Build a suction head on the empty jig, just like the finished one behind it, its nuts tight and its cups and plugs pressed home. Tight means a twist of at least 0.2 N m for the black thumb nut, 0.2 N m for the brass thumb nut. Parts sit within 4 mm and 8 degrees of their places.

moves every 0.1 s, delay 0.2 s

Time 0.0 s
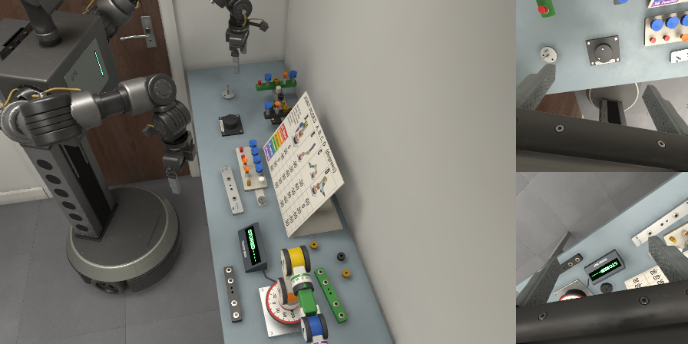C550 R446728439500600500519500598110e391648411 L484724567500600500481500402110e435647606

hold
R500497500 L500497500
R500491500e500491500 L500491500e500491500
R500483500e500482500 L500483500e500482500
R499475500e500476500 L499475500e500476500
R499471500e499475501 L499471501e499475499
R500472500e499475501 L499472500e499475499
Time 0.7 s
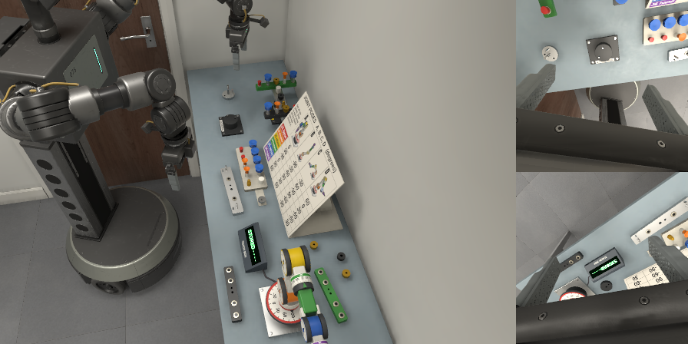C550 R446724439500600500519500598110e391645411 L484719567500600500481500402110e435643606

R500476500e500476501 L500476500e500476499
R500478500e500478500 L500479500e500478500
R500479500e500479500 L500479500e500479500
R500481501e501480499 L500481500e501480501
R499488501e502484498 L500487500e502484502
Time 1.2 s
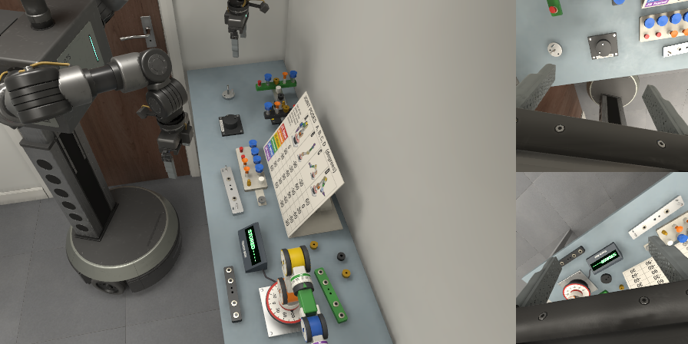C550 R446711439500600500519500598110e391632411 L484706567500600500481500402110e435631606

R500495500
hold
hold
hold
hold
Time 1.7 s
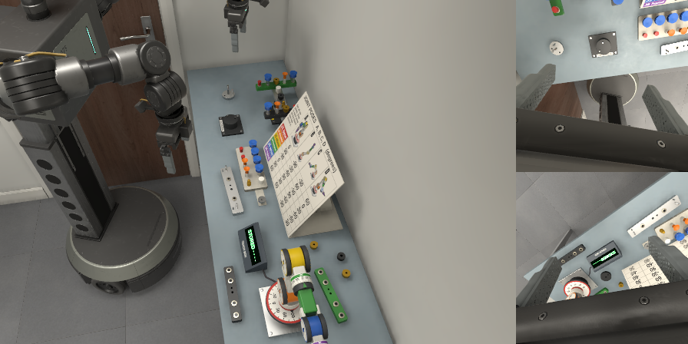C550 R446707439500600500519500598110e391626411 L484702567500600500481500402110e435625606

hold
B500500495
B500500484
B500500472
R499500497 L499499497 B500500460
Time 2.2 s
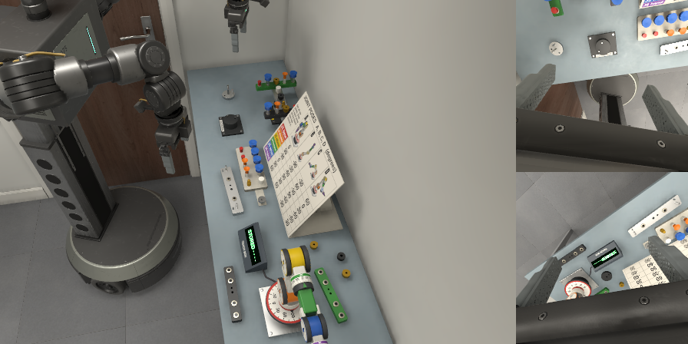C550 R445706438500600500520500598110e391626411 L484702565500600500480500402110e436625606

R498500497 L499499496 B500500450
B500500441
R498500499 B500500434
B500500429
B500500424
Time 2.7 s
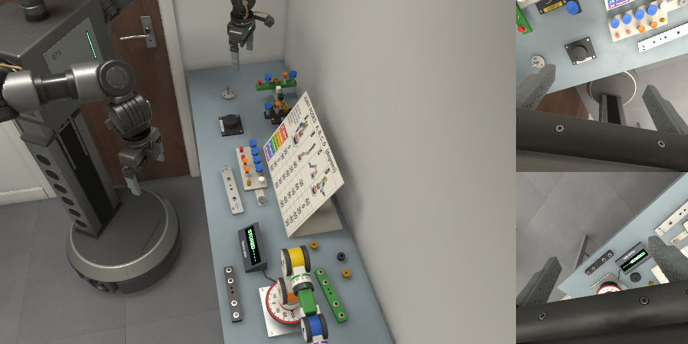C550 R426707418500600500537500593110e370626402 L487702536500600500463500407110e446625588

L499499499 B500500422
B500500422
B500500425
B500500430
B500500436
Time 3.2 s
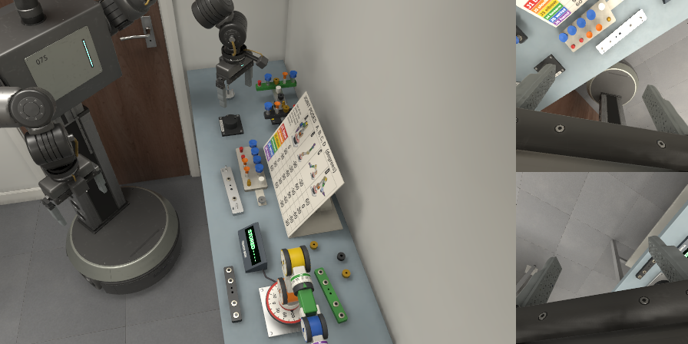C550 R389707395500600500562500578110e332626396 L482702491500600500438500422110e457625552

L501500502 B500500443
B500500452
B500500463
R501499501 L501500502 B500500475
R502499501 B500500486
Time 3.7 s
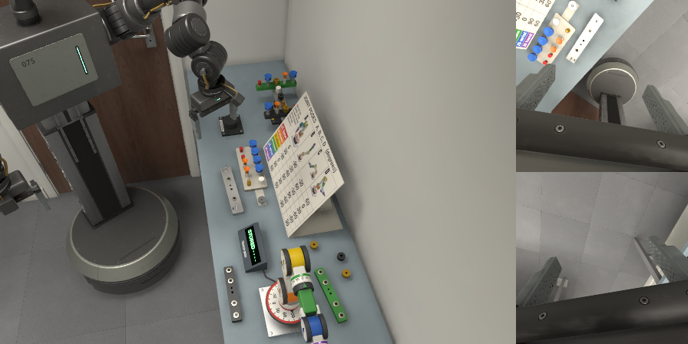C550 R358707385500600500578500563110e300626399 L469702459500600500422500437110e458625522

R503499502 L502500503 B503500496
B511500500
B523500501
B536500501
B546500501
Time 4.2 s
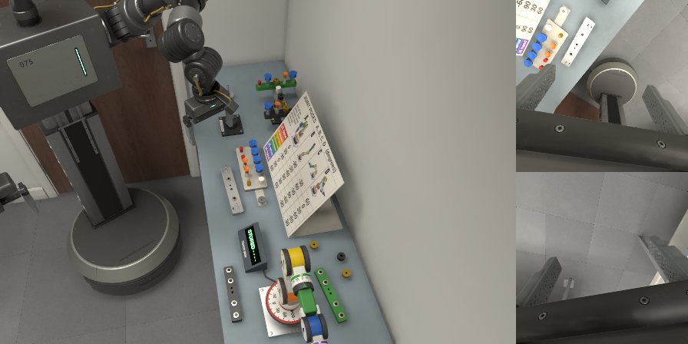C550 R354706383500600500580500560110e295626399 L468701453500600500420500440110e459625515

B553500500
B558500500
B560500500
B559500500
B557500500
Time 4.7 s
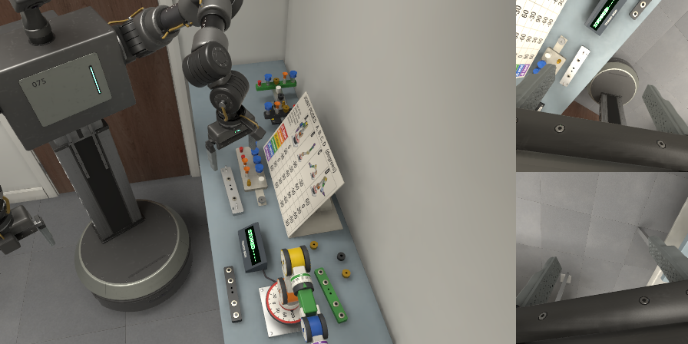C550 R372707360500600500580500560110e310626379 L485702430500600500420500440110e474625494

B550500500
B541500500
B532500500
B519500500
B508500500
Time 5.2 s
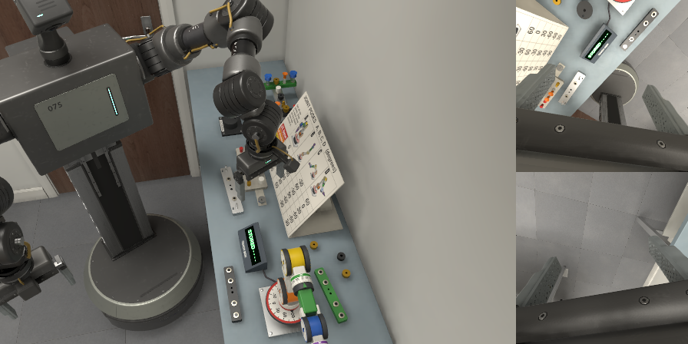C550 R389707338500600500580500560110e328626356 L502703408500600500420500440110e491625472

B501500505
B499500515
B499500526
R503500500 L503501500 B500500535
R504501500 L504502501 B500500543
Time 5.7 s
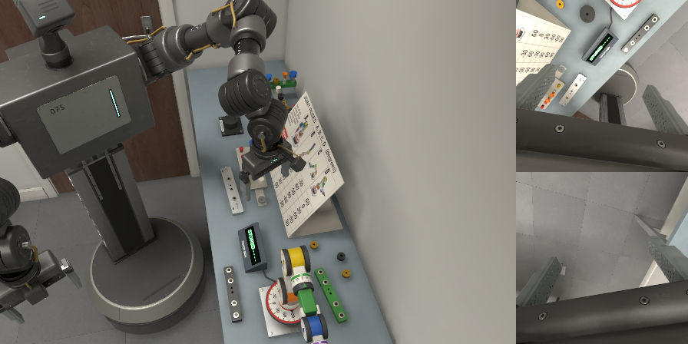C550 R393706337500600500578500562110e333626351 L505702410500600500422500438110e494625470

R503500501 B500500551
B500500560
B500500566
R500499501 L500499502 B500500571
B500500574
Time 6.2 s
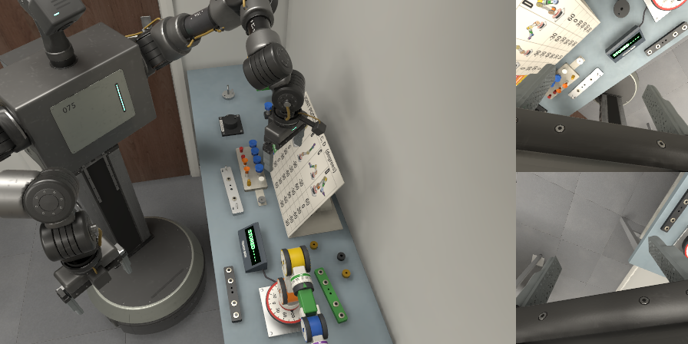C550 R422707345500600500565500576110e357626348 L517702438500600500435500424110e495625493

R501500500 B500500578
L500500501 B500500579
B500500581
B500500580
B500500577
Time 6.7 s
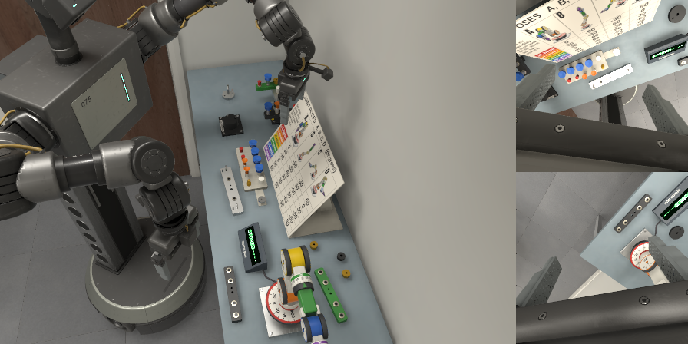C550 R460707367500600500540500592110e396626351 L524702484500600500460500408110e487625529

B500500574
B500500569
B500500565
B500500558
B500500550
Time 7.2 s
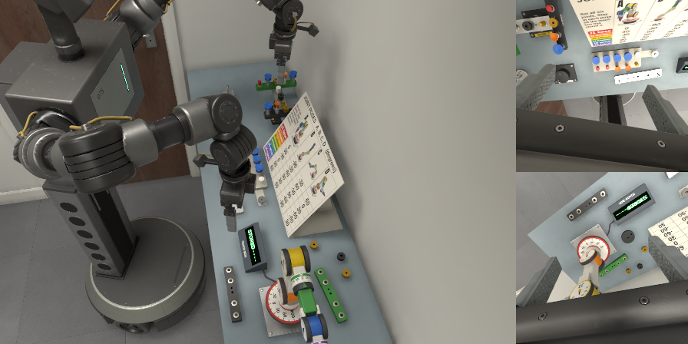C550 R489706398500600500513500599110e432626365 L518702528500600500487500401110e469625562

R499500499 L500500499 B500500541
B500500533
L500499497 B500500523
R500500498 B500500513
R499500498 L500499498
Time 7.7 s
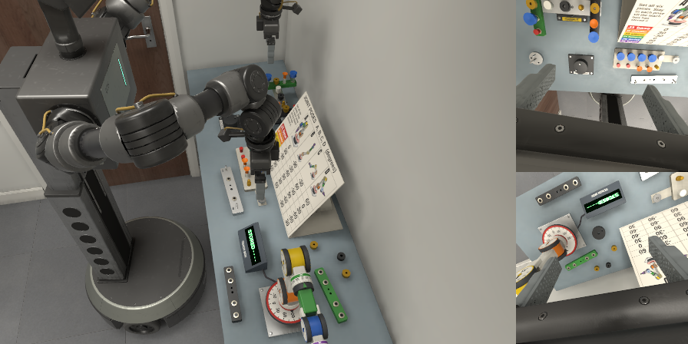C550 R501706419500600500497500600110e453626379 L509702552500600500503500400110e454625579

R499500498
hold
hold
hold
L497506505500500500460
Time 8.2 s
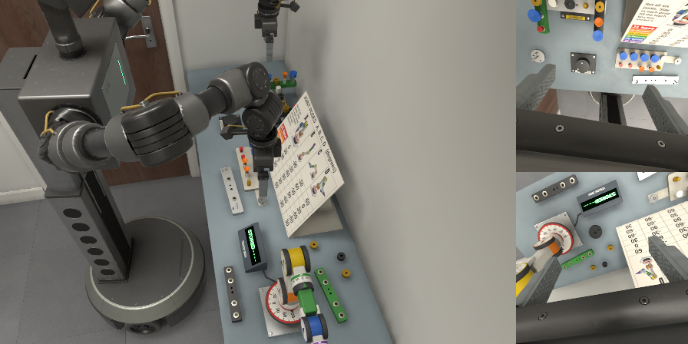C550 R502707420500600500495500600110e455626380 L508702553500600500505500400110e451625581

L493513510500500500460
L488522517500500500460
L485528522500501500460
L481535528500501500460
L479540532500501500460
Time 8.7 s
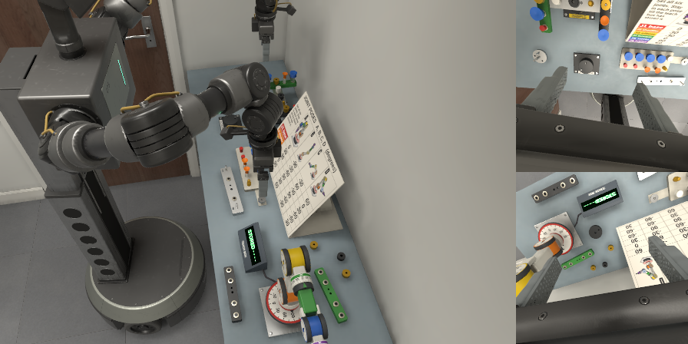C550 R502707420500600500496500600110e455626380 L505708558500600500504500400076e451627586

L478542533500500500472e487521537
L477543533e487522535
L477541532500501500500e487528535
L477542532e486534536
L477543533
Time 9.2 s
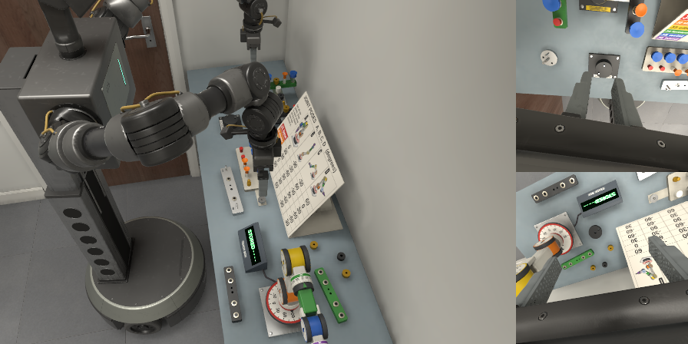C550 R502706420500600500496500600110e455626380 L494729574500600500504500400026e446638604

L478542533500501500500e483534531
L477542533e481536530
L478542532e480534527
L477542532e479534524
L478542532500501500500e478534522
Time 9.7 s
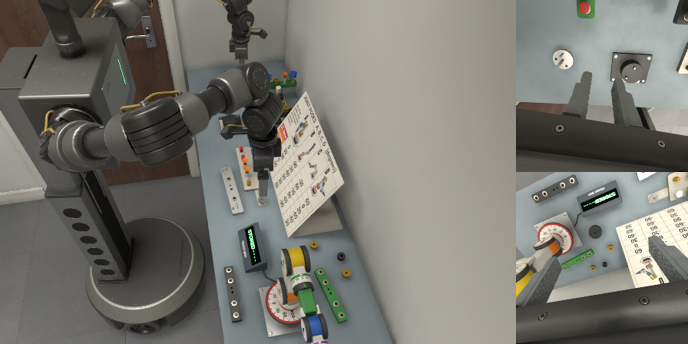C550 R502706420500600500496500600110e455626380 L483750591500600500502500400026e438655621

L478543532e477534520
L479543532e476532518
L480539528e478530514
L485533522e483524511
L490525514e490519506
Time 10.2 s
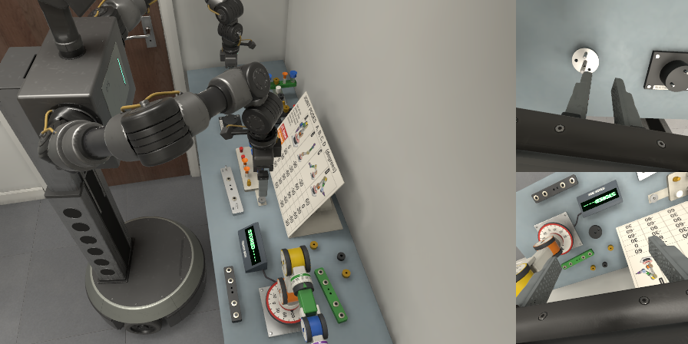C550 R502707420500600500496500600110e455626380 L472772607500600500501500400026e427672632

L495518508500501499500e495510503
L498510503e498504501
Le500503501
L500500499
hold
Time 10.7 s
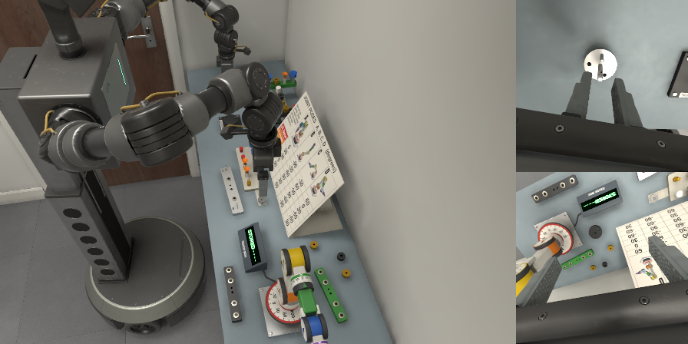C550 R502707420500600500495500600110e455626380 L469782612500600500500500400026e422680635

hold
L497510501
L495520502
L496523502500500501500
L499518501
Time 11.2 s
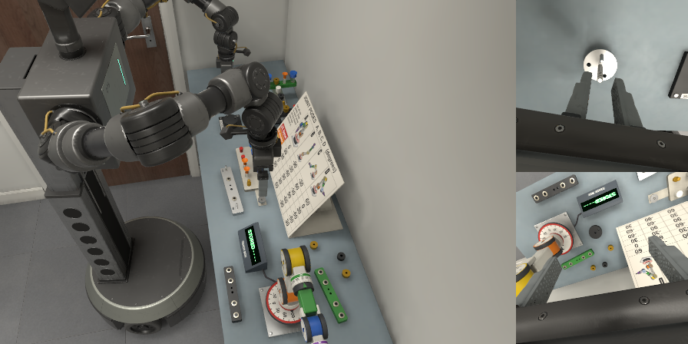C550 R501706420500600500496500600110e455626380 L468785613500600500500500400026e422681635

L500510500
hold
hold
hold
hold
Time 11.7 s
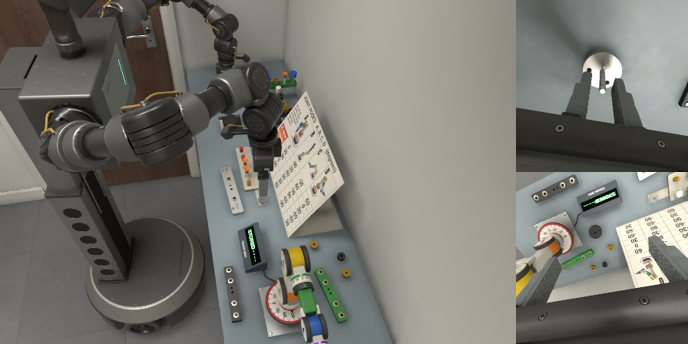C550 R502707420500600500496500600110e455626380 L467791613499600500500500400026e423685634

L500500500500500500474
hold
hold
hold
hold
hold
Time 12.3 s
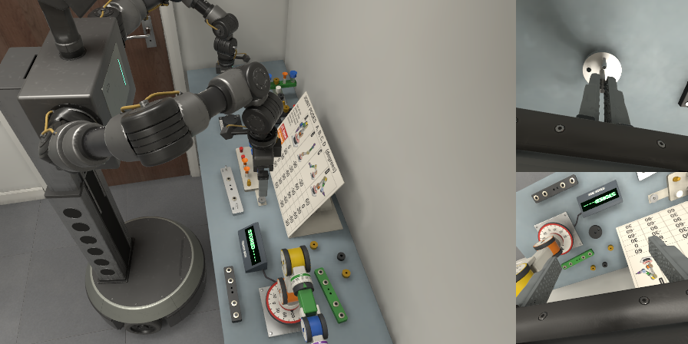C550 R502707420500600500496500600110e455626380 L467791613500600500500500400007e423685634

L500496499
L500489499
L500480497500502500500
L500474493500505500500e498485502
L502473484500513500500
L503477473500524500500
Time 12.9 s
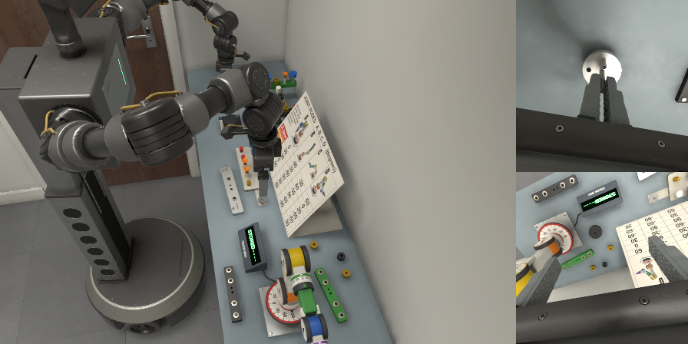C550 R502707420500600500496500600110e455626380 L467787613500600500499500400007e422683635

L504483465500531500500
L504488462500534500500
L504491462500534500500
L504492461500534501500e527492483
L504493461500534501500e528491482
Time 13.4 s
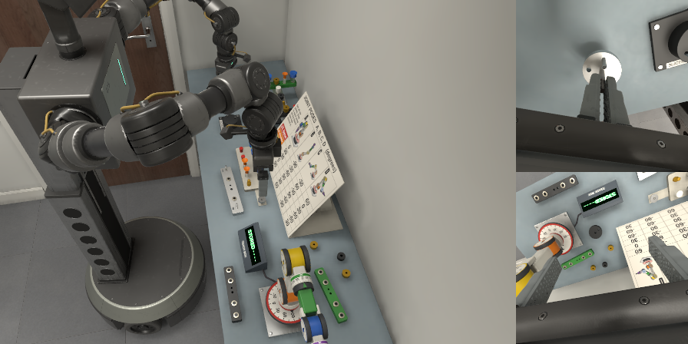C550 R502707420500600500496500600110e455626380 L469777599500600500459500409007e427677632

L504494461500534500500e528494479
L503495461500534500500e526496480
L503495460500534500500e528496476
L504495462500532500500e526496477
L503499468500528500500e523498478
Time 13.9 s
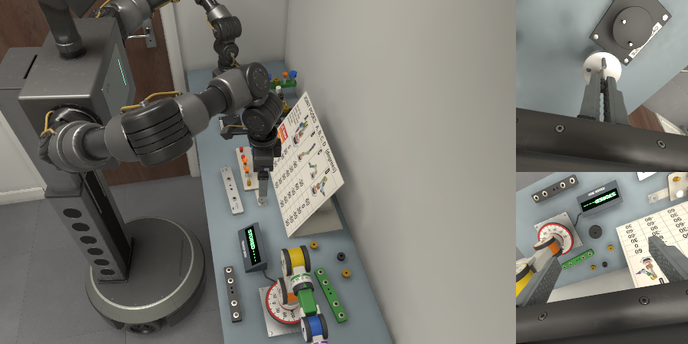C550 R502707420500600500496500600110e455627380 L470774580500600501415500448007e441674623

L502502476500521500500e517499483
L501506485499513500500
L500507493499507500500
hold
hold
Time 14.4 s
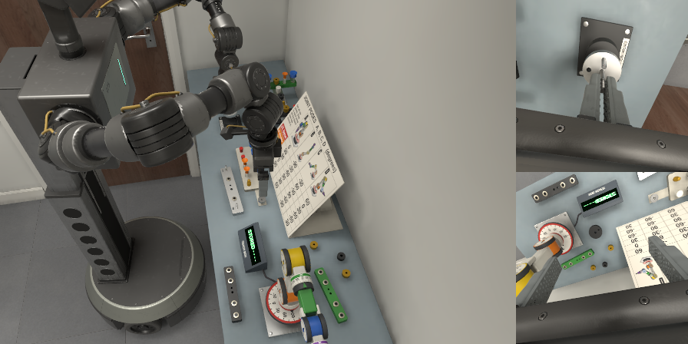C550 R502707420500600500495500600110e455626380 L472774565500600501401500488007e451674613

hold
hold
L500503500
L501506501
L501506501
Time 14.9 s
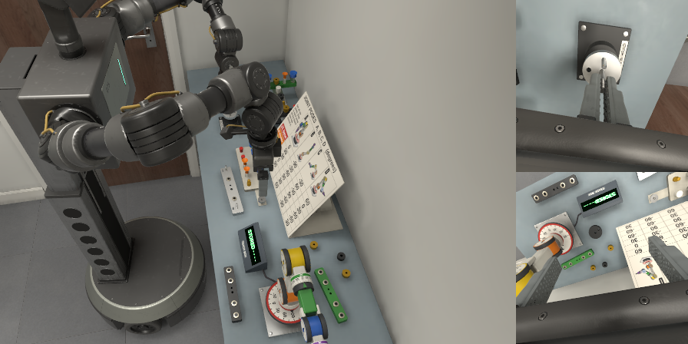C550 R502706420500600500496500600110e455626380 L472775565500600500400500491007e451674613

L500505501
L500503500
L500503500
L500502500
L499503500
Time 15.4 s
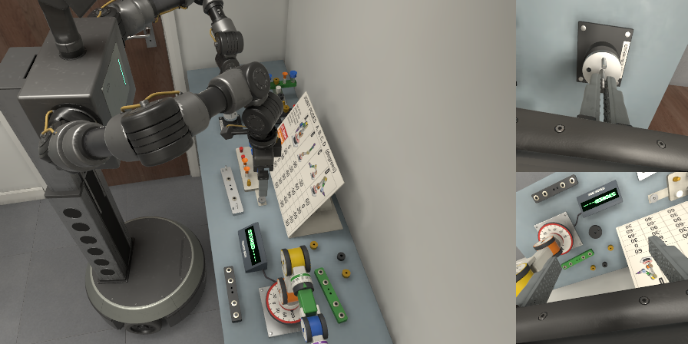C550 R502707420500600500496500600110e455626380 L472778565500600500400500491007e451676612

L500503500
L500504500
L500504500
L500504500
L500503500
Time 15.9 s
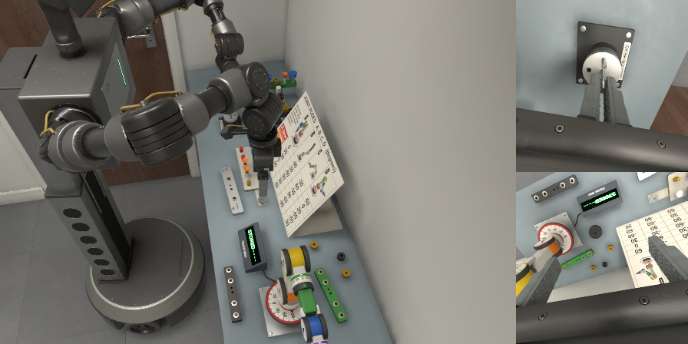C550 R502706420500600500496500600110e455626380 L472779565500600500400500491007e452678612

hold
hold
hold
R500500500500500500462 L500499500500500500519
hold
hold
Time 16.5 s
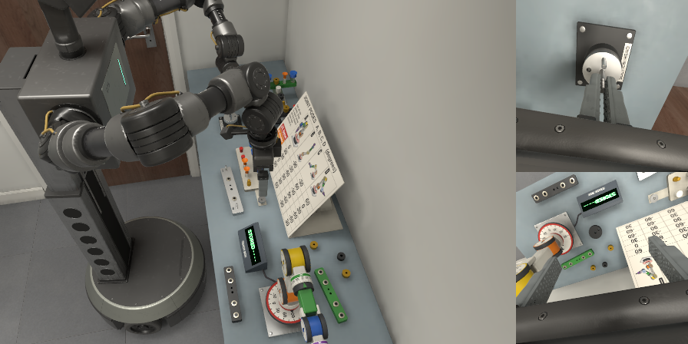C550 R502707420500600500496500600110e455626380 L472781565500600500400500491007e452679612

L499500500
hold
hold
hold
hold
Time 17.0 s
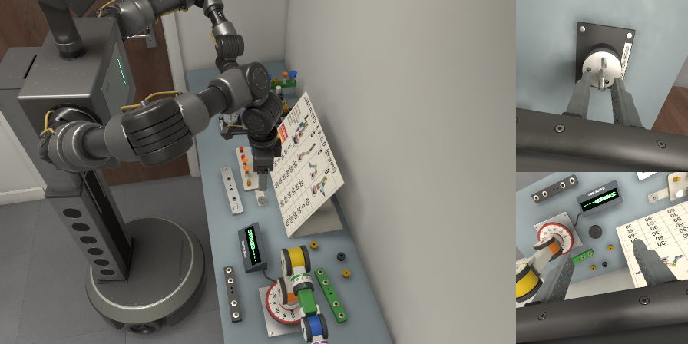C550 R502707420500600500496500600075e455626380 L472781565500600500400500491026e452679612

R501503499 L500494500
R502510498500501500500 L500483500
R505521497 L500472493
R508531496500502500500 L500465483
R511540494500503500500 L501464470e514474480
R514547492500504500500 L502468461e520475471
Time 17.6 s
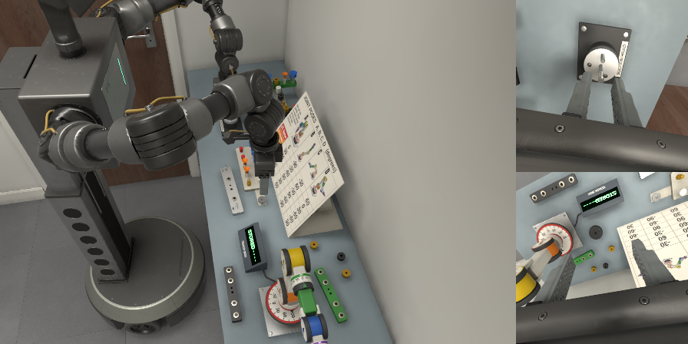C550 R503712420500600500497500600072e456629380 L472773563500600500400500491026e451675613

R515551492500504500500 L501474458
R515552492500503499500 L501479459
R514552494500503499500e515540497 L500484466
R514551494500504499500e514541498 L500488475
R514551494500504500500e514545500 L499493485
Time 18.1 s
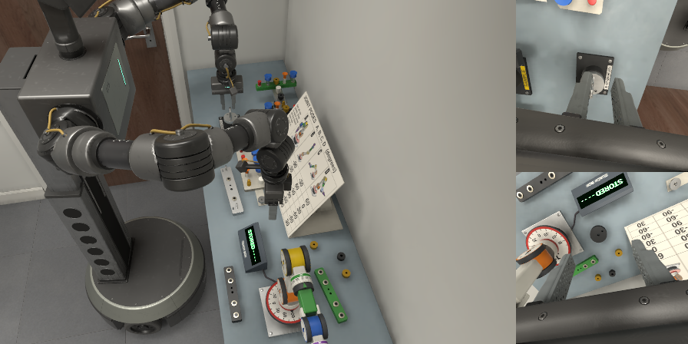C550 R510737416500600500503500600072e465643380 L472759544500600500400500491026e460664599

R514551493500504500500
R514552493500503499500 L500500499
R514551493500503499500e508541504
R514551494500503499500e508542507
R514552494500504499500
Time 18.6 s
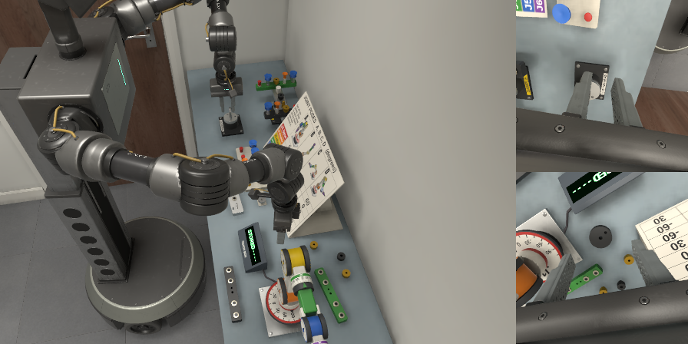C550 R517763412499600500509500600072e471665381 L472756539500600500400500491026e463662593

R514549494500504499500
R512543494
R510533496500502499500
R507523498
R504514499
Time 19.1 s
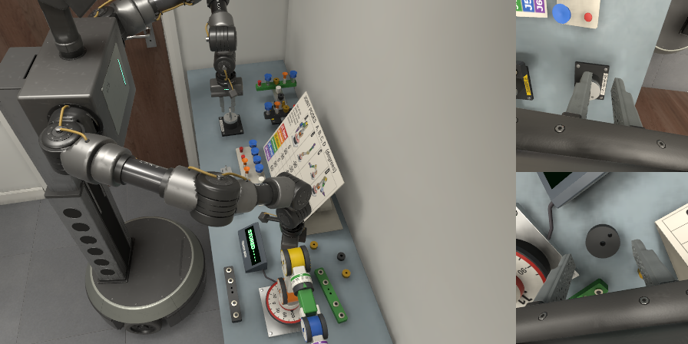C550 R524787409500600500515500599072e475685387 L472756539500600500400500491026e463662593

hold
R501501500500500500500
hold
hold
R500510500
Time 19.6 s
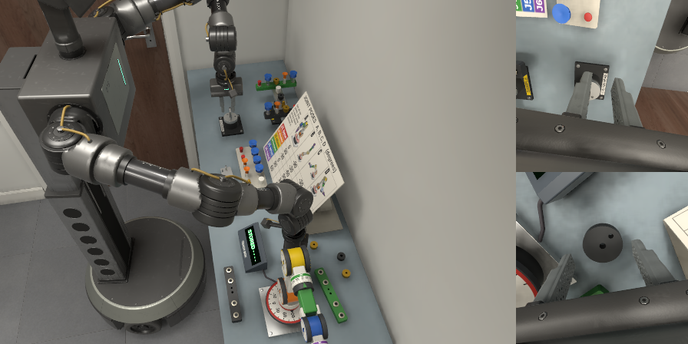C550 R525792409500600500516500599072e476690390 L472756539500600500400500491026e463662593

R500520500
R499523500
R501517500
R500509501
R500503501
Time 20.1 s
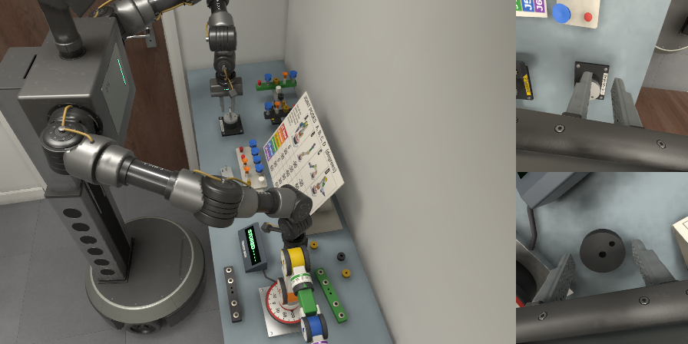C550 R525799409500600500516500599072e476695392 L472756539500600500400500491026e463662593

hold
hold
R500500500500500500460
R500500500500500500460
R500500500500500500460
R499500500500500500460
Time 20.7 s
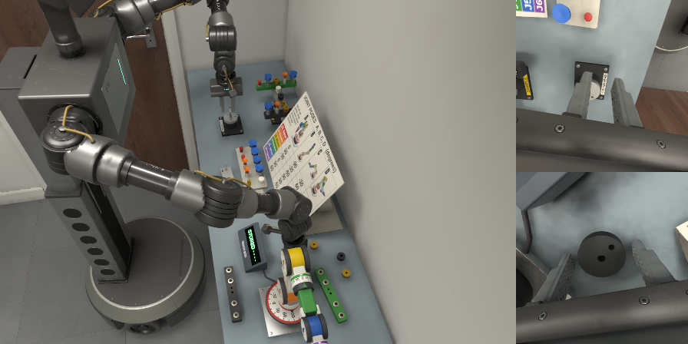C550 R525801409500600500516500599071e476697394 L472756539500600500400500491026e463662593

R499500500500500500490
R500500499500500500490
R500496499500500500490
R500488500
R499479504500497500500e501480494
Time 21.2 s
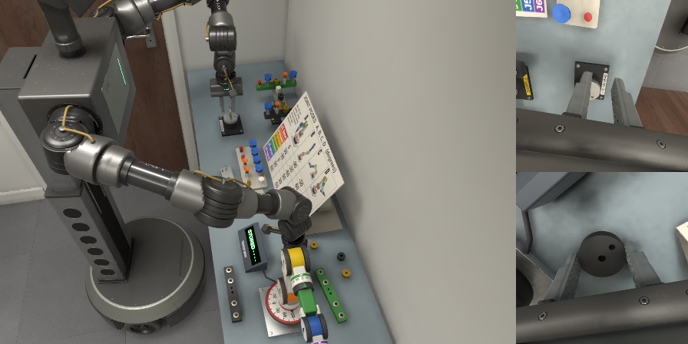C550 R525801409500600500516500599055e476697393 L472756539500600500400500491026e463662593

R497472510500492500500
R493471519500483500500
R490475529500472500500
R488481535500465501500
R487486538500462501500
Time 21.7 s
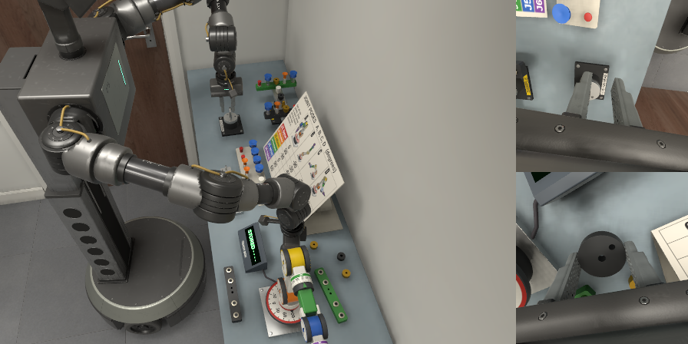C550 R524789414501600500499500600055e476688391 L472756539500600500400500491026e463662593

R487488540500462500500
R486489540500462500500
R487489540500462500500
R486490540500462500500
R486490540500462500500
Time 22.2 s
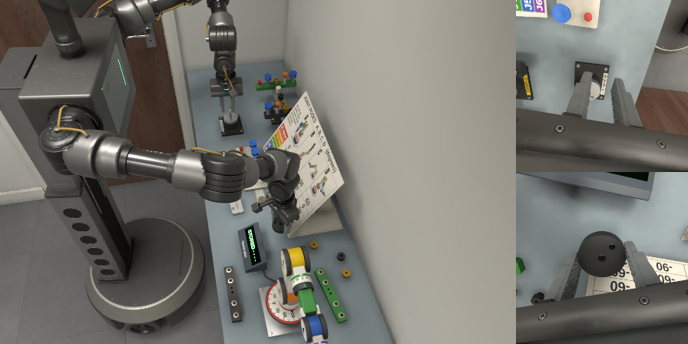C550 R517783434500600500438500578055e479679398 L472756539500600500400500491026e463662593

R486490540500463501500
R487490540500463501500
R487491541500462500500e502495526
R486492541501462500500
R486492541500462500500
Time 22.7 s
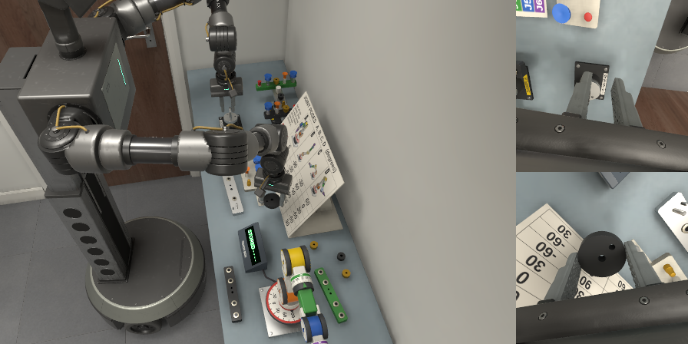C550 R511778454500600500403500523055e481673411 L472756539500600500400500491026e463662593

R487493538500464500500
R489495534500469500500
R491500526500476500500
R495504516500484500500
R497506507501492500500
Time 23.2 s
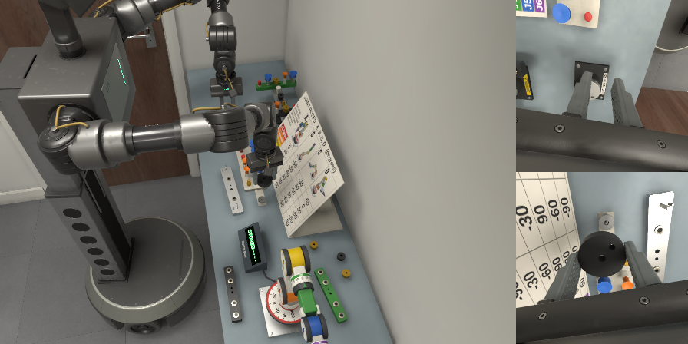C550 R505775473500600500407500463055e480670426 L472756539500600500400500491026e463662593

hold
hold
R500500500500500500500
hold
B500500501
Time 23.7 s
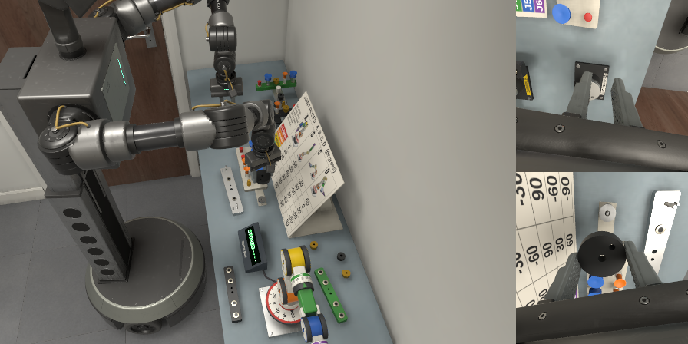C550 R504776476500600500411500454055e480671430 L472756539500600500400500491026e463662593

B500500508
B500500519
B500500533
R499499503 L499500502 B500500546
L499500503500499500500 B500500557
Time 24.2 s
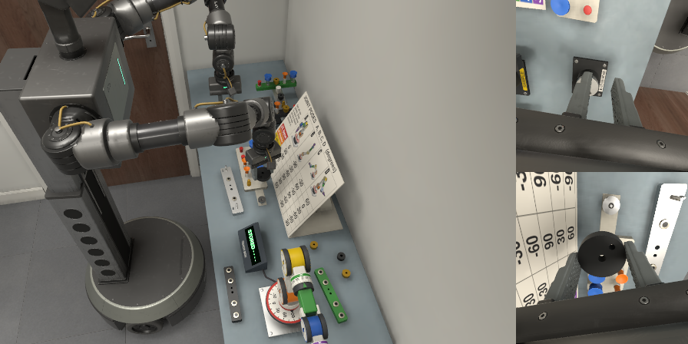C550 R504777481500600501413500450055e482671433 L470756543500600500401500487026e460662596

B500500565
L499500501 B500500569
B500500574
R500499500 B500500574
B500500573
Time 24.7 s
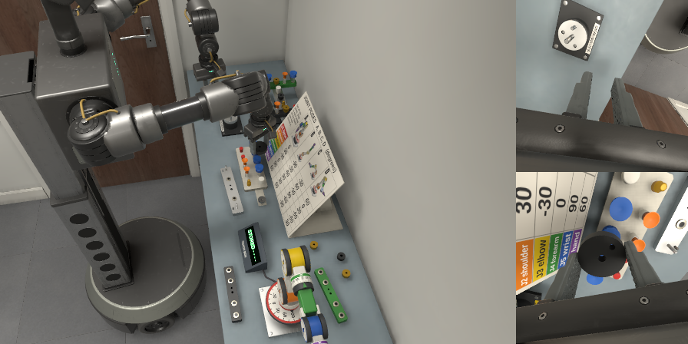C550 R501776514500600500427500431055e490671460 L453756566500600500407500464026e433662614

B500500567
B500500560
B500500550
B500500539
R501500498 B500500526
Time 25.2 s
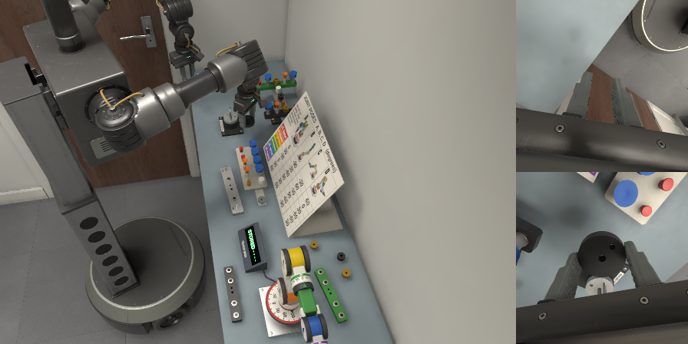C550 R489776547500600500447500415055e491671493 L430757586500600500419500441026e397662627

B500500513
R501500498 L502500498
R501500498
hold
hold
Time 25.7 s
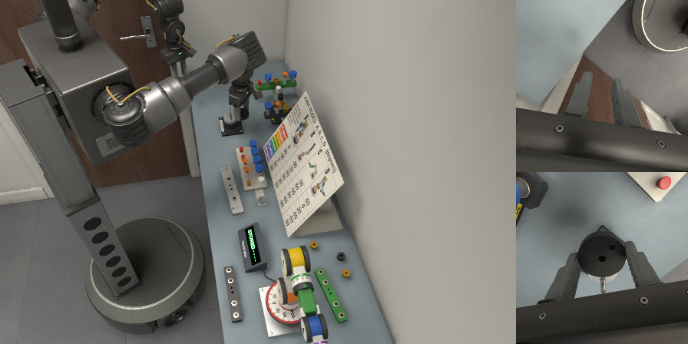C550 R484776555500600500453500412055e490671504 L423757589500600500423500436026e385662629

hold
R496488503
R492479506
R481482515
R470494523499501500500
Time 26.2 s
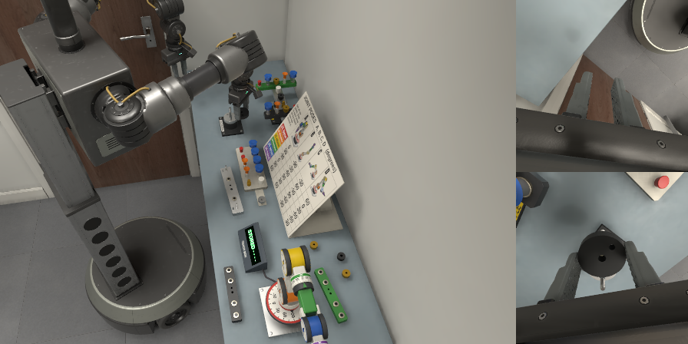C550 R484774555500600500453500412055e491670503 L423757589500600500423500436026e385662629

R470501524
R479503518500501499500
R490502510
R497501502
hold
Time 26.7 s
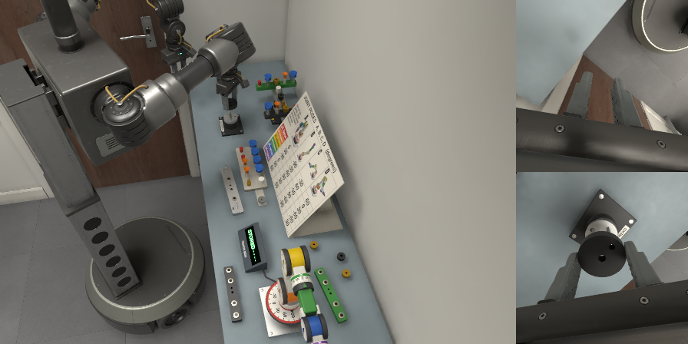C550 R472771565500600500452500412055e482670512 L423757589500600500423500436026e385662629

hold
hold
hold
R500503501
R500506501
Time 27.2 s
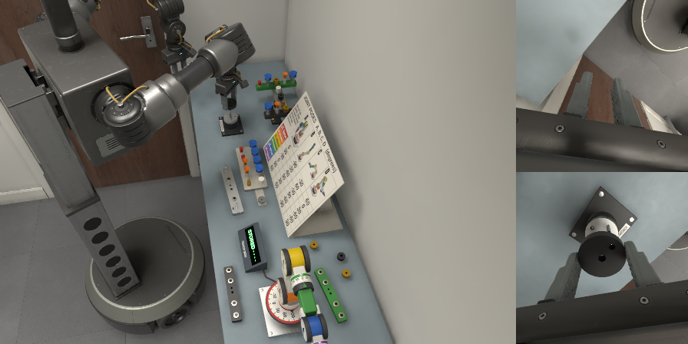C550 R472772565501600500452500413055e482670512 L423757589500600500423500436026e385662629

R500507500
R500505500
R500504500
R500503500
R500503500
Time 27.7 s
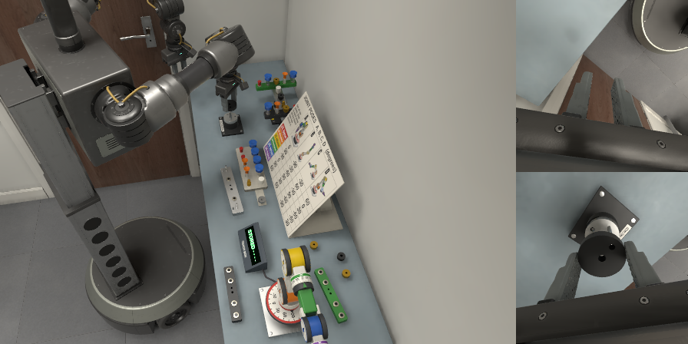C550 R472774565501600500452500413055e481672513 L423757589500600500423500436026e385662629

R500503500
R500503500
R500503500
hold
hold
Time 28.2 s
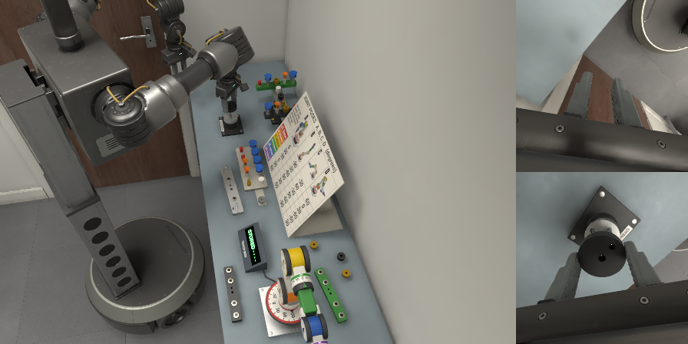C550 R472776565500600500452500413055e481673513 L423757589500600500423500436026e385662629

hold
R500504500
R500508500
R500510500
R500510500
R500510500
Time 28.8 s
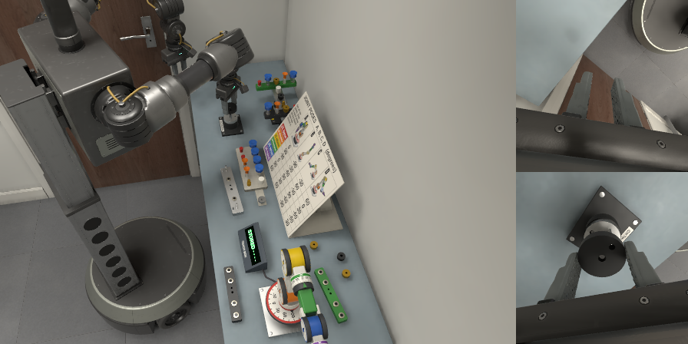C550 R472778565500600500452500412055e481675514 L423757589500600500423500436026e385662629

R500510500e501512500
R500510500
R500510500
R500510500
R500510500
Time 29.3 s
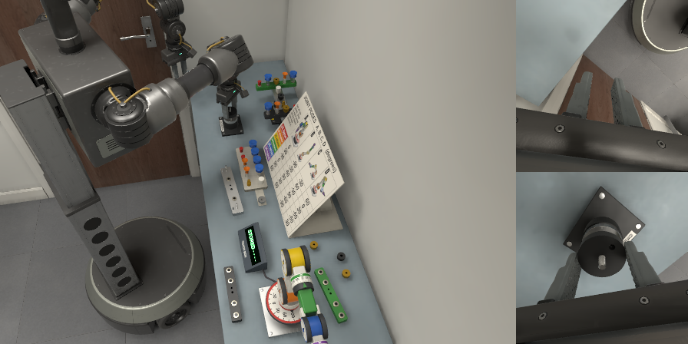C550 R472783565501600500452500413055e481680514 L423757589500600500423500436026e385662629

R500508500
R500505500
hold
hold
hold
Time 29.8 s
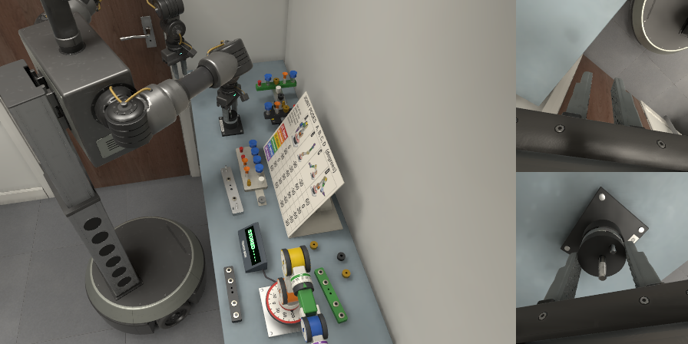C550 R472787565500600500452500413055e480683514 L423757589500600500423500436026e385662629

R500500500500500500517
hold
hold
hold
R500496500
R500488500
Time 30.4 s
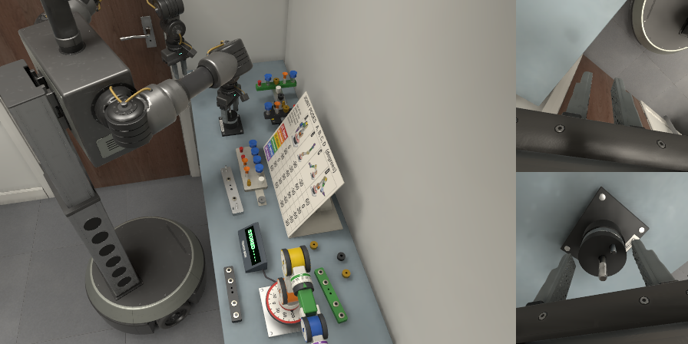C550 R472788565501600500452500413072e480684514 L423757589500600500423500436026e385662629

R500477499
R500466496
R500465484500503500500
R502471465500508500500
R503483449500512501500
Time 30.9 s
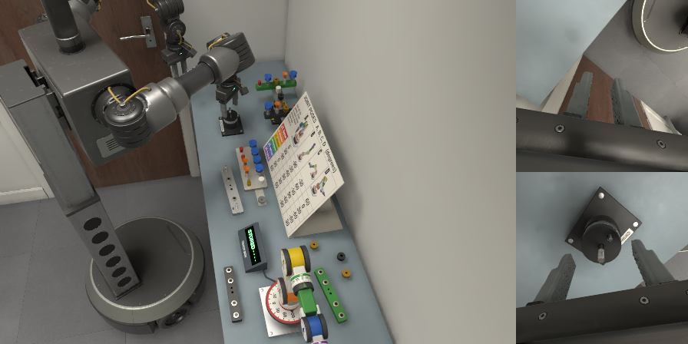C550 R472777564501600500451501413072e482678513 L423757589500600500423500436026e385662629

R504492442500514501500e534490459
R504499440500515501500e531495458
R503503440499515500500
R502506441499515500500
R503505441499515500500
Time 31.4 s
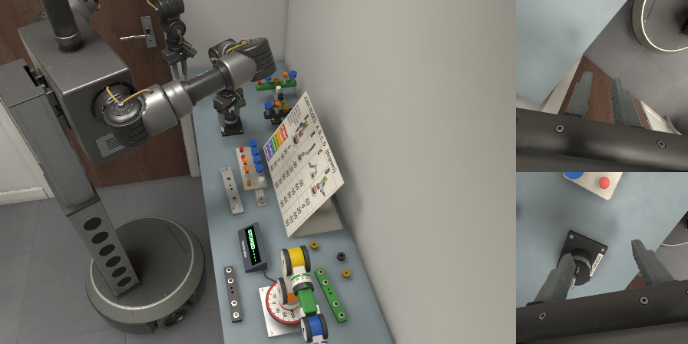C550 R473771538501600501433501425072e497670495 L423757589500600500423500436026e385662629

R503506440499515501500
R503506441500514501500e517504457
R503507441500514501500
R503508443500514500500
R502513443499515500500
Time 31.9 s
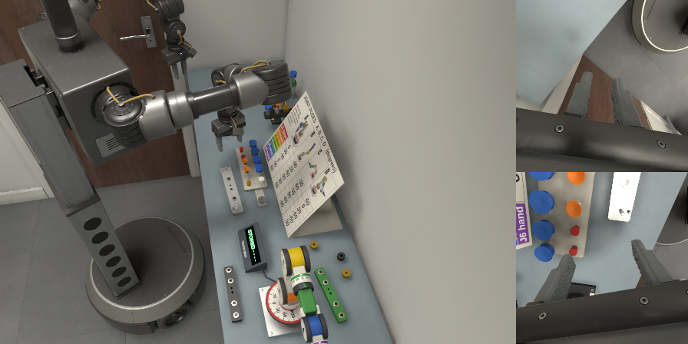C550 R475774509500600501417501445072e508672472 L423756589500600500423500436026e385662629

R502518445499515500500
R502524454499513501500
R502530468500512500500e502535462
R501530482500509500500
R500524493500506500500
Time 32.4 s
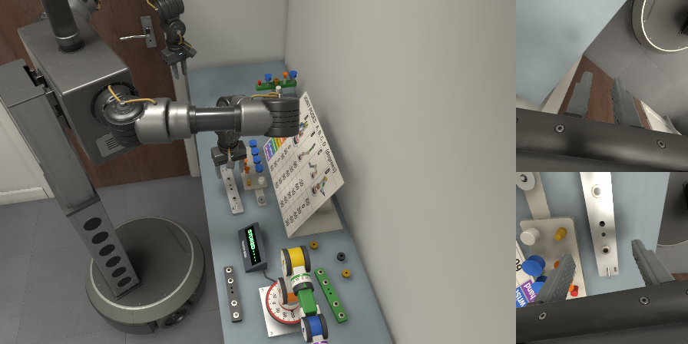C550 R476783483500600500406500467072e513680448 L423756589500600500423500436026e385662629

R500515499
R500507500
hold
hold
hold
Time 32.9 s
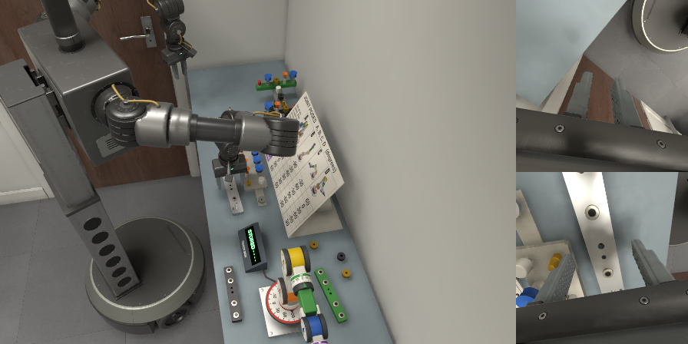C550 R476792479500600500403500474072e513691442 L423757589500600500423500436026e385662629

R500500501500500500482
hold
hold
hold
hold
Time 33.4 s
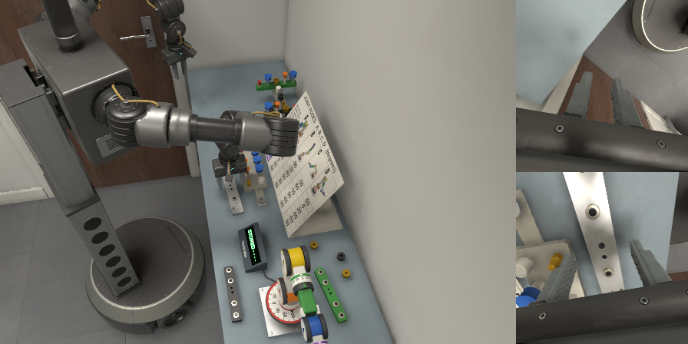C550 R476792480500600500403500474061e513691442 L423757589500600500423500436026e385662629

hold
R500505500
R500515500
R500522500
R500521499
R500514500
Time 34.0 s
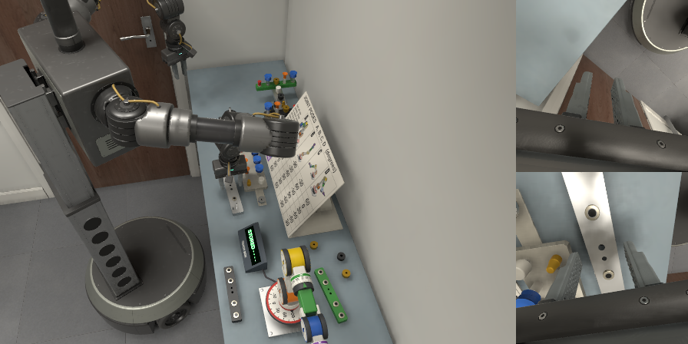C550 R476794480500600500403500474054e512693442 L423757589500600500423500436026e385662629

R500506500
hold
hold
R500499500500501500460
R500500500500501500460
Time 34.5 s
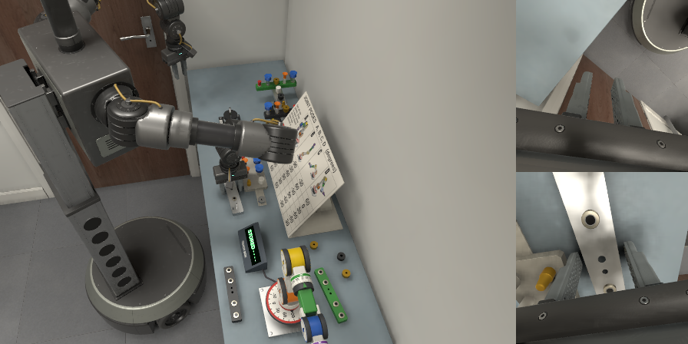C550 R476801480500600500403500474054e512698441 L423756589500600500423500436026e385662629

R500500500500500500460
R500500500500500500460
R500499500500500500490
R500492500500500500490
R500483500500500500490
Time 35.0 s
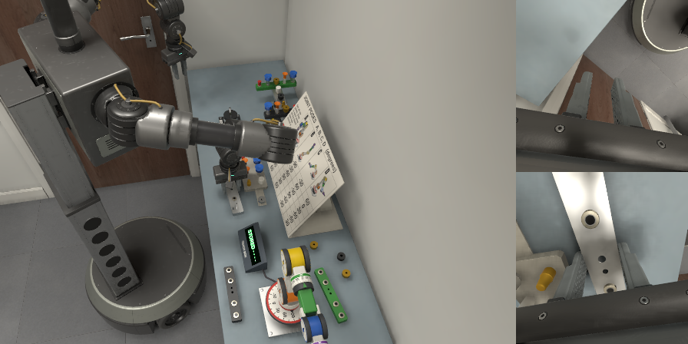C550 R476801480500600500403500475040e512698441 L423757589500600500423500436026e385662629

R500471502e504476504
R499463505500497500500
R498464514499486500500
R498471523499473500500
R498479531500465500500
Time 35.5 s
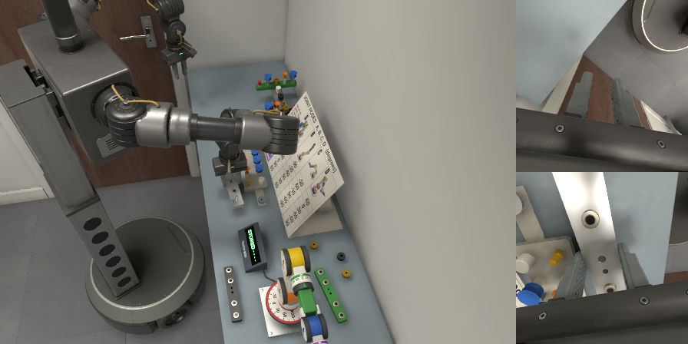C550 R476789481500600500404500472040e513690442 L423756589500600500423500436026e385662629

R499484533500464500500
R498487535500464500500e496486534
R498489534500464500500e495487533
R497490535501464500500e494489532
R498491536501463500500e492492531
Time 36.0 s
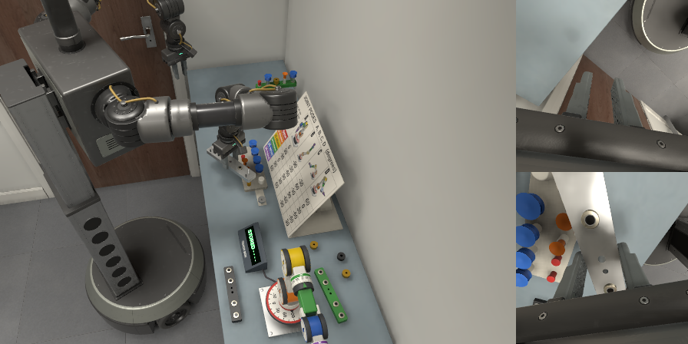C550 R475780496500600499437499422040e512681457 L423756589500600500423500436026e385662629

R498492537501463500500e491493530
R498493536500464500500e490493530
R498493536500464500500e489491530
R498493536501463500500e488491528
R498493536501463500500e486491529
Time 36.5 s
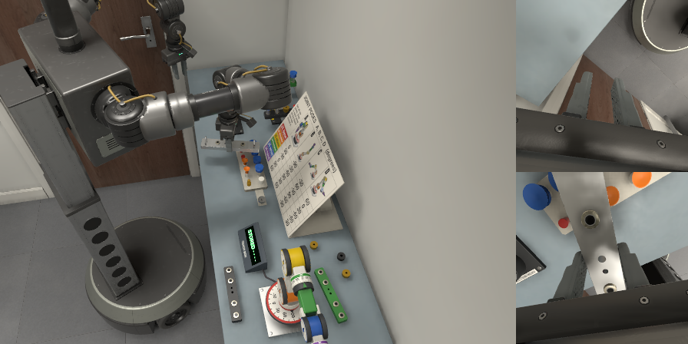C550 R474776515500600499497499400040e508677473 L423757589500600500423500436026e385662629

R498493535501463499500e485490529
R498493535500464499500
R497494535500464500500
R498492537500463500500
R498493536501463500500
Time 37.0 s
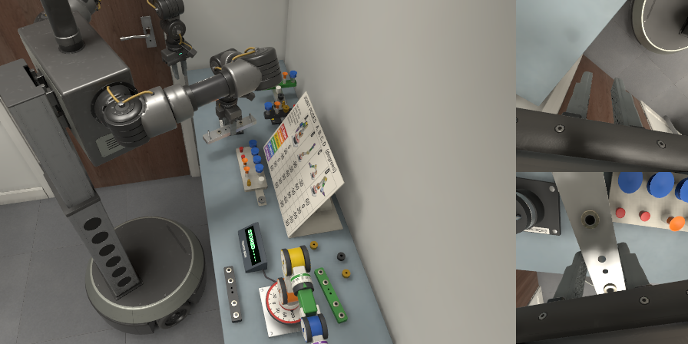C550 R474773533500600499558499418040e502672488 L423757589500600500423500436026e385662629

R498493535501463500500
R498494535500464500500
R498494536500464500500e475490528
R498495536501464500500e474490527
R498497532501467500500
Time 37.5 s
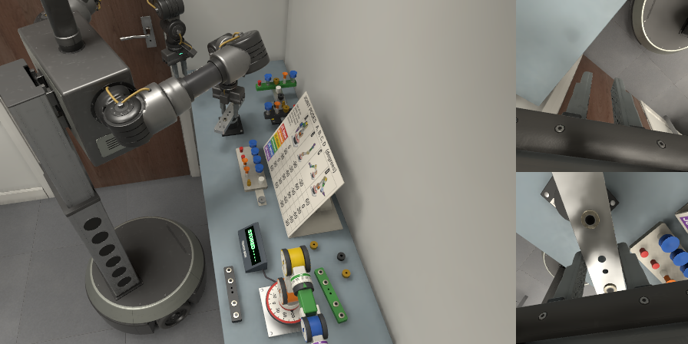C550 R473771551500600499595500470040e492669501 L423757589500600500423500436026e385662629

R498499526501473500500
R499502517501481500500
R500505509500489499500e494509507
R500504504500495499500e497508504
Re499503501
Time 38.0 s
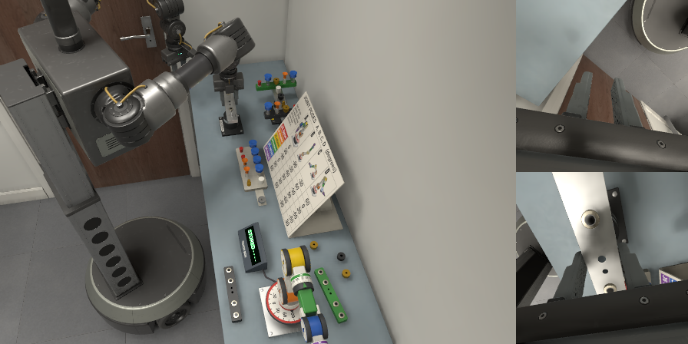C550 R472771564500600500599500517040e481666512 L423757589500600500423500436026e385662629

hold
hold
hold
hold
R500503499500501501500
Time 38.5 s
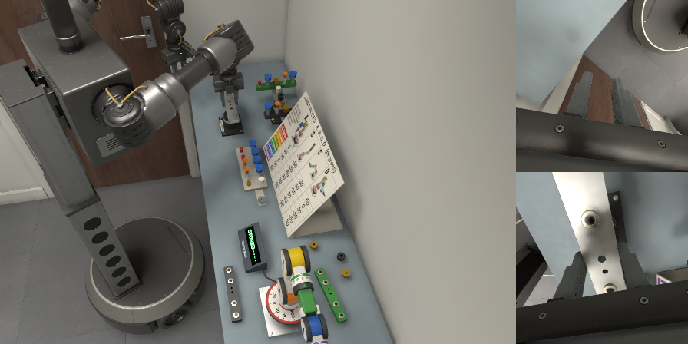C550 R472772565501600500598499519040e481669513 L423757589500600500423500436026e385662629

R500506499499501502500
R500507499
R500505500
R500503499
R500502499
R500502499
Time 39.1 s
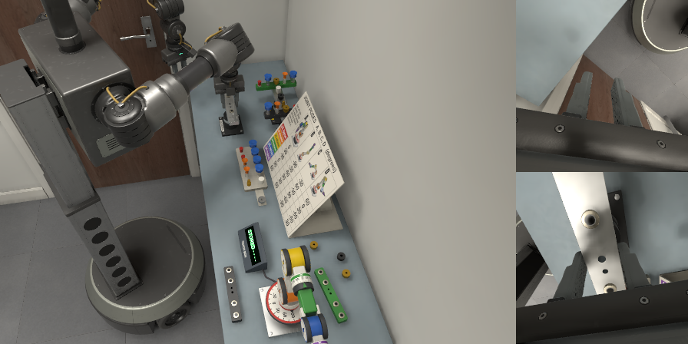C550 R472774565499600499598502518040e481671513 L423757589500600500423500436026e385662629

R500502500
R499502500
R499502500
hold
hold
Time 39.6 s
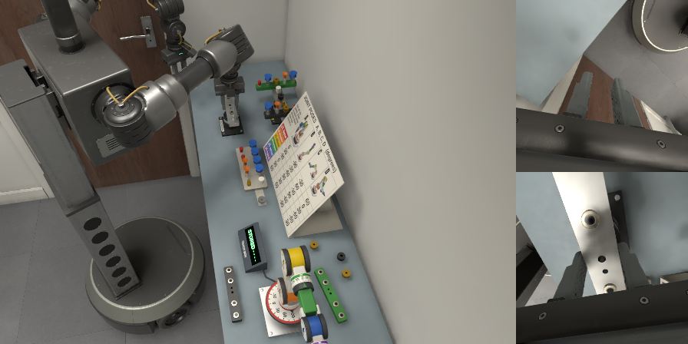C550 R472776565499600499598501518040e481672514 L423757589500600500423500436026e385662629

hold
R500503500
R500508500
R500511499
R500510500
R499510500e501513500
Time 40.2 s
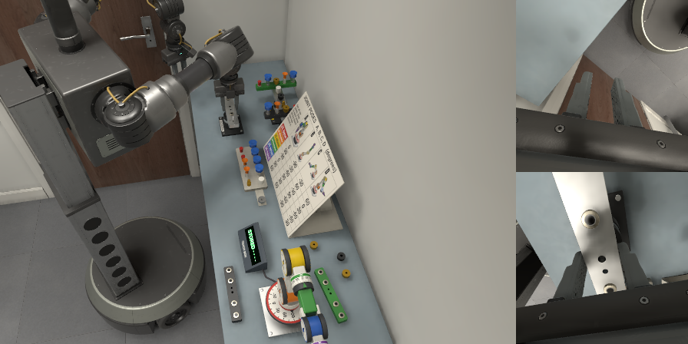C550 R472778565499600499598501518040e480674514 L423757589500600500423500436026e385662629

R499509500e502515499
R500507500e502513498
R500505500e502509498 Le500500500
hold
R500500499
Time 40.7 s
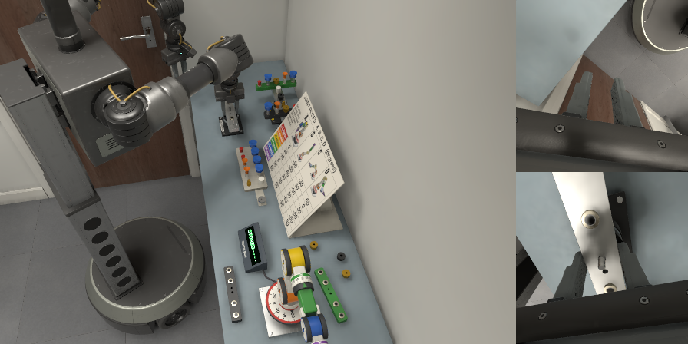C550 R472784565499600499598501518040e481680514 L423757589500600500423500436026e385662629

hold
hold
R500501500500500500514
hold
hold
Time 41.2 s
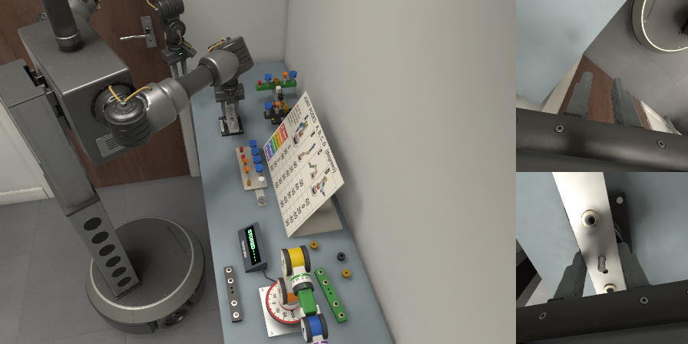C550 R472784565499600499598501518040e481681513 L423757589500600500423500436026e385662629

hold
R500495500
R500487499
R500476499
R500465499
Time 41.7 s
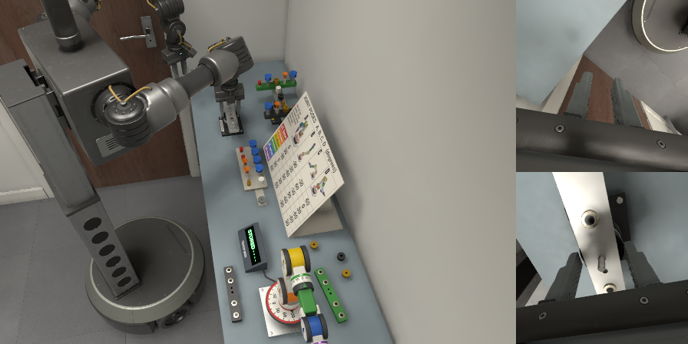C550 R472783565499600500598501518054e481681513 L423757589500600500423500436026e385662629

R503459491500504500500
R507461476500510500500
R513473460500517500500
R518489449500522500500
R520502443499525501500
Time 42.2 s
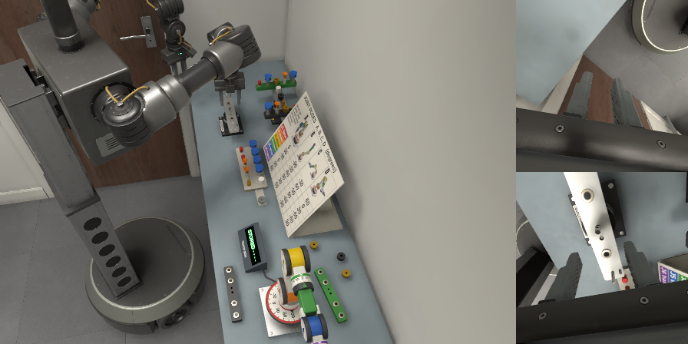C550 R474766559500600500600500509054e487669508 L423757589500600500423500436026e385662629

R519510442499526501500e533506451
R518514444499526500500e528508453
R517515444500526500500e525510451
R517514445500526500500
R518514444499526500500
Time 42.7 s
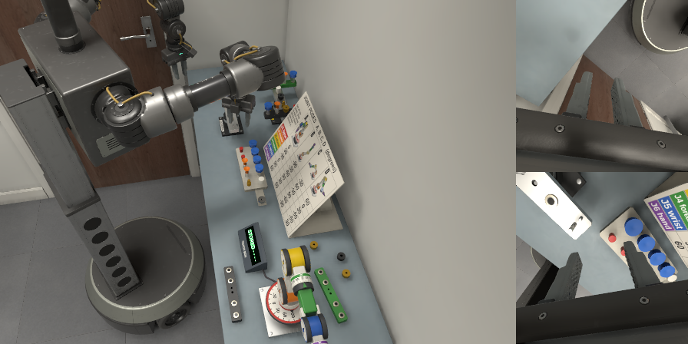C550 R483768531499600500594501466054e503669484 L423757589500600500423500436026e385662629

R519515443499526500500
R518515444500526500500
R518515444500526500500
R518515444499526500500e505510444
R518515444499526500500e502509444
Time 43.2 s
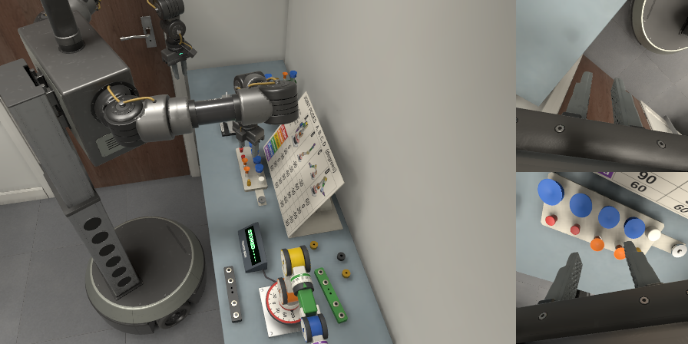C550 R492776502499600501569501428054e512675457 L423757589500600500423500436026e385662629

R518516445499525500500e498510444
R517516448500524500500e494510447
R514515455500521499500e493508455
R511514467500516499500
R506514480500510500500
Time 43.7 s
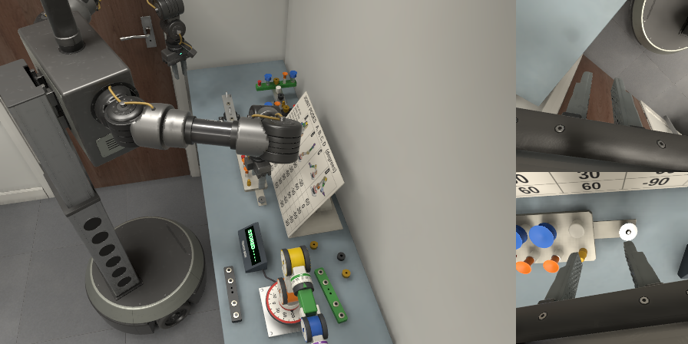C550 R501784475500600500532500405054e512680428 L423756589500600500423500436026e385662629

R503511491500505500500
R502506497499502500500
hold
R500499500500500500500
hold
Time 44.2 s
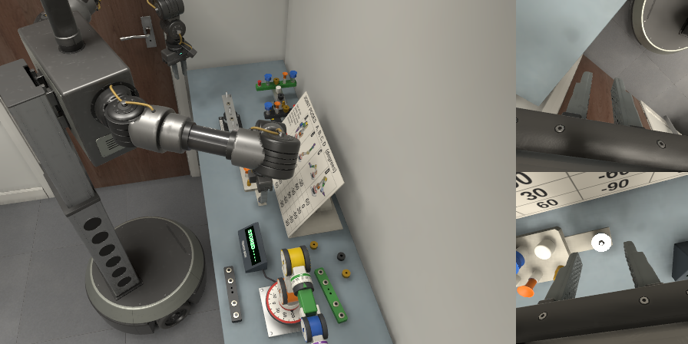C550 R503789468500600500519500402054e510684418 L423757589500600500423500436026e385662629

hold
R500510500500500500486
R500520501
R500523500
R500518500
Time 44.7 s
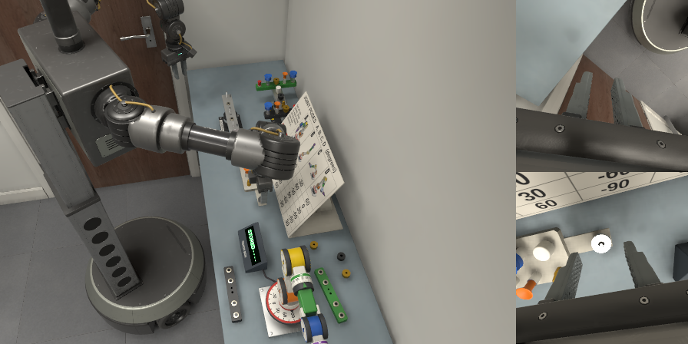C550 R503791467500600500519500402048e510684419 L423756589500600500423500436026e385662629

R500510500
hold
hold
hold
R500500500500500500460
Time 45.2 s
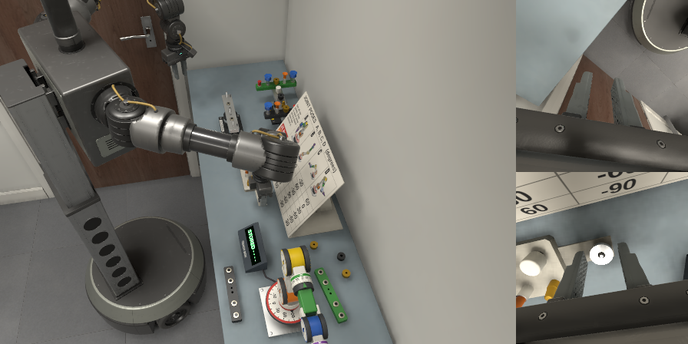C550 R503798468500600500519500402040e510689420 L423756589500600500423500436026e385662629

hold
hold
hold
hold
hold
R500498500
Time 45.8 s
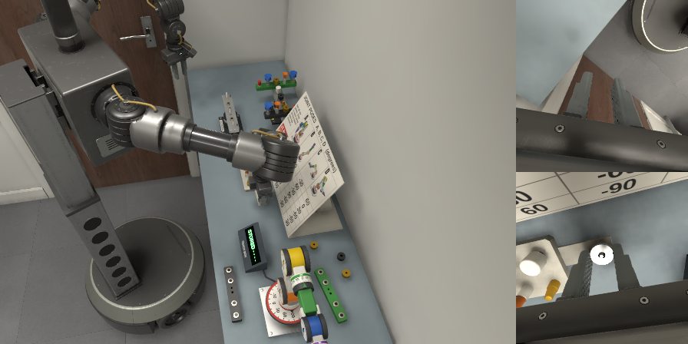C550 R503798468500600500519500402027e510689420 L423757589500600500423500436026e385662629

R500492500
R500483500
R499471502
R497462508e502475500
R492462522
R487467538
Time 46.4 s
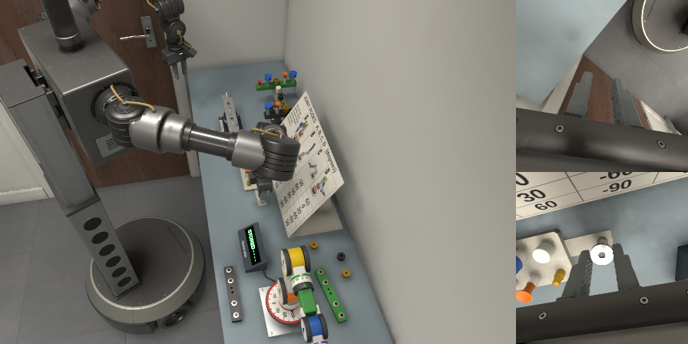C550 R503789468500600500519500402027e510686419 L423757589500600500423500436026e385662629

R483476550
R482482554
R481487555e502490560
R481489555
R482490555
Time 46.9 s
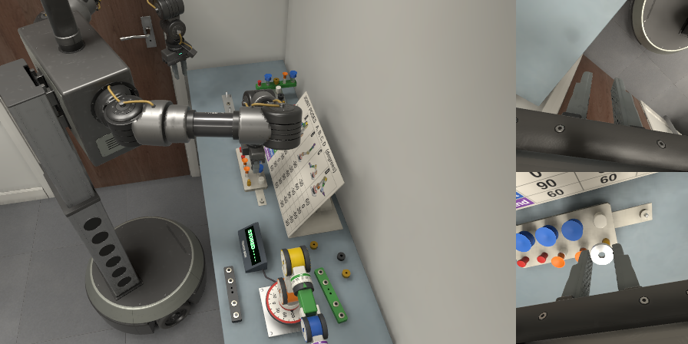C550 R496776489500600500519500402027e513677436 L423757589500600500423500436026e385662629

R481491556
R481491556
R482491556
R482491556e481494553
R481491556
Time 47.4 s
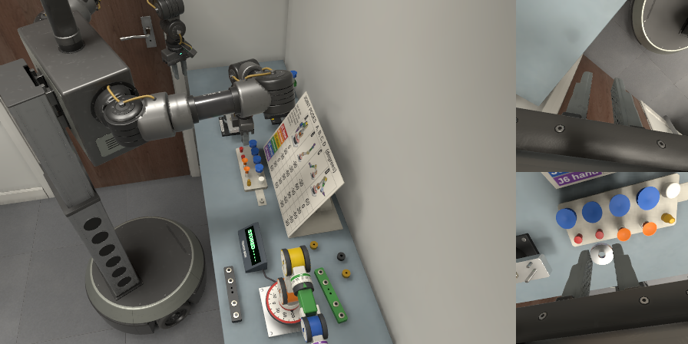C550 R487771517500600499519500402027e510674466 L423757589500600500423500436026e385662629

R481491556
R481492555
R481494556
R482497555
R484503548
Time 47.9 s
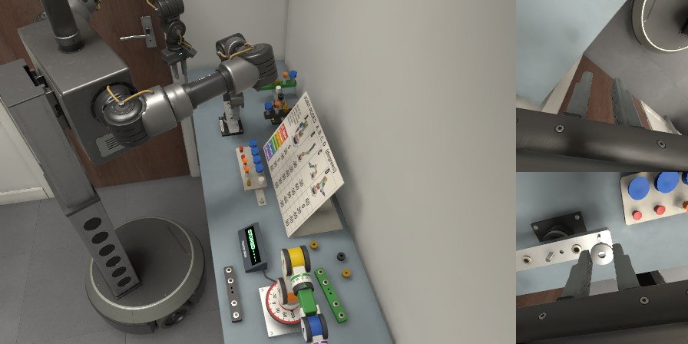C550 R478767546499600499519500402027e499673492 L423757589500600500423500436026e385662629

R487509538501500499500
R493513522
R498515509
R501511500
hold
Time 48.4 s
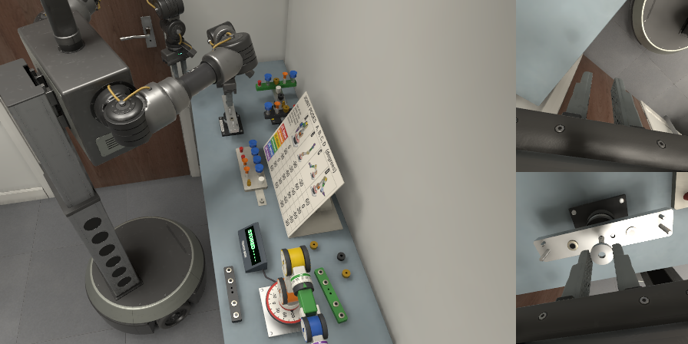C550 R472770565500600500519500402027e485676510 L423757589500600500423500436026e385662629

hold
hold
hold
R500500500
R500502500
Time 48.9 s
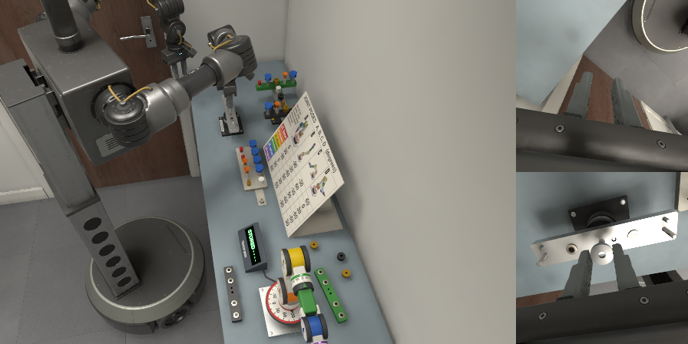C550 R472772565500600500519500402027e485678510 L423757589500600500423500436026e385662629

R500505500
R500507500
R500506500
R500505500
R500503500
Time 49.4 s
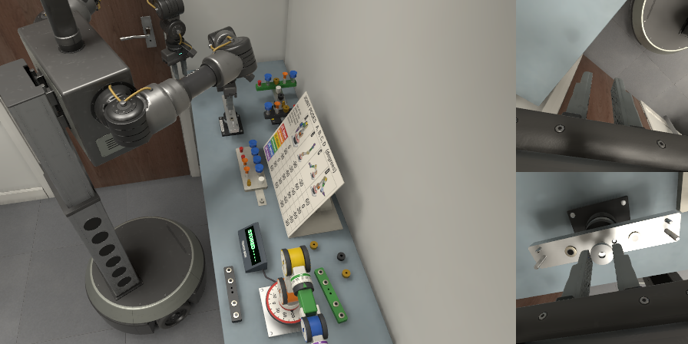C550 R472774565500600500519500402027e484679511 L423757589500600500423500436026e385662629

R500503500
R500503500
R500503500
R500503500
hold
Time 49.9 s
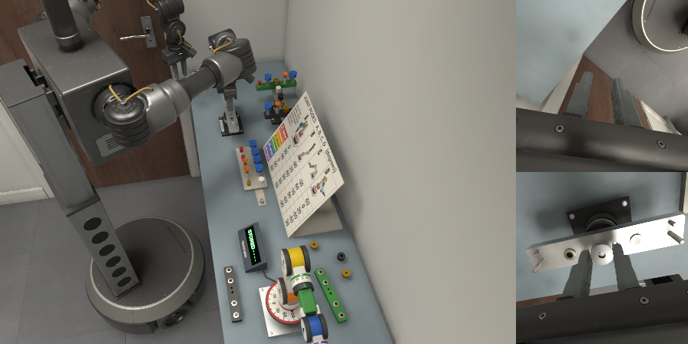C550 R472776565500600500519500402027e484681511 L423757589500600500423500436026e385662629

hold
hold
R500503500
R500506500
R500508500
R500508500
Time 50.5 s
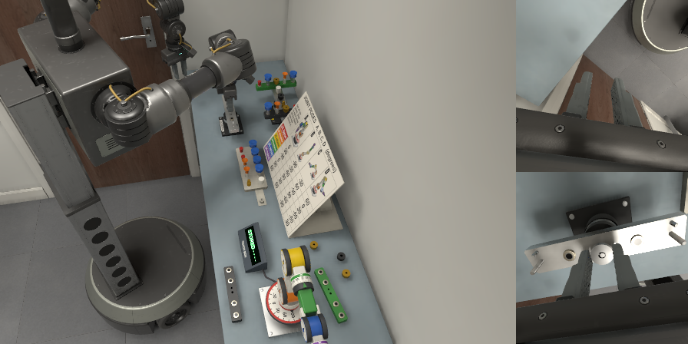C550 R472777565500600500519500402027e484682511 L423756589500600500423500436026e385662629

R500506500
R500504500
R500502500
hold
hold
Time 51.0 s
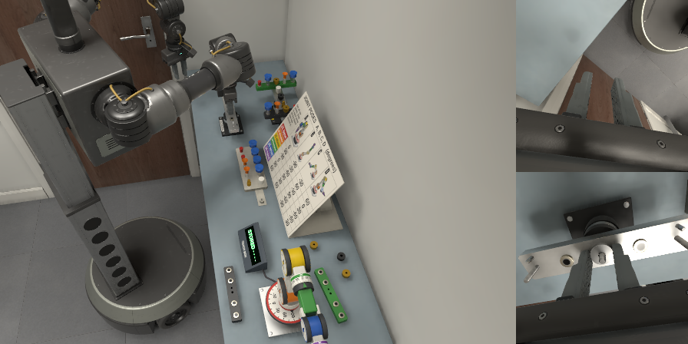C550 R472780565500600500519500402027e483684511 L423757589500600500423500436026e385662629

R500500500500500500513
hold
hold
hold
R500496499
R500488499e502489500
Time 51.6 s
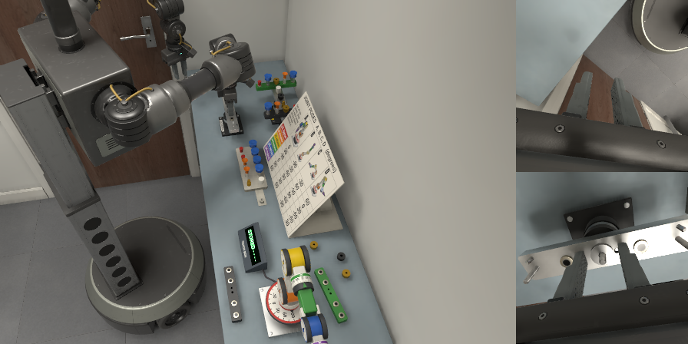C550 R472781565500600500519500402040e483684511 L423757589500600500423500436026e385662629

R500476500e502478499
R500464500e503473497
R500453499
R501446496e504459492
R506447486500506500500e509453483
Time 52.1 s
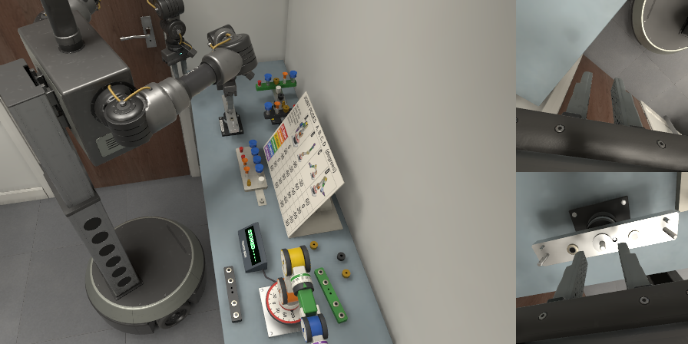C550 R472770565500600500519500402040e484677511 L423757589500600500423500436026e385662629

R512455471499516501500e518458471
R517470456499524502500e527469459
R521485447500527503500e533484451
R523498443500527503500
R523506443500527503500
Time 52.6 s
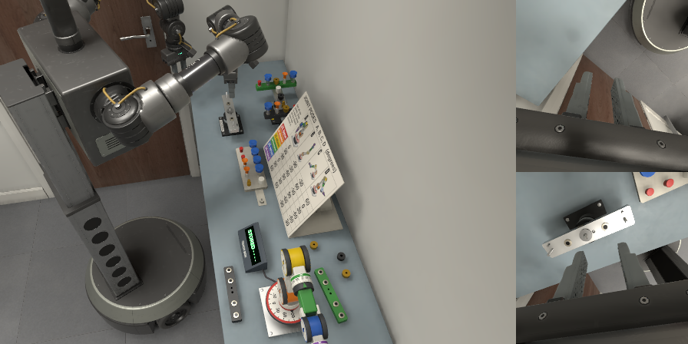C550 R477748552500600501496500400040e491658499 L423757589500600500423500436026e385662629

R523510444500528502500
R522512445500528502500
R522512444500528502500
R522511445500527502500e517510440
R522511445501527502500e512509438
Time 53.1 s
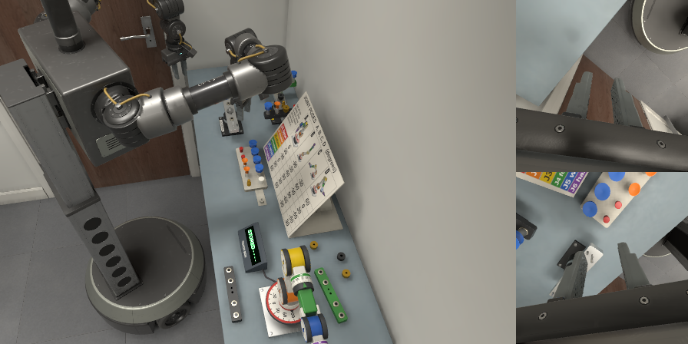C550 R488752524496600503450501414040e507661471 L423757589500600500423500436026e385662629

R522512445501527502500e508509436
R523512444501527501500
R523511445501527501500
R523511446501527501500
R522511446501527501500
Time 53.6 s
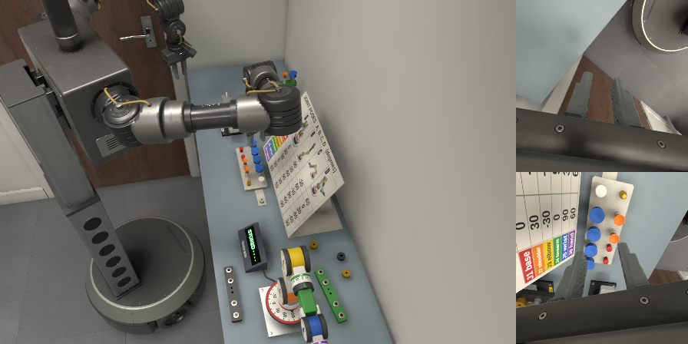C550 R500758496496600507415500447040e513666439 L423757589500600500423500436026e385662629

R523511445501527500500
R523511445502527500500
R524512445502528500500
R523511445502528500500
R523511445501527500500
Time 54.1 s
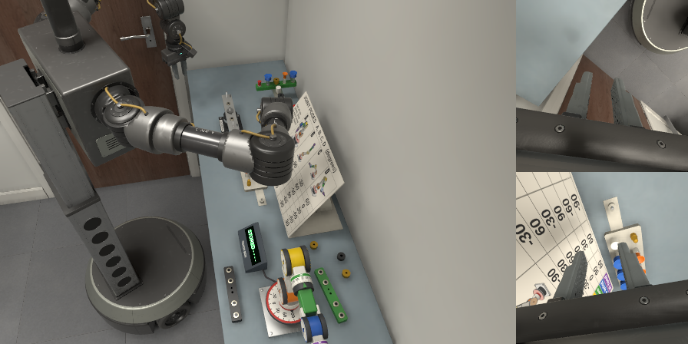C550 R511763468499599511400500492040e506673407 L423757589500600500423500436026e385662629

R523511445501527500500
R524511445501527499500
R524511445502527499500
R525511446502527499500
R527511446501527498500
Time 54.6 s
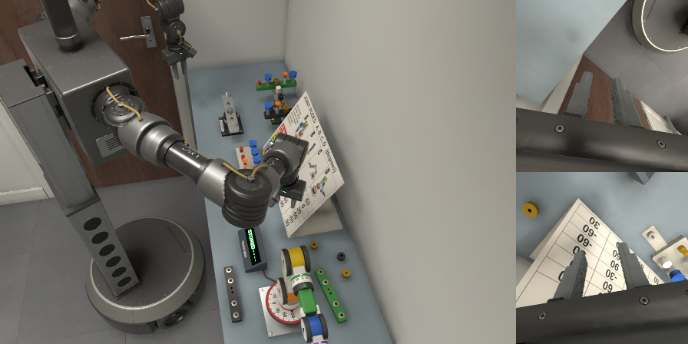C550 R523769440505599513408500539040e493679383 L423757589500600500423500436026e385662629

R531511449501527498500
R537510452501528498500
R544508462501527498500
R552506475501527498500
R558508490500524498500e531498533
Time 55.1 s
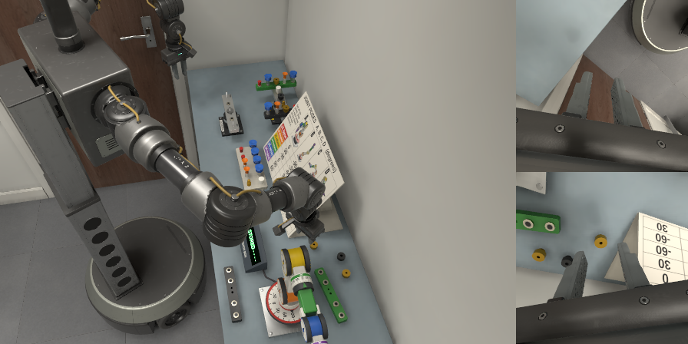C550 R538775414513598512436500577040e484681373 L423756589500600500423500436026e385662629

R558512503500518499500
R550518509499511499500
R531529508499505499500
R516531505
R506527502500500499500
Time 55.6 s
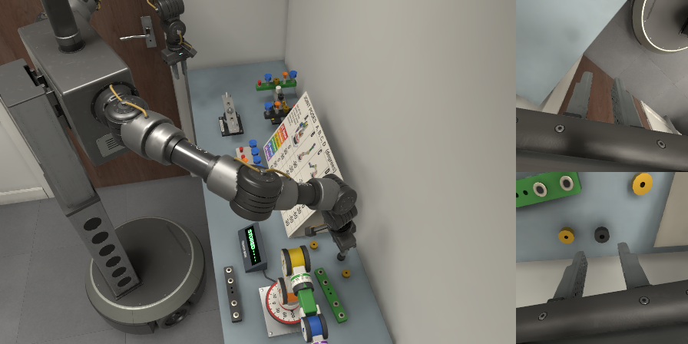C550 R564781411518598507464500593040e497683389 L423757589500600500423500436026e385662629

R501517502
hold
hold
hold
R500500501
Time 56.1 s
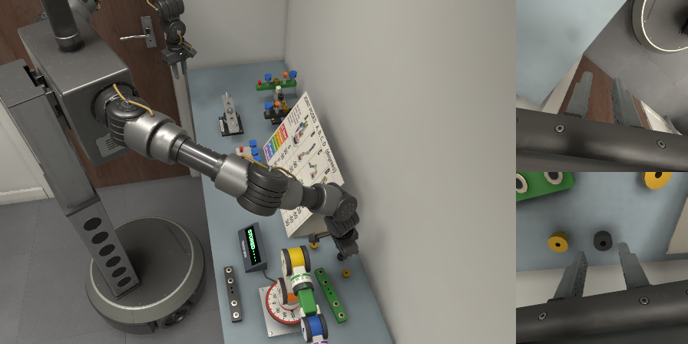C550 R567791411518598507465500594040e501689397 L423756589500600500423500436026e385662629

R500502500
R500511501
R500520502
R500522502
R500518500
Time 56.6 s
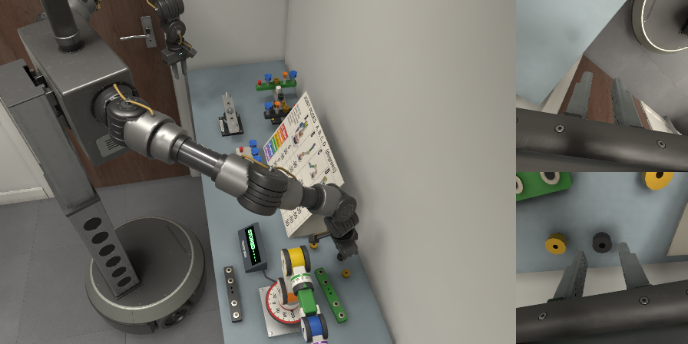C550 R567794412519598507465500594040e502690398 L423756589500600500423500436026e385662629

R500510500
hold
hold
hold
hold
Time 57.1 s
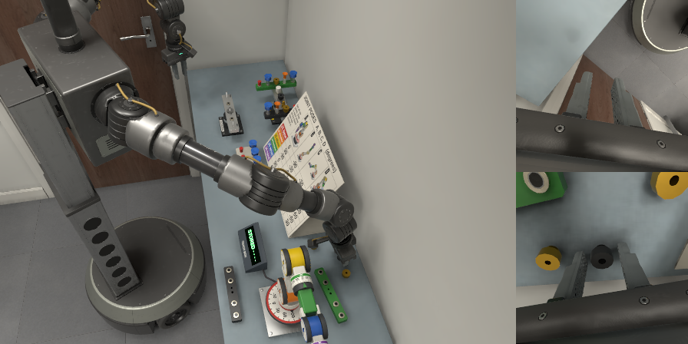C550 R567800412519598507465500594040e503695401 L423756589500600500423500436026e385662629

hold
R500500500500500500460
hold
hold
hold
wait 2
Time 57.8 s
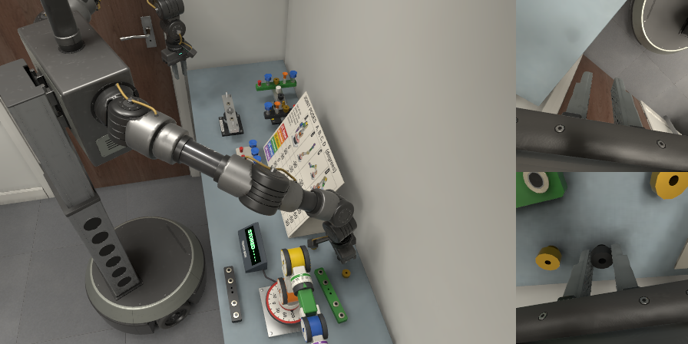C550 R567800412519598507465500594024e503695401 L423756589500600500423500436026e385662629

R500498500
R500492500
R500483500
R499470500
R498459500e495473484
R489453497
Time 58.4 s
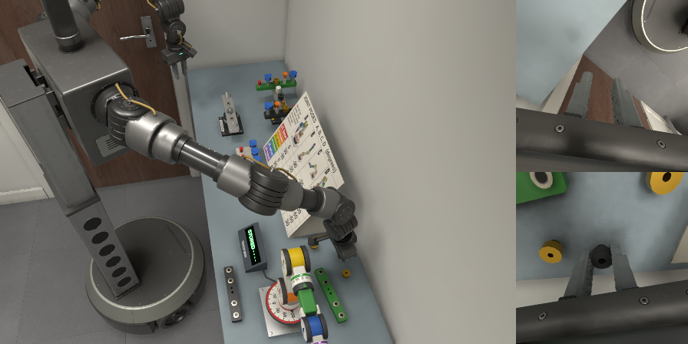C550 R567795412519598507465500594023e502693400 L423757589500600500423500436026e385662629

R477454495
R461467492500498501500
R449482493500493501500
R443493503500481500500
R444497517500470500500
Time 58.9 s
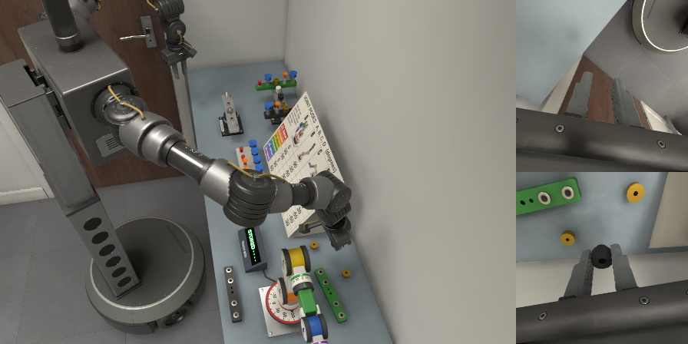C550 R556776410519598507463500593023e494681385 L423757589500600500423500436026e385662629

R452498533500464501500
R459498544500462501500
R465498551500461501500
R469498554501461501500
R472498555501461501500e523495524 Le500501500
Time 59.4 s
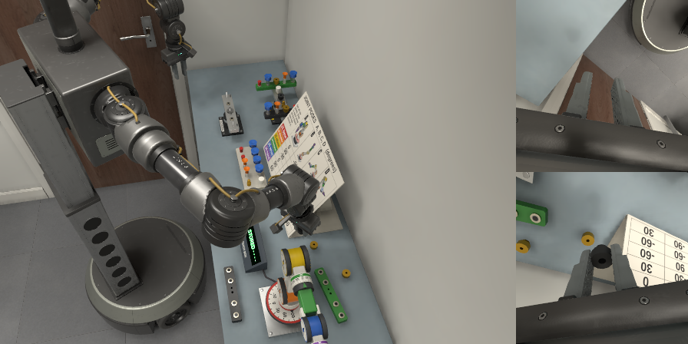C550 R532774423513598515420501561023e483681373 L423756589500600500423500436026e385662629

R474498556500461501500
R475497557500462500500
R475497556500462500500
R475497555500462500500
R475497554500462501500e528493550
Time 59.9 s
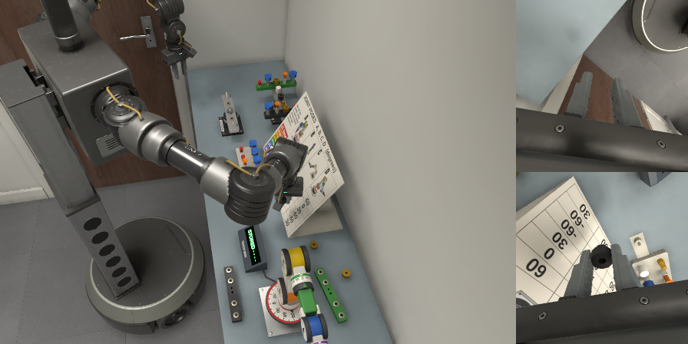C550 R518773451500598520400500498023e494679385 L423756589500600500423500436026e385662629

R476497554500463501500
R476497554501462500500
R476497555501462500500
R476497553500463500500
R476496554500463500500e512492569
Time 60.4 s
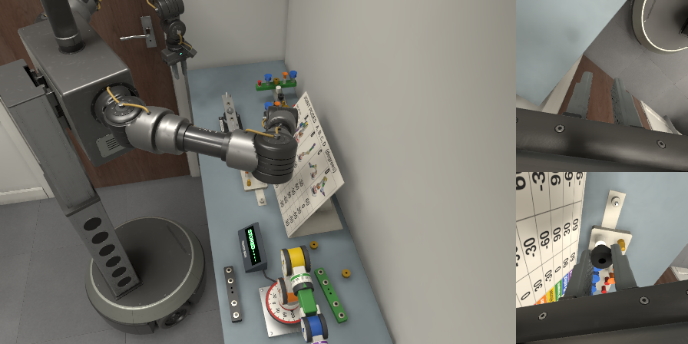C550 R506771479487598515423500436023e508677411 L423757589500600500423500436026e385662629

R476497553500463500500e506491572
R477497553500462500500
R477497553500462500500
R477496553501462500500
R478497553501463500500
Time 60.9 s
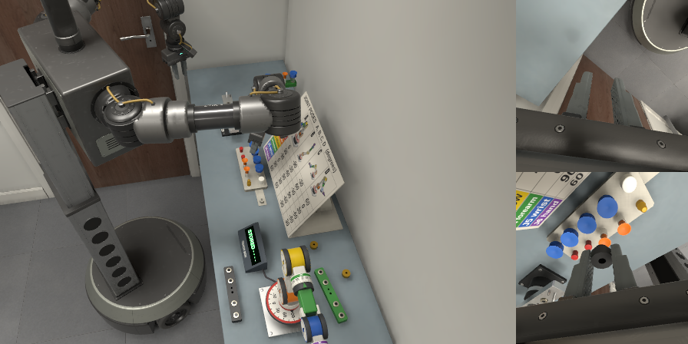C550 R495770506480598504479500402023e513674445 L423757589500600500423500436026e385662629

R478497553501463499500
R478497553500463499500e471490571
R478497553500462500500e465489569
R479497553500462500500e458490567
R479498553501462500500
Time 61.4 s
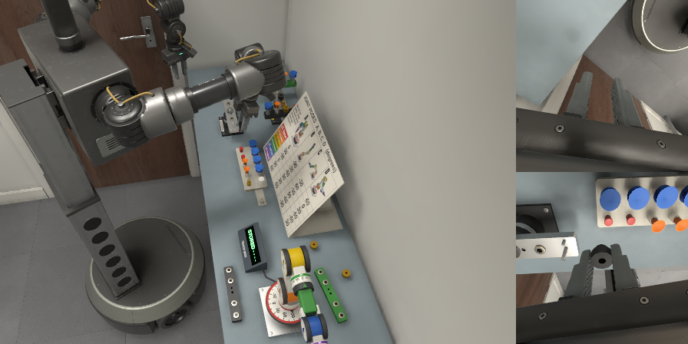C550 R484769533482598491544500410023e504671482 L423757589500600500423500436026e385662629

R479499552501463499500
R481501547501467499500
R485502540500472499500e454510541
R490506527500480500500e468516527
R494509515500488500500
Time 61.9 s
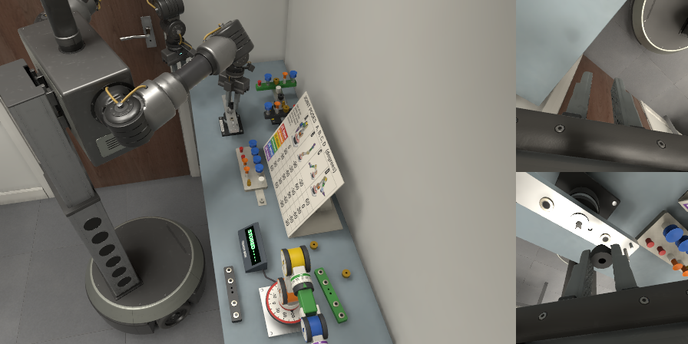C550 R474768559491598483588500453023e481668513 L423757589500600500423500436026e385662629

R499507506
hold
hold
hold
hold
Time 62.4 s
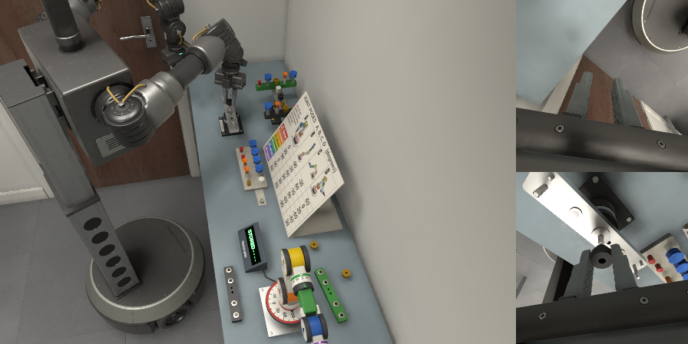C550 R472771565493598481594500467023e470674522 L423757589500600500423500436026e385662629

R500503500
R500506499
R500507499
R500506500e500509500
R500504500e500510500
R500504500e500507501
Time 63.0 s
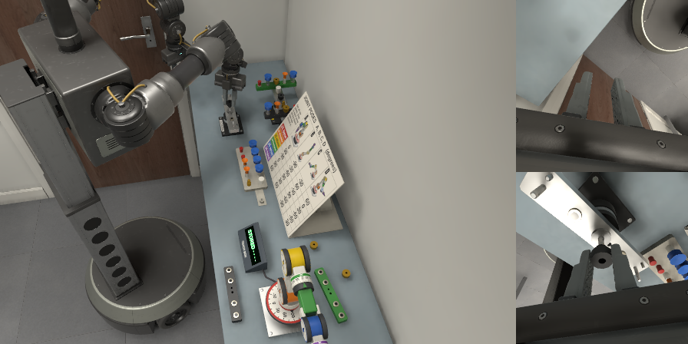C550 R472772565493598481594500466023e470675522 L423757589500600500423500436026e385662629

R501503500e500504501
R499504499
R500502500
R500503500
hold
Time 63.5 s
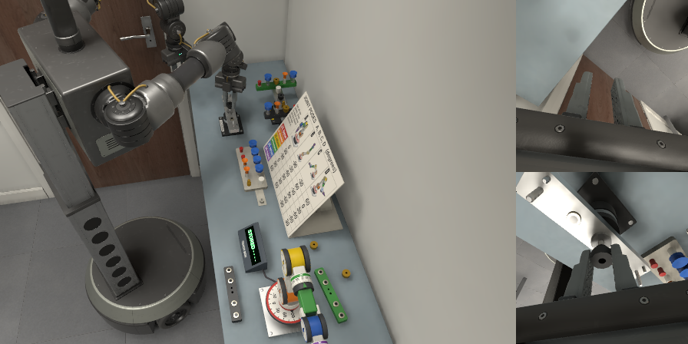C550 R472775565493598481594500466023e470678522 L423757589500600500423500436026e385662629

hold
hold
R500501500
R500503500
R500504500
R500504500
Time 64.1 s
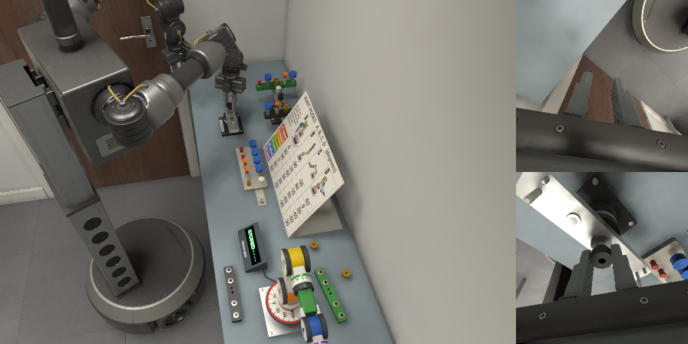C550 R472776565493598481594500466023e470679522 L423757589500600500423500436026e385662629

hold
hold
R500501501500499500511
hold
hold
R500500500
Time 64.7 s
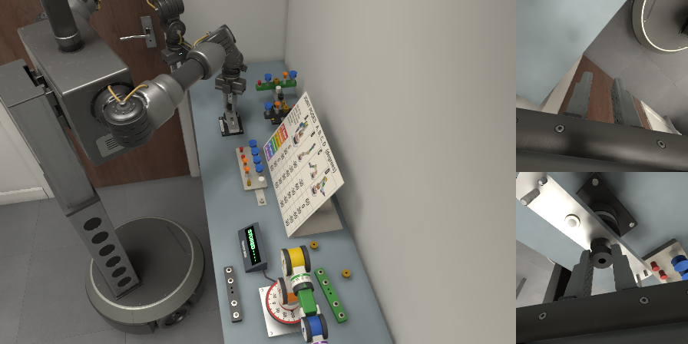C550 R472777564493598481594500467023e470680522 L423756589500600500423500436026e385662629

R500499499500498500500
R501499499504483500500e509496494
R501500499507467499500
R502500500510457500500e522491485
R501499501510455501500
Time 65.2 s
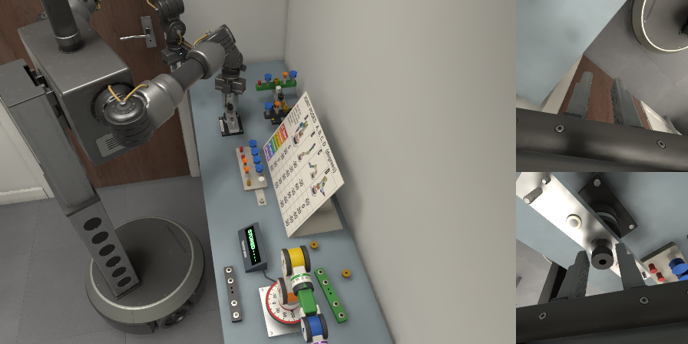C550 R472777565495598482597500475034e471680522 L423756589500600500423500436026e385662629

R500498501510455502500
R499499500509455503500
R499499500505456503500e512494490
R499500500502455502500e506499495
R499500501500455501500e502501499
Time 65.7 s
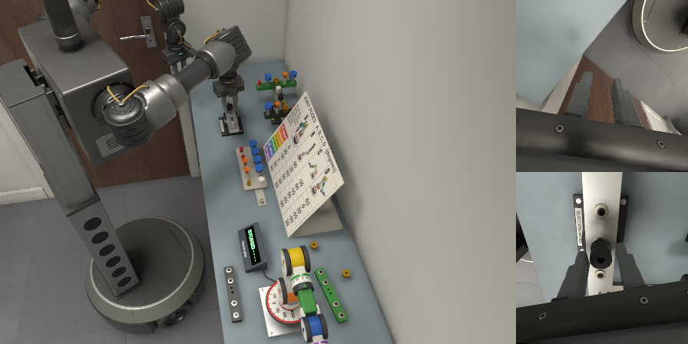C550 R472777565501600498587500550034e480673515 L423756589500600500423500436026e385662629

R500500500500458500500
R500500500500473500500
R500500499500489500500
hold
hold
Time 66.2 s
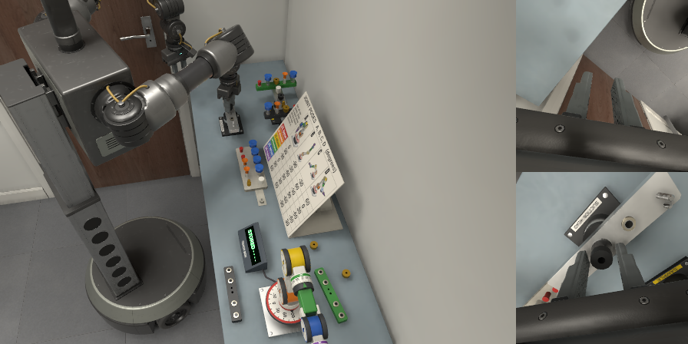C550 R472777565500600500535500594034e481672514 L423757589500600500423500436026e385662629

hold
R500500500500501500466
hold
hold
hold
R500499500500513500500
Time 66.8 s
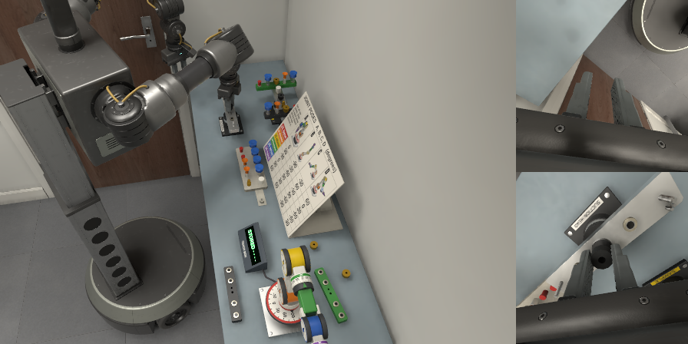C550 R472777565500600500533500594024e481672514 L423757589500600500423500436026e385662629

R500500500500535500500
R500500500500553500500
R500500500500560500500
R500500501500562500500
R500500501500562500500
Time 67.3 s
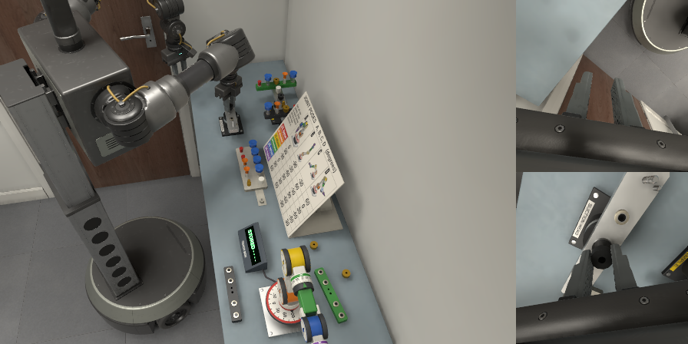C550 R472777565500600500568500573023e482675513 L423757589500600500423500436026e385662629

R500500500500562500500
R500500500500562500500e503511496
R500500500500562500500e502506498
R500500501500561500500e500502500
R500500501500561500500e499497500
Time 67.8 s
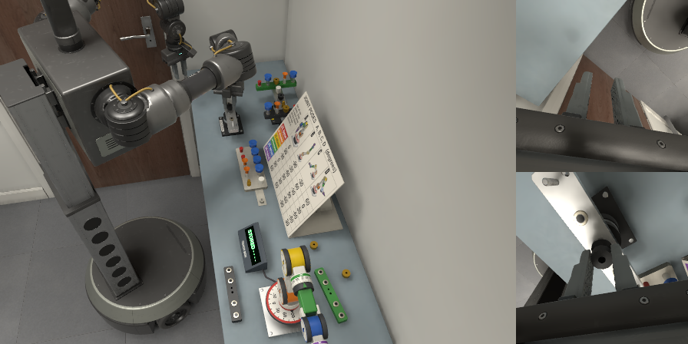C550 R472777565500600500597500474023e484683511 L423757589500600500423500436026e385662629

R500500501500561500500
R500500500500562500500e501501499
R500500500500562500500e501500499
R500500500500562500500e500497501
R500500500500563500500e500498501
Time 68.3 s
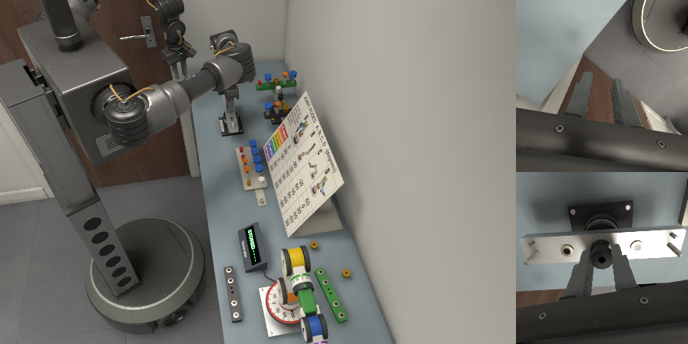C550 R472777565500600500523500403023e484684510 L423757589500600500423500436026e385662629

R500500500500561500500e500499501
R500500500500561500500e501504500
R500500500500562500500e500501501
R500500500500562500500e500500499
R500500500500562500500e500500500
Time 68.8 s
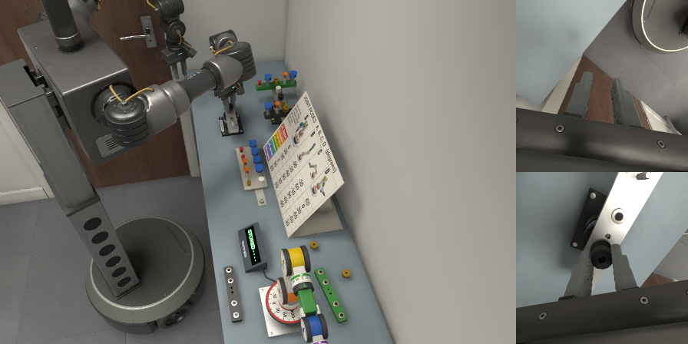C550 R472777565500600500425500433023e484684511 L423757589500600500423500436026e385662629

R500500500500562500500e500501501
R500500500500562500500
R500500500500562500500e502511496
R500500500501549500500
R500500500500526500500
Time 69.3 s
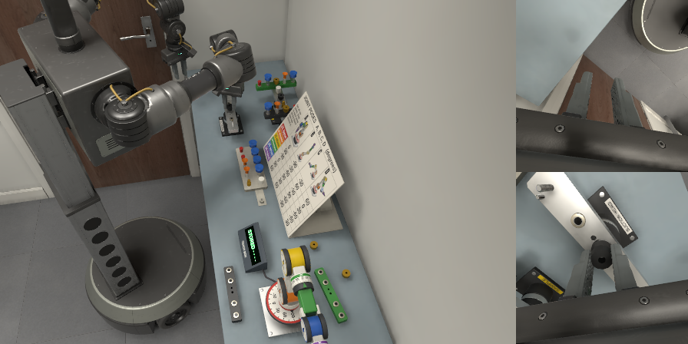C550 R472777565500600500406500535023e484685510 L423756589500600500423500436026e385662629

R500500500500508500500
hold
hold
R500500500500500500511
hold
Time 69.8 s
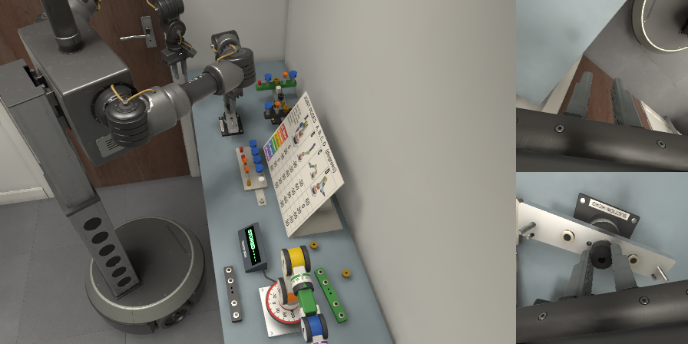C550 R472777565500600500430500572023e485688510 L423756589500600500423500436026e385662629

hold
hold
R500499500500496500500
R500499500500476500500
R500500500500455500500e498487503
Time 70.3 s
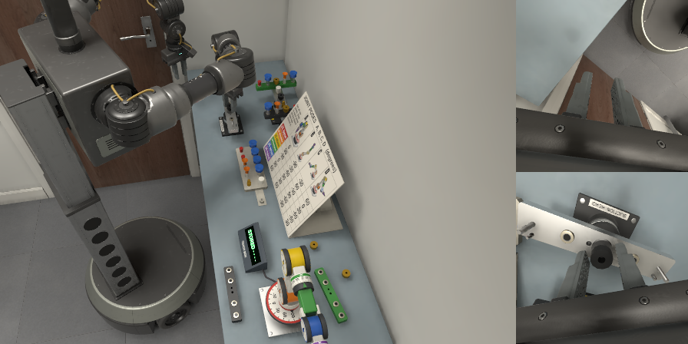C550 R472777565500600500430500572034e485688510 L423757589500600500423500436026e385662629

R500500500500443500500
R500499500500440500500
R499500500500439500500
R500500500500439500500e495483505
R500500499500440500500
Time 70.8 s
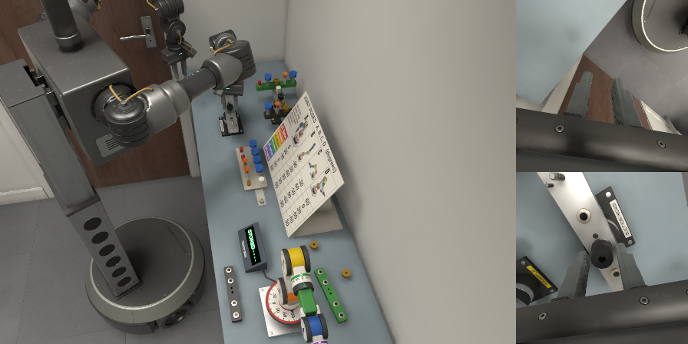C550 R472777565500600500400500497034e484682511 L423757589500600500423500436026e385662629

R500499500500440500500
R500499500500440500500
R500500499500440500500e498490502
R501500499500440500500e500497500
R500500499500439500500e502499499
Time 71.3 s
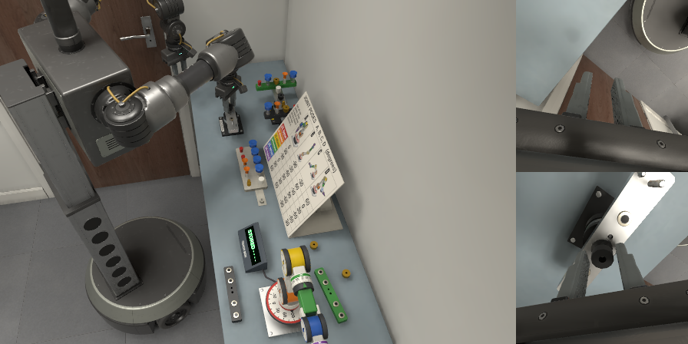C550 R472777565500600500454500411034e481675513 L423757589500600500423500436026e385662629

R500500500500440500500e502501499
R500499500500440500500e500499500
R500501500500439500500e500501500
R500500500500440500500e500500500
R500500500500440500500e499498501
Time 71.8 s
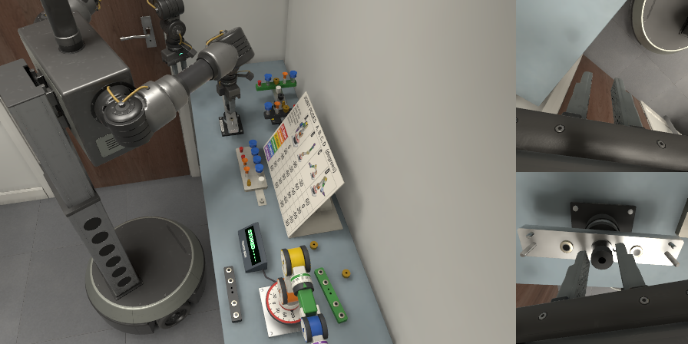C550 R472777565500600500555500416034e481674513 L423757589500600500423500436026e385662629

R500499500500439500500e500499500
R500499500500439500500e502500499
R500500500500440500500e502501499
R500500500500440500500e500499500
R500501500500440500500e500500500
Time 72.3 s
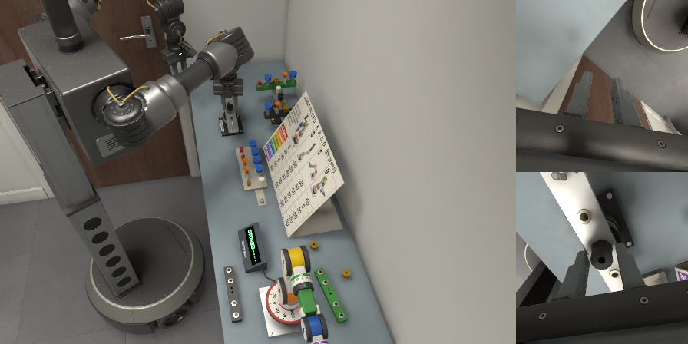C550 R472777565500600500600500496034e481674513 L423757589500600500423500436026e385662629

R499500500500439500500e502500499
R500499500500439500500e502499499
R500500499500439500500e500498500
R500500500500443500500
R499500500500463500500
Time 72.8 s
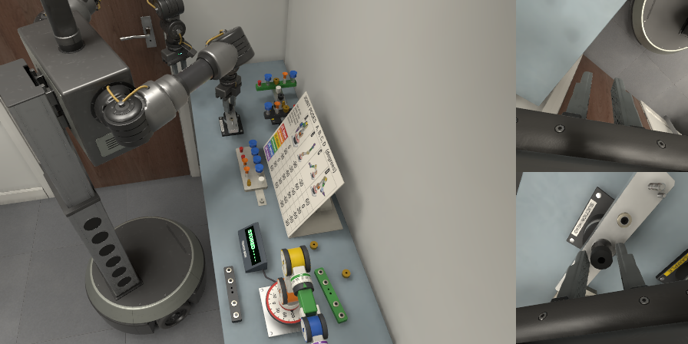C550 R472777565500600500544500590034e481674513 L423756589500600500423500436026e385662629

R500499500500485500500
hold
hold
hold
R500500500500500500466
hold
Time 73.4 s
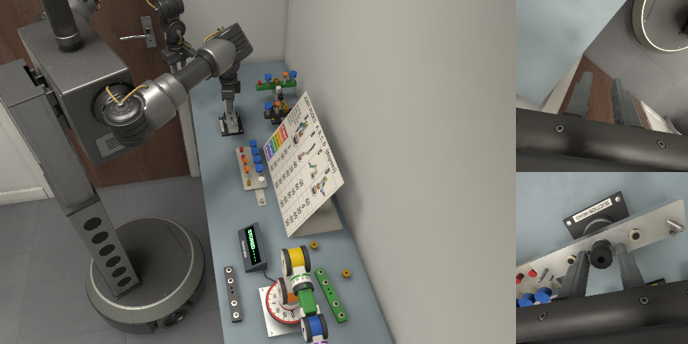C550 R472777565500600500502500600034e480671514 L423757589500600500423500436026e385662629

hold
hold
hold
hold
R500500500500513500500
R500500500500535500500
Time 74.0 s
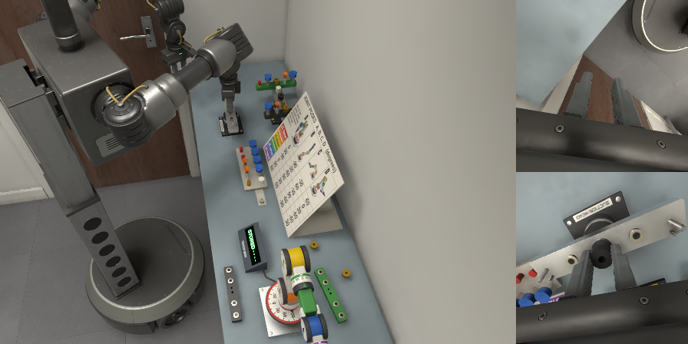C550 R472777565500600500501500600023e480671514 L423756589500600500423500436026e385662629

R500500500500553500500
R500500500500560500500
R500500501500560500500
R500500501500561500500
R500500501500560500500
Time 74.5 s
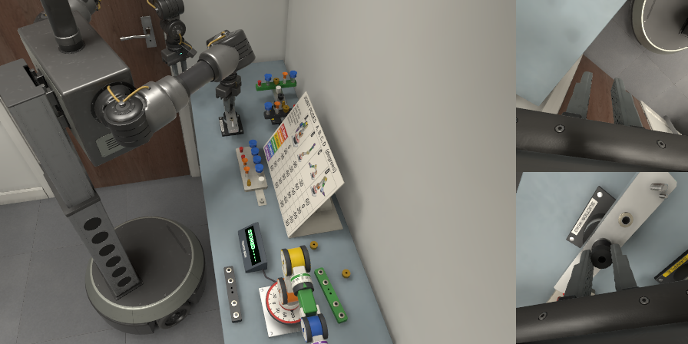C550 R472777565500600500559500580023e482676512 L423757589500600500423500436026e385662629

R500500501501561500500
R500500500501561500500e504509496
R500500501501560500500e502504498
R500500501500560500500e499499500
R500500501500561500500e500500499
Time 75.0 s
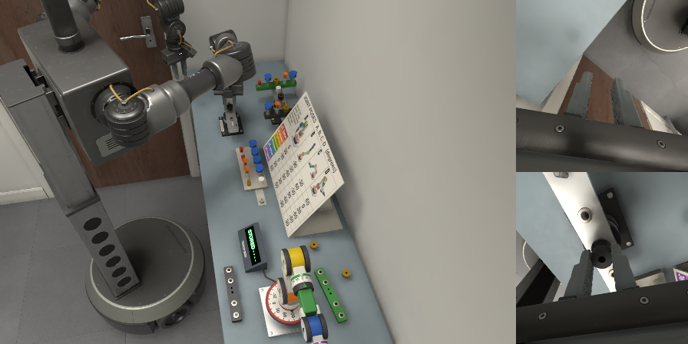C550 R472777565500600500599500488023e484684511 L423756589500600500423500436026e385662629

R500500501501561500500e502501499
R500500501501561500500e502501499
R501500501500561500500e499498500
R500500501500561500500e500502499
R500500501500560500500e500499499
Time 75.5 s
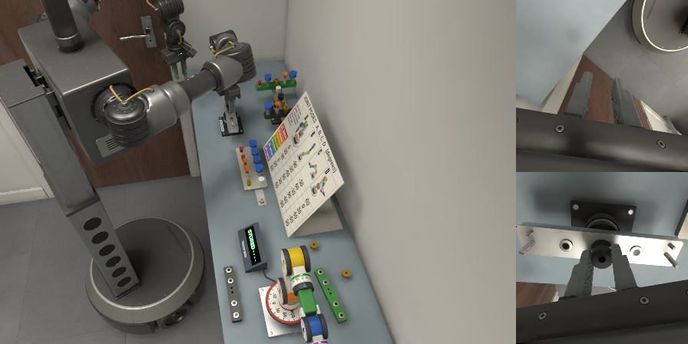C550 R472777565500600500538500408023e484684510 L423756589500600500423500436026e385662629

R501500501501560499500e501499499
R501500500501560500500e502500500
R501500500500560500500e501500498
R501500500500560500500e500498501
R500500500500561499500e500500500
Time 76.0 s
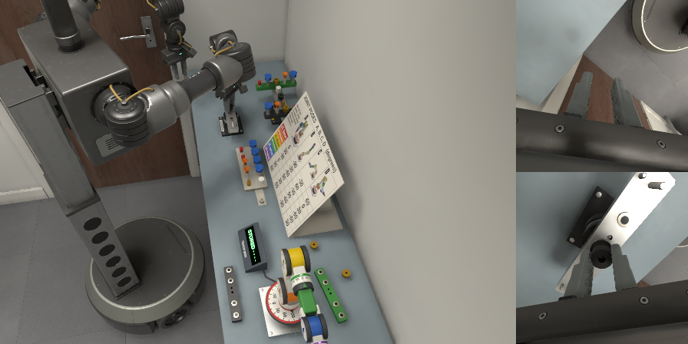C550 R472777565500600500438500421023e484684510 L423757589500600500423500436026e385662629

R500500500500561499500e500500499
R500500500500561500500e500500501
R500500500500560500500e500501501
R500500500500561500500
R500500500500548500500
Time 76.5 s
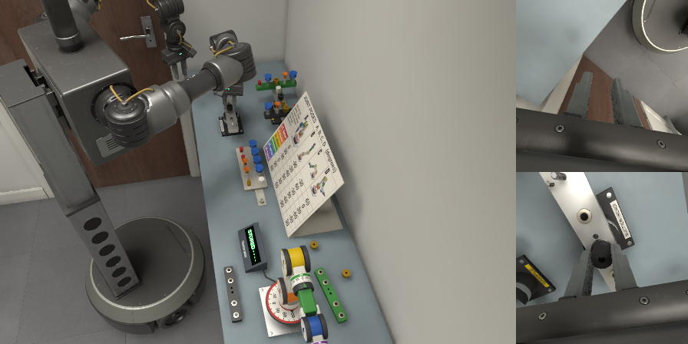C550 R472777565500600500401500515023e484684510 L423757589500600500423500436026e385662629

R500500500500525500500
hold
hold
hold
R500500500500500500511
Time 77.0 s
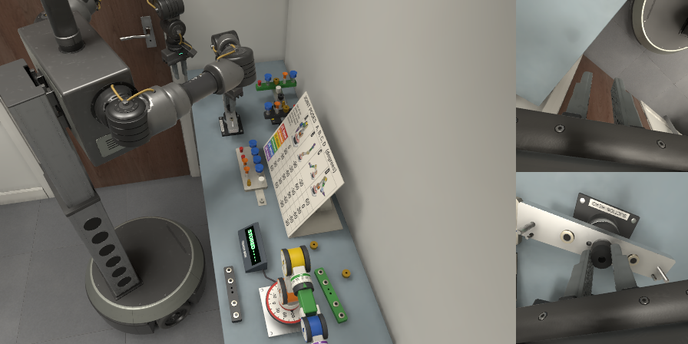C550 R472777565500600500430500572023e485687510 L423756589500600500423500436026e385662629

hold
hold
hold
R500500500500487500500
R500500500500465500500e498489503
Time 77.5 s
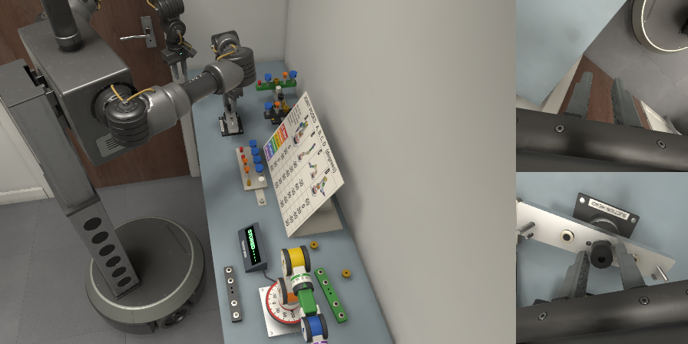C550 R472777565500600500430500572034e485687510 L423757589500600500423500436026e385662629

R500500500500448500500
R500500500500441500500
R499500499500439500500e497484505
R500499500500439500500
R500499500500439500500
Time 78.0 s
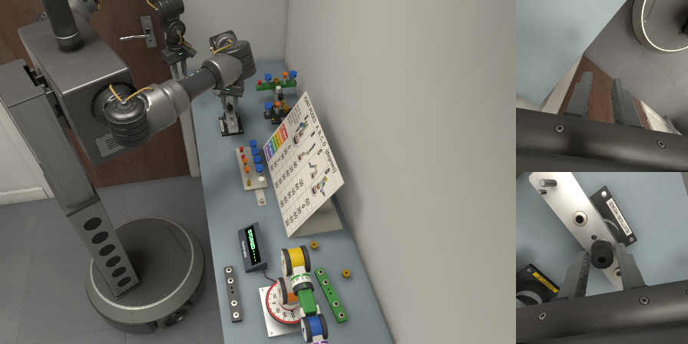C550 R472778565500600500400500508034e484683511 L423757589500600500423500436026e385662629

R500500500500440500500e495484505
R500500499501440500500e495489503
R500500499501440500500e498493501
R500499500500440500500e499497501
R500500500500439500500e499500501
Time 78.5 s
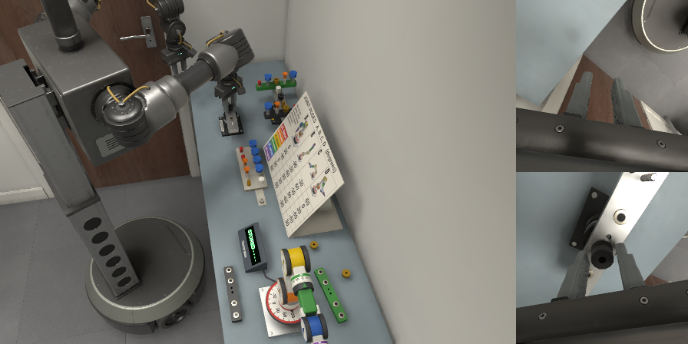C550 R472777565500600500445500417034e481675513 L423756589500600500423500436026e385662629

R500500500500439500500e502503499
R500500500500440500500
R500500499500440500500e501497500
R500499500501440500500e501499499
R500500500501439500500e501500499
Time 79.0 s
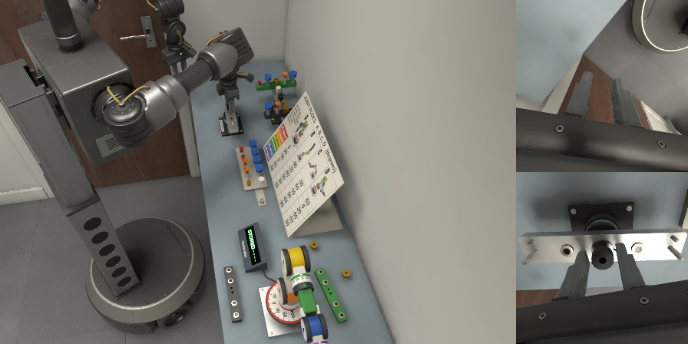C550 R472777565500600500545500411034e481674514 L423757589500600500423500436026e385662629

R500500500500439500500e500502500
R500500500500439500500e500500500
R500500500500440500500e500501500
R500500500500440500500e501499500
R500500500500440500500e501499500
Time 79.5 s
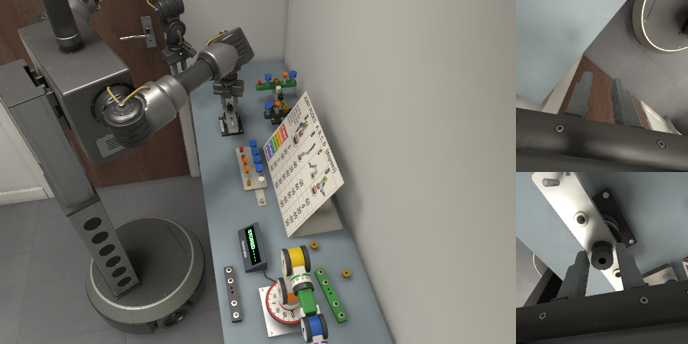C550 R472777565500600500600500496034e481674513 L423757589500600500423500436026e385662629

R500500499500439500500e500499500
R500499500500439500500e502500499
R500500500500439500500e500500500
R500500500500440500500e499496501
R500500500500452500500
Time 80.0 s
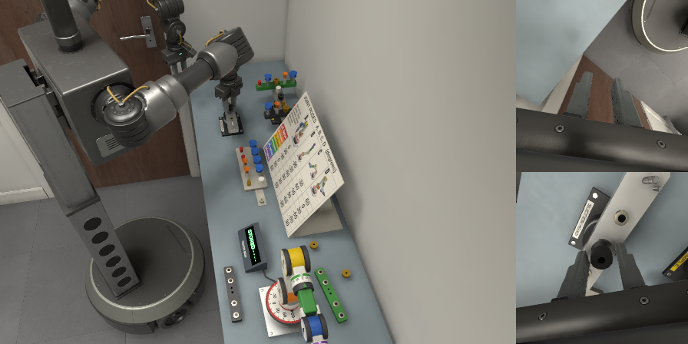C550 R472777565500600500553500585034e481674513 L423757589500600500423500436026e385662629

R500499500500474500500
hold
hold
hold
R500500499500500500466
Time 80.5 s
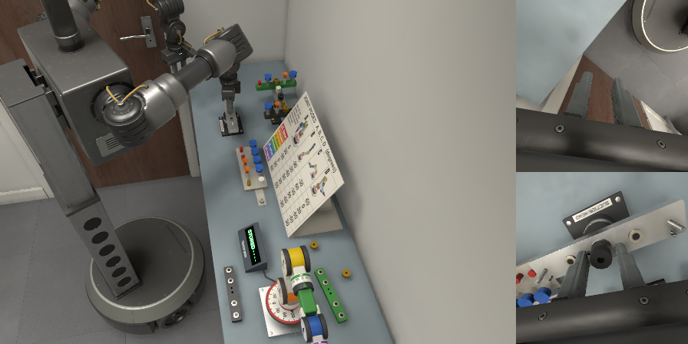C550 R472777565500600500501500600034e480672514 L423757589500600500423500436026e385662629

hold
hold
R500500500
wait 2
R500500500500513500500
R500500500500536500500
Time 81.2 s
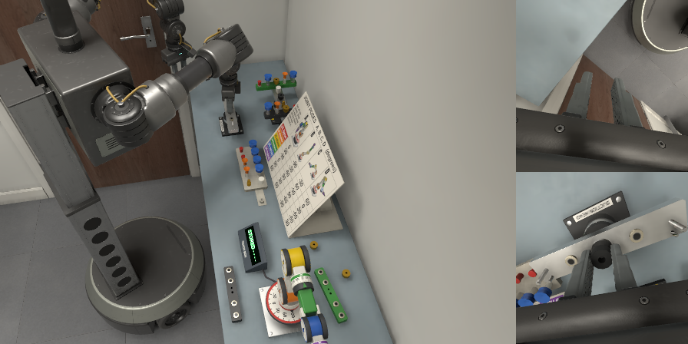C550 R472777565500600500501500600023e480672514 L423756589500600500423500436026e385662629

R500500501500553500500
R500500501500559500500
R500500501500560500500
R500500501501561500500
R500500501501561500500
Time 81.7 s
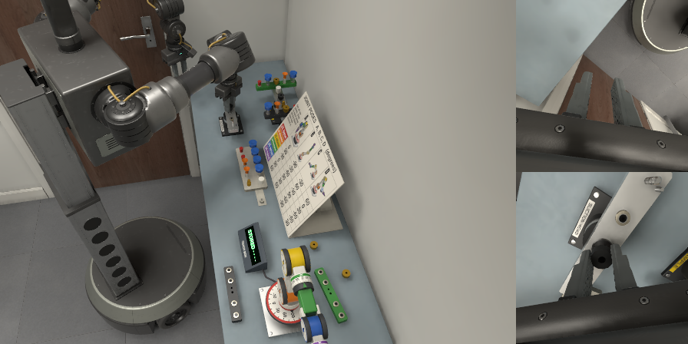C550 R472777565500600499567500574023e482677513 L423756589500600500423500436026e385662629

R500500501501560500500
R500500501500560500500e501507498
R500500501500561500500e500501499
R500500501500560500500e500500501
R500500501500560500500e500499499
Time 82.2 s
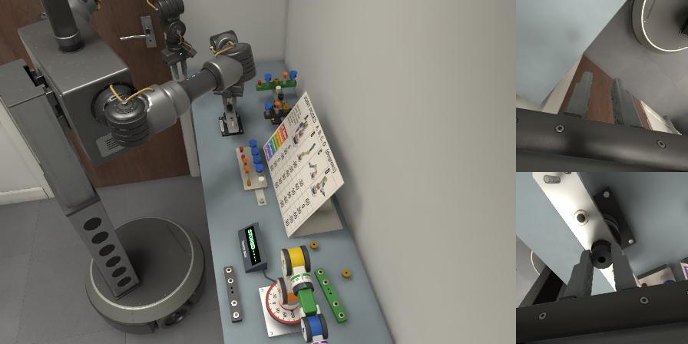C550 R472777565500600499597500477023e484684511 L423757589500600500423500436026e385662629

R500500501500561500500e500500499
R500500501500561499500e500503499
R500500501500560499500e500502499
R500500501500561500500e500498499
R501500500501561500500e502499499
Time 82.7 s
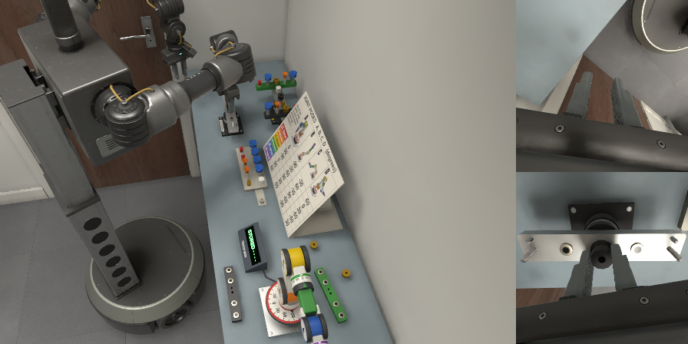C550 R472777565500600499528500404023e484685511 L423757589500600500423500436026e385662629

R501500500500560500500e500498501
R501500500500560500500e500498501
R501500500500561500500e500499501
R500500500500561499500e500501500
R500500500500561500500e501503500
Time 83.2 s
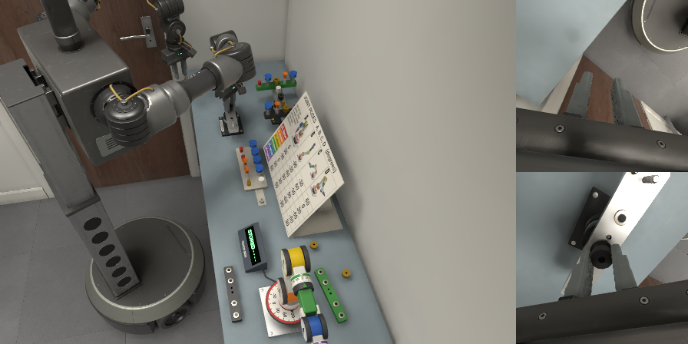C550 R472777565500600500431500428023e484684511 L423756589500600500423500436026e385662629

R500500500500561500500e500501501
R500500500500561500500e500500500
R500500500500560500500e500502500
R500500500500560500500
R500500500500548500500
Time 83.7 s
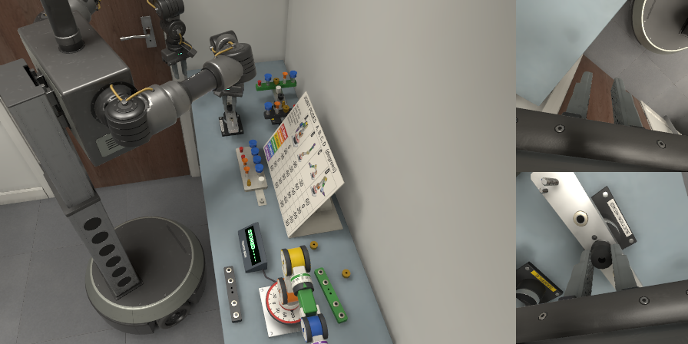C550 R472778565500600500403500525023e484684511 L423756589500600500423500436026e385662629

R500500500500526500500
hold
hold
hold
R500500500500500500511
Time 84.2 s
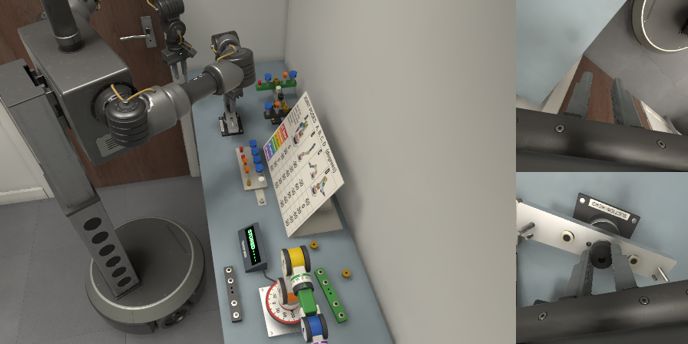C550 R472778565500600500430500572023e485688510 L423756589500600500423500436026e385662629

hold
hold
hold
R500500500500487500500
R500500500500465500500
R500500500500447500500e498485503
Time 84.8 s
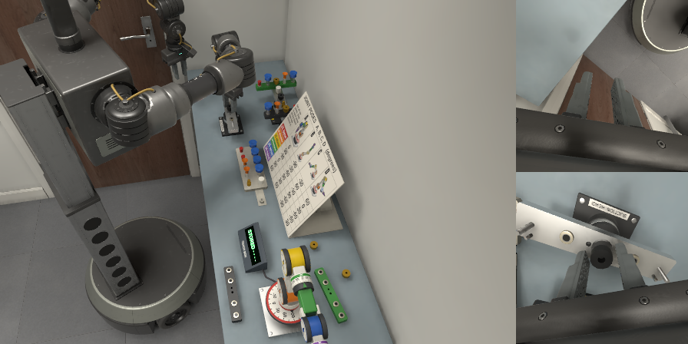C550 R472778565500600500431500572034e485688510 L423757589500600500423500436026e385662629

R500500499500441500500
R499499499500439500500
R499499500500440500500e496484505
R500500500500440500500
R500500499500439500500
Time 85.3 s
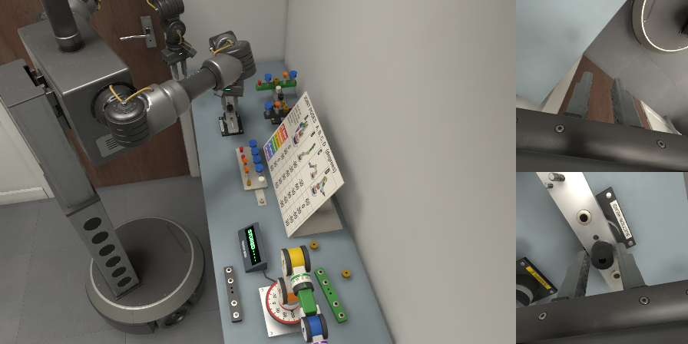C550 R472778565500600500400500497034e484682511 L423757589500600500423500436026e385662629

R500500499500439500500
R500499500500440500500
R500500500500440500500e498494502
R500499500500439500500e500500500
R500500500500439500500e502502499
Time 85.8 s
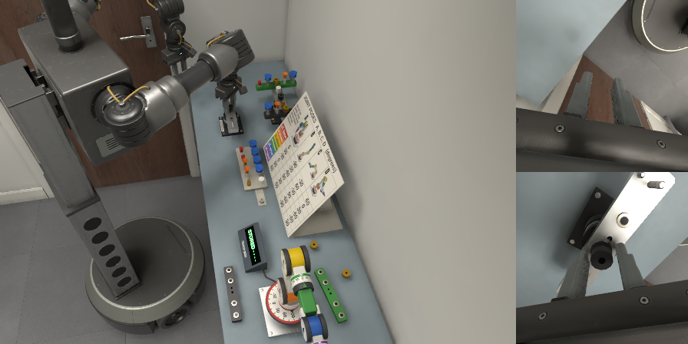C550 R472778565500600500453500412034e481675513 L423757589500600500423500436026e385662629

R500500500500439500500e501499500
R500500500500439500500e501499500
R500500500500440500500e500500500
R500500500500440500500e500500500
R500500500500439500500e500500500
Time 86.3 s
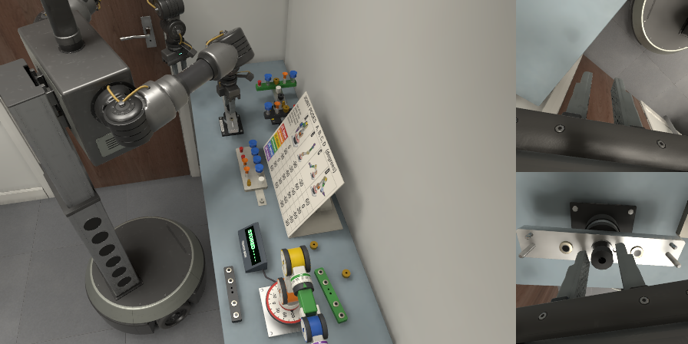C550 R472778565500600500555500416034e481674514 L423756589500600500423500436026e385662629

R500500500500439500500e502501499
R500500499500439500500e502499499
R500500499500440500500e502499499
R500500500500439500500e501498500
R499500500500439501500e500500500
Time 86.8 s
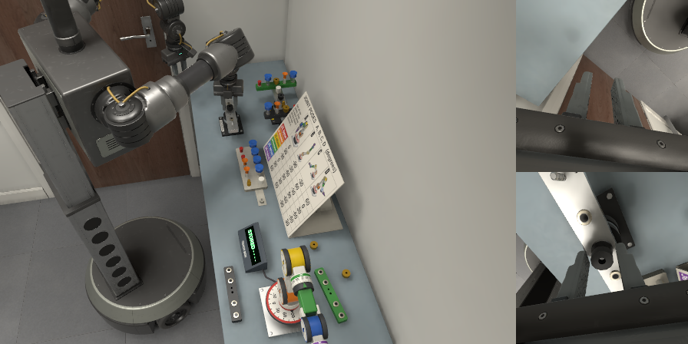C550 R472778565500600500600500506034e481675513 L423757589500600500423500436026e385662629

R500499500500439500500e500499500
R500500500500440500500e500500500
R500500500500440500500e499499501
R500500500500452500500
R500499500500475500500
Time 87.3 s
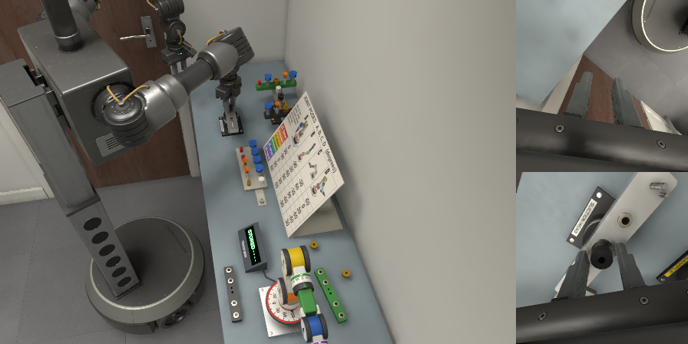C550 R472778565500600500543500590034e481674513 L423757589500600500423500436026e385662629

hold
R500500500500499500500
R500500500
hold
R500499500500500500466
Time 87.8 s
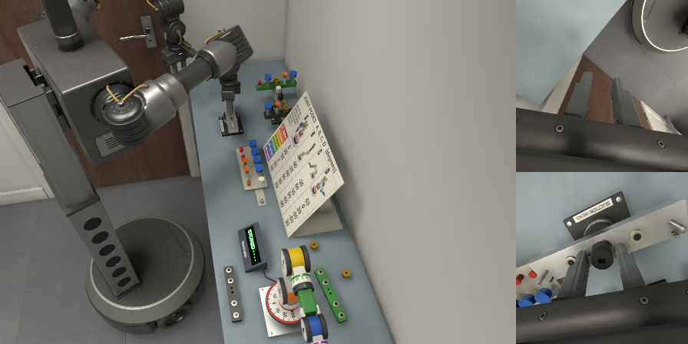C550 R472778565500600500501500600034e480673514 L423757589500600500423500436026e385662629

hold
hold
hold
R500500500500504500500
R500500500500524500500
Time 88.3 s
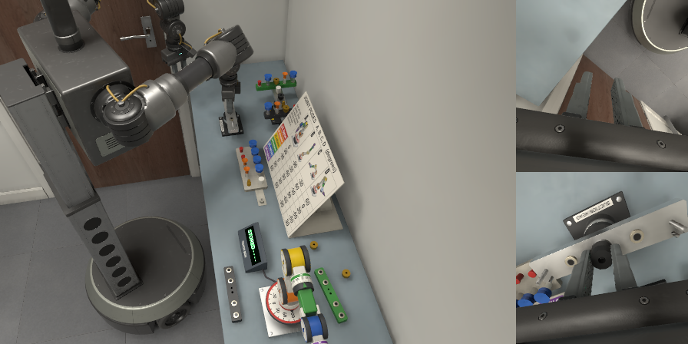C550 R472778565500600500501500600024e480673514 L423757589500600500423500436026e385662629

R500500500500546500500
R500500500500557500500
R500500500500560500500
R500500500500560500500
R500500500500561500500
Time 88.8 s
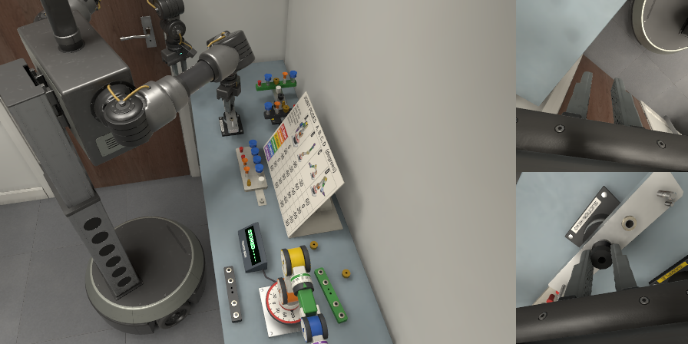C550 R472778565500600500551500586023e482677513 L423757589500600500423500436026e385662629

R500500500500561500500
R500500500500561500500e503511496
R500500500500560500500e501502499
R500500500500560499500e500500499
R500500500500560500500e500499501
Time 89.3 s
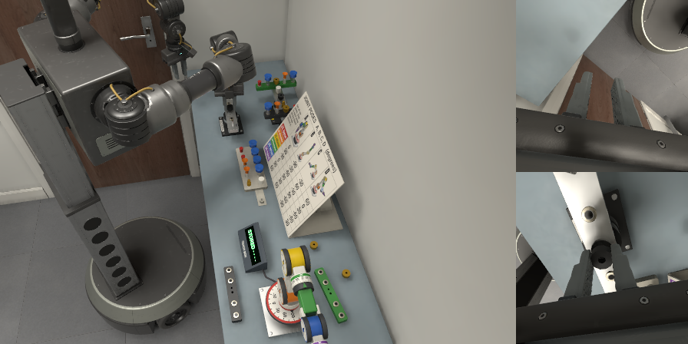C550 R472778565500600500600500498023e484685510 L423757589500600500423500436026e385662629

R500500500500561500500e500500501
R500500500500561500500e500500500
R500500500500561500500e500500502
R500500500500561500500e500499501
R500500500500561500500e500501501
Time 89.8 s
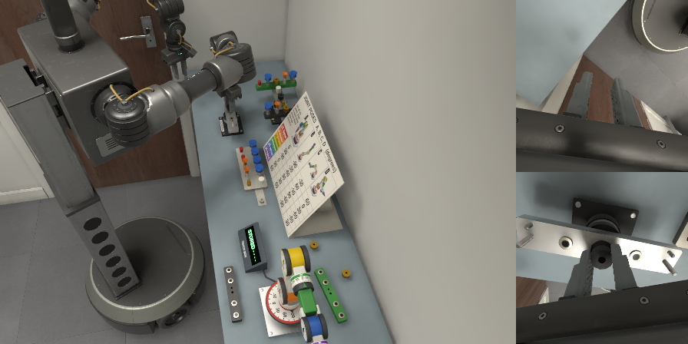C550 R472778565500600500548500412023e484685510 L423757589500600500423500436026e385662629

R500500500500561500500e500501500
R500500500500561500500e499499502
R500500500500560500500e500502499
R500500500500561500500e500501500
R500500500500561500500e500501499
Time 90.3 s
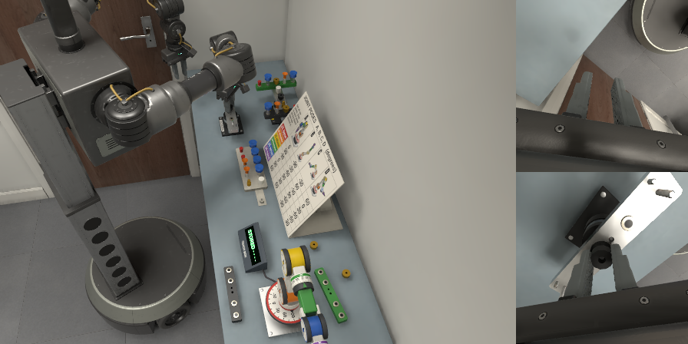C550 R472778565500600500447500415023e484684511 L423756589500600500423500436026e385662629

R500500500500561500500e500501499
R500500500500560500500e499497500
R500500500500561500500
R500500500500560500500e500503500
R500500500500557500500e501505497
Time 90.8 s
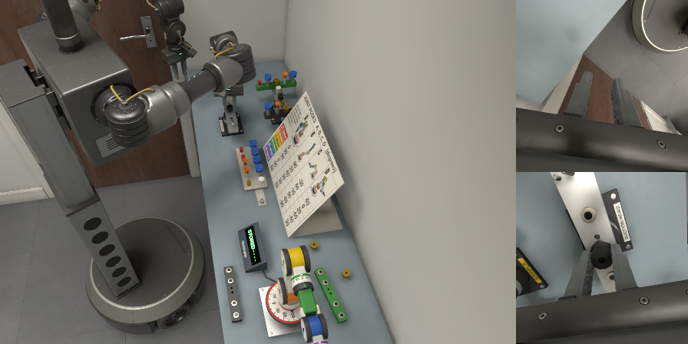C550 R472778565500600500400500494023e484685511 L423757589500600500423500436026e385662629

R500500500500537500500
R500500500500516500500
hold
hold
hold
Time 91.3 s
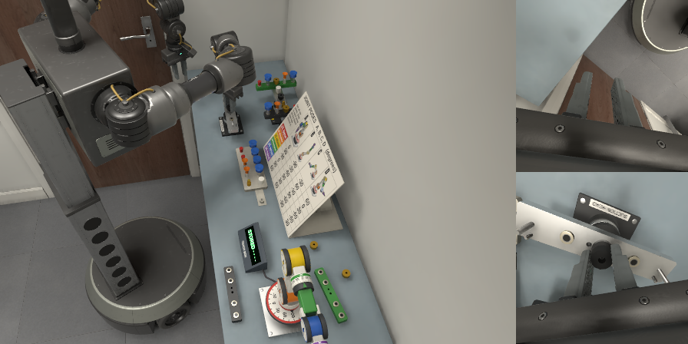C550 R472778565500600500430500572023e484687510 L423757589500600500423500436026e385662629

R500500500500499500511
hold
hold
hold
R500500500500488500500
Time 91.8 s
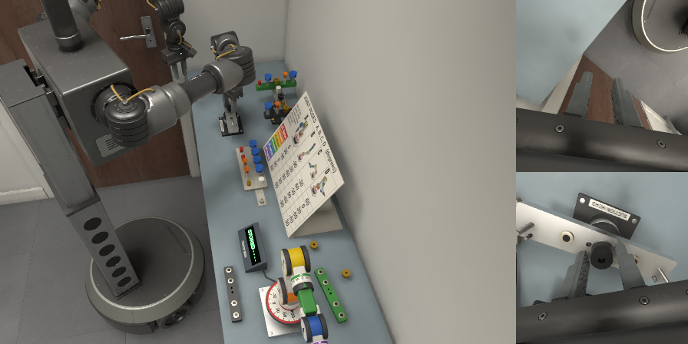C550 R472778565500600500430500572034e484687510 L423757589500600500423500436026e385662629

R500500500500465500500e498489503
R499500500500447500500
R499499500500440500500
R499499499500439500500
R501499499500440500500e497483504
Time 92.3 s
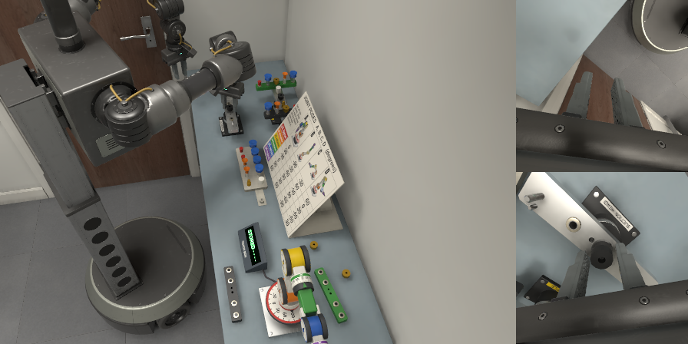C550 R472778565500600500404500528034e484683511 L423757589500600500423500436026e385662629

R501500499500440500500
R500500500500440500500
R499499500500440500500
R500499500500439500500e499495501
R501499500500440500500e502501499
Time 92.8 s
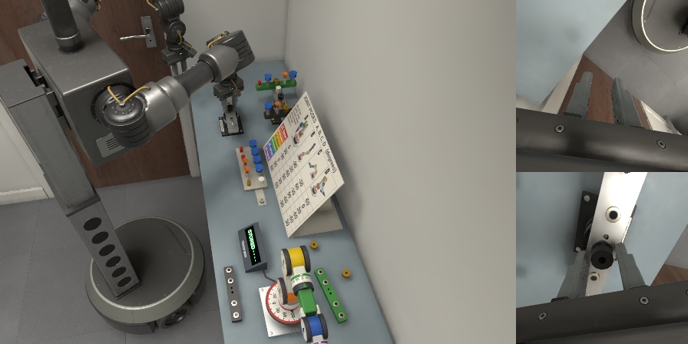C550 R472778565500600500428500430034e482676513 L423757589500600500423500436026e385662629

R500501500500439500500
R501501499500439500500e501498500
R500500500500440500500e502502499
R499500500500440500500e502502499
R499500500500439500500e501499500
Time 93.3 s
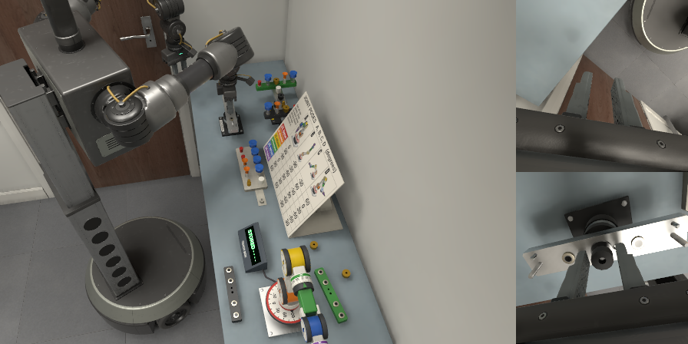C550 R472778565500600500526500403034e481674514 L423757589500600500423500436026e385662629

R500499500500439500500e501498500
R500499500500439500500e502501499
R500500500500439500500e502502499
R500501499500440500500
R501500500500439500500e499497501
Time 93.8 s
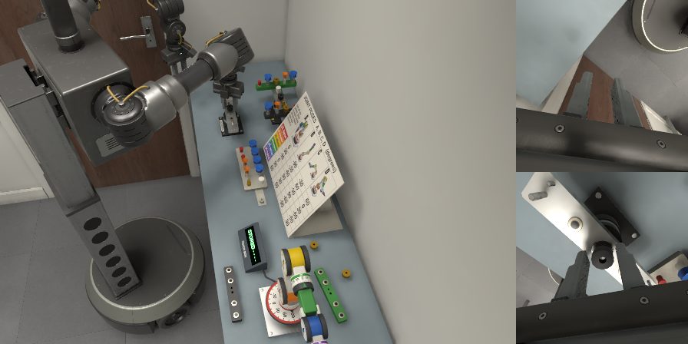C550 R472778565500600500597500475034e481675513 L423757589500600500423500436026e385662629

R500499500500439500500e502501499
R500500500500440500500e502503499
R500500500500440500500e500501500
R500500500500439500500e501498500
R499500500500439500500
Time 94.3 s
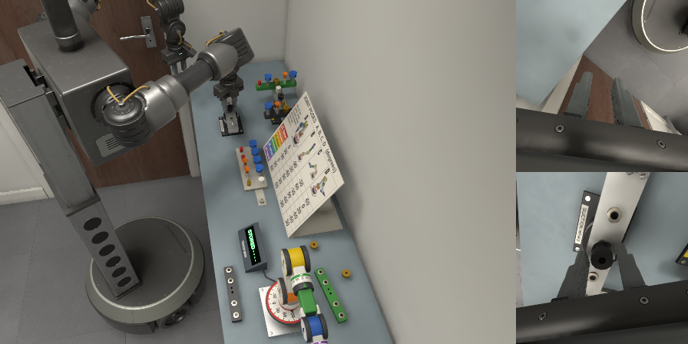C550 R472778565500600500570500572034e481675513 L423756589500600500423500436026e385662629

R499500500500452500500
R500499499500475500500
hold
hold
hold
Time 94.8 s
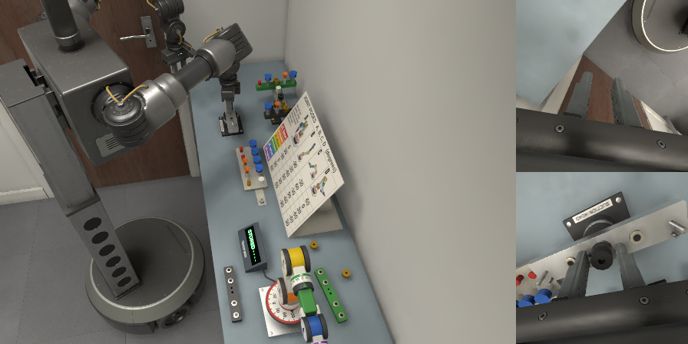C550 R472778565500600500501500600034e480672514 L423757589500600500423500436026e385662629

R500500500500500500466
hold
hold
hold
hold
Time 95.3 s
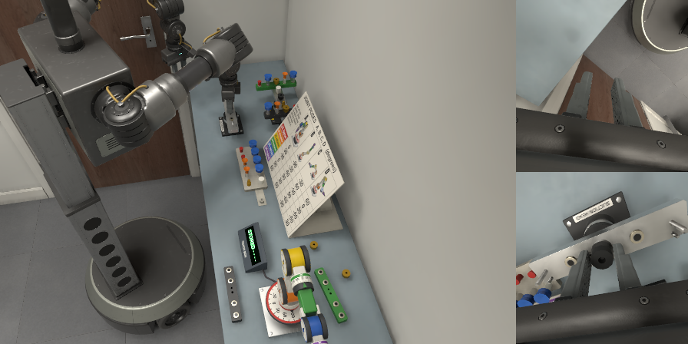C550 R472778565500600500501500600029e480672514 L423757589500600500423500436026e385662629

hold
R500500500500504500500
R500500500500524500500
R500500500500546500500
R500500500500558500500
R500500500500561500500
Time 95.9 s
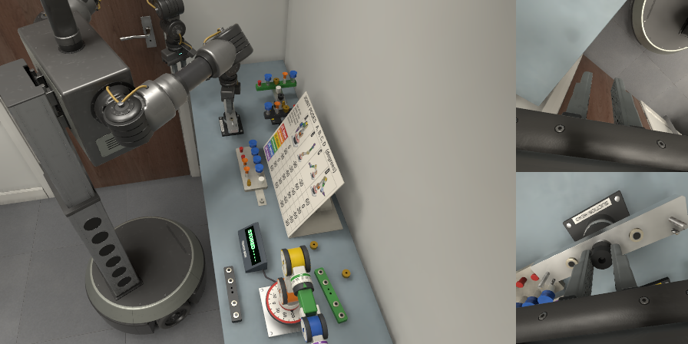C550 R472778565500600500513500599023e480673514 L423757589500600500423500436026e385662629

R500500500500561500500
R500500500500562500500
R500500500500561500500
R500500500500561500500
R500500500500561500500e501508499
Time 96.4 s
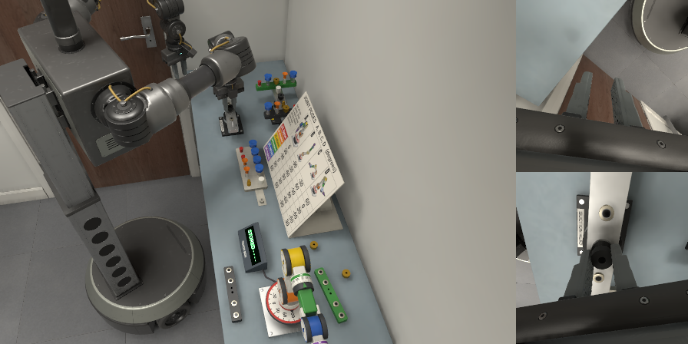C550 R472778565500600500592500539023e483681512 L423757589500600500423500436026e385662629

R500500500500561500500e500501500
R500500500500560500500e500500501
R500500500500561500500e500500501
R500500500500562500500e500499499
R500500500500562500500e500499499
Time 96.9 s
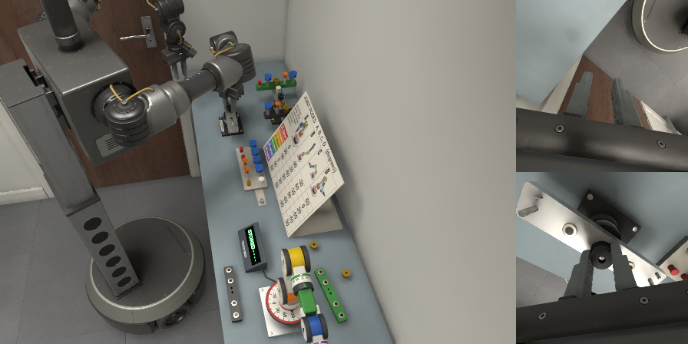C550 R472778565500600500579500438023e484685511 L423757589500600500423500436026e385662629

R500500500500561500500e500499500
R500500500500557500500
R500500500500537500500e500502501
hold
R500500500500503500500
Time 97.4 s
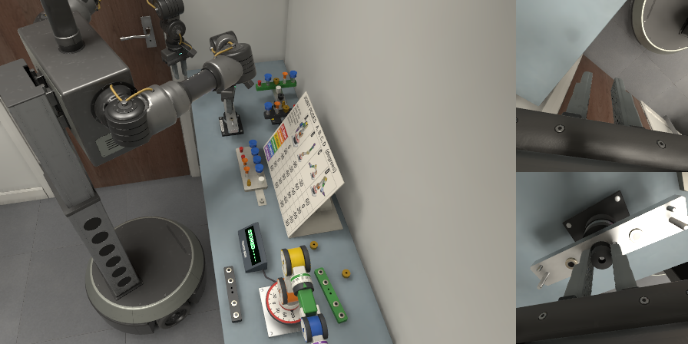C550 R472778565500600500485500401023e484685510 L423756589500600500423500436026e385662629

hold
hold
R500500500500515500500e500500500
R500500500500529500500e500499499
R500500500500537500500
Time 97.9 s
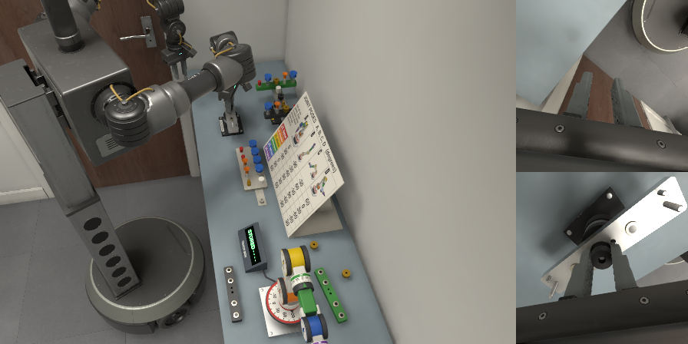C550 R472778565500600500471500404023e484685510 L423757589500600500423500436026e385662629

R500500500500537500500e500499499
R500500500500538500500
R500500500500538500500e500499500
R500500500500538500500e500499500
R500500500500538500500e500499500
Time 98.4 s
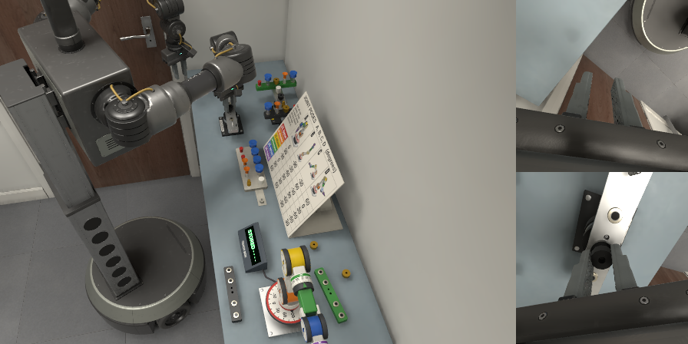C550 R472778565500600500420500440024e484685510 L423756589500600500423500436026e385662629

R500500500500539500500e500500500
R500500500500537500500
R500500500500525500500e500501499
hold
hold
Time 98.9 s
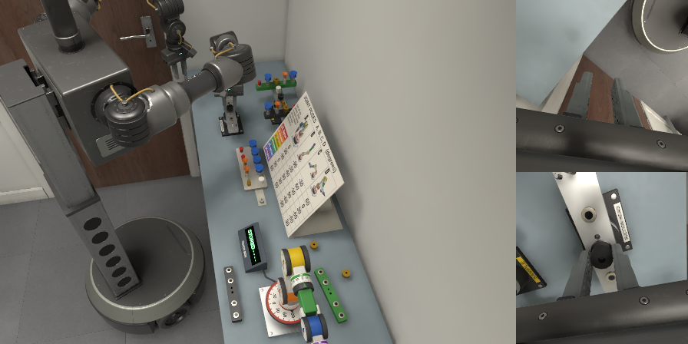C550 R472778565500600500400500497026e484685510 L423757589500600500423500436026e385662629

hold
R500500500500501500517
hold
hold
hold
R500496500
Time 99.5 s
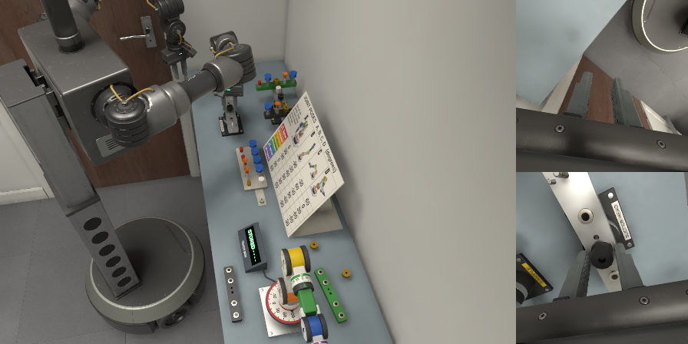C550 R472778565500600500400500502039e484685510 L423757589500600500423500436026e385662629

R500488500
R500480498500497500500e503477500
R501476495500491500500e504470497
R502478491500482500500
R503486488500471500500
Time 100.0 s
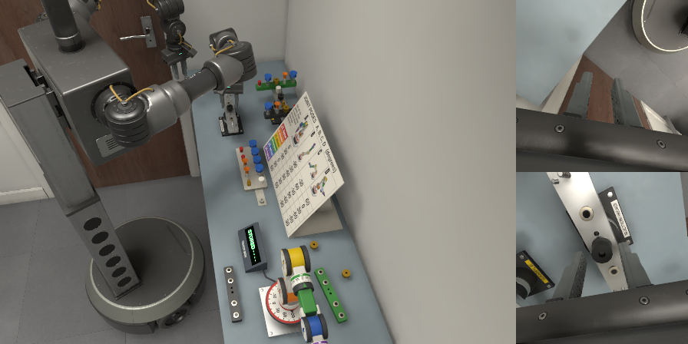C550 R472774565500600500400500501042e485681510 L423757589500600500423500436026e385662629

R503493487500464500500
R504495487500461500500
R504496486499461500500
R503498485499461500500
R503499485500461500500
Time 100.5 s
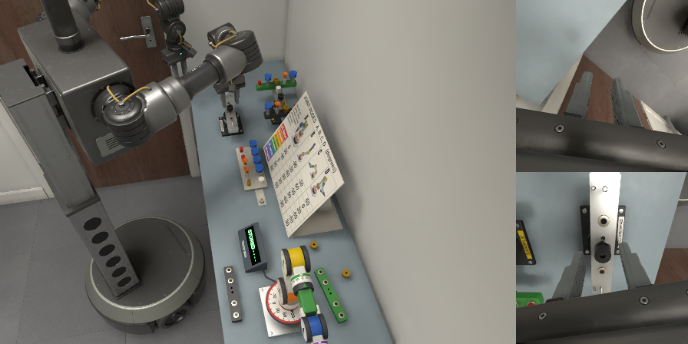C550 R473767559500600501412501453042e488671506 L423757589500600500423500436026e385662629

R503499486500461501500
R504499486500461500500
R504500485500461500500
R503501485500461500500
R503500486500461500500
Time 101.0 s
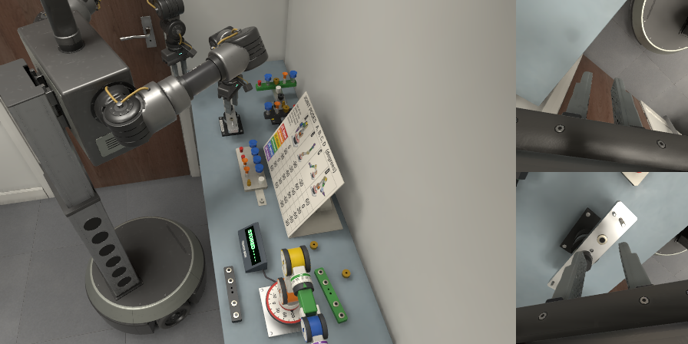C550 R475767552500600500462500408042e492666502 L423757589500600500423500436026e385662629

R504501486500461500500
R504501486500461500500e502487493
R504501485500461500500
R503501485500461500500
R503501486500461500500
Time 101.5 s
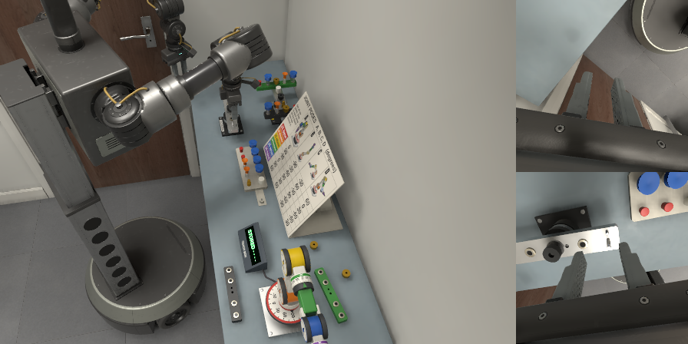C550 R477767545500600500529500404042e494661498 L423757589500600500423500436026e385662629

R503503486500461500500e508503490
R504503486500461500500e511507487
R504504486500461500500e509504488
R503505486500461500500e509506488
R503506487500461500500e508505489
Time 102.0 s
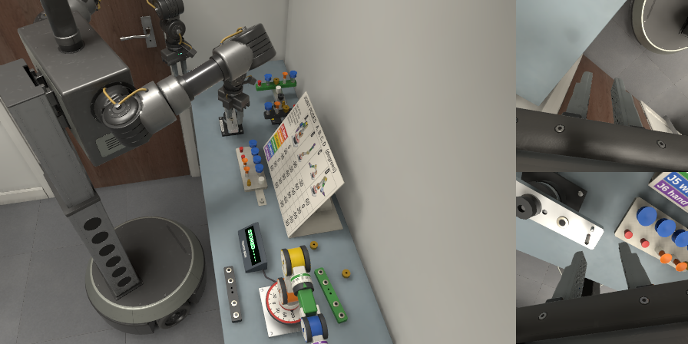C550 R478768538500600500583500444042e497660493 L423756589500600500423500436026e385662629

R502507488500461500500e506505492
R503509489500461500500e505509494
R502510492500464500500e505511495
R501511495500468500500e503511498
R501510498500475500500e503511498
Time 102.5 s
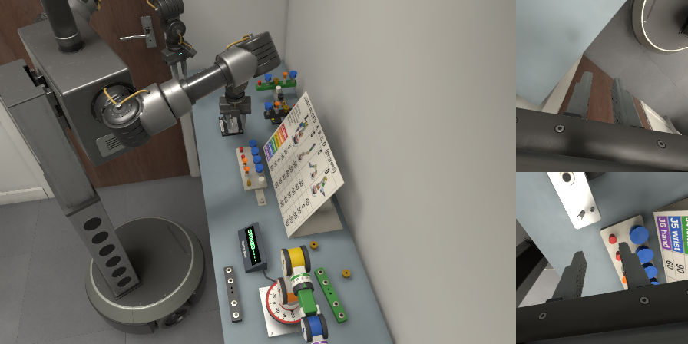C550 R480771531500600500600500509042e500662488 L423756589500600500423500436026e385662629

R500509500500484500500e503513498
R500507500500491500500e502511499
Re501506500
R500501500
hold
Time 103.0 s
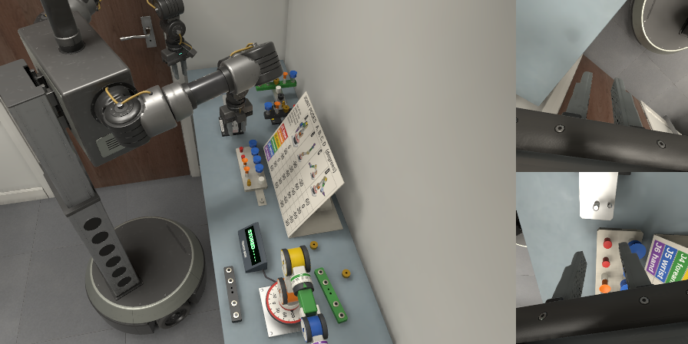C550 R480776530500600500589500546042e502668487 L423757589500600500423500436026e385662629

hold
B500500499
B500500490
B500500474
R501500498 B500500457
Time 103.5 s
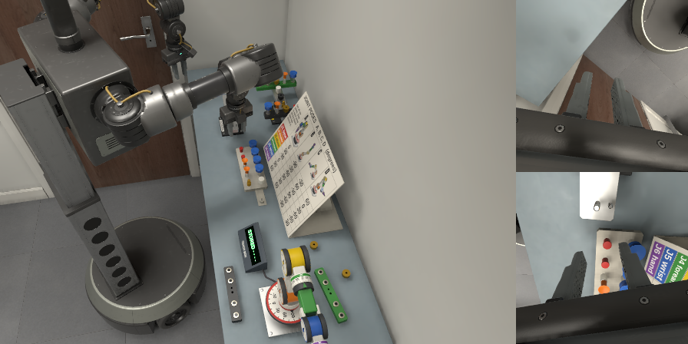C550 R480777530500600500589500546042e502669487 L423757589500600500423500436026e385662629

L502499497 B500500444
B500500437
R500500498 L501500498 B500500437
L500500500 B500500445
B500500456
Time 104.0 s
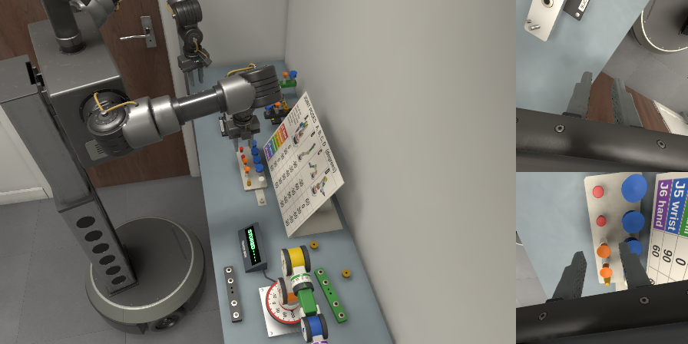C550 R487777507500600500596500529042e500669464 L442756576500600500412500452026e409662623

R499499502 B500500473
L499500502
R499500503 L499500502
R499500502
L499500501
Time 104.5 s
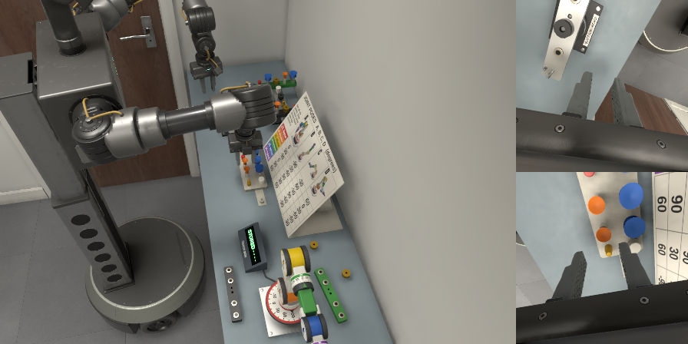C550 R489777493500600501598500518042e496669446 L452756567500600500408500462026e428662616

hold
hold
hold
hold
R499500493
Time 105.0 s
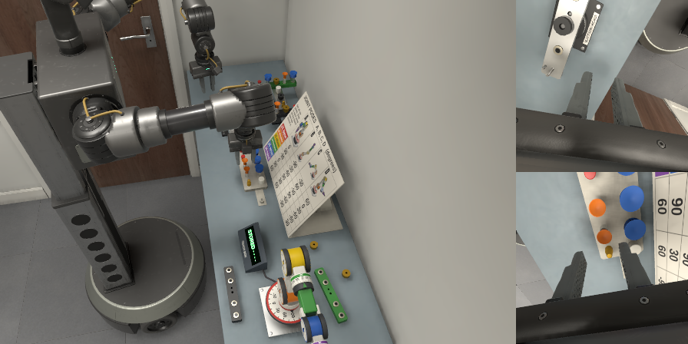C550 R489777494500600500598500518042e496669446 L452756567500600500408500462026e428662616

R498501483
R498502470e505508470
R498502460e506511457
R497503451e504507452
R496503446e501507447
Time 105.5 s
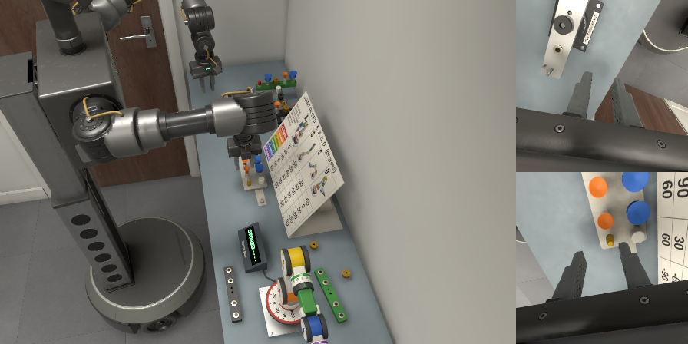C550 R488777486500600500598500518042e498670440 L452757567500600500408500462026e428662616

R495504443e498510438
R496503442e494509439
R496503442e489510438
R496504443e484514436
R496504442e479511436
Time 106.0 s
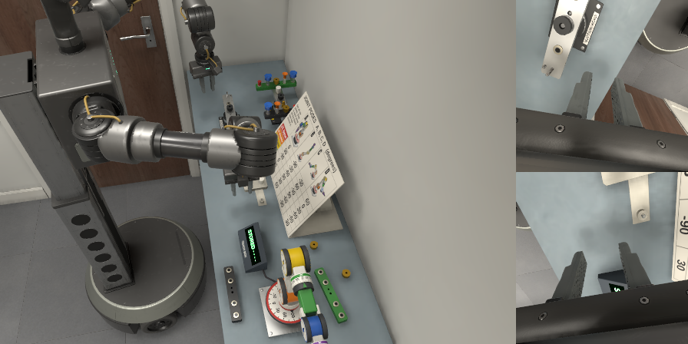C550 R486778458500600500598500518042e497674412 L452756567500600500408500462026e428662616

R496502443e476504440
R496503443e469509439 Le500499500
R496503443
R496504442
R496504442
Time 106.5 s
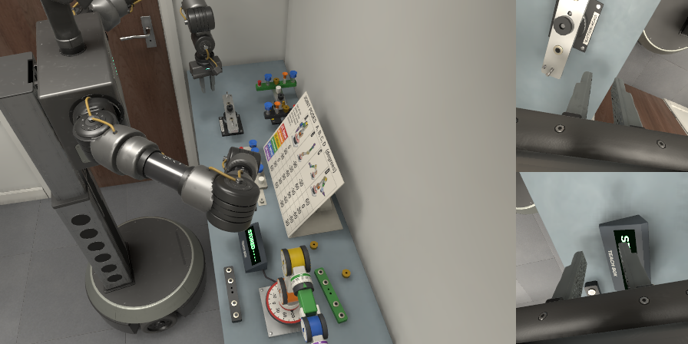C550 R484780429500600500598500518042e485679380 L452756567500600500408500462026e428662616

R496504443
R496504444
R496506444
R496509445
R497514452
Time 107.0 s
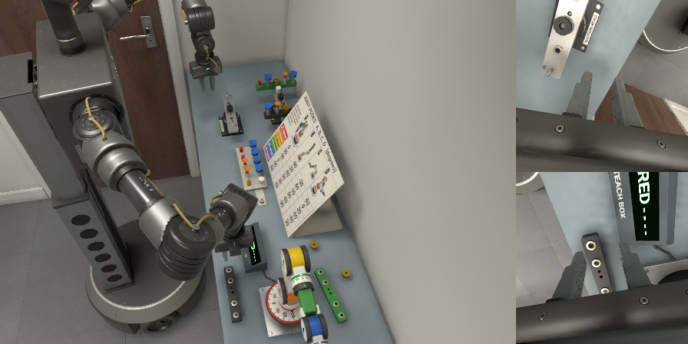C550 R482782400500600500598500518042e463681354 L452756567500600500408500462026e428662616

R498517463
R499518479
R500516492
R500510499
hold
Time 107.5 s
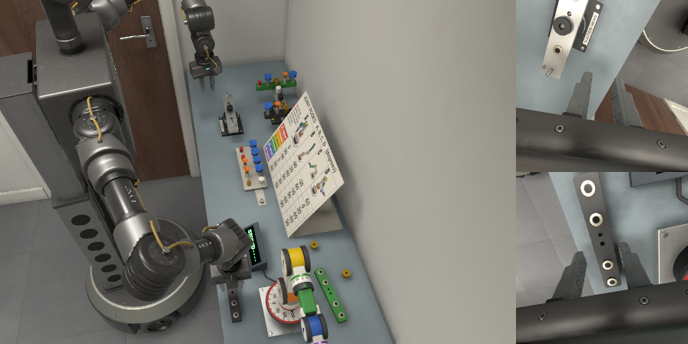C550 R480790382500600500598500518042e448683345 L452756567500600500408500462026e428662616

hold
R499500500
hold
R500506500
R501516500
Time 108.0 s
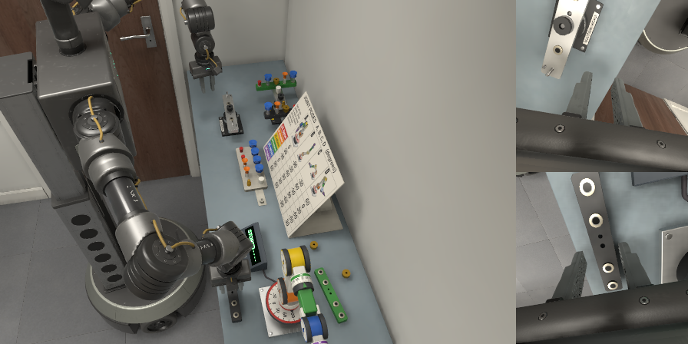C550 R480792381500600500598500518042e449684345 L452756567500600500408500462026e428662616

R501522501
R501521501
R500514500e503508503
Re498505499
hold
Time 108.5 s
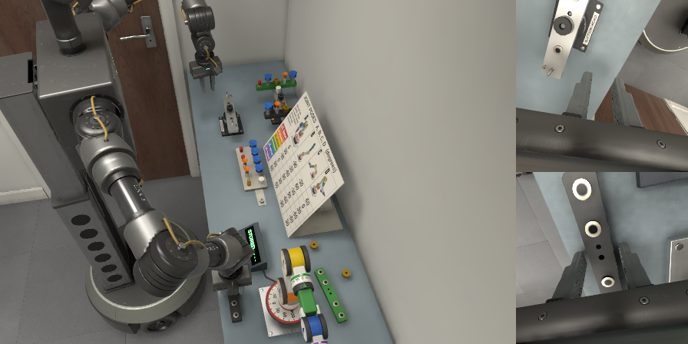C550 R480800382500600500598500518042e453686348 L452757567500600500408500462026e428662616

hold
hold
R500500501500499500460
R500500500500499500460
R500500500500500500460
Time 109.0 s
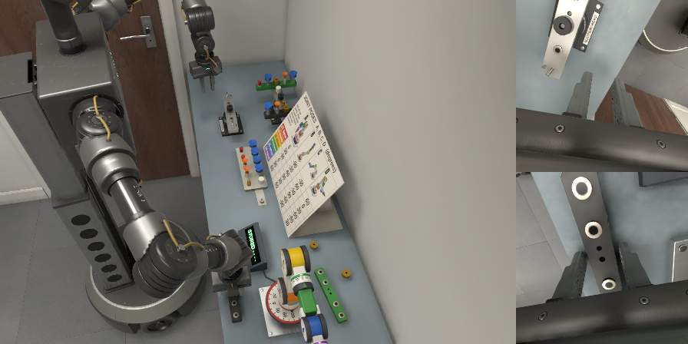C550 R480801381500600500598500518042e453687348 L452757567500600500408500462026e428662616

hold
R500500500500500500470
hold
R500499500 L498498501
R500492500 L490490506
R500482502 L480481513
R499473511500503500500 L470472520
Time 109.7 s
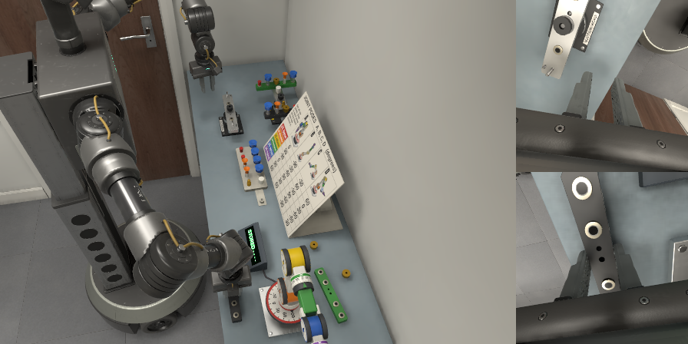C550 R480801381500600500598500519030e453687348 L452756567500600500408500462026e427662616

R498469522500506500500 L465469522e463468520
R498472538499511500500 L470473519e466469515
R498478551500514500500 L479481513e474479511
R499485558500516500500 L491491507
R499489560500517500500e546500537 L498497503
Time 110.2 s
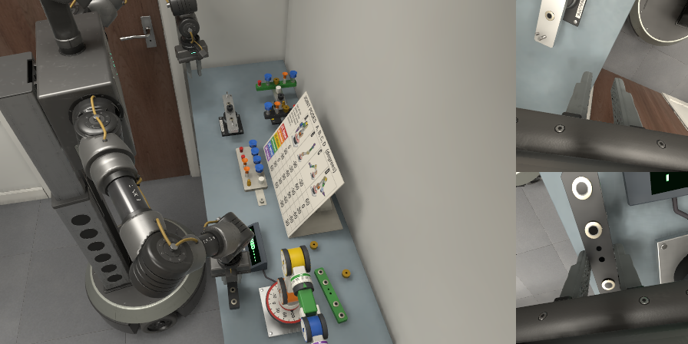C550 R480789390500600500599500511030e453685347 L438744576501600500408501462026e413650625

R498491560500517500500
R497490560500517500500
R496490561500517500500
R497491560500517500500
R497491560501517501500e536497561
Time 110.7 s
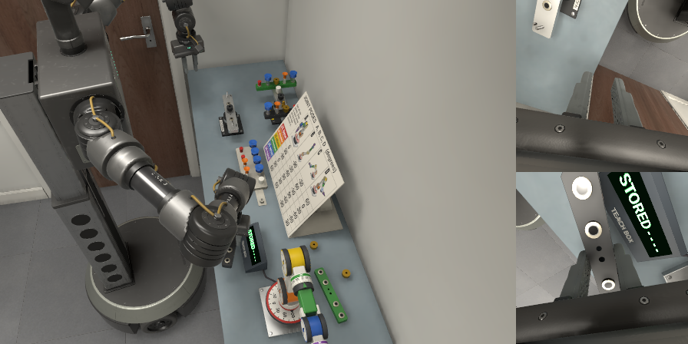C550 R479783419501600500598499482030e475685366 L436741577500600500408500462026e410648627

R498491561501518500500
R497491561500518500500
R497491561500517500500e522491569
R497491560500517500500e517484569
R497490560501517500500e510487567
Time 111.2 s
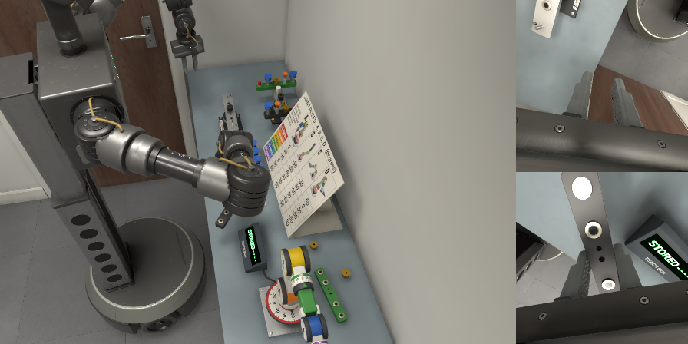C550 R478779450500600500588500453030e493685397 L436742577500600500408500462026e410649626

R497491560501517500500e505493562
R497491560500517500500
R498490560500517500500e498488560
R497491560501517500500e493484559
R498490561501517499500
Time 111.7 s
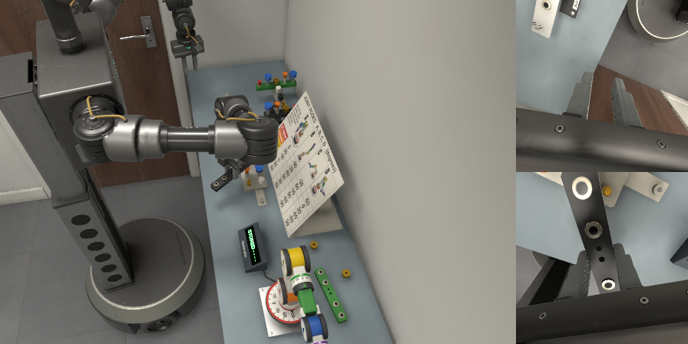C550 R477775481500600500571500429030e499680431 L436741577500600500408500462026e410648627

R497491560500517499500
R497490561500517500500
R497491560500517500500e480493553
R498492559501516500500e476488552
R498492559501516499500
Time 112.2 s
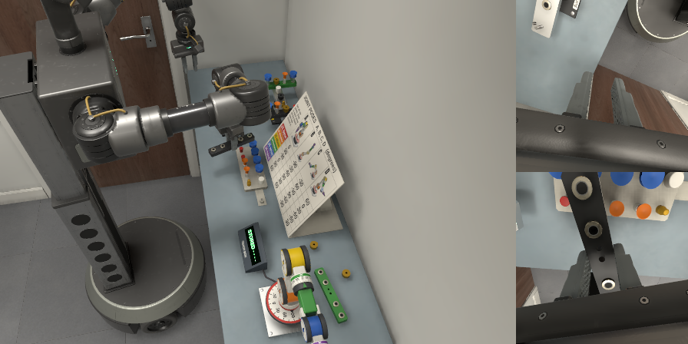C550 R476770511500600499546500411030e493676459 L436742578500600500408500462026e410648627

R497494553501515499500
R498497545501513499500
R499502530501509500500
R500506517500505500500
R500506506
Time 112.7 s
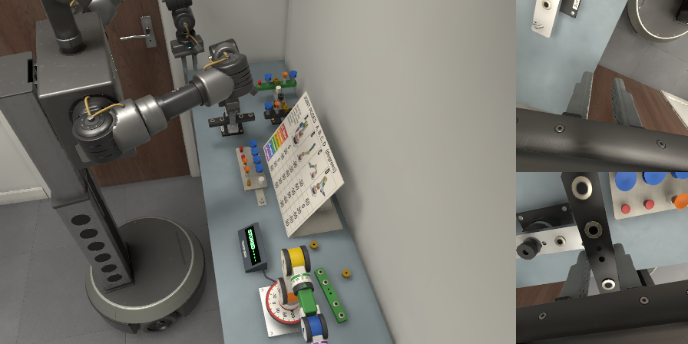C550 R475767539500600500521500402030e481674483 L436742578500600500408500462026e410648626

hold
hold
hold
hold
R500502499
R501506499
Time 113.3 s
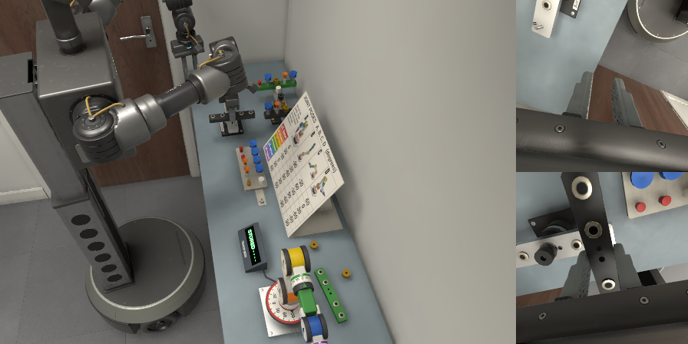C550 R475769543500600500517500401030e478676487 L436742577500600500408500462026e410648627

R501507499
R500505500
R500503500
R500502500
R500502499
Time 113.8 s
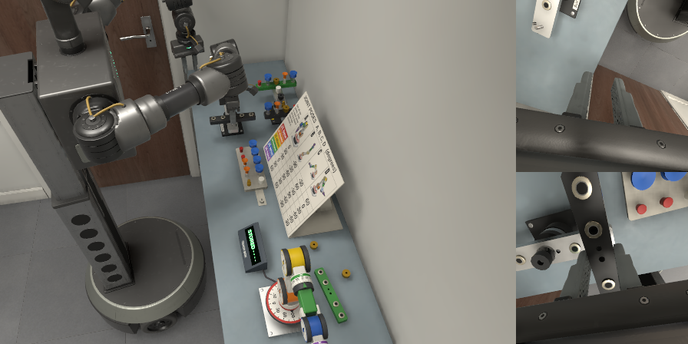C550 R476772543500600500517500401030e478678488 L436742578500600500408500462026e410648627

R499503500
R500503500
R500502500
hold
hold
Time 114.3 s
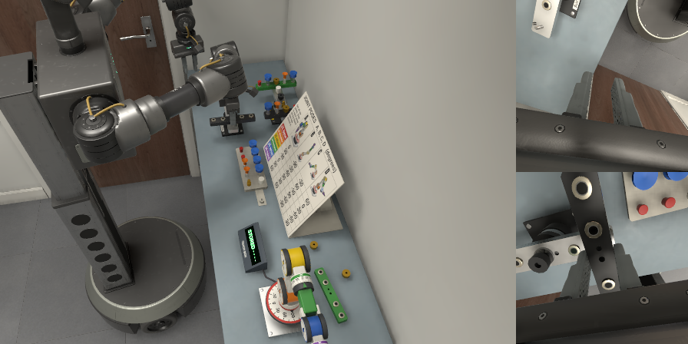C550 R476774543500600500517500401030e478679488 L436742577500600500408500462026e410648627

hold
R500503500
R500506500
R499508500
R500508500
R500509500
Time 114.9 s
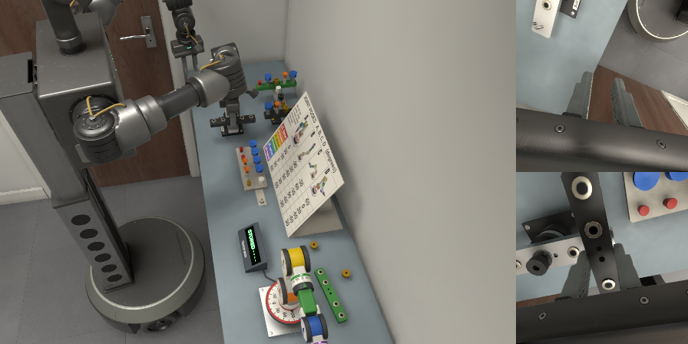C550 R476775543500600500517500401030e478681488 L436742577500600500408500462026e410648627

R500509500
R500507500
R500504500
hold
R499500500
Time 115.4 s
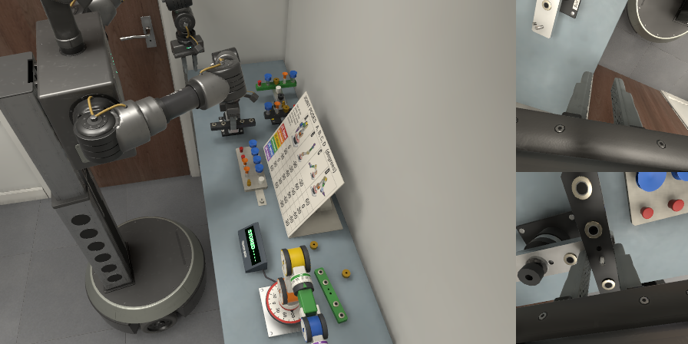C550 R476780543500600500517500401030e477684488 L436742578500600500408500462026e410648627

hold
hold
R499500500500500500513
hold
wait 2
R500496499
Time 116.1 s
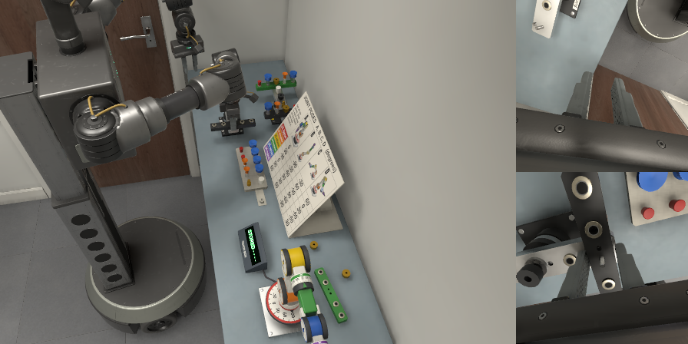C550 R476780543500600500517500401041e477684489 L436742577500600500408500462026e410648627

R500488499
R501476498
R502465495
R505464483500503500500
R510472464500508499500e523475466
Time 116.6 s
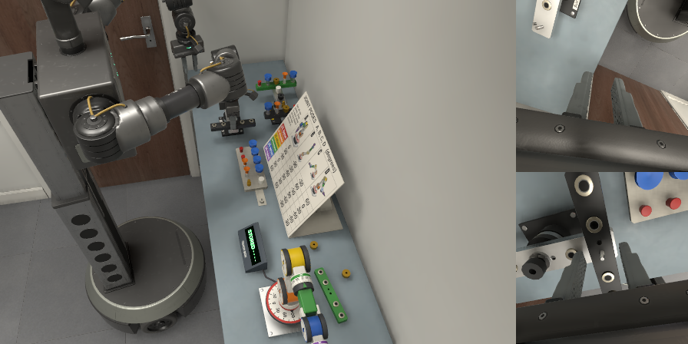C550 R475776543500600500517500401043e478681488 L436742578500600500408500462026e410648627

R515484449501512499500e527475455
R517493441500513499500e526481451
R517500439500514499500
R516504440500514498500
R516505441499513498500
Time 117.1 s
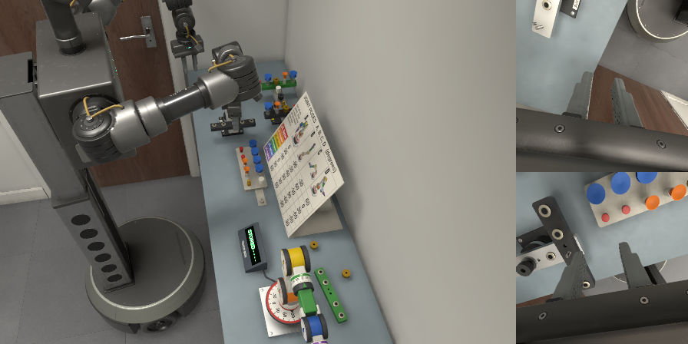C550 R481764525502600501503501400043e488669470 L436742577500600500408500462026e410648627

R516505441499513499500
R517506441499514499500e511500449
R517506441499514498500
R517505442499513498500
R518505442499513498500
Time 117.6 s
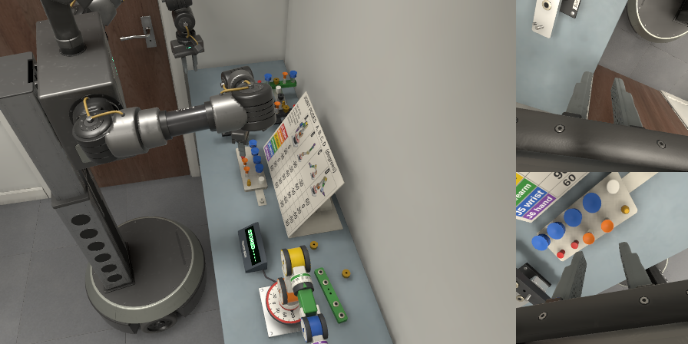C550 R489766495505600499479501402043e497669443 L436742578500600500408500462026e410648627

R521505443499513499500
R523506443499513499500
R525505444499513498500e493501450
R527505445499514498500e491500454
R530505447499514498500e489505454
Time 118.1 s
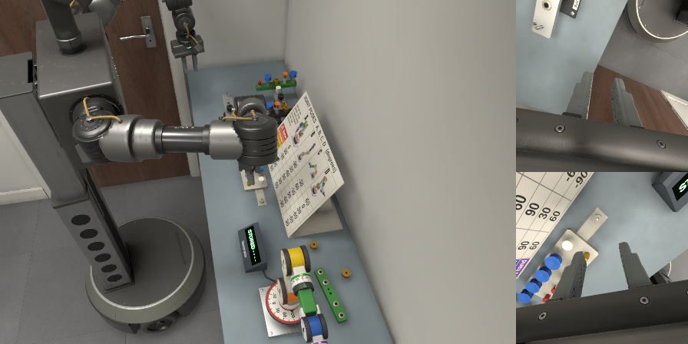C550 R498769466508600497457500410043e498671415 L436742578500600500408500462026e410648627

R532505449499513498500
R534506449498513498500
R536505450498513499500
R536505452498513499500
R537505452499514498500
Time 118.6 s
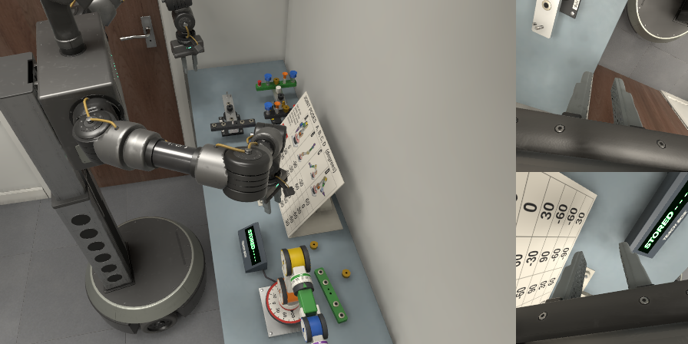C550 R513771439510599493437501422043e492673393 L436741577500600500408500462026e410648627

R537505452499514498500e494502487
R538505452498514498500
R538505452498513498500
R538508452498513498500
R537512453498513499500
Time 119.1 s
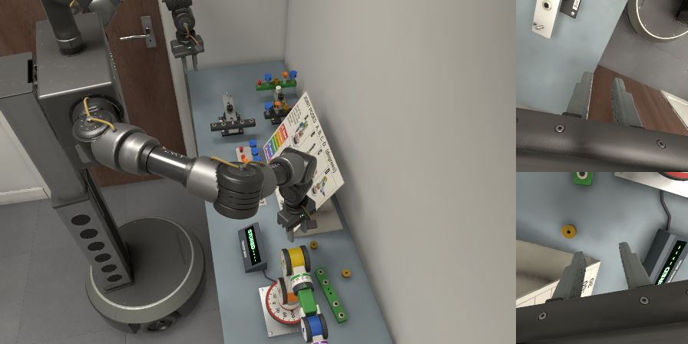C550 R532774414509599488420500439043e488675385 L436741577500600500408500462026e410648627

R536517455498513499500
R530523462498512498500
R521530474498511498500
R512530486498508499500
R505525496499505499500
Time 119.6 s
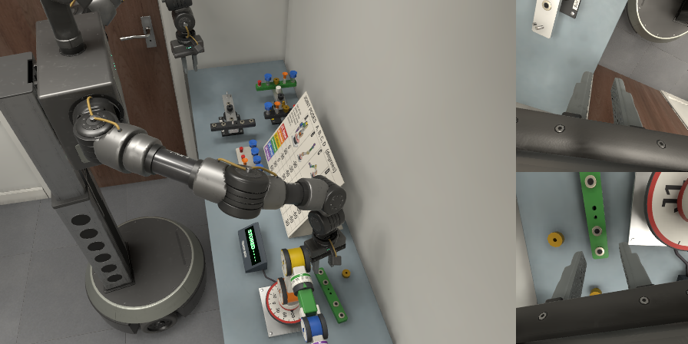C550 R549781391507598484409500459043e491684391 L436741577500600500408500462026e410648627

R501517500499503499500
hold
R500502501
hold
hold
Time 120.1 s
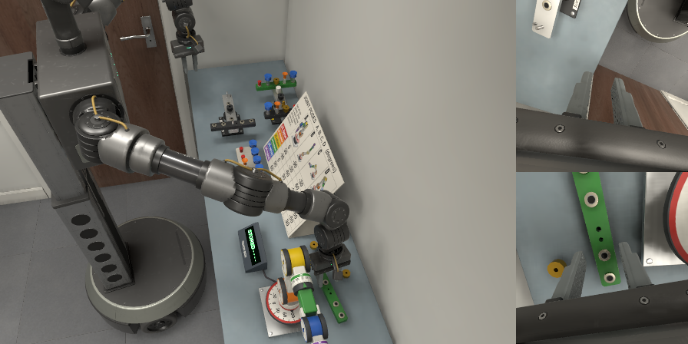C550 R552792387507598481405500467043e493695400 L436742577500600500408500462026e410648627

R499510501
R499520501
R499523501
R500519501
R500510500
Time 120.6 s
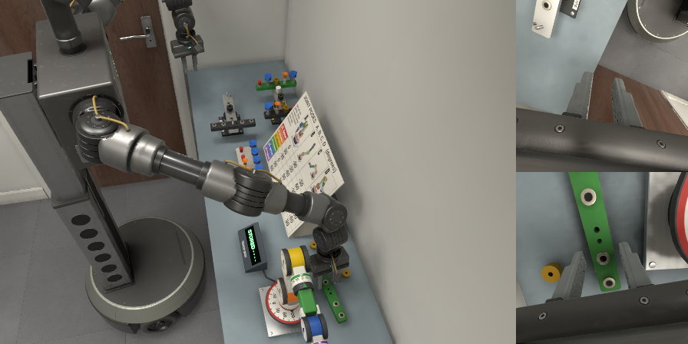C550 R552797388507598481406500467043e493698402 L436741577500600500408500462026e410648627

hold
hold
R500500499
hold
R500500500500500500460
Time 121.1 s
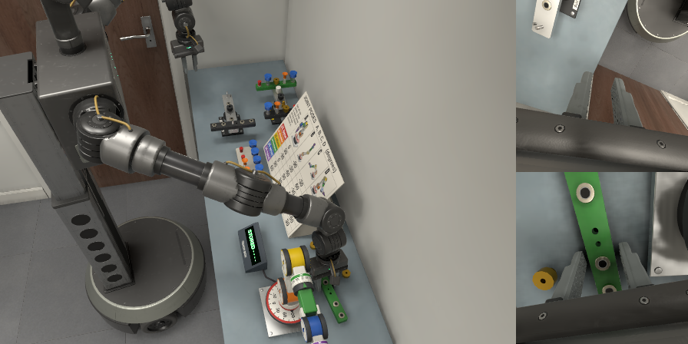C550 R552801388507598481406500467043e493703405 L436741577500600500408500462026e410648627

R500500500500500500460
R500500500500500500460
R500500500500500500466
hold
hold
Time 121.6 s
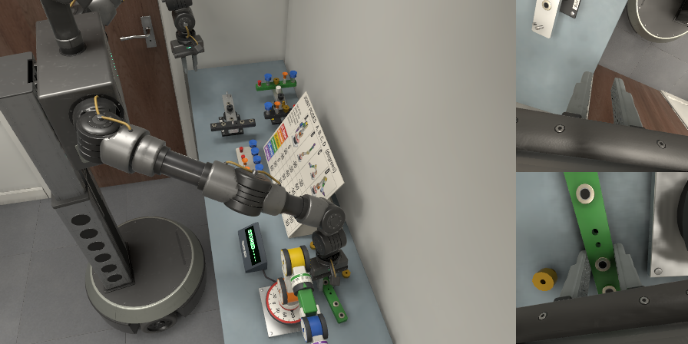C550 R552801388507598481406500467030e493703405 L436741577500600500408500462026e410648627

R500495500 L503500497
R500487500 L509499492
R500475499 L517498484
R500464500 L524498477
R500453500 L531498470
R500445500 L537497464
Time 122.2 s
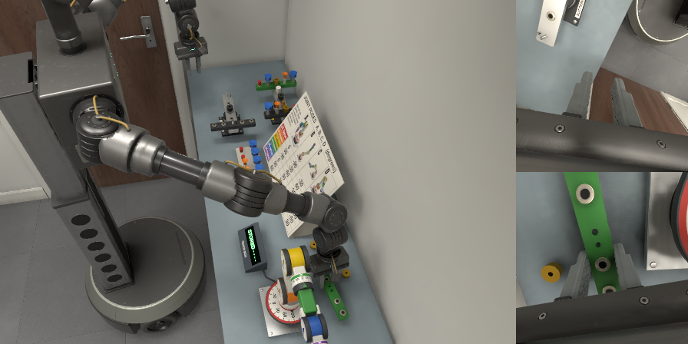C550 R552794388507598481406500467030e493698401 L441741573499600500408500462026e414648624

R499441501 L540497461e536494462
R497439503 L542497460
R494443506500493501500 L542497460500500499500
R492450510500480501500e489463480 L542496460
R489459515500469501500e486465478 L541497460
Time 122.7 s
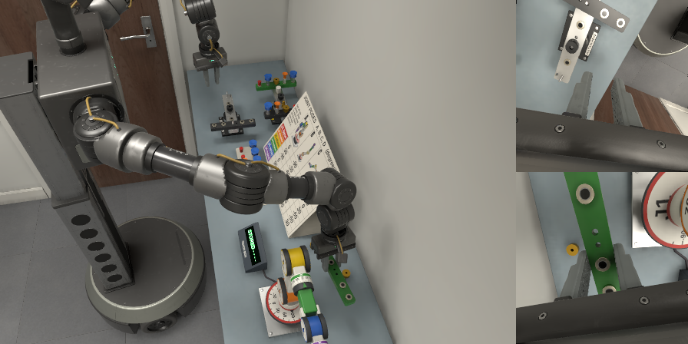C550 R552767388507598481406501467030e491679391 L460740555499600500408499462026e431646606

R485466520500463500500 L542497460
R481474524500461500500 L542497461
R478480528500461500500 L542498461
R476486531500460500500 L539500463e516503450
R475491533500460500500 L534502468
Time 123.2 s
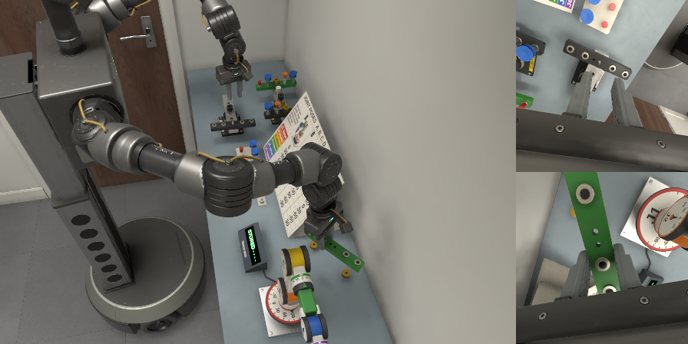C550 R545749397516598488439500421030e484663379 L481738534499600500408499462026e445648582

R474495534500460501500 L526503476
R473497534500461501500 L516507486
R473499535500461500500 L508508494
R473500535500461500500e497497497 L503505499
R472501535500461500500e499496500
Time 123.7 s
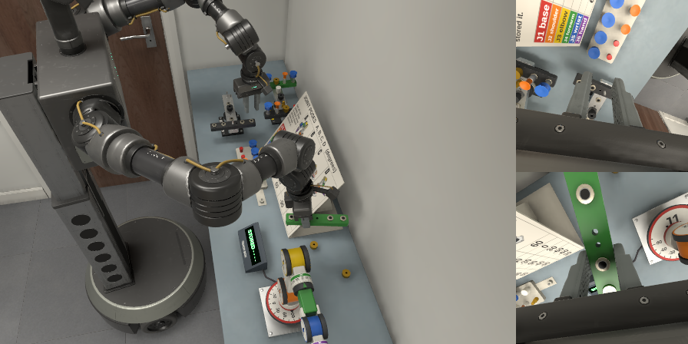C550 R532746414520598501503500400030e478660372 L494740521499600500408500462026e451651561

R472501535501460500500e501497503
R472501534501460500500
R472501533500461501500
R472501533500461501500
R472501533500461500500
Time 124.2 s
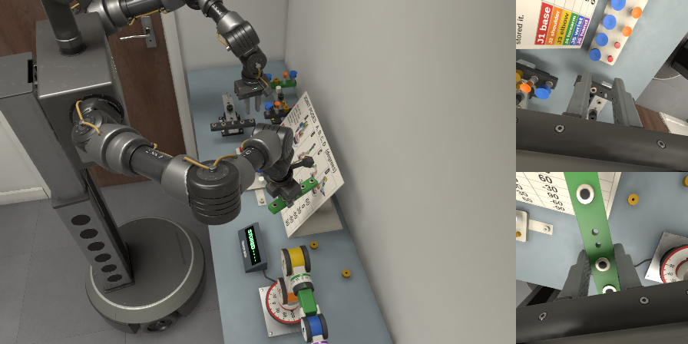C550 R519746431515598513567500425030e478659372 L495741521500600500408500462026e451652560

R471501533501461500500e508495514
R471501532501461500500
R472501531500461500500
R471503532500461501500
R471505532500461501500
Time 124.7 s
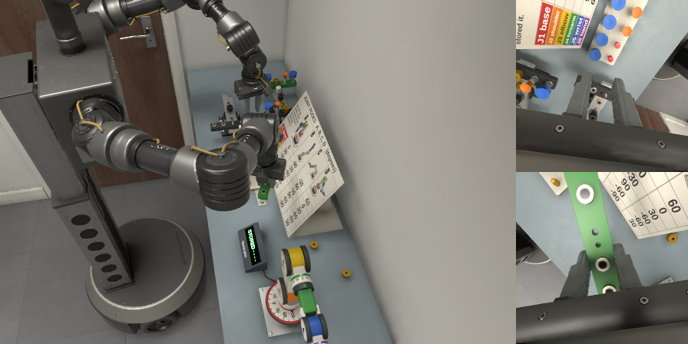C550 R505747447503598519599500485030e482657379 L495741521500600500408500462026e451652560

R472507531501461500500e514498532
R473511529501461500500e514499534
R475516526500461500500e515504536
R480520521501463500500e513509534
R488524512501468501500e510512527
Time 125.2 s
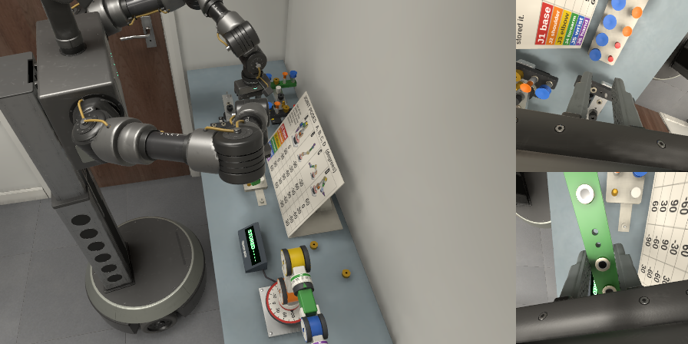C550 R491752463490598517586500551030e490656394 L495741521500600500408500462026e451652560

R494523505500476501500
R497519501500485500500
R499512499500492500500
hold
hold
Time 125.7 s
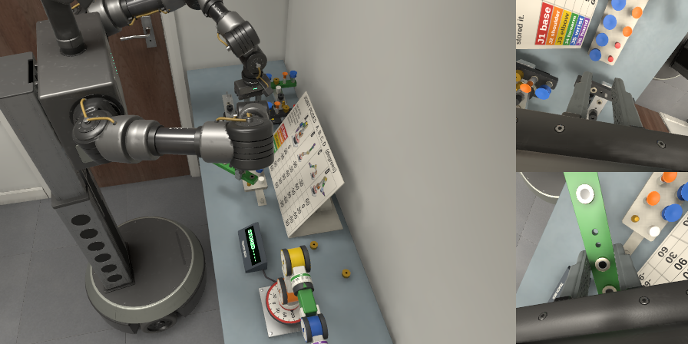C550 R486763467483598511556501583030e495662407 L495741521500600500408500462026e451652560

hold
R499499500501500500500
hold
B500500505
B500500513
B500500522
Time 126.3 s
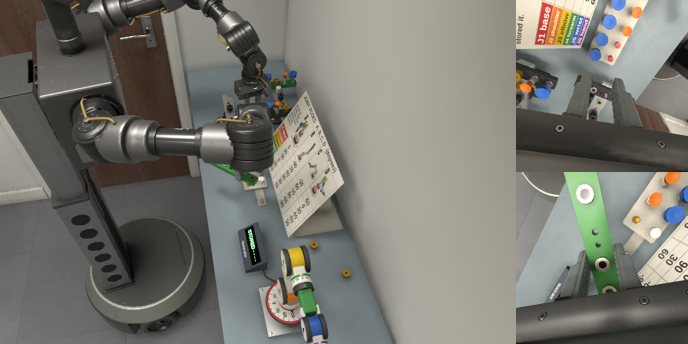C550 R486763467483598511554500584030e495663407 L495741521500600500408500462026e451652560

R500499503 B500500531
L499500503 B500500540
B500500548
B500500555
B500500561
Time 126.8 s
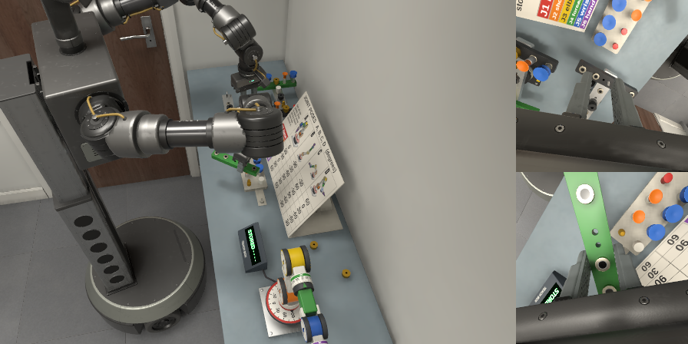C550 R487763479482598510546500589030e502663420 L491741533500600500412500453026e444652568

R499499501 B500500567
B500500572
L499499501 B500500576
B500500578
B500500580
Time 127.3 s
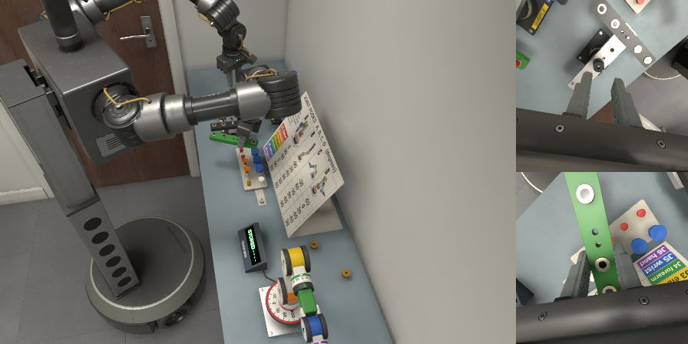C550 R485763508480598505524500597030e513663454 L476741561500600500425500434026e421652585

B500500582
R499499500 L499500500 B500500581
B500500581
B500500578
B500500575
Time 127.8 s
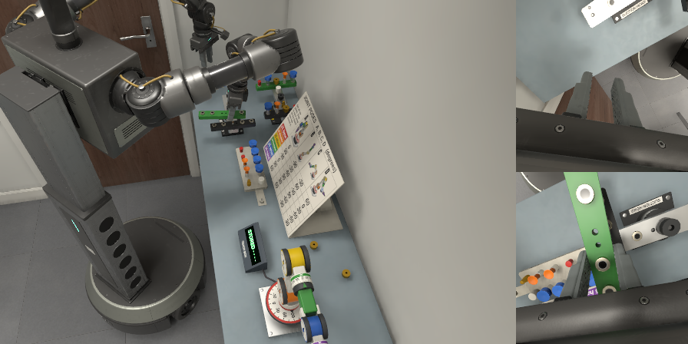C550 R472763543480598499494500600030e515663499 L447741591500600500448500414026e389652597

B500500570
B500500564
B500500558
R501499499 B500500551
B500500544
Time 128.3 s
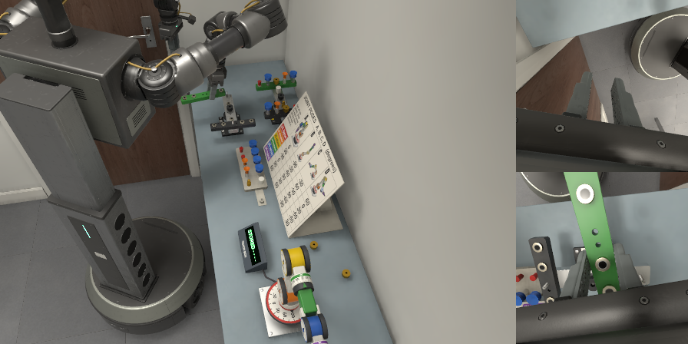C550 R452763570481598493466500594030e505663540 L415741609500600500474500403026e357652599

L501499499 B500500537
B500500527
L501500499 B500500518
R501499499 L502500499 B500500509
B503500497
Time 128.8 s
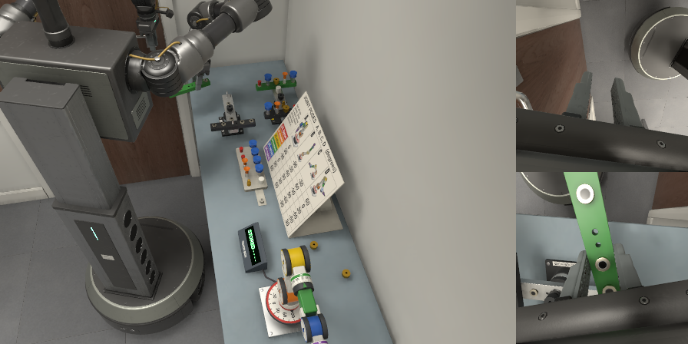C550 R437763582482598490452500588030e495663561 L394741615500600500489500401026e339652596

B512500482
R501500500 B524499465
R503501502 L503502503 B534499450
B541498441
R503501501 B545497434
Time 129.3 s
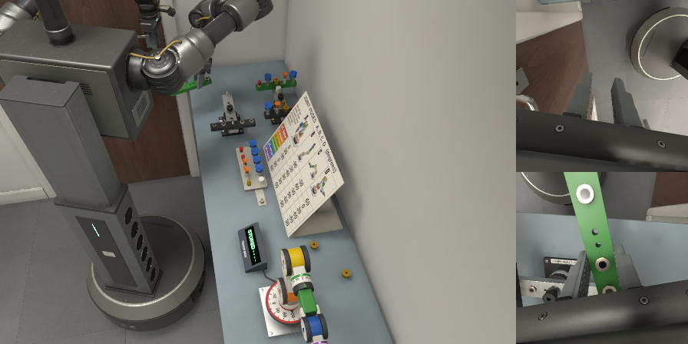C550 R441763583482598492455500590030e499663561 L400740618500600501486501401026e344652602

B545497434
B542498440
L499498497 B536498449
B527499460
R498499500 L498499499 B515499479
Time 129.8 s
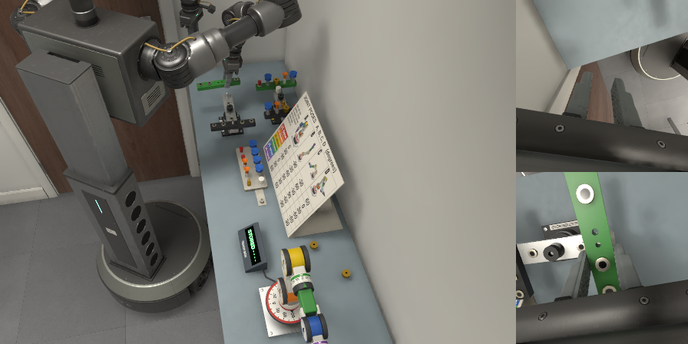C550 R470764586480598496478500597030e519663550 L438741630500600500463500407026e379652626

hold
R496497499 L495498498
R496497499
hold
hold
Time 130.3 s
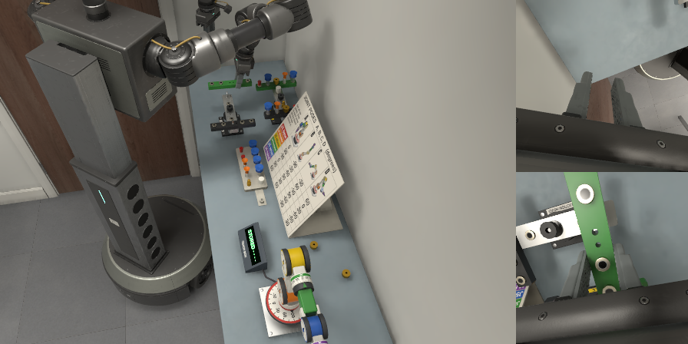C550 R479764585480598497485500599030e525663546 L451741631500600500456500410026e391652632

hold
L500499500
hold
hold
hold
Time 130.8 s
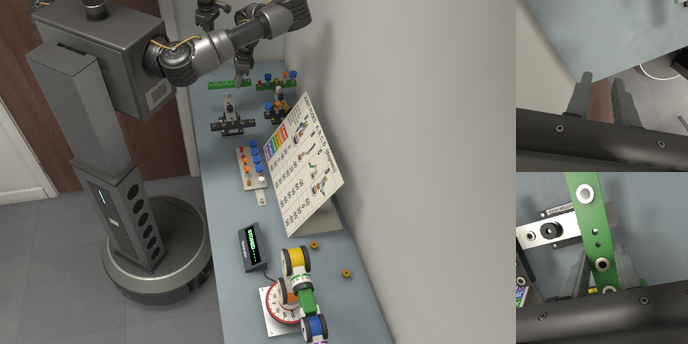C550 R479764585480598497485500599030e525663546 L450741631500600500456500410026e391652632

hold
R497507503500499500500
R493513506500498500500
R492515507
R493512506500499500500
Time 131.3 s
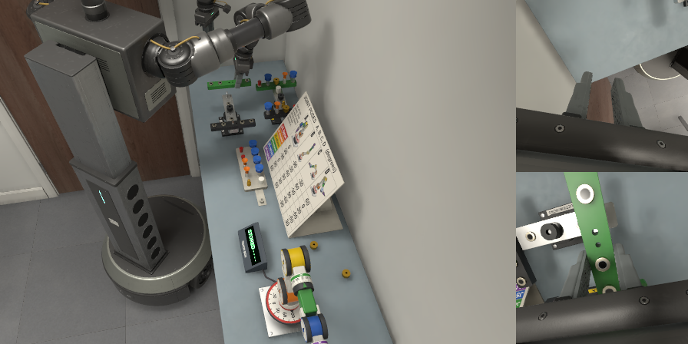C550 R478764586480598497485500599030e525663547 L450741631500600500456500410026e391652632

hold
R499502500
hold
hold
hold
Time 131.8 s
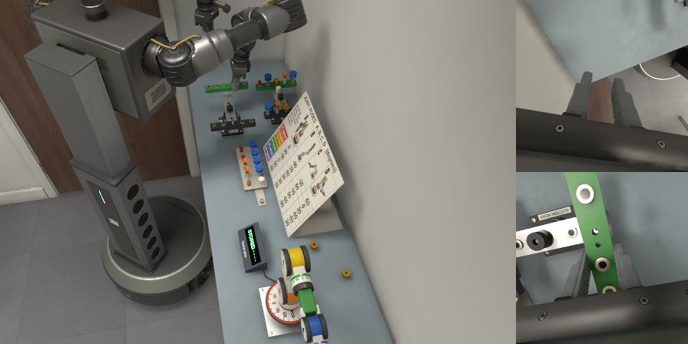C550 R476769588480598497483500599030e523667551 L450741631500600500456500410026e391652632

R499502501
R499505501
R500506500
R500504500
R500503500
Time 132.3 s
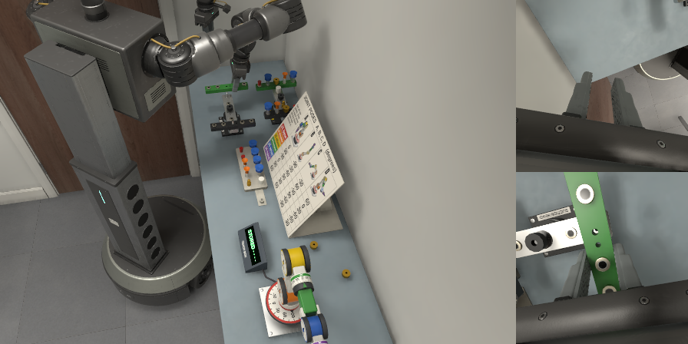C550 R475771588480598497483500599030e523668551 L450741631500600500456500410026e391652632

R499502500
R499502499
R499503499
R500503500
R500502500
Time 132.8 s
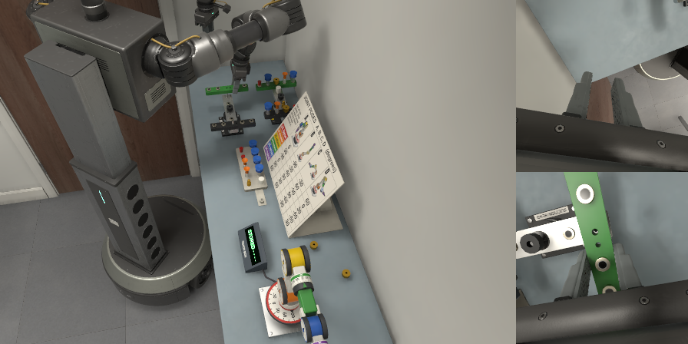C550 R475773588480598497483500599030e523670552 L450741631500600500456500410026e391652632

hold
hold
hold
R500503500
R500507500
R500509500
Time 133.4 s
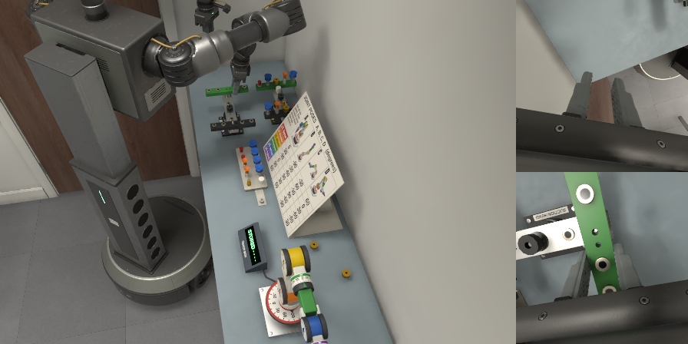C550 R475774588480598497483500599030e523671552 L450741631500600500456500410026e391652632

R499508500
R499508500
R499508500
R500506500
R500504500
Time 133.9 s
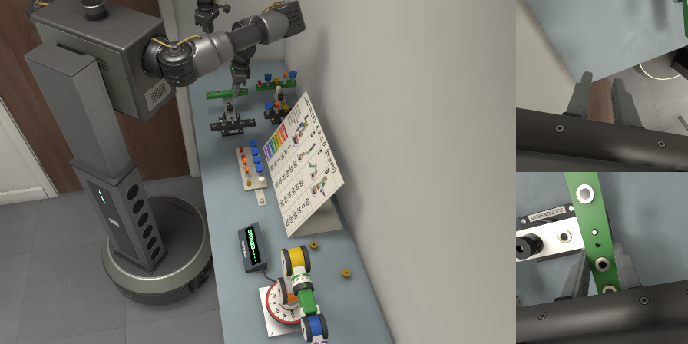C550 R475778588480598497483500599030e522674553 L450741631500600500456500410026e391652632

R500502500
hold
hold
hold
R500499500500500500513
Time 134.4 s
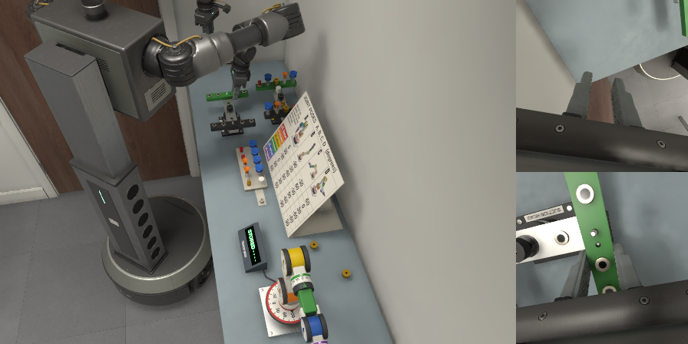C550 R475780588480598497483500599030e522676553 L450741631500600500456500410026e391652632

hold
hold
hold
R500496499
R500489499
R500477499
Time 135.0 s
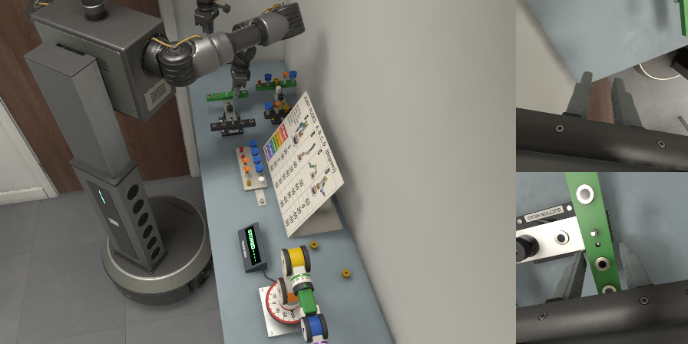C550 R475780588480598497483500599043e522675553 L450741631500600500456500410026e391652632

R501466499
R502465499499507500500e502473491
R504476498499520499500
R505487498500530498500
R506491498500534498500
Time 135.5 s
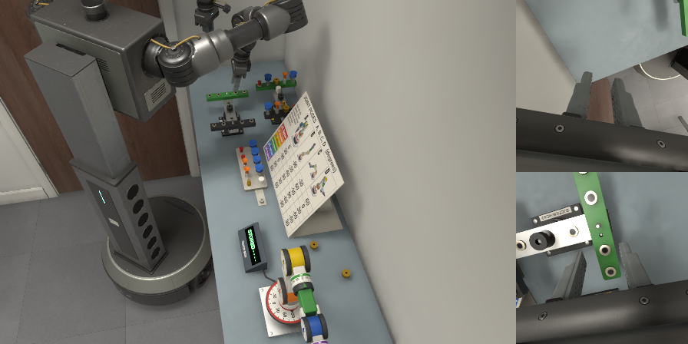C550 R476767588480598498489500599043e523667550 L450741631500600500456500410026e391652632

R507492497499535499500
R508493497499535499500
R508493497499535498500e504495491
R508493496499535498500e503494492
R509494496499535498500e502495494
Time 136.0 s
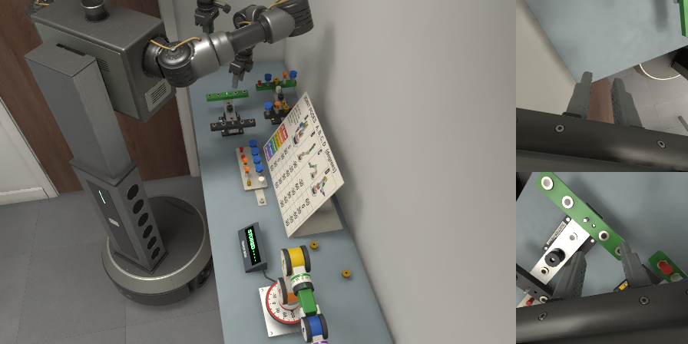C550 R480763586485599507547501588043e527665542 L450741631500600500456500410026e391652632

R509495495499534499500e502495493
R509495495499534499500e501495495
R509495495498535499500
R509495495498535499500
R509496495498535499500
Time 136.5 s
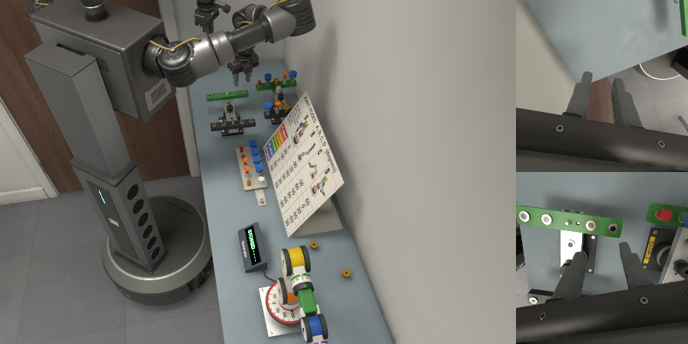C550 R484760584493599512589501545043e528662539 L450741631500600500456500410026e391652632

R510497494498535499500
R510497494498535500500
R510497493498534500500e500494498
R510496494499534500500e499493499
R509496494498534500500e500495499
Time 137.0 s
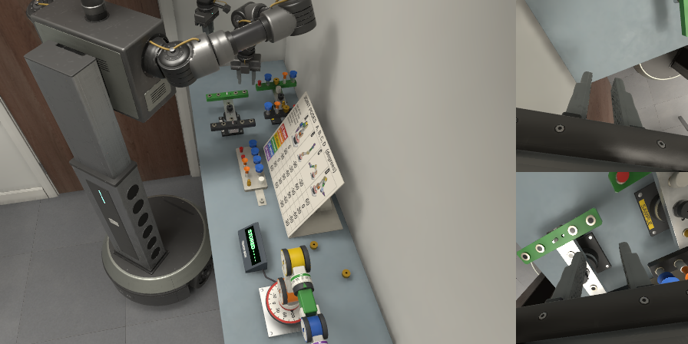C550 R489758581501599510599501486043e528661538 L450741631500600500456500410026e391652632

R509497494498535501500e500498498
R509498493498535501500e501496496
R510497493499535501500
R509497493499535501500
R509497493499535501500
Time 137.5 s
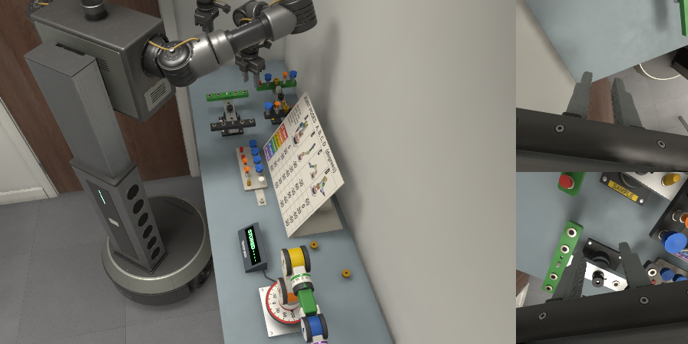C550 R494756578505600506573500432043e528659536 L450741631500600500456500410026e391652632

R509497494499534501500
R509497494499534501500
R508498494499534502500
R508498494499534502500e503499491
R509498494500535501500e503498490
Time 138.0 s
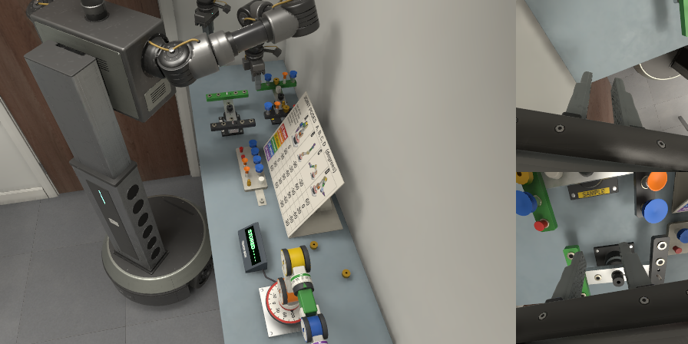C550 R498755575505600502527500404043e530659532 L450741631500600500456500410026e391652632

R508498494500535501500e503499490
R508499493500535502500
R509499493500534502500
R508500494500532501500
R507501495501528501500
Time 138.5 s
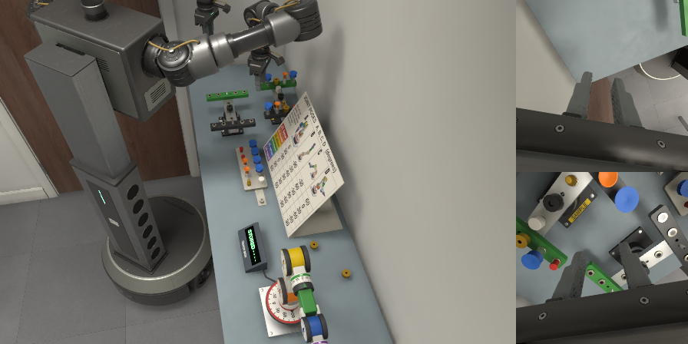C550 R503754571501600499461500408043e532659527 L450741631500600500456500410026e391652632

R505503497501522501500
R502506499500514500500
R501505500500507500500
R500503500500503500500
hold
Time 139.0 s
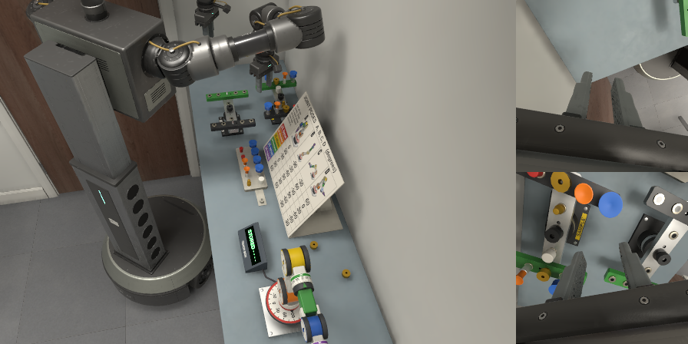C550 R506756569500600500429500430043e534661522 L450741631500600500456500410026e391652632

hold
hold
B500500496
B500500485
B500500469
R501500498 L502500498 B500500454
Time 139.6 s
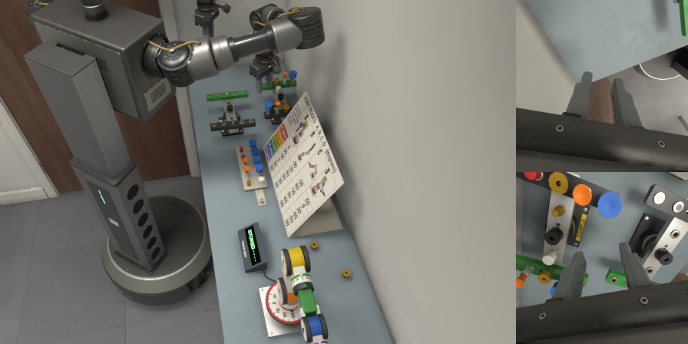C550 R506756569500600500427500431043e534662522 L450741631500600500456500410026e391652632

B500500442
R501500497 B500500435
L500499499 B500500432
L499499500 B499500432
B499500437
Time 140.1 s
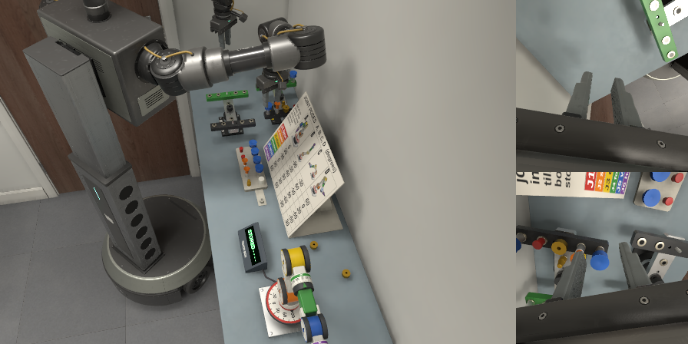C550 R513756545500600500416500445043e532662493 L470741616500600500440500420026e411652628

B499500445
B499500458
R500500501 B499500473
B498500488
R499499503 L498500504 B494500487
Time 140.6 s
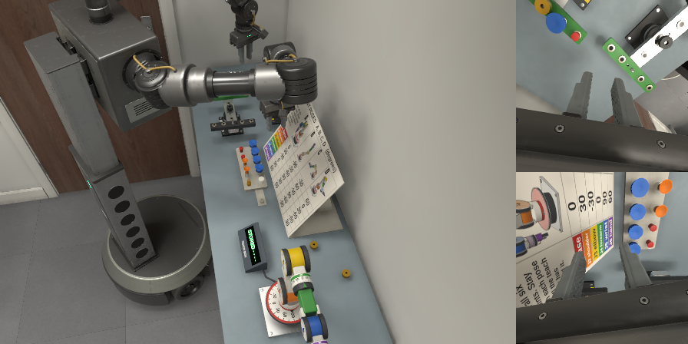C550 R516756514500600500406500465043e523662460 L489741593500600500424500435026e435652617

L498500502 B488500472
B482501454
B479501446
R499500494 B482501452
B490500468
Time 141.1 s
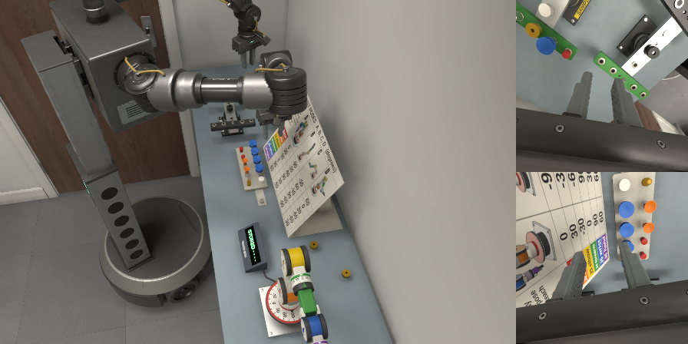C550 R511756502500600499404499473043e514662446 L490741583500600499419500441026e438652610

hold
R503501508 L503503508
L502502506
hold
hold
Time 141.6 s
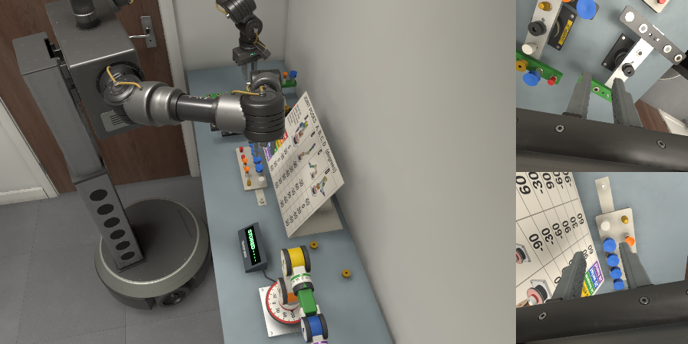C550 R505756485500600500402500482043e503662430 L492741568500600500414500449026e443652601

R498499497
hold
hold
hold
hold
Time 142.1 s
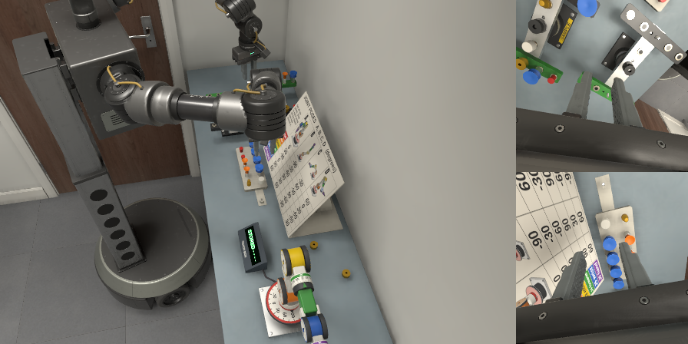C550 R505756486500600500402500481043e503662431 L492741568500600500414500449026e443652601

R499498499
R499491499
R500484499
R502477491
R503477479501500500500
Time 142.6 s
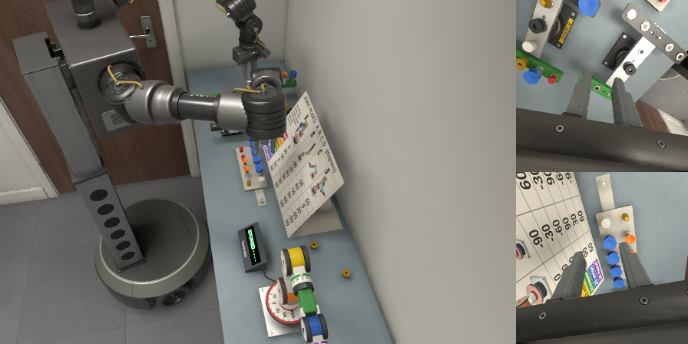C550 R505755486500600500402500481043e503661431 L492741568500600500414500449026e443652601

R505488463502500500500
R507503449502500500500
R509514442
R509518443e471518452
R509520444
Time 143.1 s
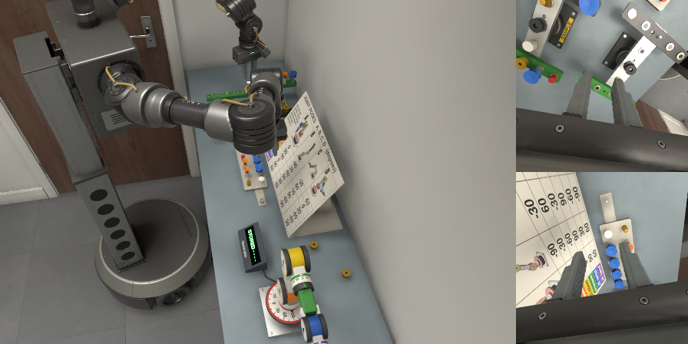C550 R507748473500600502402500481043e495661415 L492741569500600500414500449026e443652601

R508519445
R509519444498500499500
R510520443
R514521444
R519521447
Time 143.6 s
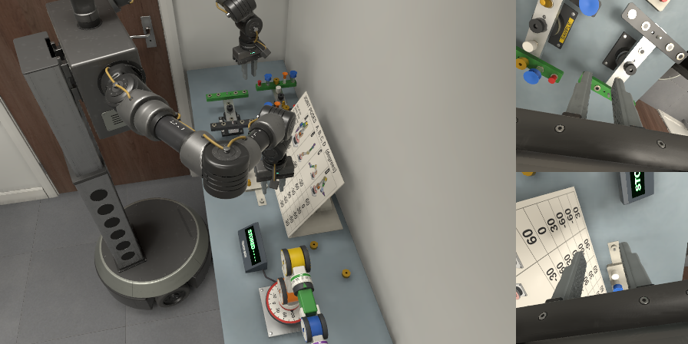C550 R511758444500600502402500481043e480672394 L492741569500600500414500448026e443652601

R529518455501500500500
R538516464503500501500
R549511483506500501500
R556511499508500501500
R552521510511500501500
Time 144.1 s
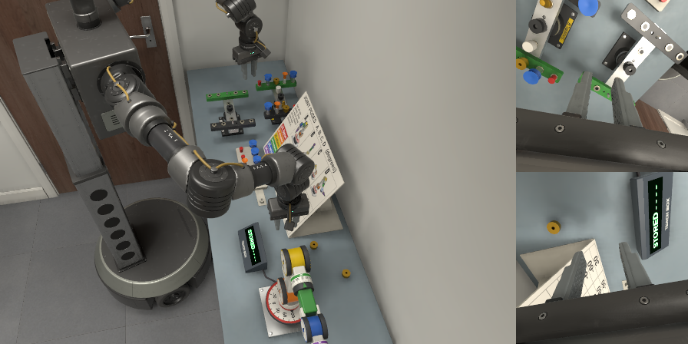C550 R523768419499600504402499481043e474677389 L492741568500600500414500449026e443652601

R541535513514500502500
R524541511515500502500
R511540507513500502500
R503532504510500501500
R500523504507500500500
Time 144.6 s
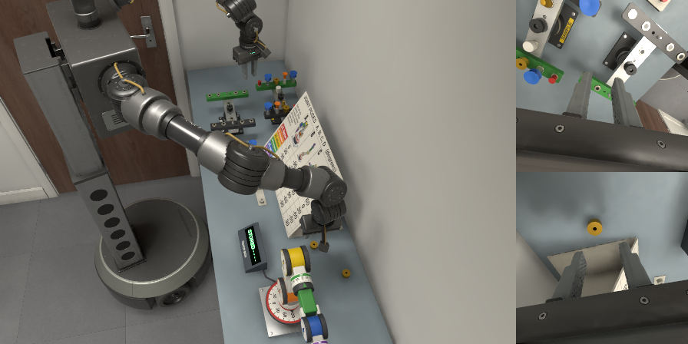C550 R544781421495597524402499481043e491682407 L492741569500600500414500448026e443652601

R499511504
hold
hold
R500500501
hold
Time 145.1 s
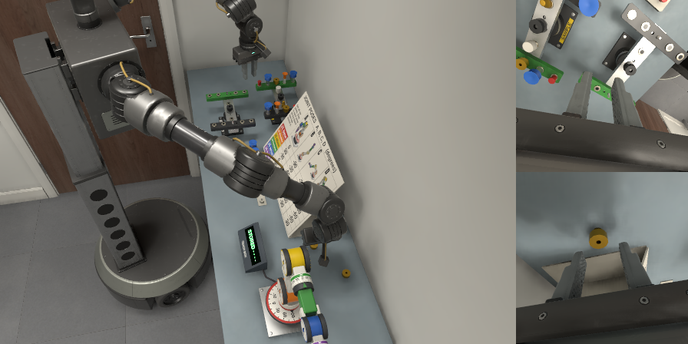C550 R545791422494594534402500481043e493691411 L492741568500600500414500449026e443652601

R501506501500500500497
R502516502
R501522502
R501521501
R501514501500500500500
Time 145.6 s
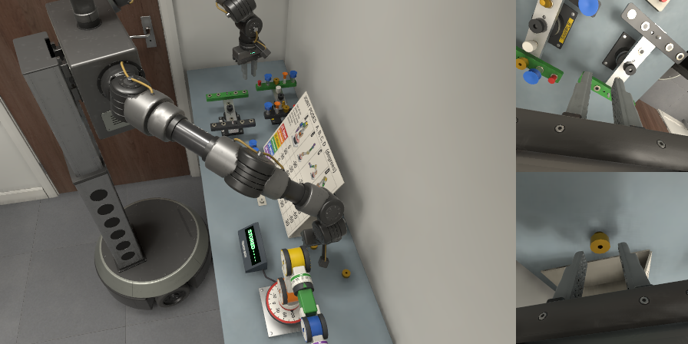C550 R545795422494594534402500481040e494693413 L492741568500600500414500449026e443652601

R500506500
hold
hold
hold
R500500500500500500460
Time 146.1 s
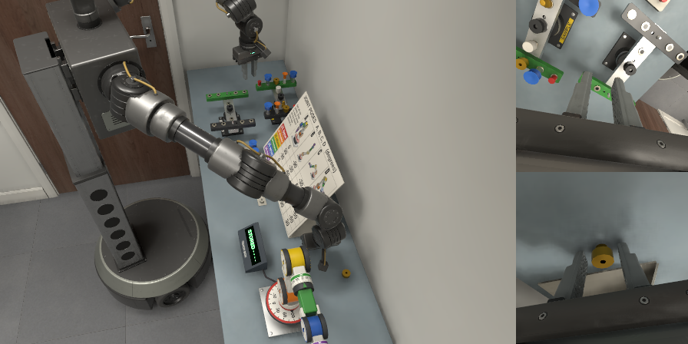C550 R545800423494594534402500481040e495698416 L492741568500600500414500449026e443652601

hold
hold
hold
hold
hold
R500498500 L500500501
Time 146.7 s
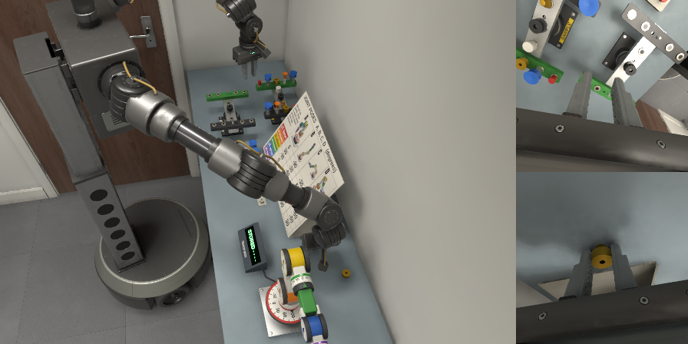C550 R545800423494594534402500481023e495698416 L492741568500600500414500449026e443652601

R500491500 L499500508500499500500
R500482500 L497499517500498500500
R499470501 L495498528500497500500
R498459500500499500500 L494498538500496500500
R496449498500496500500 L493497547500495500500
R493444494500493500500 L493497553500494500500
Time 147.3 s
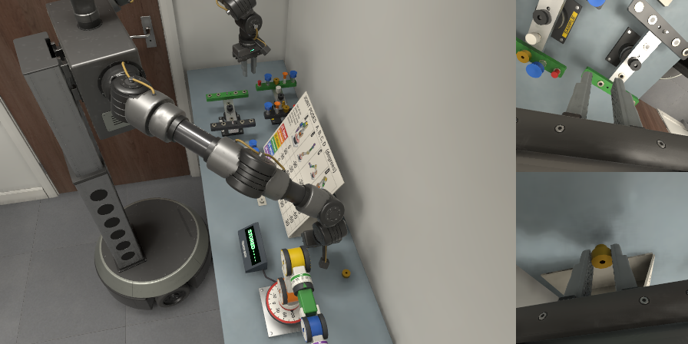C550 R545794422494594534402500481024e494693413 L491741574500600500415500447026e441652606

R485444489500490501500 L493497555500494500500
R477449490499487501500 L493498555500494500500e482496531
R469460506499486501500 L492497555500494500500e482495528
R464471526500485500500 L492496555500494500500
R463481540500485500500 L493497555500494500500
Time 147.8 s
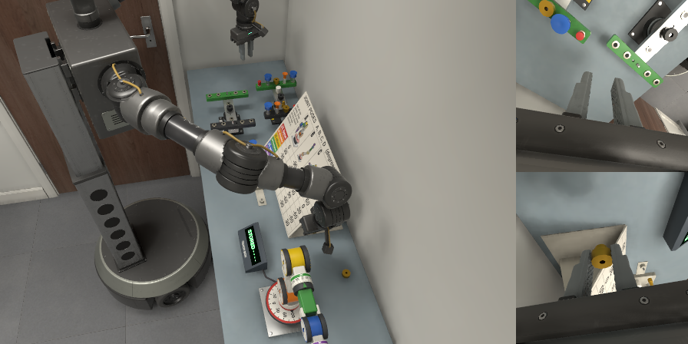C550 R540768419490594532405501469024e489677403 L488740600500600500421500439026e434651623

R466487547500485500500 L493498555500494500500
R468492551499486501500 L494499556500493500500
R471494553500486501500 L494500555501494500500
R472495553500486500500 L494502549501495500500
R473496553500485500500 L494503540500495500500
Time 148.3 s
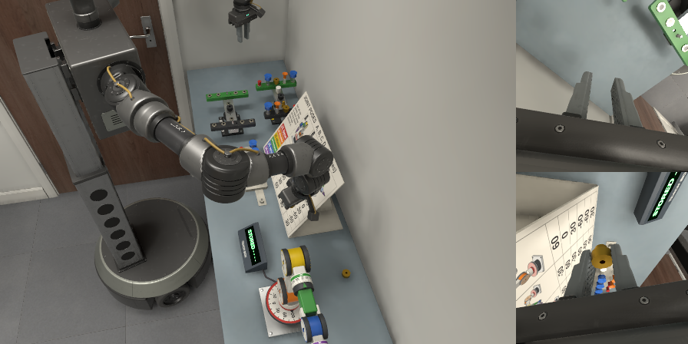C550 R523758438483595527416500446024e481673396 L485738628500600499428500430026e426651635

R473498554500485500500 L496506527
R474499555500486501500 L498507515501498500500
R476499556501486501500 L500506506501499500500
R477500556501486500500 L500503502
R478500556501486500500e526492545
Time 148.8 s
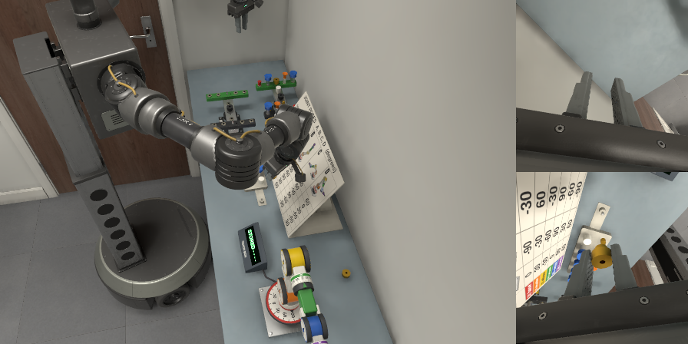C550 R510756464477595521432500427024e489671404 L483740646500600500433500426026e423654639

R478501556500486500500
R479500556500486500500
R479501556501486501500
R480501555501486501500
R481501556501486500500e514497563
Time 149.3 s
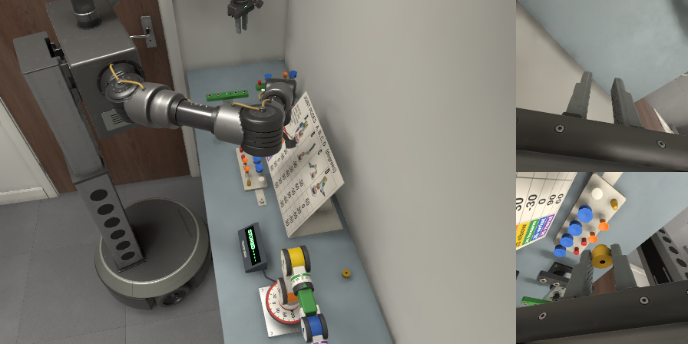C550 R499757493473595515452500412024e502668427 L483741646500600500433500425026e423654640

R480501555500486500500 Le499497499
R480501555500486500500
R480501556500486500500
R480501556501486500500
R481501555501486501500
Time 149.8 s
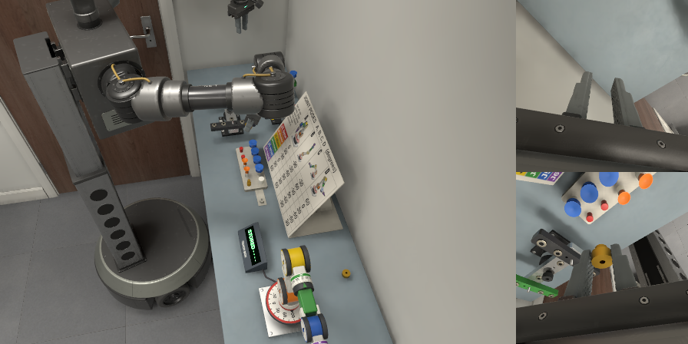C550 R490757520469595508475500403024e509667458 L483741646500600500434500425026e423653639

R480502554500486501500
R481501555500486500500
R480501555501486500500e478496564
R480501555501486500500
R481502554500486500500
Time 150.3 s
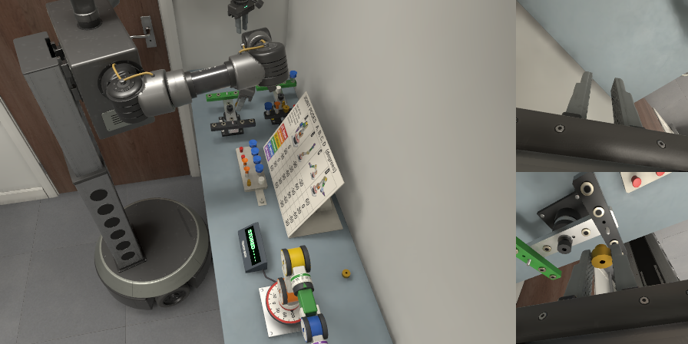C550 R480758549467594500500500400024e506669491 L483741646500600500433500425026e423653639

R481504554500486500500
R482507553500486500500
R484512546501488500500
R487516536501490500500
R493518520500493500500
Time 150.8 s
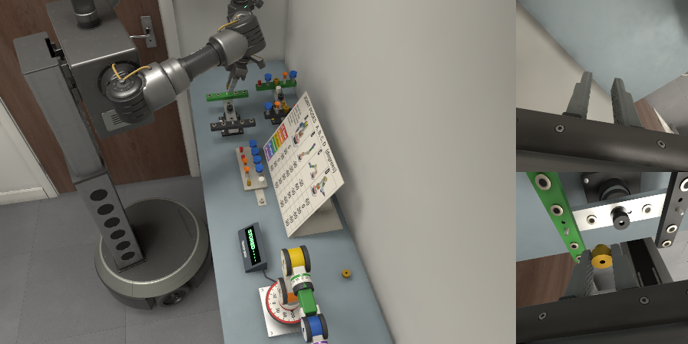C550 R471760576467594491525500403024e488669524 L483741646500600500433500425026e423654639

R498517507500496500500
R501511500
hold
hold
hold
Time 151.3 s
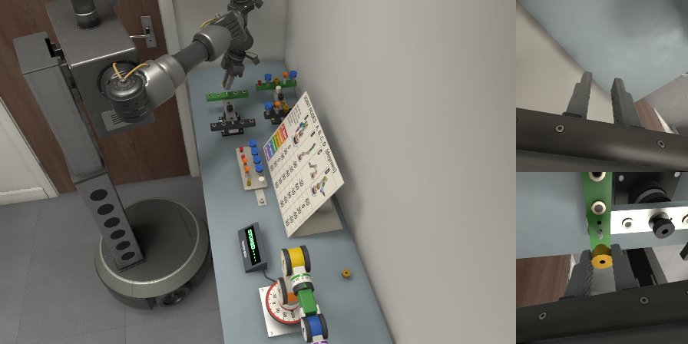C550 R467768586468594488536500407024e475676537 L483741646500600500433500425026e423654639

hold
R500504500
R501508500
R500508500
R500505500
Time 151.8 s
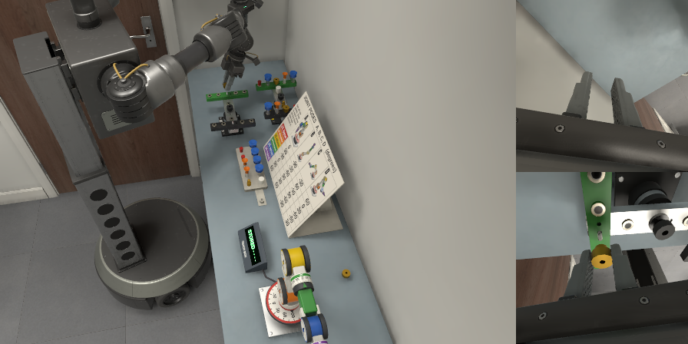C550 R467768586468594488535500406024e475676537 L483741646500600500433500425026e423654639

R499504500
R500503500
R500503500
R500503499
R500503499
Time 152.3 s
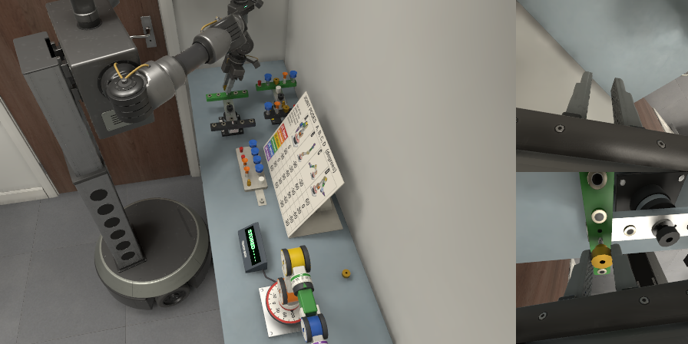C550 R468771586468594488535500406024e475678538 L483741646500600500433500425026e423654639

R500503500
hold
hold
hold
R500501500
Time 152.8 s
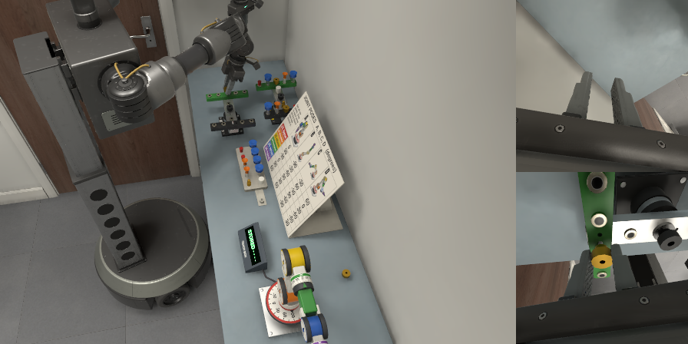C550 R468773586468594488535500406024e474680538 L483741646500600500433500425026e423654639

R500502499
R499504499
R499504500
hold
hold
R500501500500500500511
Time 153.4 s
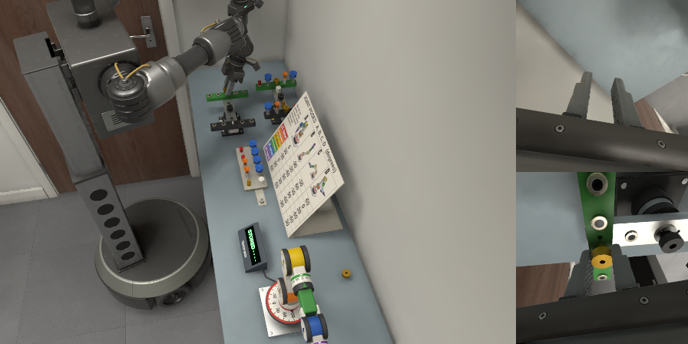C550 R467774586468594488535500406024e474680538 L483741646500600500433500425026e423654639

hold
hold
hold
R500499499501497499500
R501499498504481494500
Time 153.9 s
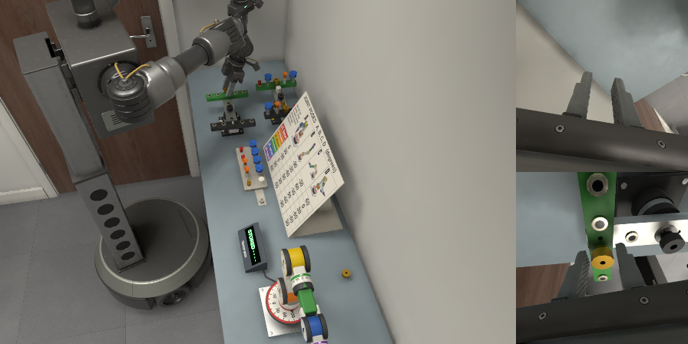C550 R467775586468594488535500406035e474681538 L483741646500600500433500425026e423654639

R502500498507464489500e494491506
R501500499510454487500e498492501
R501499500512452489500e508492493
R501498501514452491500e518490487
R501498501514453494500e519491484
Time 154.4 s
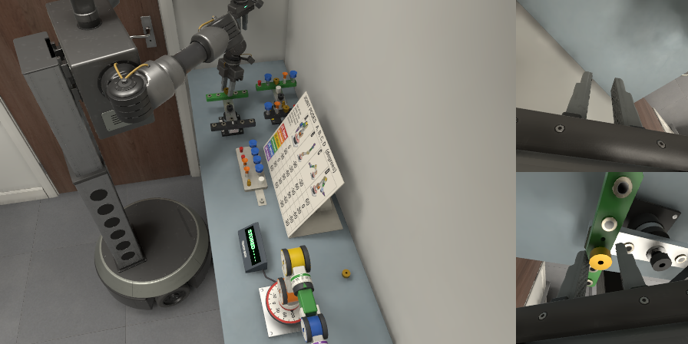C550 R468775586485598486570501428035e473678539 L483741646500600500433500425026e423654639

R500499501510453497500e512494489
R499500501504452499500e505496496
R499499501501452500500e499497500
R499499501500452500500e500498500
R500500500500452500500e502501499
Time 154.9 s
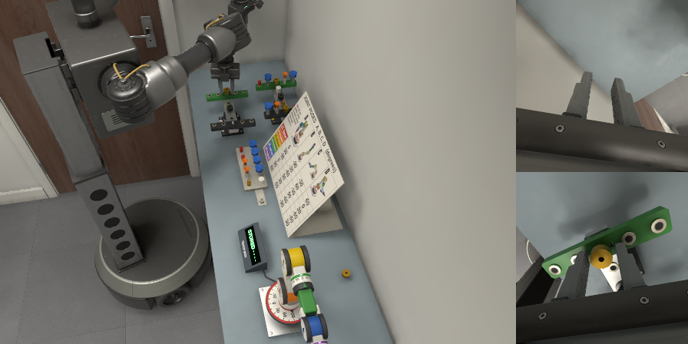C550 R468774586500600500600500505035e479674534 L483741646500600500433500425026e423654639

R500500499500452500500e500501500
R500501498500452500500e501502499
R500500499500455500500
R500500500500470500500
hold
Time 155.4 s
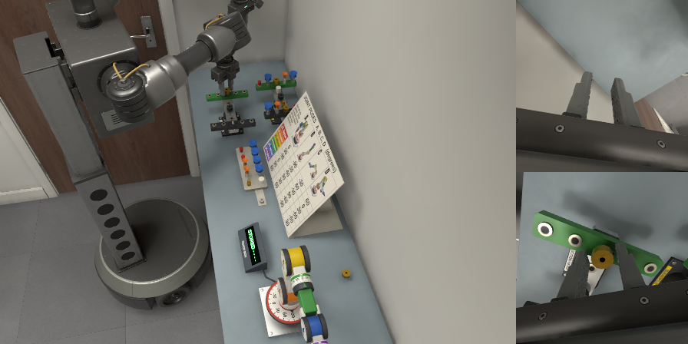C550 R468774586500600500563499577035e479674534 L483741646500600500433500425026e423653639

hold
hold
R500499500500500500466
hold
hold
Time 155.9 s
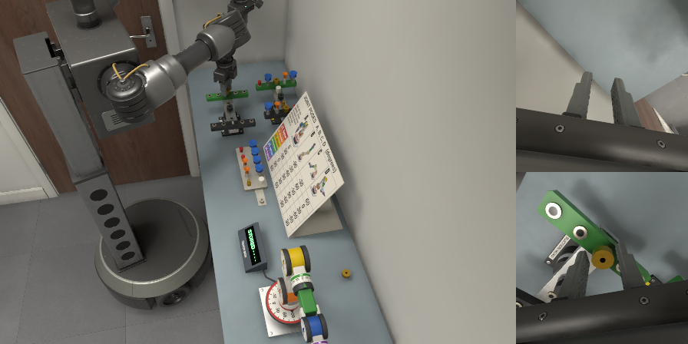C550 R468774586500600500541500591035e479673534 L483741646500600500433500425026e423654639

R500500500
hold
hold
hold
hold
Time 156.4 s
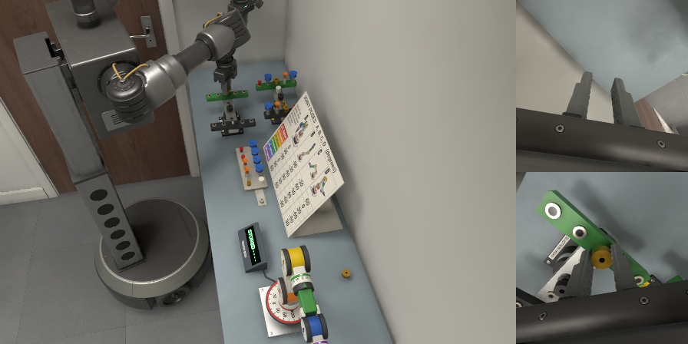C550 R468774587500600500541500591024e478672534 L483741646500600500433500425026e423654639

R500500500500504500500
R500500500500524500500
R500500500500545500500
R500500500500558500500
R500500500500560500500
R500500500500560500500
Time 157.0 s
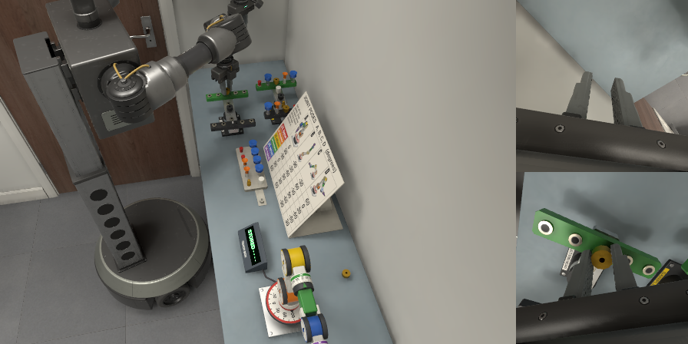C550 R468774587500600500574500567024e479675534 L483741646500600500433500425026e423654639

R499500499500560500500e503513497
R499500499500560500500e502509498
R499500499500560500500e500501499
R500500499500561500500e500500501
R500500500500561500500e499499500
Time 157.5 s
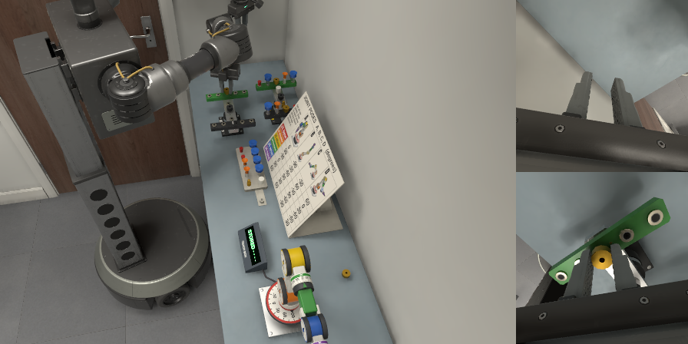C550 R468774587500600500595500469024e481682532 L483741646500600500434500425026e423654639

R500500500500561500500e499499500
R500500500500561500500e500502500
R500500500500561500500e500501499
R500500500500561500500e500500500
R500500500500561500500e500500498
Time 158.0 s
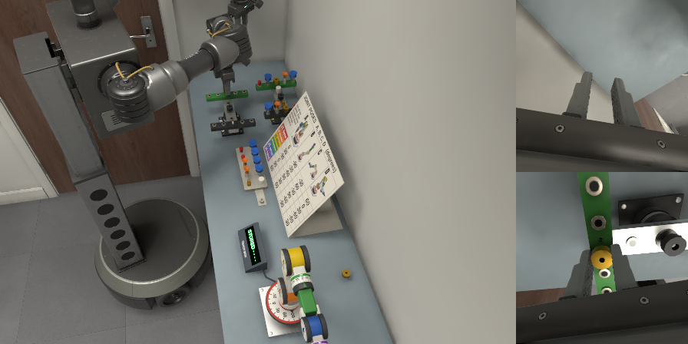C550 R468774587500600500520500402024e481682532 L483741646500600500433500425026e423654639

R500501500500560500500e500501499
R500501500500561500500e500500501
R500501500500561500500e500500499
R500500500500561500500e500498499
R500501500500561500500e500500501
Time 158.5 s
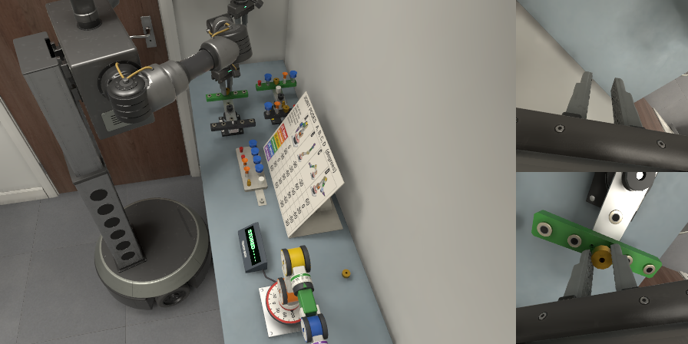C550 R468774586500600500424500435024e481682532 L483741646500600500434500425026e423654639

R500501500500560500500e500500501
R500501500500561500500e500500501
R500500500500560500500
R500500500500557500500
R500501500500538500500
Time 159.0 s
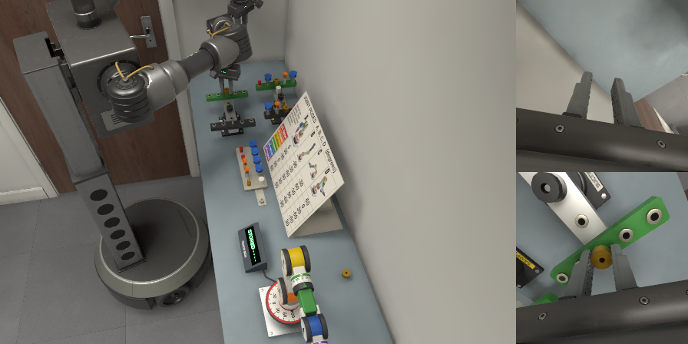C550 R468774586500600500406500534024e481682532 L483741646500600500433500425026e423653639

hold
hold
hold
R500500500500500500500
hold
hold
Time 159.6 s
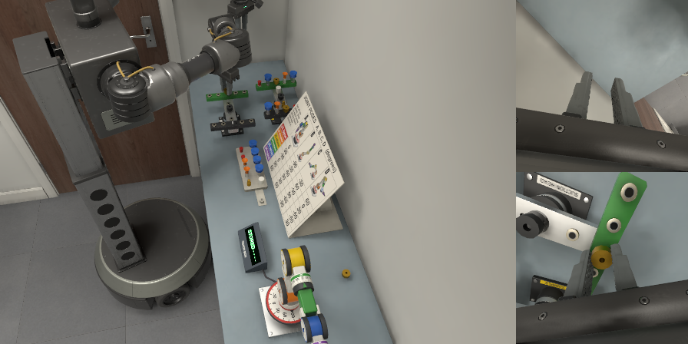C550 R468774587500600500430500571024e482685531 L483741646500600500433500425026e423653639

R500501500500500500511
hold
hold
hold
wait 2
R499499500500487500500
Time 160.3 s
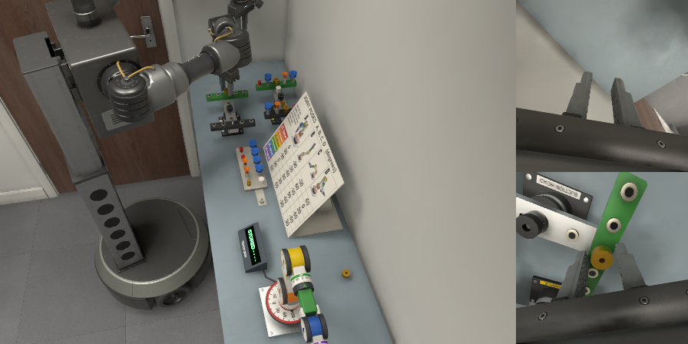C550 R468775587500600500430500571035e482686531 L483741646500600500433500425026e423653639

R499499500500465500500e498487502
R500499500500447500500
R501499500500440500500
R500500500500439500500
R500500500500440500500e496482505
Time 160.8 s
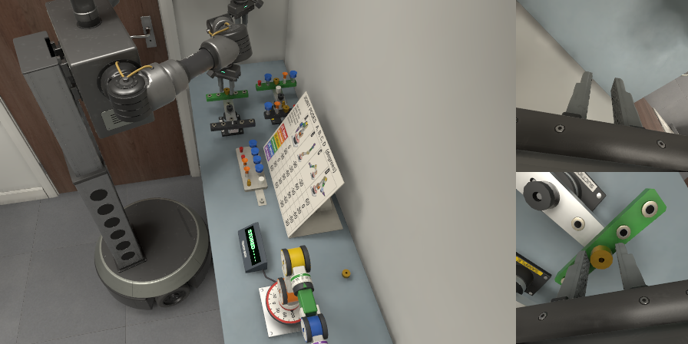C550 R468774587500600500404500527035e481682532 L483741646500600500433500425026e423653639

R500500500500440500500
R501499499500440500500e498488502
R500499500500440500500e501497500
R500500500501440500500
R500500500500439500500e501499500
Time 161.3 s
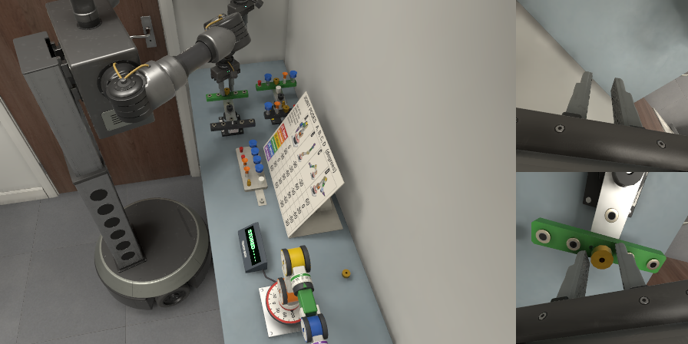C550 R468774587500600500429500429035e479674534 L483741646500600500434500425026e423653639

R500500500500440500500e500502500
R499500500500440500500e502504499
R500500500500439500500e501499500
R500500500500439500500e501500500
R500500500500440500500e501500500
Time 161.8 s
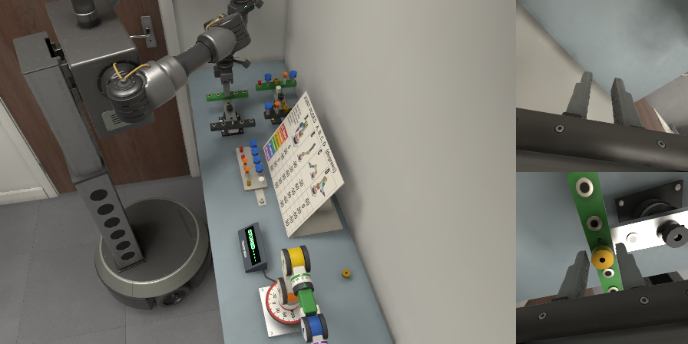C550 R468774587500600500527500404035e479675534 L483741646500600500433500425026e423653639

R500500500500440500500e501498500
R500499500500439500500e501497500
R500500500500439500500e501499500
R500500500500440500500e500502500
R500500499500440500500e502500499
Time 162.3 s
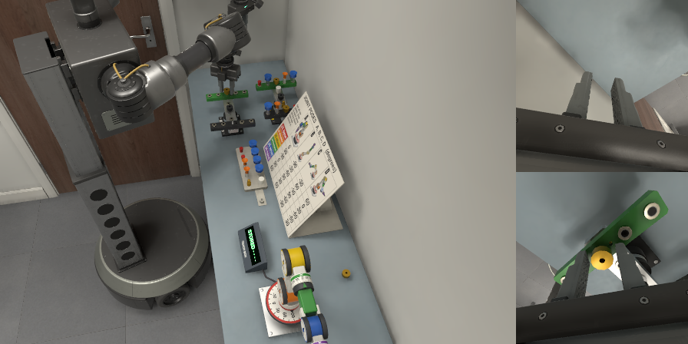C550 R468774587500600500597500476035e479674534 L483741646500600500433500425026e423654639

R500500499500440500500e502499499
R500500500500440500500e501499500
R500500500500440500500e500501500
R499500500500439500500e500500500
R500500500500440500500
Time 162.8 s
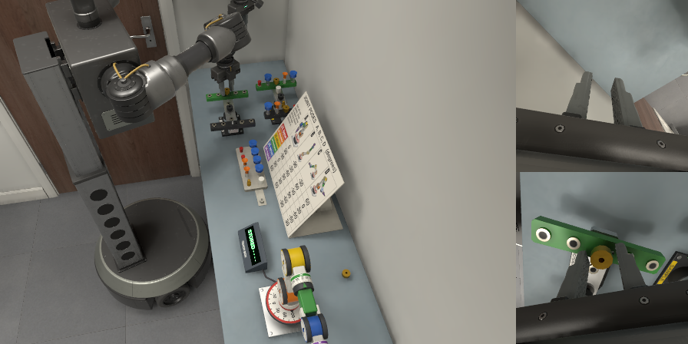C550 R468774587500600500569500573035e479674534 L483741646500600500433500425026e423653639

R500499500500452500500
R500499500500474500500
hold
hold
hold
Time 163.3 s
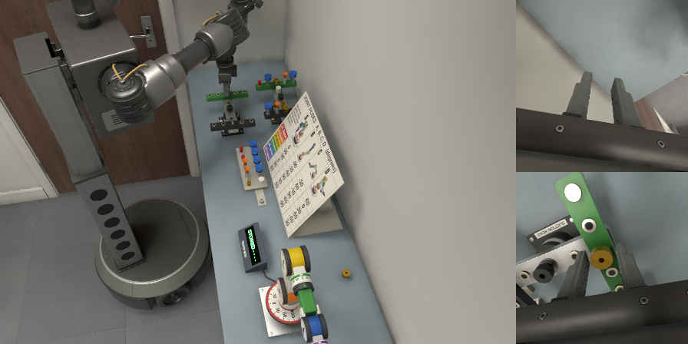C550 R468774587500600500500500600035e478671535 L483741646500600500434500425026e423654639

R500500500500501500466
hold
hold
hold
R500500500500513500500
R500500500500535500500
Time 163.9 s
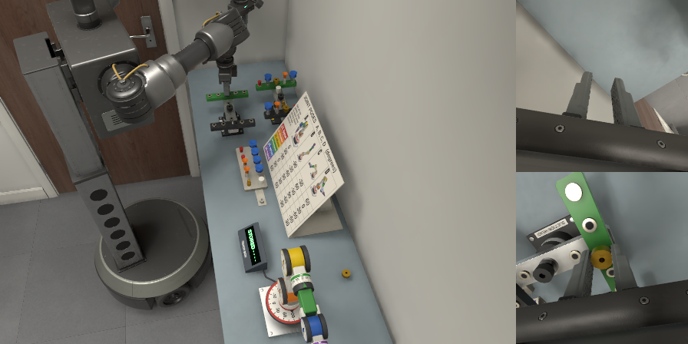C550 R468774587500600500500500600024e478671535 L483741646500600500433500425026e423654639

R500500500500553500500
R500500500500559500500
R500500500500560500500
R500500500500560500500
R500500500500561500500
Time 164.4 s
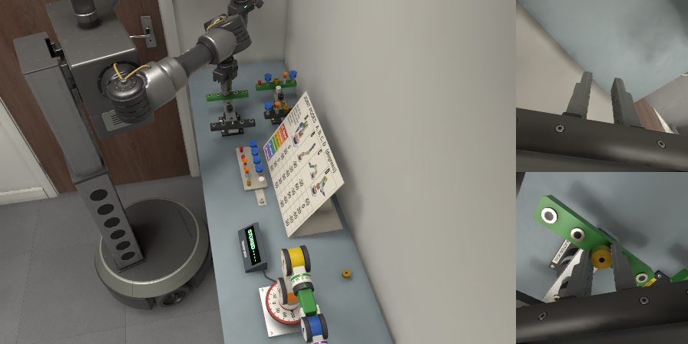C550 R468774587500600500559500581024e480676533 L483741646500600500433500425026e423654639

R499500500500560500500e501507498
R499500500500561500500e500502500
R500500500500560500500e500500501
R500500500500560500500e500500501
R500500500500560500500e500499501
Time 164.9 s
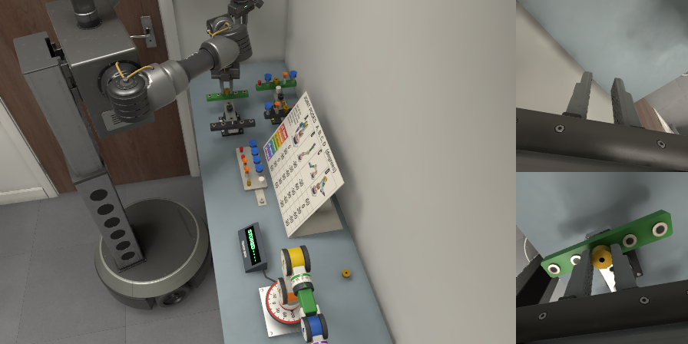C550 R468775587500600500599500489024e481682532 L483741646500600500433500425026e423653639

R500500500500561500500e500500501
R500500500500561500500e500501501
R500500500500561500500e501503499
R500500500500561500500e501502500
R500500500500560500500e500498501
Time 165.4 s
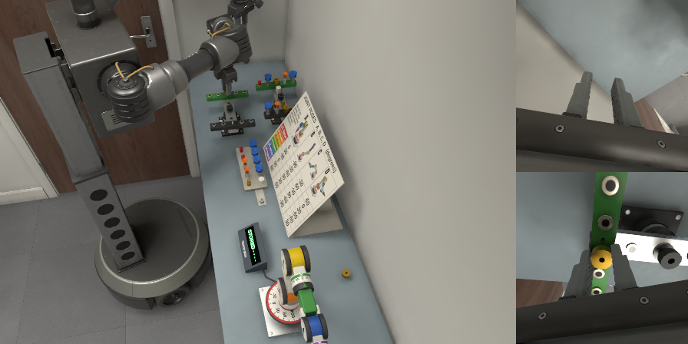C550 R468775587500600500539500408024e481682532 L483741646500600500433500425026e423653639

R500500500500561500500
R500500500500561500500e500500500
R500500500500560500500e500499502
R500500500500560500500e500499501
R500500500500561500500e500499501
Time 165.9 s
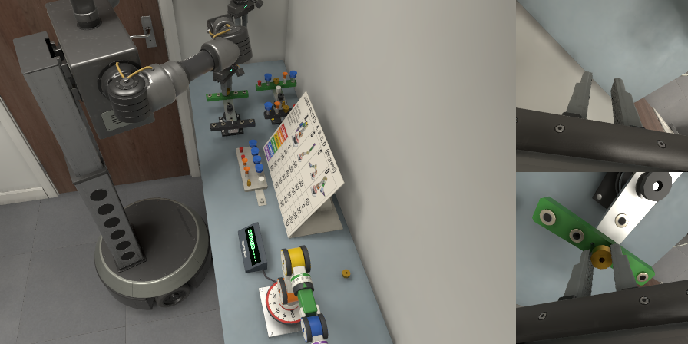C550 R468775587500600500439500421024e481683532 L483741646500600500433500425026e423653639

R500500500500561500500e500500500
R500500500500561500500e500501501
R500500500500560500500e500500501
R500500500500561500500
R500500500500548500500
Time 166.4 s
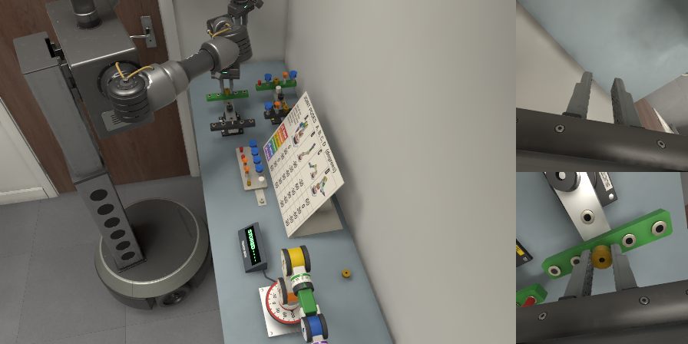C550 R468775587500600500401500514024e481683532 L483741646500600500433500425026e423654639

R500500500500526500500
hold
hold
hold
R499500500500500500511
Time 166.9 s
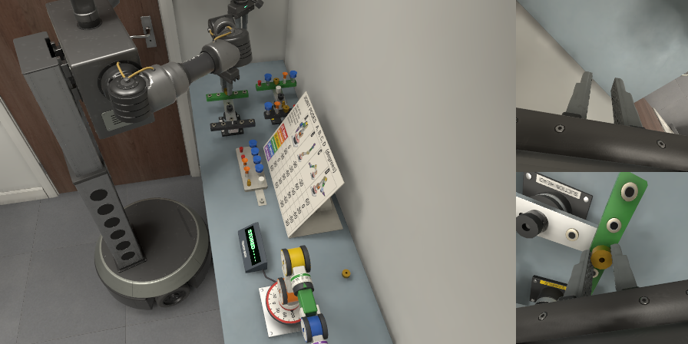C550 R468775587500600500430500571024e481685531 L483741646500600500433500425026e423653639

hold
hold
R500500500
R500500500500487500500e499493501
R500500500500464500500
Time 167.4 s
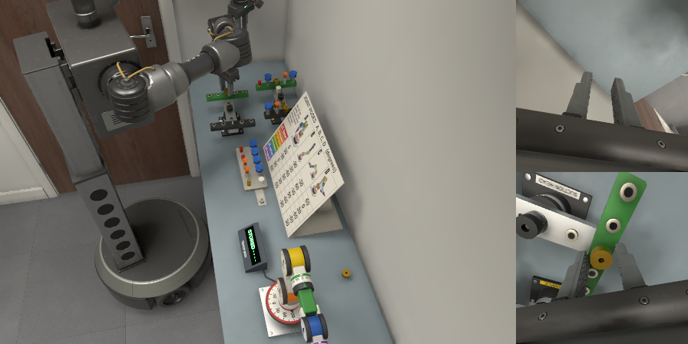C550 R468775587500600500430500571035e481685531 L483741646500600500433500425026e423654639

R501500500500447500500
R500500499500441500500
R500500499500440500500e496482504
R500500500500439500500
R500499500500439500500
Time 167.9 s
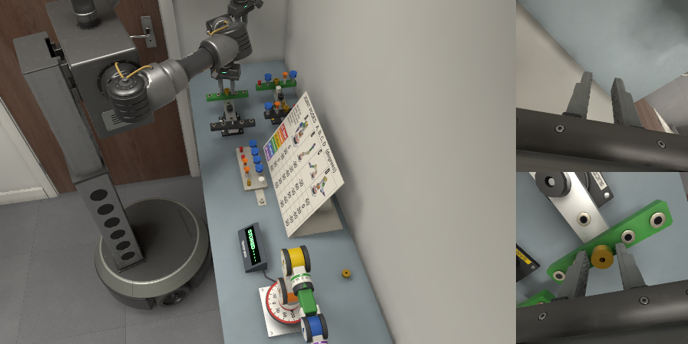C550 R468775587500600500400500506035e481680533 L483741646500600500433500425026e423653639

R500499500500439500500e497493502
R500500500500440500500e501499500
R500500500500440500500e501500500
R500500499500440500500e502502499
R500500500500439500500
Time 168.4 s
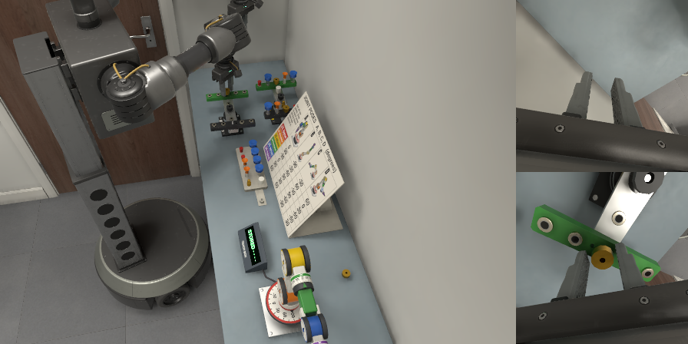C550 R468775587500600500446500416035e479675534 L483741646500600500434500425026e423654639

R500500500500439500500e501499500
R500499500500439500500e502502499
R500500500500439500500
R500500500500439500500e499499501
R500499500500440500500e501500500
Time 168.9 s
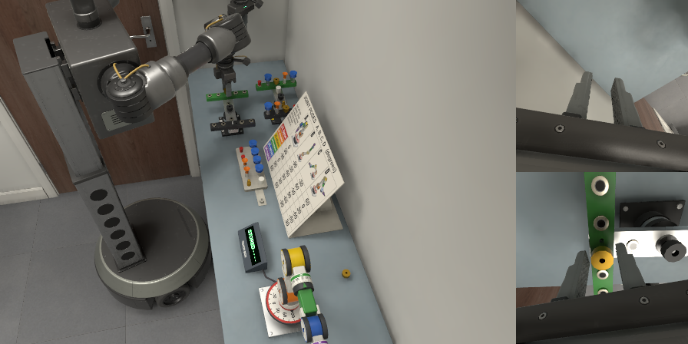C550 R468775587500600500547500411035e479675534 L483741646500600500434500425026e423654639

R500500499500440500500e501503499
R500500500500440500500e501499500
R500500500500440500500e501498500
R500500500500439500500e502502499
R500500500500439500500
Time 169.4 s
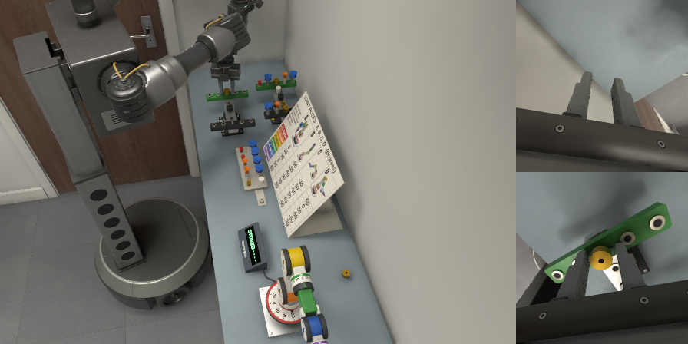C550 R468775587500600500600500497035e479675534 L483741646500600500433500425026e423653639

R499500500500440501500e501497500
R500499500500439500500e502501499
R500500500500440500500e502503499
R500500499500439500500e500498500
R500500500500452500500
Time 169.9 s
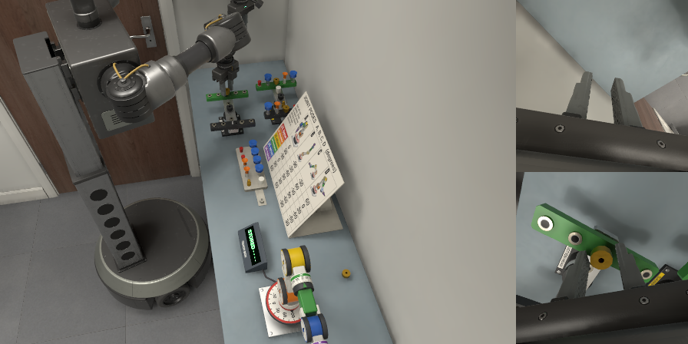C550 R468775587500600500552500585035e479674534 L483741646500600500433500425026e423653639

R500500500500475500500
hold
R500499499500499500500
R500500499
R500500500500500500466
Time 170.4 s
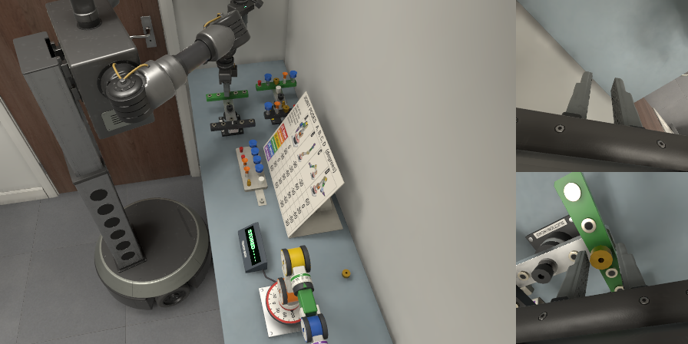C550 R468775587500600500500500600035e478673535 L483741646500600500433500425026e423654639

hold
hold
hold
hold
hold
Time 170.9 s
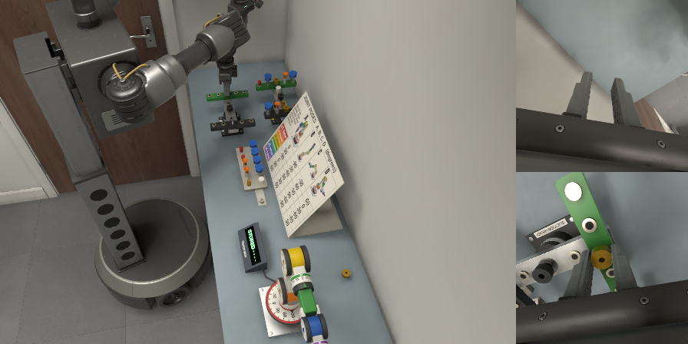C550 R468775587500600500500500600024e478673535 L483741646500600500433500425026e423654639

R500500500500504500500
R500500500500524500500
R500500500500545500500
R500500500500558500500
R500500500500561500500
R500500501500561500500
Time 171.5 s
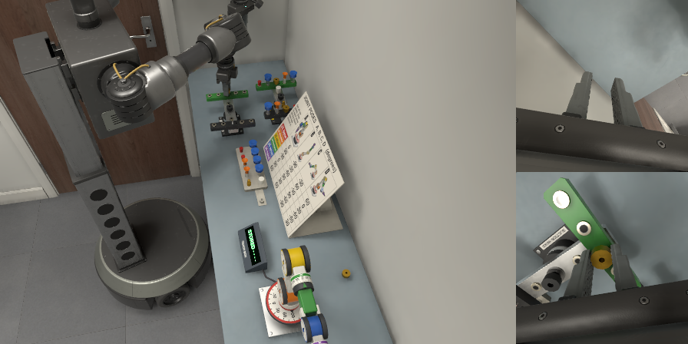C550 R468775587500600500530500595024e479675534 L483741646500600500433500425026e423654639

R500500501500560500500
R500500501500560500500e501509498
R500500501500561500500e500502499
R500500501500561500500e500500500
R500500501500561500500e500499500
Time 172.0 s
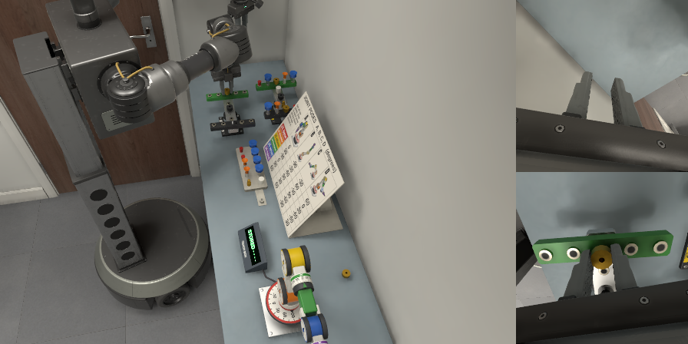C550 R468775586500600500598500521024e481683532 L483741646500600500433500425026e423653639

R500500501501560500500e501498500
R500500501501561500500e501499500
R500500501500560500500e500501500
R501500501500560500500e500500501
R501500500500561500500e501500500
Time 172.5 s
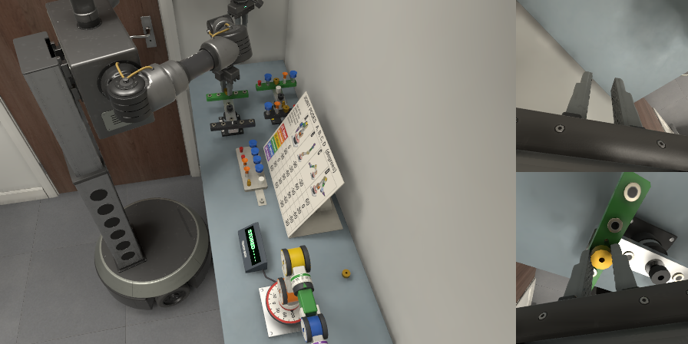C550 R468775586500600500566500424024e481682532 L483741646500600500433500425026e423653639

R501500500500560500500e501500500
R501500500500561500500e500499501
R501500500500561500500e501502500
R501500500500560500500e500499501
R500500500500561500500e500500501
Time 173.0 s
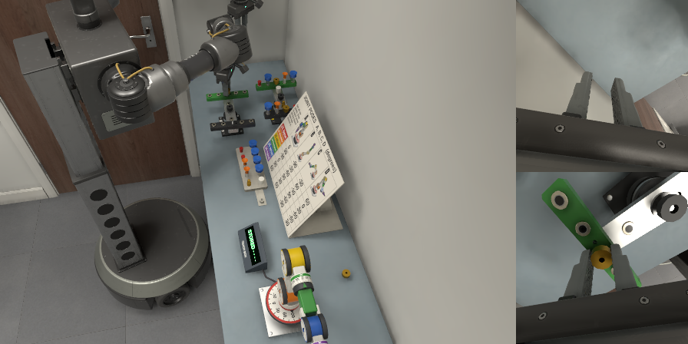C550 R468775587500600500467500406024e481683532 L483741646500600500434500425026e423654639

R501500500500560500500e500499501
R500500500500561500500e500500500
R500500500500560500500e501503498
R500500500500560500500e500500500
R500500500500561500500
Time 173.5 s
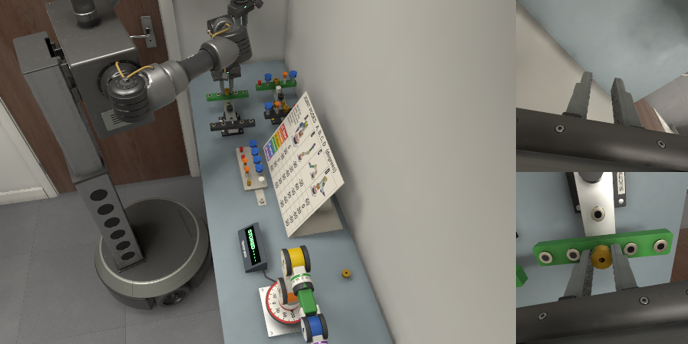C550 R468775587500600500402500483024e481683532 L483741646500600500434500425026e423653639

R500500500500557500500
R500500500500538500500
hold
hold
hold
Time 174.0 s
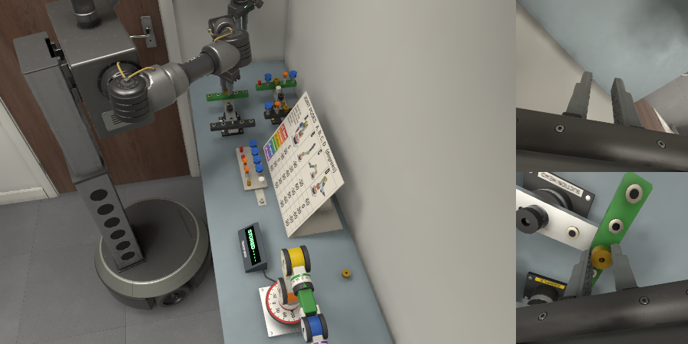C550 R468775587500600500428500569024e481686531 L483741646500600500433500425026e423654639

R500500500500500500511
hold
hold
hold
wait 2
R499500499500487500500
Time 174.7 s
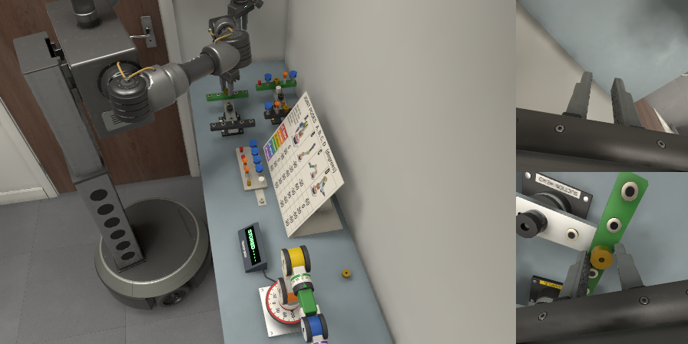C550 R469775587500600500430500571035e481686531 L483741646500600500433500425026e423654639

R499500499500465500500e499489502
R500500500500447500500
R500499500500440500500
R500499500500439500500e497482505
R500499500500439500500
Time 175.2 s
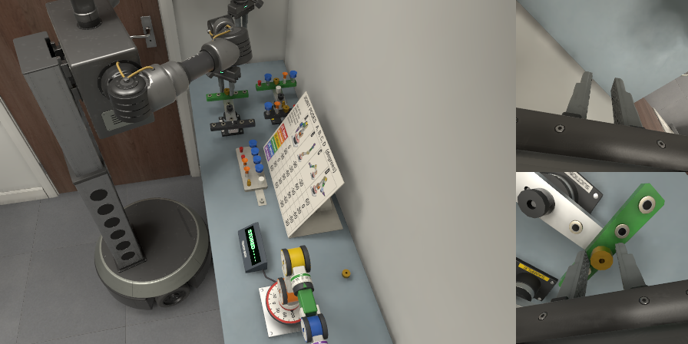C550 R468775587500600500407500537035e481683532 L483741646500600500433500425026e423653639

R500500500500439500500
R500500499500440500500
R500499499500440500500e499493501
R500500500500440500500e501499500
R500500500500440500500e502503499
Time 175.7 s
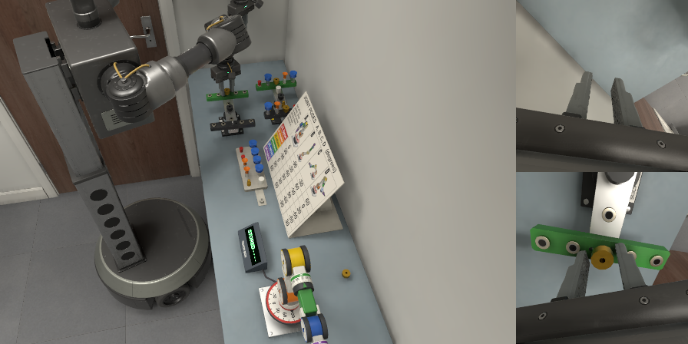C550 R468775587500600500422500437035e479675534 L483741646500600500433500425026e423653639

R500500500500440500500e501500500
R500500500500440500500e501500500
R500500500500439500500e499498501
R500500500500439500500e501499500
R500499500500440500500e501498500
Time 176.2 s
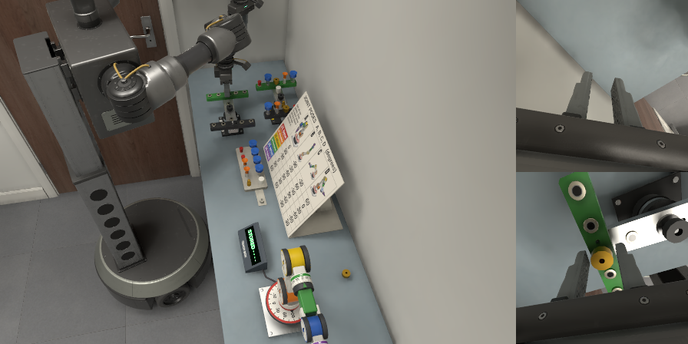C550 R469775587500600500516500401035e479675534 L483741646500600500433500425026e423653639

R500500500500440500500e501499500
R500500500500439500500e501500500
R500500500500439500500e502503499
R500499500500439500500e502502499
R500500500500439500500
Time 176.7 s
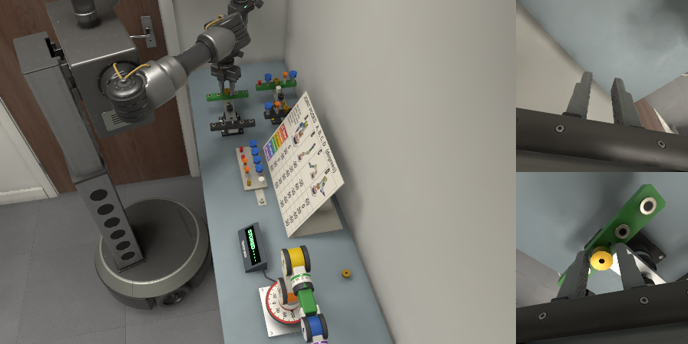C550 R468775587500600500594500465035e479675534 L483741646500600500433500425026e423653639

R500500500500439500500e499498501
R499500499500439500500e502501499
R500500499500440501500e503502498
R500500499500440500500e500498500
R501499500500440500500
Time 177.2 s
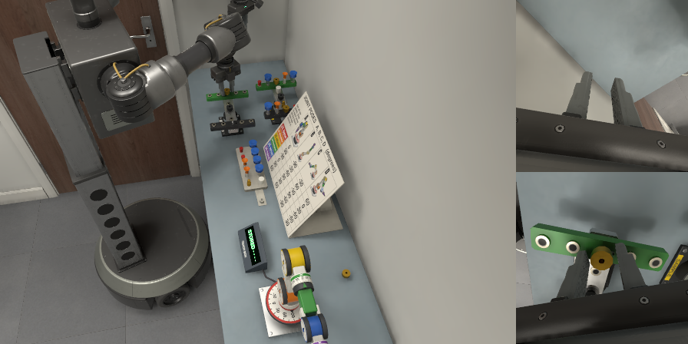C550 R468775587500600500576500565035e479675534 L483741646500600500433500425026e423653639

R500500500500451500500
R499500500500474500500
hold
hold
hold
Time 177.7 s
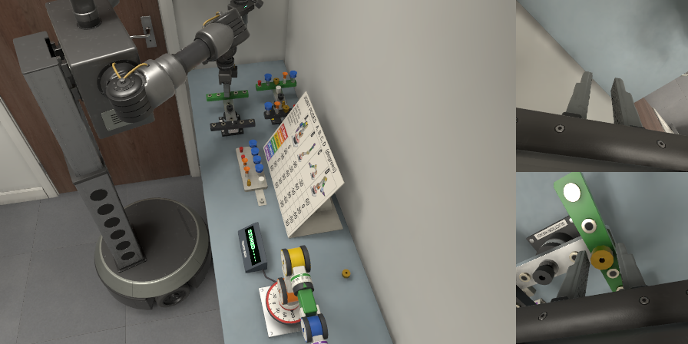C550 R468775587500600500501500600035e477672535 L483741646500600500433500425026e423653639

R500500500500501500466
R500500500
hold
hold
hold
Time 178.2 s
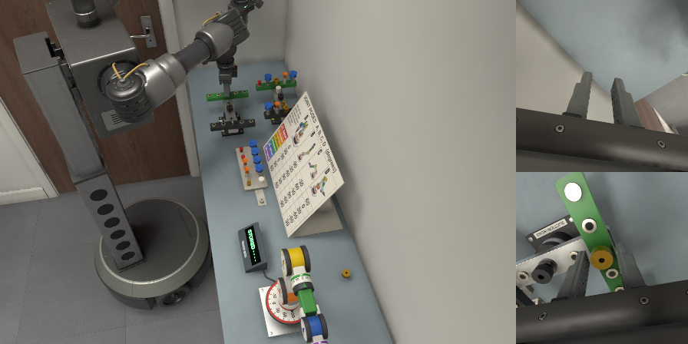C550 R468775587500600500500500600034e477672535 L483741646500600500433500425026e423653639

hold
R500500500500512500500
R500500500500535500500
R500500500500553500500
R500500500500559500500
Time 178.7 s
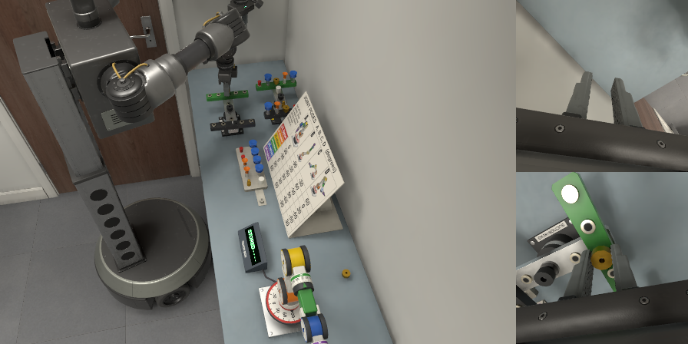C550 R468775587500600500512500599024e478672535 L483741646500600500433500425026e423653639

R500500500500561500500
R500500500500560500500
R500500500500560500500
R500500500500560500500e502510497
R500500500500561500500e501505499
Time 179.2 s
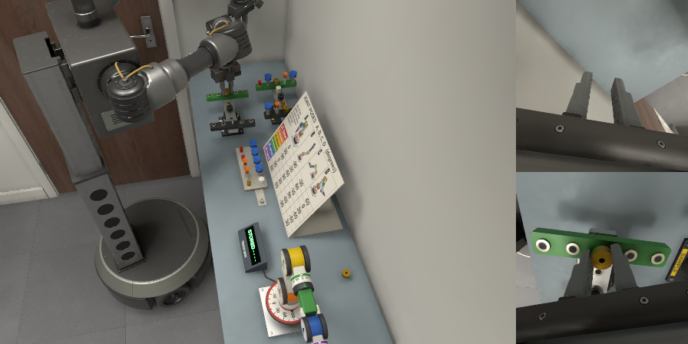C550 R468775587500600500591500541024e480680533 L483741646500600500433500425026e423653639

R500500500500561500500e500500499
R500500500500561500500e500498499
R500500500500560500500e500500501
R500500500500560500500e501503498
R500500500500561500500e500499501
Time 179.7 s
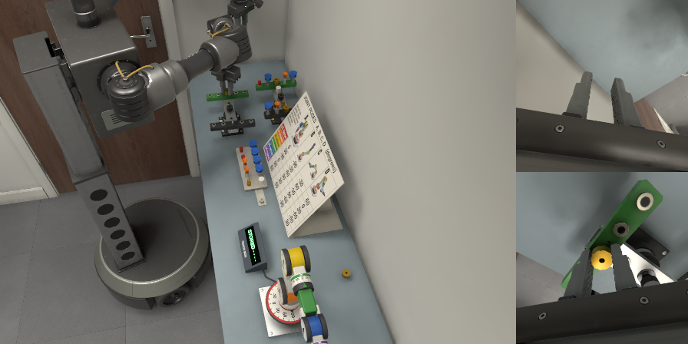C550 R468775587500600500586500449024e481682532 L483741646500600500433500425026e423653639

R500500500500561500500e500498500
R500500500500561500500e500500501
R500500500500561500500e500500501
R501500500500560500500e500500501
R500500500500560500500e500501501
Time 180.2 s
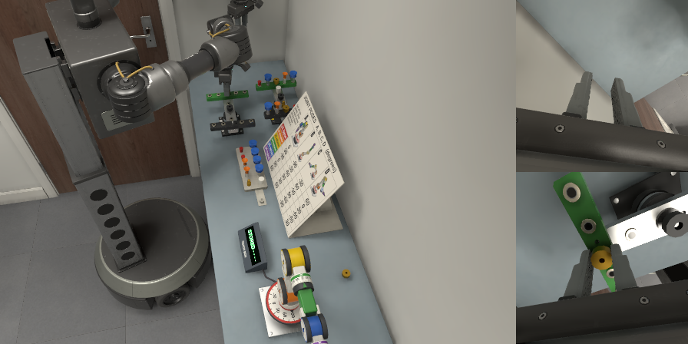C550 R468775587500600500487500401024e481683532 L483741646500600500433500425026e423653639

R500500500500561500500e501503500
R500500500500561500500e500501501
R500500500500560500500e500501501
R500500500500560500500e499497502
R500500500500561500500
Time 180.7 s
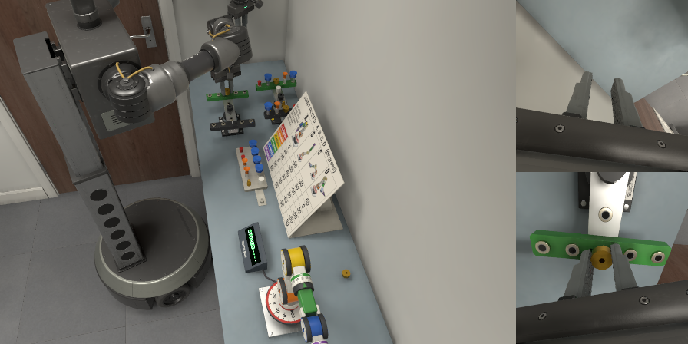C550 R468775587500600500407500462024e481683532 L483741646500600500433500425026e423654639

R500500500500561500500e500501501
R500500500500561500500
R500500500500548500500
R500500500500526500500
hold
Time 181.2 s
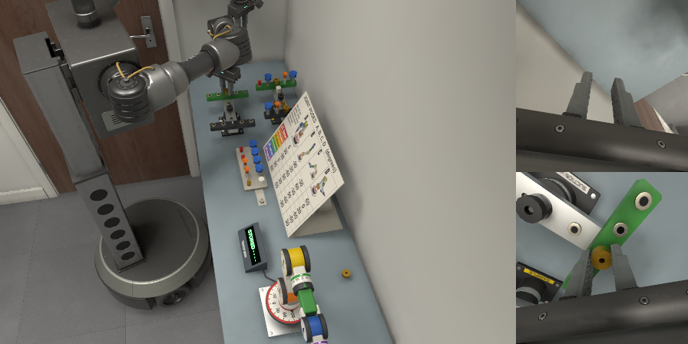C550 R468775587500600500421500561024e481684532 L483741646500600500434500425026e423654639

hold
hold
R500500500500500500511
hold
hold
hold
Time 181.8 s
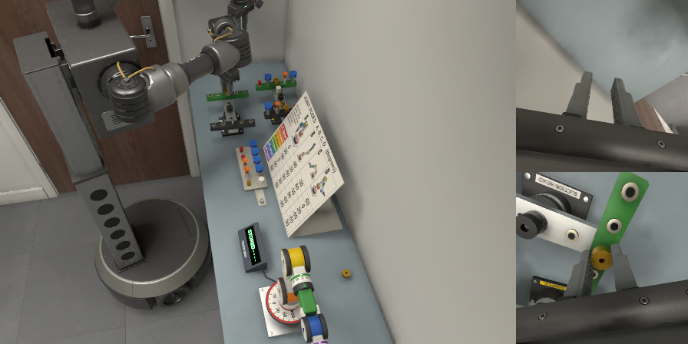C550 R468775587500600500430500571025e481686531 L483741646500600500433500425026e423653639

R500500500500487500500e499493502
R500500500500464500500
R500499500500447500500
R500499499500441500500
R500500499500440500500e496481504
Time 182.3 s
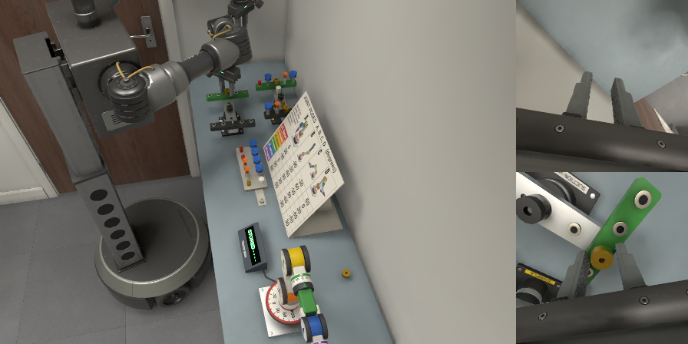C550 R469776587500600500411500546035e481684532 L483741646500600500433500425026e423653639

R500500499500439500500
R500499500500439500500
R500499500500439500500e497493502
R500500500500440500500e501500500
R500500500500439500500e501501500
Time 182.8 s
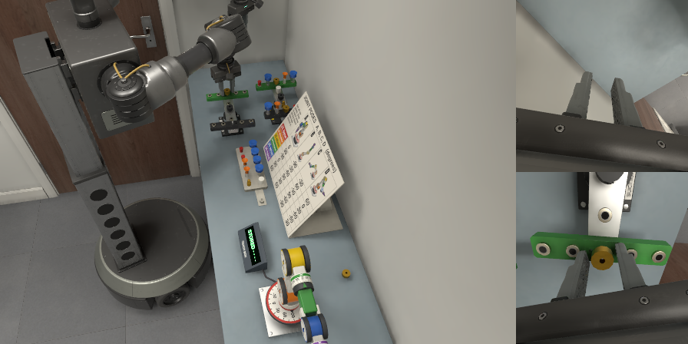C550 R469775587500600500416500446035e479675534 L483741646500600500433500425026e423653639

R500500500500439500500e501501500
R500500500500440500500e501500500
R500500500500439500500e500501500
R500499500500440500500e501499500
R500500500500440500500e499499501
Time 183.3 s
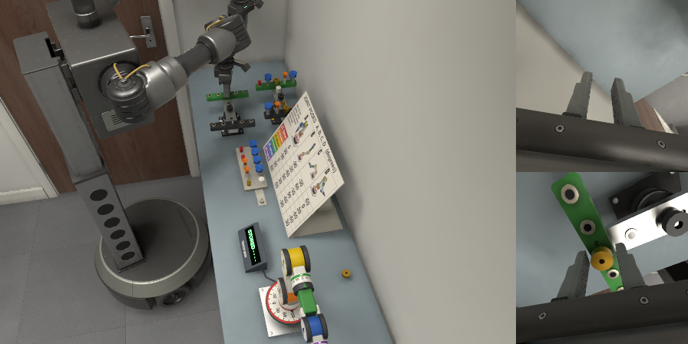C550 R469776587500600500506500400035e479676534 L483741646500600500434500425026e423654639

R500500500500440500500e499499501
R500500500500439500500e502500500
R499500500500439500500e501500500
R500500500500440500500e502498500
R500499500500440500500e501499500
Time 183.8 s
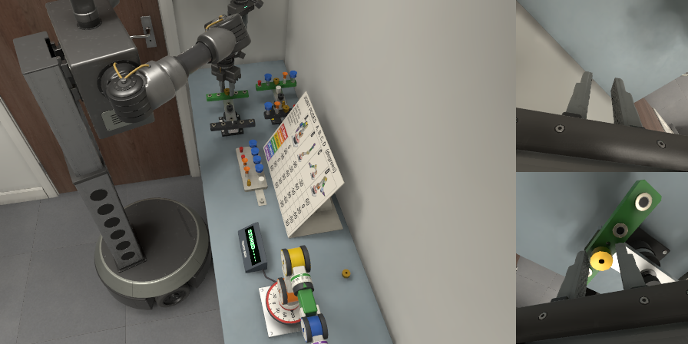C550 R469776587500600500590500457035e479675534 L483741646500600500434500425026e423654639

R500499499500439500500e501501499
R500500499500439500500e502500499
R500500500500439501500e500499500
R500500500500439500500e500500500
R500500500500440500500e501500500
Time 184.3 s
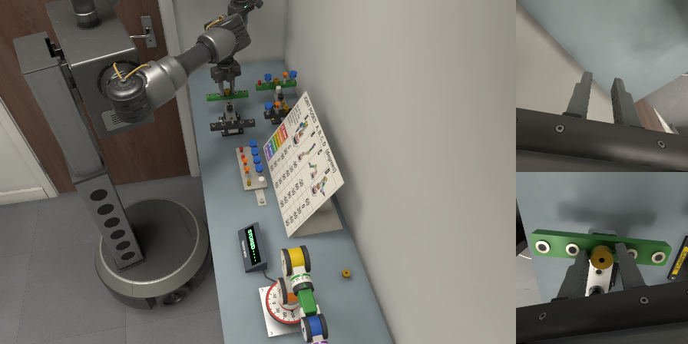C550 R469775586500600500582500557035e479675534 L483741646500600500434500425026e423654639

R500500500500440500500e499497501
R500500500500453500500
R500500500500474500500
hold
hold
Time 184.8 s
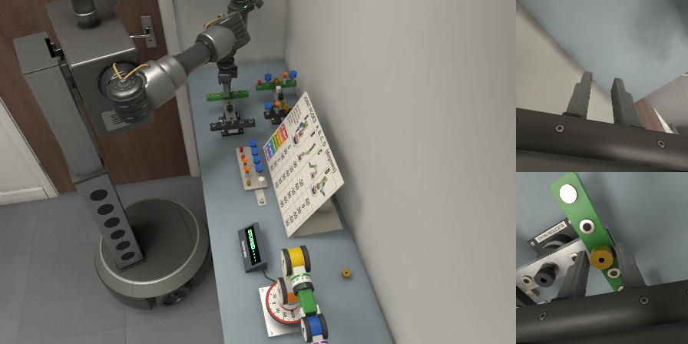C550 R469775587500600500503500600035e478674534 L483741646500600500433500425026e423654639

hold
R500500499500500500466
hold
hold
hold
hold
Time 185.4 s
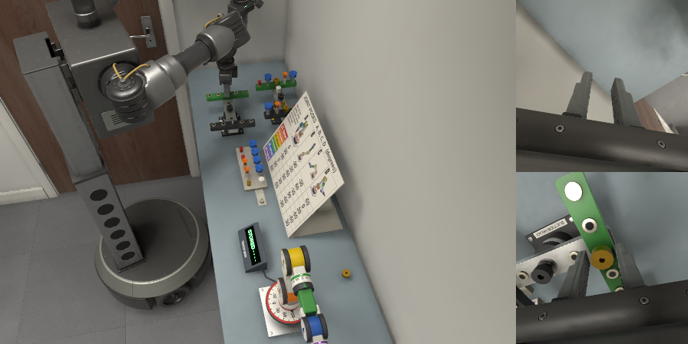C550 R469776587500600500500500600026e478673535 L483741646500600500433500425026e423654639

hold
R500499500500513500500
R500499500500535500500
R500499500500552500500
R500499500500559500500
R500500500500560500500
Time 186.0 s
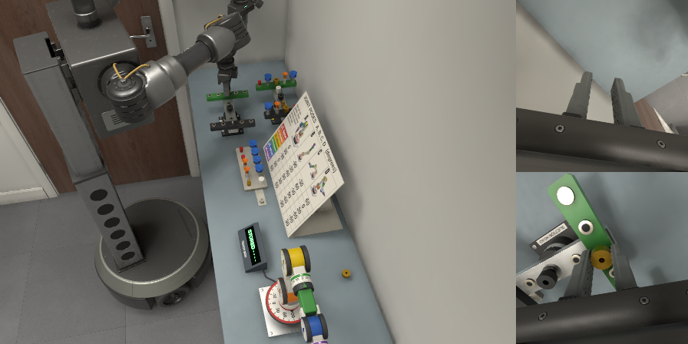C550 R469776587500600500521500598024e479675534 L483741646500600500433500425026e423654639

R500500500500560500500
R500499501500560500500e502511497
R500500501500560500500e501508497
R500500501500560500500e500503499
R500499501500560500500e500499499
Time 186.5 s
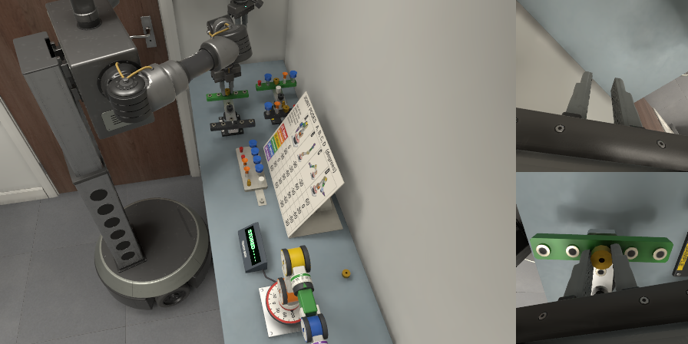C550 R468776586500600500595500531024e481683532 L483741646500600500433500425026e423654639

R500500501500560500500e500499499
R501500501500560500500e500499499
R501500501500560500500e500500500
R501500500500561500500e500498501
R501500500500560500500e501499500
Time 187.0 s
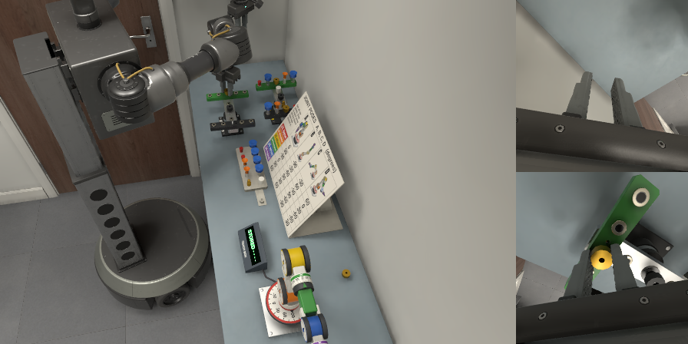C550 R468776586500600500575500434024e481684532 L483741646500600500434500425026e423654639

R501500500500560500500e501500500
R501500500500547500500e500497501
R501500500500526500500
hold
hold
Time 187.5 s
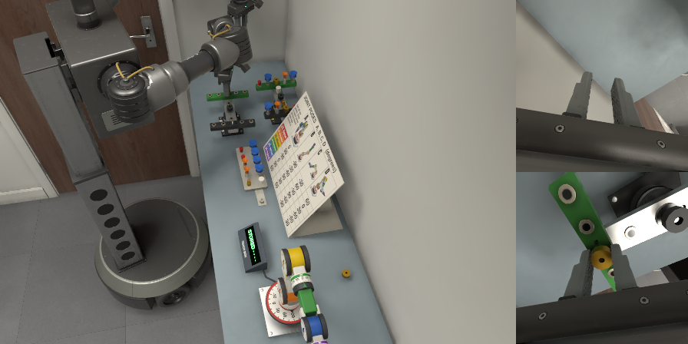C550 R468776587500600500485500401024e481683532 L483741646500600500434500425026e423653639

hold
R501500500500514500500
R501500500500529500500e501503500
R501500500500537500500e500500501
R501500500500537500500
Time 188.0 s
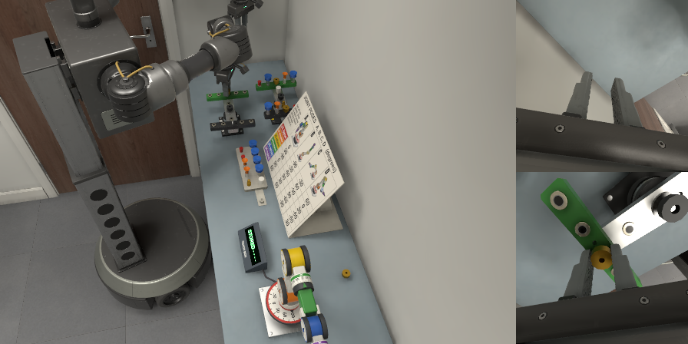C550 R468776587500600500472500404024e481683532 L483741646500600500433500425026e423653639

R501500499500537500500e501500500
R501500499500537500500
R501500499499538500500e499499501
R500500499499538500500e498497501
R500500500500539500500
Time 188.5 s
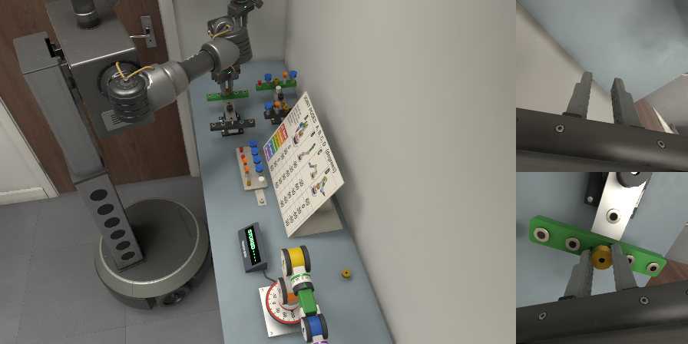C550 R468776587500600500421500439024e481684532 L483741646500600500434500425026e423654639

R500499500500536500500e500499501
R500500500500524500500
hold
hold
hold
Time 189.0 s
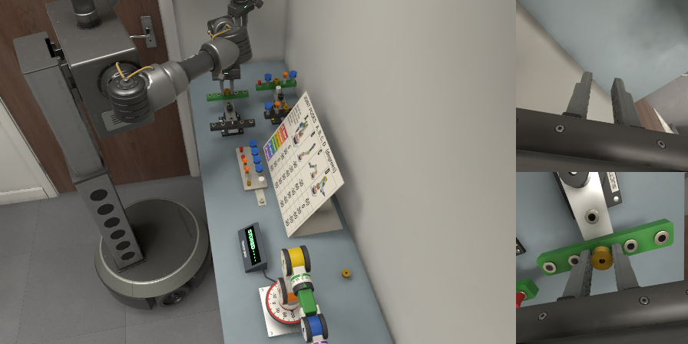C550 R469776587500600500400500493026e481683532 L483741646500600500433500425026e423654639

R500500500500500500515
hold
hold
hold
R500495500
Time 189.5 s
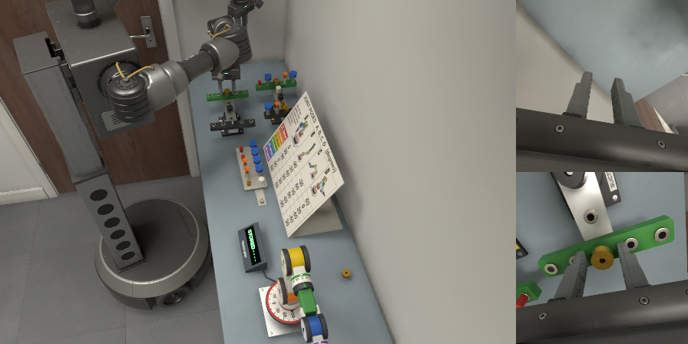C550 R469776587500600500400500495040e481683532 L483741646500600500433500425026e423653639

R500487500
R501478494e507479495
R502472485500499500500e512468488
R505473470499497500500e520467478
R508478455498495500500e524468470
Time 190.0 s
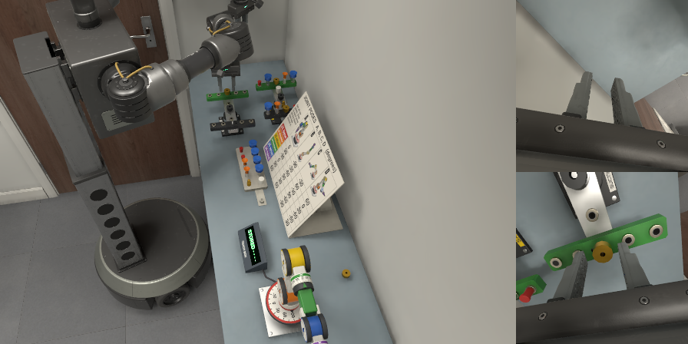C550 R469770585500600500400500495040e482680531 L483741646500600500433500425026e423654639

R510486444498493500500e528472461
R510491439498493500500
R510493439499493501500
R510494439499493501500
R511495439499492500500
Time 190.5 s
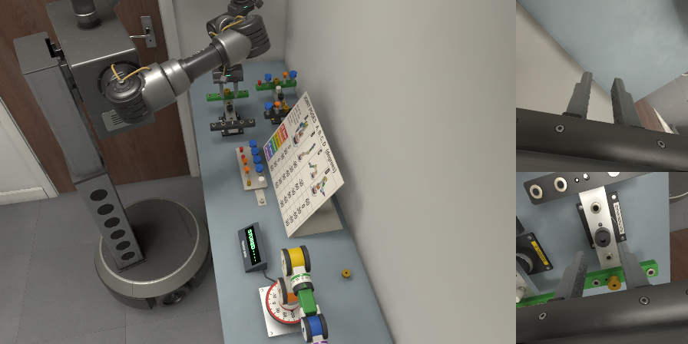C550 R473761561501600498401501485040e494665515 L483741646500600500433500425026e423654639

R510496439499492500500e519491451
R510496439499493500500e518491447
R510495440500493501500e514492445
R510495440500493501500
R510495440500493500500
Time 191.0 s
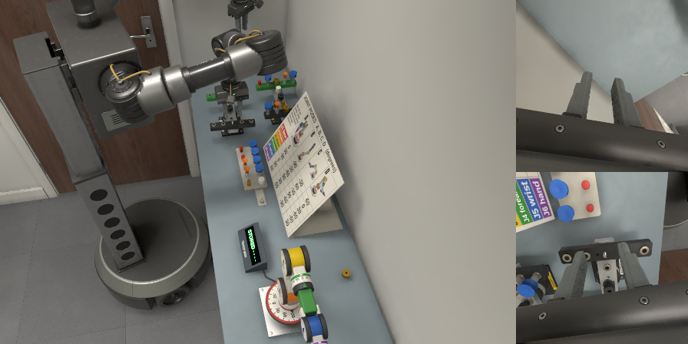C550 R478759531501600498404500473040e505661490 L483741646500600500433500425026e423653639

R510495440500493500500
R511495441500493500500
R513496442500493501500
R515496443500493501500e488501427
R519497443500493500500e482502425
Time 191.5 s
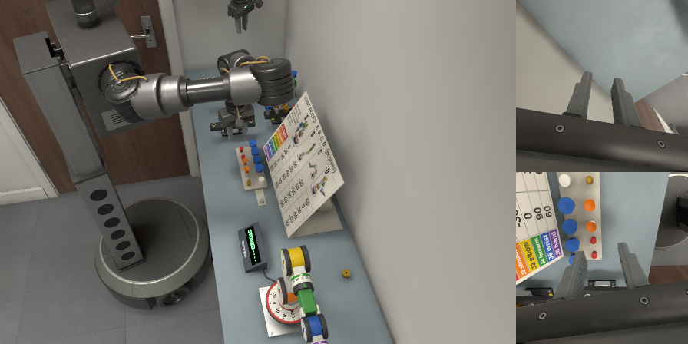C550 R483756501501600499408500461040e508660457 L483741646500600500433500425026e423653639

R523497445500493500500e477505425
R526497447500493500500e472509431
R530498449500493500500e470511440
R534499451500493500500e470511449
R538499454499493499500
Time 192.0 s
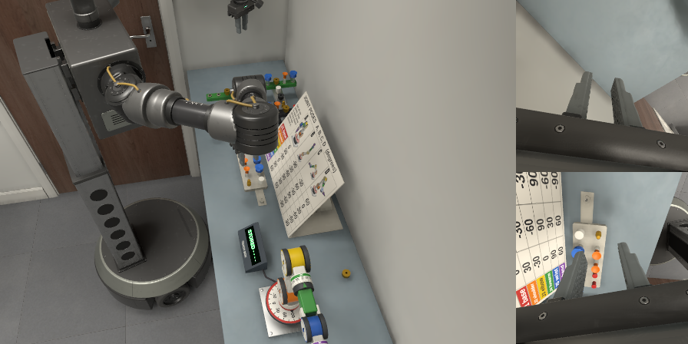C550 R494755473500600500414500450040e498662420 L483741646500600500433500425026e423654639

R541499455499493499500
R543499457498493499500
R544499458498493499500
R545500458498493498500
R546500458498493497500e497499497
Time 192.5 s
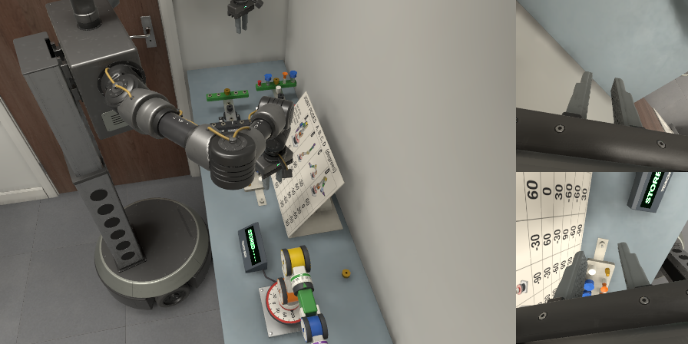C550 R513754449500600500420499439040e485668400 L483741646500600500434500425026e423654639

R545500458497493497500
R546499459496493496500
R546499458496493496500
R547500458496493496500
R547501458496493495500
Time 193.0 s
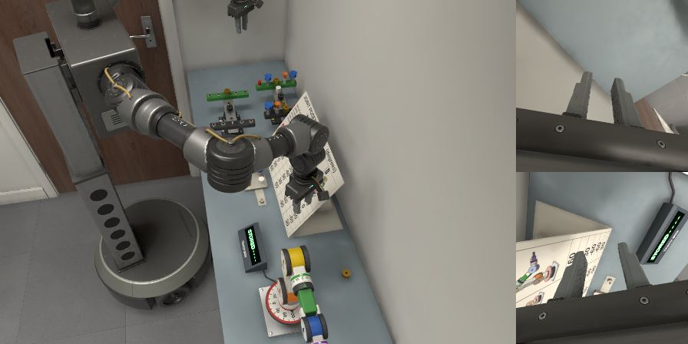C550 R535754428503600496428500430040e484669399 L483741646500600500433500425026e423654639

R546505458495493494500
R546511460495493494500
R542521463495493493500e517519520
R538532468495493493500e517530521
R530544475494493492500
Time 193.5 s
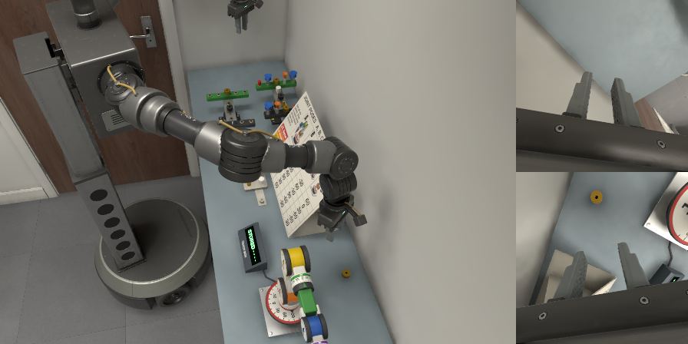C550 R557758406511599491437500422040e490670406 L483741646500600500433500425026e423654639

R521553485494492492500
R513554493495493492500
R507549499496494492500
R504538502497496493500
R502528503498497495500
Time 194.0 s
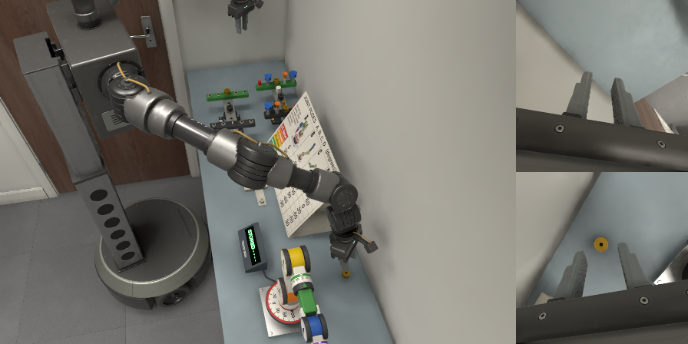C550 R568781395524596485447499415040e496686413 L483741646500600500433500425026e423654639

R501518503499498497500
hold
R501502502
hold
hold
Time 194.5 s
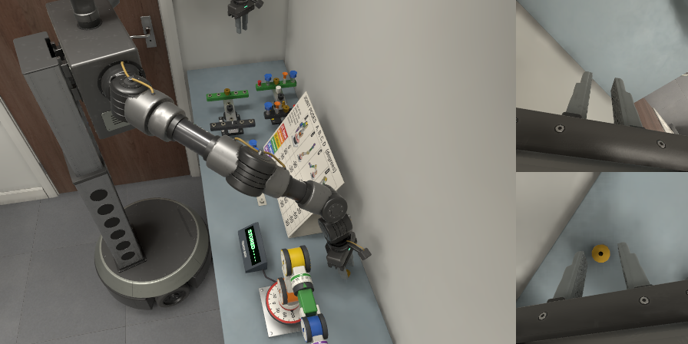C550 R568791396530594483450500413040e495693413 L483741646500600500433500425026e423653639

R500510501
R500520502
R501523502
R501518501
R500509500
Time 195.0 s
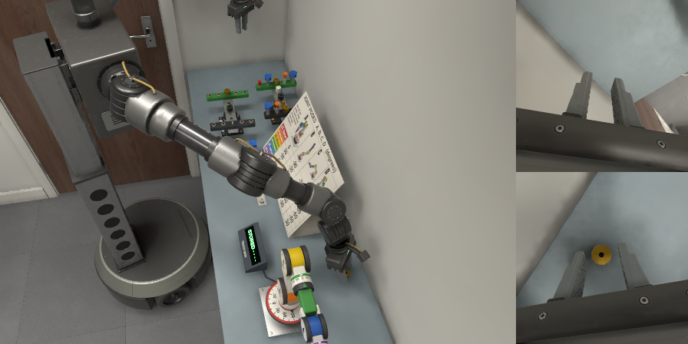C550 R568796396529594483450500413040e495696416 L483741646500600500433500425026e423654639

R499503500
hold
hold
hold
R500500500500500500460
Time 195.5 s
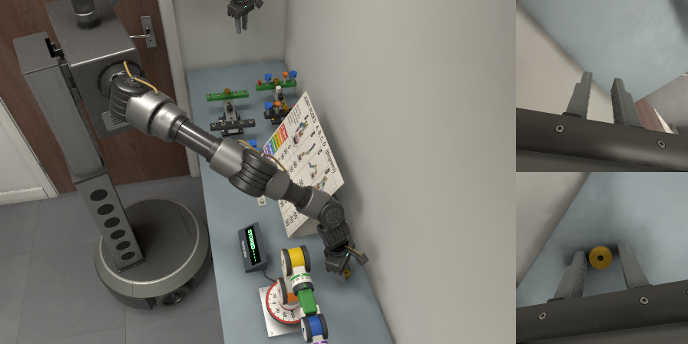C550 R568800396530594483450500413040e496700418 L483741646500600500433500425026e423653639

hold
hold
hold
hold
hold
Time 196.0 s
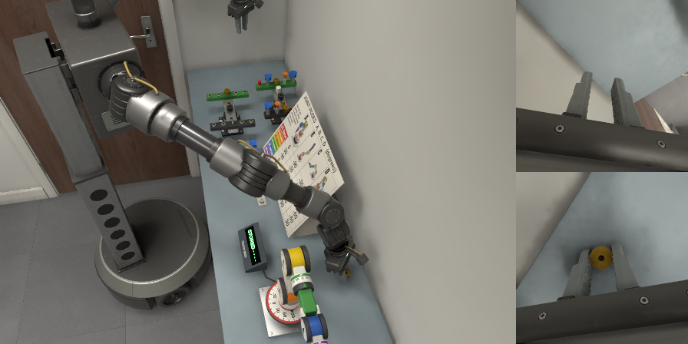C550 R569800396530594483450500413025e496700418 L483741646500600500433500425026e423654639

R500495500
R500487500
R500476500
R500464500
R500453500
R499446501
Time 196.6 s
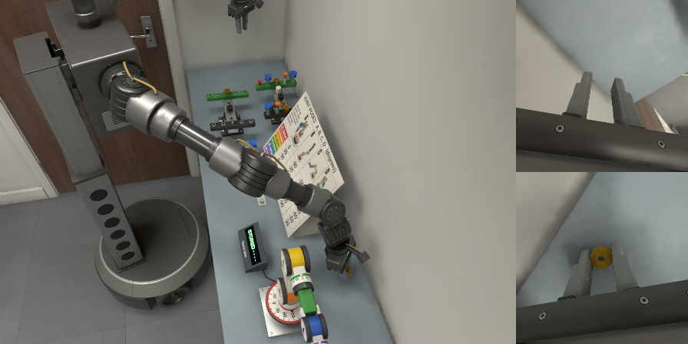C550 R569796396530594483450500413025e495696416 L483741646500600500433500425026e423654639

R496443504500497501500
R490445510501492503500
R482453518502485506500
R474462527503479508500e484477482
R468473534503476509500
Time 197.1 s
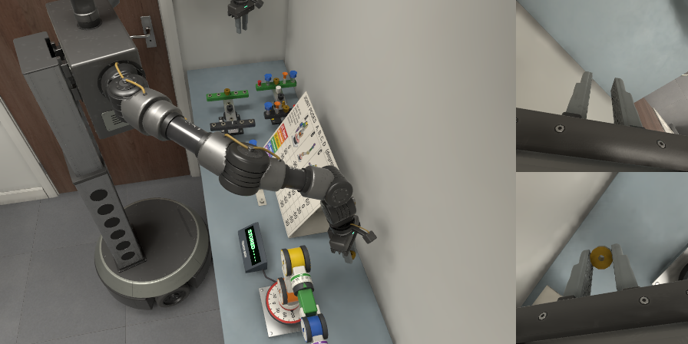C550 R567770398530594485455500411025e490680405 L483741646500600500434500425026e423654639

R464482538502474509500
R462490539501474509500
R461495539501474509500
R460499540500474509500
R460500540499474508500
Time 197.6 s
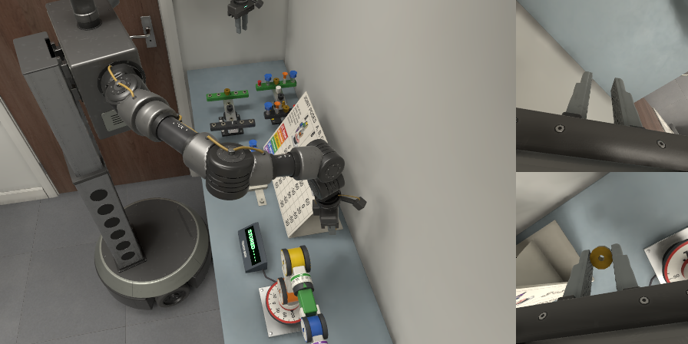C550 R552757415520598498493499400025e483673397 L483741646500600500433500425026e423654639

R460500540499474507500
R460500539499474507500e504494505
R461500539498474506500
R462500539498474505500
R462501541498473504500
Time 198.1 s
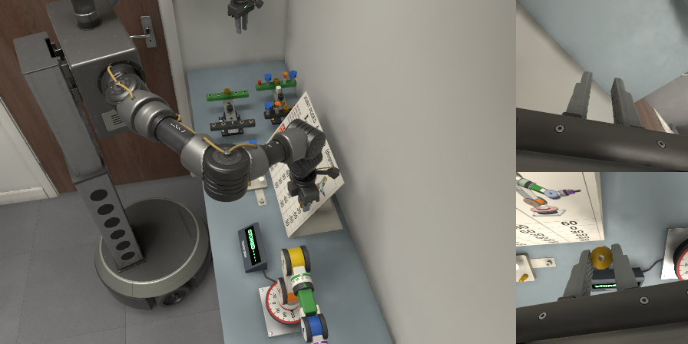C550 R532757434507600502537500407025e482672396 L483741646500600500433500425026e423654639

R464502542498474503500
R466502543499474502500
R468502544500474502500e519492526
R470503546500474501500
R472503546501474501500
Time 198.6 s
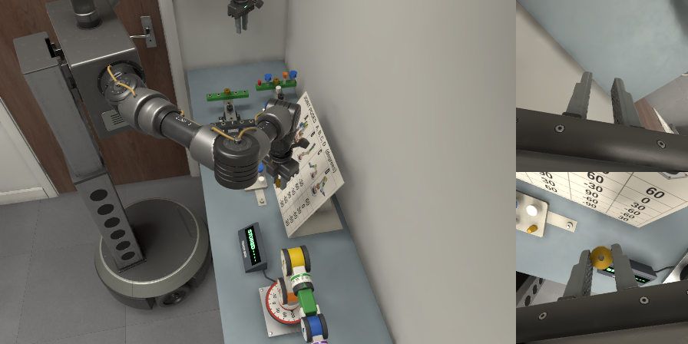C550 R515757455502600500574499433025e488670403 L483741646500600500433500425026e423653639

R473504548502474500500
R475504549503474500500
R477504549504474500500e520496541
R479504550504475500500
R479505550505475500500
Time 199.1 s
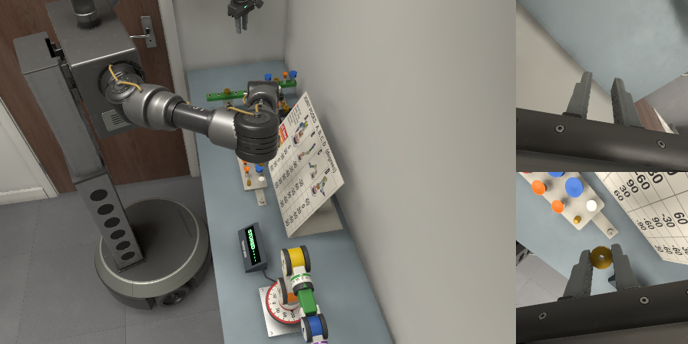C550 R501759478501600502596500473025e499667421 L483741646500600500433500425026e423654639

R480505551506474500500
R480505551507474501500
R480504551507475502500e509506539
R480504551508475503500e506506539
R479505551508474503500
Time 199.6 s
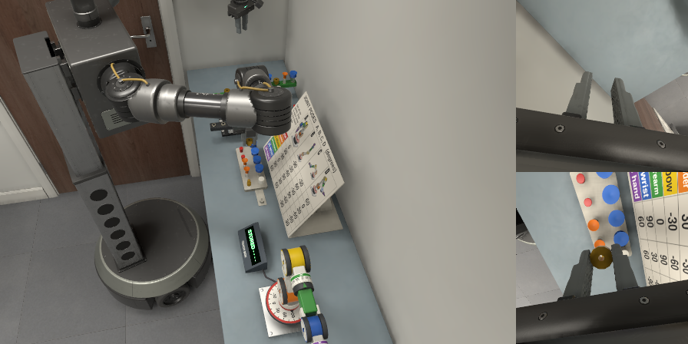C550 R491761504498599511598500518025e507669443 L483741646500600500433500425026e423653639

R479505550508475504500
R479505550508475505500
R480506547507476505500
R482507540506479505500
R487508530505484504500
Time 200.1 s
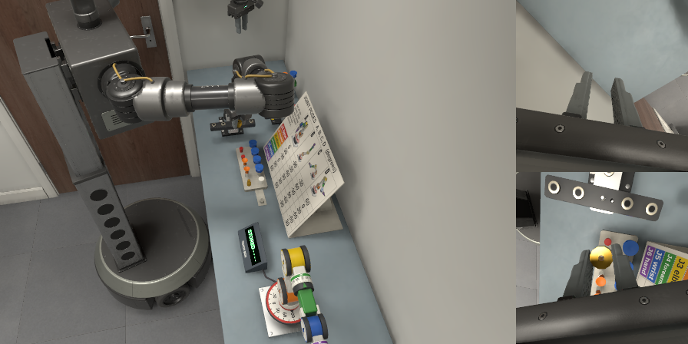C550 R481764530485597520581501558025e510673462 L483741646500600500433500425026e423654639

R492510518503490503500e500509516
R496508508502495501500e500504509
R498505502
hold
hold
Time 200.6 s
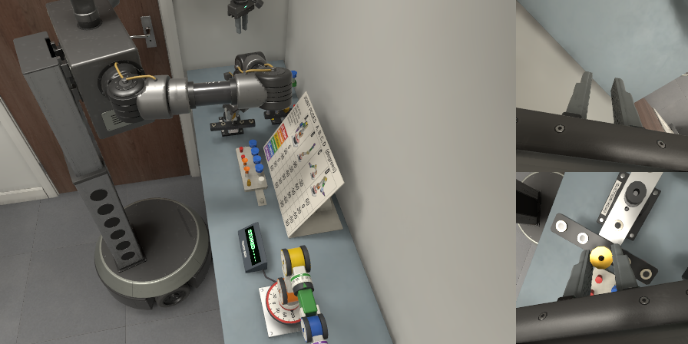C550 R475768543474594521564500577025e510678474 L483741646500600500433500425026e423653639

R500499500
hold
hold
R500503500
R500506500
R500507499
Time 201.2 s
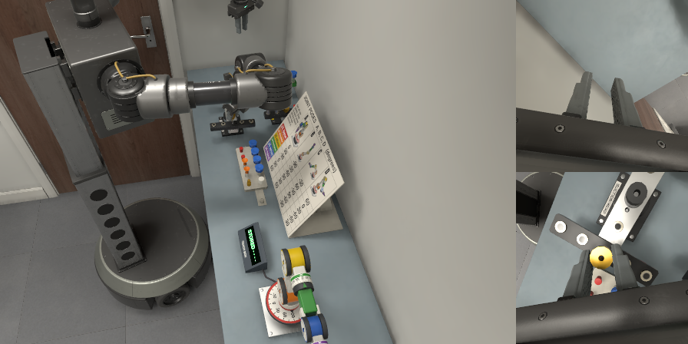C550 R475769544474594522564500577025e510679474 L483741646500600500433500425026e423653639

R500506500
R500504500
R500503500
R500503500
R500503500
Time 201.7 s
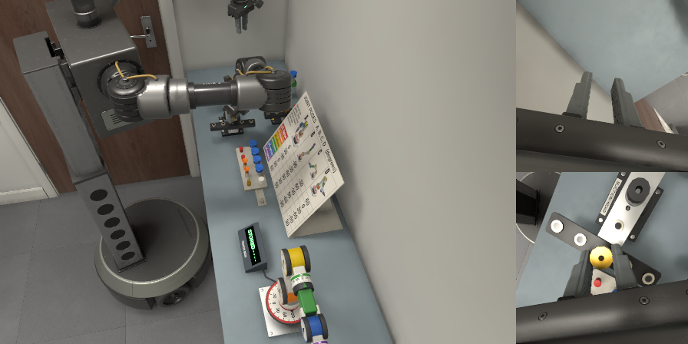C550 R475772544474594522564500577025e510681475 L483741646500600500433500425026e423653639

R500503500
R500502500
hold
hold
R499502500
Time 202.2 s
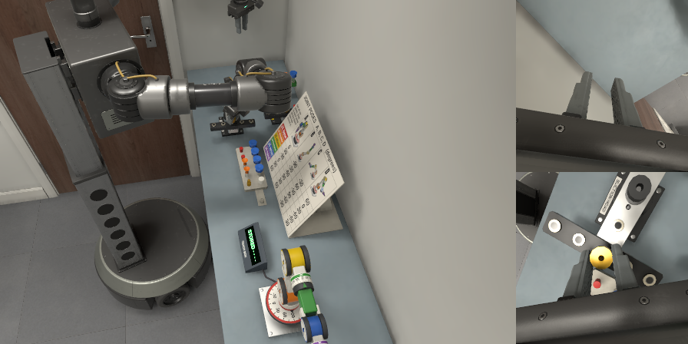C550 R475773544474594522564500577025e510682475 L483741646500600500433500425026e423653639

R499503500
R500504499
R500503499
R500502500
R500501500
hold
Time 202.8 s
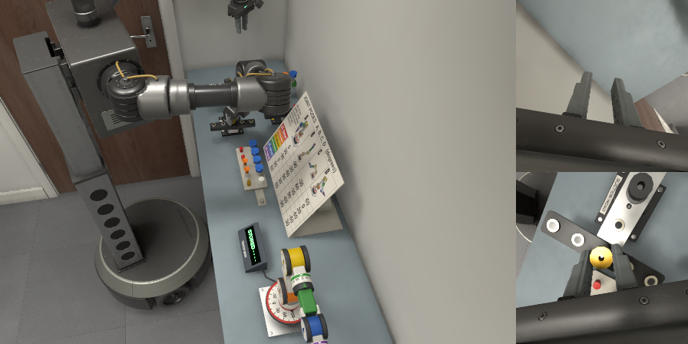C550 R475775543474594522564500577025e509683475 L483741646500600500433500425026e423653639

hold
R500501500500500501510
hold
hold
hold
R499500499498490497500
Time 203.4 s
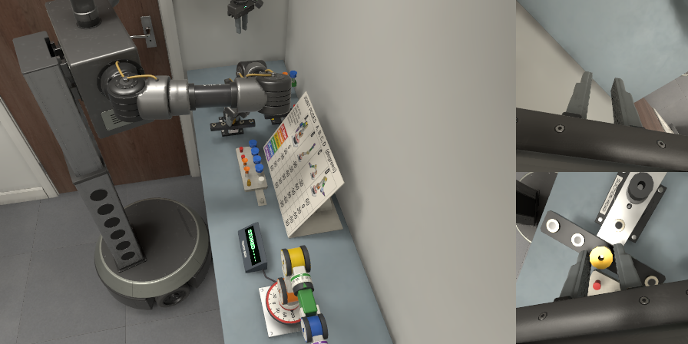C550 R475775543473594522564500577035e510683475 L483741646500600500433500425026e423653639

R499499498495473491500
R499498499494459486500
R500498500495454484500
R501499500497453483500
R502498500500454483500e486477536
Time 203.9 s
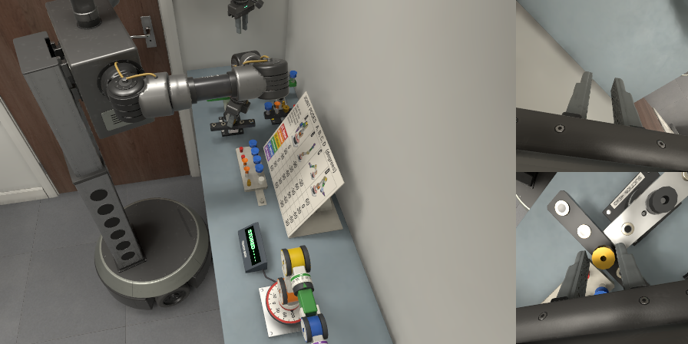C550 R475775543480598507529499596035e508678485 L483741646500600500433500425026e423653639

R502498500501463487500
R501499500500480493500
hold
R500500500
hold
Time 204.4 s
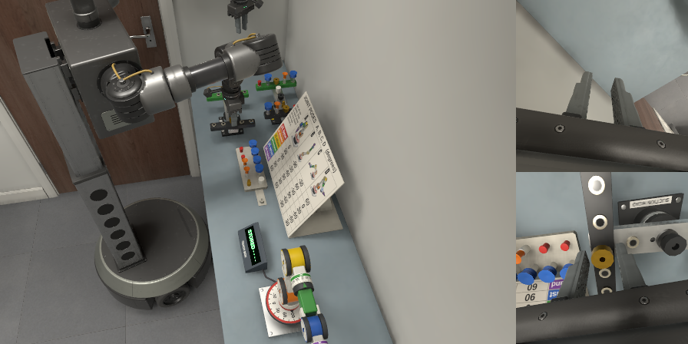C550 R476774543500600500471500596035e502670500 L483741646500600500433500425026e423653639

R500500500501501500466
hold
R499500500500500500500
hold
R499500499500504500500
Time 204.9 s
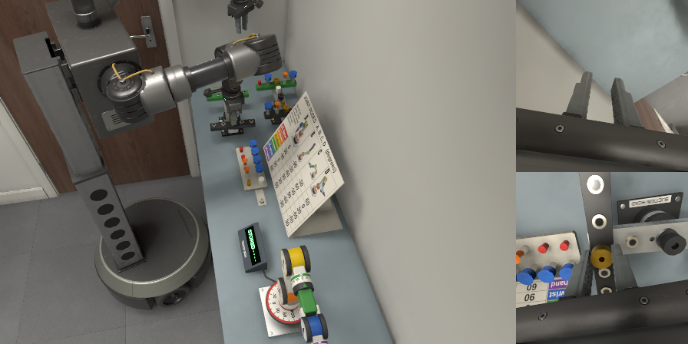C550 R476774543500600500471500596024e502670500 L483741646500600500433500425026e423653639

R499500499500524500500
R499500500500546500500
R500500500500559500500
R500500500500562500500
R500500500500562500500
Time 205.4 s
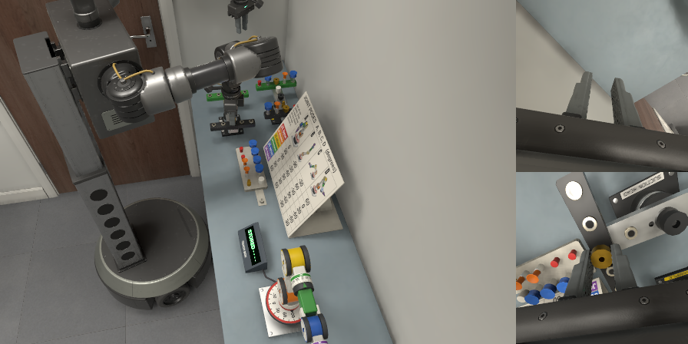C550 R476774543500600500513500599024e503671500 L483741646500600500433500425026e423653639

R500500500500562500500
R500500500500562500500e501507497 Le500500500
R500500500500562500500
R500500501500563500500
R500500501500562500500
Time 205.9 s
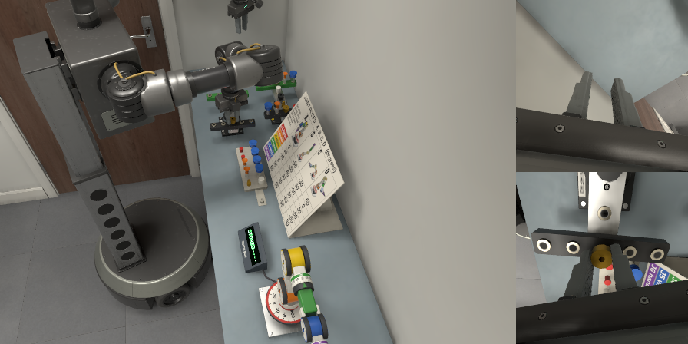C550 R476774543500600500594500535024e504677497 L483741646500600500433500425026e423653639

R500500501500562500500e501507497
R500500501500562500500e500497500
R500500500500563500500e500496502
R499500500500563500500
R500500500500562500500e500498501
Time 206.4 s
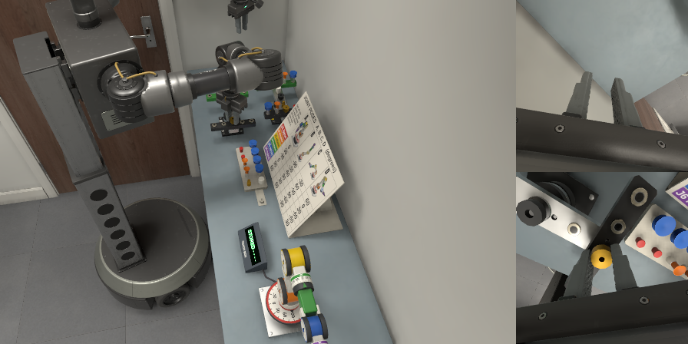C550 R476774543500600500575500434024e504680497 L483741646500600500433500425026e423653639

R500500500500562500500e500496502
R500500500500562500500
R500500500500563500500e501507498
R500500500500562500500e500497501
R500500500500562500500e500496502
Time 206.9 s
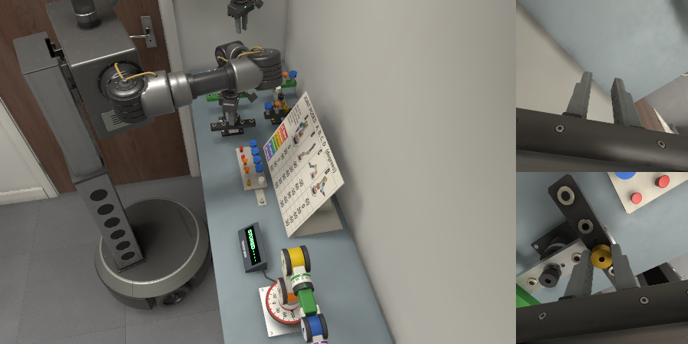C550 R476774543500600500476500403024e504679497 L483741646500600500434500425026e423654639

R500500499500562500500
R500500499500563500500e501504498
R500500499500562500500e500496501
R500500499500562500500
R499500499500562500500e500504500
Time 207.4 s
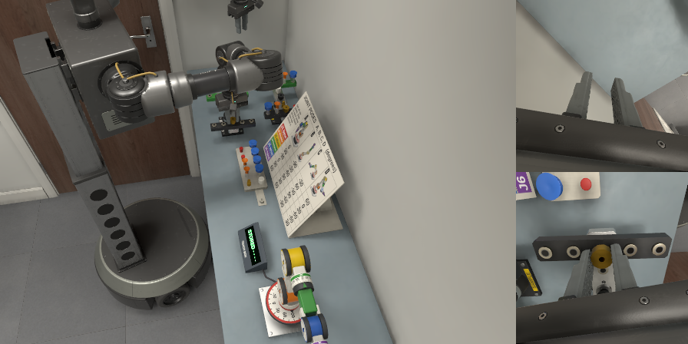C550 R476774543500600500403500476024e504680496 L483741646500600500434500425026e423654639

R499500499500558500500
R500500499500538500500
R500500499500516500500
hold
hold
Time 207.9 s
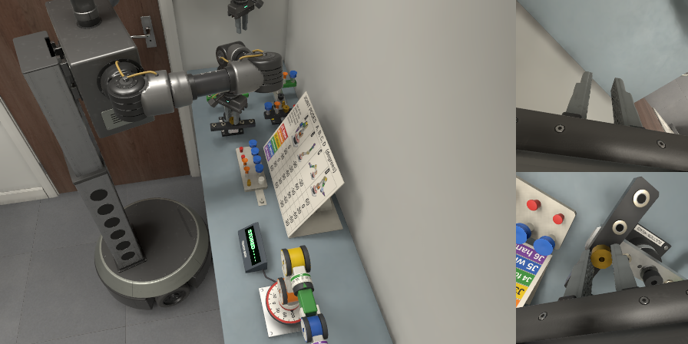C550 R476775543500600500419500559024e505681496 L483741646500600500433500425026e423653639

R500500499500499500511
hold
hold
hold
R499500500500496500500
R499500501500477500500
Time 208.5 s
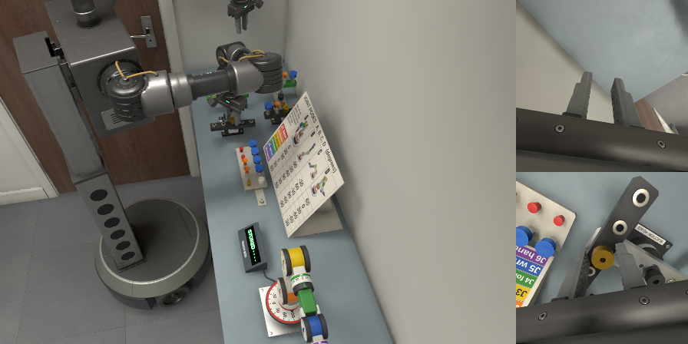C550 R476775543500600500419500559035e505682496 L483741646500600500433500425026e423653639

R499500501500455500500e499492505
R500499500500443500500
R500499499500439500500
R501499500500440500500e498490504
R500501500500439500500
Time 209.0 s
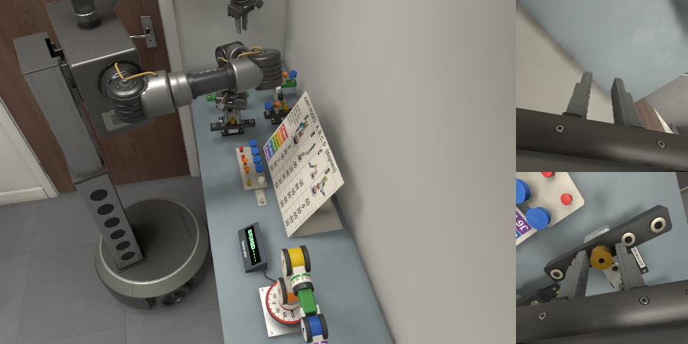C550 R476775543500600500400500502035e504679497 L483741646500600500434500425026e423654639

R500500500500439500500
R500499500500440500500e499489503
R500500500500440500500
R500500500500440500500
R500500500500439500500e498489504
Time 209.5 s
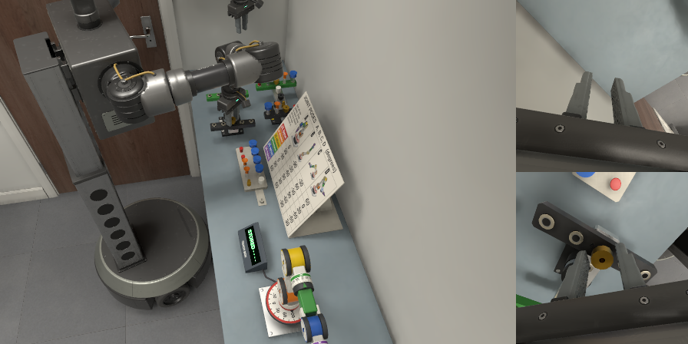C550 R476774543500600500450500414035e504675498 L483741646500600500433500425026e423654639

R500499500501439500500
R500500500501439500500
R499500500500440500500e497490505
R499500499500440500500
R500499500500440500500
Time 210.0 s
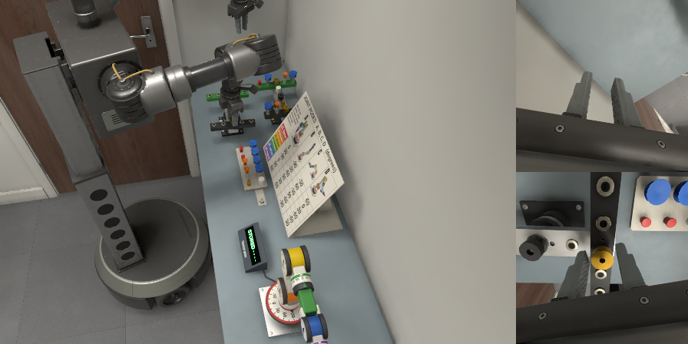C550 R476775543500600500551500414035e502670501 L483741646500600500433500425026e423653639

R500500500500439500500e495489507
R500500500500439500500e498495503
R500500499500440500500
R500500499500440500500
R500500500500439500500e500499500
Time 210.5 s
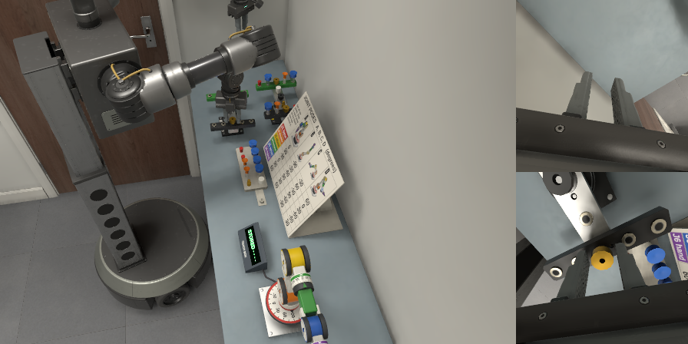C550 R476775543500600500600500502035e500665504 L483741646500600500433500425026e423653639

R500499500500439500500e502504497
R500500500500439501500
R500500500500440501500
R500500500500440500500e501501499
R499500500500443500500
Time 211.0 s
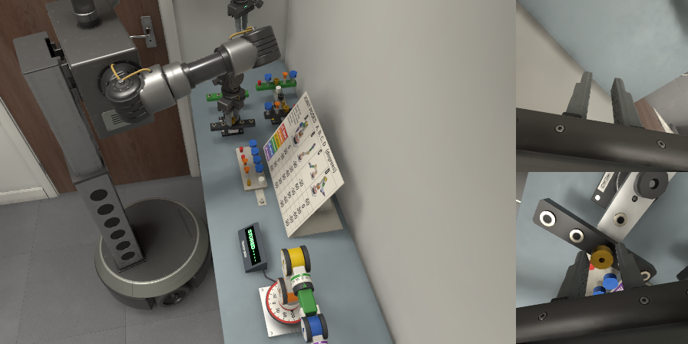C550 R476775543500600500548500588035e501666503 L483741646500600500433500425026e423653639

R499500499500463500500
hold
hold
R500500500500500500500
hold
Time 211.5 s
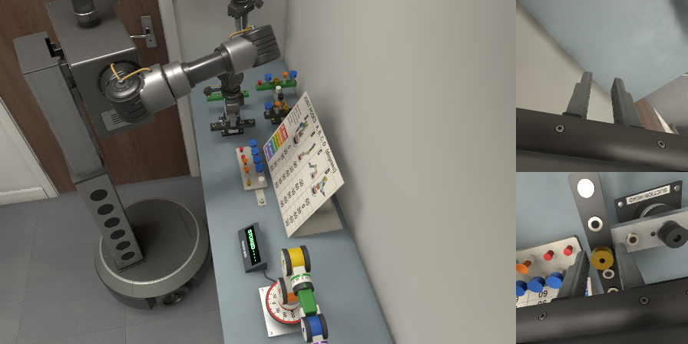C550 R476775543500600500485500599035e500665504 L483741646500600500433500425026e423653639

hold
R500500500500500500466
hold
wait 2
R500500500500513500500
R500500500500535500500
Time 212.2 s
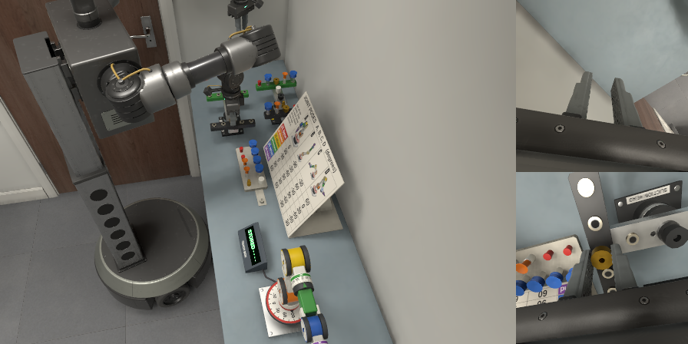C550 R476775543500600500485500599024e500665504 L483741646500600500433500425026e423653639

R500500500500553500500
R500500500500560500500
R500500500500560500500
R500500500500561500500e503509495
R500500500500560500500
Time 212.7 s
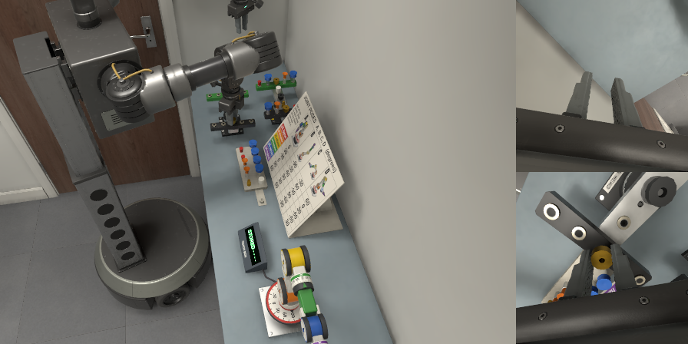C550 R476775543500600500555500584024e502669502 L483741646500600500433500425026e423653639

R500500500500560500500
R500500500500560500500
R500500500500561500500e502506497
R500500500500561500500
R499500500500561500500
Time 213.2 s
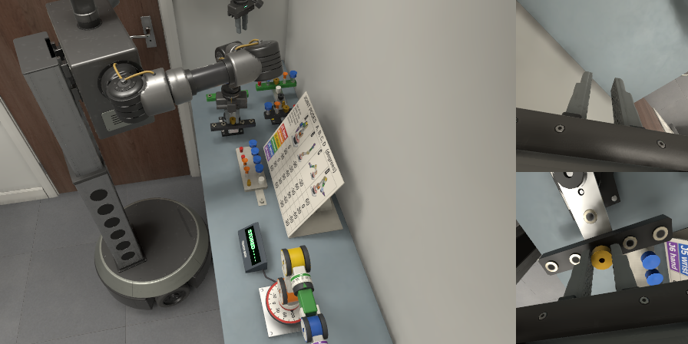C550 R476775543500600500600500494024e503674499 L483741646500600500433500425026e423654639

R499500500500561500500
R500500500500561500500
R500500500500561500500
R500500500500560500500e501508498
R500500500500560500500e500499501
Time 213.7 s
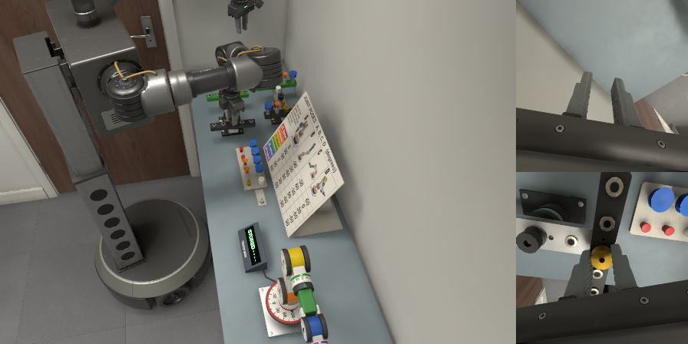C550 R476775543500600500543500410024e504678497 L483741646500600500433500425026e423653639

R500500500500560500500e500495502
R500500500500561500500
R500500500500561500500e501505497
R500500500500561500500e500499501
R500500500500560500500e499495502 Le500499500
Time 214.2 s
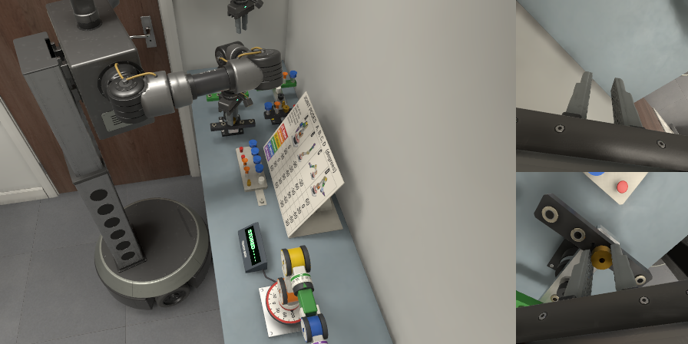C550 R476775543500600500443500418024e504680497 L483741646500600500434500425026e423654639

R499500500500560500500
R500500500500561500500
R500500500500561500500e500498500
R500500500500560500500e499494502 Le500500500
R500500500500547500500
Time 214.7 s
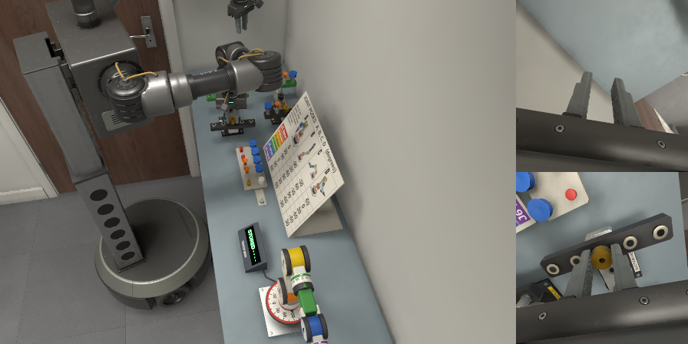C550 R476775543500600500400500510024e504681496 L483741646500600500433500425026e423653639

R499500500500526500500
R500500500
hold
hold
R500500500500500500511
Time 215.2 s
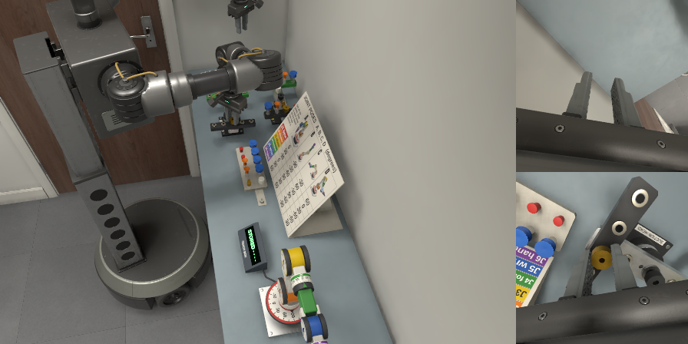C550 R476775543500600500420500559024e504680497 L483741646500600500433500425026e423653639

hold
hold
hold
R499500500500496500500
R499500500500476500500
R500500500500455500500e499491503 Le500500500
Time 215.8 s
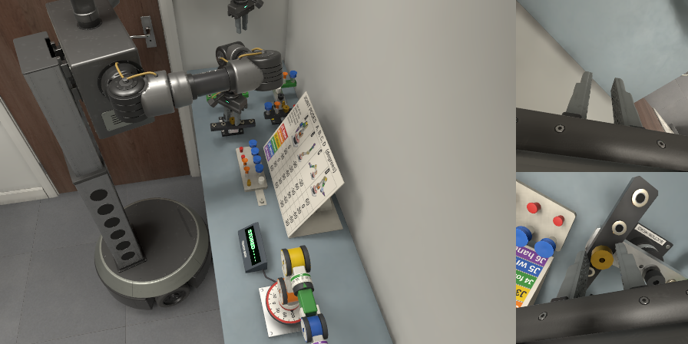C550 R476775543500600500420500559035e504680497 L483741646500600500433500425026e423653639

R501500500500442500500
R501499500500439500500
R500500500500439500500e499490503
R500500500500439500500
R500500500500439500500
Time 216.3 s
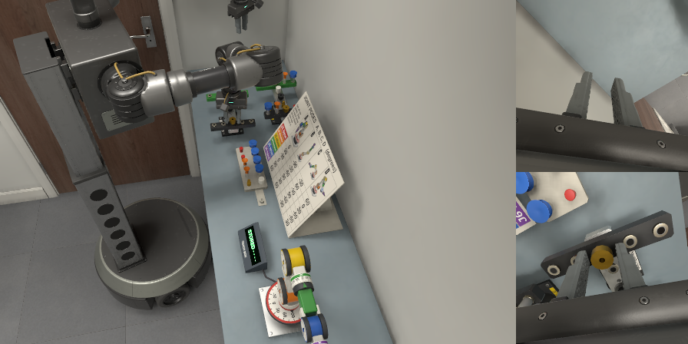C550 R476775543500600500400500491035e504677498 L483741646500600500433500425026e423653639

R499499500500440500500e498490504
R500499499500440500500
R500500500500440500500e498488504
R500500500500440500500
R500499500500439500500
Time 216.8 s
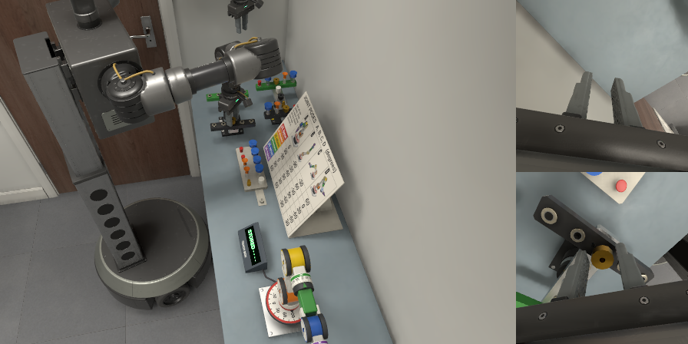C550 R476775543500600500459500409035e503672500 L483741646500600500433500425026e423653639

R499500500500439500500e496490506
R500500500500440500500
R500500500500439500500
R500500499500439501500
R500499499500440501500e501499498
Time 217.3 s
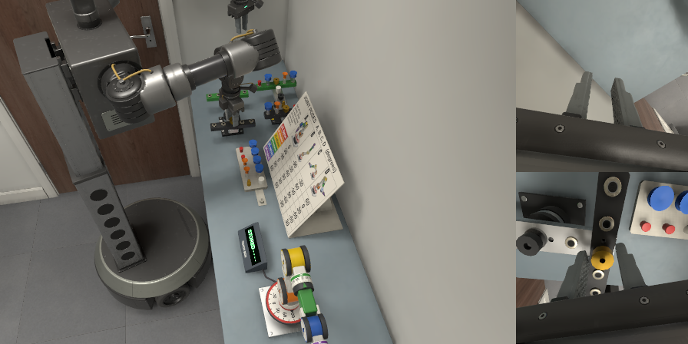C550 R476775543500600500559499419035e501667503 L483741646500600500433500425026e423653639

R500500500501440500500
R500500500501440500500e499500501
R500500500500439500500e501501499
R500500500500439500500
R500500500500440500500e500501500
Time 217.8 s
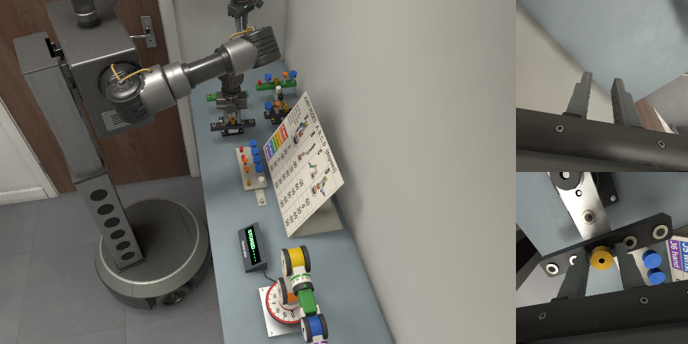C550 R476775543500600500599500512035e501666503 L483741646500600500433500425026e423653639

R500500500500440500500e500502500
R499500499500440500500
R500500500500439500500
R500499500500443500500
R500499500500463500500
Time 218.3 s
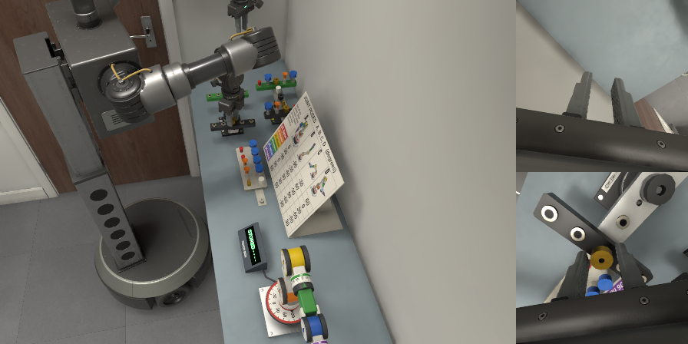C550 R476775543500600500538500592035e501666503 L483741646500600500433500425026e423653639

R499500500500485500500
R500500500500497500500
hold
hold
R500500500500500500466
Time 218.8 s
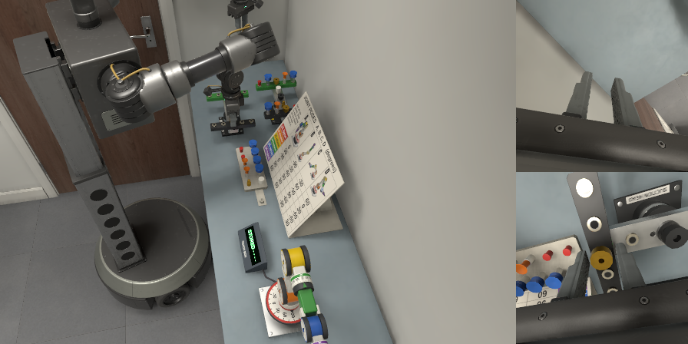C550 R476775543500600500485500599035e500664505 L483741646500600500433500425026e423653639

hold
hold
hold
hold
hold
R500500500500513500500
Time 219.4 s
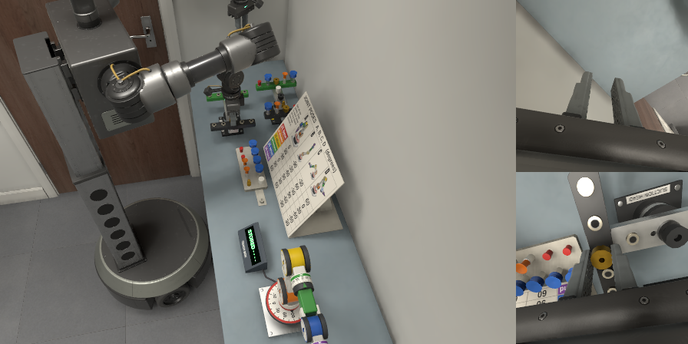C550 R476775543500600500485500599024e500664504 L483741646500600500433500425026e423653639

R500500500500536500500
R500500500500553500500e503506496
R500500500500559500500
R500500500500561500500
R499500500500560500500
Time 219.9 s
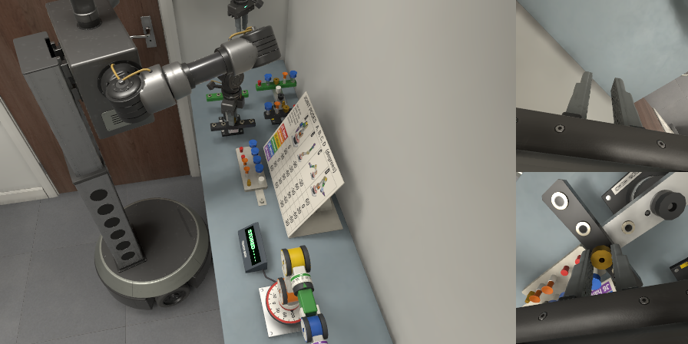C550 R476775543500600500536500593024e501666503 L483741646500600500433500425026e423653639

R499500500500560500500
R500500500500560500500e504509494
R500500500500561500500
R500500500500561500500
R500500500500560500500e503508495
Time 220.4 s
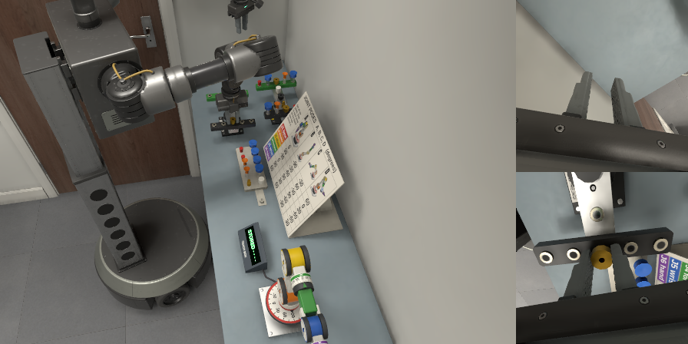C550 R476775543500600500599500515024e502671501 L483741646500600500433500425026e423653639

R500500500500561500500
R500500500500561500500
R500500500500560500500
R500500500500560500500e502507497
R500500500500561500500
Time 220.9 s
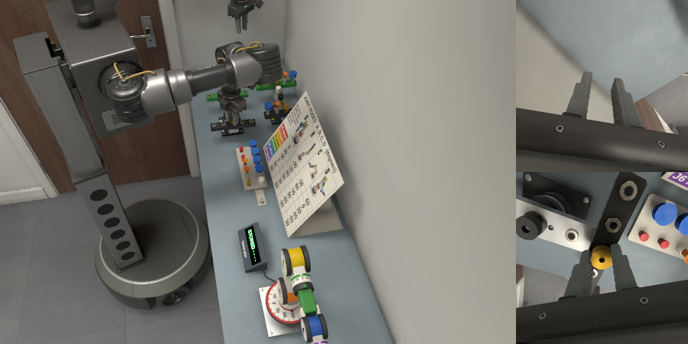C550 R476775543500600500562500421024e504676498 L483741646500600500434500425026e423653639

R500500500500561500500
R499500500500561500500
R499500500500561500500e500502500 Le500501500
R500500500500560500500e500494503
R500500500500560500500
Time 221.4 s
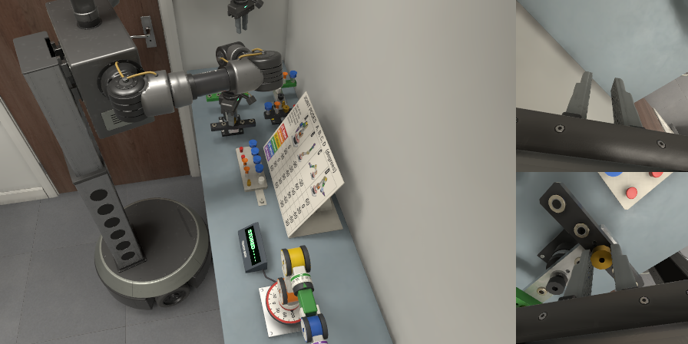C550 R476775543500600500461500408024e504681496 L483741646500600500433500425026e423653639

R500500500500560500500
R500500500500561500500e500500501
R500500500500561500500e499494503
R500500500500560500500
R500500500500561500500
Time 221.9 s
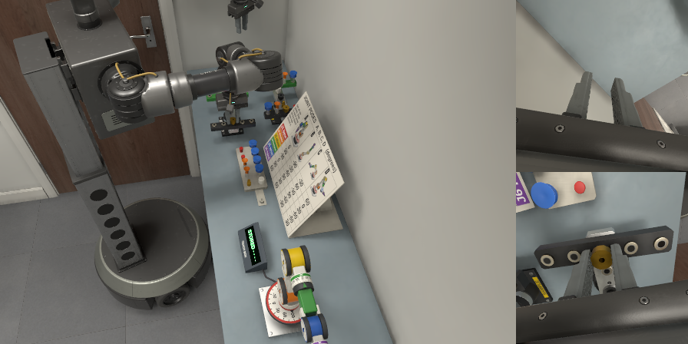C550 R476775543500600500401500488024e504681496 L483741646500600500433500425026e423654639

R500500500500548500500
R500500500500526500500
hold
hold
hold
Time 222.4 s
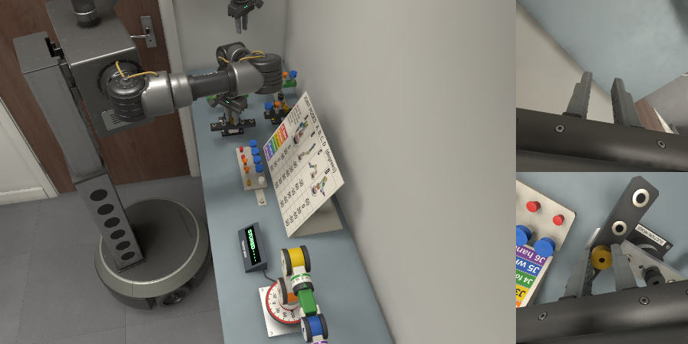C550 R476775543500600500419500559024e505683496 L483741646500600500433500425026e423653639

R499500500500500500511
hold
hold
hold
R500500499500496500500e500496501
R500500499500476500500e500493502 Le500502500
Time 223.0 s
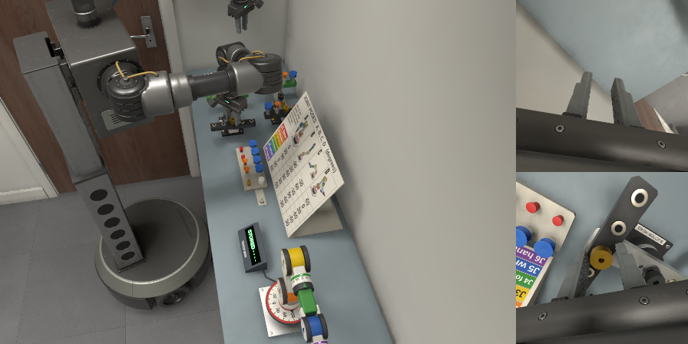C550 R476775543500600500420500559035e504683496 L483741646500600500433500425026e423653639

R500499500500455500500
R500499500500442500500
R500500500500440500500e499491503 Le500500500
R501500500500440500500
R501500500500440500500
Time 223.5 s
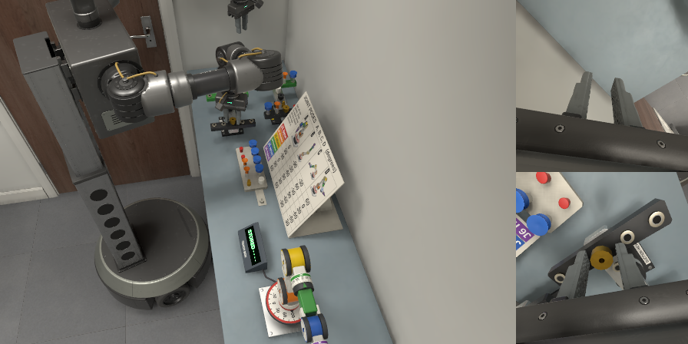C550 R476775543500600500401500511035e504680497 L483741646500600500434500425026e423654639

R500500500500439500500e499489503
R500499500500440500500
R500499500500440500500
R500499500500439500500e498490504
R500500500500439500500
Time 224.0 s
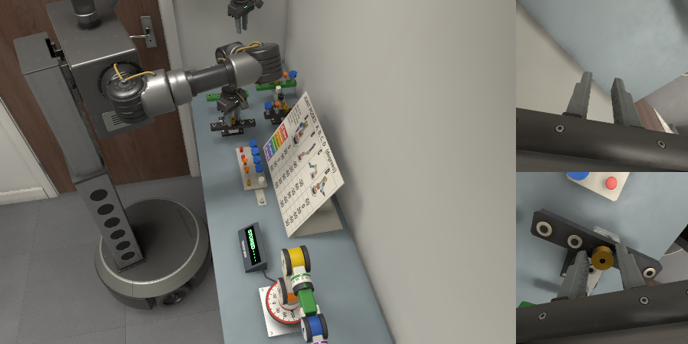C550 R476775543500600500441500419035e503675499 L483741646500600500434500425026e423654639

R500500500500439500500e498489504
R500501500500440500500
R500500500500440500500e497488505
R499500500500440500500
R500499500500439500500
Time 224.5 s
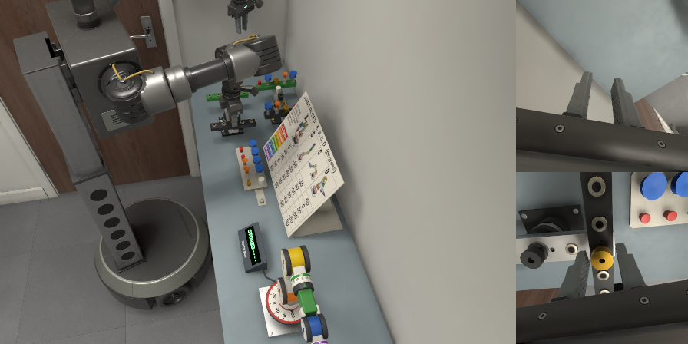C550 R476775543500600500542500409035e502670501 L483741646500600500433500425026e423654639

R500499500500440500500e497490504
R500500500500439501500e500497500
R500500499500439501500
R500500499500440500500
R500500500501440500500e501501498
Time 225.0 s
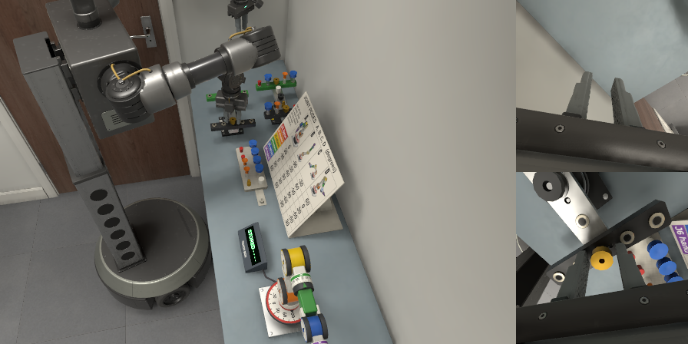C550 R476775543500600500600500491035e501666503 L483741646500600500433500425026e423654639

R499500500501440500500
R500500500500439500500
R500499500500439500500e500502500
R500499500500440500500
R500500499500444500500
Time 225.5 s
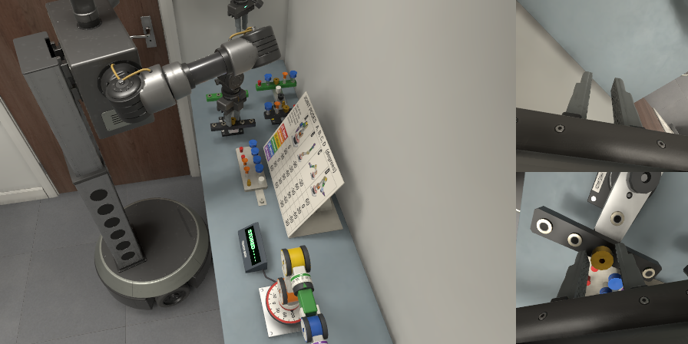C550 R476775543500600500557500582035e500665504 L483741646500600500434500425026e423654639

R500500500500463500500
R499500500500484500500
hold
hold
hold
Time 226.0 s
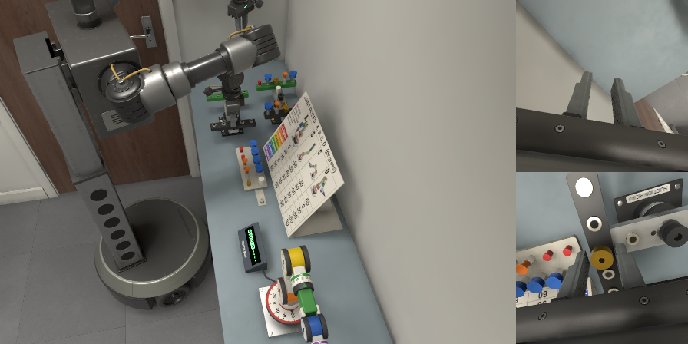C550 R476775543500600500485500599035e500665504 L483741646500600500433500425026e423654639

R500500500500501500466
hold
hold
R500500500
R500500500500512500500
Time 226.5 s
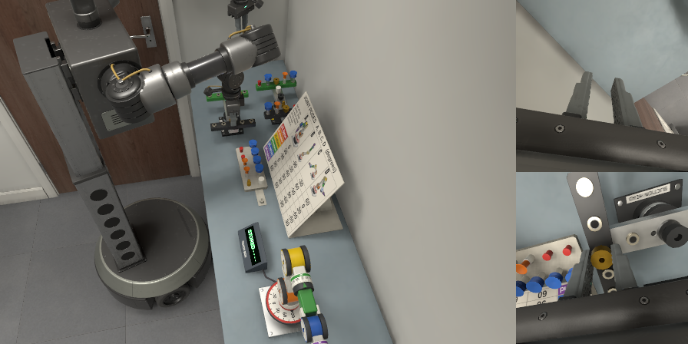C550 R476775543500600500485500599024e500665504 L483741646500600500433500425026e423654639

R500500500500535500500
R500500500500553500500
R500500500500559500500
R500500500500560500500
R500500500500561500500
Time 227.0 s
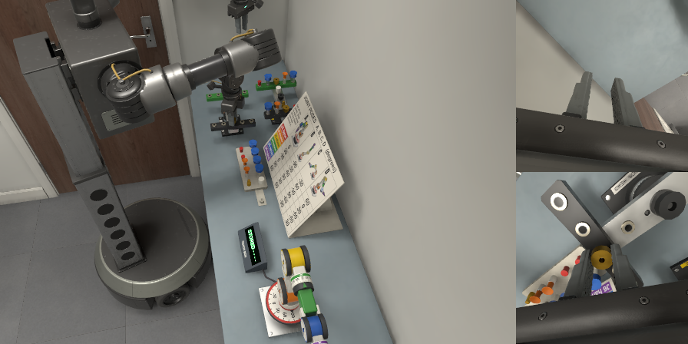C550 R476775543500600500536500593024e501667502 L483741646500600500433500425026e423654639

R500500500500560500500
R500500500500560500500e503508495
R500500500500561500500
R500500500500561500500
R500500500500560500500
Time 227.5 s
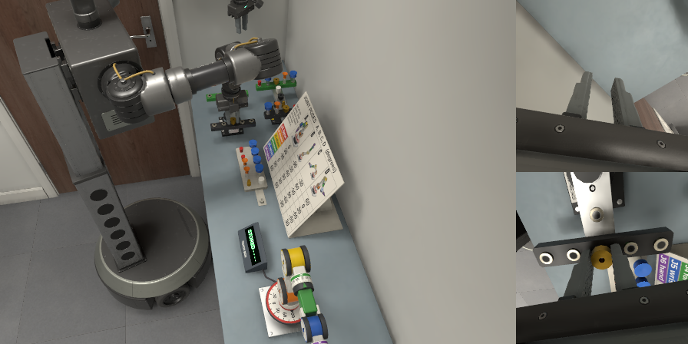C550 R476775543500600500599500515024e503673500 L483741646500600500434500425026e423654639

R500500500500560500500e502509496
R499500500500560500500
R499500500500560500500
R499500500500561500500e501508497 Le500500500
R500500500500561500500
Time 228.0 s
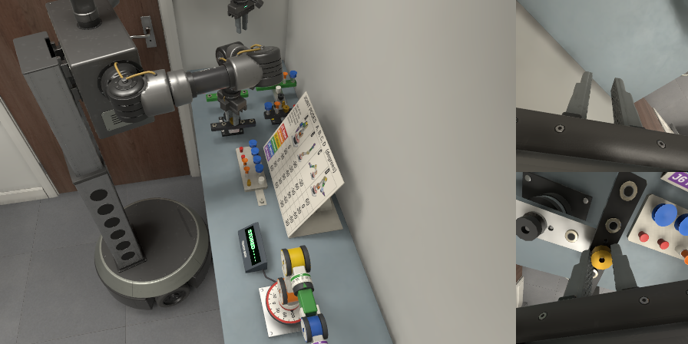C550 R476775543500600500562500421024e504678498 L483741646500600500433500425026e423653639

R500500500500561500500e501506497
R500500500500560500500e500498501
R500500500500560500500e500496500
R500500500500561500500
R500500500500560500500e500501501
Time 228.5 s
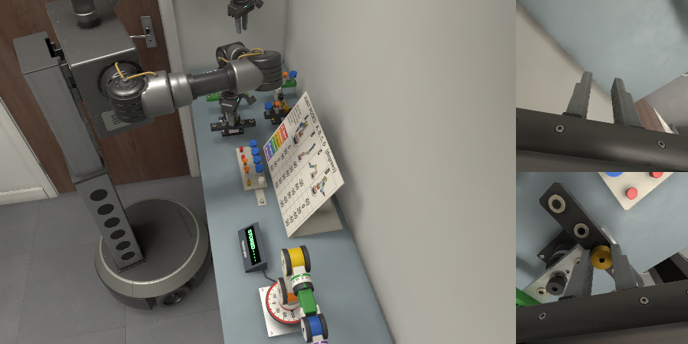C550 R476775543500600500462500408024e504681497 L483741646500600500433500425026e423654639

R500500500500561500500e500497502
R500500500500561500500
R500500500500560500500e501505497
R500500500500560500500e500498502
R500500500500560500500e499495502 Le501500500
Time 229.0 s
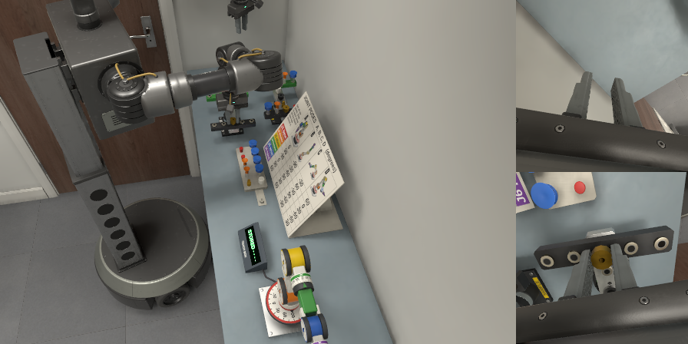C550 R476775543500600500401500489024e504681496 L483741646500600500434500425026e423654639

R499500500500548500500
R500500500500526500500
R500500500
hold
hold
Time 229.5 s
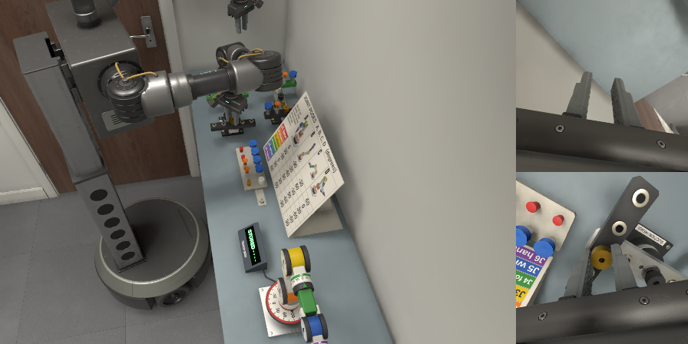C550 R476775543500600500420500559024e504681496 L483741646500600500433500425026e423654639

R500500500500500500511
hold
hold
hold
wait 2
R499500500500487500500
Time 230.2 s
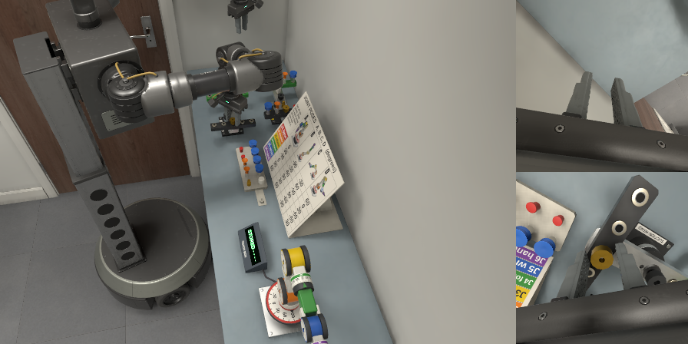C550 R476775543500600500420500560035e504681496 L483741646500600500433500425026e423654639

R499500500500464500500e499492504
R500500500500446500500
R501499499500440500500
R500500499500439500500
R500500499500439500500e498490504
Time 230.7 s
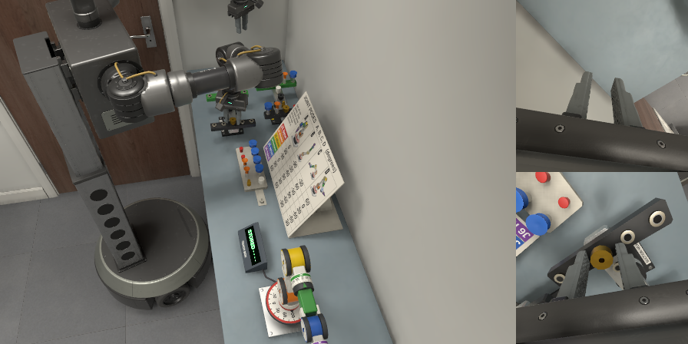C550 R476775543500600500401500511035e504678497 L483741646500600500433500425026e423654639

R500500500500438500500
R500499500500438500500
R500499500500439500500e497487506
R500500500500439500500
R500500500500438500500
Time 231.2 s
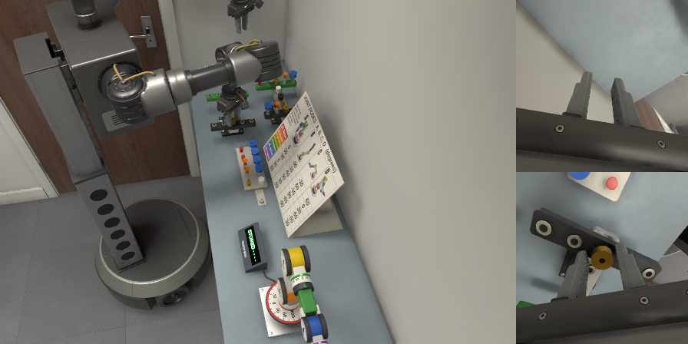C550 R476775543500600500442500418035e503674499 L483741646500600500433500425026e423654639

R500500500500439500500
R500499500501439500500e497489504
R500500500501439500500
R500500500500439500500
R500500500500439500500e498497503
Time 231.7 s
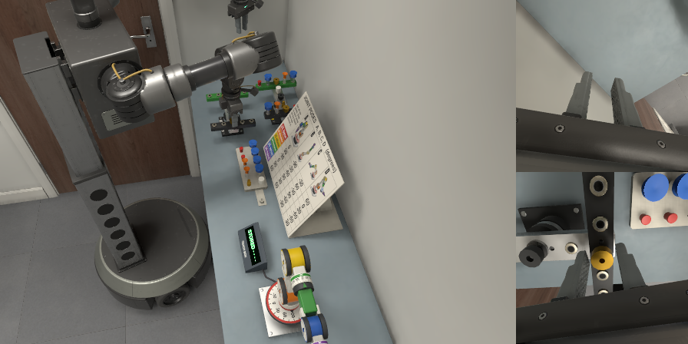C550 R476775543500600500544500410035e502669502 L483741646500600500433500425026e423654639

R500499500500438500500e499499501
R500500500500438500500
R500500500500439500500e500499500
R500499500500439500500e502501497
R500500499500439500500
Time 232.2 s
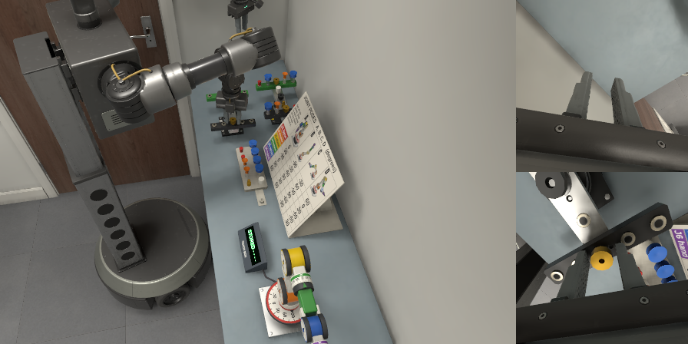C550 R476775543500600500600500496035e501666503 L483741646500600500434500425026e423654639

R500500499500438500500e500501500
R500500500500451500500e501502499
R499500500500474501500
hold
R500500500
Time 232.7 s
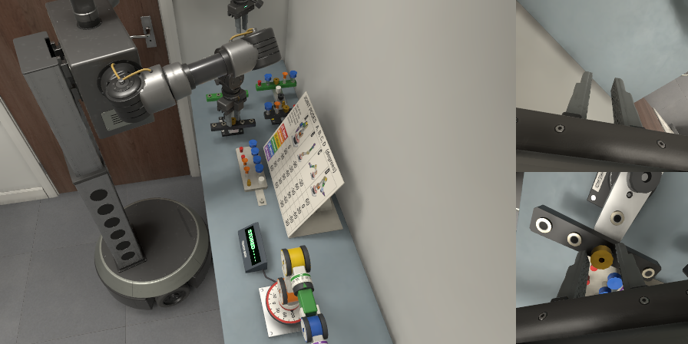C550 R476775543500600500561500579035e501667503 L483741646500600500433500425026e423654639

hold
R500500500500501500466
hold
hold
hold
hold
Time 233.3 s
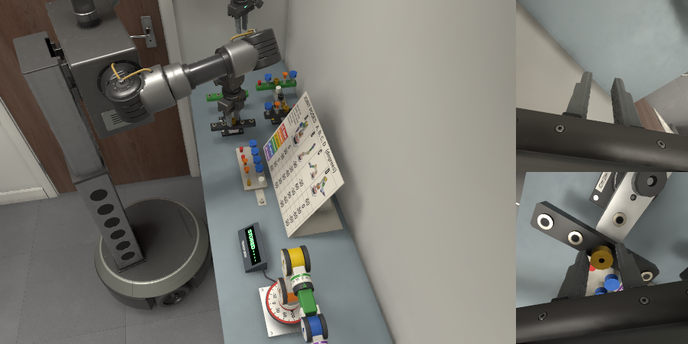C550 R476775543500600500559500580028e501667503 L483741646500600500433500425026e423654639

hold
R500500500500503500500
R500500500500522500500
R500500500500543500500
R500500500500555500500
R500500500500556500500
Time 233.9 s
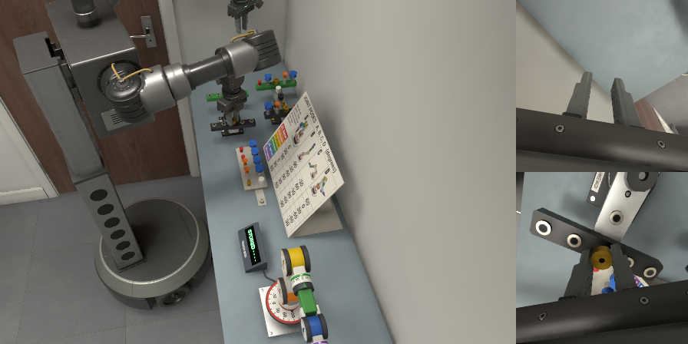C550 R476775543500600500574500567024e501668502 L483741646500600500433500425026e423654639

R500500500500557500500
R500500500500557500500e502508496
R500500500500558500500
R500500500500558500500
R500500500500557500500
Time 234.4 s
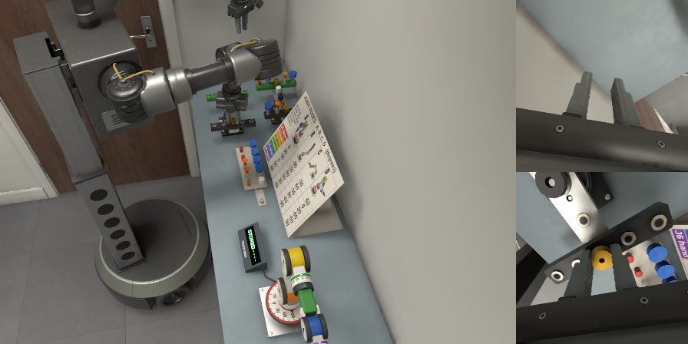C550 R476776543500600500597500475024e503673499 L483741646500600500434500425026e423654639

R500500500500557500500e501507498 Le501500500
R500500500500557500500
R499500500500557500500
R500500500500558500500
R500500500500554500500
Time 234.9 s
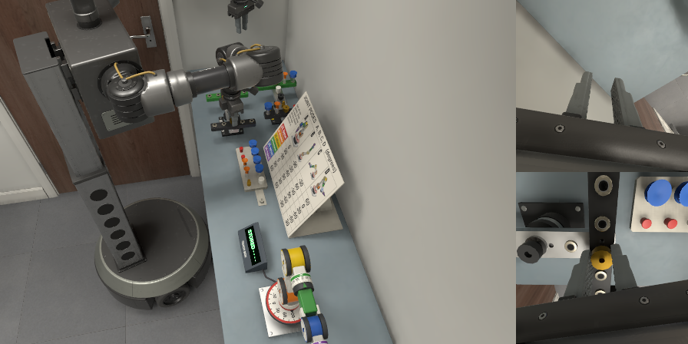C550 R476776543500600500532500405024e504677498 L483741646500600500433500425026e423654639

R500500500500535500500
hold
hold
R500500500500500501500
hold
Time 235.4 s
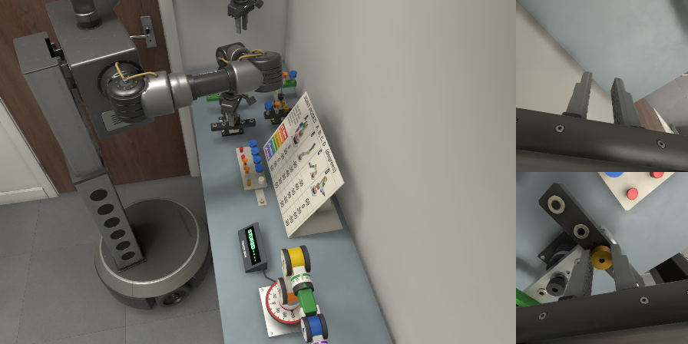C550 R476776543500600500471500404024e504681496 L483741646500600500433500425026e423654639

hold
R499500500500514500500e500499500
R499500500500529500500
R499500500500537500500e500497501 Le500500500
R500500500500538500500e499493502 Le500500500
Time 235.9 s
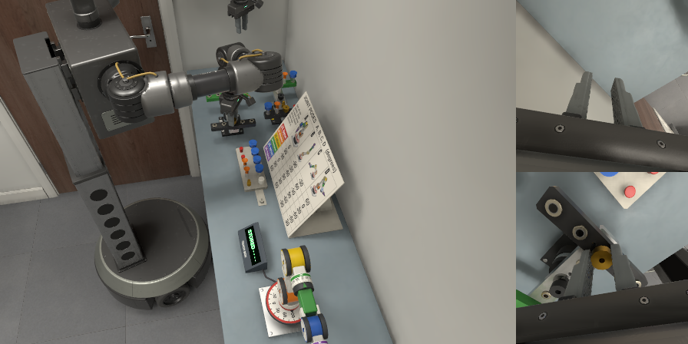C550 R476776543500600500460500408024e504681496 L483741646500600500433500425026e423654639

R500500500500537500500
R500500500500538500500
R501500500500538500500
R502500500500538500500e501504497
R501500501500539500500e500497500
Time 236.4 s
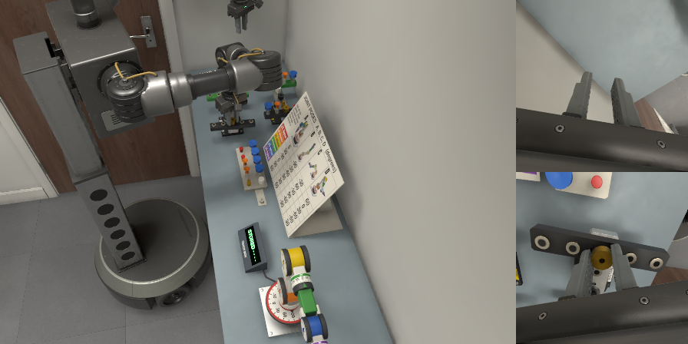C550 R476776543500600500413500450024e504681497 L483741646500600500434500425026e423654639

R501500501500536500500e499491503 Le500500500
R501500501500524500500
hold
R501500500500503500500
hold
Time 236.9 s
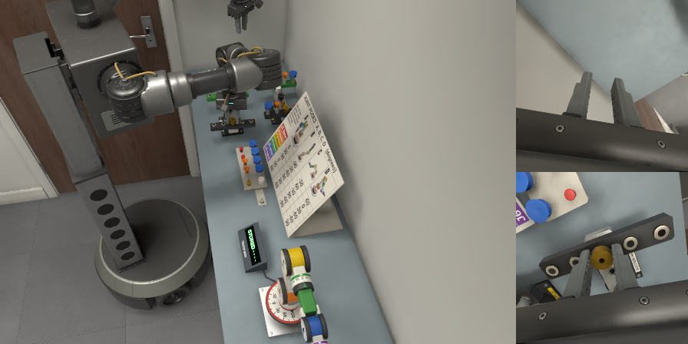C550 R476776543500600500400500501025e504680497 L483741646500600500433500425026e423654640

hold
R501500500500500500515
hold
hold
hold
hold
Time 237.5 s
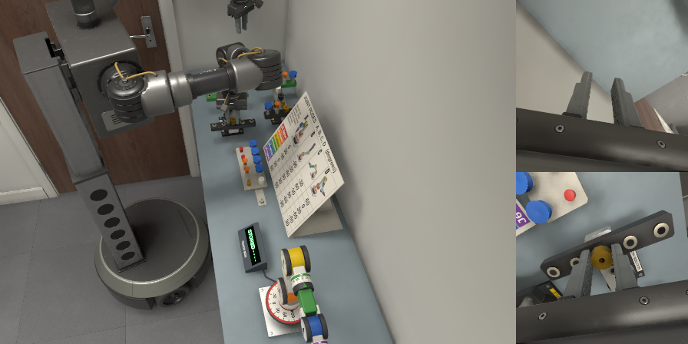C550 R476776543500600500400500502029e504680497 L483741646500600500433500425026e423654639

hold
R499493500
R499482499
R505475495500494500500
R516475488500485500500
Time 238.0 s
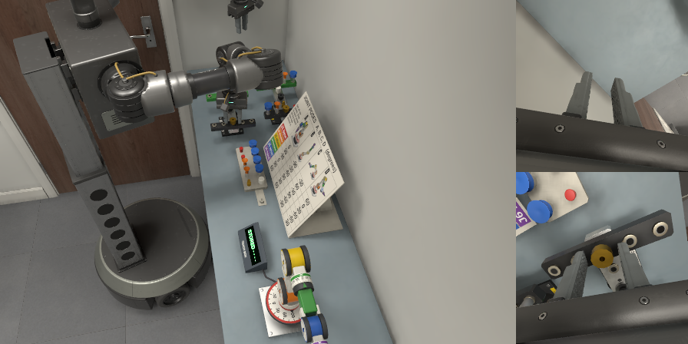C550 R476774543500600500400500502040e504679497 L483741646500600500433500425026e423654639

R526484480500476500500
R532497475500470500500e509488467
R533512474500467500500
R531522477500466500500
R523529482500467500500
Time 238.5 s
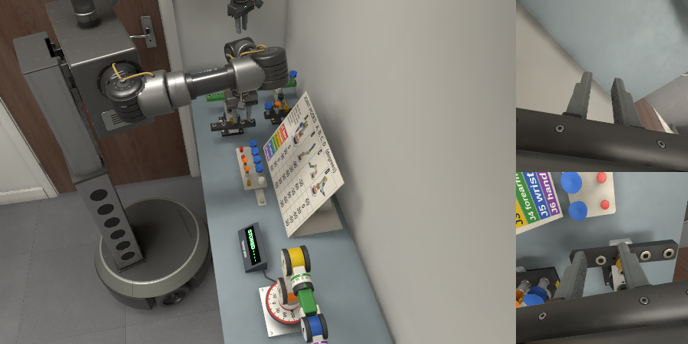C550 R487767535500600500405500467040e507671486 L483741646500600500433500425026e423654640

R514533489500470500500
R507531494500476499500
R502525498500483499500
R500515500500491499500
R499507500500497500500
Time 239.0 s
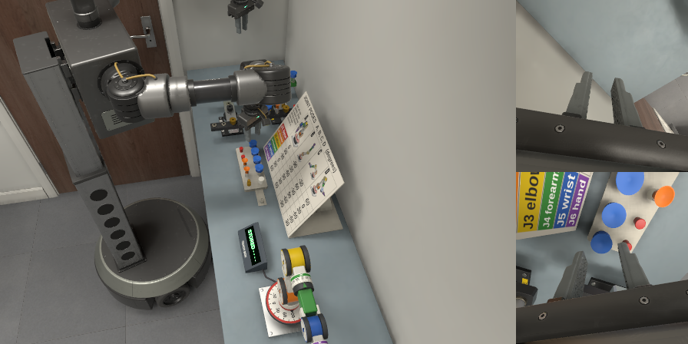C550 R495781528500600500433500426040e509678479 L483741646500600500433500425026e423654640

hold
hold
hold
R500510500500500500497
R500520500e499511503
R500523500
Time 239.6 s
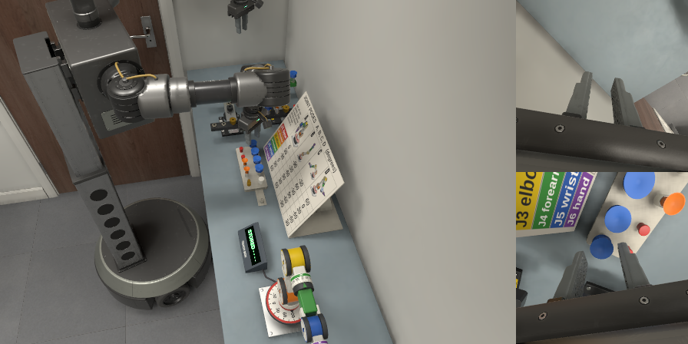C550 R495784528500600500437500423040e509681479 L483741646500600500434500425026e423654640

R501517500
R500510500
hold
hold
hold
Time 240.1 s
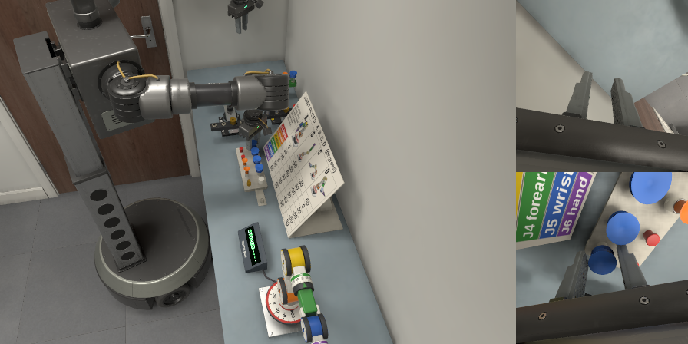C550 R495793528500600500437499423037e508687481 L483741646500600500433500425026e423654640

R500500500500500500495
hold
hold
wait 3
R500499500500500500495
hold
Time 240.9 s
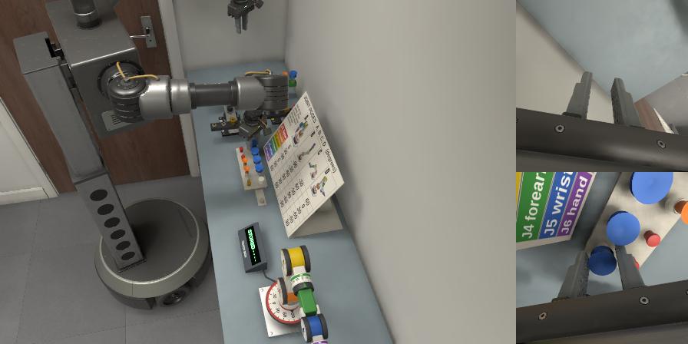C550 R495793528500600500437500423032e508687481 L483741646500600500433500425026e423654640

R500500500500500500495
hold
R499495500
R499487500500500500495
R500476500
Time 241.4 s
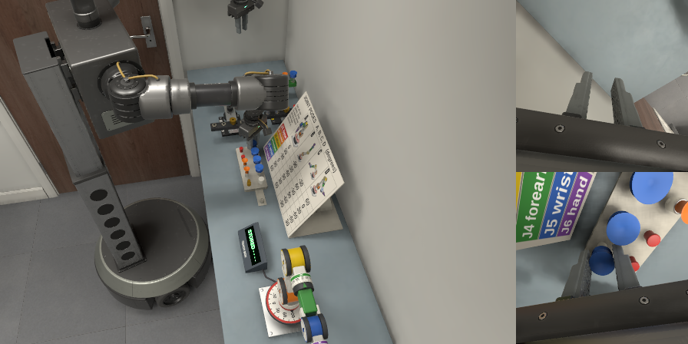C550 R495793528500600500437500423027e508687481 L483741646500600500433500425026e423654640

R500465500500500500505
R499455504
R498448510500500500505e498460504
R496452522
R494461539500500500505
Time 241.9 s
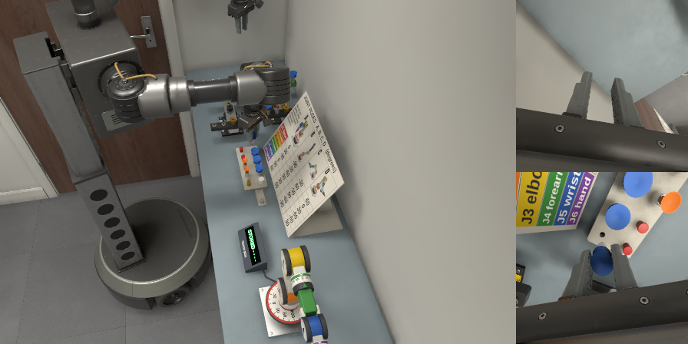C550 R495779529500600500437500423024e509678479 L483741646500600500433500425026e423654640

R492475551
R491485558
R490492560
R490496560500500500500
R490499559500500500505e472502553
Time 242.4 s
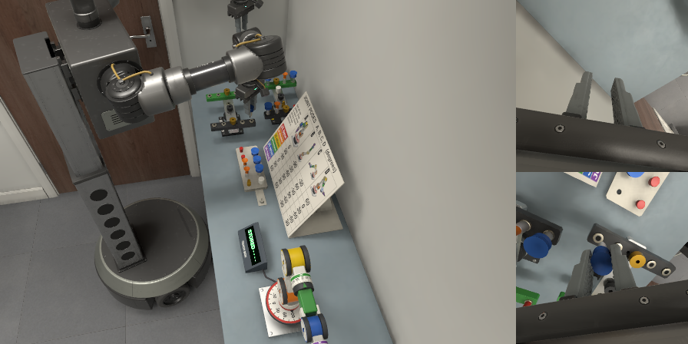C550 R492762548500600500437500423023e504666495 L483741646500600500434500425026e423654640

R490500560500500500505
R491501556501500499505
R493503549501500499505
R495506537
R497509523500500500505
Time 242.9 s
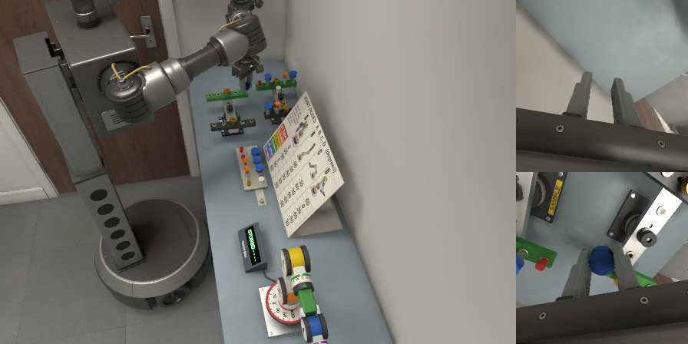C550 R488761578499600499437499423028e490668522 L483741646500600500433500425026e423654640

R499509511
hold
hold
hold
R500500500500500500505
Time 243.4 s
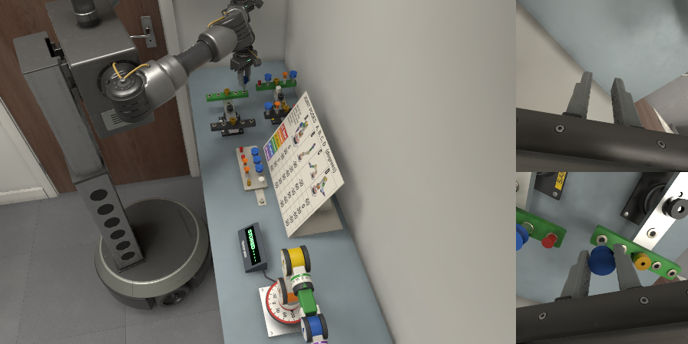C550 R486765590499600499436499423029e480673533 L483741646500600500433500425026e423654640

hold
hold
R499503500501500499500
R499507500
R499507500
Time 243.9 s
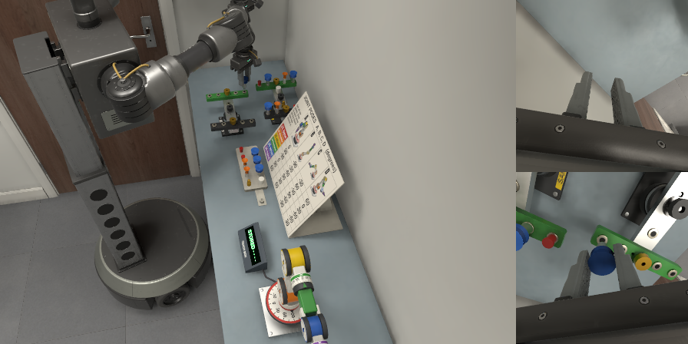C550 R486765590499600500436499423029e480673533 L483741646500600500433500425026e423654640

R500506501
R500504501
R500503500
R500502500
R500503499
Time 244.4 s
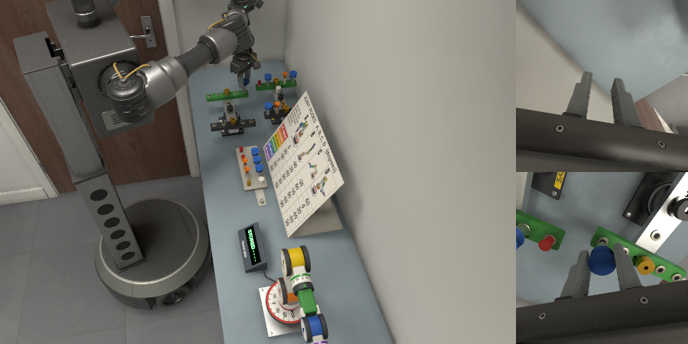C550 R486768590500600500436500423029e480675533 L483741646500600500433500425026e423654640

R500504500
R500505500
R499504500
R499504500
hold
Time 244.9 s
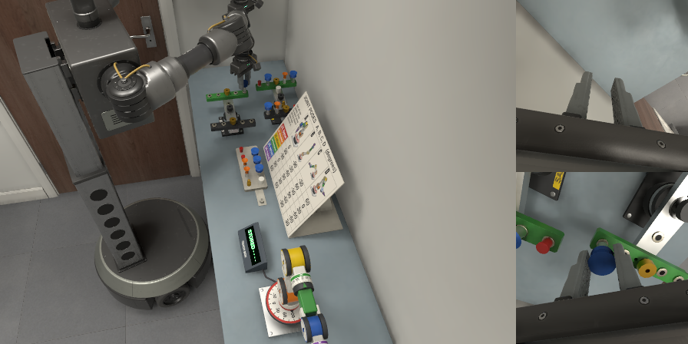C550 R486769590500600500436500423029e480676533 L483741646500600500433500425026e423654640

R500501500
hold
hold
R500500500500500500510
R500500500500500500508
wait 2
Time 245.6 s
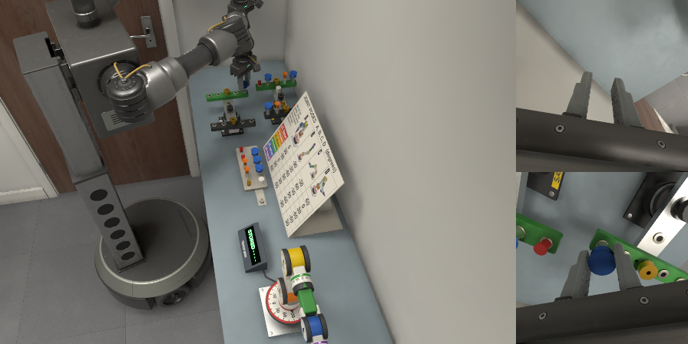C550 R486771590500600500436500423029e480677533 L483741646500600500433500425026e423654640

R500496499
R500488499
R500478499
R500468497
R501468486500499500500
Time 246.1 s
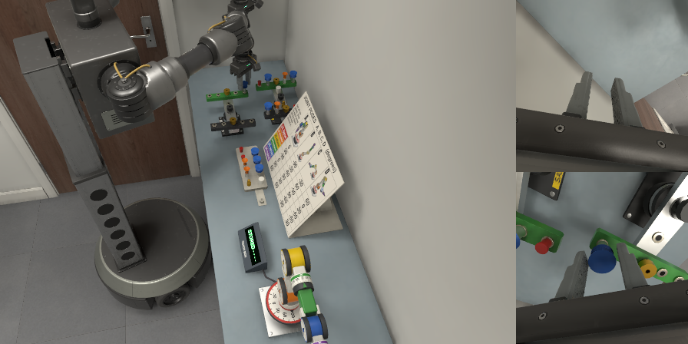C550 R486769590500600500436501423037e480675533 L483741646500600500433500425026e423654640

R501478467500498500500e525476470
R501493452500497501500
R502503445500497501500
R502510445500497501500
R502514446499497500500
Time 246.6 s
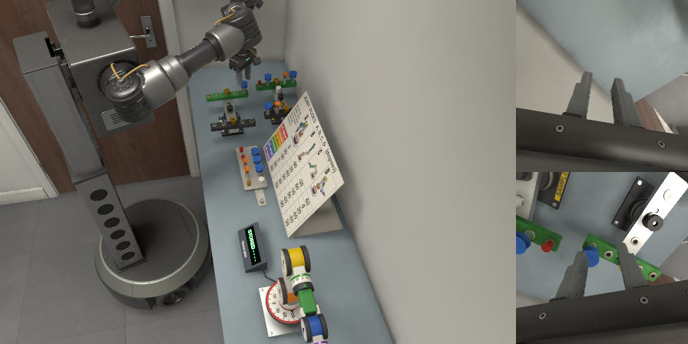C550 R486757579501600501438501421037e490665521 L483741646500600500434500425026e423654640

R501516447499497500500
R501517447499497500500e520506459
R501517447500497501500e517506459
R501517447500497501500
R501517446499497500500
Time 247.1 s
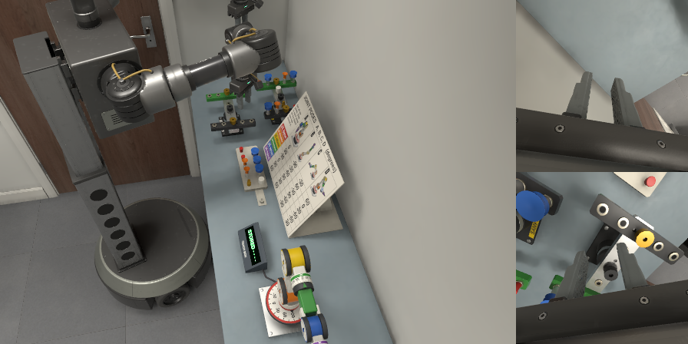C550 R487764552501600500443501418037e503667499 L483741646500600500434500425026e423654640

R502517447499496500500
R501517448
R501518448500497501500
R501518451500497500500e505510456
R501518457500497500500
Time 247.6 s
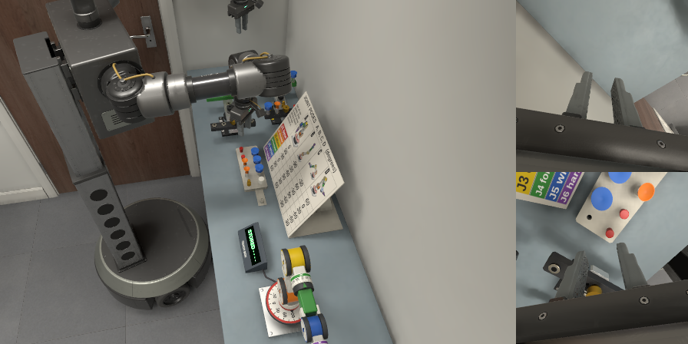C550 R487773525500600500447500415037e509673477 L483741646500600500433500425026e423654639

R501515469
R501514482499499500500
R500510491499499500500
R500505498
hold
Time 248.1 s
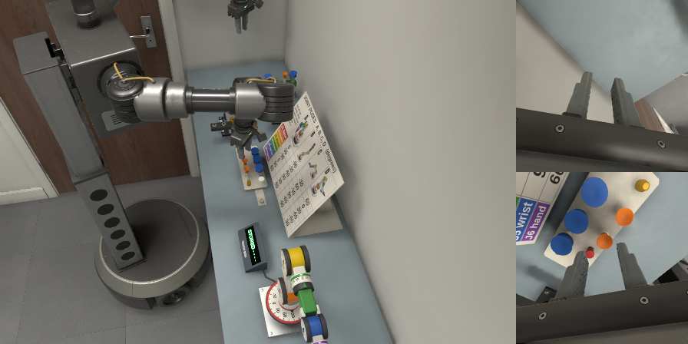C550 R488781506500600500451500413037e510678460 L483741646500600500433500425026e423654640

hold
hold
R500510500500500500495
R500520500
R500523500
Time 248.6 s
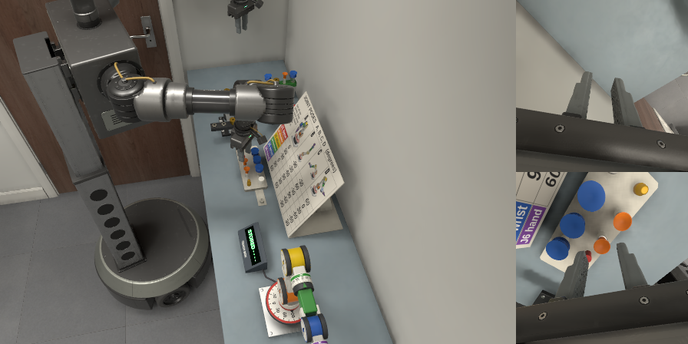C550 R488783505500600500451500413037e510679460 L483741646500600500433500425026e423654640

R500518500
R500510500
hold
R500500500
R500500500500500500497
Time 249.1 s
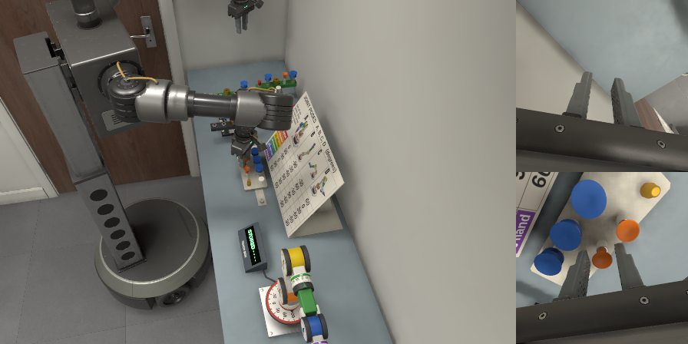C550 R488791506500600500451500413032e510686461 L483741646500600500433500425026e423654640

hold
hold
hold
hold
R499499500500500500495
hold
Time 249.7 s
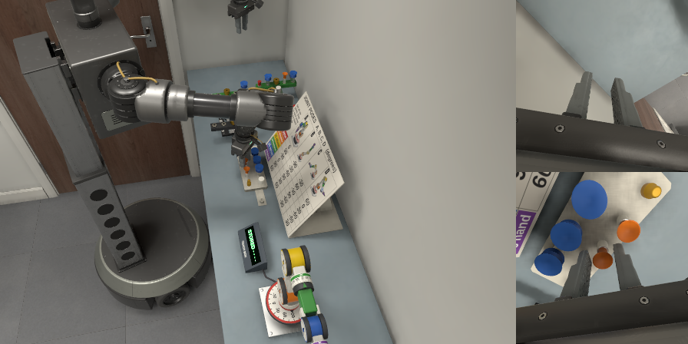C550 R488791506500600500451500413029e510687461 L483741646500600500433500425026e423654640

R500500500500500500495
hold
R500500500500500500495
hold
R500496500
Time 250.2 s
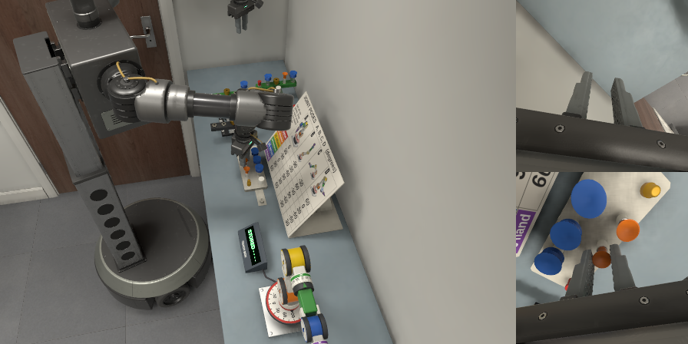C550 R488791506500600500451500413020e510686461 L483741646500600500433500425026e423654640

R500488500500500500495
R500477500
R500465500500500500505e501472497
R499456503e500464500
R498450509500499500505e499459503
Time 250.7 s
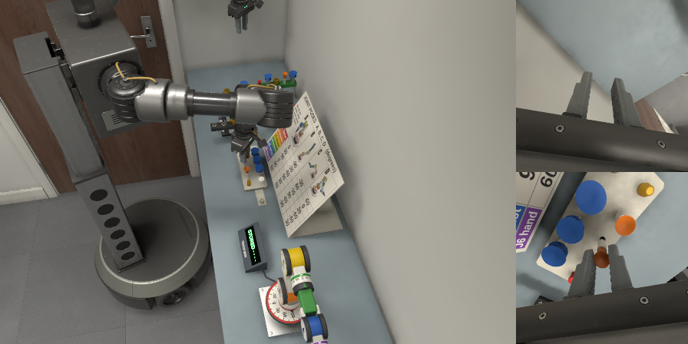C550 R488785506500600500451500413017e510683460 L483741646500600500433500425026e423654640

R496453521500497500500e497462517
R495461537500495500500
R493473549499494500500
R492483556499493501500
R492492558500493500505
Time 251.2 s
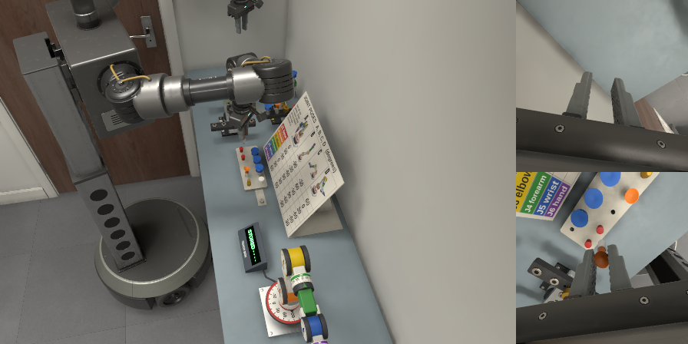C550 R486763516500600500455501410016e509665465 L483741646500600500434500425026e423654639

R492497558501493500500e488496552
R491498558501493500500
R491498558500493500500
R491499558500493500500
R492500559501493500500
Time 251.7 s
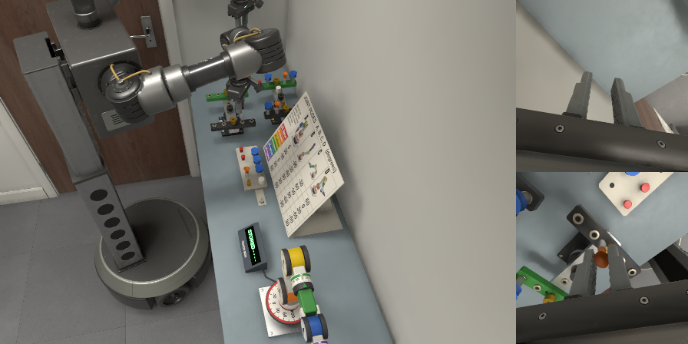C550 R483759545500600500467499406016e504661493 L483741646500600500433500425026e423654640

R492500558501493500505
R492501558501493500505
R492502554500494499500
R493503548500495499505e467503540
R495505536501496499500
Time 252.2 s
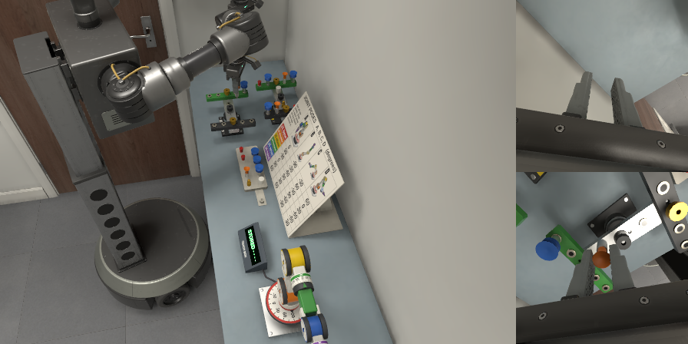C550 R479760575499600499478499402020e492664518 L483741646500600500433500425026e423654639

R498508522501497500505
R499508510501498500500
R501504503
hold
hold
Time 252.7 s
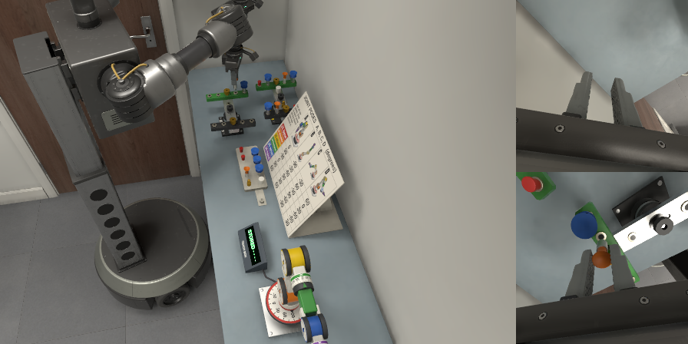C550 R477763588499600500484500401021e480667532 L483741646500600500434500425026e423654639

hold
R499504500
R499507500
R499508500
R500506500
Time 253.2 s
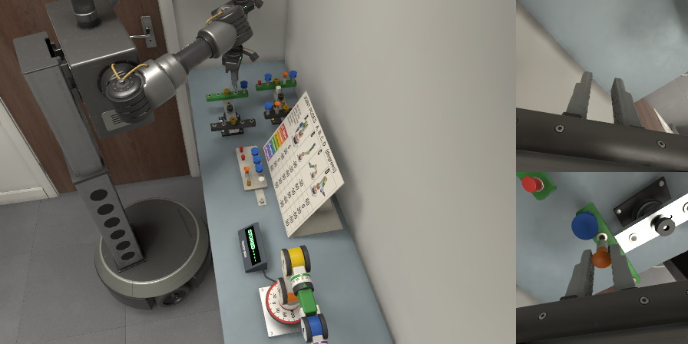C550 R477764588500600500484500401021e480668532 L483741646500600500433500425026e423654639

R500504500
R499503500
R499503500
R500503500
R500504500
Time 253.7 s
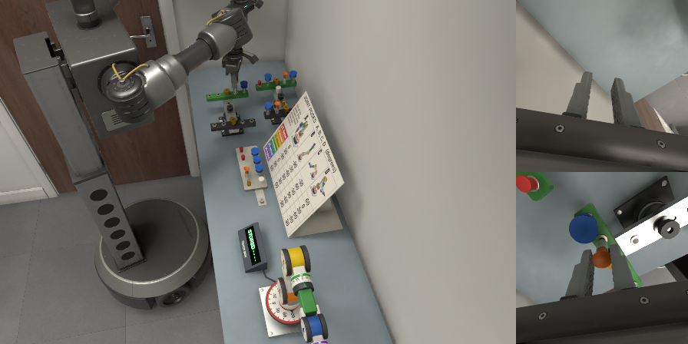C550 R477766588500600500484500401021e480670532 L483741646500600500433500425026e423654639

R500505500
R499506500
R500504500
hold
R500501500
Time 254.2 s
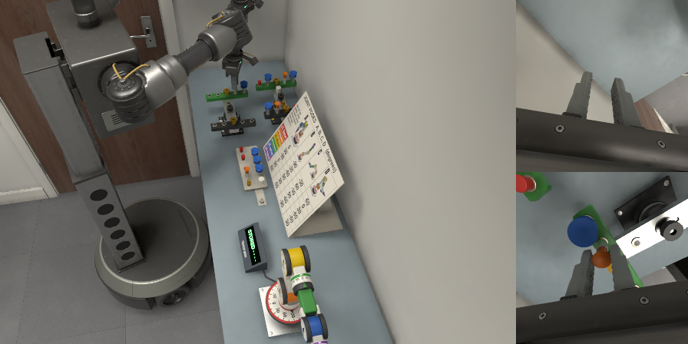C550 R477769588500600500484500401021e480672533 L483741646500600500433500425026e423654639

hold
hold
R500500499500500500516
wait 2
R500500500
R500496500
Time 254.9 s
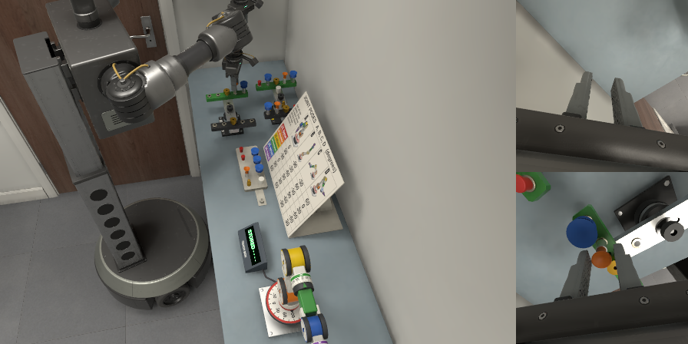C550 R477769588500600500484500401037e480672533 L483741646500600500433500425026e423654639

R500489500
R501481496500501500500
R503477487500502500500
R507481474500504500500
R512492460500507500500
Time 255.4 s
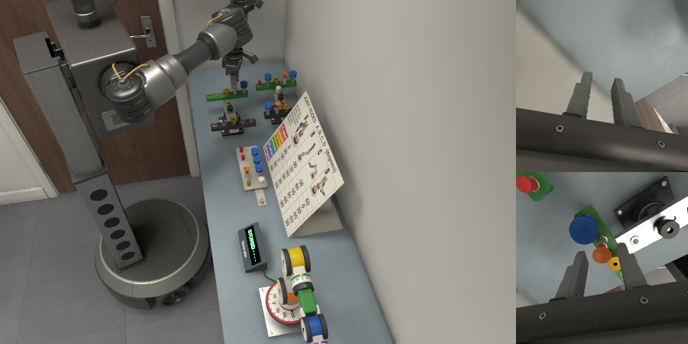C550 R477765588500600500484500401037e481669532 L483741646500600500433500425026e423654639

R515502452500510500500
R516508449500511501500e531501458
R515511449500510501500
R515513449500510500500
R514514449499510500500
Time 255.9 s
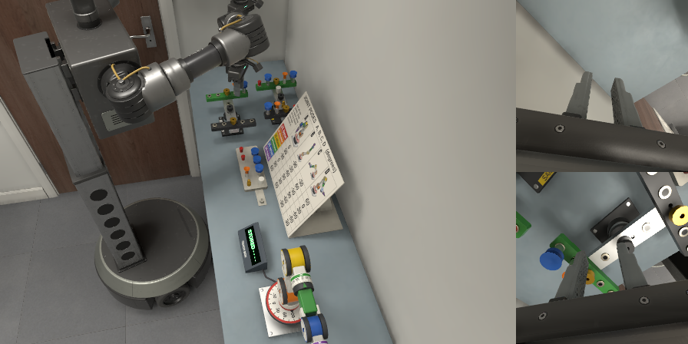C550 R482762569500600501471501404037e494665515 L483741646500600500433500425026e423654639

R515514449499510500500
R515513450500510500500
R515514450500511500500e515507454
R514516451499511500500e512508457
R514518452499510500500e510509457
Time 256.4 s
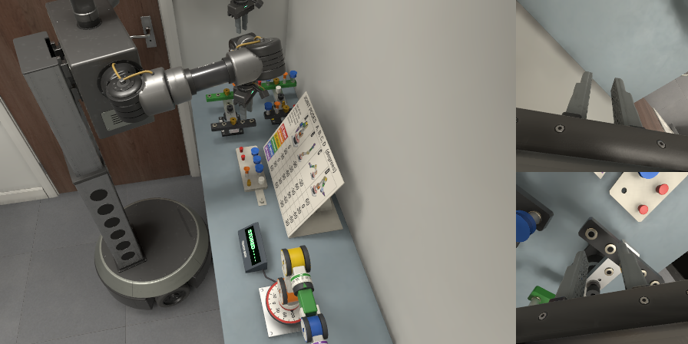C550 R490768543500600501455501411037e506670492 L483741646500600500434500425026e423654640

R512520457500509500500
R510523465500508500500
R507523476500507500500
R504519489
R501513497500502500500
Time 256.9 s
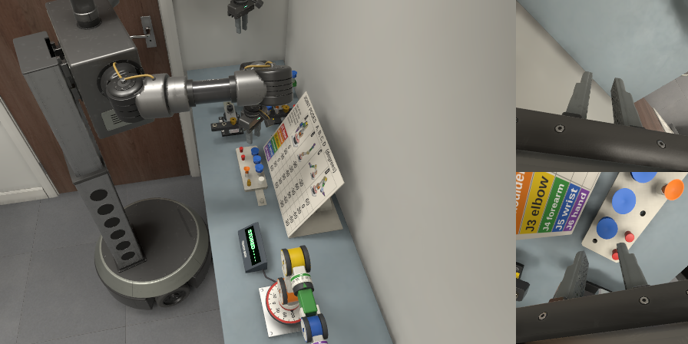C550 R496778521500600500440500420037e510675471 L483741646500600500434500425026e423654640

R499506501
hold
R500500500
hold
R500501500
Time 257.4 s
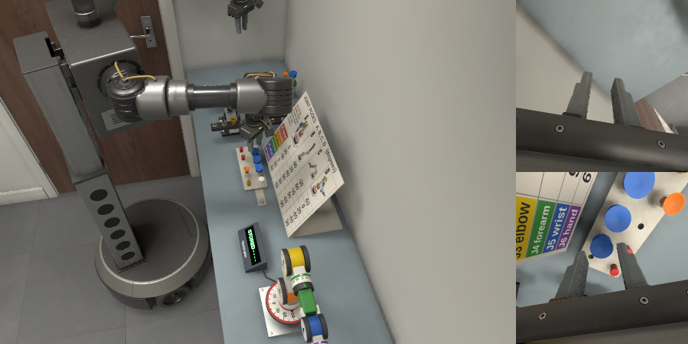C550 R497784518500600500437500422037e510680469 L483741646500600500434500425026e423654640

R500510500
R500519500
R500522500
R500518500
R500510500
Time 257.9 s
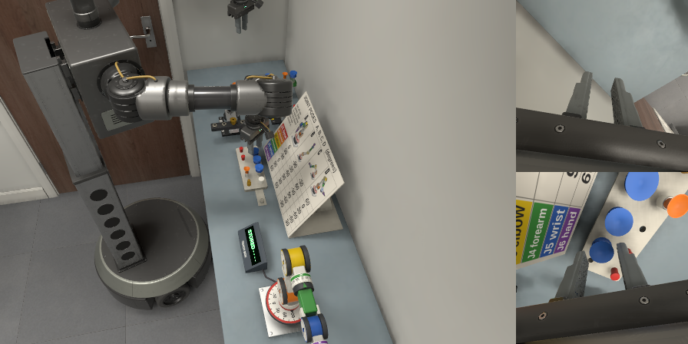C550 R497788518500600500437500422037e510683469 L483741646500600500433500425026e423654640

hold
hold
hold
R500500500500500500495
hold
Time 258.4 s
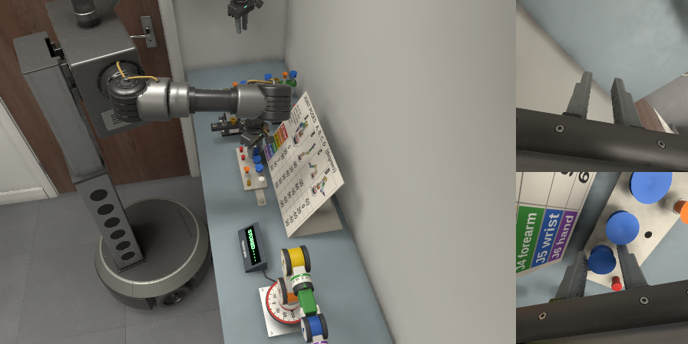C550 R497793518500600500437500422037e510687470 L483741646500600500433500425026e423654640

hold
R500500500500500500495
hold
R500500500500500500495
hold
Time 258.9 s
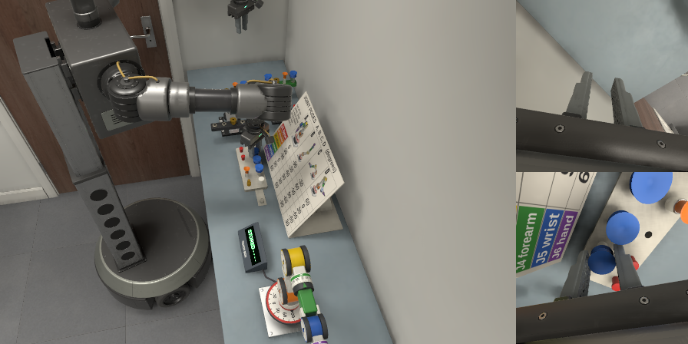C550 R497793518500600500437500422030e510687470 L483741646500600500433500425026e423654640

hold
R499496500500500500495
R499488500
R500477500e501481500
R500466500500500500495
R499457502
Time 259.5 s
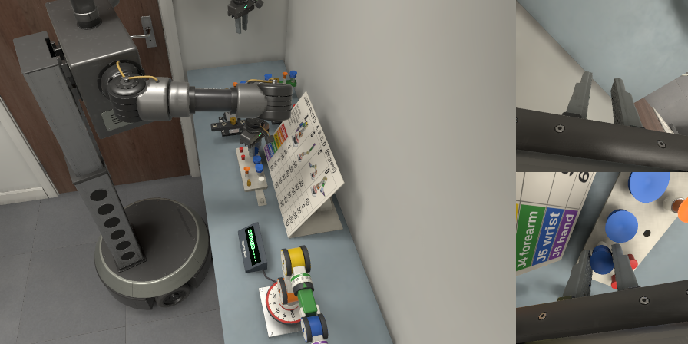C550 R497791518500600500437500422025e510685470 L483741646500600500433500425026e423654640

R496450506500500500505
R490451516
R483459529499500500505e495470527
R477470540e492477542
R474480545e489486549
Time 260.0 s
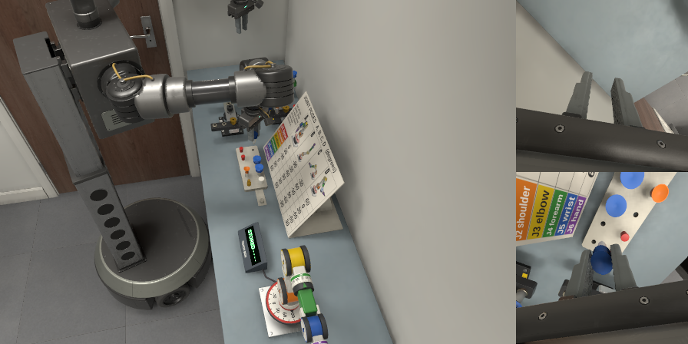C550 R495770521501600501437501422023e510670469 L483741646500600500433500425026e423654640

R472486548e487491550
R471491549500500501505e484494551
R471494549
R471495549501500500500
R471495550
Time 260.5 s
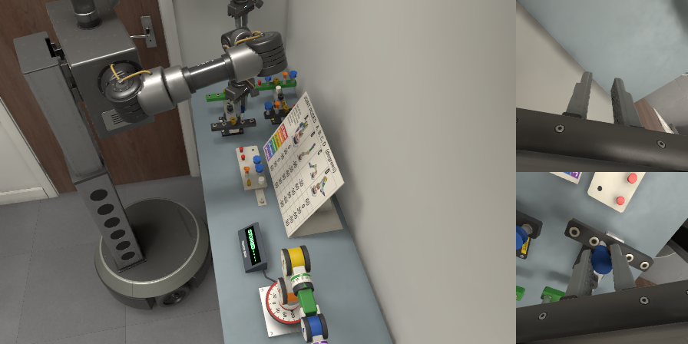C550 R483759543500600500437500423022e504662493 L483741646500600500434500425026e423654639

R471496549
R471498550
R471500549
R474504545e467505541
R478510538e470506534
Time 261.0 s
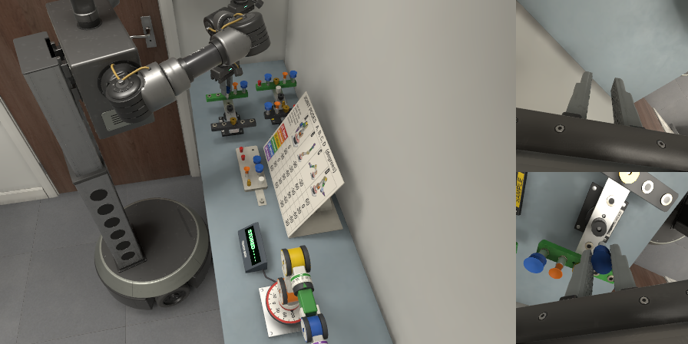C550 R469757568500600500437500423022e492663517 L483741646500600500433500425026e423654639

R485514526e479510523
R492516513
R499513503
R501507499501500500505
R501502499500500500505
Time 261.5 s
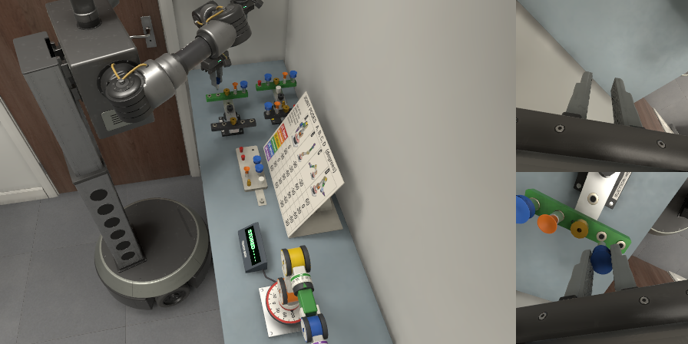C550 R459762585500600500437500423023e480668533 L483741646500600500434500425026e423654639

R500500499500500500505
R499500500500500500505
R500499500500500500505
hold
R500500500500500500505
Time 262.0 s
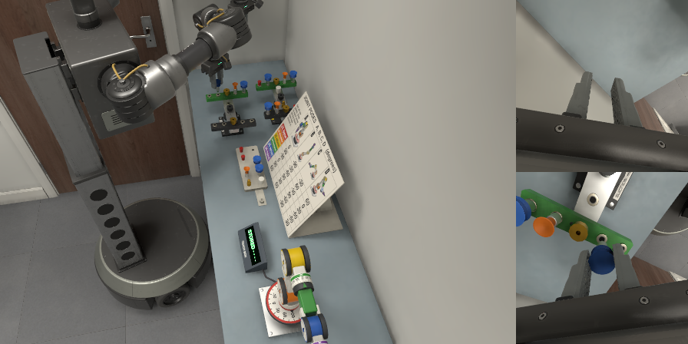C550 R459764585500600501437501423028e480669533 L483741646500600500433500425026e423654639

hold
hold
hold
R500503499
R500507499
R500507500500500500505
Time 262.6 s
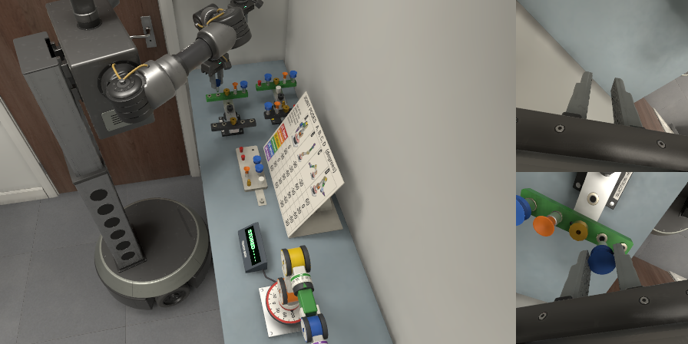C550 R459764585500600500437500423029e480669533 L483741646500600500433500425026e423654639

R500506500
R500504500
R500503500
R500502500
R500503500
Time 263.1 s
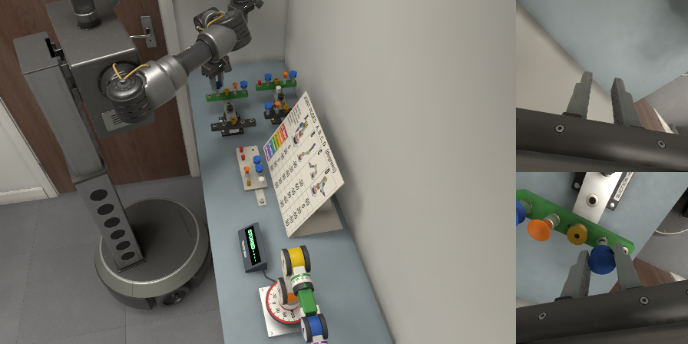C550 R459767585500600500437500423029e480672533 L483741646500600500433500425026e423654639

R500504500
R500504500
R500504500
R500504500
hold
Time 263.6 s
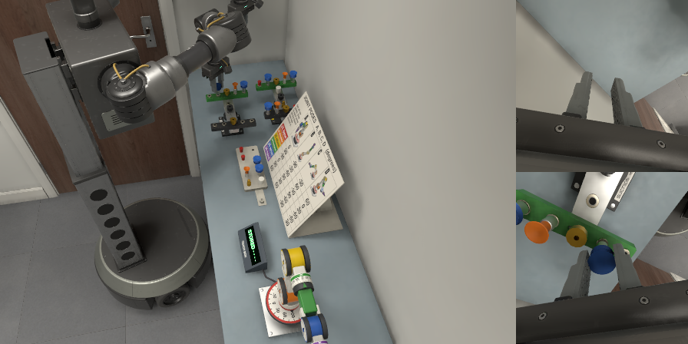C550 R459769585500600500437500422029e479673533 L483741646500600500433500425026e423654639

hold
hold
R500500499500500499510
R500500499501500499508
hold
R500500500
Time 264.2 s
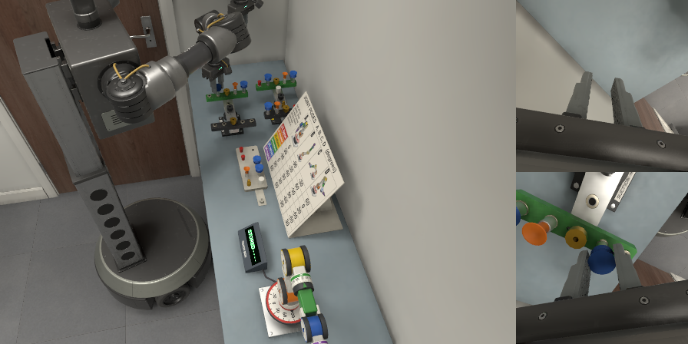C550 R459770585500600500437500422029e479674534 L483741646500600500433500425026e423654639

R499496500
R499488500
R501476498
R502466495
R508467483499501500500
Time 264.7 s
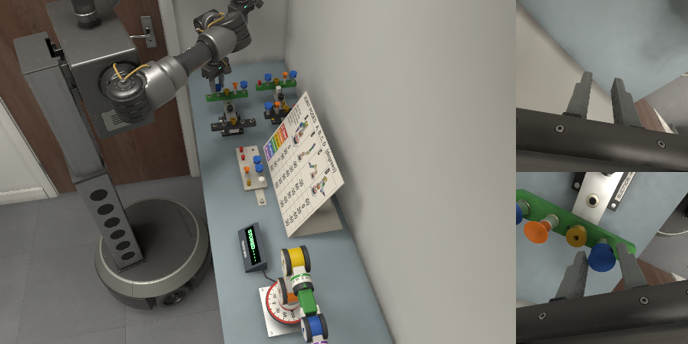C550 R459768585501600501437501422037e480672533 L483741646500600500433500425026e423654639

R516478464499502501500
R523494451500502501500e534490459
R526505445500503500500
R525511444499503500500
R524514445499503501500
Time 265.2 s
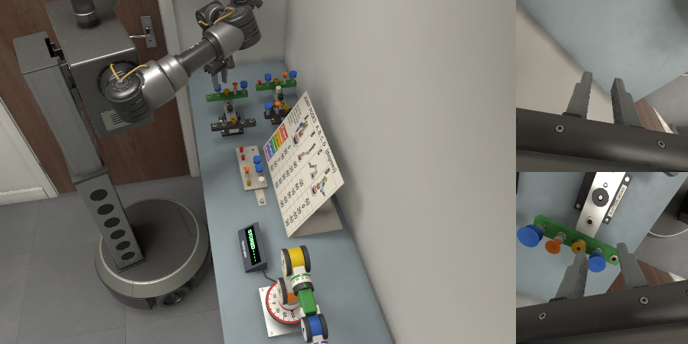C550 R465756573501600501435501424037e489663521 L482741646500600500434500425026e423654640

R524515446500503501500
R525516446500503500500
R524516446499502500500e520508450
R525516446499502500500e516507450
R524515447500503500500e514507446
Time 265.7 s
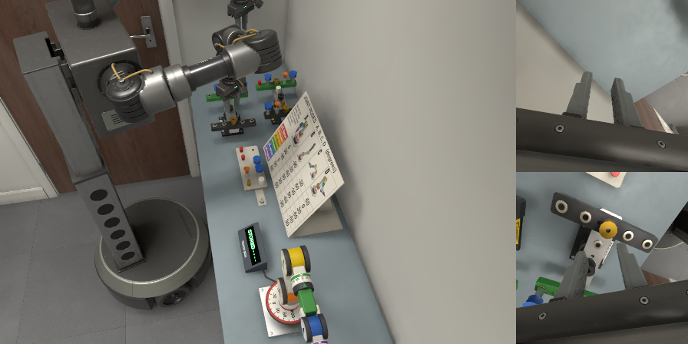C550 R477763545500600501431501427037e504667497 L483741646500600500434500425026e423654640

R524516446500503500500
R524516446499503500500
R524516446499503500500
R525516447500503500500
R524517447500503500500e496509444
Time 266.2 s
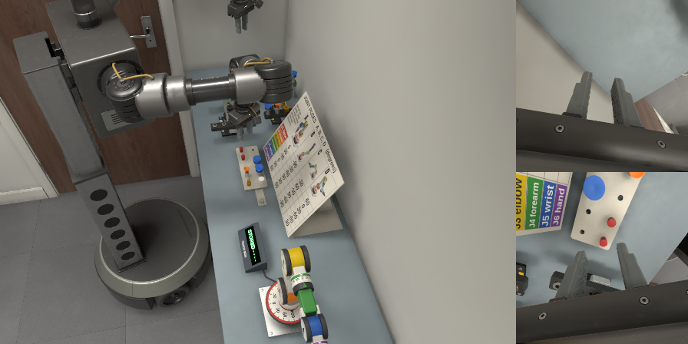C550 R489771518500600500428500430037e510672469 L483741646500600500434500425026e423654640

R522517451500503500500e494508451
R519516457
R515515468500502500500
R509515480
R505510491
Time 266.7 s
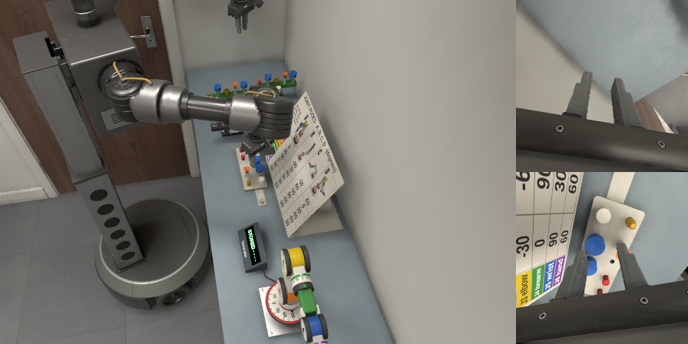C550 R501780492500600500425500434037e508676442 L483741646500600500433500425026e423653640

hold
R500501500
hold
hold
R500507500500500500495
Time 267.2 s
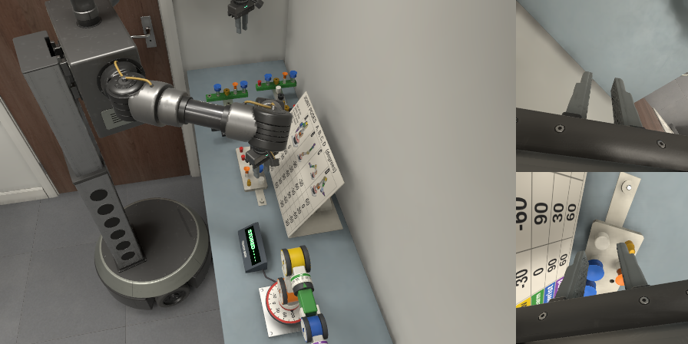C550 R503784487500600500424500435037e506679437 L483741646500600500433500425026e423653640

R500515500
R500522500
R500524500
R500521500
R500515500
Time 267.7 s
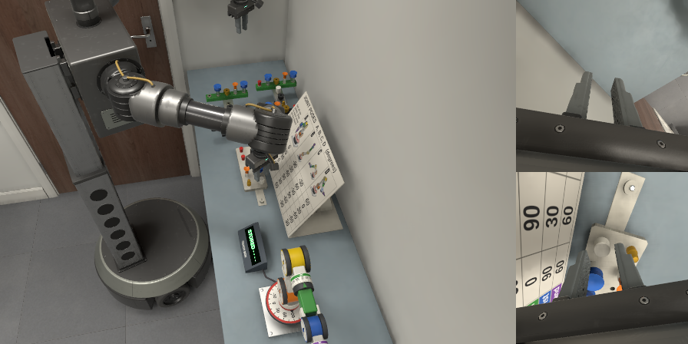C550 R503791487500600500424500435032e506683438 L483741646500600500433500425026e423653640

R500507500
R500502500500500499497
hold
hold
hold
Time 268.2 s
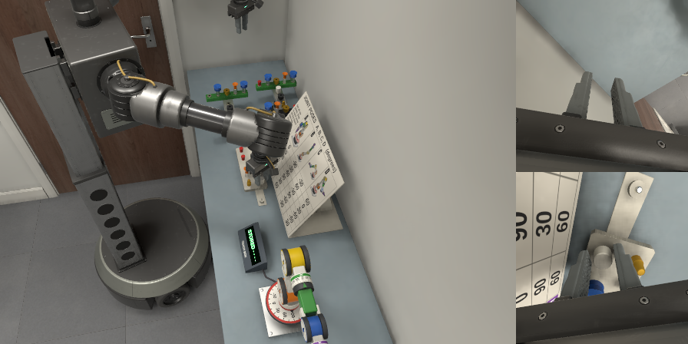C550 R503796487500600500424500435029e506688439 L483741646500600500433500425026e423653640

hold
hold
R500500500500500500471
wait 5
R499495500
R500487500
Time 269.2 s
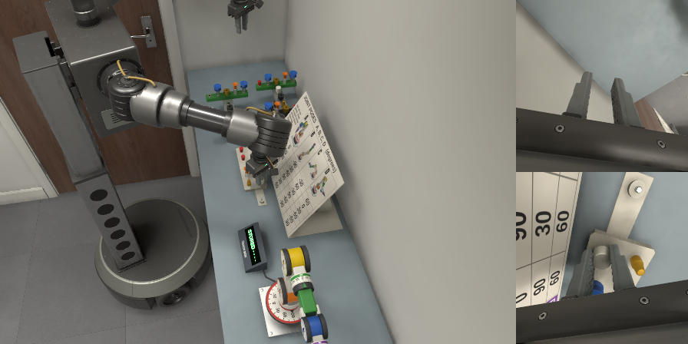C550 R503796487500600500424500435021e506688439 L483741646500600500433500425026e423653640

R500476500
R500464500
R497457507
R492454519499501501500e504470513 Le500500500
R487459533499502501500e507473532
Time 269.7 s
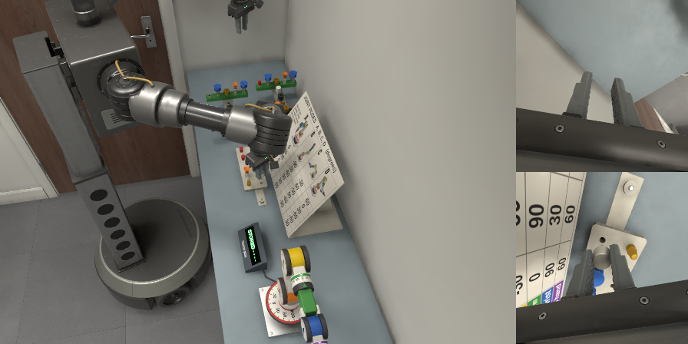C550 R503785487501600501424501435021e506682437 L483741646500600500433500425026e423653640

R483468545499503500500e509478544
R480477552e508485553
R479484555500503500500e505489558
R478489555e501492560
R478490556500503500500
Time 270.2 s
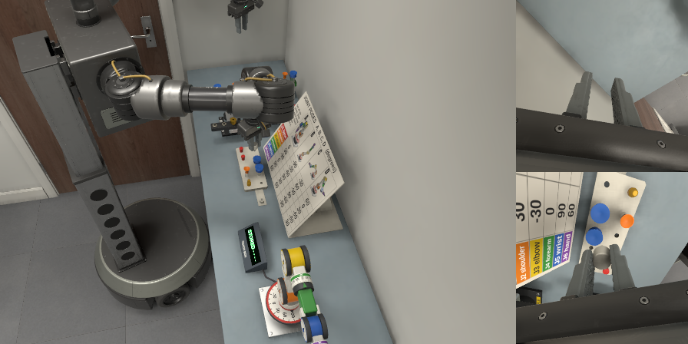C550 R496768507501600500422500437021e509670453 L483741646500600500434500425026e423653640

R479490555500503500500
R478491555500503500500
R478491556501503500500
R478491556501503500500
R479491556501503500500e480495553
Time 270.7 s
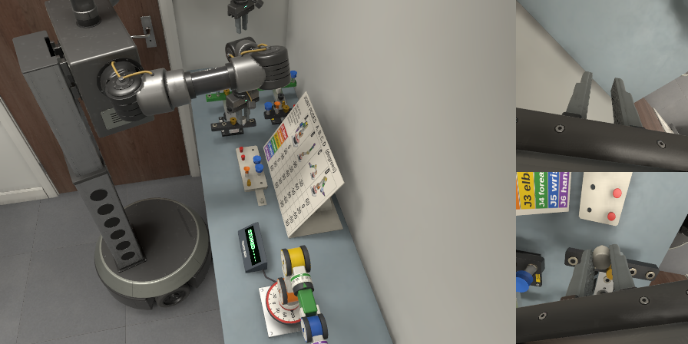C550 R485763535500600499419500442021e508668483 L483741646500600500433500425026e423653640

R479493556500503500500e477494552
R478497556500502500500
R478502556500502500500
R481511548501503500500
R487522535
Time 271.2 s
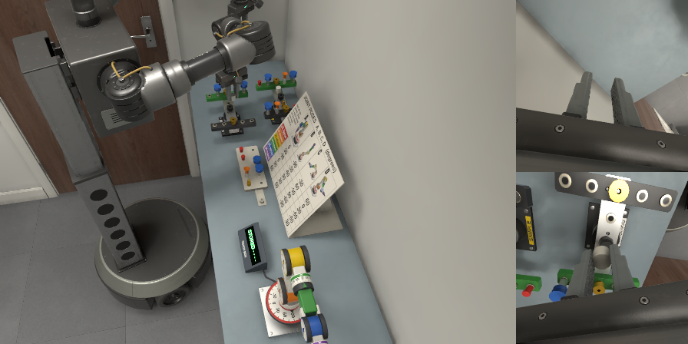C550 R475760563500600499416500446021e498666510 L483741646500600500434500425026e423653640

R493527519501502499500
R498524507
R500516500
R500508499
hold
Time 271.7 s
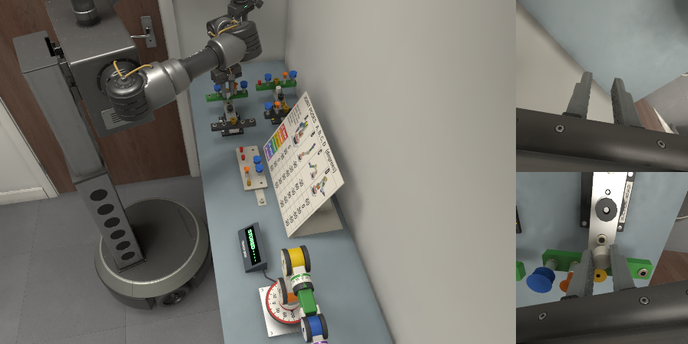C550 R470770576501600500414500449021e488675524 L483741646500600500433500425026e423653640

R500500500
hold
hold
R501503499
R500507499
R500507500
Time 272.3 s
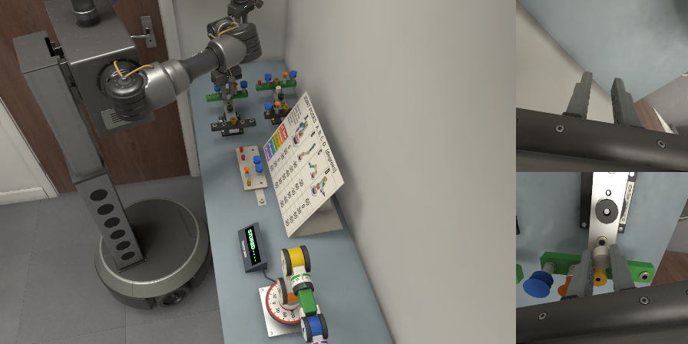C550 R470772576501600500414501449021e488676524 L483741646500600500433500425026e423653640

R500506500
R500504500
R500503500
R500502500
R500503499
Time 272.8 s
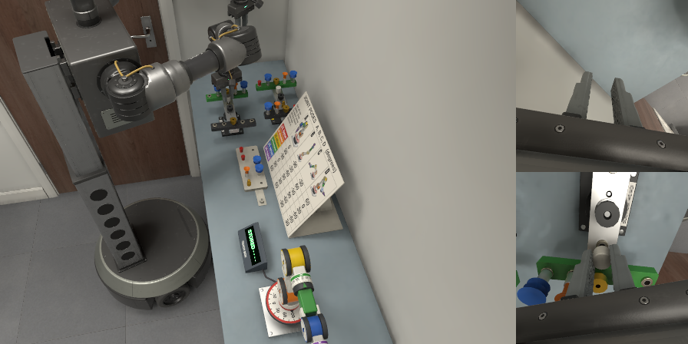C550 R470775576501600500414501449021e488679525 L483741646500600500433500425026e423653640

R500504499
R500505500
R500504500
R500504500
hold
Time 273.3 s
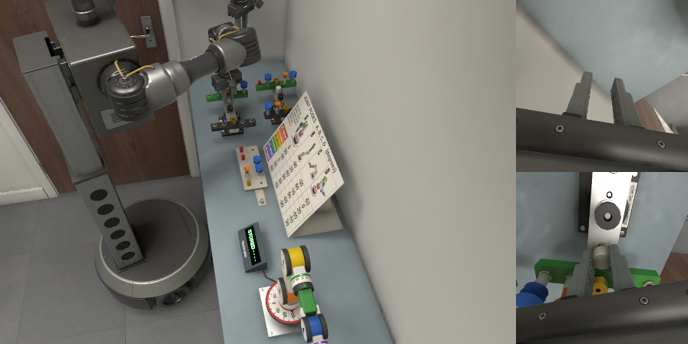C550 R470777576501600500414501449021e488680525 L483741646500600500433500425026e423653640

hold
hold
R500500500499500500510
hold
hold
hold
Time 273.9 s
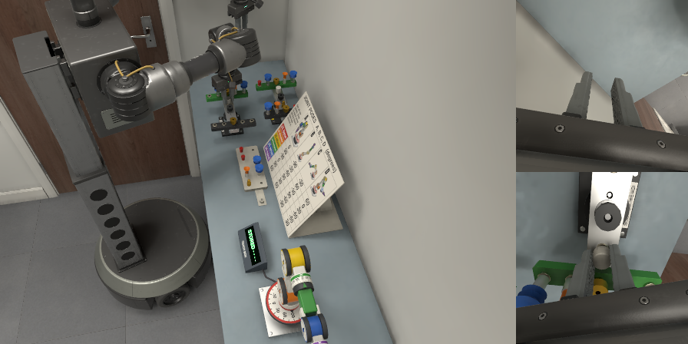C550 R470778576501600500414500449021e488681525 L483741646500600500433500425026e423653640

R500499500
R500492500
R500483498
R502476489
R505474478500498500500
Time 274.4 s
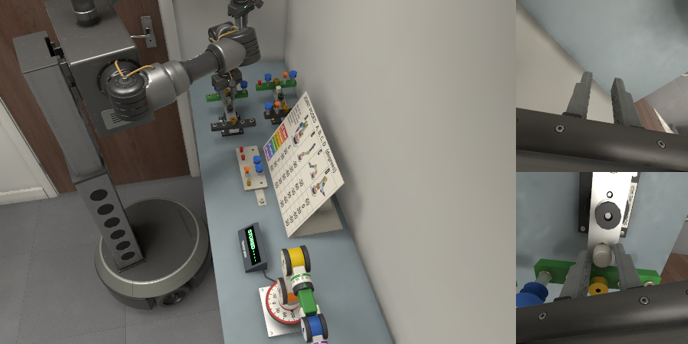C550 R470776576501600499414500449031e487680525 L483741646500600500433500425026e423653640

R510480462500496500500
R513488449500495501500
R515496441500495501500e530492449
R515500440500494501500e525493450
R514502441500494500500
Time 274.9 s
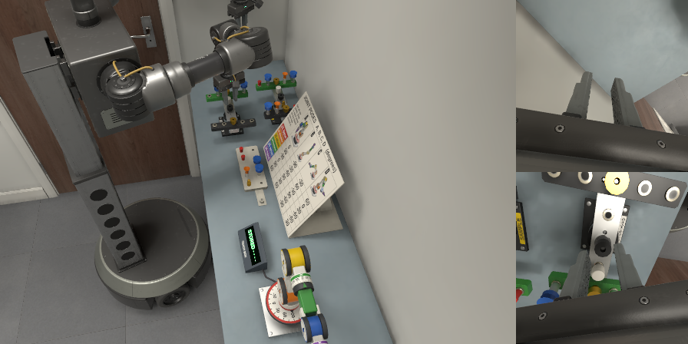C550 R474766559501600500417500444031e497673513 L483741646500600500434500425026e423653640

R514502441500494500500
R514503440499494500500
R514503440499494501500
R514503442500494501500
R514503441500494500500e506500438
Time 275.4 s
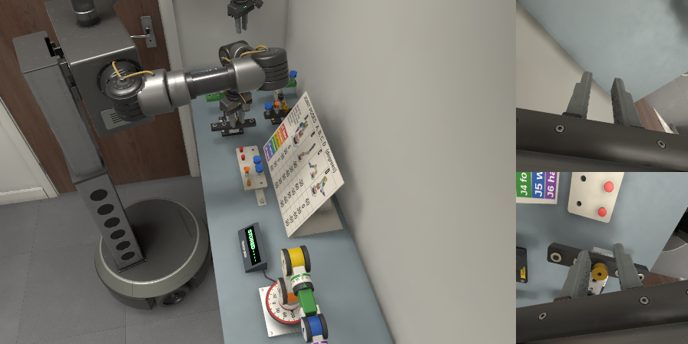C550 R481767529501600500423501436031e508671485 L483741646500600500434500425026e423653640

R514504441499494500500e502500438
R514506443499494500500e498503437
R514511443500494500500e493507437
R513518446500494500500
R510526458500495500500
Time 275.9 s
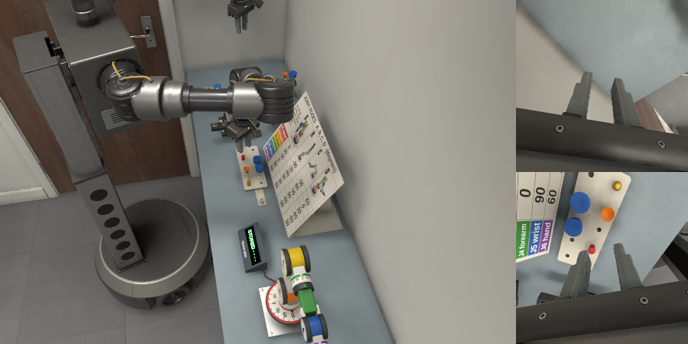C550 R488769500500600500431500428031e510672454 L483741646500600500433500425026e423653640

R506531473500496500500
R503527488499497500500
R502521497
R500511501
hold
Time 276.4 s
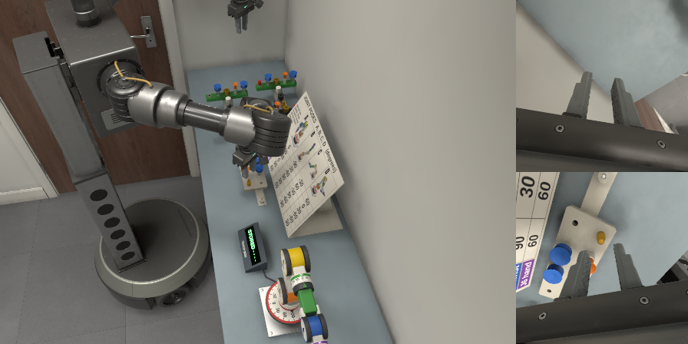C550 R492782484500600500436500423031e506680434 L483741646500600500433500425026e423653640

R500500500
hold
hold
R500507501500500500496
R500516500
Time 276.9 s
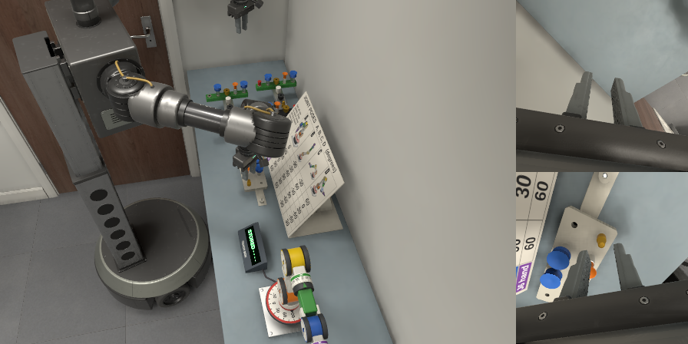C550 R492784485500600500436500423031e506683435 L483741646500600500433500425026e423653640

R500524499
R500527500
R500523500
R499516500
R500507500
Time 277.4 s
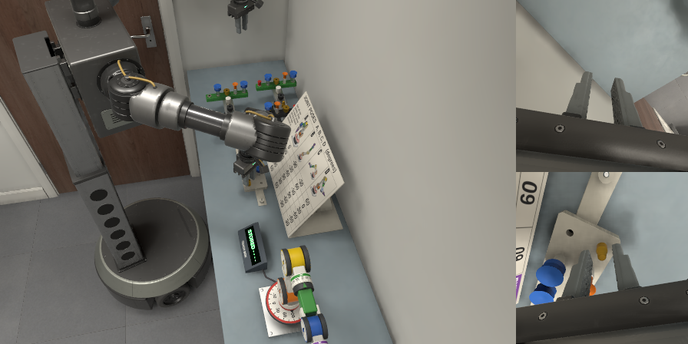C550 R492794485500600500436499423027e505689436 L483741646500600500433500425026e423653640

hold
R500500500
hold
hold
R499500500500500500474
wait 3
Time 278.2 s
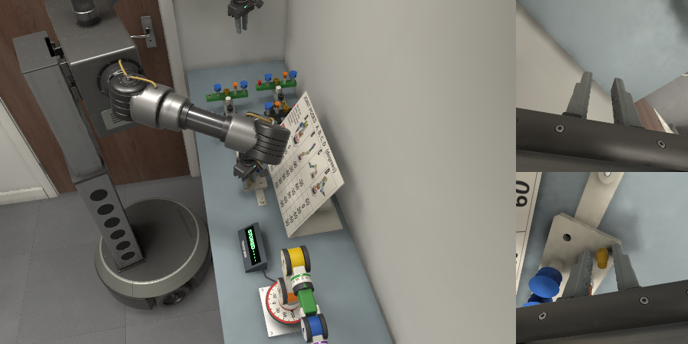C550 R492797485500600500436500423027e505692437 L483741646500600500433500425026e423653640

hold
hold
R500495500
R500488500
R500477501
R499466503
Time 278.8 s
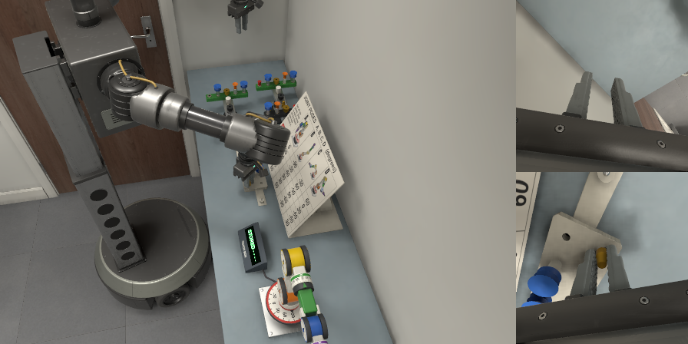C550 R492797485500600500436500423014e505691437 L483741646500600500433500425026e423653640

R497461513
R492462527500502500500
R489466541500503500500e511477544
R487472549499503500500e510478556 Le500500500
R486477553499503501500e507482561
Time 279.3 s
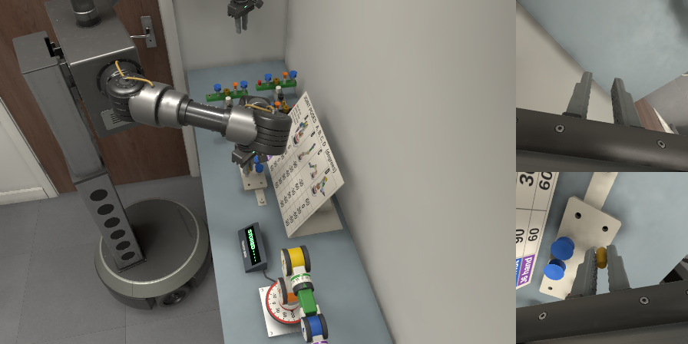C550 R490781490500600500436501423014e507682439 L483741646500600500433500425026e423653640

R486480554500504501500
R486482554500504500500
R485483554500504500500
R485485554500503500500
R485486555501503500500e489488553
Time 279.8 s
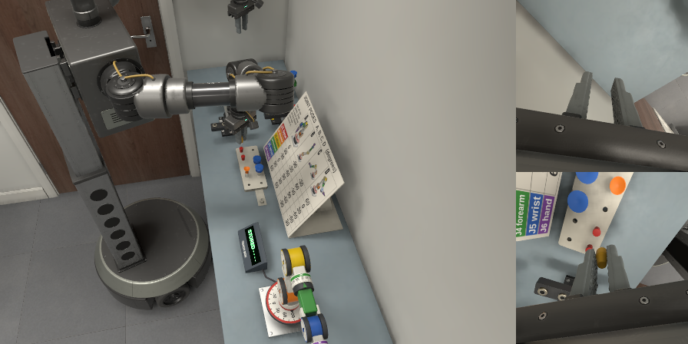C550 R484769516500600500431500428014e510673468 L483741646500600500434500425026e423653640

R485489556501503500500
R485494556500504500500
R487505548500504500500e482496547
R491518534e484503537
R495524519501502500500e490510522
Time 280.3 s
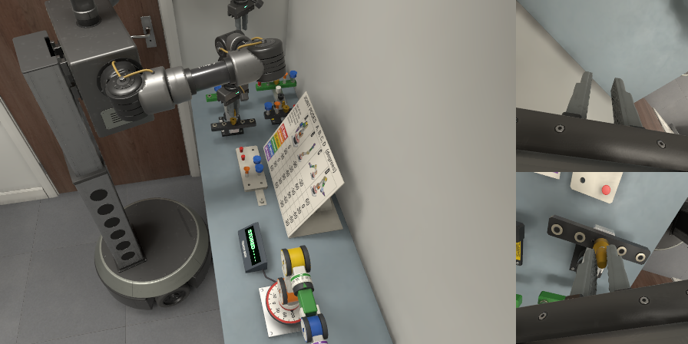C550 R477763544500600499427499432014e504669496 L483741646500600500433500425026e423653640

R498523507e496518509
R500516501e499512503
Re500507500
hold
hold
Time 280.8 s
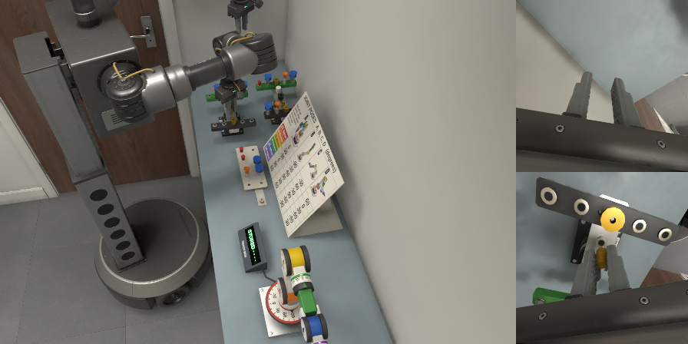C550 R474772553499600500424499435014e500674507 L483741646500600500433500425026e423654640

hold
R501503500
R501506500500500499500
R500507500
R500506500
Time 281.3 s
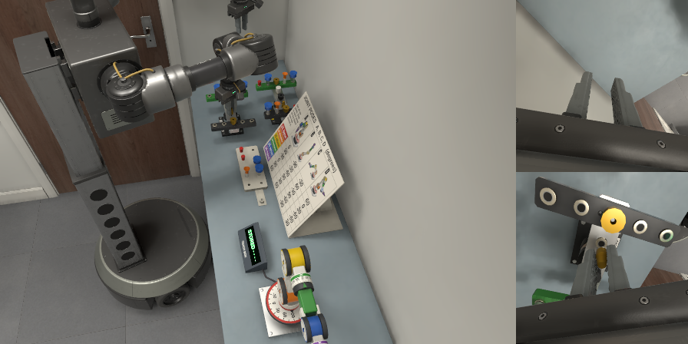C550 R474773554500600500424500434014e500674507 L483741646500600500433500425026e423654640

R500504500
R500503500
R500503499
R500503499
R500504500
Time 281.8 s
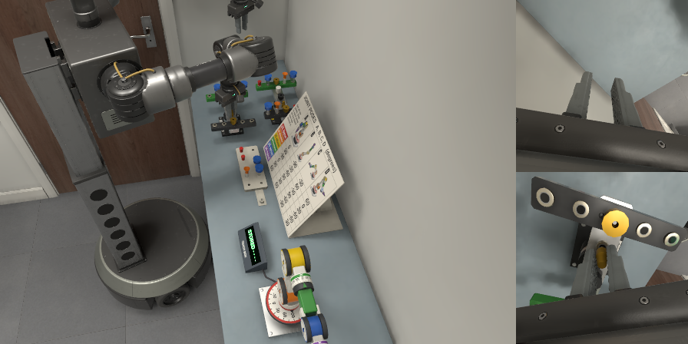C550 R474776554500600500424500434014e500676507 L483741646500600500434500425026e423654640

R500505500
R500505500
R500504500
hold
hold
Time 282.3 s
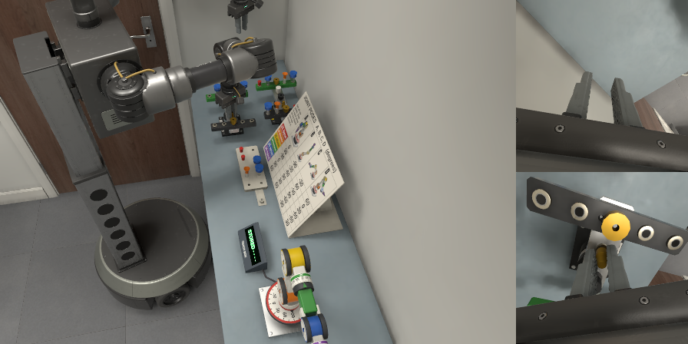C550 R474778554500600500424500434014e500678507 L483741646500600500433500425026e423654640

hold
R500500500500500500523
hold
hold
hold
hold
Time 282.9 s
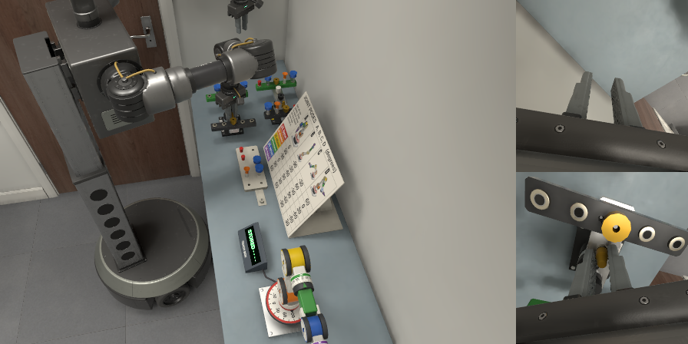C550 R474778554500600500424500435024e500679508 L483741646500600500433500425026e423654640

hold
R500499499
R500492499
R500483500
R500472499
R503467494
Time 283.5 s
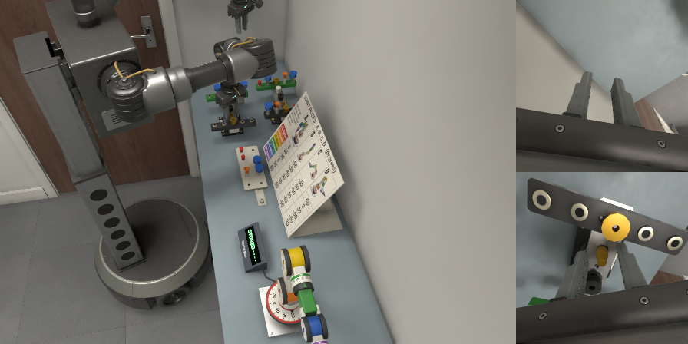C550 R475776553500600500424500434037e500678507 L483741646500600500433500425026e423654640

R511474478500498500500
R520488463500497500500e515485463
R526503453500496501500
R527512452500495501500
R525518452499494500500
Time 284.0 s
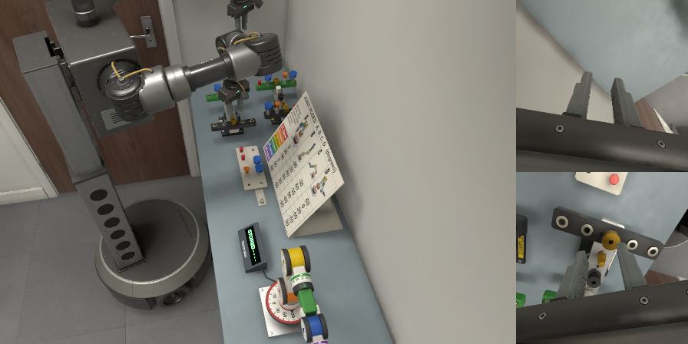C550 R480766543501600500426501432037e503668498 L483741646500600500434500425026e423653640

R525520454499495500500
R524521455500495500500e508511453
R524521456500495500500e506510453
R521520460500495500500e503509460
R518519466500496500500
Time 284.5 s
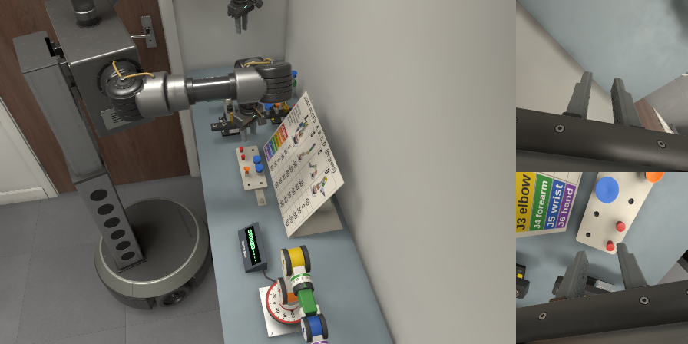C550 R492775520500600500433500426037e510673474 L483741646500600500434500425026e423653640

R512518478
R506513489
R502508497
hold
R500500500
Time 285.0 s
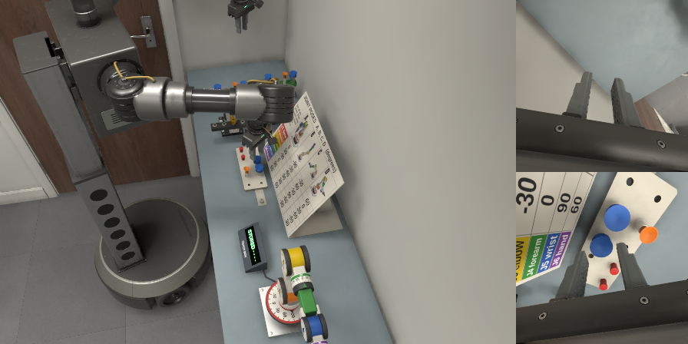C550 R499784507500600500436500423037e510678459 L483741646500600500433500425026e423653640

hold
hold
R500511500
R500520500
R499523500500499500500
R500517501
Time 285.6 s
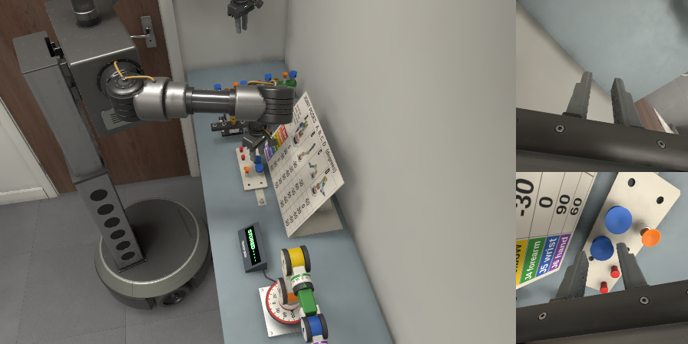C550 R499787507500600500436500423037e510679459 L483741646500600500433500425026e423653640

R500510500
hold
hold
R500500500
hold
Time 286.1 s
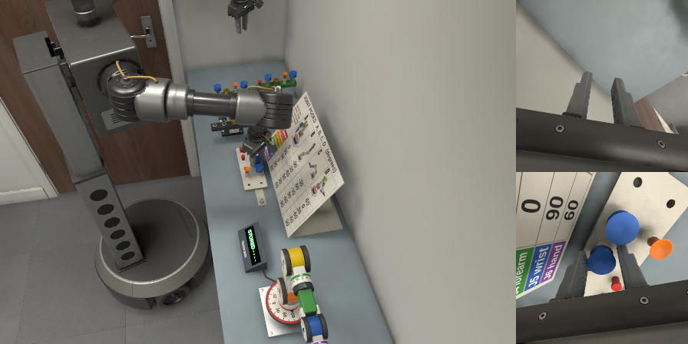C550 R499793508500600500437500422037e510685461 L483741646500600500433500425026e423653640

R500500500500500500495
hold
hold
R500500500500500500495
hold
R500500500500500500495
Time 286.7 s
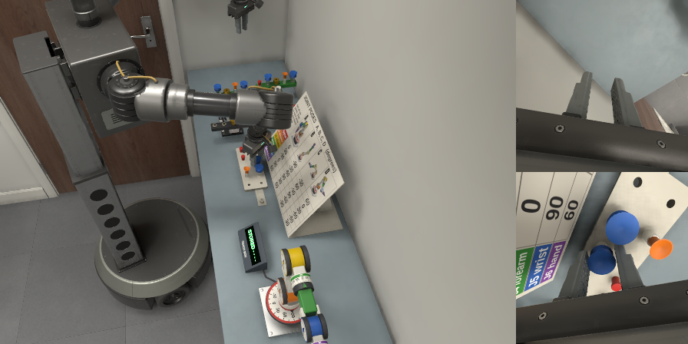C550 R499793508500600500437500422030e510685461 L483741646500600500433500425026e423653640

hold
hold
R500493500500500500495
R500481500
R499469507500500500505
R496462520
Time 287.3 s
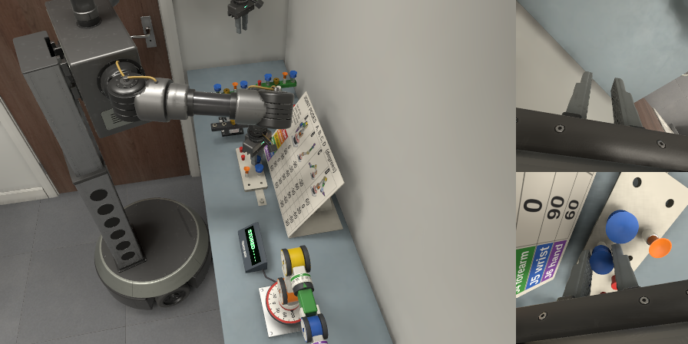C550 R499791508500600500437500422025e510685461 L483741646500600500433500425026e423653640

R494461535500500500505
R493464545e498473539
R493470550499500500505
R493473551
R493476549
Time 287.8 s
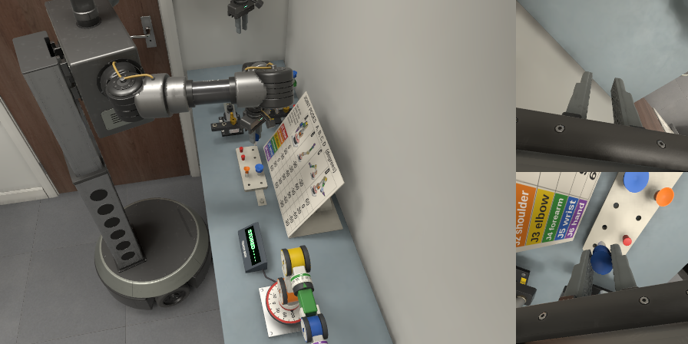C550 R497773522500600500437500422023e510673469 L483741646500600500434500425026e423653640

R493479546501500500505
R494487537
R497497525
R498503514
hold
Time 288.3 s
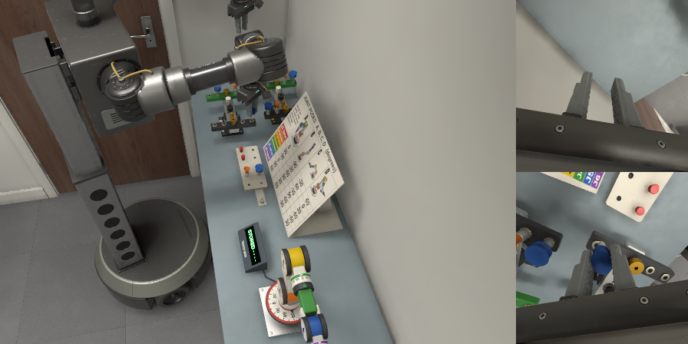C550 R494763544500600500437500422022e506666490 L483741646500600500433500425026e423653640

R500500501500500500505
R500500499500500500505
R500500500500500500505
R500500500500500500505
R500500500500500500505
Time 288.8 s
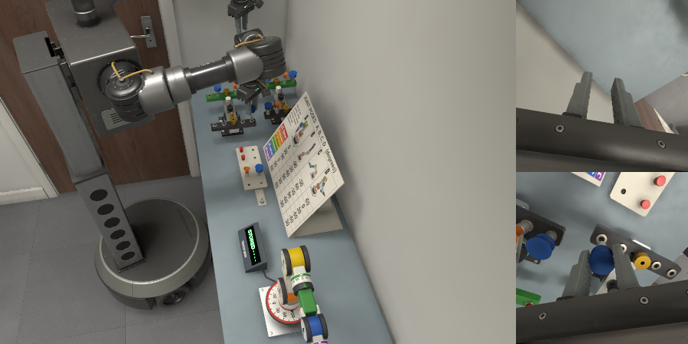C550 R494764546500600500437500422027e505667493 L483741646500600500433500425026e423653640

hold
R500500500500500500505
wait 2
R500503499
R500506499
R500507499
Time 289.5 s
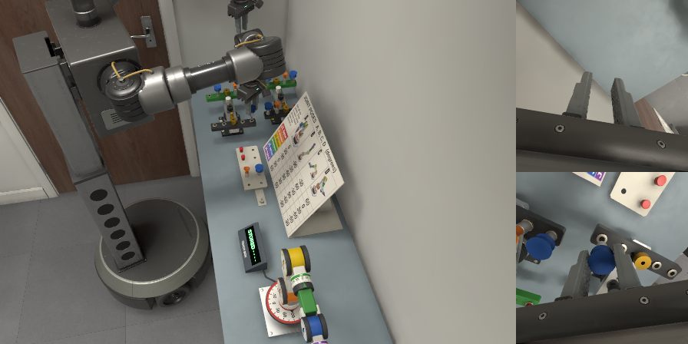C550 R494765547500600500437500422029e505668493 L483741646500600500433500425026e423653640

R500506500
R499504500
R499503500
R500503500
R500503500
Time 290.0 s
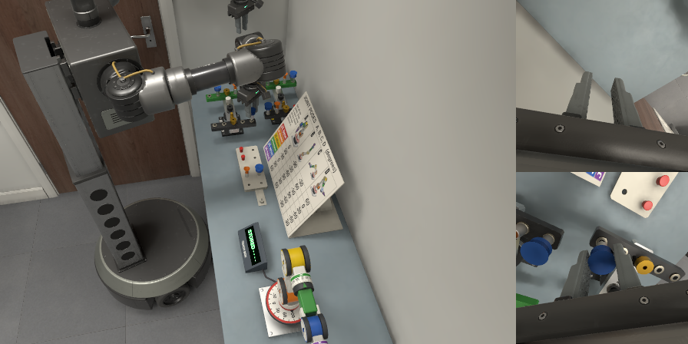C550 R494768546500600500437500422029e505670494 L483741646500600500433500425026e423653640

R500504500
R500504499
R500504499
R500504500
R500503500
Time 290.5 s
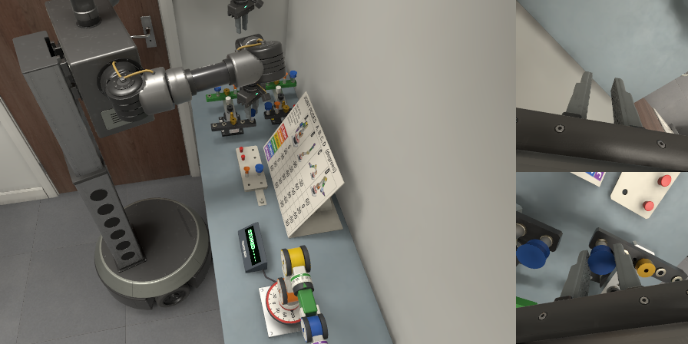C550 R494769546500600500437500422029e505671494 L483741646500600500433500425026e423653640

hold
hold
R500500500499500500510
R500500500499500500508
hold
hold
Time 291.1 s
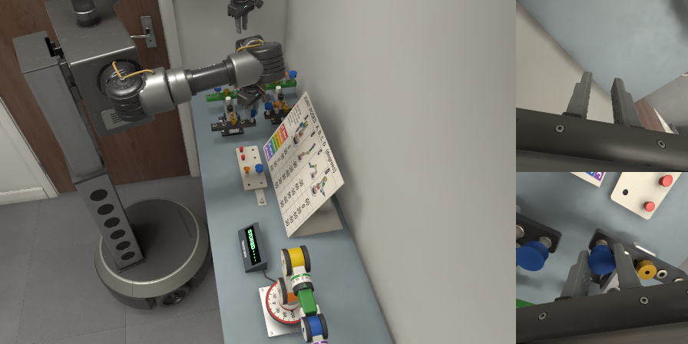C550 R494770546500600500437499422029e505672494 L483741646500600500433500425026e423653640

hold
hold
R500496500
R500488500
R500477498
R499467496
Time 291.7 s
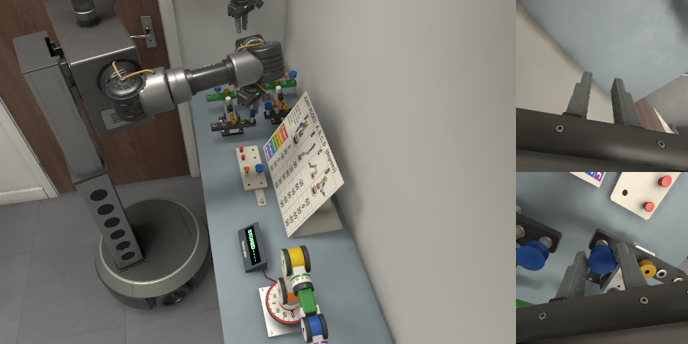C550 R494769546500600499437499422037e505672495 L483741646500600500433500425026e423653640

R498471484501499500500
R497486465500497500500
R496504450500496500500
R497516446500495500500e510507455
R497523447500495501500e508512456
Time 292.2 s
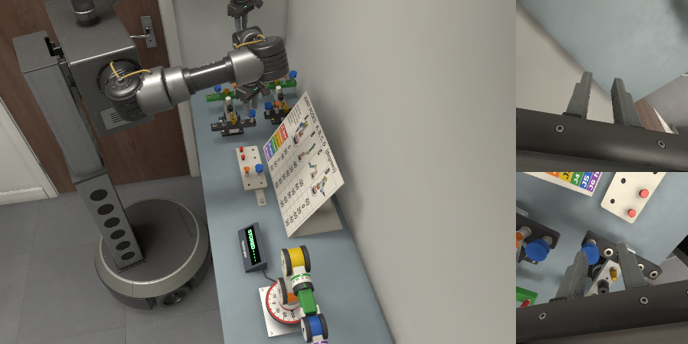C550 R493759537500600499439500421037e506664486 L483741646500600500434500425026e423653640

R496525448500495501500e506515456
R495526450500495500500
R495527450500495500500
R497527454500495500500
R498525460500496500500
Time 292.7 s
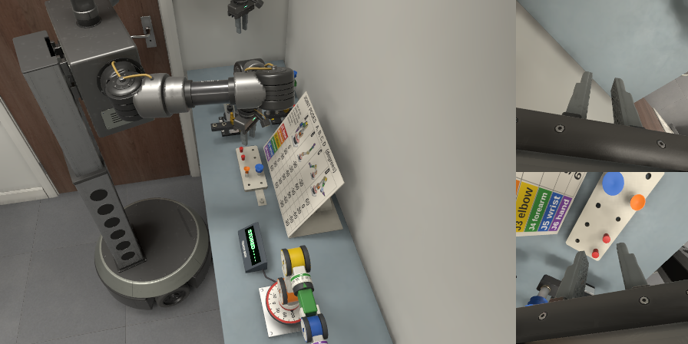C550 R491771511500600500446500416037e510670464 L483741646500600500433500425026e423653640

R498521470500497500500
R498517482
R499512492
hold
hold
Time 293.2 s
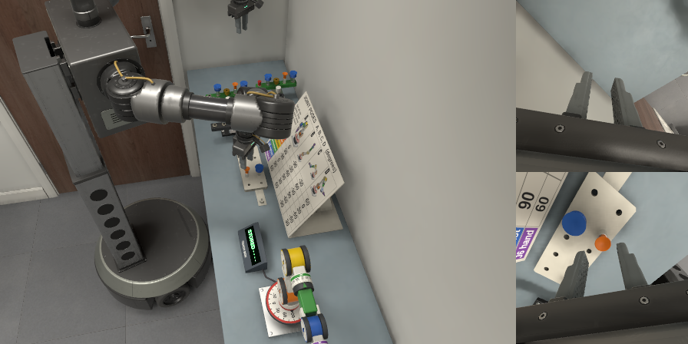C550 R490782495500600500451500413037e509679447 L483741646500600500433500425026e423653640

hold
R500510500500500500495
R500520500
R500523500
R500518501
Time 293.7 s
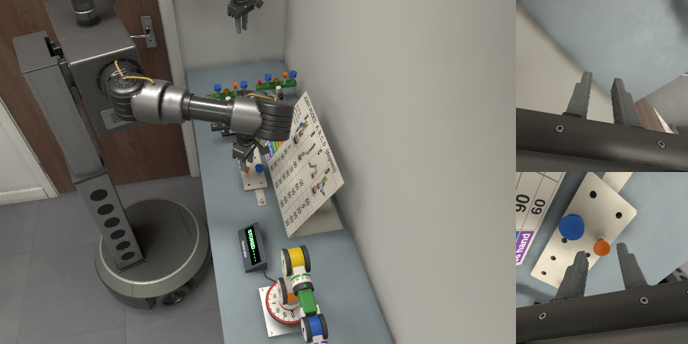C550 R490785495500600500451500413035e509681447 L483741646500600500433500425026e423653640

R500510500
R499503500
hold
R499499500500500500497
R500500500500500500497
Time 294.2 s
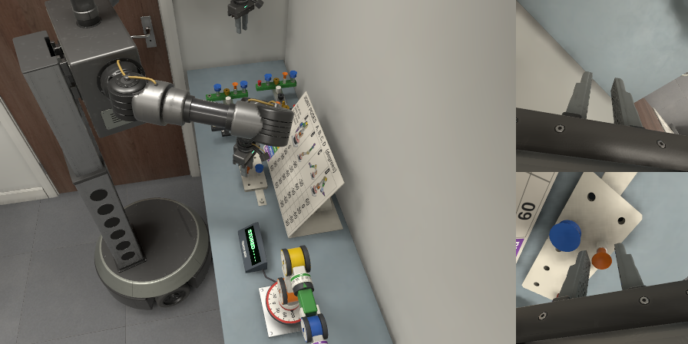C550 R490791495500600500451500413032e508687448 L483741646500600500433500425026e423653640

hold
hold
hold
R500500500500500500495
hold
R500500500500500500495
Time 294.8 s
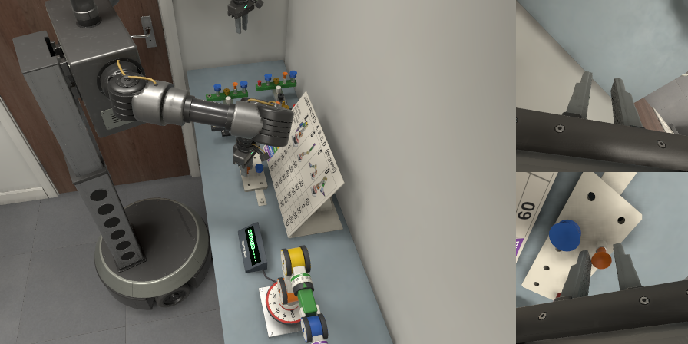C550 R490791495500600500451500413029e508687448 L483741646500600500433500425026e423653640

hold
R500499500500500500495
hold
R500496500
R500489500500500500495
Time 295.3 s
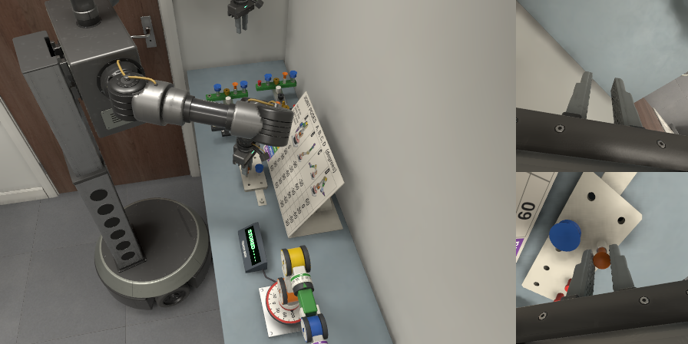C550 R490791495500600500451500413019e508687448 L483741646500600500433500425026e423653640

R498480503
R496471508500500500505
R491468518
R485469530500499500505
R480473538e503481549
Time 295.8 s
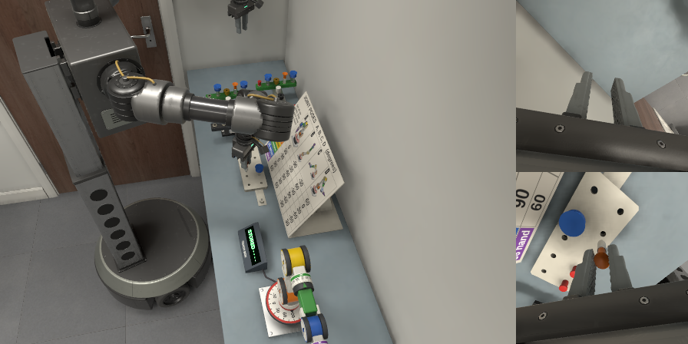C550 R489782497500600501451500413017e509682448 L483741646500600500433500425026e423653640

R479476543e501480553
R479479544
R478480545
R477481545500500500505
R478482545
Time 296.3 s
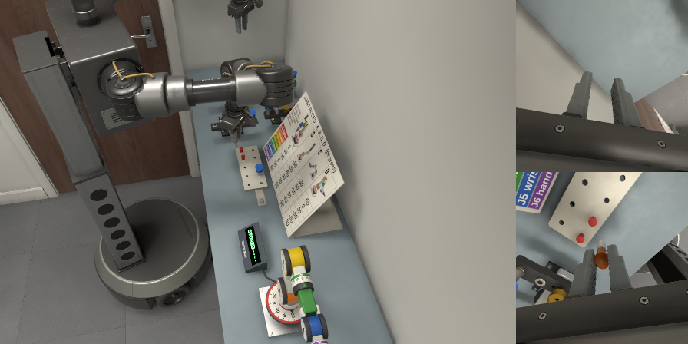C550 R479769517500600500451500413016e510673470 L483741646500600500434500425026e423653640

R479485543
R481488539
R485494529e489494530
R491501517
R496504508
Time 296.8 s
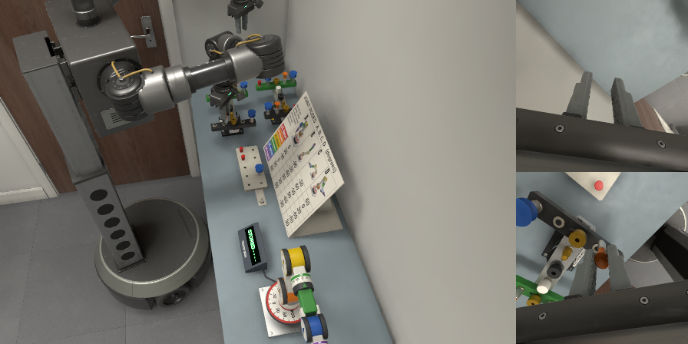C550 R469762538500600500451500413016e505667495 L483741646500600500433500425026e423653640

R499503503
R500501501500500500505
R500500500500500500505
hold
R500500500500500500505
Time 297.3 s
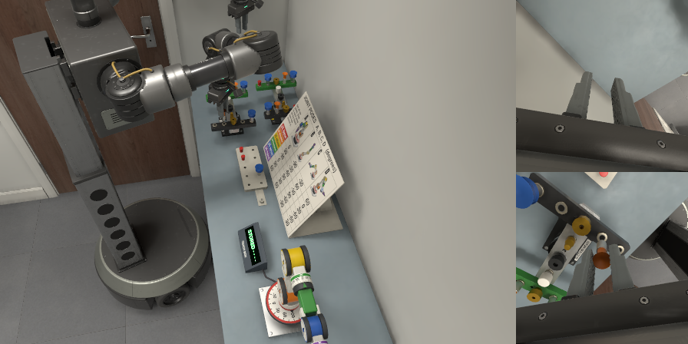C550 R467763542500600500451500413020e502667500 L483741646500600500433500425026e423653640

hold
R500500499
R500500499500500500505
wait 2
R500503500500501501500
R500507500
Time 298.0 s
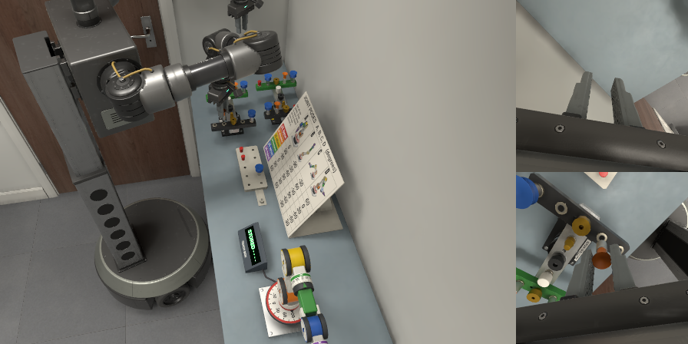C550 R467763542500600500451500413021e503668500 L483741646500600500433500425026e423653640

R500507499
R500505500
R500504500
R499504500
R499503500
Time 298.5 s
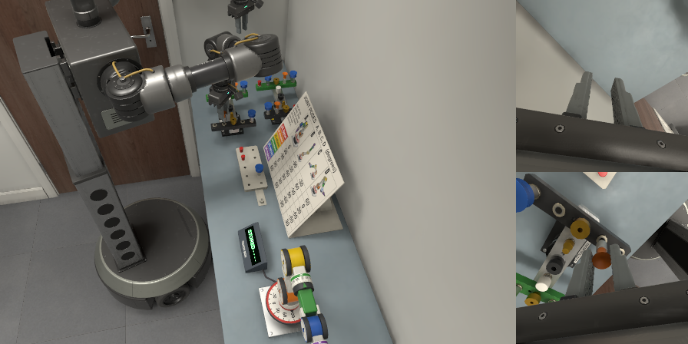C550 R468766542499600500451500413021e503670500 L483741646500600500433500425026e423653640

R500503500
R500504500
R500504499
R500505500
R500504500
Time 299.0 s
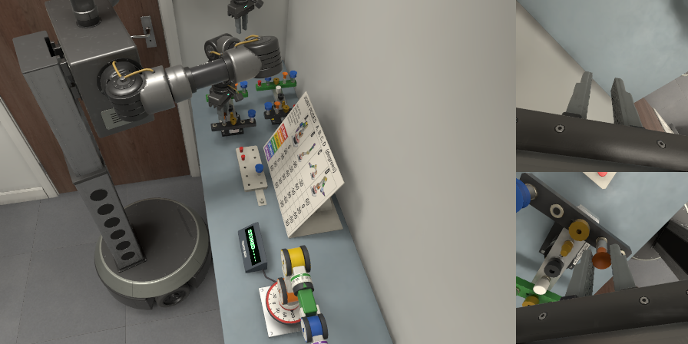C550 R467767542499600500451499413021e503671500 L483741646500600500433500425026e423653640

hold
hold
hold
R500500500500500500516
hold
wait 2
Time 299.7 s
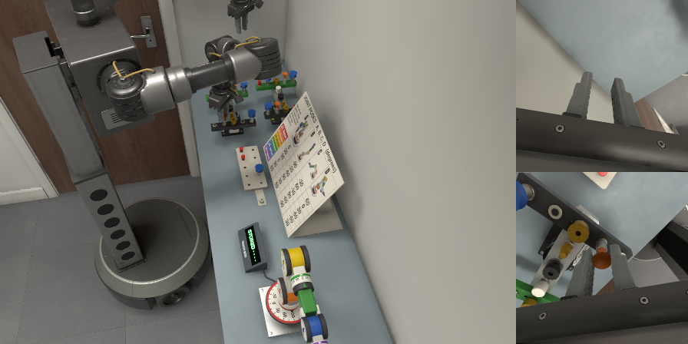C550 R467769542499600500451500413021e503673500 L483741646500600500433500425026e423653640

R499496500
R499488500
R503481495
R510478487
R519485476
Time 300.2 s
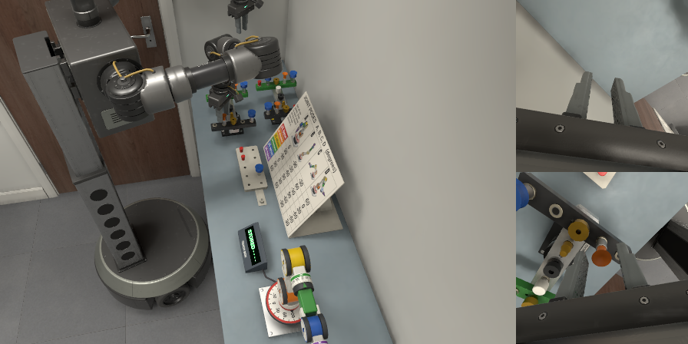C550 R467767542499600500451500413037e503671500 L483741646500600500433500425026e423653640

R527497465
R533509457
R534514455e512506445
R534517455
R533518456
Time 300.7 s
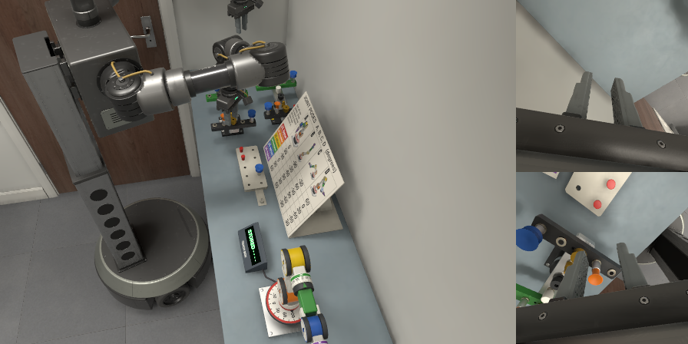C550 R477762529499600500451500413037e508668482 L483741646500600500433500425026e423653640

R532521457500500499500
R532523458
R529525463
R524526469
R515524480e497513484
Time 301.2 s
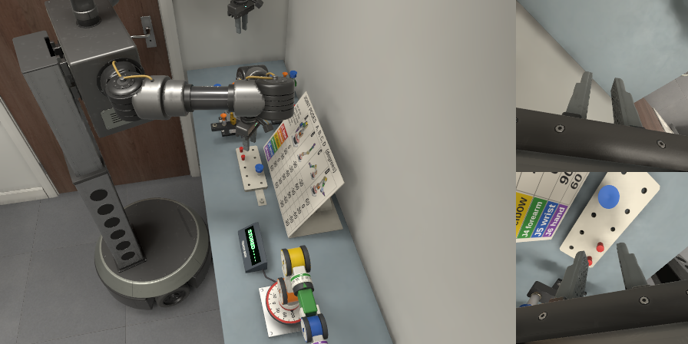C550 R494772507499600500451500413037e510674455 L483741646500600500434500425026e423653640

R507520490
R502514498500500499500
R500507500
hold
hold
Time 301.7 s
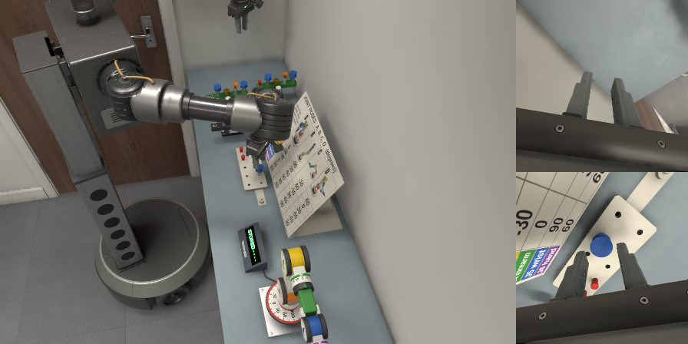C550 R501783497500600500451500413037e509680447 L483741646500600500433500425026e423653640

R500510500
R500520500
R500523500
R500518500
R500510500
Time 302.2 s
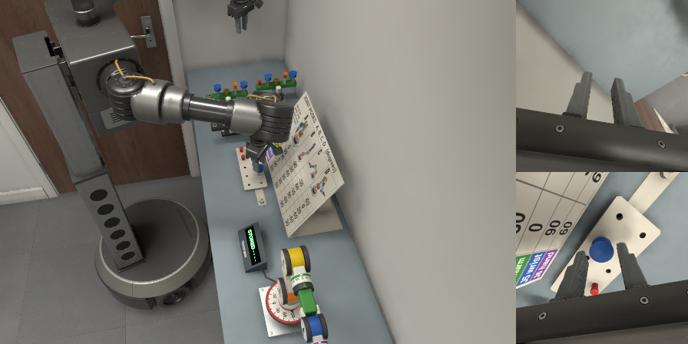C550 R501788497500600500451500413037e509684447 L483741646500600500433500425026e423653640

hold
hold
hold
hold
R500500500500500500495
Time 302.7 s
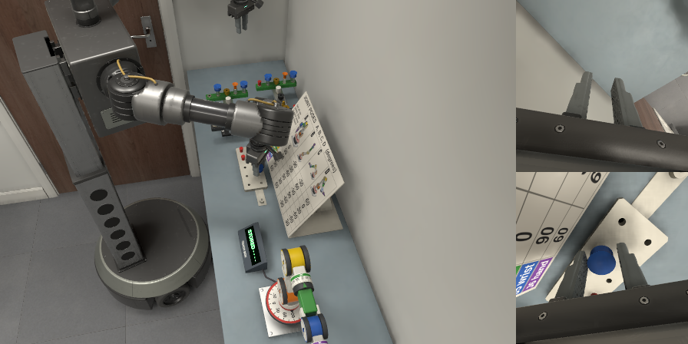C550 R501793497500600500451500413037e508687448 L483741646500600500433500425026e423653640

hold
hold
R499499500500500500495
hold
R500500500500500500495
hold
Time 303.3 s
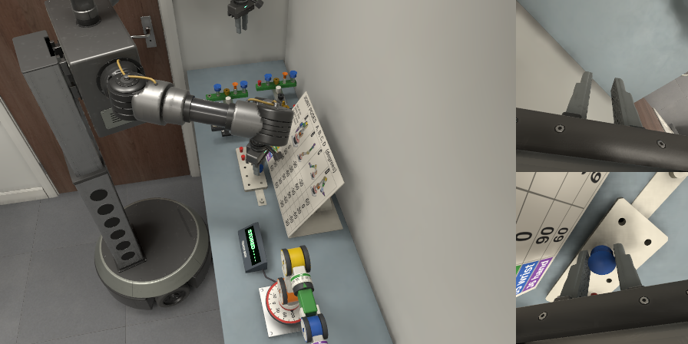C550 R501793497500600500451500413030e508687448 L483741646500600500433500425026e423653640

R500500500
R500495500500500500495
R500488500
R497478503500500500505
R492469507
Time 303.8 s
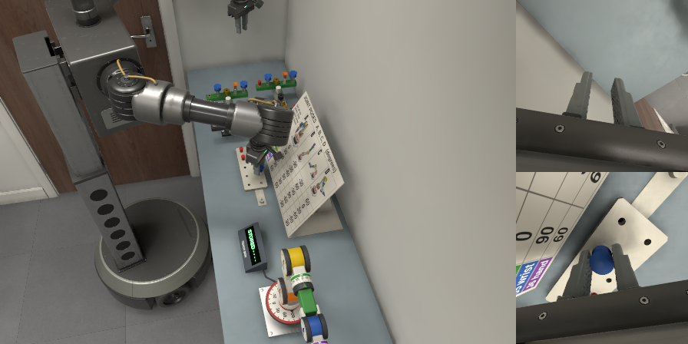C550 R501792497500600500451500413025e508687448 L483741646500600500433500425026e423653640

R484464515500500500505
R475464525
R468467532499500500505e504478540 Le500500500
R465469536e502479549
R464472536e500480549
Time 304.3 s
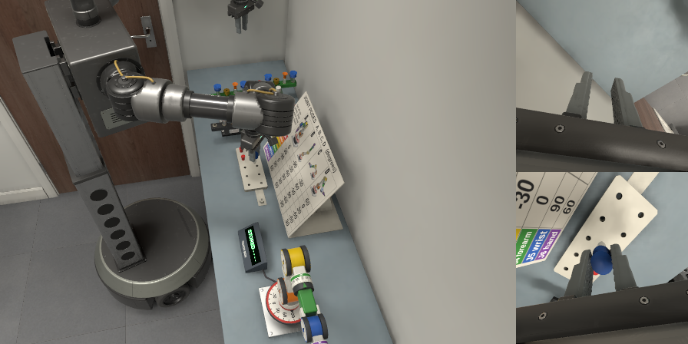C550 R495777503500600501451501413023e509678452 L483741646500600500433500425026e423653640

R463473536500499501505e496482550
R463474536e493480551
R463475537e490480552
R462478538e485482555
R461482539e481484556
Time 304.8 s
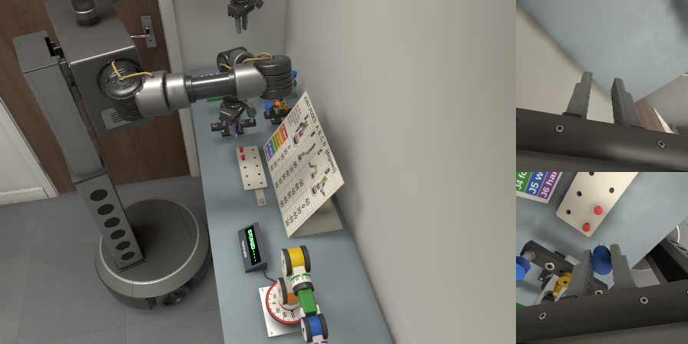C550 R477763521500600500451500413022e509668477 L483741646500600500434500425026e423653640

R464494535e479485552
R474510526e481497542
R485520514
R494521506
R499515501
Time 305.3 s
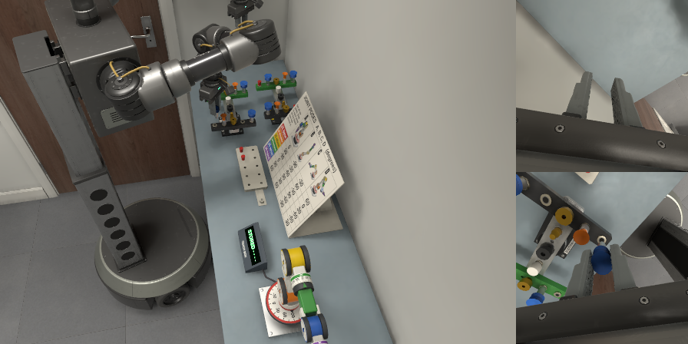C550 R460758539500600500452500413022e500661503 L483741646500600500434500425026e423653640

R501507499
R500501500500500500505
R499500500500500500505
R499500500500500500505
R500500499500500500505
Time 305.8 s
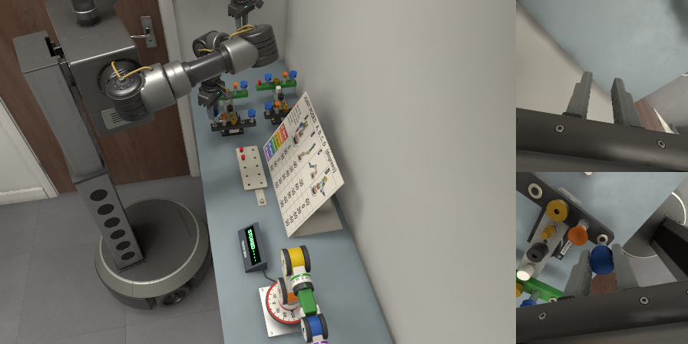C550 R459764540500600500451500413026e500666506 L483741646500600500433500425026e423653640

hold
R500500500500500500505
hold
hold
R500499500
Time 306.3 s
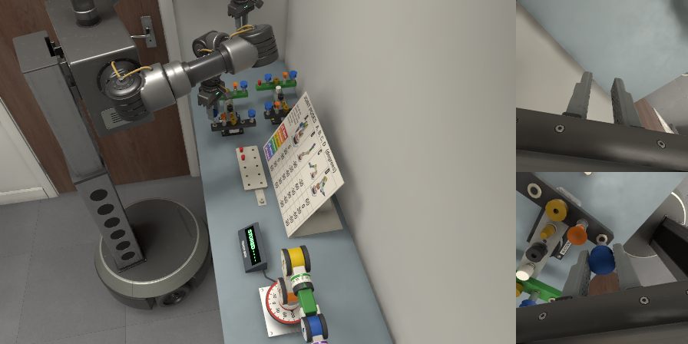C550 R459764540500600500451500413029e500666506 L483741646500600500433500425026e423653640

hold
R500499499500500500505
hold
hold
hold
R501503500
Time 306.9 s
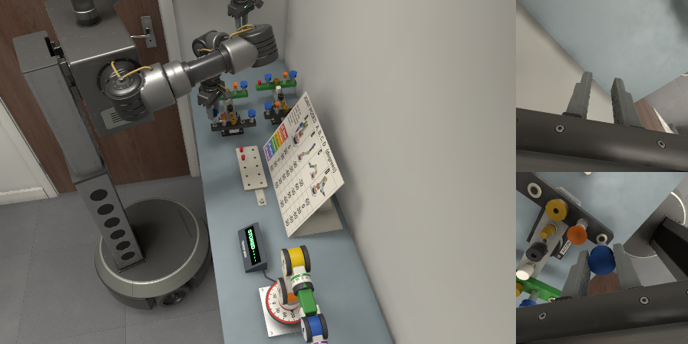C550 R458764540500600500451500413029e500666506 L483741646500600500433500425026e423653640

R501507499
R500508499
R500506500
R500504500
R500503500
R500503500
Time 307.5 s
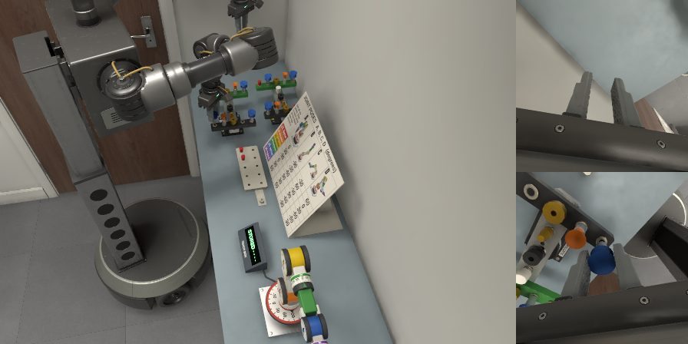C550 R459767540500600500451500413029e500669506 L483741646500600500433500425026e423653640

R500503500
R499504500
R499504500
R500504500
R500504500
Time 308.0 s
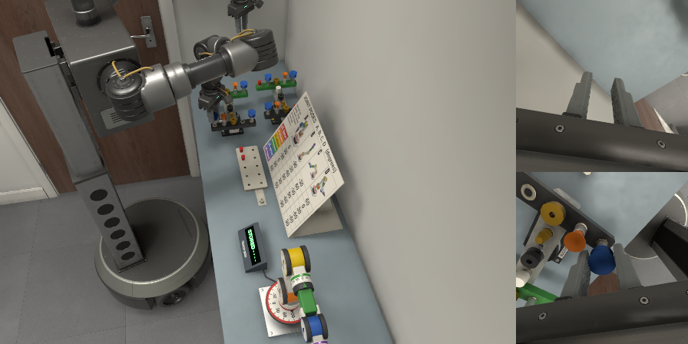C550 R459769540500600500451500413029e500670506 L483741646500600500433500425026e423653640

hold
hold
hold
R500500500499500500510
R500500500499500500508
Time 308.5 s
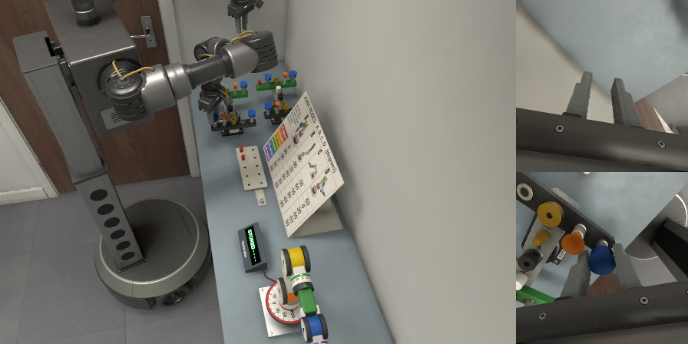C550 R459770540500600500451500413029e500672506 L483741646500600500433500425026e423653640

hold
hold
R500498499 L500500498500501500500
R500489499 L499503489500505500500
R501479498 L499507477500509500500
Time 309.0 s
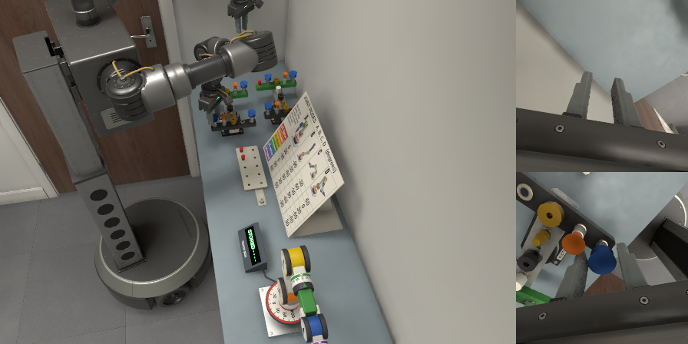C550 R459770540500600499451499413037e500672507 L483741646500600500433500425026e423653640

R506471491 L498511463500515500500
R514469481 L497514454500519500500
R522475471501500500500 L498516449500521500500
R527483464 L498517448500520500500
R529490461e513488448 L498517452499519500500
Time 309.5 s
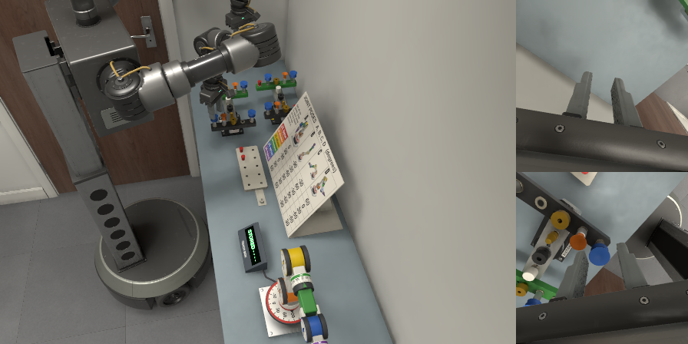C550 R462758535500600499451499413037e501663501 L482746631500600500418500442026e424654639

R528493462 L498517460499517500500e511503487
R526496464 L498516474500512500500e510505489
R522498469 L499514486500508500500e507506493
R516504478 L499509494
R509508488 L500504498
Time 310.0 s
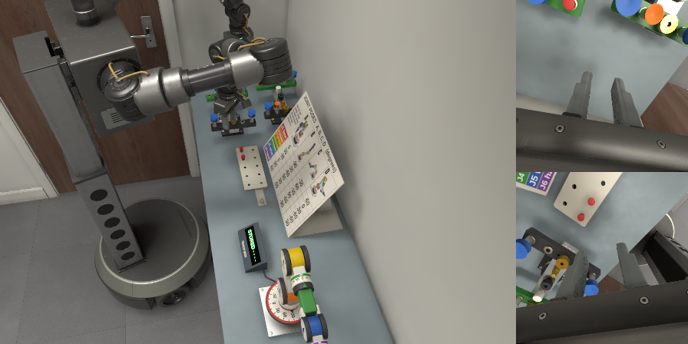C550 R476754516499600500451500413037e507657475 L481755611500600501405500467026e430656633

R504507495
hold
R500500500500500499500
hold
hold
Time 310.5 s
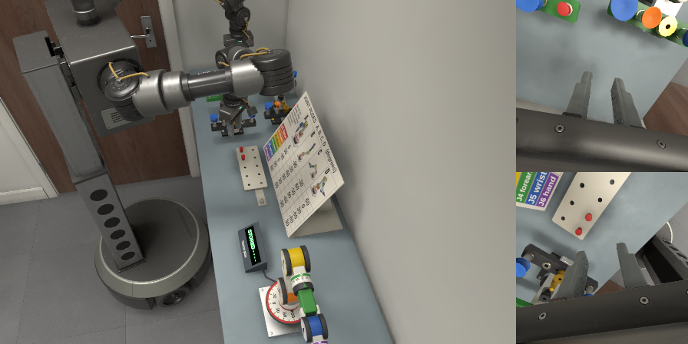C550 R479756512500600500451500413037e509659466 L481756610500600500405500469026e431657632

B500500497
B500500487
B500500472
R500500498 B500500457
L501499497 B500500446
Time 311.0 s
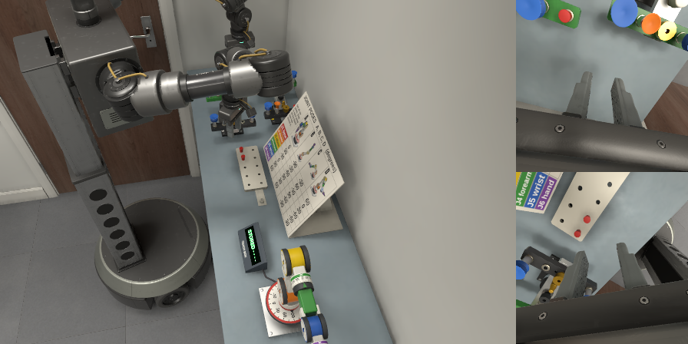C550 R479756509500600500449500414037e508659465 L483756608500600500404500472026e432657631

L501499497 B500500437
R500500499500501500500 L501500498 B500500431
L500500499 B500500428
R499499500 B500500428
B499500430
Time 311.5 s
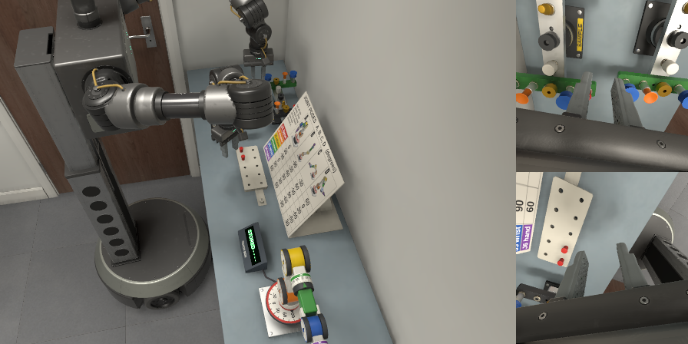C550 R476756484500600500431500428037e495659437 L502756579500600500400500494026e456657615

B499500437
B500500446
B500500458
L500500502 B500500472
R501500502 L500500503 B499500486
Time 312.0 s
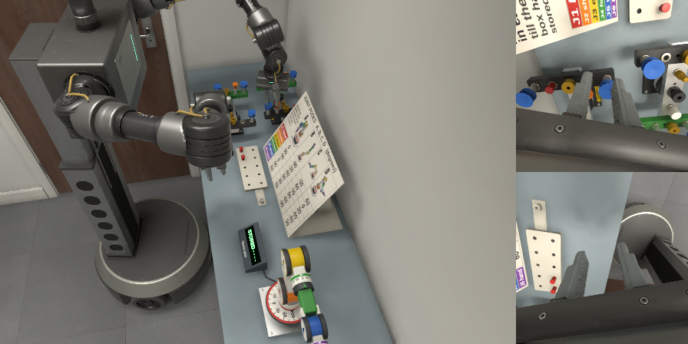C550 R466756460500600500415500447037e472659408 L513756546500600500402500518026e478658591

R501500502500499500500 L500500503 B494500497
B483500501
B475500500
B477500498
L496497499 B488500499
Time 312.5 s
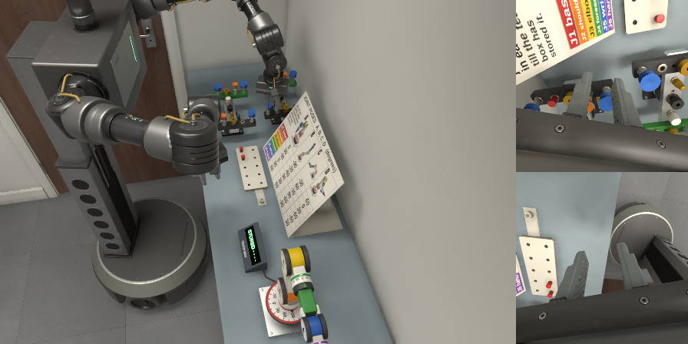C550 R461757457500600500414500449037e464659403 L511757542499600500402499521026e479657586

B497500510
R507503500 B501500530
R506502503 L506505503 B501500548
L499500506 B501500558
B500500557
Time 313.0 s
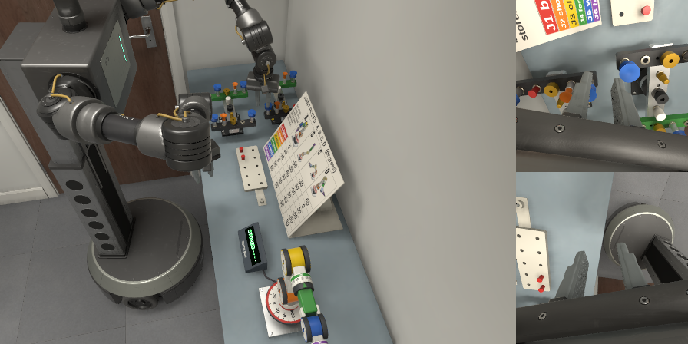C550 R458757461500600500417500444037e461659407 L504757548500600501401500516026e470657590

B500500549
B500500534
L503501496 B500500514
R502502497 L503501496
hold
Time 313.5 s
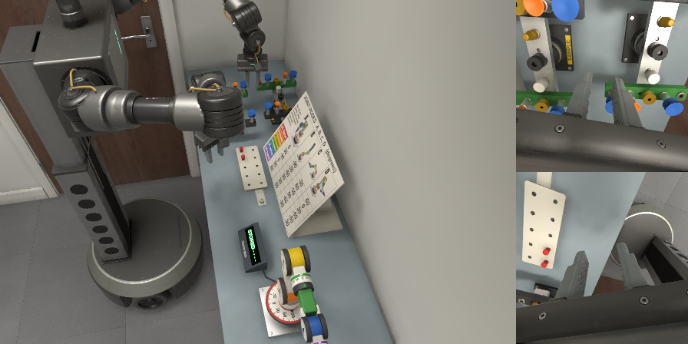C550 R465756480500600500428500431037e479659428 L495756574500600500400500499026e454657609

R498499499
hold
hold
hold
hold
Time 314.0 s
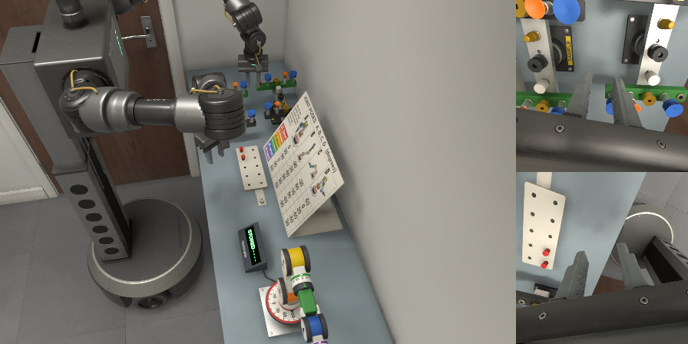C550 R465756480500600500428500431037e479659428 L495756573500600500400500499026e454658609

hold
hold
hold
L498500493
L496501483
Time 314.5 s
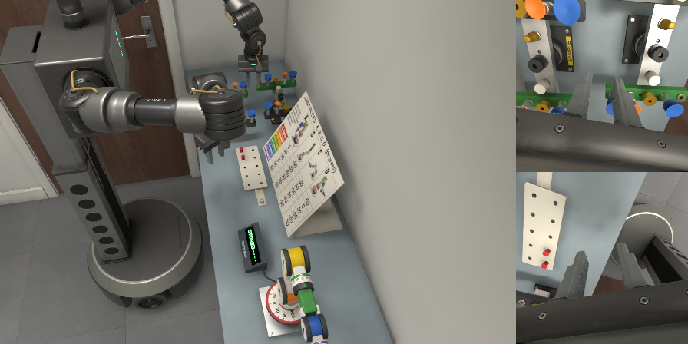C550 R465756479500600500428500431037e479659428 L495756573500600500400500499026e454658609

L493501471
L491501462
L489501453
L487502448
L486505445
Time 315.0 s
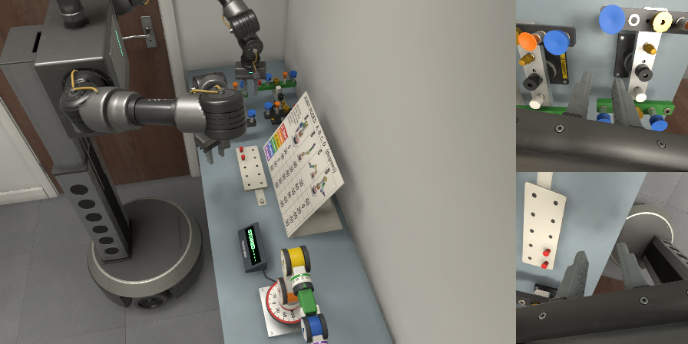C550 R465756479500600500428500431037e479659428 L492757561500600500400500499026e456658603

L486509446
L488518449
L489528455e504523462
L492540466e503530468
L495547478e502534475
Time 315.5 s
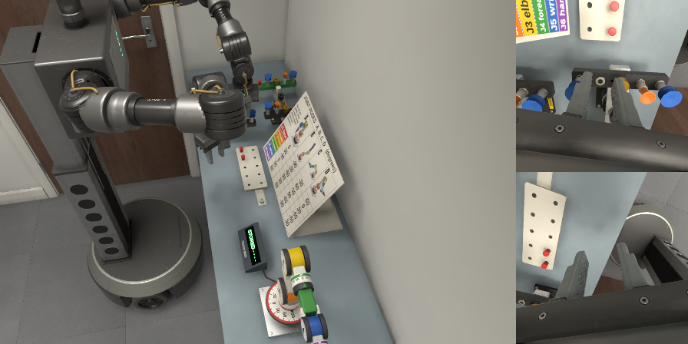C550 R465756479500600500428500431037e479659428 L486762534500600500400500499026e460664584

L498546489e501533483
L498542496
L500530499
L500521500
L500511500
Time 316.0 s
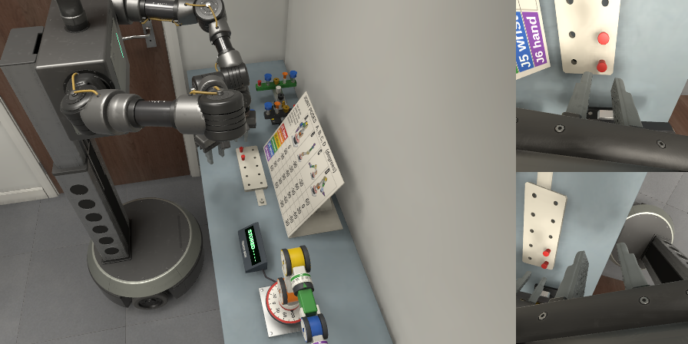C550 R465756479500600500428500431037e479660427 L484784526500600500400500499026e460679572

hold
hold
hold
L500510501
L500520501
L499523500e497524500
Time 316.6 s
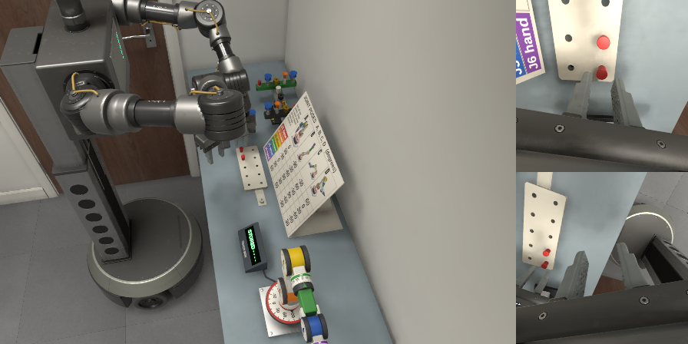C550 R465756479500600500428500431037e479660427 L484788526500600500400500499026e460684571

L500518500
L500510500500499500500
hold
L500500500
hold
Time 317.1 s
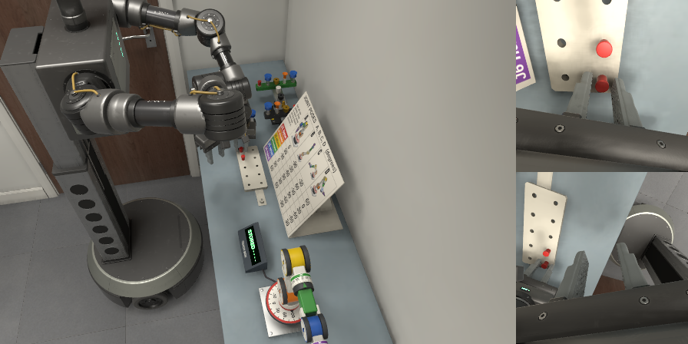C550 R465756479500600500428500431037e479660427 L484797526500600500400500499026e459692570

hold
L500500501500500500474
hold
hold
hold
hold
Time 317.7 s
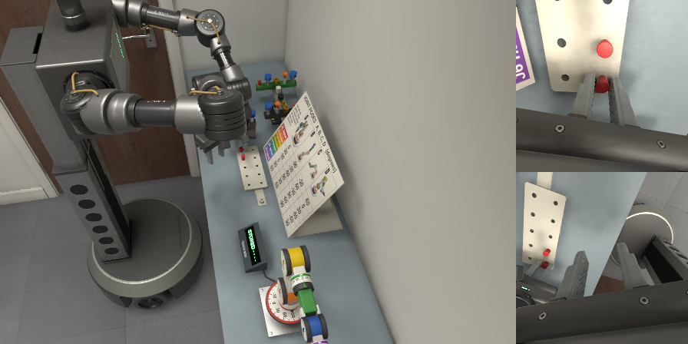C550 R465756479500600500428500431037e479660427 L484797526500600500400500498015e459693571

hold
L500496500
L500488500
L500478500
L499468500
L499459500
L499452502
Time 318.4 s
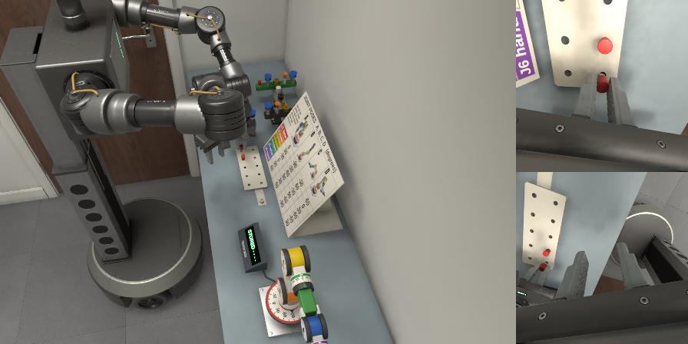C550 R465756479500600500428500431037e479660427 L484792526500600500400500498014e460689572

L496449507500503500500
L491450515500508500500e499460524
L485457525500513501500e497462531
L480466534500517501500e494465538
L476475541500518501500
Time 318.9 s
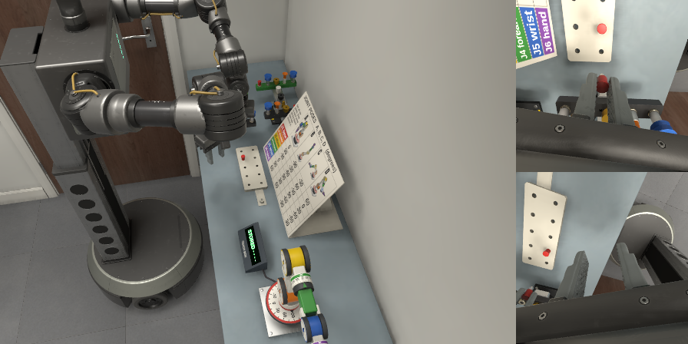C550 R465756479500600500428500431037e479660427 L482769529501600500400501503014e460672580

L473483544500519501500
L472488546500519501500
L471492547500519501500
L472494547501519500500
L472496547501519500500e481488544
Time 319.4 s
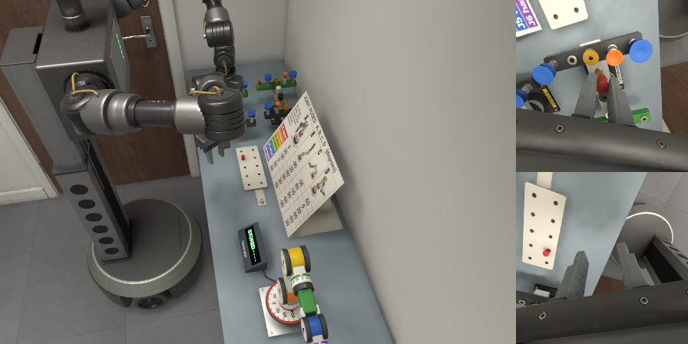C550 R465756479500600500428500431037e479660427 L471756549500600499406501533014e456659601

L472498547501519501500
L471499546500518501500
L473503543500517501500
L478509536500515500500
L486514525500512500500
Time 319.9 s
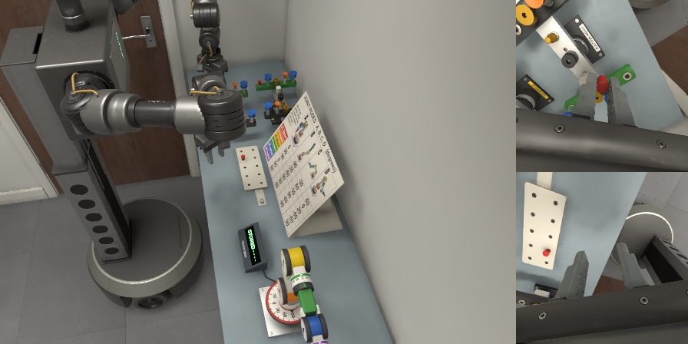C550 R465756479500600500428500431037e479660427 L457754572500600500422500562014e446655624

L493516512501508500500
L498513503
hold
L500501499500500500500
hold
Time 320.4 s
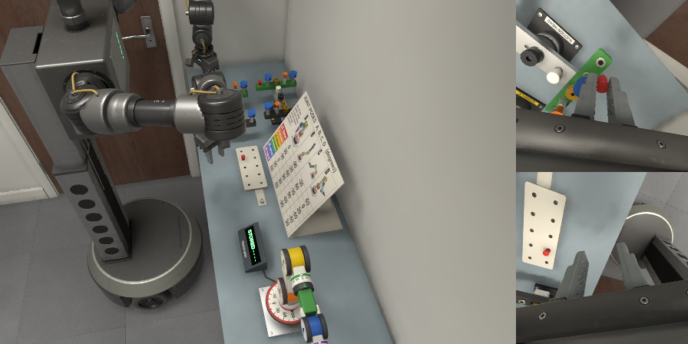C550 R465756480500600500428500431037e479660427 L450761583500600500434500575014e441660635

hold
L500509501
L501518500
L501520500e505514497
L500515501
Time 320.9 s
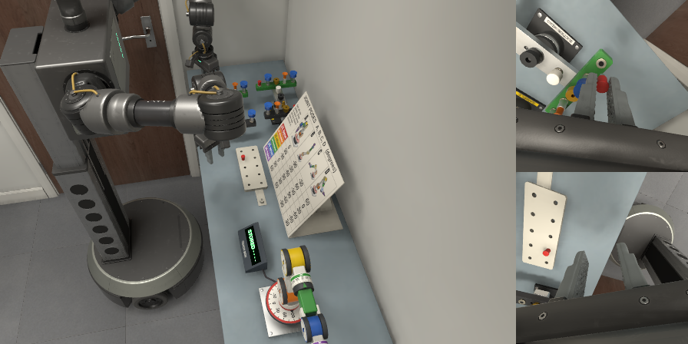C550 R465756480500600500428500431037e479660427 L450762583500600500434500575014e442661635

L500508501
L499503500
hold
hold
hold
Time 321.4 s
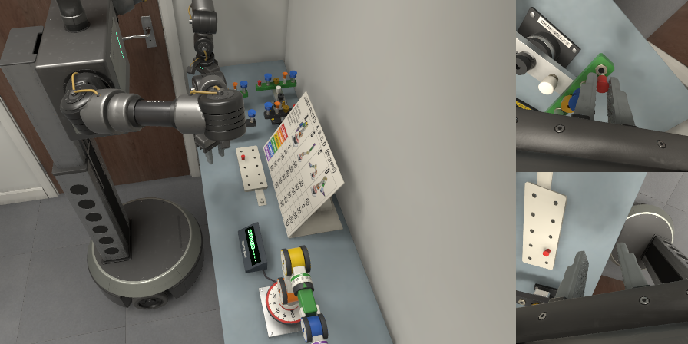C550 R465756480500600500428500431037e479660427 L450768584500600500434500575014e443666634

L501503500
L501506500
L500507500
L500505500
L500504500
L500503499
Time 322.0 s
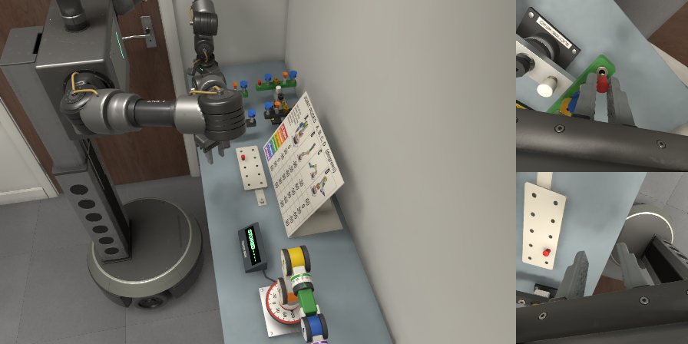C550 R465756479500600500428500431037e479660427 L451770583500600500434500575014e444668634

L500503499
L500503500
hold
hold
hold
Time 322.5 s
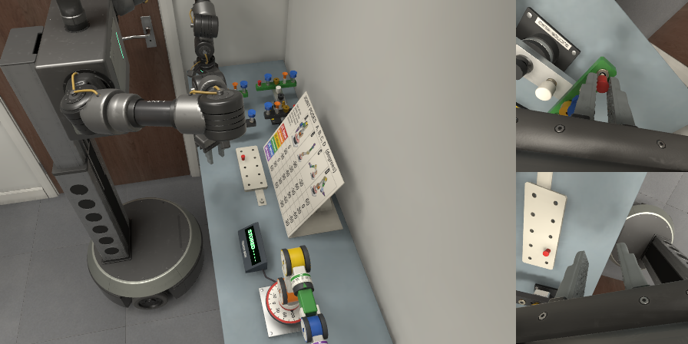C550 R465756479500600500428500431037e479660427 L451772583500600500434500575014e444669633

R503500508
R507500517
R512501528500501500500
R515501538
R519501547500501500500
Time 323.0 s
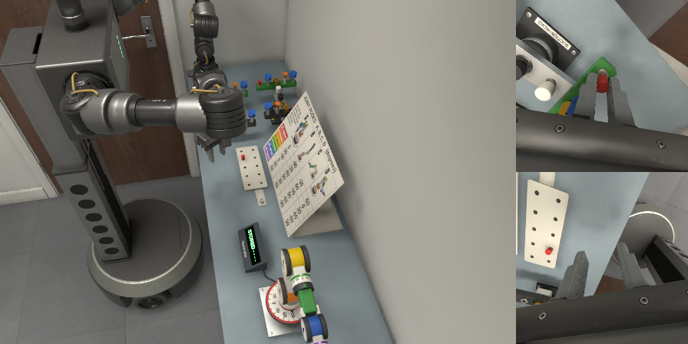C550 R466756482500600500428500431037e480660430 L451772583500600501434500575014e444670634

R522501553500501500500
R524501556e502500552
R523501557500501500500
R523501556
R523501556501501499500
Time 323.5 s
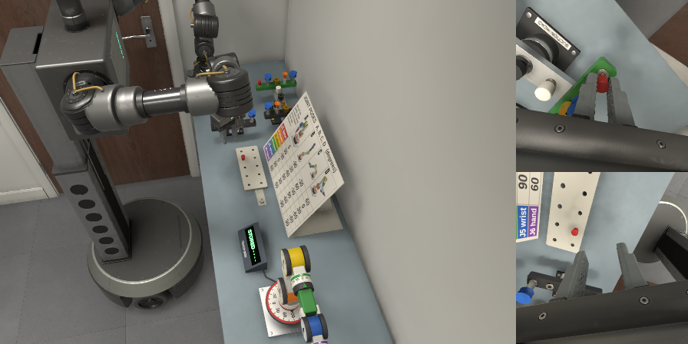C550 R476757506500600500426499432037e483661452 L451772583500600500434500575014e444670634

R524502556501501499500
R523503555
R521504549500501499500
R517505541500502499500
R512508527
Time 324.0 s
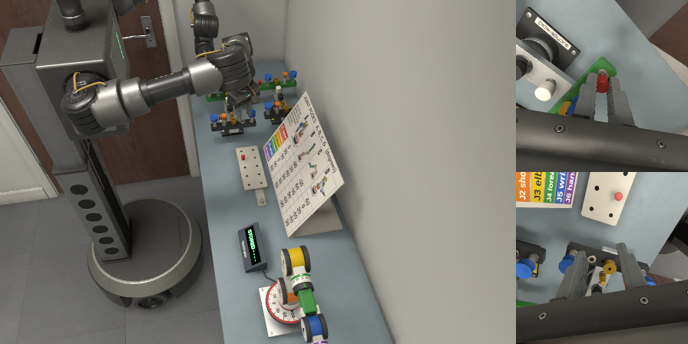C550 R488758534499600500425499434037e480664478 L451772583500600500434500575014e444669634

R507510515
R504507506
hold
hold
hold
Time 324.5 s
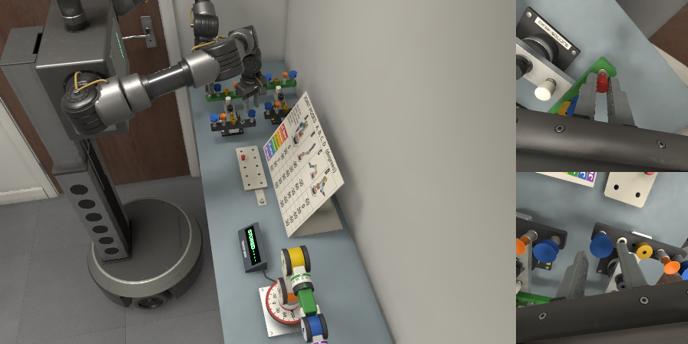C550 R494761547500600500424500435037e475669493 L451772583500600500434500575014e444670634

R500510499
R500520498
R499523499
R500518500
R499510500
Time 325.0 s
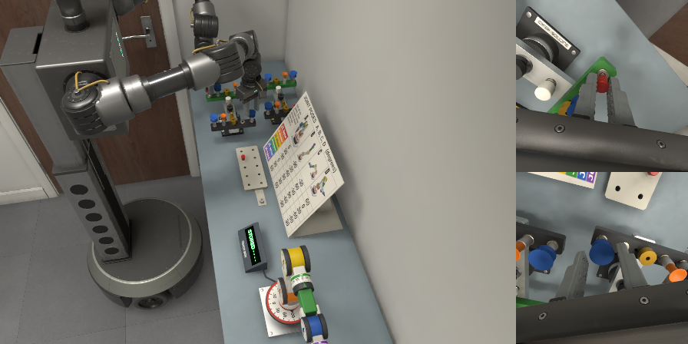C550 R494767546500600499424500435037e475672493 L451772583500600500434500575014e444670634

hold
R500500500
hold
hold
R500500500500500500463
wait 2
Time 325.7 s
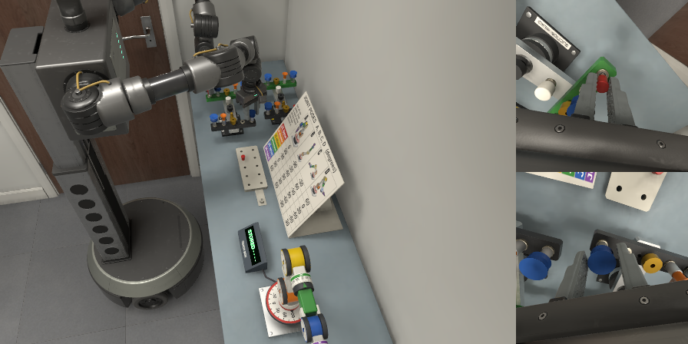C550 R494770546500600500424500435037e475675494 L451772583500600500434500575014e444670634

hold
L499501500
R500501500 L499503500
R500502500 L499505500
R500504499 L500507500
R500505499 L500508500
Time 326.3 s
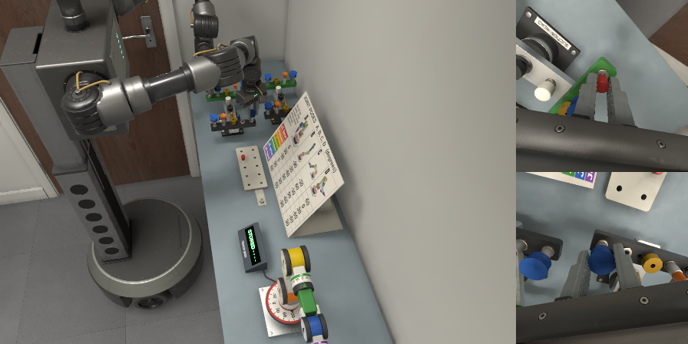C550 R494770546500600500424500435029e475675494 L451772583500600500434500575014e444670634

R500506499 L500509500
R500508500500500501500 L500510500
R500509500 L500511500
R500510500 L500509500
R500510499e500502501 L500509500
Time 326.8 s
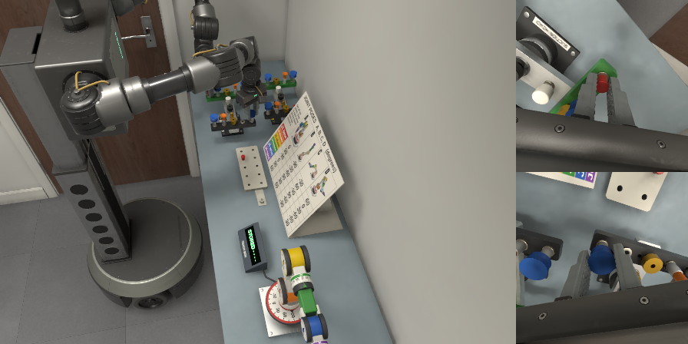C550 R494770546501600500424501435029e475676494 L451775583501600501434500575014e444672633

R500511499 L500510500
hold
R500512499 L500510501
hold
hold
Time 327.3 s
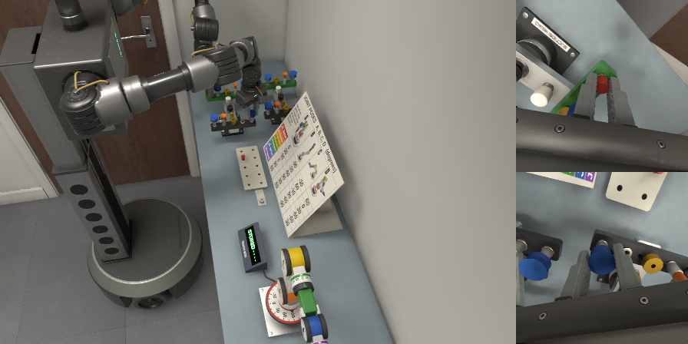C550 R494771546500600500424500435029e475675494 L450775583501600501434500575015e444672633

hold
R500508499 L501506501
R500504499 L501503501
R500501499 L501500501
R500499499 L500499501
R500498499 L500498500
L500498500
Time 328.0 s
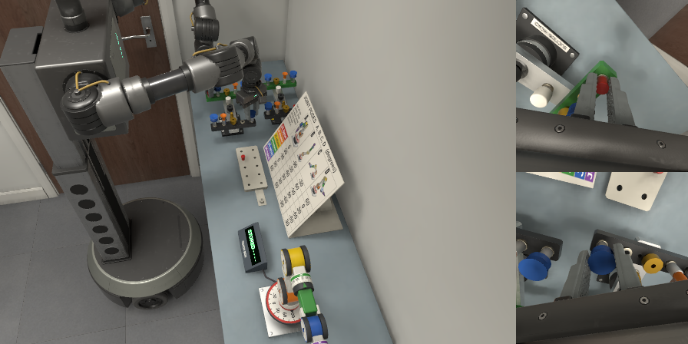C550 R494771546500600500424500435029e475675494 L450775583500600500434500575014e444673634

hold
hold
R499498500500499500510 L500499500500500500523
R499499500500499500508 L500500500
hold
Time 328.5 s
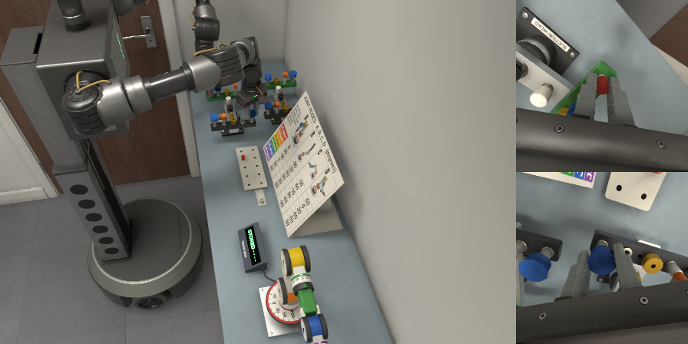C550 R494771546500600500424500435029e475675494 L451775583500600500434500575014e444672634

hold
R500501500
R500500500 L500498500
R500492499 L499483500
R499482498 L500466501e494470503
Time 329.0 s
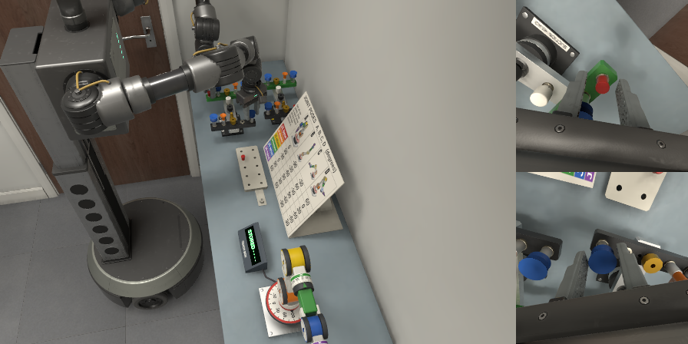C550 R494770546500600500424500435037e475674494 L451775583500600500434500575037e444672634

R497475491500501500500 L506456506e489461506
R495474482500502500500 L513455512
R492485466500504500500 L518470516
R489500454500505500500 L518488517
R488514448500505500500 L512499512
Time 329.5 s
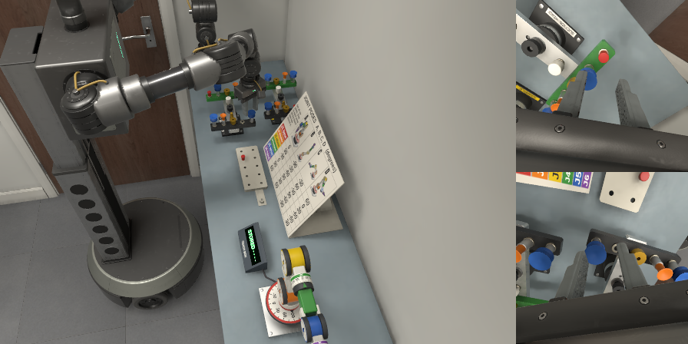C550 R492761542500600500423500436037e477668489 L454757587501600500434500575037e440659636

R488523450500506501500
R489534459500506501500e508519467
R491543470500506500500e505528478
R495545483499505500500e503532492
R498541493499504500500e500532499
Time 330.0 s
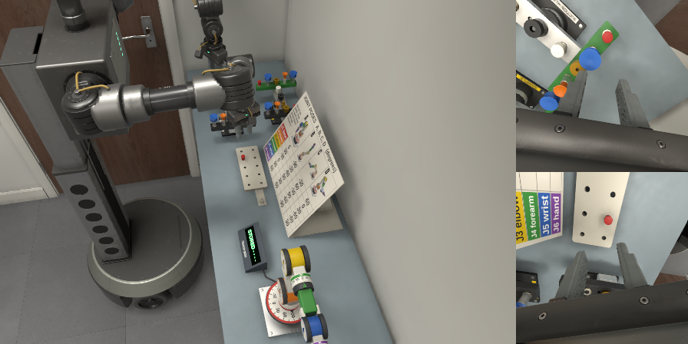C550 R487771519500600501417500444037e483671466 L458756590500600500434500575037e437657639

R500531499500503500500e499521503
R499522499e499515502
R500511499
hold
hold
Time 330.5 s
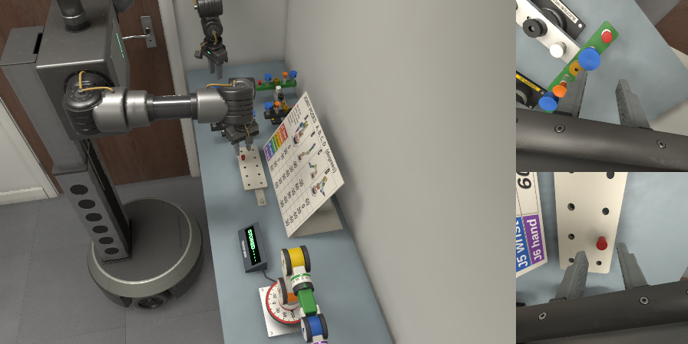C550 R486788516500600500414500449037e484684464 L458756591500600500434500575037e437657639

hold
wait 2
R500510500500500500489
R500520500
R499523500
R500518501
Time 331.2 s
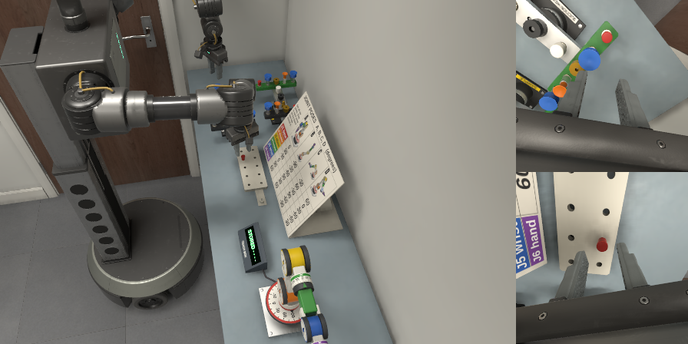C550 R486789516500600500414500449037e483686465 L458756591500600500434500575037e437657639

R500510501
hold
R500500499
hold
hold
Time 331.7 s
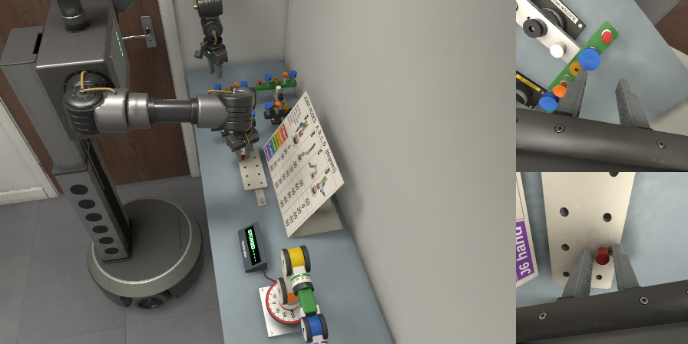C550 R486797516500600500414500449026e483692466 L458756591500600500434500575037e437657639

hold
hold
R499500500500500500474
hold
R500500500
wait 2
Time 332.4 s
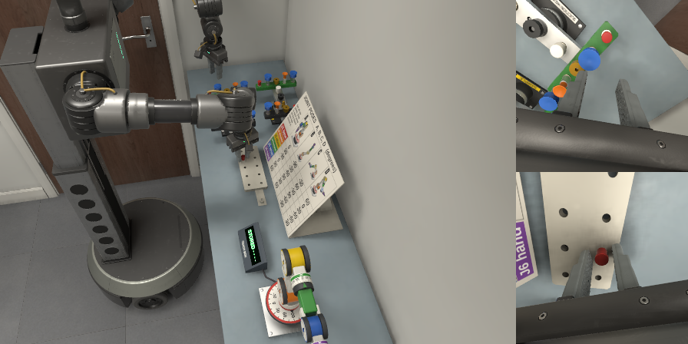C550 R486797516500600500414500449023e483692466 L458756591500600500434500575037e437657639

hold
R500496500
R500488500
R500478502500499500500
R499468506500496500500
R499460514500490500500
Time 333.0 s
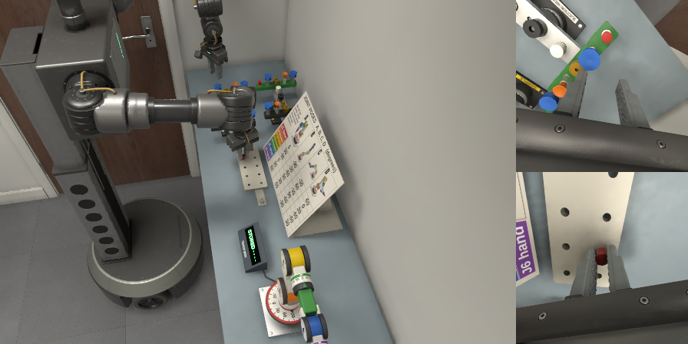C550 R486795516500600500414500449014e483690465 L458756591500600500434500575037e437657639

R499456524500483500500e498463519
R499456532499478500500
R498457536499476500500
R498459539500476500500
R499462542500477500500
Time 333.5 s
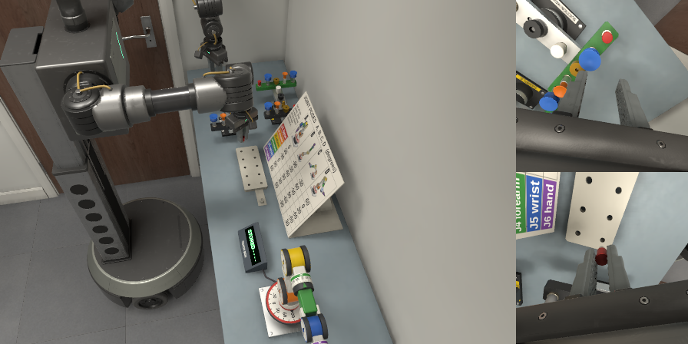C550 R486776524500600500427500432014e483675472 L458756590500600500434500575037e437657639

R499478538500478500500
R498501529500481500500
R499517518501485500500
R500520508501491500500
R501515501501495500500
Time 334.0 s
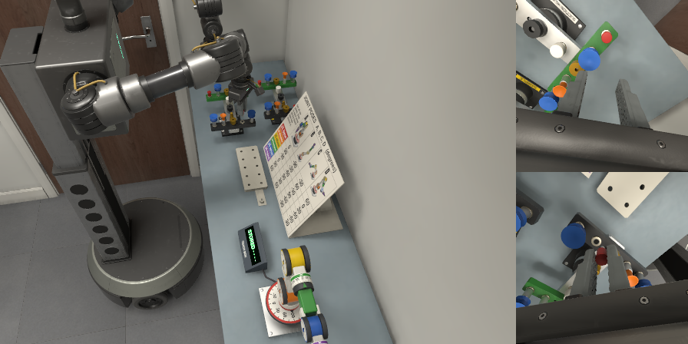C550 R485762543500600500459500409014e476666488 L458756591500600500434500575037e437657639

R500507499500498500500
hold
hold
hold
R500504500
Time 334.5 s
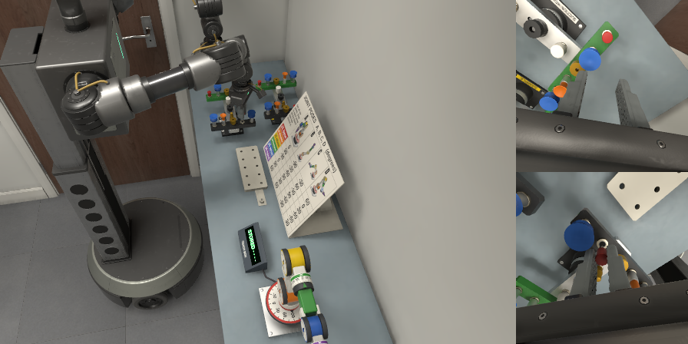C550 R485768545500600500467500405014e476670491 L458756590500600500434500575037e437657639

R499507499
R499507499
R500505499
R500504500
R500503500
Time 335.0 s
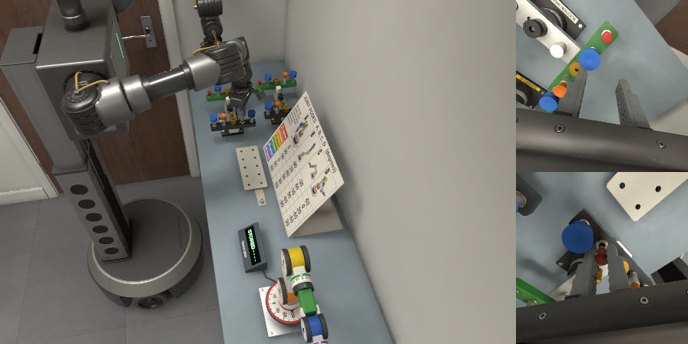C550 R485770545500600500467500406014e476671491 L458756590500600500434500575037e437657639

R500503500
R500503500
hold
hold
hold
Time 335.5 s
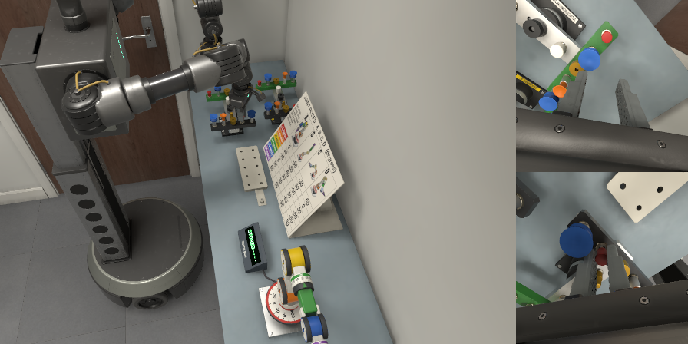C550 R485772545500600500467500406014e476673492 L458756591500600500434500575037e437657639

hold
L502506493
L504512487
L504513485500501500500
L503510488
L501506494
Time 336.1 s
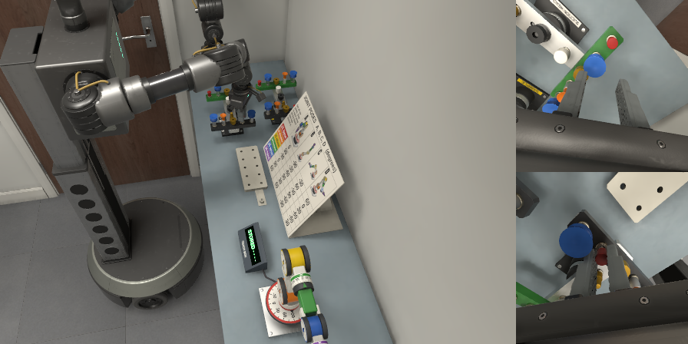C550 R485772545500600500467500406014e476673492 L459759587500600500434500576037e439659637

L500503498
hold
hold
L500510500
L500520500
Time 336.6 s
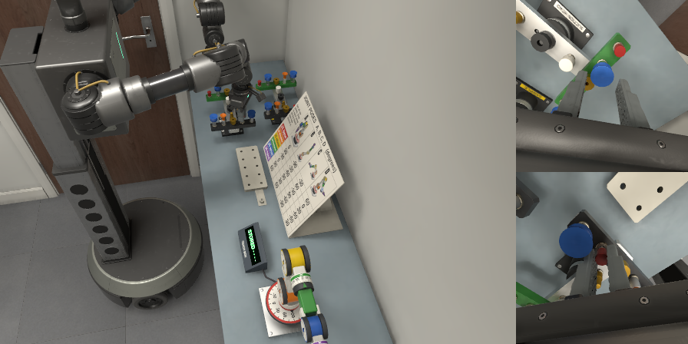C550 R485772545500600500467500406014e476673492 L459762585500600500435500576037e442661634

L500522501
L500517500e503511499
L499510500e502505498
hold
L500500500
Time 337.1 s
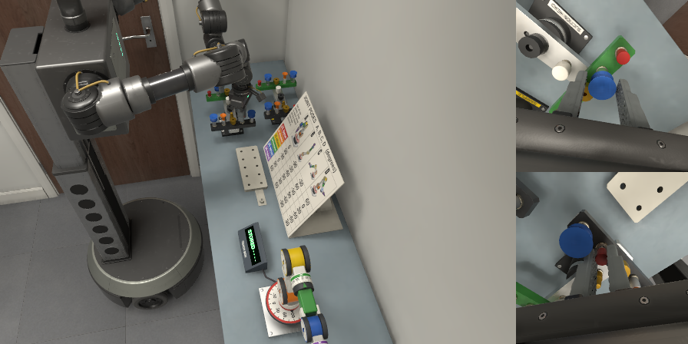C550 R485772545500600500467500406014e476673492 L459770585500600500435500576037e443667634

hold
hold
L500500500500500500463
hold
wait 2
R500501500
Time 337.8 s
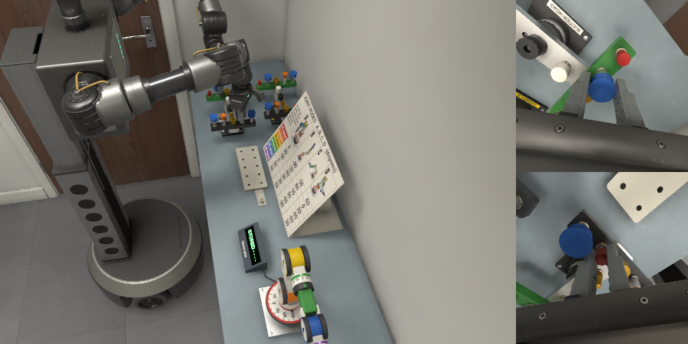C550 R485772545500600500467500406014e476673492 L459770585500600500435500576029e444667633

R500503500 L500501500
R500505500 L500502500
R500507500 L500504500
R500508500 L500505500
R500509500 L500506500
R500511500 L500508500
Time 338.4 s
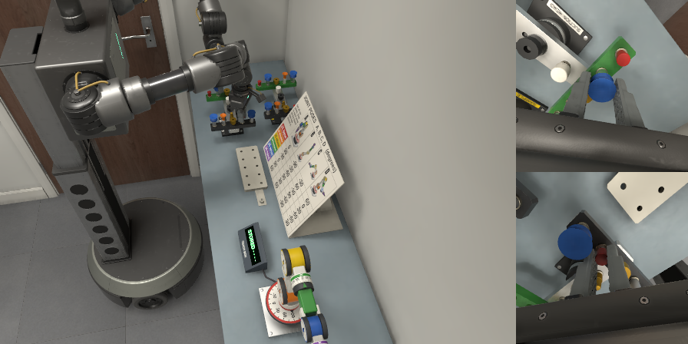C550 R485773545500600500467500406014e476673492 L459770585500600500435500576029e444667633

R500512500e499504503 L500509500
R500511500e500504502 L500510500
R500509500 L500510500
R500510500 L500511500
hold
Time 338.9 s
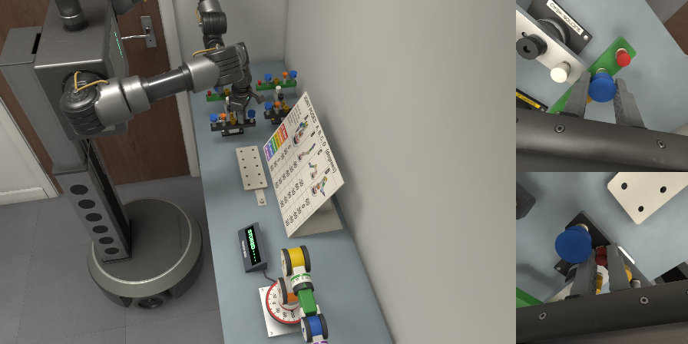C550 R485775545501600500467501406014e476674493 L459771585501600500435500576029e444668633

R500511500 L500512500
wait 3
R501506500 L500508500499499501500
R501503500 L499504500
R501501500500499501500 L499501499
R501499500500499500500 L499499499500499500500
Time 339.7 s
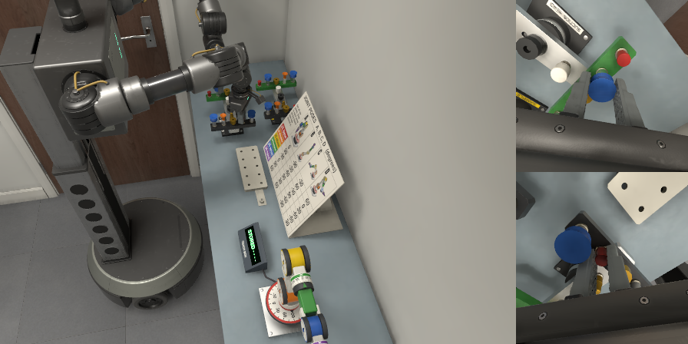C550 R485775545501600500467501406014e476675493 L459771585501600500435500576029e444668633

R501498500 L499498500500499500500
R500497500
L500497500
hold
hold
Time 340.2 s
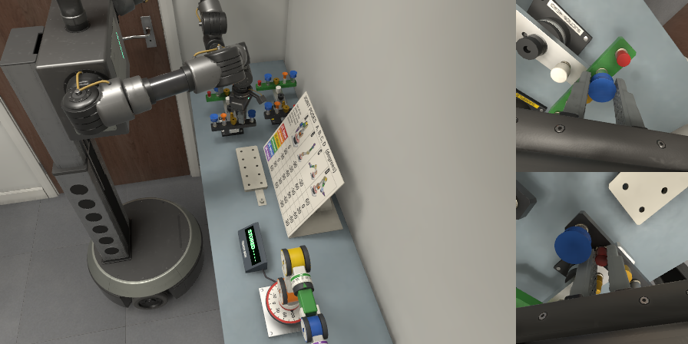C550 R485775545500600500468500405014e476674492 L459771585500600500434500575029e444668634

hold
R500499499500500500516 L499499499500500499510
R500500499 L499500500500500500508
L499500500
R499501500 L500501500
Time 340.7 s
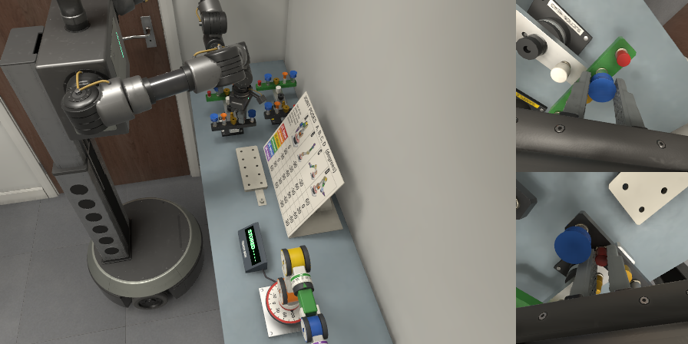C550 R485775545500600500468500405020e476674492 L459770585500600500434500575036e444668634

hold
R500499500 L500499500
R500488500 L499489500
R498476499500499500500 L501477500
R487468497500494500500 L512471502
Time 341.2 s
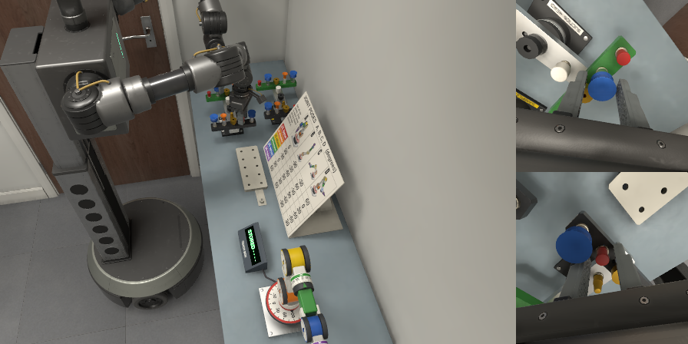C550 R485774545500600500468500405030e476674492 L459770585500600500434500575037e444668634

R475468495500489500500 L524473504
R466476494500485500500 L534485507500501500500
R465487493500485500500e498482497 L536496507e505496491
R470495494499488501500 L530503506e506500491
R479498495499493501500 L522503504
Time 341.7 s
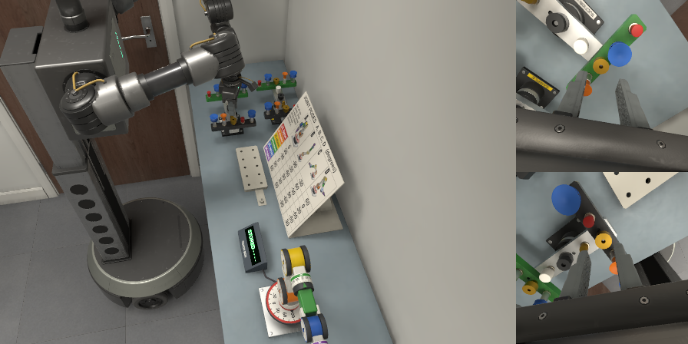C550 R475761543500600501483501401030e476663489 L469759587500600500434500576037e442660633

R488499498500497501500 L511502503
R495499499500499500500
hold
L500500499
hold
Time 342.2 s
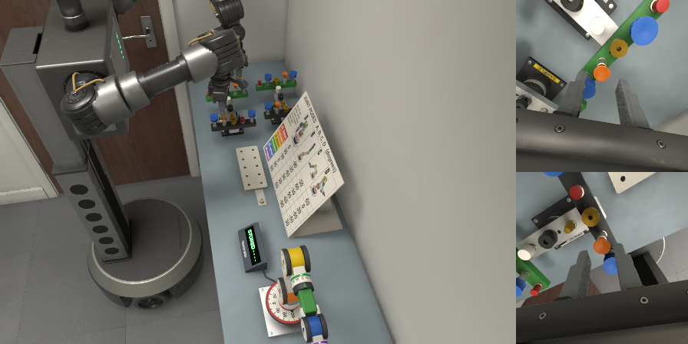C550 R467760542500600500492500400030e475660489 L477760588500600500435500576037e444660630

hold
hold
R500501500
hold
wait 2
R500510500 L499510500500500500493
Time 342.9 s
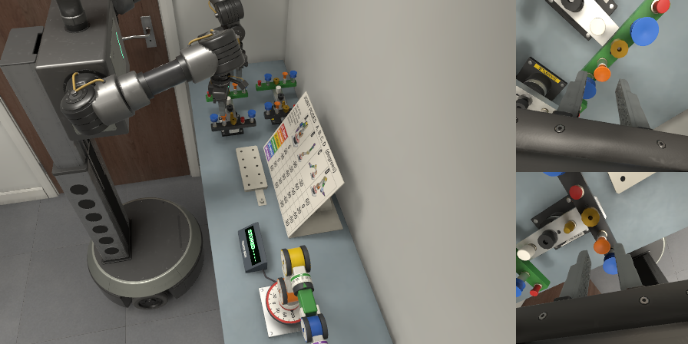C550 R467760542500600500492500400030e475660489 L477760588500600500435500576037e444660630

R500520500 L499520500
R500523500 L500523500
R500518500 L501518500
R500510500 L500510500
hold
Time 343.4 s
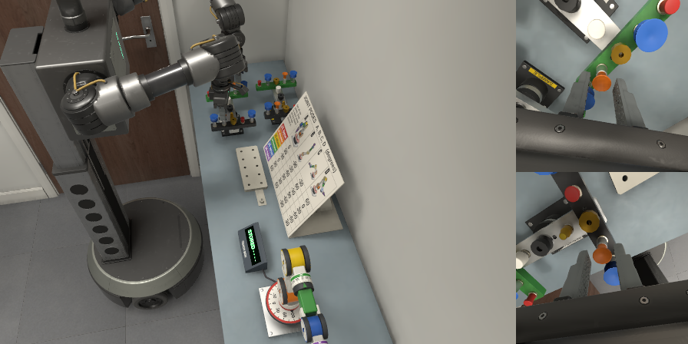C550 R468767542500600500492500400030e476665490 L477767588500600500435500576030e445665630

R499500499
hold
hold
R500500500500500500470 L501500500500500500470
hold
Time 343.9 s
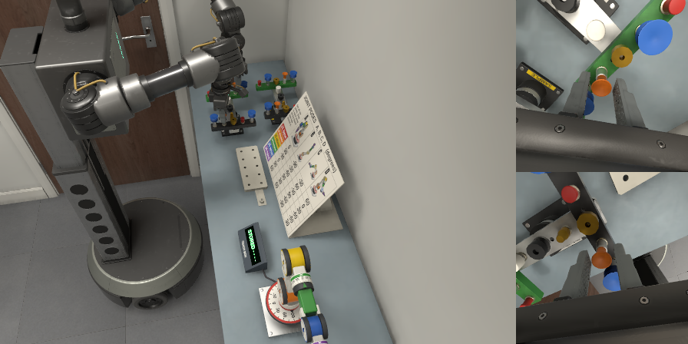C550 R467769542500600500492500400030e476667490 L477769588500600500435500576030e446667630

hold
hold
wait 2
R500500500 L499501499
R500501500
R500502500 L499503500
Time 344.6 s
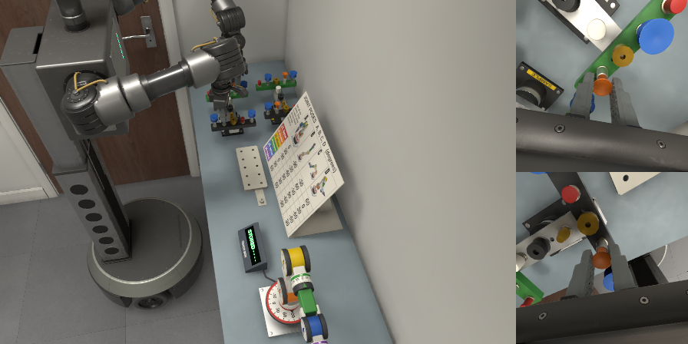C550 R467769542500600500492500400021e476667490 L477769588500600500435500576021e446667630

R500504500 L500504500
R500505500 L500505500
R500506500 L500507500
R500508500 L500508500
R500509500 L500509500
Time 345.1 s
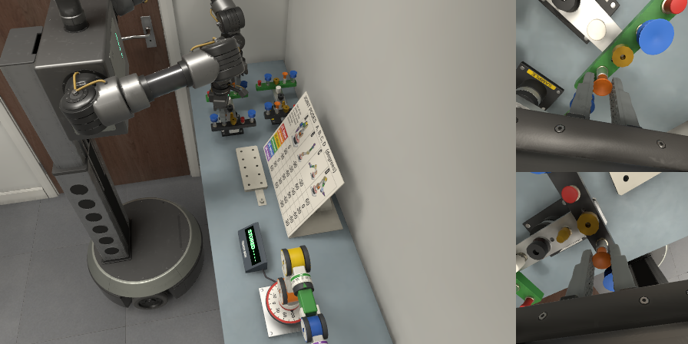C550 R467769542501600500492500400021e476667491 L477769588500600500435500576021e446667630

R500510500 L500510500
L500511500
R500511500
L500512499
hold
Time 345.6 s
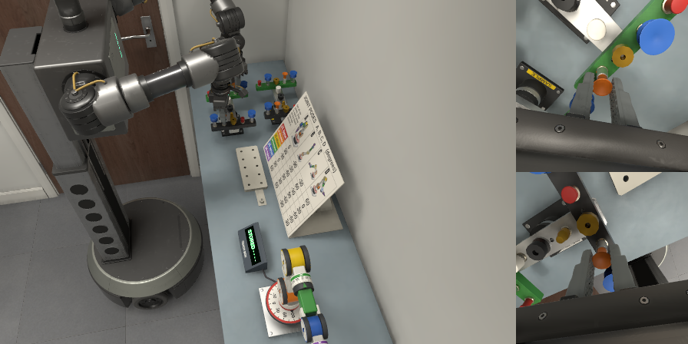C550 R467769542501600500492500400021e476667491 L477769588501600500435500576021e446667630

hold
R500508500 L499508500
R500504500 L499504500
R500501500 L499501500
R500499500 L499499499
L499498499
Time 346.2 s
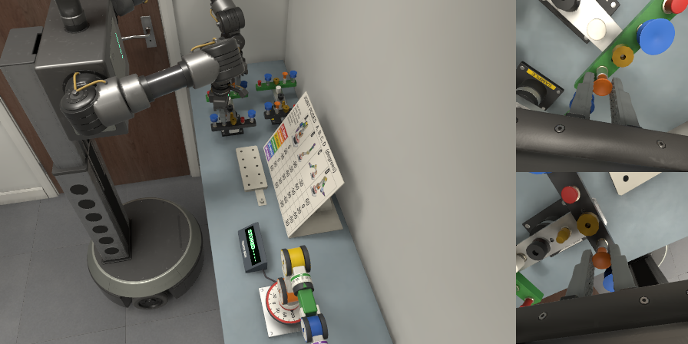C550 R467769542500600500492500400021e476667491 L477769588500600500435500576021e446667630

R500498500
L500497499
hold
hold
R499498500
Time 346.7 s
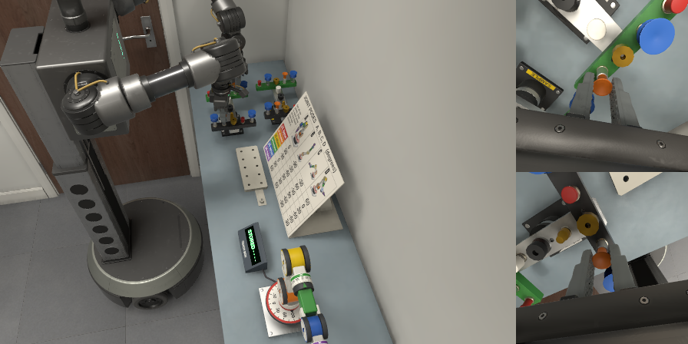C550 R468769542500600500493500400021e476667490 L477769588500600500434500575021e446667630

hold
R499499500500500500516 L499498499500500500516
R499500500 L499500499
hold
hold
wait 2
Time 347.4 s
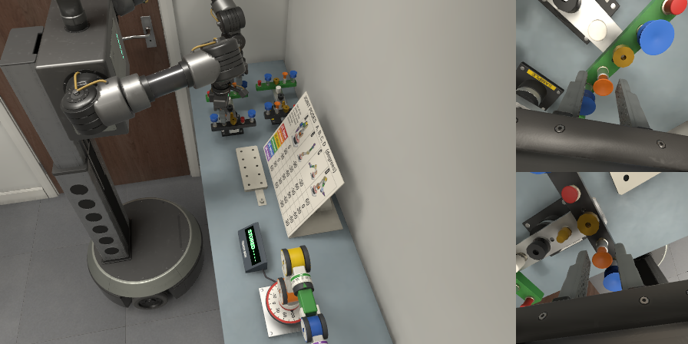C550 R467769542500600500492500400037e476667490 L477769588500600500434500576037e446667630

R497490499 L503490501
R492470498 L507470502e496476499
R485467497 L515467503
R476486495 L522486504
R477504495 L521505504500500500500
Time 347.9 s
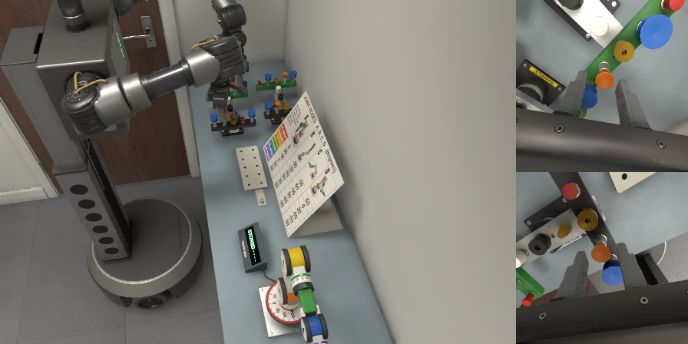C550 R466764542500600500492500400037e476664489 L478764589500600500434500575037e445663630

R488507498 L514508503
hold
L500500501
hold
hold
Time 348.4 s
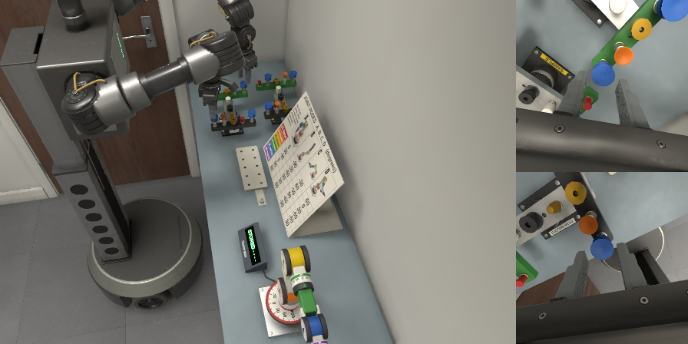C550 R459762540500600500492500400037e475662490 L486762590500600500434500576037e447662627

hold
R501511500e500506503 L500511500
R500520500e500512505 L499521500
R500522500 L499523500
R499518500 L500518499
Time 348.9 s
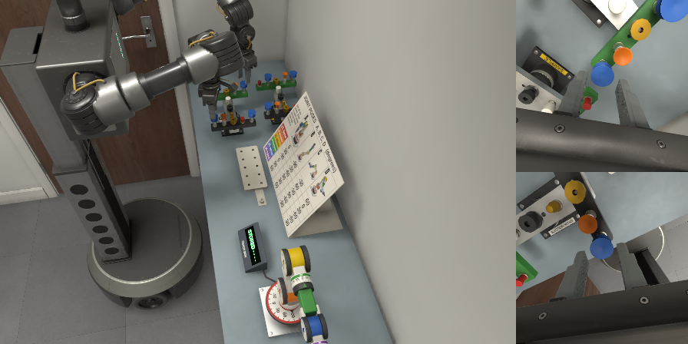C550 R459763540500600500492500400037e475663490 L486763590500600500434500576037e447663627

R499510500 L500510499
hold
R500500500
hold
hold
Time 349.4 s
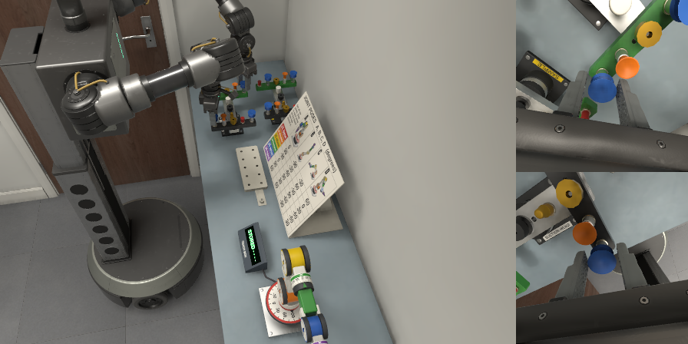C550 R458770540500600500493500400037e475668491 L486770590500600500435500576037e448668626

R500500500500500500463 L500500500500500500463
hold
hold
hold
hold
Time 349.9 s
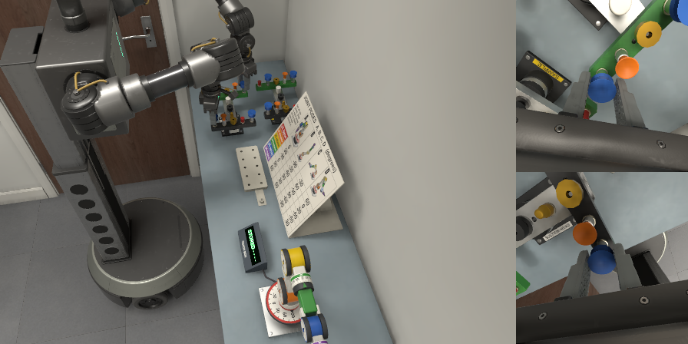C550 R459770540500600500492500400029e475668492 L485770590500600500435500576029e448668626

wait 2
R500501499 L500501500
R500502499 L500502500
R500504500 L500504500
R500505500 L500505500
R500506500 L500506500
R500508500 L500508500
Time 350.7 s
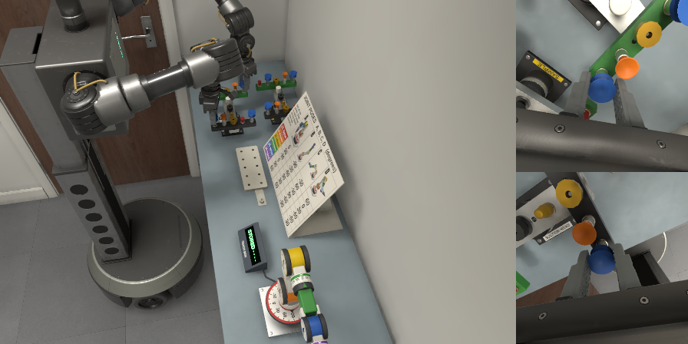C550 R458770540500600500492500400029e476668491 L485770590500600500434500576029e448668626

R500509500 L500509500
R500510500 L500510500
R500510500 L499510500
L499511500
R500511500
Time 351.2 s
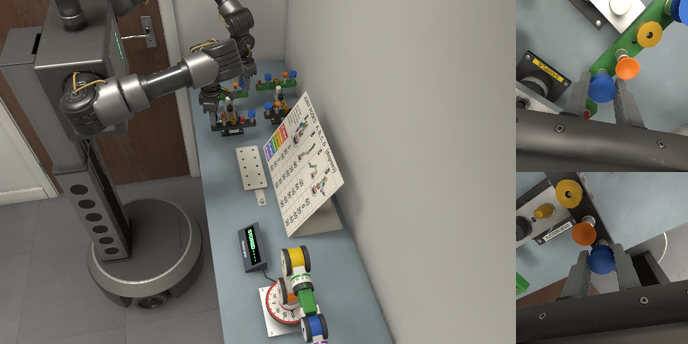C550 R458771540500600500492500400029e476668492 L486771590501600500434500576029e448669626

hold
L499512500
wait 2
R500508500 L499508500
R500504500 L499504500
R500501500 L499501500
R500500500 L499499500
R500499500 L499498500
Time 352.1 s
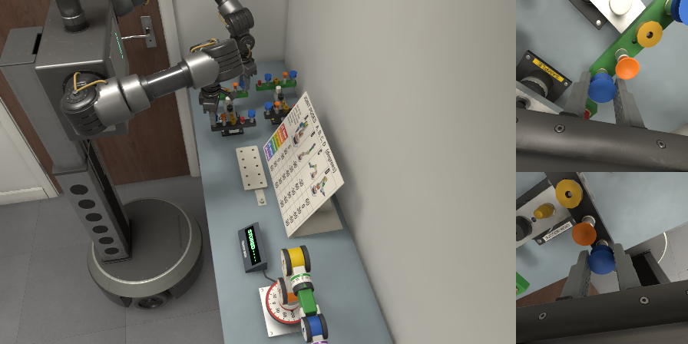C550 R458771540500600500492500400029e476668491 L486771590500600500435500576029e448669626

R500498500
L499497499
hold
hold
R499499500500500500510 L499498499500501500510
R499500500500500500508 L499499499500501500508
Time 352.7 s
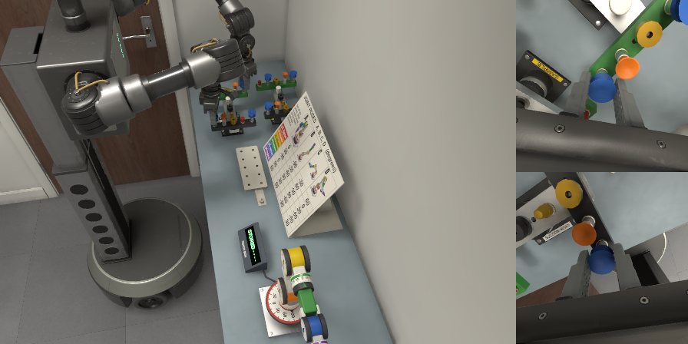C550 R459771540500600500493500400029e476668491 L485771590500600500434500575029e448668626

hold
hold
hold
R501500500
R500492500 L500493500
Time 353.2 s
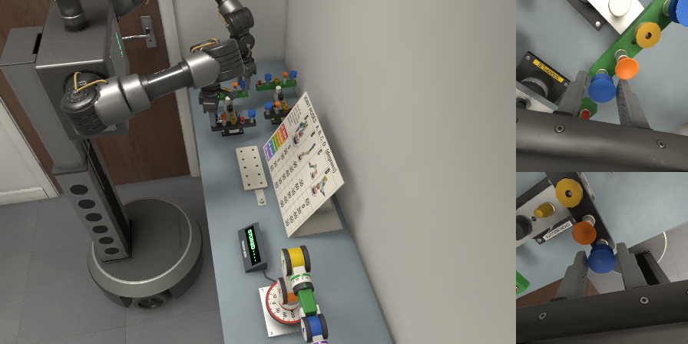C550 R458770540500600500493500400037e476668491 L485770590500600500435500576037e448668626

R500483500 L499483500500499500500
R501476501500503501500 L498475498499497500500
R503474502500508502500 L495473496499493501500
R506479505500515503500 L491480493497486503500
R509487507501522504500 L487488489496480504500e495493506
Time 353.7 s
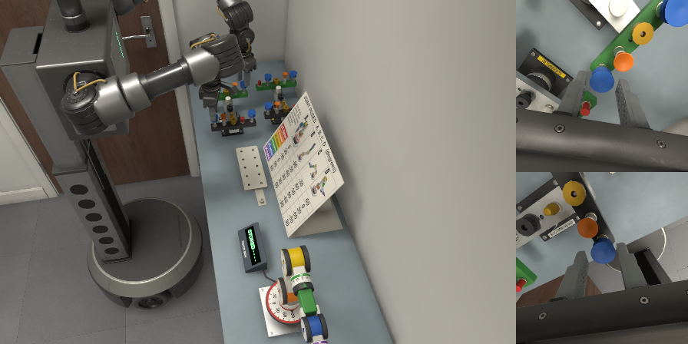C550 R459763541499600500490500401037e476664490 L485763589500600499433500574037e447665627

R512494510501525505500 L485496487495477504500e495500508
R513497511502526505500 L484498486495476504500
R513498511502526505500e504506493 L484501486495476503500
R512500511503526505500 L484502486494476502500
R513501512503525504500 L485505486494477502500
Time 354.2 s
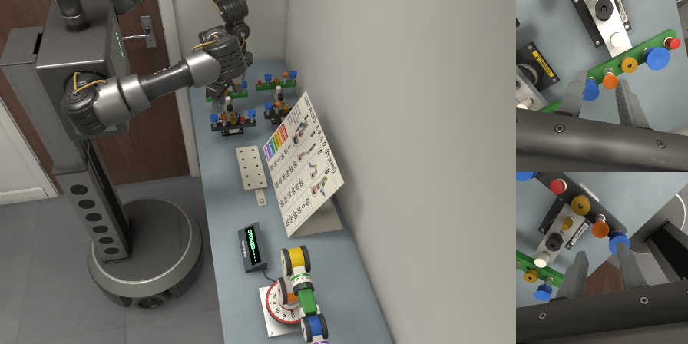C550 R463758544493600503457500410037e477663487 L479759584496600492413500549037e444663631

R513503512504525504500 L486507486493477502500
R513504512504526503500 L488510488493476501500
R513507511504526503500 L490513490494476501500
R511509510505526503500 L494514493495479500500
R509512508505525502500 L497514496495483500500
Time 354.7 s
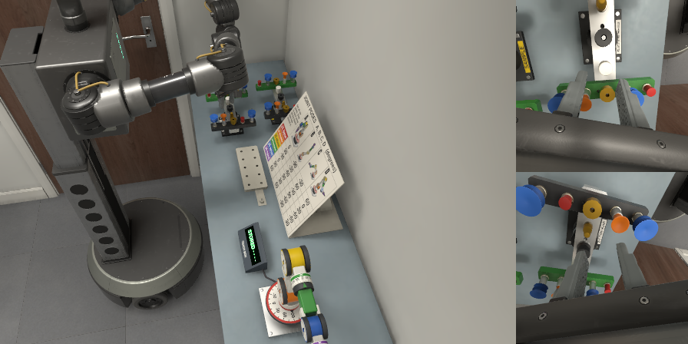C550 R471759551490598514419500442037e479669483 L471762577499598479400500505037e441670638

R506513505505523502500 L500512498496488500500
R503512503504519501500 L500510499498493500500
R501510501503513501500 L500506500
R501509501502508500500 L500502499500499499500
R500506500 L500500500
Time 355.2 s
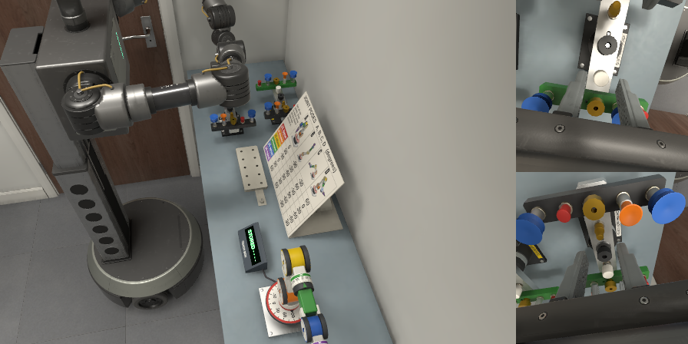C550 R474765554494597525403500477037e481679478 L470768576504596474402500482037e438678642

Re500497501
hold
hold
hold
R499510500500500500489 L500511499500500500493
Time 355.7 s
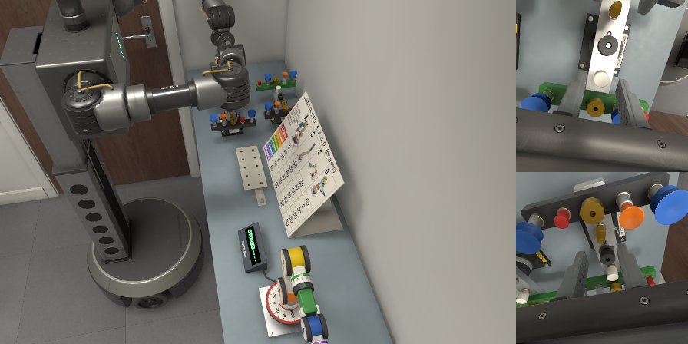C550 R474767554495596527402500482037e481680478 L470768576505596474402500481037e437678643

R499520500 L499521500e503512497
R499523500 L499524500
R501518500 L500518500
R500510500 L500511500
L500503500500500500500
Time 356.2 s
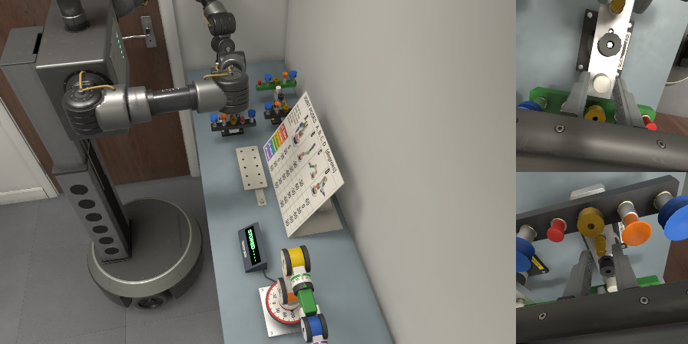C550 R474774554495596526402500482026e481685478 L470776576505596474402500481030e438682642

hold
hold
hold
hold
hold
R500500500500500500474 L499500500500500500470
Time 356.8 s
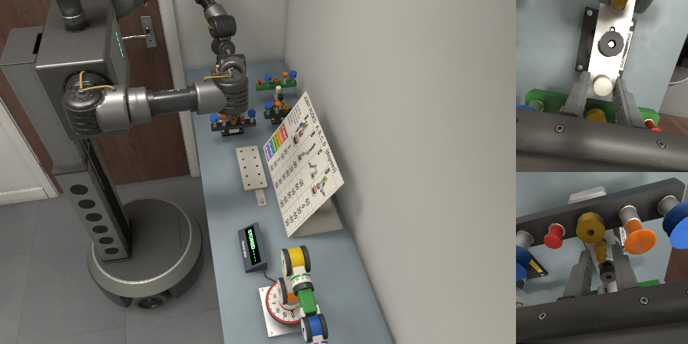C550 R474776554495596526402500482026e481687479 L470777576505596474402500481030e438684642

hold
hold
hold
hold
hold
hold
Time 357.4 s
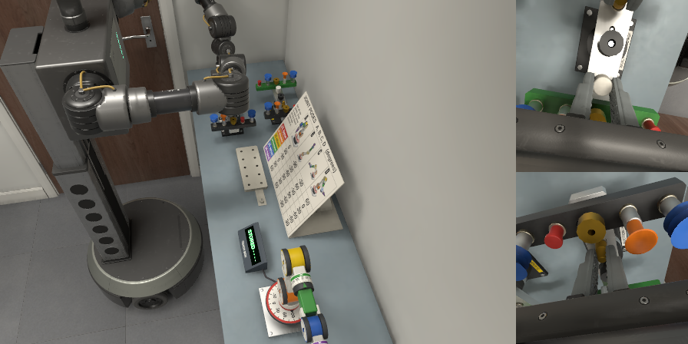C550 R474776554495596526402500482012e481687479 L470777576505596474402500481020e438684642

R500501500 L500501499
R500502500 L500502499
R500503500 L500503499
R500505500 L500505499
R500506500 L500506499
R500507500 L500507499
R500508500 L501508499
R500510501 L501510499
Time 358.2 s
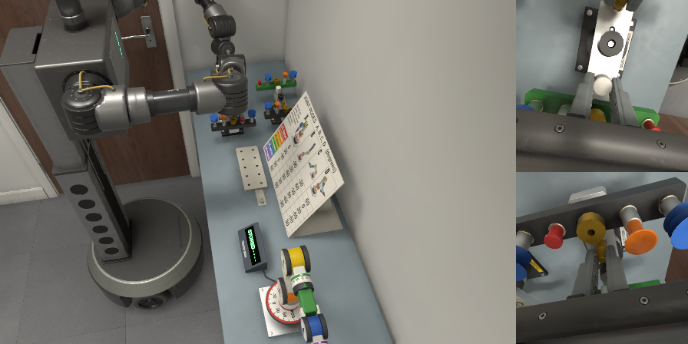C550 R474776554495596527402500482011e480687479 L470778576506596474402501481020e438684642

hold
R500510501 L501511498
R500511501 L501511498
hold
L501512498
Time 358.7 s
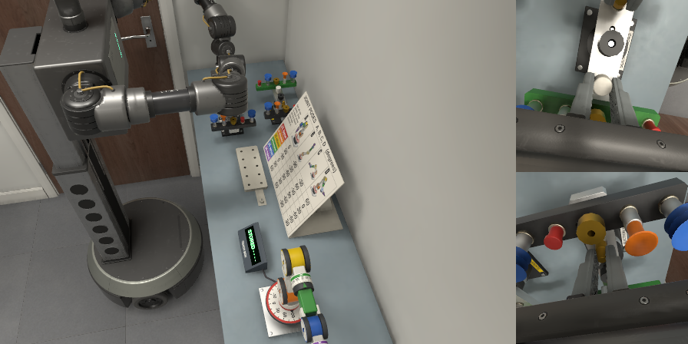C550 R474776554496596527402501482011e480687479 L470778576506596474402501481020e438684641

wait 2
R500507501 L500508498
R500504500 L500504499
R500501500 L500501499
R500499500 L500499499
hold
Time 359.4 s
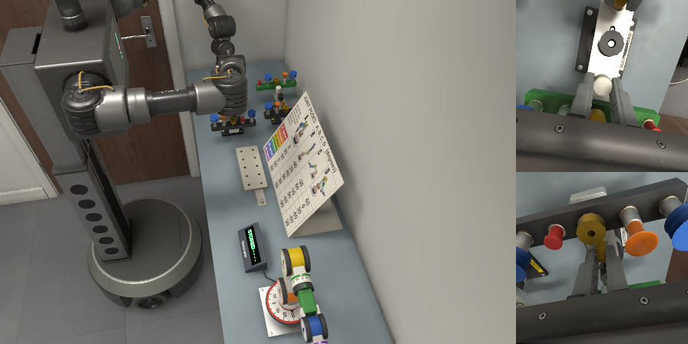C550 R474776554496596527402501482011e480687479 L470778576506596474402501481020e438684642

R500498500 L500498499
hold
hold
hold
R499499500500500500515 L500499499500500500510
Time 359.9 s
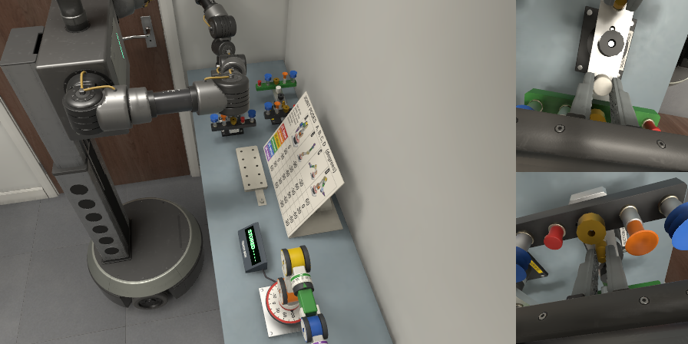C550 R474776554495596526402500482011e480687479 L470778576505596474402500481020e438684642

R499500500 L500500499
hold
hold
L499501501
R500498500 L499499501
R500488500 L499487501
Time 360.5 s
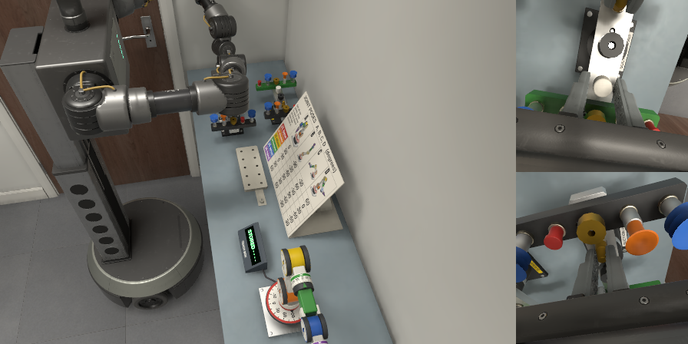C550 R474776554495596526402500482011e480687479 L470778575505596474402500481030e438684641

R499477497 L499474501
R494467489496500499500e503489496 L495461504502500500500e497469504
R488463480492500498500 L488455508505500501500
R482466470489499498500e499457501 L477458517510500502500
R478470464487499498500e497451504 L467467525513500503500
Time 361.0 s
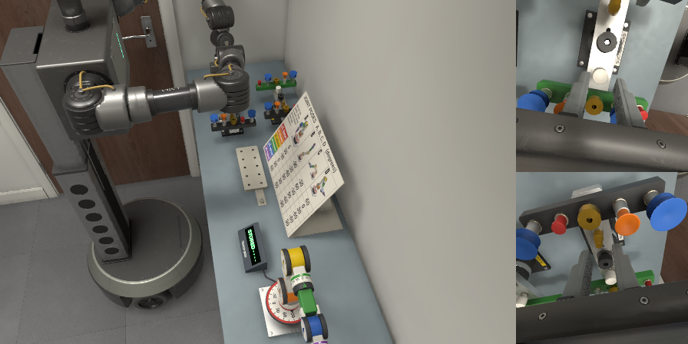C550 R473766552496597523402500482026e481683477 L469766577505597476402500481030e437678643

R477476463486500498500e494452506 L462477529514500503500
R479481466488500498500e493463506 L464484527513500503500
R485487472491500498500e493468504 L471490521510500503500
R490491480494500499500e494475502 L480494515507500502500
R495495489e495484503 L490497508
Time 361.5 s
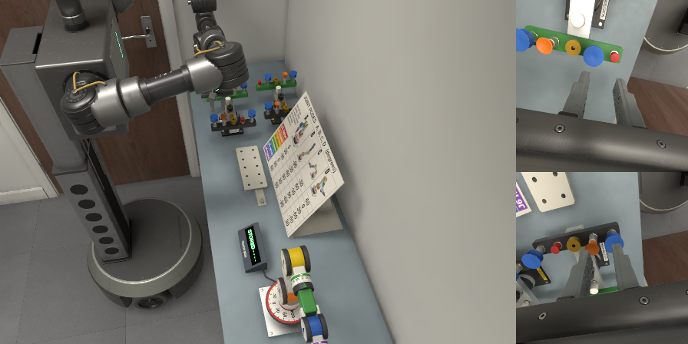C550 R463753536500600504402500481026e480663478 L453753589502600496402501481030e434662645

hold
R499500500
hold
hold
hold
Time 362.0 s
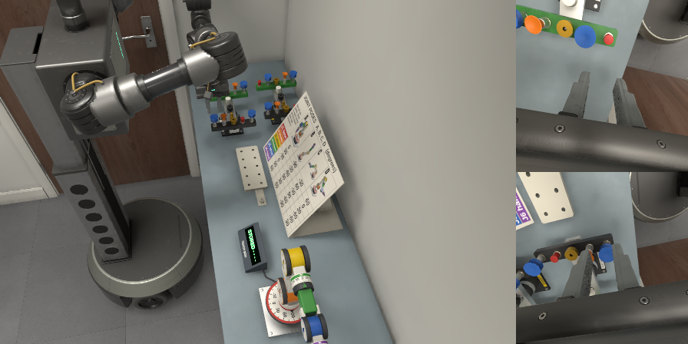C550 R461751532500600500402500481026e478656479 L449751592500600500402500481030e432659645

hold
hold
hold
hold
hold
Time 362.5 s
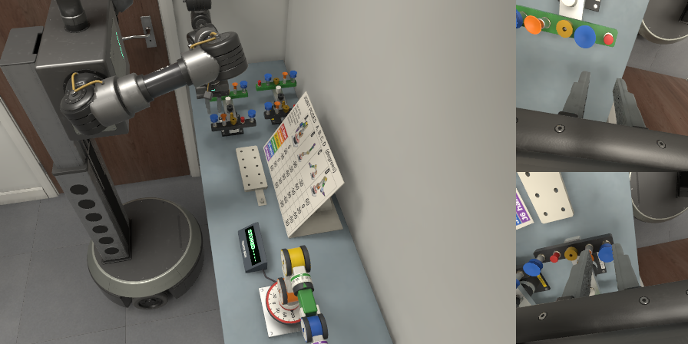C550 R461751532500600500402500481026e478656479 L449751592500600500402500481030e432659645

hold
hold
hold
hold
hold
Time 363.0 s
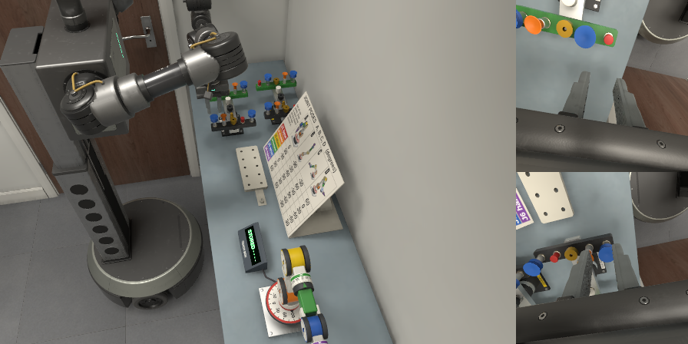C550 R461751532500600500402500481026e478656479 L449751592500600500402500481030e432659645

done
